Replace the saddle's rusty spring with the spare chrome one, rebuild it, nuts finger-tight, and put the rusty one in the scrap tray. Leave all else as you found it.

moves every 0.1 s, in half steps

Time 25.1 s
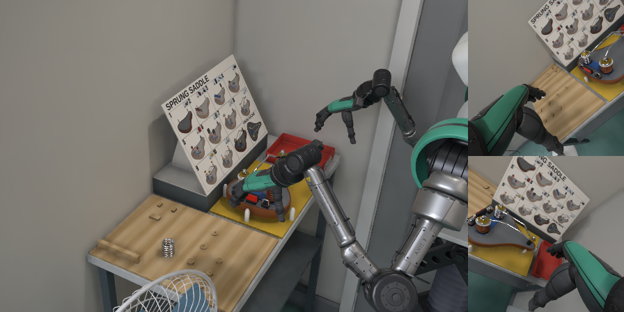C533 R581710606500600500419500558096t515488623i521606624m504606625r487607622l472604602e657724600 L521708513501600500581499442096t515512623i521394624m504394625r487393622l472396602e585711451

hold
Lm500502500
Li498500500m500519499r500511501l500502501
Li496500500m500544485r500542494l502524507
Li495500500m501555462r502563467l506554496
Lm502541456r503551448l507561468
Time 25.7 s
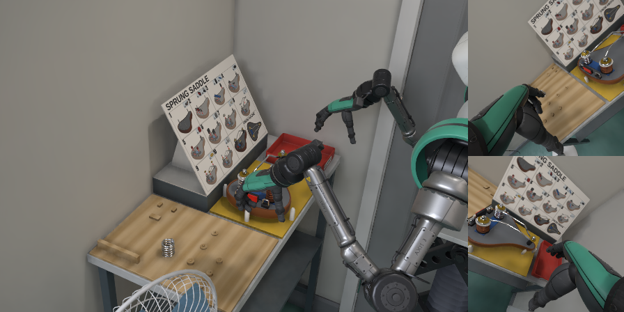C533 R581710606500600500419500558096t515488623i521606624m504606625r487607622l472604602e657724600 L521708513501600500581499442076t515512623i517395624m505448599r488450602l476438605e585711451

Li498500500m502517469r502523457l505538455
Lm501504488l501511465
Lm500501494l500500486
Lm500500496r500500498l501500497
Lr500500498l501500498 B503502503
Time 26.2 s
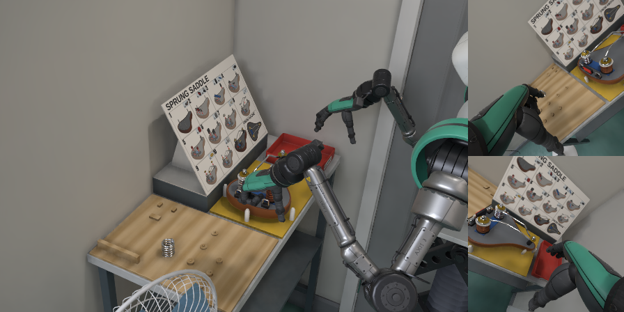C533 R581710606500600500419500558096t515488623i521606624m504606625r487607622l472604602e657724600 L521708513500600500581500442072t515512623i515394624m506456575r490461570l479462563e585711451

Lr500500498 B511508509
Lm500500499r500500498 B520516518
Ll500500499 B528523525
B533527529
Lr500499499l500499499 B534527530
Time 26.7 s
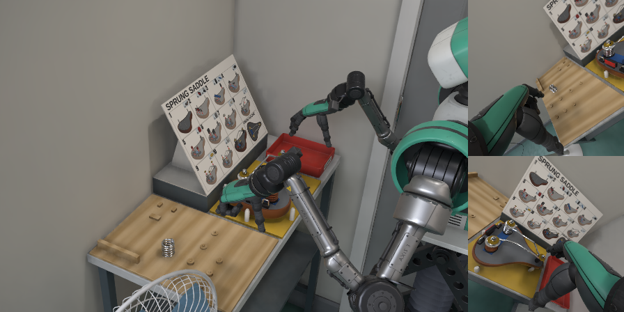C533 R558710598500600500414500551096t515488623i521606624m504606625r487607622l472604602e637724599 L505708501501600500586499448072t515512623i515394624m506456574r490461568l479462561e576712445

B530524528
Lr500499499 B523519522
B514512513
hold
hold
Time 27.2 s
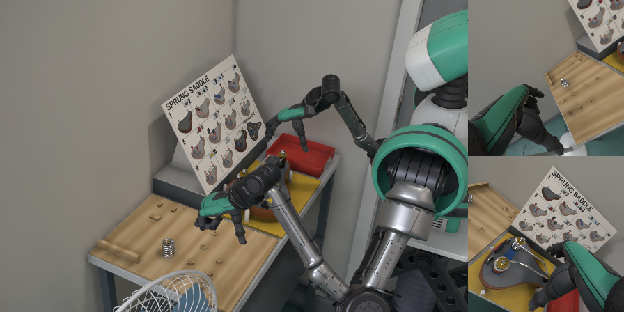C533 R543710592501600500412500547096t515488623i521606624m504606625r487607622l472604602e620724597 L496708492501600500588499453072t515512623i515394624m506456574r490460567l479461560e569711439

R507498503
hold
hold
hold
hold
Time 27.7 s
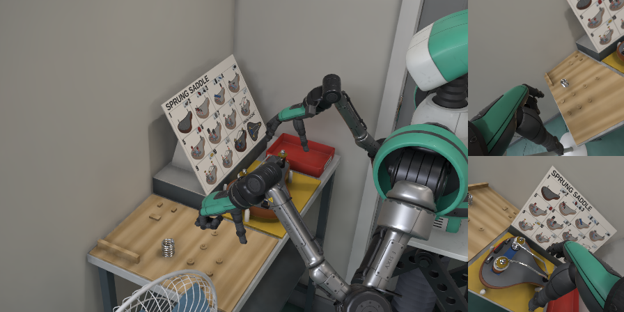C533 R544710592500600500412500547096t515488623i521606624m504606625r487607622l472604602e620724597 L496708492501600500588499453072t515512623i515394624m506456574r490460567l479461560e569712439

hold
hold
R500488500e500492492 L500488500e501488496
R500472500e501476485 L500472500e502468491
R500456498e502460481 L500456498e502450489
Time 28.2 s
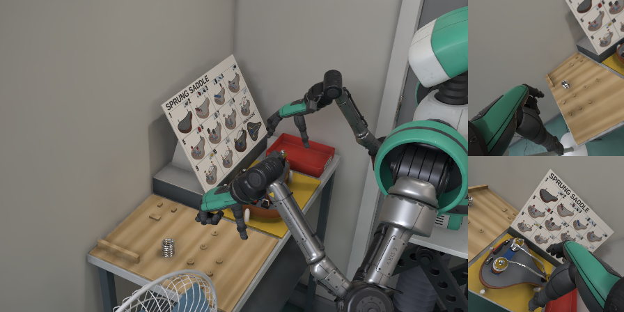C533 R544706592500600500412500547096t515488623i521606624m504606625r487607622l472604602e620722595 L497704492500600500588500453072t515512623i515394624m506456574r490460567l479461560e569709439

R502454500e506456480 L502454500e504446491
R502460500e510458480 L502460500e506448491
R500476500e509472482 L500474502e507462493
Re505490487 L498492502e505482493
hold
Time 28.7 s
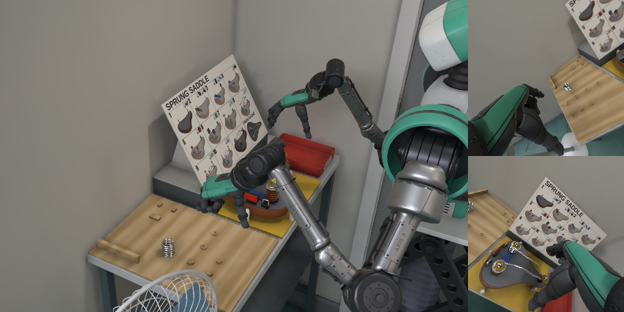C533 R544699592500600500412500547096t515488623i521606624m504606625r487607622l472604602e621713590 L497696492500600500588500453072t515512623i515394624m506456574r490460567l479461560e570697436

hold
hold
hold
R495482517496504509500t500503501i500497501m500496500r500496500l500497502e499496515 L513504522500514500500t500496501i500503501
R487464535493510518500t500509501i500491501m500491500r500491500l500493504e497492535 L522512548500532500500t500491502i500509502
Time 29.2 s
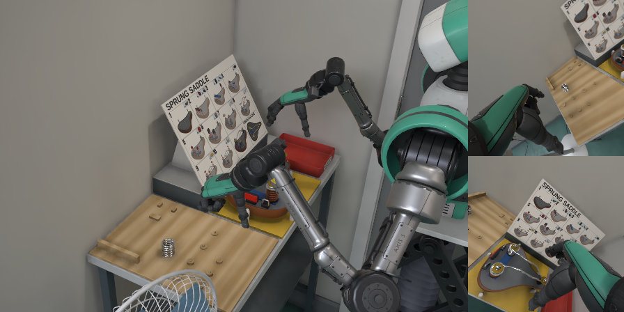C533 R543697594496600498413497548096t515490624i521604625m504604625r488604622l472603603e621713591 L498698495501600500585499447069t515510624i515396624m506456574r490460567l479461560e569698436

R478446553490516529500t500512501i500489501m500488500r500488500l500491504e500486557 L533520579500550500500t500489501i500511501
R475434566487518537500t500511500i500488500m500488500r500488500l501491504e507480574 L543524599500564500500t500488500i500512499
R471422575487518544500t500511500i500489500m500488500r500488500l501492503e516474589 L550528612500572502500t500490496i500511493
R470418580487518548500t500504500i500498500m500499500r500494500l500495502e520474578 L553530616500574502500t500490490i500512485
R468416580490516549500t501520500i500491500m500495500r500495500l500494501e515484544 L553530618502576500500t500488483i500512484
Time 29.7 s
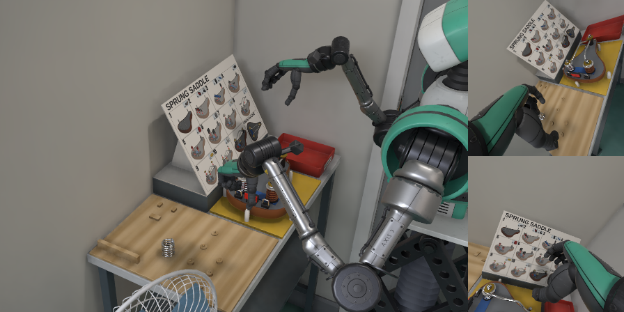C533 R534678612460591491427474563069t515505624i521589626m504590625r488588622l472590609e623707610 L510705522500600499540499408038t516491618i516419614m506456574r490460567l479461560e563698442

R467418578494514548500t500504500i500497500m500496500 L551530618502576500500i501510489e457512568
R467420576496512548500t500511500i500494500 L551530618502576500500t501490491i502510496e458514582
R467422576500510547500t499495500i500501500r500499500 L553530618502576500500t501489497i501510500e458512592
R468428572501508545500 L553530620502578500500t501490499i500505500e459508600
R473436565504508538500i500501500 L553530618502576500500t501492500i500505500e465502609
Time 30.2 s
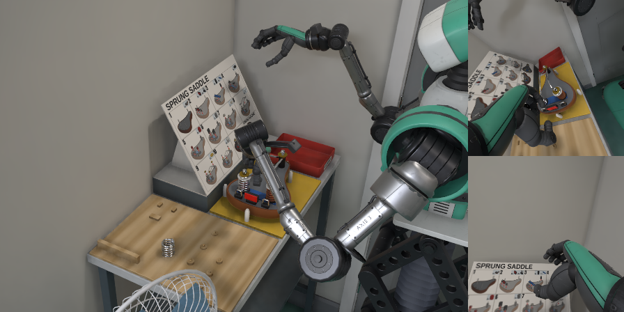C533 R524658630429570493446452569058t515512625i521584626m504585625r488585622l473587609e622705613 L522713550500600499478499402017t517476607i517432608m506456574r490460567l479461560e552700463

R478450550504506530500 L550528612502572500500t500500499i501505498m500500499r500500499l500500499
R485466534504504522500 L546524603502566500500t499505500i500502500m500500501
R493484516 L537520578502552500500t500501500i500501500m500500501
L525512554502534500500t501497500m500500501
L513506526502518500500
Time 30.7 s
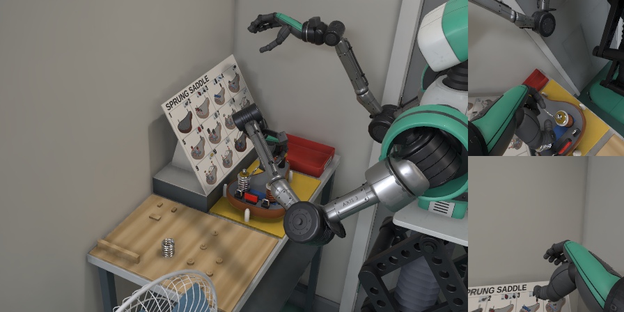C533 R521650638419558497456443569060t515510625i521584626m504585625r488585622l473587609e621704613 L533719574500600500431500428013t517474606i517435607m506457574r490460566l478461559e546697487

Lt500496499i500504499m500500499
R500500498 Lt501490496i502511495m500500497r500499498l501500498
Lt500498500i500502500m500499500r500500501l501500500
Lt500501501i499496501m500500501r500500501l500500501
Li499493503
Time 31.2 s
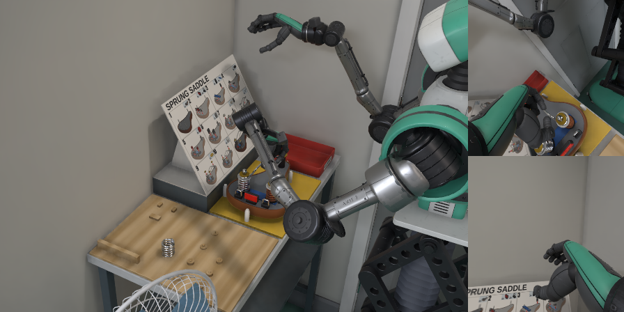C533 R520650638419558497456443569060t515510625i521584626m504585625r488585622l473587609e621704613 L533719574500600500430500428008t518470606i518437607m506456574r490460566l479461559e546697488

L500498502e490490492
Le471470477
Le459452468
Le456446466
Le459442470
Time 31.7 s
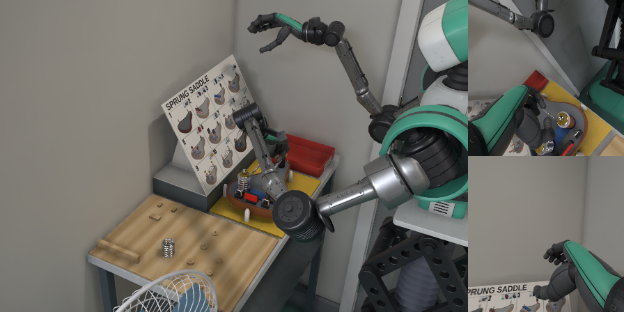C533 R520650638419558497456443569060t515510625i521584626m504585625r488585622l473587609e621704613 L533719575500600500430500428010t517471606i518435608m506457574r490460566l478461560e539689483

Le462440475
Le467436480
Le472436483
L500498500e475436489
Le478438492
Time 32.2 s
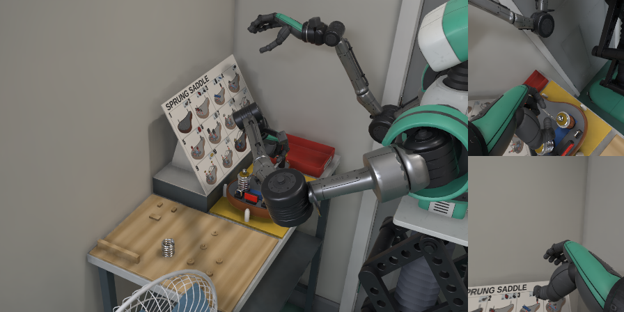C533 R520650638419558497456443569060t515510625i521584626m504585625r488585622l473587609e621704613 L533719575500600500430500428010t517471606i518435608m506457574r490460566l478461560e531672478

Le481436496
Le484436499
Le488440502
hold
Le498484500
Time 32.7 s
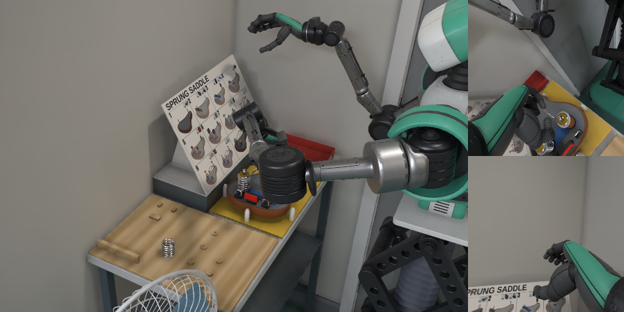C533 R520650638419558497456443569060t515510625i521584626m504585625r488585622l473587609e621704613 L533719575500600500430500428010t517471606i518435608m506457574r490460566l478461560e527658478

hold
hold
hold
L502520500
L504540497
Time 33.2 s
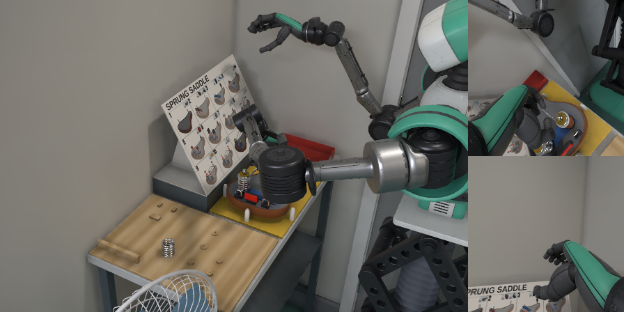C533 R520650638419558497456443569060t515510625i521584626m504585625r488585622l473587609e621704613 L533722574500600500430500428010t517471606i518435608m506457574r490460566l478461560e527658478

L503546495
L502536498500498500500
L502522498
hold
L500500500
hold
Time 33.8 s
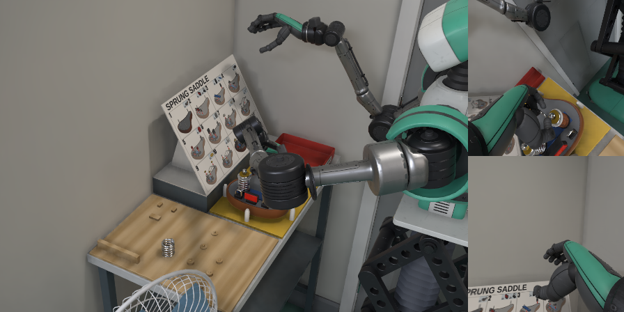C533 R520650638419558497456443569060t515510625i521584626m504585625r488585622l473587609e621704613 L534728574500600500431500428010t517471606i518435608m506457574r490460566l478461560e528661478

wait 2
L500502500t500503500i500498500
L500506502
L501510504500500502500
L501510504
L500510502
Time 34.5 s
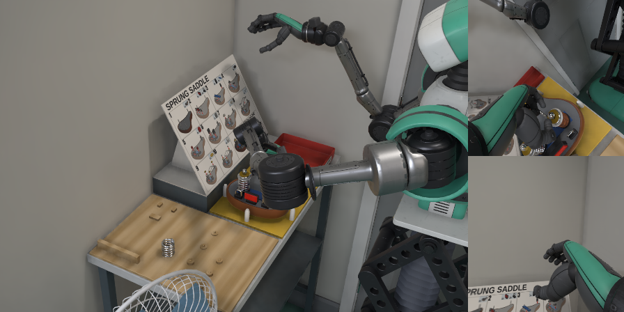C533 R520650638419558497456443569060t515510625i521584626m504585625r488585622l473587609e621704613 L533730574500600500431500428014t518473606i518433608m506457574r490460566l478461560e528662479

L500510500
L500510500
L500510500
L500508500
L500506500
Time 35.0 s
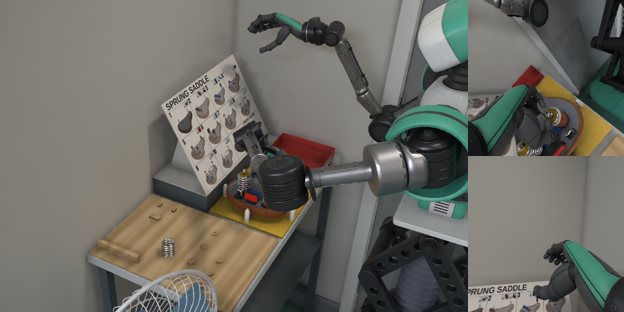C533 R520650638419558497456443569060t515510625i521584626m504585625r488585622l473587609e621704613 L533733575500600500431500428014t518474606i518433608m506457574r490460566l478461560e528664480

L500504500
L500504498
L500504498e498494502
L500504500
L500504500
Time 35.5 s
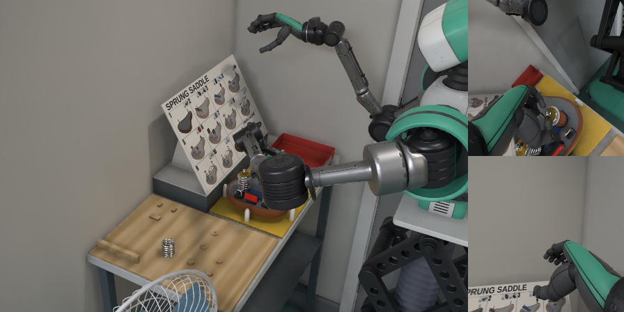C533 R520650638419558497456443569060t515510625i521584626m504585625r488585622l473587609e621704613 L533734574500600500431500428014t518474606i518433608m506457574r490460566l478461560e528663480

L502506500
L500504500
L500504500
L500506500
L500500500t500500501
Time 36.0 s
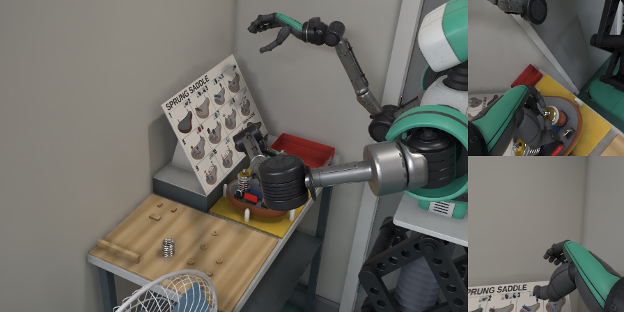C533 R521650638419558497456443569060t515510625i521584626m504585625r488585622l473587609e621704613 L533735574499600500431500427013t517473605i518433608m506457574r490460566l478461560e528664480

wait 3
Lt499500501
hold
Lt500499501i500501500
L502498498t500498500i500502499
L501496494500502498500t500495498i500505498m500500498r500500498l501500498
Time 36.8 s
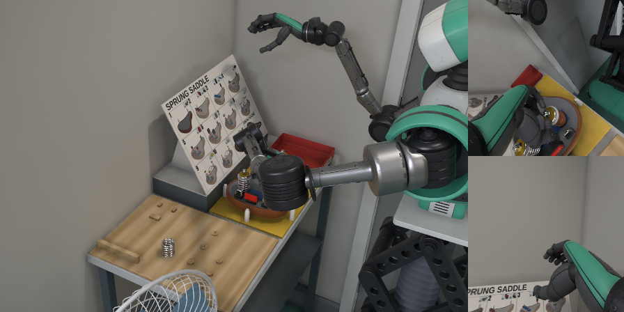C533 R520650638419558497456443569060t515510625i521584626m504585625r488585622l473587609e621704613 L534735574500600500431500428011t517472606i518434607m506457574r490460566l478461560e528664480

Lt501491496i501509496m500500497r500500497l501500497
L502500498t501487495i502512495m500500497r500500497
L502502498500502500500t500501502i500500502m500500502r500500502l500500502
L502502500500504500500t500502501i500499502r500500502
Lt501497499i501505499m500499500r500499500l500499500
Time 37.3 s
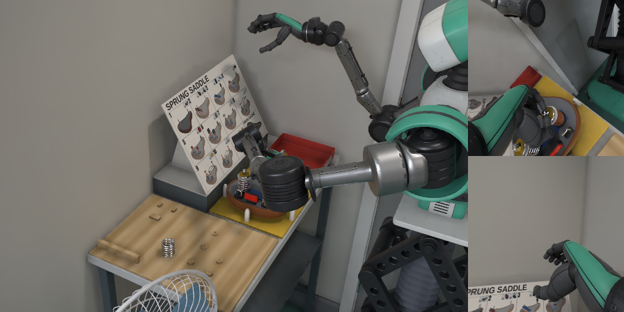C533 R520650638419558497456443569060t515510625i521584626m504585625r488585622l473587609e621704613 L534735573500600500429500429005t517468606i518439607m506457574r490460566l479461559e528664480

L500502502500500500500t501491495i502510494m500500497r500500497l500500497
L500500500500496500500t501487494i502513494r500500497l501500497
L500500500500494500500t501487494i502513494m500500497r500500497l501500498
L500500498500472500500m500500497r500500497l501499498
L500502498498440500500t501486493i503513493m500500497l500500498e496470462
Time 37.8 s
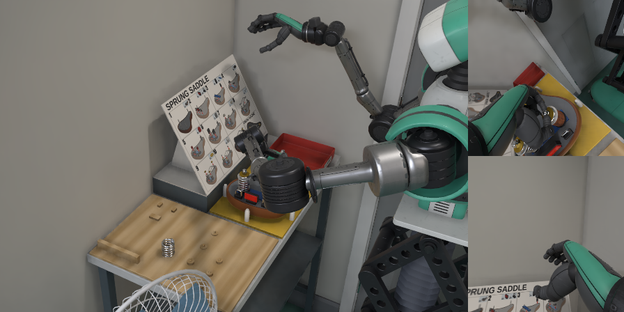C533 R520650638419558497456443569060t515510625i521584626m504585625r488585622l473587609e621704613 L533735574500600500440500420003t518466606i518441607m506457568r490460561l479460555e528664478

L499502496498420500500m500500497r500500497l500500498
L499502496500422500500
L501502496502428500500m500500497r500499497l500499498
L503502495502432500500e503504477
L504502497500426498500e512554471
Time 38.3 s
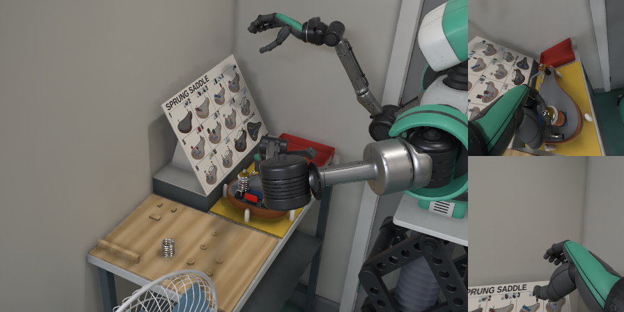C533 R520650638419558497456443569060t515510625i521584626m504585625r488585622l473587609e621704613 L533735573500600500503500400002t518466606i519441607m506457564r490459557l479459552e528656470

L504504497500416498500m500499498r499499499l500499499e520584478
L500502498502418500500
L500502498502450502500
L498502500500482502500m500499500r500499499l500500499
hold
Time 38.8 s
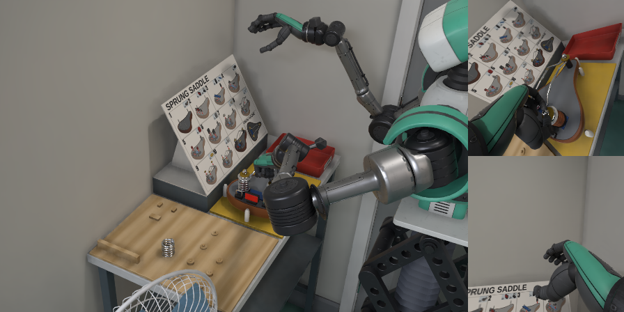C533 R521650638419558497456443569060t515510625i521584626m504585625r488585622l473587609e621704613 L533735573500600501547500411003t518466606i519441607m506455563r490458556l478458551e531669468

hold
hold
L500502500
hold
L500502500500474500500t500488494r500499500
L502502498500436498500i502512493
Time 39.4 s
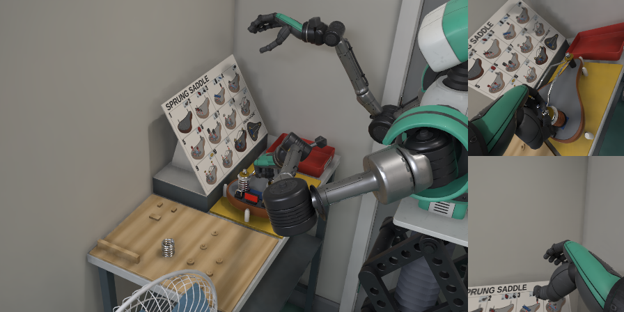C533 R521650638419558497456443569060t515510625i521584626m504585625r488585622l473587609e621704613 L533735573500600501557500418003t518466606i519441607m506455563r490457556l478458551e531670468

L502502498500410498500t500489494
L504502497500402500500
L504502499500400500500t500489495i502511494e517542580
L504502499500400500500
L504502499498402500500
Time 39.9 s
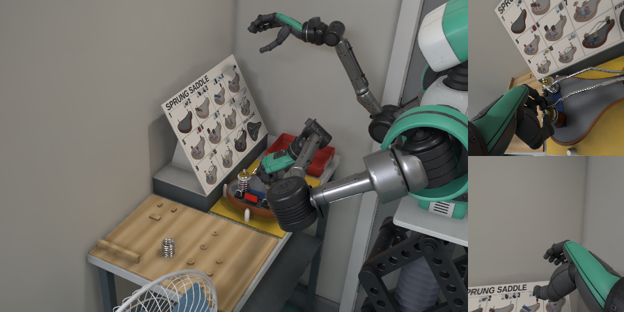C533 R521650638419558497456443569060t515510625i521584626m504585625r488585622l473587609e621704613 L534734572500600501600500492003t518466606i518441607m506455563r490457556l478458551e535681485

L502502500498402500500t500490495e534538585
L502502500498426500500
L502502500500464500500
hold
L500502498500498498500
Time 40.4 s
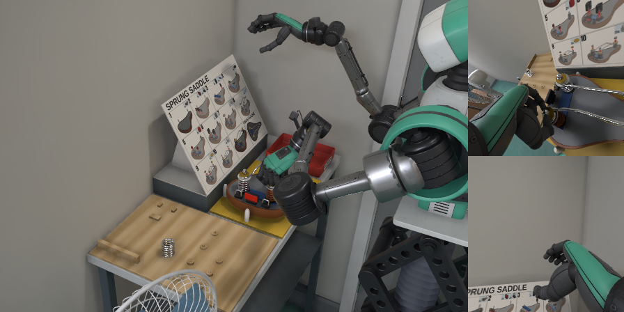C533 R520650638419558497456443569060t515510625i521584626m504585625r488585622l473587609e620705613 L534734572500600501594500533003t518466606i518441607m506455563r490457556l478458551e540687497

hold
hold
L500502500500498500500t500495498i501505498
L500502500500496500500t500501500i500501500e499494506
L500500500i500499500
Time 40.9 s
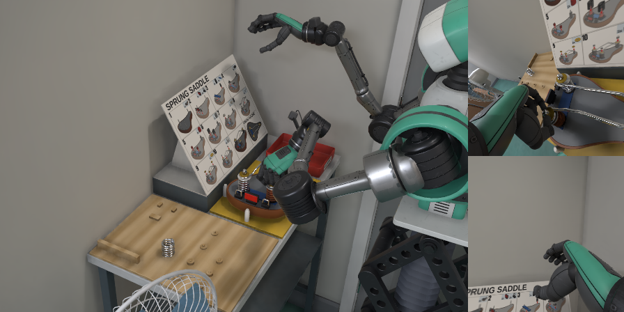C533 R521650638419558497456443569060t515510625i521584626m504585625r488585622l473587609e621705613 L534734572500600500594500535004t518467606i518441608m506455563r490457556l478458551e540687498

L500498500500502500500t500502500i500498500
L500496500500532500500t500503500i500497500
L498494500500576500500t500504500i500496500
L498494500500604500500i499496500m500500501r500501501l500500501e462456414
L498496498500614500500m500501505r500502503l500501504
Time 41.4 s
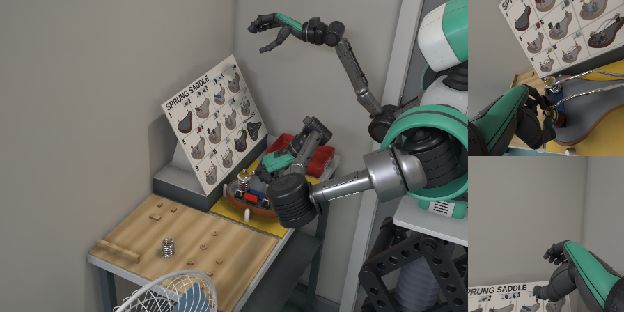C533 R520650638419558497456443569060t515510625i521584626m504585625r488585622l473587609e621704613 L534734572500600500598500480011t518471606i518436608m506455564r490457557l478458551e535681488

L498498498500616500500m500500506r500503505l500501503e474448403
L500498500500616500500m500500506r500502506l501502505
L500498502502614500500t499500500m500500505r500500504l501500503
L500498502502612498500m500501505r500500502l500500503e489446449
L498498502502602498500t500495500i501505500m500501504r500500504l501501503e483428479
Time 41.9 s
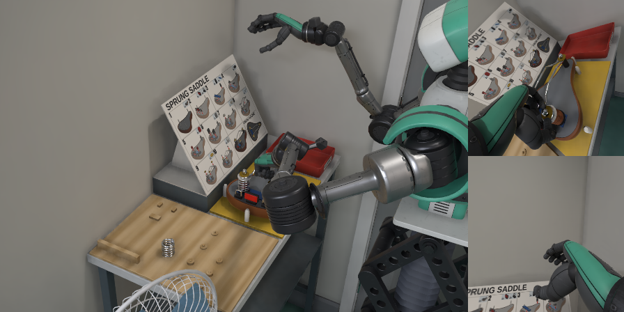C533 R520650638419558497456443569060t515510625i521584626m504585625r488585622l473587609e621705613 L534734572500600498542498409011t517471606i517435608m506456572r490459563l478460557e530668468

L497496505504584499500e481418506
L496496503502570500500i500505500e484428522
L496498503502560500500i500499500l500500501
L497500505502540498500t500499500e497488515
L498502502502518498500t499503500i500501499
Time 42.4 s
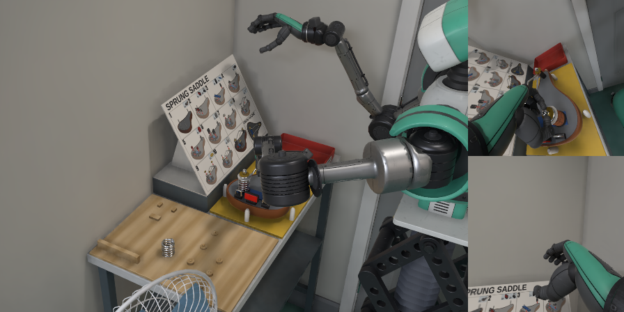C533 R520650638419558497456443569060t515510625i521584626m504585625r488585622l473587609e621704613 L533734573500600500482500402005t518467606i518438608m506456574r490460566l479461560e527655471

L500502502t500499499i501506498m500500499r500500498l500500499
L502504500500490500500t500495497i501509496m500500497r500500497l501500497
L500500500500466500500t501492497i502509496r500500497
L502500498500448500500t501493497m500500497r500500497l501499497
L502500498500440500500t501492497i502509496m500500497r500500497l501500497
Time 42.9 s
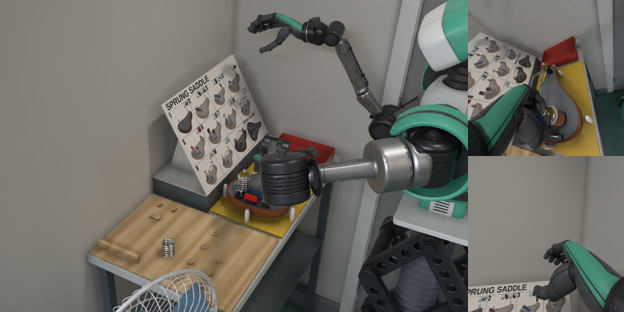C533 R520650638419558497456443569060t515510625i521584626m504585625r488585622l473587609e621704613 L533734573500600500507500400002t518466606i519441607m506456571r490460563l479461556e527654471

L504500497500428500500m500500497r500500497
L502500498500414500500m500500497r500500497l500500498
L502500498500402500500i501510495m500500497r500500497l500500498e505548525
L502500498500392500500e505544552
L504502499500386500500m500500497r500499498l500499498
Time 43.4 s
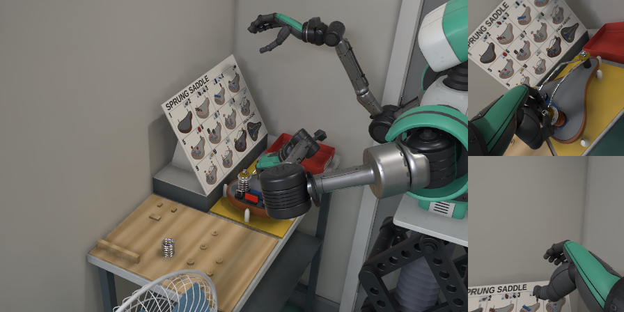C533 R521650638419558497456443569060t515510625i521584626m504585625r488585622l473587609e621704613 L533734572501600500573499432002t518466606i519442608m507456566r490460559l479461553e529665475

L504502499500386500500e515548591
L504502499500386500500
L504502499498384500500t501492496i501509495m500499498r499499499l500499499e530546598
L502502500498396500500t501494497i501506497m500499499r500499499
L502502500498436500500t500499499i500501499m500500501r501500500l500500501e522516555
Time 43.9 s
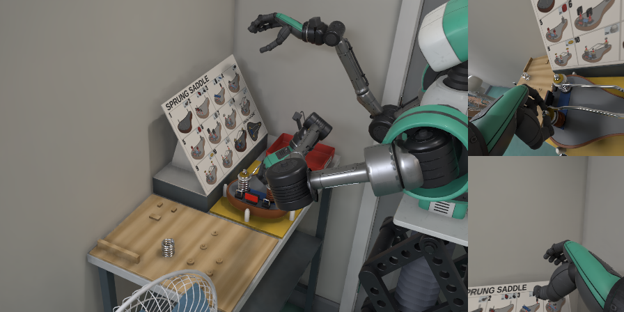C533 R521650638419558497456443569060t515510625i521584626m504585625r488585622l473587609e621704613 L534734572499600502595500531003t518466606i519442608m507455563r490459557l478459551e534677497

L500502500498476498500t500501500i500499500r500501501l500501501
L500498500498498498500t500502500i500499500e496484509
L500496500498518498500t500503501i500498500e487476495
L498496500498558500500t500503501i500497500
L498496500498594500500t500504500i500496500
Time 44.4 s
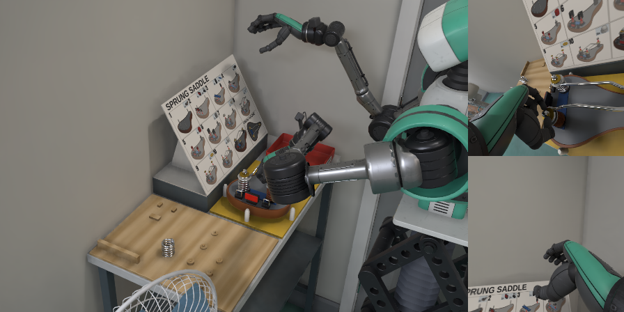C533 R520650638419558497456443569060t515510625i521584626m504585625r488585622l473587609e621705613 L534734572500600500600500509008t518470607i518438608m507456565r490460558l478460552e533673497

L500496498500612500500t500502500i499496500m500501503r500500502l501500502
L500496498500616500500m500500506l501502503
L498496498500616500500m500500506r500499505l500501505
L498498500500614500500m500500505r500500504e493456416
L500500500500608498500m500500504
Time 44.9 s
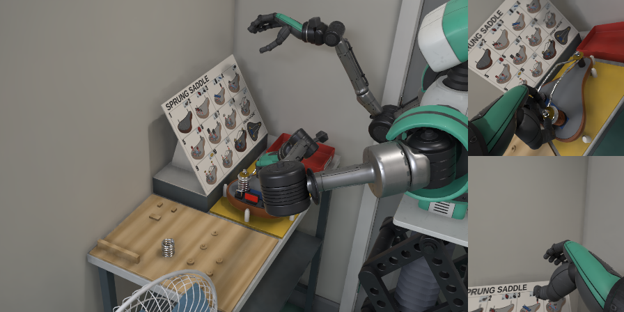C533 R520650638419558497456443569060t515510625i521584626m504585625r488585622l473587609e621704613 L534734572500600499559499419011t518471607i518435608m507457572r490460563l478461557e528663474

L498500502502602498500t500497500i500502500r500500504l501500503e495446466
L498498502502586500500t500495500i501505500r500500503e493440493
L496496503502570500500
L498498502502562498500t500497500i501505500
L496500503502556498500i500500499
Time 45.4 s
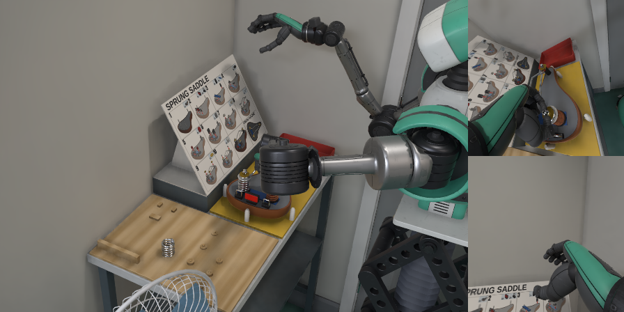C533 R520650638419558497456443569060t515510625i521584626m504585625r488585622l473587609e621705613 L533734573500600499493499400003t518466607i518440608m507456574r490460566l479461560e527650472

L498502502502536500500t500498500
L500502502502516500500t500501499i500501499
L500502502500502500500t500499498i500505499m500500499r500500499l500500499
L500502502500492500500t501495496i501508497m500500497r500500497l500500497e499488506
L500502500500472500500t501492496i502509496l501500497e499468513
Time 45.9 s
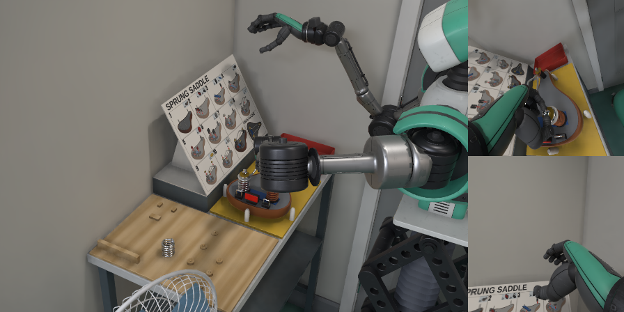C533 R520650638419558497456443569060t515510625i521584626m504585625r488585622l473587609e621704613 L533734573500600500486500401003t518466605i518441607m507456572r490460564l479461558e526649474

L502502498500456498500m500500497r500500497
L504502497500450498500i501509496m500500497r500500497l501499497
L504502497500446500500m500500497
L504502497500430500500t501492496m500500497r500500497l500500498
L504502497500410500500m500500497r500500497l500500498e504556507
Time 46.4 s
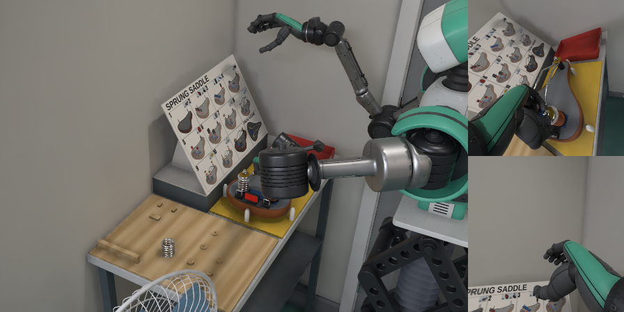C533 R520650638419558497456443569060t515510625i521584626m504585625r488585622l473587609e620705613 L533734573501600500539500408002t518466606i518441607m507456567r490460560l479461554e527652472

L504502497500394500500
L504502499500388500500m500500497r500499497l500499498e504548560
L504502499500386500500
L504502499500384500500e515544593
L504502501500384500500m500499498r499499499l500499499
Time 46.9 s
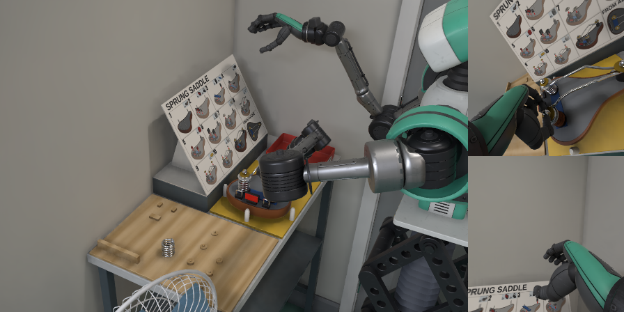C533 R521650638419558497456443569060t515510625i521584626m504585625r488585622l473587609e621704613 L534734572500600501599500485002t517466606i518441608m507456564r491459557l479460552e528664487

L502502502498384500500
L502502500498414498500e528536568
L502502500498458498500t501492496i502509495r500498499l500499499
hold
hold
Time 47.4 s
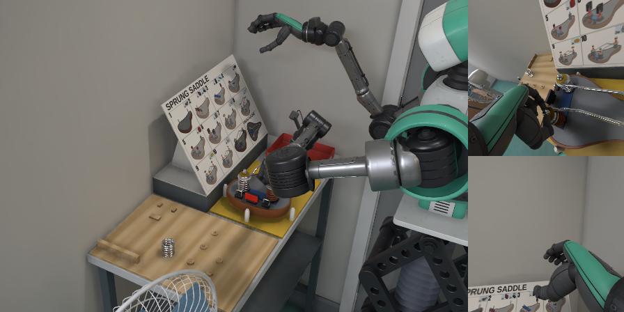C533 R521650638419558497456443569060t515510625i521584626m504585625r488585622l473587609e621704613 L534734572499600501594500534003t517466606i518441608m507455563r490457556l478458551e533671500

Lt501492497
L500502500498498498500t500496499i500504498
L500502500498496498500t499500500i499500500
L500500500500498500500t500501500i500499500
L500498500500510500500t500502500i500498500
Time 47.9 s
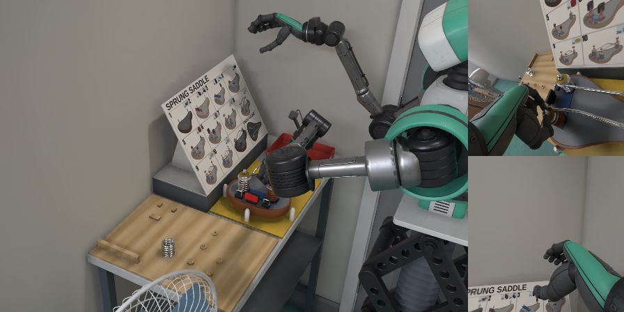C533 R521650638419558497456443569060t515510625i521584626m504585625r488585622l473587609e621704613 L534734572499600501594500535004t517467606i518440608m507455563r490457556l478458550e533672501

L498496500500550500500t500503500i500497500
L498496500500590500500t500504500i499496500e473462436
L498496498500610500500i499496500m500501503r500502502l500501502
L500496498500614500500m500501507r500501503l500501503e477452407
L500496498500616500500m500501508r500502507l501502506
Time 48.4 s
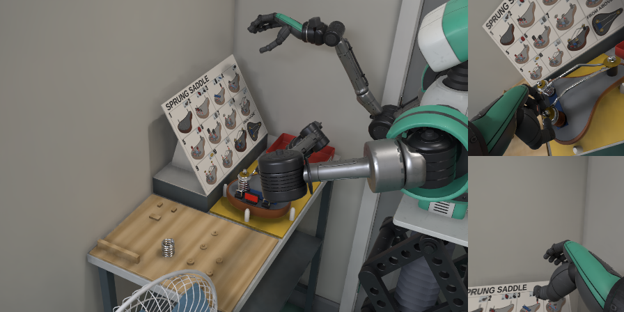C533 R520650638419558497456443569060t515510625i521584626m504585625r488585622l473587609e621704613 L534734572500600500588500453010t517471606i518435608m507457567r490458558l478459553e528663485

L498498500500616500500m500500506r500500505l500501503e493454416
L498500500500616500500m500500505r500500502
L500498502500612500500t500497500i500503500r500501504l501501504e496434470
L500498502502588498500t500495500i500505500l501501504e496426501
L496496503502562498500
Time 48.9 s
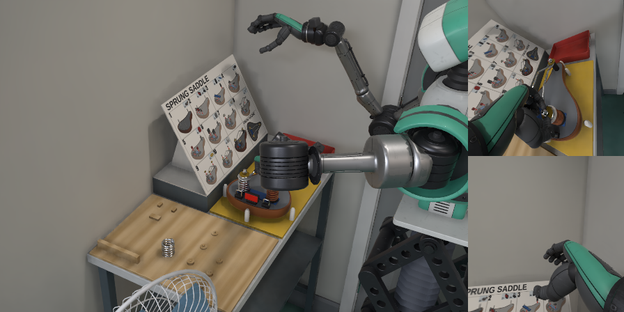C533 R520650638419558497456443569060t515510625i521584626m504585625r488585622l473587609e621704613 L534734572500600499516499401006t517468606i518438608m507457574r490460565l479461559e527648474

L496496503502550500500i500499500e500446529
L498500500502548500500t500498500i500499499e500474518
L496500501502542500500
L498498502502528500500t500502500i500502500e499528494
L502504502t501499498i501505498m500500499r500500499l500500499
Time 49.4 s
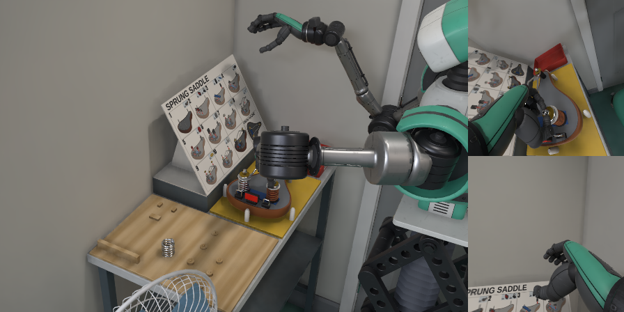C533 R520650638419558497456443569060t515510625i521584626m504585625r488585622l473587609e620705613 L533734573500600500482500402004t517467606i518438608m507457574r490460566l479461559e526644476

L502502502t501494497i501509497m500500497r500500497l500500497
L500500502500492500500t501492496i502509496l501500497
L500502500500474500500t501492497m500500497r500500497
L500502498500462500500m500500497r500500497l501499498e502466512
L502502498500456498500m500500497l500500498
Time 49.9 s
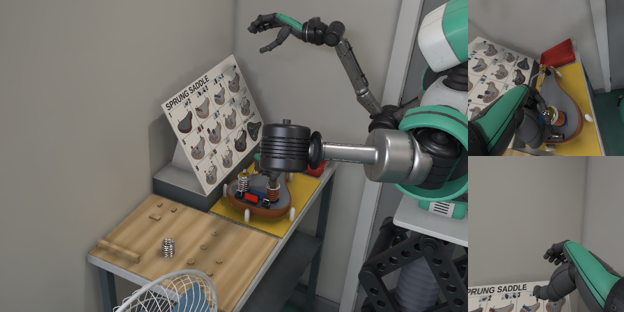C533 R521649638419558497456443569060t515510625i521584626m504585625r488585622l473587609e621705613 L533734573500600500501500400002t518465606i519441607m507457569r490460561l479460555e526641477

L502502498500456498500i501508496m500500497r500500497l500500498
L502504498500448500500t501491496i501509496m500500497l500500498
L504504497498426500500m500500497r500499497l500499498e500558490
L502502498500402500500e500558512
L502502500502390500500t501492496m500499498l500499498e501552543
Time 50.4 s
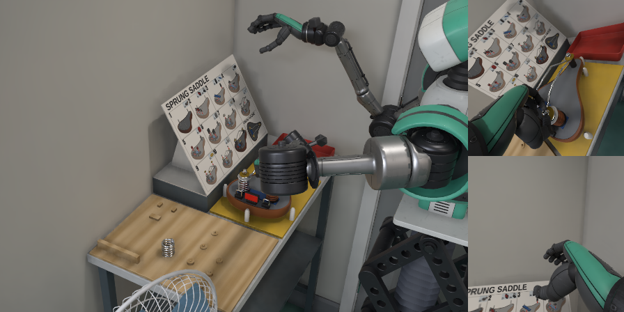C533 R520650638419558497456443569060t515510625i521584626m504585625r488585622l473587609e621704613 L533734572501600500562499422002t518465606i518441608m507456565r490459558l479460552e527652475

L502502500500386500500m500499498r499499498
L504502499500384500500e510546586
L504502499500384500500
L504504499498384500500m500499499r500498499l500499500e525546593
L504504499498392500500t501493497i501506497r500499500
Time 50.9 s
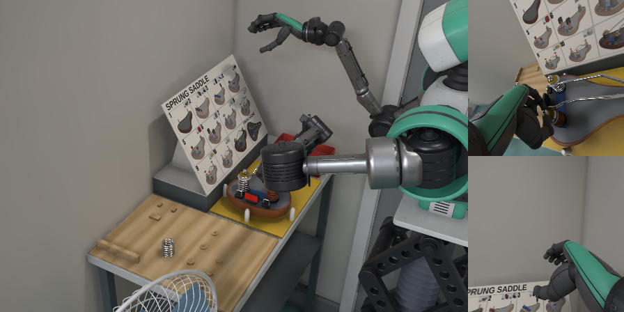C533 R521650638419558497456442569060t515510625i521584626m504585625r488585622l473587609e621704613 L534734572500600501599500514003t518466606i518441608m507455563r490457556l478459551e530664495

L502504500498428500500t500497499i500502499m500500501
L502502500498468498500t500501500i500499500m500501501r500501500l500501500
L500500498i500499500
L500498498500510500500t500503501i500498500
L498496500500550500500t501503501i500497500e483474467
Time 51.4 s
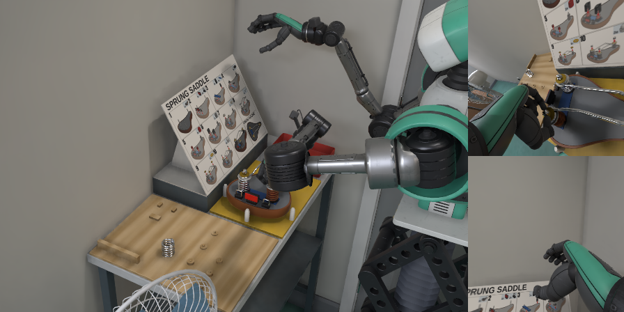C533 R520650638419558497456443569060t515510625i521584626m504585625r488585622l473587609e621704613 L534734572500600501596500529006t517468606i518439608m507456563r490458556l478459551e532668501

L498496500500590500500t500504500i499496500
L498496498500610502500m500501503r500501503l501501502e473450418
L500496498500616502500i500498500m500500506r500501504l501501505
L498496500500616500500i500499500m500501507r500501507l501501505
L498498500500614500500m499500506e493458418
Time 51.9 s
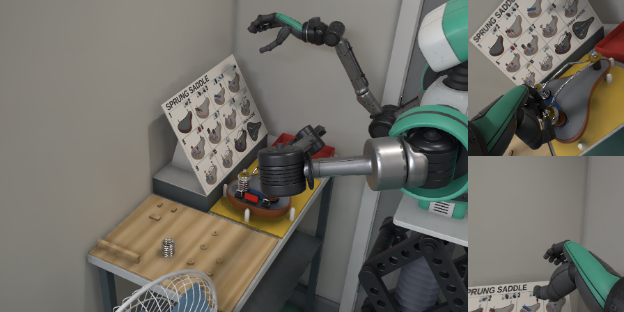C533 R520650638419558497456443569060t515510625i521584626m504585625r488585622l473587609e621704613 L534733572500600499576500436010t518471606i518435608m507457570r490460562l479461556e527657482

L498498500500612500500m499500505r500500504l500500502
L500500502500606498500t500499500i500502500r500500503l500500503e499446465
L500498502502584498500t500495500i500505500m500500502e500436498
L499496504504560499500
L498498502502546500500i500501500r500500501
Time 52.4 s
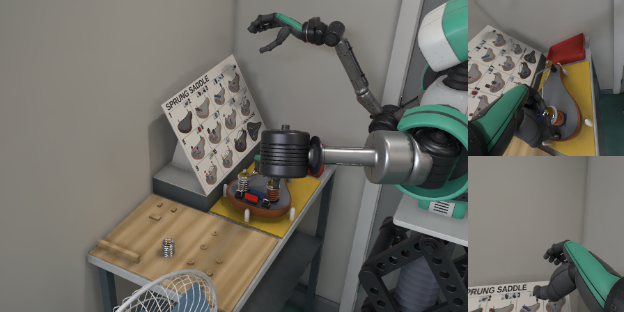C533 R520650638419558497456443569060t515510625i521584626m504585625r488585622l473587609e621704613 L534734573500600499514499401005t518468606i518438608m506457574r490460566l478461559e526643476

L498498500500540500500
L498498500500538500500t500499500e500480518
L498500502500536500500t500498500
L500502502502524498500
L500502502502512498500t500501500i500502499e498528490
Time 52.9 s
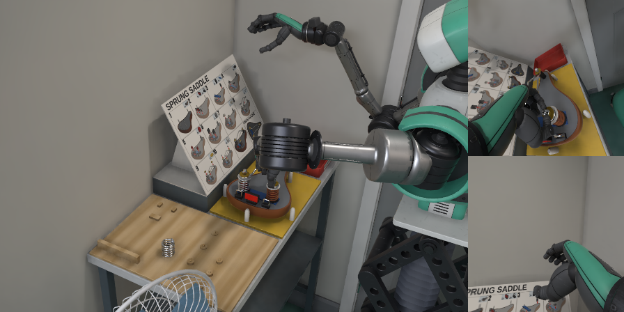C533 R520650638419558497456443569060t515510625i521584626m504585625r488585622l473587609e620705613 L533734573501600500482500402003t517466606i518438608m506457574r490460566l478461559e526641478

L500504502500502500500t500498498i501505497m500500498r500500498l501500499
L500504502500490500500t501494496i502508496m500500497r500500497l501500497e500494502
L502502500498474500500t501492496i502508496m500500497e501490504
L502500498498460500500m500500497r500500497l501500497
L504500497500454500500t501492497m500500497r500500497
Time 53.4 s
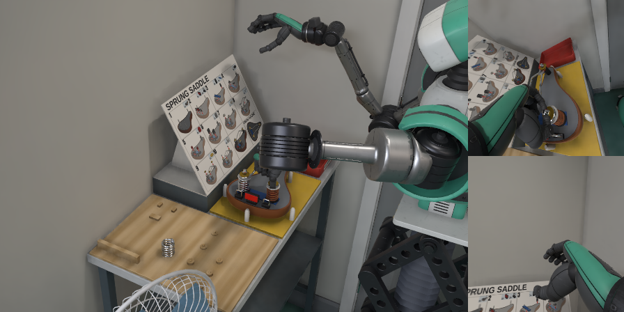C533 R520650638419558497456443569060t515510625i521584626m504585625r488585622l473587609e621704613 L533734573500600499502499400002t518465605i519440607m506457570r490460562l479461556e527641478

L504500499502454500500i501508497m500500497l500500498
L504502499500444500500m500500497r500500497l500500498e499544484
L504502499500420500500
L504502499500398500500m500500497r500499497l500499498e501562516
L504500499502388500500e501550547
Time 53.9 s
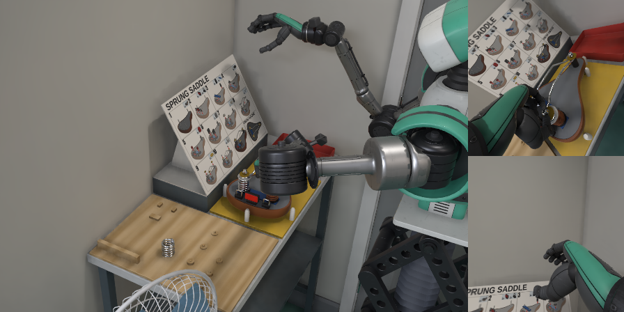C533 R520650638419558497456443569060t515510625i521584626m504585625r488585622l473587609e621704613 L533734572501600500565499424002t518465606i519440607m506457565r490460558l479460553e526652476

L504500499500386502500
L504502501500384502500m500499498r500499498l500499499
L502502502500384500500e519546592
L502502500500384500500
L502502500498398500500m500499499r499499499l500499499
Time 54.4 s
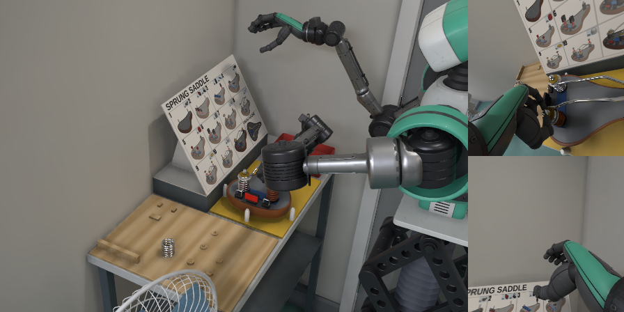C533 R521650638419558497456442569060t515510625i521584626m504585625r488585622l473587609e621704613 L534734572500600501599500517002t517466606i519441607m506456563r490458556l478459551e530664496

L502502500498440500500
L500502500498478500500
hold
hold
L500502500500498500500t501494498i500505498e499494504
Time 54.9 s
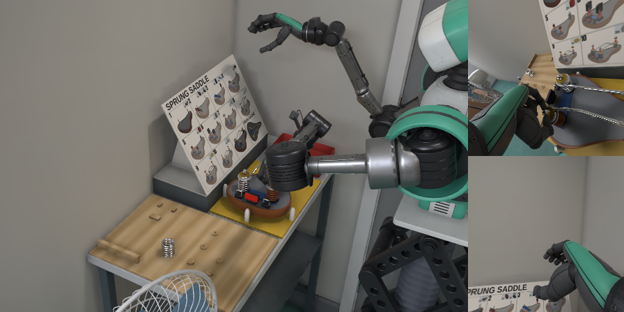C533 R521650638419558497456443569060t515510625i521584626m504585625r488585622l473587609e621704613 L534734572500600500594500534003t518466606i519441607m506455563r490458556l478458551e532668502

L500502500500496500500t500499499i500501499
L500500500t500501500i500499500
L500496500500510500500t500502500i500498500
L498496500500550500500t500503500i500498500
L496496499500590500500t500503500i500498500e474460436
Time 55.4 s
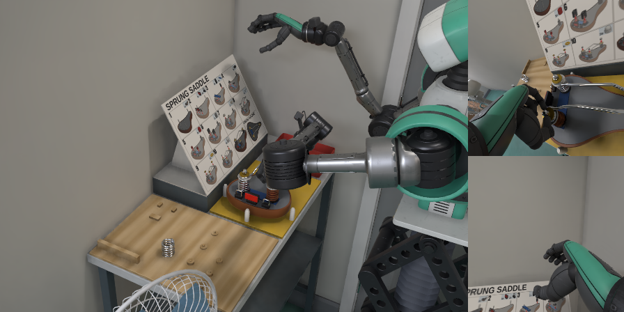C533 R520650638419558497456443569060t515510625i521584626m504585625r488585622l473587609e621705613 L534734572500600500599500513006t517468606i519439607m506455563r490458556l478458551e531666499

L498496498500610500500t500503500i500497500m500501503r500501502l500501501
L500494498500614500500i499497500m500501506r500502506l501503503e479452410
L500496500500616500500t500501501r500501505l500501504
L498498502500616500500t500501501m500500506l501501506e493456418
L500500500500612500500m500500506r500500502
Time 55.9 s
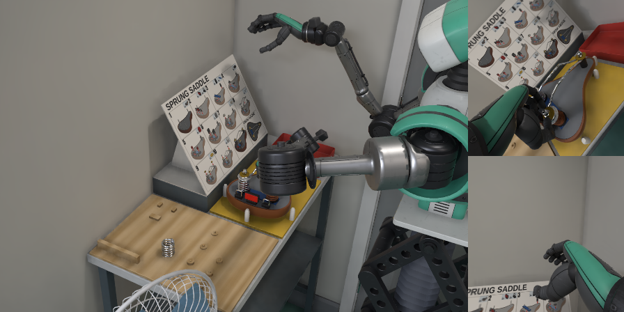C533 R520650638419558497456443569060t515510625i521584626m504585625r488585622l473587609e621705613 L534733572500600499562499421010t517471606i518435607m506456570r490459561l478460556e527654478

L500500500502606500500t500498500i500501500m500500505r500501505l501501504e499444467
L500498502502586500500t500495500i500504501
L499496504502562500500r500500503e501438516
Re502498500 L498498502502546498500i500505500m500500501
L496498501502542500500t500498500i500501499e501460524
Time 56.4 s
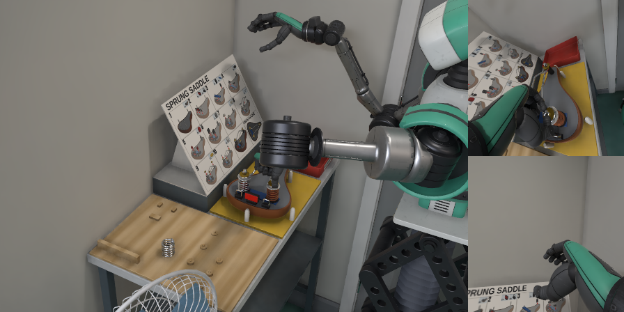C533 R521650638419558497456442569060t515510625i521584626m504585625r488585622l473587609e621704613 L534733573500600500502500400004t517466606i518439608m506456574r490460566l479461559e527639478

L498504500500542500500e499506504
L496496503500534500500t501501499i501504498m500500499
L500504502500522498500t500498498i501506498m500500497r500500497l500500498
Lt500497498i501507498
L502504500500500500500t500495498i501506498m500500497r500500497l501500497
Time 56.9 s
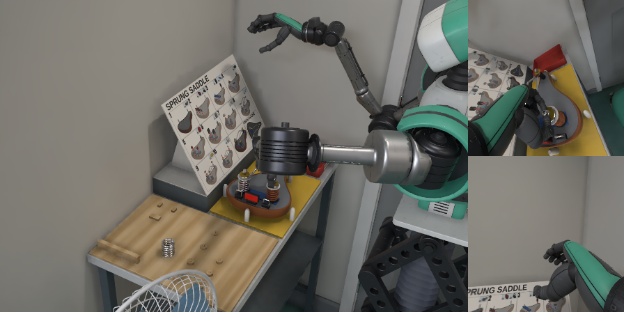C533 R520650638419558497456443569060t515510625i521584626m504585625r488585622l473587609e621704613 L533734573501600500481500402003t518467606i518441607m506456571r490460563l479461557e526643478

L500504498500486500500t500494498i501507498m500500497r500500497
Re500500498 L502504498500470500500i501507497m500500497l501499498e501480506
L502504498500458500500t501493497i501508497m500500497r500500497l500500498
L502504498500454500500t501492496i501509496m500500497l500500498e500512488
L502504498500454500500i502509496m500500497r500499497l500500498
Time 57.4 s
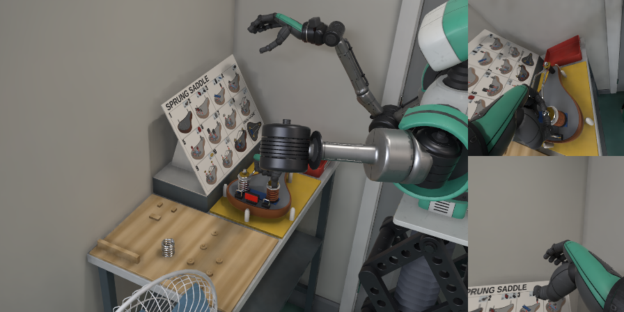C533 R520650638419558497456443569060t515510625i521584626m504585625r488585622l473587609e621704613 L533734573500600500512500401002t517466606i518442608m506456567r490460560l479460554e527641477

L504504497500440500500
L503504495500414500500i502509495m500500497r500499498l500499498e499562496
L504502497500396500500
L504502499502388500500e501548555
L504502499502384500500m500499499r500499499l500499499
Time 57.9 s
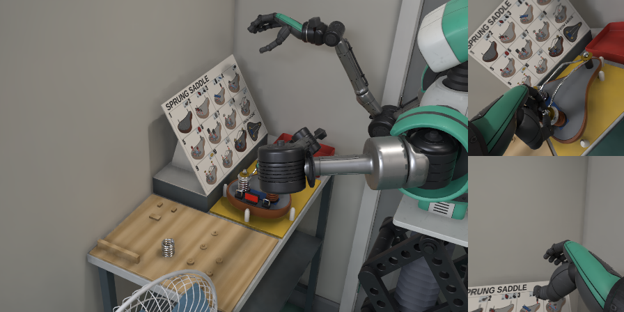C533 R520650638419558497456443569060t515510625i521584626m504585625r488585622l473587609e620705613 L533734572501600500582500442002t518466606i519441608m506456563r490459557l478459552e526654480

L504502499500384500500
L504502499500384500500e521546594
L504504501500384500500r499499499
L504504499500404500500t501495498i501505497r500499500
L502502500498444500500t500499500i500501500r500501500
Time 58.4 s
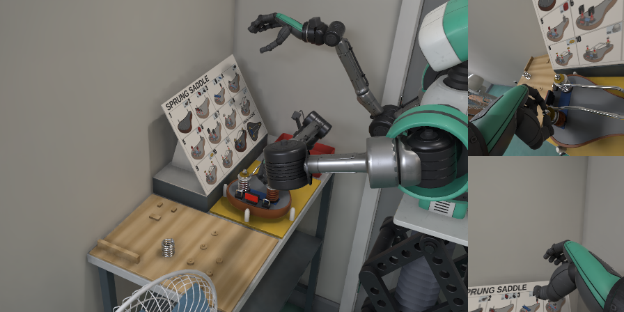C533 R521650638419558497456443569060t515510625i521584626m504585625r488585622l473587609e621704613 L534734572500600501596499527003t518466606i519441608m506455563r490458556l478458551e531666500

Lt500501500i500499500r500501500
L500498500500498502500t500502500i500498500
L500496500500524502500t500503501i500498500e489480486
L498496500500568500500t500504501i500497500
L496496501500600500500t500503500i499496500m500500501r500500501l500500501
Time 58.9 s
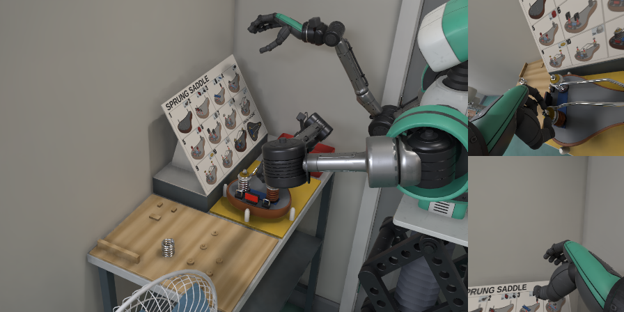C533 R520650638419558497456443569060t515510625i521584626m504585625r488585622l473587609e621705613 L534734572500600500600500504008t518470607i519438608m506455563r490459556l478459551e530664498

L498494500500612500500m500501505r500501504e476452413
L500496500502614500500m500502507l501502505
L498496500502616500500m500501507r500501506l500501503e490454410
L498498500502616500500m500500506r500500505l501503504
L498498502502612500500m500499504r500500504l501502503e500452449
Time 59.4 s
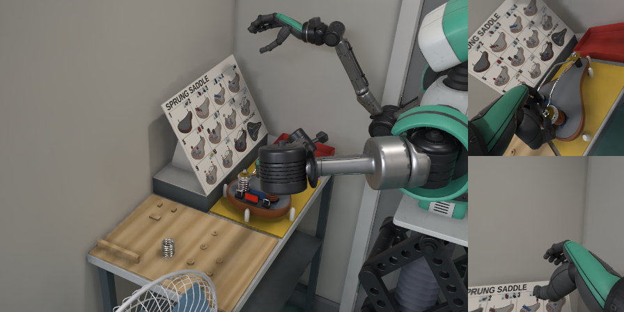C533 R520650638419558497456443569060t515510625i521584626m504585625r488585622l473587609e621704613 L534733572501600499555499416010t518471606i518435608m506457572r490460564l479461556e526653477

L498498502502600500500t500496500i500504500m500500503r500500503l501501504e500440482
L499496504502574500500t500495500i500505500l500499503e500434508
L501498504502552500500m500500501
L500500502502542500500i500499499
Re500498498 L496496501502540500500e502472520
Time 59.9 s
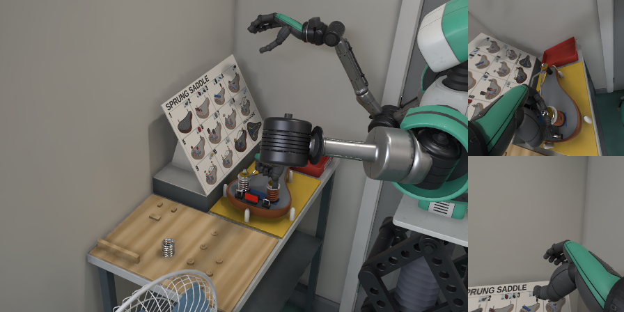C533 R520650638419558497456443569060t515510625i521584626m504585625r488585622l473587609e620705613 L534733573500600500500500400004t518466606i518438608m506457574r490460566l479461560e527639478

L496498501500540500500t500501500i501503499e498512502
L500502502500530500500t500499499i501506499m500500498r500499498l500500498
L502506502500518498500m500500497r500500497
L500502502500506500500t500497498i500506498m500500497r500500497l501500497
L500502500500496500500t501495498i501506498m500500497r500500497
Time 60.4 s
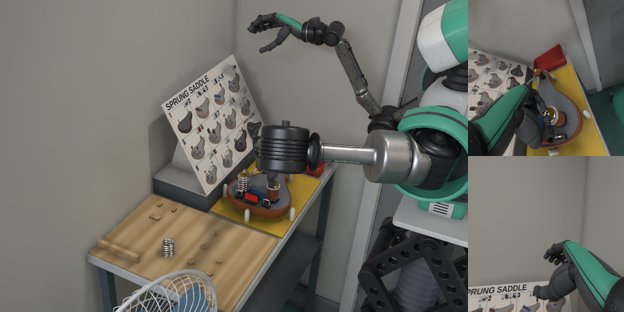C533 R520650638419558497456443569060t515510625i521584626m504585625r488585622l473587609e620705613 L533734573500600500482500402003t518467605i518441607m506457571r490460563l479461557e526642478

L500502498500482500500i501506498m500500497r500500497l501499498e501494504
L500502498500468500500t500493497i501507497m500500497r500500497l500500498
L502504498500460500500i501508497m500500497r500500497l500500498
L502504498500458498500t500492497i501509496m500500497l500500498e500508490
Re504498501 L502504498500456498500i502509496m500500497r500499498l500499498
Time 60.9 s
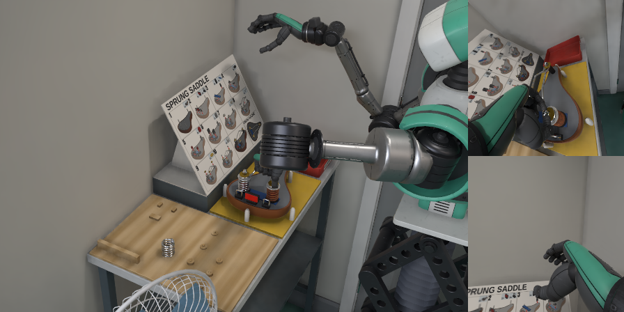C533 R520649638419558497456443569060t515510625i521584626m504585625r488585622l473587609e621704613 L533733573501600500512500401002t518466606i518441608m507456566r490460559l479460554e527640478

L502504498500444500500
L501506496500420500500t501491496i502509495m500499498r500499498l500499498e499562494
L502502498500398500500
L504502497500388500500e502552551
L504504499500384500500m500499499r499499499l500499499
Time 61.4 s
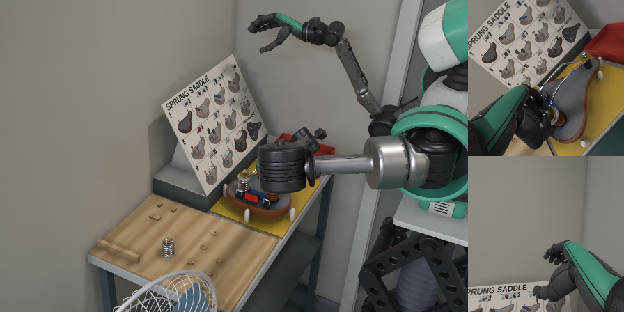C533 R521650638419558497456443569060t515510625i521584626m504585625r488585622l473587609e621704613 L533734572501600500581499441003t518466606i519441608m507455564r490459557l478459552e526654479

L504504499500384500500e512544589
L504504499500384500500
L504504499498384500500e527548590
L504504499498402500500
L502504500498446500500
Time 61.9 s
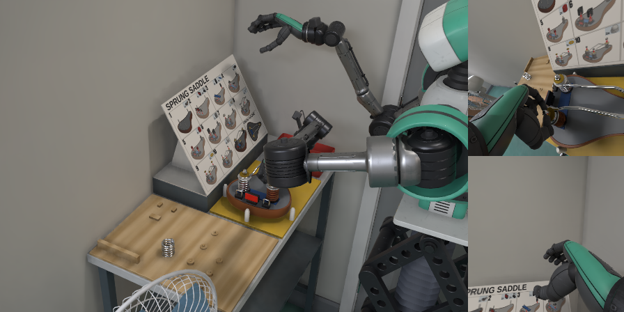C533 R521650638419558497456443569060t515510625i521584626m504585625r488585622l473587609e621704613 L534733572500600501595500531003t517466606i519441608m507455563r490458556l478458551e531665500

L502504500r500499499
hold
hold
L500500500500500500500
hold
hold
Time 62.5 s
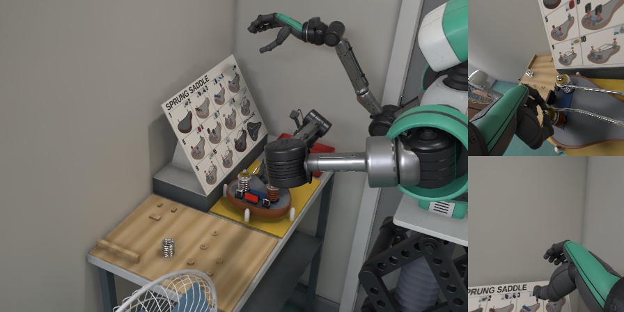C533 R521650638419558497456443569060t515510625i521584626m504585625r488585622l473587609e621704613 L534733572499600501594500533003t518466606i519441608m507455563r490457556l478458551e532666502

hold
L500502500500496500500t501494498i501507496
L500502500500494498500t500498499i500502499
L500502500500498498500t500501500i500499500
L500498500500510500500t500502500i500498500
L500498500500550500500t500503501i500498500
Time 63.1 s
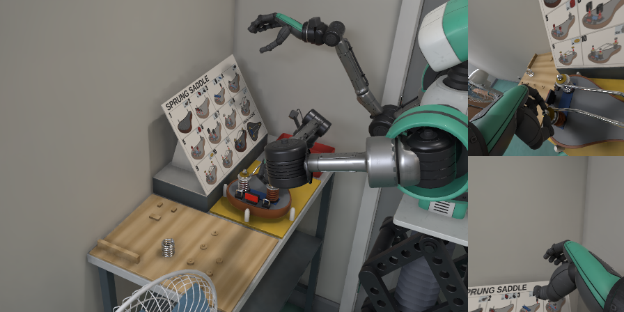C533 R521650638419558497456443569060t515510625i521584626m504585625r488585622l473587609e621704613 L534733572500600501594500533005t517467606i519440608m507455563r490457556l478458551e532666502

L498496500500590500500t500503501i500497500e475460438
L498496498500610500500t500503500i500496500
L498496498500614502500i500496500m500501502r500501501l500501501e479452410
L500498498500616502500i499498500m500501505r500501502l500500503
L500498500500616500500m500502507r500502506l500501504e493456418
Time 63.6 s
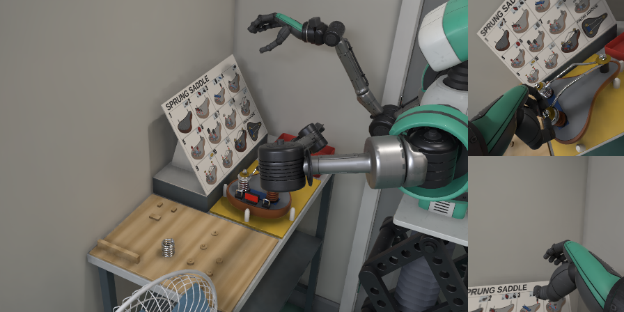C533 R520650638419558497456443569060t515510625i521584626m504585625r488585622l473587609e621704613 L534733572500600500583500444011t517471606i518435608m507456565r490458557l478459552e527656482

L500498502500614498500m500501507r500501504l501503504
L498498502500608498500t500498501i500503500m500500506r500501508l501502506e499442467
L498498502502586500500t500495501i501505500e500434500
L498496502504560499500i501505500
L500498502502544500500t500497500i500501500
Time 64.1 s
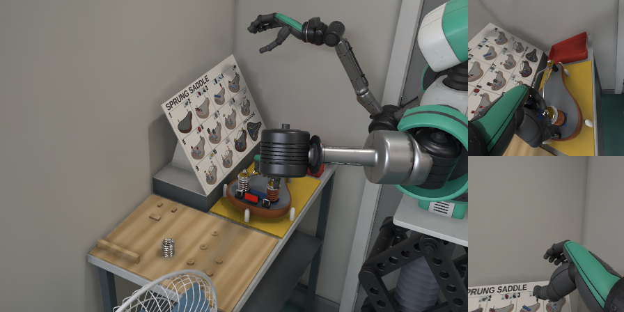C533 R520650638419558497456443569060t515510625i521584626m504585625r488585622l473587609e621705613 L534733572500600499513499401005t518467607i518438608m507456574r490460566l478461559e527642476

Re500498500 L498498500500540500500t500498499e503462526
L496500501500540500500t500502499i500502499e500498508
L496500503502536500500t500499498i501506497m500500499r500500498l501500499
L500504502502524498500t501494497i502510496m500500497r500500497l501500497
Lt501492496i502510495r500500497
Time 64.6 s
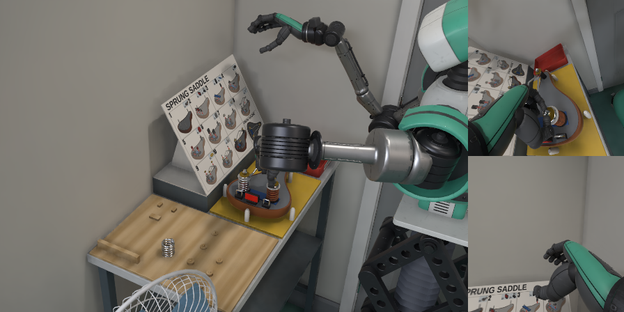C533 R520650638419558497456443569060t515510625i521584626m504585625r488585622l473587609e621705613 L533733573500600500482500402003t518466605i519441607m507456573r490460565l479461558e526642478

L502504500500498500500m500500497r500500497l501500497
L502504500498488500500t500492496m500500497r500500497e500494502
L502504500498474500500i501509496m500500497r500500497l500500498
L502504498500464500500m500500497r500500497l500500498
L504504497500460500500
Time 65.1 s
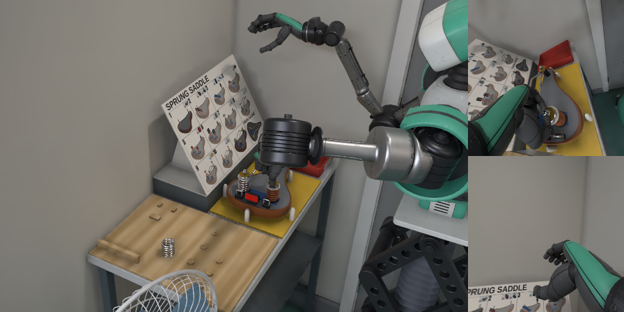C533 R521650638419558497456443569060t515510625i521584626m504585625r488585622l473587609e621704613 L533733573500600500497500400002t518466605i518441607m507456568r490460560l479461554e527639479

L502504498500458500500m500500497r500499497l500499498
L502504498500454500500e498542480
L504506497500432500500m500500497l500499498
L504504497500408500500e500560510
L502504498502390500500t501493497i502510495m500499498r500499499l500499499
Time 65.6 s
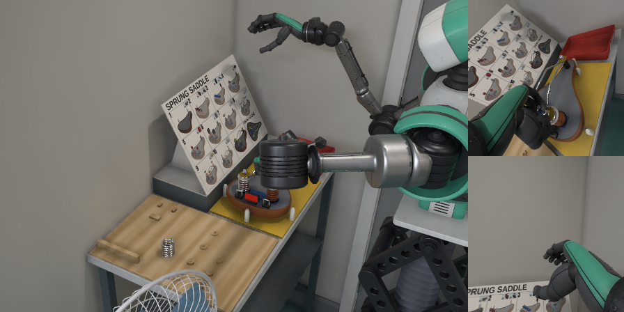C533 R520650638419558497456443569060t515510625i521584626m504585625r488585622l473587609e621704613 L533733573501600499550499414002t517466605i518441608m507456564r490459557l478459552e526650476

L504504499502386500500e503548565
L504504499500384500500
L504504501500384500500r499499499e515546593
L504506501500384500500
L504506499500388500500t501494498i501509496e530548586
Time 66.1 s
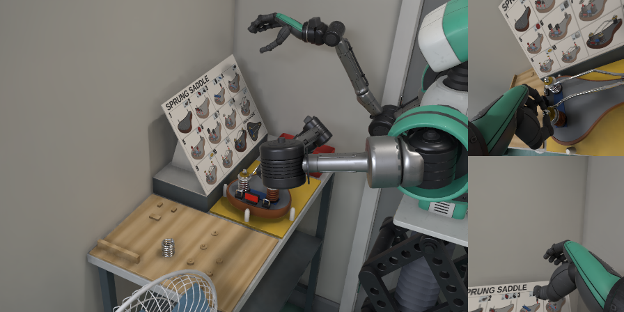C533 R521650638419558497456442569060t515510625i521584626m504585625r488585622l473587609e621704613 L534733572501600501600499499003t517466605i518441608m507455563r490458556l478459551e529662495

L502506500498420500500t501497499i501504498
L502504500498460502500t500501500i500499500r501501500
L500502500500488502500
L498500500500504500500t500503500i500498500
L498496500500542500500t500503501i500498500
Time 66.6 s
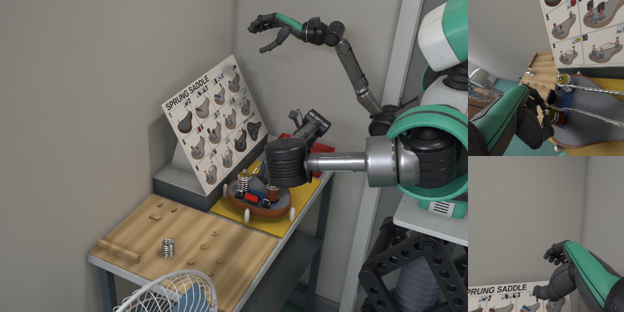C533 R520650638419558497456443569060t515510625i521584626m504585625r488585622l473587609e621704613 L534734572500600500594500534005t518467605i518440608m507455563r491459556l478458551e532666502

L498494500500584502500t500505502i500496500e476462442
L498494500500608502500t500502500i499496500m500501503r500501502l500501502
L498496500500614500500t500501500m500501506r500501506l501502503e477452411
L498498500502614500500r500501505l501502505
L498498500502614500500m500500506l500500504e492456414
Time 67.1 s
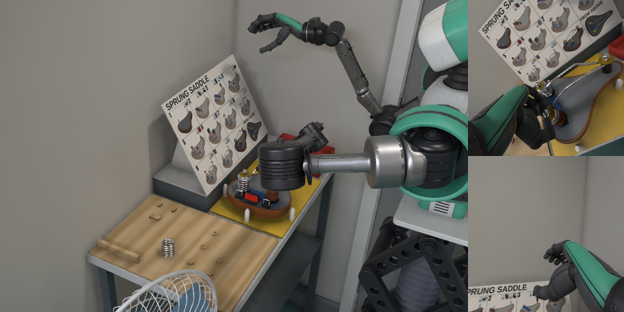C533 R520650638419558497456443569060t515510625i521584626m504585625r488585622l473587609e621704613 L534733572500600499585499447010t517471606i517435608m507456568r491460561l479460555e527656483

L498498502502614500500m500500506r500500502l500500502
L500498502500612498500t500499500i500501500r499500504l500500504e500444459
L500498502502590500500t500495500i501505500e500432498
Re498502500 L497494505504562499500
Re500500500 L498500502502546498500i501505500e503448526
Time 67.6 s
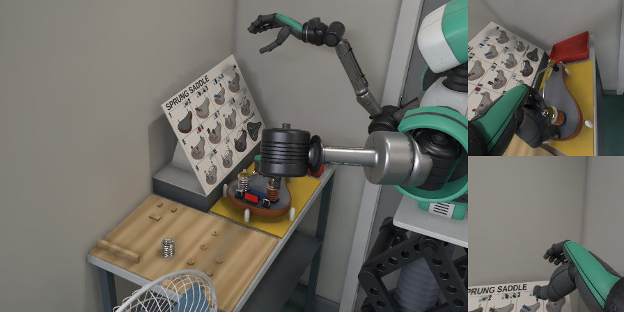C533 R520651638419558497456443569060t515510625i521584626m504585625r488585622l473587609e620705613 L534734572500600499516499401005t518467606i518438608m507456574r490460565l478461560e526641477

Re502494498 L498494502502540500500i499500500e505458524
Re502502498 L500502498500538500500t500502499i500501499e501490514
L498500500500536500500t500500499i500504498m500500499r500500499l500500498
L498502502500528500500m500500497r500499498
L500504502500516500500t501497499i501505498r500500497l501500497
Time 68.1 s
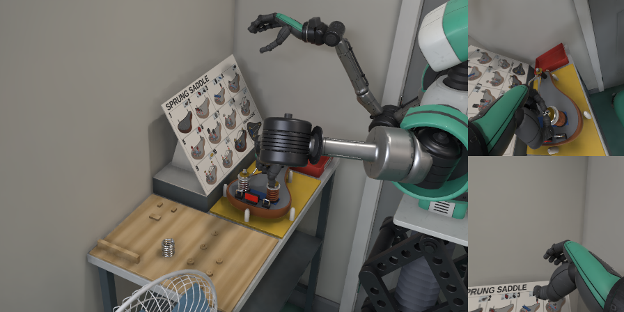C533 R521650638419558497456443569060t515510625i521584626m504585625r488585622l473587609e621704613 L533733573500600500483500401003t517467605i518441607m507456572r490460565l478460558e527640479

L500504500500502500500t501496499i501505498m500500497r500500497
L500504500500494500500t500495499i501506498m500500497r500500497l501499498e500506498
L500504500500480500500t500494498m500500497r500500497l500500498e501492504
L502504498500466500500i501507497m500500497l500500498
L502504498500462498500t500493497m500500497r500499497l500500498e501480506
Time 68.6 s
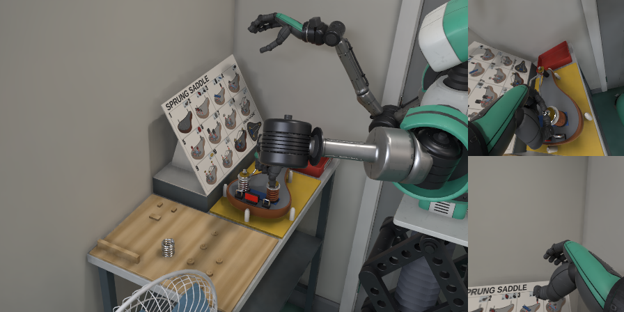C533 R521650638419558497456442569060t515510625i521584626m504585625r488585622l473587609e621704613 L533733573500600500495500400002t518466605i518441607m507456568r490460560l479460555e527638479

L502506498500460498500t501493497i502508496m500500497l501499498
L502504498500460500500
L504506497500448500500t501492497i502509496m500499498r500499498l500499498e498552478
L504506497500420500500
L504504499500396500500e500564520
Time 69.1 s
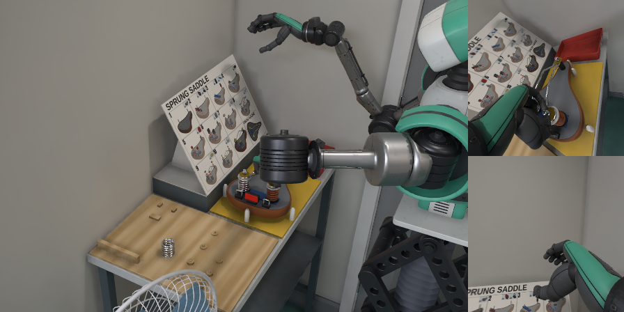C533 R520650638419558497456442569060t515510625i521584626m504585625r488585622l473587609e621704613 L533733573501600500541499409003t518466605i519441608m507455564r490458557l478459552e526647475

L504504499502384500500m500500499r500499499l500499499e501550553
L504504499502384500500
L504504501500384500500
L504506501500384500500e519548594
L504506501500384500500
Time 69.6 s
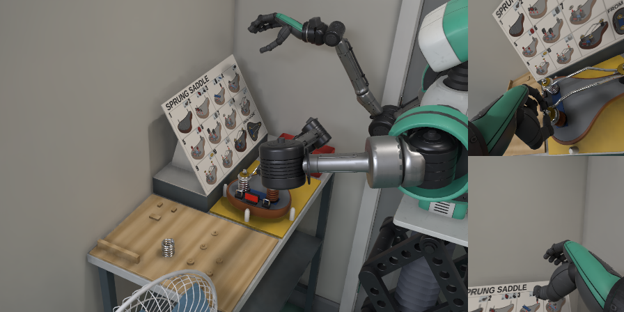C533 R521650638419558497456442569060t515510625i521584626m504585625r488585622l473587609e621704613 L534733572501600501599499489003t518466605i519441608m507455563r490458556l478458551e528660492

L504506501498402500500
L502506502498444500500
hold
hold
hold
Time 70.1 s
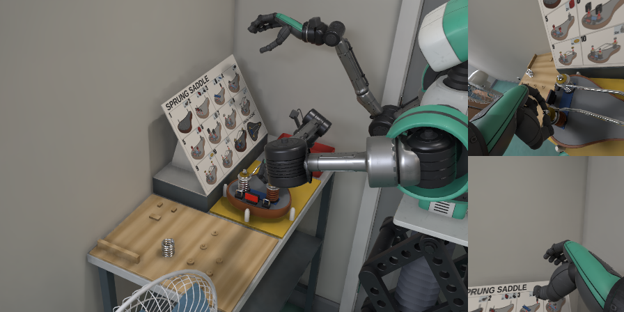C533 R521650638419558497456443569060t515510625i521584626m504585625r488585622l473587609e621704613 L534733572500600500594500533003t518466605i519441608m507455563r490458556l478458551e532666502

L500500500
hold
hold
hold
L500500500500500500500
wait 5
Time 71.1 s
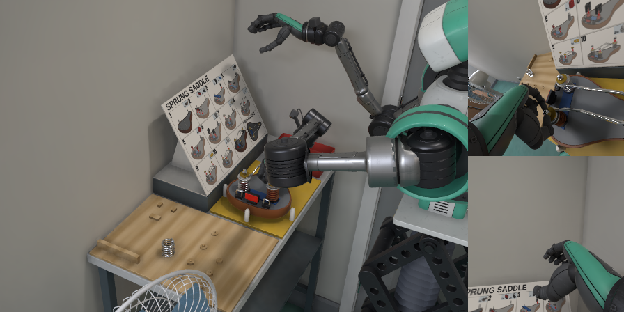C533 R521650638419558497456443569060t515510625i521584626m504585625r488585622l473587609e621704613 L534733572500600500594500533002t518466606i519441608m507455563r490458556l478458551e532666502

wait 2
L500502500500496500500t502493497
L500504500500494502500t501497499i500504498
Lt500501500i500499500
L498500500500510500500
L498498500500550500500t499502500i500498500
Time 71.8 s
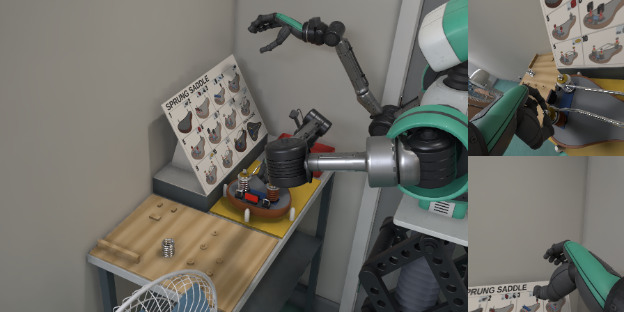C533 R521650638419558497456443569060t515510625i521584626m504585625r488585622l473587609e621704613 L534733572500600500594500533004t518467605i519440608m507455563r490458556l478458551e532666502

L496498501500590500500t500503501i500498500e474460436
L498498500500610500500t500504500i500496500
L500496500500616500500t500504500i500496500e479452408
L500496500500616500500m500500501
L498496500502614500500t500500501i499498500m500501505r500501504l500500503e493456416
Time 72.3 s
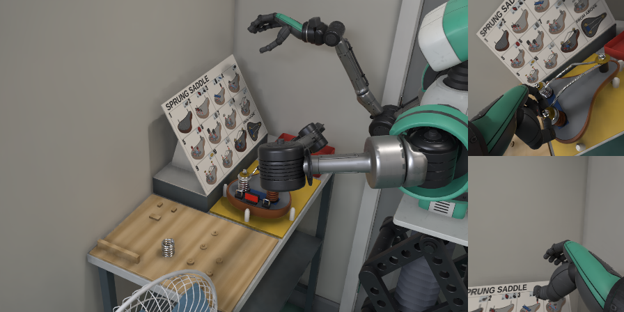C533 R520650638419558497456443569060t515510625i521584626m504585625r488585622l473587609e621704613 L534733572500600499583500444011t518472606i519435608m507455563r490458556l478458551e527656482

L498500500502612500500m500500506l501502505
L500500502500606498500i499502500m499501510r500502509l501503508e499446467
L499496504502584500500t500495500i500505500e500432502
L499494504504560499500i500505500
L498498500502546498500i500506500
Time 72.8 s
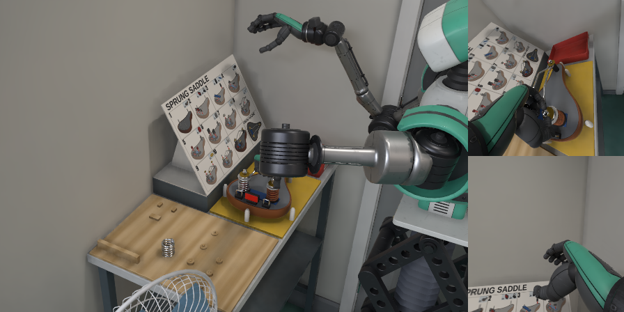C533 R520650638419558497456443569060t515510625i521584626m504585625r488585622l473587609e621705613 L534733573500600500515500401005t518468607i518438608m506457574r490460566l479461560e527641476

L498498500500542498500i500500499e505462525
L496498501500540500500t500499500e499500506
L498500502502536500500t500502499i501503498
L500504502502524500500t500498498i501507498m500500498r500500498l500500498
L500502502t500494496i501510496m500500497r500500497
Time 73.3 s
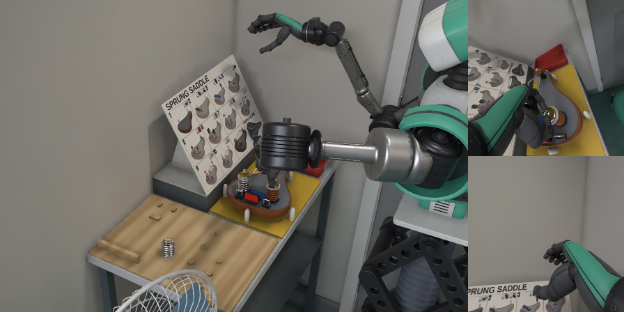C533 R520650638419558497456443569060t515510625i521584626m504585625r488585622l473587609e621704613 L533733573501600500483500402003t518467606i519441607m506457574r490460566l479461559e527641478

L500504500t500493497i501509496m500500497l501500497
L500504498498490500500t501492497i502510496m500500497r500500497e500500500
L500504498498474500500m500500497r500500497l501499497
L500504498500462500500m500500497r500500497
L504506497500460500500m500500497r500500497l500500498
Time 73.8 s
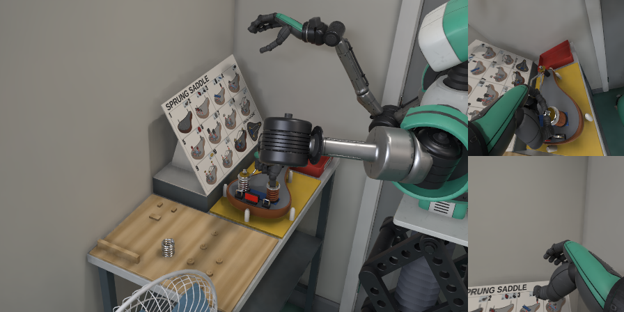C533 R521650638419558497456443569060t515510625i521584626m504585625r488585622l473587609e621704613 L533733573500600500497500400002t518467606i520442608m506457569r490460561l479460555e527638479

L504506497500458498500i500509495m501500497r500500497l500500498
L504506497500454498500
L504506497500432500500m500500497r500499498l500499498e499558484
L502504498500406500500
L502504498500390500500e499552537
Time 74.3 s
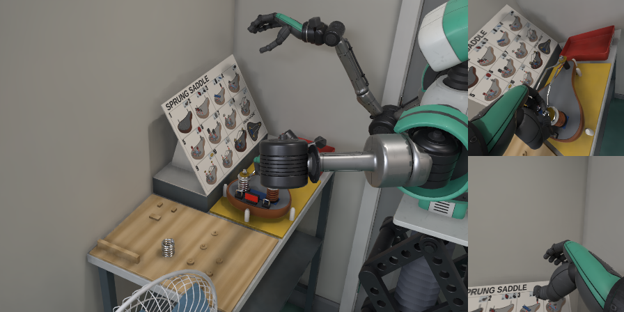C533 R521650638419558497456443569060t515510625i521584626m504585625r488585622l473587609e621704613 L533733573501600500550499414002t518466606i518442608m506457564r491459557l479459552e526650475

L504504497500386500500m500499498r499499499l500499499
L504504499500384502500e507542582
L504504499500384502500
L504504499500384502500m500499500r500498499
L504504499500386500500t501493497i502508496r500499500e530548584
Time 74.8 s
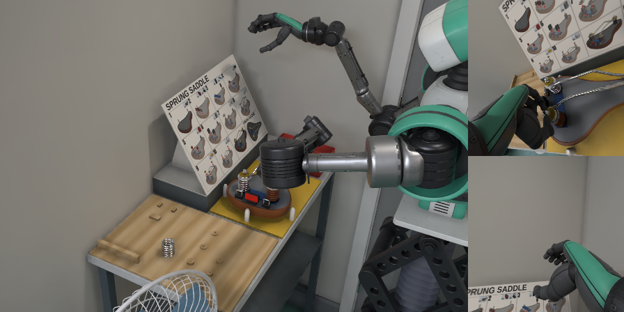C533 R521650638419558497456443569060t515510625i521584626m504585625r488585622l473587609e621704613 L534733572500600501600500499003t518466606i518442608m506455563r490458556l478458551e529662495

L504504499500420500500t500497499i501504499
L502504500500462500500t500501500i499500500m500501500r500501500
L502502500i499499500r500501500
L500498500500504500500t500503501i499498500
L498496500500542502500t500503501i500497500
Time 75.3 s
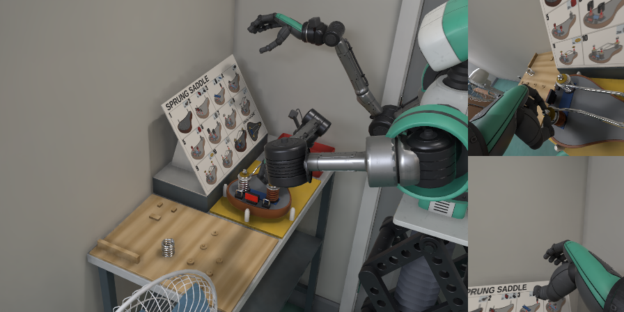C533 R520650638419558497456443569060t515510625i521584626m504585625r488585622l473587609e621704613 L534733572501600500594499534005t518468606i518440608m506456563r490459556l478458551e532666502

L498496500500584502500t500505501i500496500e476462444
L500496500500608502500t500502500i500496500m500500503r500501502l500501501
L498496500500614500500m500500506r500502503l500501503e478452413
L498496500500614500500m500500506r500501506l500501503
L498498500500614500500m500500506l501501506e493458416
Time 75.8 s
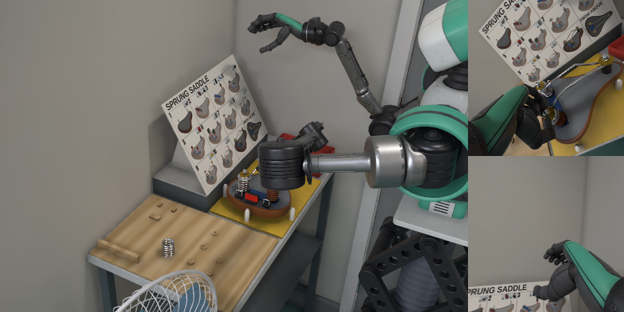C533 R520650638419558497456443569060t515510625i521584626m504585625r488585622l473587609e621704613 L534733572500600499585499447010t518471607i518435608m506456568r490460560l478460554e527656483

L498498500502614500500m500500505r500501503
L500498502502612500500t500499500i500502500m500500505r500500504l501501504e500446459
L500498502502590500500t499495500i500506500e500432498
Re498500500 L496496503502562500500
L496498503502544498500t500496500i500500499
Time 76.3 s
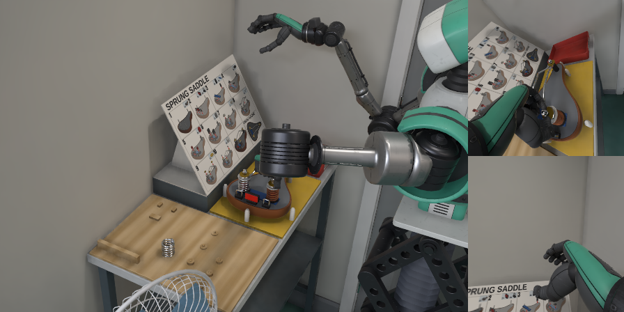C533 R520650638419558497456443569060t515510625i521584626m504585625r488585622l473587609e620705613 L534733572500600499516499401005t517467607i518438609m506456574r490460565l479461559e526641477

Re502494498 L498496502502540498500i500499499e505458525
L500502500500540500500t500503499i500502499e502490512
L498498500500538500500t501499498i501507498m500500498r500499499l500500499
L498500502502526500500t501495497i502509496m500500497r500500497l500500497
L500504502502514500500t501493496i502510495m500500497r500500497
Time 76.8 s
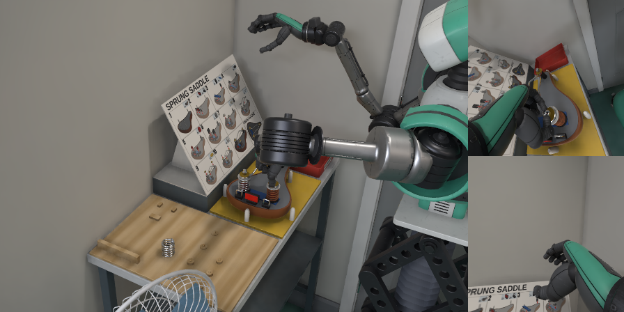C533 R520650638419558497456443569060t515510625i521584626m504585625r488585622l473587609e621704613 L533733573500600500483500401003t518466605i518441607m506456573r490460564l479461558e527639479

L500504500500504500500t500494497m500500497r500500497l501500497e499514494
L500506500498494500500t500492497i501509496m500500497r500500497l501499498e499510496
L500506500498478500500m500500497r500500497l501499498e501488504
L500506498500466500500m500500497r500500497l500500498e504466518
L502506498500462498500m500500497r500500497l500500498
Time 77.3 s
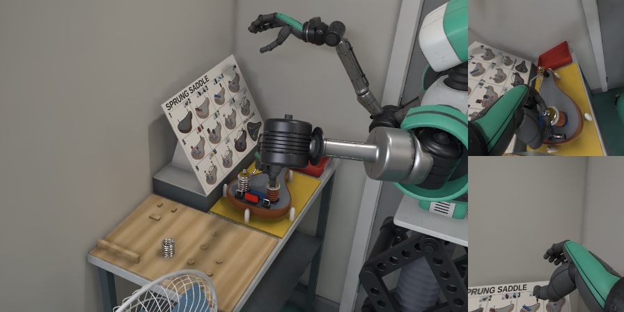C533 R521650638419558497456442569060t515510625i521584626m504585625r488585622l473587609e621704613 L533733573500600500495500400002t518466605i518441608m506456568r490460560l479460554e527638479

L502506500500460498500
L502506500500458500500m500500497r500499498l500499498e496542480
Re500500502 L502506498500446500500
L502506498498420500500
L502506500500398500500t501494498i502510495m500499498r499499499l500499499
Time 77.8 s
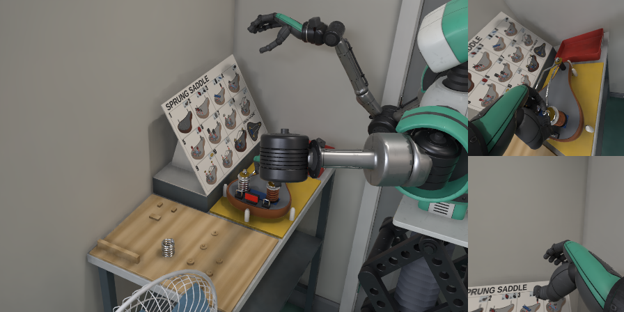C533 R520649638419558497456442569060t515510625i521584626m504585625r488585622l473587609e620704613 L533733573501600499542499409002t518466605i518441608m506456564r491459557l479459552e526647476

L502506500502386502500e502560549
L502506500502384500500e506546576
L502506500500384500500r500498499
L504506499500384500500e519548594
L504506499500384500500
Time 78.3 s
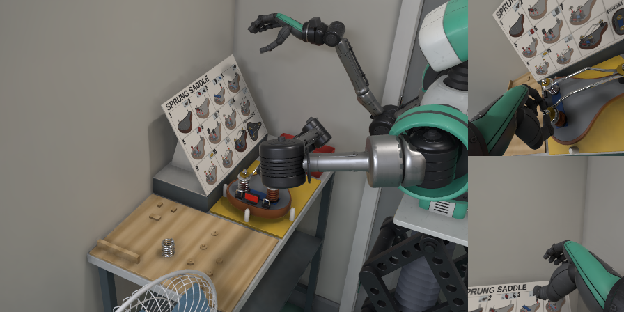C533 R521650638419558497456443569060t515510625i521584626m504585625r488585622l473587609e621704613 L534733572501600501599499489003t518466605i518441608m506455562r490457556l478458551e528660493

L504506499498402500500
L502506500498444500500
hold
L500506500500496502500
hold
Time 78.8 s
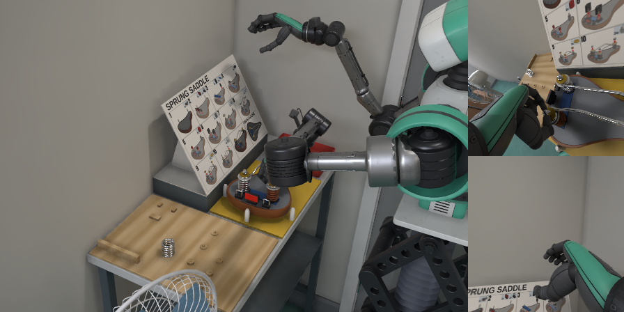C533 R521650638419558497456443569060t515510625i521584626m504585625r488585622l473587609e621704613 L534733572500600500594499534003t518466605i518441608m506455562r490457556l478458551e532666502

hold
L500500500500500500500
hold
hold
hold
L500500500500500500500
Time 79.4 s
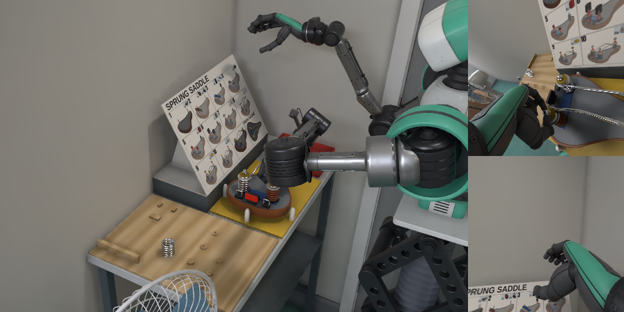C533 R520650638419558497456443569060t515510625i521584626m504585625r488585622l473587609e621704613 L534733572501600500594499533003t518466605i518441608m506455562r490457556l478458551e532666502

hold
hold
hold
L500500500500500500500
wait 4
Lt500497499i501504498
Lt500501500i500499500
hold
Lt500502500i500498500
Lt500503500i499497500
Lt500505501i499496500
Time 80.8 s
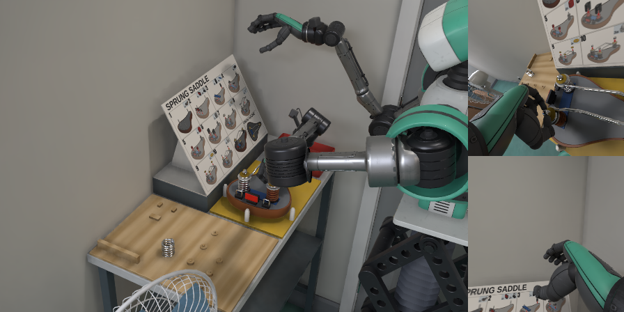C533 R520650638419558497456443569060t515510625i521584626m504585625r488585622l473587609e621704613 L534733572501600500594499533005t518467605i518439608m506455562r490457556l478458551e532666502

Lt500503501i499496500m500501503r500501502l500501501
Lm500501507r500503503l501503503
Lt499500500m500502507r500502506l500502505
Lm500501507r500501504
L500498500m500500505l500500502
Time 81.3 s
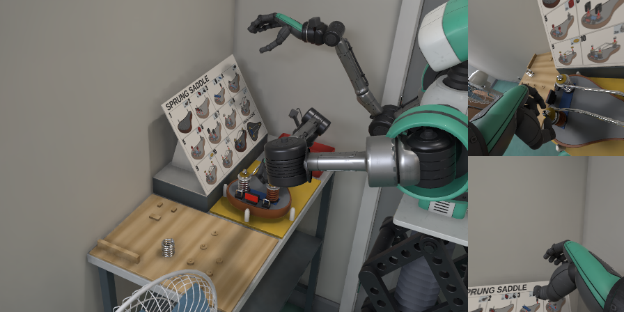C533 R520650638419558497456443569060t515510625i521584626m504585625r488585622l473587609e621704613 L534733572501600500594499533010t517471606i517435608m506457570r490460561l478461555e532666502

L500498500500500502500r500500502l501500502
L498496500503528504500m500499502
L498496500502568502500r500500502
L498498498500594500500r500500502l500500502e476458432
L498498498500602500500r500500502
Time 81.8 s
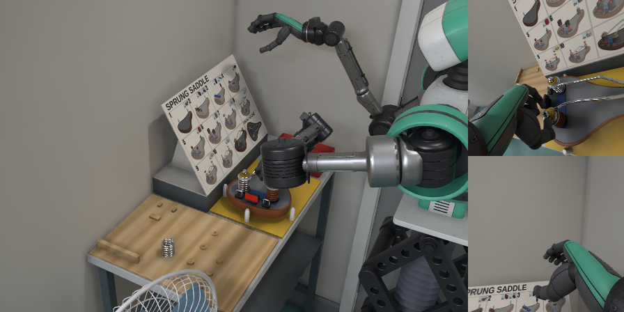C533 R520650638419558497456443569060t515510625i521584626m504585625r488585622l473587609e621704613 L534732572500600500600500493010t517471606i517435608m507456574r490460564l479461558e529661494

L498498500500604502500r500500502l500500502e483456420
L500500502500602502500
L500500502500572500500r500500501
L500500500502534498500
L498500500
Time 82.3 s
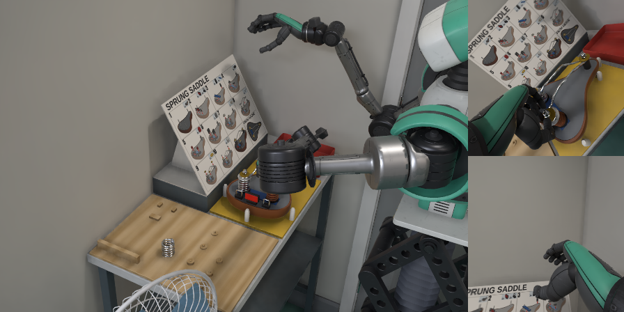C533 R520650638419558497456443569060t515510625i521584626m504585625r488585622l473587609e621704613 L533732572500600500572500430010t517471606i517435608m507456574r490460566l479461560e527654479

hold
hold
L498502500
L498504500t500497500i500503499
Lt500495500i501505499
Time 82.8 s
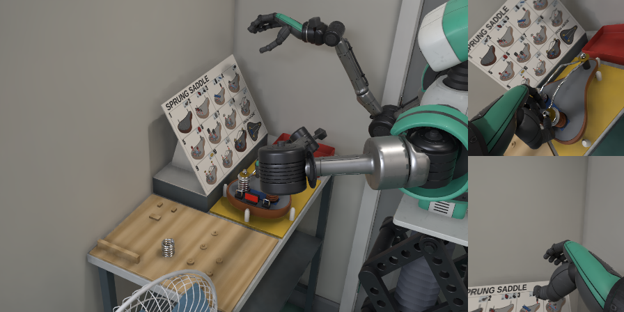C533 R520650638419558497456443569060t515510625i521584626m504585625r488585622l473587609e621704613 L533733573501600500572500430008t517470606i518436608m507456574r490460566l479461560e527654478

L500502500500502502500i500505500
L500502500500504502500t500502500i500505500
Li500505500
L498502500t500500499i500501499
L498502500500498498500t501495498i501503498m500500498r500500498l500500498
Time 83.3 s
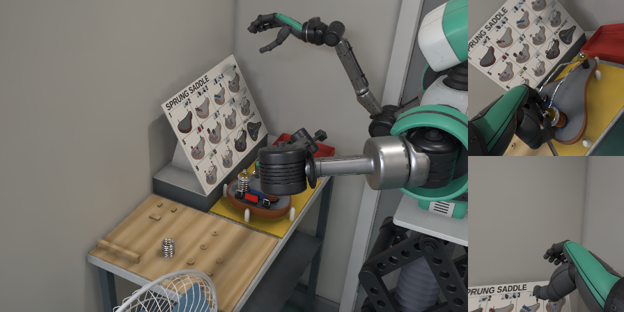C533 R520650638419558497456443569060t515510625i521584626m504585625r488585622l473587609e621704613 L533734573500600500570500429005t517470606i518442607m507456574r490460566l479461560e527654478

L500500500t501492498i501504497m500500497r500500497l501500497
L500498500500490500500t501493498i501505498m500500497
L500498502500456500500t501493498i501506498m500500497r500500497l501499497e501510533
L502500502500420500500m500500497r500500497
L502500502500402500500t501493497i501506497m500500497l500500498e512538577
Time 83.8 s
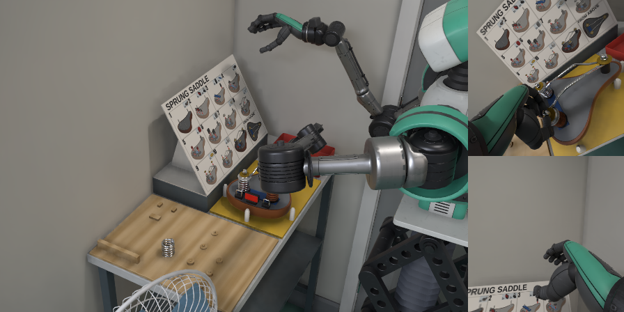C533 R521650638419558497456442569060t515510625i521584626m504585625r488585622l473587609e621704613 L533733572501600501588500453003t517467607i519443608m507456569r490460561l479460555e527657484

L502502502500398500500m500500497r500500497l500500498
L502502502500396500500m500500497l500500498e523540583
L504502501498402500500
L504500501498438500500m500500497r500499498l500499498
L504498501
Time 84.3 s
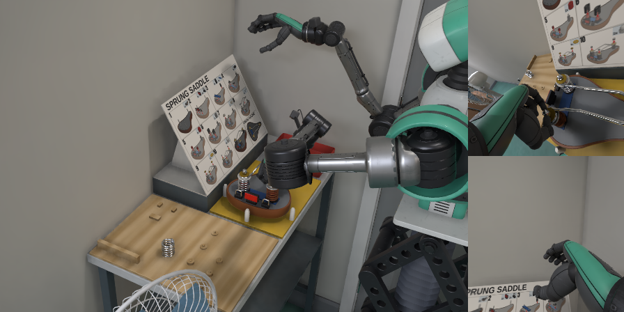C533 R520650638419558497456443569060t515510625i521584626m504585625r488585622l473587609e621704613 L534733572499600500594500533003t517466606i519442608m507456565r490459558l479460552e532667501

L504496499500496498500
L502494500m500499499r499499499l500499499
hold
hold
Lr500499499
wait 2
L502498502t500497499i500504498
L502500500t500500499i500501500
L502500500t500501500i500499500
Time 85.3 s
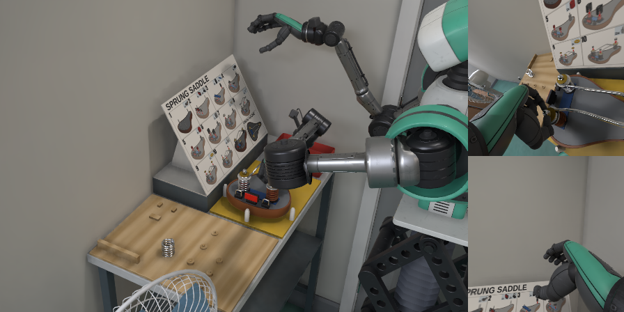C533 R520650638419558497456443569060t515510625i521584626m504585625r488585622l473587609e621704613 L534733572500600500594500534003t517466606i518441608m507455563r490458556l478458551e532667502

L502500500500506500500t500502500i500498500
L500498500500540500500t500503500i500498499e487478474
L498498500500578502500t500503500i500498499
L496498499500598502500t500503500i500495499m500501504r500502504l500501503e475456428
L498500498500602500500t500497500i500503500m500501511r500502510l501503509
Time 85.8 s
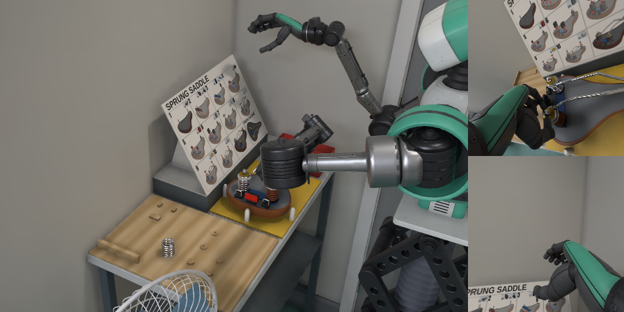C533 R521650638419558497456443569060t515510625i521584626m504585625r488585622l473587609e621704613 L534733572500600500599500488009t518470606i518437608m507455564r490458557l478459552e528661493

L498498500500604500500t500495500e485458417
L498500500500596500500
L496502503500564500500t500497500i500499499
L496504503502528500500t500501500i500502499
Lt500498499i501505498m500500499r500500499l500499498
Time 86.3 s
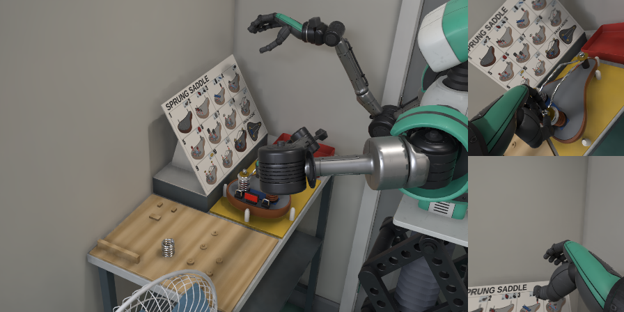C533 R521650638419558497456443569060t515510625i521584626m504585625r488585622l473587609e621705613 L533733573500600500570500429004t518467606i518440608m507456574r490460566l479461560e527654478

L498502500502490500500t500495497i501507497m500500497r500500497l501500497
L500502500500454498500i501506497l501500497e503516532
L500502498500418498500t501493497i501507497m500500497r500500497l501500497
L502502500500400500500m500500497r500500497e512538579
L502502500500396500500m500500497l500500498
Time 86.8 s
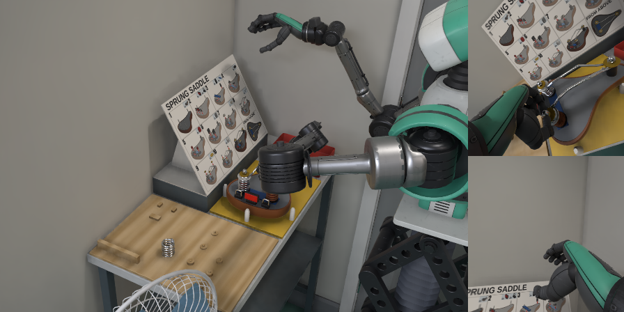C533 R521650638419558497456443569060t515510625i521584626m504585625r488585622l473587609e621704613 L533733572500600501595500470003t518467606i518442607m507456570r490460562l479461556e528659488

L504502499500396500500m500500497r500500497l500500498e523540581
L504502499500404500500
L504500499498438500500m500500497r500499497l500499498
L504498497
L504496497m500500497r500499498l500499498
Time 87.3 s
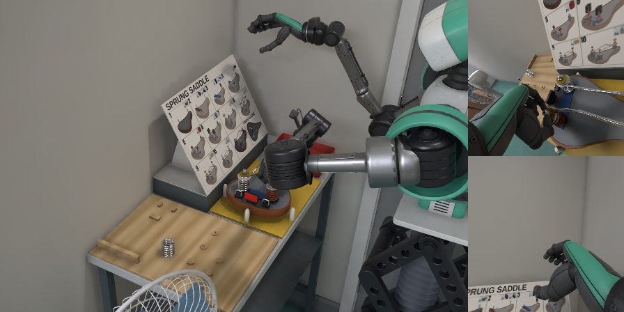C533 R520650638419558497456443569060t515510625i521584626m504585625r488585622l473587609e621704613 L534733572500600500594500534003t518467606i518442608m507456565r490459558l479460553e532667501

L502496498
hold
Lm500499499r499499499l500499499
hold
hold
L500488500
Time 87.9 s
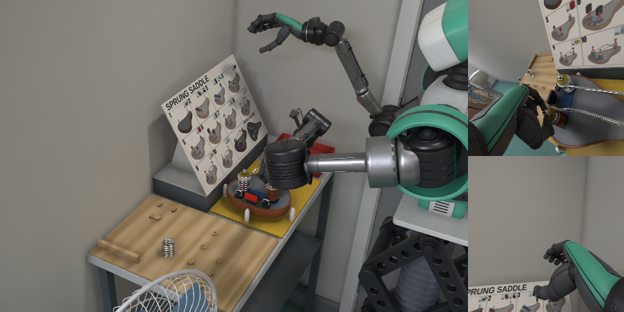C533 R520650638419558497456443569060t515510625i521584626m504585625r488585622l473587609e621704613 L534733572500600500594500534003t518466606i518442608m507455563r490458556l478459551e532667502

L500476500e496484501
L498464500e493468504
L498462502e493462506
L498474502e495472503
Le498486502
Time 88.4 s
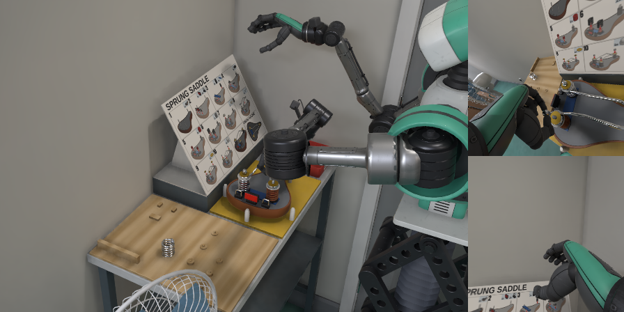C533 R521650638419558497456443569060t515510625i521584626m504585625r488585622l473587609e621704613 L534725572500600500594500534003t518466606i518442608m507455563r490458556l478459551e531660502

hold
Lt499495498i501506497r500499499
hold
hold
L493492485500506500500t500495497
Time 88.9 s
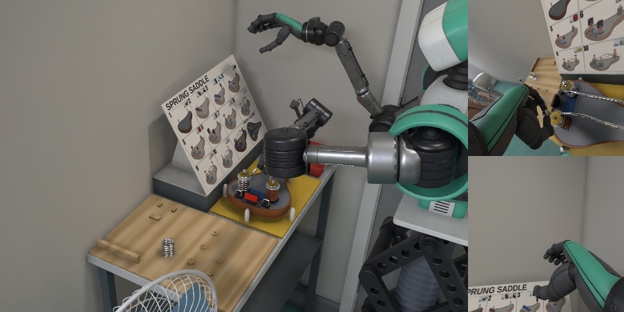C533 R520650638419558497456443569060t515510625i521584626m504585625r488585622l473587609e621704613 L534725572500600500594500534003t517466606i518442608m507455563r490457556l478459551e531660502

L486486470500516500500
L478488452500542500500
L471500437500566500500
L464520424500578500500e489470357
L463546420500578500500e504478352
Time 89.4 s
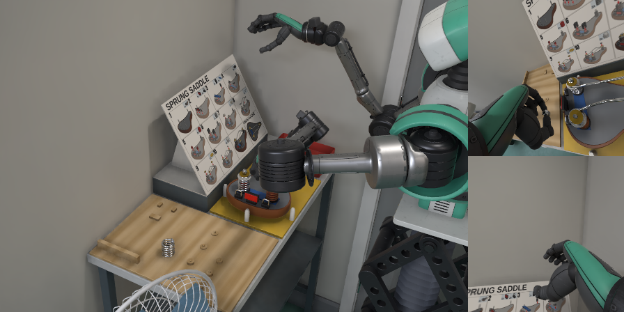C533 R520650638419558497456443569060t515510625i521584626m504585625r488585622l473587609e621704613 L527725559500600500600500491003t517466606i518442608m507455563r490457556l478459551e527654478

L467574427500570500500
L471596439500558500500
L475608450500550500500
L479606457500544500500e516522458
L488592470500528500500
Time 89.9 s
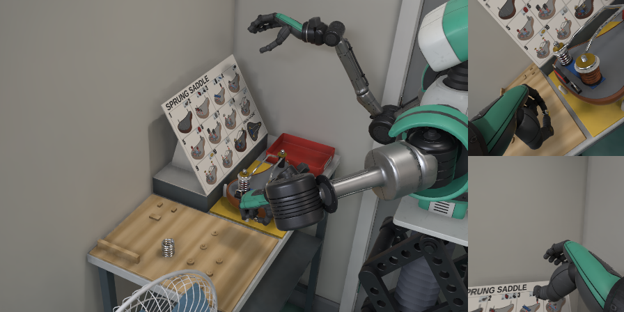C533 R521650638419558497456443569060t515510625i521584626m504585625r488585622l473587609e621704613 L520749544500600500582499442003t517466606i518442608m507455563r490457556l478459551e531658456

L493572485
L499550496
L500532500
L500522500
L500518500
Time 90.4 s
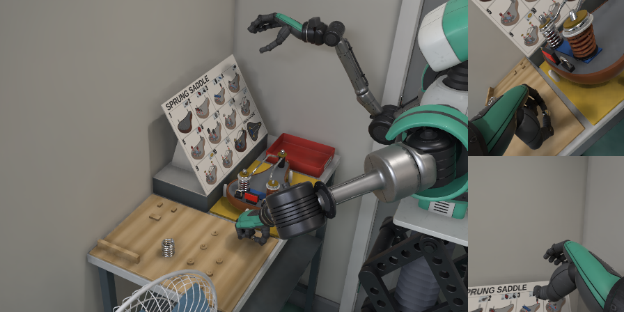C533 R520650638419558497456443569060t515510625i521584626m504585625r488585622l473587609e621704613 L520762542500600500579500439003t517466606i518442608m507455563r490457556l478459551e532663457

L500512500
hold
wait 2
L500500500
hold
Lt501495498i501507496
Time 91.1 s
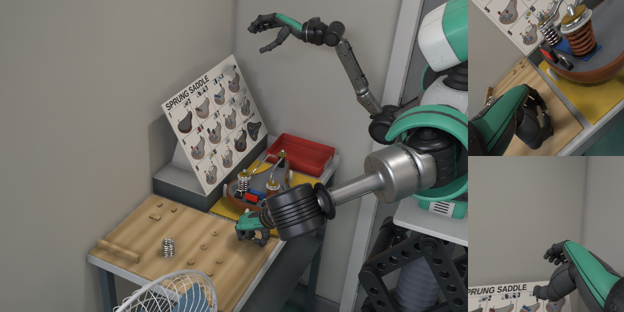C533 R520650638419558497456443569060t515510625i521584626m504585625r488585622l473587609e621704613 L520763542500600500579500439003t517466606i518442608m507455563r490457556l478459551e532664457

hold
Lt501496499i501506497
Lt500498499i500502499
L500502500t499500500i500499500
Lt500501500
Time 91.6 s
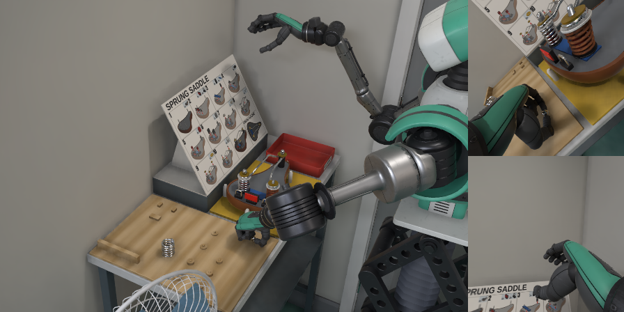C533 R521650638419558497456443569060t515510625i521584626m504585625r488585622l473587609e621704613 L520763542500600500579500439003t517466606i518441608m507455563r490457556l478459551e532664458

Lt500503500i500498500
Lt500503501i500497500
L500500498t500505500i499495500
L500480500t500504501i499495501
L500452502t500504500i499496501
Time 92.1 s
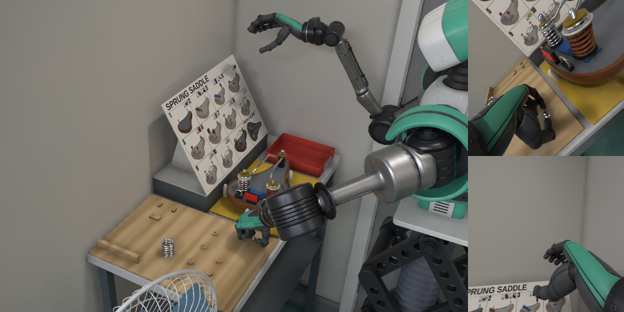C533 R520650638419558497456443569060t515510625i521584626m504585625r488585622l473587609e621704613 L520762542500600500579500439011t517472606i518436608m507455563r490457556l478459551e532664457

L503418514500502500500t500500499i500498500m500501504r500501504l500500502
L510394527500506500500t500499500m500501506r500501503l500501503e494446491
L515382544500510500500t500498500m500500506r500502507l501502506e491442504
L520384559500514500500i500501500m499500506r500501504l500501503e488444519
L527400580500520500500m499500505l500500502e483454544
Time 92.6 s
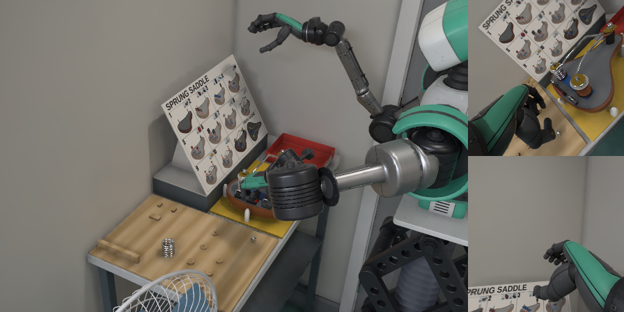C533 R521650638419558497456443569060t515510625i521584626m504585625r488585622l473587609e621704613 L523733552500600501574501432011t517471606i518435608m506456571r490459562l478460556e531651456

L533424599500524500500m500501504r500500502l500500502e478462574
L538454615500526498500m500500502e479476596
L540480624500530498500r500500502e484488611
L543494628500530500500r500500502l501500502
L543498628500530502500
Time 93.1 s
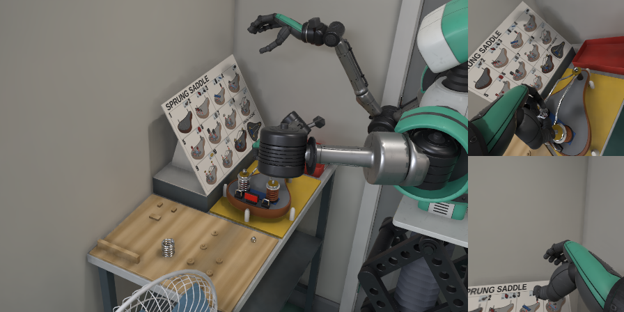C533 R520650638419558497456443569060t515510625i521584626m504585625r488585622l473587609e620705613 L533725584500600500554499416010t517471606i518435608m506456574r490459565l478461559e526646482

L543498628500530500500e515506613
L542500626502530500500e523506612
L541506620502530502500e532512606
L536526607502528502500e536526597
L522530577504518499500e530528567
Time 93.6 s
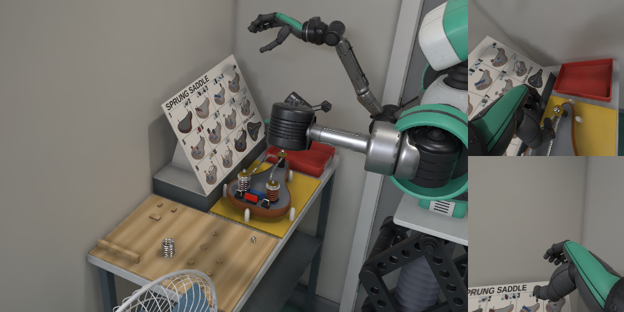C533 R521650638419558497456442569060t515510625i521584626m504585625r488585622l473587609e621704613 L543727615500600499530499405010t517471606i518435608m506456574r490459566l479460559e533648511

L510546537
L500532510
L498512500502500502500
hold
L500502498
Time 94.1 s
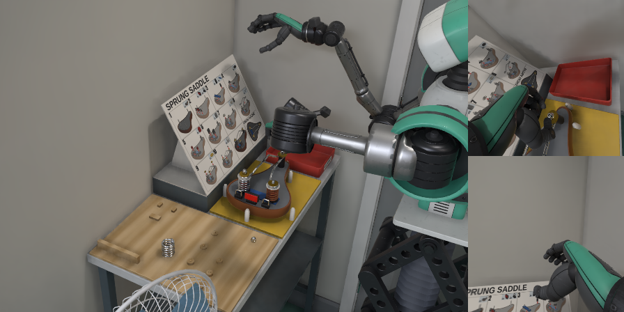C533 R520650638419558497456443569060t515510625i521584626m504585625r488585622l473587609e621704613 L544732617500600500529500404010t517471606i518435608m506456574r490459566l479460559e535653516

hold
hold
hold
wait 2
L498504500
L496508501498498500500
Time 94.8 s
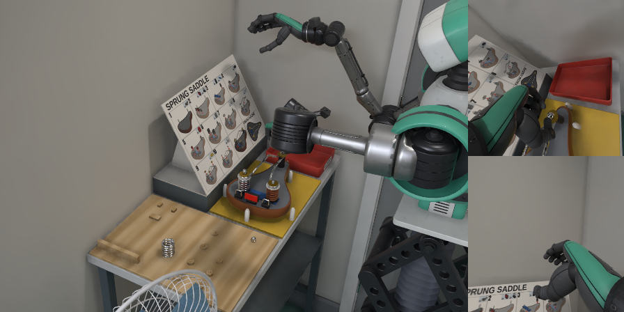C533 R521650638419558497456443569060t515510625i521584626m504585625r488585622l473587609e621705613 L543733617500600500529500404010t517471606i518435608m506456574r490459566l479460559e535654515

L498512500
L500512500
L500512500
L500510500
L500510500
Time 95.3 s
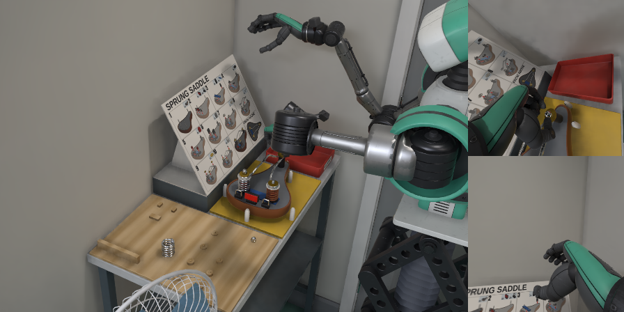C533 R520650638419558497456443569060t515510625i521584626m504585625r488585622l473587609e621705613 L543736617500600500530499404010t517471606i518435608m506456574r490459566l479460559e536656516

L500508500
L500506498
L502506498
L502506500
L500504500
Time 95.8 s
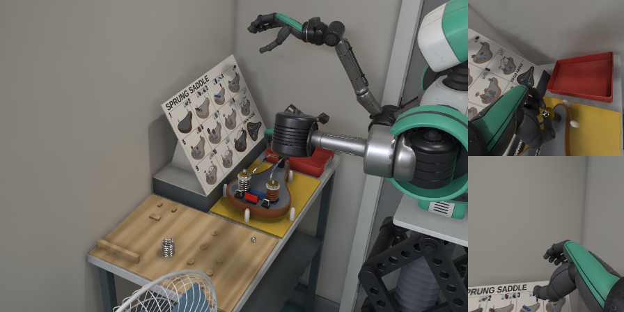C533 R520650638419558497456443569060t515510625i521584626m504585625r488585622l473587609e621705613 L543738617500600500530499404010t517471606i518435608m506456574r490459566l479460559e536657516

L500504500
L500504500
L500500500
hold
Li500499500
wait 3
L500498500500502502500t500499500i500501500
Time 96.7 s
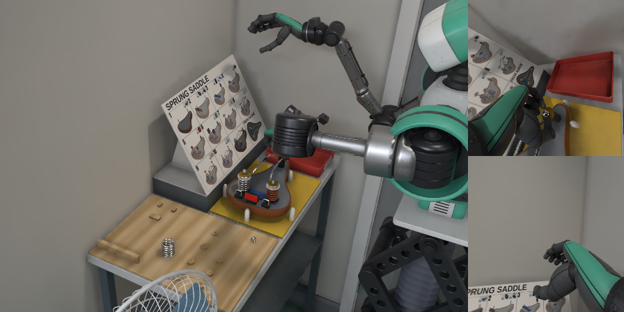C533 R521650638419558497456443569060t515510625i521584626m504585625r488585622l473587609e621705613 L543739617500600500530500404010t517471606i518434607m506456574r490459566l479460559e536657517

L500496500502504502500t500495500i500505500
L500498500
L500500500500502500500i500505500
Lt500503500i501505500
L500500502500498500500i501505500
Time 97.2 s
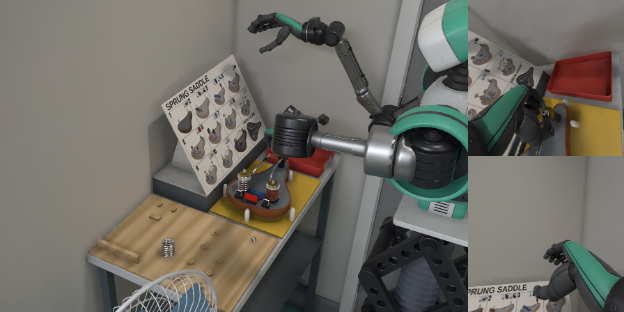C533 R520650638419558497456443569060t515510625i521584626m504585625r488585622l473587609e621705613 L543738617499600500527500404004t517468606i518440608m506456574r490459566l479460559e536657516

Lt501497498i501504498m500500499
L502502500500490500500t501491496i501507495m500500497r500500497l500500497
L502502498500454500500t501494498i501503497e509532504
L502500498500416500500i501504497m500500497r500500497l501500497
L502500500500396500500t500494497i501506496m500500497r500500497l501499498e537548539
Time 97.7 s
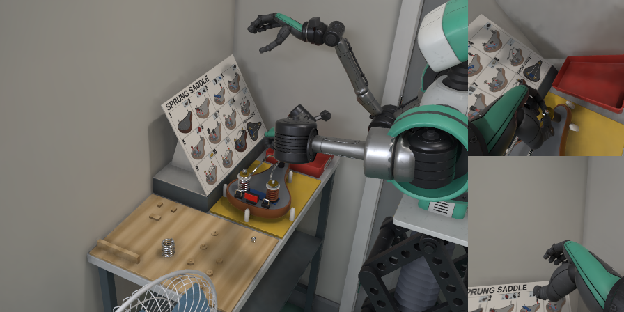C533 R520650638419558497456443569060t515510625i521584626m504585625r488585622l473587609e621704613 L543739617500600500556500417003t518467606i519441607m506456571r490459563l479460556e538662518

L502498502500390500500t500493497i501508496m500500497l501499498e557572547
L502498502500390500500t501491495i502509495m500500497r500500497l500500498e578590551
L502500498500396500500t501490494i502510494m500500497l500500498
L502504498498434502500t502488493i502511493m500500497r500499497l500500498e562530542
L502502498498474502500m500500497l500499498
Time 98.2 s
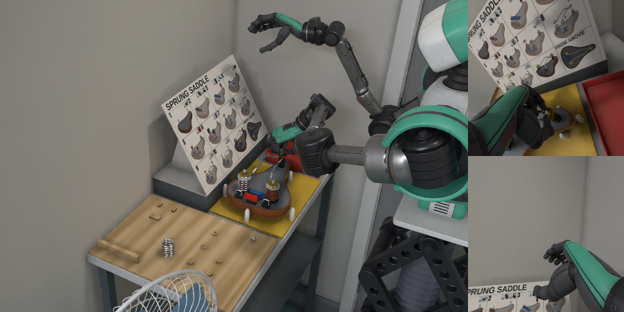C533 R521650638419558497456443569060t515510625i521584626m504585625r488585622l473587609e620705613 L544738617500600500599500489003t518467606i519442607m506456566r490459559l479460553e554677530

L500502498t502486493i503514493r500499498l500499498
Lt501486493m500499498r500499498
Lt500489495i502511495r500499499
L500502500500496500500t500496498i501504498m500500501r500500501
L500502500500494500500t500501500i500499500l500500501
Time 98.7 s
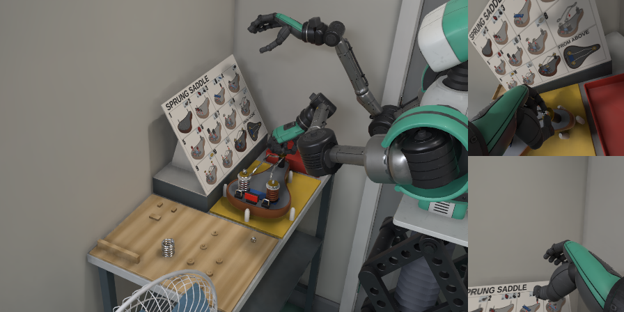C533 R521650638419558497456443569060t515510625i521584626m504585625r488585622l473587609e621705613 L544738617499600500600501492003t518467606i518442607m506455563r490458557l478459551e555677531

L500500500500498500500i500498500
L498498500500510500500t500503500i500498500
L496496501500548500500t500503500i499497500
L496496501498586500500t500504501i499497500e434490436
L498496498498606500500t500502500i500497500m500501503r500500502l501501502
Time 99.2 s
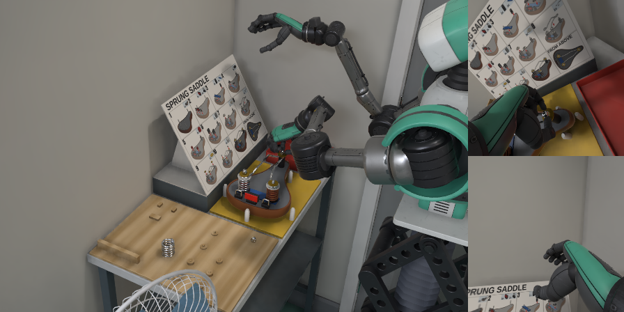C533 R521650638419558497456443569060t515510625i521584626m504585625r488585622l473587609e621705613 L543738617499600500593501462009t518470607i518438607m506456565r490458558l478459552e549677525

L500498498500610498500t499497500i500503501m500501510r500502508l501502508
L500498500502608498500t499494500m500500509e451478439
L500500502502602500500i500505500l500501505
L499500504502570500500t500496500i501504500
L498502502502532500500t500502499i500502499
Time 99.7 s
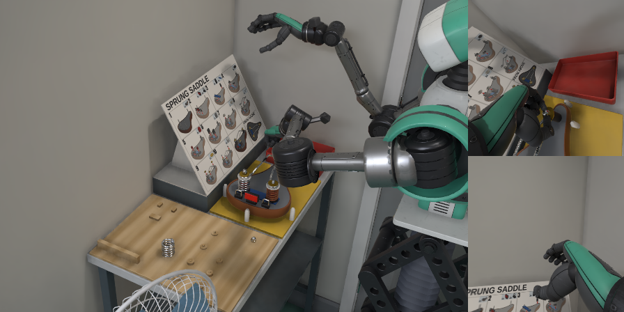C533 R520650638419558497456443569060t515510625i521584626m504585625r488585622l473587609e621704613 L543738617499600500530500405003t517467607i518441608m506456574r490460566l479461560e538672512

L498502500502506498500t501498497i501505497m500500499r500499499l500500498
L498504500502492498500t501493496i501507495m500500497r500500497l501500497
L500502500500458500500t501492496i502508495
L502500498500422500500i501507496m500500497r500500497l501499497e520514529
L504502497500402500500m500500497r500500497
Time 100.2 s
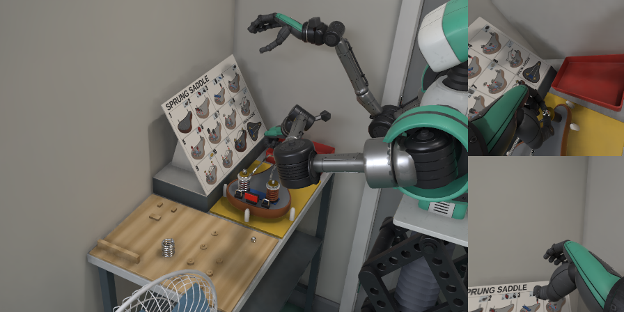C533 R520650638419558497456443569060t515510625i521584626m504585625r488585622l473587609e621705613 L543738617500600500545500411003t518467606i519442607m506456571r490460563l479461557e540674514

L504502499500398500500m500500497r500500497l500500498
L502502500500396500500m500500497r500500497l500500498e559516569
L502502500500400500500t501494498i501506497
L502502500498432502500t500498499i500503499m500500501r500499500l500499500
L500502502498468500500t501500500i500499500r500500502l500500501
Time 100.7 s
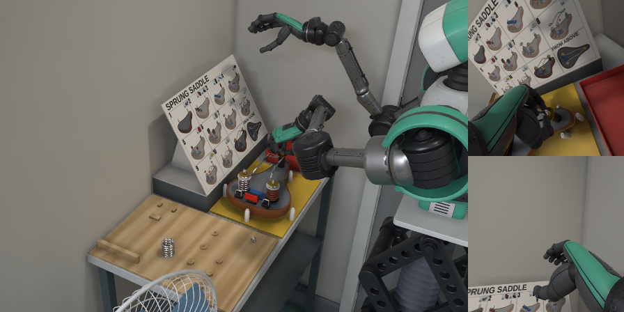C533 R521650638419558497456443569060t515510625i521584626m504585625r488585622l473587609e620705613 L544738617500600500598500482002t517466606i518442607m506456567r491460559l479460554e553678528

L498500500500492500500t501502500i500499500
L498496500500506500500t501503500i500498500
L498496500500540502500t500503500i499498500
L498496502500578500500t500504500i500496500e444488446
L498498500500598500500t500502500i500496500m500500502r500500502l500500502
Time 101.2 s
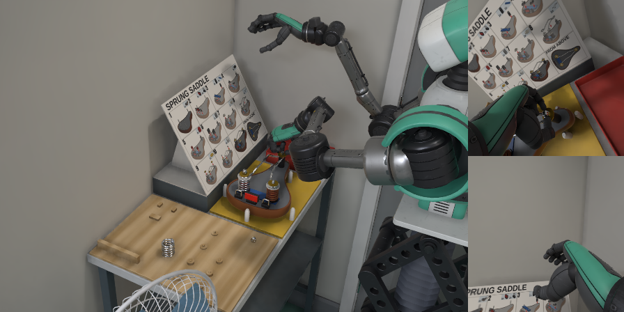C533 R521650638419558497456443569060t515510625i521584626m504585625r488585622l473587609e621705613 L543738617499600500591500458008t518470606i518438607m506456569r491460561l479460555e548677523

L498498500500602500500t500498500i500502500m500500506r499500505l500501505
L500500500500602500500t500495500i500504500m500500505e456482444
L500498502500600500500i500505500
L498498502502568500500t500496500i501505500
L498500502502532500500i500500501
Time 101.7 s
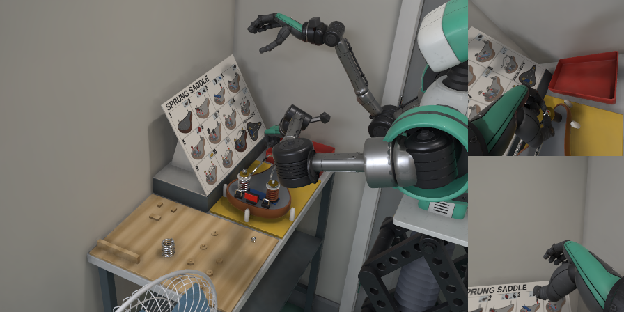C533 R520650638419558497456443569060t515510625i521584626m504585625r488585622l473587609e621705613 L543738617499600500530500405003t518467606i518441608m506456574r490460566l478461560e538673512

L500502500502506498500t500499499i500502499l501500499
L500504500502492498500t500496497i501505497m500500497r500500497l501499498
L500504500500458498500t501493496i502508495l501500497e509506512
L502502500500422500500m500500497r500500497l501500497
L502502500500402500500t501491497i501509496m500500497r500500497l501500497
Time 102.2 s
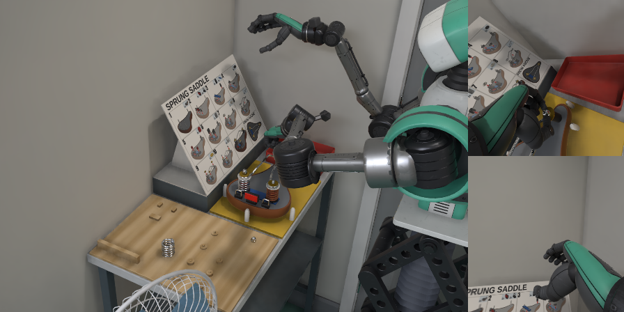C533 R520650638419558497456443569060t515510625i521584626m504585625r488585622l473587609e621705613 L543738617500600500553500415002t518466605i519442607m507456571r490460563l479461557e540674514

L504502499500398500500m500500497r500500497e547520558
L502502500500396500500m500500497r500500497l500500498
L502504500498400500500t501493497i501507497l500500498
L502504500498432500500t501497499i501503499m500500501r500499500l501500500
L500502500498468502500t501500500i500499500r500500502l500500501
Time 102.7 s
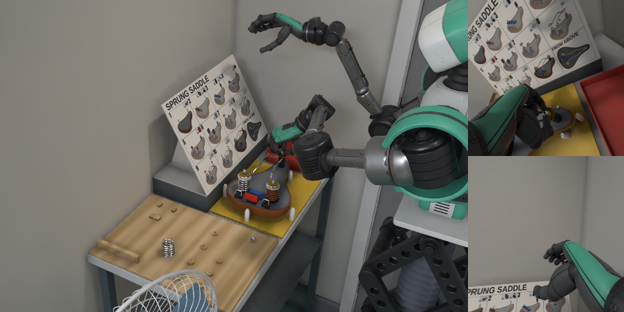C533 R521650638419558497456442569060t515510625i521584626m504585625r488585622l473587609e620705613 L544738617500600500598500482002t517466606i518442608m507456568r490460560l479461554e553678528

L500500500500492500500t501501500i500499500
L498498500500506500500t500502500i499498500l500500501
L498498500500540500500t500503500i499497500e468490472
L498496502500578500500t500505501i499496499
L498496500500598500500t500504500i500497500
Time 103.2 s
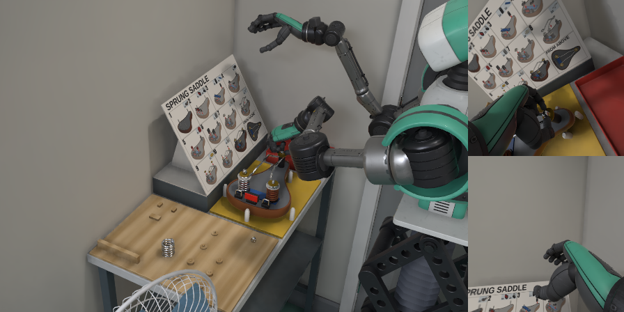C533 R521650638419558497456443569060t515510625i521584626m504585625r488585622l473587609e621704613 L543738617499600500591500459008t517470607i518438608m507456569r490461562l479461555e548677523

L498498498500602500500t500497500i500503500m500500505r500499504l500500504e444484436
L498498500500604500500
L500500502500600500500i501505500
L501500504502568500500t500496500i500501500
L500502502502530500500
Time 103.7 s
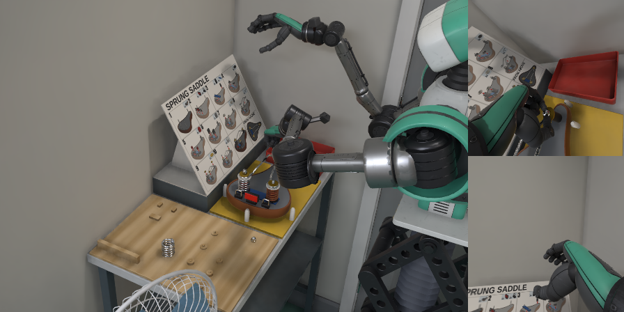C533 R520650638419558497456443569060t515510625i521584626m504585625r488585622l473587609e621705613 L543738617499600500530500405004t517467607i518441608m507456574r490460566l478461559e538673511

Lt500500499i500502499
L500502500502494498500t501497497i501506497m500500498r500500499l501500499e498494502
L500502500500458498500t501494496i502509496m500500497r500500497l501500497e508504511
L500502498500422500500t501492496i502509495m500500497
L504502497500402500500t501492497i502509496m500500497r500500497l501500497
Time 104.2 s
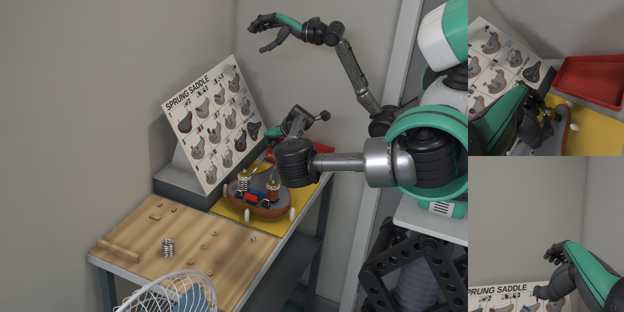C533 R520650638419558497456443569060t515510625i521584626m504585625r488585622l473587609e621704613 L543738617500600500553500415002t518467606i519442607m507456571r490460563l479461557e540674513

L504502499500398500500m500500497r500500497l500500498e547520558
L504502499500396500500m500500497l500500498
L502502500500400502500i501509495m500500497r500500497l500500498
L502502502498434500500
L502502502498474500500m500500497r500499497l500499498
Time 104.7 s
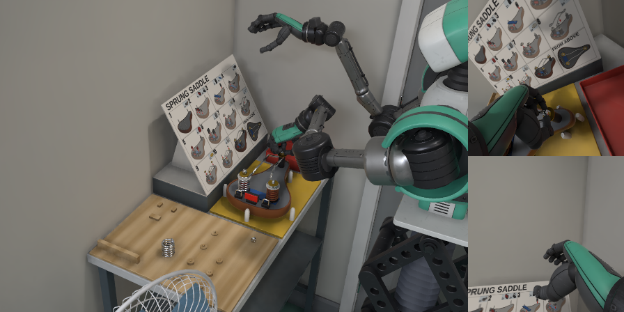C533 R521650638419558497456443569060t515510625i521584626m504585625r488585622l473587609e620705613 L544738617500600500598500482002t517466606i519442608m507456567r490460559l479460554e553678528

hold
Lm500500497l500499498
Lt502493497i501508496
L500502502500496500500t500497499i500503499m500500501l501500500
L500502500500494500500t500501500i500499500r500500501l500500501
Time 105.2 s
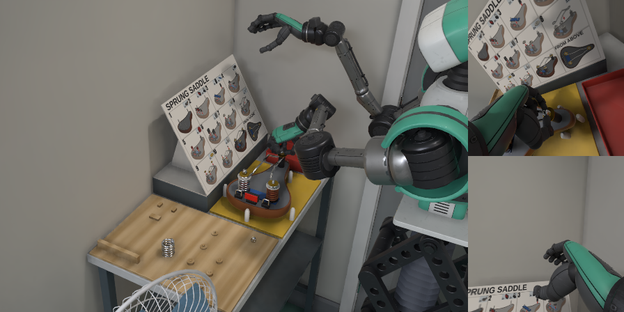C533 R521650638419558497456442569060t515510625i521584626m504585625r488585622l473587609e620705613 L544738617500600500599501485002t517466606i519442608m507456564r490459557l479459552e554678529

L500500500500498500500
L500498500498508500500t500503500i500498500
L498496500498542500500t500503501i500497500e466490472
L498496502500578500500t500505501i499494500m500500501l500501501
L498498500500598500500t500503500m500500505r500500503
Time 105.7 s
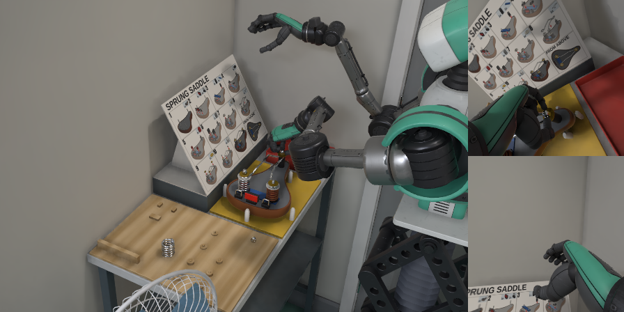C533 R521650638419558497456443569060t515510625i521584626m504585625r488585622l473587609e620705613 L543738617499600499591501458009t517471607i519438608m507456565r490459558l478460553e548677523

L498498500500602498500t501497500i499503500m499500509r500501508l501501507e445482434
L498498500500602500500t501495500
L498498502502600500500t501495500i500506500m500500504
L499500504502570500500t500496499i500505499
L498502502502532500500i500500499
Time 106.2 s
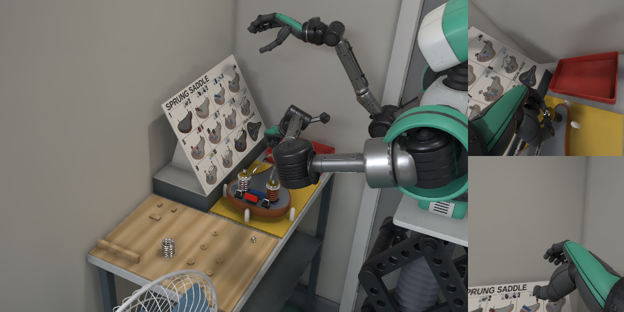C533 R520650638419558497456443569060t515510625i521584626m504585625r488585622l473587609e621705613 L543738617499600500530500405003t518467607i518441608m506457574r491460566l479461560e538673511

L500502500502506498500t500500498i501503498e496492499
L500502500502492498500t500496497i501506497m500500497r500500497l500500498e498496502
L500502500500458500500t501493496i502509495
L502502498500422500500i501508496m500500497r500500497l501500497
L504502497500402500500t501492497i501509496m500500497r500500497
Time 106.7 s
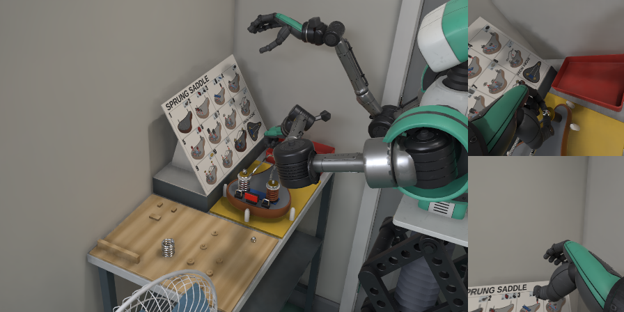C533 R520650638419558497456443569060t515510625i521584626m504585625r488585622l473587609e620705613 L543738617500600500553500415002t518466605i519442607m507456571r491460563l479461557e540674513

L504502499500398500500m500500497l501500498e547518558
L502502500500396500500m500500497r500500497l500500498
L502502500500400500500t501494497i501508496
L502502500498432500500t501497499i501503499m500500501r499500500l501500500
L502502500498468500500t500500499i500499500r500500502l500500501
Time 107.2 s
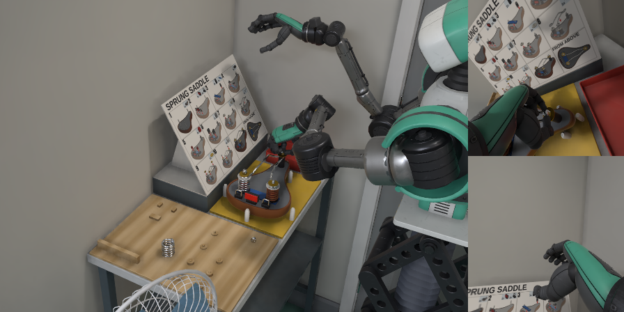C533 R521650638419558497456443569060t515510625i521584626m504585625r488585622l473587609e620705613 L544738617500600500598500482002t517466606i518442608m507456568r491460560l479460555e553678528

L500500500500492500500t500501500i500498500
L498498500500508500500t500503500l500500501
L498496500500542500500t500503500i499498500e465490470
L498496500498578500500t500505501i499496500
L498498500498598500500t500503500i499495500m500500502r500500501l500500501
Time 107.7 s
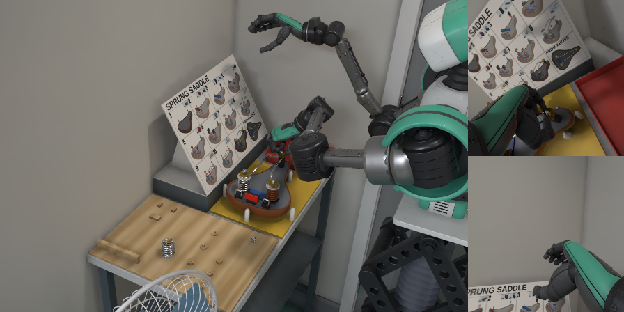C533 R521650638419558497456443569060t515510625i521584626m504585625r488585622l473587609e621704613 L543737617499600499591500458008t517470606i518438608m507456569r491460562l479461556e548677523

L498500500500602500500t501498501i501503500m500500505r499500504l500500503e446484436
L498498500502602500500t501495500i501505500
L500498502502598500500
L499498504502568500500t500496500i500500499
L498502502502532500500
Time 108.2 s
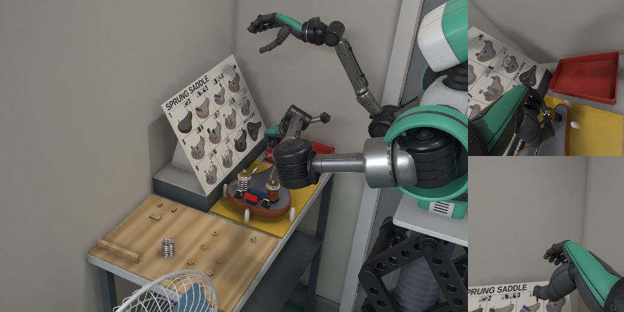C533 R520650638419558497456443569060t515510625i521584626m504585625r488585622l473587609e621704613 L543738617499600500531500405004t518467607i518440608m507456574r490460566l479461559e538673511

Lt500501499i500503499
L500502500500494498500t500498497i501506498m500500498r500499498l500500499
L500502500500458498500t501494496i502509496m500500497r500500497l500500497e509506512
L502502498500422498500t501492496m500500497
L504500497500402500500t501492497i501509496m500500497r500500497
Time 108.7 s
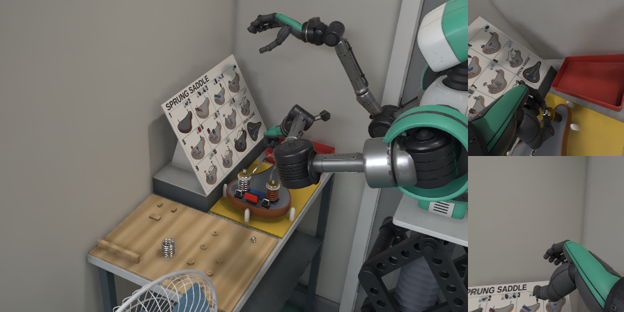C533 R520650638419558497456443569060t515510625i521584626m504585625r488585622l473587609e621705613 L543738617500600500545500411003t518467606i519442607m507456572r490460564l478460557e540675513

L504502499500396500500m500500497r500500497l501499498e547518558
L504502499500396502500m500500497l501499498
L504502499500402502500t501493497i501508497r500500498
L502502500498432500500t501497499i501503499m500500501r500500501l500501500
L502502500498468500500t500501500i500499500l500501501
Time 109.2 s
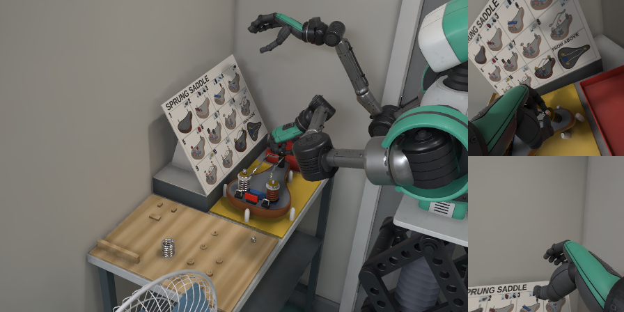C533 R521650638419558497456443569060t515510625i521584626m504585625r488585622l473587609e620705613 L544738617500600500598500482002t517467606i518442608m507456568r490460560l479460555e553678528

L500500500
L500498500500506500500t501503500i500498499l500500501
L498496500500542500500t501503501i500497500e465492470
L498496500500578500500t500505500i500496500
L498498500500598500500t500502500i500495500m500500502r500500501l500500501
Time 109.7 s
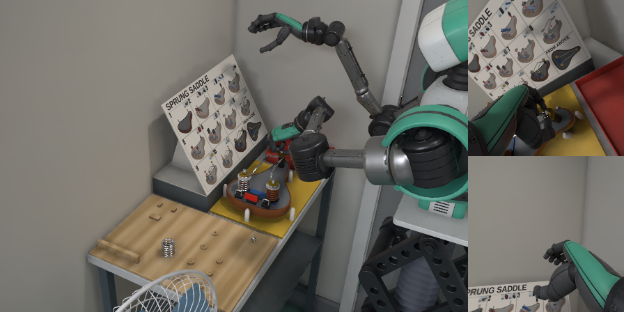C533 R521650638419558497456443569060t515510625i521584626m504585625r488585622l473587609e621704613 L543737617499600500591500459008t518471607i518438608m507456569r490460562l478460556e548677523

L498498500500602500500t500497500i500502500m499500505r500500504l501501504e446482436
L498498500500604500500t500495500i500505500
L498498502500600500500t500495500i500505500m500500503
L499500504502568500500t500496500
L500502502502532500500i500499500
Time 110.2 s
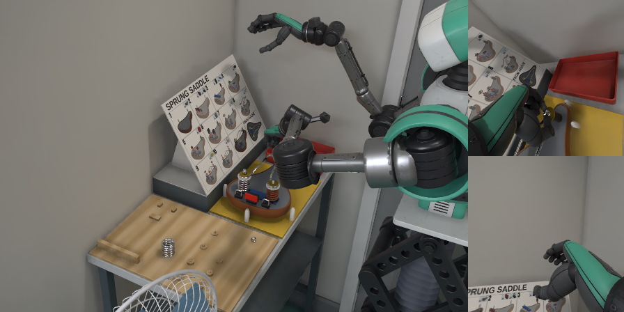C533 R520650638419558497456443569060t515510625i521584626m504585625r488585622l473587609e621704613 L543738617499600500531500405003t518467607i518441608m506457574r490460566l479461560e538673511

L500502500502508498500t500501499i500502499
L500502500502492498500t501497497i501506497m500500497r500499498l500499498
L500502500500458500500t501494496i502509496r500500497l501500497e507506513
L502502498500422500500t501493496m500500497r500500497l501500497
L504502497500402500500t500492497i501509496m500500497r500500497l501500497
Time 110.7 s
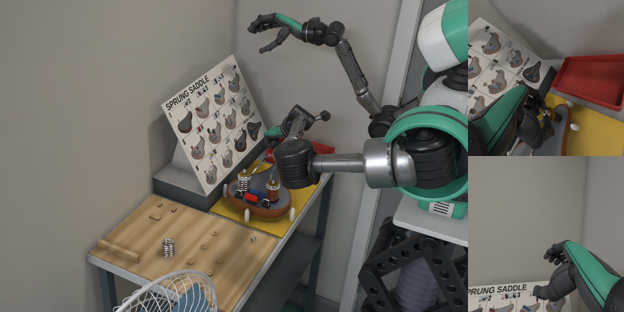C533 R520650638419558497456443569060t515510625i521584626m504585625r488585622l473587609e620705613 L543738617500600500553500415002t518467606i519442607m506457571r490460563l479461557e540675513

L504502499500398500500m500500497r500500497e549518559
L504502499500396500500m500500497r500500497l500500498
L502502498500400500500m500500497r500500497l500500498
L502504498498434500500
L500504500498474500500m500500497r500499498l500499498
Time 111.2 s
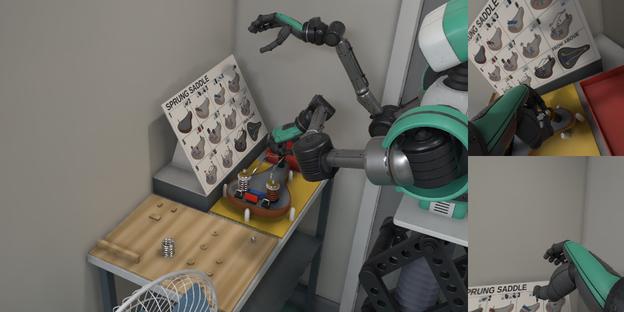C533 R521650638419558497456443569060t515510625i521584626m504585625r488585622l473587609e621705613 L544738617500600500598500482002t517466606i518442608m507456567r490460559l479461554e553679528

hold
Lt502492496m500500497r500499498l500499498
L500500500500500500500
hold
Lm500499499r499499499l500499499
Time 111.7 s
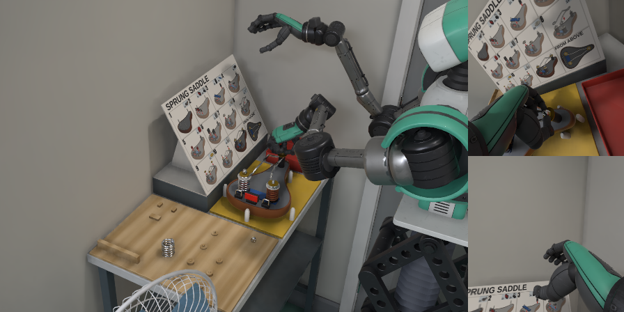C533 R521650638419558497456443569060t515510625i521584626m504585625r488585622l473587609e621705613 L544738617500600500599500484002t518466606i518442608m507456563r491459557l479460552e553679528

hold
L500500500
Lm500499500r500498500
hold
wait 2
L500502500500496500500t501496498i501505498
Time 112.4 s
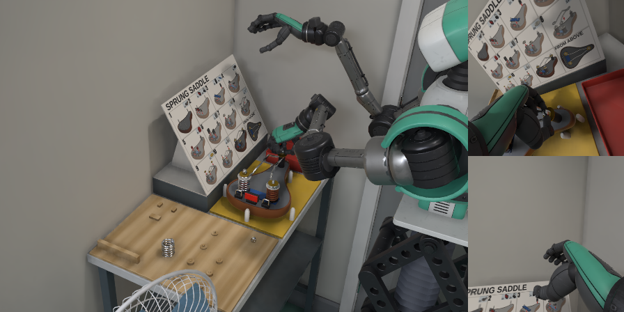C533 R521650638419558497456443569060t515510625i521584626m504585625r488585622l473587609e621704613 L544738617500600500599500484003t518466606i518442608m507455563r490457556l478459551e553679528

L500502500498494500500t499500500i500501500
L500500500498498500500t500501500i500499500
L500498500500510500500t500502500i500498500
L498498500500546500500t501503500i500498500
L498496500500580500500t500503500i499497500
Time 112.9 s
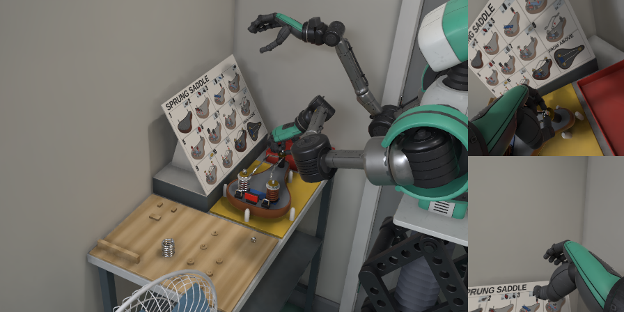C533 R521650638419558497456443569060t515510625i521584626m504585625r488585622l473587609e621705613 L544738617499600499594500465007t518469606i518440608m507455563r490457556l478459551e551679526

L498496498500598500500t500504500i499495500m500501504r500502503l500500502e437486431
L498498500500602500500t500497500i501504500m500502512r500503510l501502509
L498500502500604500500t500495500
L499498504502596500500e467476460
L501498504502564498500t500496500i500499499
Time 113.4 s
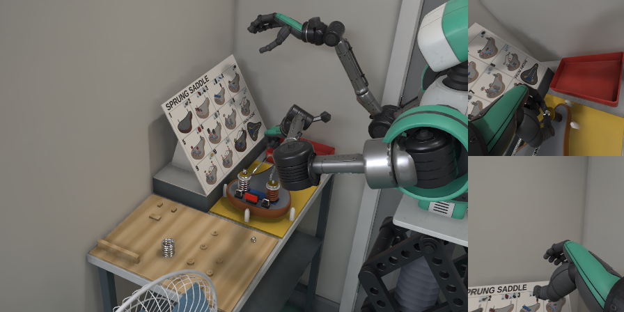C533 R520650638419558497456443569060t515510625i521584626m504585625r488585622l473587609e621704613 L543738617499600500533500406003t518467607i519441609m507457574r490460566l479461559e539674512

L498500502502528498500t500500499i500503498
Lt500496497i501507496m500500497r500500498l500500498
L498502500502490500500t501493496i502510496r500500497
L500504500500454500500t501492496i502509495m500500497l501500497
L502504498500420500500i501508496m500500497r500500497
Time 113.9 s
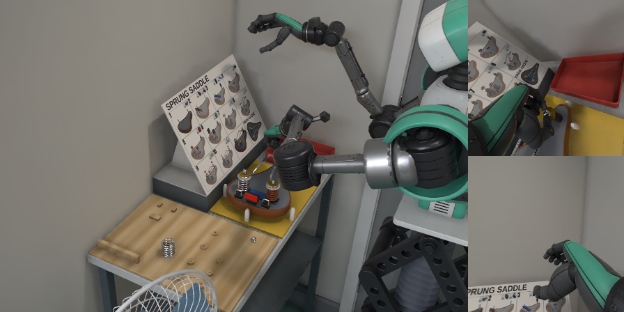C533 R520650638419558497456443569060t515510625i521584626m504585625r488585622l473587609e621704613 L543738617500600500547500412002t518467606i520442608m507457571r490460563l479461557e539675512

L504502497500402500500m500500497r500500497l501500498e536522546
L504502499500396500500m500500497r500500497l500500498
L502504500500396500500m500500497r500500497l500500498
L502504500500402500500t501495498i501507497e566506570
L502504498498434500500t500498499i500502499m500500501r500500501l500500501
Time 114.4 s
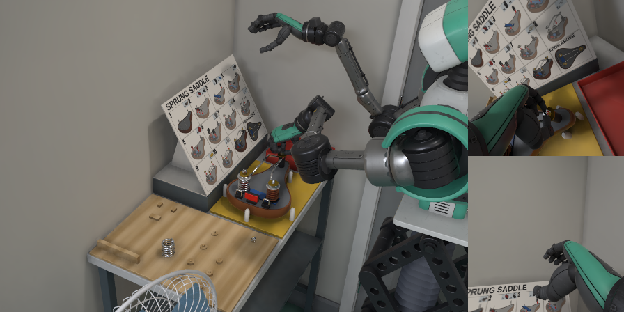C533 R521650638419558497456442569060t515510625i521584626m504585625r488585622l473587609e621704613 L544738617500600500598500479002t517467606i519442608m507457567r490460560l479461554e551679526

L502502498498470500500t500501500i500499500
L500500498498494500500t500502500
L498498500500510500500t500503501i500498500
L498496500500544500500t501503501i500498500
L498496500500580502500t500505500i499496500
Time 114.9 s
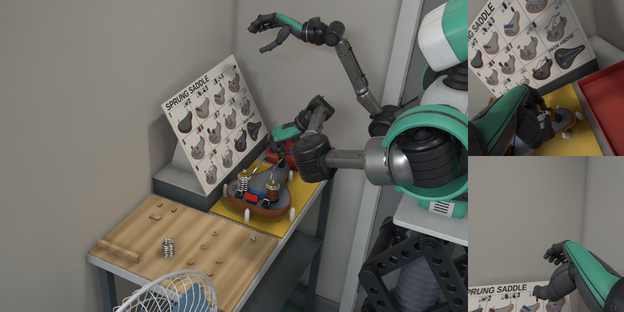C533 R521650638419558497456443569060t515510625i521584626m504585625r488585622l473587609e621704613 L543737617500600499594500465007t518470607i519439608m507457569r490460561l479460556e551679526

L498498500500598502500t500503500i499495500m500500502r500500501l501500501e437486431
L498498500500602500500t500496500i500503500m500500506r500500505l500500504
L498498502500604498500t500495500
L499498504502596498500t500495500l500500503
L501500504502564500500t500496500i500500499e481482479
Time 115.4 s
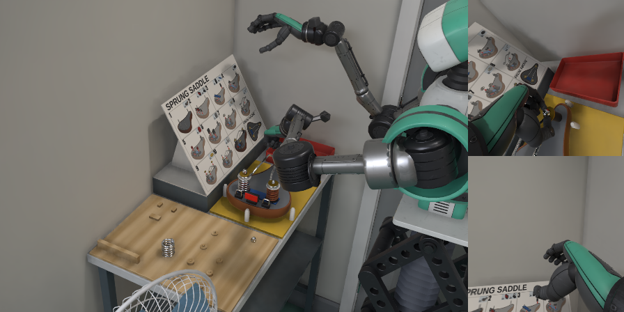C533 R520650638419558497456443569060t515510625i521584626m504585625r488585622l473587609e621704613 L543738617499600500533500406004t518467607i518440608m507457574r490460566l479461560e539675512

L500500502502528500500
L500502500t500501499i500503499
L498502500502490500500t500498497i501507498m500500497r500499498l500500498
L500502500500454500500t501494496i502509496r500500497
L502502498500420498500t501492496i502508496m500500497l501500497
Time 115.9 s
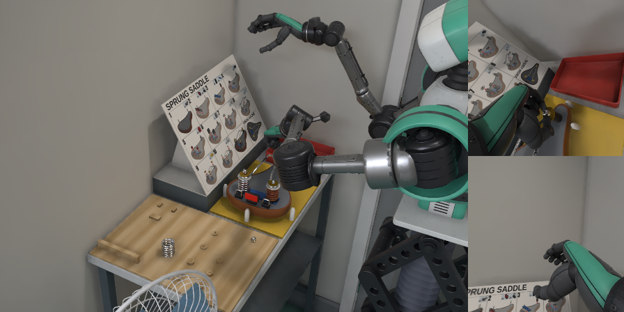C533 R520650638419558497456443569060t515510625i521584626m504585625r488585622l473587609e621705613 L543738617500600500547500412002t517467606i519442607m507457572r490460564l479461558e539675512

L504500497500402500500t501491497i502509496m500500497r500500497e536520544
L504500499500396500500m500500497r500500497l501499497
L504502499500396500500m500500497r500500497
L504502499500402500500t501494497i500507497l500500499e566508570
L502502500498436502500t501498499i500502499m500500501r500500501l500501501
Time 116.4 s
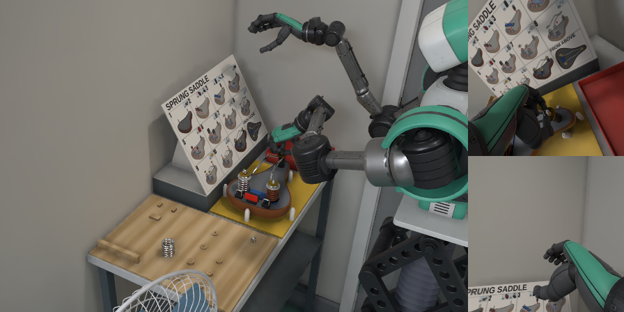C533 R521650638419558497456442569060t515510625i521584626m504585625r488585622l473587609e620705613 L544738617500600500598500480002t517467606i519442608m507457568r490460560l479460555e551679526

L502502500498472502500t500501500i500499500
L500500498498494500500t500502500
L498498500500510500500t500503500i500498500
L498496500500544500500t500503500i500497500
L498496502500580500500t500505501i500496500
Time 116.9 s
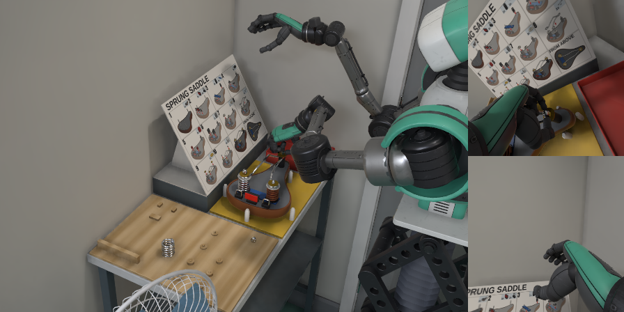C533 R521650638419558497456443569060t515510625i521584626m504585625r488585622l473587609e621705613 L543737617499600500594500465007t517470606i519439608m507457570r491460562l479461556e551679526

L498498500498598500500t500502500i499495500m500500502r500500501l500500501e437484433
L498498500500602500500t501497500i499504500m499500505r500500504l500500504
L498498500500604500500t501495500
L498498502502598500500t501495500l500500502e467476458
L501500504502564498500t500496500i500500499
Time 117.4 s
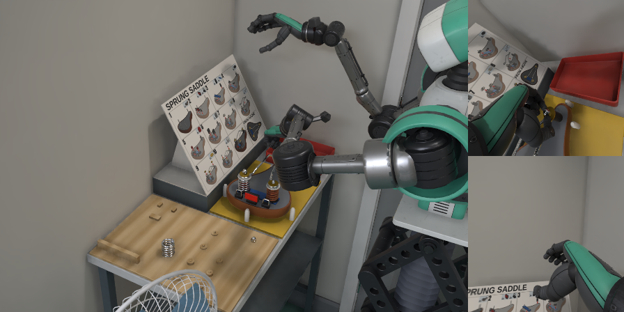C533 R520650638419558497456443569060t515510625i521584626m504585625r488585622l473587609e620705613 L543738617499600500533500406004t518467607i518440609m506457574r491460566l479461560e539675512

L500500502502528498500
L500502502502506500500t500500498i501503498
L498502502502490500500t501497497i501507497m500500497r499499498l500500498
L500502500500456498500t501493496i502510496r500500497
L502502498500420498500m501500497r500500497l501500497
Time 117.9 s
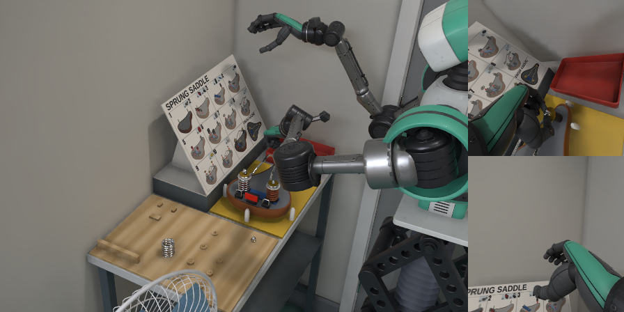C533 R520650638419558497456443569060t515510625i521584626m504585625r488585622l473587609e621704613 L543738617500600500547500412002t518467606i519442607m506457572r490460564l479461558e539675512

L504502497500400500500t501492496i501509496m501500497r500500497e536520546
L504502499500396502500m500500497r500500497l501499497
L502502500498398502500t501492496m500500497r500500497
L502504500498404500500m500500497r500500497l500500498
L502504500498438500500m500500497r500500497l500500498
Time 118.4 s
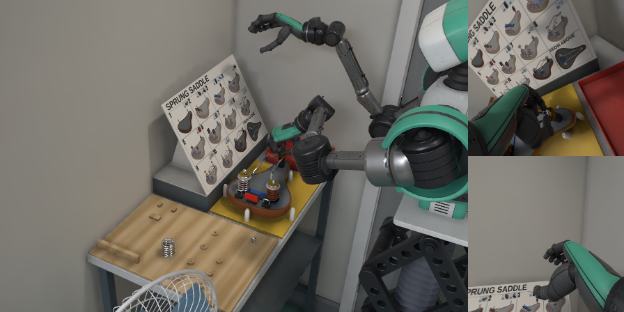C533 R521650638419558497456442569060t515510625i521584626m504585625r488585622l473587609e621704613 L543738617500600500596500473002t517467606i518442608m507457568r490460560l479460554e552680526

L500504500500476500500
Lm500500497r500499498l500499498
hold
L500504502498498500500t501494497i501507497
L500504500498496500500t500498499i500503499m500500501l500500501e501494506
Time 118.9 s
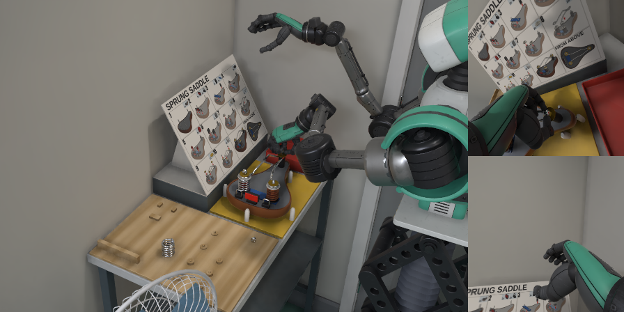C533 R521650638419558497456442569060t515510625i521584626m504585625r488585622l473587609e621704613 L544738616500600500599500485002t517467606i518442608m507457564r491459557l479459552e554680528

L500502500500496500500t500501500i500499500m500500502r500501501l500501501
L500500500t500502500
L500498500498510500500t500503501i500498500
L498496500498546500500t500503500i500498500
L498496500500580500500t500504500i499496500
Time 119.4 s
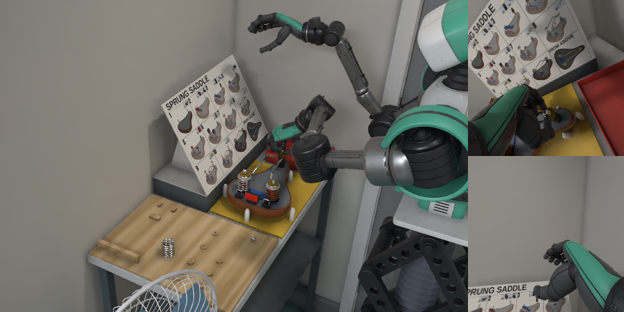C533 R521650638419558497456443569060t515510625i521584626m504585625r488585622l473587609e620705613 L543737617499600499594500465007t517470606i518440608m507456566r491460558l478460553e551679526

L498498498500598500500t500502500i499495500m500500501r500500501l500500501e437486431
L498498500500602500500t500497500i500503500m500500509r499500508l501501507
L498498502500604500500t501495500
L498498502502598500500t501495500e465474460
L499500504502564498500t500496500i500500499
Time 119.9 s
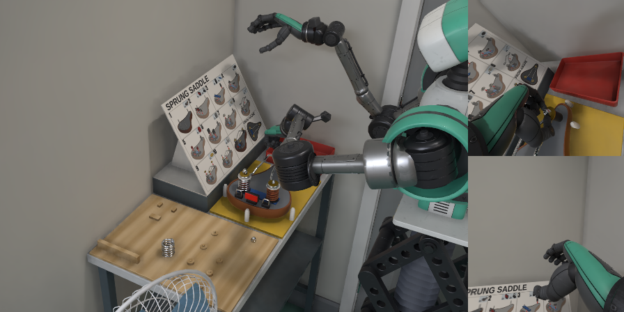C533 R520650638419558497456443569060t515510625i521584626m504585625r488585622l473587609e621705613 L543737617499600500533500406003t518467607i518440608m507457574r490460566l479461560e539674512

L499502504502528498500
L500502502502506500500t500501499i501503499
L498502500502490500500t501497498i501507498m500500497r500499498l500499498
L500504500500456498500t501493496i502509496r500500497l500500497
L502502500500420498500m500500497l501500497
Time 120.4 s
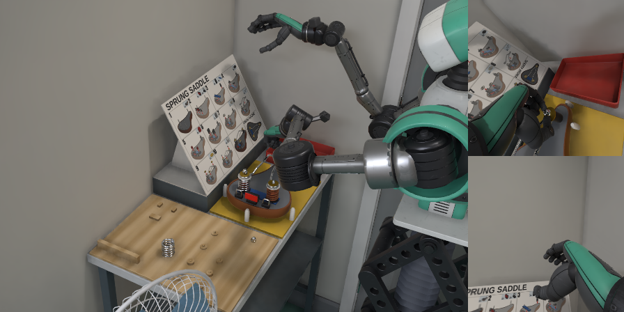C533 R520650638419558497456443569060t515510625i521584626m504585625r488585622l473587609e621704613 L543738617500600500547500411002t517467606i519442607m507456572r490460564l479461558e539675512

L504502497500400500500t501491496i501508496m500500497r500500497l501500497
L504502499500396502500m500500497r500500497e549518561
L502502502498396502500i501509496m500500497l500500498
L500502500498404500500t501494497i501507497
L500502500500436500500t501498499i501502499m500500501r500500501l501500500
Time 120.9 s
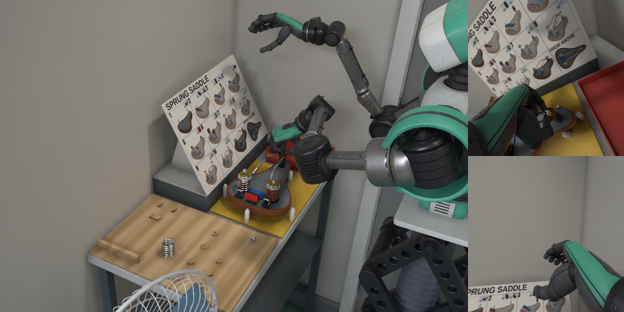C533 R521650638419558497456442569060t515510625i521584626m504585625r488585622l473587609e621704613 L544737616500600500598500479002t517467606i518443608m507456568r490460560l479461555e551679526

L500502500500470500500t501500500i500499500l500500501
L498500500498494500500t501502500i500498500
L498498500498510500500t501503501
L498498500498544502500t501504501i500498500e465492468
L498498502500580500500t500504500i499496500
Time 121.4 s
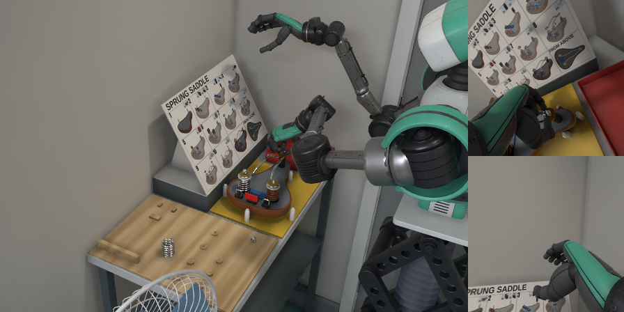C533 R521650638419558497456443569060t515510625i521584626m504585625r488585622l473587609e621705613 L544737617499600499594501465007t517470607i518440608m507456570r490460562l479461556e551679526

L496498501500598500500i499495500m500500501r500500501l501500501
L496496501500602500500t500496499i500503500m500500505r500500504l500500504e446482436
L498498500500604500500
L500498502500598500500
L499500504502564500500t500496500i500501500
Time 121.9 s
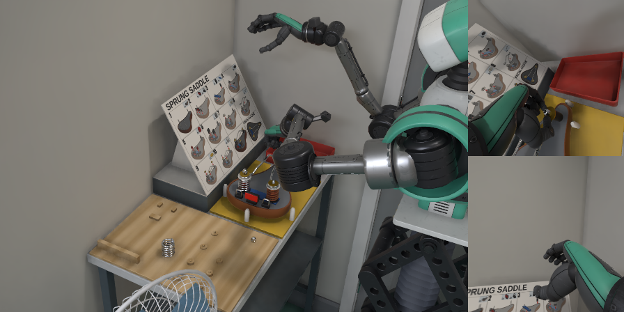C533 R520650638419558497456443569060t515510625i521584626m504585625r488585622l473587609e621704613 L543737617499600499533500406004t517467606i518440608m507457574r490460566l478461560e539675511

L499502504502528498500e493490493
L500502502502506498500t500501500
L498502500502490500500t501498498i501504498m500500499r500500499l501500499
L500504500500454500500t501494496i501508496m500500497r500500497l501500497
L502502500500420498500t501491496i502509495
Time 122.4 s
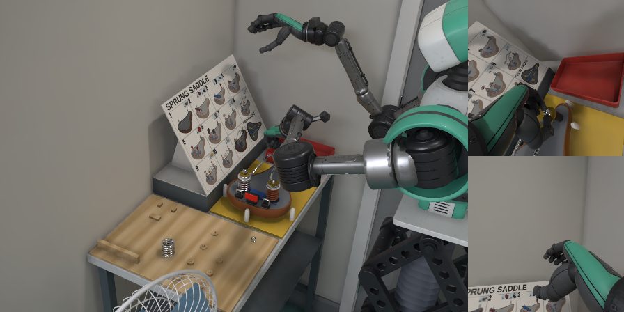C533 R520650638419558497456443569060t515510625i521584626m504585625r488585622l473587609e621704613 L543738617500600500547500412002t517467606i518442607m507456572r490460564l479461558e539675512

L504500499500402500500m500500497r500500497l501500497e536520546
L504500501500398500500m500500497r500500497l501500498
L502502502500396502500t502492496m500500497l500500498
L502502502500402502500t502494497i501506497e566506572
L500502502498434500500t501498499i500502499m500500501r500500501l500500501
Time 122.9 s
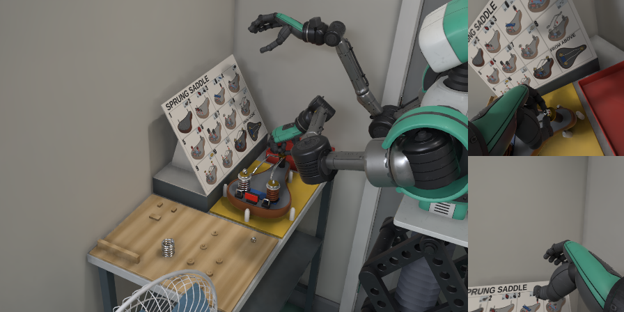C533 R521649638419558497456442569060t515510625i521584626m504585625r488585622l473587609e620705613 L544738616500600500596500474002t516467606i519442607m507456569r490460560l479461555e551679526

L500502502498472500500t501501500i500499500m500500502
L498500500t501502500
L498498500500510500500t501503500i500498500
L498496502500544500500t501503500i500497500
L498496502500580502500t500504500i499496500
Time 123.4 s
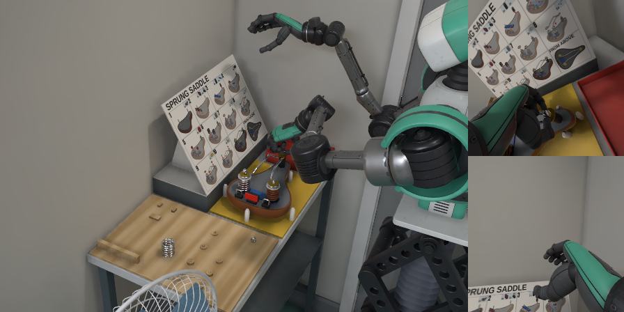C533 R521650638419558497456443569060t515510625i521584626m504585625r488585622l473587609e621705613 L544737617500600500594500465007t517470606i519439607m507456570r490460562l479461556e551679526

L498496500498598502500e439484433
L498498500500604500500t501497500i500503500m499500504r500499504l500500504
L498498502500604498500t501495500
L498500502500596500500i500505500e467478460
L497500505502564500500t500496500i499500500m500500501r500500501
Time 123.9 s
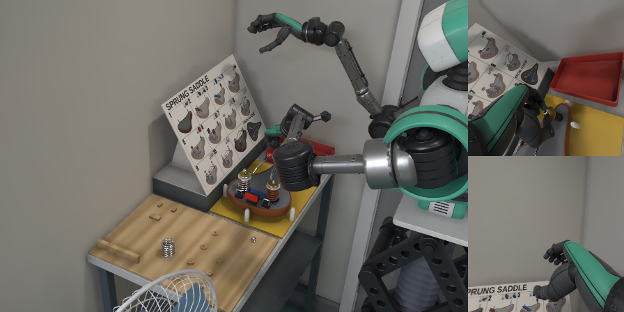C533 R520650638419558497456443569060t515510625i521584626m504585625r488585622l473587609e621704613 L543737617499600499533500406004t517468606i518440608m506457574r490459566l479461560e539675512

L499502504502528498500t500497500
L500502502502506498500t500501500i500501500
L500502500502490500500t501499498i501505498m500500499r500500499l500500499
L500504500500456500500t501495497i501508497m500500497r500500497l500500497
L502502500500420500500t501492496i502509495m500500497l501500497
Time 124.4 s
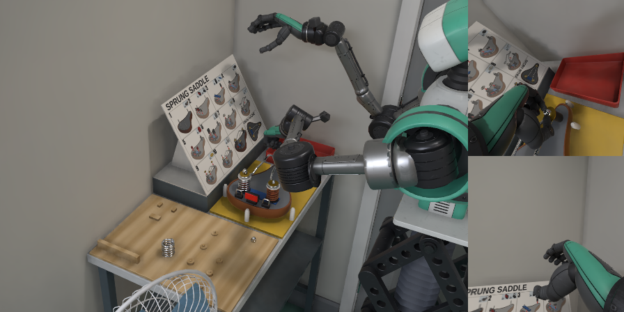C533 R520650638419558497456443569060t515510625i521584626m504585625r488585622l473587609e621704613 L543738617500600500547500412002t517467606i518442607m506457572r490460564l479461558e539675511

L504500499500402500500m500500497r500500497e536518546
L504500501500396500500i501507496m500500497r500500497l501499497
L502502502500396500500m500500497
L502502502500404502500m500500497r500500497l500500498e564506573
L500502502498438502500m500500497r500500497l500500498
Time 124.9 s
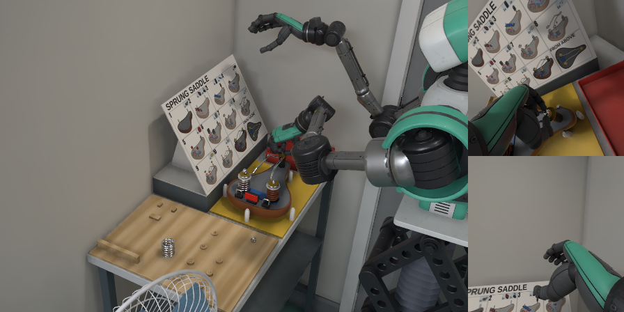C533 R521650638419558497456442569060t515510625i521584626m504585625r488585622l473587609e621704613 L544738616500600500598500479002t516467606i518442607m506457567r491460560l479460554e551679525

hold
L497502505500494500500t503493496m500500497r500499498l500499498
hold
hold
L498500502m500499498r499499499l500499499
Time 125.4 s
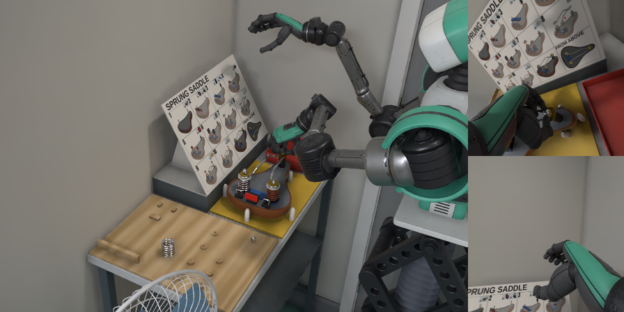C533 R521650638419558497456442569060t515510625i521584626m504585625r488585622l473587609e621704613 L544738616500600500599500484002t516467606i518442607m506457564r491459557l479459552e554679528

hold
hold
Lm500499500r500499499l500500499
Lt502494497i501506497
Lt501497499i501503499
Lt500501500i500499500m500501500r500501501l500500501
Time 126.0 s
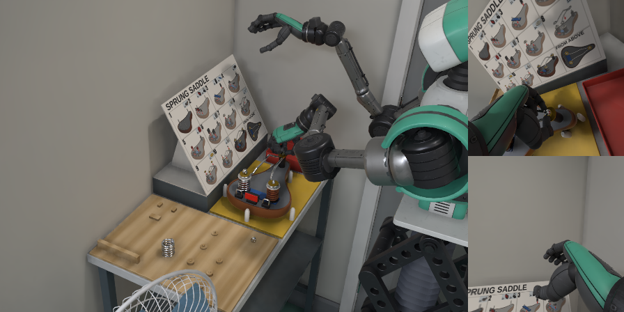C533 R521650638419558497456442569060t515510625i521584626m504585625r488585622l473587609e621704613 L544737616500600500599500484003t516467606i519442608m506455563r490458556l478458551e553679528

hold
Lt500502500i499498500
Lt500503501i499497500
Lt500505500i499496500
L500500500
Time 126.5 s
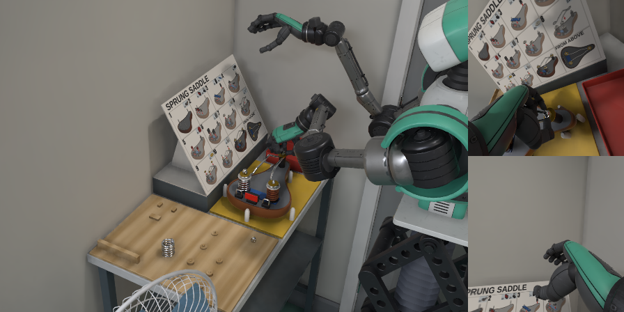C533 R520650638419558497456443569060t515510625i521584626m504585625r488585622l473587609e621704613 L544738616500600500599500484010t516471607i518438608m506456563r490459557l478458552e553679528

Li500497500m500500502r500500501l501501501
Lt501499500m500500506r500502503l501502503
Lm500501507r500501506l500501502
L500496502m500501507l500501505
L499494504500504500500m500500505r500500503
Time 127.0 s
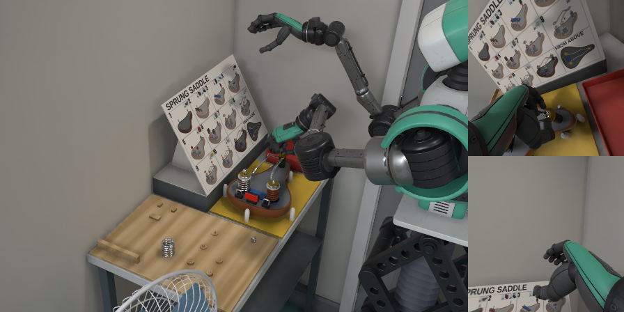C533 R520650638419558497456443569060t515510625i521584626m504585625r488585622l473587609e621704613 L544737617500600500599500484010t517471606i518435608m506457571r490460563l478460556e554679528

L497494505500534500500m500499504r500500502l501501504
L496496503500572500500r500500502
L498498498500596500500r500500502e437488433
L498498498500602500500l500500501
L498498498500602500500r500500501
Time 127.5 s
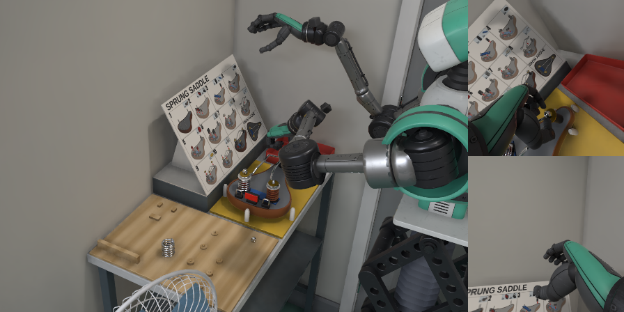C533 R520650638419558497456443569060t515510625i521584626m504585625r488585622l473587609e621704613 L543737617499600499564500424010t517471606i518435608m506456574r490460565l479461559e543677517

L500500500500600500500
L498498502502570500500e478482474
L498498502502530500500
hold
hold
L500500500
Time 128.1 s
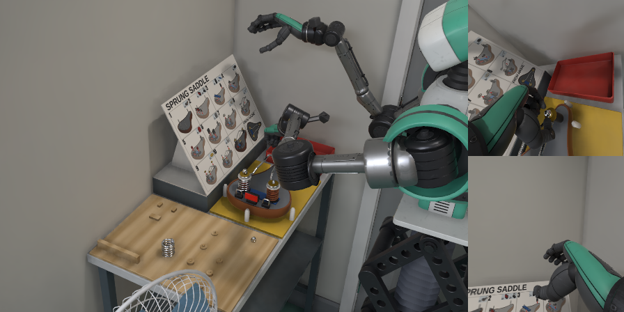C533 R521650638419558497456443569060t515510625i521584626m504585625r488585622l473587609e621704613 L543737617499600500529500404010t517471606i518435608m506456574r490460566l478461560e538674511

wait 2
L502502500
L504502501t501497500i500503500
L504502501500502500500t500495500i500505500
L502502500500504500500t500495500
Lt500499500i500505500
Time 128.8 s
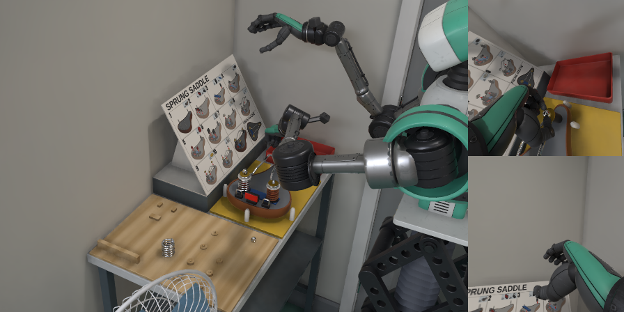C533 R521650638419558497456443569060t515510625i521584626m504585625r488585622l473587609e621704613 L544737618499600500528500404005t517468607i518439608m506456574r490460566l478461560e538674511

L500502500500502500500t500502500i500501500
L500504500t501499498i501502498m500500499r500500499l500500499
Lt501496497i501504497m500500497r500500497l501500497
L500500500500498500500t501495497i501505497
L500498500500490500500t501494498i501506498m500500497r500500497l501499497
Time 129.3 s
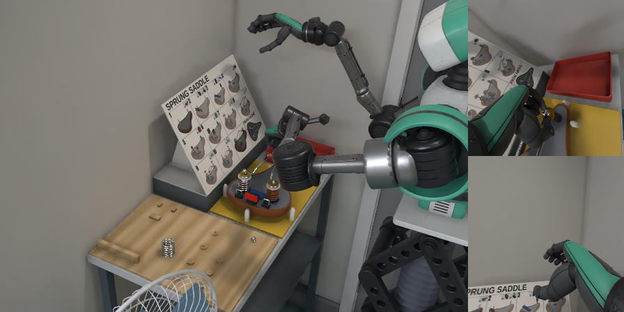C533 R520650638419558497456443569060t515510625i521584626m504585625r488585622l473587609e621704613 L544738617499600500528500404003t518467605i519441607m506456571r490460563l479461557e538674511

L500500500500456500500t500494498m500500497r500500497l501499497
L502500498500420500500i501507497m500500497
L502500498500400500500t500493497i501508497m500500497r500500497l500500498e536518544
L502500500500396500500t500492497i501509496m500500497l500500498
L502502500500396500500t501492496m500500497r500499497l500500498
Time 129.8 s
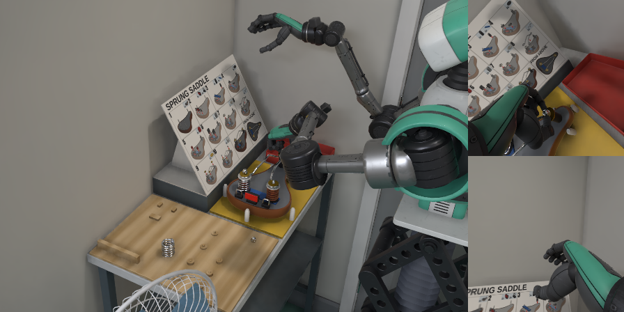C533 R521650638419558497456443569060t515510625i521584626m504585625r488585622l473587609e621704613 L544738617500600500581500442003t518467606i518442608m506456567r490460559l479460554e545678519

L502502498500404500500t500493497i501506497
L499502496498436502500t500498499i500502499m500500501r500500501l500500501e545500548
L499502496498470502500t500501500i500499500m500500502
L499498496498494500500t500502500i500499500
L497496496500510498500t500503501i500498500
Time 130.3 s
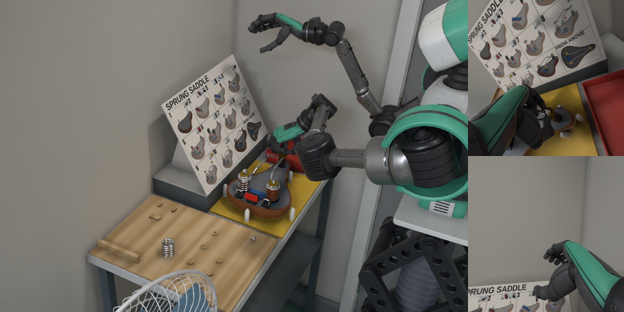C533 R521650638419558497456443569060t515510625i521584626m504585625r488585622l473587609e621704613 L544738616499600500599501486004t518468606i518441608m506456567r491460559l479460554e554679529

L498496498500546500500t500503501i500498500
L498496502500580500500t500504501i499496500e443492442
L500498502500598500500t500502499i499496500m500500502r500500502l500500502
L500498502500602500500t500496499i500503500m500500507r499500507l500501506
L500498502500604500500t500494499i501505500e456476444
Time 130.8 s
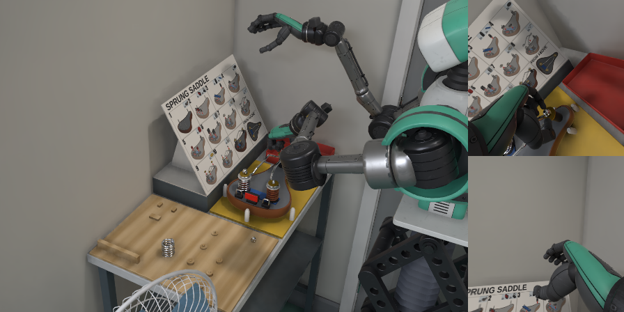C533 R520650638419558497456443569060t515510625i521584626m504585625r488585622l473587609e620705613 L544737617499600499569500427009t518471607i518437608m506456570r490460562l479461556e542678516

L500498502502598500500r500500504
L499500504502564500500t500497500i500500499
L499502506502528498500
L501502504502506498500t500502499i500502499
L500502502502490500500t501498498i501506498m500500498r500499498l501500498
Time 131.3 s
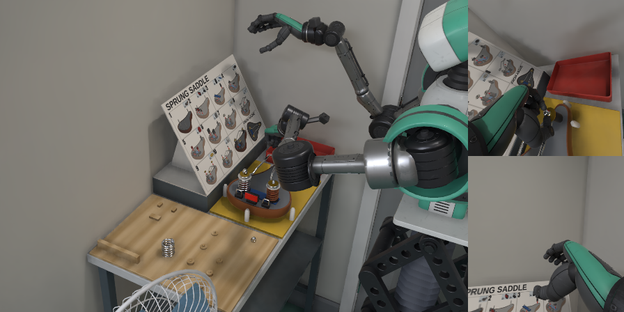C533 R521650638419558497456443569060t515510625i521584626m504585625r488585622l473587609e621704613 L543737617499600500527500404004t517467606i518440607m506456574r490460566l478461560e538674511

L502504500500456500500t501494496i501509496m500500497r500500497l501500497
L502502500500420498500t501492496i501508496m500500497e523516530
L502500500500400500500t501491497i502508497m500500497r500500497l501500497
L502502500500396500500m500500497r500500497
L502502500500396500500m500500497r500500497l500500498
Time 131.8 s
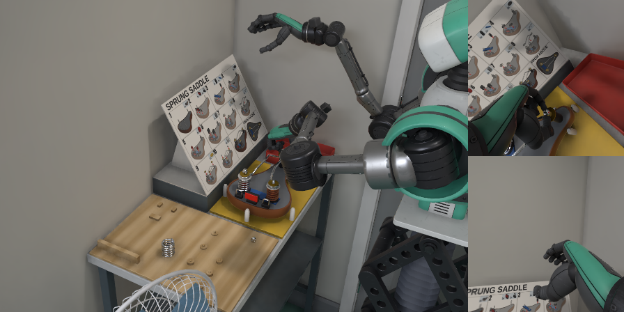C533 R521650638419558497456442569060t515510625i521584626m504585625r488585622l473587609e621705613 L544737617500600500581500442003t517467606i519443608m507456569r490460562l480461556e545679519

L502504500498404500500t501494497i501506497e564504573
L502504500498436502500t501498499i500502499m500500501r500500501
L500502498498470502500t500501500i499500500m500500502l500500501
L498500498498494500500t500502500i499499500
L498498498498510500500t500503500i499498500
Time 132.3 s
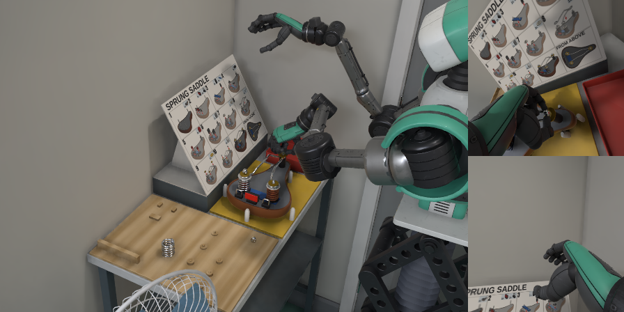C533 R521650638419558497456443569060t515510625i521584626m504585625r488585622l473587609e621705613 L544737616500600500599500485004t517468606i519442608m507456569r491460562l479461555e554679528

L498498500500544500500t501503500i500497500
L498498502500580500500t501504500i500496499
L498498500500598500500t500502500i499495500m500500501r500500501l500500501e439486433
L500498500500602500500t500497500i499503500m500501505r499500504l500500504
L500498502500604500500t500495500
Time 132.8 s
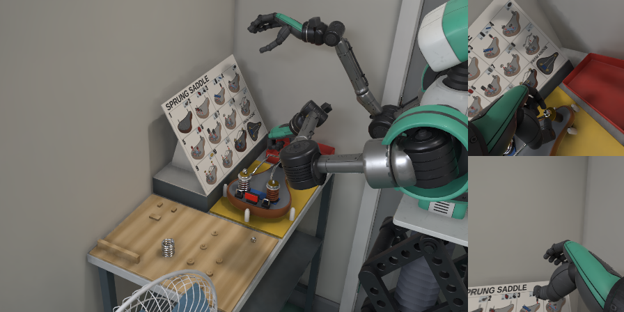C533 R520650638419558497456443569060t515510625i521584626m504585625r488585622l473587609e621704613 L544737617499600499569500427009t517471606i518437608m507456571r490460563l479461557e542677516

L501500504500598500500t500495500
L499498504502564500500t500496500i500500499e479482480
L499502504502528498500i500499499
L501502504502506498500t500501499i500502499
L500502502502490500500t501498498i501506498m500500498r500500498l500500499
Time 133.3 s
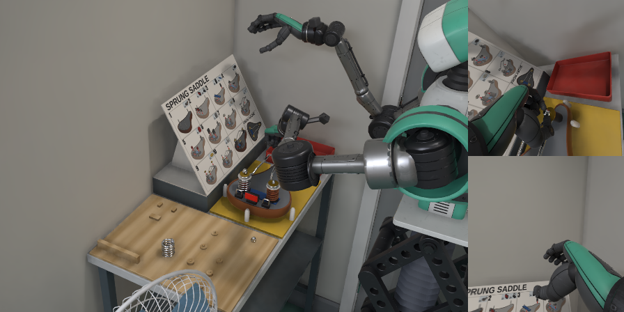C533 R521650638419558497456443569060t515510625i521584626m504585625r488585622l473587609e620705613 L544737617499600500527500404004t517467607i518440607m507457575r490460566l478461560e538674511

L500504500500456500500t501494496i501509496m500500497r500500497l501500497
L502502500500420498500t501492496i501508496m500500497
L502500498500400500500m500500497r500500497l501499497e538520545
L502500500500396500500m500500497r500500497l501499497
L502502500500396500500m500500497
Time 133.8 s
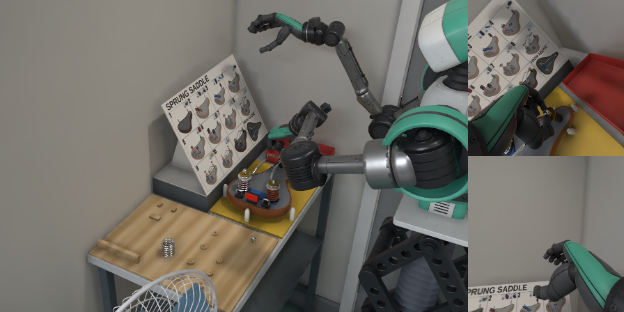C533 R521650638419558497456442569060t515510625i521584626m504585625r488585622l473587609e621704613 L544737617500600500581500442002t517467606i518442607m507457570r490460562l479460555e545679519

L500502500500404500500m500500497r500499497l500500498e564506571
L500502502498438502500
L498502502m500500497r500499497l500500498
hold
Lm500500497r500499498l500499498
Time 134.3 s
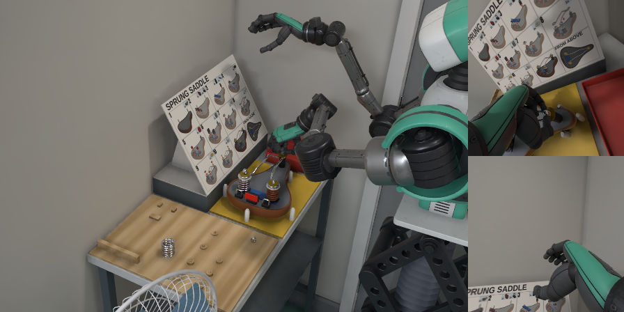C533 R521650638419558497456442569060t515510625i521584626m504585625r488585622l473587609e621704613 L544737616499600500599501484002t517466606i518442607m507457566r490459558l479460553e554679528

L496502503500498500500t501495497i501506497l500499499
L498502500500496500500t500498499i500502499m500500501r500500501l500500501
L498502498500494500500t500501500i500499500
L498500498498498500500t500502500
L498498498498510500500t500503501i500498500
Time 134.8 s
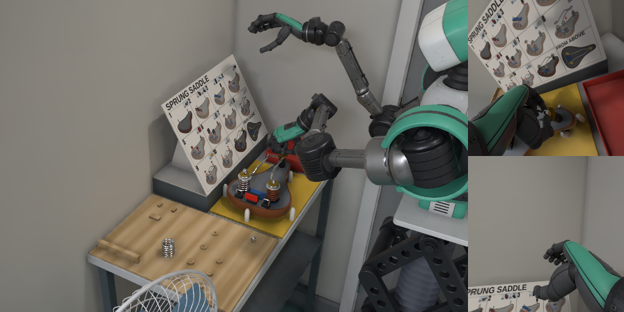C533 R521650638419558497456443569060t515510625i521584626m504585625r488585622l473587609e621704613 L544737616499600500599501486003t517467606i518441607m507457566r490459558l478460553e554679528

L498496500500546500500t500503500i500497500
L498496500500580498500t500504500i499496500
L498498500500598500500t500502500i499496500m500500502r500501502l500500501e437484431
L498498500500604500500t501497501i500502501m499500509r500501508l501501507
L500498502500604500500t501495500i501504501
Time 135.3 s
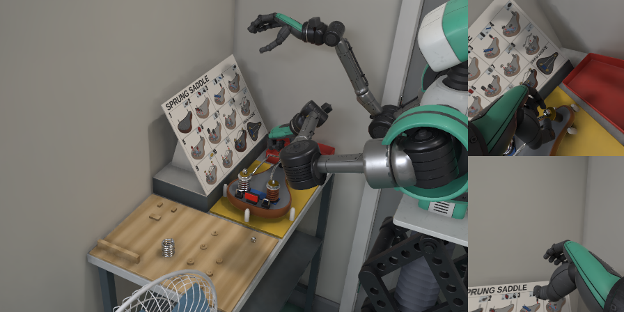C533 R520650638419558497456443569060t515510625i521584626m504585625r488585622l473587609e621704613 L544737616499600499568500427009t517471607i518437607m507457569r490460561l478460555e542677516

L501498504500596498500
L499500506502564500500t500496500i500501500m500499501l500500501
L497502507504528499500
L499502504502506498500t500502500i500501499e498494500
L500502502500490498500t500499498i500505498m500500499r500500499l500500499
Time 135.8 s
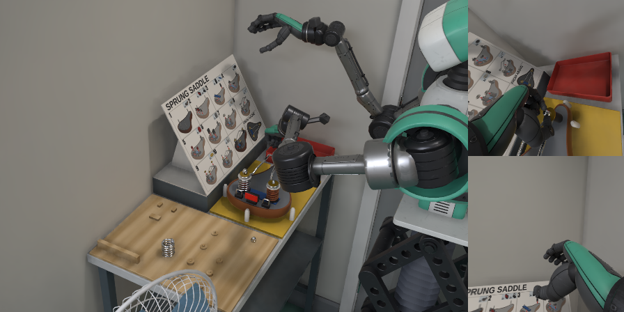C533 R521650638419558497456443569060t515510625i521584626m504585625r488585622l473587609e621704613 L544737617499600500527500404004t517467607i518440608m506456574r490460566l479461560e538674511

L500502500500456500500t501495496i501508496m500500497r500500497l501500497
L502502498500420500500t501492496i502509496m500500497
L502500498500400500500m500500497r500500497l501499497e536520544
L502500500500396500500t501491496i502509496m500500497r500500497l501500497
L502502500500396500500m500500497r500500497
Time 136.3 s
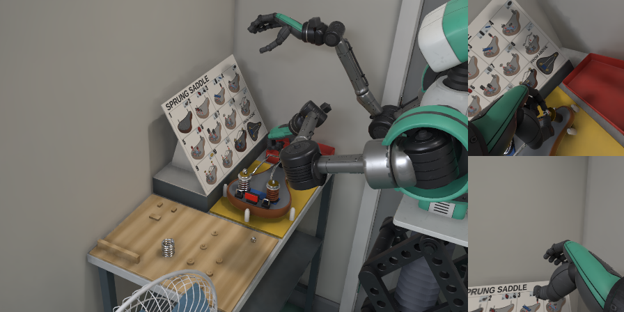C533 R521650638419558497456442569060t515510625i521584626m504585625r488585622l473587609e621705613 L544737617500600500581500442002t518467606i519443608m506456570r490460562l479460556e545678519

L502502500500404500500t500493497i500506497l500500499
L502502500498436502500t500498499i500502499m500500501r500500501l500500501
L500502498498470502500t500501500i500499500m500500502e521494524
L499500496498494500500t501502500
L498498498500510500500t501503501i500498500r500500501
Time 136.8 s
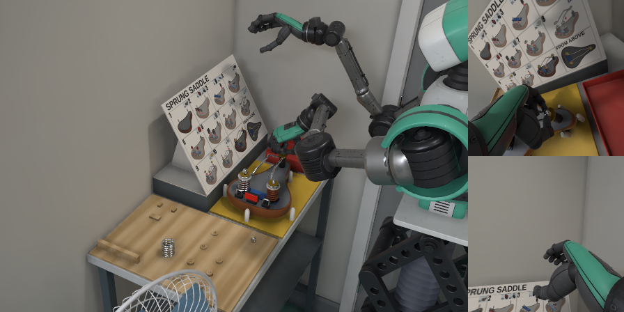C533 R521650638419558497456443569060t515510625i521584626m504585625r488585622l473587609e621704613 L544737616499600500599501485004t517468606i519441608m506456570r490460562l479461556e554679528

L498496500500544500500t501503501i500497500
L498496502500580500500t500504500i500496500
L498498500500598500500i499495500m500500501r500500501l500500501e439488433
L498498500500602500500t500496499i499503500m500500504r500499504l500500504
L498498502500604500500t500495500i499505500m500500504
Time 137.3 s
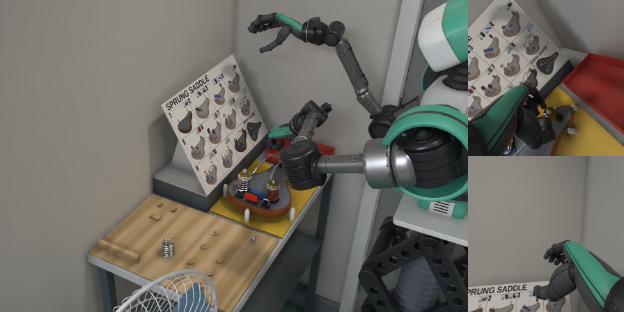C533 R520650638419558497456443569060t515510625i521584626m504585625r488585622l473587609e621704613 L544737617499600500569500427010t518471607i519437608m506457571r491460564l479461557e542677515

L500500502500598500500t500495500e466476462
L499500504502564500500t500496500i500500499
L499502506502528498500i500500499
L501502504502506498500t500501500i500501500
L500502502502490500500t500499498i501505499m500500499r500500499l500500499
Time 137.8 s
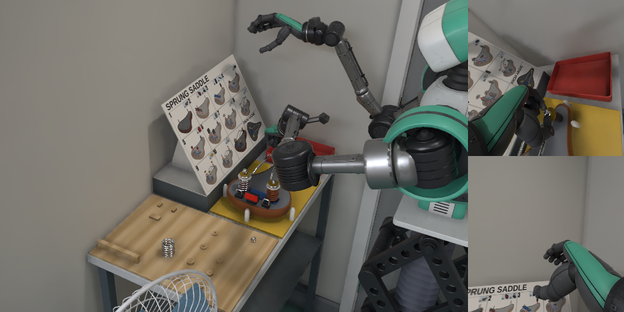C533 R521650638419558497456443569060t515510625i521584626m504585625r488585622l473587609e620705613 L543737617499600500527500404004t517467607i518440608m506457574r490459566l479461560e538674511

L500504500500454500500t501495497i502508497m500500497r500500497l500500497
L502502500500420498500t501492496i502509496
L504500499500402500500m500500497r499500497l501500497e536518546
L504500499500396500500t501491496i501509496m500500497r499500497l501499498
L502502502500396500500m500500497l501499498
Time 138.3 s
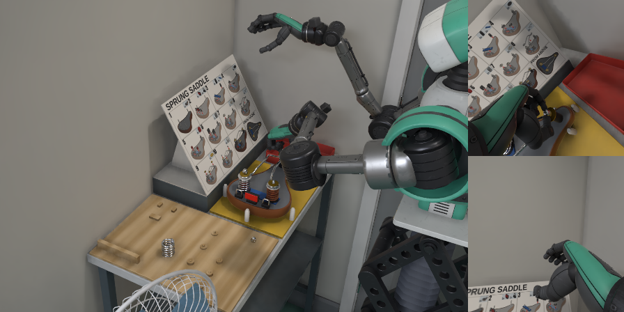C533 R520650638419558497456442569060t515510625i521584626m504585625r488585622l473587609e620705613 L543737617500600500575500434002t517467606i519443608m506457570r490459563l479461556e545678519

L502502502498402500500t501493497i500507497e568506572
L502502500498434502500t501498499i500502499m500500501r500500501l500501500
L500502498498470502500t501501500i501499500m500500502l500501501
L498500498498494500500t501502500i501499500
L498498498498510500500t500503501i500498500
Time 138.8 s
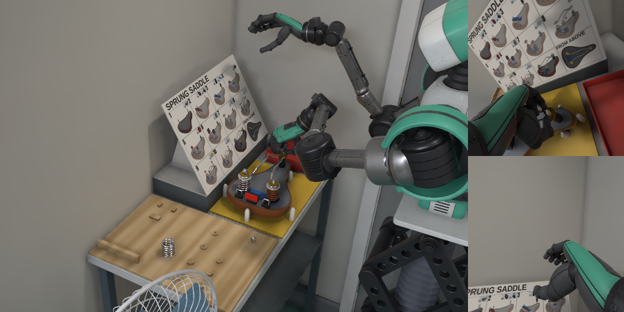C533 R521650638419558497456443569060t515510625i521584626m504585625r488585622l473587609e621704613 L544737616500600500599500486004t517468606i519441608m506457570r490460562l479461556e554679528

L498496500500546500500t500503501i500497500
L498496502500580500500t500505500i500496500e443492440
L498498500500598500500t500503499i499495499m500500501r500500501l500500501
L498498500500602500500t501496500i499504500m500500504r500500504l500500504
L498498502500604500500t501495500m500500504e456480444
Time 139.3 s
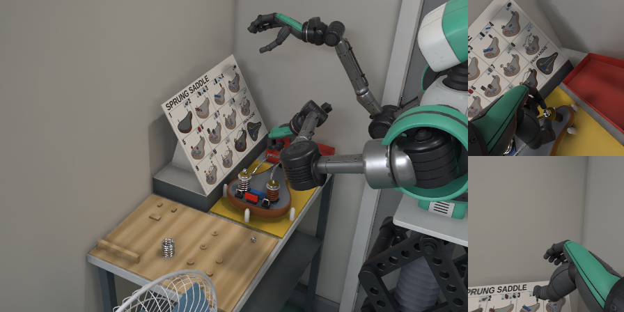C533 R520650638419558497456443569060t515510625i521584626m504585625r488585622l473587609e621704613 L544737617499600499569500427010t517472607i518437608m506457571r490460564l479461557e542678515

L500498502502598500500t501495500i500505500
L499500504502564500500t500496499i500500499
L499502506502528498500i500500499
L501502504502506498500t499500500i500501500
L500502502502490500500t501499498i501504498m500500499r500500499l500500499
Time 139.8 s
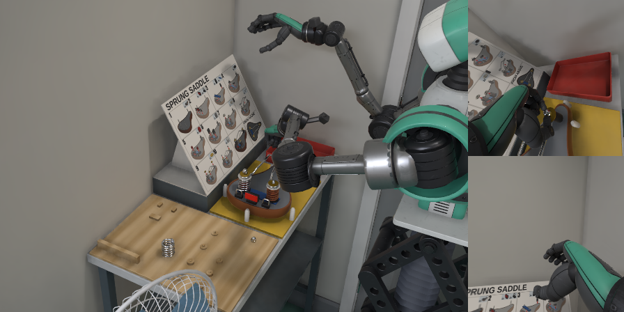C533 R521650638419558497456443569060t515510625i521584626m504585625r488585622l473587609e621704613 L543737617500600500527500404004t517467607i518440608m506457574r490460566l479461560e538675510

L500502500500454500500t501495497i501508497m500500497r500500497l501500497e509506514
L502502500500420498500t502492496i502509495
L502500500500402500500t501493497m500500497r500500497l501499497
L502502500500396500500m500500497r500500497l501500497e549516561
L502502502500396500500i501507496m500500497l500500498
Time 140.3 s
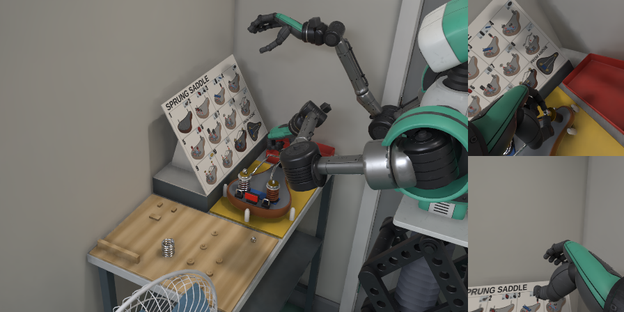C533 R521650638419558497456442569060t515510625i521584626m504585625r488585622l473587609e621705613 L544737616500600500581500441002t517467606i519442607m506457570r490460562l479460556e545678519

L500502502498404502500m500500497r500500497l500500498
L500502502498438502500m500500497l500500498
L498502502498474500500m500500497r500499497l500499498
hold
Lm500499498r500499498l500499498
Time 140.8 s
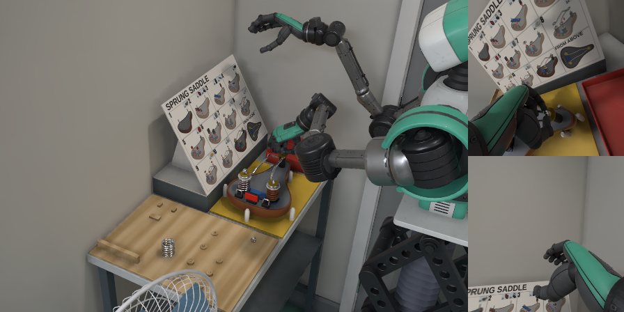C533 R521650638419558497456442569060t515510625i521584626m504585625r488585622l473587609e621704613 L544737616500600500599500484002t517467606i518442607m506457565r490459558l478460553e554680528

L498500500500500500500
Lm500499498r500499498l500499499
hold
hold
L500500500
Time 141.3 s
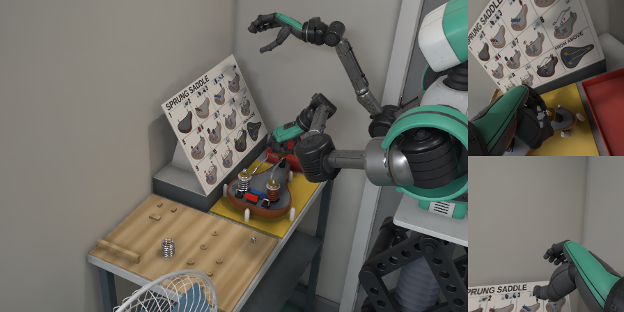C533 R521650638419558497456443569060t515510625i521584626m504585625r488585622l473587609e621704613 L544737616500600500599500484003t517467606i518442607m506455563r490458556l478458551e554680528

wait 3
Lr499499499
Lt501497498i501504498r500499500
Lt500501500i500500501r500501500
Li500499500r500501500
Lt500502500i500498500
Lt500503500i500497499
Lt500504500i499496500
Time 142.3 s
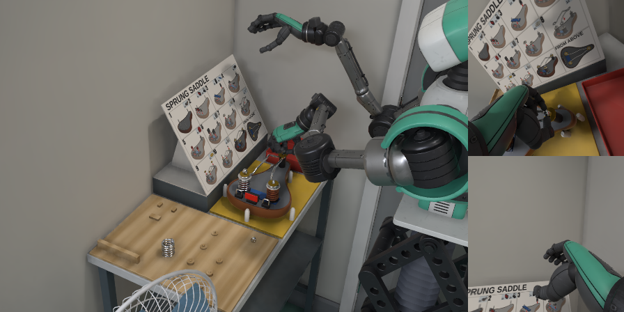C533 R521650638419558497456443569060t515510625i521584626m504585625r488585622l473587609e621704613 L544737616500600500599500484006t517469606i519440608m506455563r490458556l478458551e554680528

Lt500505501
Lt500502500i499497500m500501503r500500502l500501502
Lt500499500i500498500m500501507r500501503l501502503
Li500498500m500502507r500501507l501502505
L500498502m500500506r500501506l501501504
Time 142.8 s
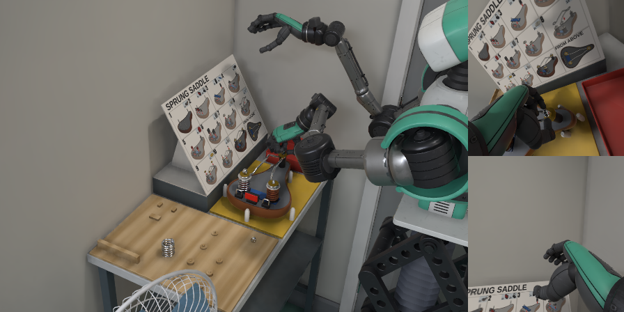C533 R520650638419558497456443569060t515510625i521584626m504585625r488585622l473587609e621704613 L544737616500600500599500484010t517471606i518436608m506457569r490459560l479460554e554680528

L499496504m500500505l500500503
L497494505500526502500r500500502l500500503
L496494503500566502500r500500502l500500502
L496496501500592500500r500500502e437490433
L498498498500600500500l500500501
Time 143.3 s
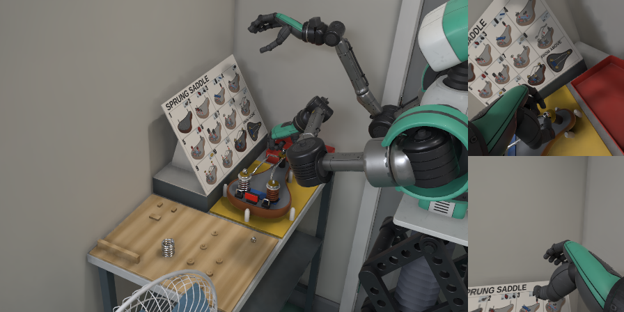C533 R521650638419558497456443569060t515510625i521584626m504585625r488585622l473587609e621704613 L544736617499600500585500447010t517471606i518435608m506457574r490460565l478461559e547679520

L498500500500604500500
L500500502500604500500e462478453
L498498502502576500500
L498498502502536498500
hold
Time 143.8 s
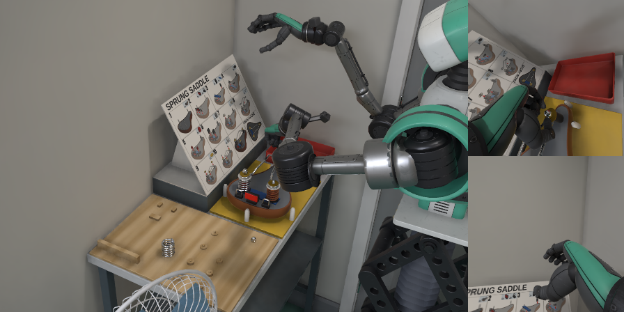C533 R520650638419558497456443569060t515510625i521584626m504585625r488585622l473587609e621704613 L543737617499600500531500405010t517471606i518435608m506457574r490460566l478461559e539675511

hold
hold
L500502500
L502504500t500497500i500503500
L502504500500502500500t500495500i500505500
hold
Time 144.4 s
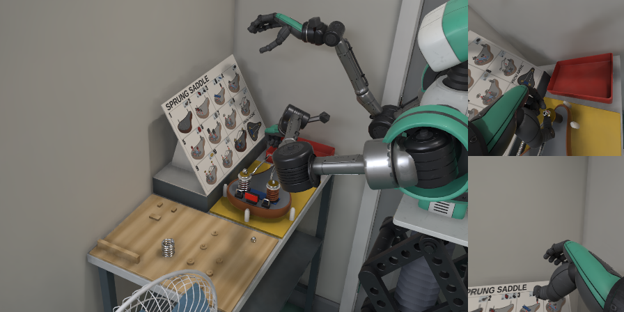C533 R520650638419558497456443569060t515510625i521584626m504585625r488585622l473587609e621704613 L544737618500600500529500404007t517469606i518437608m506457574r490460566l478461559e539675511

L500500500500504500500t501502500i501505500
L500502502i500503500
Lt500500499i500502499
L500502500500498500500t500493497i501505497m500500498r500500497l501500498
Lt501489496i502508496m500500497
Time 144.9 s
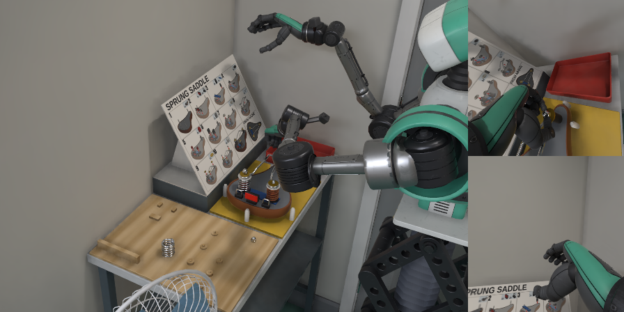C533 R520650638419558497456443569060t515510625i521584626m504585625r488585622l473587609e621704613 L544738618500600500527500404004t517469606i518442607m506457573r490460565l478461559e539675511

L500498500500490500500m500500497r500500497l501499497
L502500500500456500500t501490496i501508496m500500497r500500497
L502500500500420500500m500500497l501500498
L502500500500402500500m500500497r500500497l500500498e536518546
L502500500500396500500m500500497l500500498
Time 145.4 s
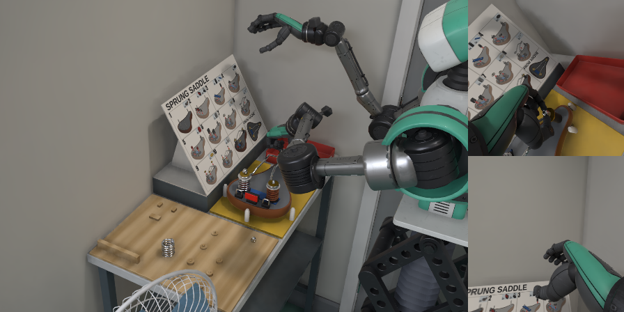C533 R520650638419558497456443569060t515510625i521584626m504585625r488585622l473587609e621704613 L544737617500600500569500427002t517467606i518442607m507457568r490460561l479460555e543678516

L500502500500396500500m500500497r500499497l500500498
L500502498500402500500t501493497i501507497r500500498
L502502498498436502500t501498499i501502499m500500501r500500501l500500501e545498550
L499500496498472502500t500501500i500499500m500500502
L499498496498494500500t500502500i500499500
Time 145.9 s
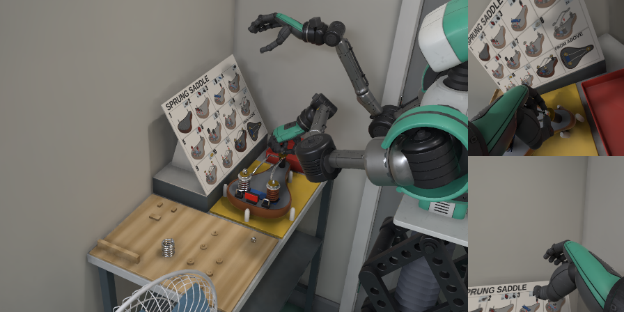C533 R521650638419558497456443569060t515510625i521584626m504585625r488585622l473587609e620705613 L544737617499600500599501485003t517467607i519442608m507457567r490460560l479460554e554680528

L497496496498508498500t500503501i499498500
L498496500500544500500t500503500i499497500
L498496502500580500500t500504500i500496500
L500498500500598500500t500502499i499495499m500500502r500500501l500500501e439486433
L500498500500604500500t500496499i500503500m500500507r500500506l500501505
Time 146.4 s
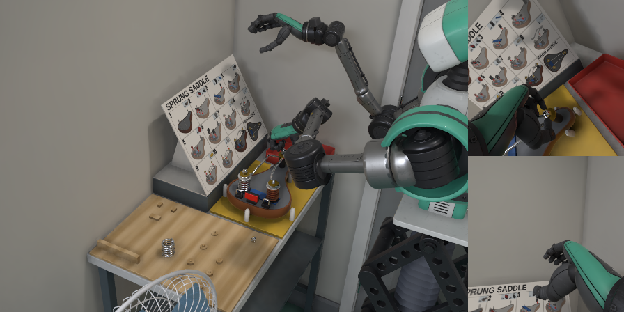C533 R521650638419558497456443569060t515510625i521584626m504585625r488585622l473587609e621705613 L544737617499600499581500441010t517472607i518437608m507457568r490460560l478460555e545679519

L500500502500604500500
L501500504500596500500t500495500
L499500504502564500500t500496500i500500499
L499502504502530498500i500499499
L499502504502506498500t500501499i500502499
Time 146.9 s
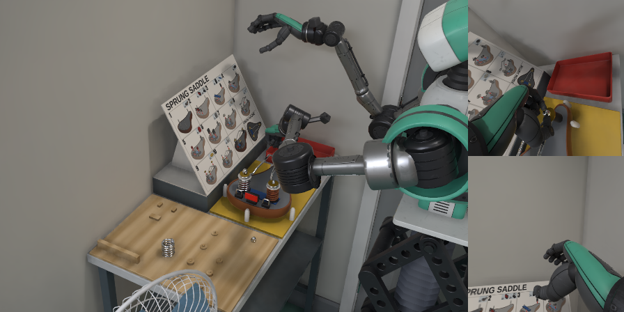C533 R520650638419558497456443569060t515510625i521584626m504585625r488585622l473587609e621704613 L544737617499600500527500404003t517467607i518440607m507457574r490460566l478461560e539675511

L500502502502490498500t501497498i501506498m500500498r500500498l501500498e501498504
L500504500500454500500t501493496i501509496m500500497r500500497
L500502500500420500500t501492496i501508496m500500497l501500497
L502502500500402500500t501491497i501508497m500500497r500500497e538522545
L502502500500396500500m500500497r500500497l501500497
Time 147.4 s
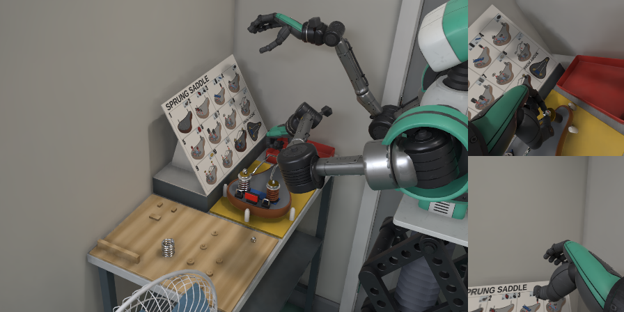C533 R520650638419558497456443569060t515510625i521584626m504585625r488585622l473587609e621704613 L544737617500600500562500421002t517467606i518442607m507457571r490460563l479461557e543678516

L502502500500396500500m500500497
L502504500500402500500t501494497i501506497e564506571
L502504498498434500500t501498499i501502499m500500501r500500501l500500501
L499502496498470500500t500501500i500499500m500500502
L500500498498494500500t500502500i500499500
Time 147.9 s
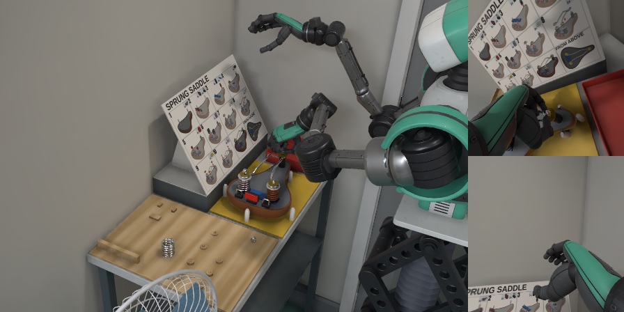C533 R521650638419558497456443569060t515510625i521584626m504585625r488585622l473587609e620705613 L544737616500600500599500486003t517467606i519442607m507457569r491460562l479461556e554680528

L500498498498510500500t500503500i499498500
L498498500500546500500t500503500i499497500
L498498500500580500500t500504500i499496500
L498496500500598500500t500502500i499495500m500500502r500500502l500500502e439486431
L500496502500602500500t501497500i500503500m499500504r499500504l500500504
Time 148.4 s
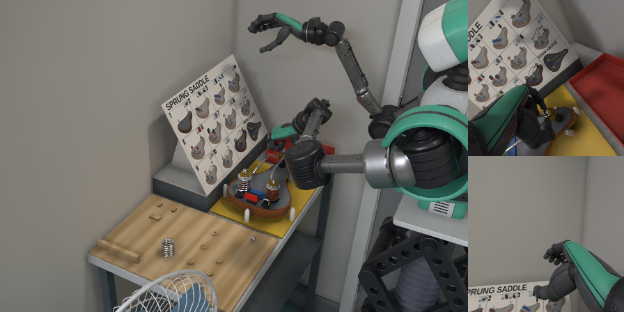C533 R521650638419558497456443569060t515510625i521584626m504585625r488585622l473587609e621705613 L544737617499600499581500441010t517472606i518437608m507457570r491460562l479461556e545679519

L500498502500604500500t501495500l500500503
L500500502502598500500t501495500e465478458
L499500504502564500500t500496500i500500499
L497500507502528498500i500499500
L501502504502506498500t500502500i500501500
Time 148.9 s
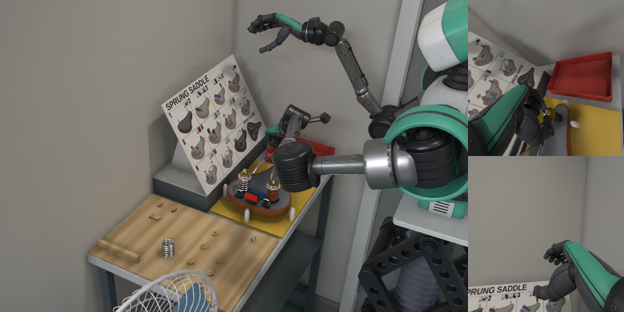C533 R520650638419558497456443569060t515510625i521584626m504585625r488585622l473587609e621704613 L544737617499600500527500404004t517467607i518439608m506457574r490460566l479461559e539675511

L500502502502490500500t501499498i501505499m500500499r500500499l500500499
L500502500500454500500t501494496i501508496m500500497r500500497l500500497
L500500500500420498500t501492496i502509495l501500497
L502500500500402500500m500500497r500500497e536518546
L502500500500396500500t501491496i502508496m500500497r500500497l501499498
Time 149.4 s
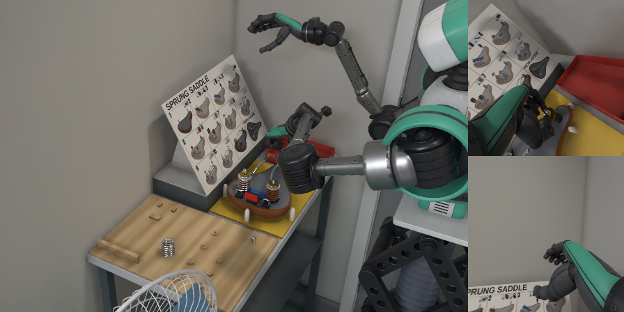C533 R520650638419558497456443569060t515510625i521584626m504585625r488585622l473587609e621704613 L544737617500600500569500427003t518467606i519442607m506457571r490460563l479461557e543678516

L502500500500396500500m500500497l501499498
L502500500500404500500m500500497r500500497l500500498
L500500502498438502500m501500497r500499497l500500498
hold
Lm500500497r500499498l500499498
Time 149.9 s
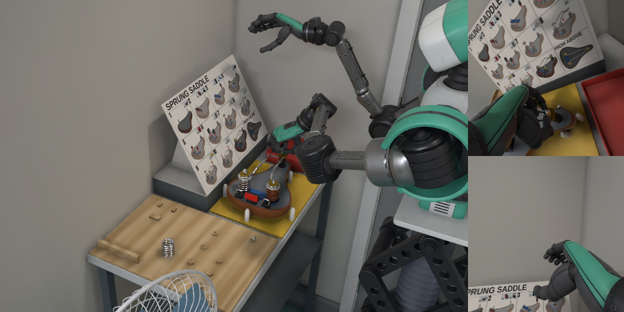C533 R521650638419558497456442569060t515510625i521584626m504585625r488585622l473587609e621705613 L544737617500600500599500483002t517467606i520442607m507457566r490459559l479460553e555681528

L498502502500498500500
hold
Lm500499499r500499498l500499499
L500500502
hold
hold
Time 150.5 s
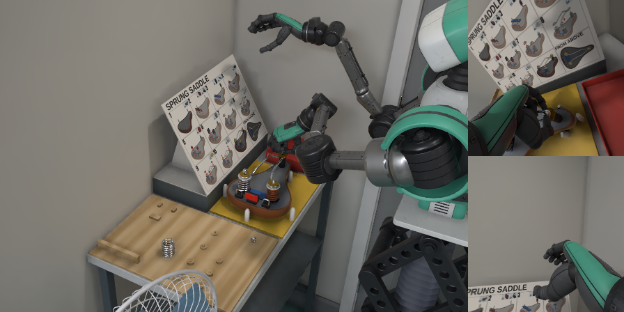C533 R520650638419558497456443569060t515510625i521584626m504585625r488585622l473587609e621705613 L544737616499600500599501484002t517466606i520442608m506456563r490458556l478458551e555681528

hold
L500500500
hold
hold
hold
Lt502492496m500499500r500499500
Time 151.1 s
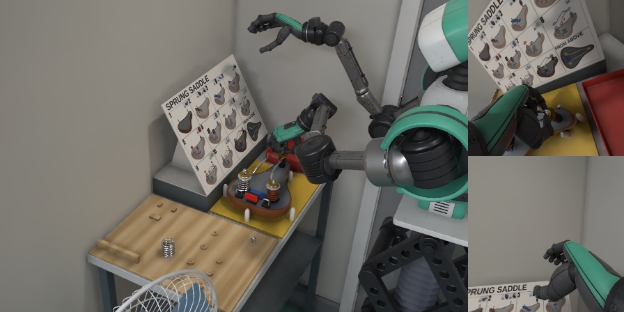C533 R521650638419558497456443569060t515510625i521584626m504585625r488585622l473587609e621705613 L544737616499600500599501484002t518466606i520442608m506456563r490458556l478458551e555681528

Lt501496498i500504498
Lt499500500i500500501m500501500r500501500
Lt500501500i500499500m500501500r500501500
Lt500502500i500498500
Lt500503500i500498499
Lt500504501i500497499
Lt500504500i500497500
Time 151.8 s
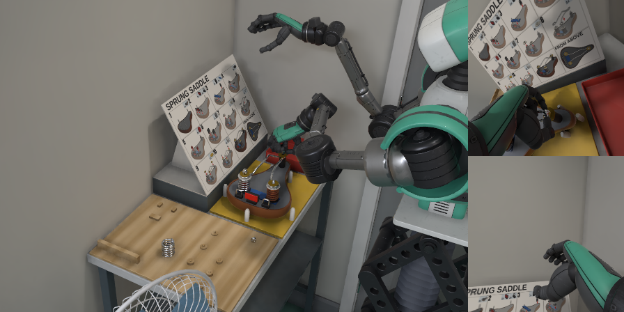C533 R520650638419558497456443569060t515510625i521584626m504585625r488585622l473587609e621705613 L544737617500600500599500484007t517470606i520439607m506456563r490459556l478458551e555681528

Lt500502500i499496500m500500504r500501502l500501502
Lm500500506r500501506l500501503
Lt500499500i498498500m500501507r500501505
L500496502m500500506l501501505
L499492504m500500505r500500502
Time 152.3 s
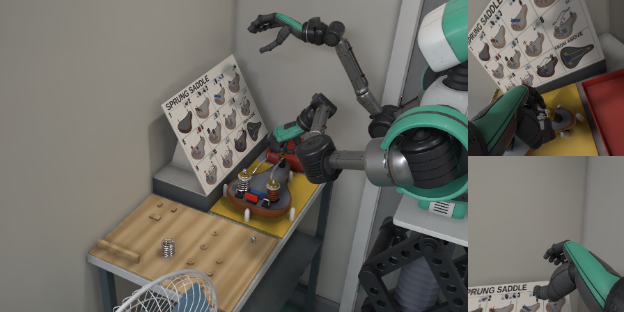C533 R520650638419558497456443569060t515510625i521584626m504585625r488585622l473587609e621705613 L544737617500600500599500484010t517471606i518435607m506457571r490460561l478460555e555681528

L499492504500526500500r500500502l501501504
L498496502500566500500r500500502
L498498498500594500500m500500501r500500502e437492431
L498498498500602500500r500500502l500500501
L498498500500602500500r500500502
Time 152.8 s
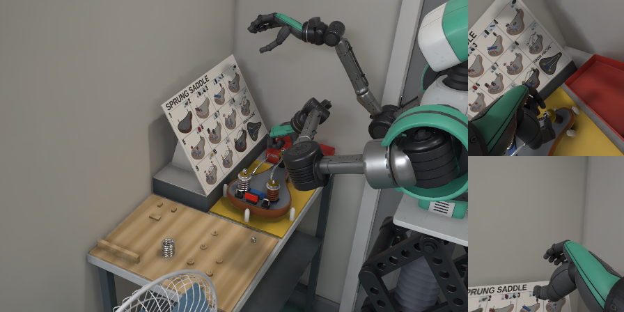C533 R520650638419558497456443569060t515510625i521584626m504585625r488585622l473587609e621704613 L544736617499600499574500432010t517471606i517435607m506457574r490460565l479461559e544679517

L500500502500602500500
L500498502502578500500e471480469
L498500500502538498500
L498500500502510498500
hold
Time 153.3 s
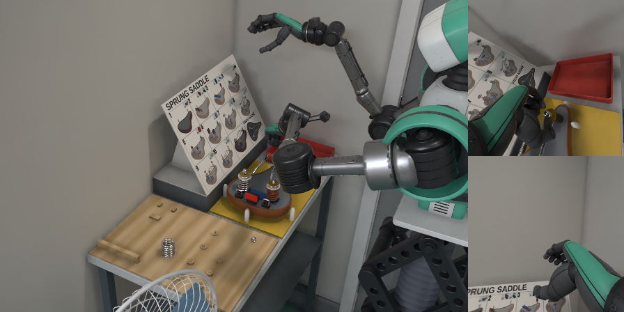C533 R520650638419558497456443569060t515510625i521584626m504585625r488585622l473587609e620705613 L544736618499600500529500404010t517471606i517435607m506457574r490460566l479461560e539676511

L502500500
hold
hold
hold
L500502498t500495500i500505500
L500504498500502500500
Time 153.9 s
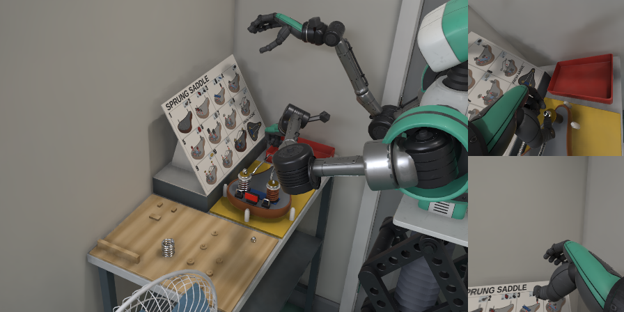C533 R520650638419558497456443569060t515510625i521584626m504585625r488585622l473587609e620705613 L544737618500600500529500404007t517469606i518437608m506457574r490460566l479461560e539676510

L500504498500504500500i501505500
Lt500503500i501505500
L500502500t500503500i500503500
Lt500500499i500501499m500500499r500500499l500500499
L500502500500498500500t500496498i500503498m500500497r500500497l500500497
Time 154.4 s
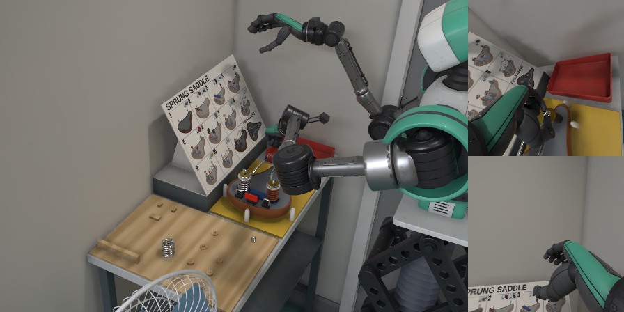C533 R520650638419558497456443569060t515510625i521584626m504585625r488585622l473587609e620705613 L544737618500600500527500404005t517469606i518441607m506457573r490460565l479461559e539676510

L500500498500490500500t501493497i501504497l501500497
L502500498500456500500t501495498m500500497r500500497
L502500498500420500500t501494498i501506497m500500497r500500497l501499498
L504500497500402500500m500500497l500500498e538520545
L504500499500398500500m500500497r500500497l500500498
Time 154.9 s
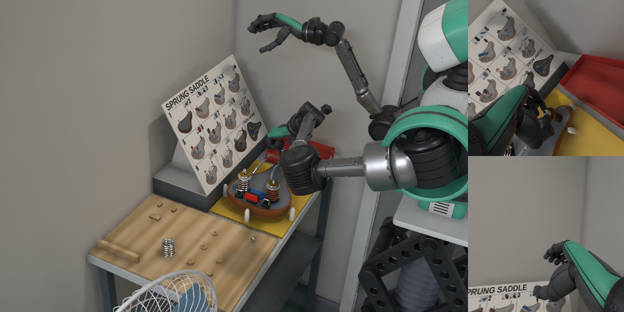C533 R520650638419558497456443569060t515510625i521584626m504585625r488585622l473587609e621705613 L544737617500600500575500434002t518466606i518442607m507457568r491460561l479460555e543680515

L502500500500396500500i501507497m500500497r500500497l500500498
L502500500498402500500m500500497l500499498e564504573
L502498498498438502500
L502496498498476502500m500499497r499499498l500499498
L500496498
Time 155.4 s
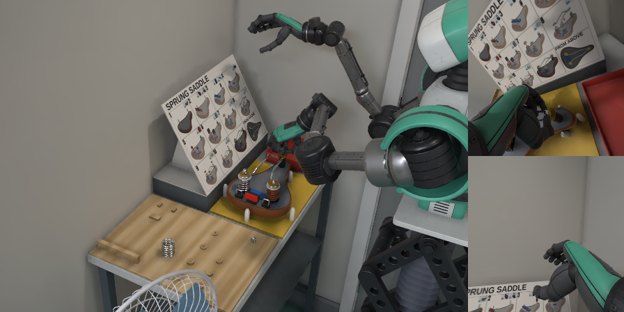C533 R520650638419558497456443569060t515510625i521584626m504585625r488585622l473587609e620705613 L544737616500600500599500484002t518466606i518442608m507456564r490459557l479459552e554681528

L500494498
Lm500499499r500498499l500499499
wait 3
L500500500t500497499i501503499
L500502500t500500499i500501500
Lt500501500i500499500
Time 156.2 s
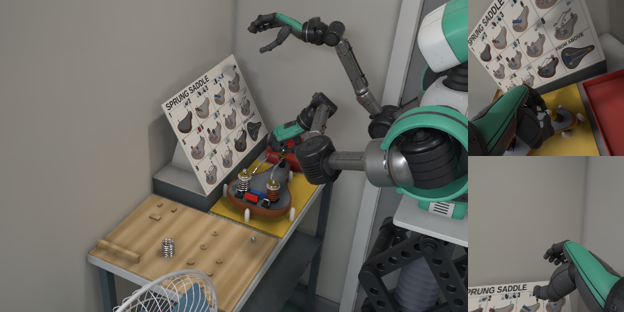C533 R521650638419558497456443569060t515510625i521584626m504585625r488585622l473587609e620705613 L544736616499600500599501484003t518467606i518442608m507455563r490458556l478458551e554681528

L500502500500506500500t500502500i500498500
L500500502500542500500t500503501i500497500
L498500502500580500500t500504501i499497500e445494442
L496498501500598500500t500503500i499495500m500500501r500500501l500500501
L498498498500602500500t500496499i500503500m500502512r500502510l501503509
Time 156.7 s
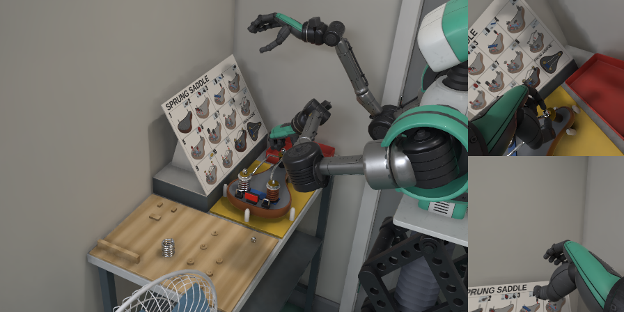C533 R520650638419558497456443569060t515510625i521584626m504585625r488585622l473587609e620705613 L544737617499600499581500441010t518471607i518438608m507455563r490458556l478458551e546680518

L500498500500602498500e454480444
L500498502500596498500t500495500
L499500504502564500500t500497500i500499499
L499504504504530499500t500497500
L500504502502506498500t500501499i501502499
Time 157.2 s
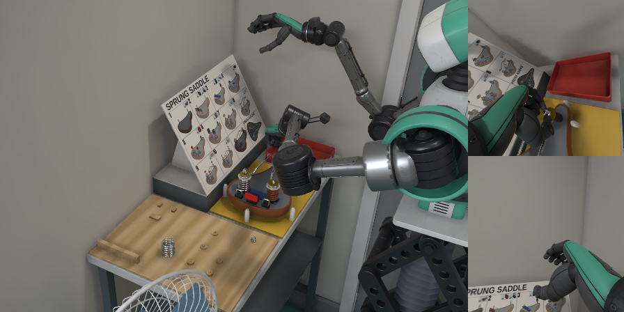C533 R520650638419558497456443569060t515510625i521584626m504585625r488585622l473587609e620705613 L544737617499600500527501404003t518466606i518439607m507457574r490460566l479461560e539677510

L500502502500490498500t500498498i501506499m500500498r500500498l500499498
L500502500500454500500t500495497i501508497m500500497r500500497l501500497
L500502500500420500500m500500497l501500497e524514528
L502500498500402500500t501494498m500500497r500500497l501500497
L502500498500396500500i501506498m500500497r500500497
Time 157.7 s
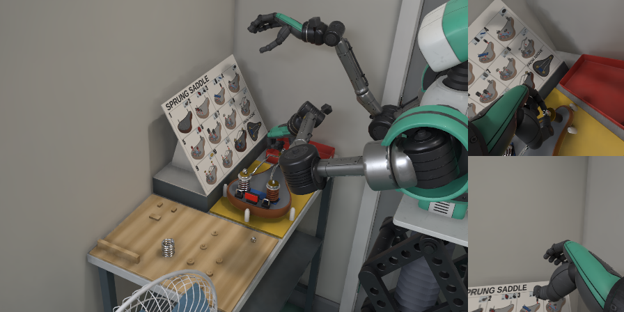C533 R521650638419558497456442569060t515510625i521584626m504585625r488585622l473587609e621704613 L544737617500600500575500434002t517466606i518442607m507457570r490460562l479461556e543679515

L502502498500396500500m500500497l500500498e559512569
L502502498500404502500m500500497r500500497l500500498
L502500498498438502500
L502498498498474500500m500500497r500499497l500499498
L500496498
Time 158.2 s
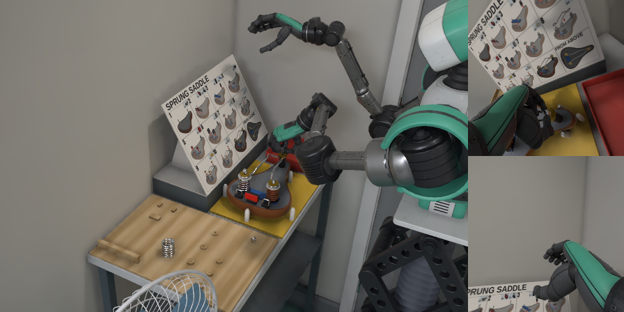C533 R521650638419558497456443569060t515510625i521584626m504585625r488585622l473587609e621704613 L544737616500600500599500484002t518466606i518442608m507457566r490459558l479460553e555681528

L500496498m500500497l500499498
Lm500499498r499499498
hold
hold
L500488500m500499499r500498499l500499499e492490502
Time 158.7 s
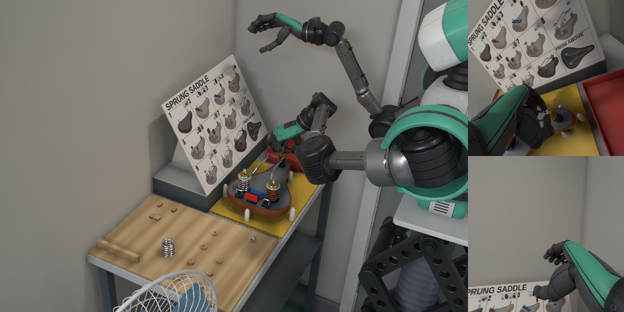C533 R521650638419558497456443569060t515510625i521584626m504585625r488585622l473587609e621704613 L544736616500600500599500484002t518466606i518442608m507456564r490458556l478459551e555681528

L500476500e488480502
L498466502e487472505
L499462504e489474506
L500474502
hold
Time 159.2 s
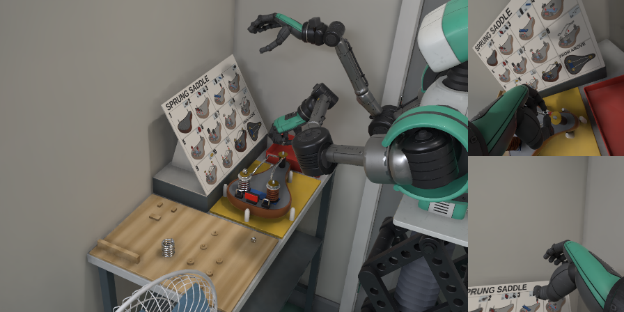C533 R521650638419558497456443569060t515510625i521584626m504585625r488585622l473587609e620705613 L544729617500600500599500484003t518466606i518442608m507455563r490457556l478458550e552676529

hold
hold
hold
L497480486e481484490
L490464469500502500500e462472473
L474466434500510500500e438480435
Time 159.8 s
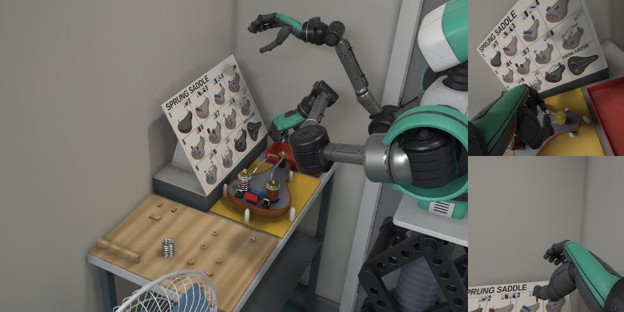C533 R521650638419558497456443569060t515510625i521584626m504585625r488585622l473587609e621705613 L543725614499600500599501484003t518466606i518442608m507455563r490457556l478458550e548673526

L463482401500518500500e425494395
L455494381500522500500e426500370
L454498375500522498500
L455500372498522498500
L456498374498522500500
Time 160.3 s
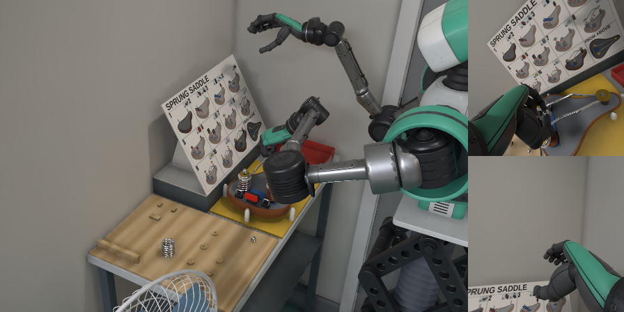C533 R520650638419558497456443569060t515510625i521584626m504585625r488585622l473587609e621705613 L532723584499600500594501466003t518466606i518442608m507455563r490457556l478458550e532672493

L456502374498522500500
L454508375498522498500
L455528379498520498500
L458550386500518500500
L465574399500516500500e537488392
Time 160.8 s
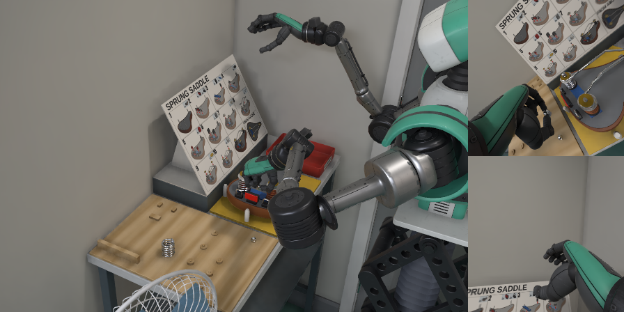C533 R520650638419558497456443569060t515510625i521584626m504585625r488585622l473587609e621705613 L521729553499600500586501449003t518466606i518442608m507455563r490457556l478458550e534669455

L467586409500514500500e536488417
L468594417500514500500
L472594424500514500500
L480588445500510500500
L489576468
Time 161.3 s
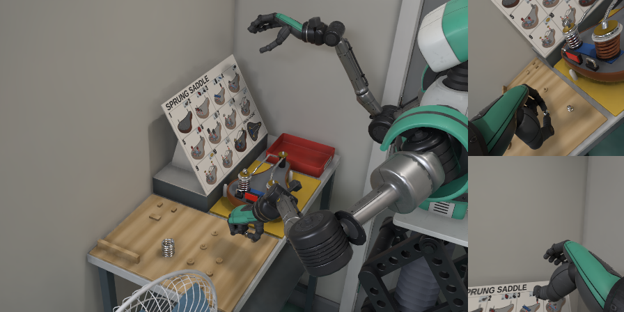C533 R520650638419558497456443569060t515510625i521584626m504585625r488585622l473587609e621705613 L514752532499600500579500439003t518466606i518442608m507455563r490457556l478458550e542668440

L496554489
L500534498
L500524500
L500520500
L500512500
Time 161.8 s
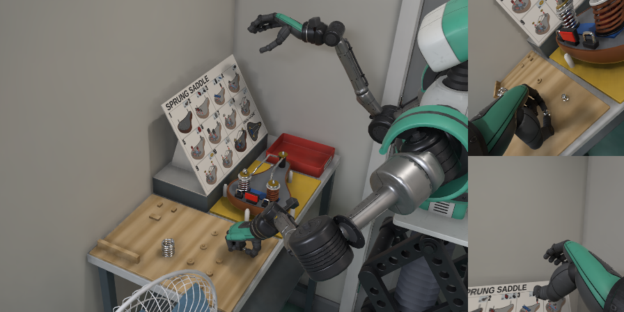C533 R520650638419558497456443569060t515510625i521584626m504585625r488585622l473587609e620705613 L513762530499600500579501439003t518466606i518442608m507455563r490457556l478458550e543672441

Lt500496498i501506496
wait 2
L500500500t500498499i501503498
Lt500500501i500500501
Lt500501500i500499500
Lt500502500i500498500
Lt500503501i499498500
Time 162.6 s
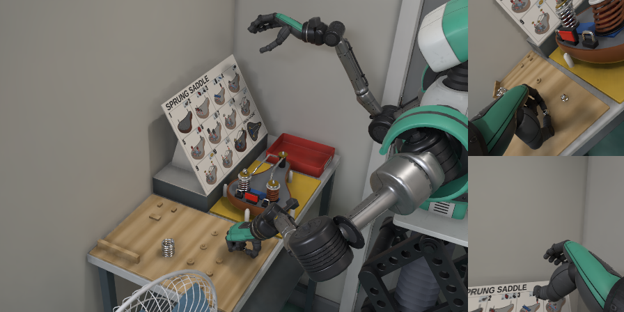C533 R521650638419558497456443569060t515510625i521584626m504585625r488585622l473587609e620705613 L513763531499600500579501439005t518468606i518440607m507455563r490457556l478458550e543673441

L500496500t500504501i499497500
L500474502t500504500i499496500
L499446506500502500500t500502499i500496500m500501505r500502504l500501503
L501420524500512500500m500501506
L501406547500526500500i500499500m500500506r500502507l501502506e481460508
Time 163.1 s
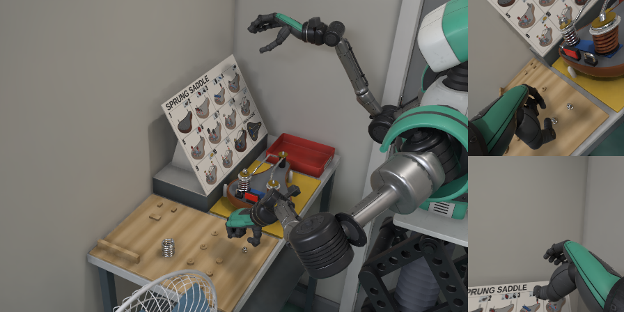C533 R521650638419558497456443569060t515510625i521584626m504585625r488585622l473587609e620705613 L513750534499600500575501434011t518472606i518435608m507456568r490459559l478459553e543669440

L500404571498542500500m500500506r500500504l501501503
L500410590498554498500m500501505r500500502
L500418600500560498500r500500502l500500502
L499422606500564500500m499500502
L499438613500566500500r500500502
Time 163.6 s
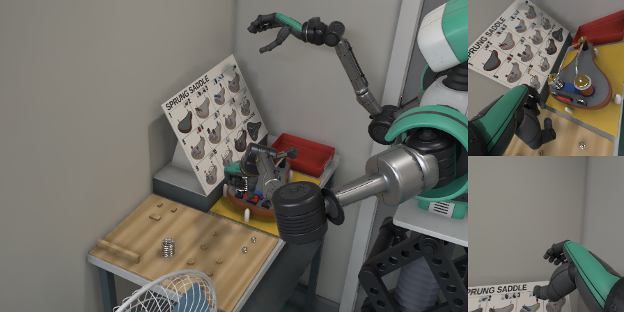C533 R520650638419558497456443569060t515510625i521584626m504585625r488585622l473587609e620705613 L513728559499600500533500406011t518472606i518435608m506457574r490459564l478461558e533660452

L500458616500568500500m500500501r500500502l500500502
L500482610500570500500
L499498596500566500500r500501501
L502516567502542500500r500501501l501500501
L502524540
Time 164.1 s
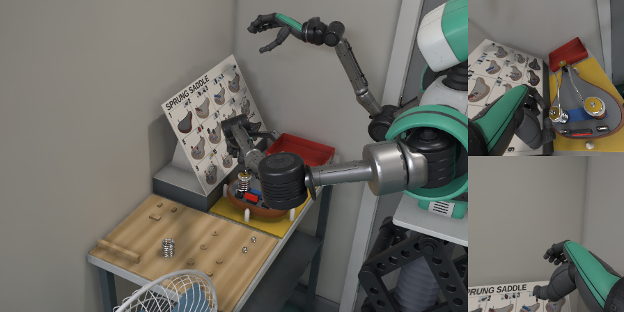C533 R520650638419558497456443569060t515510625i521584626m504585625r488585622l473587609e620705613 L512727583500600500484500401011t518472606i518435608m506457574r490460566l479461560e528662479

L501518514502502500500
L500508502
hold
hold
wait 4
L502502502
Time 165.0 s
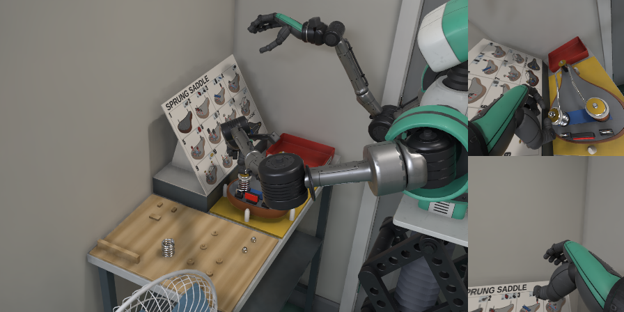C533 R520650638419558497456443569060t515510625i521584626m504585625r488585622l473587609e621705613 L512729584500600500484500401011t518472606i518435608m506457574r490460566l479461560e528664481

L503506505
L504510507
L501510504
L500510500
L500510500
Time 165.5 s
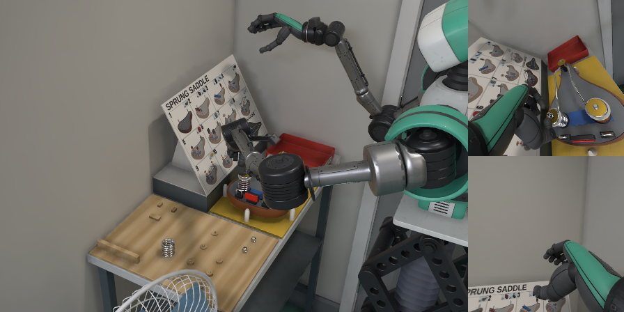C533 R520650638419558497456443569060t515510625i521584626m504585625r488585622l473587609e620705613 L513731585500600500483500401011t518472606i518435608m506457574r490460566l479461560e528665483

L500512500
L500512500
L500510500
L500506500
L502504500
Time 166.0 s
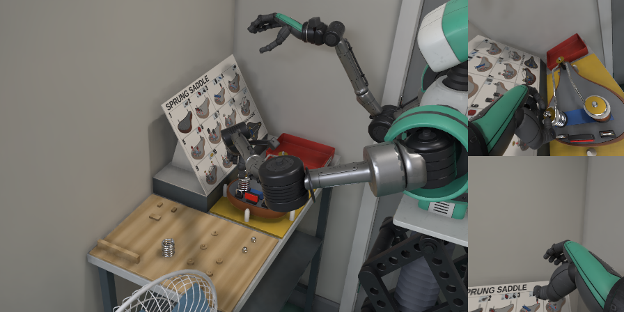C533 R520650638419558497456443569060t515510625i521584626m504585625r488585622l473587609e620705613 L513734585500600500483500401011t518472606i518435608m506457574r490460566l479461560e529667483

L502504500
L500504500
L500504500
L500504500
L500506500
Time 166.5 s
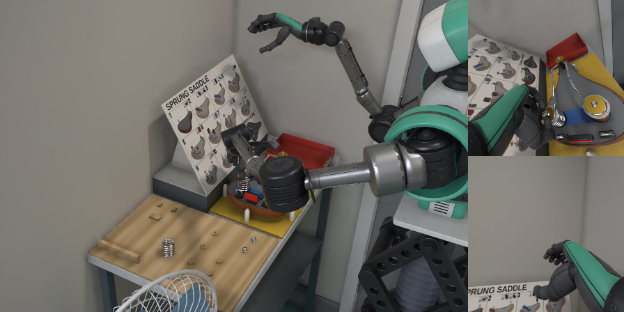C533 R520650638419558497456443569060t515510625i521584626m504585625r488585622l473587609e620705613 L513735585500600500483500401011t518472606i518435608m506457574r490460566l479461560e529667483

hold
L500500500t500500501
Lt499500501
Lt499500501
Lt499500501
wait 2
L500500500498502500500t500498501i500502500
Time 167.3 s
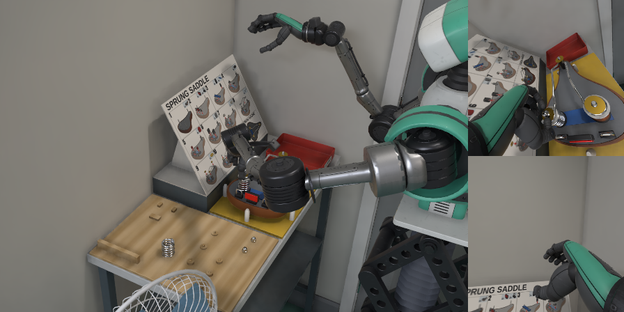C533 R521650638419558497456443569060t515510625i521584626m504585625r488585622l473587609e621705613 L513735585500600500484500401010t517471606i518435608m506457574r490460566l479461560e529667483

L498498500t500495500i500505500
L498500500500502500500
L498502500500504500500t500501500i500502500
L500502500500502500500t500496497i501505497m500500499r500500499l500500499
L500502500500498500500t501490495i502510494m500500497r500500497l500500497
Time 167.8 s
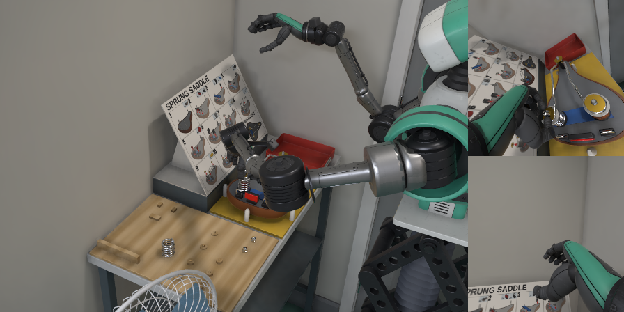C533 R521650638419558497456443569060t515510625i521584626m504585625r488585622l473587609e621705613 L513735585500600500481500402008t518470606i518437608m507457574r490460566l479461560e529667484

L500502500500496500500t502485493i503514492
L500500500500492500500m500500497r500500497l501500497
L500500498500466500500i503514493m500500497r500500497l501499498
L502502498500440500500i502514492m500500497r500500497l501499498e496488478
L504502497500426500500m500500497r500500497l500500498e503512477
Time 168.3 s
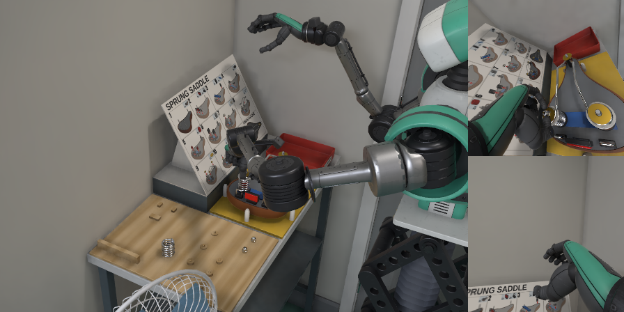C533 R520650638419558497456443569060t515510625i521584626m504585625r488585622l473587609e620705613 L512735585500600499505499400002t517467605i520442606m507457569r490460561l479460555e528665481

L506502499500418498500t502486494i500511495m500500497r500500497l500500498e515550485
L504500499500408500500e526574497
L502500500500398500500m500500497r500499498l500499498
L502502500500390500500
L500502502500414502500
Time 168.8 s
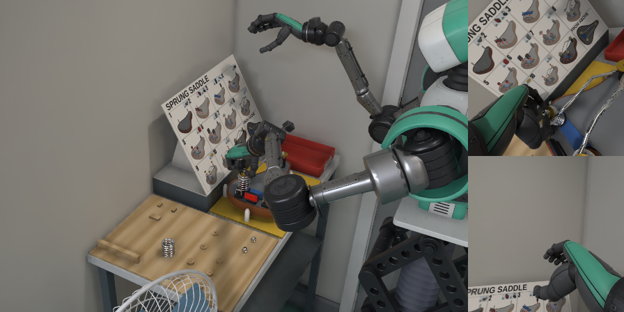C533 R521650638419558497456442569060t515510625i521584626m504585625r488585622l473587609e621705613 L513735584501600500578499438002t516466606i518441607m507457565r490459558l479459552e533679483

L500502502500458502500t503487492i502512493m500499498r500499499l500499499
hold
hold
L502502502500494500500t503487493r499499499l500500499
L502502502500468500500
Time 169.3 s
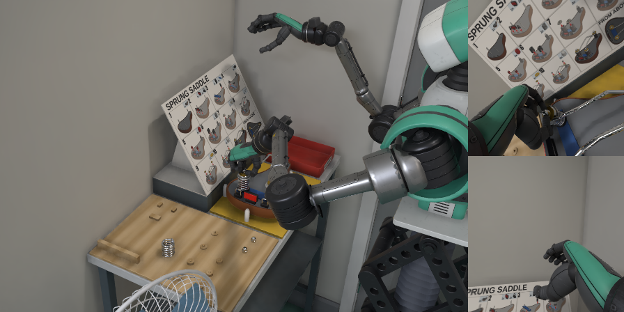C533 R520650638419558497456443569060t515510625i521584626m504585625r488585622l473587609e621705613 L513735584500600501589500455002t516466606i518442607m507456563r490458557l478458551e534681487

L504502501498442498500t502489494i502511494m500499500r499499499
L504502501498428498500i502510494r500499499
L504502501500424500500
L504502501500422500500e527508570
L504502501500426498500
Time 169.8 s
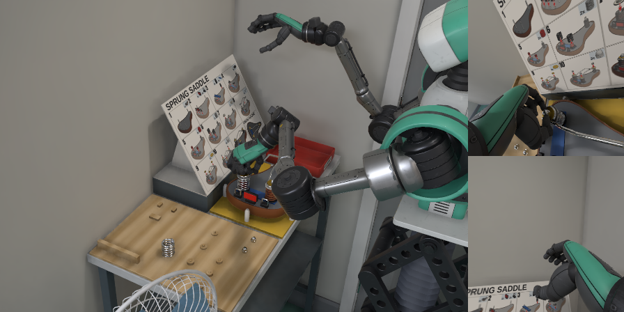C533 R521650638419558497456443569060t515510625i521584626m504585625r488585622l473587609e620705613 L513735584500600501599500514003t516466606i518441607m507455563r490457556l478458551e540685501

L504502501498454498500
L502502502498482500500t502490495i502510495
Lt502491495
hold
hold
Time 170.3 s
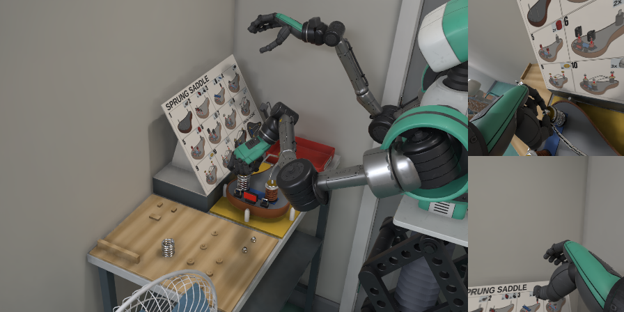C533 R521650638419558497456443569060t515510625i521584626m504585625r488585622l473587609e621705613 L513735584500600500594500535003t516466606i519441607m507455563r490457556l478458551e542685507

hold
hold
L500500500500500500500
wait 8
L500500500500498500500t500494497i501507496
L500502500500496498500t500499499i500502499
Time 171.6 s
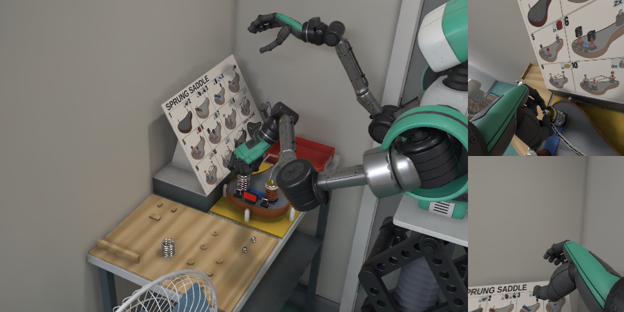C533 R520650638419558497456443569060t515510625i521584626m504585625r488585622l473587609e621705613 L513735584500600500594500535003t516466606i518441607m507455563r490457556l478458551e542685507

L500500500500498498500t500501500i500499500
L500498500500510500500t500502500i500498500
L498496500500550500500t500503501i500498500
L498496500500590500500t501503501i500498500
L498496498500610500500t501503500i500497500e461480402
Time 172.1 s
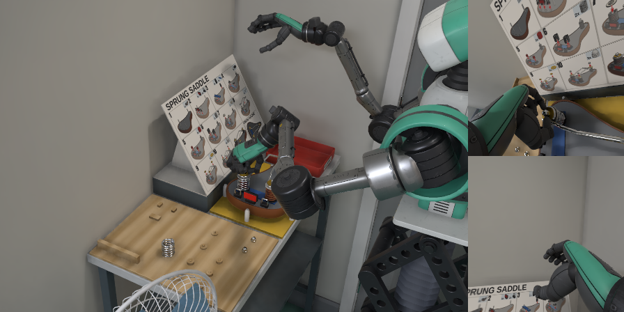C533 R520650638419558497456443569060t515510625i521584626m504585625r488585622l473587609e621705613 L513734584500600499600500493008t516469607i518438607m507455563r490457556l478458551e539684499

L500496498500614500500m500501504r500501502l500501501
L500496500500616500500i499498501m500501506r500503503l501503503
L498498502502614500500i499498501m500500506r500502506l501502505e478468425
L498498502502606498500m500500506r500501504e478458453
L498498500502598498500m500501505r500500503l500500502
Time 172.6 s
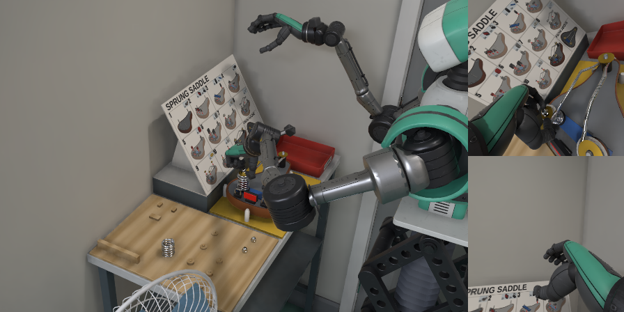C533 R520650638419558497456443569060t515510625i521584626m504585625r488585622l473587609e621705613 L513734584500600498548498412011t517471606i517435608m507456571r490460561l479461555e532676480

L498498502502592500500t501495500i501505500m500501504r500500505l500500504e486462493
L496498503502586500500
L496498503502580500500i501505500
L501500504502560498500i500499499
L501502504502532498500
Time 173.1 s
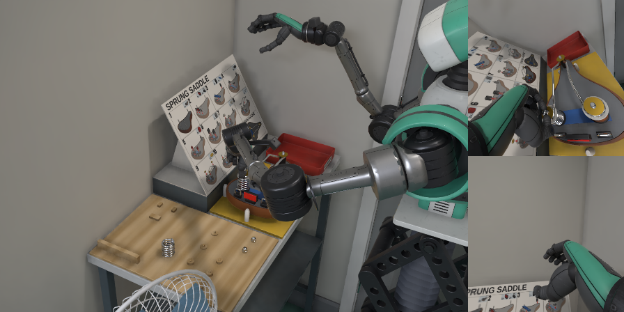C533 R520650638419558497456443569060t515510625i521584626m504585625r488585622l473587609e621704613 L513734585500600499483499401004t518466606i518438608m507456574r490460566l478461559e530672483

Lt500501500i500501499
L500502500502496500500t500499499i500505499m500500499r500500499
L500502500500472500500t500496497i501509497m500500497r500500497l501500497
L500502498500444500500t501493496i502509496e491476477
L501502496500426500500m500500497r500500497
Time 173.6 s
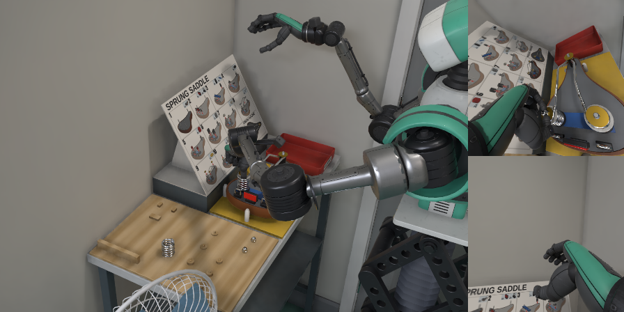C533 R521650638419558497456443569060t515510625i521584626m504585625r488585622l473587609e621704613 L512735585500600499508499400003t518466605i519441607m507456571r490460563l479461557e530670481

L501502496500420500500t501492497i501508497m500500497r500500497l501499498
L504502497500416500500m500500497l501499498
L504500497500412500500m500500497r500500497l500500498
L504502497500402500500m500500497l500500498e509526535
L504502497500392500500i502509496m500500497r500499497l500500498
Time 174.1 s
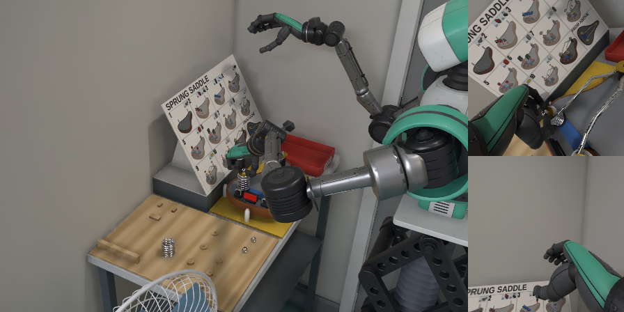C533 R520650638419558497456443569060t515510625i521584626m504585625r488585622l473587609e621704613 L513735584501600500578499438002t518466606i518441607m507456566r490460559l479460553e531673482

L504502499500386500500e518528578
L504502499500384500500m500499497r500499498l500499498
L504502499498384500500
L504504497498394500500t500495498i500506497m500500499e540518596
L504504497498432500500t500498499i500502499m500501501l500501501
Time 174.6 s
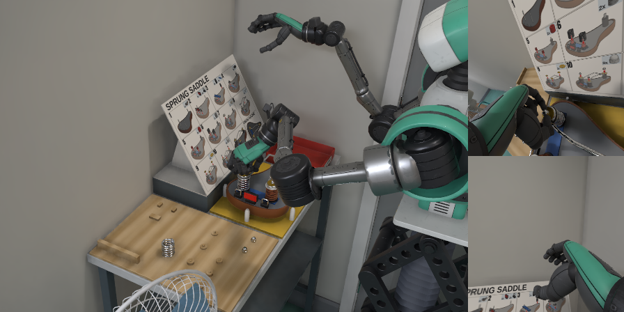C533 R521650638419558497456443569060t515510625i521584626m504585625r488585622l473587609e620705613 L513734584500600501597500524003t518466606i519441608m507455563r490459557l478459551e538679504

L502502498498472498500t500501500i500499500m500501502r500500501
L502500498t500502500i501498500
L500496498500514500500t500503500i500498500
L498496500500554500500t500503501i500497500
L498496500498594500500t500503500i500497500e463482420
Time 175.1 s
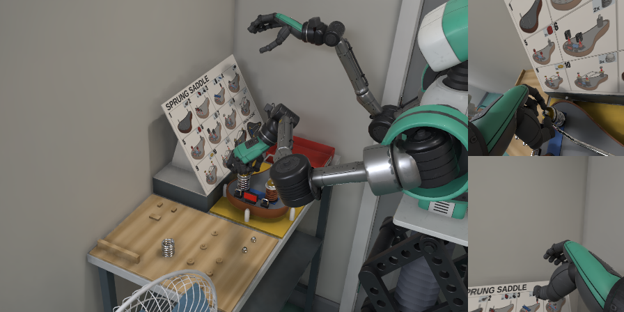C533 R520650638419558497456443569060t515510625i521584626m504585625r488585622l473587609e621704613 L513734584500600500599500511007t518470606i519438607m507456565r490459558l478460552e537679503

L500496500498612500500i499497500m500500504r500500502l501500503
L500498498500616500500i499498500m500500506
L498498500500616500500m500500506r500501506e478470415
L498498500500612500500m499500505l500500502
L498496502502602498500r500500504e485460456
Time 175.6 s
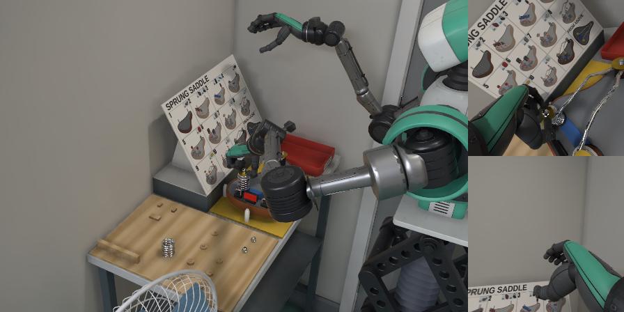C533 R520650638419558497456443569060t515510625i521584626m504585625r488585622l473587609e621704613 L513734584500600498561499421010t518471606i518435607m506457572r491460564l479460556e531672482

L500500502502592498500m500500502r500500502l500500502
L498498502502584500500t499496500i500505500r499500502l500501503e489464494
L496500501502580500500
L494498501502576500500r500500501
L498500502502564498500t500497501i500499500
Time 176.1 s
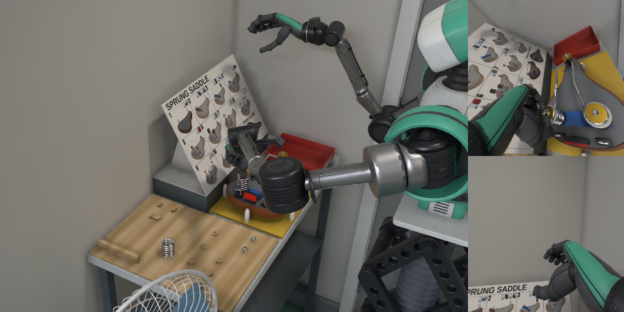C533 R520650638419558497456443569060t515510625i521584626m504585625r488585622l473587609e620705613 L512734584499600499493499400005t517467606i518439608m507457574r490460566l478461559e529666481

L501502504502538498500i500499500
L501502504502514500500t500498500
L502502502500500500500t500501499i500502499
L500502500500484500500t501497497i501505498m500500499r500500498l500499499
L500502500500456500500t501493496i501508496m500500497r500500497l501500497e495478485
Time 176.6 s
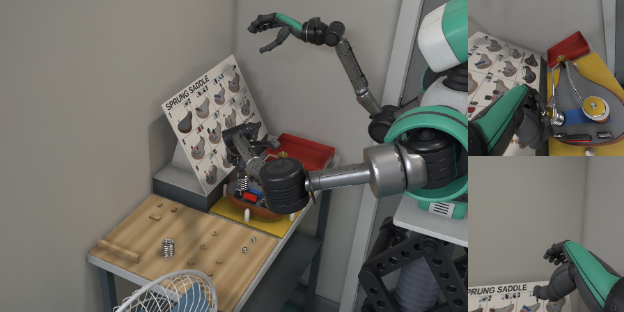C533 R520650638419558497456443569060t515510625i521584626m504585625r488585622l473587609e620705613 L512735585500600499491499400003t517466605i518440607m507457573r490460565l478461559e529668483

L500500500500436500500t501492497i501508497l501499497e491464486
L502500498500430500500t501492497m500500497r500500497
L504500497500426500500m500500497r500500497l501500498
L504500497500422500500t501491496i501508496m500500497l500500498
L504502499502416500500m500500497r500500497l500500498
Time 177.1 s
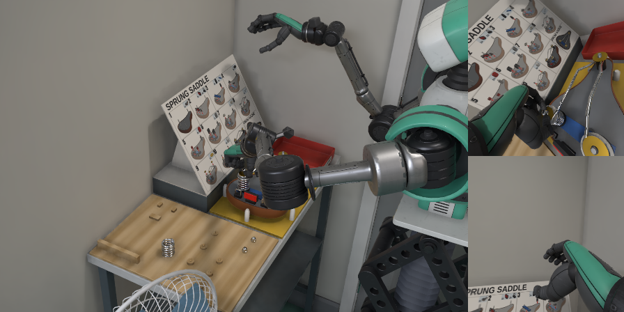C533 R520650638419558497456443569060t515510625i521584626m504585625r488585622l473587609e621705613 L513735584500600499554499416002t517465606i518441607m507457568r491460561l479460555e528664481

L504502499500402500500e508524539
L504502499500390500500m500500497r500500497l500499498
L504502499500386500500e519526580
L504502499500384500500
L502502500498384498500m500499498r499499499l500499498
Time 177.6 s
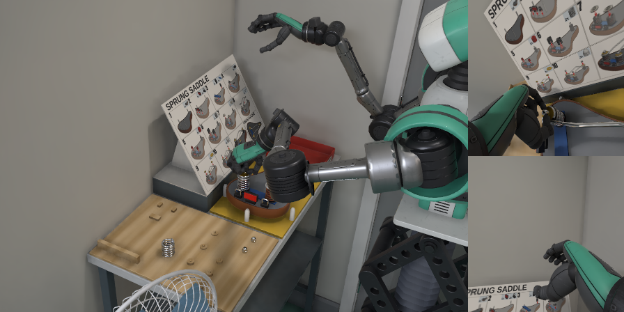C533 R521650638419558497456443569060t515510625i521584626m504585625r488585622l473587609e621704613 L513735584500600501600500500002t517465606i518441607m507457565r491460558l479459552e532671496

L504502499498402498500e536524586
L502502500498444498500
Li502508496m500499499r500499499
L502502498
hold
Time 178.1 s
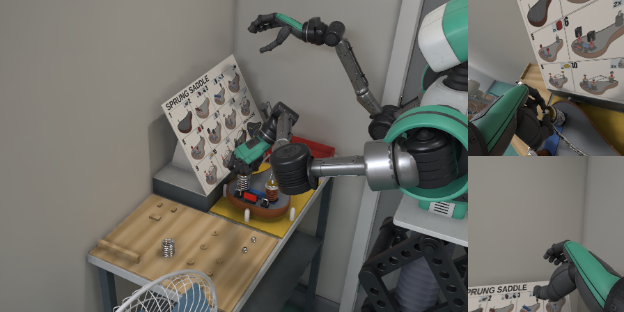C533 R521650638419558497456443569060t515510625i521584626m504585625r488585622l473587609e621705613 L513734584500600501594500534003t517465606i519441607m507455563r490459557l478459551e537674507

Lr500498499
L500502500498498500500t500495498i500505498r500499500
L500502500498496500500t500499500i500501500r500501500
Lt500501500i500499500
L500498500500500498500t500502500i500498500r500501500
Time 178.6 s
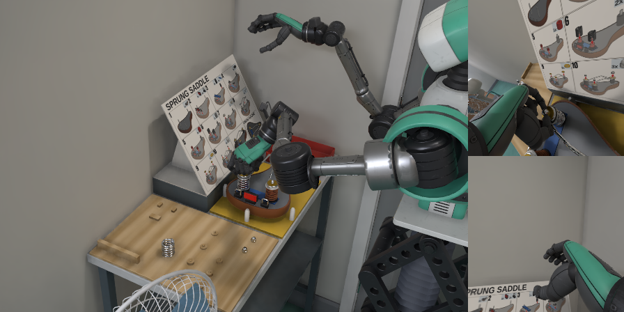C533 R521650638419558497456443569060t515510625i521584626m504585625r488585622l473587609e621705613 L513735584500600500593500536004t517466606i519440607m507455563r490459556l478459551e537674508

L500496498500520498500t500502501i500497500
L498496500500564500500t500503501i500497500e472482444
L498496498500598500500t500503500i499497500m500501502r500500502l500501501
L498496498500612500500m500501505r500502503l501502503
L498496500502616500500m500502507r500501506l500502505e473470408
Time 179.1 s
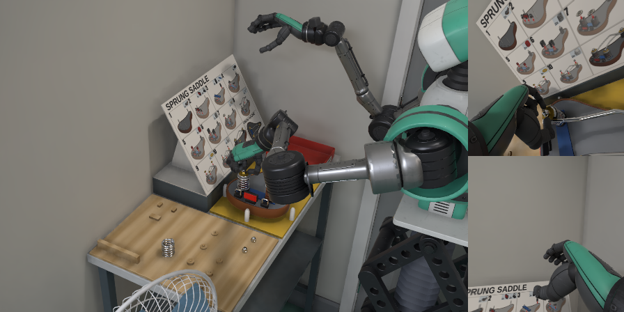C533 R520650638419558497456443569060t515510625i521584626m504585625r488585622l473587609e621705613 L513734584500600499594499466009t517470606i518436607m507456566r490460559l479460553e531670494

L498496500502616500500m500501507r500500504
L498496502502610500500i500499500m500500506r500500503l500500502e487468437
L500498502502596500500r500500502l501500502e490462463
L500498502502584500500m500500503r500500502
L498500500500578500500t500495500i500505500r500500503l500500504e495472495
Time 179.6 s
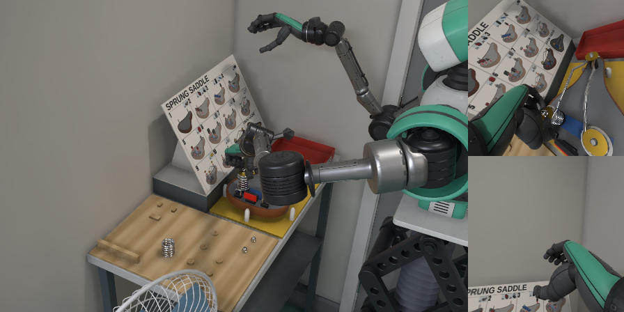C533 R521650638419558497456443569060t515510625i521584626m504585625r488585622l473587609e621704613 L513734584500600499533499406010t517470606i518435607m507457574r490460564l479461557e528661481

L496500503500574500500i500505500l500500503
L496498503502570500500i500505500
L498498502502564498500i500499500
L500502502502542498500t500502499i500502499
L501502504502520500500t501499498i501505497m500500498r500499498l500500498
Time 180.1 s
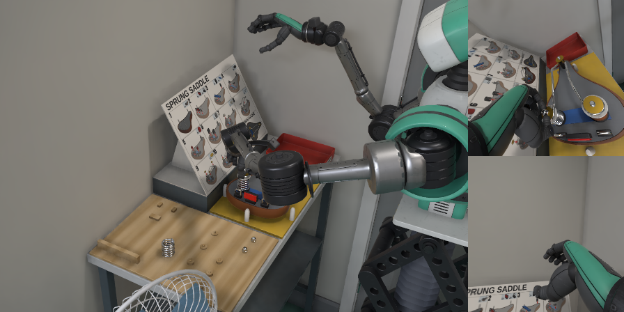C533 R520650638419558497456443569060t515510625i521584626m504585625r488585622l473587609e621705613 L513734585500600499483499402004t517467606i518439608m507457574r490460566l479461560e528663484

L501502504502504500500t501495497i501509496m500500497r500500497l501500497
L500502500500490500500t501492497i501508496m500500497
L500502498498464500500t501492497i502508497m500500497r500500497l501499497e494474491
L500502498498444500500m500500497r500500497
L502502498500436500500m500500497l500500498e497482484
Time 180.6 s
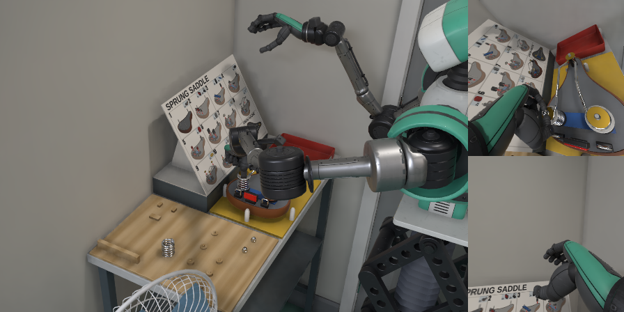C533 R521650638419558497456443569060t515510625i521584626m504585625r488585622l473587609e621704613 L512734585500600499510499400002t518466606i519441607m507457569r491460561l479460555e527660483

L504502497502430500500m500500497r500500497l500500498
L504502497502426500500m500500497l500500498
L504502497500424500500
L504502499500412500500m500500497r499499498l500499498
L504502499500396500500
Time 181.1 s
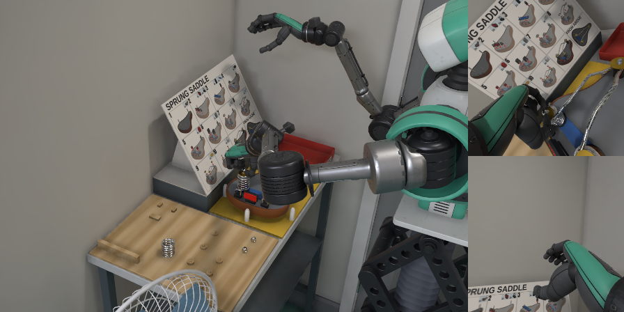C533 R520650638419558497456443569060t515510625i521584626m504585625r488585622l473587609e621704613 L513734584501600500573499432002t518466605i520441607m507457565r490459558l479460552e528663483

L504502499500388500500e514528569
L504502499500386500500i500509496m500499499r500499499l500499499
L504504499500384500500e528526594
L504504499498384500500t501493497i501508496m500499499
L504504497498416498500t500497498i501504498
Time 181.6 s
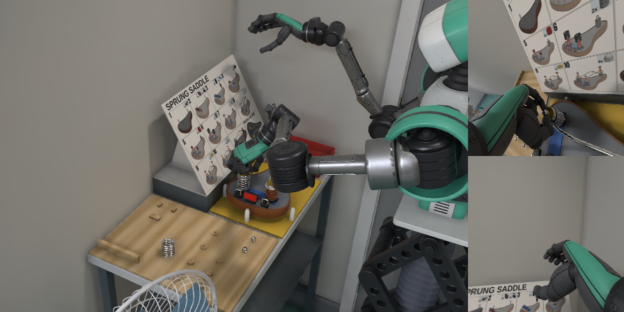C533 R521650638419558497456443569060t515510625i521584626m504585625r488585622l473587609e620705613 L513734584500600501596500527003t518466606i519441608m507456563r490459556l478458551e534670504

L502502498498458498500t501500500i501500500m500501501r500501500l500501500
Lt500501500i500499500m500501501
L500498498498502500500t500502500i500498500
L500496498500538500500t500503500i500497500
L498496500500580500500t500504501i500496500e468476433
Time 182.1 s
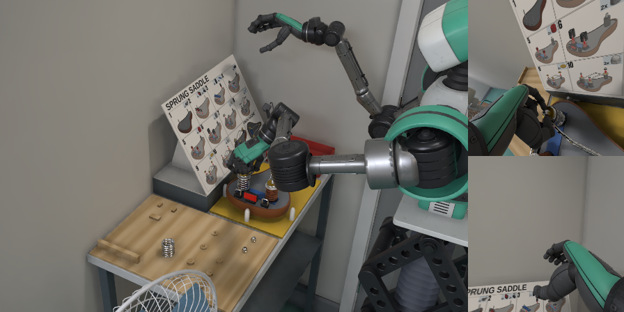C533 R521650638419558497456443569060t515510625i521584626m504585625r488585622l473587609e620705613 L513734584500600500598500518006t518469606i519438608m507457564r490460556l478459551e535671506

L498496500500606500500t500503500m500500502r500500502l501500501
L498496500500614500500i499498500m500500506r500499504l501501503
L500496500500616500500t500501500i499499500m500500506r500500505e478470413
L500498500500616500500i499499500m499500506l500501506
L498498502502604500500m499500505l500501504
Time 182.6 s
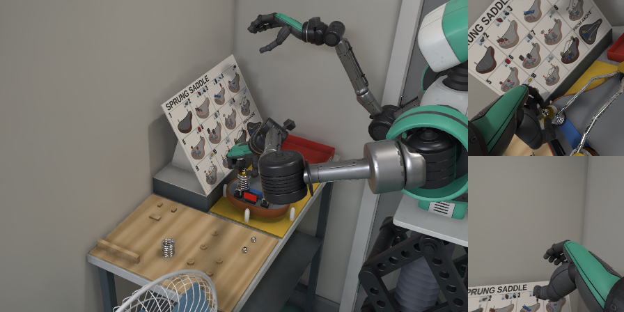C533 R520650638419558497456443569060t515510625i521584626m504585625r488585622l473587609e621704613 L513734584500600498567499426010t518471606i518435608m506457571r490460562l478461556e528663485

L498498502502590500500r500500502l500500504e492464471
L498498502502580500500t500499500i500501500r500500504
L496496503502574500500t499495500i500505500e496472501
L498498502502570500500
L496498503500568500500i501505500
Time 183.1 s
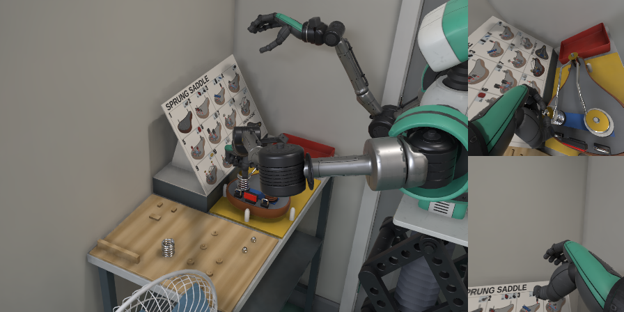C533 R520650638419558497456443569060t515510625i521584626m504585625r488585622l473587609e621704613 L513734584499600499504499400005t517467606i518438608m506457574r490460566l478460559e527657482

L500500502500558498500i500500499
L501502504502536498500t500499500
L501504504502514500500t501498501
Lt500501500i500502500
L500502500500486500500t501497498i501505498m500500499r500500499l501500499
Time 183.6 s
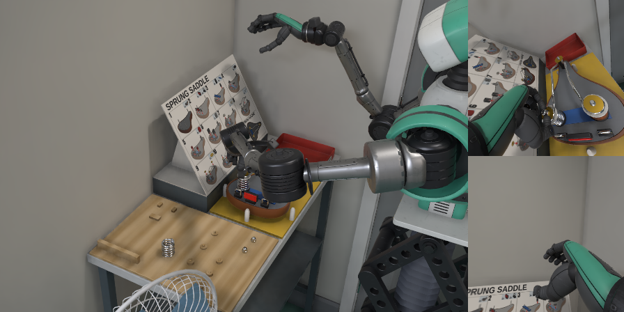C533 R520650638419558497456443569060t515510625i521584626m504585625r488585622l473587609e621704613 L512734585500600500483500401004t517467607i518439607m506457574r490460566l478460559e528662485

L500502500500460500500t501494496i502508497m500500497r500500497l501500497
L500500498500442500500t501492496i501508496
L502498498500434500500i501508497m500500497r500500497e496478489
L504498497500430500500t501492497m501500497r500500497l500500498
L504500497500428500500m500500497l500500498
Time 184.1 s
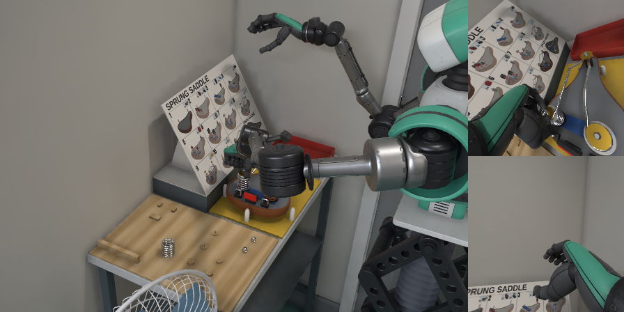C533 R520650638419558497456443569060t515510625i521584626m504585625r488585622l473587609e620705613 L512735584500600499537499407002t518465606i518440607m506457569r490460561l479460555e527658482

L504500499500426500500m500500497r500500497l500499498
L504500499500412500500
L504500499500396500500m500500497r500499497l500499498e510530547
L504500499500388500500
L504500499500384500500e520524586
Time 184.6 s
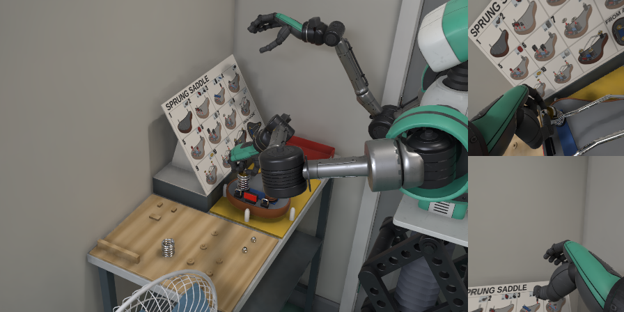C533 R520650638419558497456443569060t515510625i521584626m504585625r488585622l473587609e621704613 L513734584501600501595499469002t518465606i518440608m506457565r490459558l478459553e529664490

L502502500498384500500i502509495m500499498r499499499l500499498
L502502500498388500500
L504502497498422498500
L502502498498466498500i501508496m500499499r500499499
L502502498
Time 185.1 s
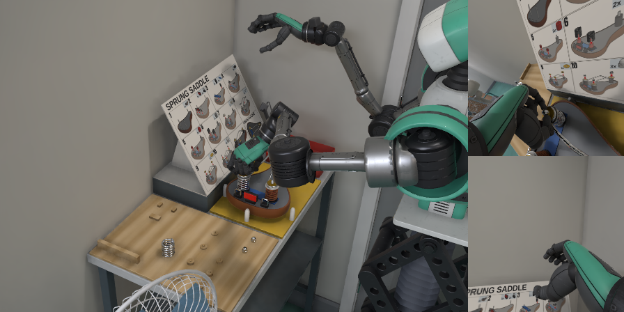C533 R521650638419558497456443569060t515510625i521584626m504585625r488585622l473587609e620705613 L513734584500600501594500534003t518466606i519441607m506456563r490458557l478458551e535670508

hold
Lt500493497i501507497
L502500500498498500500t500497499i501503499
L502500500500494500500t500501500i500499500
L500498500500498500500i500499500
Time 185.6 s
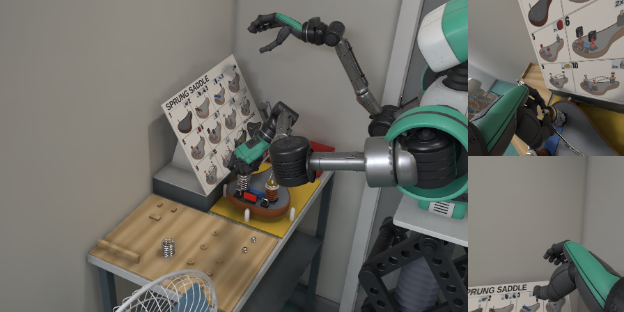C533 R520650638419558497456443569060t515510625i521584626m504585625r488585622l473587609e620705613 L513734584500600500593500536004t518467606i518440607m506455563r490458556l478458551e535670509

L500496498500506498500t500502500i500498500
L498494498500542500500t500503500i500498500e481482467
L498496500500584500500t500504501i500497500
L498496500500608500500t499503500i499497500m500501502r500501502l500501501e466468413
L500496498500614500500i499497500m500501507r500501504l500502504
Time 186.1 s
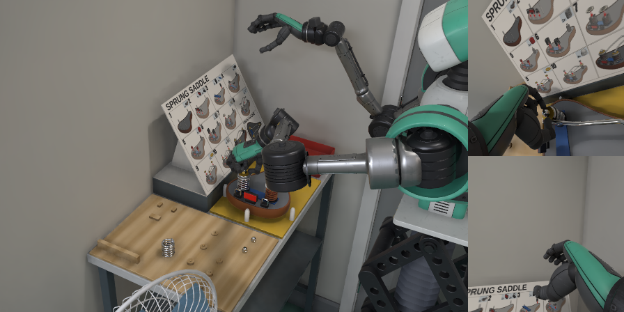C533 R520650638419558497456443569060t515510625i521584626m504585625r488585622l473587609e621704613 L513734584500600499597499476010t518471606i518436607m506456564r490458557l478459551e530665497

L498496500500616500500m500502507l501503504e478470413
L498498500500614500500m500501507r500501506l501501505
L498498502502602500500m500500505r500501505e491472449
L498496502502586500500r500501505l500500503e494466473
L498496502502578500500t500499500i500501500m500499502l500500503
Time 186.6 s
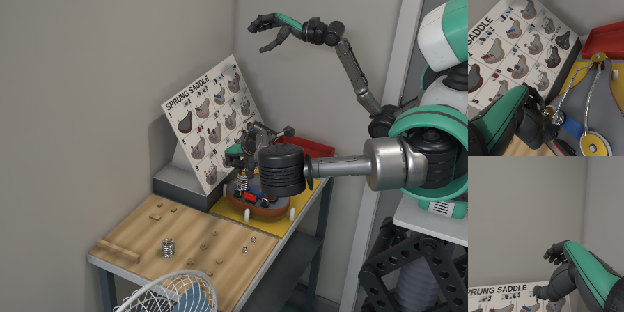C533 R520650638419558497456443569060t515510625i521584626m504585625r488585622l473587609e621704613 L513734584500600498541498409011t517471606i517435608m506457573r490460565l478461558e527658482

L498498502502572500500t500495500i500505500
L496498503502568500500m500500501
L496500503502566500500i501505500
L498500502502558498500i500499500
L500502502502538500500t500499500
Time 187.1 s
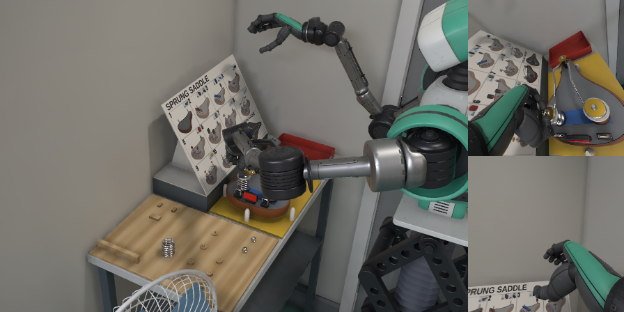C533 R520650638419558497456443569060t515510625i521584626m504585625r488585622l473587609e621704613 L512734585500600499485499401004t517466606i518438608m506457574r490460566l478461560e527660484

L502504502t501498500e505524503
L500504500500502500500t500501500i500502500
L500502500500488500500t501498498i501506498m500500499r500500499l501500499
L500500500498462500500t501494496i502509496m500500497r500500497l501500497
L500500498498440500500t501492496i501508496
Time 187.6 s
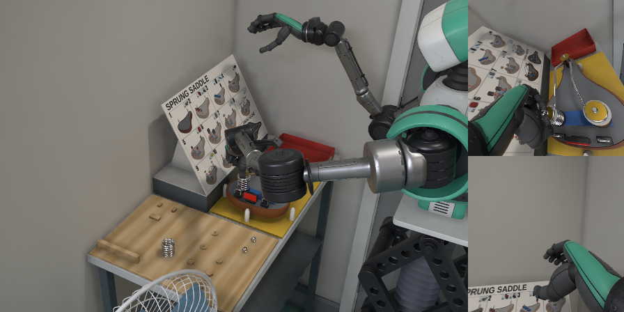C533 R520650638419558497456443569060t515510625i521584626m504585625r488585622l473587609e621704613 L512735585500600499494499400003t518466605i519440607m506457573r490460565l479461558e528661483

L502500498500432500500t501492497i501508496m500500497r500500497l501500497e496478489
L502500498502430500500m500500497r500500497l500500498
L502500498502428500500m500500497l500500498
L502500498500426500500m500500497r500500497l500500498
L502500500500412500500m500500497l500499498
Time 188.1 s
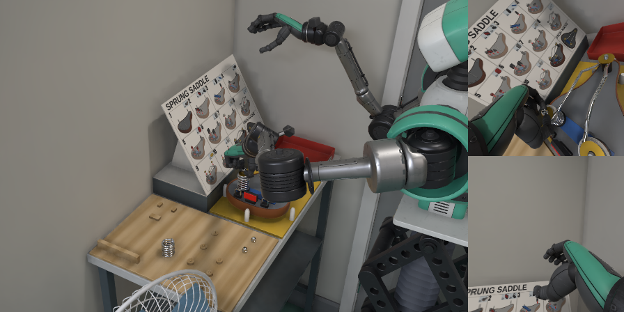C533 R520650638419558497456443569060t515510625i521584626m504585625r488585622l473587609e621705613 L513735584501600500561499421002t518465606i518440607m506456568r490460560l479460554e527660482

L504500499500396500500m500500497r500499497l500499498e508526549
L504500499500388500500
L504500499500386500500m500500497l500499498e521528583
L502500498498384500500t500492496i501509496m500499498r500499499
L502500498498386498500t500493497i501507497e536524597
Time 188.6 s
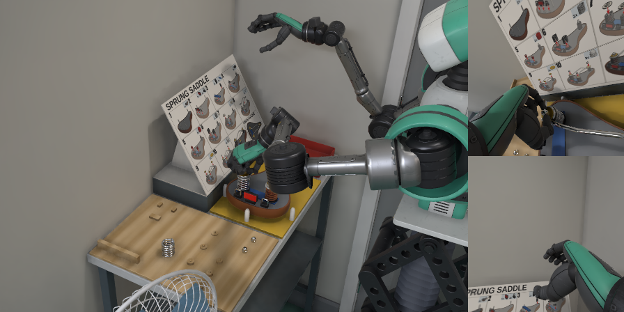C533 R521650638419558497456443569060t515510625i521584626m504585625r488585622l473587609e621704613 L513735584500600501599500510001t517465606i518442607m506456563r490459557l478459551e532668499

L502500498498418498500t500497499i500503499m500500501
L502500498498462500500t501500500i500499500r500501501l500501501
L501498496t501501500i500498500
L501496496498506498500t501501500i500498500
L498494498498542498500t500502500i500498499
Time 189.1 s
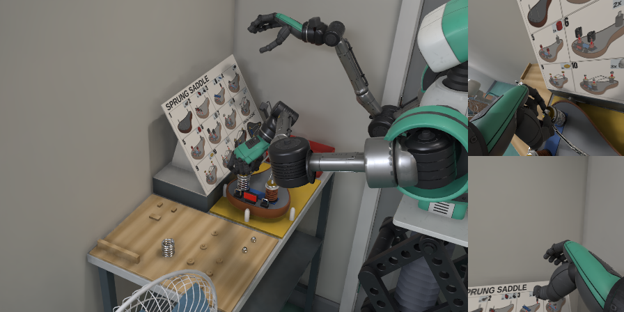C533 R520650638419558497456443569060t515510625i521584626m504585625r488585622l473587609e620705613 L513734584501600500595499531004t518467606i518439608m506456565r491460558l478460552e535670508

L498496500500584500500t500503499i500497499e469476431
L498496500500608500500t500503500
L500496498500614500500t500502500
L500498498500616500500i500499501m500501505r500500502l500500503e478472415
L500498500500616500500i499499501m500500506r499499505
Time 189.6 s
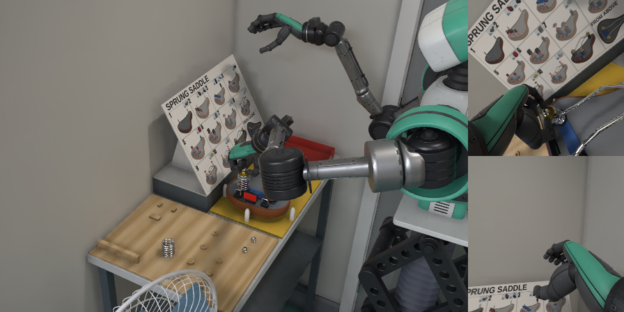C533 R520650638419558497456443569060t515510625i521584626m504585625r488585622l473587609e621704613 L513734584500600498579499439009t518470606i518436607m506457567r491460559l478460554e528664488

L498498502502602500500i499499501m500500506e490470451
L499498504502586500500t500501500m500500505r500501503l500500502e493464475
L498498502502578500500t499499500i500501500m500500504r500501504l501501504
L500498502502572500500t500495500i501505500r500500503l501501504e498476498
L498498502502568500500
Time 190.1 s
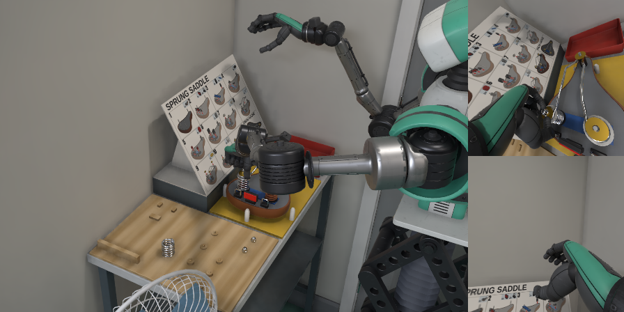C533 R520650638419558497456443569060t515510625i521584626m504585625r488585622l473587609e620705613 L513734584499600499517499401006t518468606i518437608m506457574r490460566l479461559e527656482

L498498502502566500500i500500499
L498500502502558498500i500498499
L500502502502538498500
L501504504t500498500
L500504502500502500500t500500499i500502499
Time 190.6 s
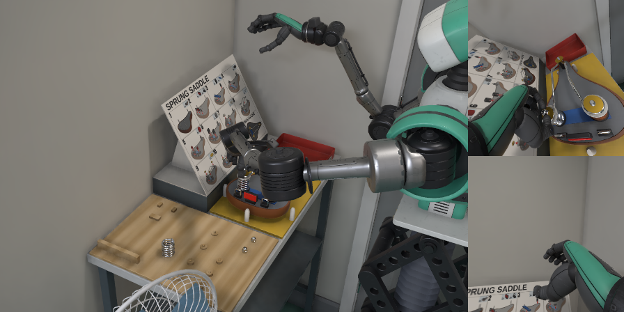C533 R520650638419558497456443569060t515510625i521584626m504585625r488585622l473587609e621705613 L512734585500600500482500402004t518466606i518436607m506457574r490460566l479461559e528661485

L500502500500488500500t500497498i500506498m500500497r500500497l500500498
L502500500500464500500t500493496i501509496l501500497
L500500500500444500500i501507497m500500497r500500497
L502500498500434500500i501506498m500500497r500500497l501499498e497484486
L504500497500428500500t501493497i501507497m500500497l501500498e501512487
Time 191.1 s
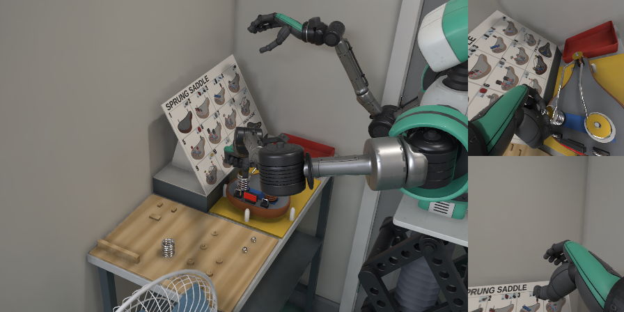C533 R520650638419558497456443569060t515510625i521584626m504585625r488585622l473587609e621705613 L512734584500600499523499403002t517465605i518439607m507457570r490460562l479460556e527657482

L504500499500422500500m500500497r500500497l500500498
L502500500500416500500m500500497l500500498
L502500500500404500500t501492497i501508497m500500497r500499497l500500498
L502500500500392500500
L502500500500386500500m500500497r500499498l500499498e515528574
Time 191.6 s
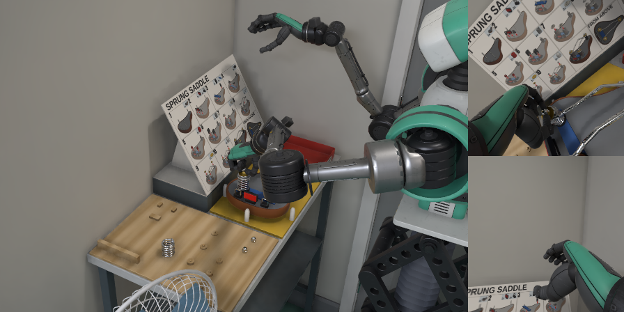C533 R521650638419558497456443569060t515510625i521584626m504585625r488585622l473587609e621704613 L513734584501600500589499454002t518465606i518440607m507457565r490459558l479460553e528664487

L502502500500386500500
L502502500498386500500t501492496m500499498r500499498e530526596
L502504498498392498500
L502504498496430499500m500499499r500499499l500499499
L500504498496472499500
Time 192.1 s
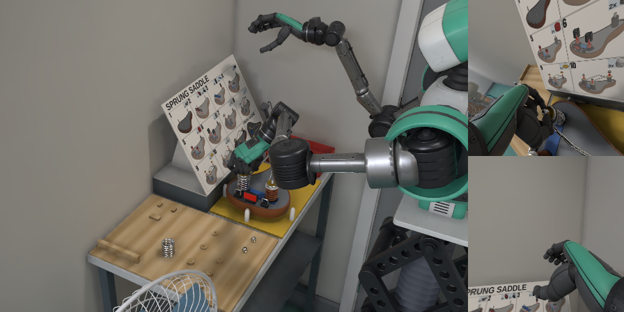C533 R521650638419558497456443569060t515510625i521584626m504585625r488585622l473587609e620705613 L513734584500600501594500534002t518465606i518440607m507455563r490458556l478459551e535671507

hold
hold
L499502496500498500500t501494497i501506497r500499500
L500502498500496500500t500498499i500502499r500499500
L500500498t500501500i500499500r500501500
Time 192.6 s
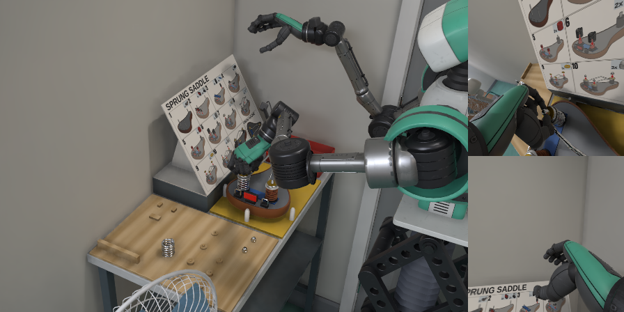C533 R521650638419558497456443569060t515510625i521584626m504585625r488585622l473587609e620705613 L513734584500600501593500536003t518466606i518440607m507455562r490457556l478458551e536671508

L500496498498510498500t500501500i500498500r500501500
L498494498498550498500t500502500i500497500e479482459
L498496498500590500500t500503501i500497500
L498496498500610500500t499503500e465470407
L500498498500616500500
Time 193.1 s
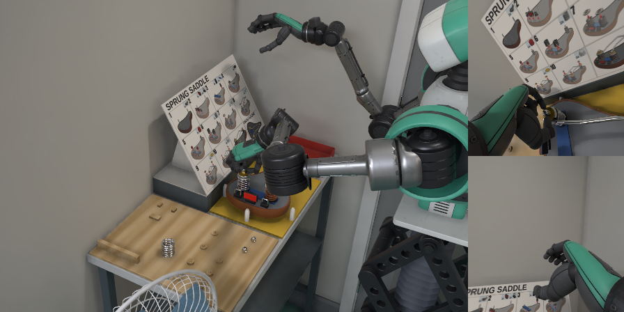C533 R520650638419558497456443569060t515510625i521584626m504585625r488585622l473587609e621705613 L513733584500600499596500473009t518469606i518436607m507455562r490458556l478458551e530666496

L500498500500616500500m500501504r500500503l500501503e480470414
L500498502500614500500t500501500i499499500m500501506r500501504
L500496502502600498500m500500507r500503504l501502506e491468457
L500500502502586498500m500500506r500501506l500501503e493466477
L498498502502578500500t500497500i500503500m500500506r500500506l501501505
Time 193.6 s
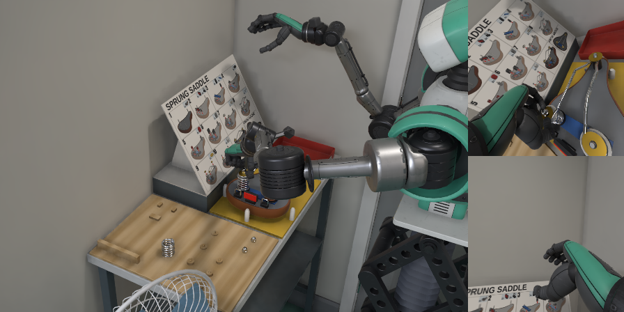C533 R521650638419558497456443569060t515510625i521584626m504585625r488585622l473587609e621705613 L513734584500600498538498407010t517470606i518435607m507456571r491460563l478460556e527658482

L496498503502574500500t500495500i500505500e498480500
L496498503502570500500
L498498502502568500500i500499500
L500500502502552500500
L500502502502528498500t500499500
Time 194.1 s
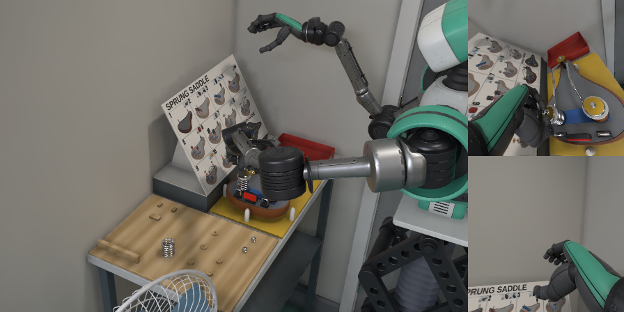C533 R520650638419558497456443569060t515510625i521584626m504585625r488585622l473587609e620705613 L512734585499600500484500401004t517466606i518436608m507456574r491460566l479461559e527660484

L501504504t500498500
L502504502500498500500t500501499i500502499
L500500500500478500500t501498498i501506498m500500498r499500498l500500498
L500500500500454500500t501494496i501509496m500500497r500500497
L502500500500438500500t501493497i501508497m500500497r500500497l501500497e495472487
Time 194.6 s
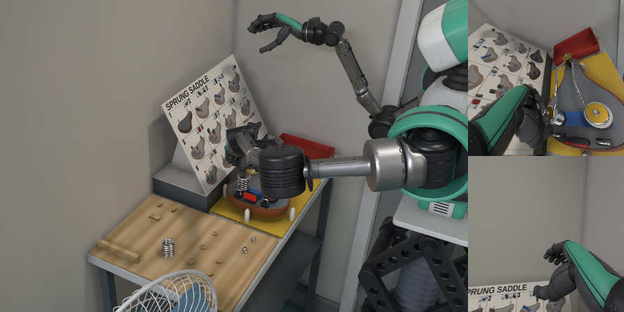C533 R520650638419558497456443569060t515510625i521584626m504585625r488585622l473587609e620705613 L512734585500600499504499400002t517465605i518440607m507456572r490460564l479461558e527659483

L504500497500432500500t501492497i501507497m500500497r500500497e499498486
L504500497500426500500m500500497r500500497l501500498
L504500497500422500500i501508497m500500497r500500497l500500498
L504500499500412500500m500500497r500500497l500500498
L504500499500398500500i502508496m500500497r500500497l500500498
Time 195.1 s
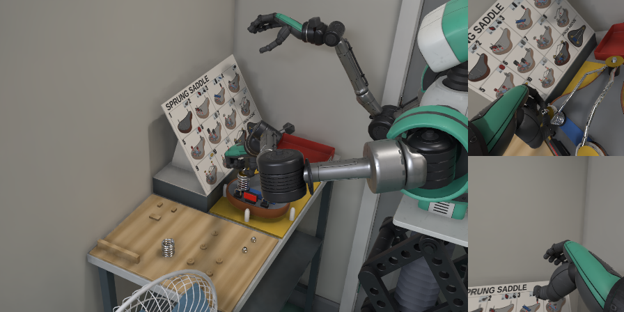C533 R520650638419558497456443569060t515510625i521584626m504585625r488585622l473587609e620705613 L513734584501600500569499428002t518464606i518440608m507456567r491460560l479461554e527661483

L502502500500390500500
L502502500500386500500m500500497r500499498l500499498e519530580
L502502500498384500500
L502502500498384500500
L504502499498404500500t500495498i500504498
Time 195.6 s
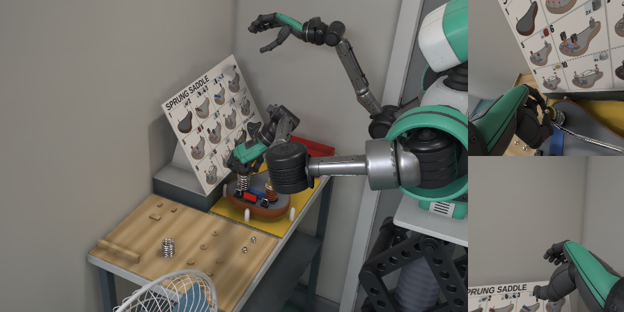C533 R521650638419558497456443569060t515510625i521584626m504585625r488585622l473587609e620705613 L513734584500600501598500521002t517465606i519440607m507456564r491459557l479460552e533670502

L502502498498444500500t500499500i500501500m500500501l500500501e523508550
L500500498t500501500i500499500r500501501
L500498498498500498500t500502500i500498500
L500496498498526498500t501502500i500497500
L498494498498568500500t501503500i500497500
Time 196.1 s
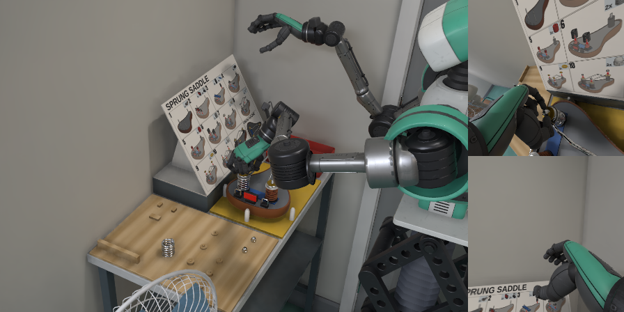C533 R521650638419558497456443569060t515510625i521584626m504585625r488585622l473587609e621704613 L513734584500600500597500523006t517468606i519438607m507456565r491460558l478460553e535670507

L498496498500600500500e464476416
L500496498500612500500t500502500i500498500m500500503r500500502l500500502
L500496500500614500500i499499500m500500506l500500503e476472411
L500498500500616500500t500501500m500500506r499499504l500500503
L500498502500608498500m500500506r499500504l500500503e489470439
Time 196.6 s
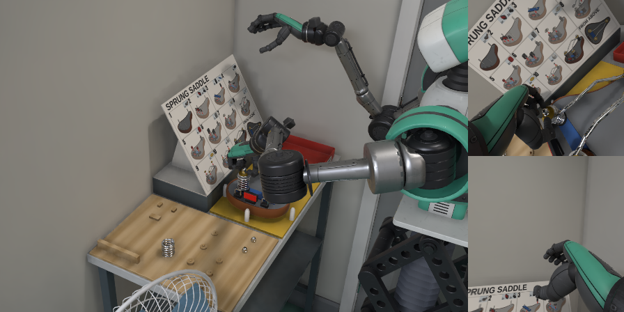C533 R520650638419558497456443569060t515510625i521584626m504585625r488585622l473587609e620705613 L513734583500600498571499430010t518470606i518436607m507456571r490460562l478460556e528664486

L498498502502594498500r500500504e493464465
L498498502502582500500r500500502l500500502
L498500500502576500500t500495501i500504501m499500501r500500502l501501502e495472497
L498500502502570500500r500500502
L496498503502568500500i500499500m500500501
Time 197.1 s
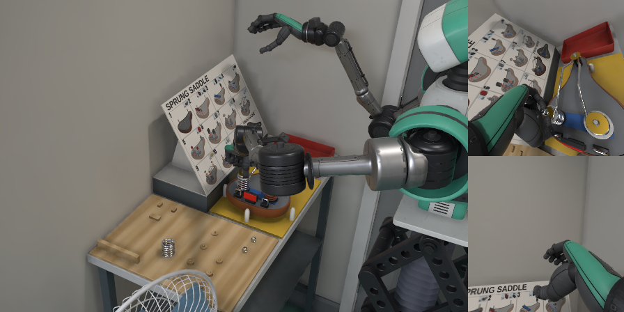C533 R521650638419558497456443569060t515510625i521584626m504585625r488585622l473587609e620705613 L513733584499600499508499400005t518467607i518437609m506457574r490460566l479461559e527657482

L498500502502564498500t500498500i500498499
L500502502502544498500
L501502504502520500500t500499500
L503502504500504500500t500502499
L500502502500492500500t500499498i500504499m500500499r500500499
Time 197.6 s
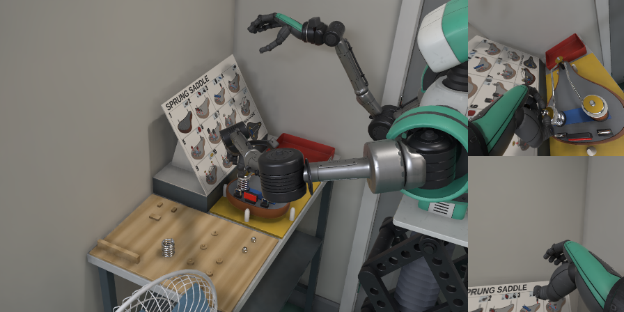C533 R520650638419558497456443569060t515510625i521584626m504585625r488585622l473587609e620705613 L513734585500600500483500402006t518467606i518435608m506456574r490460566l479461559e528662484

L500502500500468500500t500495496i501507497m500500497r500500497l500500497
L500500498500446500500t501492496i502509496
L502500498500436500500i501506497m500500497r500500497e496476489
L504500499500432500500t501492497i501506498m500500497r500500497l501499498
L504500499500428500500m500500497r500500497l501499498
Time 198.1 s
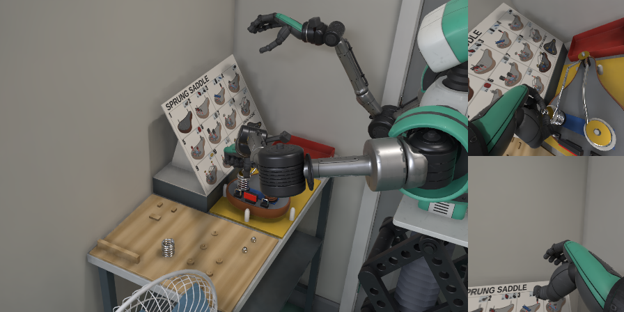C533 R520650638419558497456443569060t515510625i521584626m504585625r488585622l473587609e620705613 L512734584500600499533499406002t517465605i518439607m507456570r490460562l479460556e527657482

L502500500500426500500t501492497i501507497m500500497r500500497l501499498
L502500500500418500500i501508497m500500497r500500497l500500498
L502500500500402500500m500500497l500500498e508528541
L502500500500388500500
L502500500500384500500t501492496m500500497r500499498l500499498e519528582
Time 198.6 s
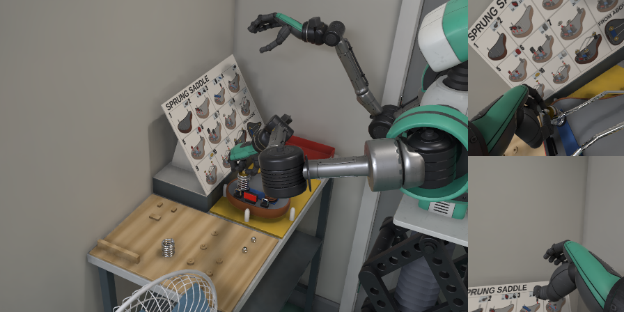C533 R521650638419558497456442569060t515510625i521584626m504585625r488585622l473587609e621704613 L513734584501600501593499463002t518465606i518439607m507456565r491460558l479460553e528663489

L502502500498384500500
L502502500498384500500e535526599
L502502498498410500500m500499499r499499499l500499499
L502502498498454500500
L500502498498486498500
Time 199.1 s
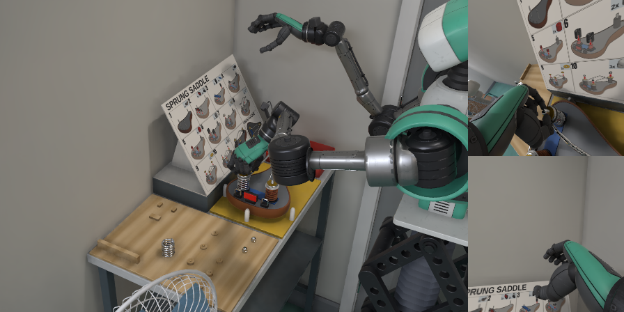C533 R521650638419558497456443569060t515510625i521584626m504585625r488585622l473587609e621705613 L514734584500600501594500534002t518465606i518440607m507455563r490459556l478458551e535669508

Lr500498499
hold
Lt500495498i501504498r500499500
L500502498500496500500t499500500i500500501r500501500
L500500498t500501500i500499500
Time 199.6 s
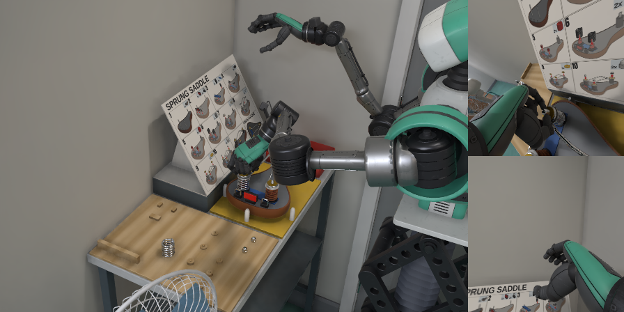C533 R521650638419558497456443569060t515510625i521584626m504585625r488585622l473587609e621705613 L514734584500600501593500536003t518466606i518439608m507455563r490458556l478458551e535669509

L500498498500500498500t500502500i500498500r500501500
L498496498498528500500t500503501i499497500
L498494500498572500500t500503500i500497500e472478443
L498494500500604500500i500498500
L500496498500614500500t500502500i500499500m500501503r500501502l500502502e468470406
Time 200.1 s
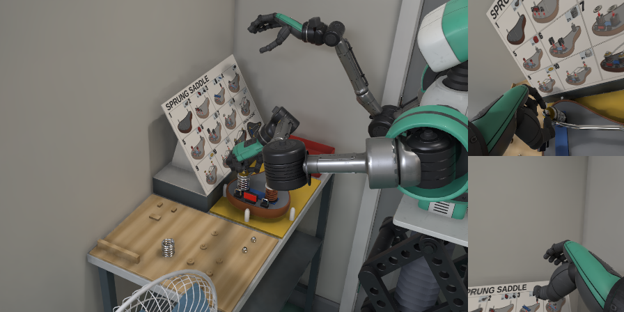C533 R520650638419558497456443569060t515510625i521584626m504585625r488585622l473587609e620705613 L513733584500600499598500482009t518469606i518436607m507455563r490459556l478458551e531665499

L500498498500614500500m500501507r500501506l500501503
L500498502502616500500m500502507r500501505l501502506e484468424
L500498502502608498500m500500506
L498496502502590498500m500500505r500500502l500500503e494468469
L498498502502578500500r500500502l500500502
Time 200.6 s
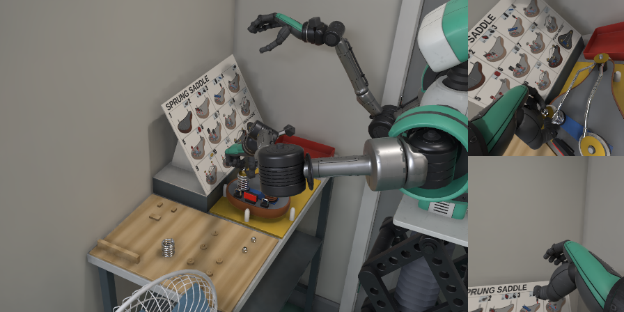C533 R520650638419558497456443569060t515510625i521584626m504585625r488585622l473587609e621705613 L513733584500600498545498411009t518471607i518436608m507457573r490460562l478460557e527658482

L498498502502572500500t499495500i500505500r500500504l500501503
L498500502502568500500
L496498503502566500500i500499500
L498500502500564500500t500498500i500498500
L500502502502546498500
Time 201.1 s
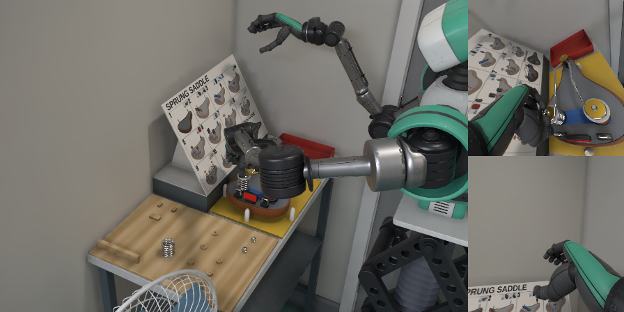C533 R520650638419558497456443569060t515510625i521584626m504585625r488585622l473587609e621705613 L512733584499600499487499401004t517465607i518436608m507457574r490460566l479461560e527659483

L503504504502522498500t500499500e506530507
Lt500502499i500502499
L500502502500494500500t501498498i501505498m500500499r500500499l500500498
L498500500500470500500t501494496i501508496m500500497r500500497l501500497
L500500498500446500500t501492496i501508496m500500497
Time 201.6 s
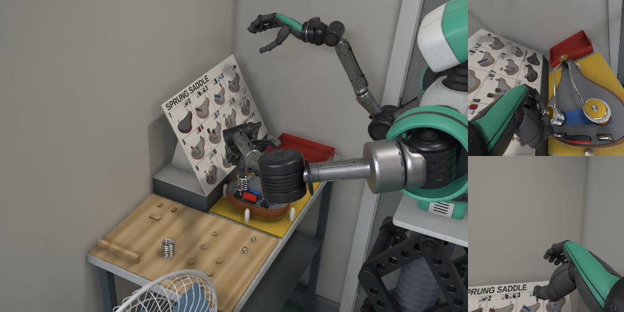C533 R520650638419558497456443569060t515510625i521584626m504585625r488585622l473587609e620705613 L512734585500600499490499400002t517466605i518439607m507457573r490460564l479461558e528662483

L502500498500434500500t501493497i501506498m500500497r500500497l501499497e495474487
L504500497500430500500t501493497m500500497r500500497
L504500499500428500500t501493497i501507497m500500497l501500498
L502500500500426500500t501492496i502508496m500500497r500500497l500500498
L502500500500416500500m500500497l500500498
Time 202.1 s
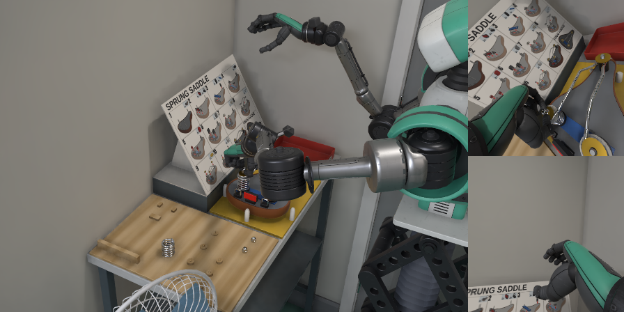C533 R520650638419558497456443569060t515510625i521584626m504585625r488585622l473587609e620705613 L512734584501600500557499418001t518465605i519439607m507457567r491460560l479460554e527659482

L504500499500400500500
L504500501500390500500m500500497r500499498l500499498e512526567
L502500502500386500500
L502502502498384500500
L502502500498384500500m500499499r499499499l500499499e537528599
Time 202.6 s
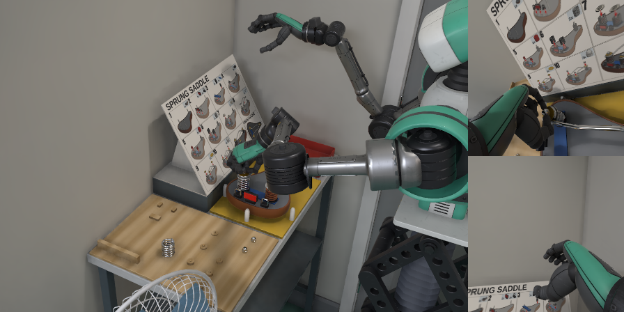C533 R521650638419558497456442569060t515510625i521584626m504585625r488585622l473587609e620705613 L513734584501600501600499504002t518465606i519440607m507457564r491459557l479459552e531667498

L502502500498408500500t500495498i500504498r500499500
L502500498498450498500t500499500i500500501m500500501r500500501l500500501
L500500498498484498500t500501500i500499500m500501501r500501501l500501501
L499498496498500498500t500502500i500498500
L500496498498528500500t501502500i500497500
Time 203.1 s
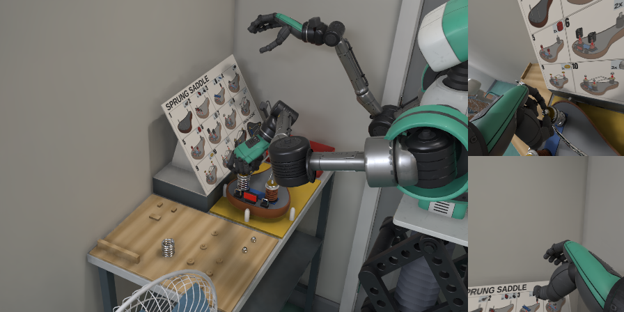C533 R520650638419558497456443569060t515510625i521584626m504585625r488585622l473587609e621704613 L513734584500600500594499533005t517467606i519438607m507457564r490460558l478460552e535670508

L498494500498572500500t501503500i500497500e472480443
L498496500500602500500
L500496498500612500500t500502500m500500504r500500502l500500502e468470406
L500496498500616500500i499499500m500500506r500500504
L500498500500616500500m500500506r500501504l501501505e484470422
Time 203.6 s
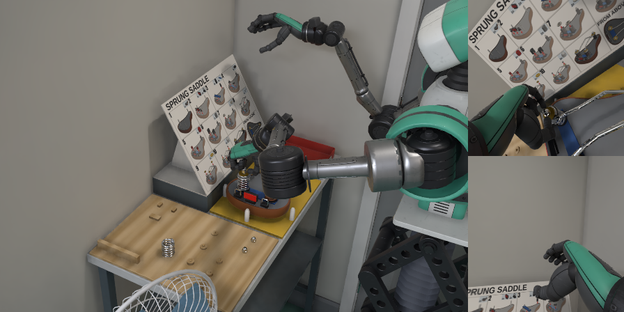C533 R520650638419558497456443569060t515510625i521584626m504585625r488585622l473587609e621705613 L513733584500600499583499444009t518470606i519436607m507457569r490460561l478460554e528663489

L498498502502606500500t500501500m500499505r500502503
L500498502502592498500m499499504r500500502l501501504e493466467
L498500502502580498500r500500502l500500502
L496498501502572500500t500495501i500504501m500500502r500499503l500500502
L498500500502570500500
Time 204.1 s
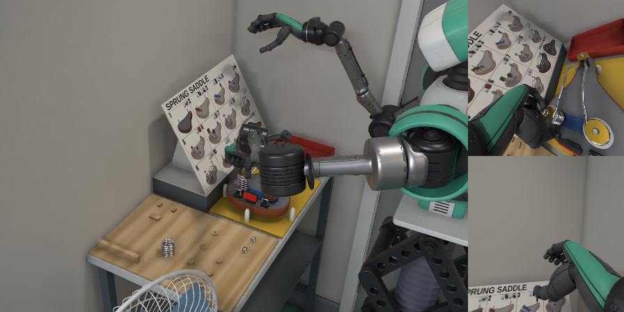C533 R521650638419558497456443569060t515510625i521584626m504585625r488585622l473587609e621704613 L513733584500600499520499402007t518469607i518436608m506456574r490460565l479461559e527657481

L498498502500568500500i500505500
L499500504500564500500i500499499
L501502504502544500500
L500504502502520498500t500502499i501503499e505528505
Lt500498497i501507498m500500498r500499498l500500498
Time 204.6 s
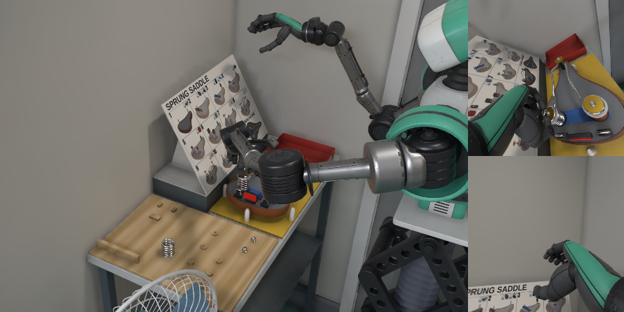C533 R520650638419558497456443569060t515510625i521584626m504585625r488585622l473587609e621705613 L512734585500600499482499402005t518467607i518438607m507456574r490460566l479461560e528663484

L500504500500492500500t500494496i501510496m500500497r500500497l501500497
L500500500500466502500m500500497
L500500498500444500500i501508497m500500497r500500497l501499497
L501500496500434500500i501507498m500500497r500500497e497480484
L501500496500430500500t501494497i502507497m500500497l500500498
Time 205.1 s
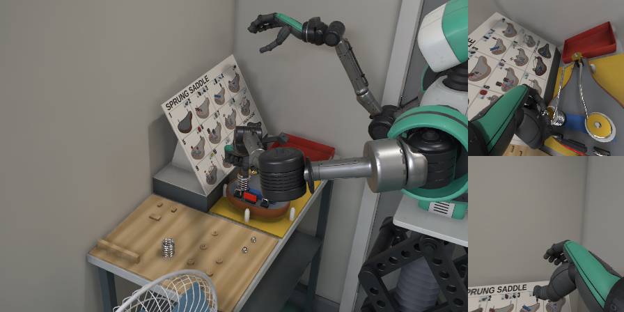C533 R521650638419558497456443569060t515510625i521584626m504585625r488585622l473587609e620705613 L512734585500600499522499402002t518466605i518440608m507456569r491460561l479460555e527660482

L502502498500426500500t501493497i502509496m500500497r500500497l500500498
L502502498500422500500m500500497l500500498
L504502499500412500500m500500497r500499497l500499498
L504502499500398500500i501509495m500500497l500499498e508524549
L504502499502388500500m500500497
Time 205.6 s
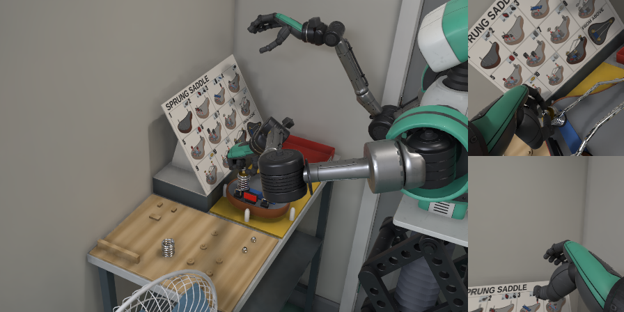C533 R520650638419558497456443569060t515510625i521584626m504585625r488585622l473587609e621705613 L513734584500600500585500448002t518466606i519441608m507456565r491459557l479459552e528664486

L504502499500384500500m500499498r499499499l500499499
L504502499500384498500e529530592
L504502499498386498500
L504502497498418498500r500499499
L504504497498462498500
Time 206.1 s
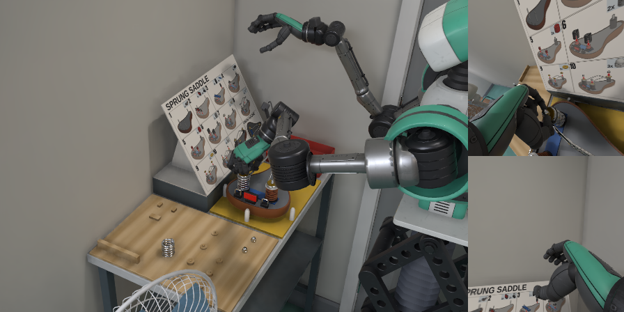C533 R521650638419558497456443569060t515510625i521584626m504585625r488585622l473587609e621704613 L513734584500600501594500533003t518466606i518441607m507455563r490458556l478458551e535671506

hold
hold
Lt500495498i501505498
Lt500499499i500501499
Lt500501500i500499500
Lt500502500i500498500
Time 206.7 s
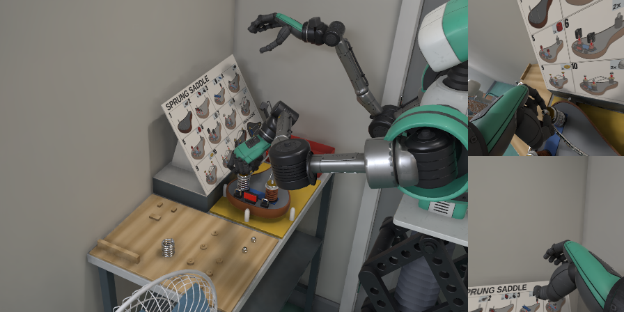C533 R521650638419558497456443569060t515510625i521584626m504585625r488585622l473587609e621705613 L513734584500600501594500534004t519467606i518440607m507455563r490458556l478458551e536671508

Lt500503501i500498500
Lt500503501i500497500
Lt499503500i499497500
Li499497500m500501505r500502503l500501503
Lm500502507r500502506
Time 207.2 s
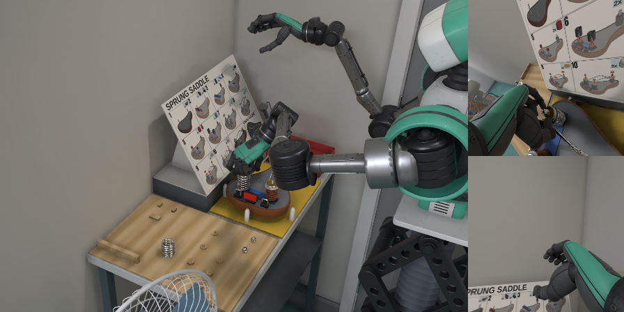C533 R520650638419558497456443569060t515510625i521584626m504585625r488585622l473587609e621704613 L513734583500600500594499534010t518471606i518436607m507456564r490458557l478459552e536671508

Lm500501507r500500505l501503504
L500496500m500500506r500500503l501502503
L500492500r500500502l501501503
L498488502500512500500m500499503r500500502l500500502
L498490502500548500500r500500502l500500502e478480462
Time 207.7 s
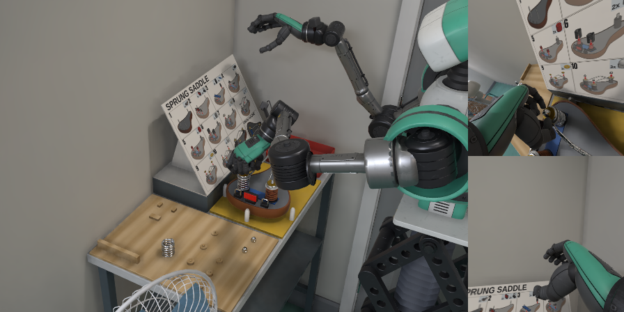C533 R520650638419558497456443569060t515510625i521584626m504585625r488585622l473587609e621704613 L513733584501600500595499531010t518471606i518435607m507457573r490459563l479461557e535671507

L498494500500584500500r500500502l500500502e467472431
L497498496500600500500r500500502
L498498498500602502500
L498502500500602500500e482476424
L498500502500592500500
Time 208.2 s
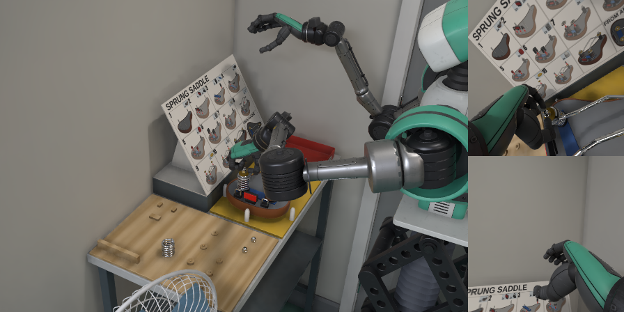C533 R520650638419558497456443569060t515510625i521584626m504585625r488585622l473587609e621704613 L513733584500600499586499450011t518471606i518435607m507456574r490459566l479461559e529664488

L498498502502554500500
hold
L500500500502502500500
hold
hold
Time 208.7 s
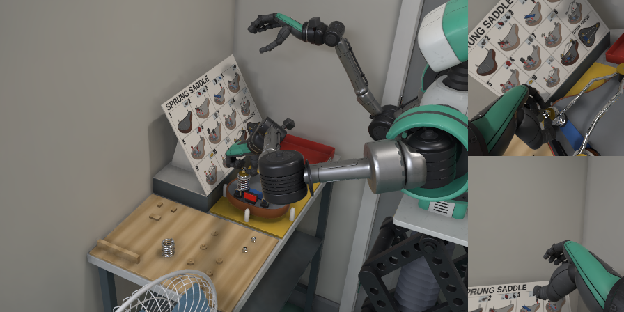C533 R520650638419558497456443569060t515510625i521584626m504585625r488585622l473587609e621704613 L512733584500600500572500431011t518471606i518435607m507456574r490459566l479461559e528663484

L500502498500502500500t500499500
L498504498t500495500i501504500
L498504500500504500500
Li501504500
Lt500500501i500504500
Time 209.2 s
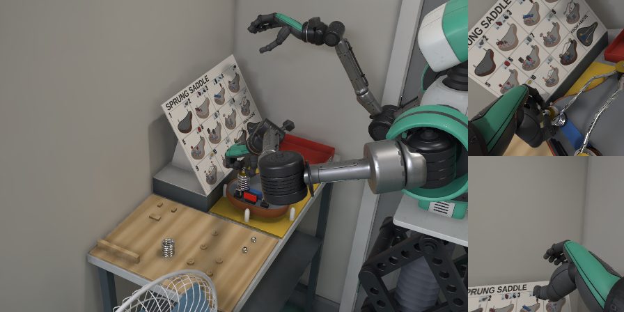C533 R520650638419558497456443569060t515510625i521584626m504585625r488585622l473587609e621704613 L512734584500600500571500429005t518467606i519439607m507456574r490459566l479461559e528663484

L500500500500498500500t500503500i500504500
L500502500500496500500t500501500i500501500
L500502500500490500500t500497498i500502498m500500498r500500499l500499499
L502500500500458500500t501494497i501504497m500500497r500500497l501500497e503506526
L504498497500420500500m500500497l501500497
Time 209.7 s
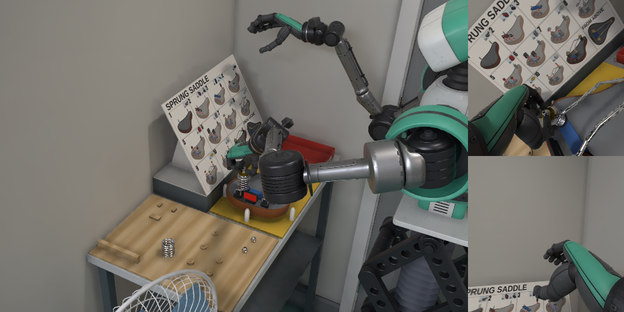C533 R520650638419558497456443569060t515510625i521584626m504585625r488585622l473587609e621704613 L512734584501600500584499446003t518467605i519441607m507456572r490459564l479461557e528664486

L504498499500402500500t500494498i501506498m500500497r500500497l501500497
L504500501500398500500t500494498m500500497r500500497l501500498e521522583
L504500501500396500500m500500497l500500498
L504500501498404500500i501507497m500500497r500500497l500500498
L504498501498438500500m500500497l500500498
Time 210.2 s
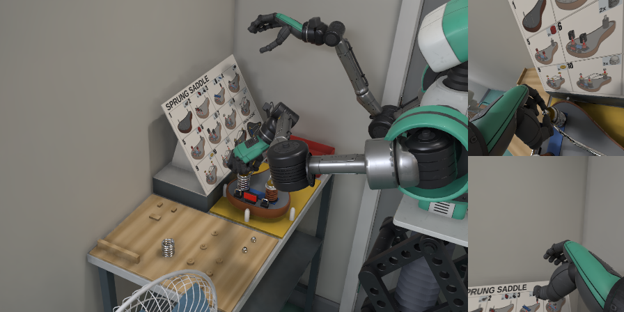C533 R521650638419558497456443569060t515510625i521584626m504585625r488585622l473587609e620705613 L513733584500600500595500530003t517466606i518441608m507456567r490459560l479461554e534670505

L504496501m500500497r500499497l500499498
hold
L502494502m500500497l500499499
Lm500499498r499499498l500499499
hold
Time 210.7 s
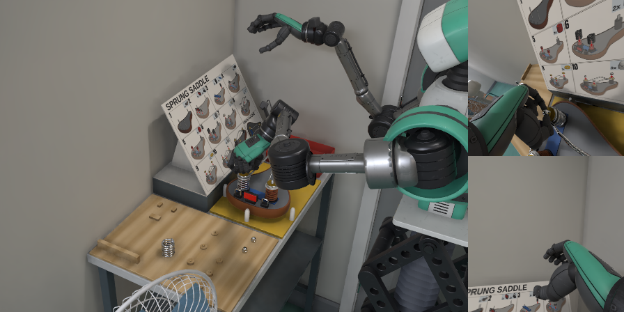C533 R520650638419558497456443569060t515510625i521584626m504585625r488585622l473587609e620705613 L513733584500600500594500534003t517466606i518441608m507455563r490458557l478459551e535671508

hold
L502498500t501497499i501504498
L502500500t500501500i500501500m500501500r501500501
Li500499500
L502500500500506500500t500502500i500498500
L500500500500540500500t500503500i500498499e483486467
L496498499500578500500t500503500i500497499
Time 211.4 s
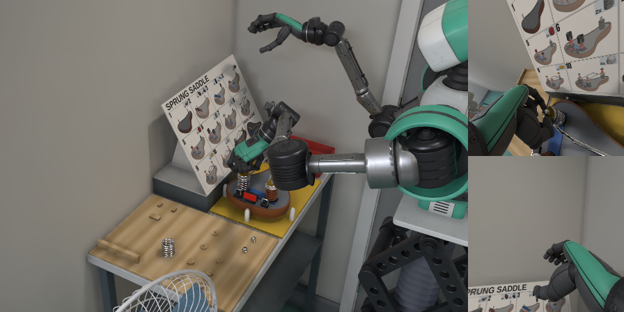C533 R521650638419558497456443569060t515510625i521584626m504585625r488585622l473587609e621705613 L513733584500600500599500515006t517469606i518438608m507456563r491458557l478459551e534670505

L495498497500598500500t500503500i499495499m500500504r500502502l500501503
L497498496500602500500t500497501i500503500m499501511r499502509l500502508e472474416
L498498498500602500500t500496501
L498500500500596500500
L498502502502564500500t500497500i500500499m500499502
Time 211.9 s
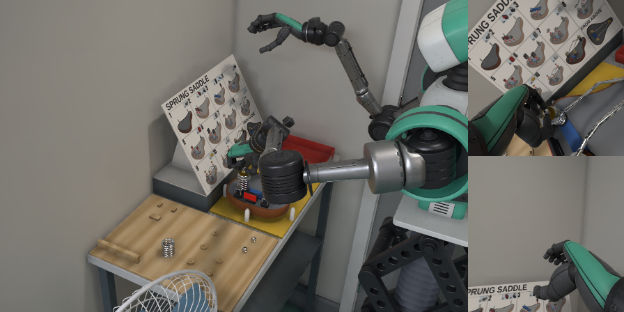C533 R520650638419558497456443569060t515510625i521584626m504585625r488585622l473587609e620705613 L512733584500600499575499434003t517466607i518439608m506457573r490460566l478461559e528664486

L498504500502528500500i500500499
L498504500t500502499i500502499
L498502500500490500500t501499498i501505498m500500499r500500499l501500499e500496508
L500502500500454500500t501496497i501508497m500500497r500500497l501500497e503506526
L502500500500420500500t501495497
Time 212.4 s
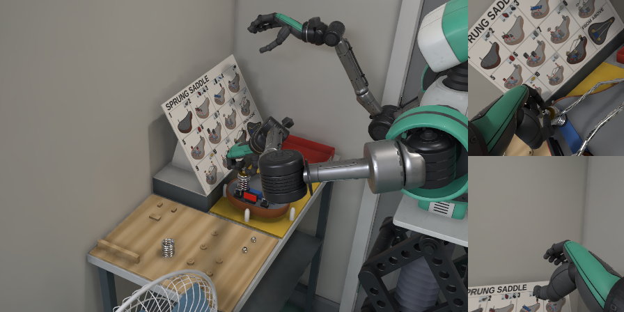C533 R520650638419558497456443569060t515510625i521584626m504585625r488585622l473587609e621705613 L512734584501600500584499446002t518466605i518441607m506457572r490460564l479461557e528664486

L504500499502402500500t501494498i501507498m500500497r500500497e517524570
L504500499500396500500m500500497r500500497l501499498
L504500501500396500500m500500497l501499498
L504502501498404500500m500500497r500500497l501499498e534522585
L504500501498438500500m500500497r500499497l500500498
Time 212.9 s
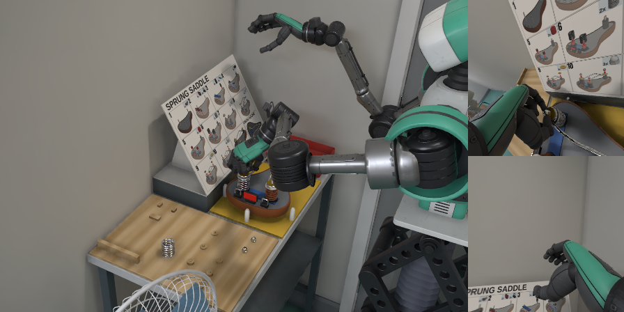C533 R521650638419558497456443569060t515510625i521584626m504585625r488585622l473587609e621705613 L513733584500600500595500530002t517466606i518442608m506456567r490460560l479460554e534670505

L504498501
L502496500i501506496m500500497r500499498l500500498
L502496500
hold
L502496502m500499499r500499499l500499499
hold
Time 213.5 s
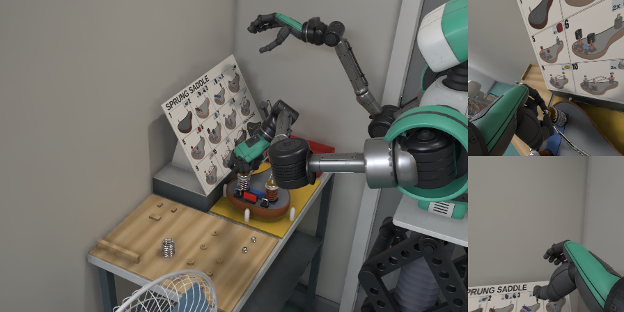C533 R520650638419558497456443569060t515510625i521584626m504585625r488585622l473587609e620705613 L513733584500600500594500534002t518466606i518442608m506456564r490459558l479460552e535670508

hold
Lt500497499i501504498
L500500500t500501500i500501500m500501500r500501500l500501500
Li500499500
L500500500500506500500t500502500i500498500
L500498500500540500500t501502500i500497499
L498498498500578500500t500503500i499497500
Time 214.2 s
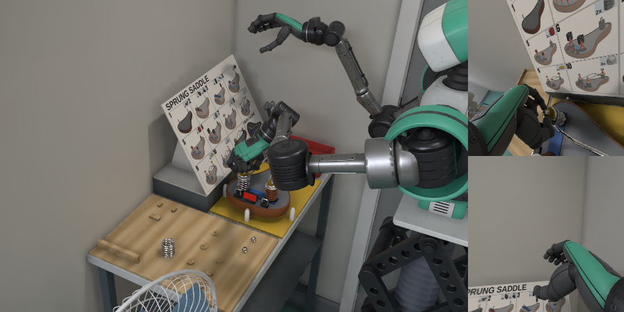C533 R521650638419558497456443569060t515510625i521584626m504585625r488585622l473587609e621705613 L513733584500600500599500515006t518468606i518439608m506456563r490459557l478460551e534670505

L497498496500598500500t500503500i499495500m500500504r500500502l501501502e468476415
L498500498500602500500t499497500i500503500m500500511r500501509l501501508
L498500500500602500500t500495500i501506499e480472422
L498502500500596500500i501506500
L498500500502564500500t500497500i500500499
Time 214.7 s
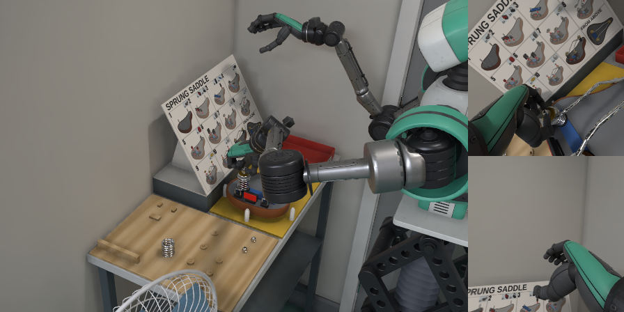C533 R520650638419558497456443569060t515510625i521584626m504585625r488585622l473587609e621705613 L512733584500600499575499434003t518466607i518440608m506457574r490460566l479461559e528664486

L498504500502528500500t500501499i500501499
Lt501499498i501504498m500500498r500499499l500500499
L500502500500490500500t500496497i501507497m500500497r500500497l500500497
L500502500500454500500m500500497l501500497
L502502500500420498500t500494498i501507497m500500497r500500497e509516551
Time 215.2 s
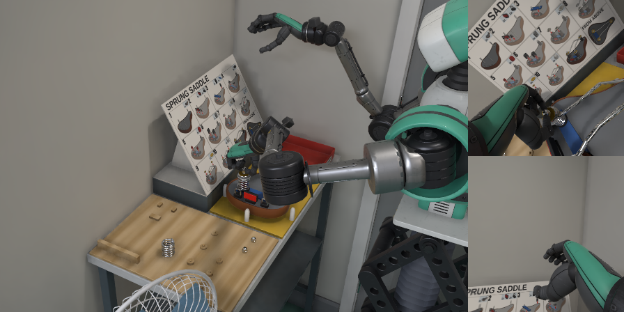C533 R520650638419558497456443569060t515510625i521584626m504585625r488585622l473587609e621705613 L512734584500600500584499446002t517466605i518441607m506456571r491460563l479461557e528665486

L504500497502402500500m500500497r500500497l501499498
L504500499500396500500m500500497l500500498
L504502499500396500500m500500497r500500497l500500498e530522588
L504502499498404500500m500500497r500500497l500500498
L504500499498438500500
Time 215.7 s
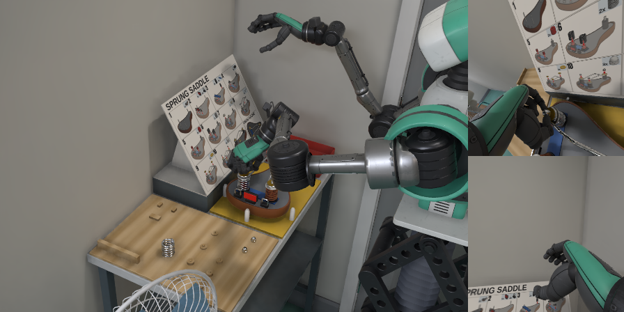C533 R521650638419558497456442569060t515510625i521584626m504585625r488585622l473587609e621704613 L513733584500600501597499524002t517466606i518442608m507456567r491460559l479461554e534670505

L504498499m500500497r499499498l500499498
L502496500
L500494500
Lt501494497m500499499r500499499l500499499
hold
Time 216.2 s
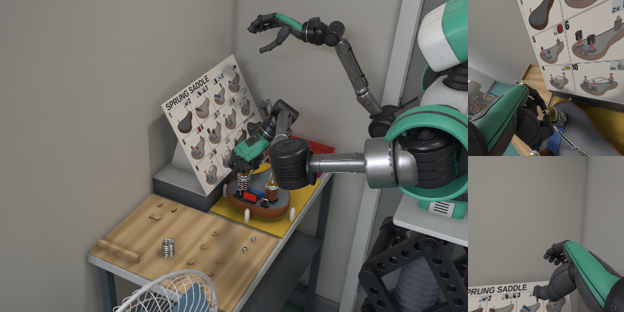C533 R520650638419558497456443569060t515510625i521584626m504585625r488585622l473587609e621704613 L513733584500600500594500534002t517466606i518442608m507456563r490459557l478459552e536671508

hold
Lr500499499l500499499
hold
hold
L500488500
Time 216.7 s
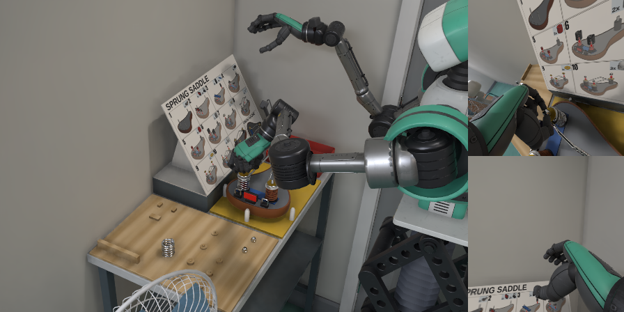C533 R520650638419558497456443569060t515510625i521584626m504585625r488585622l473587609e621704613 L513732584500600500594500534002t518466606i518441608m507455563r490458556l478458551e536671508

L500478498
L500466498
L498462498
L498472500
L500490500
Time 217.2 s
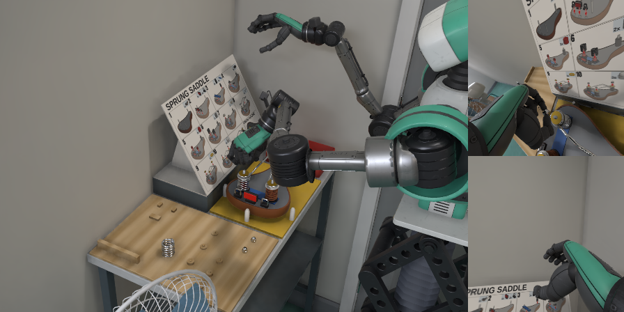C533 R520650638419558497456443569060t515510625i521584626m504585625r488585622l473587609e621704613 L513725584500600500594500534003t518466606i518442608m507455563r490458556l478458551e534668507

hold
Lt501495498i501506497r500499500
hold
hold
L498492480500504500500
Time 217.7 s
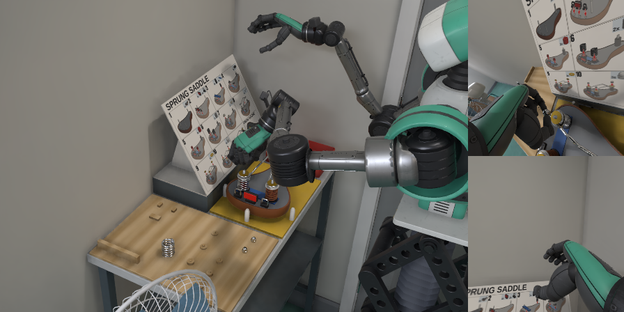C533 R520650638419558497456443569060t515510625i521584626m504585625r488585622l473587609e621704613 L513725583500600500594500533003t518466606i518442608m507455563r490457556l478458551e534668507

L495486456500514500500e477486446
L490490422500532500500e466484397
L489502396500548500500e469484359
L490522382500554500500e484486342
L490538382500554500500
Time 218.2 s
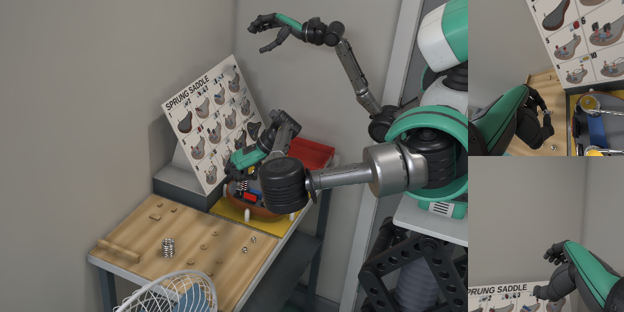C533 R520650638419558497456443569060t515510625i521584626m504585625r488585622l473587609e621705613 L511727560500600500600500498003t518466606i518442608m507455563r490457556l478458551e528664479

L491554387500552498500
L492564391498550498500
L490568394500550500500
L490570394500548500500
L489572398500548500500
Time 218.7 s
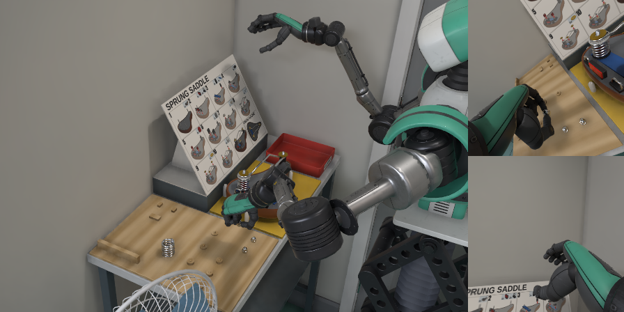C533 R520650638419558497456443569060t515510625i521584626m504585625r488585622l473587609e621705613 L509742534500600499591499458002t518466606i518442608m507455563r490457556l478458551e538663444

L491574408500546500500e543484432
L493572436500530500500e524494467
L495564466
L498548490
L500532498
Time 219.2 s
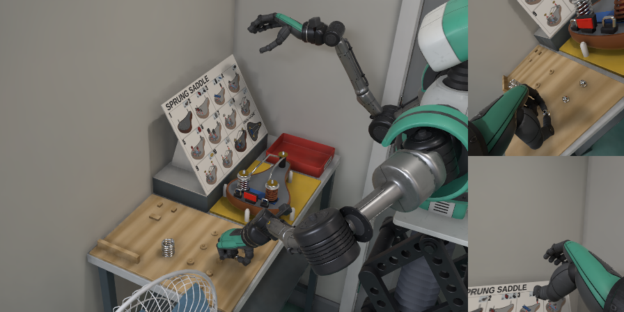C533 R520650638419558497456443569060t515510625i521584626m504585625r488585622l473587609e621704613 L508760519500600499579499439002t518466606i518442608m507455563r490457556l478458551e544663436

L500522500
L500520500
hold
L500502500
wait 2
R501518485500500492500 Lt500497499i501503499
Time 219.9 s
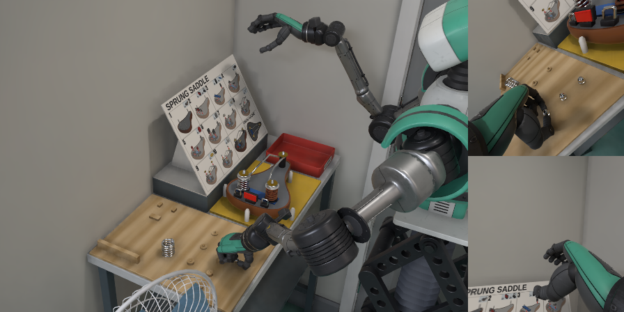C533 R521650638419558497456443569060t515510625i521584626m504585625r488585622l473587609e621704613 L508763520500600499579499439003t518466606i518442608m507455563r490457556l478458551e543665437

R504540469499498484500 L500500500t500499500i500501500
R508564451499496476500 Lt500501500i500499500
R510580441502494469500 Lt500502500i500498500
R508592431505494464500 Lt500503500i500497500
R509596427506492462500 L500496500t500503500i499497500
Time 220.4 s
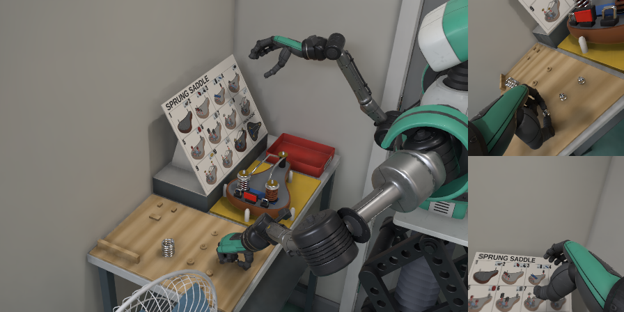C533 R523668625434575496442453567060t515510625i521584626m504585625r488585622l473587609e625708609 L508763520500600499579499439006t518468606i518440608m507455563r490457556l478458551e543665437

R509600427508490460500 L500474500t500504500i499496500
R509600427508488460500 L498448500502502500500t500502500i499496500m500501503r500501502l500501501
R509598427510488459500 L496418501502508500500t499506501i499492500m500500506r500503503l501503503
R511598426514486460500 L496396501500514500500t498510502i498488500m500501507r500502506l500501504
R509598427520482457500 L494388501498524500500t498512503i498486503m500500506r500501504l500501503
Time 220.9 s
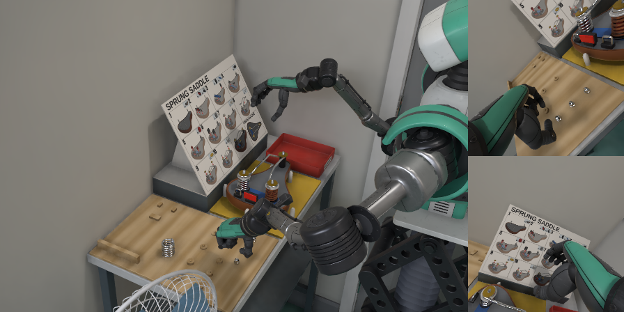C533 R527695606465594499422472556060t515510625i521584626m504585625r488585622l473587609e628711606 L507747520500600500576500435018t517476607i517430608m507456569r490460559l478460553e546658431

R506600429522480457500 L492394502498532500500t498510502m500500505l500501506
R505598444514486470500e503506495 L492416502500530498500r500500502
R504594462505494487500 L495442503502522498500m500500502
R504578481 L498470502r500500502
R503554493500500500500 L500488502500504500500r500500502l501500501
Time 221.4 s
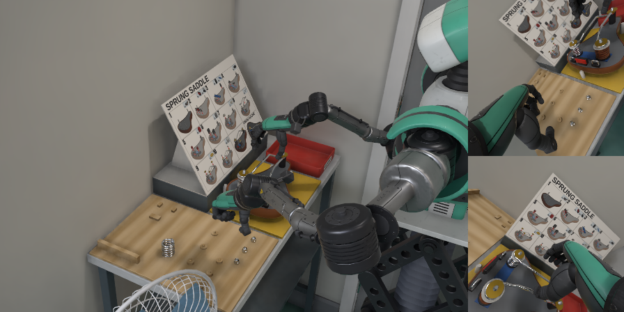C533 R530720593486599507412485546060t515510625i521584626m504585625r488585622l473587609e630713603 L505728520500600500561500421033t515486609i515420611m506456574r490460563l478461559e550652426

R502528500 Lr500500502
Lr500500502
R500500500
hold
hold
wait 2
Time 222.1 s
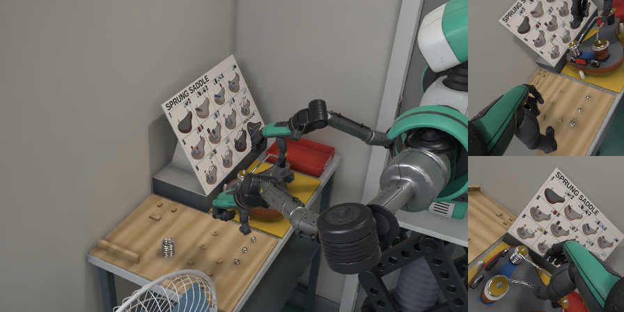C533 R530724593486599507412484546060t515510625i521584626m504585625r488585622l473587609e632714603 L505728520500600500560500420033t515486609i515420611m506456574r490460566l479461560e550652426

R502512502
R502526502
R502532502
R502530500
R502530500
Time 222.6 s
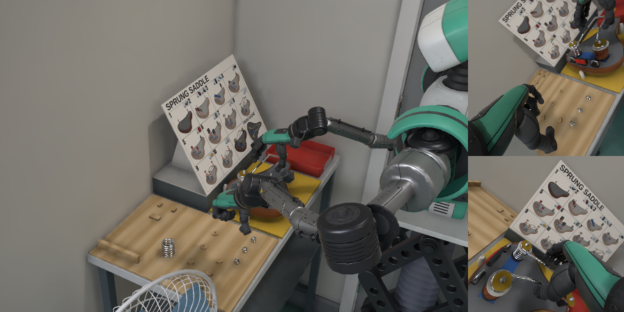C533 R530730593486599507412485546060t515510625i521584626m504585625r488585622l473587609e635715603 L505728520500600500560500420033t515486609i515420611m506456574r490460566l479461560e550652426

R500526500
R500516500
hold
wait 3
Rt500504500i500495500m500494500r500495500l500493500
Rt500510500i500490500m500489500r500489500l500488500
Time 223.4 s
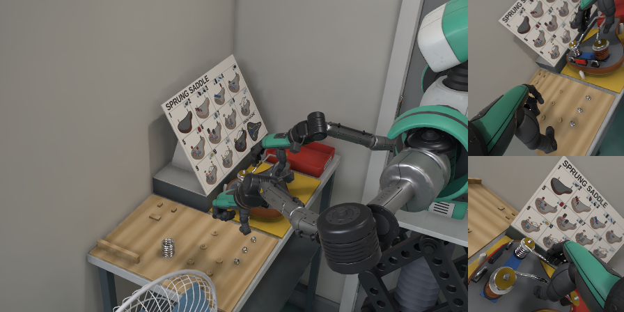C533 R530733593486599507412484546058t515510625i521583626m504583625r488584622l473585609e636715602 L505728520500600500560500420033t515486609i515420611m506456574r490460566l479461560e550652426

Rt500511500i500489500m500488500r500488500l500487500
Rt500511500i500488500m500488500r500488500l500487500
Rt500511500i500487500m500488500r500488500l500488500
Rt500501500i500493500m500494500r500494500l500499500
Rt501504499i500499499m500503500l501499500
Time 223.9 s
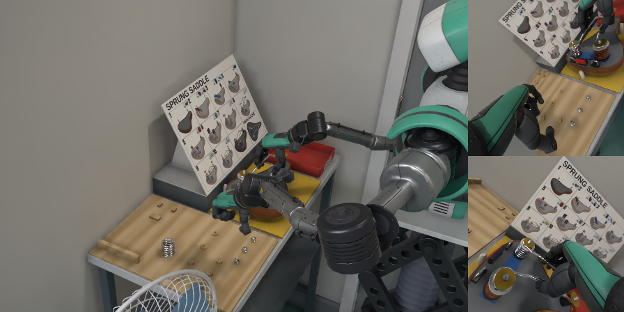C533 R530733593486599507412484546033t514520625i521569627m504565626r487567622l472570609e636715603 L505728520500600500560500420033t515486609i515420611m506456574r490460566l479461560e550652426

R502500500500500500500t501510497i500498498m500504499l501499500
Rt501512497l500499500
Rt501512498i500493499m500497499r500498499
Rt500509499
Rt500507499i500492499
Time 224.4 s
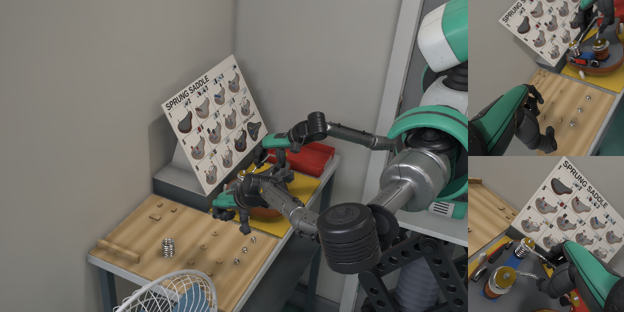C533 R530733593486599507412484545029t515524624i521570626m504567624r487567622l472572609e637715603 L505728520500600500560500420033t515486609i515420611m506456574r490460566l479461560e550652426

Rt500508499
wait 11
R500498500
R500492500
R500486500
R500482500
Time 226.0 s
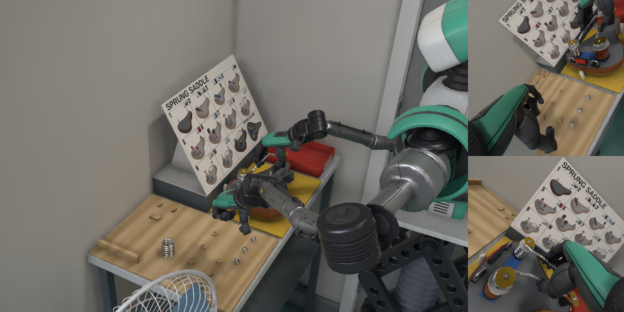C533 R530732593486599507412484545030t515523624i521569626m504566624r487567622l472572609e636715603 L505728520500600500560500420033t515486609i515420611m506456574r490460566l479461560e550652426

R500482500
R500480500
R500480500
R500480498
R500482498
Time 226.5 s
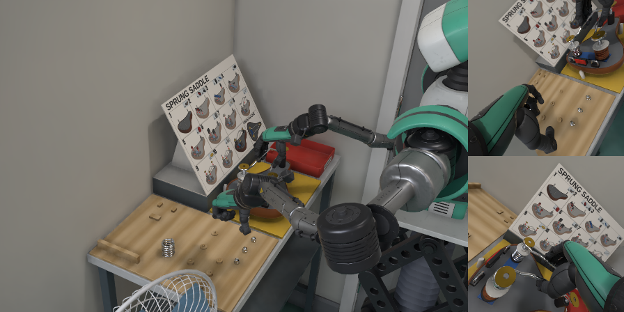C533 R530727593486599507412484546029t515523624i521569626m504566624r487567622l472572609e634715603 L505728520500600500560500420033t515486609i515420611m506456574r490460566l479461560e550652426

hold
hold
hold
R502498500
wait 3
R500486510
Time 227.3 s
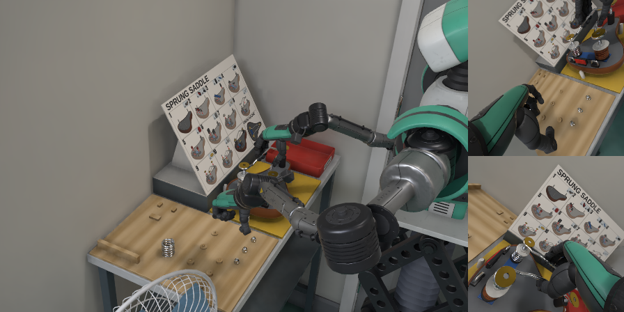C533 R530726593486599507412484546029t515523624i521569626m504566624r487567622l472572609e634715603 L505728520500600500560500420033t515486609i515420611m506456574r490460566l479461560e550652426

R501476522500502500500
R502472538500512500500t499508499
R502476549500520500500e488492513
R502480557500522500500
R502482559500522500500
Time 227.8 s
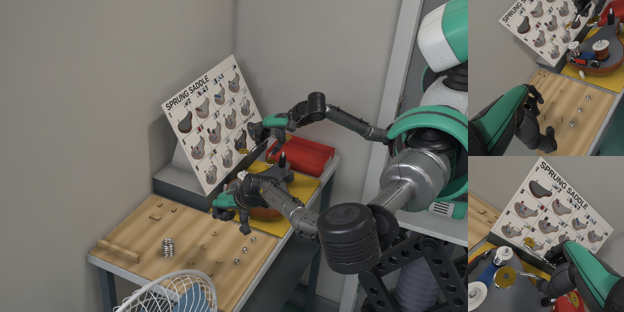C533 R530721604487599509418484555030t515523624i521569626m504566624r487567622l472572609e632713606 L505728520500600500560500420033t515486609i515420611m506456574r490460566l479461560e550652426

R502482561500520500500
R502484559500520500500
R502486557500518500500
R502486551500516500500
R502488540502514500500
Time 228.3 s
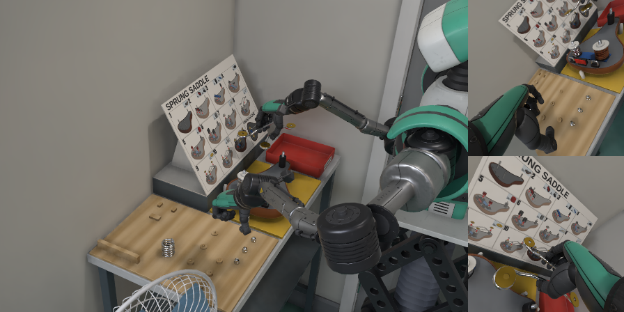C533 R531717619488599510429485569030t515523624i521569626m504566624r487567622l472572609e629711608 L505728520500600500560500420033t515486609i515420611m506456574r490460566l479461560e550652426

R502490528502510500500
R501494514
R501496506500502500500
hold
R500498500
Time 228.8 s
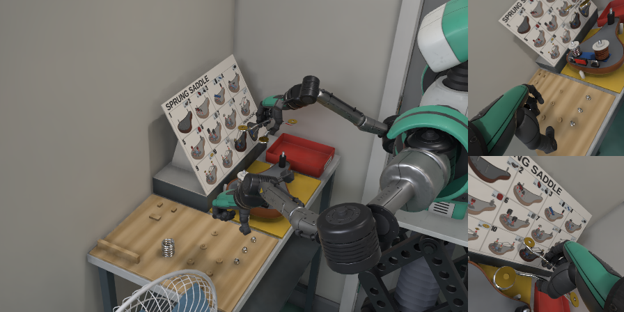C533 R531716623489599511432484572030t515523624i521569626m504566624r487567622l472572609e629711609 L505728520500600500560500420033t515486609i515420611m506456574r490460566l479461560e550652426

hold
Lt501502504i500497505m499500505
Lt503509511i502488512m499495523
Lt500517514i503480513m498472544
Lt500521509i505480507m499448543
Lt498516503i506491502m500446526
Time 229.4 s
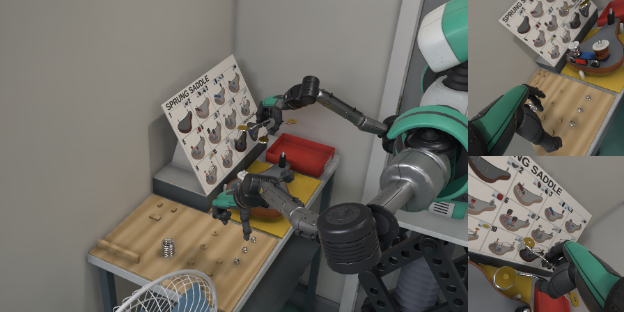C533 R531716623489599511432484572030t515523624i521569626m504566624r487567622l472572609e629710609 L505728520500600500560500420084t516506624i519396625m504419623r490460566l479461560e550652426

Lt500508500i506496499m503467506
Lt499504500m502484500
hold
Li500499500
hold
hold
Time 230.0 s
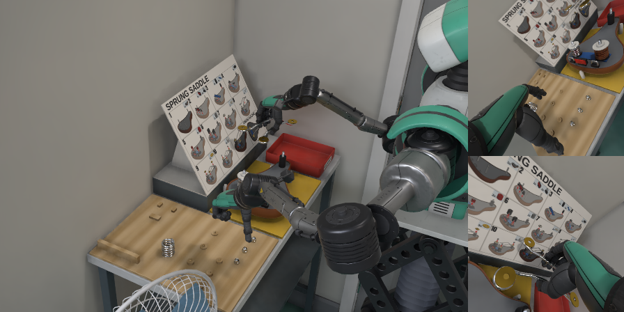C533 R531716623489599511432484572030t515523624i521569626m504566624r487567622l472572609e629711609 L505728520500600500560500420096t515512623i524394624m506394625r490460566l479461560e550652426

L512496520500502500500t500492502i500508502m500503500e488494511
L525490544500504500500t500486501i500513501m500509500
L537484572500506500500t500484501i500514501m500512500
L550482592500508500500t500488500i500511500m500512500
L557480607500510500500t500489500i500511500m500512500
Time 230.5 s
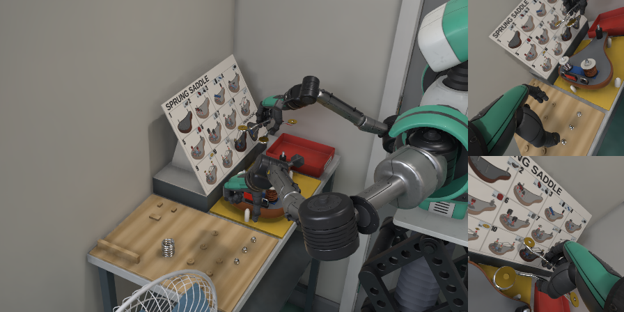C533 R531716623489599511432484572030t515523624i521569626m504566624r487567622l472572609e629710609 L514725537500600500556500417070t515495624i524411626m506408625r490460566l479461560e543652434

L560482610500512500500t500494500i500510500m500512500e444504583
L561486610500514500500t500494500i500504500m500506500
L561490608500514500500i500503500m500505500
L558498604500514500500m500501500
L552504593502514502500t500494500i500504500m500504500r500500498l500499498e472510592
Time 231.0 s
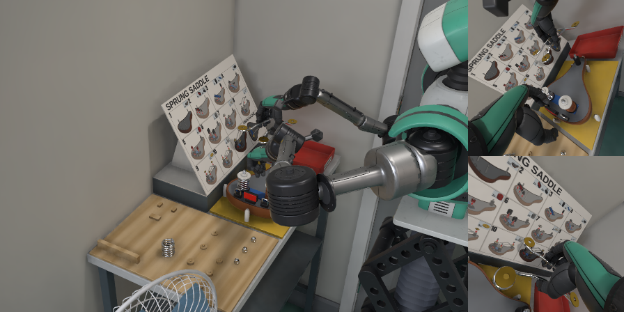C533 R531716623489599511432484572030t515523624i521569626m504566624r487567622l472572609e629710609 L529723565500600499545499411054t515487624i524420626m506418625r490460566l479461560e530655458

L537512568502510502500t500499500i500501500m500501500r499500500l500500499
L523518540m500502500r500500501
L510512516i500499500l500500501
Rt501508499i499493498r501498499 L503504504
hold
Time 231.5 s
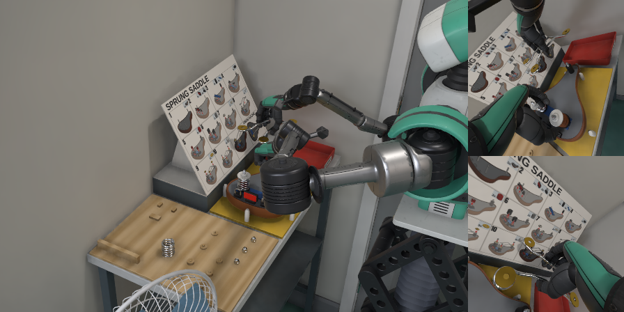C533 R531716623489599511432484572030t515523624i521569625m504566624r488567621l472572609e629711609 L533726573500600500543500410051t515486624i524420626m506420625r490460566l479461560e528657469

hold
hold
hold
hold
L500520500
L500540502500502498500
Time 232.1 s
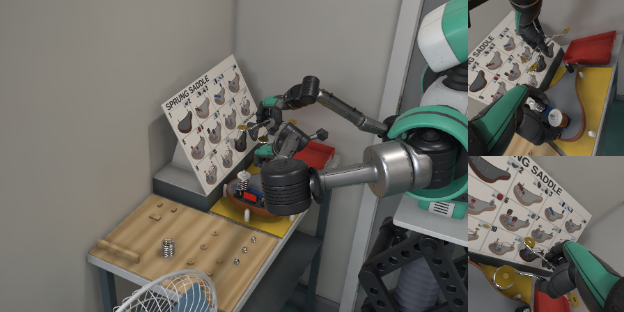C533 R531716623489599511432484572030t515523624i521569625m504566624r488567621l472571609e629710609 L533727573500600500543500410051t515486624i524420626m506420625r490460566l479461560e528658469

L500548502
L500544502
L500536500
L502524500t500497500i500503500m500503500
L500510500t500492500i500509500m500509500
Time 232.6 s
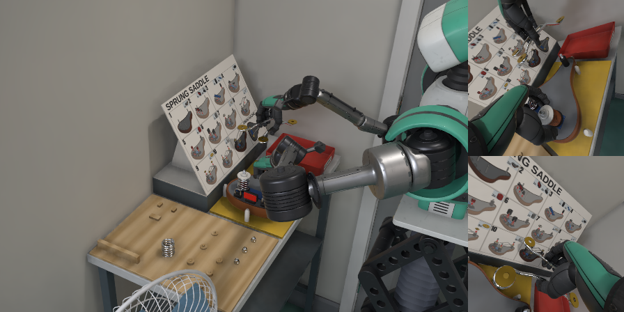C533 R531716623489599511432484572030t515523624i521569625m504566624r488567621l472571609e629711609 L534738573501600500542500409048t515485624i524422626m506422625r490460566l479461560e529663471

Rt499509498i500494499r500499500 Lt500488500i500512500m500512500
L500500500500498500500t500489500i500506500m500507500
Lt500496500i500505500m500506500
Lt500500499m500501499
Lt500496499i500505499m500503499r500500498l500500498
Lt500493499r500500497
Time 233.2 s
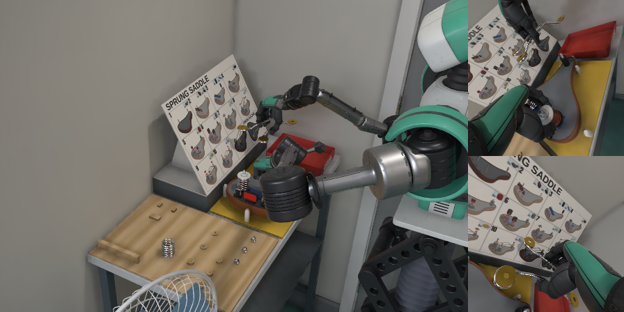C533 R531716623489599511432484572029t515524624i521569625m504566624r488567622l472571609e629711609 L534738573501600500543500410030t515477624i524432626m506432625r490460566l479461559e529664471

Lt501491499i499504499m500504499l501500497
Li499504499m500504499r500500497
L500498500500502502500i499505499m500505499r500500497l501499498
Lt501492498l500500498
Lt501491498r500500497l500500498
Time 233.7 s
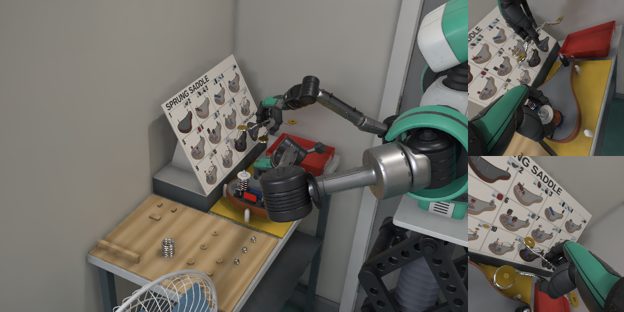C533 R531716623489599511432484572029t515524624i521569625m504566624r488567622l472571609e629711609 L533738573500600500542500409028t515476624i524433626m506433625r491460561l479460555e529664471

Ll500500498
Lt500491498r500500497l500499498
hold
Lr499499498l500499498
L502492500
L502478500
L500464500r500499499l500499499e495476497
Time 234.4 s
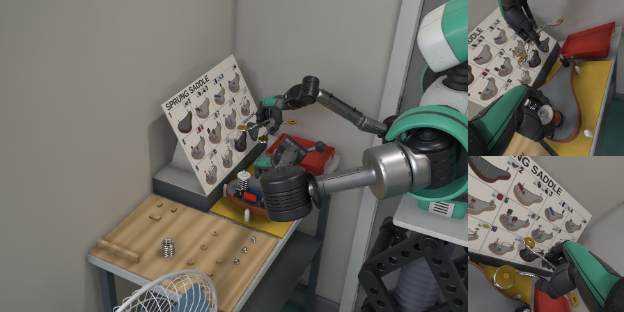C533 R531716623489599511432484572029t515524624i521569625m504566624r488567622l472571609e629711609 L534736573500600500542500409028t515476624i524433626m506433625r490459557l478459552e529663470

L500460500
L500448498
L500428498t501491498r500498499
L491420475500496498500
L471430437500488498500
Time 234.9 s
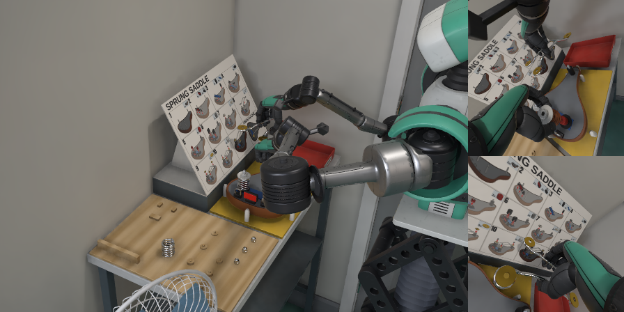C533 R531716623489599511432484572029t515524624i521569625m504566624r488567622l472571609e629711609 L533721572500600500543500410028t515476624i524433626m506433625r490457556l478458551e528655467

L454458403500482500500e525470405
L446492385498480500500
L444522379498480500500
L445542381500478498500
L446550385500478500500
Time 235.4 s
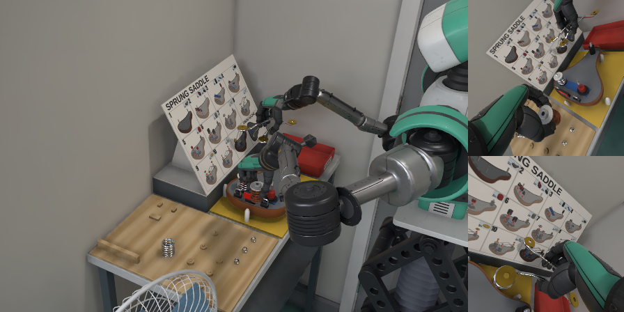C533 R531716623489599511432484572029t515524624i521569625m504566624r488567622l472571609e629710609 L519720543500600500558500419028t515476624i524433626m506433625r490457556l478458551e539652440

L446552385498480500500
L446552385498480500500
L446552385500480500500
L446552387500478500500
L446552387498476500500
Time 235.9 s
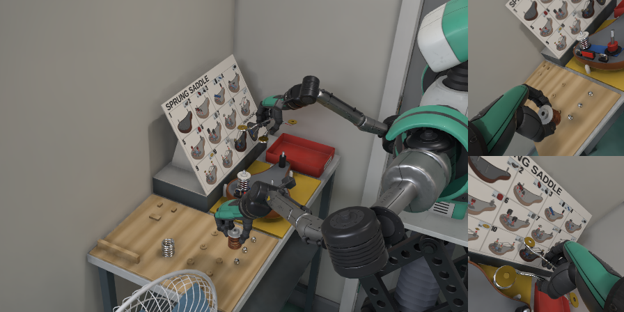C533 R531716623489599511432484572029t515524624i521569625m504566624r488567622l472571609e629710609 L506732516500600500571500430028t515476624i524433626m506433625r490457556l478458551e554653424

L454556403498480500500
L468564433500488500500
L483560465
L495546487
L500530498
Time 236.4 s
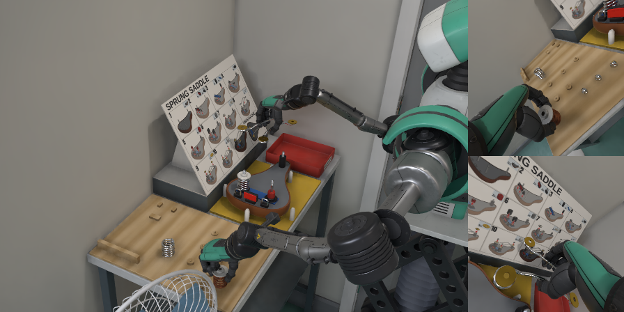C533 R531716623489599511432484572029t515524624i521569625m504566624r488567622l472571609e629710609 L498749497501600500579499439028t515476624i524433626m506433625r490457556l478458551e555654422

L500522500
L502516500
hold
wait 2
L500500500t500493499i500504499m500503499
Lt500498500i500501500m500501500
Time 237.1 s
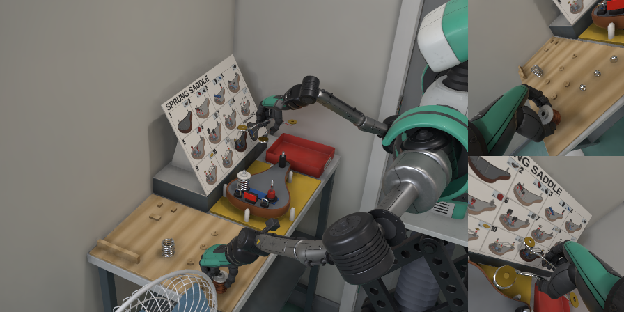C533 R531716623489599511432484572029t515524624i521569625m504566624r488567622l472571609e629710609 L498752497500600500579500439028t515476624i524433626m506433625r490457556l478458551e554655423

Lt500501500i500499500m500499500
Lt500501500i500498500m500498500
Lt500502500i500498500m500498500
Lt500502500i500497500m500497500
Lt500505500i500493500m500494500r500501501l500501501
L500496502t500509500i500489500m500490500r500501502l500500503
L500476502t500507500r500502506l500501504
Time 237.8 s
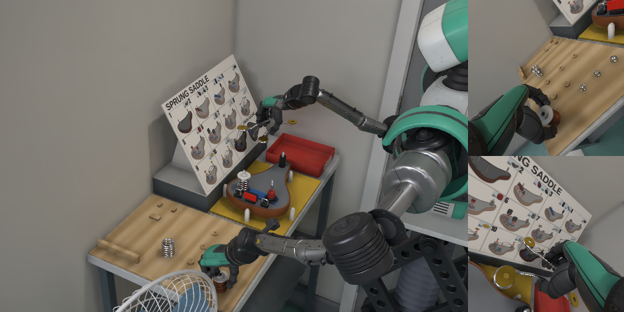C533 R531716623489599511432484572029t515524624i521569625m504566624r488567622l472571609e629710609 L498752497501600500579499439047t515484625i524422626m506423626r490458557l478458553e554655423

L495452505r500501504l501503504
L475434519r500501507l501502505
L455432540r500501505l500500503e479490515
L431452559l500500503e450498543
L413478575e430504568
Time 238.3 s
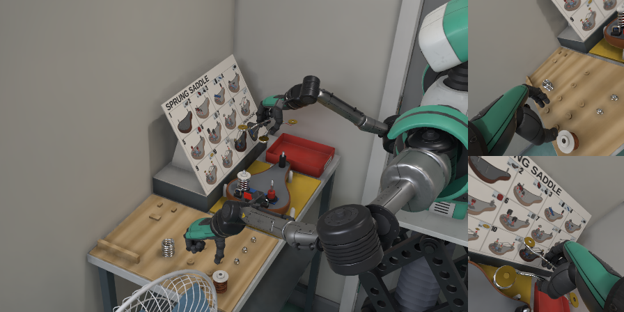C533 R531716623489599511432484572029t515524624i521569625m504566624r488567622l472571609e629710609 L486738507501600500579500439052t515487624i524419626m506420626r490460565l478461559e551653426

L406496581e424508585
L406500581
Rt500507499r500497499 L413504575
L424508567
L448520545
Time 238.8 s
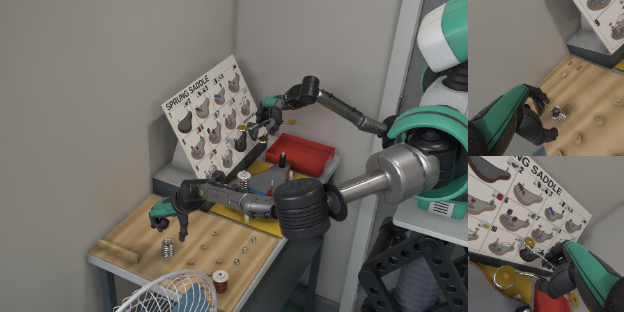C533 R531716623489599511432484572029t515524624i521569625m504566624r488567621l472571609e629711609 L464739526501600500579499438052t515487624i524419626m506420626r490460566l478461559e534656450

L472530522
L489522506
hold
hold
hold
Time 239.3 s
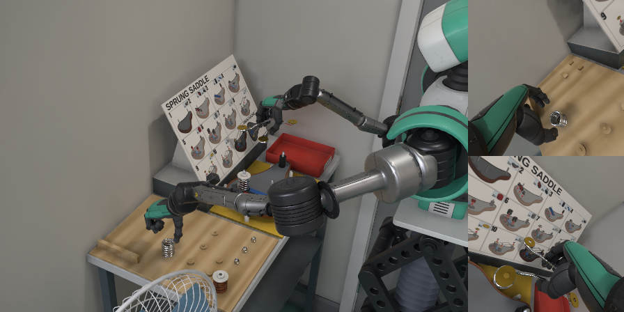C533 R531716623489599511432484572029t515524624i521569625m504566624r488567621l472571609e629711609 L462743528500600500579500439052t515487624i524419626m506420626r490460566l478461559e532659455

hold
hold
hold
L502516500
L504532499
L504538499
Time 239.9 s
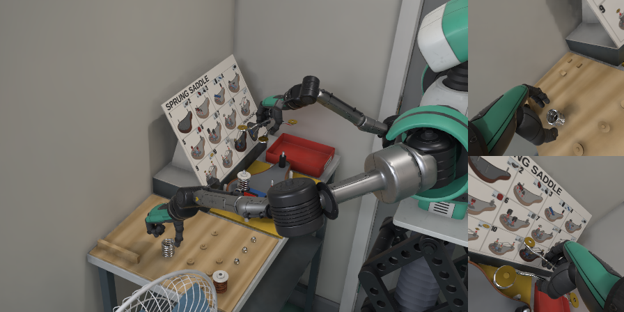C533 R531716623489599511432484572029t515524624i521569625m504566624r488567621l472571609e629711609 L462746527500600500579499439052t515487624i524419626m506420626r490460566l478461559e532660456

L502532500
L500526500
L500518500t500497500i500503500m500503500
L502508500t500491500i500508500m500509500
L502502500t500488500i500513500m500512500
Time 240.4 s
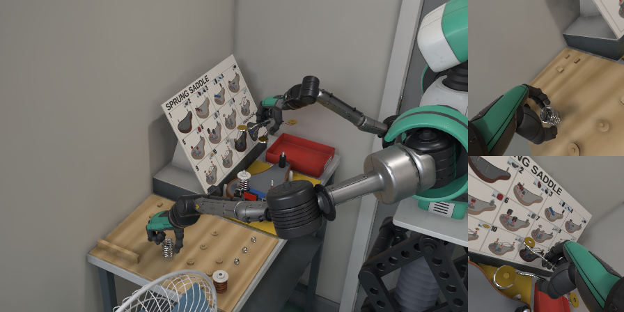C533 R531716623489599511432484572029t515524624i521569625m504566624r488567621l472571609e629711609 L462752527500600500579500439041t515482625i524425626m506426626r490460566l478461559e532663458

L500500500500498500500t500489500i500508500m500507500
Lt500496499i499503499m500502499
Lt500493498i499504498m500504498r500500497l501500498
Lt500494499i499504499
Lr500500497l501499497
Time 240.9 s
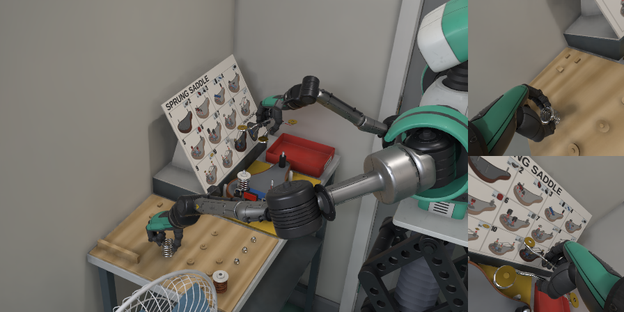C533 R531716623489599511432484572029t515524624i521569625m504566624r488567621l472571609e629711609 L462753528500600500580500439029t515475624i523431625m506431625r490460563l479461557e531663458

Lt501494499r500500497
Lt501493498i500504499m500504499r500500497l500500498
L500500500500502500500i500505499r500500497l500500498
Lr500500497l500500498
L502498500l500499498
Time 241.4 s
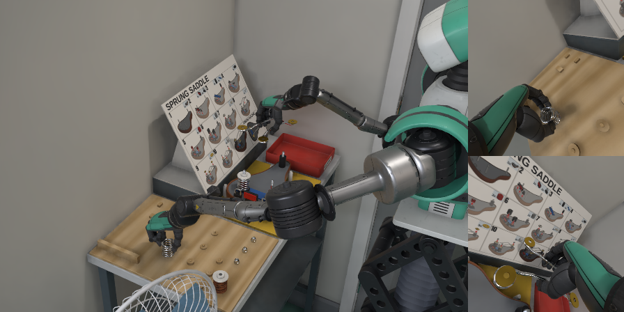C533 R531716623489599511432484572029t515524624i521569625m504566624r488567621l472571609e629711609 L462753528500600500579499439028t515475624i524432625m506432625r491460559l479460554e531663458

Lt500492499r500499498l500499498
hold
hold
Lr499499499l500499499
L500484500
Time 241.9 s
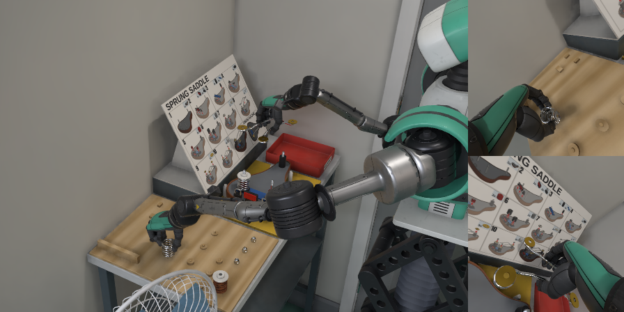C533 R531716623489599511432484572029t515524624i521569625m504566624r488567621l472571609e629711609 L462752527501600500579499439028t515475624i524432625m506432625r490459557l478459552e532663458

L502458502e501476485
L519432512500502502500t501492498r500499499l500500499e505464473
L546416527500508500500e507460466
L575418546500514500500e508466468
L594430560500518500500e506474478
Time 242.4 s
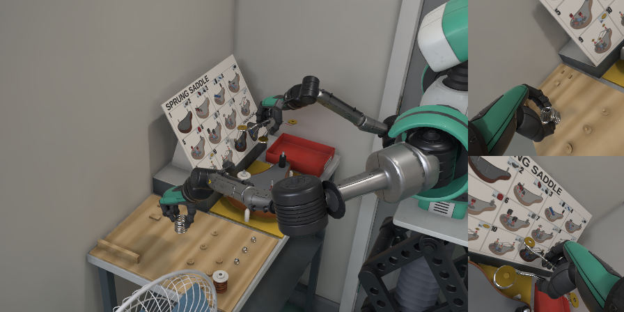C533 R531716623489599511432484572029t515524624i521569625m504566624r488567621l472571609e629710609 L473734535499600500575501434028t515475624i524432625m506432625r490458556l478458551e533655451

L604442566500520498500e503480487
L606444568500522498500e500482498
L608446570500522498500e495484507
L608444570500522498500e493484514
L608450570500522498500e489486525
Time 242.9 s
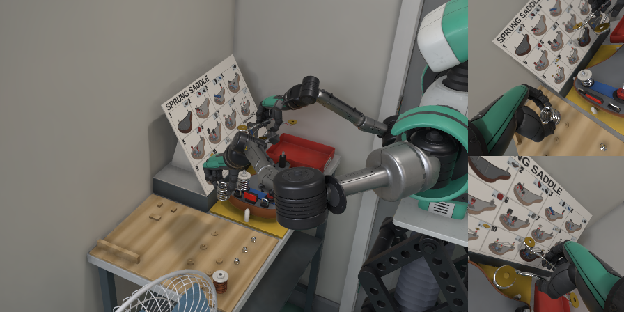C533 R531716623489599511432484572029t515524624i521569625m504566624r488567621l472571609e629711609 L501720552500600500561500421028t515475624i524432625m506432625r490458556l478458551e532651451

L608452570500522500500e486484533
L611464571500522500500e483486546
L613478573500522498500
L603504564500520498500
L584532552500516498500
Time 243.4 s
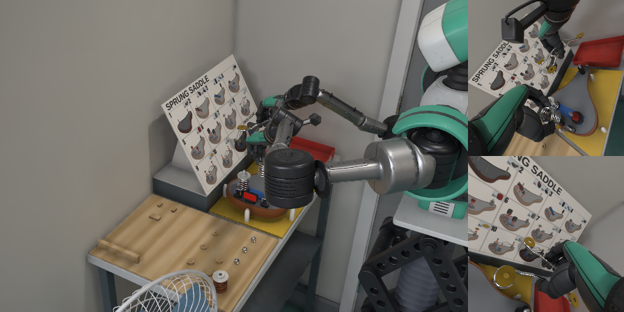C533 R531716623489599511432484572029t515524624i521569625m504566624r488567621l472571609e629710609 L529715570500600500545500411028t515475624i524432625m506432625r490458556l478458551e528649464

L554548534
L523550514502504500500
L504546501
L500542498
L500540500e501516506
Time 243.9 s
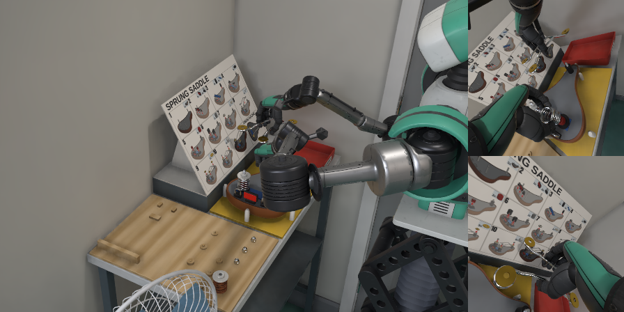C533 R531716623489599511432484572029t515524624i521569625m504566624r488567621l472571609e629710609 L533728573500600500542500409028t515475624i524432625m506432625r490458556l478458551e528656470

L500540500e502514508
L500536500
L500530500
L500524498
L502520498
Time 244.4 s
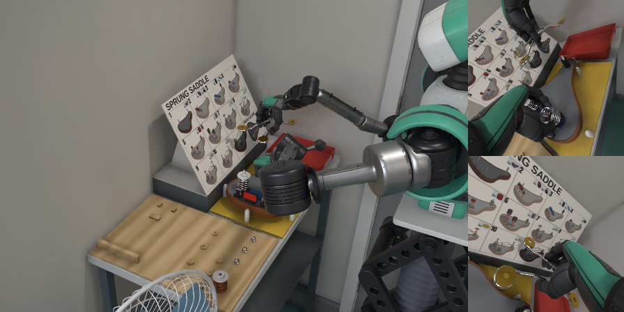C533 R531716623489599511432484572029t515524624i521569625m504566624r488567621l472571609e629710609 L533736574500600500542500409028t515475624i524432625m506432625r490458556l478458551e528660471

L502516500
hold
hold
hold
L500500500t501496499i500502500m500502500
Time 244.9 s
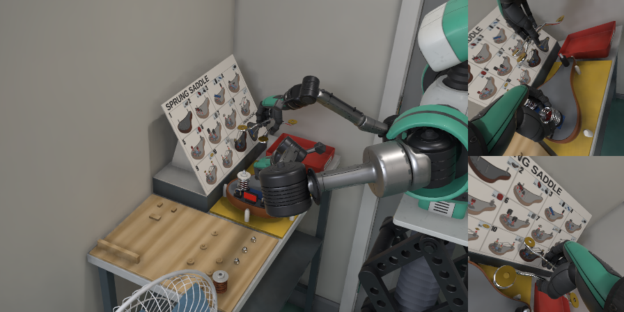C533 R531716623489599511432484572029t515524624i521569625m504566624r488567621l472571609e629710609 L534738574500600500542500409028t515475624i524432625m506432625r490458556l478458551e528662472

L500500500500498500500t500499500i500501500m500501500
Lt500501500i500499500m500499500
Lt500502500i500498500m500498500
Lt500502500i500497500m500497500
Lt500503500i500497500m500497500
Lt500508500i500492500m500492500r500500503l500501503
L500494500500502500500t500508500i500492500m500491500r500501504
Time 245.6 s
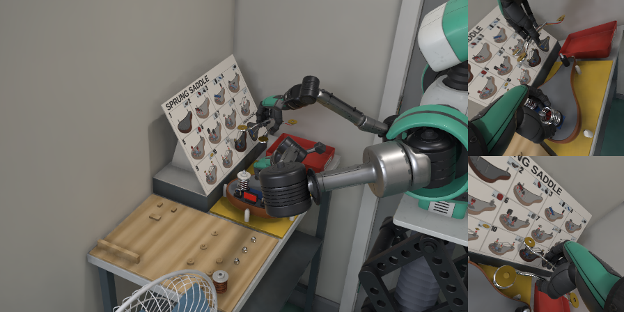C533 R531716623489599511432484572029t515524624i521569625m504566624r488567621l472571609e629710609 L533738574500600500543500410039t515480624i524426625m507427625r490458557l478459551e528662472

L500474500r500503504l501502506
L500448498i500497500r500501505
L495422487500498500500r500500504l500500503e496454480
L488412470500496500500r500499503l500500502
L471438437500486500500r500500502l500500502
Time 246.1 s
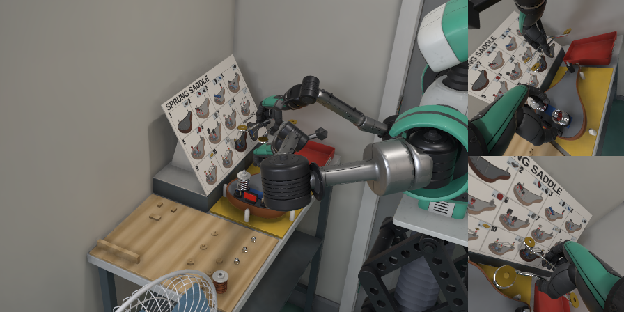C533 R531716623489599511432484572029t515524624i521569625m504566624r488567621l472571609e629711609 L532723571500600501543501410051t515486624i524420625m507420625r490459564l478460558e528654467

L454474405498476500500r500500502
L449496392498474498500
L453502399500478498500r500500501
Rt499507499i501494499r500498499 L464504424500482500500e532490436
L475504450498488500500e522492459
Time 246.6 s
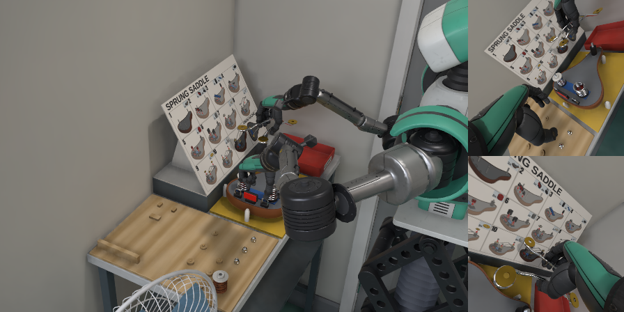C533 R531716623489599511432484572029t515524624i521569625m504566624r488567621l472571609e629710609 L521721547500600501560501420051t515486624i524420625m507420625r490459566l478461559e536651444

L487500476498494500500
hold
L500500498
hold
hold
Lt500503501i498496501m499505498
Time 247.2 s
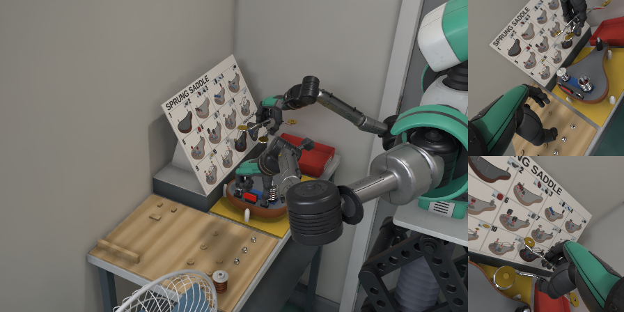C533 R531716623489599511432484572029t515524624i522569625m504566624r488567621l472571609e629710609 L519721544500600500562500422051t515486624i524420625m507420625r490460566l478461559e538651441

Lt500511501i496487501m498518489
Lt500519500i494481500m499531471
Lt501521498i494481497m501530458
Lt501515498i495488497m502515465
Li497494498m501505480
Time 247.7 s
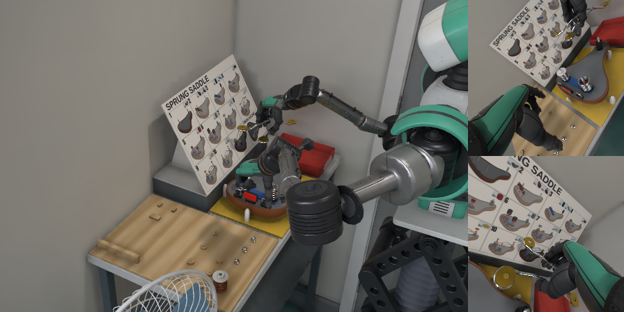C533 R531716623489599511432484572029t515524624i522569625m504566624r488567621l472571609e629710609 L519721544500600500562500422068t515509624i517397624m506455583r490460566l478461559e538651441

Lm500501492
Lt500501500
hold
hold
hold
L489506478500496500500t500495502i500509502
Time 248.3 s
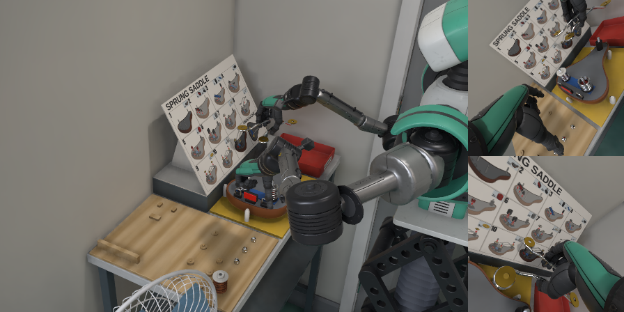C533 R531716623489599511432484572029t515524624i522569625m504566624r488567621l472571609e629710609 L519721544500600500562500422072t515512623i515394624m506456575r490460566l478461559e538651441

L478512452500492500500t500489502i500515502
L464520424500490500500t500487501i500516497
L454524403500486500500t500489499i500512492
L449528390500484500500t499492496i500511485
L448528388500484500500t500491490i501510486
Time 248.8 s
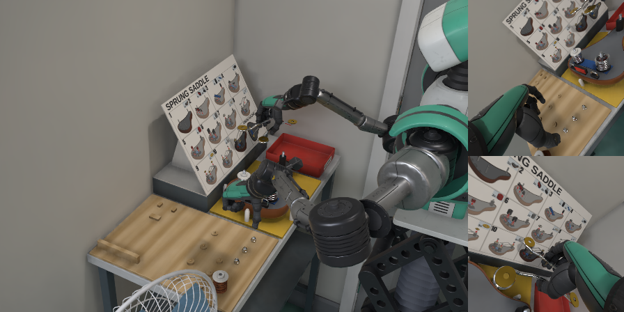C533 R531716623489599511432484572029t515524624i522569625m504566624r488567621l472571609e629710609 L511725526500600500569500428046t516497624i515415619m506456575r490460566l478461559e549652428

L450526394500484500500t500489484i501510491
L454526405500484500500t500490486i501510497
L465524428500488500500t501489491i501506499
L475524450500490500500t501490497i501505500
L483522469t501492499i500504500
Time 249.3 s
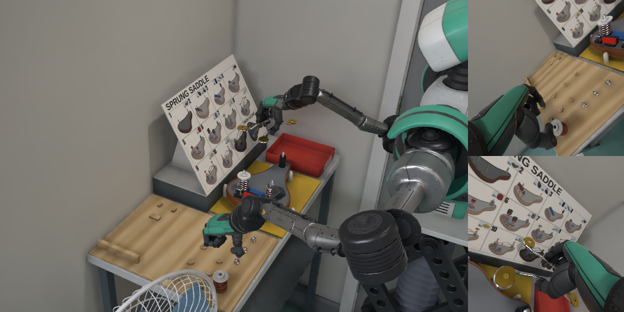C533 R531716623489599511432484572029t515524624i522569625m504566624r488567621l472571609e629710609 L499733501500600501578500438020t516479607i517430608m506456575r490459566l478461559e559651420

L489524476t500501499i500502499m500500499l501500500
L492526483t500503500i500502500
L493530487t500498500i500501500
L497532495t500498500
L500528498t501496500m500500501
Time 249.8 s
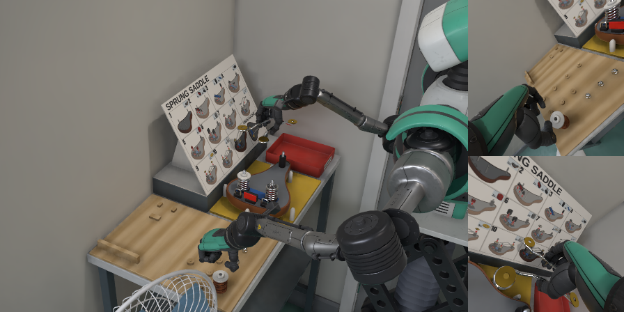C533 R531716623489599511432484572029t515524624i522569625m504566624r488567621l472571609e629710609 L497741497500600500579500439016t517476606i517433608m506457574r490459566l479460559e558652420

L502518500t500499499i500502499
Lt501497499i501504498m500500498r500500498l500500498
Lt500501500i500501500m500499500r500500501l500501500
L500498500t500498500i500501500m500500499r500501500
Lt500499501i499498501m500500501r500500501
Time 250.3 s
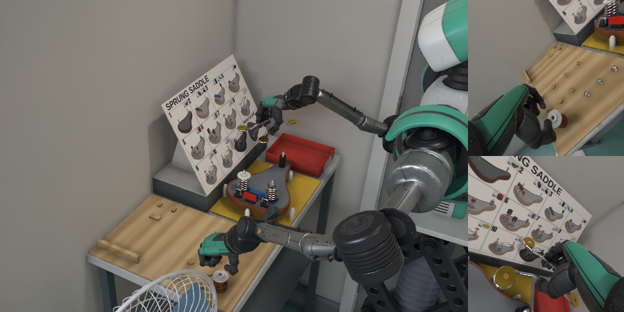C533 R531716623489599511432484572029t515524624i522569625m504566624r488567621l472571609e629710609 L497743497500600500579500439013t517474606i518435607m506456573r490460566l479461559e557652421

Lm500500501l500500501
hold
Li500499500
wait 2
L500514500
L502530498498498500500
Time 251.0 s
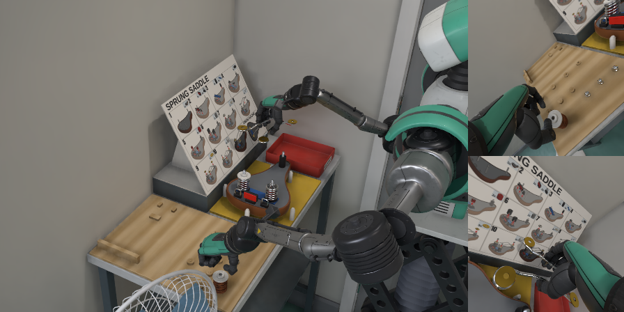C533 R531716623489599511432484572029t515524624i522569625m504566624r488567621l472571609e629710609 L497744497500600500579500439013t517473607i517433608m506456574r490460566l479461560e557652421

L502534498
L502530500500500500500
L500520500
L500514500
L500506500
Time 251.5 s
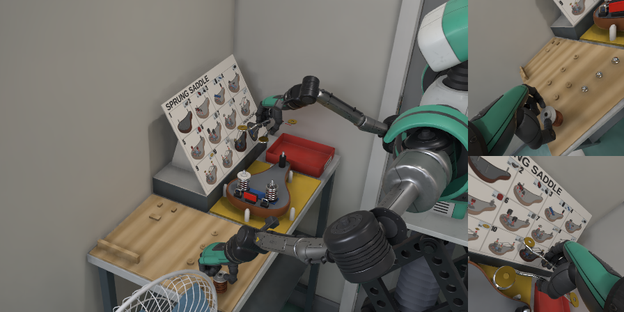C533 R531716623489599511432484572029t515524624i522569625m504566624r488567621l472571609e629710609 L497751497500600500579500439013t517473607i517433608m506456574r490460566l479461560e554654423

hold
hold
hold
Lt500495500i500504501
L500500500500498500500
Li500505500
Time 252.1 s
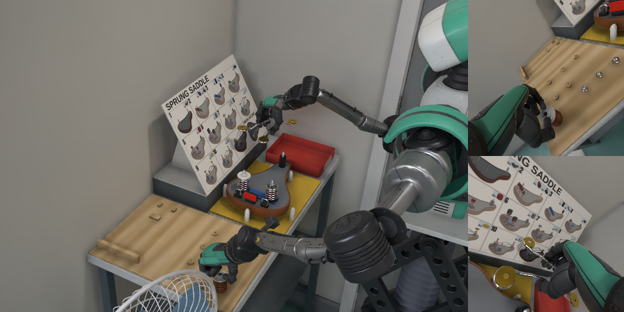C533 R531716623489599511432484572029t515524624i522569625m504566624r488567621l472571609e629710609 L497751497500600500580500439009t517470607i518436608m506456574r490460566l479461560e554654423

Lt500502500i500505500
Li500505500
Rt500508499i499494499l501498500 Lt500500499i500501499
Lt501496498i501501499m500500498r500500498l500499498
L502502498500502500500t501495498i500500499m500500497r500500497l501500497
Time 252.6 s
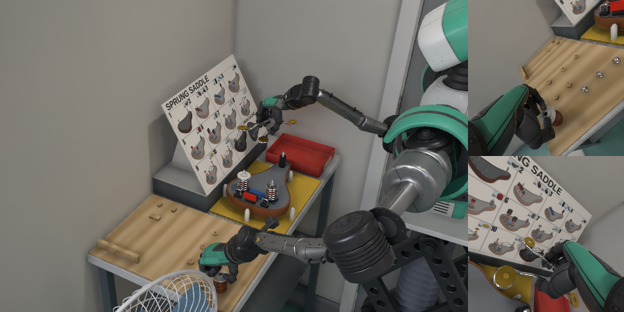C533 R531716623489599511432484572029t515524624i521569625m504566624r488567621l473571609e629710609 L497751497500600500580500440007t517470606i518439607m506456573r490460565l479461559e554654423

L500500500i500503499m500500497r500500497l501500497
Lt500496499i500504499m500500497r500500497l500500498
Li501505499m500500497r500500497l500500498
Lt500496498i501505498m500500497r500500497l500500498
L500500498
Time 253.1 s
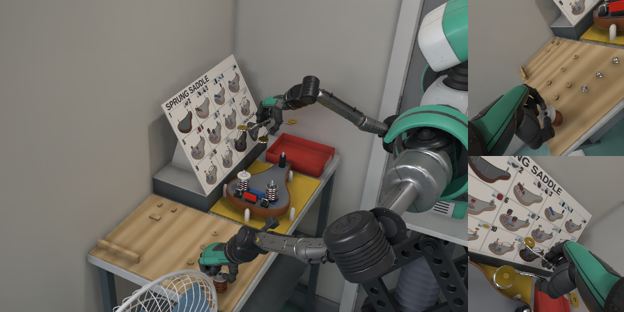C533 R531716623489599511432484572029t515524624i521569625m504566624r488567621l473571609e629710609 L497751497500600500579500439006t517469607i518439608m506456568r490460560l479461555e554654423

L500492498t501494497i501506497m500500497r500499497l501499498
L500484500
L500476502
L502472502m500500497r499499498l500499498
L506458507
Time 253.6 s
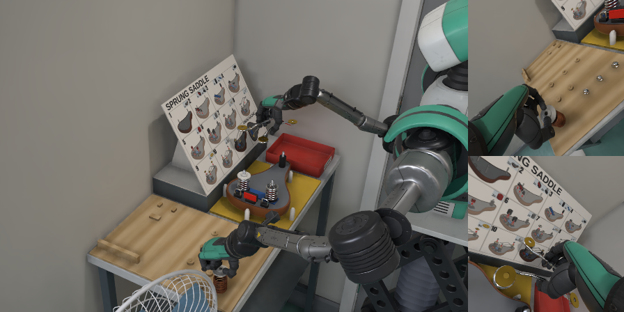C533 R531716623489599511432484572029t515524624i521569625m504566624r488567621l473571609e629710609 L497746497500600500579500439006t518469607i518439607m506456564r490459557l479459552e556653422

L510446520
L526442556500510500500t500495497m500499499r500499499l500499499
L543450589500518500500
L552456612500522500500e456500534
Rr500499500l500499500 L553462618500522500500e445498548
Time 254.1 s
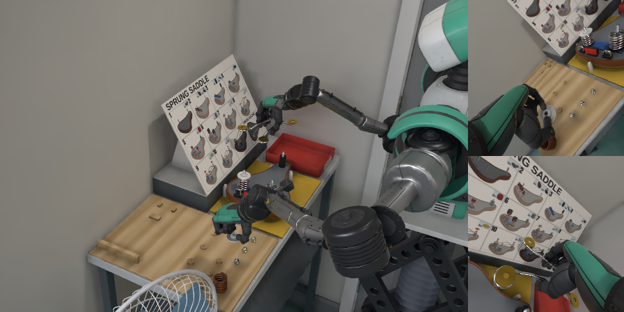C533 R531716623489599511432484572029t515524624i521569625m504566624r488567621l473571609e629710609 L506732517500600500571500430007t518469607i518439607m506455563r490458556l478458551e553652424

L553462618500520500500e440498557
L556466615500520498500e440500565
L557464617500522500500e440500576
L557464617500522500500e442496584
L557468619500522500500e445496597
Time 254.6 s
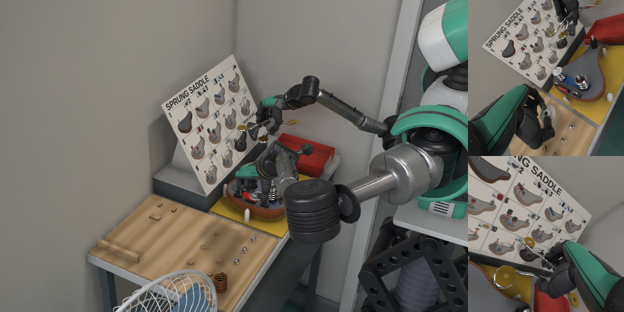C533 R531716623489599511432484572029t515524624i521569626m504566624r488567622l473572609e629710609 L521723548500600499556500417007t518469607i518439607m506455563r490458556l478458551e537652443

L555476619502522500500e452498604
L554488613502522500500
L549502600500520500500
L535518570500512500500
L518528539502504500500
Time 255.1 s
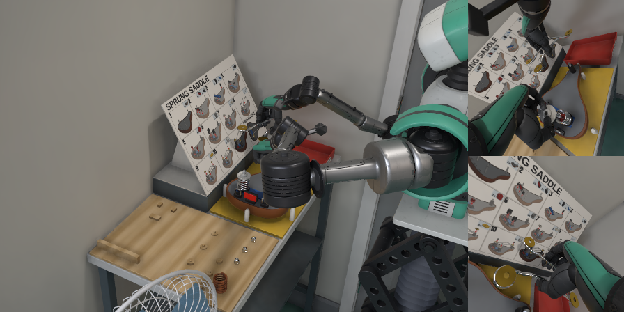C533 R531716623489599511432484572029t515524624i521569626m504566624r488567622l473572609e629710609 L532724573500600499543499410007t518469607i518439607m506455563r490458556l478458551e527653468

L505522513
hold
L500500498
hold
hold
hold
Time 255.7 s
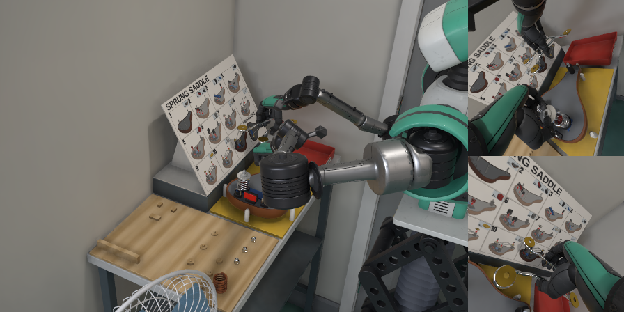C533 R531716623489599511432484572029t515524624i521569626m504566624r488567622l473572609e629710609 L533726574500600500543500410007t518469607i518439607m506455563r490458556l478458551e527655470

hold
L502512498
L501526496
L501526496500502500500
L502516498e500504502
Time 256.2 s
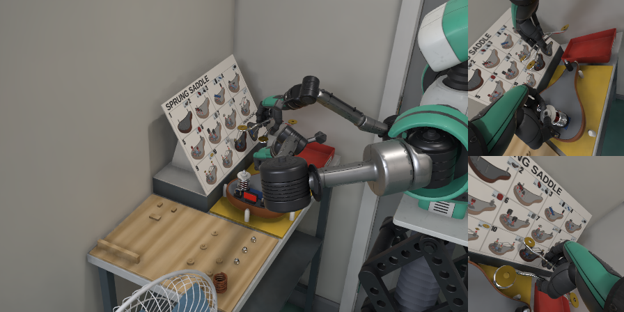C533 R531716623489599511432484572029t515524624i521569626m504566624r488567622l473572609e629710609 L533730573500600500542500409007t518469607i518439607m506455563r490458556l478458551e528657470

Le498496502
L500502500
hold
hold
hold
L500506500
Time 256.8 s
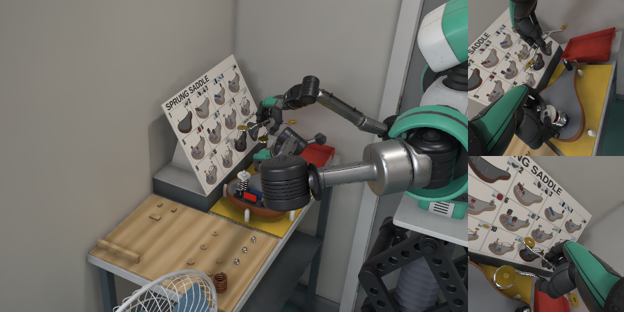C533 R531716623489599511432484572029t515524624i521569626m504566624r488567622l473572609e629710609 L533731573500600500542500409007t518469607i518439607m506455563r490458556l478458551e527657470

L500514500
L500518500
L500518500
L502518500
L502516500
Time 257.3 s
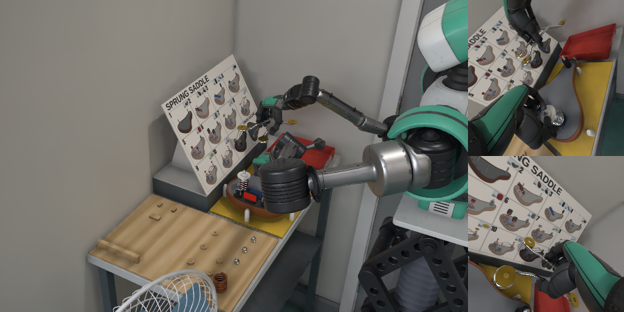C533 R531716623489599511432484572029t515524624i521569626m504566624r488567622l473572609e629710609 L533735573500600500542500409007t518469607i518439607m506455563r490458556l478458551e528659471

Rt499508499r501498499l499499500
hold
L502500500
hold
hold
Lt500496498i501505499r500499500
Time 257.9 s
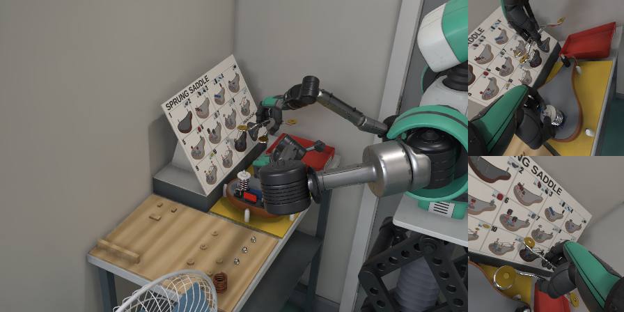C533 R531716623489599511432484572029t515524624i521569626m504566624r488567621l472572610e629710609 L533736573500600500542500409007t518469607i518439607m506455563r490458556l478458551e528660471

L500500500500498500500t500499499i500502499r500499500
Lt500501500i500499500r500501500
Lt500502500i500498500r500501500
L500496500t500503500i500497500
L500490500500502500500t500504500i499496500m500501502r500500502l500501501
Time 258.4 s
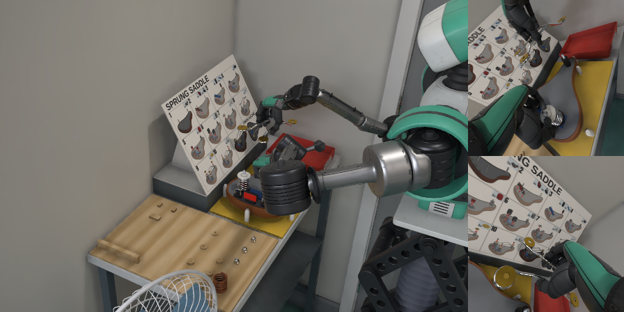C533 R531716623489599511432484572029t515524624i521569626m504566624r488567621l472572610e629710609 L533736573500600500543500410009t518470607i518437608m506455563r490458556l478458551e528660471

Rl501498499 L500466498t500502500m500501506r500500504l500502504
L496446491500498500500t500499500i500499500r500501503l500501503
L482440461500490502500m500500506r500501506l501501505e503462456
L466450425500482500500t500499500m500500506l500500503
L452482398500474500500r500501504l500500503
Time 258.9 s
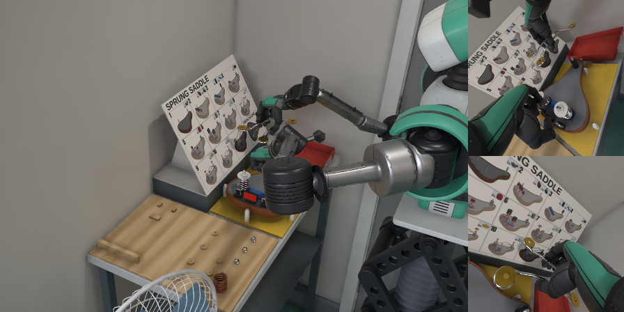C533 R531716623489599511432484572029t515524624i521569626m504566624r488567621l473572609e629710609 L529725565500600500548501412011t518471607i518435608m506456571r490459563l478460557e529653462

L446516385500470500500r500500502l500500502
L446546385500470498500m500500501r500500502
L447562391498472498500
L450570394498474500500l500500501e540508437
L450572396498474500500e538508447
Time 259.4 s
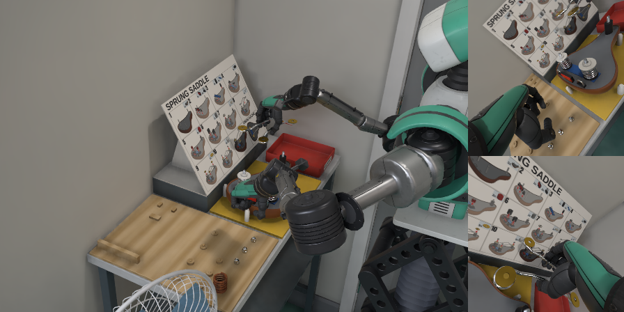C533 R531716623489599511432484572029t515524624i521569626m504566624r488567621l473572609e629710609 L515736536500600500569500428011t518471607i518435608m506456574r490460566l478460559e540656439

L454574407500474500500l501501501e529510463
L463576422500478500500
L478570452
L492556481
L500530498
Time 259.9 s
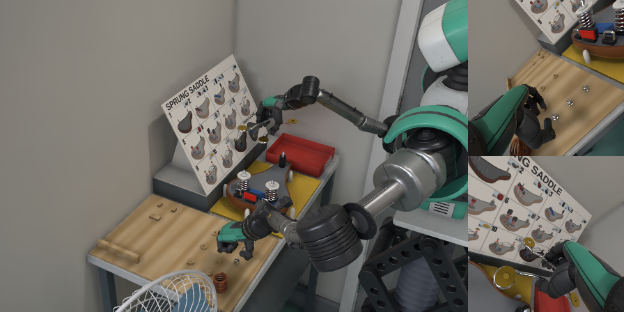C533 R531716623489599511432484572029t515524624i521569626m504566624r488567621l473572609e629710609 L508754519500600500579500438011t518471607i518435608m506456574r490460566l479461560e544660434

hold
hold
hold
hold
R499504484500494500500 L500500500500498500500
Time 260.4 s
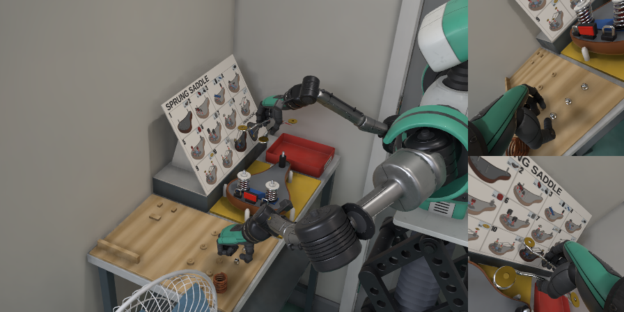C533 R531716623489599511432484572029t515524624i521569626m504566624r488567621l473572609e629710609 L508755519500600500579500438011t518471607i518435608m506456574r490460566l479461560e544660435

R499508465502488500500
R500512451502484502500t500508499r499499500l499498500
R500512443502482502500 L500498500
R500514439502480502500
R500514439502478502500
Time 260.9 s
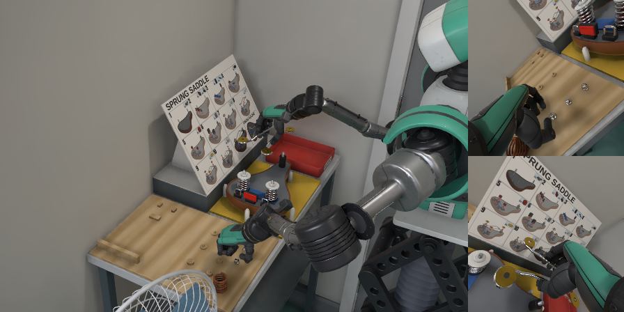C533 R531719610487598512423482561029t515524624i521570626m504566624r487567622l472571609e631712606 L508755519500600500579500439011t518471607i518435608m506456574r490460566l479461560e544660435

R500516439502478502500e514504497
R500516441504478501500e512504500
R499516445502480502500 L500500500
R500518453500484502500
R499518467500490502500
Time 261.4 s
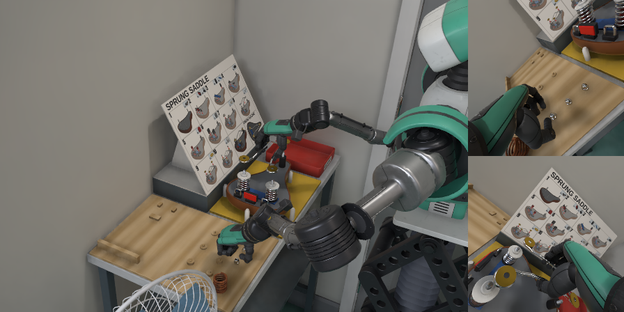C533 R530724596483598511413480546029t515524624i521570626m504566624r487567622l472571609e635714605 L508755520500600500579500439011t518471607i518435608m506456574r490460566l479461560e544660435

R500518482
R501512494
hold
R500500500
hold
Rr500498499l501498500
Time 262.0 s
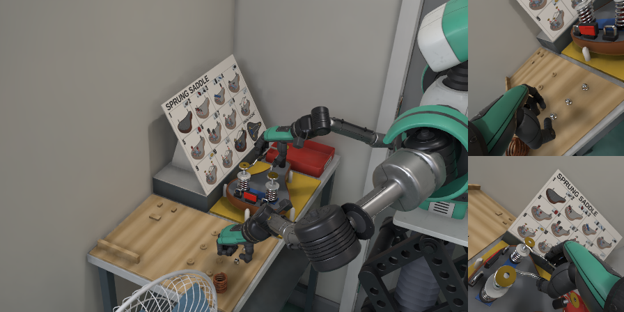C533 R530727593483598511413479544029t515524624i521570626m504566624r487567621l472571609e636715604 L507755520500600500579500439011t518471607i518435608m506456574r490460566l479461560e544660435

hold
hold
R500504500500498498500
R500508502499498496500
R500512502
R500512502
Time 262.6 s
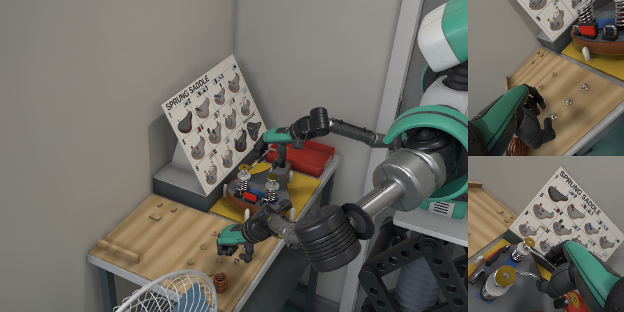C533 R530729593484598511412481543029t515524624i521570626m504566624r487567621l472571609e636714604 L507755520500600500579500439011t518471607i518435608m506456574r490460566l479461560e544660435

hold
hold
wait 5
R502502498
R502506498498500502500
R500510500
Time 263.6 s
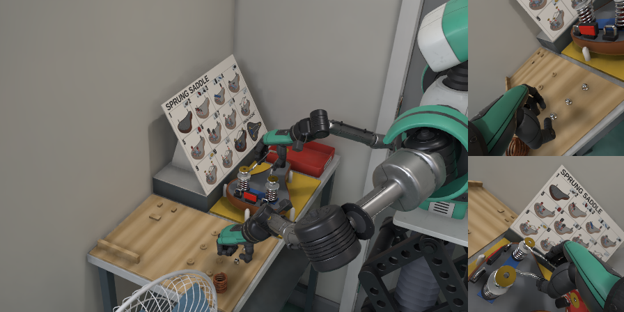C533 R530730593484598510412481543029t515523624i521569626m504566624r487567621l472571609e637715604 L507755520500600500579500439011t518471607i518435608m506456574r490460566l479461560e544660435

R500508500
R500508500
R500508500
hold
hold
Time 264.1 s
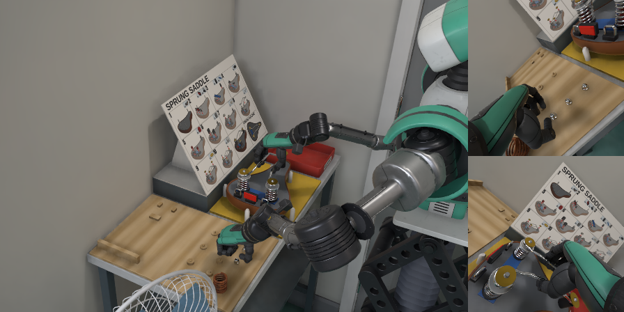C533 R530732593483598510412480543029t515523624i521569626m504566624r487567621l472571609e638715603 L507755520500600500579500439011t518471607i518435608m506456574r490460566l479461560e544660435

hold
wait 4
R502504500
R502508500
R500510500
R500508500
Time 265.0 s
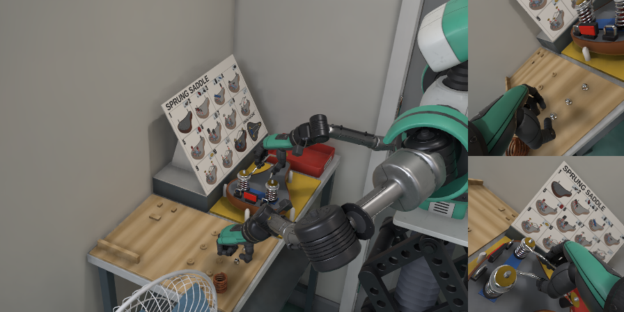C533 R530734593483598510412480543029t515523624i521569626m504566624r487567621l472571609e638715603 L508755520500600500579500439011t518471607i518435608m506456574r490460566l479461560e544660435

hold
R502506500t499506499i500495499r501500500l500499500
Rt500502500i500498500r501500500l500499500
R500504500500498500500t500499500i500501500m500501500r500501500l500501500
Rt500498500i500502500m500502500r499502500
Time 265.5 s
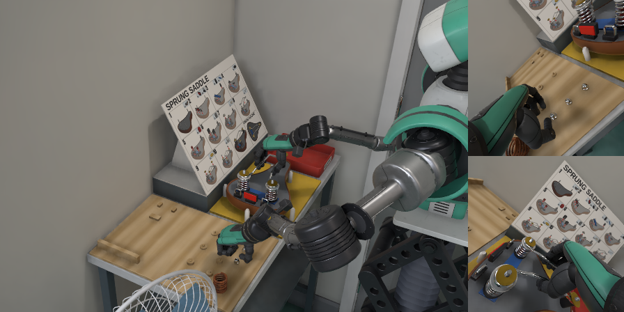C533 R530734593483598510412480543029t515524624i521570626m504566624r488567621l472572609e639715603 L508755519500600500579500439011t518471607i518435608m506456574r490460566l479461560e544660435

Rt500497500i500502500m500503500r499503500l500502500
Rt500497500i500503500m500503500r500503500l500502500
Rt500494500i500506500m500507500r500507500l500507500
Rt500489500i500511500m500513501r500513500l500511500
Rt500490500i500511500m500513501r500513500l501508500
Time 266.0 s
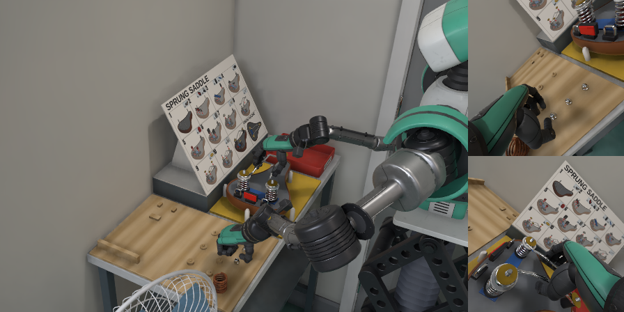C533 R530735593483598510412480542045t515516624i521577626m504575625r487576621l472580609e639715604 L508755520500600500579500439011t518471607i518435608m506456574r490460566l479461560e544660435

Ri500507500m500509501
Rl500503500
Rm500502500
R500498500500502500500
hold
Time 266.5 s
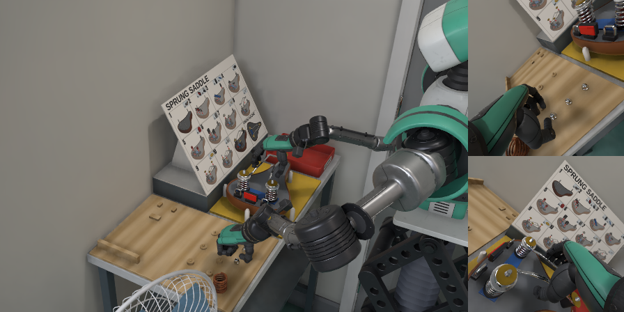C533 R530735593483598510412480543060t514509624i521584626m504584625r487584621l473587609e639715603 L508755520500600500579500439011t518471607i518435608m506456574r490460566l479461560e544660435

hold
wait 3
R500480500
R502458500
R502444500
R500436500
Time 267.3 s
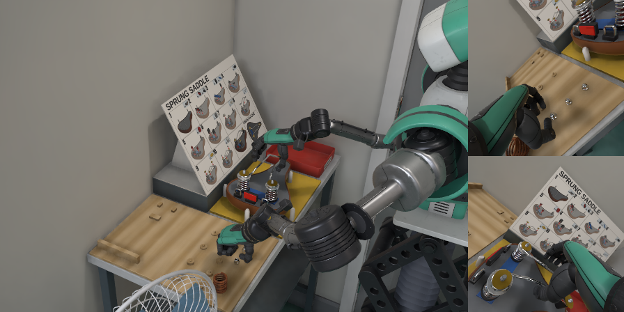C533 R531729593483598510412480543060t514509624i521584626m504584625r487584621l473587609e636715604 L508755520500600500579500439011t518471607i518435608m506456574r490460566l479461560e544660435

R496416509e460484514
R495398524498500502500
R493388546488508519500
R493388565477516535500
R493392575476518542500
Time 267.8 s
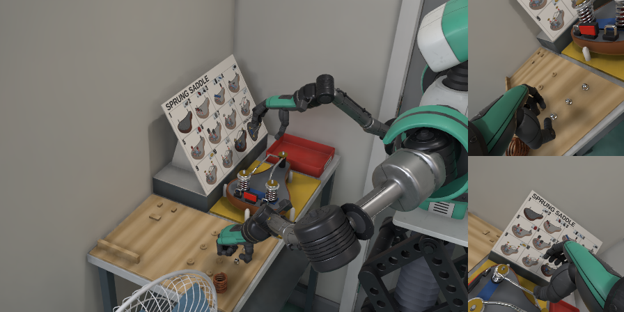C533 R529704600474596505416475548060t515509624i521584626m504584625r487584621l473587609e630712607 L507756519500600500579500439011t518471607i518435608m506456574r490460566l479461560e544660435

R491392577480516541500
R490394578483514538500
R488394578486512540500 L498500500
R488396578490512541500
R489396576492510540500
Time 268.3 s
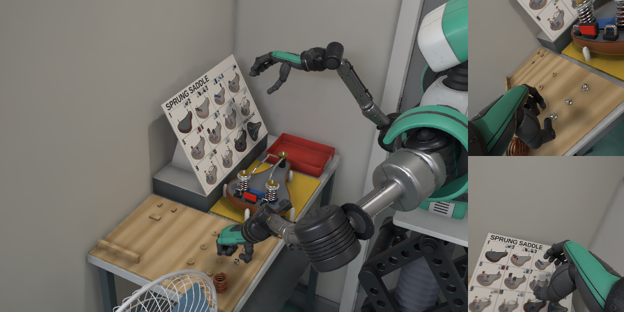C533 R524673622438579495438455564060t514509624i521584626m504584625r487584621l473587609e626709610 L507756520500600500579500439011t518471607i518435608m506456574r490460566l479461560e544660435

R490400571494508538500
R491410565495506534500
R492430551497506527500e487484515
R493452536500504520500e492488512
R498474519
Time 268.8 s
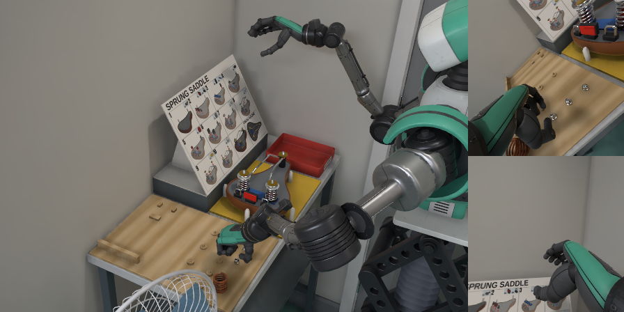C533 R521651637419559496455443569060t514509624i521584626m504584625r487585621l473587609e622704614 L507755520500600500579500439011t518471607i518435608m506456574r490460566l479461560e543660435

hold
hold
hold
L504518499
L506536501
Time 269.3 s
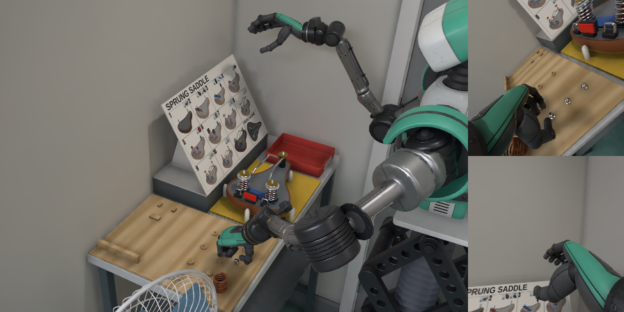C533 R521650638419558496456443569060t514509624i521584626m504584625r487585621l473587609e621704614 L508758520500600500579500439011t518471607i518435608m506456574r490460566l479461560e543661435

L504538501
L500526500t500497500i500503500
L500514500t500495500i500505500
L500504500500498502500
Li501505500
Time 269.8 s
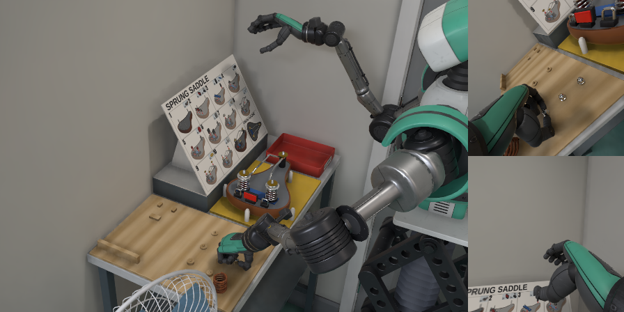C533 R521650638419558496456443569060t514509624i521584626m504584625r487585621l473587609e621704614 L508763520499600500580500440004t518467607i518439608m506456574r490460566l479461560e543664438

R500500500 Li501505500
Lt500502500i500501500
Lt500499498i500502498m500500499r500500499l500500499
Lt501495497i501504497m500500497r500500497l500500497
Lt501492496i501506496
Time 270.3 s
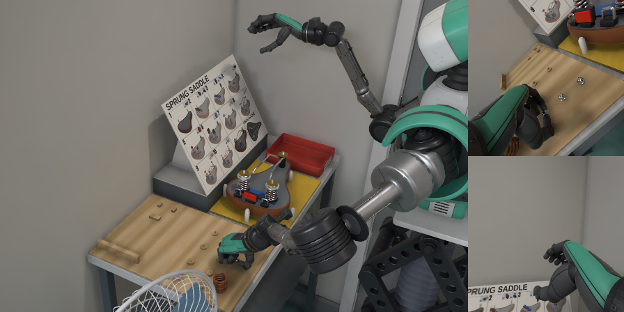C533 R520650638419558496456443569060t514509624i521584626m504584625r487585621l473587609e621704614 L508763520499600500580500440003t518467605i519441607m506456572r490460564l479461558e543664437

Lt501494497i501506497m500500497r500500497l501500497
Lt501492497i501508497m500500497r500500497l501499497
Lm500500497
Lm500500497r500500497l500500498
L500494500m500500497l500500498
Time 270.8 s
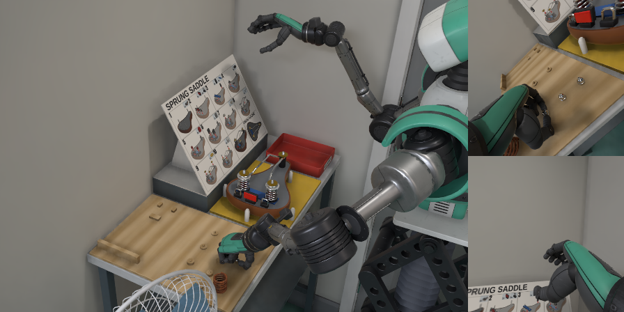C533 R520650638419558496456443569060t514509624i521584626m504584625r487585621l473587609e621704614 L508763520499600500580500440002t518466606i518442608m507456567r491460560l479460554e543664437

L500472502m500500497r499499497l500500498
L502444508
L503418534500486500500i502508496m500499497l500499499e492474502
L505404564500470500500r500499498l500499499e474482530
L509408594500458498500e453496569
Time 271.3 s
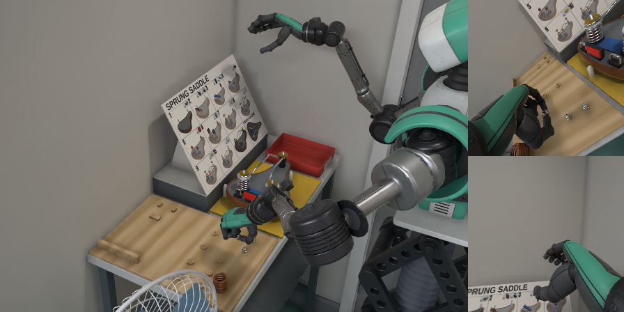C533 R521650638419558496456443569060t514509624i521584626m504584625r487585621l473587609e621704614 L509745529499600500587501451003t518466606i519442608m507455563r490459557l478459552e541660438

L511418612500450498500e442506604
L511422620500446500500r500498499l500499499e442508633
L509424623500444500500
L512434626500444500500
L512444628500440500500
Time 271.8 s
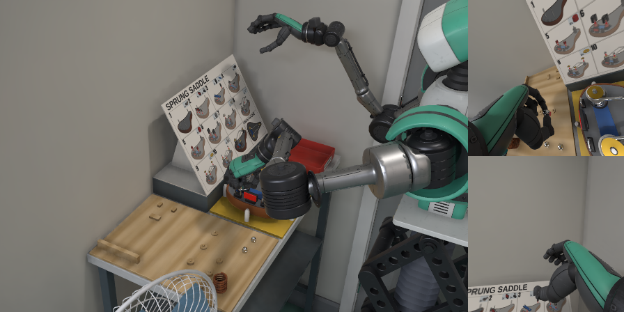C533 R520650638419558496456443569060t514509624i521584626m504584625r487585621l473587609e621704614 L511726560500600500600500499003t518466606i519442608m507455563r490457556l478458551e528662471

L514464628498438500500e507508682
L514484620498440500500
L510502590500460500500
L507516554500482500500
L502514522
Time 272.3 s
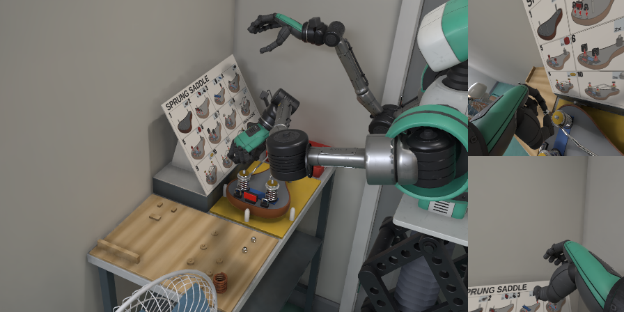C533 R521650638419558496456443569060t514509624i521584626m504584625r487585621l473587609e621705614 L513725584500600499594500535003t518466606i519442608m507455563r490457556l478458551e533665507

hold
L500500498502500502500
hold
hold
hold
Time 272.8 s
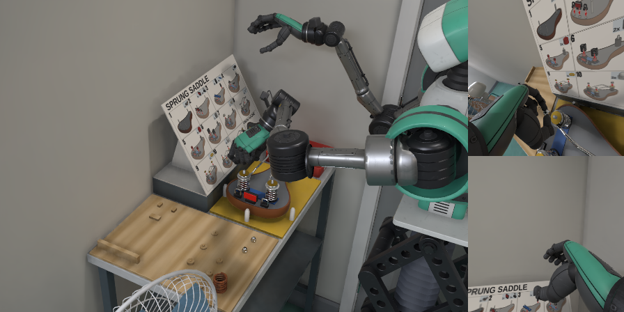C533 R520650638419558496456443569060t514509624i521584626m504584625r487585621l473587609e621704614 L513725584500600500594500535003t518466606i519442608m507455563r490457556l478458551e534665508

hold
hold
L500516500
L502530500
L502534502500502498500
L500526502
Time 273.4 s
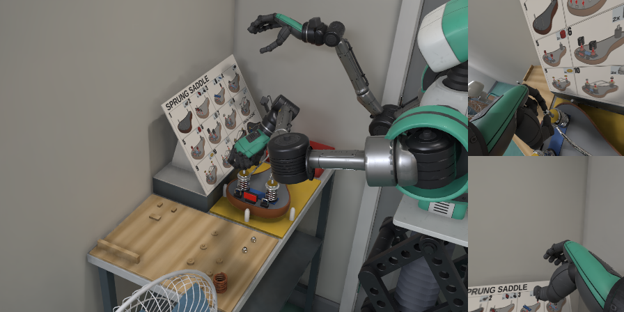C533 R520650638419558496456443569060t514509624i521584626m504584625r487585621l473587609e621705614 L513730584500600500594500534003t518466606i519442608m507455563r490457556l478458551e535668508

L500518500
L500512498
hold
hold
hold
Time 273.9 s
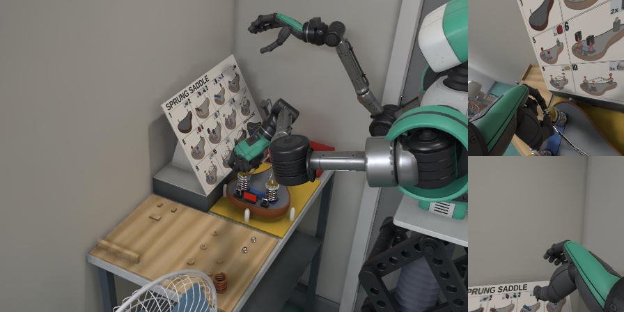C533 R521650638419558496456443569060t514509624i521584626m504584625r487585621l473587609e621705614 L513732584500600500594500534003t518466606i519442608m507455563r490457556l478458551e535669508

L500502498
L500496498
L498496498
L497496496
L497500496
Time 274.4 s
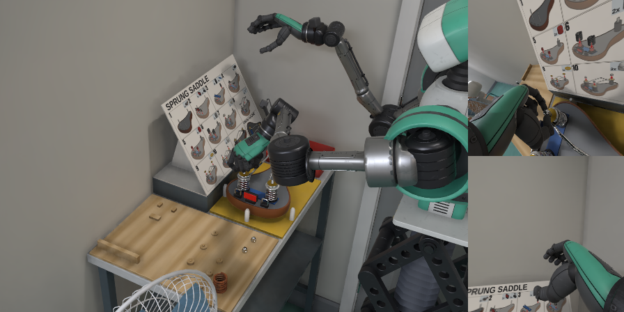C533 R520650638419558496456443569060t514509624i521584626m504584625r487585621l473587609e621705614 L513732584500600500594500534003t518466606i519442608m507455563r490457556l478458551e535669508

L500502498
L500506500
L500508500
hold
hold
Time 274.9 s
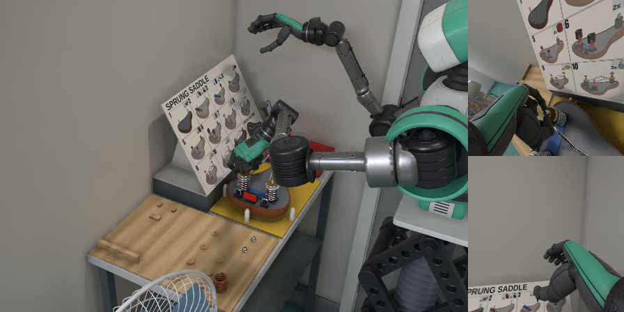C533 R521650638419558496456443569060t514509624i521584626m504584625r487585621l473587609e621705614 L513733583500600500594500534003t518466606i519442608m507455563r490457556l478458551e535669508

hold
Lt501496499i500504498
Lt500499500i500501500
Lt500501500i500499500
Lt500502500i500498500
Lt500503500i500497500
Lt500503500i500497500
Lt500505501i499495500m500501504r500502504l500501503
Lt500503500m500502507
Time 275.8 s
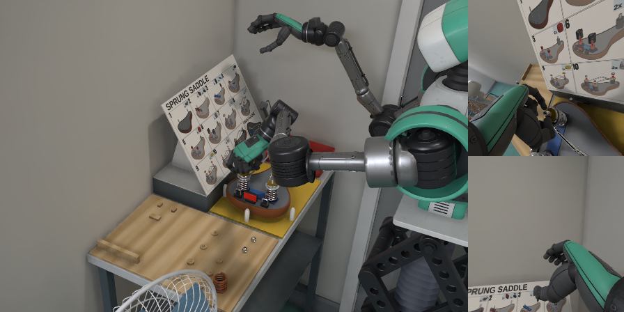C533 R520650638419558496456443569060t514509624i521584626m504584625r487585621l473587609e621705614 L513733583500600500594500534009t518471607i519438608m507456564r490457556l478459551e535669508

Lt500501500m500502507r500502507l501502506
Lt500499500i499499500m500500506r500500504l500501503
Lm500499504r500500504
L502496502t500499500m500499503l500500502
Lr500500502
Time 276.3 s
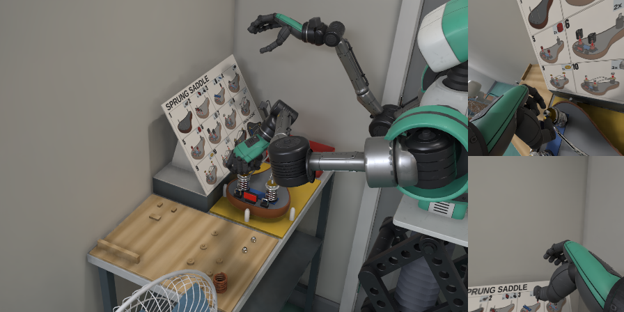C533 R520650638419558496456443569060t514509624i521584626m504584625r487585621l473587609e621705614 L513733583500600500594500534011t518472607i518435608m507457573r490459564l478460556e535669508

L502496500r500500502
Ll501500502
Lr500501501
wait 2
L498502500e500496502
L498502498t499497500i500503500e498494500
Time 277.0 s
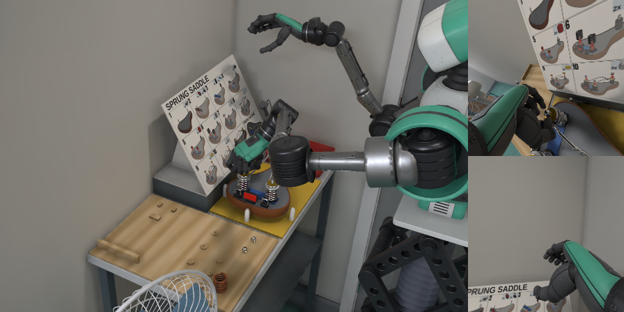C533 R520650638419558496456443569060t514509624i521584626m504584625r487585621l473587609e621704614 L513733583500600500594500534011t518471607i518435608m507456574r490460566l479460559e535669508

L498502498500498500500t500495500i501505500
L498502498500496500500i501505500
L500502500t500500499i501506500
L500502498500498500500t500501499i500501499
Lt500498498i500502498m500500499r500500499l500500499
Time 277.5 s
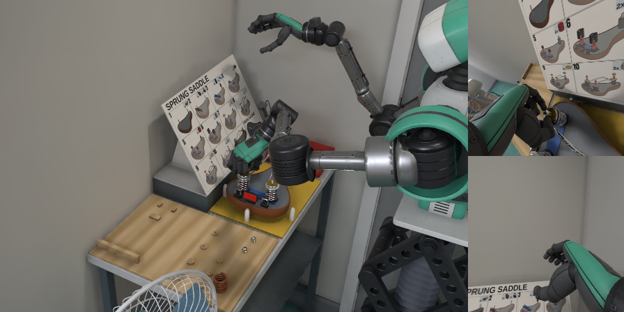C533 R521650638419558496456443569060t514509624i521584626m504584625r487585621l473587609e621704614 L513733583500600500593500536005t517469606i519442608m507456574r490460566l479460559e535669508

Lt501494497i501505496m500500497r500500497l500500497
L500502500500502500500t501492496i501507496
L498500500500512500500t501493497m500500497r500500497
L498500500500550500500t501491497i502508497m500500497r500500497l501499498
L496502501500588500500m500500497l501499498e469478427
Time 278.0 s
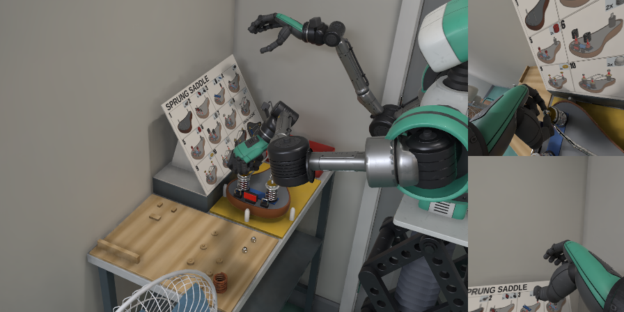C533 R521650638419558496456443569060t514509624i521584626m504584625r487585621l473587609e621705614 L513733583500600500598500521002t518467606i519442607m507456569r490460562l479460556e533668505

L498502500500610500500m500500497r500500497l501499498
L500502500500616500500t501492496m500500497r500500497l500500498e475472407
L502504500500616500500
L502504500500612500500i500509495m500500497r500499498l500500498e488472431
L504504499500600500500
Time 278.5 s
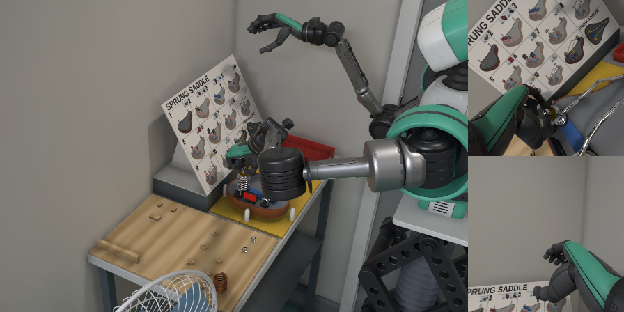C533 R520650638419558496456443569060t514509624i521584626m504584625r487585621l473587609e621704614 L512733584500600499577499436002t518466606i520441608m507456566r491460558l479460553e527661484

L504504497500586500500e494466479
L502502498500576498500m500499499r499499499l500499499
L502502498500570498500
L500502500502568500500
L500502500502566500500t500494497r500499499
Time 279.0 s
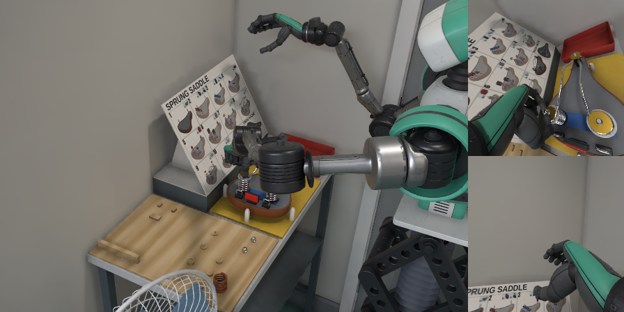C533 R521650638419558496456443569060t514509624i521584626m504584625r487585621l473587609e621704614 L512734584500600499508499400002t518466605i518441608m507455563r490458557l478458551e527656482

L500502500502554500500
L500502500502530500500
hold
hold
L500502500500502500500t500495498i502508496
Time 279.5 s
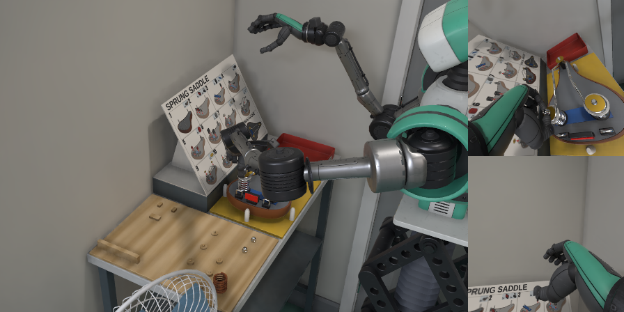C533 R521650638419558496456443569060t514509624i521584626m504584625r487585621l473587609e621704614 L512734584499600500484500401002t519466605i518441608m507455563r490458556l478458551e527661483

L500502502500504500500t500498499i501503498
L498498502t500501500i500499500
L500496502500494498500
L500496500500468500500t500502500i499498500
L500498500500446500500t500503500i500497500
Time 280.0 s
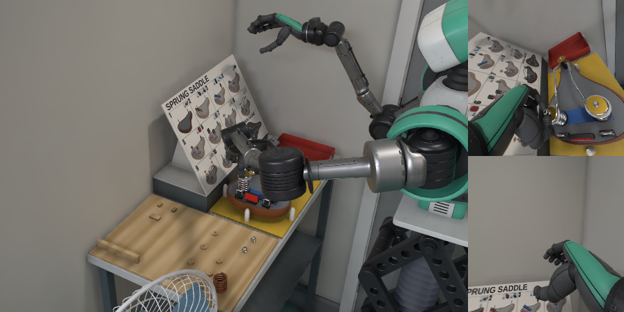C533 R520650638419558496456443569060t514509624i521584626m504584625r487585621l473587609e621704614 L512733584500600500492500400005t519467606i518440608m507455563r490458556l478458551e527659483

L502498500500436500500t500505501i500496500e497478486
L504498499500430498500t500503500i500497500e501512487
L502498500500424500500t499501500i499497500m500501503r500501502l500501501e508546488
L500498498500418500500m500500506r500501504l501503503
L498496498500406502500m500500506r500501503l500502505
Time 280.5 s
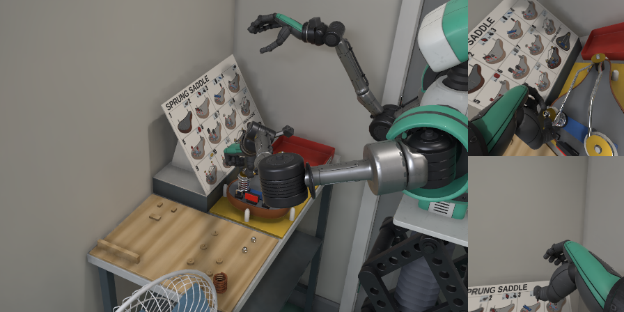C533 R520650638419558496456443569060t514509624i521584626m504584625r487585621l473587609e621704614 L512733584501600499553499415011t518471606i518435607m507456566r490459558l478460553e528663481

L500498500500394502500m500500506r500501506l500501503
L502498500500386500500m500501505l500500502
L504500499500384500500i500501500m499501504r500501505l501500504
L504500499498384500500i501505500r500500503e530528596
L502502500498386500500
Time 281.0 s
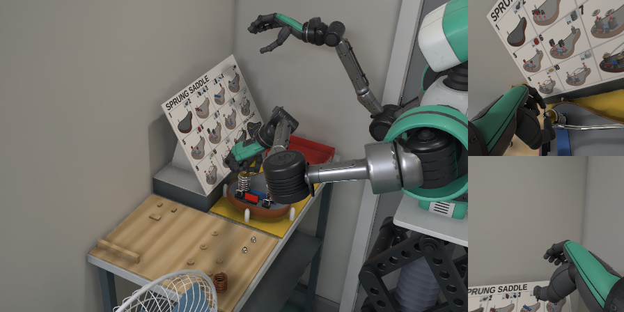C533 R521650638419558496456443569060t514509624i521584626m504584625r487585621l473587609e621704614 L512732583500600501600500499010t517471606i518436608m506457573r490460565l479461559e532672498

L504504497498418500500i500505500l500500501
L504506497498462498500i500505500e516504536
Lt500499500i500501500
L502502498498506500500t500496499i500503498m500499500r500500499l500500499
L502502498498542500500t500492498i501505497m501500497r500500497l500500497
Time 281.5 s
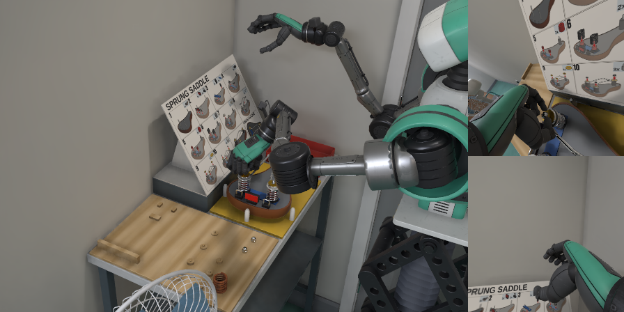C533 R520650638419558496456443569060t514509624i521584626m504584625r487585621l473587609e621704614 L513733583500600500594500534006t518470606i518441607m506457574r490460566l479461559e536673507

L500502500498584500500t501490497i502508496l501500497
L497502496498608500500m500500497r500500497e465476407
L497502495500614500500t501490496i501508497m500500497r500500497l501499498
L497502495500614498500m500500497l501500498e477470411
L495502497500614498500i501508496m500500497r500500497l500500498
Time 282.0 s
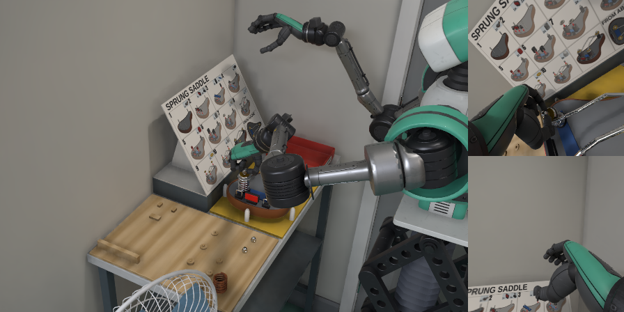C533 R521650638419558496456443569060t514509624i521584626m504584625r487585621l473587609e621704614 L513733584500600499585499448003t519467606i518442607m507457569r490460561l479460555e529668487

L495504497500604500500m500500497r500500497l500500498e489468449
L495504497502590500500
L495504497500582500500t499492496m500500497r500499497l500499498e494470489
L493502497500576500500
L493502497500572500500
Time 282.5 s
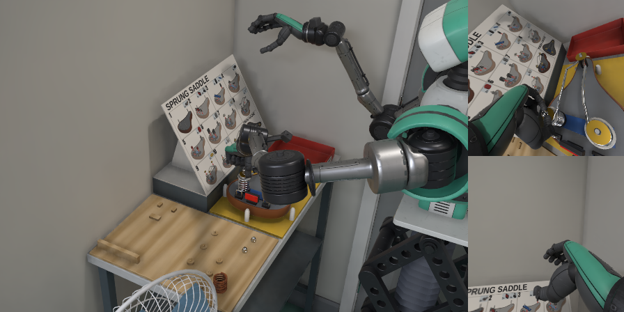C533 R521650638419558496456443569060t514509624i521584626m504584625r487585621l473587609e621704614 L513734584500600498519499402002t519467606i519442607m507457564r490459557l479460552e527660480

L491502498502570500500t499493496m500499499r499499499l500499499
L494502501502554500500t500497498i501504498r500499500
L495502503502530500500t500501500i500499500m500500501r500500501l500500501
L495500503502508500500m500501501l500501501
L496498503502496498500t499502500i499498500r500501500
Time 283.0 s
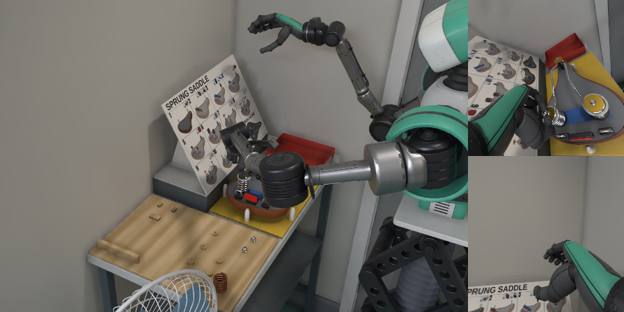C533 R521650638419558496456443569060t514509624i521584626m504584625r487585621l473587609e621704614 L512734584499600500482500402004t520468606i519441608m506457564r490459558l478459552e528664483

L498496500500476498500t499503501i499498500
L500496500500450500500t499504500i499496500
L502498500500434500500t500504500i500497500
L504498499500426500500t500501500i500497500m500500502r500500502l501500502e501506485
L504498499500420500500t499499500i500498500m500500506l501502503e510546490
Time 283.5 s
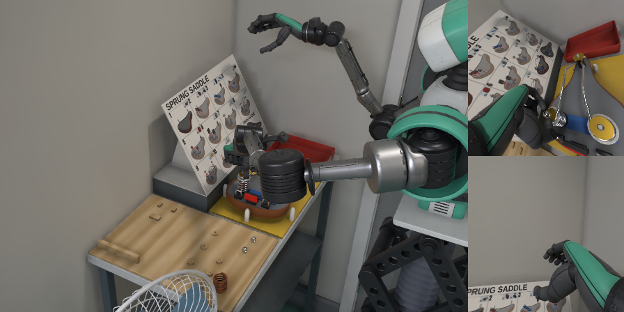C533 R520650638419558496456443569060t514509624i521584626m504584625r487585621l473587609e621704614 L512733584500600499525499403011t519472607i518437608m507457565r490459558l478460553e527661480

L500498498502414500500m500500506r500500504l501501505e514556499
L498498498502404500500m500500506r500500503
L500498498500394500500m500499504l500500503
L502498500498386500500m500499503r500500502e515530572
L502498500498384500500t500498500i500501500r500500504l500500502
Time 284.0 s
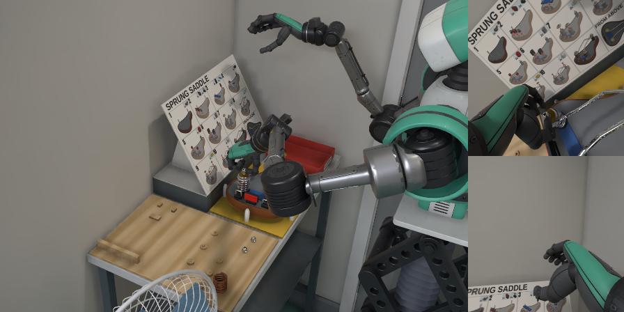C533 R520650638419558496456443569060t514509624i521584626m504584625r487585621l473587609e621704614 L512733584501600500591499459010t518471607i518435608m507456573r491460562l479461558e531672488

L504502497498384500500t499495500i500505500
L504502497498386500500t499500500e539522598
L505504497498420500500i500505500
L504506497496462501500i501505500
L501506496498490498500t501497499i501502499
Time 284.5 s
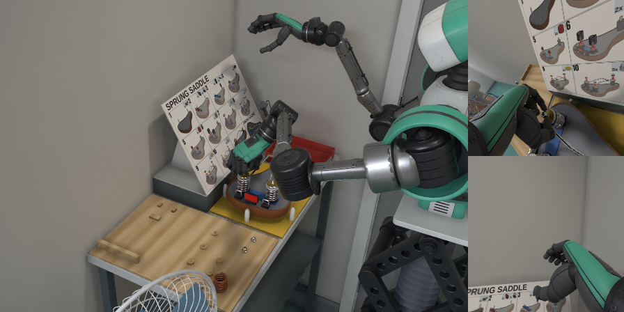C533 R521650638419558496456443569060t514509624i521584626m504584625r487585621l473587609e621704614 L513733584500600501594500534007t517470607i518441608m507456574r491460566l479461559e538677507

L502504498498504498500t501493498i501504498m500500498r499500498l500499498
L502502498500542500500t501490496i501506496m500500497r499500497l501500497
L500500500500584500500i501507496m500500497l501500497e467482427
L500500498498608500500t501491496i501509496m500500497r500500497l501500497
L499500496498614500500m500500497r500500497
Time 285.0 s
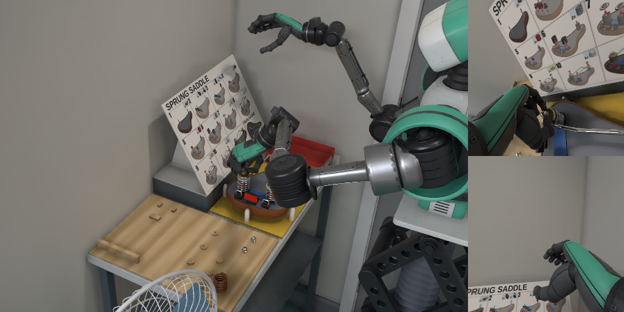C533 R521650638419558496456443569060t514509624i521584626m504584625r487585621l473587609e621704614 L513734584500600500599500486003t518467606i518442607m507456570r490460562l479461556e533675495

L497502496500616500500m500500497l500500498e477470411
L498502498500614500500m500500497r500499497l500500498
L498502498500604500500
L498502498500592498500i502509495m500500497r500499497l500499498e490466469
L495502497502584498500
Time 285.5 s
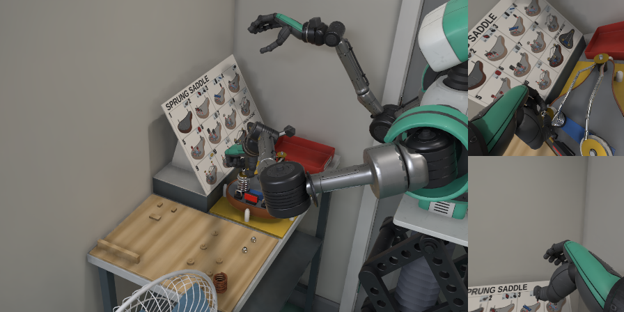C533 R521650638419558496456443569060t514509624i521584626m504584625r487585621l473587609e621704614 L513734584500600498545499411003t519467606i518442608m507456566r490459558l479460553e529667479

L495502497502580500500
L494502499500576500500t499492496m500499498r500499499l500499499
L494502499500570500500
L494502499502546500500
Lr500499499l500499499
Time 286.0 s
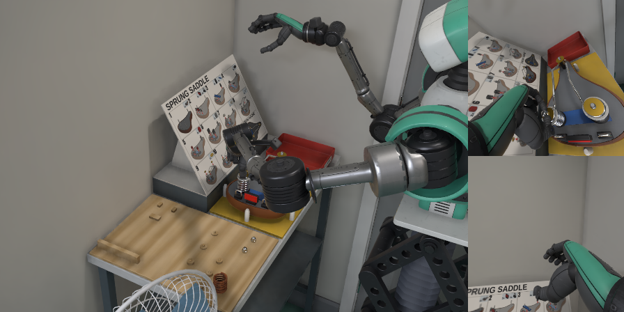C533 R521650638419558496456443569060t514509624i521584626m504584625r487585621l473587609e621704614 L513734584499600499485499401003t519467606i519442608m507455563r490458557l478459551e529667482

hold
hold
L498500500500500500500
hold
hold
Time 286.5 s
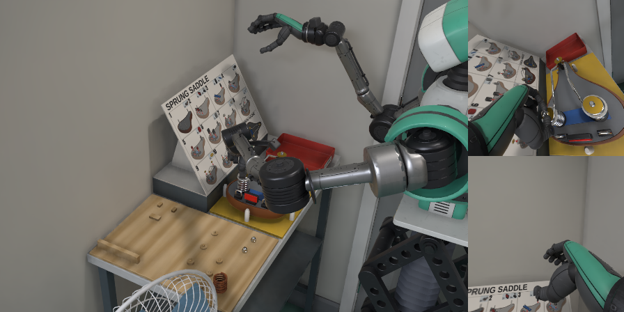C533 R520650638419558496456443569060t514509624i521584626m504584625r487585621l473587609e621704614 L513734584499600500483500401003t518467606i519442608m507455563r490457556l478458551e529667482

hold
L500500500
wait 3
Lt499494497i501507496
Lt500498499i500502499
Lt500501500i500499500
Lt500502500
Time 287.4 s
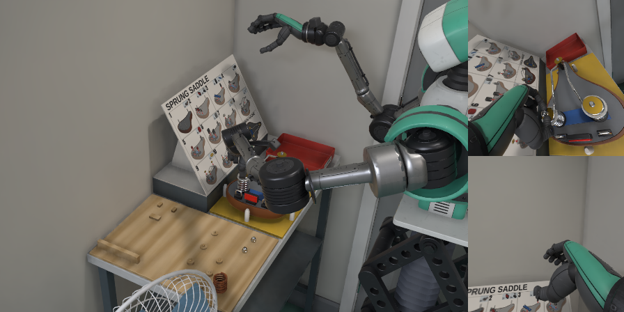C533 R521650638419558496456443569060t514509624i521584626m504584625r487585621l473587609e621704614 L513734584499600500484500401004t518467606i519441608m507455563r490457556l478458551e529667482

Lt500503500i500498500
Lt500503500i500497500
Lt500504500i500496500
Lt500502500i499496500m500501504r500500503l501502503
Li499497500m500501506r500501504l500501503
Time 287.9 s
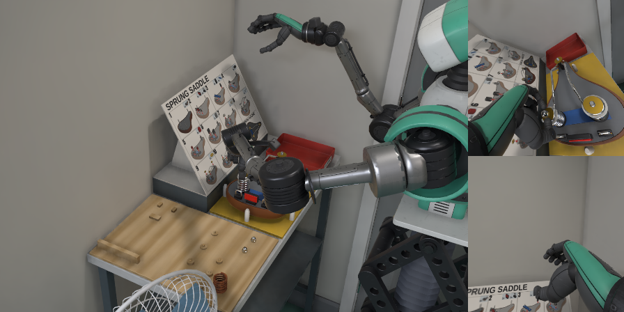C533 R520650638419558496456443569060t514509624i521584626m504584625r487585621l473587609e621704614 L513734584500600500484500401011t518472606i518436608m507456565r490457558l478459552e529667482

Lm500500506r500502507l501503504
L500498500m500500506l501501505
L496494503m500500505r500499503l500500503
L495492503500494500500m500501504r500500502l500500503
L496494501500466500500r500500502
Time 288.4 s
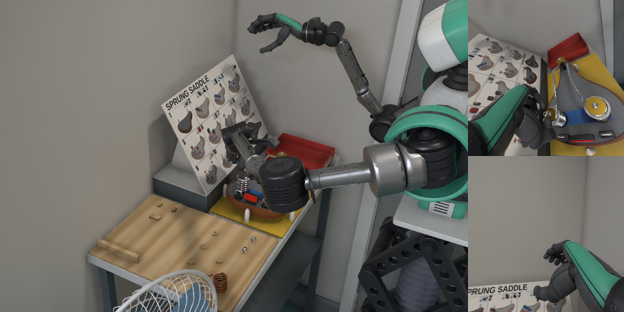C533 R520650638419558496456443569060t514509624i521584626m504584625r487585621l473587609e621704614 L512733584500600499488499401011t518472606i518435608m507457573r490459564l478461558e529666482

L500496498500438500500l501501502
L501496496500426500500r500501501e498490480
L502498498502422500500r500501501
L502498500502420500500
L500498502500414500500
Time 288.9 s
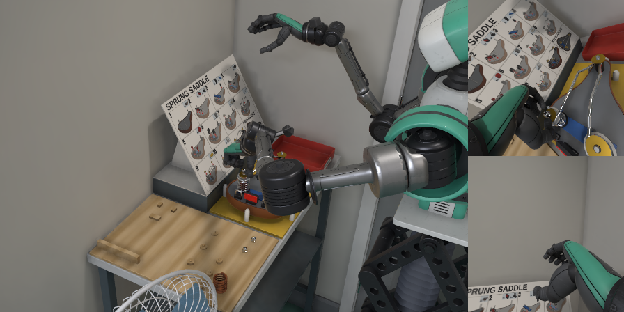C533 R520650638419558496456443569060t514509624i521584626m504584625r487585621l473587609e621704614 L512732584500600500553499416011t518472606i518435608m507457574r490460566l479461559e528666479

L502500500500400500500e507524542
L502498500500388500500
L504500499500384500500
L502500500498384500500e525524593
L504504497498384500500
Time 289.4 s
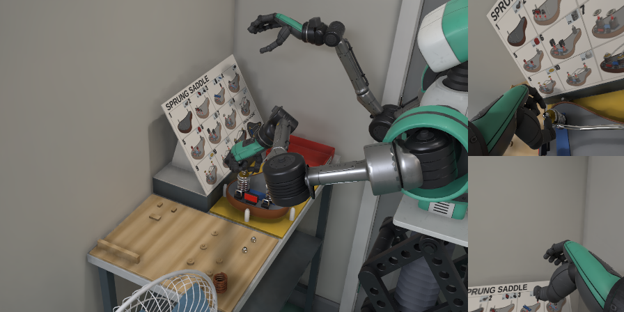C533 R520650638419558496456443569060t514509624i521584626m504584625r487585621l473587609e621704614 L512732583501600501600499500011t518472606i518435608m507457574r490460566l479461559e532673495

L505502497498402500500
L505502497498446498500
L504500497496482499500
L502502498
hold
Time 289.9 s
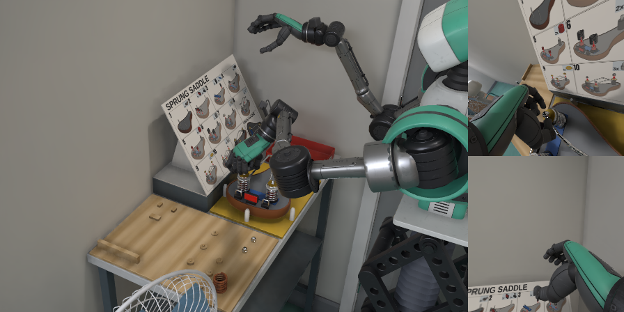C533 R520650638419558496456443569060t514509624i521584626m504584625r487585621l473587609e621704614 L513733583500600500594500534011t518472606i518435608m507457574r490460566l479461559e537675507

L500500500500500500500
hold
hold
hold
L501500496
L500500492
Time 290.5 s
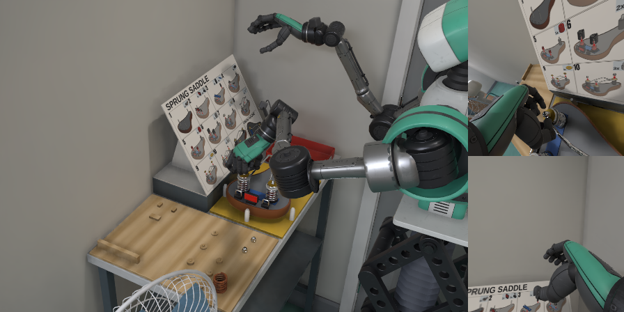C533 R520650638419558496456443569060t514509624i521584626m504584625r487585621l473587609e621704614 L513733583500600500594500534011t518472606i518435608m507457574r490460566l479461559e537676507

L501500494
hold
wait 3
L500502500t499495500i500505500
L502504500500498500500
L502506500500496500500t500496500i501505500
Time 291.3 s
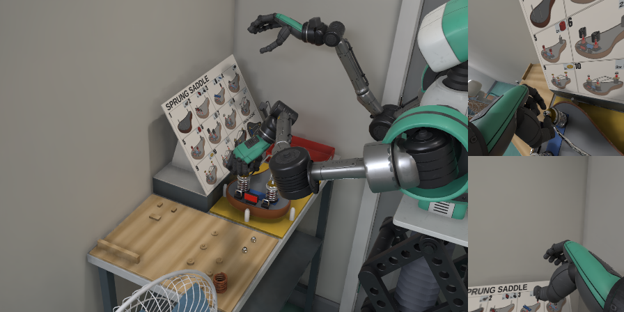C533 R520650638419558496456443569060t514509624i521584626m504584625r487585621l473587609e621704614 L513733582500600500594500535006t517469606i518438608m507457574r490460566l479461559e537676506

Lt500502500i501505500
Lt500501499i500502499
L498502498500502500500t500497498i500503497m500500498r500500498l500499498
Lt501492497i501506496m500500497r500500497l500500497
L500500500500510500500t501492497m500500497l501500497
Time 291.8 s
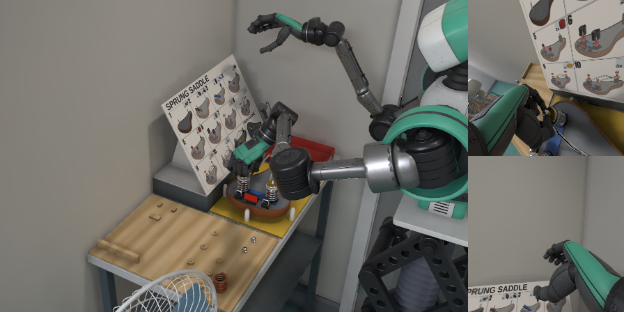C533 R520650638419558496456443569060t514509624i521584626m504584625r487585621l473587609e621704614 L513734582500600500594500535003t518468606i519442606m507457572r490460564l479461558e537676506

L500498500500548500500t501491497i501508497m500500497r500500497l501499498e479484459
L498498500500590500500m500500497r500500497l501499498
L498500500500610500500i502509496m500500497l500500498
L500500500500614500500t501491496i502510495m500500497r500500497l500500498e473472408
L502500502500614500500m500500497l500500498
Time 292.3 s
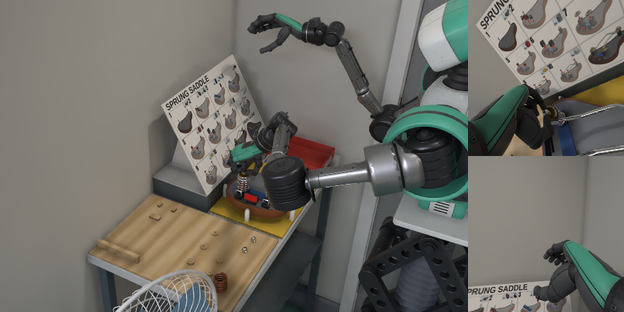C533 R520650638419558496456443569060t515509624i521584626m504584625r487585621l473587609e621704614 L513734582500600499593500462002t518466606i519442608m507457567r491460560l479460554e531671489

L502502502500614500500
L504502501500604500500m500500497r499499498l500499498e488466453
L504502501502590498500e489458478
L502502500502582498500
L502502500500578500500i502510495m500499499r500499499l500499499
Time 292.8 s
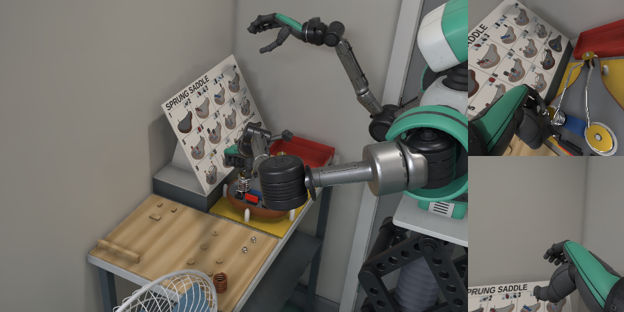C533 R520650638419558496456443569060t514509624i521584626m504584625r487585621l473587609e621704614 L512734583500600499529499404002t518466606i518442608m507457564r490459557l479459552e528662479

L500502500500574500500
L500502502500568498500t500494497i501507496
L501502504502544498500t500498499i500502499
L501500506502520500500t500501500i500499500m500501501r500501501l500501501
L501498504502504500500t500502500i500498500
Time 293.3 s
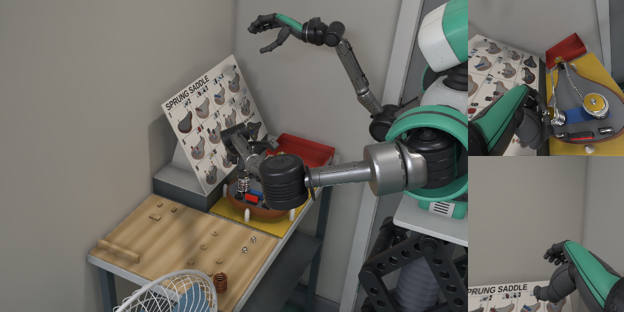C533 R520650638419558496456443569060t514509624i521584626m504584625r487585621l473587609e621704614 L512734584499600500482500402003t518467606i518441608m507456563r490459557l478459551e528665483

L501496504500490500500t500502500i500498500
L500498502498462500500t500502500i500497500
L500498500500440500500t499505501i499495500m500500502r500500501l501500501
L502498500502428498500m500500506r500501503l501502503e502506479
L504498499500420498500t499503500m500500506r500499505l501501505e511546483
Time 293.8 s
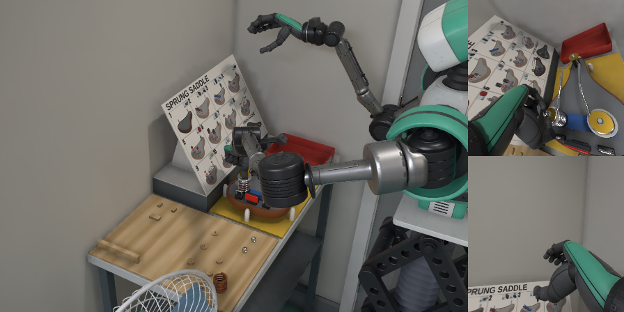C533 R520650638419558496456443569060t514509624i521584626m504584625r487585621l473587609e621704614 L512733584500600500518500402011t517472607i518436608m507457566r490460559l479460553e528663480

L502498498500412500500t500499499m499500506r500500504e521574494
L498498498500402502500m499500505l500500503
L497496496500392502500r500500502
L502498498500386500500r500500502l500500502
L504500497500384500500r500500502
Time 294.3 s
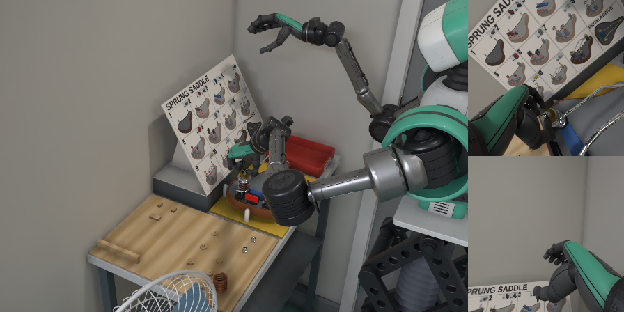C533 R520650638419558496456443569060t514509624i521584626m504584625r487585621l473587609e621704614 L512733583501600501589500453011t517472606i517435608m506457573r490460564l479461558e533677486

L502502498498384500500t500495500i500505500r500500502e528524596
L502502498498384500500i501505500l500500501
L503502495498408500500t500501500i501505500
L505506493496450499500i501506500
L503506493t501500499i500502499
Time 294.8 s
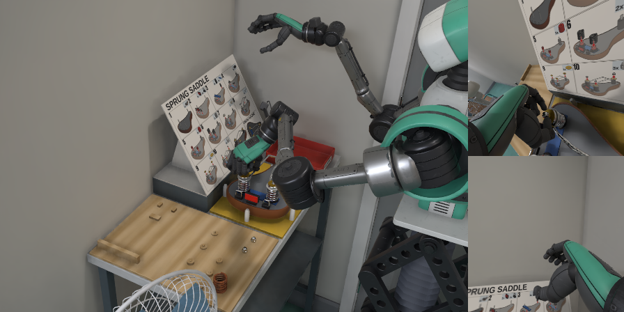C533 R521650638419558496456443569060t514509624i521584626m504584625r487585621l473587609e621704614 L513733583500600501594500535007t517471606i518440608m506457574r490460566l478461560e540682505

L501504496498500498500t501495498i501504497m500499499r500500498l501500498
L502502498500528500500t501490497i501506496m500500497r500500497
L500500500500572500500t500499500i500501500m500500501r500500501l501500500e471486437
L500500500498602500500t500497499i500504499m501500500r499500500l500500499
L500502500498614500500t500494497i501507497m500500497r500500497l500500498
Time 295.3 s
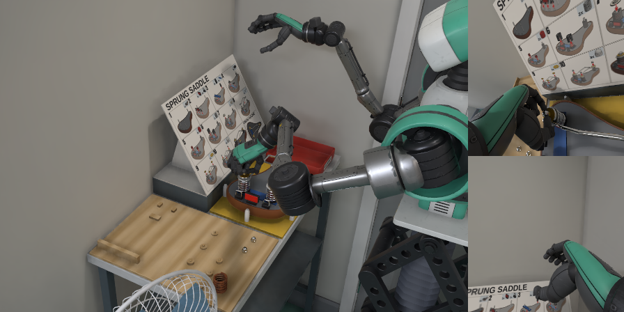C533 R521650638419558496456443569060t514509624i521584626m504584625r487585621l473587609e621704614 L513734583500600499600500493003t518468606i519442607m506457573r490460565l479461558e535680495

L500502500500616500500t500493497i501509496m500500497r500500497e473472408
L500502500500616500500m500500497r500500497l501500498
L500502500500610500500i502509495m500500497r500500497l501499498
L500504500500600498500m500500497l501499498e486460462
L500504498502592498500m500500497r500500497l500500498
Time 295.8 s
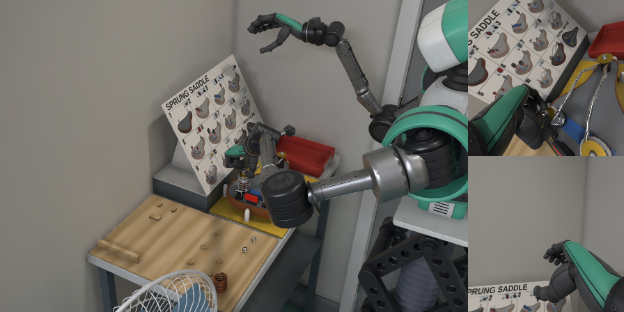C533 R520650638419558496456443569060t514509624i521584626m504584625r487585621l473587609e621705614 L513734583500600499548499413002t518467606i519442608m506457567r490460560l479460554e530672478

L500502498502586500500m500500497r500499497l500500498
L500502498500582500500
L500502500500574500500m500499498l500499498
L500502500502548500500
L500502498m500499498r499499499
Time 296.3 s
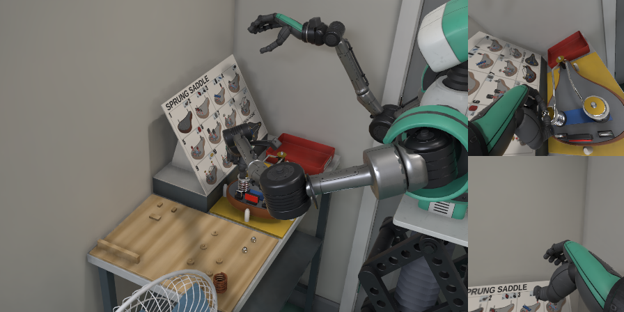C533 R521650638419558496456443569060t514509624i521584626m504584625r487585621l473587609e621705614 L513734584499600499485499401003t518466606i519442608m506456564r490459557l479459552e530670481

hold
hold
L498502500500504500500t500496497i501507496r500499499l500499500
L499502504500506500500t500499499i500503499r501500500l500499500
L499500504500502500500t500501500i500499500r500501500l500501500
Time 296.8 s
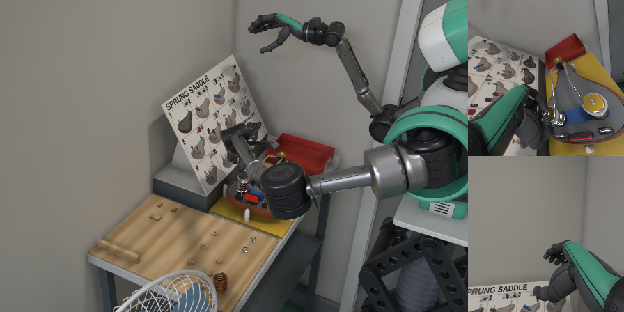C533 R521650638419558496456443569060t514509624i521584626m504584625r487585621l473587609e621705614 L513734584499600500482500402003t518467606i519442608m506455563r490458556l478458551e530670482

L499498504500492500500r500501500l500501500
L498498502500462500500t500502500i500498500
L500498500500436498500t500503501i500497500
L502496500502420500500t499504500i499496500e508520478
L504498499500410500500t499504500i500497500e522558487
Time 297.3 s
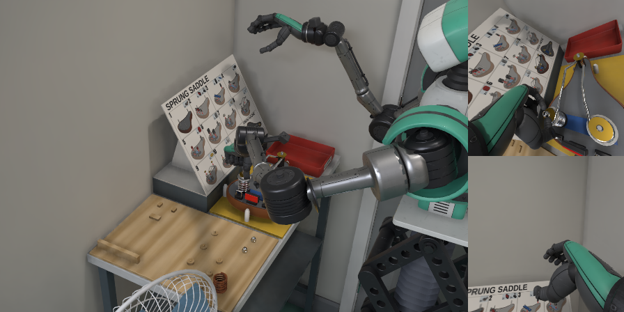C533 R520650638419558496456443569060t514509624i521584626m504584625r487585621l473587609e621704614 L513734584500600499529499404010t518471606i518438608m506455563r490459557l478459551e530670478

L502498498500402500500t499503499i500498500
L500498498500394500500t500500499i500498500m500501504r500501502l501500502
L498496500500388502500t500498500m500501506r500501505l501501503
L500498500500384502500i499499500m500500506
L502500498500384502500i500502500m500500508r500500507l500501507
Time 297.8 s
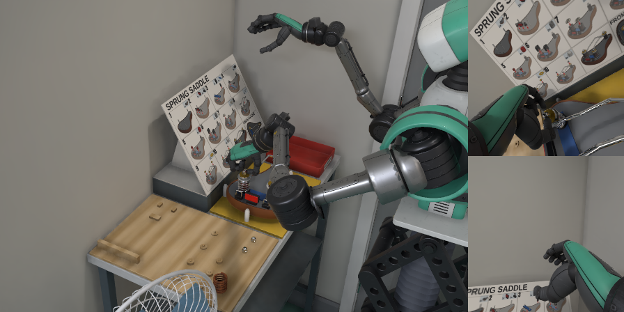C533 R520650638419558496456443569060t514509624i521584626m504584625r487585621l473587609e621704614 L512733583501600501596500471011t517471606i518435608m506456569r490460561l479460554e535682487

L504500497498384500500t500495500i500505500e533520599
L503502495498390498500t500500501
L503502495496424501500t500501500i500505500
L505506493496464501500t500500499i500501500
L503506495498492498500t500496499i500502499l501500499
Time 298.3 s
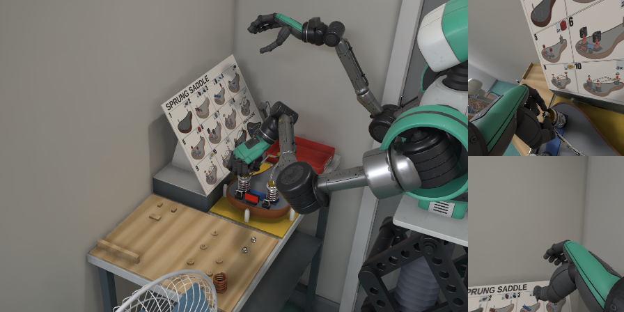C533 R520650638419558496456443569060t514509624i521584626m504584625r487585621l473587609e621704614 L513734582500600500593500536007t517471606i518441608m506457574r490460566l478461560e542686506

L502502498500508498500t501493497i501505497m500500497r500500497l501500497
L500500500500546500500t501490497i501508496
L500502500498588500500t501491496m500500497r500500497l501500497e465488421
L500502498498610500500t501490496i501508497m500500497r500500497l501500498
L500502498500614500500m500500497l500500498
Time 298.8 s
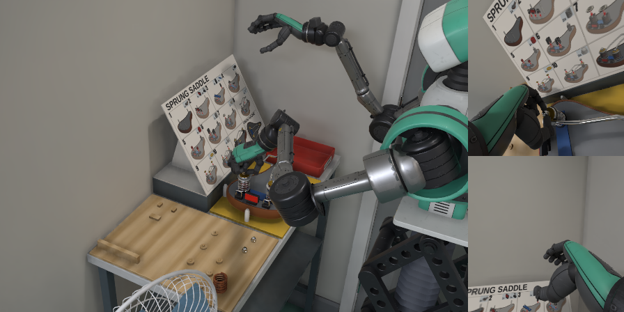C533 R521650638419558496456443569060t514509624i521584626m504584625r487585621l473587609e621705614 L513734583500600499599500484003t518467606i518442607m507457570r490460562l479461556e537684493

L500502500500616500500i502509496m500500497r500500497l500500498e476470411
L500502500500616500500t500492496m500500497r500500497l500500498
L500504500500608498500
L500504500500598498500i501509495m500500497r500499498l500499498e482460473
L500502500500592500500
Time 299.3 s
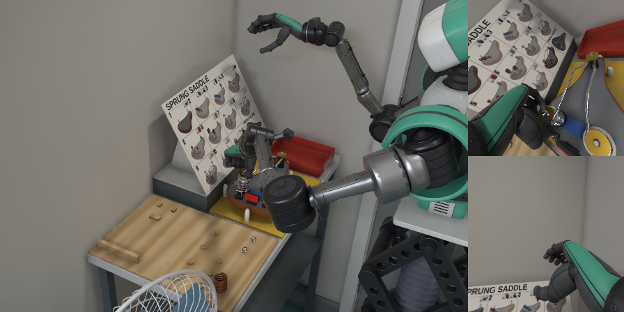C533 R520650638419558496456443569060t515509624i521584626m504584625r487585621l473587609e621704614 L513734583500600499534499406002t518466606i518442608m507456565r491460558l479460553e532675478

L500502498500588500500
L498502498502584500500t501493497i502508496m500499499r500499499l500499499
L498502502502564500500t500497499i501504498
L499502504502534500500t500501500i499500500m500500501r500501500l500500501
L499500504i499499500m500501501r500501501l500501501
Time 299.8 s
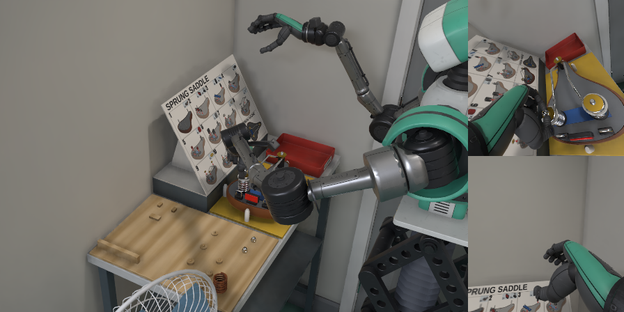C533 R521650638419558496456443569060t514509624i521584626m504584625r487585621l473587609e621704614 L513734584499600500482500402003t518467606i518442607m507456564r491459557l478459552e531674482

L499498504500496500500t500502500i500498500
L500496502500468498500t500503500i500497500e503508485
L500496500500436500500t499504500i499496500e513532473
L502498498500414500500t499504500e526558476
L501498496500400500500t499502500e533566491
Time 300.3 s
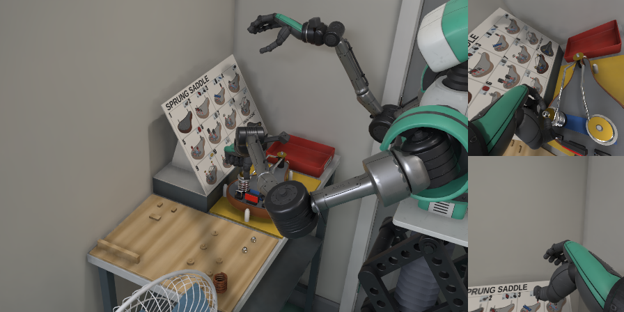C533 R520650638419558496456443569060t514509624i521584626m504584625r487585621l473587609e621705614 L513734584501600499529499404011t517472606i518437608m507457565r491460558l478460553e534680478

L500498498502392502500t500499500i500498500m500500504r500500502l500500502
L498496498500388502500m500500506l501501504
L500496500500386502500t500499500m500500506r499499505l500500503
L502498500500384502500m500500505r499500504l500500503
L502500498498384500500t500497500i500503500m500500504r500500505l500501504e532520594
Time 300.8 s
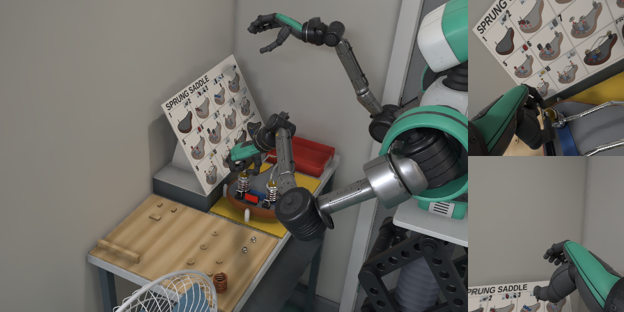C533 R520650638419558496456443569060t514509624i521584626m504584625r487585621l473587609e621704614 L512733583501600501597500475010t517471606i518435608m507457572r490460563l478460557e541691488

L502500498498384500500t500495500i500505500l501501503
L504500497498396500500t501500500
L505504495496432501500t501500500i501505500
L503506493496472501500i500501499
Lt500496499i500503499m500500499l500500499
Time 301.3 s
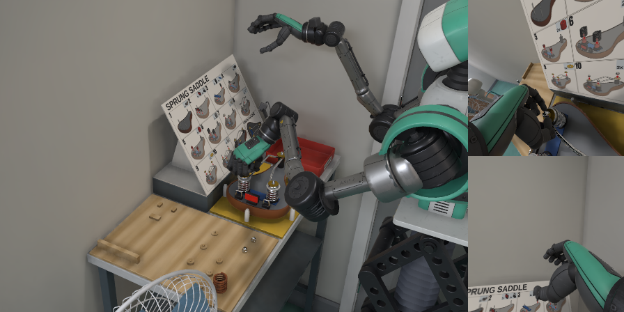C533 R520650638419558496456443569060t514509624i521584626m504584625r487585621l473587609e621704614 L513734582500600500593500536007t518471607i518441607m507457574r490460566l479461559e548693507

L502502498500514500500t500492497i501505497m500500497r500500497l500500498
L500500500500556500500t501489495i502508496l501500497e475498450
L498502500498594500500m500500497r500500497
L498502500498612500500t501491496i501508496m500500497r500500497l501499497
L500502500500616498500m500500497e466478403
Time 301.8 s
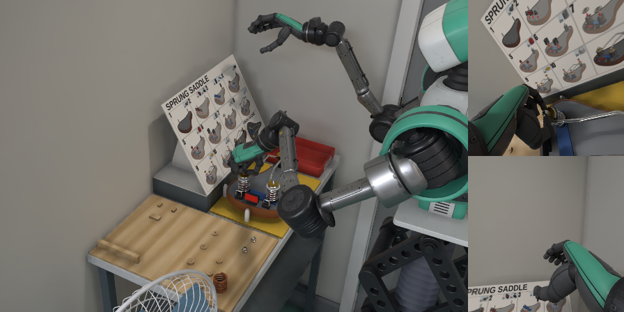C533 R521650638419558496456443569060t514509624i521584626m504584625r487585621l473587609e621704614 L513734583500600499595500470002t518467606i518442607m507457569r491460561l479461555e543692492

L500502500500616498500m500500497r500500497l500500498
L500502500500614500500m500500497r499500497l500500498
L500502500500608500500m500500497l500500498
L502502500500604500500e474456473
L500502500502598500500m500499498r500499498l500499498
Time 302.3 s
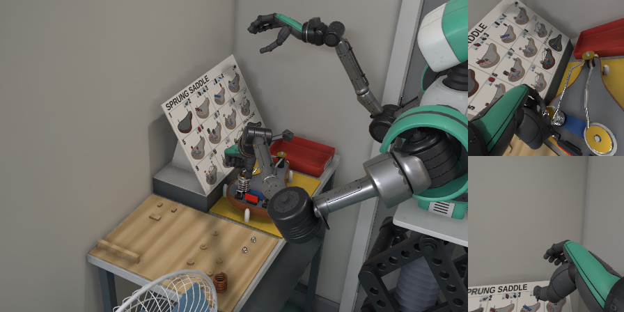C533 R520650638419558496456443569060t514509624i521584626m504584625r487585621l473587609e621704614 L513734583500600499528499404002t518466606i518441607m507457565r490460558l479460553e535683478

L500502500502594500500
L500502500502580500500
L500500500502546500500m500499498r500498499l500499499
L500500498
hold
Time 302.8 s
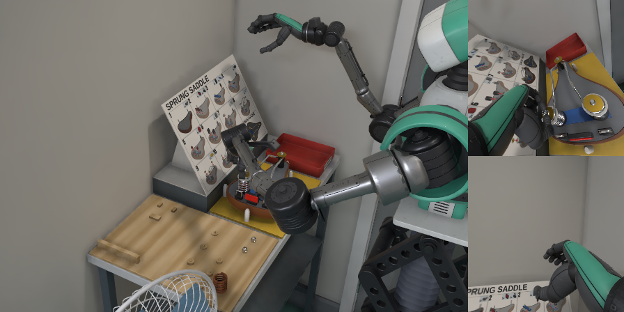C533 R520650638419558496456443569060t514509624i521584626m504584625r487585621l473587609e621704614 L513734584500600500483500401003t518466606i518442607m507455562r490457556l478459551e534680481

Lt500494497
Lt500496498i501505497
L498502502500504500500t500499500i500501500
L499500504t500501500i500499500
L499498504500500500500t500502500i500498500
L498496502500482500500t500503500i500497500
L500496502500446498500t500503501i500497500e512522477
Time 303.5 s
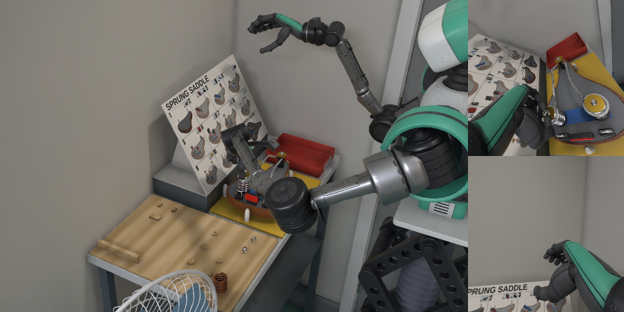C533 R520650638419558496456443569060t514509624i521584626m504584625r487585621l473587609e621704614 L512734584500600500487500401006t519469606i518440607m507455562r490457556l478459551e534680482

L502498500500414500500t499504501i499497500e530554477
L501498496500398500500t499503500e539564490
L501496496500392502500t500502499
L500496498500388502500t500499499i500498500m500501504r500501502l500501502
L500498500500386502500m500502507r500501504l500501503
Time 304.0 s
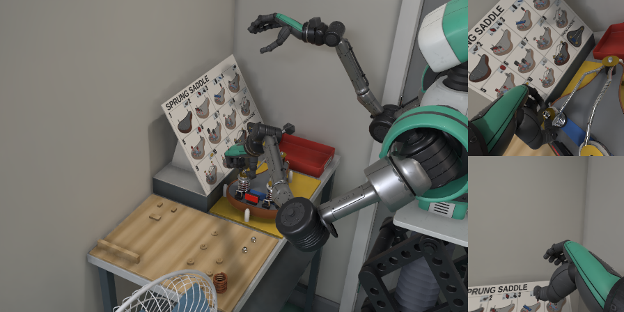C533 R521650638419558496456443569060t514509624i521584626m504584625r487585621l473587609e621704614 L513733583501600500568499427012t518473606i518436607m507455563r490458556l478459551e542693481

L502498500500384500500m500501508r500503505l501502506
L502500498498384500500t499498500i500502500m499500508r500501508l501502507
L504500497498384500500t499495500i500504500e535506601
L504500497498390500500t500499500i500504500l500500503
L504502497496424503500t501501500i501505500
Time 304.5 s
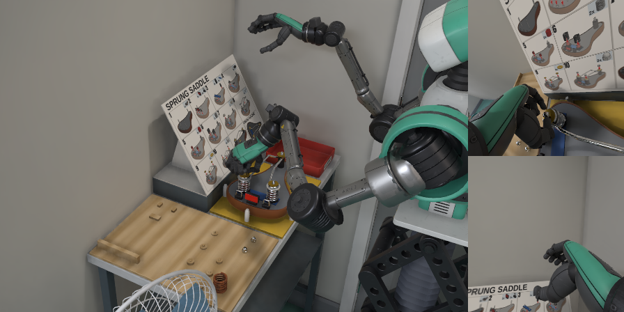C533 R521650638419558496456443569060t514509624i521584626m504584625r487585621l473587609e621704614 L513733583501600501598499521008t517470607i518438608m506457573r490460566l479461559e550697504

L503506495496464501500t501501500i501505500
L501504496498492500500i500505500
L501502496498508500500t500497499i500501499
L500502498498546500500t500498500i500501500
L500502502500588500500i500501500e467504419
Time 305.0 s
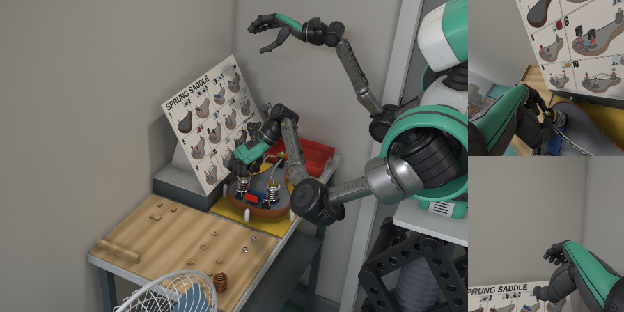C533 R521650638419558496456443569060t514509624i521584626m504584625r487585621l473587609e621704614 L513734582500600500597500523005t518469606i519442607m506456574r490459566l479461560e551697504

L500500500500610500500t500496498i501505498m500500499r500500499l500500498
L500500498500616500500t500493497i501509496m500500497r500500497l501500497
L500502500500616498500t500492496i502510495
L500500500500616498500t500492496i502511494m500500497r500500497l501499497e466466425
L500500500502612500500m500500497r500500497
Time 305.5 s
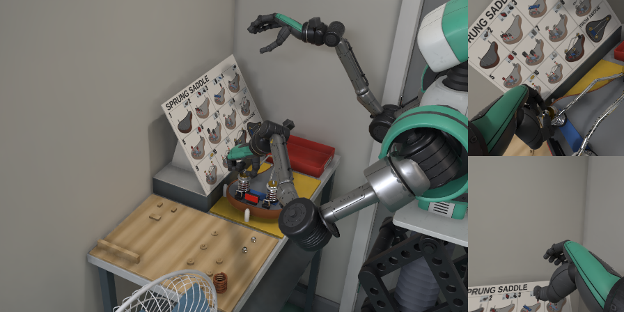C533 R520650638419558496456443569060t514509624i521584626m504584625r487585621l473587609e621704614 L513734583500600498571499429003t518467606i518442608m506456571r490459563l479461556e542693482

L500502500502608500500m500500497l500500498
L502502500502604500500i502511494m500500497r500500497l500500498
L500502500502602500500e477464515
L500500500502584500500t500496498i501507497r500500499
L498500502502548500500t500499500i500501500m500500501r500500501l500500501
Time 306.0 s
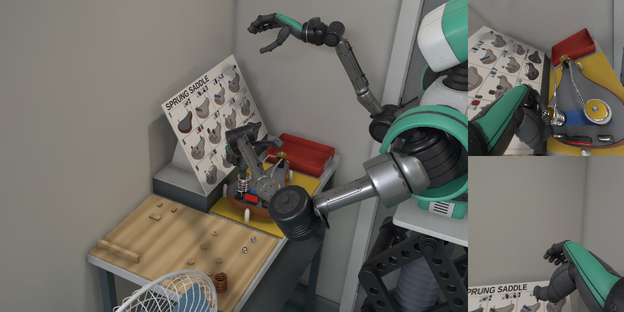C533 R520650638419558496456443569060t514509624i521584626m504584625r487585621l473587609e621704614 L513734584500600500489500401002t518467606i518442608m506456567r490460559l479460554e536684481

L499500504t500501500i500499500
L498498502500500500500t500502500i500498500
L500496502500478500500t500503500i500498500m500500501r500500501
L500496500500442500500t500503500i500497500e509514474
L502498498500412500500t499505501i499495499m500500502r500500502l500500502
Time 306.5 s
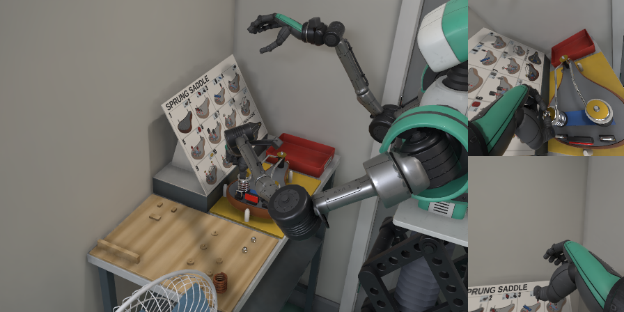C533 R520650638419558496456443569060t514509624i521584626m504584625r487585621l473587609e621704614 L512734584500600499501499400007t518470606i518439609m506456568r491460561l479460555e537685480

L502498498500400500500t499503500m500500504
L502498498502396500500t500500499m500500504r499500503
L500498498500392500500t500498499l500500502
L500498500500386500500m500500502r500500502
L500498500500384502500m500500502r500500502l500500502
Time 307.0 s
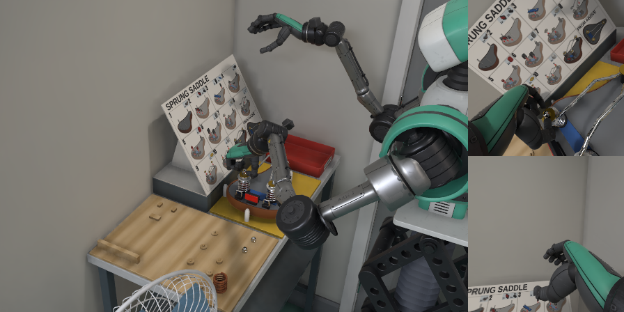C533 R520650638419558496456443569060t514509624i521584626m504584625r487585621l473587609e621704614 L513734583501600500582499443011t517471606i517435608m506457573r490460564l478460558e542693484

L502498498498384502500t500498500i500502500l501501502
L504498497498384500500t500496500i500505500e533508601
L504500497498390500500t500500501
L503502495496424501500t500501500i500505500
L503504495496464501500i501505500
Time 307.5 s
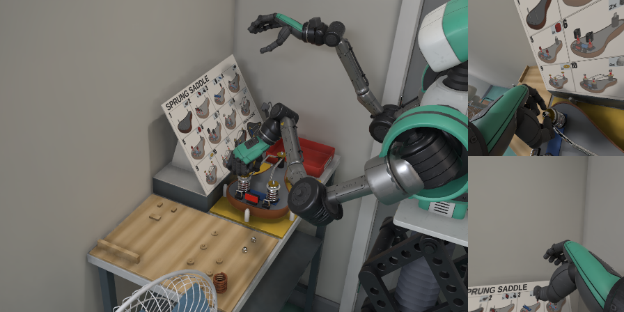C533 R521650638419558496456443569060t514509624i521584626m504584625r487585621l473587609e621704614 L513733583500600501595499532007t517470607i518439608m506457574r490460566l479461560e551696506

L501504496498492500500t500498499i500501499
L502502498500508500500t501494498i501503498m500500498r500500498l500499498
L500502498500546500500t501499500i500501500m500500501r500500501l500499500
L498500500498588500500t500498499i500504499m500500499r500500499l500500499e467502419
L500500500498610500500t500495498i501507497m500500497r500500497l500500498
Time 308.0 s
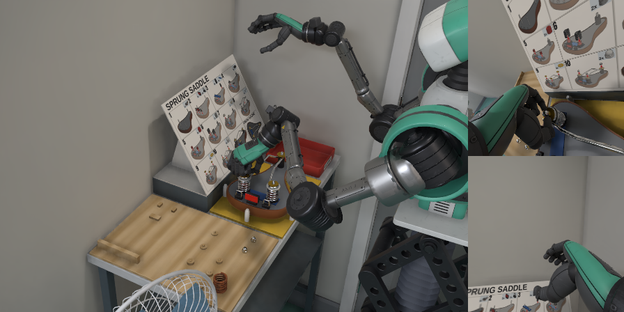C533 R521650638419558496456443569060t514509624i521584626m504584625r487585621l473587609e621704614 L513734582500600500600500505004t518469606i518442608m506457574r490460566l479461559e548696499

L500500500500614500500t500492496i502509495r500500497
L500502500500616500500m500500497r500500497l501499497e467474409
L500502500500616500500t501492496i502510495m500500497r500500497
L500502500500612498500t501493497m500500497l501499498
L500502500502608498500m500500497r500500497l500500498
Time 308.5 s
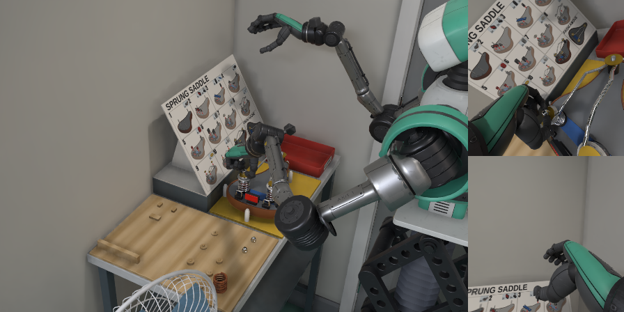C533 R520650638419558496456443569060t514509624i521584626m504584625r487585621l473587609e621704614 L513734583500600498556499417002t518466606i519442608m506457568r490460561l479460555e540689479

L502502500502604500500m500500497l500500498e473460489
L502502500502600500500m500500497r500499497l500500498
L500502500502582500500
L502500498502546498500m500499498l500499498
hold
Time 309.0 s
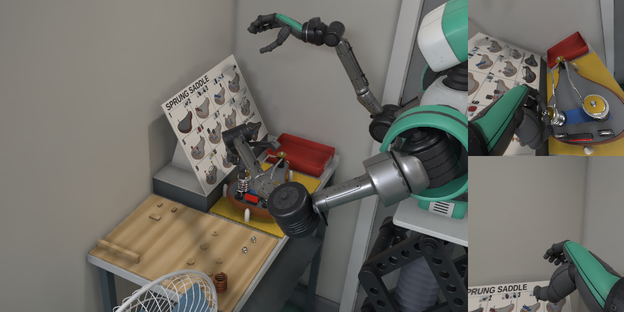C533 R520650638419558496456443569060t514509624i521584626m504584625r487585621l473587609e621704614 L513734584500600500484500401002t517466606i519442608m506456564r490459557l478459552e535683482

Li501511494r500499499
hold
L500502498t500496498i501507497
L498502502500504500500t500499500i501501500r500501500
L499500504t500501500i501499500r500501501
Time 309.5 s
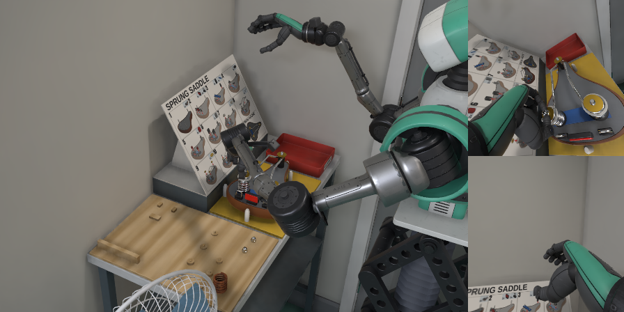C533 R521650638419558496456443569060t514509624i521584626m504584625r487585621l473587609e621704614 L513734584500600500482500402003t517466606i518442608m506456563r490458557l478459551e535683482

L499498504500498500500t500502500i501498500
L498498502500478500500t500503501i500498500e506510491
L500498500500440500500t500503501i500497500e518530476
L500496498500408500500t500505500i499495500m500501504r500500502l500501501
L502496498500396500500m500500506r500500504l501502505
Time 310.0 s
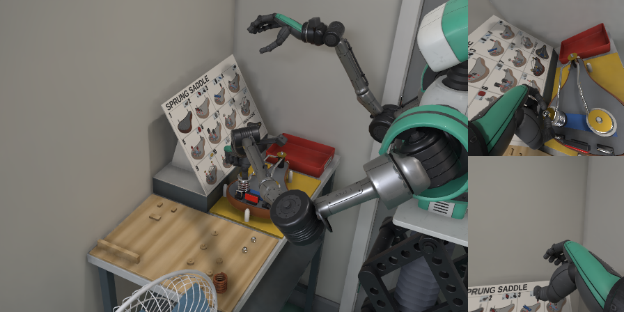C533 R520650638419558496456443569060t514509624i521584626m504584625r487585621l473587609e621704614 L512734584500600499510499401008t518470607i519438608m506456563r490459557l478459551e538687479

L502496498500394502500t500501499m500500506l500501504
L502498500500392502500t500498500m500500506r500500506l500501503
L500498500500388502500m500500505l500500502
L502498500500384500500r500500504
L502500498500384500500t500498500i500504500m500500502l501500504
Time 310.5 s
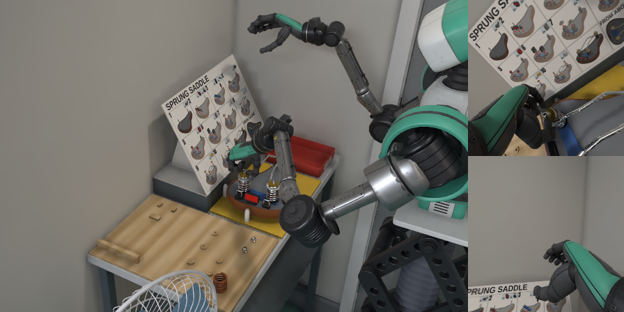C533 R520650638419558496456443569060t514509624i521584626m504584625r487585621l473587609e621704614 L512733583501600501593499463011t518471607i518435608m506456573r491459565l478460557e545696489

L502500498498384500500t500495500i500506500
L504500497496392501500t500500499
L505502497496428501500i500506499
L503506495498468500500t500498498i500502498m500500499
L501504494498494500500t501493498i501505497m500500497r500500497l500500498
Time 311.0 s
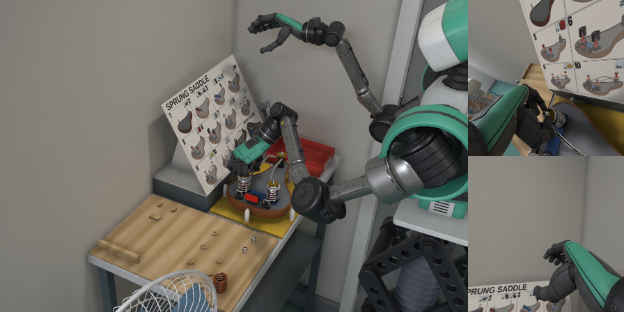C533 R520650638419558496456443569060t514509624i521584626m504584625r487585621l473587609e621704614 L513734583500600501593499536006t517470606i518442608m506456574r490459566l479461560e553697508

L501502496498512500500t501490497i502507496
L500502498498550500500t501491497m500500497l500500497e476502452
L498502500500590500500t500490496i501508496m500500497r499500497
L498502500500610500500m500500497l501500498
L498504500500616500500m500500497r500500497l501499498e465484401
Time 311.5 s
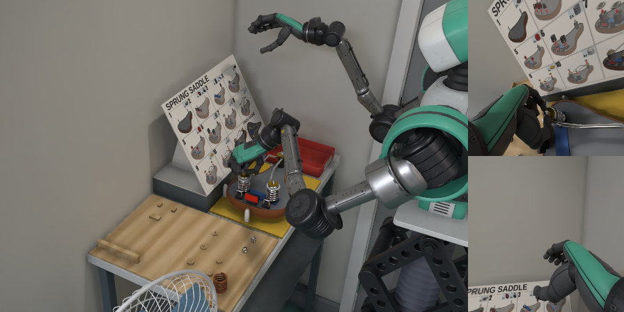C533 R521650638419558496456443569060t514509624i521584626m504584625r487585621l473587609e621705614 L513734583500600500599500483003t518467606i518442608m506456569r490460562l479461556e547697494

L500504498498616500500m500500497r500500497l501499498
L500504498498616500500
L500504500500612500500m500500497r500499497l500500498
L500504500502608498500
L500504500502604498500m500499497r500499498l500500498e472460494
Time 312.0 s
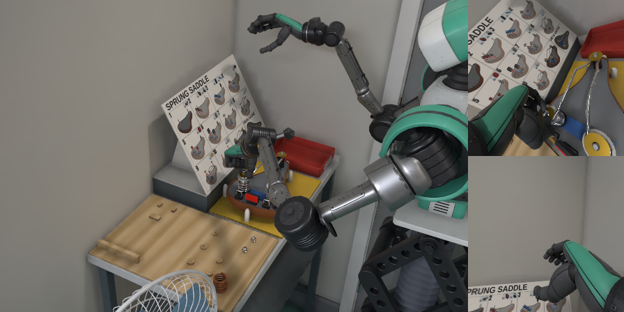C533 R520650638419558496456443569060t514509624i521584626m504584625r487585621l473587609e621704614 L513734583500600499537499407002t518466606i518442608m506456565r490459558l479460553e539689478

L500504500500602500500
L498502500502580500500t500496498i501505498m500500499
L498502502502544500500t499500500i500501500m500501502r500500501l500500501
L499502504t500501500i500499500m500501502
L498500502500500500500t500502500i500498500
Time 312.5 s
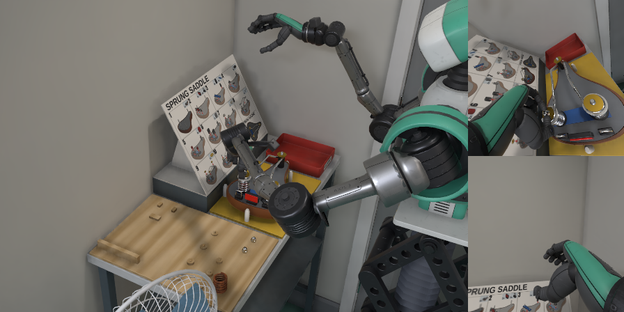C533 R521650638419558496456443569060t514509624i521584626m504584625r487585621l473587609e621704614 L513734584500600500482500402003t518467606i518441608m506456565r490459558l478460553e536684483

L498498500500476500500t500503500i500497500
L498498500500438500500t500503500i500497500
L502498500500410500500t499504500i499496500e512520471
L502496498502400500500t499502500i499496500m500500503r500500502l500500502
L502496498502396500500m500500506l500501504
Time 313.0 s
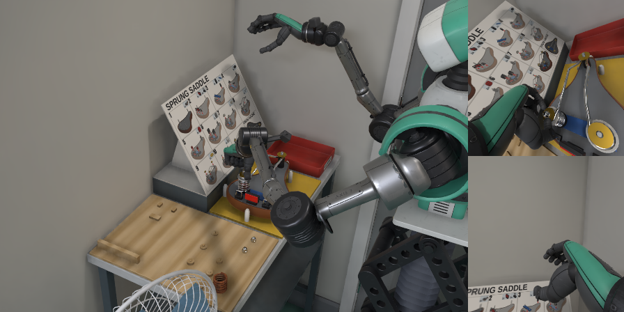C533 R520650638419558496456443569060t514509624i521584626m504584625r487585621l473587609e621704614 L512734584500600499529499404010t518472606i518437608m506456565r490459558l478460553e538688478

L502498498500392502500t500499500m500500506r500503504
L502498500498386502500m500500505r500502504l501501504
L500498500498384500500m500500504
L502498500500384500500t500497500i500503500r500499504l501500502e532518594
L504500497498386500500t500495500i500505500l500500501
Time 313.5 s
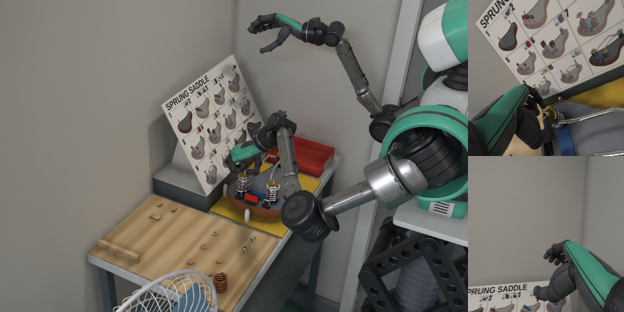C533 R520650638419558496456443569060t515509624i521584626m504584625r487585621l473587609e621704614 L513734583501600501599499483010t517471606i517435608m506457574r490461564l479461559e546695494

L504500497496392501500t501500500l500500501
L503502495496428501500t501501500i501505500
L503504495498468500500i501505500
L501504494498494500500t500498499i500502499r500500499
L501502496498512500500t500493497i500504497m500500497r500500497l500500498
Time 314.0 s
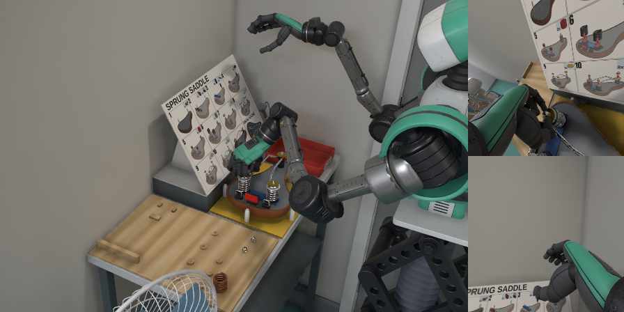C533 R520650638419558496456443569060t514509624i521584626m504584625r487585621l473587609e621704614 L513734582500600500593500536006t518470606i519442608m506457574r490460566l479461560e551696507

L500502500498550500500t500499500i500501500m500500501r499500500l501500500e478500453
L498502500500590500500t500498499i501503499m499500500r499500500l500500499
L498500500500610500500t500495498i501507497m500500498r500499498l500499498
L500500500500616500500t500492496i501509495r500500497l500500497
L500502500500616500500m500500497r500500497l501500497e465474411
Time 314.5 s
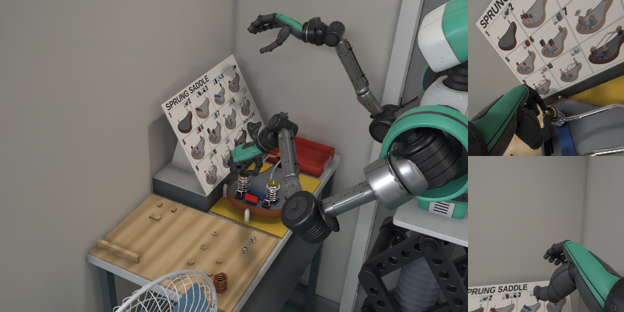C533 R520650638419558496456443569060t514509624i521584626m504584625r487585621l473587609e621704614 L513734583500600499593500463003t518467606i518442607m506457571r490460563l479460557e544695489

L500502500500616500500t500492496i502510495m500500497r500500497l501499498
L500502500500612500500m500500497l501499498
L500502500500608498500m500500497r500500497l500500498
L500502500502604498500m500500497r500499497l500500498e474458495
L500502498502602500500
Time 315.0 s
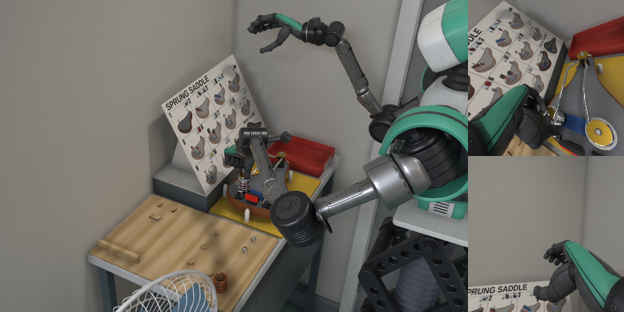C533 R520650638419558496456443569060t514509624i521584626m504584625r487585621l473587609e621704614 L513734583500600499519499402002t518467606i518442608m506457567r490460559l479460554e536685478

L500502498502578500500m500500497r500499498l500499498
L500502498502540500500
hold
Lm500499499r499499499l500499499
hold
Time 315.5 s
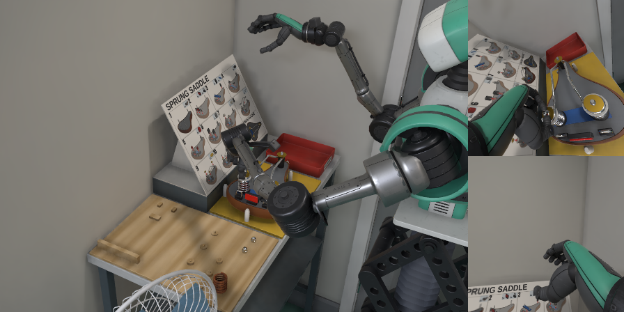C533 R521650638419558496456443569060t514509624i521584626m504584625r487585621l473587609e621704614 L513734584499600500484500401002t518466606i518442608m506456564r490458557l478458551e535683482

L500502498500502500500t500497498i501506497
L498502502500504500500t500499500i500501500m500501501r501501501l500501501
L498500502t500501500i500499500
L498498502500500500500t500502500i500498500
L498498502500476500500t500503500i500497500e506512491
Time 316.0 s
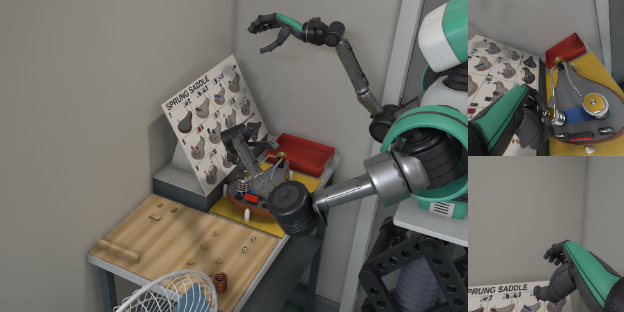C533 R520650638419558496456443569060t514509624i521584626m504584625r487585621l473587609e621704614 L512734584499600500484500401005t518468606i518440608m506457564r491459557l478459552e535683483

L498498500500438498500t500503500i500497500e518532478
L500498498500410498500t499505501i499495500m500500504r500501502l501501502
L502496498500398500500t499504500m500500506r499501506l501501504
L504496497500396502500t499500500m500500506l500501503
L502496500500392502500m500500505l500500502
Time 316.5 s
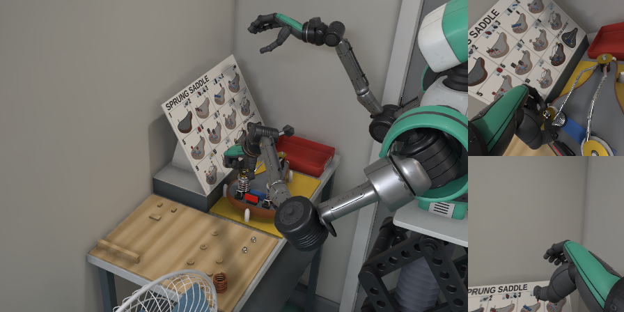C533 R520650638419558496456443569060t514509624i521584626m504584625r487585621l473587609e621704614 L512734583501600499555499416012t517473607i517435608m506457570r490460562l478460555e540690479

L500498500500388502500t500498500m500500504r500500502l500500502
L502498500500384502500r500500502
L502498498498384500500t500497500i500503500m500499502r500500503l501501503
L502498498498384500500t501495500i501505500
L504500497498392500500t501500500i501505500
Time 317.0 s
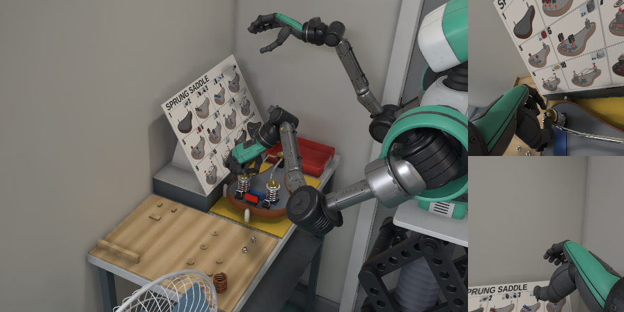C533 R521650638419558496456443569060t514509624i521584626m504584625r487585621l473587609e621704614 L513733583501600501599499514008t517470607i518438608m506456574r490460566l479461559e549697499

L505504497498428500500i501505500e524492567
R498500500 L504506497496468501500t501500499i500501499
L499504496496494501500t500495498i500503498m500500499r500499499l500500499
L500502498498512500500t500491497i501506497m500500497r500500497l500500498
L500500498500550500500t501490496i502508496l501500497
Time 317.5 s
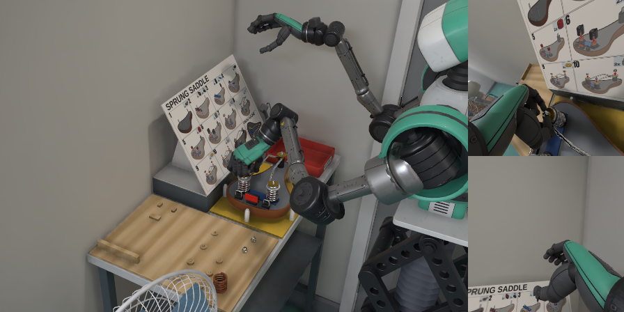C533 R521650638419558496456443569060t514509624i521584626m504584625r487585621l473587609e621704614 L513734583500600500596500529004t518468606i519443607m507456572r490460564l479461558e552696507

L500500500500590500500m500500497r500500497
L498502498500610500500t501490496i501508497m500500497r500500497l501499497e462496397
L500502500500616500500i501508496m500500497r500500497
L500502500500616500500m500500497r500500497l500500498
L500502500500616500500m500500497r500500497l500500498
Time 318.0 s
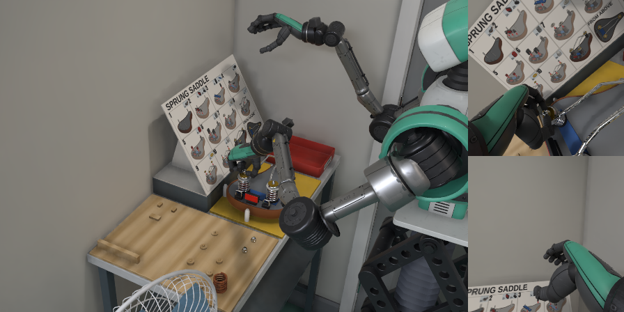C533 R520650638419558496456443569060t514509624i521584626m504584625r487585621l473587609e621704614 L513734583500600499577500436003t518467606i520442607m507456568r490460560l479461554e544695485

L500502500500612500500
L500502500500608500500m500500497r500499498l500499498
L500502500502604498500e470456494
L500502498502602498500
L500502498502580500500m500499498r500499499l500499499
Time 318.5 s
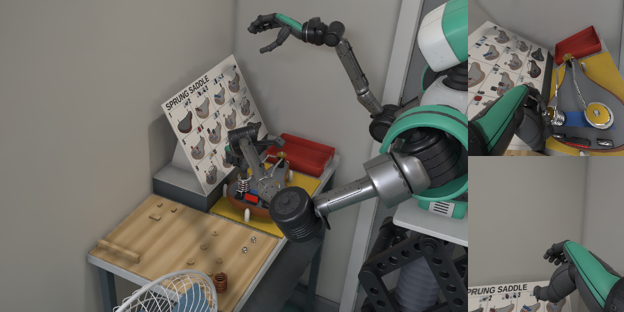C533 R520650638419558496456443569060t514509624i521584626m504584625r487585621l473587609e621704614 L513734584500600499494499400002t518466606i520441608m507456564r490459558l479460552e536685480

L500502498502542500500
hold
Lt500492496r499499499l500499500
hold
L500500498
Lr500499499
hold
hold
L500500500
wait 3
Lt500495497i500507496
Lt500498499i500502499
Lt500501500i500499500
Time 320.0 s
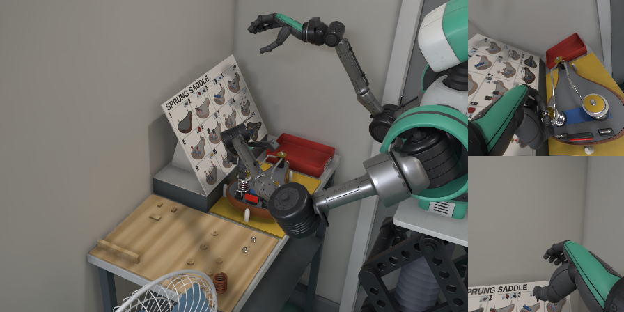C533 R520650638419558496456443569060t514509624i521584626m504584625r487585621l473587609e621704614 L513734584500600500483500401003t518467606i519442607m507455563r490457556l478458551e536684483

Lt500502500i500498500
Lt500503500i500498500
Lt500503500i500497500
Lt500503500i500496500
Li500496500m500501502r500501502l500501501
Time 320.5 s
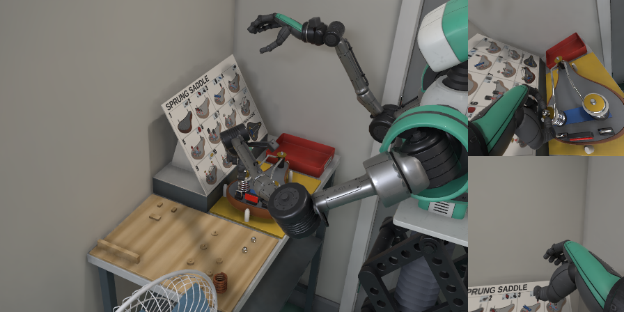C533 R520650638419558496456443569060t514509624i521584626m504584625r487585621l473587609e621704614 L512734584500600500483500401010t518471606i519437607m507455563r490457556l478458551e536684483

Li499497500m500501506r500500504l500502503
Lt499500500r500501503l501502506
L500498498m500500506r500502506l500501504
L500494498m500500506r500501505l500500502
L499492496500490500500r500501505l500500502
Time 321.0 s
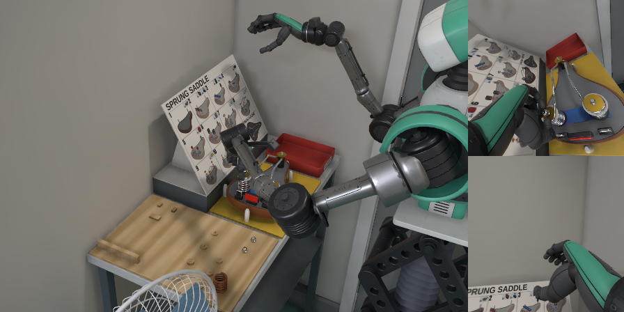C533 R520650638419558496456443569060t514509624i521584626m504584625r487585621l473587609e621704614 L512734584500600500484500401011t518471606i518435607m507456572r490460564l478460556e536684482

L499494496500456500500r500500502e508512478
L499498496500420500500r500500502
L502498498500402500500l501500501
L502498498500398500500l501500501
L502498500500394502500
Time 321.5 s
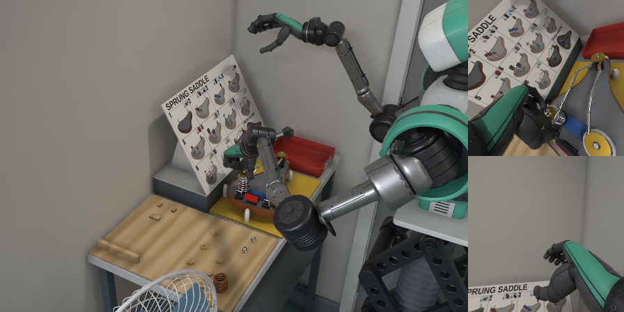C533 R520650638419558496456443569060t514509624i521584626m504584625r487585621l473587609e621704614 L512733582501600500556499417011t518471606i518435607m507456574r490460566l479460559e539689478

L500498500500388502500l500501501
L502498500500384502500
L502500500498384500500
L504500499498384500500e533514601
L504502499498386500500
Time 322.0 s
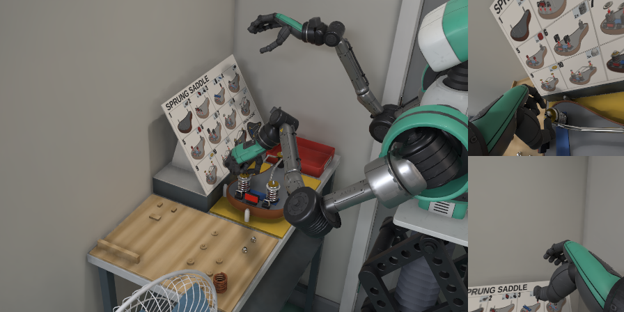C533 R520650638419558496456443569060t514509624i521584626m504584625r487585621l473587609e621704614 L513733582501600501600499506011t518471606i518435607m507456574r490460566l478461559e547696496

L504500499498414500500
L504500499496458501500
hold
hold
hold
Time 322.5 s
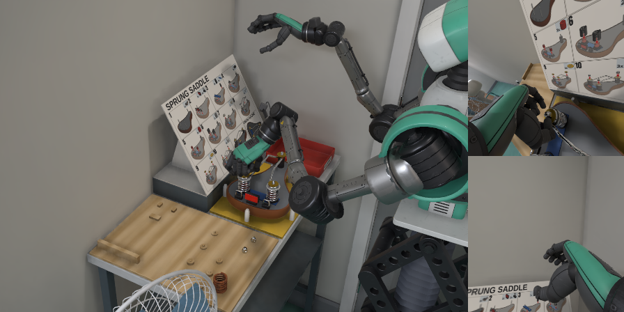C533 R520650638419558496456443569060t514509624i521584626m504584625r487585621l473587609e621704614 L513733582500600500594500534011t518471606i518435607m507456574r490460566l478461559e551696507

hold
hold
L502502500
L504506499t500497500i500502500
L504506499500498500500t500495500i500505500
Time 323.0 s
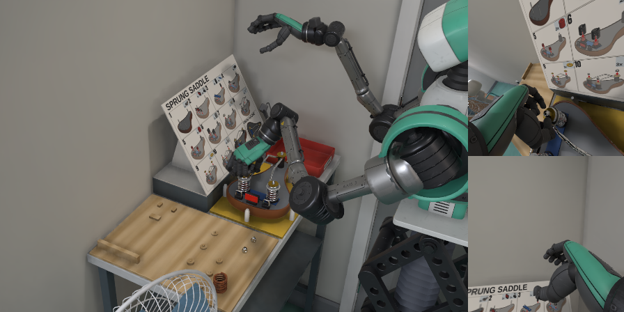C533 R520650638419558496456443569060t514509624i521584626m504584625r487585621l473587609e621704614 L513734582500600499594500534009t518470606i518436608m507456574r490460566l478461559e551696507

hold
L500502500500496500500t500502500i500505500
Li501505500
Lt500500499i500502499
L500502498500502500500t501492497i501506497m500500498r500500498l501499498
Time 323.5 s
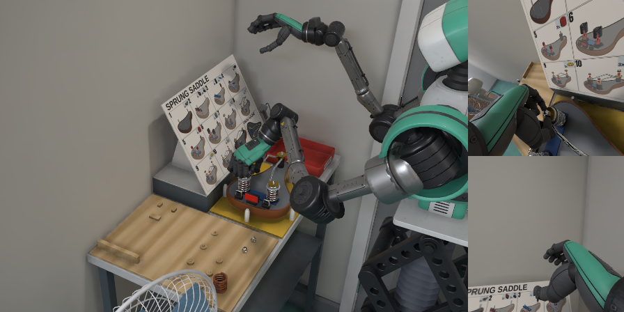C533 R520650638419558496456443569060t514509624i521584626m504584625r487585621l473587609e621704614 L513734582500600499593500536006t517470606i519442607m507456574r490460566l478461559e552696508

L500502500500504500500t501486494i502510494m500500497r500500497
L500500500500512500500t501486494i502511494m500500497l501499497
L498500500500548500500t501486493i502512493m500500497r500500497
L498500500500588500500t501486493i503513493m500500497r500500497l500500498e464500414
L498500498500610500500m500500497r500500497l500500498
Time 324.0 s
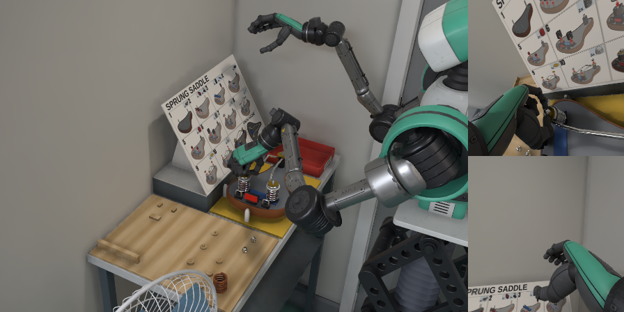C533 R520650638419558496456443569060t514509624i521584626m504584625r487585621l473587609e621704614 L513735582500600499600500493002t517466606i520442608m507456569r490460562l479460556e548697498

L500500498500614500500i499514492m500500497r500500497l500500498
L500500498500616500500
L500500500500608498500m500500497r500499497l500499498e471466428
L500500500502568500500
L504500499502526500500
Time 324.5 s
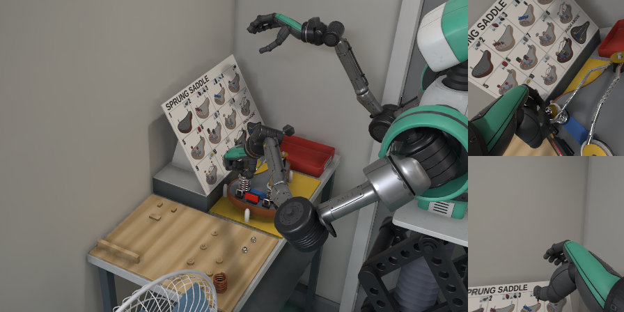C533 R520650638419558496456443569060t514509624i521584626m504584625r487585621l473587609e621704614 L512735582499600500563500422000t517462604i519444608m507456565r490459558l478459553e540691479

Lt502490495i503514491m500499498r500499498l500499498
L509500502t502492497i503512493
L504498499500500500500
Lr499499499
L504498501
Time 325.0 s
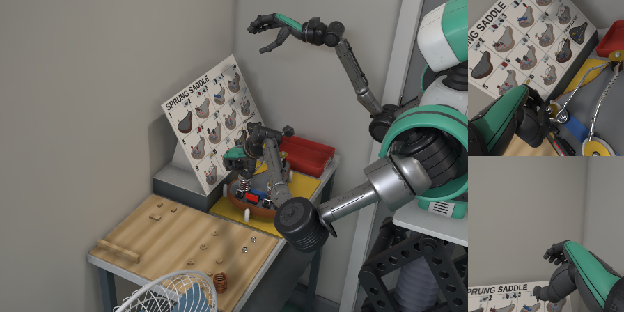C533 R520650638419558496456443569060t514509624i521584626m504584625r487585621l473587609e621704614 L511734582499600500562500422000t518461605i519444608m507455563r490458556l478458551e540690478

hold
L502498500
hold
Lt501493497i502507496
hold
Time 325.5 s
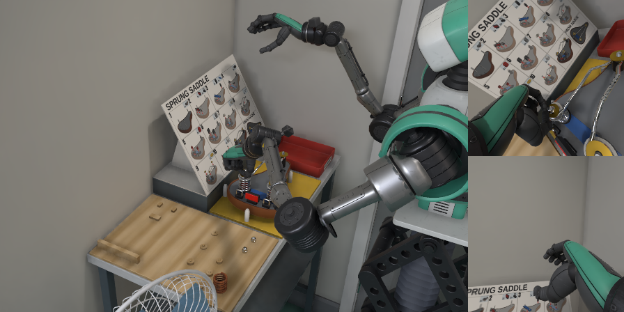C533 R520650638419558496456443569060t514509624i521584626m504584625r487585621l473587609e621704614 L510734581499600500563500422000t519458604i523448606m507455563r489457556l478458551e540690478

hold
Lt500493496
Li496505497
hold
L515502505t501495497i497504498m500500501r500500501l500500501
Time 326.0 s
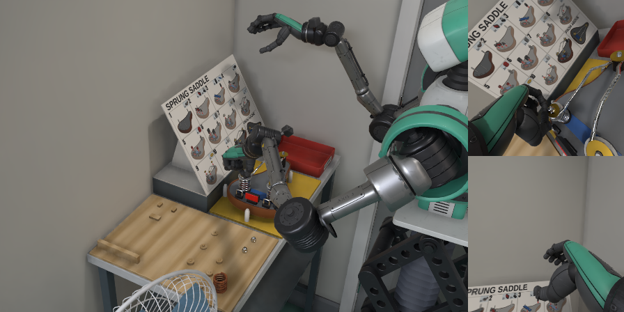C533 R520650638419558496456443569060t514509624i521584626m504584625r487585621l473587609e621704614 L511734581499600500563500422000t517458604i521448606m507455563r489457556l478458551e540690478

L513506505t501503502i498497500m500501505r501502503l501501504
L514506507500500498500t501511502i498490501m500501506r500502506l501502507
Lt500513503i498487502m500502508r500501505l500502504
Lt500511503i497487503m499500507
Lt500505501i498489503r500500502l500500502
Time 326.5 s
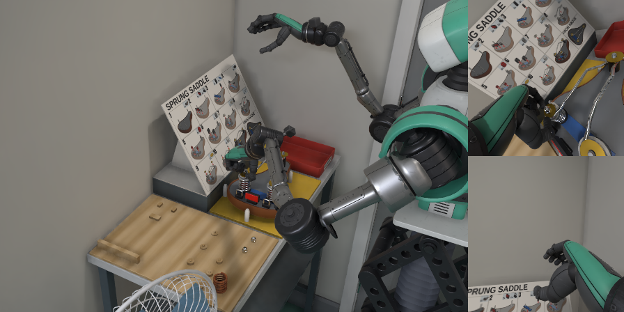C533 R520650638419558496456443569060t514509624i521584626m504584625r487585621l473587609e621704614 L513735582500600500562500422009t517470607i518435607m506457573r490459562l478460556e540691478

L501500504500500500500i499497501r500500502
Lm500500501r500500502
Li500502500r500500502l501500501
Lr500500502
Li501503499
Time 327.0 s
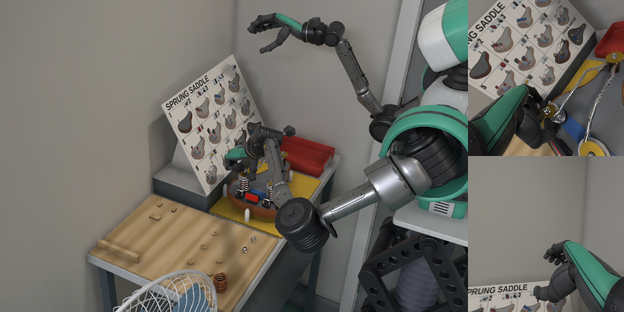C533 R520650638419558496456443569060t515509624i521584626m504584625r487585621l473587609e621704614 L513735582500600500562500422012t518471607i517433608m506457574r490459565l479460559e540691479

L500496500l500501501
L500494500
L500492498500472500500i500503499
L501496496500430498500i500501500
L504498497500400498500
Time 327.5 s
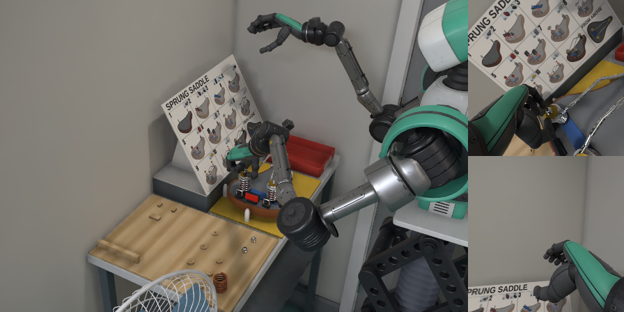C533 R520650638419558496456443569060t514509624i521584626m504584625r487585621l473587609e621704614 L513734582501600500584499445010t518471607i518435608m506457574r490459566l478461560e542693482

L504500499500390500500i500499500e530522584
L502500502498414502500
L502500502498458502500
L500500498
hold
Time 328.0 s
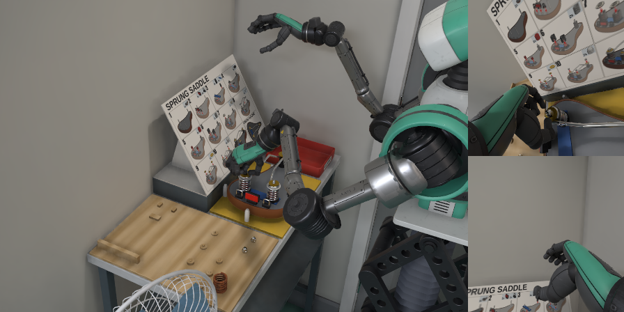C533 R520650638419558496456443569060t514509624i521584626m504584625r487585621l473587609e621704614 L513734582501600500600499491010t518471607i518435608m506457574r490459566l478461560e547696494

hold
hold
hold
L502498508
L502498510
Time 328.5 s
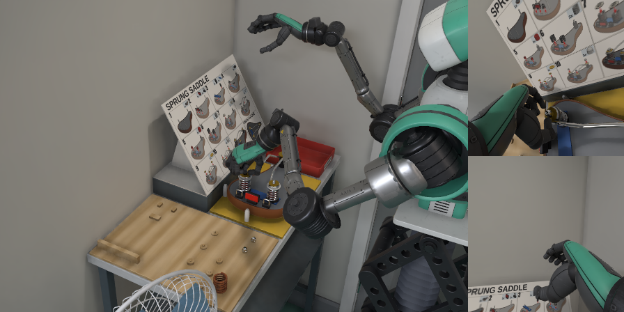C533 R520650638419558496456443569060t514509624i521584626m504584625r487585621l473587609e621704614 L513734583500600500600500491010t518471607i518435608m506457574r490459566l478461560e547696495

hold
L500500502
hold
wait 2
L503502504
L505504505t500497500i500503500
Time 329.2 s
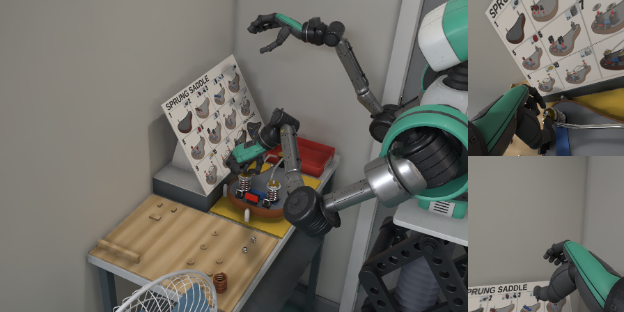C533 R520650638419558496456443569060t514509624i521584626m504584625r487585621l473587609e621704614 L513734583500600500600500491010t518471607i518435608m506457574r490459566l478461560e547696496

L505504505500498500500t500495500i500505500
hold
L500500500500496500500i501505500
L500502500t500503500i501505500
L500502500t500501499i500502499
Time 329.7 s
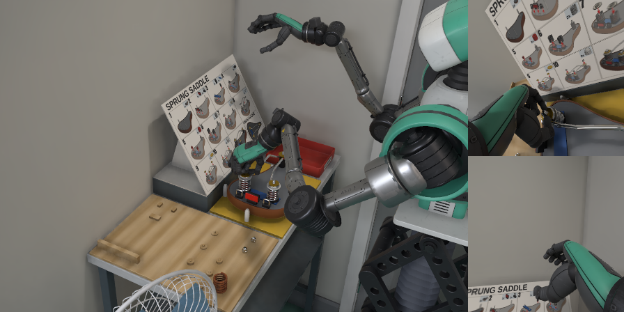C533 R520650638419558496456443569060t514509624i521584626m504584625r487585621l473587609e621704614 L514734584500600500600500493005t517469607i519441608m506457574r490459566l478461560e547696497

L500502500500502500500t501494496i501505496m500500498r500500498l501499498
L502502500500504500500t502488494i502510494m500500497r500500497
L502500500500512500500t501487494i502511494m500500497l501499497
L502498500500548500500t501486494i502513493m500500497r500500497
L500498502498588500500i502514493m500500497r500500497l501500498e469484429
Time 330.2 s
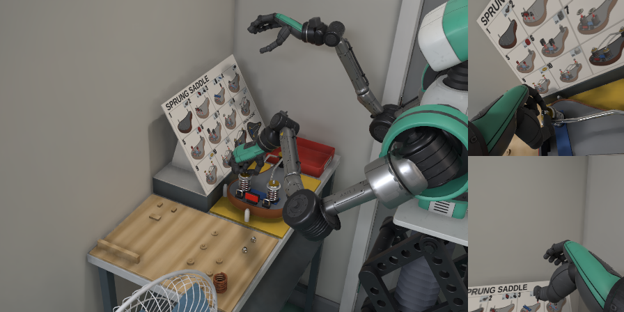C533 R520650638419558496456443569060t514509624i521584626m504584625r487585621l473587609e621704614 L514735584500600500595500469002t519466606i519441607m506457570r490459562l479460556e546696493

L500500502498610500500m500500497l500500498
L498500502500614500500i501515492m500500497r500500497l500500498
L498502500502610498500
L494498499502604500500t500489494i500509496m500500497r500499497l500499498
L492496500502570500500t500492496i500505498m500500497l500499498
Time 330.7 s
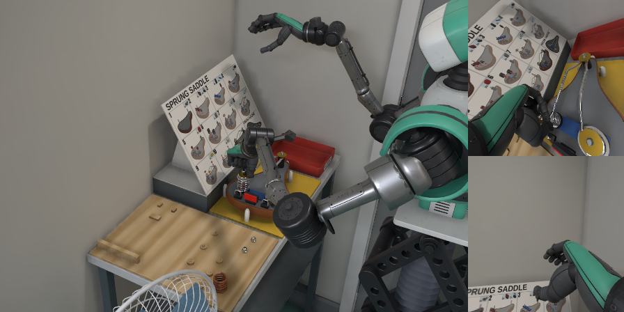C533 R521650638419558496456443569060t514509624i521584626m504584625r487585621l473587609e621704614 L515735585500600499528499404000t519460604i520450605m506456566r490459558l478460553e539688479

L490496500504528499500t500494498i500504499r500499498l500499498
L492496500502506500500t499495498i500503499m500499498r500499498l500499498
L491498498t499497499i500502500
Lt499497499i500501500m500499499r500499499
L498500500500500500500t499498500i500500501m500500501r500499501l501500501
Lm500500502r500500502
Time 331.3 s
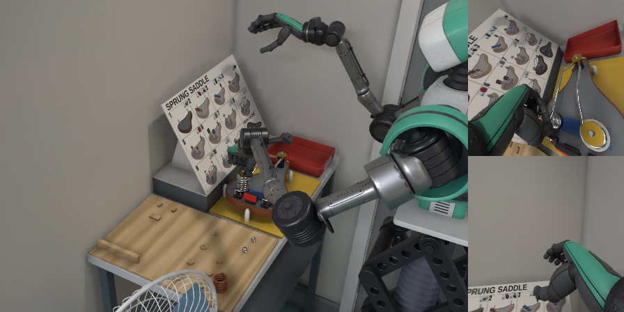C533 R521650638419558496456443569060t514509624i521584626m504584625r487585621l473587609e621704614 L515734585499600500522500402000t519460606i520450607m506456564r490457557l478458552e538687479

Li500501500l501501502
Lm500500502r500501502
L500500500500500500500
Lt499497499
Lt499499499i500497500m500500501
hold
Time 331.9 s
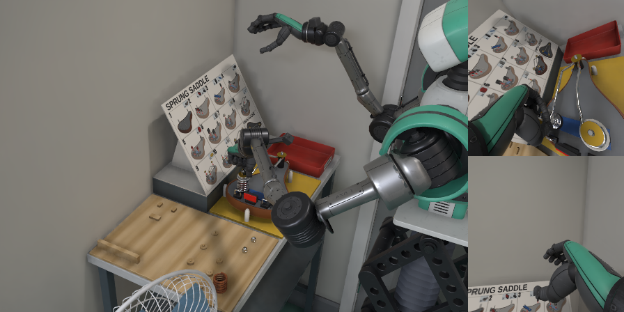C533 R520650638419558496456443569060t514509624i521584626m504584625r487585621l473587609e621704614 L515735585499600500521500402000t519460606i519449607m506456566r490459559l479459553e538687479

hold
L500500500
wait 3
L494500499500498500500l500500501
L489500498500496498500t499503500i499496500m500500502r500500502
Lt499508501i499491501m500499504r500501504l500500503
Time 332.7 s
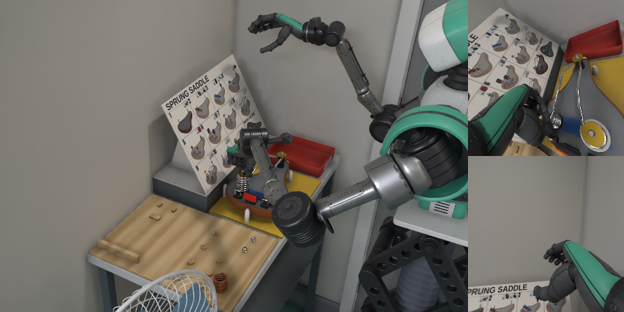C533 R521650638419558496456443569060t514509624i521584626m504584625r487585621l473587609e621704614 L514735585500600500523500403000t520461606i519444607m506456568r490459560l479459554e538687479

Lt498511503i498489501m500501506l500500503
Lt498510502m500501505l500500503
L498500498t498507502m500501504r500500502
Lt499505500l500500502
Lt499503499r500500502
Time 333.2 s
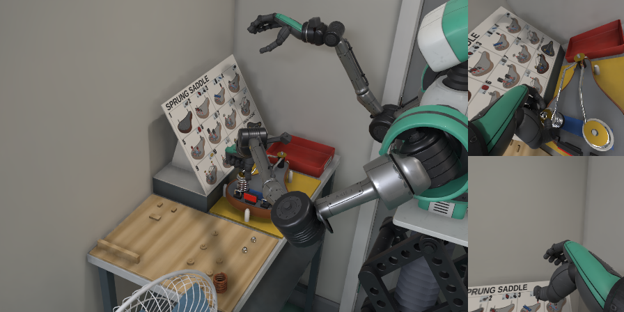C533 R520650638419558496456443569060t514509624i521584626m504584625r487585621l473587609e621704614 L514734585500600500523500403012t517473607i517435608m506457574r491460564l478459558e538687479

Lr500500502l500501501
Lt500499499l501502501
Lt500498500
L498496500t501498500
L498494500500496502500
L498494498500464502500
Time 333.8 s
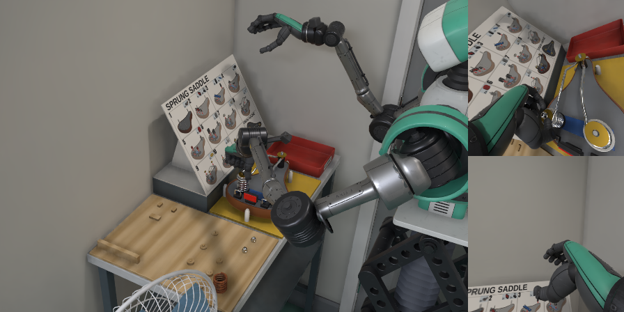C533 R520650638419558496456443569060t514509624i521584626m504584625r487585621l473587609e621704614 L513734584500600500527500404011t518472606i517435608m506457574r491460566l479461559e538687479

L502498498500428500500
L504496499500410500500
L504496499500408500500
L502496500500406500500
L502498500500406500500
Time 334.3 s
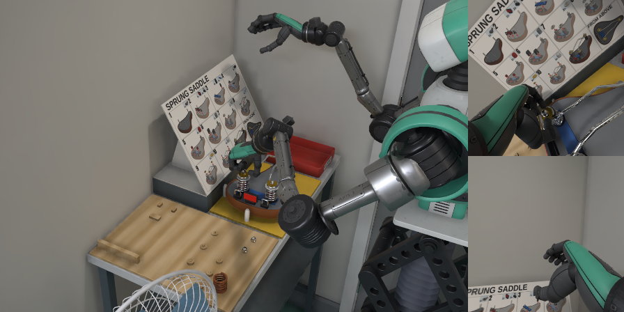C533 R520650638419558496456443569060t514509624i521584626m504584625r487585621l473587609e621704614 L514733584501600500588499453011t518472606i517435608m506457574r491460566l479461559e543694485

L502500500500406502500e525514572
L502500500498408502500
L502500500498408500500
L504502501498412500500
L504500501498444500500
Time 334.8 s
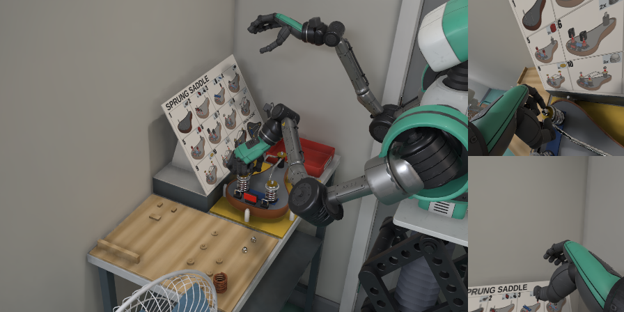C533 R520650638419558496456443569060t514509624i521584626m504584625r487585621l473587609e621704614 L514734584501600500597499525011t518472606i517435608m506457574r491460566l479461559e551696505

L502498500498478500500
hold
hold
L502500500
hold
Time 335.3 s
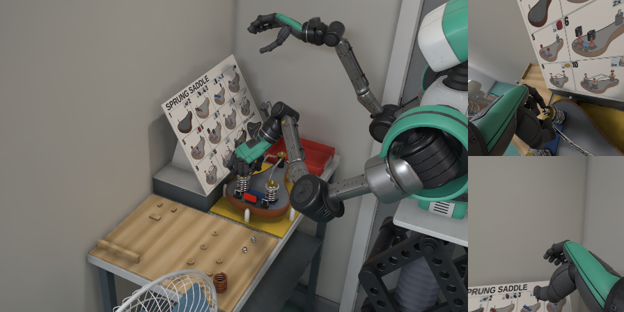C533 R520650638419558496456443569060t514509624i521584626m504584625r487585621l473587609e621704614 L514734583500600500594500534011t518472606i517435608m506457574r491460566l479461559e552696508

hold
hold
L495500497
L491500494
L493500493
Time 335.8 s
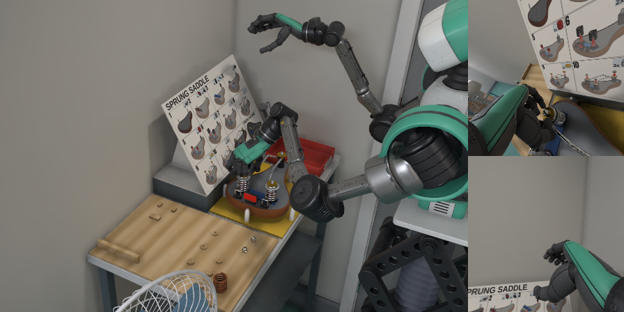C533 R520650638419558496456443569060t514509624i521584626m504584625r487585621l473587609e621704614 L513734583500600499594500534011t518472606i517435608m506457574r491460566l479461559e552696508

hold
hold
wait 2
L500502500t500496500i501505500
L500504498500498500500
L500504498500496500500t500496500i501505500
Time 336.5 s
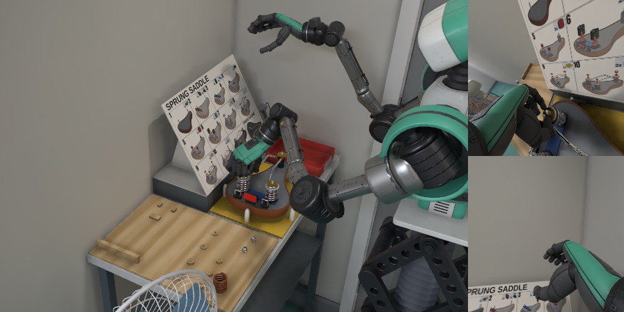C533 R520650638419558496456443569060t514509624i521584626m504584625r487585621l473587609e621704614 L513734583500600500594500535006t518469606i518439608m506457574r491460566l479461559e552696508

L500502500500496500500t500502500i501505500
L500504500t500500499i500502499
L498504500500502500500t500495497i500505497m500500498r499500498l500499498
L500502500500504500500t501489495i501509494m500500497r499500497l500500497
L500500500500512500500t501487494i502511494m500500497
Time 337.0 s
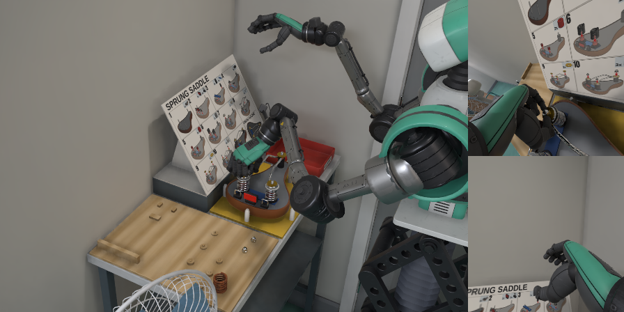C533 R520650638419558496456443569060t514509624i521584626m504584625r487585621l473587609e621704614 L513735583500600500594500534004t518468606i518442607m506457572r490460564l479461557e552696508

L498500498500548500500m500500497r500500497l501500497e476502452
L498500500500588500500t501486494i503514493m500500497r500500497
L498500500500610500500m500500497l501499498
L498500502500616500500t501487493m500500497r500499497l500500498e463482401
L501500504500616500500
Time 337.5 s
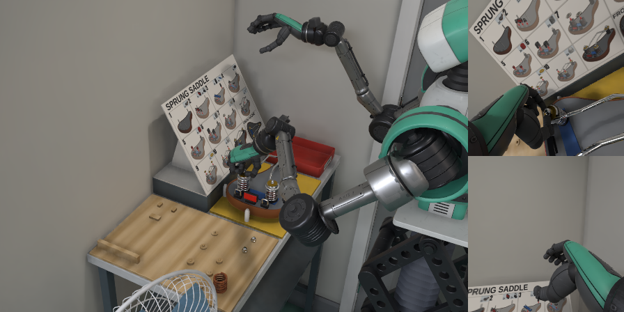C533 R520650637419558496456443569060t514509624i521584626m504584625r487585621l473587609e621704614 L512735582499600499588500452001t518466606i518443607m506456568r490459560l479460554e544695488

L501500504500608500500i503513492m500500497r500499497l500500498
L503500504502568500500t501488494i503514492m500500497l500499498
L507498505502526500500t502490496i502512494m500500497r500499498
Li502511494m500499498l500499499
Lt502495499i502509496r500499499l500499499
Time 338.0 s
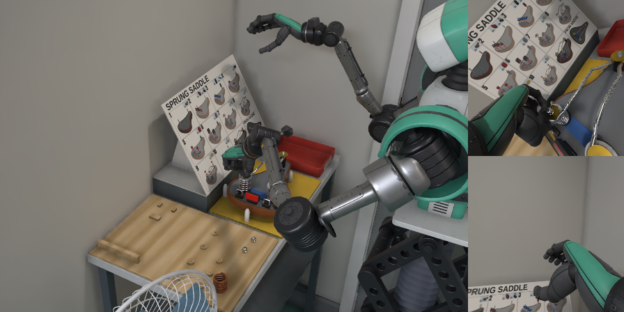C533 R520650638419558496456443569060t514509624i521584626m504584625r487585621l473587609e621704614 L511735582499600500562500422000t517458603i521447606m506456563r490458557l478459551e540690479

L504498501500500500500t501498500i500507497m500499499r500499499l500499499
Lt502497499i501507497
Lt502496498i502507496
Li501507496
hold
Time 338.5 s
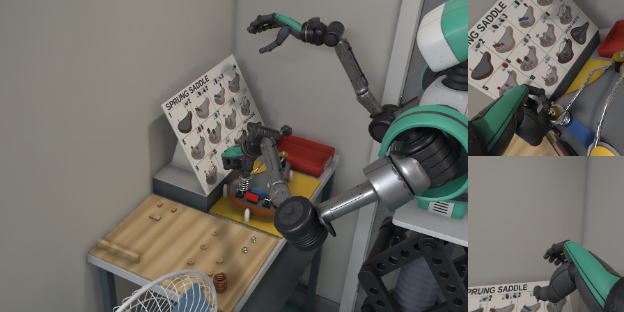C533 R520650638419558496456443569060t514509624i521584626m504584625r487585621l473587609e621704614 L510734583499600500562501422000t518458604i523449606m506455563r490457556l478459551e540690479

Li497506497
hold
L502498500t501495498i499507497
hold
Lt502494497i502508496
hold
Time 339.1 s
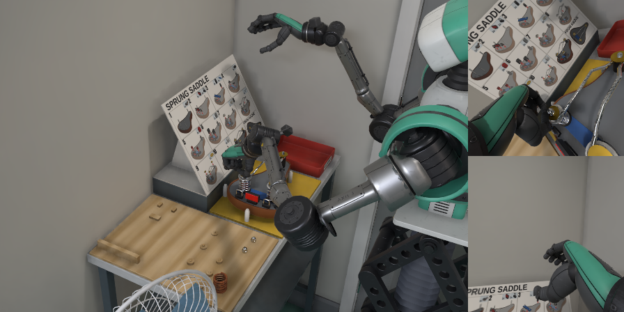C533 R520650638419558496456443569060t514509624i521584626m504584625r487585621l473587609e621704614 L510734583499600500562500422000t517459605i519450608m507455563r490457556l478459551e540690479

L502500500
L508502500t501499499i500501498m500500502r500501502l500500502
L513504501500500498500t501507501i499491500m500501507r500501503l501501503
L513504501t501512501i498486500r500501506l500501505
Lt500513502i498486500m500501508r500501505l500501504
Li499490501
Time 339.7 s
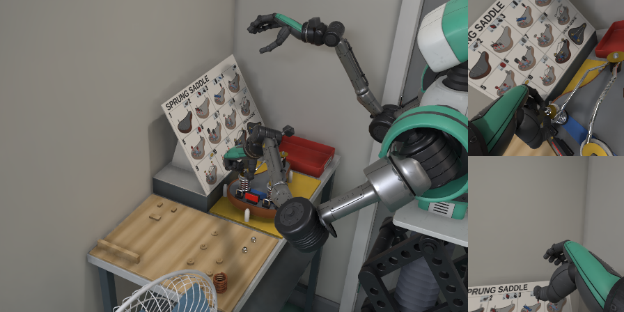C533 R520650638419558496456443569060t514509624i521584626m504584625r487585621l473587609e621704614 L512735583500600500562500422007t517469606i518437607m507457570r490459562l478460555e540691479

Lt500503500i499494500r500500502l500500502
Lt501500500i499497501m500500502r500500502
Li500501500l501500502
Li500503500r500500502
hold
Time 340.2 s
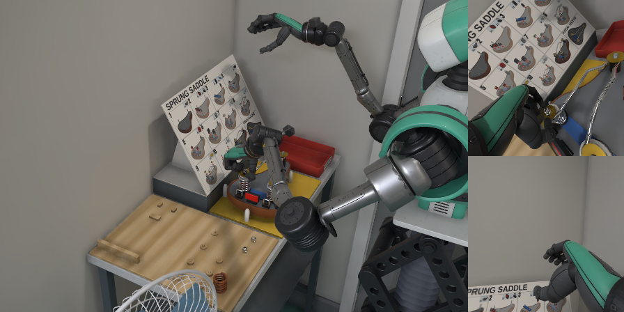C533 R520650638419558496456443569060t514509624i521584626m504584625r487585621l473587609e621704614 L512735583500600499562500422011t518471606i517433608m507457574r490459565l479460558e540691479

L500498500l500501501
L500494502502502500500r500501501
L498492502502488500500t499501500
L500494500500446500500t499500500
L504498499500408500500
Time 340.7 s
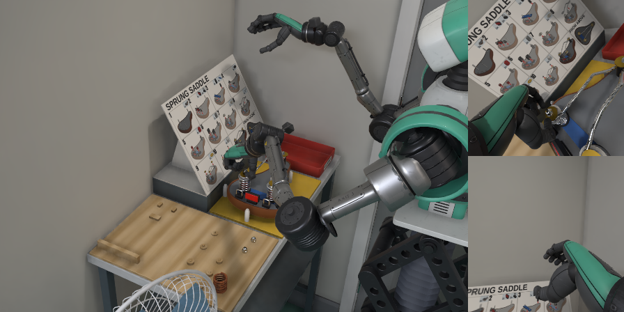C533 R520650638419558496456443569060t515509624i521584626m504584625r487585621l473587609e621704614 L512734583500600500574500432011t517472606i517435608m507457574r490460566l478461559e541692482

L504498501500392500500
L504500499500400500500e526516578
L502498500500440502500
hold
hold
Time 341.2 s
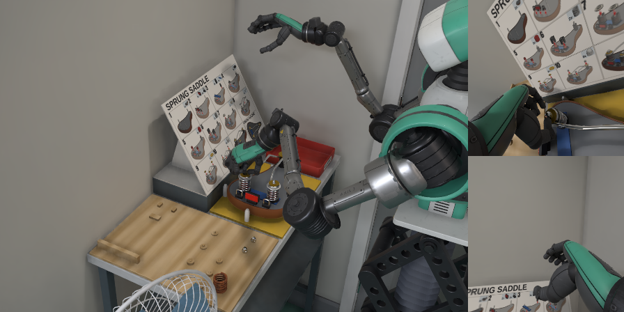C533 R520650638419558496456443569060t514509624i521584626m504584625r487585621l473587609e621704614 L513734583500600501600500491011t517471607i517435608m507457574r490460566l478461559e546696495

L500500498498500500500
hold
hold
hold
hold
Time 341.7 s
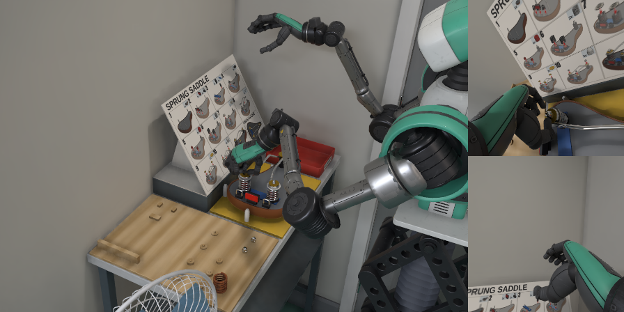C533 R520650638419558496456443569060t514509624i521584626m504584625r487585621l473587609e621704614 L512734583500600500600500491011t517471607i517435608m507457574r490460566l478461559e546696495

L505500505
L510500508
L507498507
hold
L500500500
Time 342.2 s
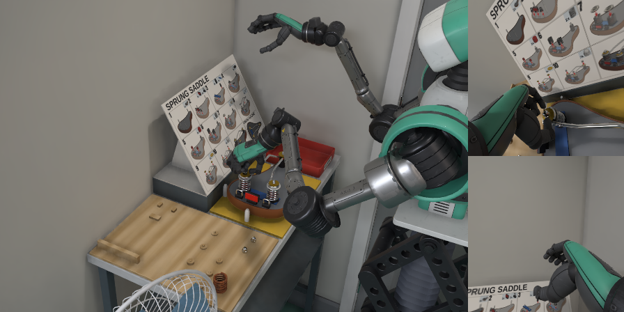C533 R520650638419558496456443569060t514509624i521584626m504584625r487585621l473587609e621704614 L514734584500600500600500491011t517471607i517435608m507457574r490460566l478461559e547696496

hold
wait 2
L500500498
L497502495t500497500i500503500
L497504496500498500500t501495500i501505500
L500504498
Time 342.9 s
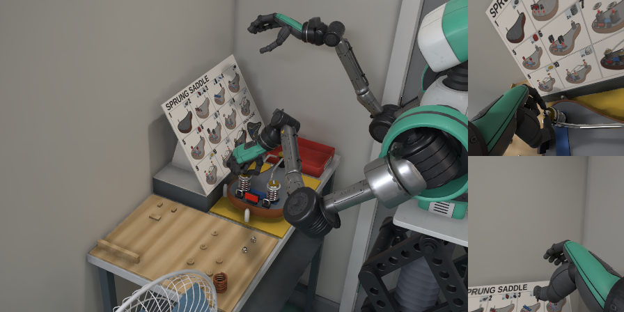C533 R520650638419558496456443569060t514509624i521584626m504584625r487585621l473587609e621704614 L513734583500600500600500491007t517469607i518437608m507457574r490460566l478461559e547696496

L502502500500496500500t500499500i500505500
Lt500503500i500505500
L498502500t500502499i500501499
L500502500500502500500t501495497i501505497m500499498r500499498l501500499
L500502500500504500500t501488495i502509495m500500497r500500497l501500497
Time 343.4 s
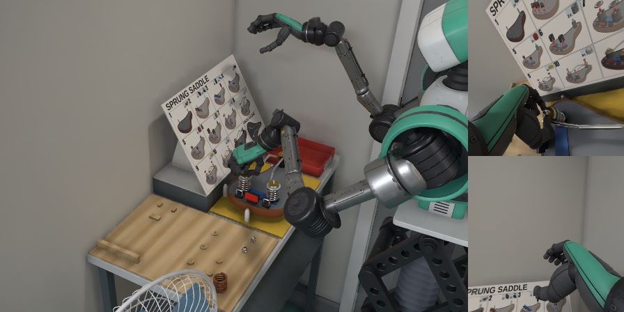C533 R520650638419558496456443569060t514509624i521584626m504584625r487585621l473587609e621704614 L513735583500600500600500492003t518468605i519442607m507456573r490460565l479461559e547696496

L500500500500512500500t501487494i502511494m500500497
L500498500500548500500m500500497r500500497l501500497
L500498500500588500500t502486494i503513493m500500497r500500497
L500500500500610500500t501486494i503514493m500500497l500500498e467472419
L500500502500614500500i503514492m500500497r500500497l500500498
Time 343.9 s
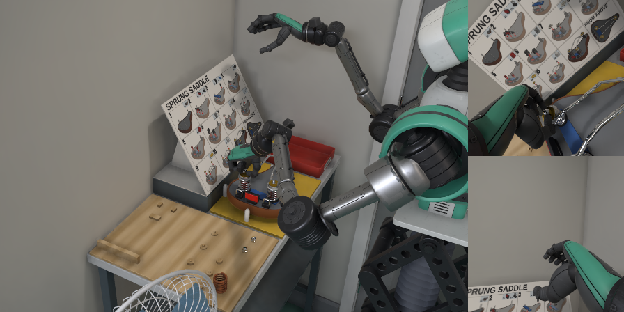C533 R520650638419558496456443569060t514509624i521584626m504584625r487585621l473587609e621704614 L513734583500600500575500434002t520466606i518441608m507457568r491460561l479461555e543694484

L500500502500612500500
L505502505500604498500i503515490m500500497r499500497l500499498
L507500507502570500500
L511500504504532499500t501490494i503514491m500500497r500499498
Lt500490494i502513492m500499498l500499499
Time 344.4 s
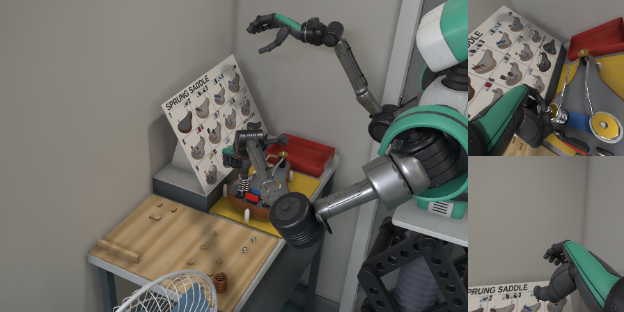C533 R520650638419558496456443569060t514509624i521584626m504584625r487585621l473587609e621704614 L511734583499600501523501403000t519463606i519443608m507456564r490460557l479460552e537686478

L515500503500502498500
Lt500492495i503511493m500499499r499499499l500499499
Lt499493495l500499499
Lt501494496i501510494r499498499
Lt501500500i496504499
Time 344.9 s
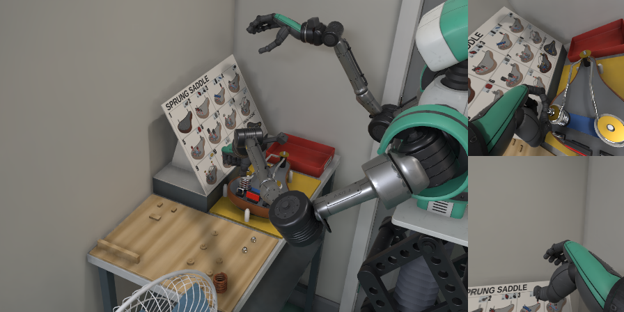C533 R520650638419558496456443569060t514509624i521584626m504584625r487585621l473587609e621704614 L511734584500600501523501403000t517459602i523448604m507455563r490458556l478458551e537686478

L504496497500500500500i496502500
hold
Lt501495499i500506498
L507500503i501507497
hold
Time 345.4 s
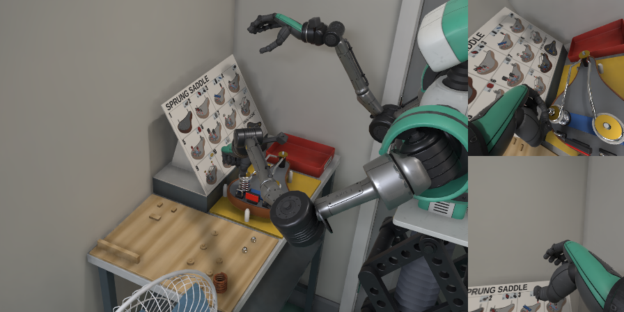C533 R520650638419558496456443569060t514509624i521584626m504584625r487585621l473587609e621704614 L510733584500600501523501403000t517459604i519448606m507455563r490457556l478458551e537686478

Lt501494498i501508496
hold
L504498499500500500500
Li497507497
Lt501493496
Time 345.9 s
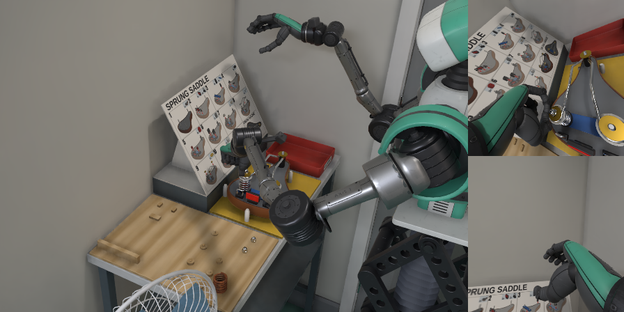C533 R520650638419558496456443569060t514509624i521584626m504584625r487585621l473587609e621704614 L510733584500600501523502403000t517459605i524450607m507455563r490457556l478458551e537686478

Li496502497
Lt501494496
L512504498t502496497i497501497m500500501r500500501l500500501
L518508500498500498500t501504500i498496499m500501505r500501504l501501504
L521510502t501511503i499490501m499499508r500502508l501503507
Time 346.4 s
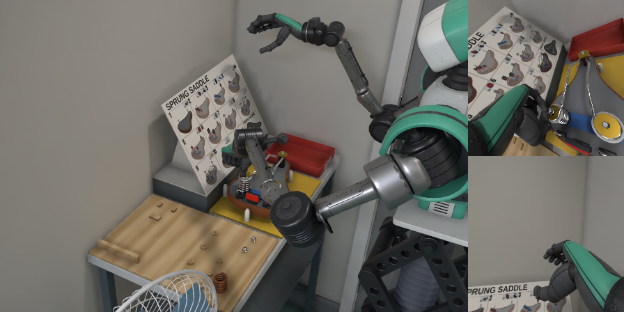C533 R520650638419558496456443569060t514509624i521584626m504584625r487585621l473587609e621704614 L511734583500600501523501403000t517459603i519444606m507456566r490458559l478459553e537686478

L519508502t500513503i498489502m499501509r500501505l500502504
Lt502514504i498491502m500502505
Lt504514504i499496500m500501504r500500502l500500502
Lt503510504l501500502
Lt500501501
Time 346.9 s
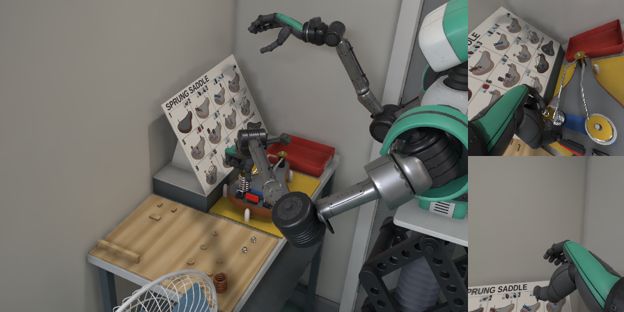C533 R521650638419558496456443569060t514509624i521584626m504584625r487585621l473587609e621704614 L513735584500600500523500403015t518476608i518434608m506457574r490459564l478461558e538687478

Lt499497499i500501500r500500502l501500501
Lt499496499
Lr500501501l500500501
L500496500t500498499
L498494502t500496498i500503499m500500499r500500499l500500499
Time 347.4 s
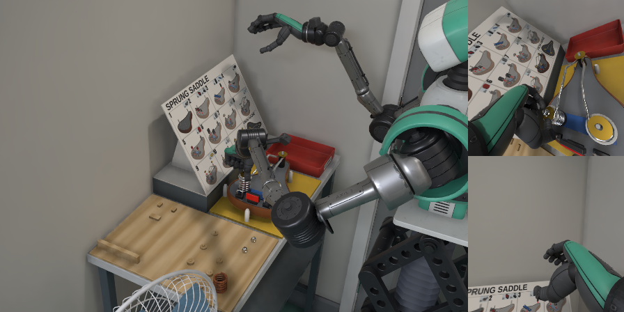C533 R520650638419558496456443569060t514509624i521584626m504584625r487585621l473587609e621704614 L513734584500600500523500403011t517472606i518435608m506457574r490460566l478461559e538687478

L498494500500478500500t500494498i501506498m500500497r500500497l501500497
L500496498498442500500t500500501i500499500m500500501r500500501l501500500
L504498497500416500500t500502501i500498501m500500502
L504496499500408502500r500500502l500500502
L502498500500406502500t500501500
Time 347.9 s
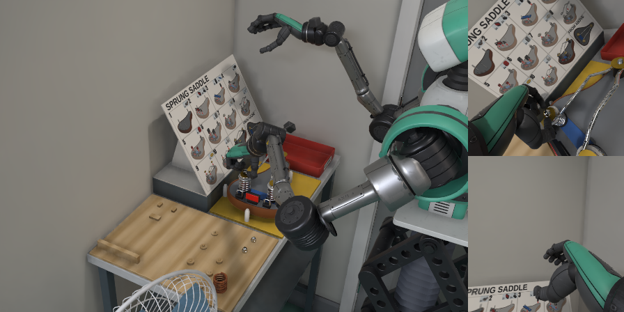C533 R520650638419558496456443569060t514509624i521584626m504584625r487585621l473587609e621704614 L513734583500600500574500433010t517471606i518435608m506457575r490460566l479461559e541691481

L502498500500406500500
L502500500500406500500
L504500499498408500500e524510579
L502500500498408500500
L502500500498408500500
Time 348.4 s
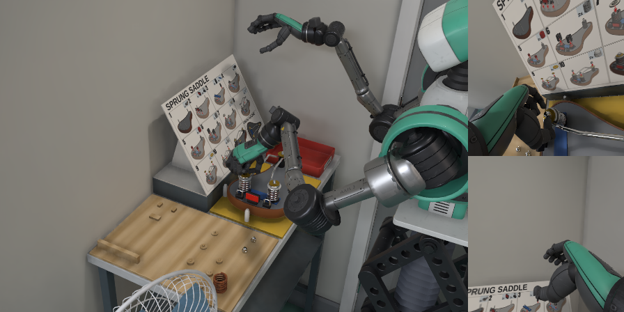C533 R520650638419558496456443569060t514509624i521584626m504584625r487585621l473587609e621704614 L513734583501600501599499511010t517471606i518435608m506457575r490460566l479461559e547696499

L504500501498430500500
L504500501498466500500
hold
hold
hold
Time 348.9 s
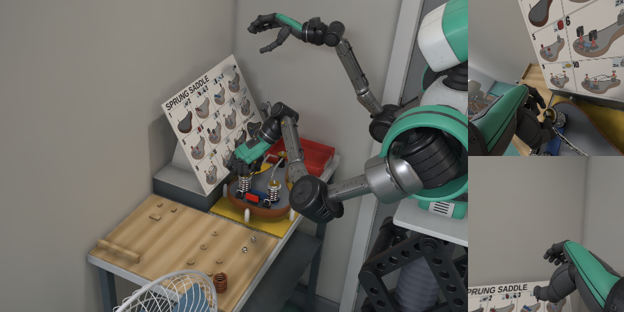C533 R520650638419558496456443569060t514509624i521584626m504584625r487585621l473587609e621704614 L514734583500600500594500534010t517471606i518435608m506457575r490460566l479461559e551696508

hold
hold
L502502498
L501502496t500497500i500503500
L501504496500498500500t500495500i500505500
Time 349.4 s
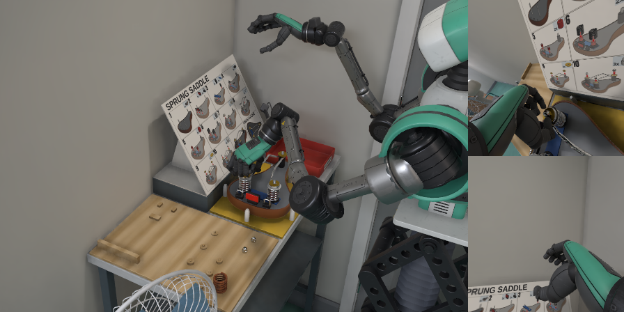C533 R520650638419558496456443569060t514509624i521584626m504584625r487585621l473587609e621704614 L514734583500600500594500534008t517470607i518437608m506457575r490460566l479461559e551696507

Li500505500
L500502498500496500500t500501500i500505500
L500502498t500501499i500501499
Lt501495497i501505497m500500498r500500498l500500499
L500502500500502500500t502488494i502509494m500500497r500500497l501500497
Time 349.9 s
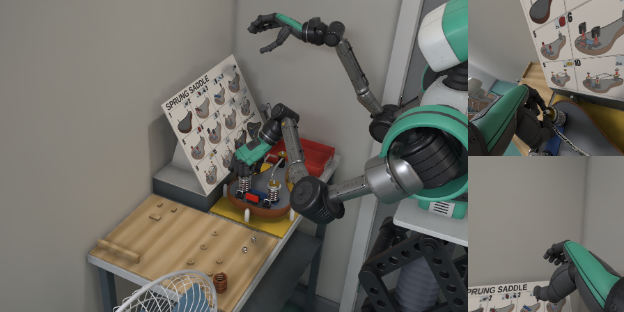C533 R520650638419558496456443569060t514509624i521584626m504584625r487585621l473587609e621704614 L514735582500600500593500536004t517468606i519442606m506457573r490460565l478461559e552696507

L500502500500504500500t502486494i503511494m500500497r500500497
L498500500500512500500i502511494m500500497r500500497l501499497
L498500500500548500500m500500497r500500497e479500455
L498500502500588500500t500487493i500513493m500500497r500500497l500500498
L498500500500610500500t500489494i502511494m500500497r500500497l500500498
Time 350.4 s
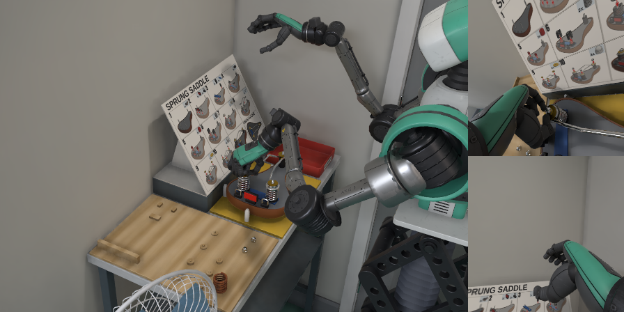C533 R520650638419558496456443569060t514509624i521584626m504584625r487585621l473587609e621704614 L513735582500600500600500493000t518463604i519443607m506457569r490460561l479460555e548696498

L502498502500616500500t501493497i502509495m500500497l500500498e464482403
L506500507500616500500t501494497i501509495m500500497r500499497l500499498
L508498511500608500500t501497499m500500497l500499498
L510496510502570500500t501495498i502510495r500499498l500499498
L512496510504528499500t501496499i502509497m500499498r500499499
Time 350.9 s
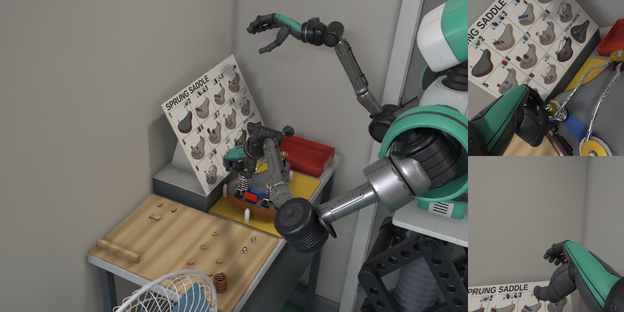C533 R520650637419558496456443569060t514509624i521584626m504584625r487585621l473587609e621704614 L512735581499600499563500422000t518458603i519447605m506457564r490459557l478459552e540691479

Lt499504504i499496503m500500510r500501509l501502508
Li498495503r500501509
Li496493503
L515500511500502500500
Li499497501
hold
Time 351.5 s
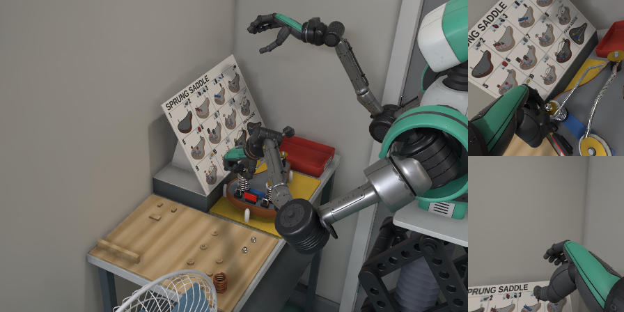C533 R520650637419558496456443569060t514509624i521584626m504584625r487585621l473587609e621704614 L512734581500600500562501422000t517462606i518443608m506457574r490460566l479461560e540691478

L503500504500500500500
Li499499501
hold
Li499500500
hold
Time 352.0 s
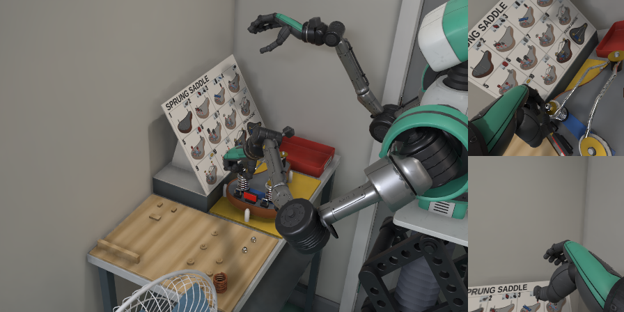C533 R520650638419558496456443569060t514509624i521584626m504584625r487585621l473587609e621704614 L512734581499600501562501422000t517462606i518442609m506457574r490460566l479461560e540690478

hold
Li499500500
L502498502
Li499501500
L500500502
L500500502
L502498500
hold
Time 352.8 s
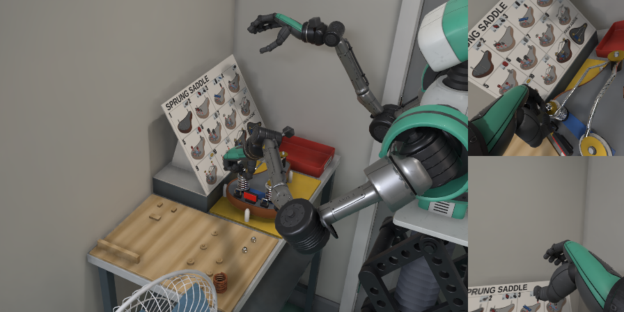C533 R520650638419558496456443569060t514509624i521584626m504584625r487585621l473587609e621704614 L512734581499600501562501422000t517462606i518443609m506457574r490460566l479461560e540690477

Li500501499
L500500502
Lt500502500i499500498
L502500502t500508501i498493498
L505500503t500509500i498490498
L505500503500498500500i498490499
Li498494500
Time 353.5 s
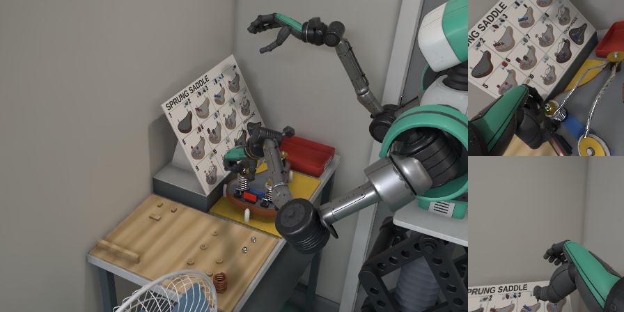C533 R520650638419558496456443569060t514509624i521584626m504584625r487585621l473587609e621704614 L512734581500600501563501422010t517470607i518434606m506457574r490460566l479461560e541691478

Li499499501
L498498500500502500500i500502501
Li500503501
hold
hold
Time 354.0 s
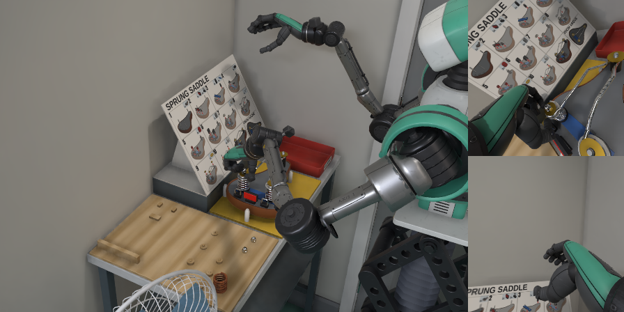C533 R520650638419558496456443569060t514509624i521584626m504584625r487585621l473587609e621704614 L512734582500600500562501422011t517472606i517434608m506457574r490460566l479461560e540691478

L500498512498500500500
L500496520
L502496518
L499498506
L500498500
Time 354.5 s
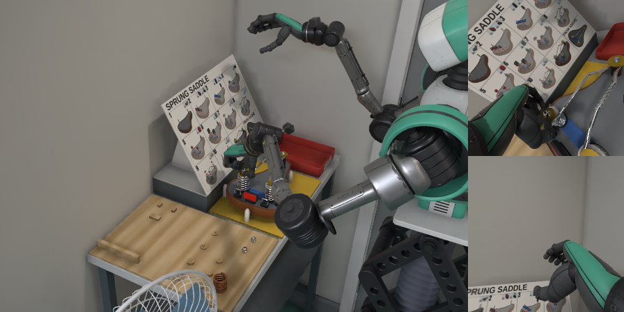C533 R520650638419558496456443569060t514509624i521584626m504584625r487585621l473587609e621704614 L512734585500600499562500422011t517472606i517434608m506457574r490460566l479461560e540690481

hold
hold
hold
L500502500500498500500t500498500i500503500
L500506500t500496500i500505500
L502506500500496500500
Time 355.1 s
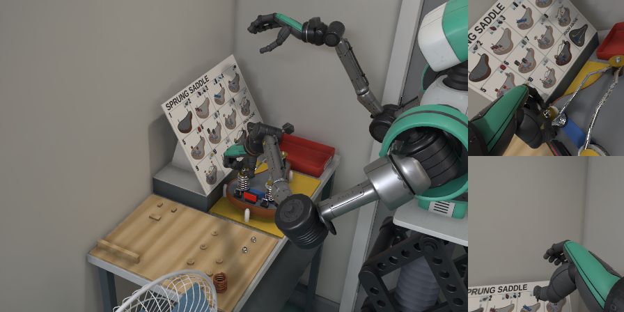C533 R520650638419558496456443569060t514509624i521584626m504584625r487585621l473587609e621704614 L512734585500600500563500422008t517470607i518437608m506457574r490460566l479461560e540691481

Lt500497500i500505500
Lt501500499i501503499
L500504500500502500500t501499498i501504497m500500498r500500498l500500499
L500504500500504500500i501504497m500500497l500500498
L502502498500508500500t500496499i500505499r500500498l500500498
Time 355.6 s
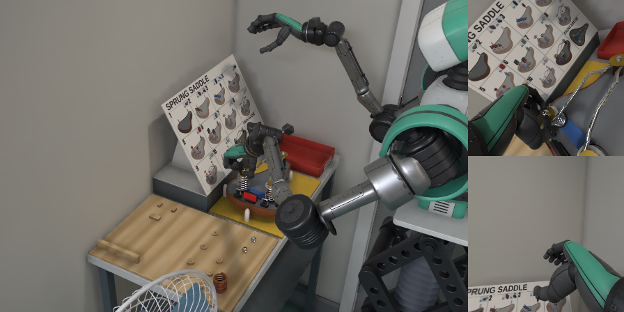C533 R520650638419558496456443569060t514509624i521584626m504584625r487585621l473587609e621704614 L512735585500600500563500423005t517469606i518440607m506457573r490460565l479461559e541691481

L500498500500532500500i500503500m500500498r500499498l500499498
L500498502500560500500t500496499i500504499m500500498r500499498l500499498
L500500502500574500500t501495498i501505498m500500497r500500497l500500498
L500500502500572500500t501495498i501506498m500500497r500500497l500500498
L500500500500546500500t500495498i501507497l500499498
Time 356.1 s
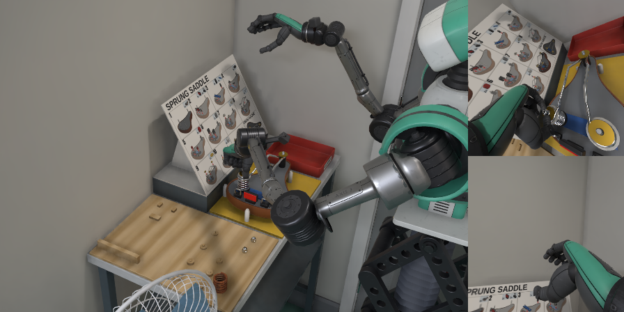C533 R520650638419558496456443569060t514509624i521584626m504584625r487585621l473587609e621704614 L512735585499600500519500402002t518466605i518441607m507457568r490460561l478460555e537686480

L500500500t499494498i501508497m500499498r500499498
Lt499493497
Lt499492497i502509496
Lt500494497i502507496
Lt500498499i501503499
Lt500501500i499500500
Lt500502500i499499500
Lt499503501i499498500
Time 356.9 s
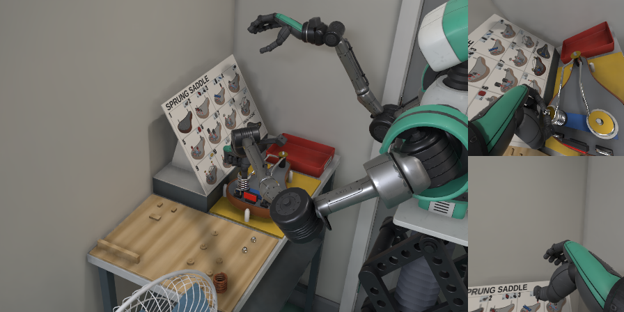C533 R520650638419558496456443569060t514509624i521584626m504584625r487585621l473587609e621704614 L512735585499600500512500401004t519467606i518441608m507456567r490459559l478459554e537686480

Lt500503501i500497500
Lt500503500i500495500
Li499495500
hold
Li499497501
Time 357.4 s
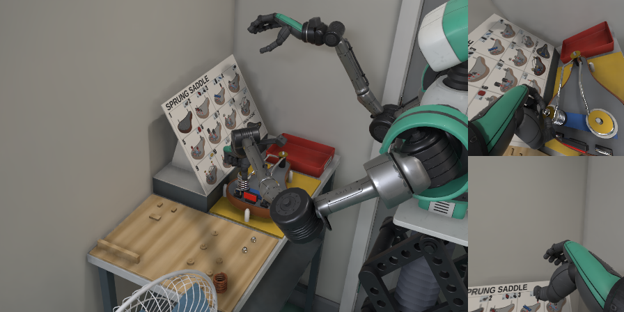C533 R520650638419558496456443569060t514509624i521584626m504584625r487585621l473587609e621704614 L512735585499600500512500401010t519471606i518436607m507456567r490459559l478459554e537686480

L500496500
L502474500
L500450492500498500500m500500501r500500501
L502444459500484500500t499500500i500501500m500501504r500501503l500500502
L502454420500466500500m500501505r500502503
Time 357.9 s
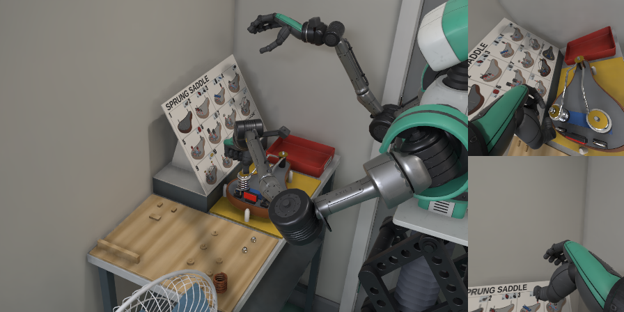C533 R520650638419558496456443569060t514509624i521584626m504584625r487585621l473587609e621704614 L512726579499600500520500402010t518471606i517434608m507456569r490459561l478459555e536684476

L502478389500454500500m500500505r500502503
L503504377500450498500m500500504r500500502l500500502e525488383
L504538379500450498500r500500502e534488389
L503562387500452498500r500500502
L502576393500454498500r500500502l501502502
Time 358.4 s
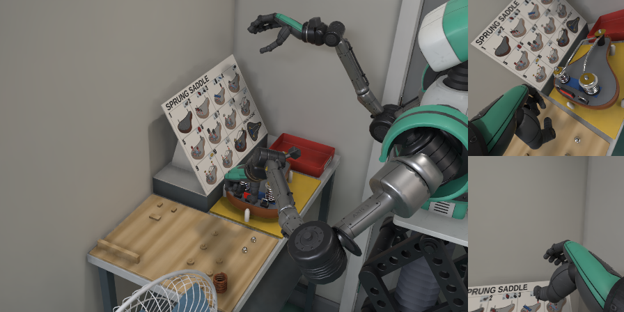C533 R520650638419558496456443569060t514509624i521584626m504584625r487585621l473587609e621704614 L513733549500600500560500420010t518471606i517435608m507457574r490461565l478459558e543681448

L501580398500456500500
L502582412500462500500
L503582428500470500500
L502570459498482500500
L501554484
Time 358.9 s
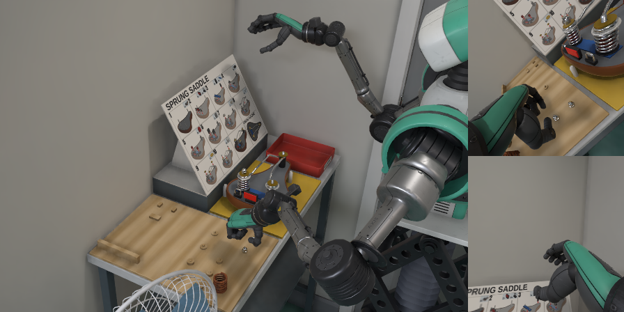C533 R521650638419558496456443569060t514509624i521584626m504584625r487585621l473587609e621704614 L513753531500600500579500439010t518471606i517435608m507457574r490460566l479461559e553681435

L500530498
hold
hold
hold
hold
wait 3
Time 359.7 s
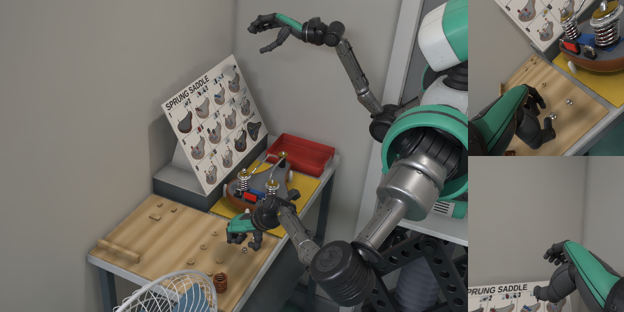C533 R520650638419558496456443569060t514509624i521584626m504584625r487585621l473587609e621704614 L513755531500600500579500439010t518471606i517435608m507457574r490460566l479461559e554683436

L500520500
L500538502
L502538502
L502526500t499498500i500503500
L500514498502498500500t500495500i501505500
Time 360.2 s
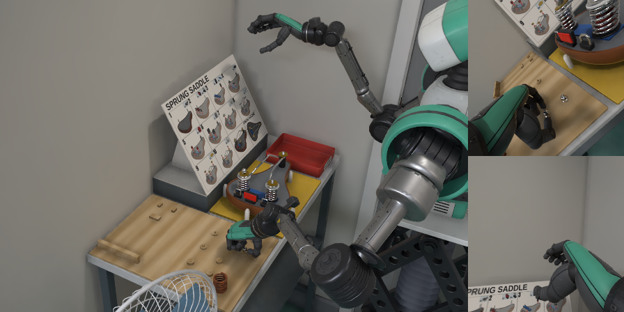C533 R520650638419558496456443569060t514509624i521584626m504584625r487585621l473587609e621704614 L514762531500600500579500439009t518471606i517435608m507457574r490460566l479461559e555686438

Li501505500
Lt500497500i501505500
Li501505500
L500500500t500502500i500502499
Lt500498498i500503497m500500498r500499498l500500499
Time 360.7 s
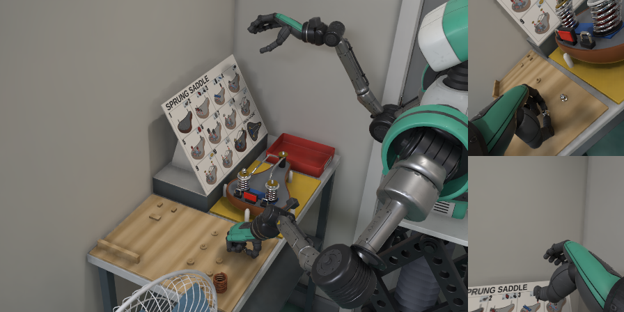C533 R520650638419558496456443569060t514509624i521584626m504584625r487585621l473587609e621704614 L514763531500600501579500439003t517468606i519441608m507457574r490460566l479461559e555686438

Lt501494496i501506496m500500497r500500497l500500497
Lt501493496m500500497l501500497
Lt501492497i502508497m500500497r500500497
Lm500500497r500500497l501499498
Lm500500497l500500498
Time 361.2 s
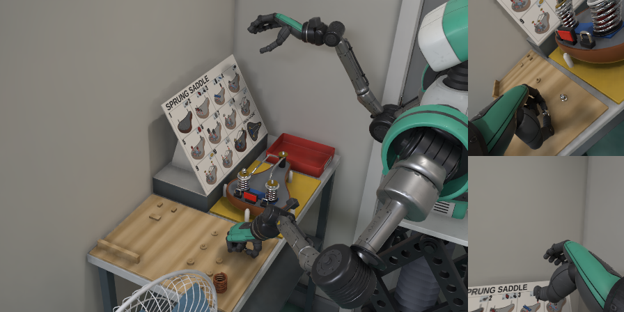C533 R520650638419558496456443569060t514509624i521584626m504584625r487585621l473587609e621704614 L514763531500600501579500439002t518466606i520442608m507457569r491460561l479461556e555686438

Li500508496m500500497r500500497l500500498
L500496500m500500497l500500498
L500472502
L502440508m500500497r499499498l500499498
L512410528500498500500e480478504
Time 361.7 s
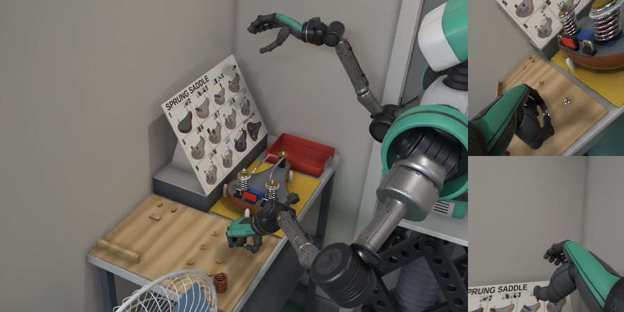C533 R520650638419558496456443569060t514509624i521584626m504584625r487585621l473587609e621704614 L514757531500600501580501439002t518466606i518442608m507457565r491460558l479460553e554684437

L521394551500492498500
L528390574500488498500m500499499r500499499l500499499
L533398589500486500500
L538408603498484500500
L541422610498482500500r500498499l500499499e466540632
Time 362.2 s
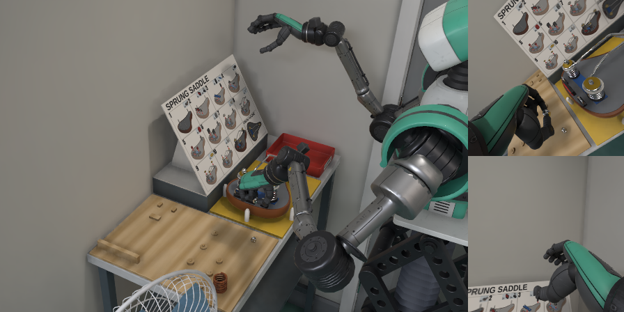C533 R520650638419558496456443569060t514509624i521584626m504584625r487585621l473587609e621704613 L521730551500600501586500448003t518466606i518442608m507456563r490459557l478459551e547689452

L545450621500480500500e476536650
L547474629500478500500e494530660
L550490633500478498500e511522663
L550496635500478500500e525506658
L552500632500478502500e535496652
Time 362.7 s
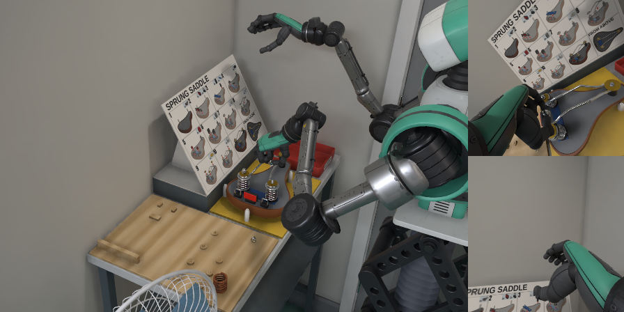C533 R520650638419558496456443569060t514509624i521584626m504584625r487585621l473587609e621704614 L531723581501600500593499464003t518466606i518442608m507456563r490457556l478458550e546696493

L550498633500478502500e546482646
L549506627502478500500e544460636
L544512615502478500500e535436619
L529524580502486502500e522446579
L515532544e512470540
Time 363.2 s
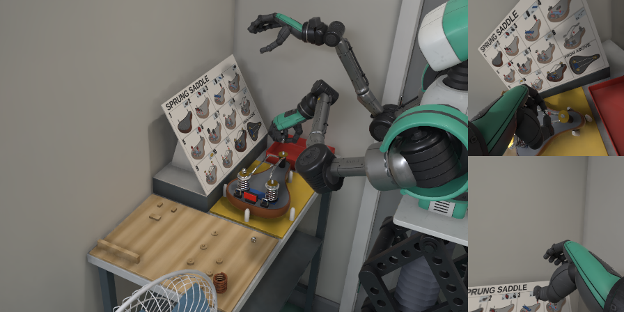C533 R521650638419558496456443569060t514509624i521584626m504584625r487585621l473587609e621704614 L544726615500600499599500484003t518466606i518442608m507456563r490457556l478458550e556685526

L503524516e504490511
Le500498502
L498502498
hold
hold
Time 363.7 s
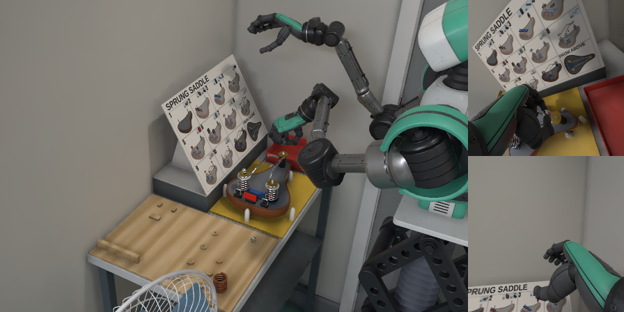C533 R520650638419558496456443569060t514509624i521584626m504584625r487585621l473587609e621704614 L544729617500600500599500484003t518466606i518442608m507456563r490457556l478458550e557683528

hold
hold
hold
L499516496e494496499
L499530496500498498500e492494500
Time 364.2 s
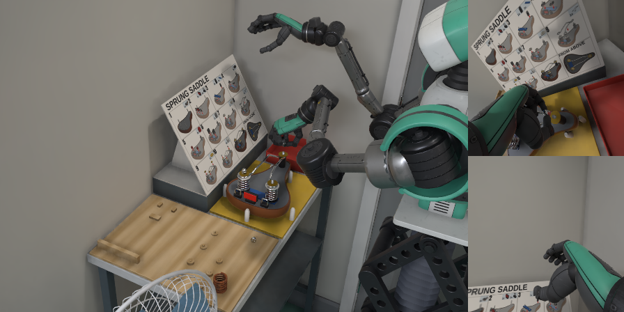C533 R520650638419558496456443569060t514509624i521584626m504584625r487585621l473587609e621704614 L544731616500600500599500484003t518466606i518442608m507456563r490457556l478458550e556683527

L499532496e494494499
L502524498e496494501
L500516500e498494500
L500512500e498494502
hold
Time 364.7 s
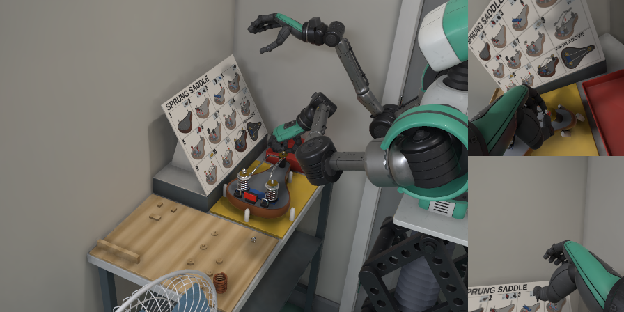C533 R521650638419558496456443569060t514509624i521584626m504584625r487585621l473587609e621704614 L544737616500600500599500485002t518466606i518442608m507456563r490457556l478458550e555682528

L500504498
hold
hold
L502502500
L502502502500508500500t500491495i502509495m500499500e490488500
L502504502500542500500e462482475
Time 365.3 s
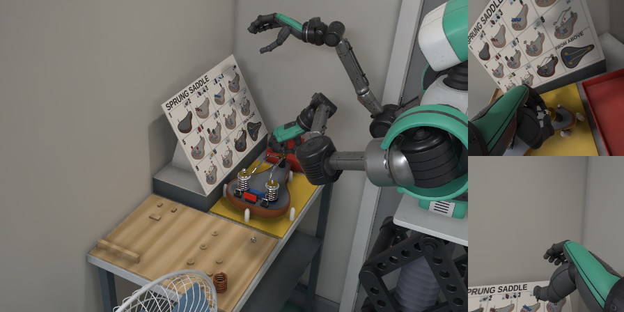C533 R520650638419558496456443569060t514509624i521584626m504584625r487585621l473587609e621704614 L544737616500600500599500483003t518466606i518442608m507455563r490457556l478458550e554681527

L500504502500578500500
L500504502500598500500
L500504502500604500500
L502504502500604500500
L502502502500596500500
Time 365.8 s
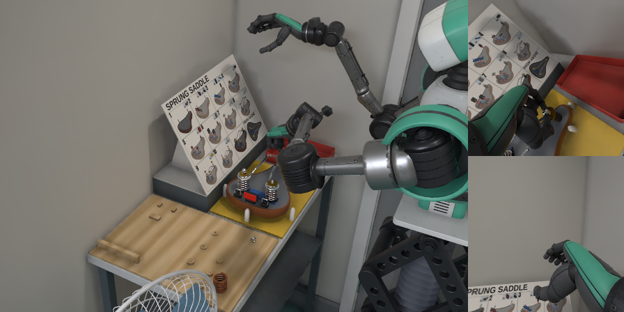C533 R520650638419558496456443569060t514509624i521584626m504584625r487585621l473587609e621704613 L544737617500600499554499416003t518466605i519441608m507455563r490457556l478458550e541677513

L502502502502562500500
L504502501502524500500
L504502499
hold
Lt500494498i501508496
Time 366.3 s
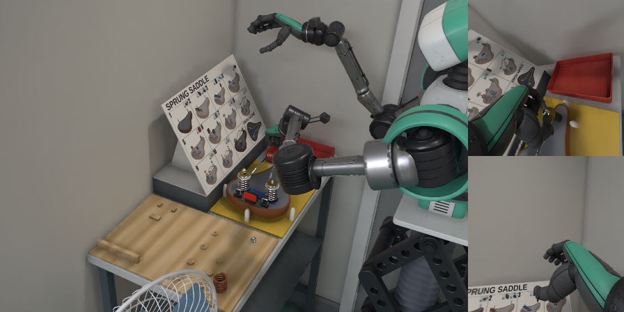C533 R520650638419558496456443569060t514509624i521584626m504584625r487585621l473587609e621704614 L544737617500600500530500405003t518466605i519441608m507455563r490457556l478458550e539676510

L502502502500504500500t500498499i500503499
Lt500501500i500499500
L500500502t500501500
L500498502498490500500t500502500i500498500
L500496502498456500500t500503501i500497500
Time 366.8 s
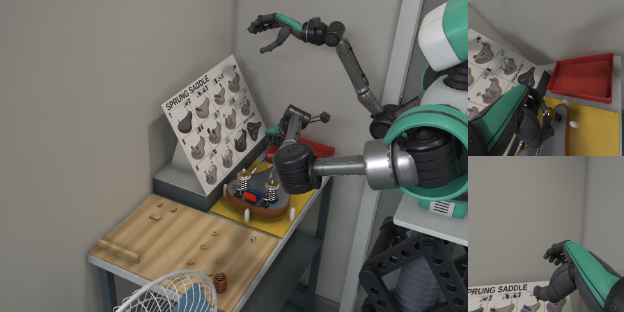C533 R520650638419558496456443569060t514509624i521584626m504584625r487585621l473587609e621704613 L544737617500600500531500405005t518467606i518440608m507455563r490457556l478458550e539676511

L502496500500420500500t500505500i500496500e522514528
L502496498502402500500
L502498498500396500500t500497501i500504500m500502511r500503510l501503509
L502498498500396502500t500496501e557510570
L504500497498402502500i500506499
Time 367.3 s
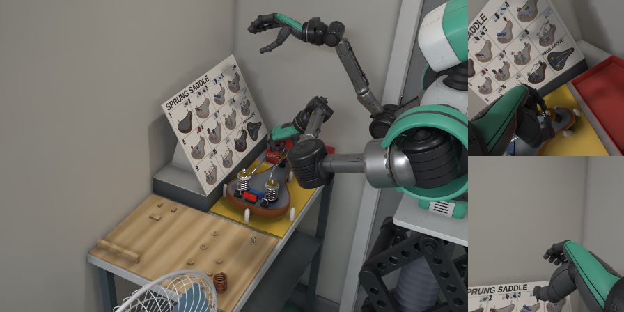C533 R520650638419558496456443569060t514509624i521584626m504584625r487585621l473587609e621704614 L544737617501600501594499466005t517468607i518440608m507457573r490460565l479461558e549680522

L504500497498436502500t500501499i500501499
L504502497498472500500t500498498i500502498r500499500
L501502496t501495497i501506497m500500497r500500497l500500498
L500502498500510500500t501492497i502508496l501500497
L500502500500546502500m500500497r500500497
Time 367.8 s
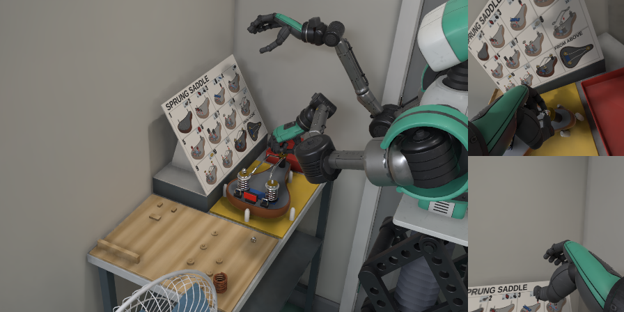C533 R520650638419558496456443569060t514509624i521584626m504584625r487585621l473587609e621704614 L544737616501600500598499480002t518467605i519442607m507457571r490460563l479461557e554681528

L500502500500580502500t500492497i501509496m500500497r500500497l501499497e443494442
L500502500500598500500m500500497r500500497
L500502502498604500500m500500497r500500497l500500498
L500504502500604500500i502510495m500500497r500500497l500500498e456480446
L500502502500596500500t500494497i501508496
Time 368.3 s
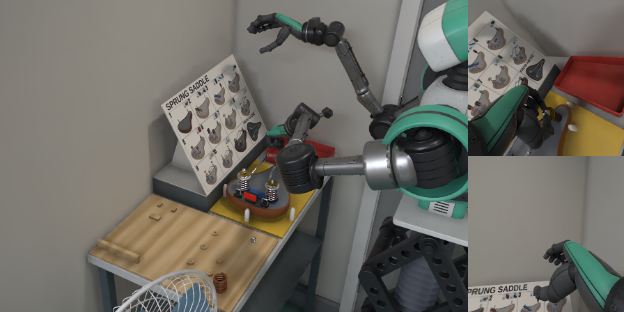C533 R520650638419558496456443569060t514509624i521584626m504584625r487585621l473587609e621704614 L544737617500600499554499416002t518466606i518441608m507457567r491460559l479460554e541677513

L500502502502564500500t500498499i500503499m500500501r500500501l500499500
L500502502502530500500t500501500i500499500l500500501
L500500502500506500500t500502500
L500498502500490500500t500503501i499498500
L500496500500454498500t500503500i499497500
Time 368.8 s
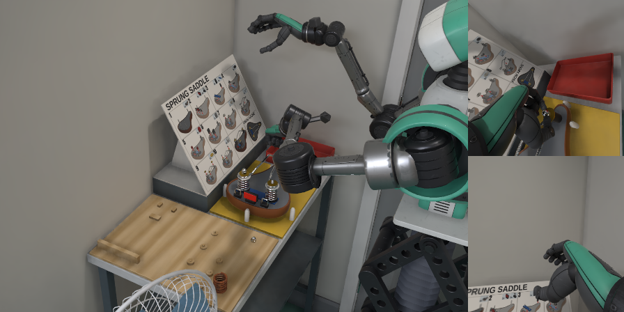C533 R520650638419558496456443569060t514509624i521584626m504584625r487585621l473587609e621704614 L544737617500600500534500406005t518469606i518439608m507457568r491460560l479460554e539675511

L502498498500420498500t500504500i499496500e522514528
L502496498500402500500t500502500i500496500m500500502r500500501l501500502
L502496500500398502500t500497501i501503500m499500506r499500506l500501505
L502498500500396502500i501505500e559512569
L504500497500402502500t499495500
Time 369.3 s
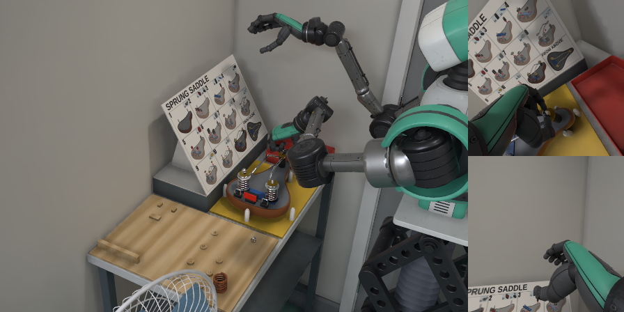C533 R520650638419558496456443569060t514509624i521584626m504584625r487585621l473587609e621704614 L544737617501600501594499466005t518468607i519440608m506457573r490460565l479461559e549680522

L503500495498434502500t500499500i500503500
L501502496498470500500t500499498i500502498
L499502496498494500500t501496497i501505497m500500497r500499498l501499498
L500502498500510500500t501492496i501508495r500500497
L500502500500546500500m501500497l501499497
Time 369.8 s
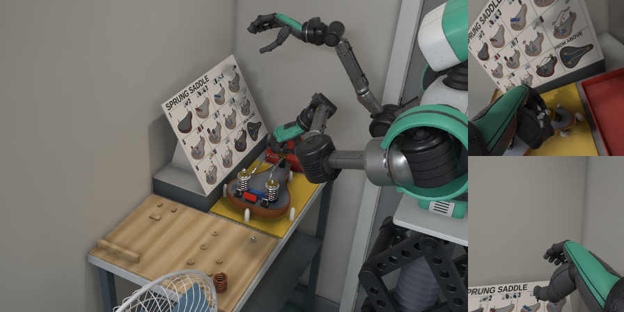C533 R520650638419558496456443569060t515509624i521584626m504584625r487585621l473587609e621704614 L545737616501600500598499480002t518466605i518441607m506457571r490460564l479460557e554680528

L500502500500580500500t500492497i501509496m501500497r500500497e443492442
L500502502500598502500m500500497r500500497l500500498
L500502502500604500500m500500497l500500498
L500502502500604500500m500500497r500500497l500500498e454480446
L500502502500598500500t500494498i501507497
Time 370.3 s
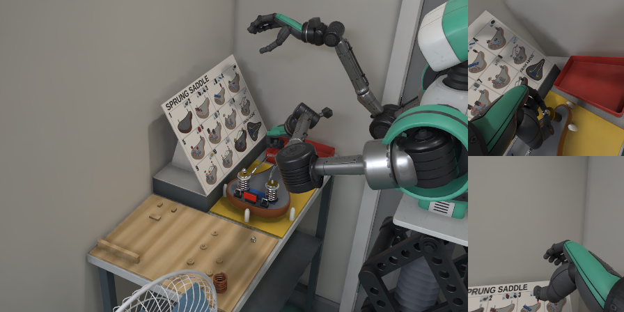C533 R520650638419558496456443569060t515509624i521584626m504584625r487585621l473587609e621704613 L544737617500600499547499412002t518466606i518441608m507457566r490460560l479460554e541677513

L500502502502564500500t500498499i500503499m500500501r500499500l500500501
L500502502502528500500t500501500i500499500r500500502
L500498502500506500500t500502500
L500496502500490500500t500502500i500498500
L500496500500456500500t500503500i500497500
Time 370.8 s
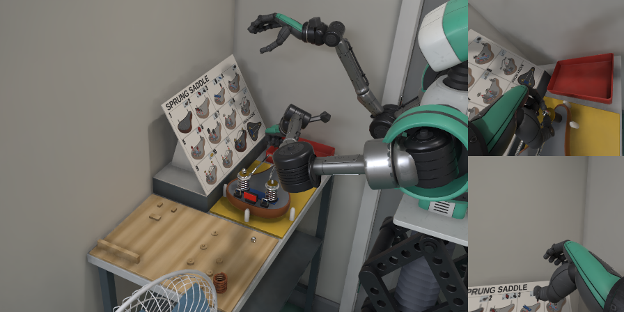C533 R520650638419558496456443569060t514509624i521584626m504584625r487585621l473587609e621704614 L544737617500600500534500406005t518468606i518439608m507457568r490460561l478460555e539675511

L502498498500420500500t500504500i499496500e522514528
L502498498500402500500t500503500m500500501r500500501
L502498500500396500500t500497501i500503500m500500507r500500505l501501504
L502498500500396500500i501505500e559512567
L504500497500404502500
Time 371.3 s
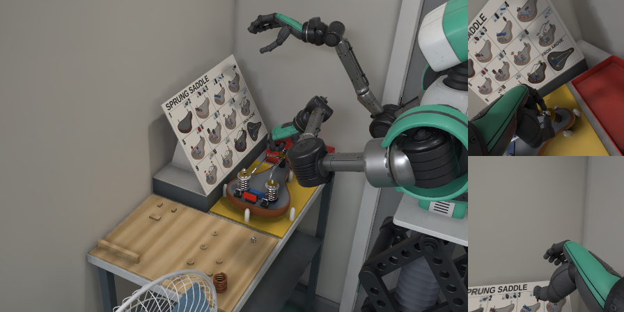C533 R520650638419558496456443569060t514509624i521584626m504584625r487585621l473587609e621704614 L544737617501600500594499466005t518468607i518440608m507457574r490460566l479461559e549679522

L503502495498436502500t500501500l500500501
L503502495498470502500t500499499i500501499m500500499r500500499
L501502496498494500500t501496497i501505497m500500497r500500497l500499498
L500502498500510500500t501492496i501508496l501500497
L500502500500546500500m500500497r500500497l501499497
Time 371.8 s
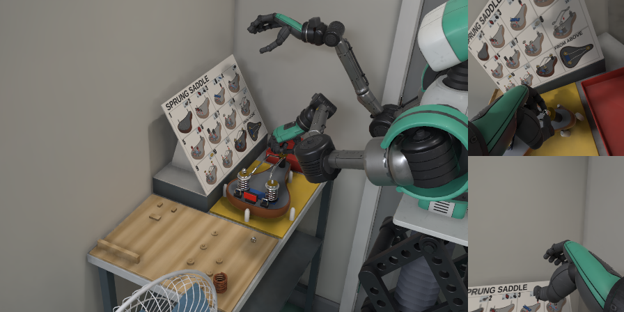C533 R520650638419558496456443569060t514509624i521584626m504584625r487585621l473587609e621704614 L544737616501600500598500480002t518467605i518441607m507457572r490460563l479461557e554680528

L500502502500580500500t500492497i501508496m500500497r500500497l501499498e444492444
L500502502500598500500i502509496m500500497r500500497l500500498
L500502502500602500500t500492497m500500497r500500497l500500498
L500502502500604500500m500500497r500500497l500500498e456480446
L502502502500596500500
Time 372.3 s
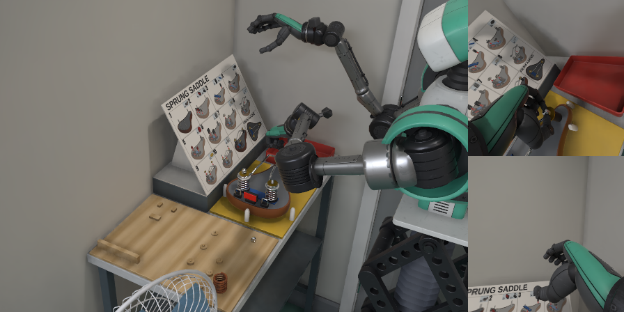C533 R520650638419558496456443569060t514509624i521584626m504584625r487585621l473587609e621704614 L544737617500600499547499411002t518466606i519441608m507457567r490460559l479460554e541677513

L502502502502562500500m500500497r500499498l500499498
hold
hold
Lm500499498r500499499l500499498
Lt501494497i501507496m500499499l500499499
L502502502500502500500t500498499i500503499l501500500
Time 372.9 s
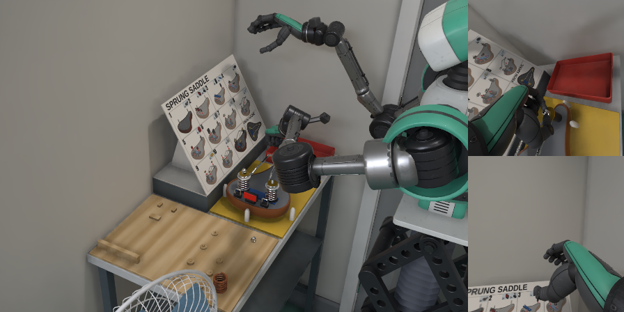C533 R520650638419558496456443569060t514509624i521584626m504584625r487585621l473587609e621704614 L544737617500600500529500404002t518466606i519441608m507456563r490459557l478458551e539675510

L500502502500504500500t500501500i500499500m500501501r500501501l500501501
L500498502t500501500
L500496502500490500500t500502500i500498500
L500496502498454500500t500503501i500497500
L502498500500420498500t500504500i500496500e523512532
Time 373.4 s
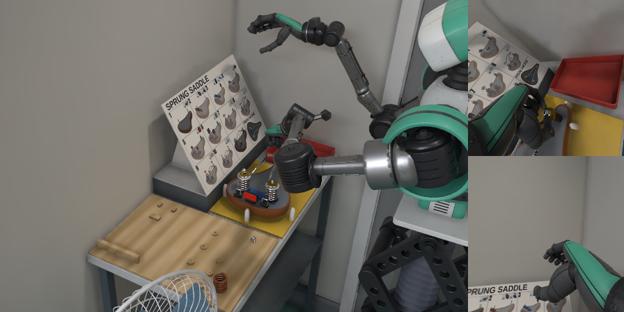C533 R520650638419558496456443569060t514509624i521584626m504584625r487585621l473587609e621704614 L544737617500600499548499412006t518469606i519438608m507457564r490460558l478459552e540676512

L502498498500402500500t500504500
L502498498500396502500t500497500i499503500m499500510r500500508l501502508
L504500497500396500500i499505500e557512570
L504500497500402500500
L503500495498436502500t500501500i500501500m500499502
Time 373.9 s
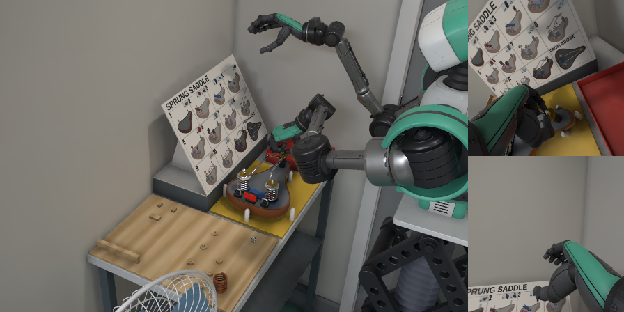C533 R520650638419558496456443569060t515509624i521584626m504584625r487585621l473587609e621704614 L545737617501600501598499480004t517468606i518440608m506457574r490460566l479461560e552679526

L503502495498472502500t500499499i500502499m500499500l500499499
Lt500496498i501505497m500500497r500500497l500500498
L500502498498508500500t501491496i502509495l501500497
L500502500498546500500m500500497l501499497
L500502502500582500500t501492497i502509496m500500497r500500497l501499497
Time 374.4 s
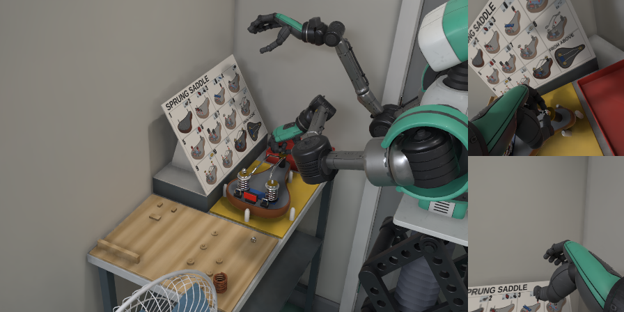C533 R520650638419558496456443569060t514509624i521584626m504584625r487585621l473587609e621704614 L544737616500600499594500466002t518466605i519441607m506457570r491460563l479460556e552680526

L498502502500598500500i501509496m500500497e439488431
L500502502500602500500m500500497r500500497l500500498
L500502502500604500500m500500497r499500497l500500498
L500502502500598500500t500494498i501507497r500500498e465476460
L501502504502564500500t500498499i500503499m500500501r500500501l500500501
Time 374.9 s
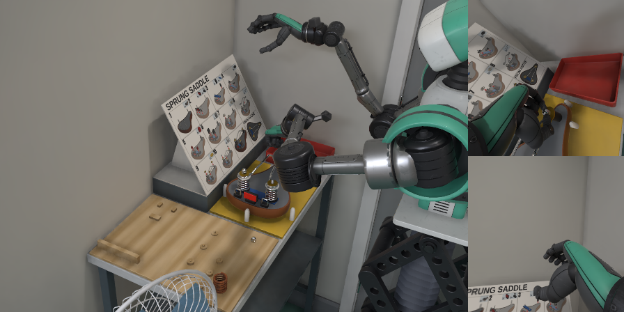C533 R520650638419558496456443569060t514509624i521584626m504584625r487585621l473587609e621704614 L544737617499600499533499406002t518466606i518441608m506457566r490460559l479460553e539675512

L499502504502528498500t500501500i500499500m500500502
L498500502500506498500t500501500
L500496502500490500500t500502501i500498500
L500496502500454500500t500503501i500497500
L500498500500420500500t500504500i499496500
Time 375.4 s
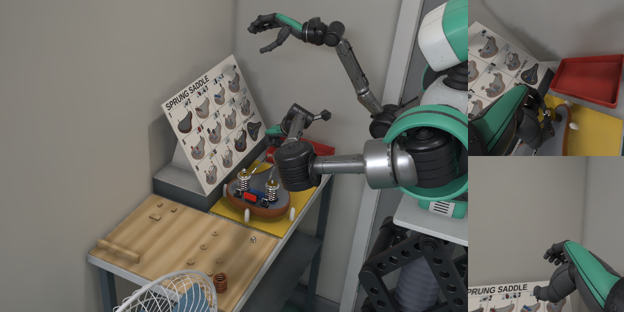C533 R520650638419558496456443569060t514509624i521584626m504584625r487585621l473587609e621704614 L544737617501600499547499412006t518469607i518438608m506457568r490460561l479460555e539675512

L502498498502402500500t500504500e534518544
L504498497500396500500t499497500i500503500m500500506r500500506l500501505
L504498497500396502500i501505500
L504500497498402502500i501505500
L504502497498434502500t500501500i500501500
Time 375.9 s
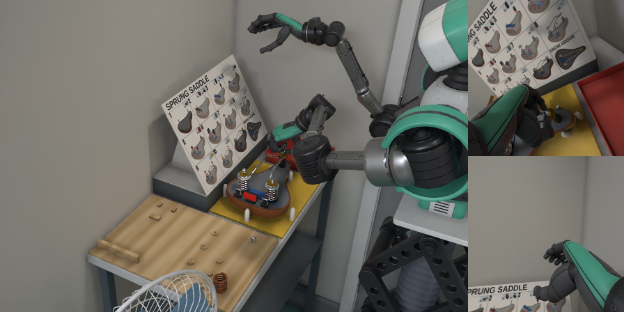C533 R521650638419558496456443569060t514509624i521584626m504584625r487585621l473587609e621704614 L544737617501600500598499481004t517468607i518441608m506457574r491460566l479461560e552680526

L503502495498472500500t501499499i500502499r500500499l500500499
L501504496t501495497i501505497m500500497r500500497l501500497e501494504
L500502498500510500500t501490496i501509495
L500502500500546500500m500500497r500500497l501499497
L500500500500580500500i502509496m500500497r500500497l501500497
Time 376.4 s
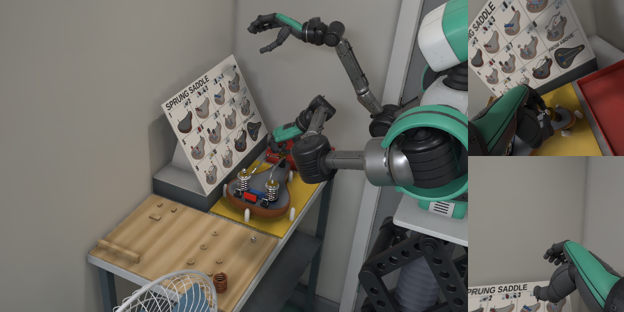C533 R520650638419558496456443569060t514509624i521584626m504584625r487585621l473587609e621704614 L544737616501600500594499465002t518466606i518441607m506457570r491460563l479461556e551679526

L498502500500598500500m500500497l500500498e441488433
L498502502500602500500m500500497r499500497l500500498
L500502502500604500500m500500497r499500497l500500498
L500502502500598500500t501494497i501507496r500500498e466478462
L501502504502564500500t500498499i500503499m500500501r500500501l500500501
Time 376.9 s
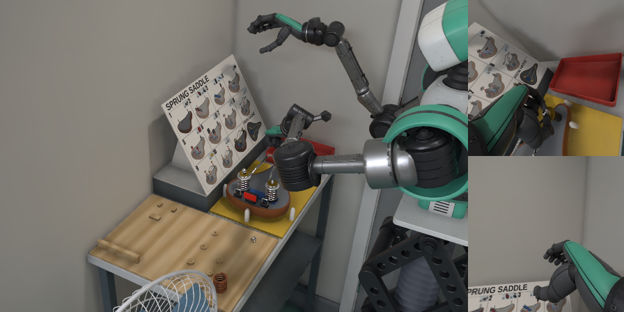C533 R520650638419558496456443569060t514509624i521584626m504584625r487585621l473587609e621704613 L544738617500600499533499406002t518466606i519441608m506457566r490460559l479461553e539675512

L499500504502528500500t500501500i500499500r501500502
L500498502500506500500t500501500
L500496502500490500500t500502501i500497500r500500501
L500498500500454500500t500503501i500497500
L500498500500420500500t500504500i500496500
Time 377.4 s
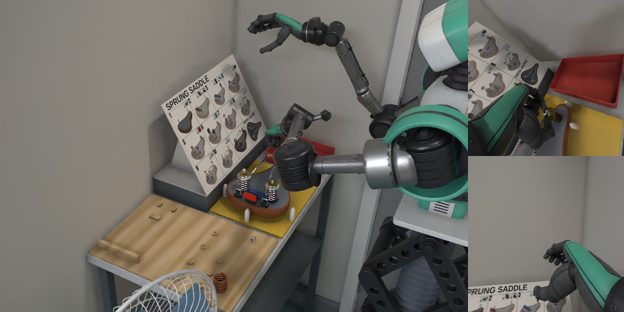C533 R520650638419558496456443569060t514509624i521584626m504584625r487585621l473587609e621704614 L544737617500600499547499412007t518469607i519438608m506457568r491460561l479461555e539675512

L502498500502402500500e536518546
L504498497500396500500t499496500i499503500m500500506r499500505l500500505
L504498497500396500500i499505500
L504500497500402502500i500505500e564506571
L501500496498434502500t500501499i500501499r500499501
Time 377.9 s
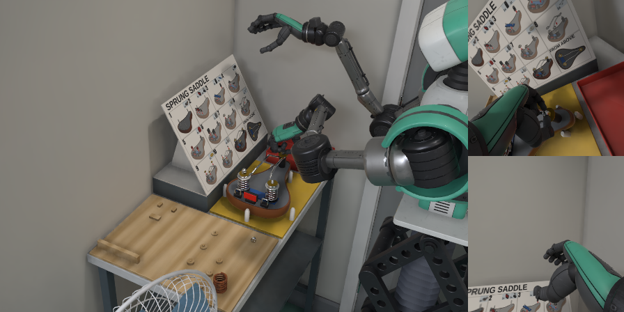C533 R521650638419558496456443569060t514509624i521584626m504584625r487585621l473587609e621704614 L545737617501600501598499480004t517467607i518441608m506457573r490460566l478461560e551679526

L501502496498470502500t501499498i500502498r500499499l500500499
L501504496498494500500t501495497i501505497m500500498r500500497l500500497
L500502498498510500500t501491496i501508496m500500497r500500497l501500497
L500500500500546500500m500500497r500500497
L498502502500580500500t501492497i502508497m500500497r500500497l501499498
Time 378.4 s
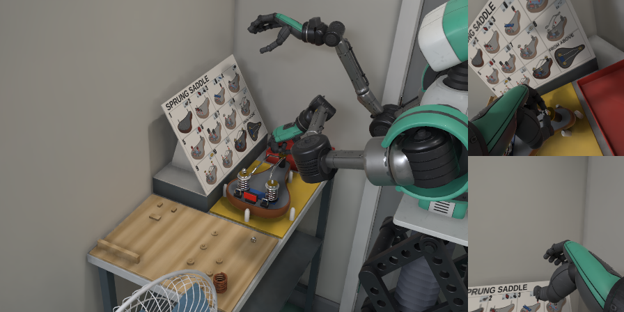C533 R521650638419558496456443569060t514509624i521584626m504584625r487585621l473587609e621704614 L544737616500600500594500466002t518466605i518441607m506457571r490460563l479461557e551679526

L498502502500598500500i502509496m500500497l501499498e439488433
L500502502500602500500m500500497r500500497l500500498
L500504502500604500500m500500497l500500498
L500502502500596500500m500500497r500499497l500500498e467478460
L502502502502562500500
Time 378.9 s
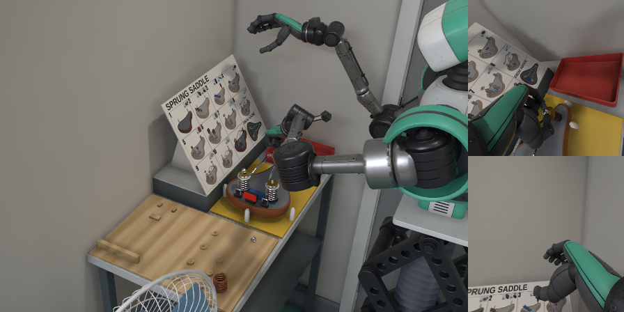C533 R520650638419558496456443569060t514509624i521584626m504584625r487585621l473587609e621704614 L544738617500600499534500406002t518466606i519441607m506457566r490460559l479460553e539675512

L502502500m500499497r500499498l500499498
hold
hold
L500502502500502498500t500496499i500505498
L501502504500506500500t500499500i500501500m500501501r500500501l500501501
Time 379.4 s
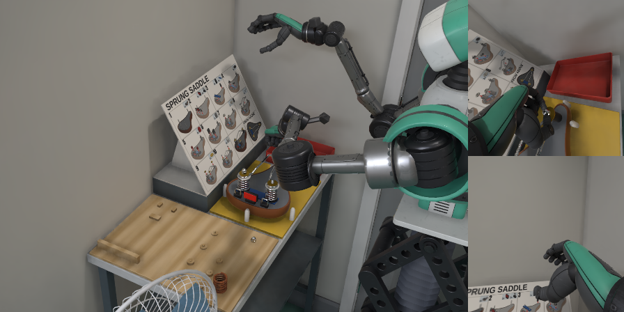C533 R520650638419558496456443569060t514509624i521584626m504584625r487585621l473587609e621704614 L544738617500600500528500404003t518466606i519441607m506456563r490459557l478459552e538674511

L501500504500502500500t500501500i500499500
L500498502500490500500t500502500i500498500
L500498500498454498500t500503501i500497500
L500498500498420500500t500503501i500497500
L502498500500400500500t500503500i500496500e536516546
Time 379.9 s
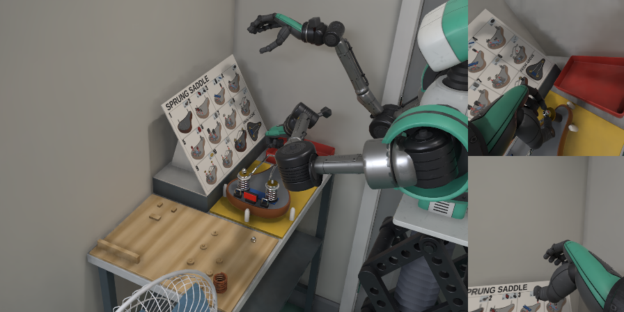C533 R520650638419558496456443569060t514509624i521584626m504584625r487585621l473587609e621704614 L544737617501600499562499422008t518470607i519438608m506457564r490459558l478460553e541676513

L504496499502396502500t500497499i500503500m500500510r500501508l501501507
L502496500500396502500t500499499
L502500498498402500500t499500500i500505500e564506571
L503502495498434500500t500499500i499500500
L503502495498472502500t500497499i500501499m500499500r500500499l500500499
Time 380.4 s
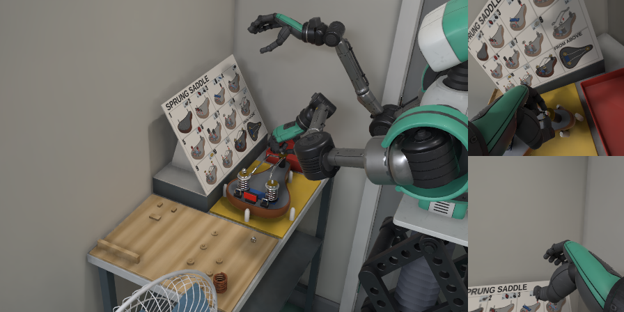C533 R521650638419558496456443569060t514509624i521584626m504584625r487585621l473587609e621704614 L544737617501600500599499486005t518469606i518441608m506457574r490460566l479461559e553679528

L501502496t501492497i501505497m500500497r500500497l500500497
L499502496500510500500t501490496i502509496l501500497
L500500498500546500500m500500497r500500497
L498502500500580500500m500500497r500500497l501499498
L498502502500598500500m500500497l500500498e442486434
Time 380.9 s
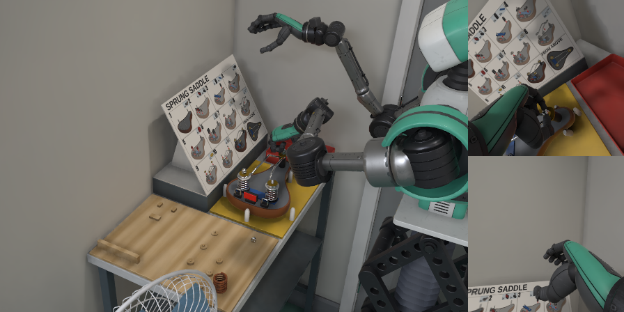C533 R521650638419558496456443569060t514509624i521584626m504584625r487585621l473587609e621704614 L544738617500600500586500450002t518466606i519441608m506456569r490460561l479460555e548679522

L498502502500602500500i501509495m500500497r500500497l500500498
L500502502500604500500m500500497r500500497l500500498
L500502502500598500500t500494497i501507496r500500498e465478460
L498502502502564500500t500498499i501503499m500500501r500500501l500500501
L499500504502528500500t500501500i501500500m500500502
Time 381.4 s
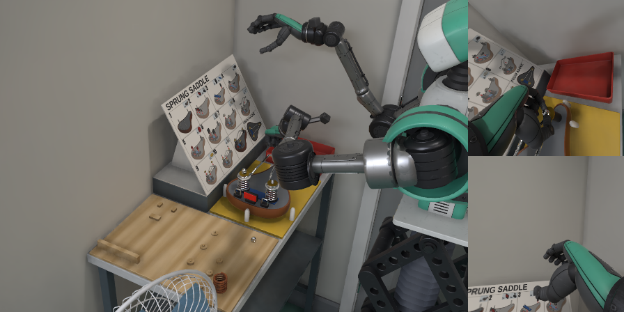C533 R520650638419558496456443569060t514509624i521584626m504584625r487585621l473587609e621704614 L544738617500600500529500404002t519466606i519441608m506457567r490460560l479460554e538674511

L498498502500506500500t500501500i500499500
L498496502500490500500t500502500i500497500
L500496500500454498500t500503500i500497500
L500498500500420498500t500504501i500496500
L502498500500402500500t500504500e536516546
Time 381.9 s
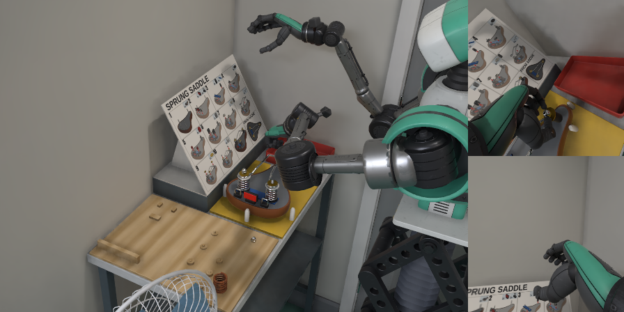C533 R520650638419558496456443569060t514509624i521584626m504584625r487585621l473587609e621704614 L543737617501600499562499422009t519471606i519437608m506456568r490460560l479460555e540676514

L504498499500396502500t499497500i499503500m500500506r500500506l500501505
L504498499500396502500t499495500
L504500497500404502500i499505500l500500504e563506569
L503500495498436502500t500501500
L503502493498470500500t500499499i500501499r500499499l500499500
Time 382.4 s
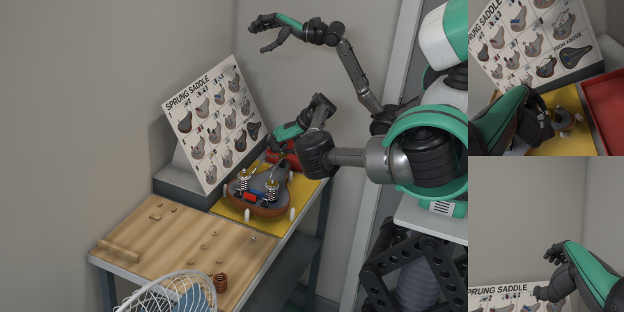C533 R521650638419558496456443569060t514509624i521584626m504584625r487585621l473587609e621704614 L544737617500600500599500485005t517469607i518441608m507457574r490460566l478461560e553678528

L501504496498494500500t501495497i501504497m500500497r500500497l501500498
L500504498500510500500t501490496i502508496l501500497
L500502500500544500500m500500497r500500497
L498502502500580500500i501508497m500500497r500500497l501500497
L498502502500600500500i501509496m500500497r500500497e439488433
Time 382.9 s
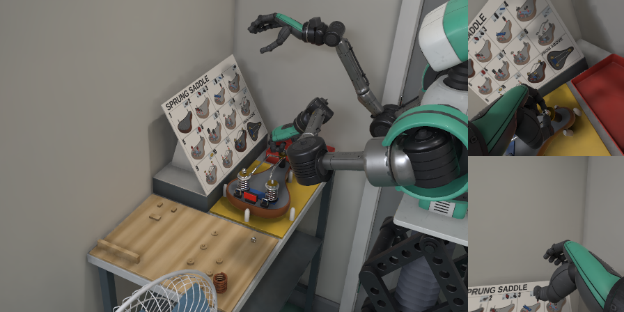C533 R521650638419558496456443569060t514509624i521584626m504584625r487585621l473587609e621704613 L544738617500600500586500450002t518466606i519441607m507456570r491460562l479461556e548678522

L498502502500604500500m500500497r500500497l500500498
L500504502500604500500m500500497r500500497l500500498
L500504502500596500500t500494498i501507497e468478462
L498502502502564500500t500498499i500502499m500500501r500500501l501500500
L499502504502528500500t500501500i500499500l500500501
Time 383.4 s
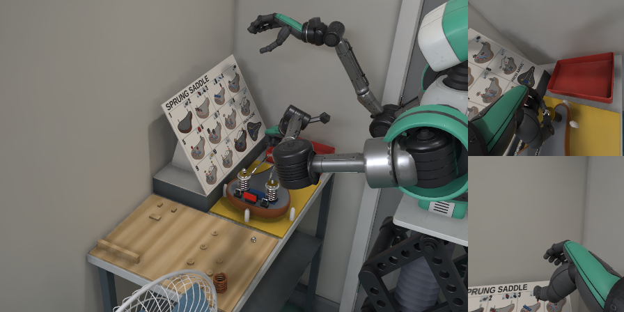C533 R520650638419558496456443569060t514509624i521584626m504584625r487585621l473587609e621704614 L544738617500600500529500404002t518466606i518441607m507457567r491460560l479461554e538673511

L498500502500506500500t500502500
L498496502500492500500t500503500i500498500l500500501
L500496500500456500500t500503501i500497500
L502498500500420500500t500504501i500496500
L502498500500400500500t500502500m500500501e536518546
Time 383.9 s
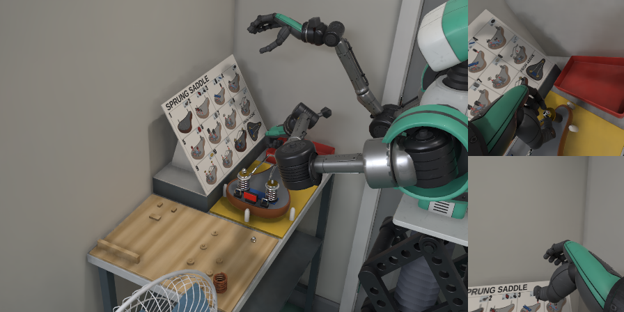C533 R520650638419558496456443569060t514509624i521584626m504584625r487585621l473587609e621704614 L544737617501600500562499422009t518471607i518437607m507456568r491460561l479461555e540675514

L502498500500396500500t499497500i500503500m500500506r499500506l500500505
L504498497500396500500t499495500
L504498497500404502500t499500500i500505500e563506569
L503502495498436502500t501500499i499500500r500499501
L503502495498470502500t501498498i500501499r500499499l500500499
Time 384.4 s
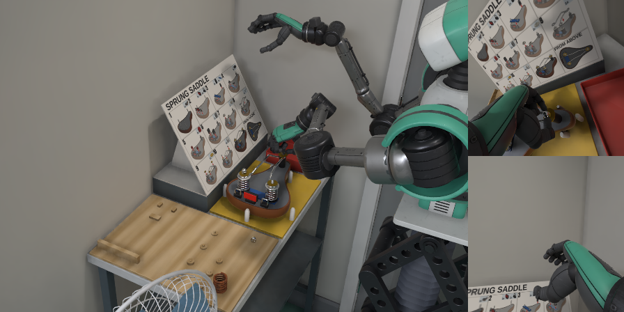C533 R521650638419558496456443569060t514509624i521584626m504584625r487585621l473587609e621704614 L544737617500600500599500485006t518470606i518441608m507457574r490460566l479461560e553678528

L501504496498494500500t501493497i501505497m500500497r500500497l500500497
L502502498500510500500t501490496i502508496r500500497l501500497
L500502500500546500500m500500497r500500497
L498502502500580500500t500492497i501508497m500500497r500500497l501499497e444492444
L498502502500598500500m500500497r500500497
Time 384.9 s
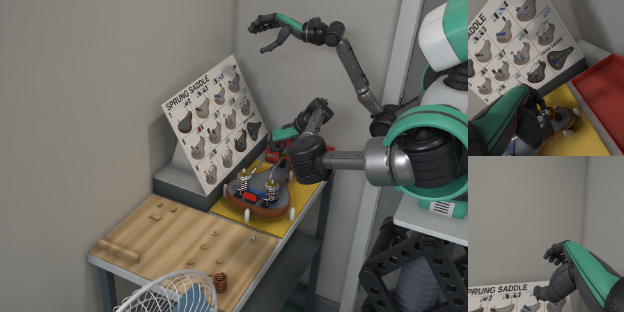C533 R521650638419558496456443569060t514509624i521584626m504584625r487585621l473587609e621704614 L544738617500600500586500450002t518466605i518441607m507456569r490460562l479460556e548678523

L498502500500604500500m500500497r500500497l500500498
L498502500500604500500i502509496m500500497r500499497l500500498e456478446
L498502502500596500500
L500502500502562500500m500500497r500499498l500499498
L500502500502524500500
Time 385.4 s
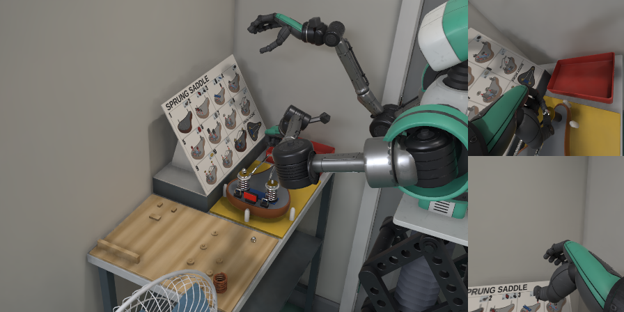C533 R520650638419558496456443569060t514509624i521584626m504584625r487585621l473587609e622704613 L544738617500600500530500405002t518466606i519441608m507456565r490459558l478459553e538673511

Li501509495m500499498r500499498l500499498
hold
Lt500494497i501507496
L498502500500502500500t501498499i501503499r500500501l500500501
L498502502500504500500t501501500i501500500m500501501
L498500502t500502500i500499500
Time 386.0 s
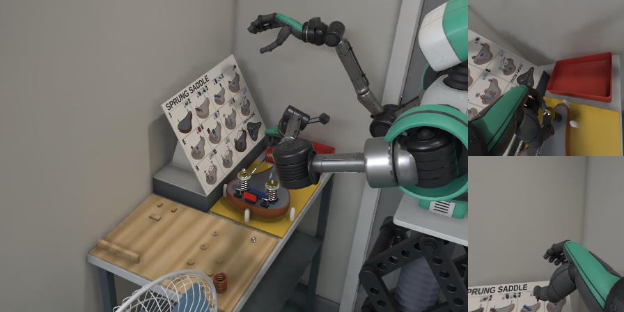C533 R520650638419558496456443569060t514509624i521584626m504584625r487585621l473587609e621704613 L544738617500600500528500404003t519466606i519441608m507456564r490458557l478459552e538673511

L498498502500490500500t500503500i500498500
L500496500500454500500i500497500
L502496500500420500500t499504500i499496500e521514530
L502498500500402500500
L502498500500398500500t499497501i499503500m499500510r500501509l501502507
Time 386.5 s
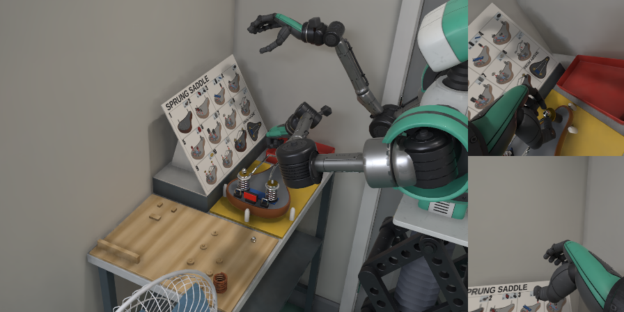C533 R520650638419558496456443569060t514509624i521584626m504584625r487585621l473587609e621704614 L543738617501600500569499428010t518471606i518437608m507456565r490458558l478459552e542676516

L502498498500396500500i500505500e559510567
L504498497498402500500t500500501
L503500495498436502500t500499499i500500499
L503504495498472502500t501496498i501502498m500500499r500500499
L501504496t501492497i501506497m500500497r500500497l500500497
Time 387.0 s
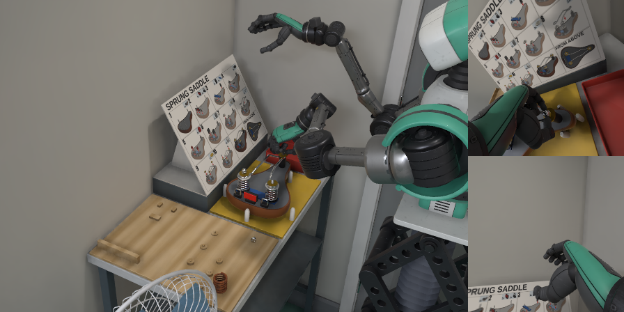C533 R521650638419558496456443569060t514509624i521584626m504584625r487585621l473587609e622704613 L544737616500600500599500485006t517470606i518440607m506457574r490459566l479461559e554678529

L502502498500510500500t501490496i501509496l501500497
L500502500500546500500m500500497r500500497
L498502500500580500500m500500497r500500497l501499498e444492444
L498502500500598500500i502508496m500500497l500500498
L498504502498604500500m500500497r500500497l500500498
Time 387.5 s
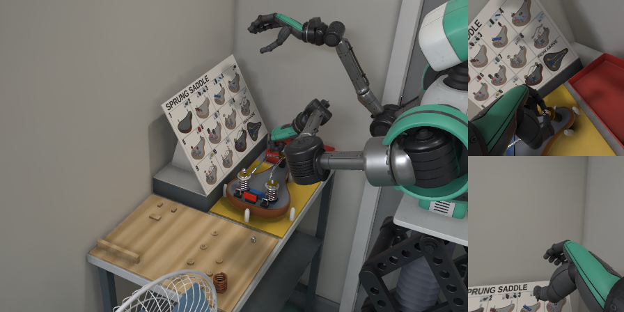C533 R521650638419558496456443569060t514509624i521584626m504584625r487585621l473587609e621704613 L544738617500600500581500442002t518466606i518442607m506457569r491459561l479460555e545677519

L498504502498604500500i502509496m500500497l500500498e457478448
L500504502500598500500t500494497i501507497
L498502502502564500500t500498499i500502499m500500501r500500501l500500501
L499502504502528500500t500501500i499500500m500500502
L498500502t500502500i499499500
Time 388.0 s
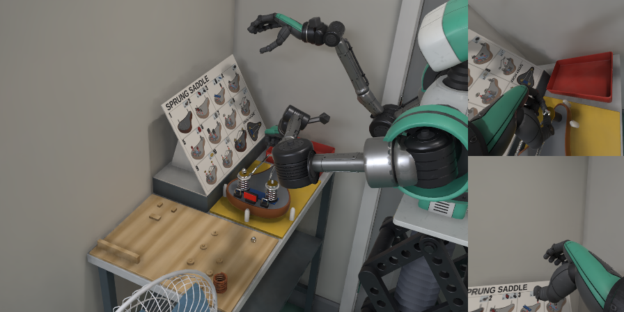C533 R520650638419558496456443569060t514509624i521584626m504584625r487585621l473587609e621704614 L544738617500600500528500404002t518467606i519441607m506457567r491460561l479460554e538673511

L498496502500492500500t500503501i500498500
L498496500500454498500t500503501i500497500
L502498500500418498500t500504501i500496500e522514528
L502498498500402500500t500503499
L504498499500398502500t499496500i499503501m500500506r499500505l500501505
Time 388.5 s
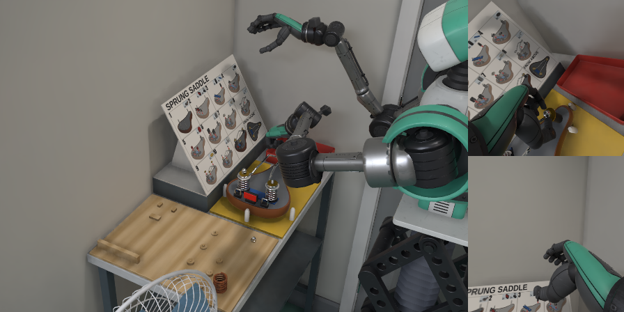C533 R520650638419558496456443569060t514509624i521584626m504584625r487585621l473587609e621704614 L543737617501600499569499428010t518472606i518437607m506457568r491460561l479460555e542675516

L504498499500396502500i500504501e559512567
L504500497500402502500t499500500i500505500
L501500496498436502500t500500499i500501499r500500501
L503504495498472500500t501497498i501503498m500500499r500500499l500499499
L501502496498494500500t501492497i501506497m500500497r500500497l501500497
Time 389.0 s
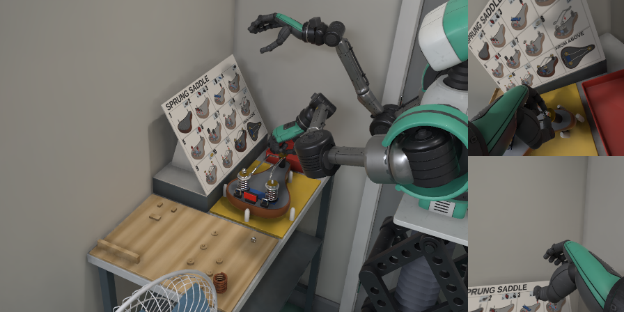C533 R521650638419558496456443569060t514509624i521584626m504584625r487585621l473587609e621704614 L544737617500600500599500486005t517469606i518441607m506457574r490460566l478461559e554678529

L502502498500510500500t501490496i501508496l501499497
L500502500500546500500t501492497m500500497r500500497
L498502500500580500500t501491497i502509496m500500497r500500497l501499497e444490444
L498502500500598500500m500500497
L498504500500604500500m500500497r500500497l500500498
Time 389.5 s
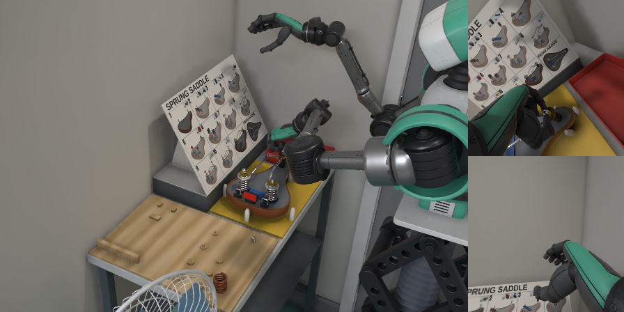C533 R521650638419558496456443569060t514509624i521584626m504584625r487585621l473587609e621704613 L544738617500600500581500442002t518466606i519442608m506457568r490460561l479460555e545676519

L500504502500604500500t500492496m500500497r500499497l500500498e457480448
L500504502500596500500t500494497i501507496r500500498
L498502502500564500500t500498499i500503499m500500501r500500501l501500500
L498502502502530500500t500501500i500499500m500500502l501500501
L498500502502506500500t500502500
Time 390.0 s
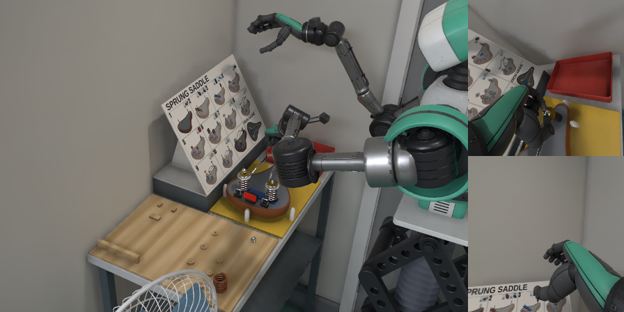C533 R520650638419558496456443569060t514509624i521584626m504584625r487585621l473587609e621704614 L544738617500600500528500404002t519467606i519442608m506457567r490460560l479460554e538672511

L498498502500490500500t500503501i500498500l500500501
L500498500500456500500t500503501i500497500
L500498498500420498500t500504501i500496500e520512529
L502498500500402500500t500503499
L504498499500398500500t499496500i499503500m500500507r500500506l500501505
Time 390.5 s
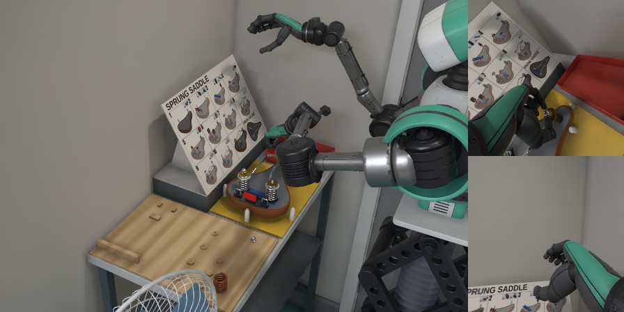C533 R520650638419558496456443569060t514509624i521584626m504584625r487585621l473587609e621704614 L543738617501600500569499428010t519472607i519437608m506457568r490460560l479460554e542675516

L504498499500396502500i499505500e559514567
L504500497500402502500t499500500
L503500495498434502500t500500499i500500499m500499501
L503504495498472500500t501497498i501502498m500500499r500500499l500500499
Lt501492497i501506497m500500497r500500497l501500497
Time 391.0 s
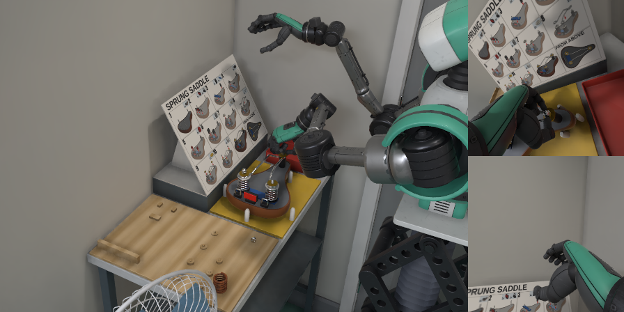C533 R521650638419558496456443569060t514509624i521584626m504584625r487585621l473587609e621704614 L544738616500600500599500486006t518469606i519441607m506457574r490460566l478461559e553678529

L500500498500510500500t501490496i501508496m500500497
L500500500500546500500i501507497m500500497r500500497l501499497
L498502500498580500500t501491496i502508496m500500497r500500497e444490444
L498502500500598500500m500500497l501499498
L498504500500602500500t500492496m500500497r500500497l500500498e446480438
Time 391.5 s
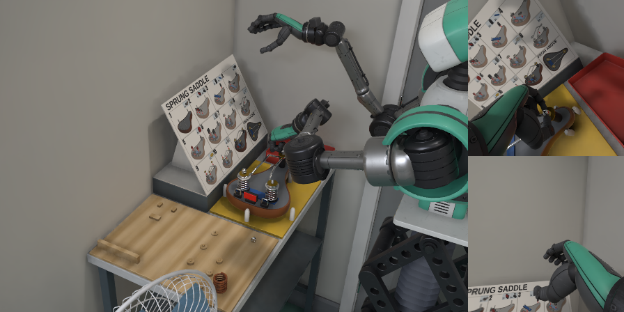C533 R521650638419558496456443569060t514509624i521584626m504584625r487585621l473587609e621704614 L544738617500600500581500442002t519467606i519442607m506457569r490460561l479460555e544676519

L500504502500604500500m500500497l500500498
L500502502500596500500
L500502500502560500500m500500497r500499497l500499498
L500502500502524500500
hold
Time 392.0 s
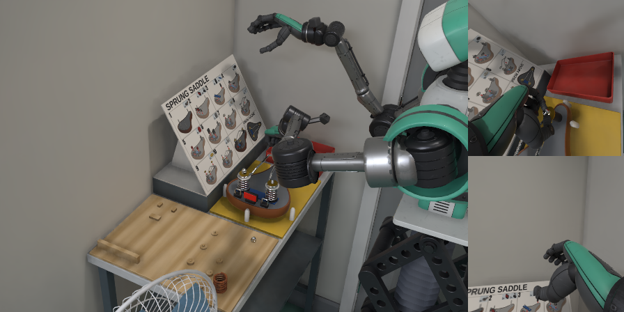C533 R520650638419558496456443569060t514509624i521584626m504584625r487585621l473587609e621704614 L544738617500600500530500404002t519466606i520442607m506457565r490459557l479459552e538672511

Li501509495m500499498r499499499l500499499
Lt500494498i501507497m500499499
L500502500500502498500t500498499i500503499r500499500
L498502502500504498500t500501500i500499500m500501501r501501500l500501501
L498500502500500500500t500502500
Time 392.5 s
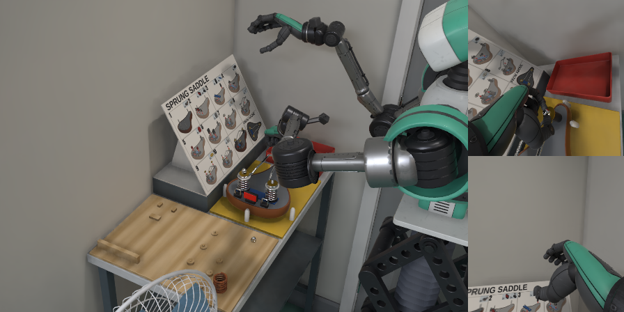C533 R520650638419558496456443569060t514509624i521584626m504584625r487585621l473587609e621704614 L544738617501600500528500404003t519467606i520441607m506456563r490458557l478459551e538672511

L498496502500490500500t500502500i500497500
L500496500498456500500t500503500i500497500e509502514
L502498500498420500500t500504501i500496500
L502498500500402500500t500503500
L504498499502396500500t498497500i498503500m500500510r499501509l501501508e545514558
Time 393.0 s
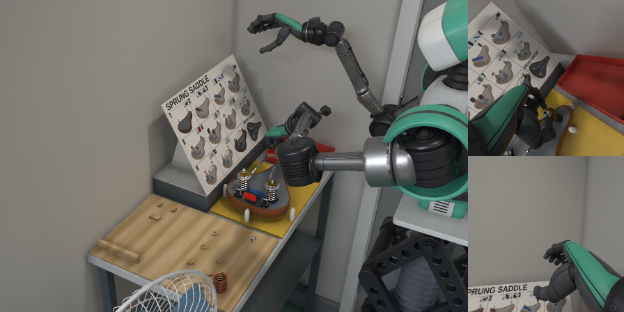C533 R520650638419558496456443569060t514509624i521584626m504584625r487585621l473587609e621704614 L543738617501600499569499428010t519472607i520437607m506457564r491459557l478459552e542675516

L502498498500396502500t499495500
L504500497498404502500t499500500i499504500
L503502495498434500500t500500499
L503502495498470500500t500497498i500501499l500500499
L501502496498494500500t501493498i501504498m500500498r500499498l500500497
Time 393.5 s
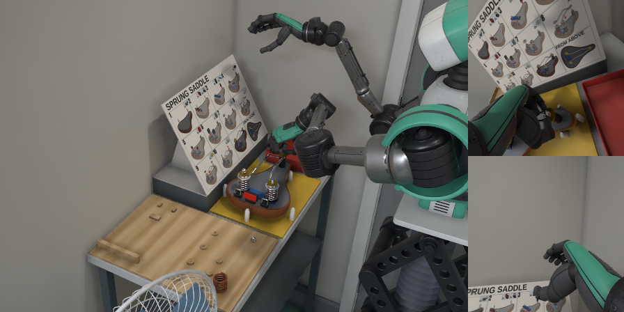C533 R521650638419558496456443569060t514509624i521584626m504584625r487585621l473587609e621704614 L544738616501600500599499487006t517470606i518441607m506457574r490460566l479461560e553677529

L502502498500510502500t501490496i501507496m500500497r500500497
L498502500500546502500i501507497m500500497l501500497
L498502502500580500500t501492497i502508497m500500497r500500497e444490444
L498502502500598500500m500500497r500500497l501499498
L498502502500604500500m500500497l500499498
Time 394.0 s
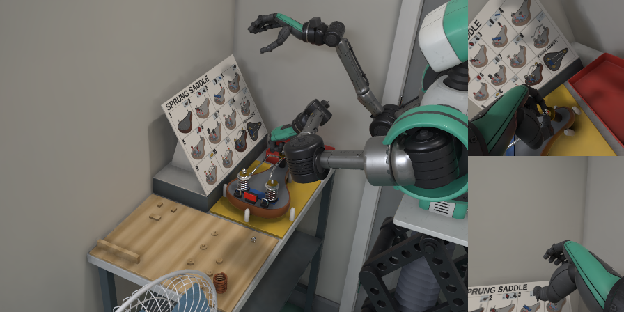C533 R521650638419558496456443569060t514509624i521584626m504584625r487585621l473587609e621704614 L544738616500600500581500442002t518466606i519442607m507457569r490460561l479460555e544676519

L498504502498604498500i501508496m500500497r500500497l500500498e458480445
L498502502500596500500t500494498i500507497l500500499
L498502502502564500500t500498499i500502499m500500501r500500501
L499502504502530500500t500501500i500499500l500500501
L496500503500506500500t500502500
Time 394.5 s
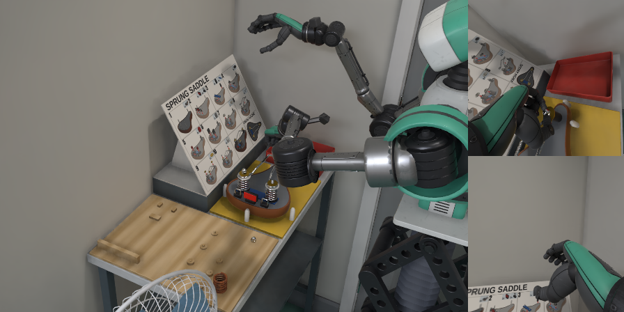C533 R521650638419558496456443569060t514509624i521584626m504584625r487585621l473587609e621704614 L544738617500600500529500404002t518466606i519441607m507457567r490460560l479460554e538672511

L498496502500490500500t500503500i500498500
L500496500500454498500i500497500e507500513
L502498500500420498500t499504500i500496500
L502498500500402500500
L504498499500398502500t500497501i499503501m500500506r500500505l501501505
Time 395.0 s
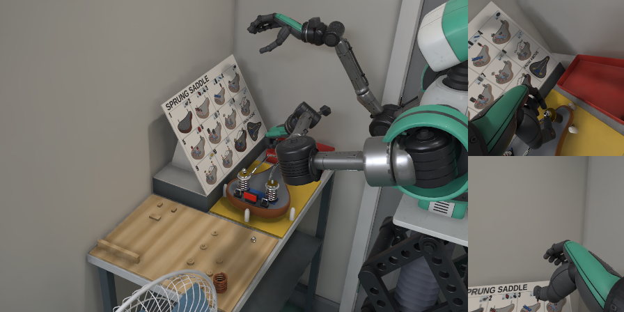C533 R520650638419558496456443569060t514509624i521584626m504584625r487585621l473587609e621704614 L543737617501600500569499428010t518472606i519437607m507457568r490460561l478460555e542674517

L504500497500396502500i499504500e557514568
L504500497500402500500t500501500i499505500
L503502495498436500500t500499499i500501499l500500501
L503502495498472502500t500496498i500503498m500500499r500499499l500500499
L501502496498494502500t501491497i501506497m500500497r500500497l500500497
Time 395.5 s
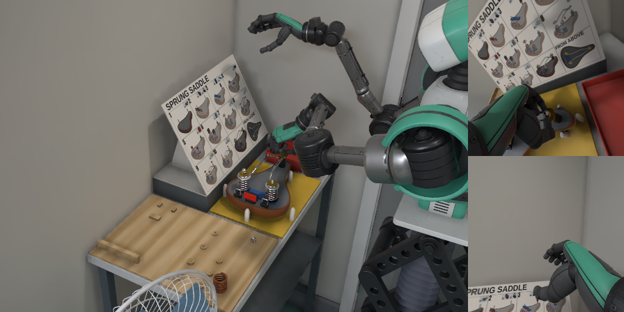C533 R521650638419558496456443569060t514509624i521584626m504584625r487585621l473587609e621704614 L544738617500600500599500486005t517469606i518441607m507457574r490460566l479461559e553677529

L500502498500510500500t501491496i501507496r500500497l501500497
L498502500500544500500m500500497r500500497
L498502500500580500500t501491496i502508496m500500497r500500497l501499498e446490444
L498502500498598500500m500500497r500500497l500500498
L498504502498604500500t500492497m500500497r500500497l500500498
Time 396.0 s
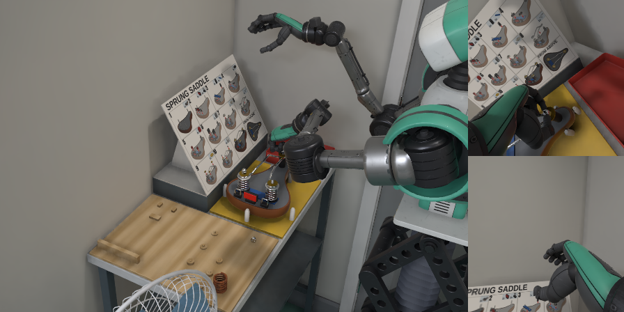C533 R521650638419558496456443569060t515509624i521584626m504584625r487585621l473587609e621704614 L544738616500600500581500442002t519466606i519442607m507457569r490460561l479460555e544675519

L498504502500604500500i501509496m500500497r500500497l500500498e457480448
L498504502502596500500t500494498i501507497
L498502502502564500500t500498499i500503499m500500501r500500501l500500501
L498502502500528498500t500501500i500499500m500500502
L498500502t500502500
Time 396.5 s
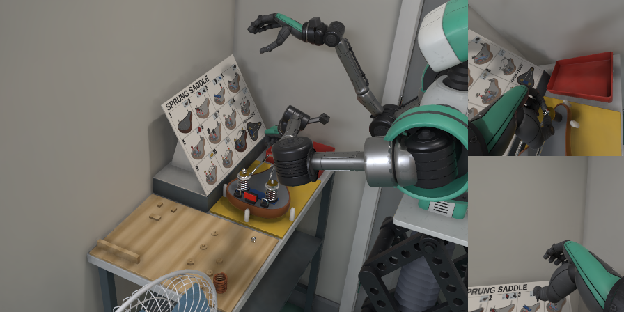C533 R520650638419558496456443569060t514509624i521584626m504584625r487585621l473587609e621704614 L543738617500600500528500404002t519466606i519441607m507457567r490460560l479461554e538671512

L498498502500490500500t500503500i500498500
L498498500500454500500t500503500i500497500
L502498500500420500500t500503500i500496500e522514528
L502498500502402500500
L504496499502398502500t499497501i499502501m500500506r500500506l500500505e545514558
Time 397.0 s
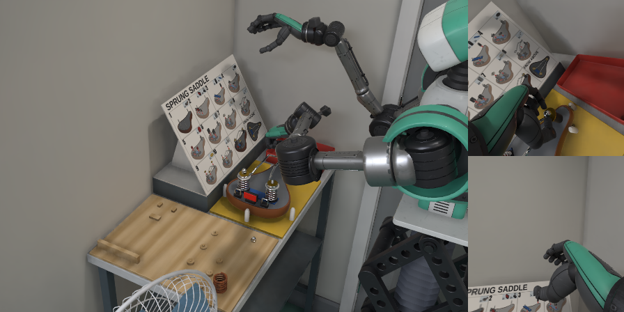C533 R520650638419558496456443569060t514509624i521584626m504584625r487585621l473587609e621704614 L543738617501600500569499428009t519471606i519437607m507457568r490460560l479461555e542674517

L504498497500396500500t499500501i499504501
L504498499498402500500t499500500i499505500
L504502497498434500500t500499499i500500499
L503504495498472502500t500496498i500502498r500499499l501500500
Lt501492497i501505497m500500497r500500497l501500498
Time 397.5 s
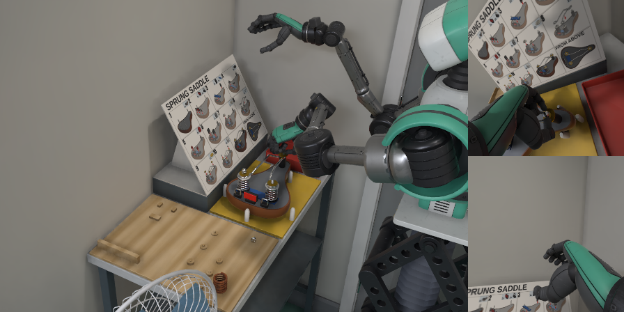C533 R521650638419558496456443569060t514509624i521584626m504584625r487585621l473587609e621704614 L544738617501600500599499486006t517470606i518441607m507457574r490460566l479461560e553677529

L501502496500510500500t501490496i501508496
L498502500500546500500m500500497r500500497l500500497e465492468
L498502500498580500500t500491497i501507497m500500497r500500497
L498502500498598500500m500500497l500500498
L498502500500604500500i501508496m500500497r500500497l501499498e446482438
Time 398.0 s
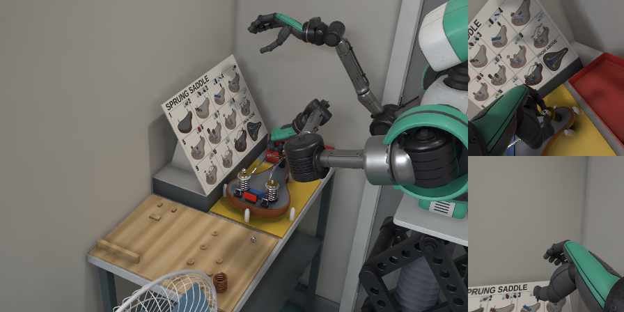C533 R521650638419558496456443569060t514509624i521584626m504584625r487585621l473587609e621704614 L544738617500600499581500442002t518466606i518442607m507457569r491460561l479460556e544675520

L498504502500604500500m500500497l501499498
L498504500500596500500m500500497r499500497l500499498
L498502500502562500500
Li502509496m500499497r500499498l500500498
L500502498
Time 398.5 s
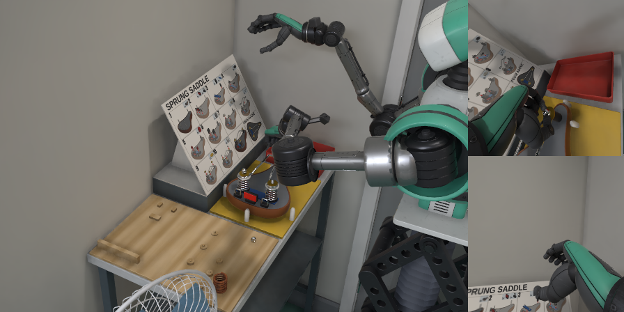C533 R520650638419558496456443569060t514509624i521584626m504584625r487585621l473587609e621704614 L544738617500600500530500405002t518466606i518442607m507456565r490460558l479459553e538671511

Ll500499498
Lt500494497i501507497
L500502500500504498500t500498499i500502499l500500501
L498502502500506498500t500501500i499500500m500500501
L498500502500502500500t500502500i500499500
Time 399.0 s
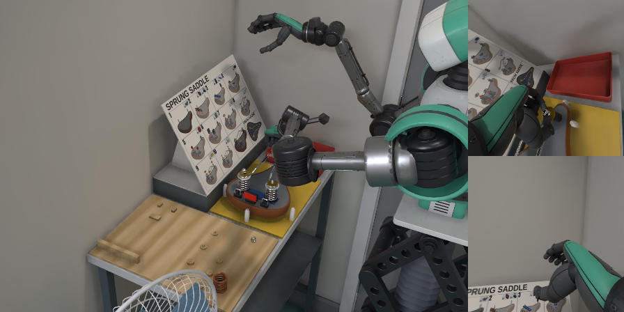C533 R520650638419558496456443569060t514509624i521584626m504584625r487585621l473587609e621704614 L543738617500600500528500404003t519467606i519442607m507456563r491459557l478459552e538671511

L498498502500490500500t500502500i500497500
L500498500498456500500t500503501i500497500e507502515
L500498500500420500500t499504501i499496500
L502498500500402500500
L504496499500396500500t499497500i500503501m499501510r499501509l501502507e549518559
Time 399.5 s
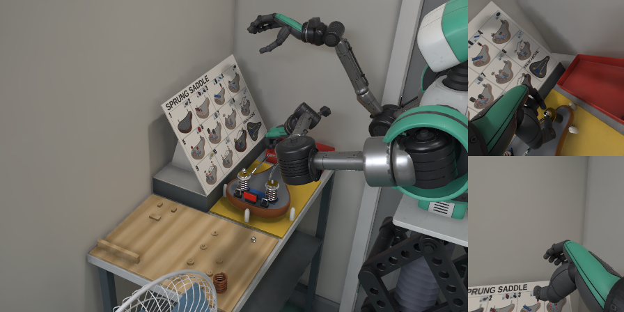C533 R520650638419558496456443569060t514509624i521584626m504584625r487585621l473587609e621704614 L543738617501600500562499422010t518471607i518437607m507456564r491459557l478459553e541674517

L504498499500396502500t500494500
L504498497500404502500t500499499i500505500r500500507e563506569
L504502497498436500500t501498498i500501499
L501502496498470500500t501496498i501503498m500499500r500500499l500500499
L501504496498494500500t501492497i501505497m500500497r500500497l500500497
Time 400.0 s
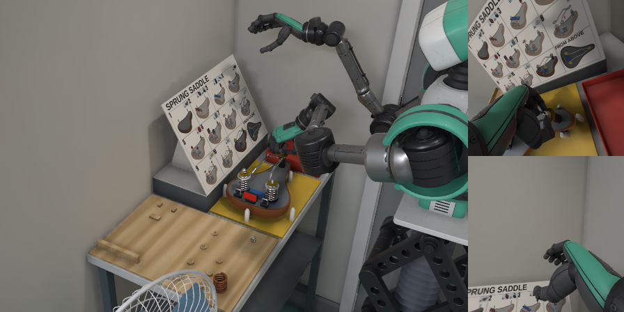C533 R521650638419558496456443569060t514509624i521584626m504584625r487585621l473587609e622704613 L544738617501600500599499486005t517469606i518441607m506457574r490460566l479461559e553676529

L502502498500510502500t501491496i501507496
L498502500500546502500m500500497r500500497l501500497
L498502500500580500500t501491497i502508497m500500497r500500497l501499497
L496502501500598500500i502508496m500500497e445506430
L496502501500602500500m500500497r500500497l500500498
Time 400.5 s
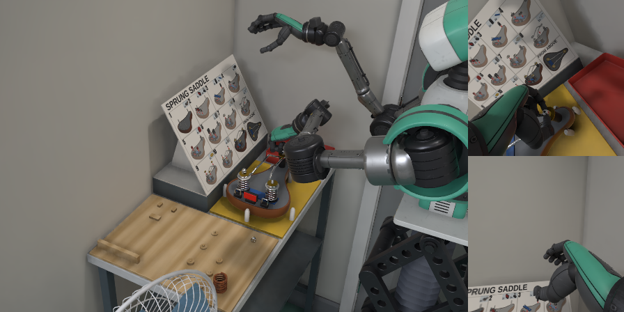C533 R521650638419558496456443569060t514509624i521584626m504584625r487585621l473587609e621704613 L544738617500600500581500442002t518466606i519442607m506457569r490460561l479460555e544676519

L498504502500604500500m500500497l500500498
L498504502500598500500t500494497i501507497
L498502502500564500500t500498499i500502499m500500501r500500501l500499500
L497502505500528500500t500501500i500499500m500500502l500500501
L499500504t500502500
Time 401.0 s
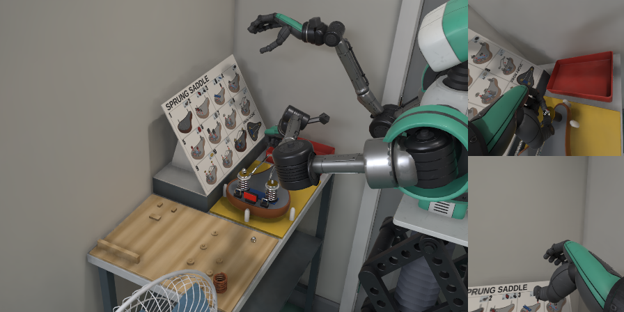C533 R520650638419558496456443569060t514509624i521584626m504584625r487585621l473587609e621704614 L543738617500600499528499404003t519467606i520442607m506457567r490460560l479460553e538674511

L498496502502490500500t500503500i500498500
L500498500502454498500i500497500e508504511
L500498500500420498500t499504500i499496500
L502498500500402500500
L504498499500398502500t499500501i499502501m500500507r500500506l500501506e547518560
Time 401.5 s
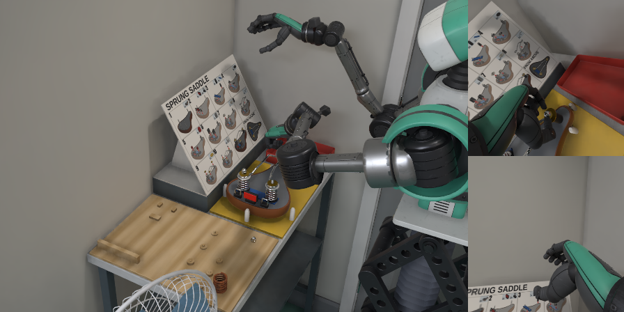C533 R520650638419558496456443569060t514509624i521584626m504584625r487585621l473587609e621704613 L543738617501600500569499428010t518472606i519437607m506457568r490460560l479460554e542676516

L504498497500396502500t499500501i499504501
L504498497498402500500i500505500
L503502495498436500500t500499499i500501499
L505502495498472502500t501495498i501502498m500500499r500499499l500499499
L501502496498494502500t501492497i501505497m500500497r500500497l501500497
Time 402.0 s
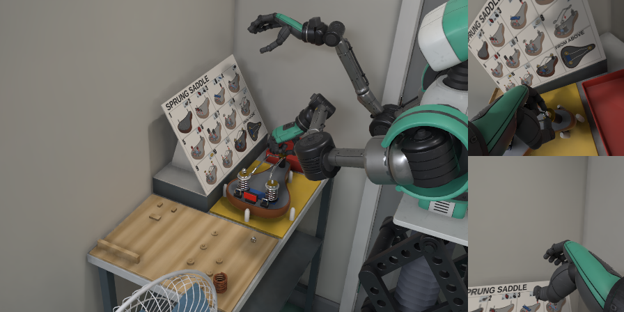C533 R520650638419558496456443569060t514509624i521584626m504584625r487585621l473587609e621704614 L544738616500600500599500486006t517470606i519441607m506457574r490460566l478461560e554679528

L502502498500510500500t501490496i501508496l501500497
L498502500500544500500m500500497r500500497l501499497e465492468
L498502502500580500500t500491497i501508497m500500497r500500497l501499497
L498502500500600500500m500500497
L498504500500604500500m500500497r500500497l500500498e446484438
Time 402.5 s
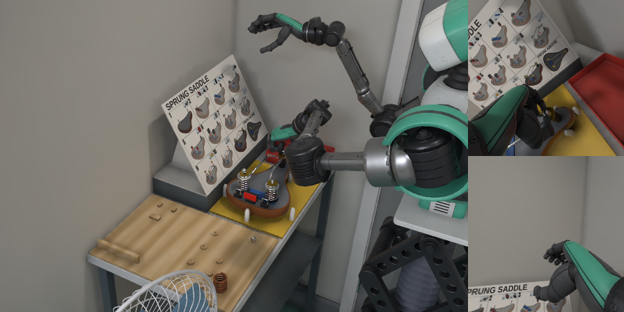C533 R521650638419558496456443569060t514509624i521584626m504584625r487585621l473587609e621704614 L544738617500600500581500442002t518467606i518442607m506457569r491460561l480460555e545677519

L498504500498604500500m500500497l500500498
L498504502500596500500t500494497i501507497
L498502502502564500500t500498499i500503499m500500501r500500501l501500500
L496502503502528500500t500501500i500499500m500500502l500500501
L496500503t500502500
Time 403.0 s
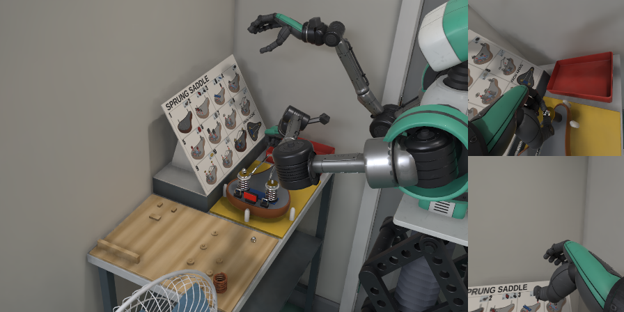C533 R520650638419558496456443569060t514509624i521584626m504584625r487585621l473587609e621704614 L544738617500600500528500404002t518467606i518442607m506457568r491460560l479460554e538673511

L498498502500490498500t500503501i500498500l500500501
L498498502500454498500t500503501i500497500e509504514
L502498500500420500500t499504501i499496500
L502498498500402500500t499504500
L504496499500398500500t499500499i500503500m500500506r499500506l500501505e547516558
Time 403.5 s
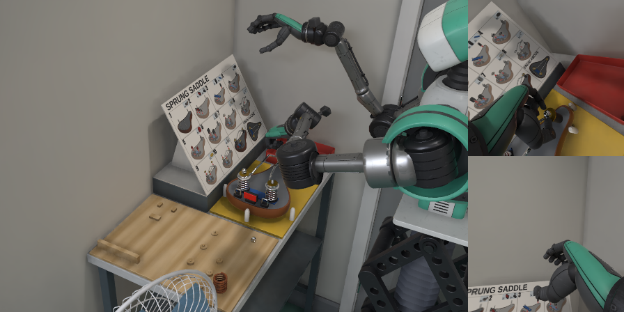C533 R520650638419558496456443569060t514509624i521584626m504584625r487585621l473587609e621704614 L543738617501600500569499428010t518472607i518437608m506457568r491460560l479460555e542676516

L504498499500396500500t500499499
L504498497498402502500t500499499i501505500
L505502495498436502500t500499500i500500499
L505502495498472502500t500497499i500501499m500500499r500500499l500500499
L501504494t501494498i501504498m500500497r500500497l501500498
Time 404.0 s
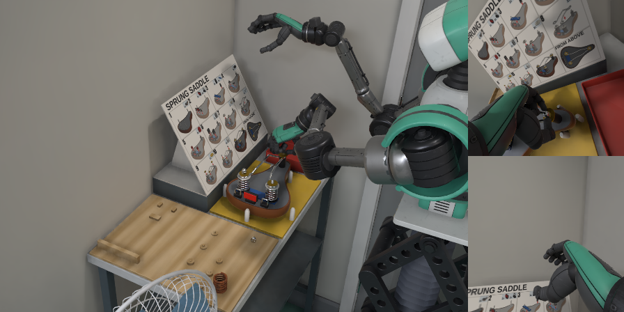C533 R521650638419558496456443569060t514509624i521584626m504584625r487585621l473587609e621704614 L544738617500600500599500486007t517471606i518441607m506457574r490460566l479461559e554679529

L500502498500510500500t501494498l501500497
L498500500500546500500t500500501i500499501m500500501r500500501l500500501e463492469
L498500502500580500500t500498500i500501500m500500501r500500501l500500501
L498502500500598500500t500494498i500505498m500500498r500499498l500499499
L498502500500602500500t500492497i501508496r500500497e446482438
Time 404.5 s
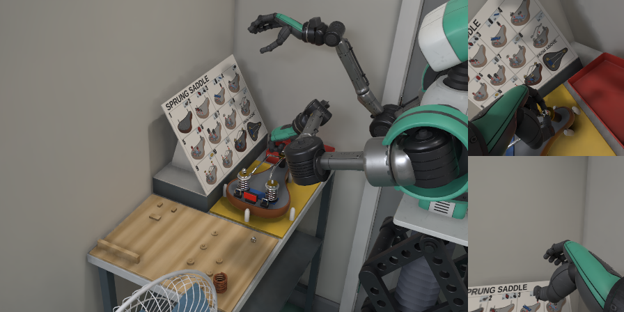C533 R521650638419558496456443569060t514509624i521584626m504584625r487585621l473587609e621704614 L544738617500600500581500442003t518467606i519442607m506457572r490460564l479461558e545677519

L498502500500604500500t500493497m500500497r500500497l501499497
L498502500500596500500t500492496i502510495m500500497r500500497l501499498
L498500500502562500500m500500497l501499498
Lm500500497r500500497l500500498
Lm500500497r500499497l500500498
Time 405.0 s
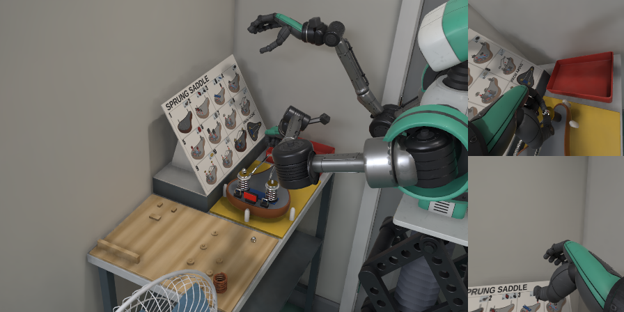C533 R520650638419558496456443569060t514509624i521584626m504584625r487585621l473587609e621704614 L544738617500600500530500405002t518466606i519442608m507457567r490460560l479459554e538673511

hold
Lt500494497i501508496m500500498l500500499
L496500503500504500500t500498499i500503499m500500501r500501501l500500501
L497500505500506500500t500501500i500499500
L497498505500502500500t500502500
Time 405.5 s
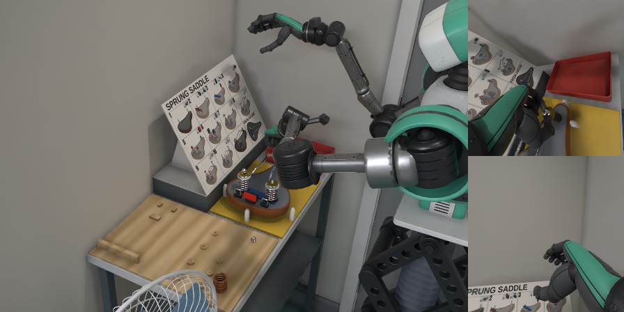C533 R521650638419558496456443569060t514509624i521584626m504584625r487585621l473587609e621704614 L544738617500600500528500404003t519467606i518441608m507457566r490460559l478460554e538673511

L496496503500490500500t500502500i500497500
L498496502500454498500t500503500i500497500e509502512
L502498500500420498500t499504501i499496500
L504498499500402500500t499504500
L504498499500398502500t499500500i500503500m500500508r500500507l501501506e547518560
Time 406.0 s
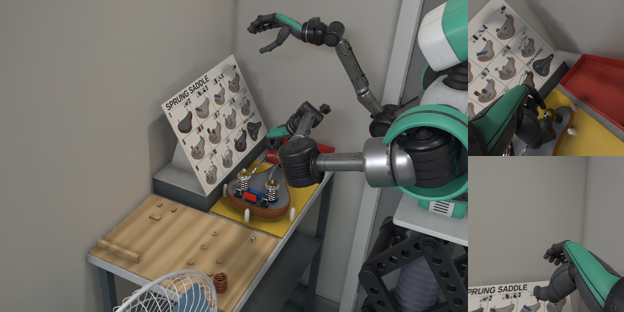C533 R520650638419558496456443569060t514509624i521584626m504584625r487585621l473587609e621704614 L543738617501600500569499428011t518472607i518437608m506457566r490460559l478460554e542676516

L504498497500396502500t499499499
L504500497500402500500t499500500i501505500
L504500497498436500500t500499500i500501500
L505502495498472502500t500496499i500502499m500500499r500500499l500500499
L503502493498494502500t501493498i501504498m500500497r500500497l500500497
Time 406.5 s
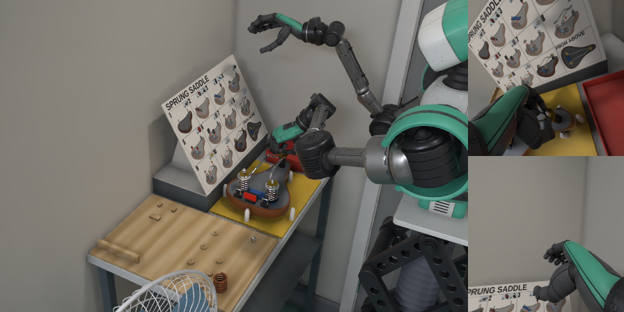C533 R520650638419558496456443569060t514509624i521584626m504584625r487585621l473587609e621704614 L544738617500600500599500487005t517469606i518442607m507457573r490460565l479461559e554678529

L501502496500510500500t501494498
L498502500500544500500t501494498i501505498m500500497r500500497l500500497e465492470
L498502502500580500500t500494498i500506498m500500497r500500497
L498502502498598500500t500493497i501507497m500500497l501499498
L498504502498604500500m500500497r500500497l501499498e448482437
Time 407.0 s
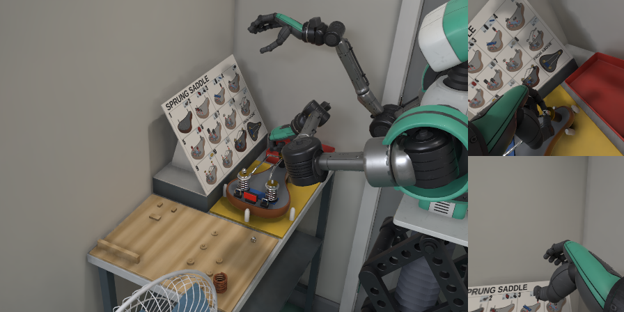C533 R520650638419558496456443569060t514509624i521584626m504584625r487585621l473587609e621704614 L544738617500600499576500435002t518467606i518442608m507457568r490460561l479460555e545677519

L498504502500604500500t500493497i502509496m500500497l500499498
L498504502500596498500t500495497i501507496
L496502503502564500500t500498499i500503499m500500501r500500501l500500501
L497502505502528500500t500501500i499500500m500500502
L497500505t500502500i500499500
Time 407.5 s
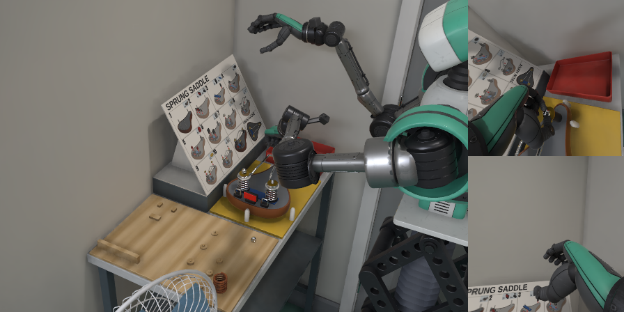C533 R521650638419558496456443569060t514509624i521584626m504584625r487585621l473587609e621704614 L544738617500600500528500404003t518467606i518442608m507457568r491460560l479460555e538673511

L498498502500490500500t500503501i500497500
L498498500500454500500t500503501i500497500e507502513
L500498500500420498500t499504501i499496500
L502498500500402500500t499504500
L504498499500398500500t499500499i500503500m500500506r500500506l500501505
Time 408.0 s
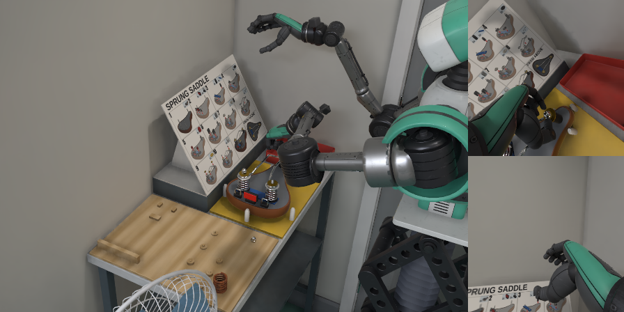C533 R520650638419558496456443569060t515509624i521584626m504584625r487585621l473587609e621704614 L543738617501600500576499435011t518473607i518437608m507457568r491460561l479460555e542675517

L504498497500396502500t500499499i501505500e559512567
L504500497500402502500t500499500i501505500
L504500497500436502500t500499499i500500499
L505504493498472500500t500496498i500502498m500500499r500499499l500500499
L501502494498494500500t501491497i501506497m500500497r500500497l501500497
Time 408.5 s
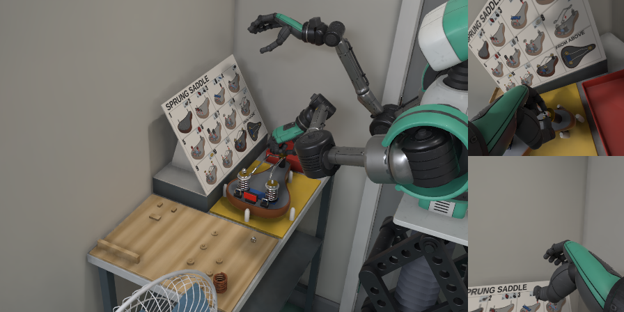C533 R521650638419558496456443569060t514509624i521584626m504584625r487585621l473587609e621704614 L544738617500600500599500486006t517471606i518442607m507457574r490460566l478461559e553678529

L502500498498510500500t501490497i502508496
L500500500500544500500m500500497r500500497l501500497
L498502502500580500500t500491497i501508496m500500497r500500497e444490444
L498504502500598500500i501509496m500500497l500500498
L498504502500602500500m500500497r499500497l500500498
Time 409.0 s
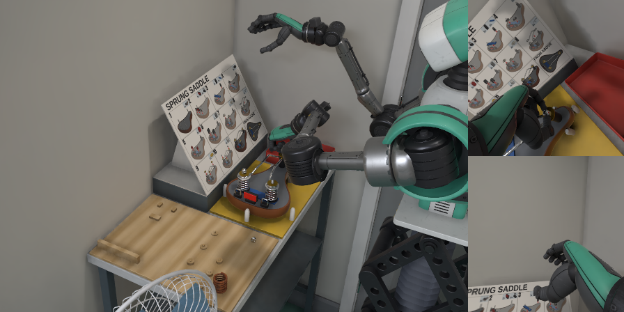C533 R520650638419558496456443569060t514509624i521584626m504584625r487585621l473587609e621704614 L544738617500600500576500435002t518467606i519442607m507457568r491460561l479460555e545676519

L498504502500604500500m500500497l500500498e457478448
L498504502500598500500t500494497i501507496r500500498
L499504504500564500500t500498499i500503499m500500501r500500501l500500501
L497502505502528500500t500501500i499500500m500500502
L496500503502506500500t500502500i500499500r500500502
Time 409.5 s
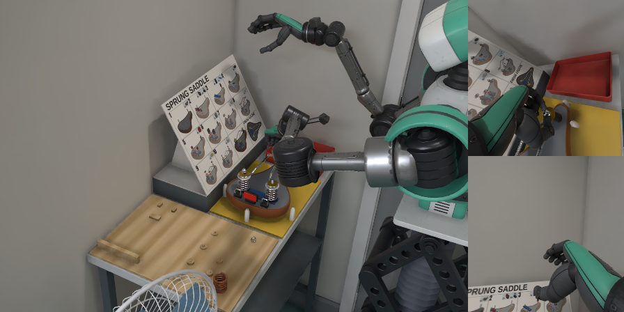C533 R521650638419558496456443569060t514509624i521584626m504584625r487585621l473587609e621704614 L543738617500600500527500404003t518467606i518442608m507457567r490460560l478460555e538672512

L498498502500490500500t500503501i500497500
L500500500498454498500t500503501i500497500
L502500500500420498500t500504501i500496500e523514530
L502498500502402500500t500504500
L502496500500396502500t499496499i500503500m499500507r500499505l500501505
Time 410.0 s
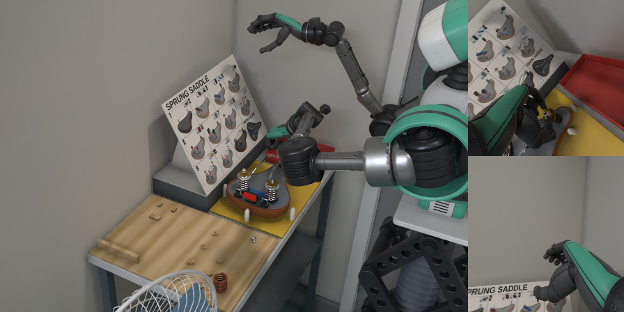C533 R520650638419558496456443569060t514509624i521584626m504584625r487585621l473587609e621704614 L543738617501600500576499434011t518473607i519437608m507457568r490460561l479460555e542675517

L502498498500396500500t499494499i500505500e557512570
L504500497500402500500t500499499
L501502496498434502500t501499499i500500499
L503504495498470502500t501496498i500502498m500500499r500500499l501499499
L501502496498494500500t500494498i500503498m500500497r500500497l501500497
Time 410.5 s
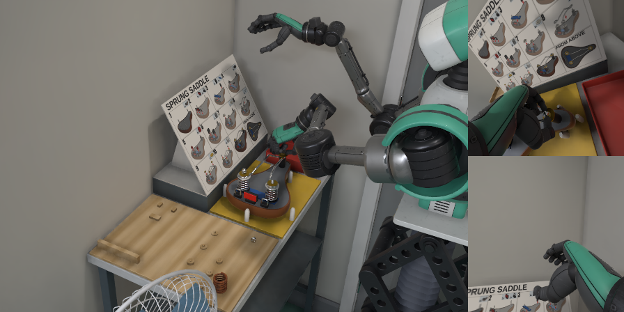C533 R521650638419558496456443569060t514509624i521584626m504584625r487585621l473587609e621704614 L544738617500600500599500487004t518468606i519442606m506457574r490459565l479461559e553677529

L499502496498510500500t500494498i500504498l501500497
L498502500500546500500i501505499m500500497r500500497
L498502500500582500500t500494498i501505498m500500497r500500497l500500497e441490443
L496502501500600500500i501506498m500500497
L496504501500602500500t500493497i501508497m500500497r499500497
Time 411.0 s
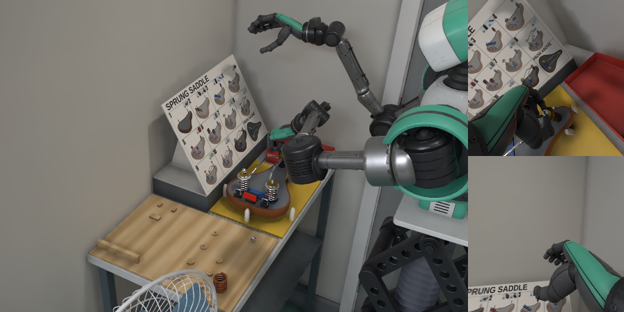C533 R520650638419558496456443569060t514509624i521584626m504584625r487585621l473587609e621704614 L544738617500600500575500434002t518467606i519442607m506457569r491460561l479461555e544676520

L498504500500602500500t500492496i501509496m500500497r499500497l500499498e457480448
L498502500500596500500
L498502500502562500500t500491496i502510495m500500497r500499498l501499498
L498502500502524500500
Lm500499498r500499498l500499499
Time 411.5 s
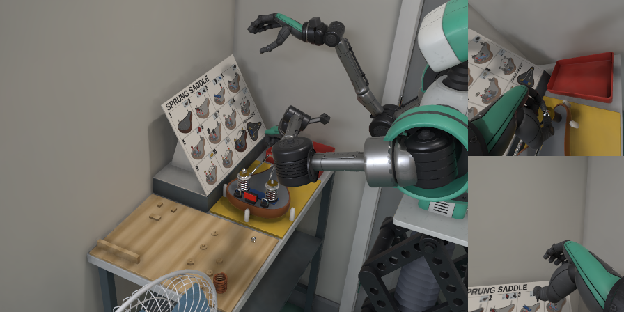C533 R520650638419558496456443569060t514509624i521584626m504584625r487585621l473587609e621704614 L544738617500600500530500405002t518467606i518442608m506457565r490459558l479460552e538672511

hold
Lt500494497i501507496m500499499r500499499
L498502500500504500500t500498499i500503499m500501500r500500501
L496502503500506500500t500501500i500499500m500501501l501501501
L497500505500502500500t500502500
L496498503500490500500t500502500i500497500
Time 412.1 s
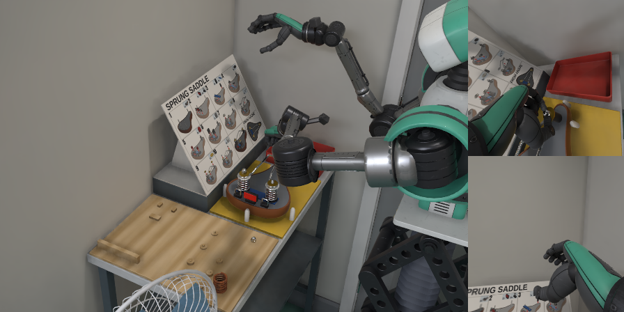C533 R520650638419558496456443569060t514509624i521584626m504584625r487585621l473587609e621704614 L543738618500600500528500404004t519468606i518441608m506457565r490459558l479460552e538672512

L498498500500454498500t500503500i500497500
L502498500500420498500t499504500i499494500m500500501r500501501l500500501e522514528
L504498499500402500500t498504500m500500505r500500503l500501503
L504498499500398502500t499497500i500503500m500500509r500501508l500501507
L504500497500396500500e557512568
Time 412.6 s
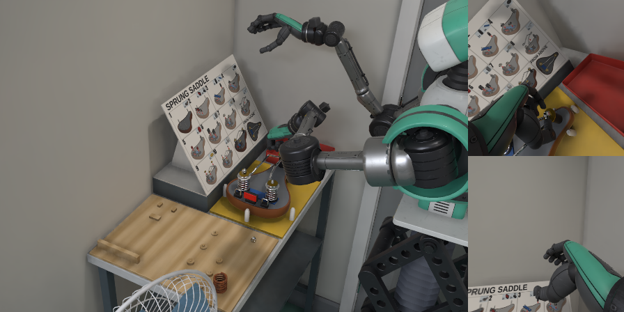C533 R520650638419558496456443569060t514509624i521584626m504584625r487585621l473587609e621704614 L543738617501600500581499442011t517472607i518436608m506457570r490459562l479461556e544676520

L504498497500402500500t500496500
L503500495498436502500t500500499i500503500
L503502495498472502500t500497499i500502499l500500499
L501504496498494500500t501494497i501505497m500500498r500500497l501500498
L500502498498510500500t501490496i501508495m500500497l501500497
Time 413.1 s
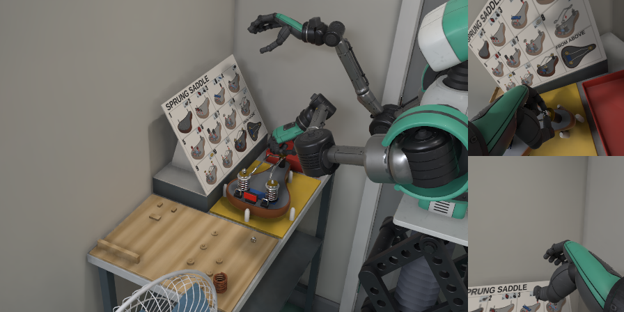C533 R520650638419558496456443569060t514509624i521584626m504584625r487585621l473587609e621704614 L544738616500600500599500486003t517468606i518442607m506457573r490460565l479461559e553677529

L498502500500546500500i501507496m500500497r500500497
L498502500500580500500t501491497i502508497m500500497r500500497l501500497e443490442
L498502500500598500500m500500497r500500497
L498502502500602500500m500500497r500500497l500500498
L500504502500604500500t500492496i501508496m500500497r500500497l500500498e457478448
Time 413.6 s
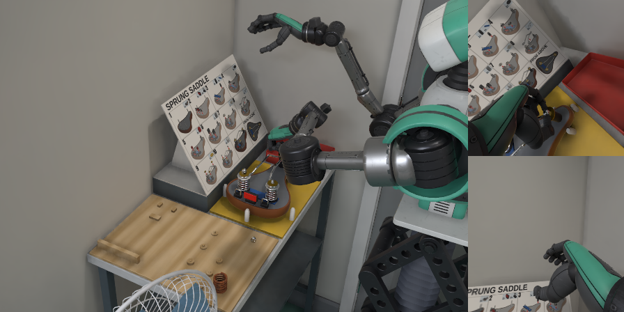C533 R520650638419558496456443569060t514509624i521584626m504584625r487585621l473587609e621704614 L544738617500600499569499428002t518467606i520442608m506457568r490460561l479461555e542675517

L500504502500598500500
L500502502502562500500i500509495m500500497r500499498l500499498
L500502500502524500500
hold
Lm500499498r499499499l500499499
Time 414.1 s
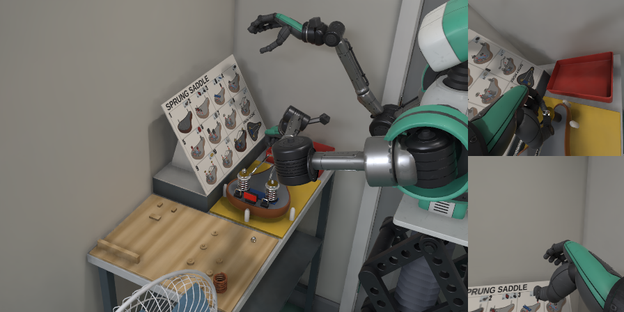C533 R521650638419558496456443569060t514509624i521584626m504584625r487585621l473587609e621704614 L544738617500600500530500404002t518466606i518442608m506456563r490459557l479459552e538671512

Lt500494497i501507496m500499499
Lt500498499i500502499r500500499
Lt500501500i500499500m500501501r501501501l500501501
Lt500502500
Lt500503500i500498500
Lt500503501i500498500
Lt500504500i499495500
Lt500502500
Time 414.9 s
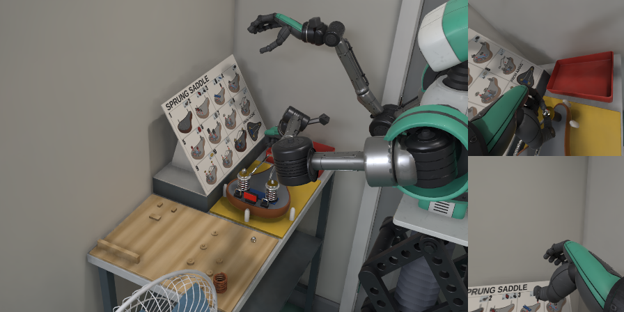C533 R520650638419558496456443569060t514509624i521584626m504584625r487585621l473587609e621704614 L543738617500600500530500405007t518470606i518438607m506457564r491460558l478460553e538671511

Li499496500
hold
hold
L500494500
L500492498500494500500
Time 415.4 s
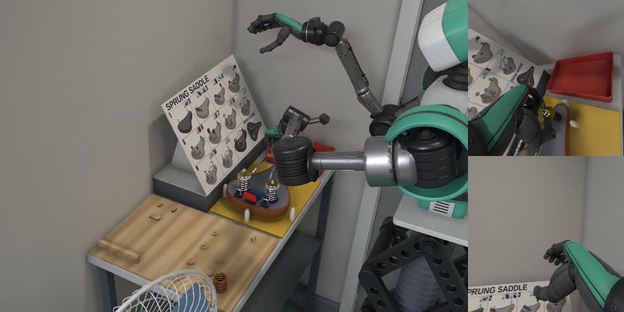C533 R520650638419558496456443569060t514509624i521584626m504584625r487585621l473587609e621704614 L543738617500600500530500405010t518471606i517435607m506457564r491460558l478460553e537671511

L500492498500460498500m500500503r500500502l501500502
L502496498500422498500m500500506l501501504
L504498499500402500500m500500506r499499504e534518546
L504498499500396502500t499500500m500500506r499500504
L504500499500396502500r499500504l500500502
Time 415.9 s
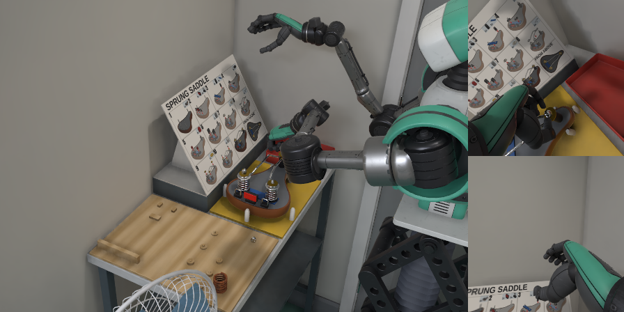C533 R520650638419558496456443569060t514509624i521584626m504584625r487585621l473587609e621704614 L544737616501600500587499450010t518471606i517435607m506457572r490460563l479461557e544675519

L504500497498404500500m500499503r500500502e566510570
L504500497498438500500r500500502l500500502
Lr500500502
Lm500500501
Ll500500501
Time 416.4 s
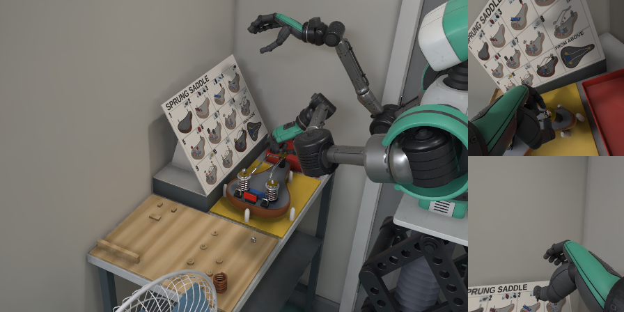C533 R520650638419558496456443569060t514509624i521584626m504584625r487585621l473587609e621704613 L544737616501600500599499484011t517471606i517434607m506456574r490460566l479461559e552676529

hold
hold
hold
L500500500
L500502500500498500500t500495500i500505500
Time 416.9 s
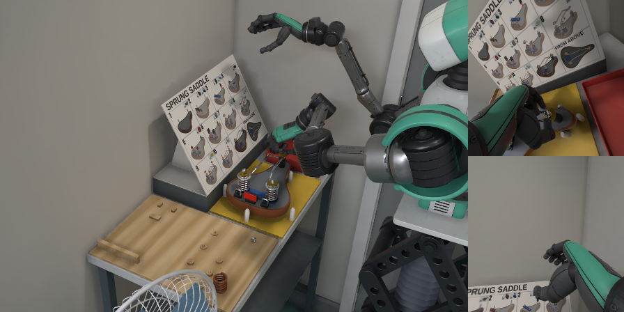C533 R520650638419558496456443569060t514509624i521584626m504584625r487585621l473587609e621704614 L544737616500600500599500484010t517471606i517434608m506457574r490460566l478461560e553676529

L498506502
L498506502500496500500
L500504500t501503500i501505500
L498504500t501503500i501505500
Lt500501500i500501500
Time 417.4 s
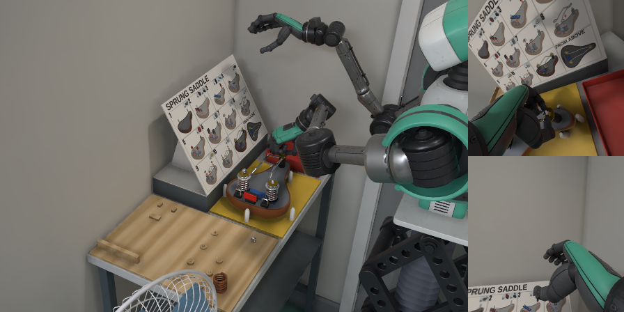C533 R521650638419558496456443569060t514509624i521584626m504584625r487585621l473587609e621704613 L544738617500600500599500486006t518470606i519443607m506457574r490460566l478461560e554677529

L500502500500502500500t500494498i500504498m500500498r500500498l501499499
L502502500500504500500t501487495i501508495m500500497r500500497l501500497
L500500500500524500500t502485493i503511493m500500497l501500497
L498500500500562500500m500500497r500500497l501500497
L498498502500592500500t502486493i501513492m500500497r500500497l501500497e436486436
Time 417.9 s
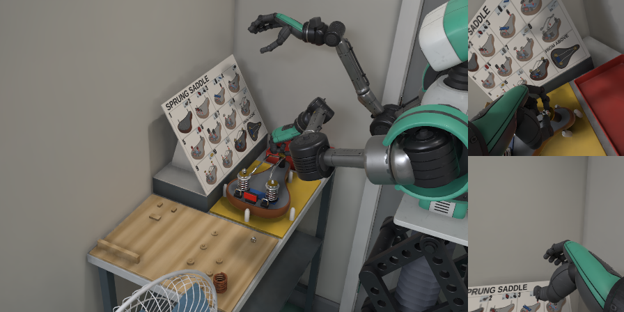C533 R521650638419558496456443569060t514509624i521584626m504584625r487585621l473587609e621704614 L544738616500600500594500466002t517467606i525443607m506456571r490460563l479461556e549677525

L498498502500602500500t503486493i496513493m500500497
L498500502500604500500i496513492m500500497r500500497l500500498
L498500500500604500500e461474451
L498500500502580500500m500500497r500499497l500499498
L496500501502540500500
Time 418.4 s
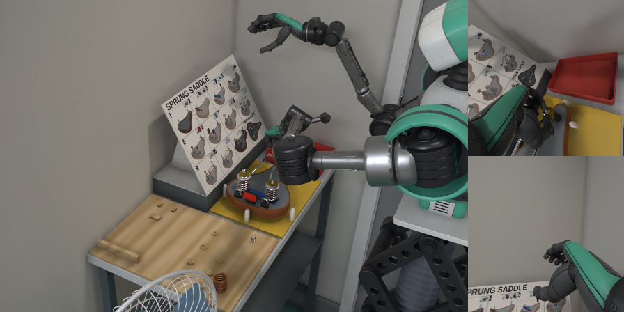C533 R520650638419558496456443569060t514509624i521584626m504584625r487585621l473587609e621704614 L544738617500600500532500405002t518466606i519442608m506456566r490460558l479460553e538671512

Lm500500497
L498500498500502500500m500499498r499499499l500499499
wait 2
Lm500499499r500499499l500499499
Lt501493497i501507496
Lt500501500i500501500m500501500r500501500l500501500
Li500499500m500501501r500501501l500501501
Lt500502500i500498500
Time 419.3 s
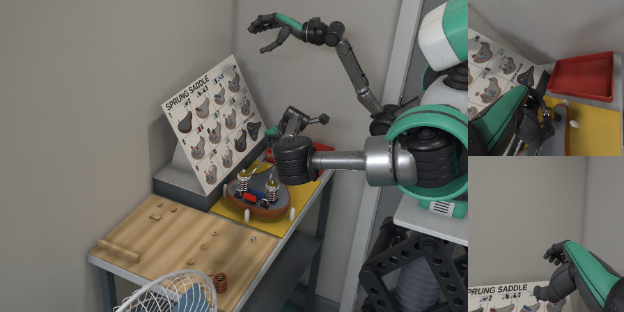C533 R520650638419558496456443569060t514509624i521584626m504584625r487585621l473587609e621704614 L543738617500600500530500405004t518468607i519441608m506456563r490459557l478459552e538671512

Lt500502500i500497500
Lt500503501i500497500
L502500500t499504500i499494500m500501504r500500502l501501502
Lt499502500i498494500m500500506r500502503l501501504
Lm500500506r500501506l500501503
Lm500500506l500500502
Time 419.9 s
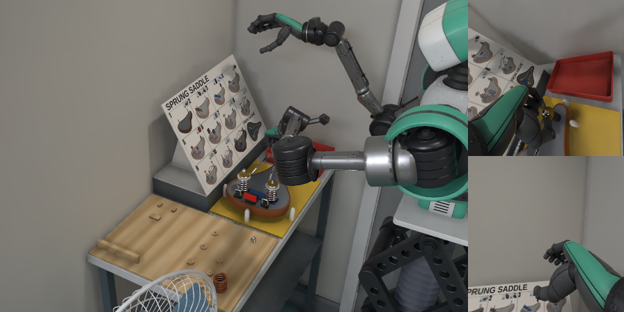C533 R520650638419558496456443569060t514509624i521584626m504584625r487585621l473587609e621704614 L543738617500600500530500405012t518472607i517434608m506456569r490461561l478460555e538671511

Li500501500m500500505l500500502
L500496502r500500502
L500494502500494500500r500500502
L502494500500460500500l501500502
L504496497500422498500r500499501
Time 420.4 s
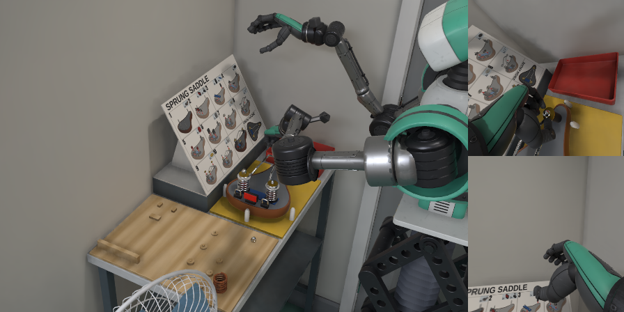C533 R520650638419558496456443569060t514509624i521584626m504584625r487585621l473587609e621704614 L543738617500600499540499409011t517472607i517434608m506456574r490460565l478461558e538672512

L504498497502402500500e534518544
L502498500500398502500l500500501
L502500500500398502500
L504500499500404500500
L504500497498438500500
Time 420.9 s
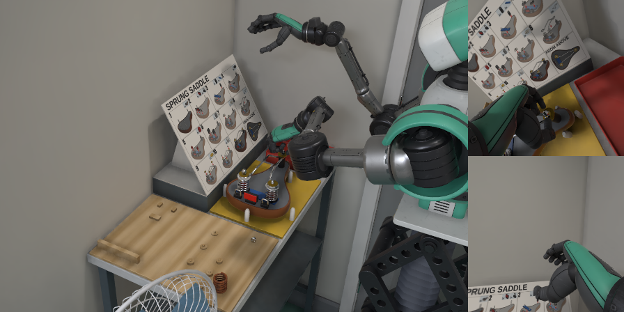C533 R520650638419558496456443569060t514509624i521584626m504584625r487585621l473587609e621704613 L544738617501600501596499474011t517471607i517435608m506456574r490460566l479461559e550677526

L502500498498476502500
L500500498e502494508
hold
hold
hold
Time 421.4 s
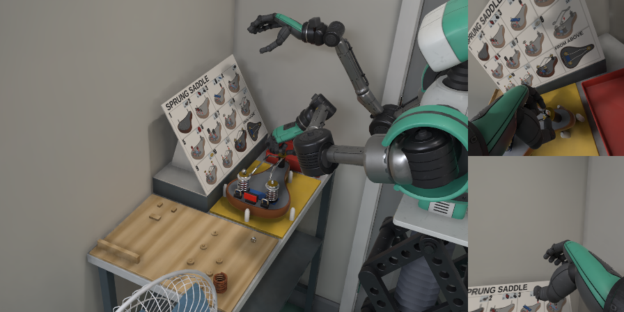C533 R520650638419558496456443569060t514509624i521584626m504584625r487585621l473587609e621704614 L544738616500600500599500484011t517471607i517435608m506456574r490460566l479461559e553676529

hold
hold
L498502498500498498500t500497500i500503500
L498506498500496498500t500495500i500505500
L498506500500496500500i501505500
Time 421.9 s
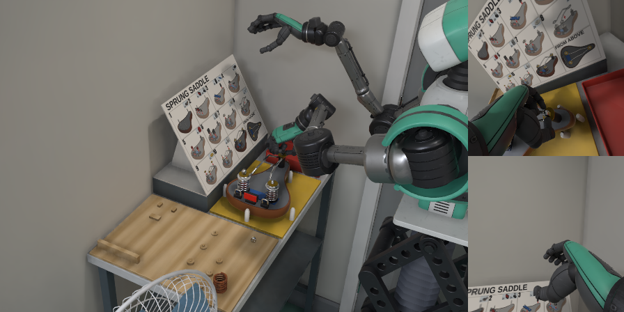C533 R520650638419558496456443569060t514509624i521584626m504584625r487585621l473587609e621704614 L544738616501600500599499485007t517469607i518437608m506456574r490460566l479461559e553676529

Li501505500
L500502500t500503499i500505500
L500502498500502500500t501500499i500502499
Lt501494496i501506496m500500498r500500498l500500498
L500502500500510500500t501487494i502510493m500500497r500500497
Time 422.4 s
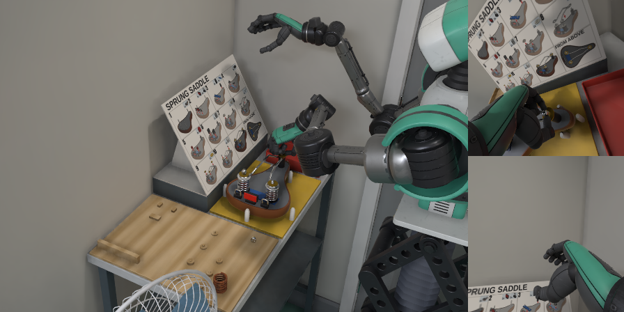C533 R520650638419558496456443569060t514509624i521584626m504584625r487585621l473587609e621704614 L544739616500600500599500485004t518468606i519442607m506456574r490460565l478461559e553677529

L500500500500544500500t501488494i502511494m500500497l501500497
L498500502500580500500t501486493i502513493m500500497r500500497
L498500500500598500500i503514493m500500497r500500497l501499498e439482433
L500500502500602500500m500500497l501499498
L500500502500604500500m500500497r500500497l500500498
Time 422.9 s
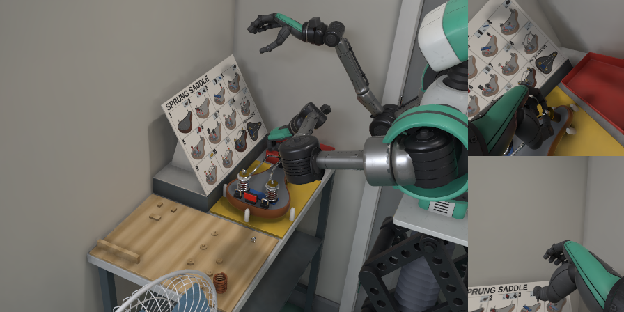C533 R520650638419558496456443569060t514509624i521584626m504584625r487585621l473587609e622704613 L544738617500600500569500427002t517466606i519442608m507456568r490460561l479460555e542674517

L498500500500596500500t502487493m500500497l500500498
L498500500502560500500e481482479
L498500500502524500500m500500497r500499498l500499498
hold
hold
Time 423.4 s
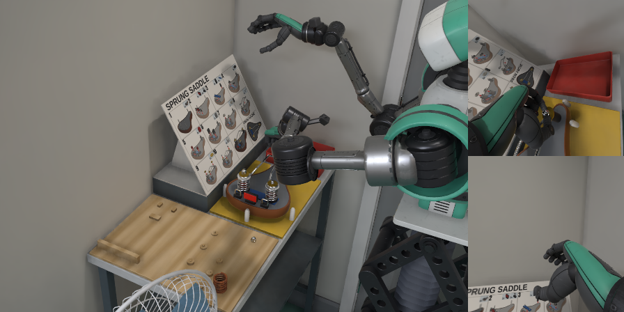C533 R520650638419558496456443569060t514509624i521584626m504584625r487585621l473587609e622704613 L544738617500600500529500404003t518466606i518442608m507456564r490459558l479459552e537671511

Lt500490495i502511494m500499499r500499499
L498502500500498498500t500496498i501504498m500499500r499500500
Lt500501500i500499500m500500501r500500501
L500502500500502500500t500502500
Lt500503500i500498500
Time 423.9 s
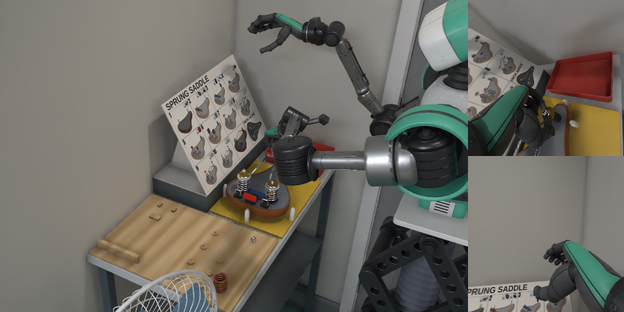C533 R520650638419558496456443569060t514509624i521584626m504584625r487585621l473587609e622704613 L543738617500600500529500404005t519468606i518441608m507456564r490459558l478459552e537671511

L500500500t500503500i500497500
Lt499504500i499493500m500501502r500501501l500501502
Lt499502500i499493500m500501505r500500502
Li499494500m500500506r500500502l500501505
L500496500m500500506r499499504
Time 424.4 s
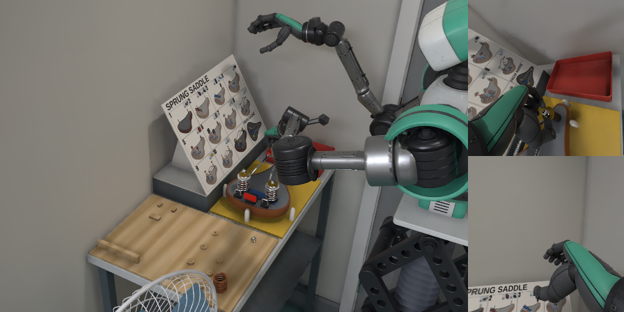C533 R520650638419558496456443569060t514509624i521584626m504584625r487585621l473587609e621704613 L543739617500600500529500404012t518472606i517433607m507457570r490459560l478460555e537671511

L500492500498492500500i499500500m500500505r500501506l501501505
L500492500498458500500t500497499i501504499m500500503r500501504
L502496500500422500500t500494498i501507498m500500498r500500499l501500499
L504500497500402500500t500499500i500500501m500500501r500500501l500500501e534520544
L504500499500396500500t500502501i500499501
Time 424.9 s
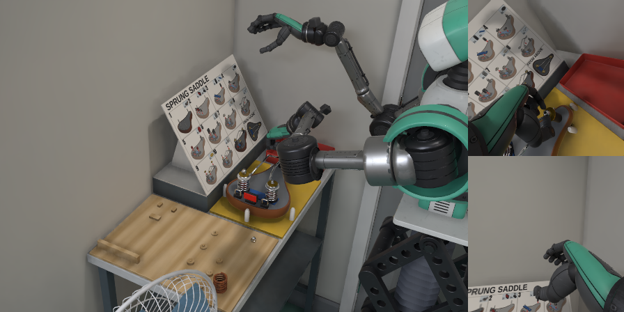C533 R520650638419558496456443569060t514509624i521584626m504584625r487585621l473587609e621704613 L543737617501600500575499434007t518469605i518436607m507457573r490460564l479461559e541673516

L502500500500396502500t500504501
L502500498498402502500e564510571
L504500497498438502500t500501500
L502500500498476502500
L500500498
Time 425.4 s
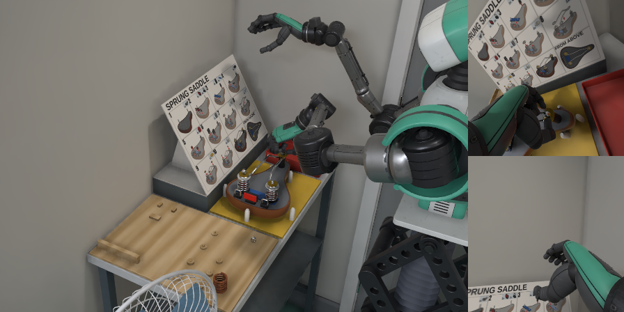C533 R521650638419558496456443569060t514509624i521584626m504584625r487585621l473587609e621704614 L544738617500600500599500485011t518472606i518435608m507457574r490460566l479461560e552676529

hold
L502500498500500500500
hold
hold
hold
L500500500
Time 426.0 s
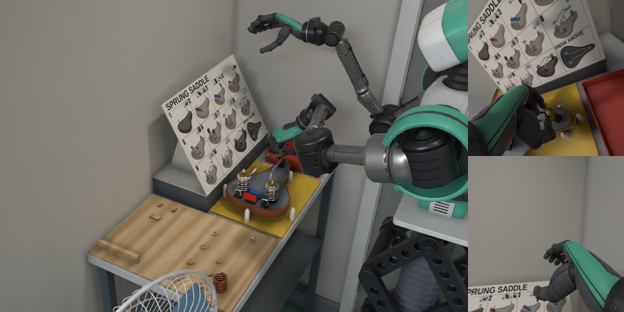C533 R520650638419558496456443569060t514509624i521584626m504584625r487585621l473587609e621704614 L544738616500600500599500485010t518471606i518435608m507457574r490460566l479461560e552676529

L502502500t500498500i500502500
L502504500500498500500t500495500i500505500
hold
L500502500500496500500i501505500
Lt500503500i501505500
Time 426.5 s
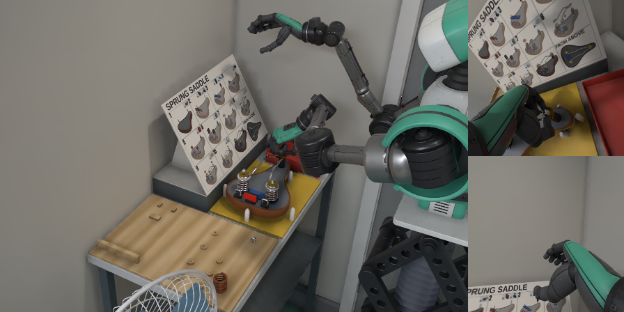C533 R520650638419558496456443569060t514509624i521584626m504584625r487585621l473587609e621704614 L544738616500600500599500487004t518467606i518441608m507457574r490460566l479461560e553676530

Lt500499499i500503499m500500499l500500499
L500502500500502500500t501493496i501507496m500500497r500500497l500500498
L502502500500504500500t501487493i502511492l501500497
L502500500500510500500t501488494m500500497r500500497
L500500500500544500500t501486494i503514493m500500497r500500497l501499497
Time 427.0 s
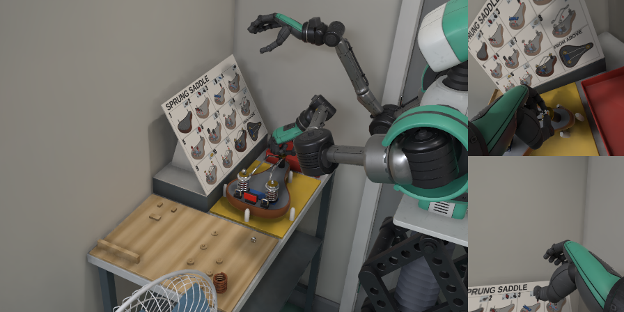C533 R520650638419558496456443569060t514509624i521584626m504584625r487585621l473587609e621704614 L544738616500600500599500483002t518467605i518442607m507457571r490460563l479461557e553676529

L500500500500580498500m500500497r500500497
L500500500500598500500m500500497r500500497l500500498e446504427
L500500500500604500500t501486493i503514492m500500497r500500497l500500498
L500502502500604500500
L500502502500596500500t499486492i503515490m500500497r500499498l500499498
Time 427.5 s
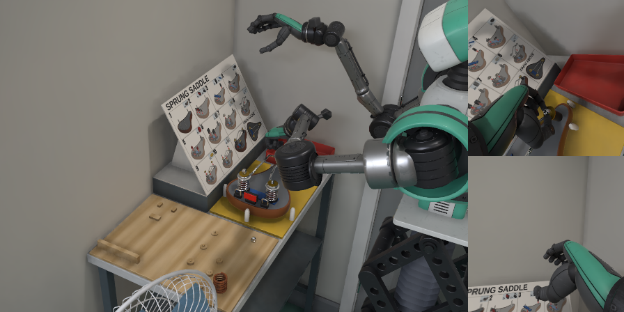C533 R520650638419558496456443569060t514509624i521584626m504584625r487585621l473587609e621704614 L543738616500600499547499412002t519466606i518441608m507457566r491460558l479460553e540675513

L503502504502562500500
L507502503502526500500
L508500500t500488493i502514491m500499498r499499499l500499499
hold
L502498500500500500500
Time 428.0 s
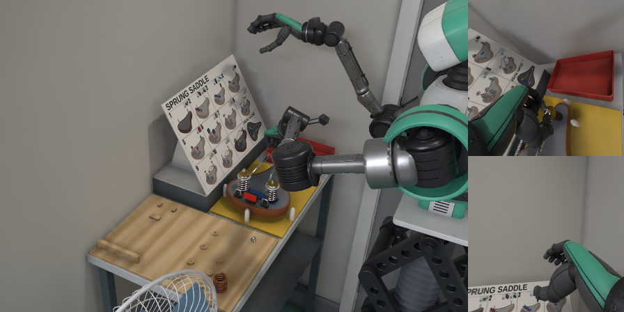C533 R520650638419558496456443569060t514509624i521584626m504584625r487585621l473587609e621704614 L543738617499600500530500405001t517465606i518441608m507456563r490458557l478459552e538674510

L500498500i503515491r500499499l500499499
hold
hold
hold
L500500500
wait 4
L504500499t500493497i501509495
L508502500500500498500t500499500i500501500
Lt500501500i500499500
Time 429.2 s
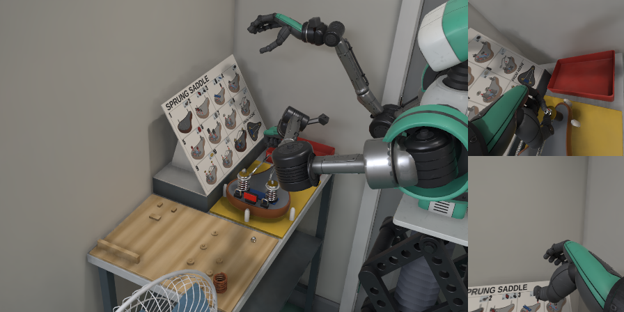C533 R520650638419558496456443569060t514509624i521584626m504584625r487585621l473587609e621704614 L543738617500600500530500405002t518466606i519442608m507456563r490458556l478458551e538674510

Lt500502500i500498500
Lt500503500i500498500
Lt500503500i500498500
Lt500505501i499494500m500501504r500502502l500501501
Lt500502500i499493500m500501507r500502506l501502505
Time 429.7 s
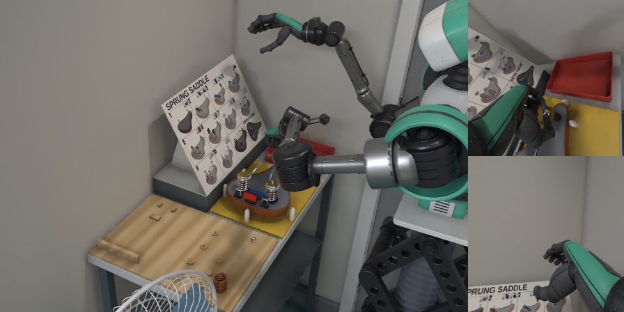C533 R521650638419558496456443569060t514509624i521584626m504584625r487585621l473587609e621704614 L544738617500600500530500405008t518470606i519438608m507456564r490458556l478458551e538674511

L500496500t500501500i498494500m500501508l500501503
L500472500i498496500m499500506l501502505
L499444494i499499500m499500504r500500502l500501504
L490428469500494500500i500502500m500500503r500500502
L479428437500486500500r500500502l500500502
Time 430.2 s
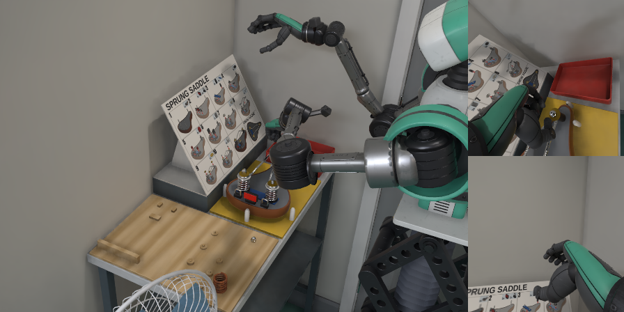C533 R520650638419558496456443569060t514509624i521584626m504584625r487585621l473587609e621704614 L543729615500600500531500405011t518471606i517433608m506457573r490460563l478461558e535671507

L468454403500478500500r500500502e463478412
L459482380500472500500i500501500r500500502l501500501e470486392
L454500368498470498500r500500502e480494382
L456502366498470498500e491496379
L456502368498470500500e500492380
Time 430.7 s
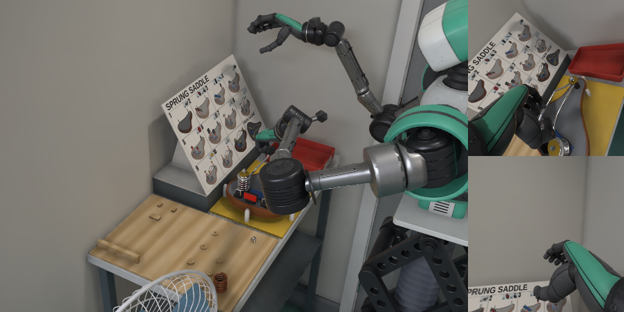C533 R520650638419558496456443569060t514509624i521584626m504584625r487585621l473587609e621704614 L533723584500600500553500415010t518471606i517435608m507457574r490460566l479461559e529668479

L457504370498468500500e510488381
L459514370498468498500e521490385
L460528376498470498500e531494392
L464566395498476500500e532504416
L470598416498482500500
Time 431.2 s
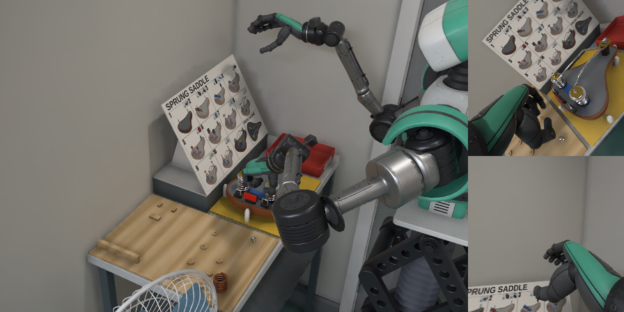C533 R520650638419558496456443569060t514509624i521584626m504584625r487585621l473587609e621704614 L523730552500600500573500432010t518471606i517435608m507457574r490460566l479461559e535666451

L479612437498486498500
L484608452500488500500
L492588471
L497562486
L499530496
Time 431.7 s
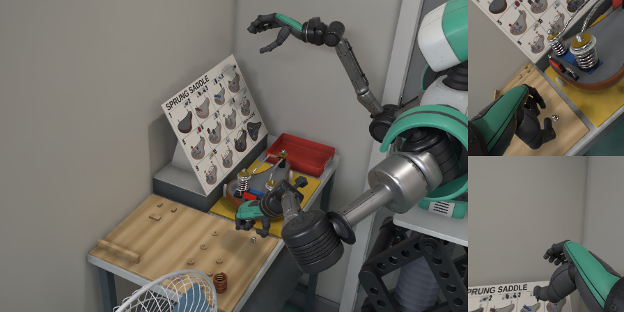C533 R520650638419558496456443569060t514509624i521584626m504584625r487585621l473587609e621704614 L519754542500600500579500438010t518471606i517435608m507457574r490460566l479461559e540674447

L500510500
hold
hold
hold
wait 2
L502518500500498500500
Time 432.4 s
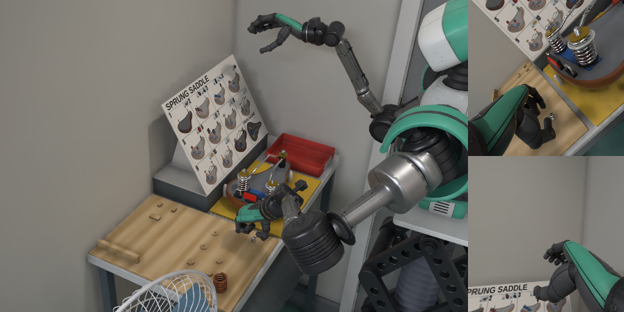C533 R520650638419558496456443569060t514509624i521584626m504584625r487585621l473587609e621704614 L519756542500600500579500438010t518471606i517435608m507457574r490460566l479461559e540674447

L502534500e499510513
L502536500
L500524500t500498500i501503500
L502514498500498498500t500496500i501505500
Lt500496500
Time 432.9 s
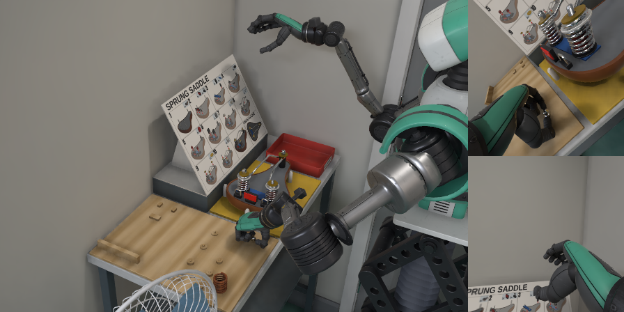C533 R520650638419558496456443569060t514509624i521584626m504584625r487585621l473587609e621704614 L520763541501600500580499439006t518469606i518438608m507457574r490460566l479461559e540677449

L500500500t500497500i500505500
Lt500498500i500505500
Lt500501500i500502500
Lt500499498i500502498m500499499r500500499
Lt500495497i501505497m500500497r500500497l500500497
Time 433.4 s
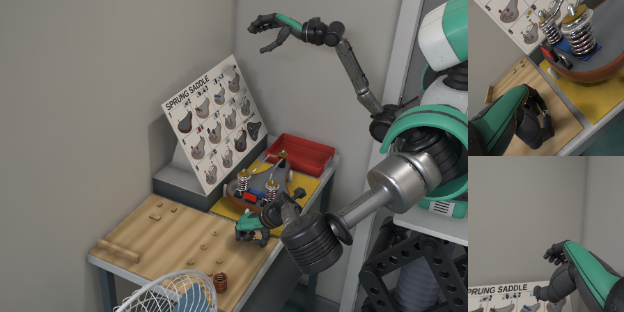C533 R520650638419558496456443569060t514509624i521584626m504584625r487585621l473587609e621704614 L520763541501600500580499440003t518467606i518441607m507457573r490460566l479461559e540677449

Lt501493496i502507496m500500497
Li501506497m500500497r500500497
Lt501492497i501508496m500500497r500500497l501499498
Lm500500497l501499498
Lm500500497r500500497l501499498
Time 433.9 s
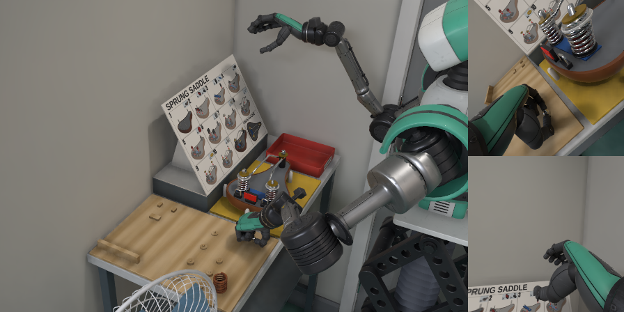C533 R520650638419558496456443569060t514509624i521584626m504584625r487585621l473587609e621704614 L520763541501600500580499440002t518466606i518442608m507457568r490460561l479460555e540677449

L500494500m500500497r500500497l500500498
L500472502
L503442504m500500497r500499497l500500498
L507408515500488502500
L514386530500472500500
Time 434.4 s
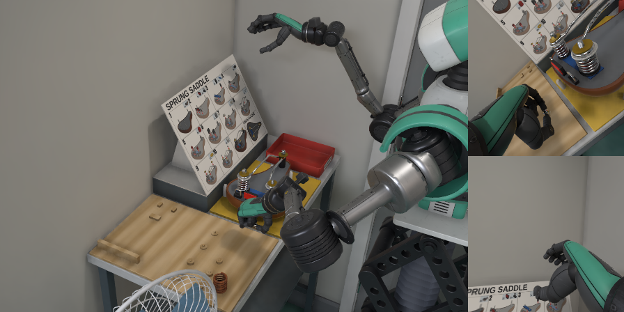C533 R520650638419558496456443569060t514509624i521584626m504584625r487585621l473587609e621704614 L521749543500600500583500444002t518466606i518442608m507457564r490459557l479460552e540673448

L522378547500456500500i502509496m500499498r499499499l500499499e470488553
L527382560500444498500
L534400577498430498500
L541426588498418498500m500499500r500498499
L540458586498414500500e502534677
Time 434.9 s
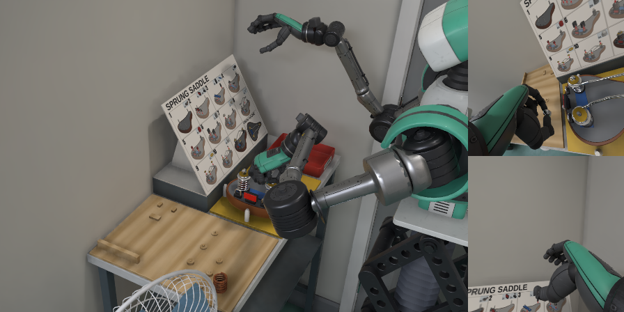C533 R520650638419558496456443569060t515509624i521584626m504584625r487585621l473587609e621704614 L528724562501600501600499501002t518466606i519442608m507455563r490458556l478459551e532676474

L538484574498418498500e505492660
L530504555500444500500e502462616
L518512537500474502500e502466569
L508512519500492500500e502484530
hold
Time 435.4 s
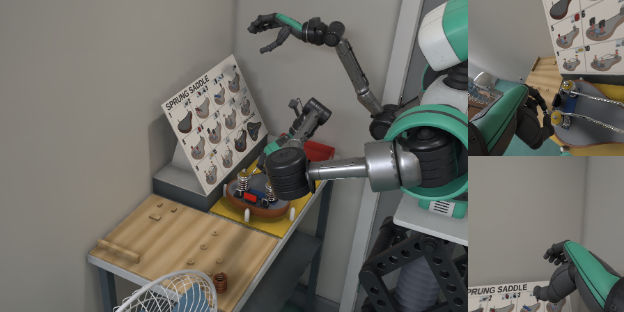C533 R520650638419558496456443569060t514509624i521584626m504584625r487585621l473587609e621704614 L533725572500600500594500535003t518466606i519442608m507455563r490457556l478459551e533672500

hold
hold
hold
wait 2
L502516498e498494502
L504532497e497490505
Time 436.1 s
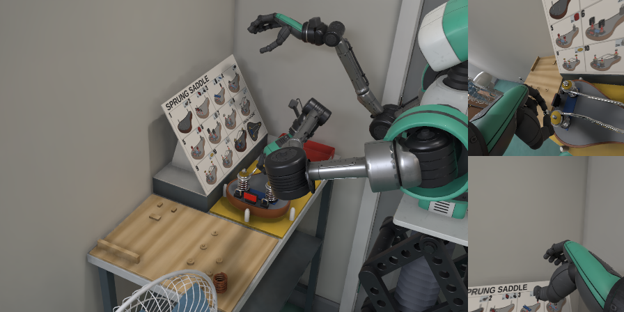C533 R520650638419558496456443569060t514509624i521584626m504584625r487585621l473587609e621704614 L534726572501600500594499535002t518466606i519442608m507455563r490457556l478459551e533671500

L504532497498502502500e497490505
L504526497e499492504
L502518500e499492504
L500512500e499492504
L502508500e498494502
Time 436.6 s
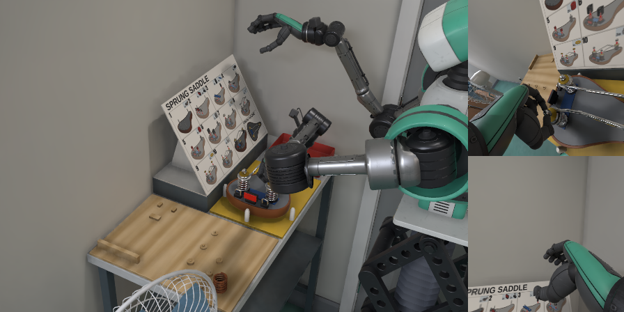C533 R520650638419558496456443569060t514509624i521584626m504584625r487585621l473587609e621704614 L534733572499600500594501534002t518466606i519442608m507455563r490457556l478459551e533669501

hold
hold
L500502500t501493497i501509494
L498502500500508500500
L498502500500546500500
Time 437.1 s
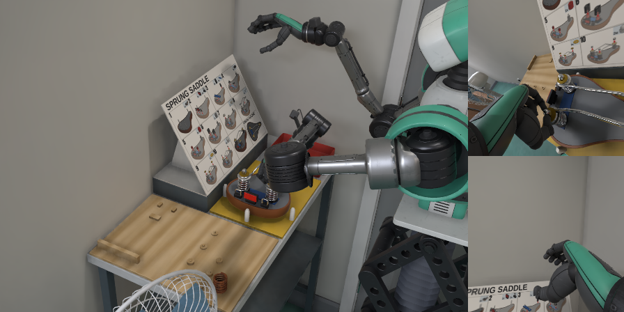C533 R521650638419558496456443569060t514509624i521584626m504584625r487585621l473587609e621704614 L534733572500600500596500528003t518466606i518442608m507455563r490457556l478459551e532668501

L498502500500588500500
L500502498500610500500e473452418
L500502500500614500500
L502502500498614500500
L502502500500614500500e495460415
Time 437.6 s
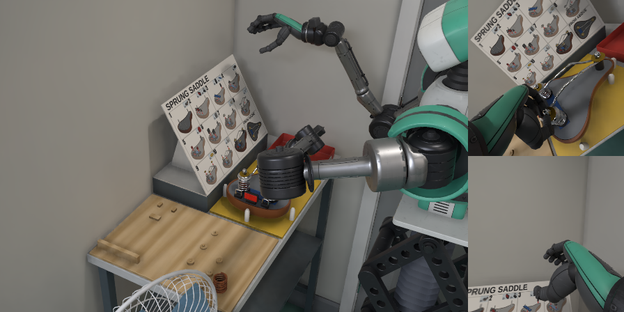C533 R520650638419558496456443569060t514509624i521584626m504584625r487585621l473587609e621704614 L533733572500600499577500436003t519466605i518441608m507455563r490457556l478459551e527658481

L502502500500612500500
L502502498500608500500e499444465
L502502498502586500500e498436498
L502502498502560500500
L502502498500546500500
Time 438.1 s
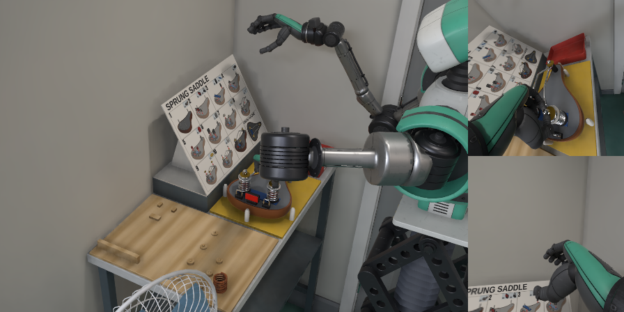C533 R520650638419558496456443569060t514509624i521584626m504584625r487585621l473587609e621705614 L533733572500600500510500401002t518465605i518441608m507455563r490457556l478459551e526644475

L502502498500544500500
L500502498500542500500e500490512
L499502496500532500500
L499502496500516500500t500494498i502511494
hold
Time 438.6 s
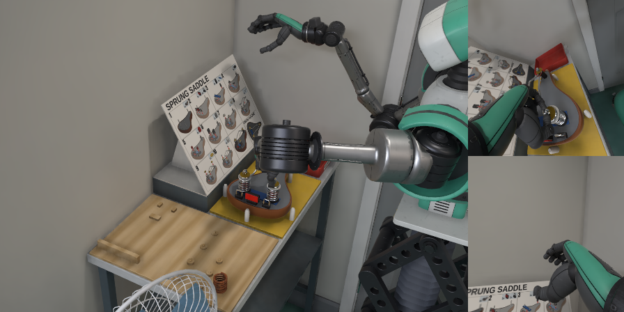C533 R520650638419558496456443569060t514509624i521584626m504584625r487585621l473587609e621704614 L533733573500600501484501401002t518465605i518441608m507455563r490457556l478459551e527641477

hold
L500502498500504500500t500496498i502509495
L500502502500506500500t500498500i501503499
L500500502500500498500t500501500i500499500
L500498500500492498500t500501500i499498500
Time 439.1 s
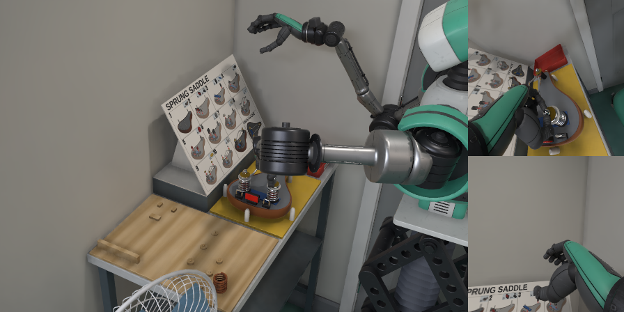C533 R520650638419558496456443569060t514509624i521584626m504584625r487585621l473587609e621704614 L533733573500600501482501402003t518466606i519441608m507455563r490457556l478459551e526643477

L500498498498478500500t500502500i499497500e502480508
L500498500498464500500t500503501i499497500e501488496
L502498500500456500500t500504500i499496500e500524480
L502498500502452500500m500501504r500502504l500501502e499552467
L500498498500446500500t500502500m500502507r500501504l500502505e502572469
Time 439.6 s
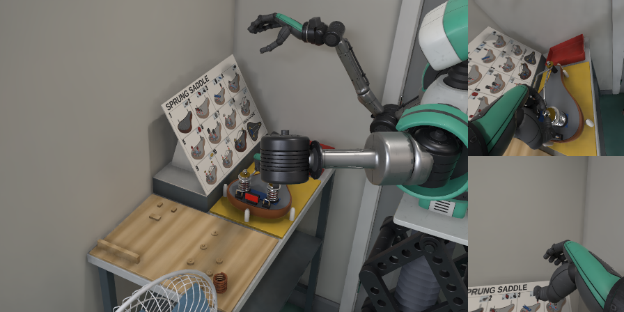C533 R521650638419558496456443569060t514509624i521584626m504584625r487585621l473587609e622704613 L533733573500600500518500402010t518471606i517435608m507456565r490458558l478459552e527645474

L498500498500422500500m500502507r500502507e506588480
L496498499500398502500t499500501m500500506
L498496500502386502500m500500505r500500503l501500502e505556546
L502496500500386502500r500500502
L504498499500386500500r500500502l501500502e510540590
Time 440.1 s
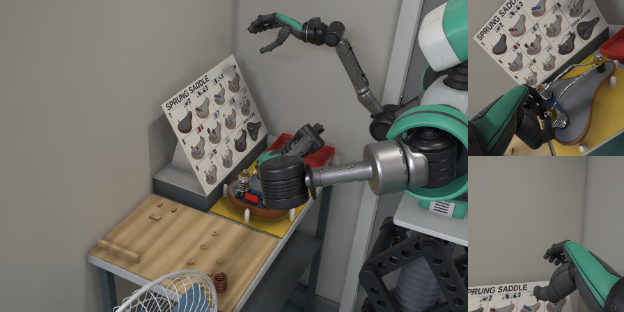C533 R521650638419558496456443569060t514509624i521584626m504584625r487585621l473587609e621704614 L533732572500600501590500456010t517471607i517435608m507457574r490459564l479461557e528663479

L504500499498384500500t500497500i500504500r500501503l500500503e515530601
L504502499498384500500t501495500i501506500
L504502499498396500500t501500500r500500501l500500501e528536586
L504506497496434501500i501506499
L502506498496472501500t501499499i500501499r500500499e508498527
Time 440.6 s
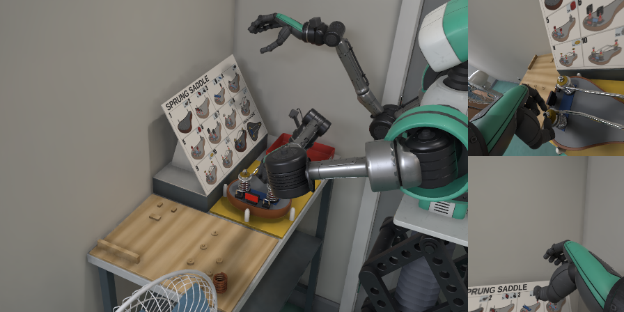C533 R521650638419558496456443569060t514509624i521584626m504584625r487585621l473587609e621704614 L534733572499600500594500535007t517471607i518442608m507457574r490460566l479461560e533671500

L500506498498496498500t501496498i500502498m500500498r500500498l500500498
L500502500500514500500m500500497r500500497e493480497
L500502500500554500500t501494498i501504498m500500497r500500497l501500497
L498502500498594500500i501505498m500500497r500500497
L498502498498612500500i501506498m500500497r500500497l501499498
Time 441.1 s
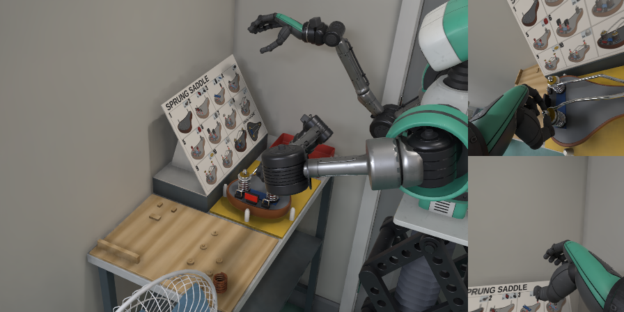C533 R521650638419558496456443569060t514509624i521584626m504584625r487585621l473587609e621704614 L534733572499600500600501491003t519467606i519442607m507457570r490460562l479461556e530666494

L498502498498616500500t500494498i501507497m500500497r500500497l500500498
L500500498500616500500t499494498i501508497m500500497l500500498e487456407
L500502498500616498500t499493497i502508496m500500497r500499498l500500498
L500502498500612498500t499492497i502509496r500499498l500499498e498454439
L502502498500606498500i502510495m500499498r500499498
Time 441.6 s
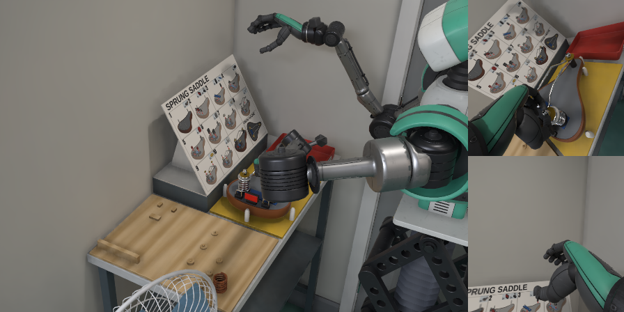C533 R520650638419558496456443569060t514509624i521584626m504584625r487585621l473587609e621704614 L533733572500600499544499410002t519466606i519441608m507457566r490459559l479460553e527655473

L502502500500586500500
L502502500502564500500m500499498r499499498l500499498e498450511
L502502498502554500500
L500502498500550500500e500472518
L498502500500542500500t500496498i501506497
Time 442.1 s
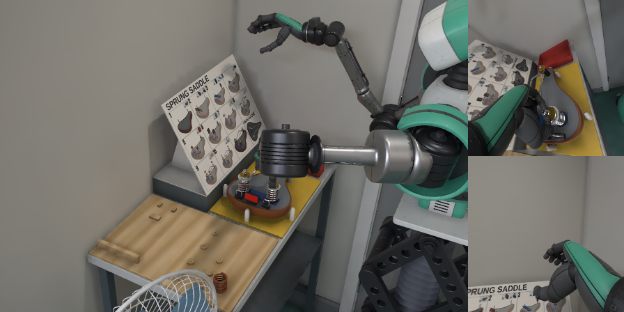C533 R520650638419558496456443569060t514509624i521584626m504584625r487585621l473587609e622704613 L533733573499600500490500401002t518466606i519441608m507455563r490458557l478459551e526643476

L498502502502526500500t500499500i500501500m500500501r500500501l500500501
L498500502t500501500i500499500
L498498502500500498500t500502500i500498500
L498498500498488498500t500503501i500498500
L500498500498468500500t500503501i500497500e501494494
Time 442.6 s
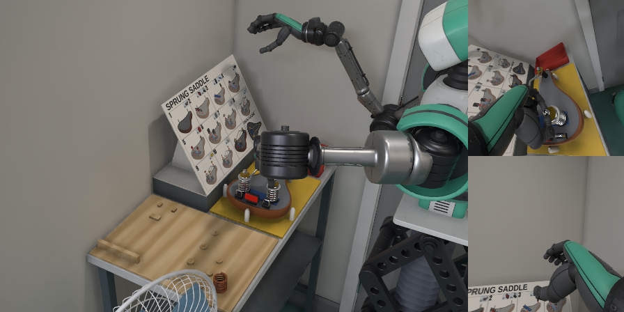C533 R520650638419558496456443569060t514509624i521584626m504584625r487585621l473587609e622704613 L533733573500600499488499401006t518469607i519439608m507455564r490458558l478458552e526644476

L502498500500454500500t499504500i499495500m500501503r500500502l501501502e501522484
L502498500502448500500t499502499m500501506r500500504l500501503e502548471
L502500498502444500500m499500506r500501503l501502505e505566473
L498496498500422502500m499500506r500500502e509580484
L498498498500400500500i500500499r500500502l501501503
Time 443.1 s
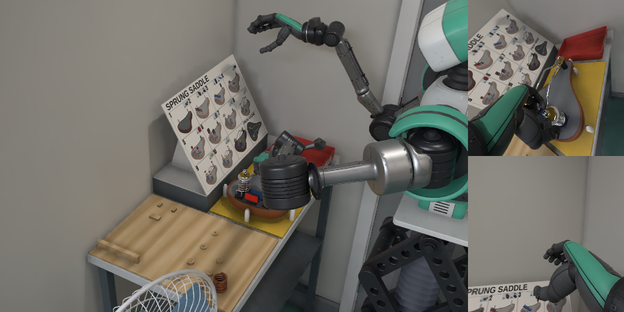C533 R520650638419558496456443569060t514509624i521584626m504584625r487585621l473587609e621704614 L533733572500600499536499407011t517471606i518435608m506456571r490459561l478461557e527656471

L498496500502386502500m500500503r500500502
L502498500500384502500r500500502l500500502
L504500499500384500500r500500502e510542590
L504500499498386500500t500497500i500503500r500501503e515528601
L504500499498386500500t500495500i500505500
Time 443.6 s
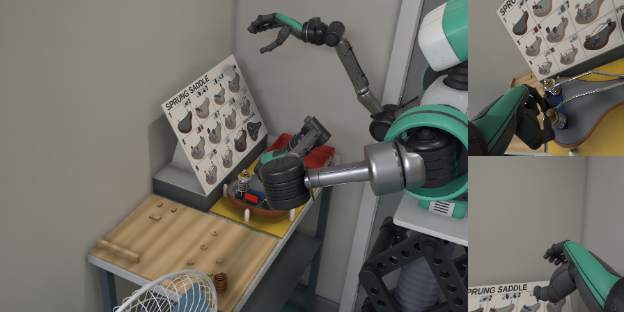C533 R520650638419558496456443569060t514509624i521584626m504584625r487585621l473587609e621704614 L533732572500600501600500494010t517471606i518436608m506456574r490460565l478461559e530669488

L504502497498392500500t501500500e527528590
L504506497498428500500i501505500e517508562
L502504500496470501500i501505500
L502504498498496498500t500499500i500501500
L502502498498512498500t500496499i500502499m500500499r500500499l501500499e495490497
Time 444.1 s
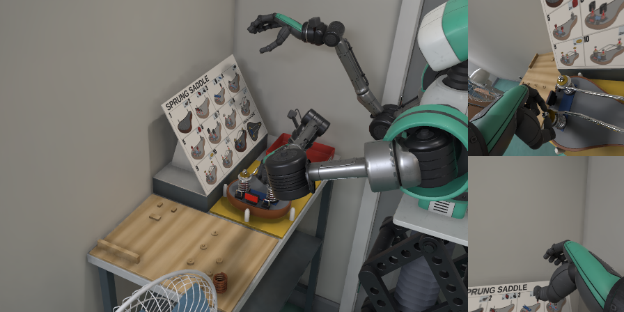C533 R520650638419558496456443569060t514509624i521584626m504584625r487585621l473587609e621704614 L533733572500600500594500535007t518471606i518441608m506456574r490460566l478461559e534673500

L502502500498550500500t501492498i501505497m500500497r500500497l501500497
L500500502500590500500t501490496i502508496
L500500498500610500500i501507496m500500497r500500497l501500497
L500500498500616500500t500490496i501508496m500500497r500500497l501500498
L498500498500616500500t500491496i501509496m500500497l501499498e486458405
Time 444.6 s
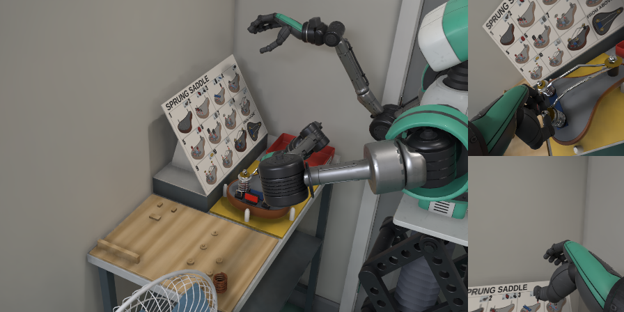C533 R520650638419558496456443569060t514509624i521584626m504584625r487585621l473587609e621704614 L534734572500600500593500462003t519467606i518442607m506456570r490460562l479461556e529665484

L498500498500614500500m500500497r500500497l500500498
L498502498500612500500m500500497l500500498e496456433
L500504498500608500500m500500497r500499497l500500498
L500502498500590500500e495446487
L500502498502570500500m500500497r500499498l500499498
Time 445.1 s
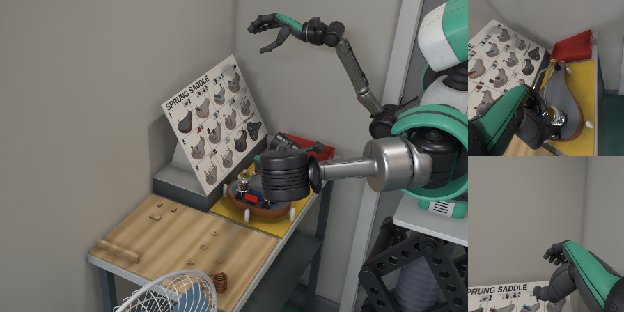C533 R520650638419558496456443569060t514509624i521584626m504584625r487585621l473587609e621704614 L533734572499600499517499401002t518466606i518442608m506456565r490459558l479460553e527653471

L498502498502558498500
L498502498500554500500
L498502498500540500500m500499499r500499499l500499499
hold
hold
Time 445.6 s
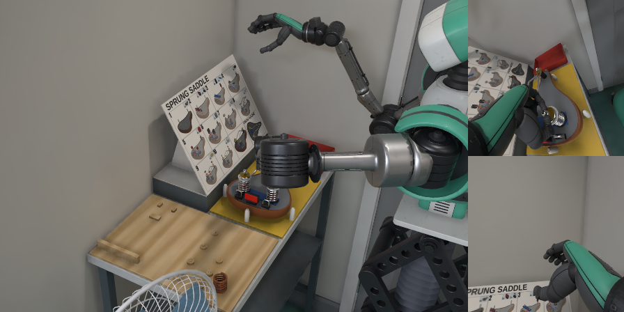C533 R521650638419558496456443569060t514509624i521584626m504584625r487585621l473587609e621704614 L533734573500600500484500401003t518466606i518442608m506455563r490458556l478459551e526647474

Lr499498499
Lt500493496i502509495r499499500
L496502501500502500500t500497498i501504498
L496502503500506500500t500501500i499500500r501501500
L499500504500502500500i499499500r501501500
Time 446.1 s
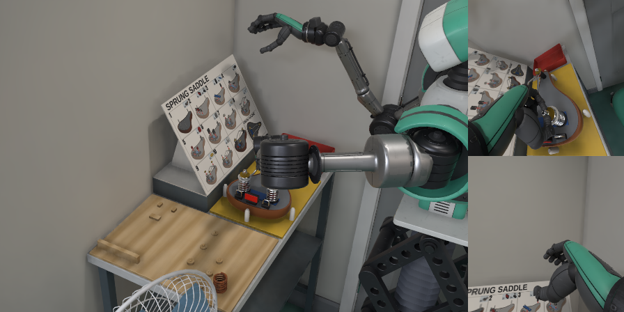C533 R521650638419558496456443569060t514509624i521584626m504584625r487585621l473587609e621704614 L533734573500600500481500402004t519467606i518441608m506455562r490458556l478459551e526648474

L499498504500496500500t500502500i500498500
L500496502500480500500t500503500i500497500e500490500
L500496500500460500500t499504500i499496500e501508487
L502498500500448500500t499505501i499495500m500501505r500501504l501502502e503536477
L502498498502442500500t499502500m500501506l500502505e506552478
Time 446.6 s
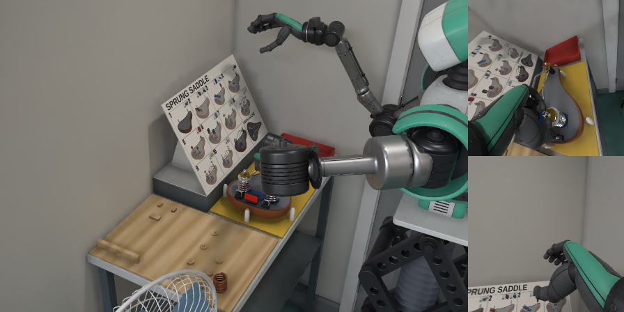C533 R520650638419558496456443569060t514509624i521584626m504584625r487585621l473587609e621704614 L533733573500600500511500401012t518473607i518436608m506456565r491459558l479460552e527650472

L499500496500428500500t500499500m500499507r499501507l500501504
L498498498500410500500t500498500m500500506l500501506
L500498500502396502500m500500505r500500504
L500498500502390502500m500500502r500500502e506546560
L502498500500386500500m500500502r500500502l501500502
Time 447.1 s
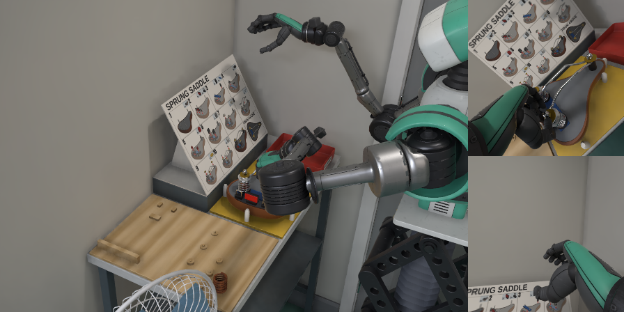C533 R520650638419558496456443569060t514509624i521584626m504584625r487585621l473587609e621704614 L533733572500600501583500445011t518471607i517434608m506456573r490460565l478461559e528664476

L502498500498384500500
L504502497498384500500t500495500i501505500e522544598
L504502497498386500500t500500499
L505502497498410500500i501505500e524520577
L504504497496450499500t500501499i500505500
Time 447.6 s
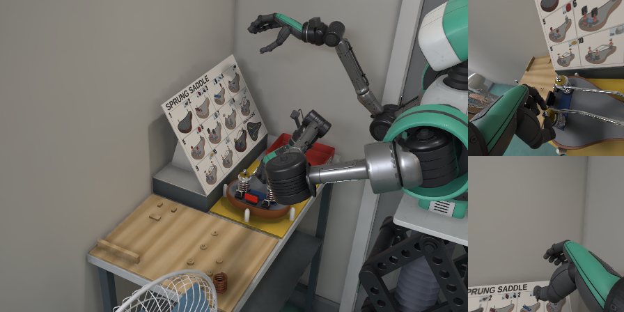C533 R520650638419558496456443569060t515509624i521584626m504584625r487585621l473587609e621704613 L534733572500600501594500533008t518471606i518440608m506456574r490460566l479461560e534674498

L502504498t500499499i500501499e502492518
L502504498498500500500t500495499i500503498m500500499r500500498l500499498e497492505
L502500500500530500500t500496500i500502500m500500501r500500501l500499500e488484482
L500500500500572500500t500500501i500501500r500500501
L500500500500604500500t500498499i501504498m500500499r500500499l500500499
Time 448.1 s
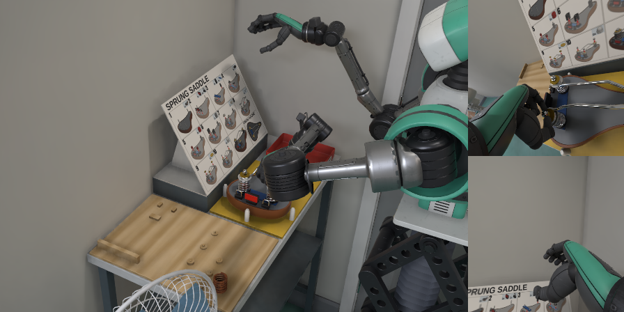C533 R521650638419558496456443569060t514509624i521584626m504584625r487585621l473587609e621704614 L534734572500600500600500503005t518469606i518442608m506456574r490460566l479460560e532670496

L500502500500614500500t500494497i501507496m500500497r500500497l500500497
L500500498500616500500t500492496i501508495
L500500500500616500500t501492497i502510496m500500497r500500497l501500498e490458410
L500500500500612500500m500500497r500500497l501499498
L500502500500610500500t501492496m500500497l501499498e496448450
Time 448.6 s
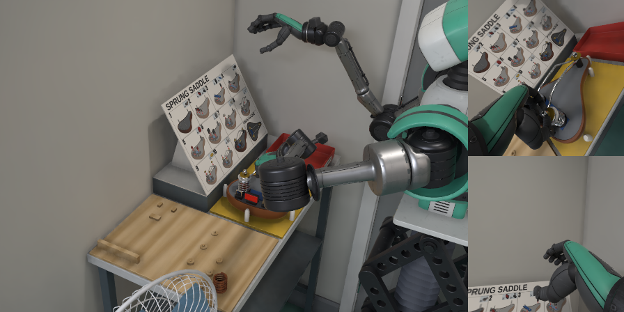C533 R520650638419558496456443569060t514509624i521584626m504584625r487585621l473587609e621704614 L533734572500600499554499416003t518467606i519442608m506456569r490460562l479460555e528660474

L500502500500600500500m500500497r500500497l500500498
L500502498502580500500m500500497l500500498
L500502498502564498500m500500497r500499497l500500498
L500502498500558498500
L498502500500548500500t500495498i500506497r500500499
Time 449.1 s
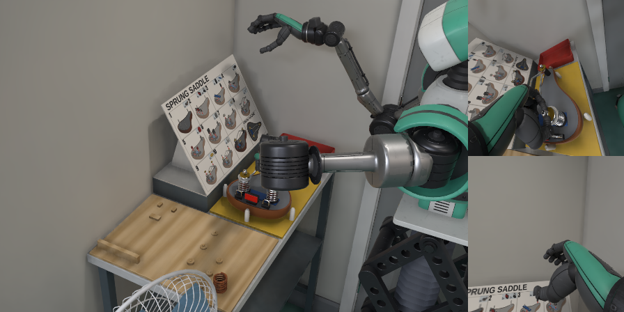C533 R520650638419558496456443569060t514509624i521584626m504584625r487585621l473587609e621704614 L533734573500600499491499400003t518467606i519442608m506456565r490459558l479460553e527648473

L498500502502530500500t500499500i500501500m500500501r500501501l500500501
L497500505t500501500i500499500
L497498505t500502500i501498500
L498498502500488500500t500502500i500498500
L500498500498468500500t499503500i500497500e501502494
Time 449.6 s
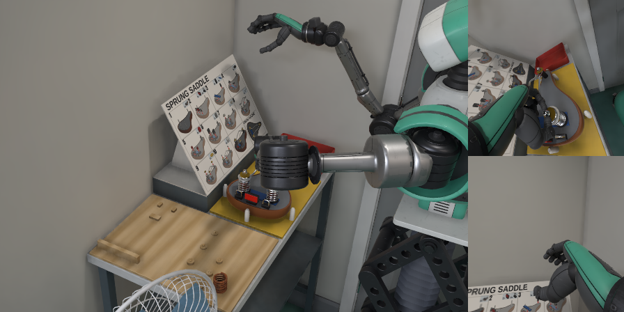C533 R520650638419558496456443569060t514509624i521584626m504584625r487585621l473587609e621704613 L533734573500600500488500401006t518469607i519440608m506456566r490460559l479460554e527648474

L502498500500450500500t499505501i499495500m500500503r500500502l500500502e503524483
L502498500500444500500m500500505r500500503l501502503e505548474
L500498498500436500500t500501499m500500506r500500504
L497498496500420500500t500498499r500499503l501501503
L498496498502404502500m500500503r500499503l500500502
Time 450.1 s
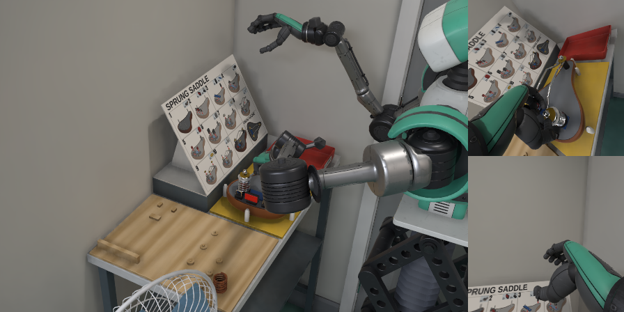C533 R520650638419558496456443569060t514509624i521584626m504584625r487585621l473587609e621704614 L533733572500600500547499412011t517472606i518435608m506456573r491460564l479461557e528658470

L502498500502394502500r500500502e506546548
L502498500500388500500r499500502l500500501
L502498500500386500500l500500501
L504502497498386500500t500498500i500503500e518544596
L504502497498386500500t500495500i500506500
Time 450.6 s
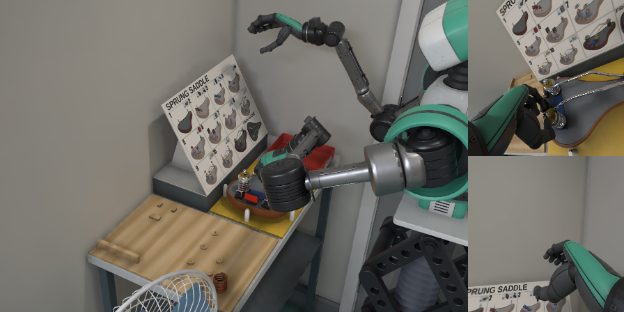C533 R520650638419558496456443569060t515509624i521584626m504584625r487585621l473587609e621704613 L533733572500600501600500494009t517471607i518437608m506456574r490460566l479461559e530670487

L504502497498392500500t501500500e529532592
L504504497496428499500t500501500i500506500e519510561
L504504497496468499500t500499499i500501499
L502504498498494500500t500494498i501504497m500500498r500500498l500499499
L502502498500512500500t501490496i502507495m500500497r500500497l501500497e493490495
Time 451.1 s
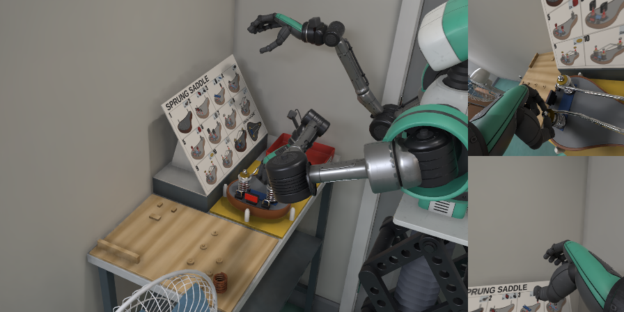C533 R520650638419558496456443569060t514509624i521584626m504584625r487585621l473587609e621704613 L534734572500600500594500535004t517468606i519443607m507456573r490460565l478461559e534674500

L500502500500552500500t501490496i502508496m500500497l501499497
L500502500498590500500t501490496m500500497r500500497
L500500500498610500500i501508496m500500497r500500497l501499498
L500502500500614500500m500500497l500500498
L498502500500616500500m500500497r500500497l500500498
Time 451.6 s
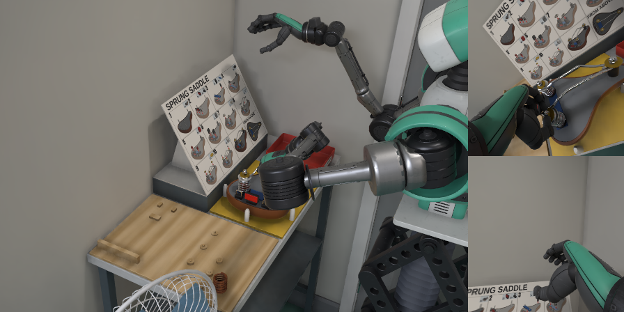C533 R520650638419558496456443569060t514509624i521584626m504584625r487585621l473587609e621704614 L534734572500600500588500453003t518467606i519442607m507456568r490460561l479460555e529666484

L498502498500616500500e493454416
L498502498500612500500m500500497r500499497l500499498
L500504498500606500500
L500502500500590500500i501509495m500500497r500499498l500499498e495450487
L498502500502572500500
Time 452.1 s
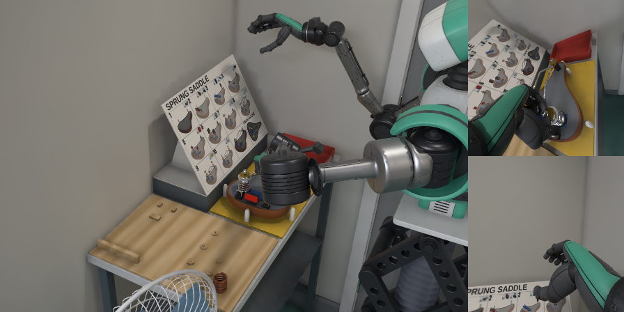C533 R520650638419558496456443569060t514509624i521584626m504584625r487585621l473587609e621704614 L534734572499600499522499403002t518466606i519441608m507456564r490459557l478459552e527654471

L498502500500562500500
L496502499500556500500t501492496m500499499r500499499l500499499
L496502501502536500500
hold
hold
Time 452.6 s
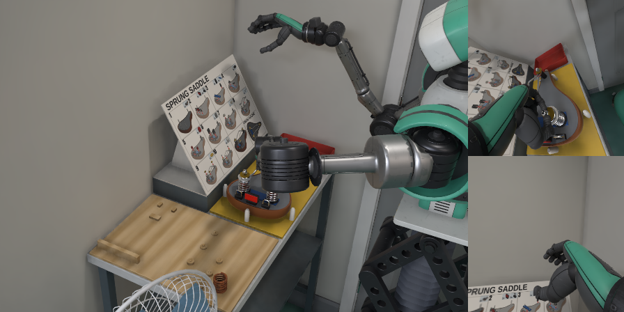C533 R521650638419558496456443569060t514509624i521584626m504584625r487585621l473587609e621704613 L533734573499600501484501401003t519466606i518442608m507455563r490458556l478458551e527649473

hold
L498502502500504498500t500494497i502508496r500499500
L499500504500506498500t500498499i501503499
L499498504500502500500t500501500i500499500r500501500
L499498504500492500500t500501500i499498500r500501500
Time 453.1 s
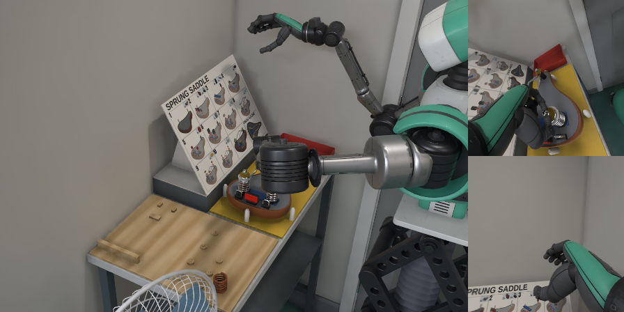C533 R520650638419558496456443569060t515509624i521584626m504584625r487585621l473587609e621704613 L533734573500600501482501402004t519467606i519441608m507455563r490458556l478458551e527650473

L500498502498472500500t500502500i499497500e500496498
L502498502498454498500t500503500i499497500e502520481
L502498500500444500500t499504500i499496500e506550472
L500498498500436500500
L500500498500418500500t500502499
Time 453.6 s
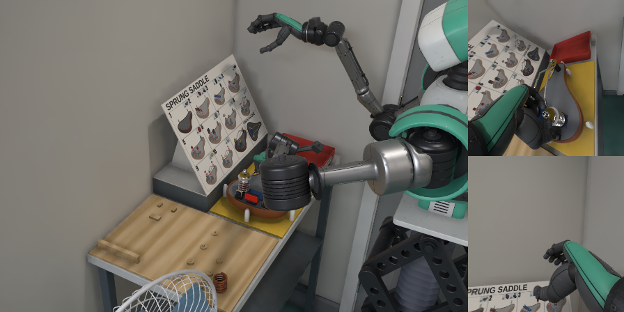C533 R520650638419558496456443569060t514509624i521584626m504584625r487585621l473587609e621704614 L533733573501600499528499404011t518472606i518436608m507455563r490458556l478458551e528656470

L500498500502402502500t500499500i500499500m500501505r500502502l500501501
L500496500502392502500t500499500i500499500m500502507r500501506l501502505e505548546
L500496500500388502500m500501509r500501505l500502504
L500498500500386500500t499500500l501502505
L502500498500384500500t499498500i500502500m500499505r500500505l501501505e520544596
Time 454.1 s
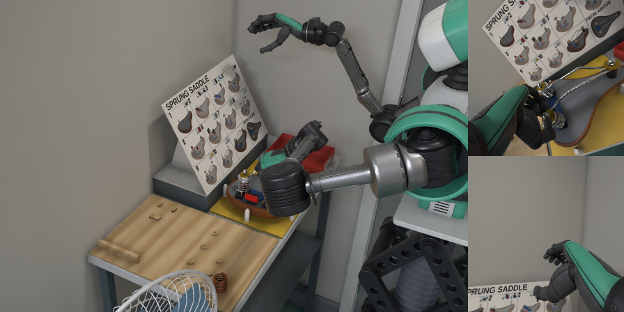C533 R520650638419558496456443569060t514509624i521584626m504584625r487585621l473587609e621704614 L533733573501600501596500471010t518471606i518435608m507457572r490460562l478461556e530669482

L503502495498384500500t499495500i500505500
L504502497496390501500t500495500e530534594
L504504497496424501500t501500500i501505500e520514565
L502504498498464500500
L499502496498492500500t500499499i500502499m500500499e500494508
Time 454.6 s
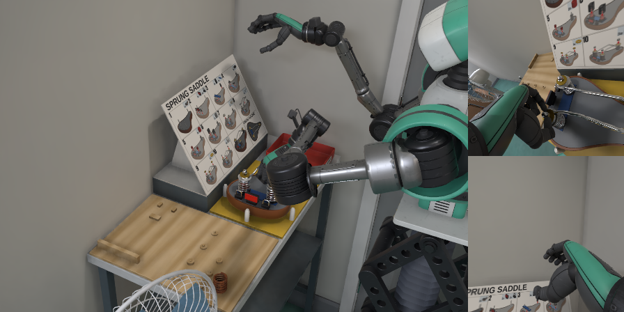C533 R520650638419558496456443569060t514509624i521584626m504584625r487585621l473587609e621704614 L533734572500600500593500536006t518470607i519442608m507456574r490460566l479461559e535675499

L501504496498508500500t501493497i501505497m500500497r500500497l500500498e495490497
L502500500500546500500t501490496i502508496e484478471
L500500500500586500500m500500497r500500497l501500497
L500500500500608500500t500491496i501508496m500500497r500500497
L500500500498614500500t500491496i500509496m500500497l501499497
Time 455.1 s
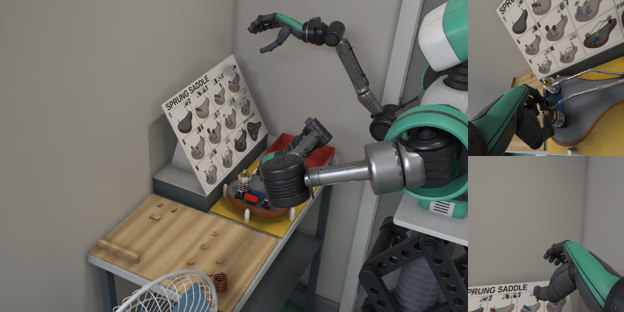C533 R520650638419558496456443569060t514509624i521584626m504584625r487585621l473587609e621704614 L534734572500600500597500474003t518467606i519442608m507456570r490460562l479461556e530669489

L500502500498616500500m500500497r500500497
L498502498500616500500i502509495m500500497r500500497l500500498
L500502498500612500500m500500497l500500498e494452434
L500504498500606498500m500500497r500499498l500500498
L500502500500592498500
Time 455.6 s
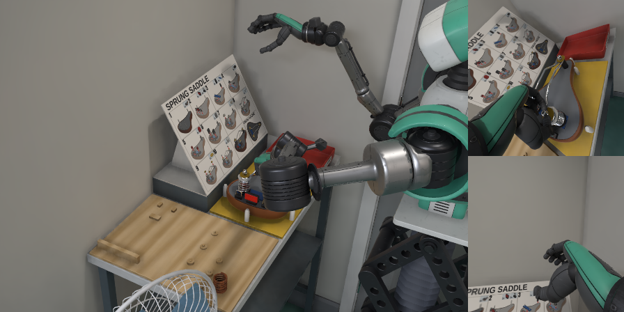C533 R520650638419558496456443569060t514509624i521584626m504584625r487585621l473587609e621704614 L534734572500600499530499405002t518466606i519442608m507456565r491460558l479460553e528658471

L500502500502574500500m500499498r499499498l500499499
L498502500502564500500
L498502500500558500500t501494497i501508496r500499499
L496502503500540500500t500498499i500503499
L497500505502520498500t500501500i500499500m500501501r501500501l500501501
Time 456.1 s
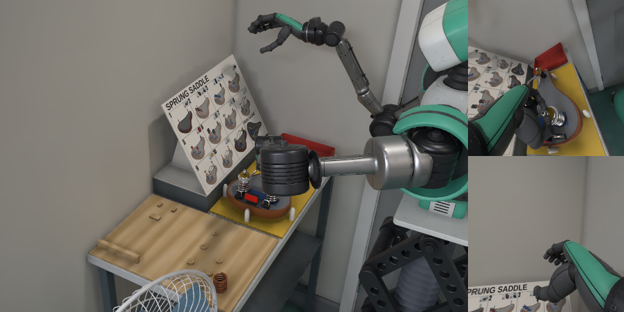C533 R521650638419558496456443569060t514509624i521584626m504584625r487585621l473587609e621704614 L533734573499600500482500402003t519467606i519442608m507455564r491458557l479459552e527651473

L499498504502504498500t499501500r500501501
L499498504500494500500t499502500i500498500
L500498502498474500500t499503500i500497500e500494498
L500498500500452500500t499504500i499496500e503516485
L500498500500440500500t500504500i500497500
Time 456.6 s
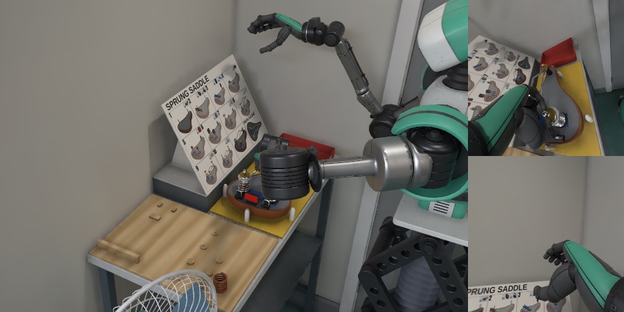C533 R520650638419558496456443569060t514509624i521584626m504584625r487585621l473587609e621704614 L533734573500600500505500400010t518471606i519437608m507456564r490459558l478460553e527652472

L500498498500432500500t500502500i500497500
L500498498500418500500t500499500i500498500m500500505r500500503l501501502
L500498498502402500500i499499500m500500506r500501504l501502503
L500498500502392502500m500500506l500500505e506550548
L500498500500386502500m500500505
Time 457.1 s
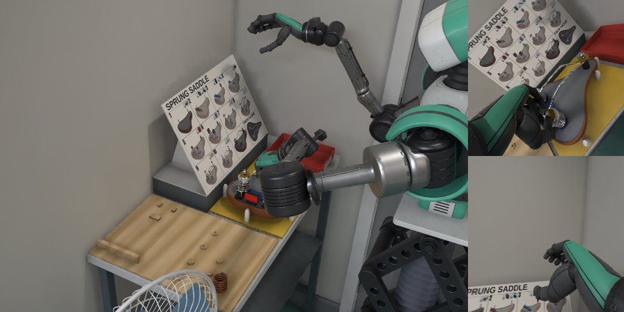C533 R520650638419558496456443569060t514509624i521584626m504584625r487585621l473587609e621704614 L533733573500600501577500436010t518471606i518435608m507456571r491460562l479461557e528663474

L502498500500384500500r500500502l500500503e510542590
L504500497498384500500t500497500i500503500m499500503r499499504l500500502
L503502495498386500500t499496500i500505500e528546596
L503502495498392498500t500499500e528532588
L503504495498428498500i500505500r500500501e519510561
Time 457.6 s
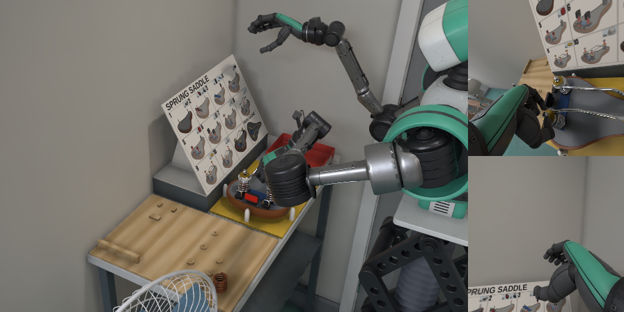C533 R521650638419558496456443569060t515509624i521584626m504584625r487585621l473587609e621704614 L533733572500600501595500530007t517470607i518439608m506457574r490459565l478461559e533674496

L504504497496468499500i500501499
L502504498498494500500t500497498i500503498m500500499r500500499l501500499
L502504498498512500500t500492497i501506497m500500497r500500497l501500497e495490497
L502502500498552500500t501490496i502508496
L500500500498590500500m500500497r500500497l501500497
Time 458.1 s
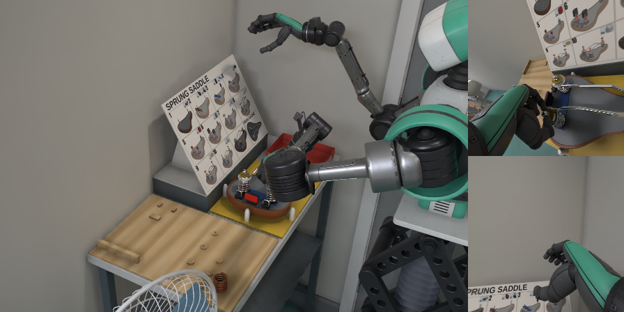C533 R521650638419558496456443569060t514509624i521584626m504584625r487585621l473587609e621704614 L534734572499600500599501512003t518467606i519442607m506457571r490460563l479461557e533672497

L500500498500610500500t501491496i501508496m500500497r500500497l501499498
L500500498500614500500m500500497l501499498
L498502498498614500500m500500497r500500497l500500498
L498502500498614500500m500500497l500500498e491456418
L498502500500612500500
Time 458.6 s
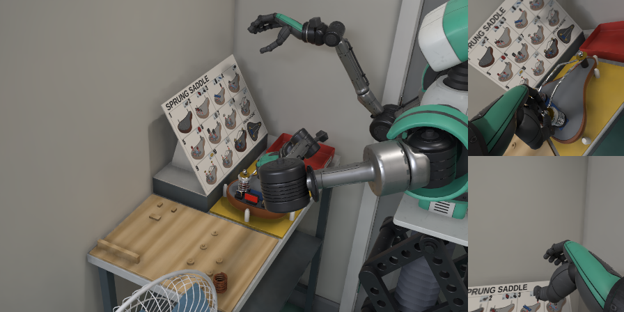C533 R521650638419558496456443569060t514509624i521584626m504584625r487585621l473587609e621704614 L534734572499600499562500421002t518467606i518442607m506457567r490460559l479460553e528662475

L500504498500606498500m500500497r500499498l500499498e496448460
L500502498502590498500
L498502500502572498500
L498502500500562500500m500499498r500499499l500499499
L498502500500556500500
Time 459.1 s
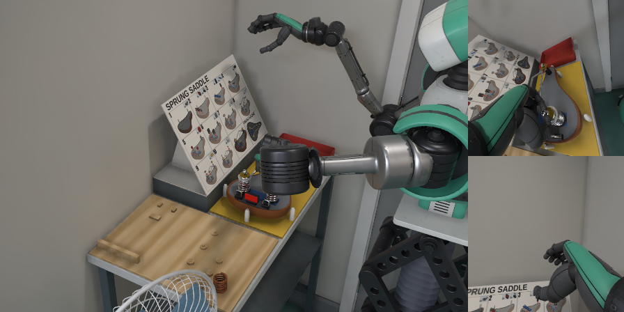C533 R521650638419558496456443569060t514509624i521584626m504584625r487585621l473587609e621704614 L534734572499600499494499400003t518466606i518441607m506456563r490459557l478459552e527650472

L496502501502536500500
Li502510495m500499500r500499499
hold
hold
L498502502500502500500t499494497i501508496
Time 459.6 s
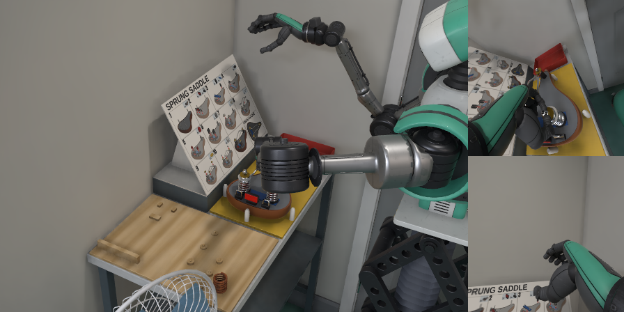C533 R521650638419558496456443569060t514509624i521584626m504584625r487585621l473587609e621704614 L534734573500600501483501401003t519466606i518441607m506455563r490458556l478458551e527649473

L499500506500504500500t500498499i501503499
L499498506t500501500i500499500
L499498504500492498500t500501500i500498500
L500498502498472498500t500502500i500497500e500496500
L502498500498454500500t500502500i500497500e503520483
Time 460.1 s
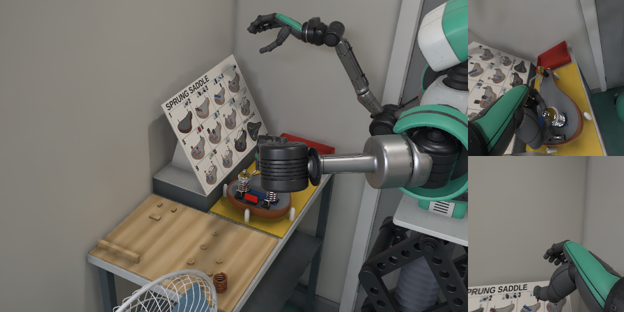C533 R520650638419558496456443569060t514509624i521584626m504584625r487585621l473587609e621704614 L533734573500600500494500400007t519469606i519439607m506455563r490458556l478458551e527649473

L502498500500444500500t499504500i499496500e505546476
L500498500500436500500t500504500
L498500498500420500500t500503499
L498498498502404502500t500499500i500499500m500501504r500501504l500500502
L500498500502392502500t499498500m500502507l500501503
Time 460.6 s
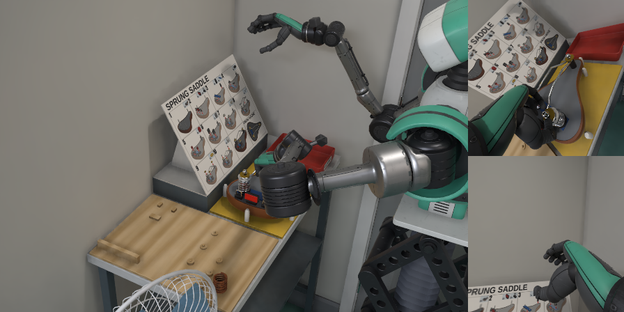C533 R520650638419558496456443569060t514509624i521584626m504584625r487585621l473587609e621704614 L533733573500600500561500420011t519472606i518436607m506456565r490458558l478459552e528661471

L500496500500386500500m500502508r500503504l501503504e508550570
L502498498500384500500m500500506r500501505l501502505e512544587
L502500498498384500500t500498500i500502500m500500505r500501506l501501505
L502502498498384500500t500495500i501505500l500500504e527544599
L504502497498390500500e529534592
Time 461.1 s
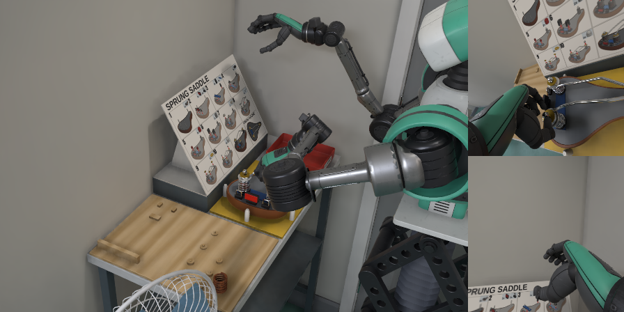C533 R520650638419558496456443569060t514509624i521584626m504584625r487585621l473587609e621704614 L533733572500600501599500512007t517470607i518438608m506457574r490460566l479461559e532673492

L503502495496424501500t500501500i500505500e521516563
L501504496496464501500i500505500e508498531
L499504496498492500500t500499499i500501499m500499499
L502504498500508498500t501493498i501504498m500500497r500499498l500499498
L502502500500546498500t501489496i501506496m500500497r500500497l501500497
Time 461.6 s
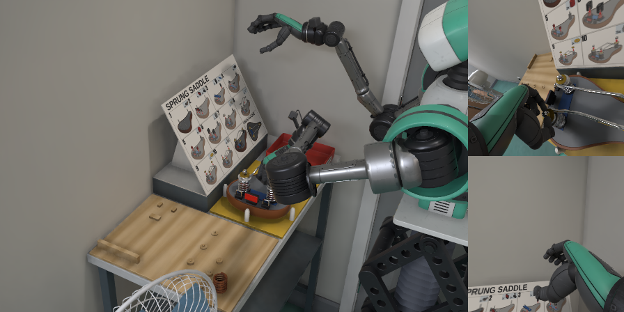C533 R520650638419558496456443569060t515509624i521584626m504584625r487585621l473587609e621704614 L534734572500600500595500530003t518468606i519442607m506457572r490460565l478461558e534675499

L500500500498586500500i501507496m500500497l501500497e471462439
L500500500498610502500t500490496i501508496m500500497r500500497l501499497
L500502498500616500500m500500497r500500497l501500498
L500502498500616500500i502509496m500500497l500500498
L500502498500614500500m500500497r500500497l500500498
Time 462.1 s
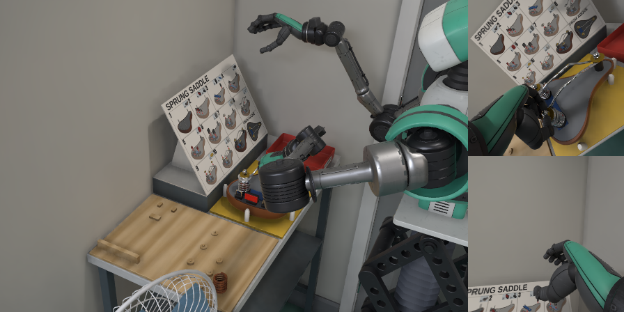C533 R520650638419558496456443569060t514509624i521584626m504584625r487585621l473587609e621704614 L534734572500600500584500445003t518467606i518442607m506457568r491460561l479460555e528665479

L500502498500612500500e496456433
L500504500500608500500m500500497r499499497l500499498
L500504500500592500500
L500502500500574500500
L500502500500564498500t501492496m500499498r500499499l500499499
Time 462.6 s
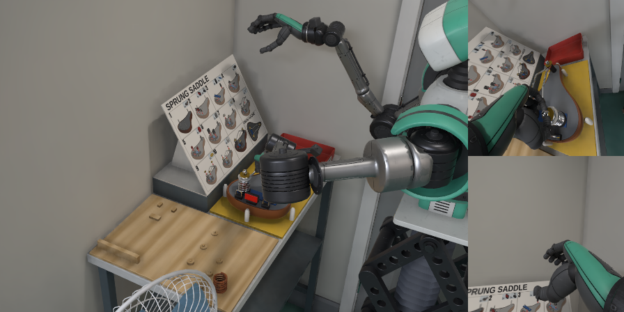C533 R520650638419558496456443569060t514509624i521584626m504584625r487585621l473587609e622704613 L534734573499600499506499400002t517466606i519442608m506456564r490459558l479459552e527653471

L498502500500558498500t501493497i501507496m500499499
L498502502502540500500t500497499i500503499
L499502504502520500500t499500500i500499500m500501501r500501501l500501501e499502506
L499500504t500501500
L499498504500494500500t500502500i500498500
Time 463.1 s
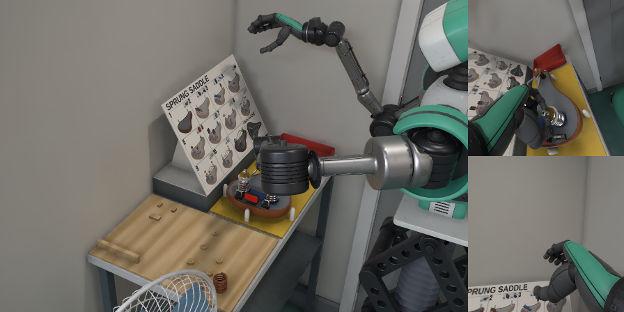C533 R520650638419558496456443569060t514509624i521584626m504584625r487585621l473587609e621704613 L533734573500600500482500402004t518468606i519441608m506457564r490460558l478459553e527650473

L500496502500474500500t500503501i500497500e501500494
L500498500500454500500t499505500i500496500e503518483
L502498500500442500500
L502498500500436500500i499497500m500500501
L500498498500420500500t500499500m500500505r500500502l501501502
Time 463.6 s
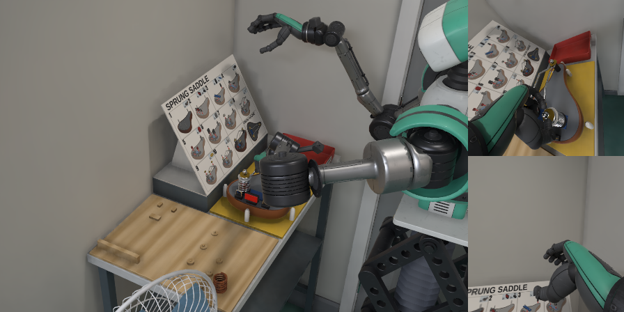C533 R520650638419558496456443569060t514509624i521584626m504584625r487585621l473587609e621704614 L534734573500600499528499404011t517473607i519436608m506457565r490460558l478460553e527655471

L498498498500402500500m500500506r500499505l501502503
L498498500502392502500i499499500m500500506l501501505
L500498500502388502500m500500505r500500504e506544568
L502498498500386500500r500501503l500500503
L502500498498384500500t500498500i500502500m500499503r500501503l500500502e518542596
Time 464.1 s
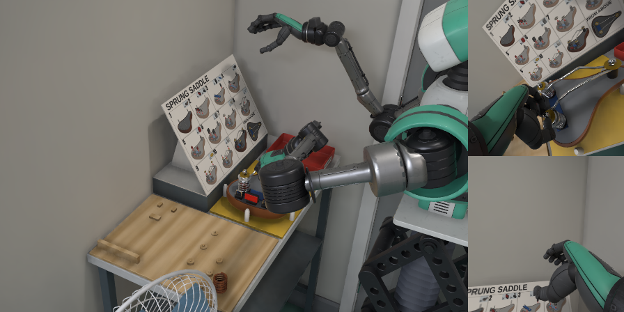C533 R520650638419558496456443569060t515509624i521584626m504584625r487585621l473587609e621704614 L533733572500600501596500471010t517471607i518435608m506457573r490460565l479461558e529667482

L504502497498384500500t500495500i500505500r500500502
L504502497498390500500t500499500e529534592
L503504495496424499500t500500499i500505500e519512563
L501504496496466499500i500505500
Lt500499499i500501499e500492510
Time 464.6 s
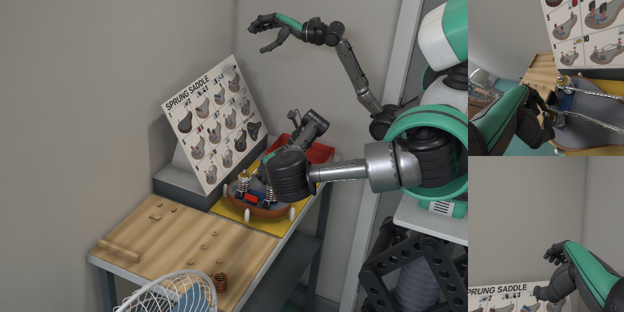C533 R520650638419558496456443569060t514509624i521584626m504584625r487585621l473587609e621704614 L533734572500600500593500536006t517470606i518442608m506456574r490460566l479461559e534674500

L502502498500508500500t501495499i501503498m500500498r500500498l500500499
L502502500500546500500t501491497i501505496m500500497r500500497l501500497
L500502502498588500500t501491496i501507496m500500497r500500497e473464440
L500500500498610500500m500500497r500500497l501499497
L500500498500616500500t501491496i502508496m500500497r500500497
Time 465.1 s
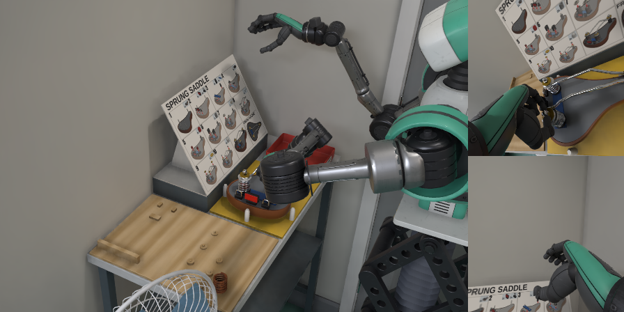C533 R521650638419558496456443569060t514509624i521584626m504584625r487585621l473587609e621704614 L534734572500600500597500474003t518467606i518442607m506456570r490460562l479460556e530667490

L500502498500616500500m500500497r500500497l500500498
L500502500500616500500t500492496m500500497r500500497l500500498
L500502500500612500500m500500497l500500498e496456433
L500504500500608500500m500500497r500499497l500499498
L500502500500592500500
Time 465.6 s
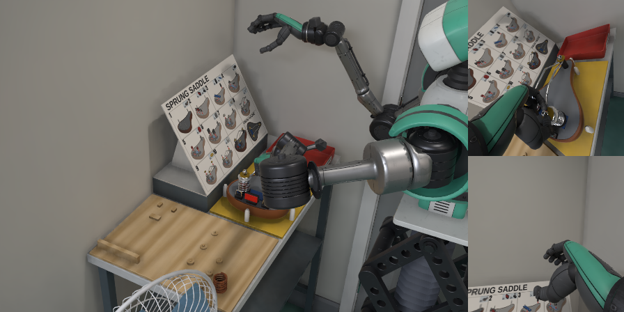C533 R520650638419558496456443569060t514509624i521584626m504584625r487585621l473587609e621704614 L534734572499600499530499405003t518466606i520441607m506456566r491460558l479460553e527656471

L500502500502572500500i500509496m500500497l500499498
L500502500502560498500r499499499
L498502500500556500500
L498502500500540500500e499486513
L498502500500518500500m500499499r500498499l500499500
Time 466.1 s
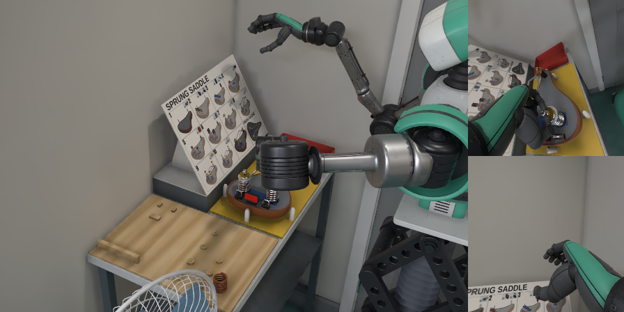C533 R521650638419558496456443569060t514509624i521584626m504584625r487585621l473587609e622704613 L534734573500600500484500401003t518466606i518441607m506456563r490459557l478459551e527648474

hold
hold
L498502502500504500500t500495498i501506497
L499502504502506500500t500499499i500502499r500501500
L499500504502502500500t500501500i500499500
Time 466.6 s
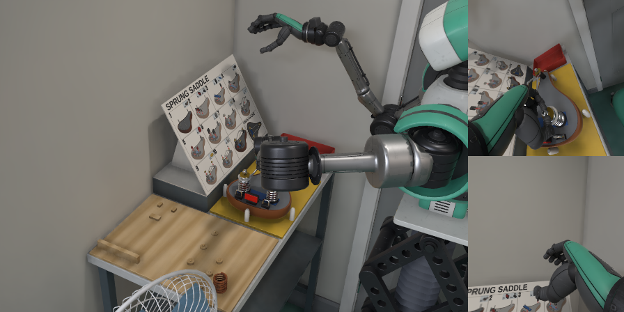C533 R520650638419558496456443569060t514509624i521584626m504584625r487585621l473587609e622704613 L534734573500600501482501402003t519467606i518442607m506455562r490458556l478458551e527649474

L499498504500492500500t500502500i500498500
L500498502498474500500t500503500i500497500e500496498
L502498502500454498500t500503500i500497500e502522481
L502498500500444498500t499504500i499497500e505548474
L498496498500440500500
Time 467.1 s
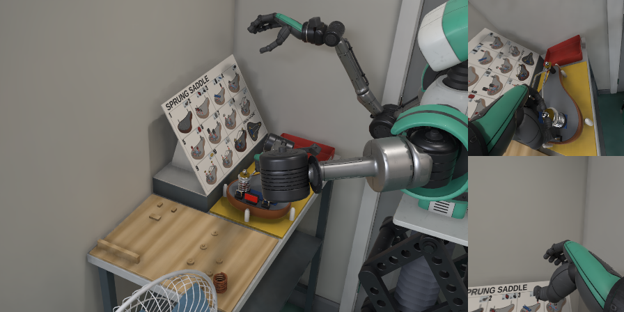C533 R520650638419558496456443569060t514509624i521584626m504584625r487585621l473587609e621704614 L534734573501600499515499401011t518472606i518437607m506455562r490458556l478458551e527653471

L498498498500424502500i500498500m500501501r500500501l500501500
L500498498500406502500t500499500i500498500m500501505r500501502l500502503
L500498500502392502500m500502507r500501506l500501504
L500498500502386500500m500501508r500501505l501502504e507548566
L502498498500386500500m500500506l501501505
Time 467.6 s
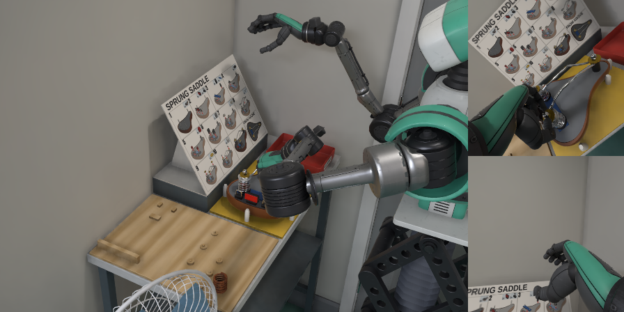C533 R520650638419558496456443569060t514509624i521584626m504584625r487585621l473587609e621704614 L533733573501600501587500450010t518471606i518435607m506457571r490459562l478461555e529666477

L502500498498386500500t500498500i500501500m500499505r500501505l501501505e517542594
L503502495498384500500t499495500i500504500
L503502495498388500500i500504501
L503504495496420499500t500501500i500504501e526526564
L502504498496462499500i501505500
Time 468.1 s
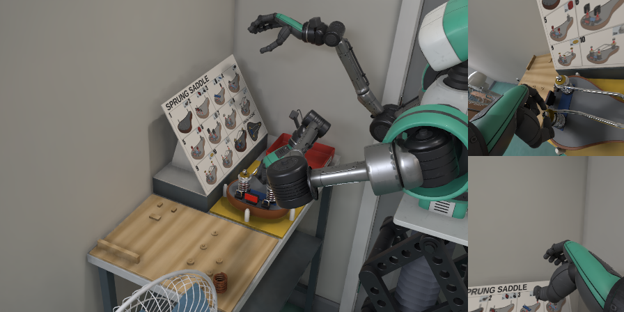C533 R521650638419558496456443569060t514509624i521584626m504584625r487585621l473587609e621704614 L533733572500600500594500534007t517470607i518439608m506456574r490460566l479461560e535676498

L500504498t501501499i500501499e499488513
L502504498498506500500t501496498i501503498m500500499r500499499l500500499e492482502
L502500500500542500500t500499500i500501500m499500500r500499500l500500499e481472475
L502500500500584500500t500499500i500502500
L500500498500608500500t500496499i501505498m500500498r500500498l500500498
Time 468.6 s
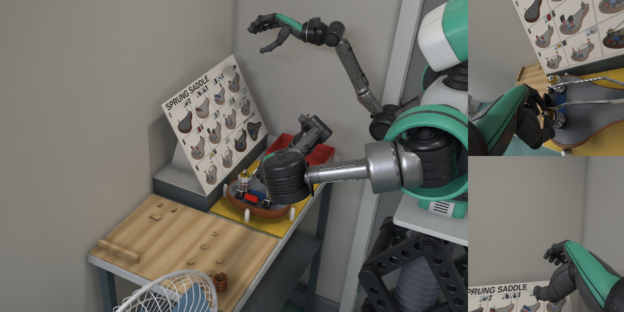C533 R520650638419558496456443569060t514509624i521584626m504584625r487585621l473587609e621704614 L533734572500600500600500497005t518469606i518442608m506456574r490459566l479461559e531671494

L502500498498614500500t500492496i501508495m500500497r500500497l501500497
L502500498500614500500t500492496
L500500498500616500500t500491496i502511495m500500497r500500497l501499497e492458412
L500500500500612500500t499492496m500500497r500500497
L500502500500608498500m500500497l500500498
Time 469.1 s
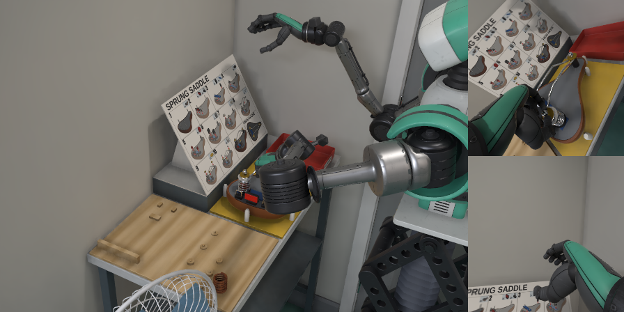C533 R520650638419558496456443569060t514509624i521584626m504584625r487585621l473587609e621704614 L534734572499600499549499413004t519467606i518441608m506456569r490459561l479460555e528661473

L500502500500594498500m500500497r500500497l500500498e494448481
L500502498502576500500
L500502498502562500500i502511494m500500497r499499497l500499498
L498502500500558500500t500493497i502510495
L498502502500544500500t500497499i501505498m500500499r500500499
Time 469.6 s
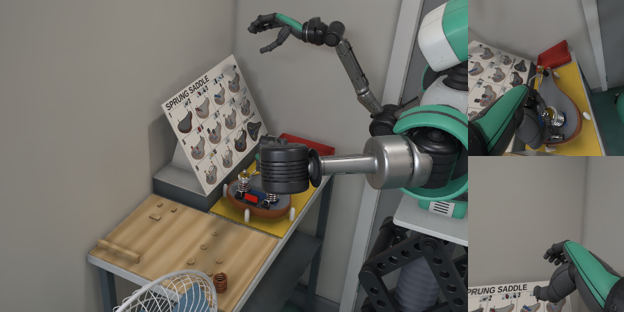C533 R521650638419558496456443569060t514509624i521584626m504584625r487585621l473587609e621704614 L534734573499600500487500401004t519467606i518441609m506456565r490459557l479459552e527650473

L497500505502524500500t500501500i500499500m500500502r501501501l500501501
L499500504500506498500
L499498504500496498500t499502500i499497500r500500501
L498496502500478500500t499502500
L500498500500458500500t499504500i500496500e503514483
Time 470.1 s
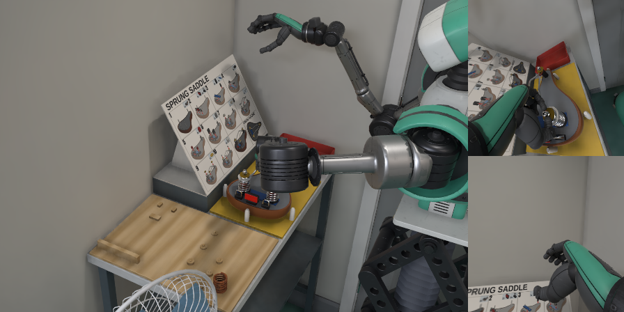C533 R520650638419558496456443569060t514509624i521584626m504584625r487585621l473587609e621704614 L533734573500600500492500400008t518470607i518438609m506456567r491460559l478460553e527649473

L502498500500444500500t499504500i500497500e506546472
L500500498500438500500t500503499
L498498498500422500500t500499500i500498500m500500503r500500502l500500502
L500498500500406500500m500500505
L500496500502394502500i500499499m500500505r499499504l500500504
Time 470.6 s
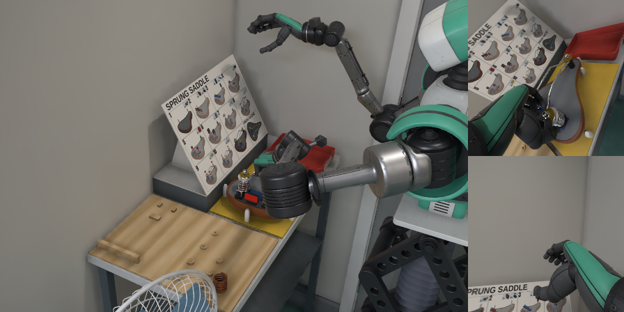C533 R520650638419558496456443569060t514509624i521584626m504584625r487585621l473587609e621704614 L533734573501600500558499418012t518472607i518435609m506456571r491460561l478461555e528661471

L500498500500388502500m500500504r499500504
L502498500500386500500t499499500r500499503l500500503e509544584
L504500497500386500500i500501500m500500502r500501503l501500503
L502500498498384500500t499495500i500505500e524544597
L504502497496386499500t500495500
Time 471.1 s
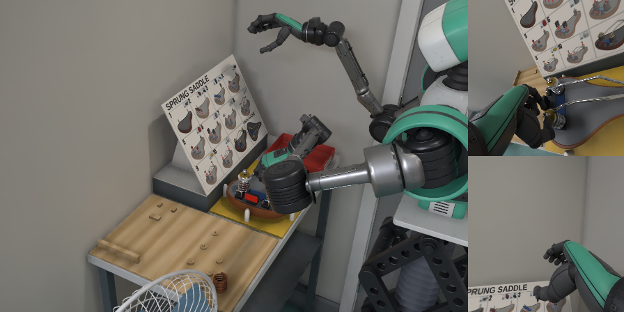C533 R520650638419558496456443569060t514509624i521584626m504584625r487585621l473587609e621704614 L533733572500600501600500508008t517470607i518437608m506456574r490460566l479461560e532674490

L505502497496416499500t500498500i500505500e528528568
L503506495496458501500t501502499i501505500
Lt501502499i500501499e500490512
L500506498498504500500t501498498i501502498m500500499r500500499l500500499
L500502500500538500500t500496499i500502498m500500497r500499498l500500498e481472477
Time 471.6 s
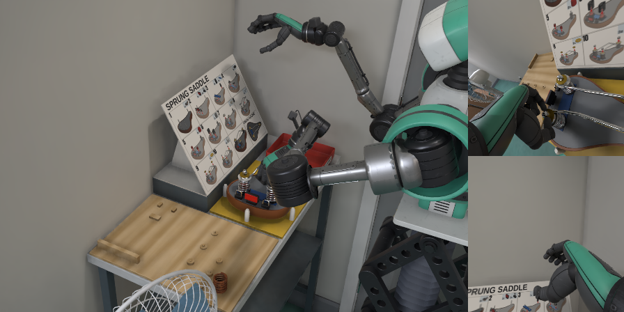C533 R520650638419558496456443569060t514509624i521584626m504584625r487585621l473587609e621704613 L534734572499600500595501532005t518469605i519442607m506456574r490460565l479461559e535676499

L500502500500580500500t500495499i500503499r500500497l500500497
L500500498500606500500t500496499i500504499m500500497r500500497
L502500498498616500500t500495499i501505499m500500497r500500497l500500498
L500500498498616500500t500494498i501506498m500500497r500500497l501499498
L500502498500616498500t500494497i502507497m500500497r500499497l501499498
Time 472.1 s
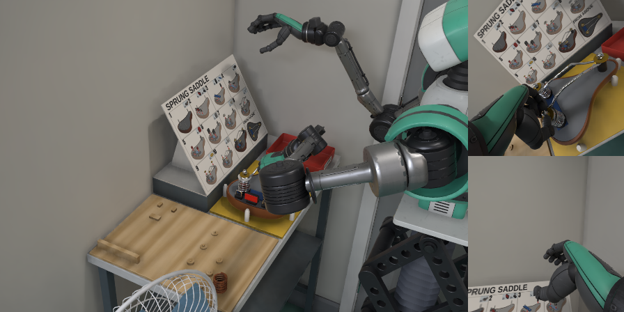C533 R520650638419558496456443569060t514509624i521584626m504584625r487585621l473587609e621704614 L534734572499600499581500441003t518467606i519442608m506456569r490460561l479460555e529667480

L500502498500614498500t500493497i502508496m500500497l500499498e495456426
L500504498500610500500t499492497i501509496m500500497r500499498l500500498
L500502500502596500500e494446479
L500502500502578500500t500491496i501510495m500499497r500499498l500499498
L498502498500566500500
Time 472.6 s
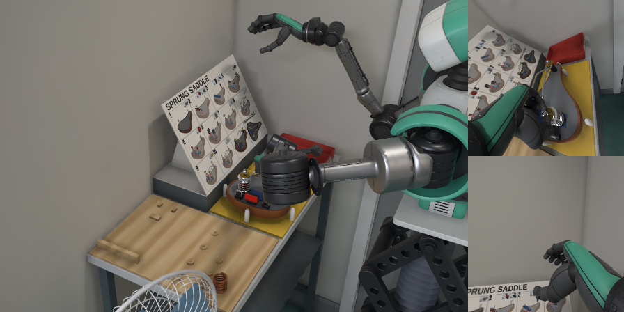C533 R521650638419558496456443569060t514509624i521584626m504584625r487585621l473587609e621704614 L534734573500600500508500400003t518466606i518442608m506456564r490458558l478459552e527654471

L498502498500560500500
L498502500502542500500r500499499l500500499
L498502500502520500500
hold
hold
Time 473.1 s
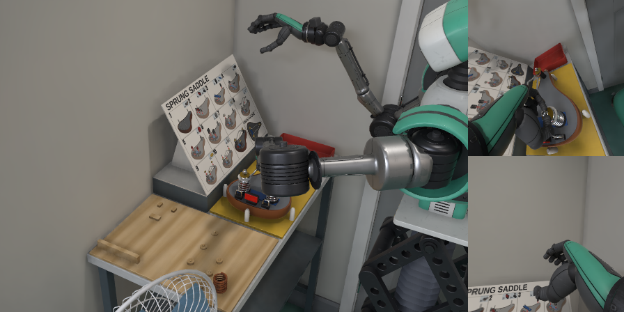C533 R521650638419558496456443569060t514509624i521584626m504584625r487585621l473587609e621704614 L534734573500600500483500401003t518466606i519442608m506455563r490457557l478459551e527651473

L498502502500502500500t500492496i502509495m500500499r499499499
L499500504500504500500t500496498i501504498r500500499
L499498504t500501500i499500500m500500501r500501500
L499498504500494500500i499499500m500500501r500500501
L498498502500472500500t500502500i499497500e501502494
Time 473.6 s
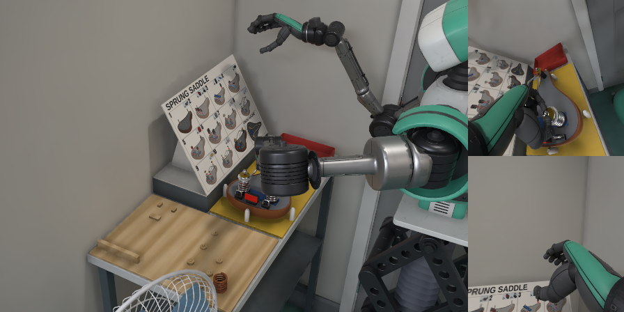C533 R520650638419558496456443569060t514509624i521584626m504584625r487585621l473587609e621704614 L533734573500600500486500401005t519468607i519441608m506455564r490458557l478459551e527651473

L500498500500450498500t500502500i500497500e504524481
L502498500500440500500t500504500i500496500
L502498500500432500500t499504500i499495500m500501504r500500502l501501504
L500498500500416500500m500500506r500502506l500501503
L498498500502400502500t499500500m500500506r500501504l501502506
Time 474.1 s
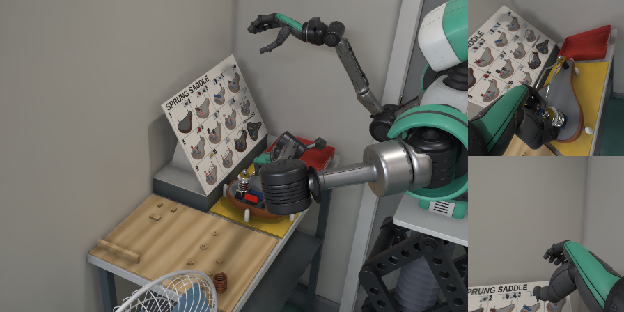C533 R520650638419558496456443569060t514509624i521584626m504584625r487585621l473587609e621704614 L533734573501600499548499412013t518473607i517435608m506456568r490459561l478460554e528659470

L500496500502390502500m500500506r500500503e506550550
L500496498500386502500m500501505r500500502l501501504
L502498498498386500500t500499500r500500502e512542589
L502500498498384500500t500496500i500504500r500502503l500500502
L504500497498384500500t500495500i501505500e528544596
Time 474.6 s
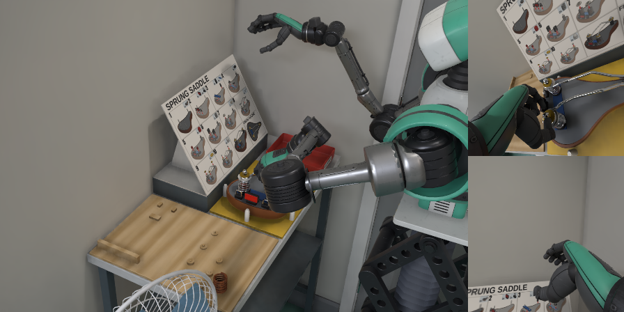C533 R520650638419558496456443569060t514509624i521584626m504584625r487585621l473587609e621704614 L533733572500600501600500496009t517470607i518436608m506457574r490460565l479461559e531671488

L505502495498396500500t500497500i501505500r500501502
L503504495498434500500t500502500i501505500e521520553
L502504498498472500500t500502499i500501499
L500502498498496500500t500499499i500502499m500500499r500500499l500500499e496484511
L500502498498514500500t501493497i501505497m500500497r500500497l501500497e489480498
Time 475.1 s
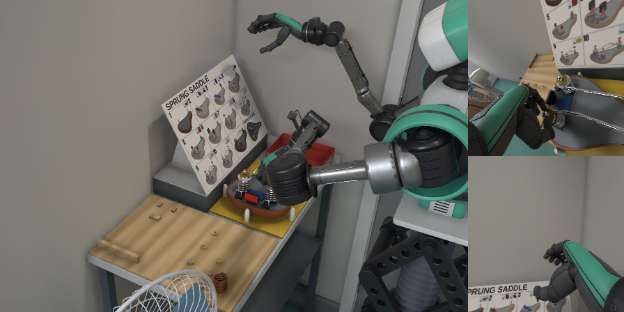C533 R520650638419558496456443569060t514509624i521584626m504584625r487585621l473587609e621704614 L533734572499600500594500534006t517470606i518441607m506457573r490460565l478461559e535675499

L502502500498554500500t501490496i501508496
L500502500498592500500m500500497r500500497l501499497
L500500500500612498500t501491497i502508497m500500497r500500497l501500497
L500500498500616500500m500500497
L500502498500616500500i501509496m500500497r500500497l500500498e487458407
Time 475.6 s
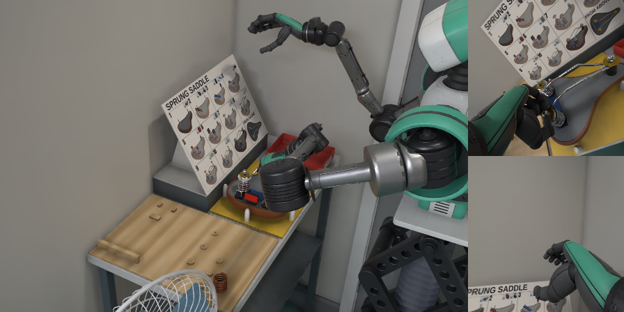C533 R520650638419558496456443569060t514509624i521584626m504584625r487585621l473587609e621704614 L533734572500600500587500451002t518467606i520442608m506457568r490460561l479461555e529667483

L500502500500614500500t500491496m500500497l500500498
L502504500500610500500i501509495m500500497r500499497l500500498e496452440
L502504498500606500500
L500504498500590500500m500499497l500499498
L500504500502572498500
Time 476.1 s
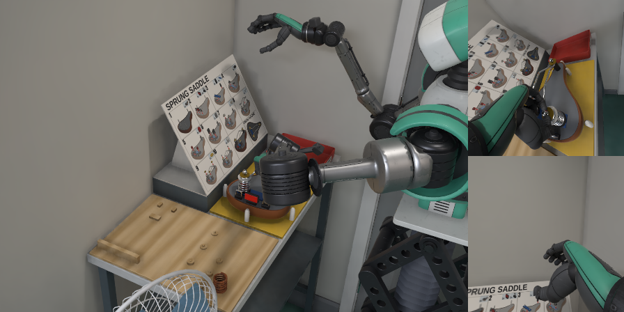C533 R520650638419558496456443569060t514509624i521584626m504584625r487585621l473587609e621704614 L534734572500600499515500401003t518466606i519442607m506456564r490459558l479460552e527654471

L500502500500562498500t500492496r499499499
L500502500500554500500
L500502500502534500500r500499499l500499499
hold
hold
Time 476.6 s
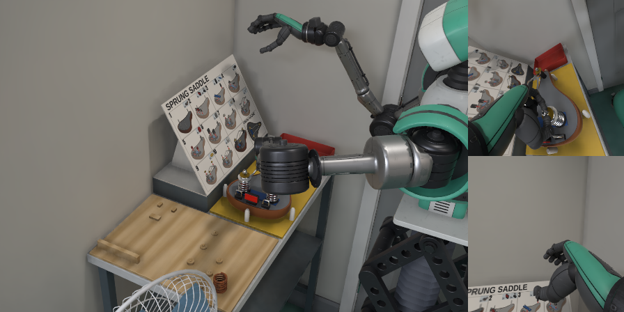C533 R520650638419558496456443569060t514509624i521584626m504584625r487585621l473587609e621704613 L534734573500600500484500401003t518466606i519442608m506456563r490458556l478459551e527650473

Li501510495m500499500r499498499l500499500
Lt500494497i501508496r500499500
Lt500498499i500503499m500501500
Lt500501500i501500500m500501500r500501500l500501500
Lt500502500i500499500r500501500
Lt500503500i500498500
Lt500503501i500497500
Lt500504500i500495500
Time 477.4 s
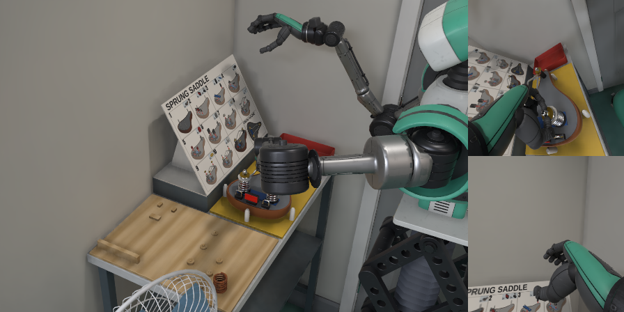C533 R520650638419558496456443569060t514509624i521584626m504584625r487585621l473587609e621704614 L534735573500600500484500401007t518469606i519440607m506456563r490458556l478459551e527650473

Lt500502500i500495500
hold
Li500498500
hold
L496494501
L494490501500496500500i500501500
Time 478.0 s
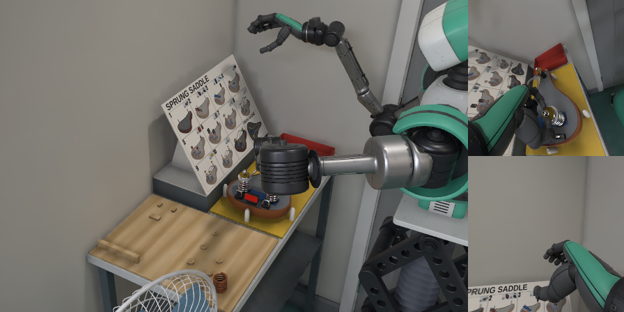C533 R520650638419558496456443569060t514509624i521584626m504584625r487585621l473587609e621704614 L533734573500600500484500401011t518471606i519435607m506456563r490458556l478459551e527650473

L496492499500476500500i499500500m500500504r500501502l501501502e501496494
L502498498498456500500m500500506r500501506l501501505e503518483
L504500499500444500500m500500506r500501506l501501504e507550474
L500498498500428500500m500500506e510566480
L497498496500412502500m500501505r500500502l500500502
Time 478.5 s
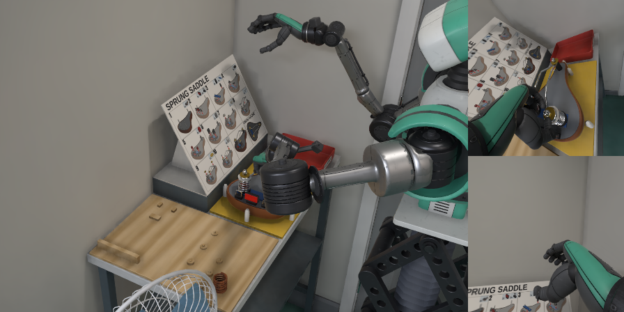C533 R520650638419558496456443569060t514509624i521584626m504584625r487585621l473587609e621704614 L533733572501600499532499405011t518471606i518435607m506456571r490460562l479460555e528658469

L498498498502404502500r500500502
L500498502502406502500m500500502
L502500502500436502500r500500502l500500502
L502500502500472502500r500500502
hold
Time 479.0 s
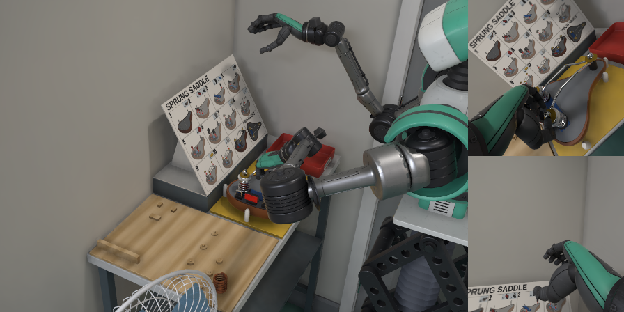C533 R520650638419558496456443569060t514509624i521584626m504584625r487585621l473587609e621704614 L533733572500600501577501436011t518471606i518435607m506456574r490460565l478460558e529668474

Ll501500501
hold
hold
Ll500501501
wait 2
L502502498
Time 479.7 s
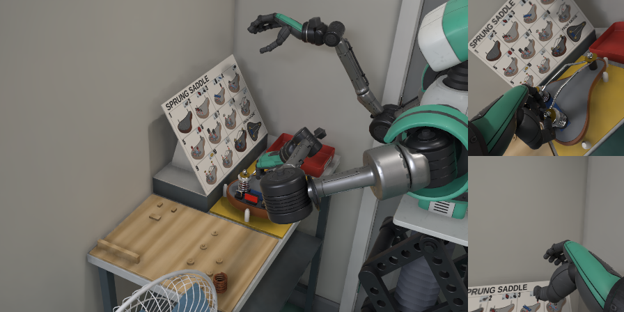C533 R520650638419558496456443569060t514509624i521584626m504584625r487585621l473587609e621704614 L533733572499600501577501436011t518471606i518435607m506456574r490460566l479461560e529668475

L501504496t500498500i500501500
Lt500495500i500504501
L500502500498498500500
L500502500498496500500i500505500
L500502500500496500500t500503500i501505500
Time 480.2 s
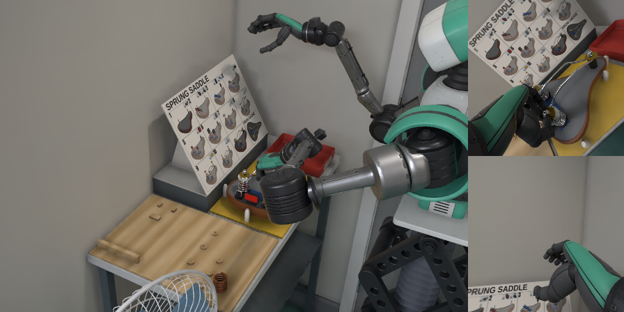C533 R520650638419558496456443569060t514509624i521584626m504584625r487585621l473587609e621704614 L533734572499600500578500437005t518468607i518439608m506456574r490460566l479461560e529668475

Lt500502499i500501499
L500502500500502500500t500497498i500504498m500500499r500500499l500499499
Lt501489496i502509495m500500497r500500497l501500497
L500500500500504500500t502485494i503513493l501500497
Lm500500497r500500497l501500497
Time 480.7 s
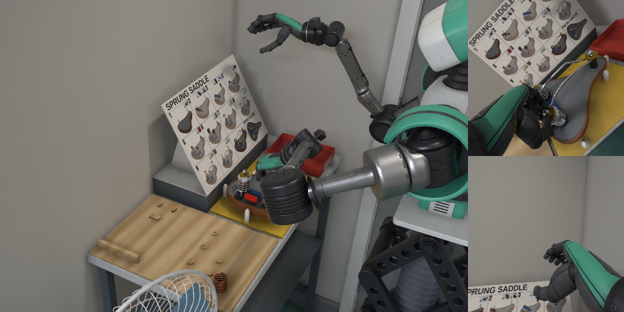C533 R520650638419558496456443569060t514509624i521584626m504584625r487585621l473587609e621704614 L533734572499600500577501437002t518467606i521442607m507456571r491460563l479461557e530668474

L502500500500504500500t501486493i500513492m500500497r500500497l501500497
L502500502500534498500t502486493i497513492m500500497e496480480
L502500502498574498500m500500497r499500497l500500498
L500500500498592500500m500500497r499500497l500500498e494454462
L500502498500592500500e492446481
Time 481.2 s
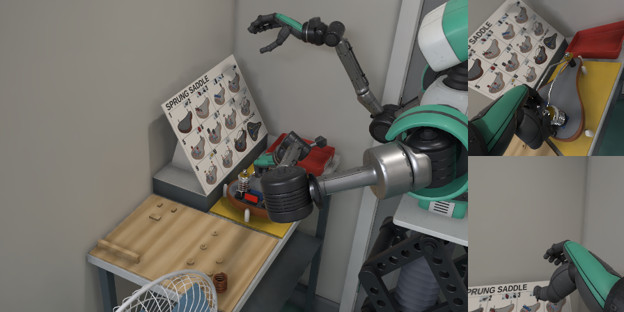C533 R520650638419558496456443569060t514509624i521584626m504584625r487585621l473587609e621704614 L533734572500600499544499410002t518466606i518442608m507456567r490460559l479461554e529662469

L500500498502574500500m500500497r500499498l500499498e491446498
L500500498502540500500
L500500498
Lt502487493m500499498r500499499l500499499
hold
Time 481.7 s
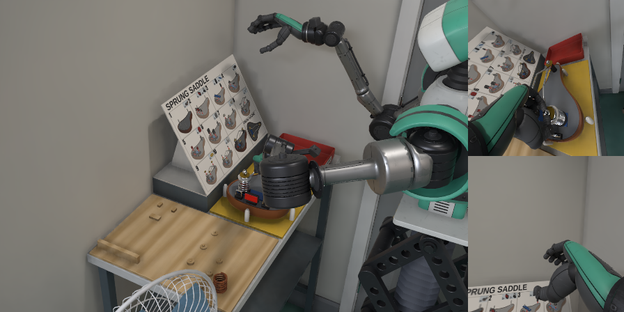C533 R520650638419558496456443569060t514509624i521584626m504584625r487585621l473587609e621704614 L533734572500600500511500401002t518466606i518442608m507456563r490459557l478459551e527655469

Lt501492496i502509495m500499500
Lt500499499i500502499m500501501l500501501
L502500498500498500500t500501500i500499500r500501501
L502500498500500500500t500502500i500498500
Lt500503501i500498500
Lt500503500i500498500
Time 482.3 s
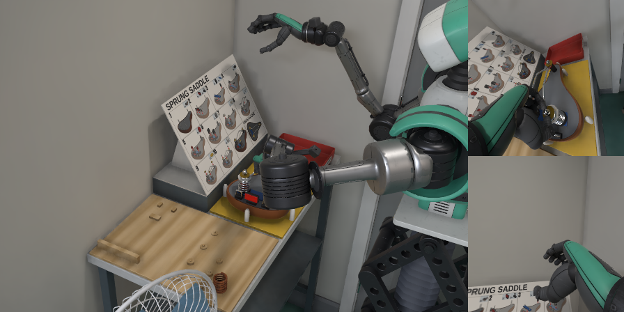C533 R520650638419558496456443569060t514509624i521584626m504584625r487585621l473587609e621704614 L533734572500600500511500401005t518468606i518439608m507456564r490460558l478460552e527655469

Lt499504500i499495500m500500503r500500502l501500502
L500500500i499495499m500500506l501500503
Lt500501500i500497499m500500506r500499504
L500498500m500500506r500500504l500499504
L500496502i500501500m500500505l500500503
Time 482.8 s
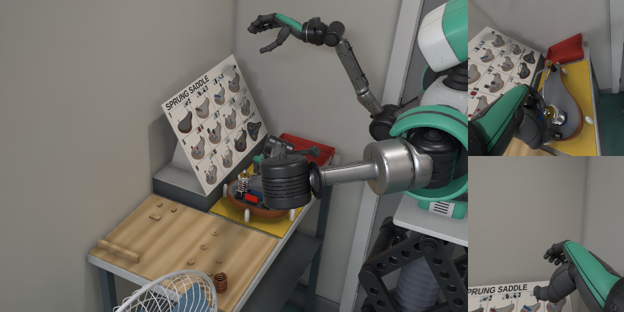C533 R520650638419558496456443569060t514509624i521584626m504584625r487585621l473587609e621704614 L533734572500600500511500401011t518471606i518434607m507457572r490459562l479460556e527655469

L502494502500486500500l500500503e503514495
L502496500500450500500r500500502e509544492
L500498498500418500500
L500498498502404500500r500500502l500501501
L500496500502404502500e505542544
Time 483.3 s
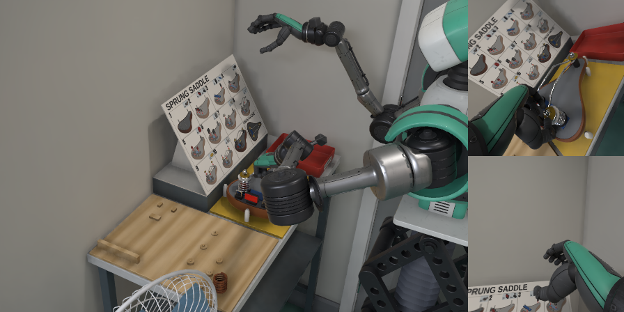C533 R520650638419558496456443569060t514509624i521584626m504584625r487585621l473587609e621704614 L533733572501600500564500423010t518471606i517435608m507457574r490460565l478461559e529665470

L502498500500404502500
L502500500500418502500
L502500500498452502500
L500500500498484500500
L500500500
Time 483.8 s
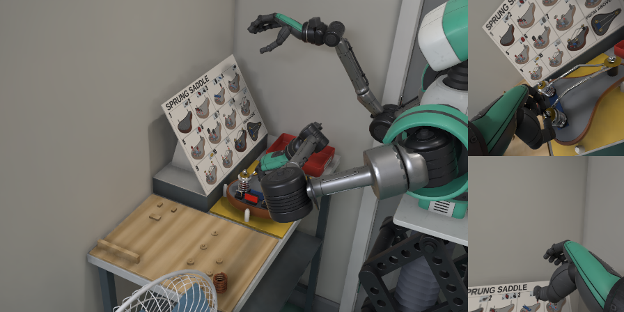C533 R520650638419558496456443569060t514509624i521584626m504584625r487585621l473587609e621704614 L533733572500600500592500461010t518471606i518435608m507457574r490460565l478461559e530672480

hold
hold
hold
L500502500t500496500i501504500
L500506498500498500500t500495500i501505500
L500506498500496500500
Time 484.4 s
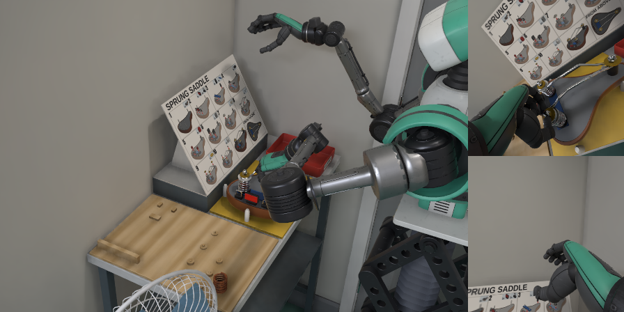C533 R520650638419558496456443569060t514509624i521584626m504584625r487585621l473587609e621704614 L533734571500600500592500461006t518468606i518438608m507457574r490460565l478461559e531672481

Lt499502500i500505500
Lt500502500i499500500
L500502500500502500500t500498498i500503498m500500499
Lt501490495i502509495m500500497r500500497l501499498e496490499
L500500500500502500500t502485493i503513493
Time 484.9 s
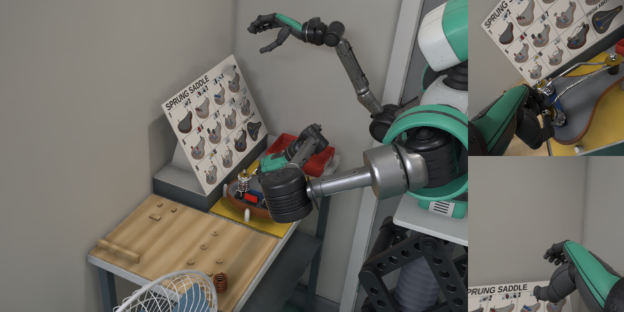C533 R520650638419558496456443569060t514509624i521584626m504584625r487585621l473587609e621704614 L533735571500600500592500461003t518467605i519442607m507457573r490460565l479461559e530672481

L500498500500502500500t501487494m500500497r500500497l501499497
L500500500500508500500t502486494i501513493m500500497r500500497
L502500502500544500500t502486493m500500497l500500498
L500500500498582500500m500500497r500500497l500500498
L500500498500602500500t503486493m500500497l500500498e494458432
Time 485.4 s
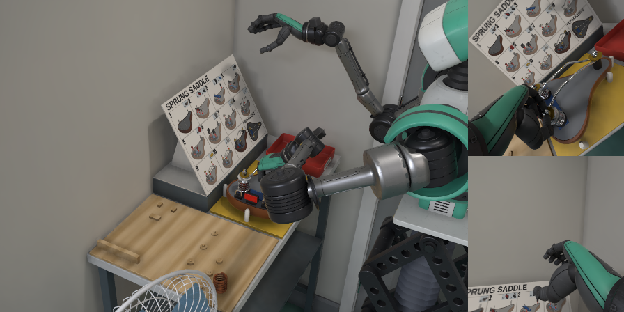C533 R521650638419558496456443569060t514509624i521584626m504584625r487585621l473587609e621704614 L533734572500600499576500435002t518466606i518442608m507457568r491460560l479460555e530668474

L500500500500598500500m500500497r500500497l500499498
L500500498500564500500
Li503514491m500499498r499499498l500499498
L502500498
hold
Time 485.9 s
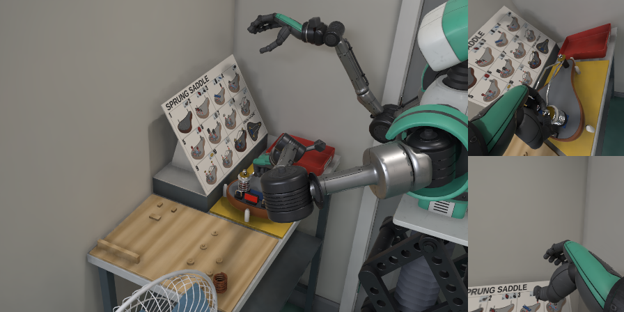C533 R520650638419558496456443569060t514509624i521584626m504584625r487585621l473587609e621704614 L533734572500600500539500408002t518466606i519442608m507456564r490459557l478459552e529662468

Lt501490495i502511494m500499499r500499499
Lt500497498i500504498m500500499r501500500
Lt500501500i499500500m500501501
Lt500502500i500499500m500501501r500501501
Lt500503501i500498500
Lt500503500i500498500
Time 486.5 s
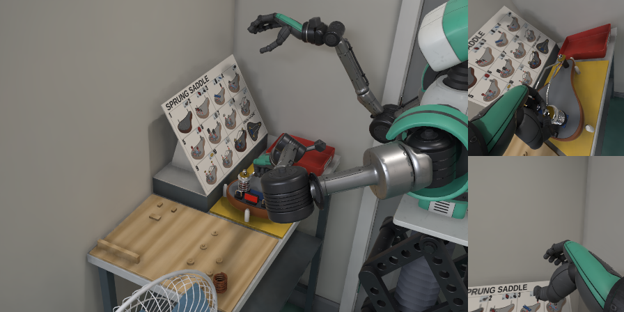C533 R520650638419558496456443569060t514509624i521584626m504584625r487585621l473587609e621704614 L533734572500600500539500408004t518467606i518440608m507456564r491459557l478459552e529662468

Lt500504500i499495499m500500502r500500501l500500501
Li499495500m500500505r500501503
Li499495500m500500506r500499505l500502505
Lt499500500i500498500m500500506r500500504l500501504
L498496502502500500500m499500505r500501503l500501502
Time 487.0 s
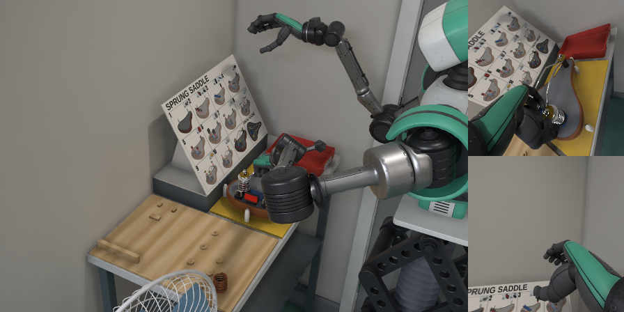C533 R520650638419558496456443569060t514509624i521584626m504584625r487585621l473587609e621704614 L533734571500600500539500408012t518472606i517434608m507456571r490459562l478460556e529662468

L498492502502494500500i500501500r500500502l500500502
L500494500500458500500r500500502
L502496498500420500500m500500501r500500502e503530534
L504498499502400500500r500500502l501500502
L502498500502402502500l501501502
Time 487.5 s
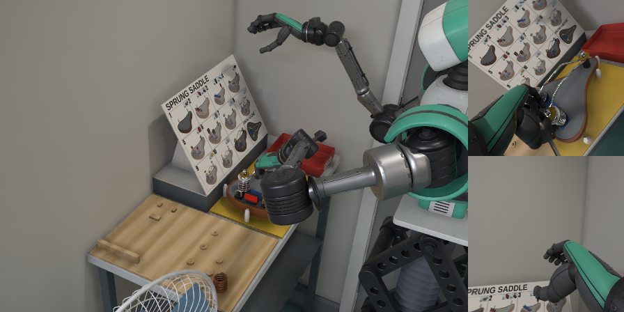C533 R520650638419558496456443569060t515509624i521584626m504584625r487585621l473587609e621704613 L533733571501600501577500436011t517471606i517434608m506457574r490460565l478460558e530667474

L502500500500436502500e505526552
L500500500498474502500
hold
hold
hold
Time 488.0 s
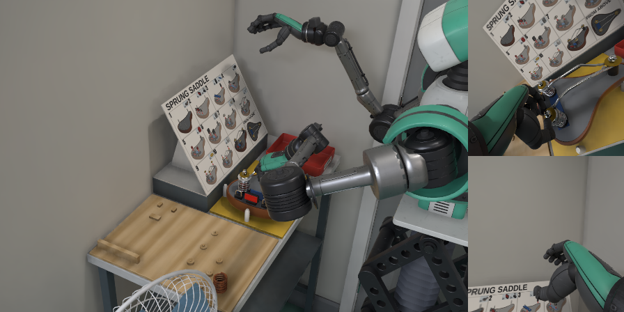C533 R520650638419558496456443569060t514509624i521584626m504584625r487585621l473587609e621704614 L533734571499600501592501460011t517471606i517434608m506457574r490460566l479461560e530671480

hold
hold
hold
L500502502500498498500t500498500i500503500
L500504502t500495500i500505500
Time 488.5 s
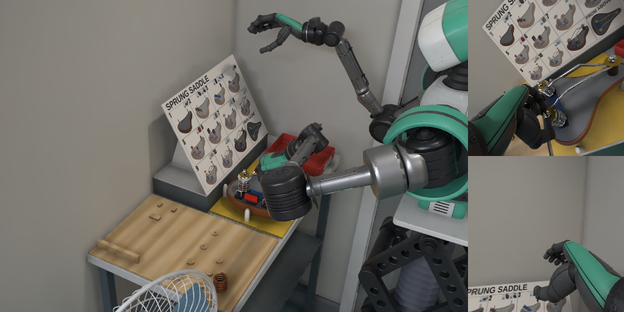C533 R520650638419558496456443569060t514509624i521584626m504584625r487585621l473587609e621704614 L533734572500600500592500461009t517470606i518436608m506457574r490460566l479461560e530671481

L500504500500496500500
L500504500t500499500i500505500
Lt500503500i500505500
L498504500500502500500t500502500i500501500
L500502500500504500500t501497499i501503498m500500499r500500499l500500499
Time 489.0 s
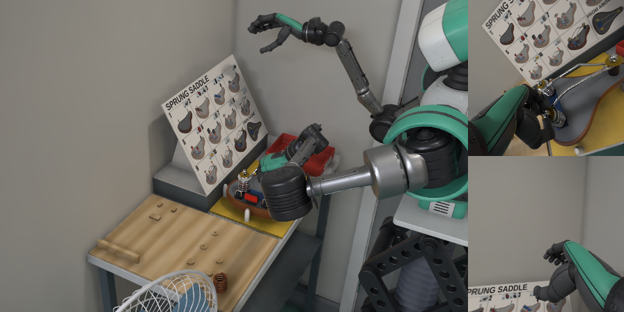C533 R520650638419558496456443569060t514509624i521584626m504584625r487585621l473587609e621704614 L533735572499600500592501461007t517470606i518441608m506457574r490460566l479461560e530672481

Lt501492497i501505497m500500497r500500497l500500497
L500500500500502500500t501492497i501506497l501500497
L500500500500508500500m500500497r500500497
L498498500500542500500m500500497r500500497l501499497
L498498500500582500500i501506497m500500497e494466440
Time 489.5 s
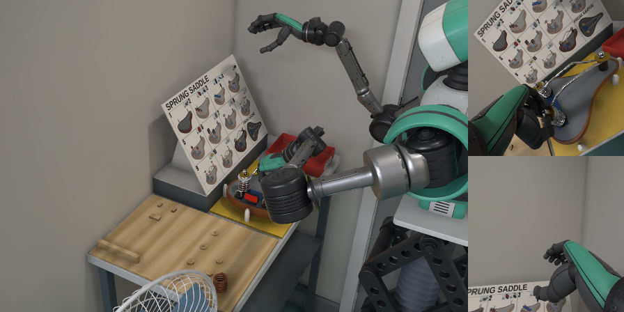C533 R521650638419558496456443569060t514509624i521584626m504584625r487585621l473587609e621704614 L533735571500600500582500443003t518467606i518441607m506456569r491460561l479460555e530670478

L498498502500602500500t500494497i501508496m500500497r500500497l500500498
L500500502500600500500t500493497i502509496m500500497r499500497l500500498e495454454
L502498502502564500500t500492496i502510495m500500497l500500498
Lt500491496i502511494m500500497r500499498
Lt500490495i502512493l500499499
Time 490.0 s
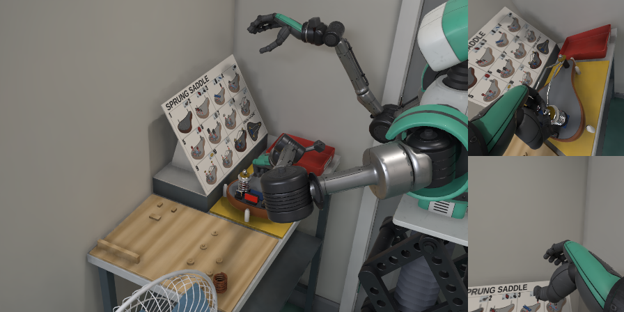C533 R520650638419558496456443569060t514509624i521584626m504584625r487585621l473587609e621704614 L533734572500600501538501408002t518466606i518442608m506456565r490460558l479460552e529662468

Lt501488494i503513492m500499498l500499499
Li503514491r499499499
Lm500499499r499499499l500499499
hold
Lt500494497i501507496
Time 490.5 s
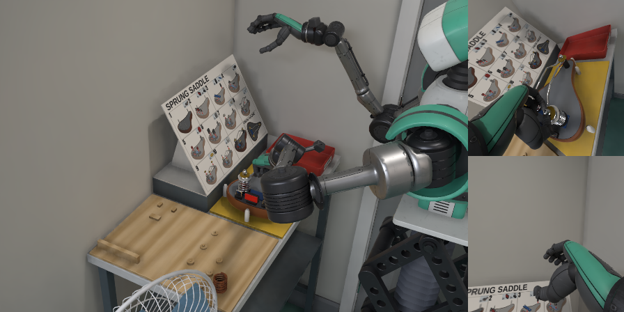C533 R520650638419558496456443569060t514509624i521584626m504584625r487585621l473587609e621704614 L533734572500600501538501408002t518466606i519442608m506455563r490459557l478459551e529662468

Lt499500500i499500500r501501501l500501501
Lt500501500i499499500
L502500500t500502500i500498500
Lt500503500i500498500
Lt500503500i500498500
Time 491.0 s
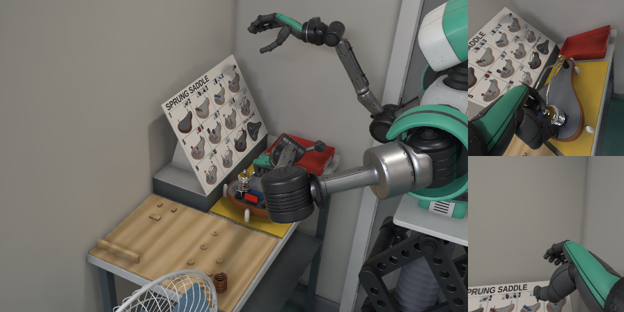C533 R520650638419558496456443569060t514509624i521584626m504584625r487585621l473587609e621704614 L533734572500600501538501408006t518468606i518439608m506455563r491460558l478460552e529662468

Lt500503500i499495499m500501504r500501502l500500502
Li499494499m500500506r499499504
Lt500501501i500496500m500500506r499499505l501501505
Li500500501m500500506r500500504l500500503
L500498500m500501505r500501503l500500503
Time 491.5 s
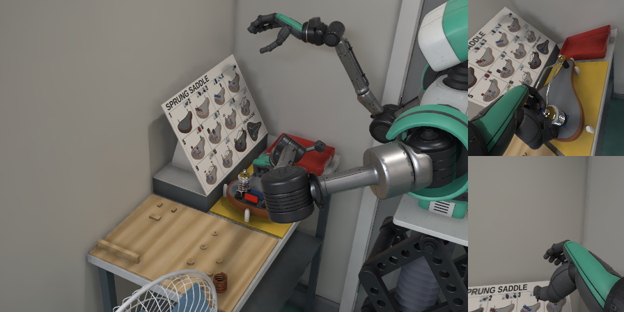C533 R520650638419558496456443569060t514509624i521584626m504584625r487585621l473587609e621704614 L533734572500600501538501408011t518471607i518434608m506456571r490460563l478460557e529662468

L500494500498500500500i500501500m500501504r500500502l500500502
L498492500r500500502
Lr500500502
Ll501500501
hold
Ll500501501
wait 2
L500502502t500495500i501505500
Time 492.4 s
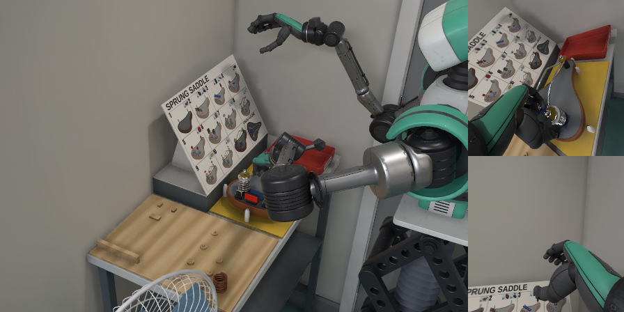C533 R520650638419558496456443569060t514509624i521584626m504584625r487585621l473587609e621704614 L533733572500600500538500408010t518471607i518435608m506457574r490460566l478461560e529661468

L500506502500498500500
L500506502500496500500i501505500
Lt500503500i500505500
Lt500501499i500501499
L500502500500502500500t500496497i500505497m500500498r500500498l501499498
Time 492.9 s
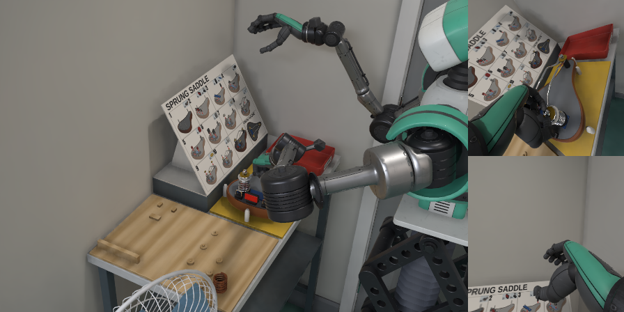C533 R520650638419558496456443569060t514509624i521584626m504584625r487585621l473587609e621704614 L533734572500600500540500408005t518469607i518441608m506457574r490460566l478461560e529662469

Lt501489495i502509494m500500497r500500497
L500500500500504500500t501487493i502511493m500500497r500500497l501499497
Lt501488494m500500497r500500497
L500500500500506500500t502486493i503513493m500500497r500500497l500500498
L502500500498530500500m500500497r500500497l500500498e495474503
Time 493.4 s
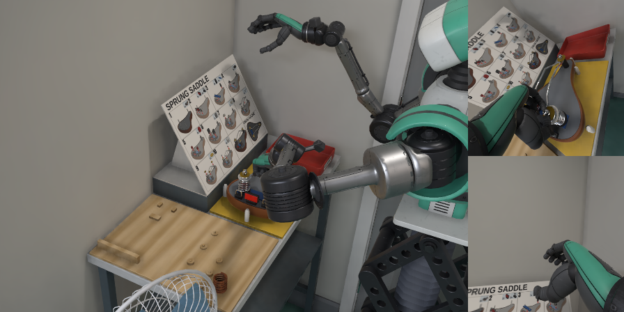C533 R520650638419558496456443569060t514509624i521584626m504584625r487585621l473587609e621704614 L533735572500600500537500407002t518466606i518442607m506457569r490460562l479460556e529662469

L502500500498556500500m500500497r500500497l500500498
L502500500500568500500m500500497r500500497l500499498e492452510
L502500500500568500500
L502500500500566500500t500487493i503514492m500500497r500499498l500499498
L502500500500562500500
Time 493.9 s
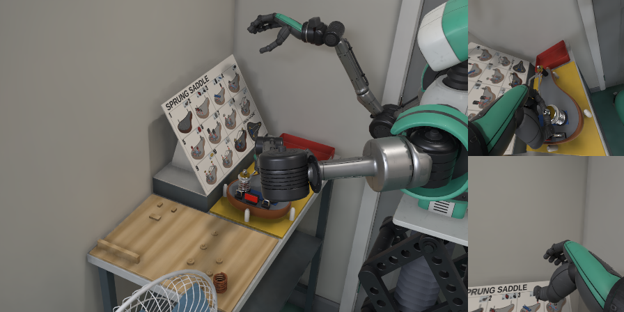C533 R520650638419558496456443569060t514509624i521584626m504584625r487585621l473587609e621704614 L533734573499600500482499402002t519466606i518441607m506457565r490460558l478459553e527653472

L502500500500544500500
L502500498m500499499r499499499l500499499
hold
hold
Lm500499500r500498499l500500499
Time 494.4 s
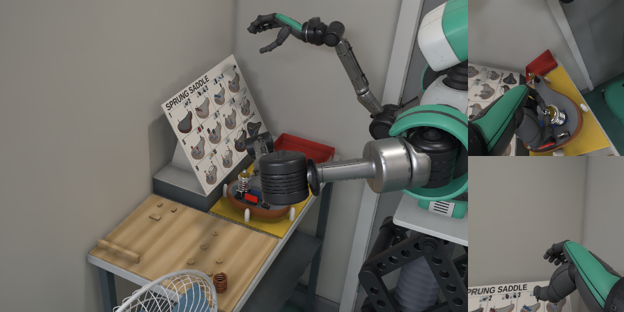C533 R520650638419558496456443569060t514509624i521584626m504584625r487585621l473587609e621704614 L533734573499600500463500407002t519466606i518441608m506456563r490459557l478458551e527656473

hold
hold
Lt500489495i503513493
Lt500495498i501506498
Lt500501500i499500500
Li498499500
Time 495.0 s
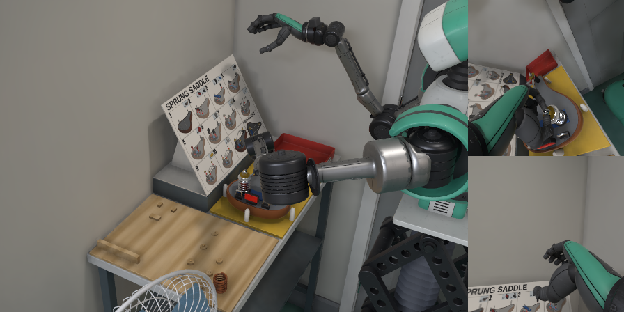C533 R520650638419558496456443569060t514509624i521584626m504584625r487585621l473587609e621704614 L533734573499600500463500407003t518466606i519441608m506455563r490457556l478458551e527656473

Lt500503500i499498499
Li500498500
Lt500505501i499496500
Lt500503500
Li499496500
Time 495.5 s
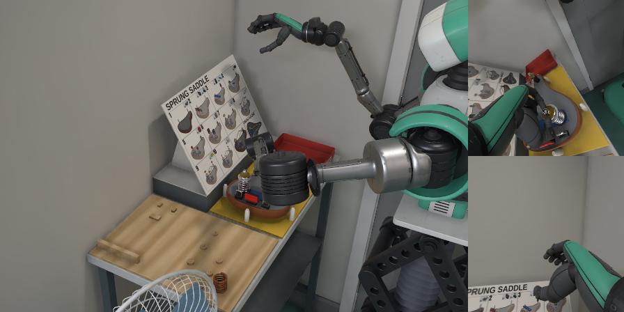C533 R520650638419558496456443569060t514509624i521584626m504584625r487585621l473587609e621704614 L533734572499600500464500407010t518471607i518437608m506455563r490457556l478458551e527656473

Li500497500
L500496502
L501492504502496498500
L500494502502474500500m500501502r500501502l500501501
L500498498500450500500i500501500m500501506r500500504l501502503e500484482
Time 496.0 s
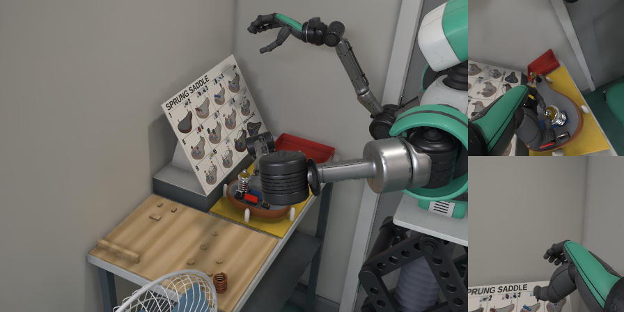C533 R520650638419558496456443569060t514509624i521584626m504584625r487585621l473587609e621704614 L533734573500600500471500404011t518471606i518434608m506455563r490457556l478458551e527655472

L504498497500436500500r500501504l501502505e503506477
L504498499500430500500m500500506r500503504l501501503e509542474
L500498500502426500500m500500506r500503504l501502503e514562477
L498500498502418500500r500502504l501502503
L498500498500410500500r500500502
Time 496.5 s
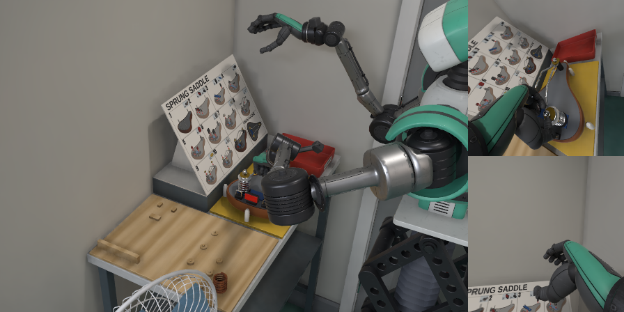C533 R520650638419558496456443569060t514509624i521584626m504584625r487585621l473587609e621704614 L533734572501600500534500406011t518471606i518435608m506456573r490461563l479462557e529664467

L500498500500428502500r500500502
L500498500500464502500l500499501
Lt499500500r500500502
Lr500499501l500499501
Lr500499501
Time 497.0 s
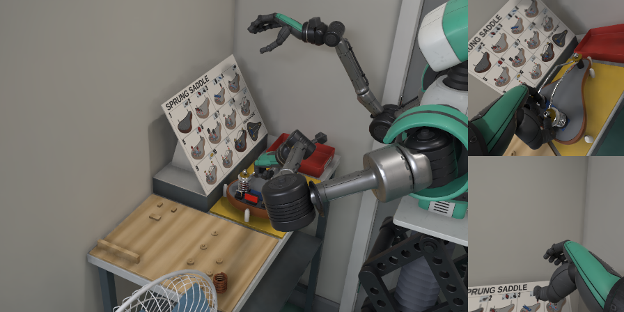C533 R520650638419558496456443569060t514509624i521584626m504584625r487585621l473587609e621704614 L533733572500600501562500422011t518471606i518435608m506456574r490460565l479461559e530669470

Ll500500501
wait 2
L500502500500498500500t500497500i500503500
L500506498t500495500i500505500
L500506498500496500500
Lt500502500i500505500
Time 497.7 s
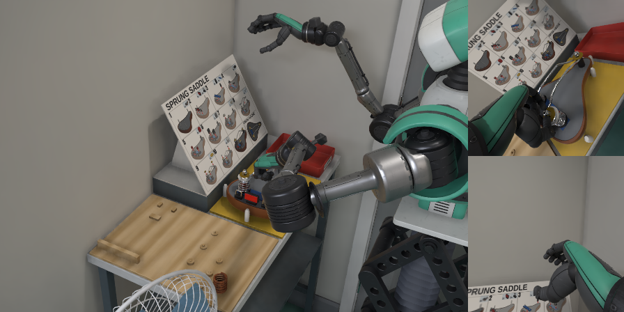C533 R520650638419558496456443569060t514509624i521584626m504584625r487585621l473587609e621704614 L533734572500600500564500423005t517468606i518439608m506456574r490460566l479461560e530669470

L500502500i500505500
L500502500500502500500t501499499i501503498r500500499l500500499
L500502500500504500500t501491497i501507496m500500497r500500497l500499498
Lt501486494i502511493l501500497
L502498500500502500500t501486494i502511494m500500497r500500497l501499497
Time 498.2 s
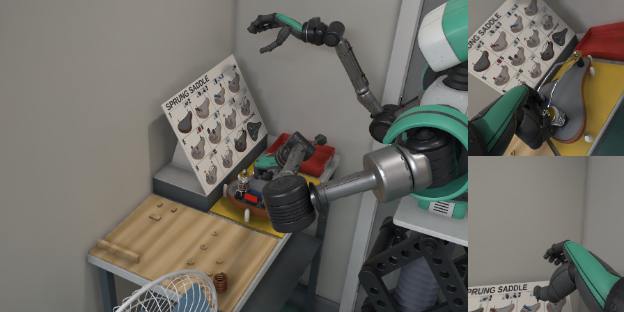C533 R520650638419558496456443569060t514509624i521584626m504584625r487585621l473587609e621704614 L533735572500600500562500422003t518467606i518442607m507456571r490460563l479461557e530669470

L500500500500508500500t501485493i502513493m500500497r500500497
L500500502500544500500m500500497r500500497l500500498
L502500502498580500500i502514492m500500497r500500497l500500498
L504500501498586500500m500500497r500500497l500500498e488446492
L502500500500578500500
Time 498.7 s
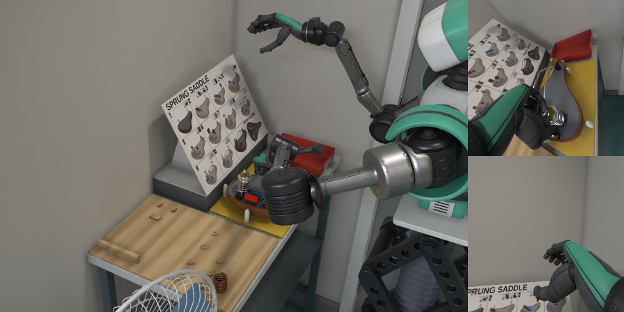C533 R520650638419558496456443569060t514509624i521584626m504584625r487585621l473587609e621704614 L533734572500600500516500401003t517466607i519442608m507456566r490460559l479460554e529663468

L498500498500568500500t503486492m500500497r500499498l500499498
L496500499502542500500
hold
Lt501487493i503513492m500499498r499499498l500499499
hold
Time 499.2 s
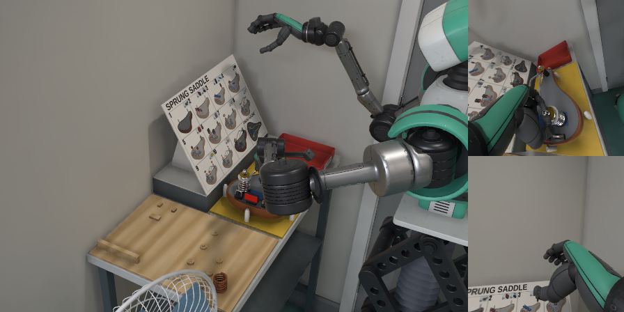C533 R520650638419558496456443569060t514509624i521584626m504584625r487585621l473587609e621704614 L533734573500600501491501400003t519467607i518442609m507455563r490458557l478459552e528658469

Lt500490495i502510494r500499499
Lt500497498i501504498m500501501r500500501
Lt500501500i500499500r501501501l500501501
Lt500502500i500499500
Lt500503500i500498500
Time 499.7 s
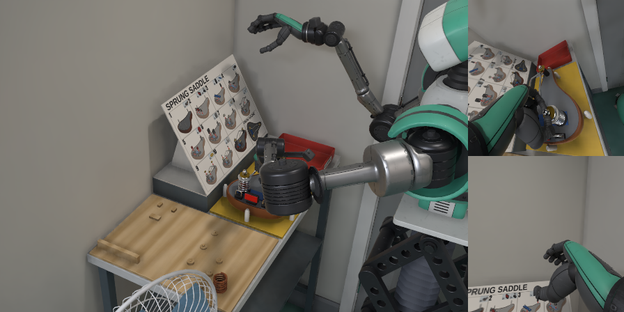C533 R520650638419558496456443569060t514509624i521584626m504584625r487585621l473587609e621704614 L533734572500600501491501400005t519468606i518440609m507456564r491459557l478459552e528658469

Lt500503501i500498500
Lt499504500i499494499m500500502r500500501l501500501
Lt499502500i499494499m500500506r500502503l500500503
Lm500500506r499501505l500501503
Li500499500m500500506
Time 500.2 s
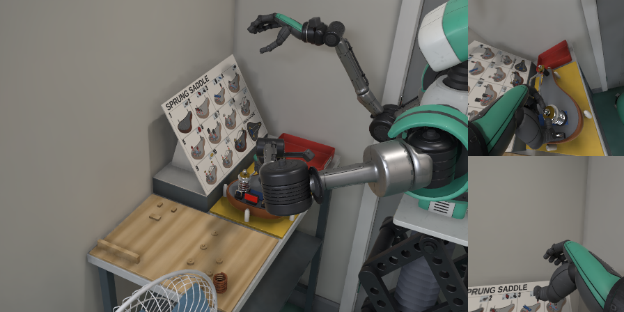C533 R520650638419558496456443569060t514509624i521584626m504584625r487585621l473587609e621704614 L533734572500600501491501400012t518472607i517434607m507456570r490461561l478460555e528658469

L502496502i500501500m500500505l500500502
L502494502498496498500t499500500r500500502l501500502
L502494502498472498500r500500502e505518493
L502498500498444500500r500500502l500500502e512546481
L501498496500424500500r500500502l500500502
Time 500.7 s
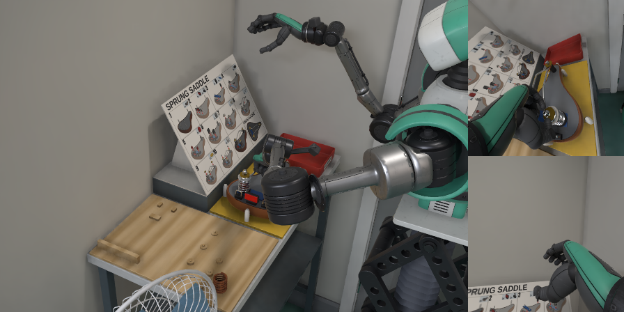C533 R520650638419558496456443569060t514509624i521584626m504584625r487585621l473587609e621704614 L533734572501600499517499402011t517472607i517435607m507456574r490460564l478460558e529662467

L499498496502416502500
L500498498502414502500
L500500502500414502500
L500500502500412500500l501501501e505536552
L502500500500414500500
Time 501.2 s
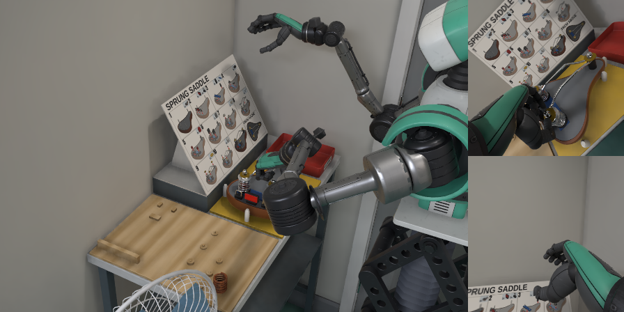C533 R520650638419558496456443569060t514509624i521584626m504584625r487585621l473587609e621704613 L533734572501600501582499442011t517472607i517435607m507456574r490460566l479461559e532673473

L502500500500438502500
L502500500498472502500
hold
hold
hold
hold
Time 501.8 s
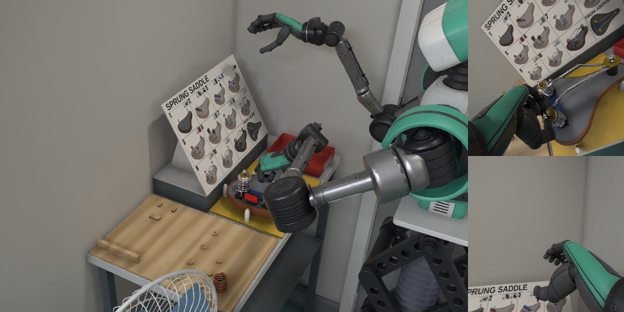C533 R520650638419558496456443569060t514509624i521584626m504584625r487585621l473587609e621704614 L533734572500600500592500460011t517472607i517435607m507456574r490460566l479461560e532677479

L502502500500498500500t500499500i500501500
L502504498t500495500i500505500
L502504498500498500500
L502502498500498500500i500505500
L500502500t500503500i500505500
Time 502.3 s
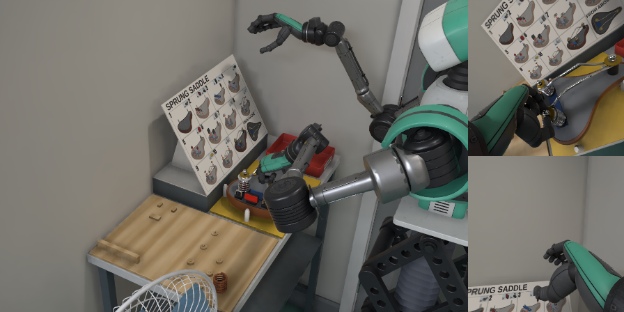C533 R520650638419558496456443569060t514509624i521584626m504584625r487585621l473587609e621704614 L533734571500600500592500461005t517468607i518439608m507456574r490460566l479461560e533677479

Lt500502499i500501499r500499500
L500502500500502500500t501496497i501505497m500500499r500499499l500500498
L502500500500504500500t501489495i502509495m500500497r500500497l500500497
Lt501487494i502511494r500500497
L500498500500508500500m500500497r500500497l501500497
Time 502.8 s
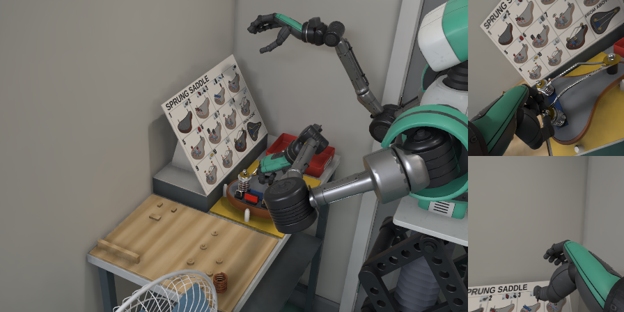C533 R520650638419558496456443569060t514509624i521584626m504584625r487585621l473587609e621704614 L533735571500600500592500460003t518467606i518442607m507456571r490460563l479461557e533677479

L500500502500546500500t501486494i503513493m500500497r500500497
L498500502500580500500m500500497r500500497l501499498e488462443
L498500500500562500500t501486493i503514492m500500497r500500497l500500498
L500500500500526500500m500500497l500500498
Lm500500497r500499497l500500498
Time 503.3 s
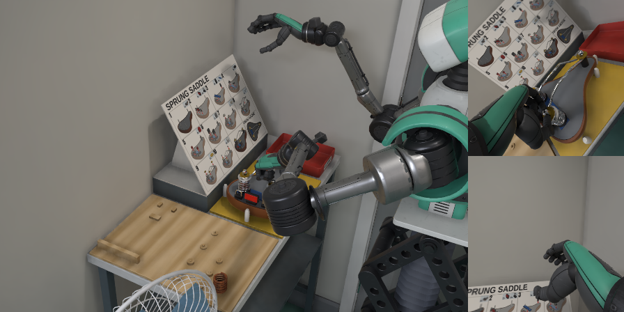C533 R520650638419558496456443569060t515509624i521584626m504584625r487585621l473587609e621704614 L533735572500600500569500427002t518466606i518442608m507456567r490460559l479461554e531672471

hold
Lm500499498l500499499
hold
Lt500490495i502511494r500499499
Lt500496498i501504498m500501500
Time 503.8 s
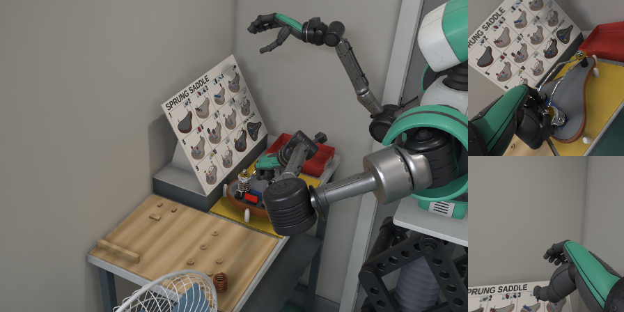C533 R520650638419558496456443569060t514509624i521584626m504584625r487585621l473587609e621704614 L533735572500600500568500427003t518466606i518442608m507456564r491458557l479460552e531672471

Lt500501500i500499500m500501501r500501500l500501500
Lt500502500r500501501
Lt500503501i500498500
Lt500503500i499498500
L500496498t500504500i499496500
L497474495t500502500i499495500
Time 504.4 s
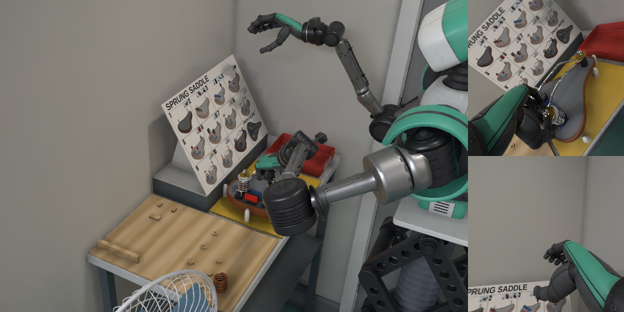C533 R520650638419558496456443569060t514509624i521584626m504584625r487585621l473587609e621704614 L533734571500600500568500427009t518471606i518437608m507456565r491460558l478461552e531672471

L493452485m500500502r500500501l501500501
L478448452500492500500m500500505r500500503l501500503
L462458414500484500500m500500506r500501504l501501503
L454474395500482500500m499500506l500499504e522464399
L456488397500484500500m499500504r499500505l500500503e529466404
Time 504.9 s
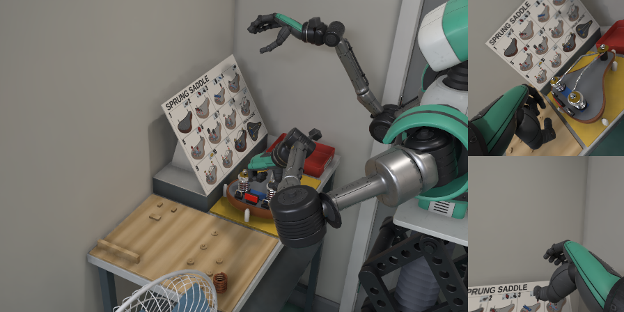C533 R520650638419558496456443569060t514509624i521584626m504584625r487585621l473587609e621704614 L525724554500600500575500434011t518471607i517435608m506457572r491461562l479461556e533665455

L465494417500486500500m500500503l500500503
L476498444500490498500m500500502
L486498472r500500502l500500502
hold
L500500500498500500500
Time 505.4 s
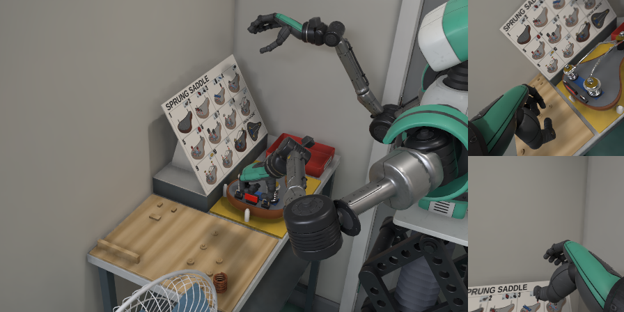C533 R520650638419558496456443569060t514509624i521584626m504584625r487585621l473587609e621704614 L521723543501600501579500439011t518471607i517434608m506457574r490460566l479461560e538661443

hold
hold
hold
Lt500503504i500496506m500500504
Lt500513513i500484515m499496521
Lt501525517i502471516m498475542
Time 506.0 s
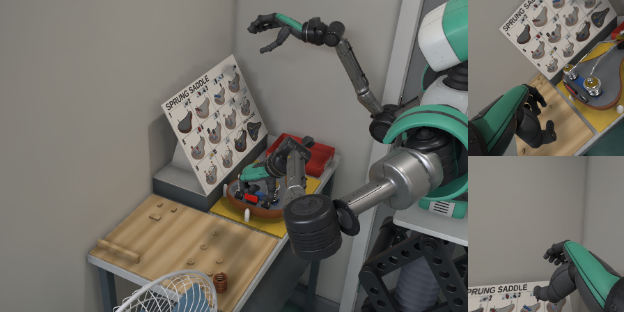C533 R520650638419558496456443569060t514509624i521584626m504584625r487585621l473587609e621704614 L521723543500600500579500439025t518479616i517423620m505456588r490460566l479461560e538661443

Lt500533512i505468509m500451543
Lt500527504i506478502m501443528
Lt497515499m502464508
Lt497506498i502497499m501481500
hold
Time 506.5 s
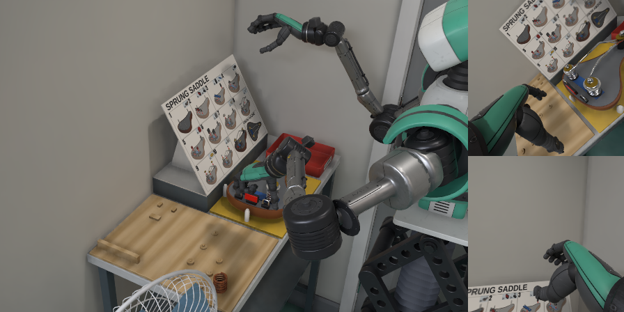C533 R520650638419558496456443569060t514509624i521584626m504584625r487585621l473587609e621704614 L521723543500600500579500439096t516511623i523397625m506396625r490460566l479461560e538661443

Lm500496500
hold
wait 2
L490504480t500491502i501501500m500504500
L477510456t500485502i501507500m500509500
L465516430t500483501i500509499m500513500
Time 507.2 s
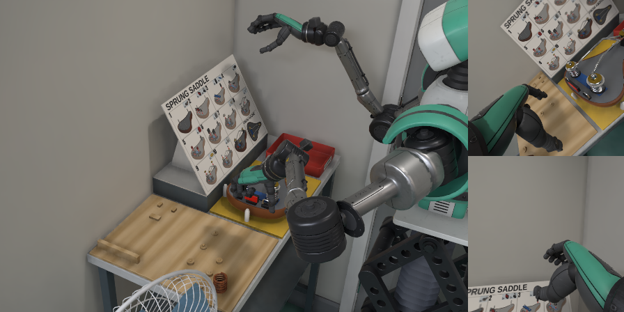C533 R520650638419558496456443569060t514509624i521584626m504584625r487585621l473587609e621704614 L518724539500600500579500439090t515504624i524401626m506398625r490460566l479461560e540660439

L457520411t500487500i500507499m500513500
L450522398t500489500i500508499m500513500
L446524395i500512500m500512500
L445524393t500492500i500503500m500501500
L448528394t500485499i500504501m500503500r500499498l500500498
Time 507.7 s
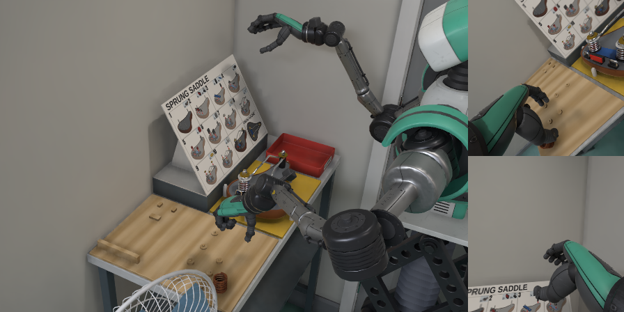C533 R520650638419558496456443569060t514509624i521584626m504584625r487585621l473587609e621704614 L506730513500600500579500438056t515487624i524416625m506416625r490460566l479461560e554653423

L452538408t499500500i500504500m500504500r500499500l501500500
L462548426t500496500i500507500m500506500r500500499l500500499
L477550456t500507500i500503499m500503500r500500501l500500501
L492544481
L499526496i500499500
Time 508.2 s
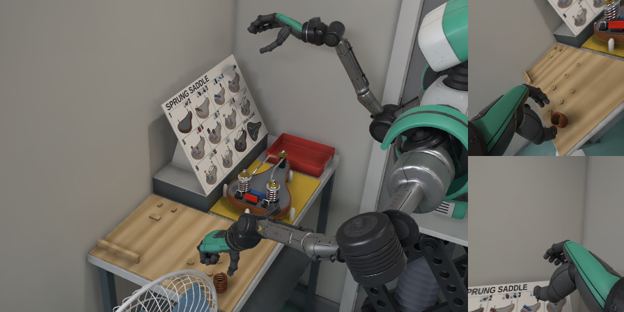C533 R520650638419558496456443569060t514509624i521584626m504584625r487585621l473587609e621704614 L498741497501600500579500439048t515483624i524421625m506420625r490460566l478461559e558652420

hold
hold
hold
hold
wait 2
L500514500500500502500
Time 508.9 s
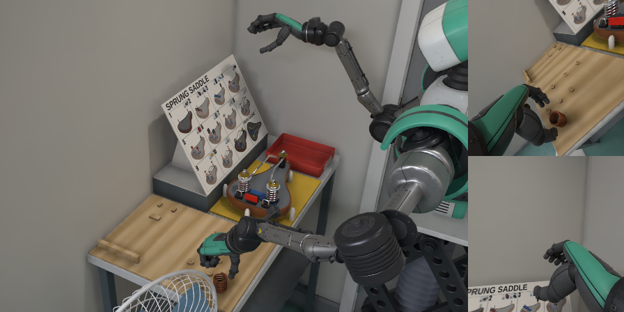C533 R520650638419558496456443569060t514509624i521584626m504584625r487585621l473587609e621704614 L498743497500600500579500439052t515486624i524420625m506420625r490460566l478461560e558653420

L500530500
L500538498
L500534500
L500526500
L502518500t500497500i500503500m500502500
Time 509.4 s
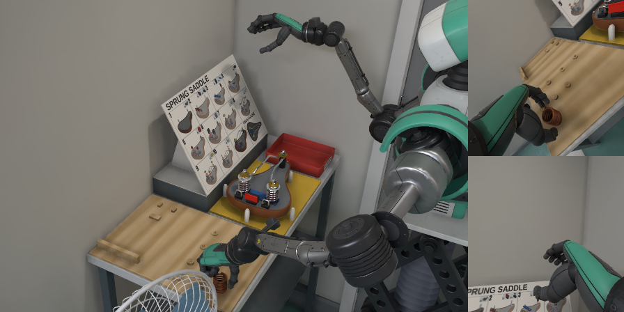C533 R520650638419558496456443569060t515509624i521584626m504584625r487585621l473587609e621704614 L498752497500600500579500439052t515486624i524420625m506420625r490460566l478461560e556656423

L500508500498498500500t500491500i500508500m500508500
Lt500488500i500512500m500512500
Lt500489500i500511500m500511500
Lt500497500i500502500m500501500r500500499l501500499
Lt501495499i500501499m500500499r500500497l501500497
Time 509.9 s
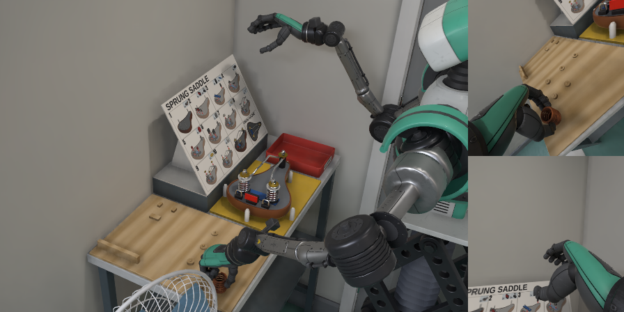C533 R520650638419558496456443569060t514509624i521584626m504584625r487585621l473587609e621704614 L498752497500600499579500439032t515476624i524430626m506430625r490460566l479461559e555656423

hold
Lt500493499i499505499m500504499r500500497l501500497
Li499506499r500500497l501500498
Ll500500498
Lr500500497l500500498
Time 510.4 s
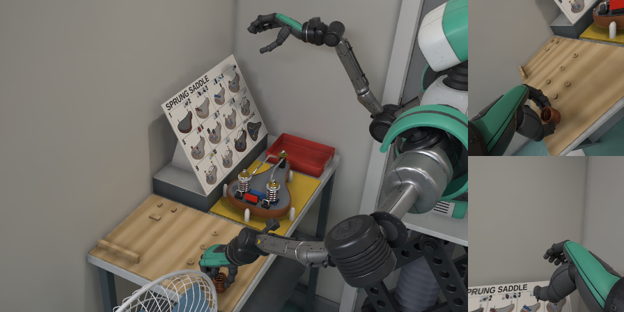C533 R520650638419558496456443569060t514509624i521584626m504584625r487585621l473587609e621704614 L498752497500600499579500439029t515475624i524431625m506431625r490460561l479461555e555656423

Lt501493499l500500498
Lr500499497l500499498
Lt501492498
Lr500499498l500499499
L500496500
L502472502
L506444509500502502500r499499499l500499499
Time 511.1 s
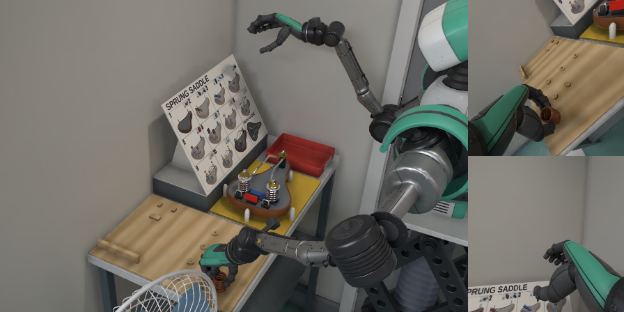C533 R520650638419558496456443569060t514509624i521584626m504584625r487585621l473587609e621704614 L498750497500600499579500439029t515475624i524431625m506431625r490459557l478460552e556655422

L519422535500506500500
L536414564500512500500
L548422592500516500500r500499499
L555436607500518500500e466506525
L558444615500518498500
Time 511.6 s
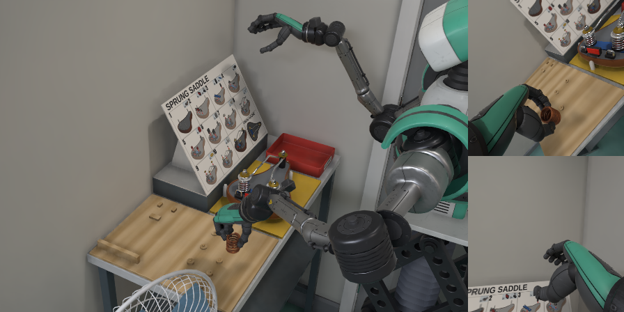C533 R521650638419558496456443569060t514509624i521584626m504584625r487585621l473587609e621704614 L507731515499600500573501431029t515475624i524431625m506431625r490458556l478459551e554653423

L558444613500518500500
L562446612502520498500
L562444612502520500500
L560448614500518500500e438512586
L561456616500518500500e439510598
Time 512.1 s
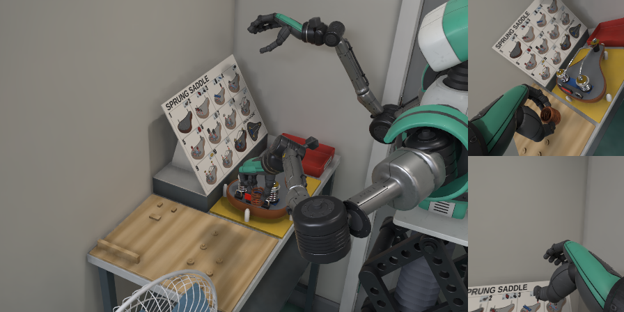C533 R520650638419558496456443569060t515509624i521584626m504584625r487585621l473587609e621704614 L523717545499600500560500420029t515475624i524431625m506431625r490457556l478459551e539658440

L561474618502516502500e447516607
L565492619507516503500e458522615
L566504621509516502500
L565512619507514505500
L564516620507512505500
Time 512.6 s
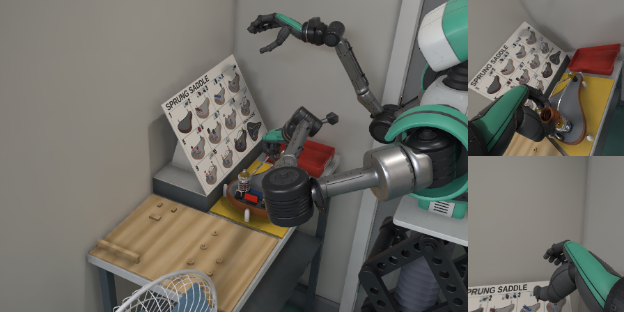C533 R520650638419558496456443569060t514509624i521584626m504584625r487585621l473587609e621704614 L539715577497600504547505412029t515475624i524431625m506431625r490457556l478459551e529664470

L564516620509514502500e504528620
L564516620509514502500e514522618
L564516620509514504500e524520616
L564518620509514504500e534520614
L564518620509514502500e543518610
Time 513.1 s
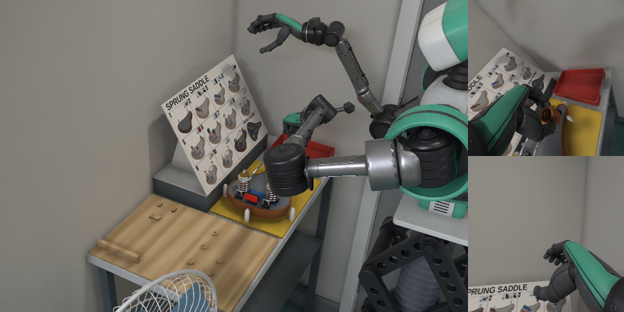C533 R520650638419558496456443569060t514509624i521584626m504584625r487585621l473587609e621704613 L556719609495599510536511407029t515475624i524431625m506431625r490457556l478459551e533669502

L564518620509514502500e552516604
L561522616511514502500e561516596
L550546596509512502500e563526577
L537572572507508503500e568552553
L518574539e552554526
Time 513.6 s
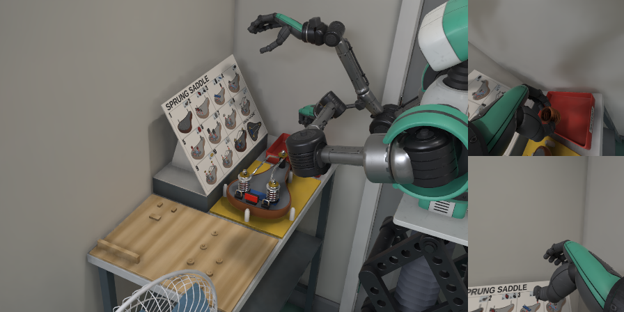C533 R521650638419558496456443569060t514509624i521584626m504584625r487585621l473587609e621704614 L570729636495599516525516405029t515475624i524431625m506431625r490457556l478459551e549676525

L505560513
L496536499
hold
hold
hold
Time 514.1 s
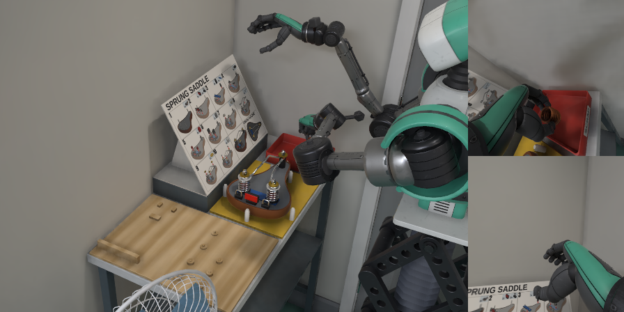C533 R520650638419558496456443569060t514509624i521584626m504584625r487585621l473587609e621704614 L571737638495598517525518405029t515475624i524431625m506431625r490457556l478459551e553681526

hold
hold
hold
L500520500
L500540500500500498500e518526498
L500550498e524536497
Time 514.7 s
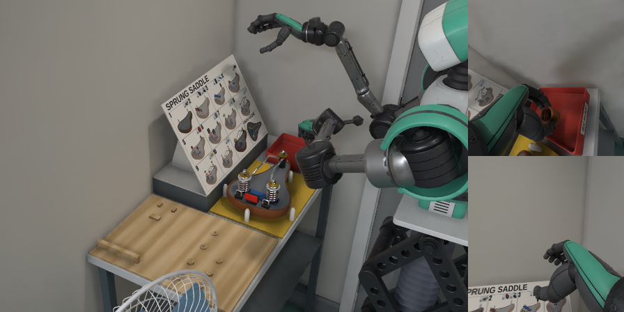C533 R520650638419558496456443569060t514509624i521584626m504584625r487585621l473587609e621704614 L571743638496598517525517405029t515475624i524431625m506431625r490457556l478459551e555683526

L500548498e522530498
L500538498
L500528500
L500520500
L502518500
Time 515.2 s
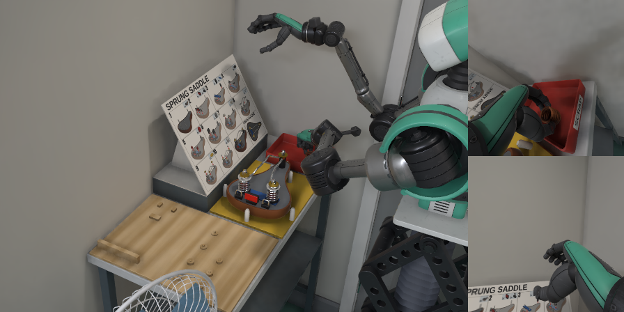C533 R520650638419558496456443569060t514509624i521584626m504584625r487585621l473587609e621704614 L571752638496598517525517405029t515475624i524431625m506431625r490457556l478459551e559688526

hold
L500502500
hold
hold
L500500500498498500500t500494499i500503500
Lt500498500i500501500m500501500
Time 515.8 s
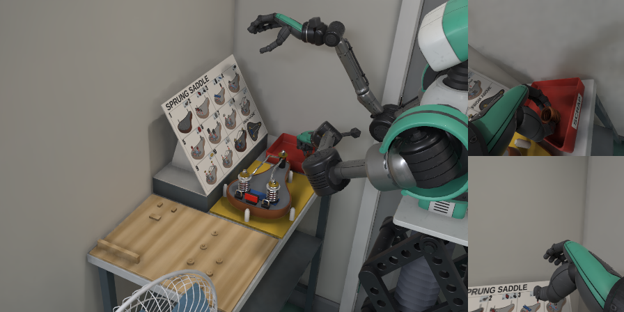C533 R520650638419558496456443569060t514509624i521584626m504584625r487585621l473587609e621704614 L571753638496599516526517405029t515475624i524431625m506431625r490457556l478459551e560689526

Lt500501500i500499500m500499500
Lt500501500
Lt500502500i500498500m500498500
Lt500502500i500497500m500497500
Lt500506500i500494500m500494500r500501501l500501501
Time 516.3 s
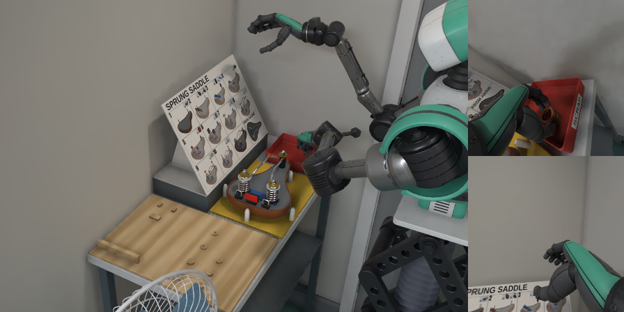C533 R520650638419558496456443569060t514509624i521584626m504584625r487585621l473587609e621704614 L571753638496599516526517405035t515478624i524428625m506428625r490457556l478459551e560689526

L500494500t500509500i500492500m500492500r500503503l500501504
L500470500r500502506l500501503
L500440500m500496500l501501506
L502406498r500500503
L499382494i500499500r500500502l501501504e458458494
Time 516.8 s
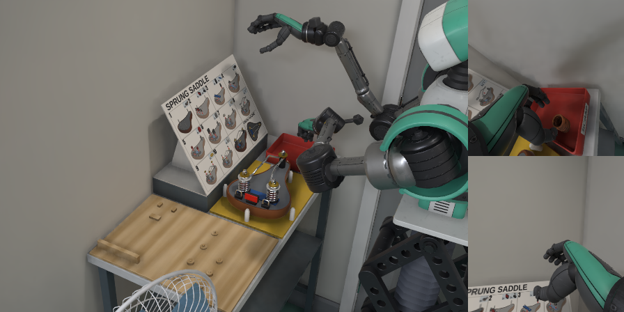C533 R520650638419558496456443569060t514509624i521584626m504584625r487585621l473587609e621704614 L571738638496599516526517405051t515486624i524420625m506420625r490460562l479461558e556685525

L488378470500498500500r500500502e445454479
L474390442498494498500r500500502
L457422411493490497500r500500502
L448454386491486498500r500500502
L442472375491484498500e444492399
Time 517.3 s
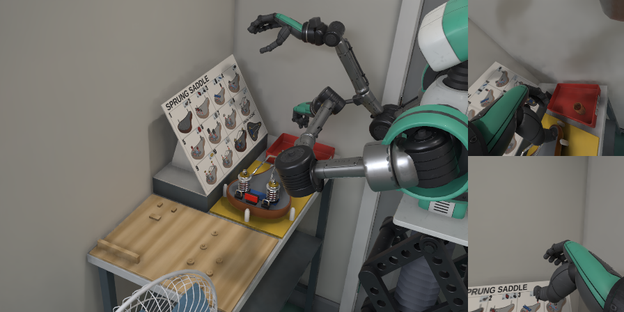C533 R520650638419558496456443569060t514509624i521584626m504584625r487585621l473587609e621704614 L561716617495599513534514407052t515486624i524420625m506420625r490460566l479461559e541678511

L441476373491484496500e451486394
L441476373491484496500e461484390
L441476373491484498500e470482386
L441478373491484498500e480478384
L442478375491484496500e487470380
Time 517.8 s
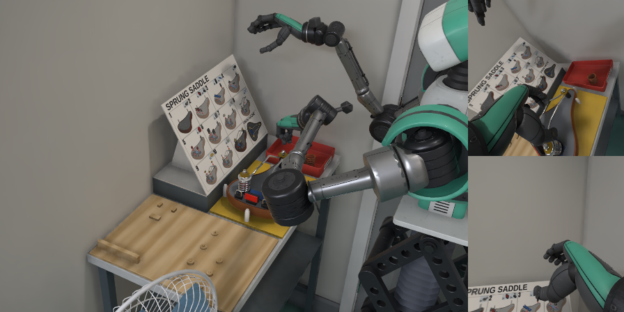C533 R520650638419558496456443569060t514509624i521584626m504584625r487585621l473587609e621704614 L546710584496600507547508412052t515486624i524420625m506420625r490460566l479461559e531674481

L441478373491484496500
L441476373493484495500
L444478379493484495500
L448480388493486495500
L459484412493490495500
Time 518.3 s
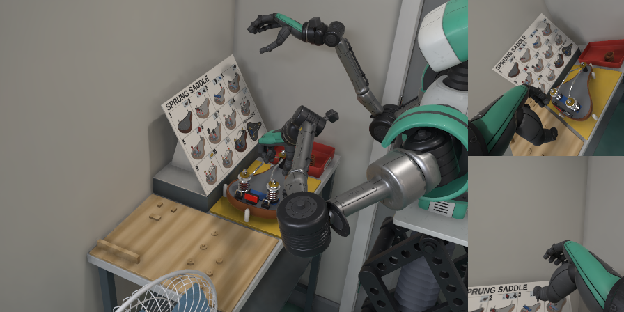C533 R520650638419558496456443569060t514509624i521584626m504584625r487585621l473587609e621704614 L533705555499600502558502419052t515486624i524420625m506420625r490460566l479461559e536665450

L471488441495492497500
L486494470
hold
hold
hold
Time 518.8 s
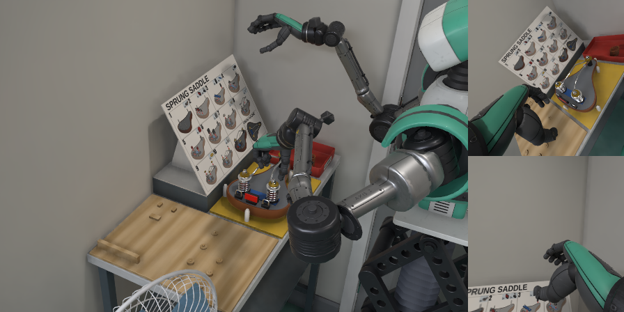C533 R520650638419558496456443569060t514509624i521584626m504584625r487585621l473587609e621704614 L530703547500600500561500421052t515486624i524420625m506420625r490460566l479461559e539662442

L500500498
L500500498
hold
hold
hold
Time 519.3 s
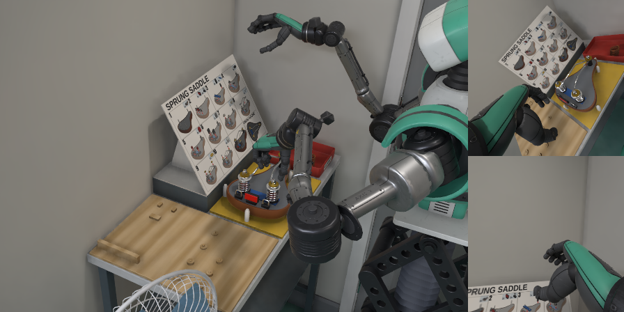C533 R520650638419558496456443569060t514509624i521584626m504584625r487585621l473587609e621704614 L530703547500600500561500421052t515486624i524420625m506420625r490460566l479461559e539662442

hold
hold
hold
hold
hold
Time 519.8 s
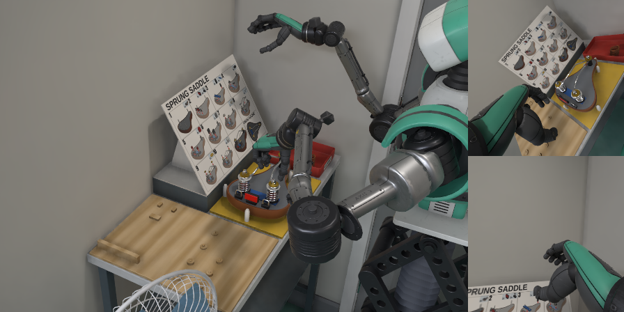C533 R520650638419558496456443569060t514509624i521584626m504584625r487585621l473587609e621704614 L530703547500600500561500421052t515486624i524420625m506420625r490460566l479461559e539662442

done
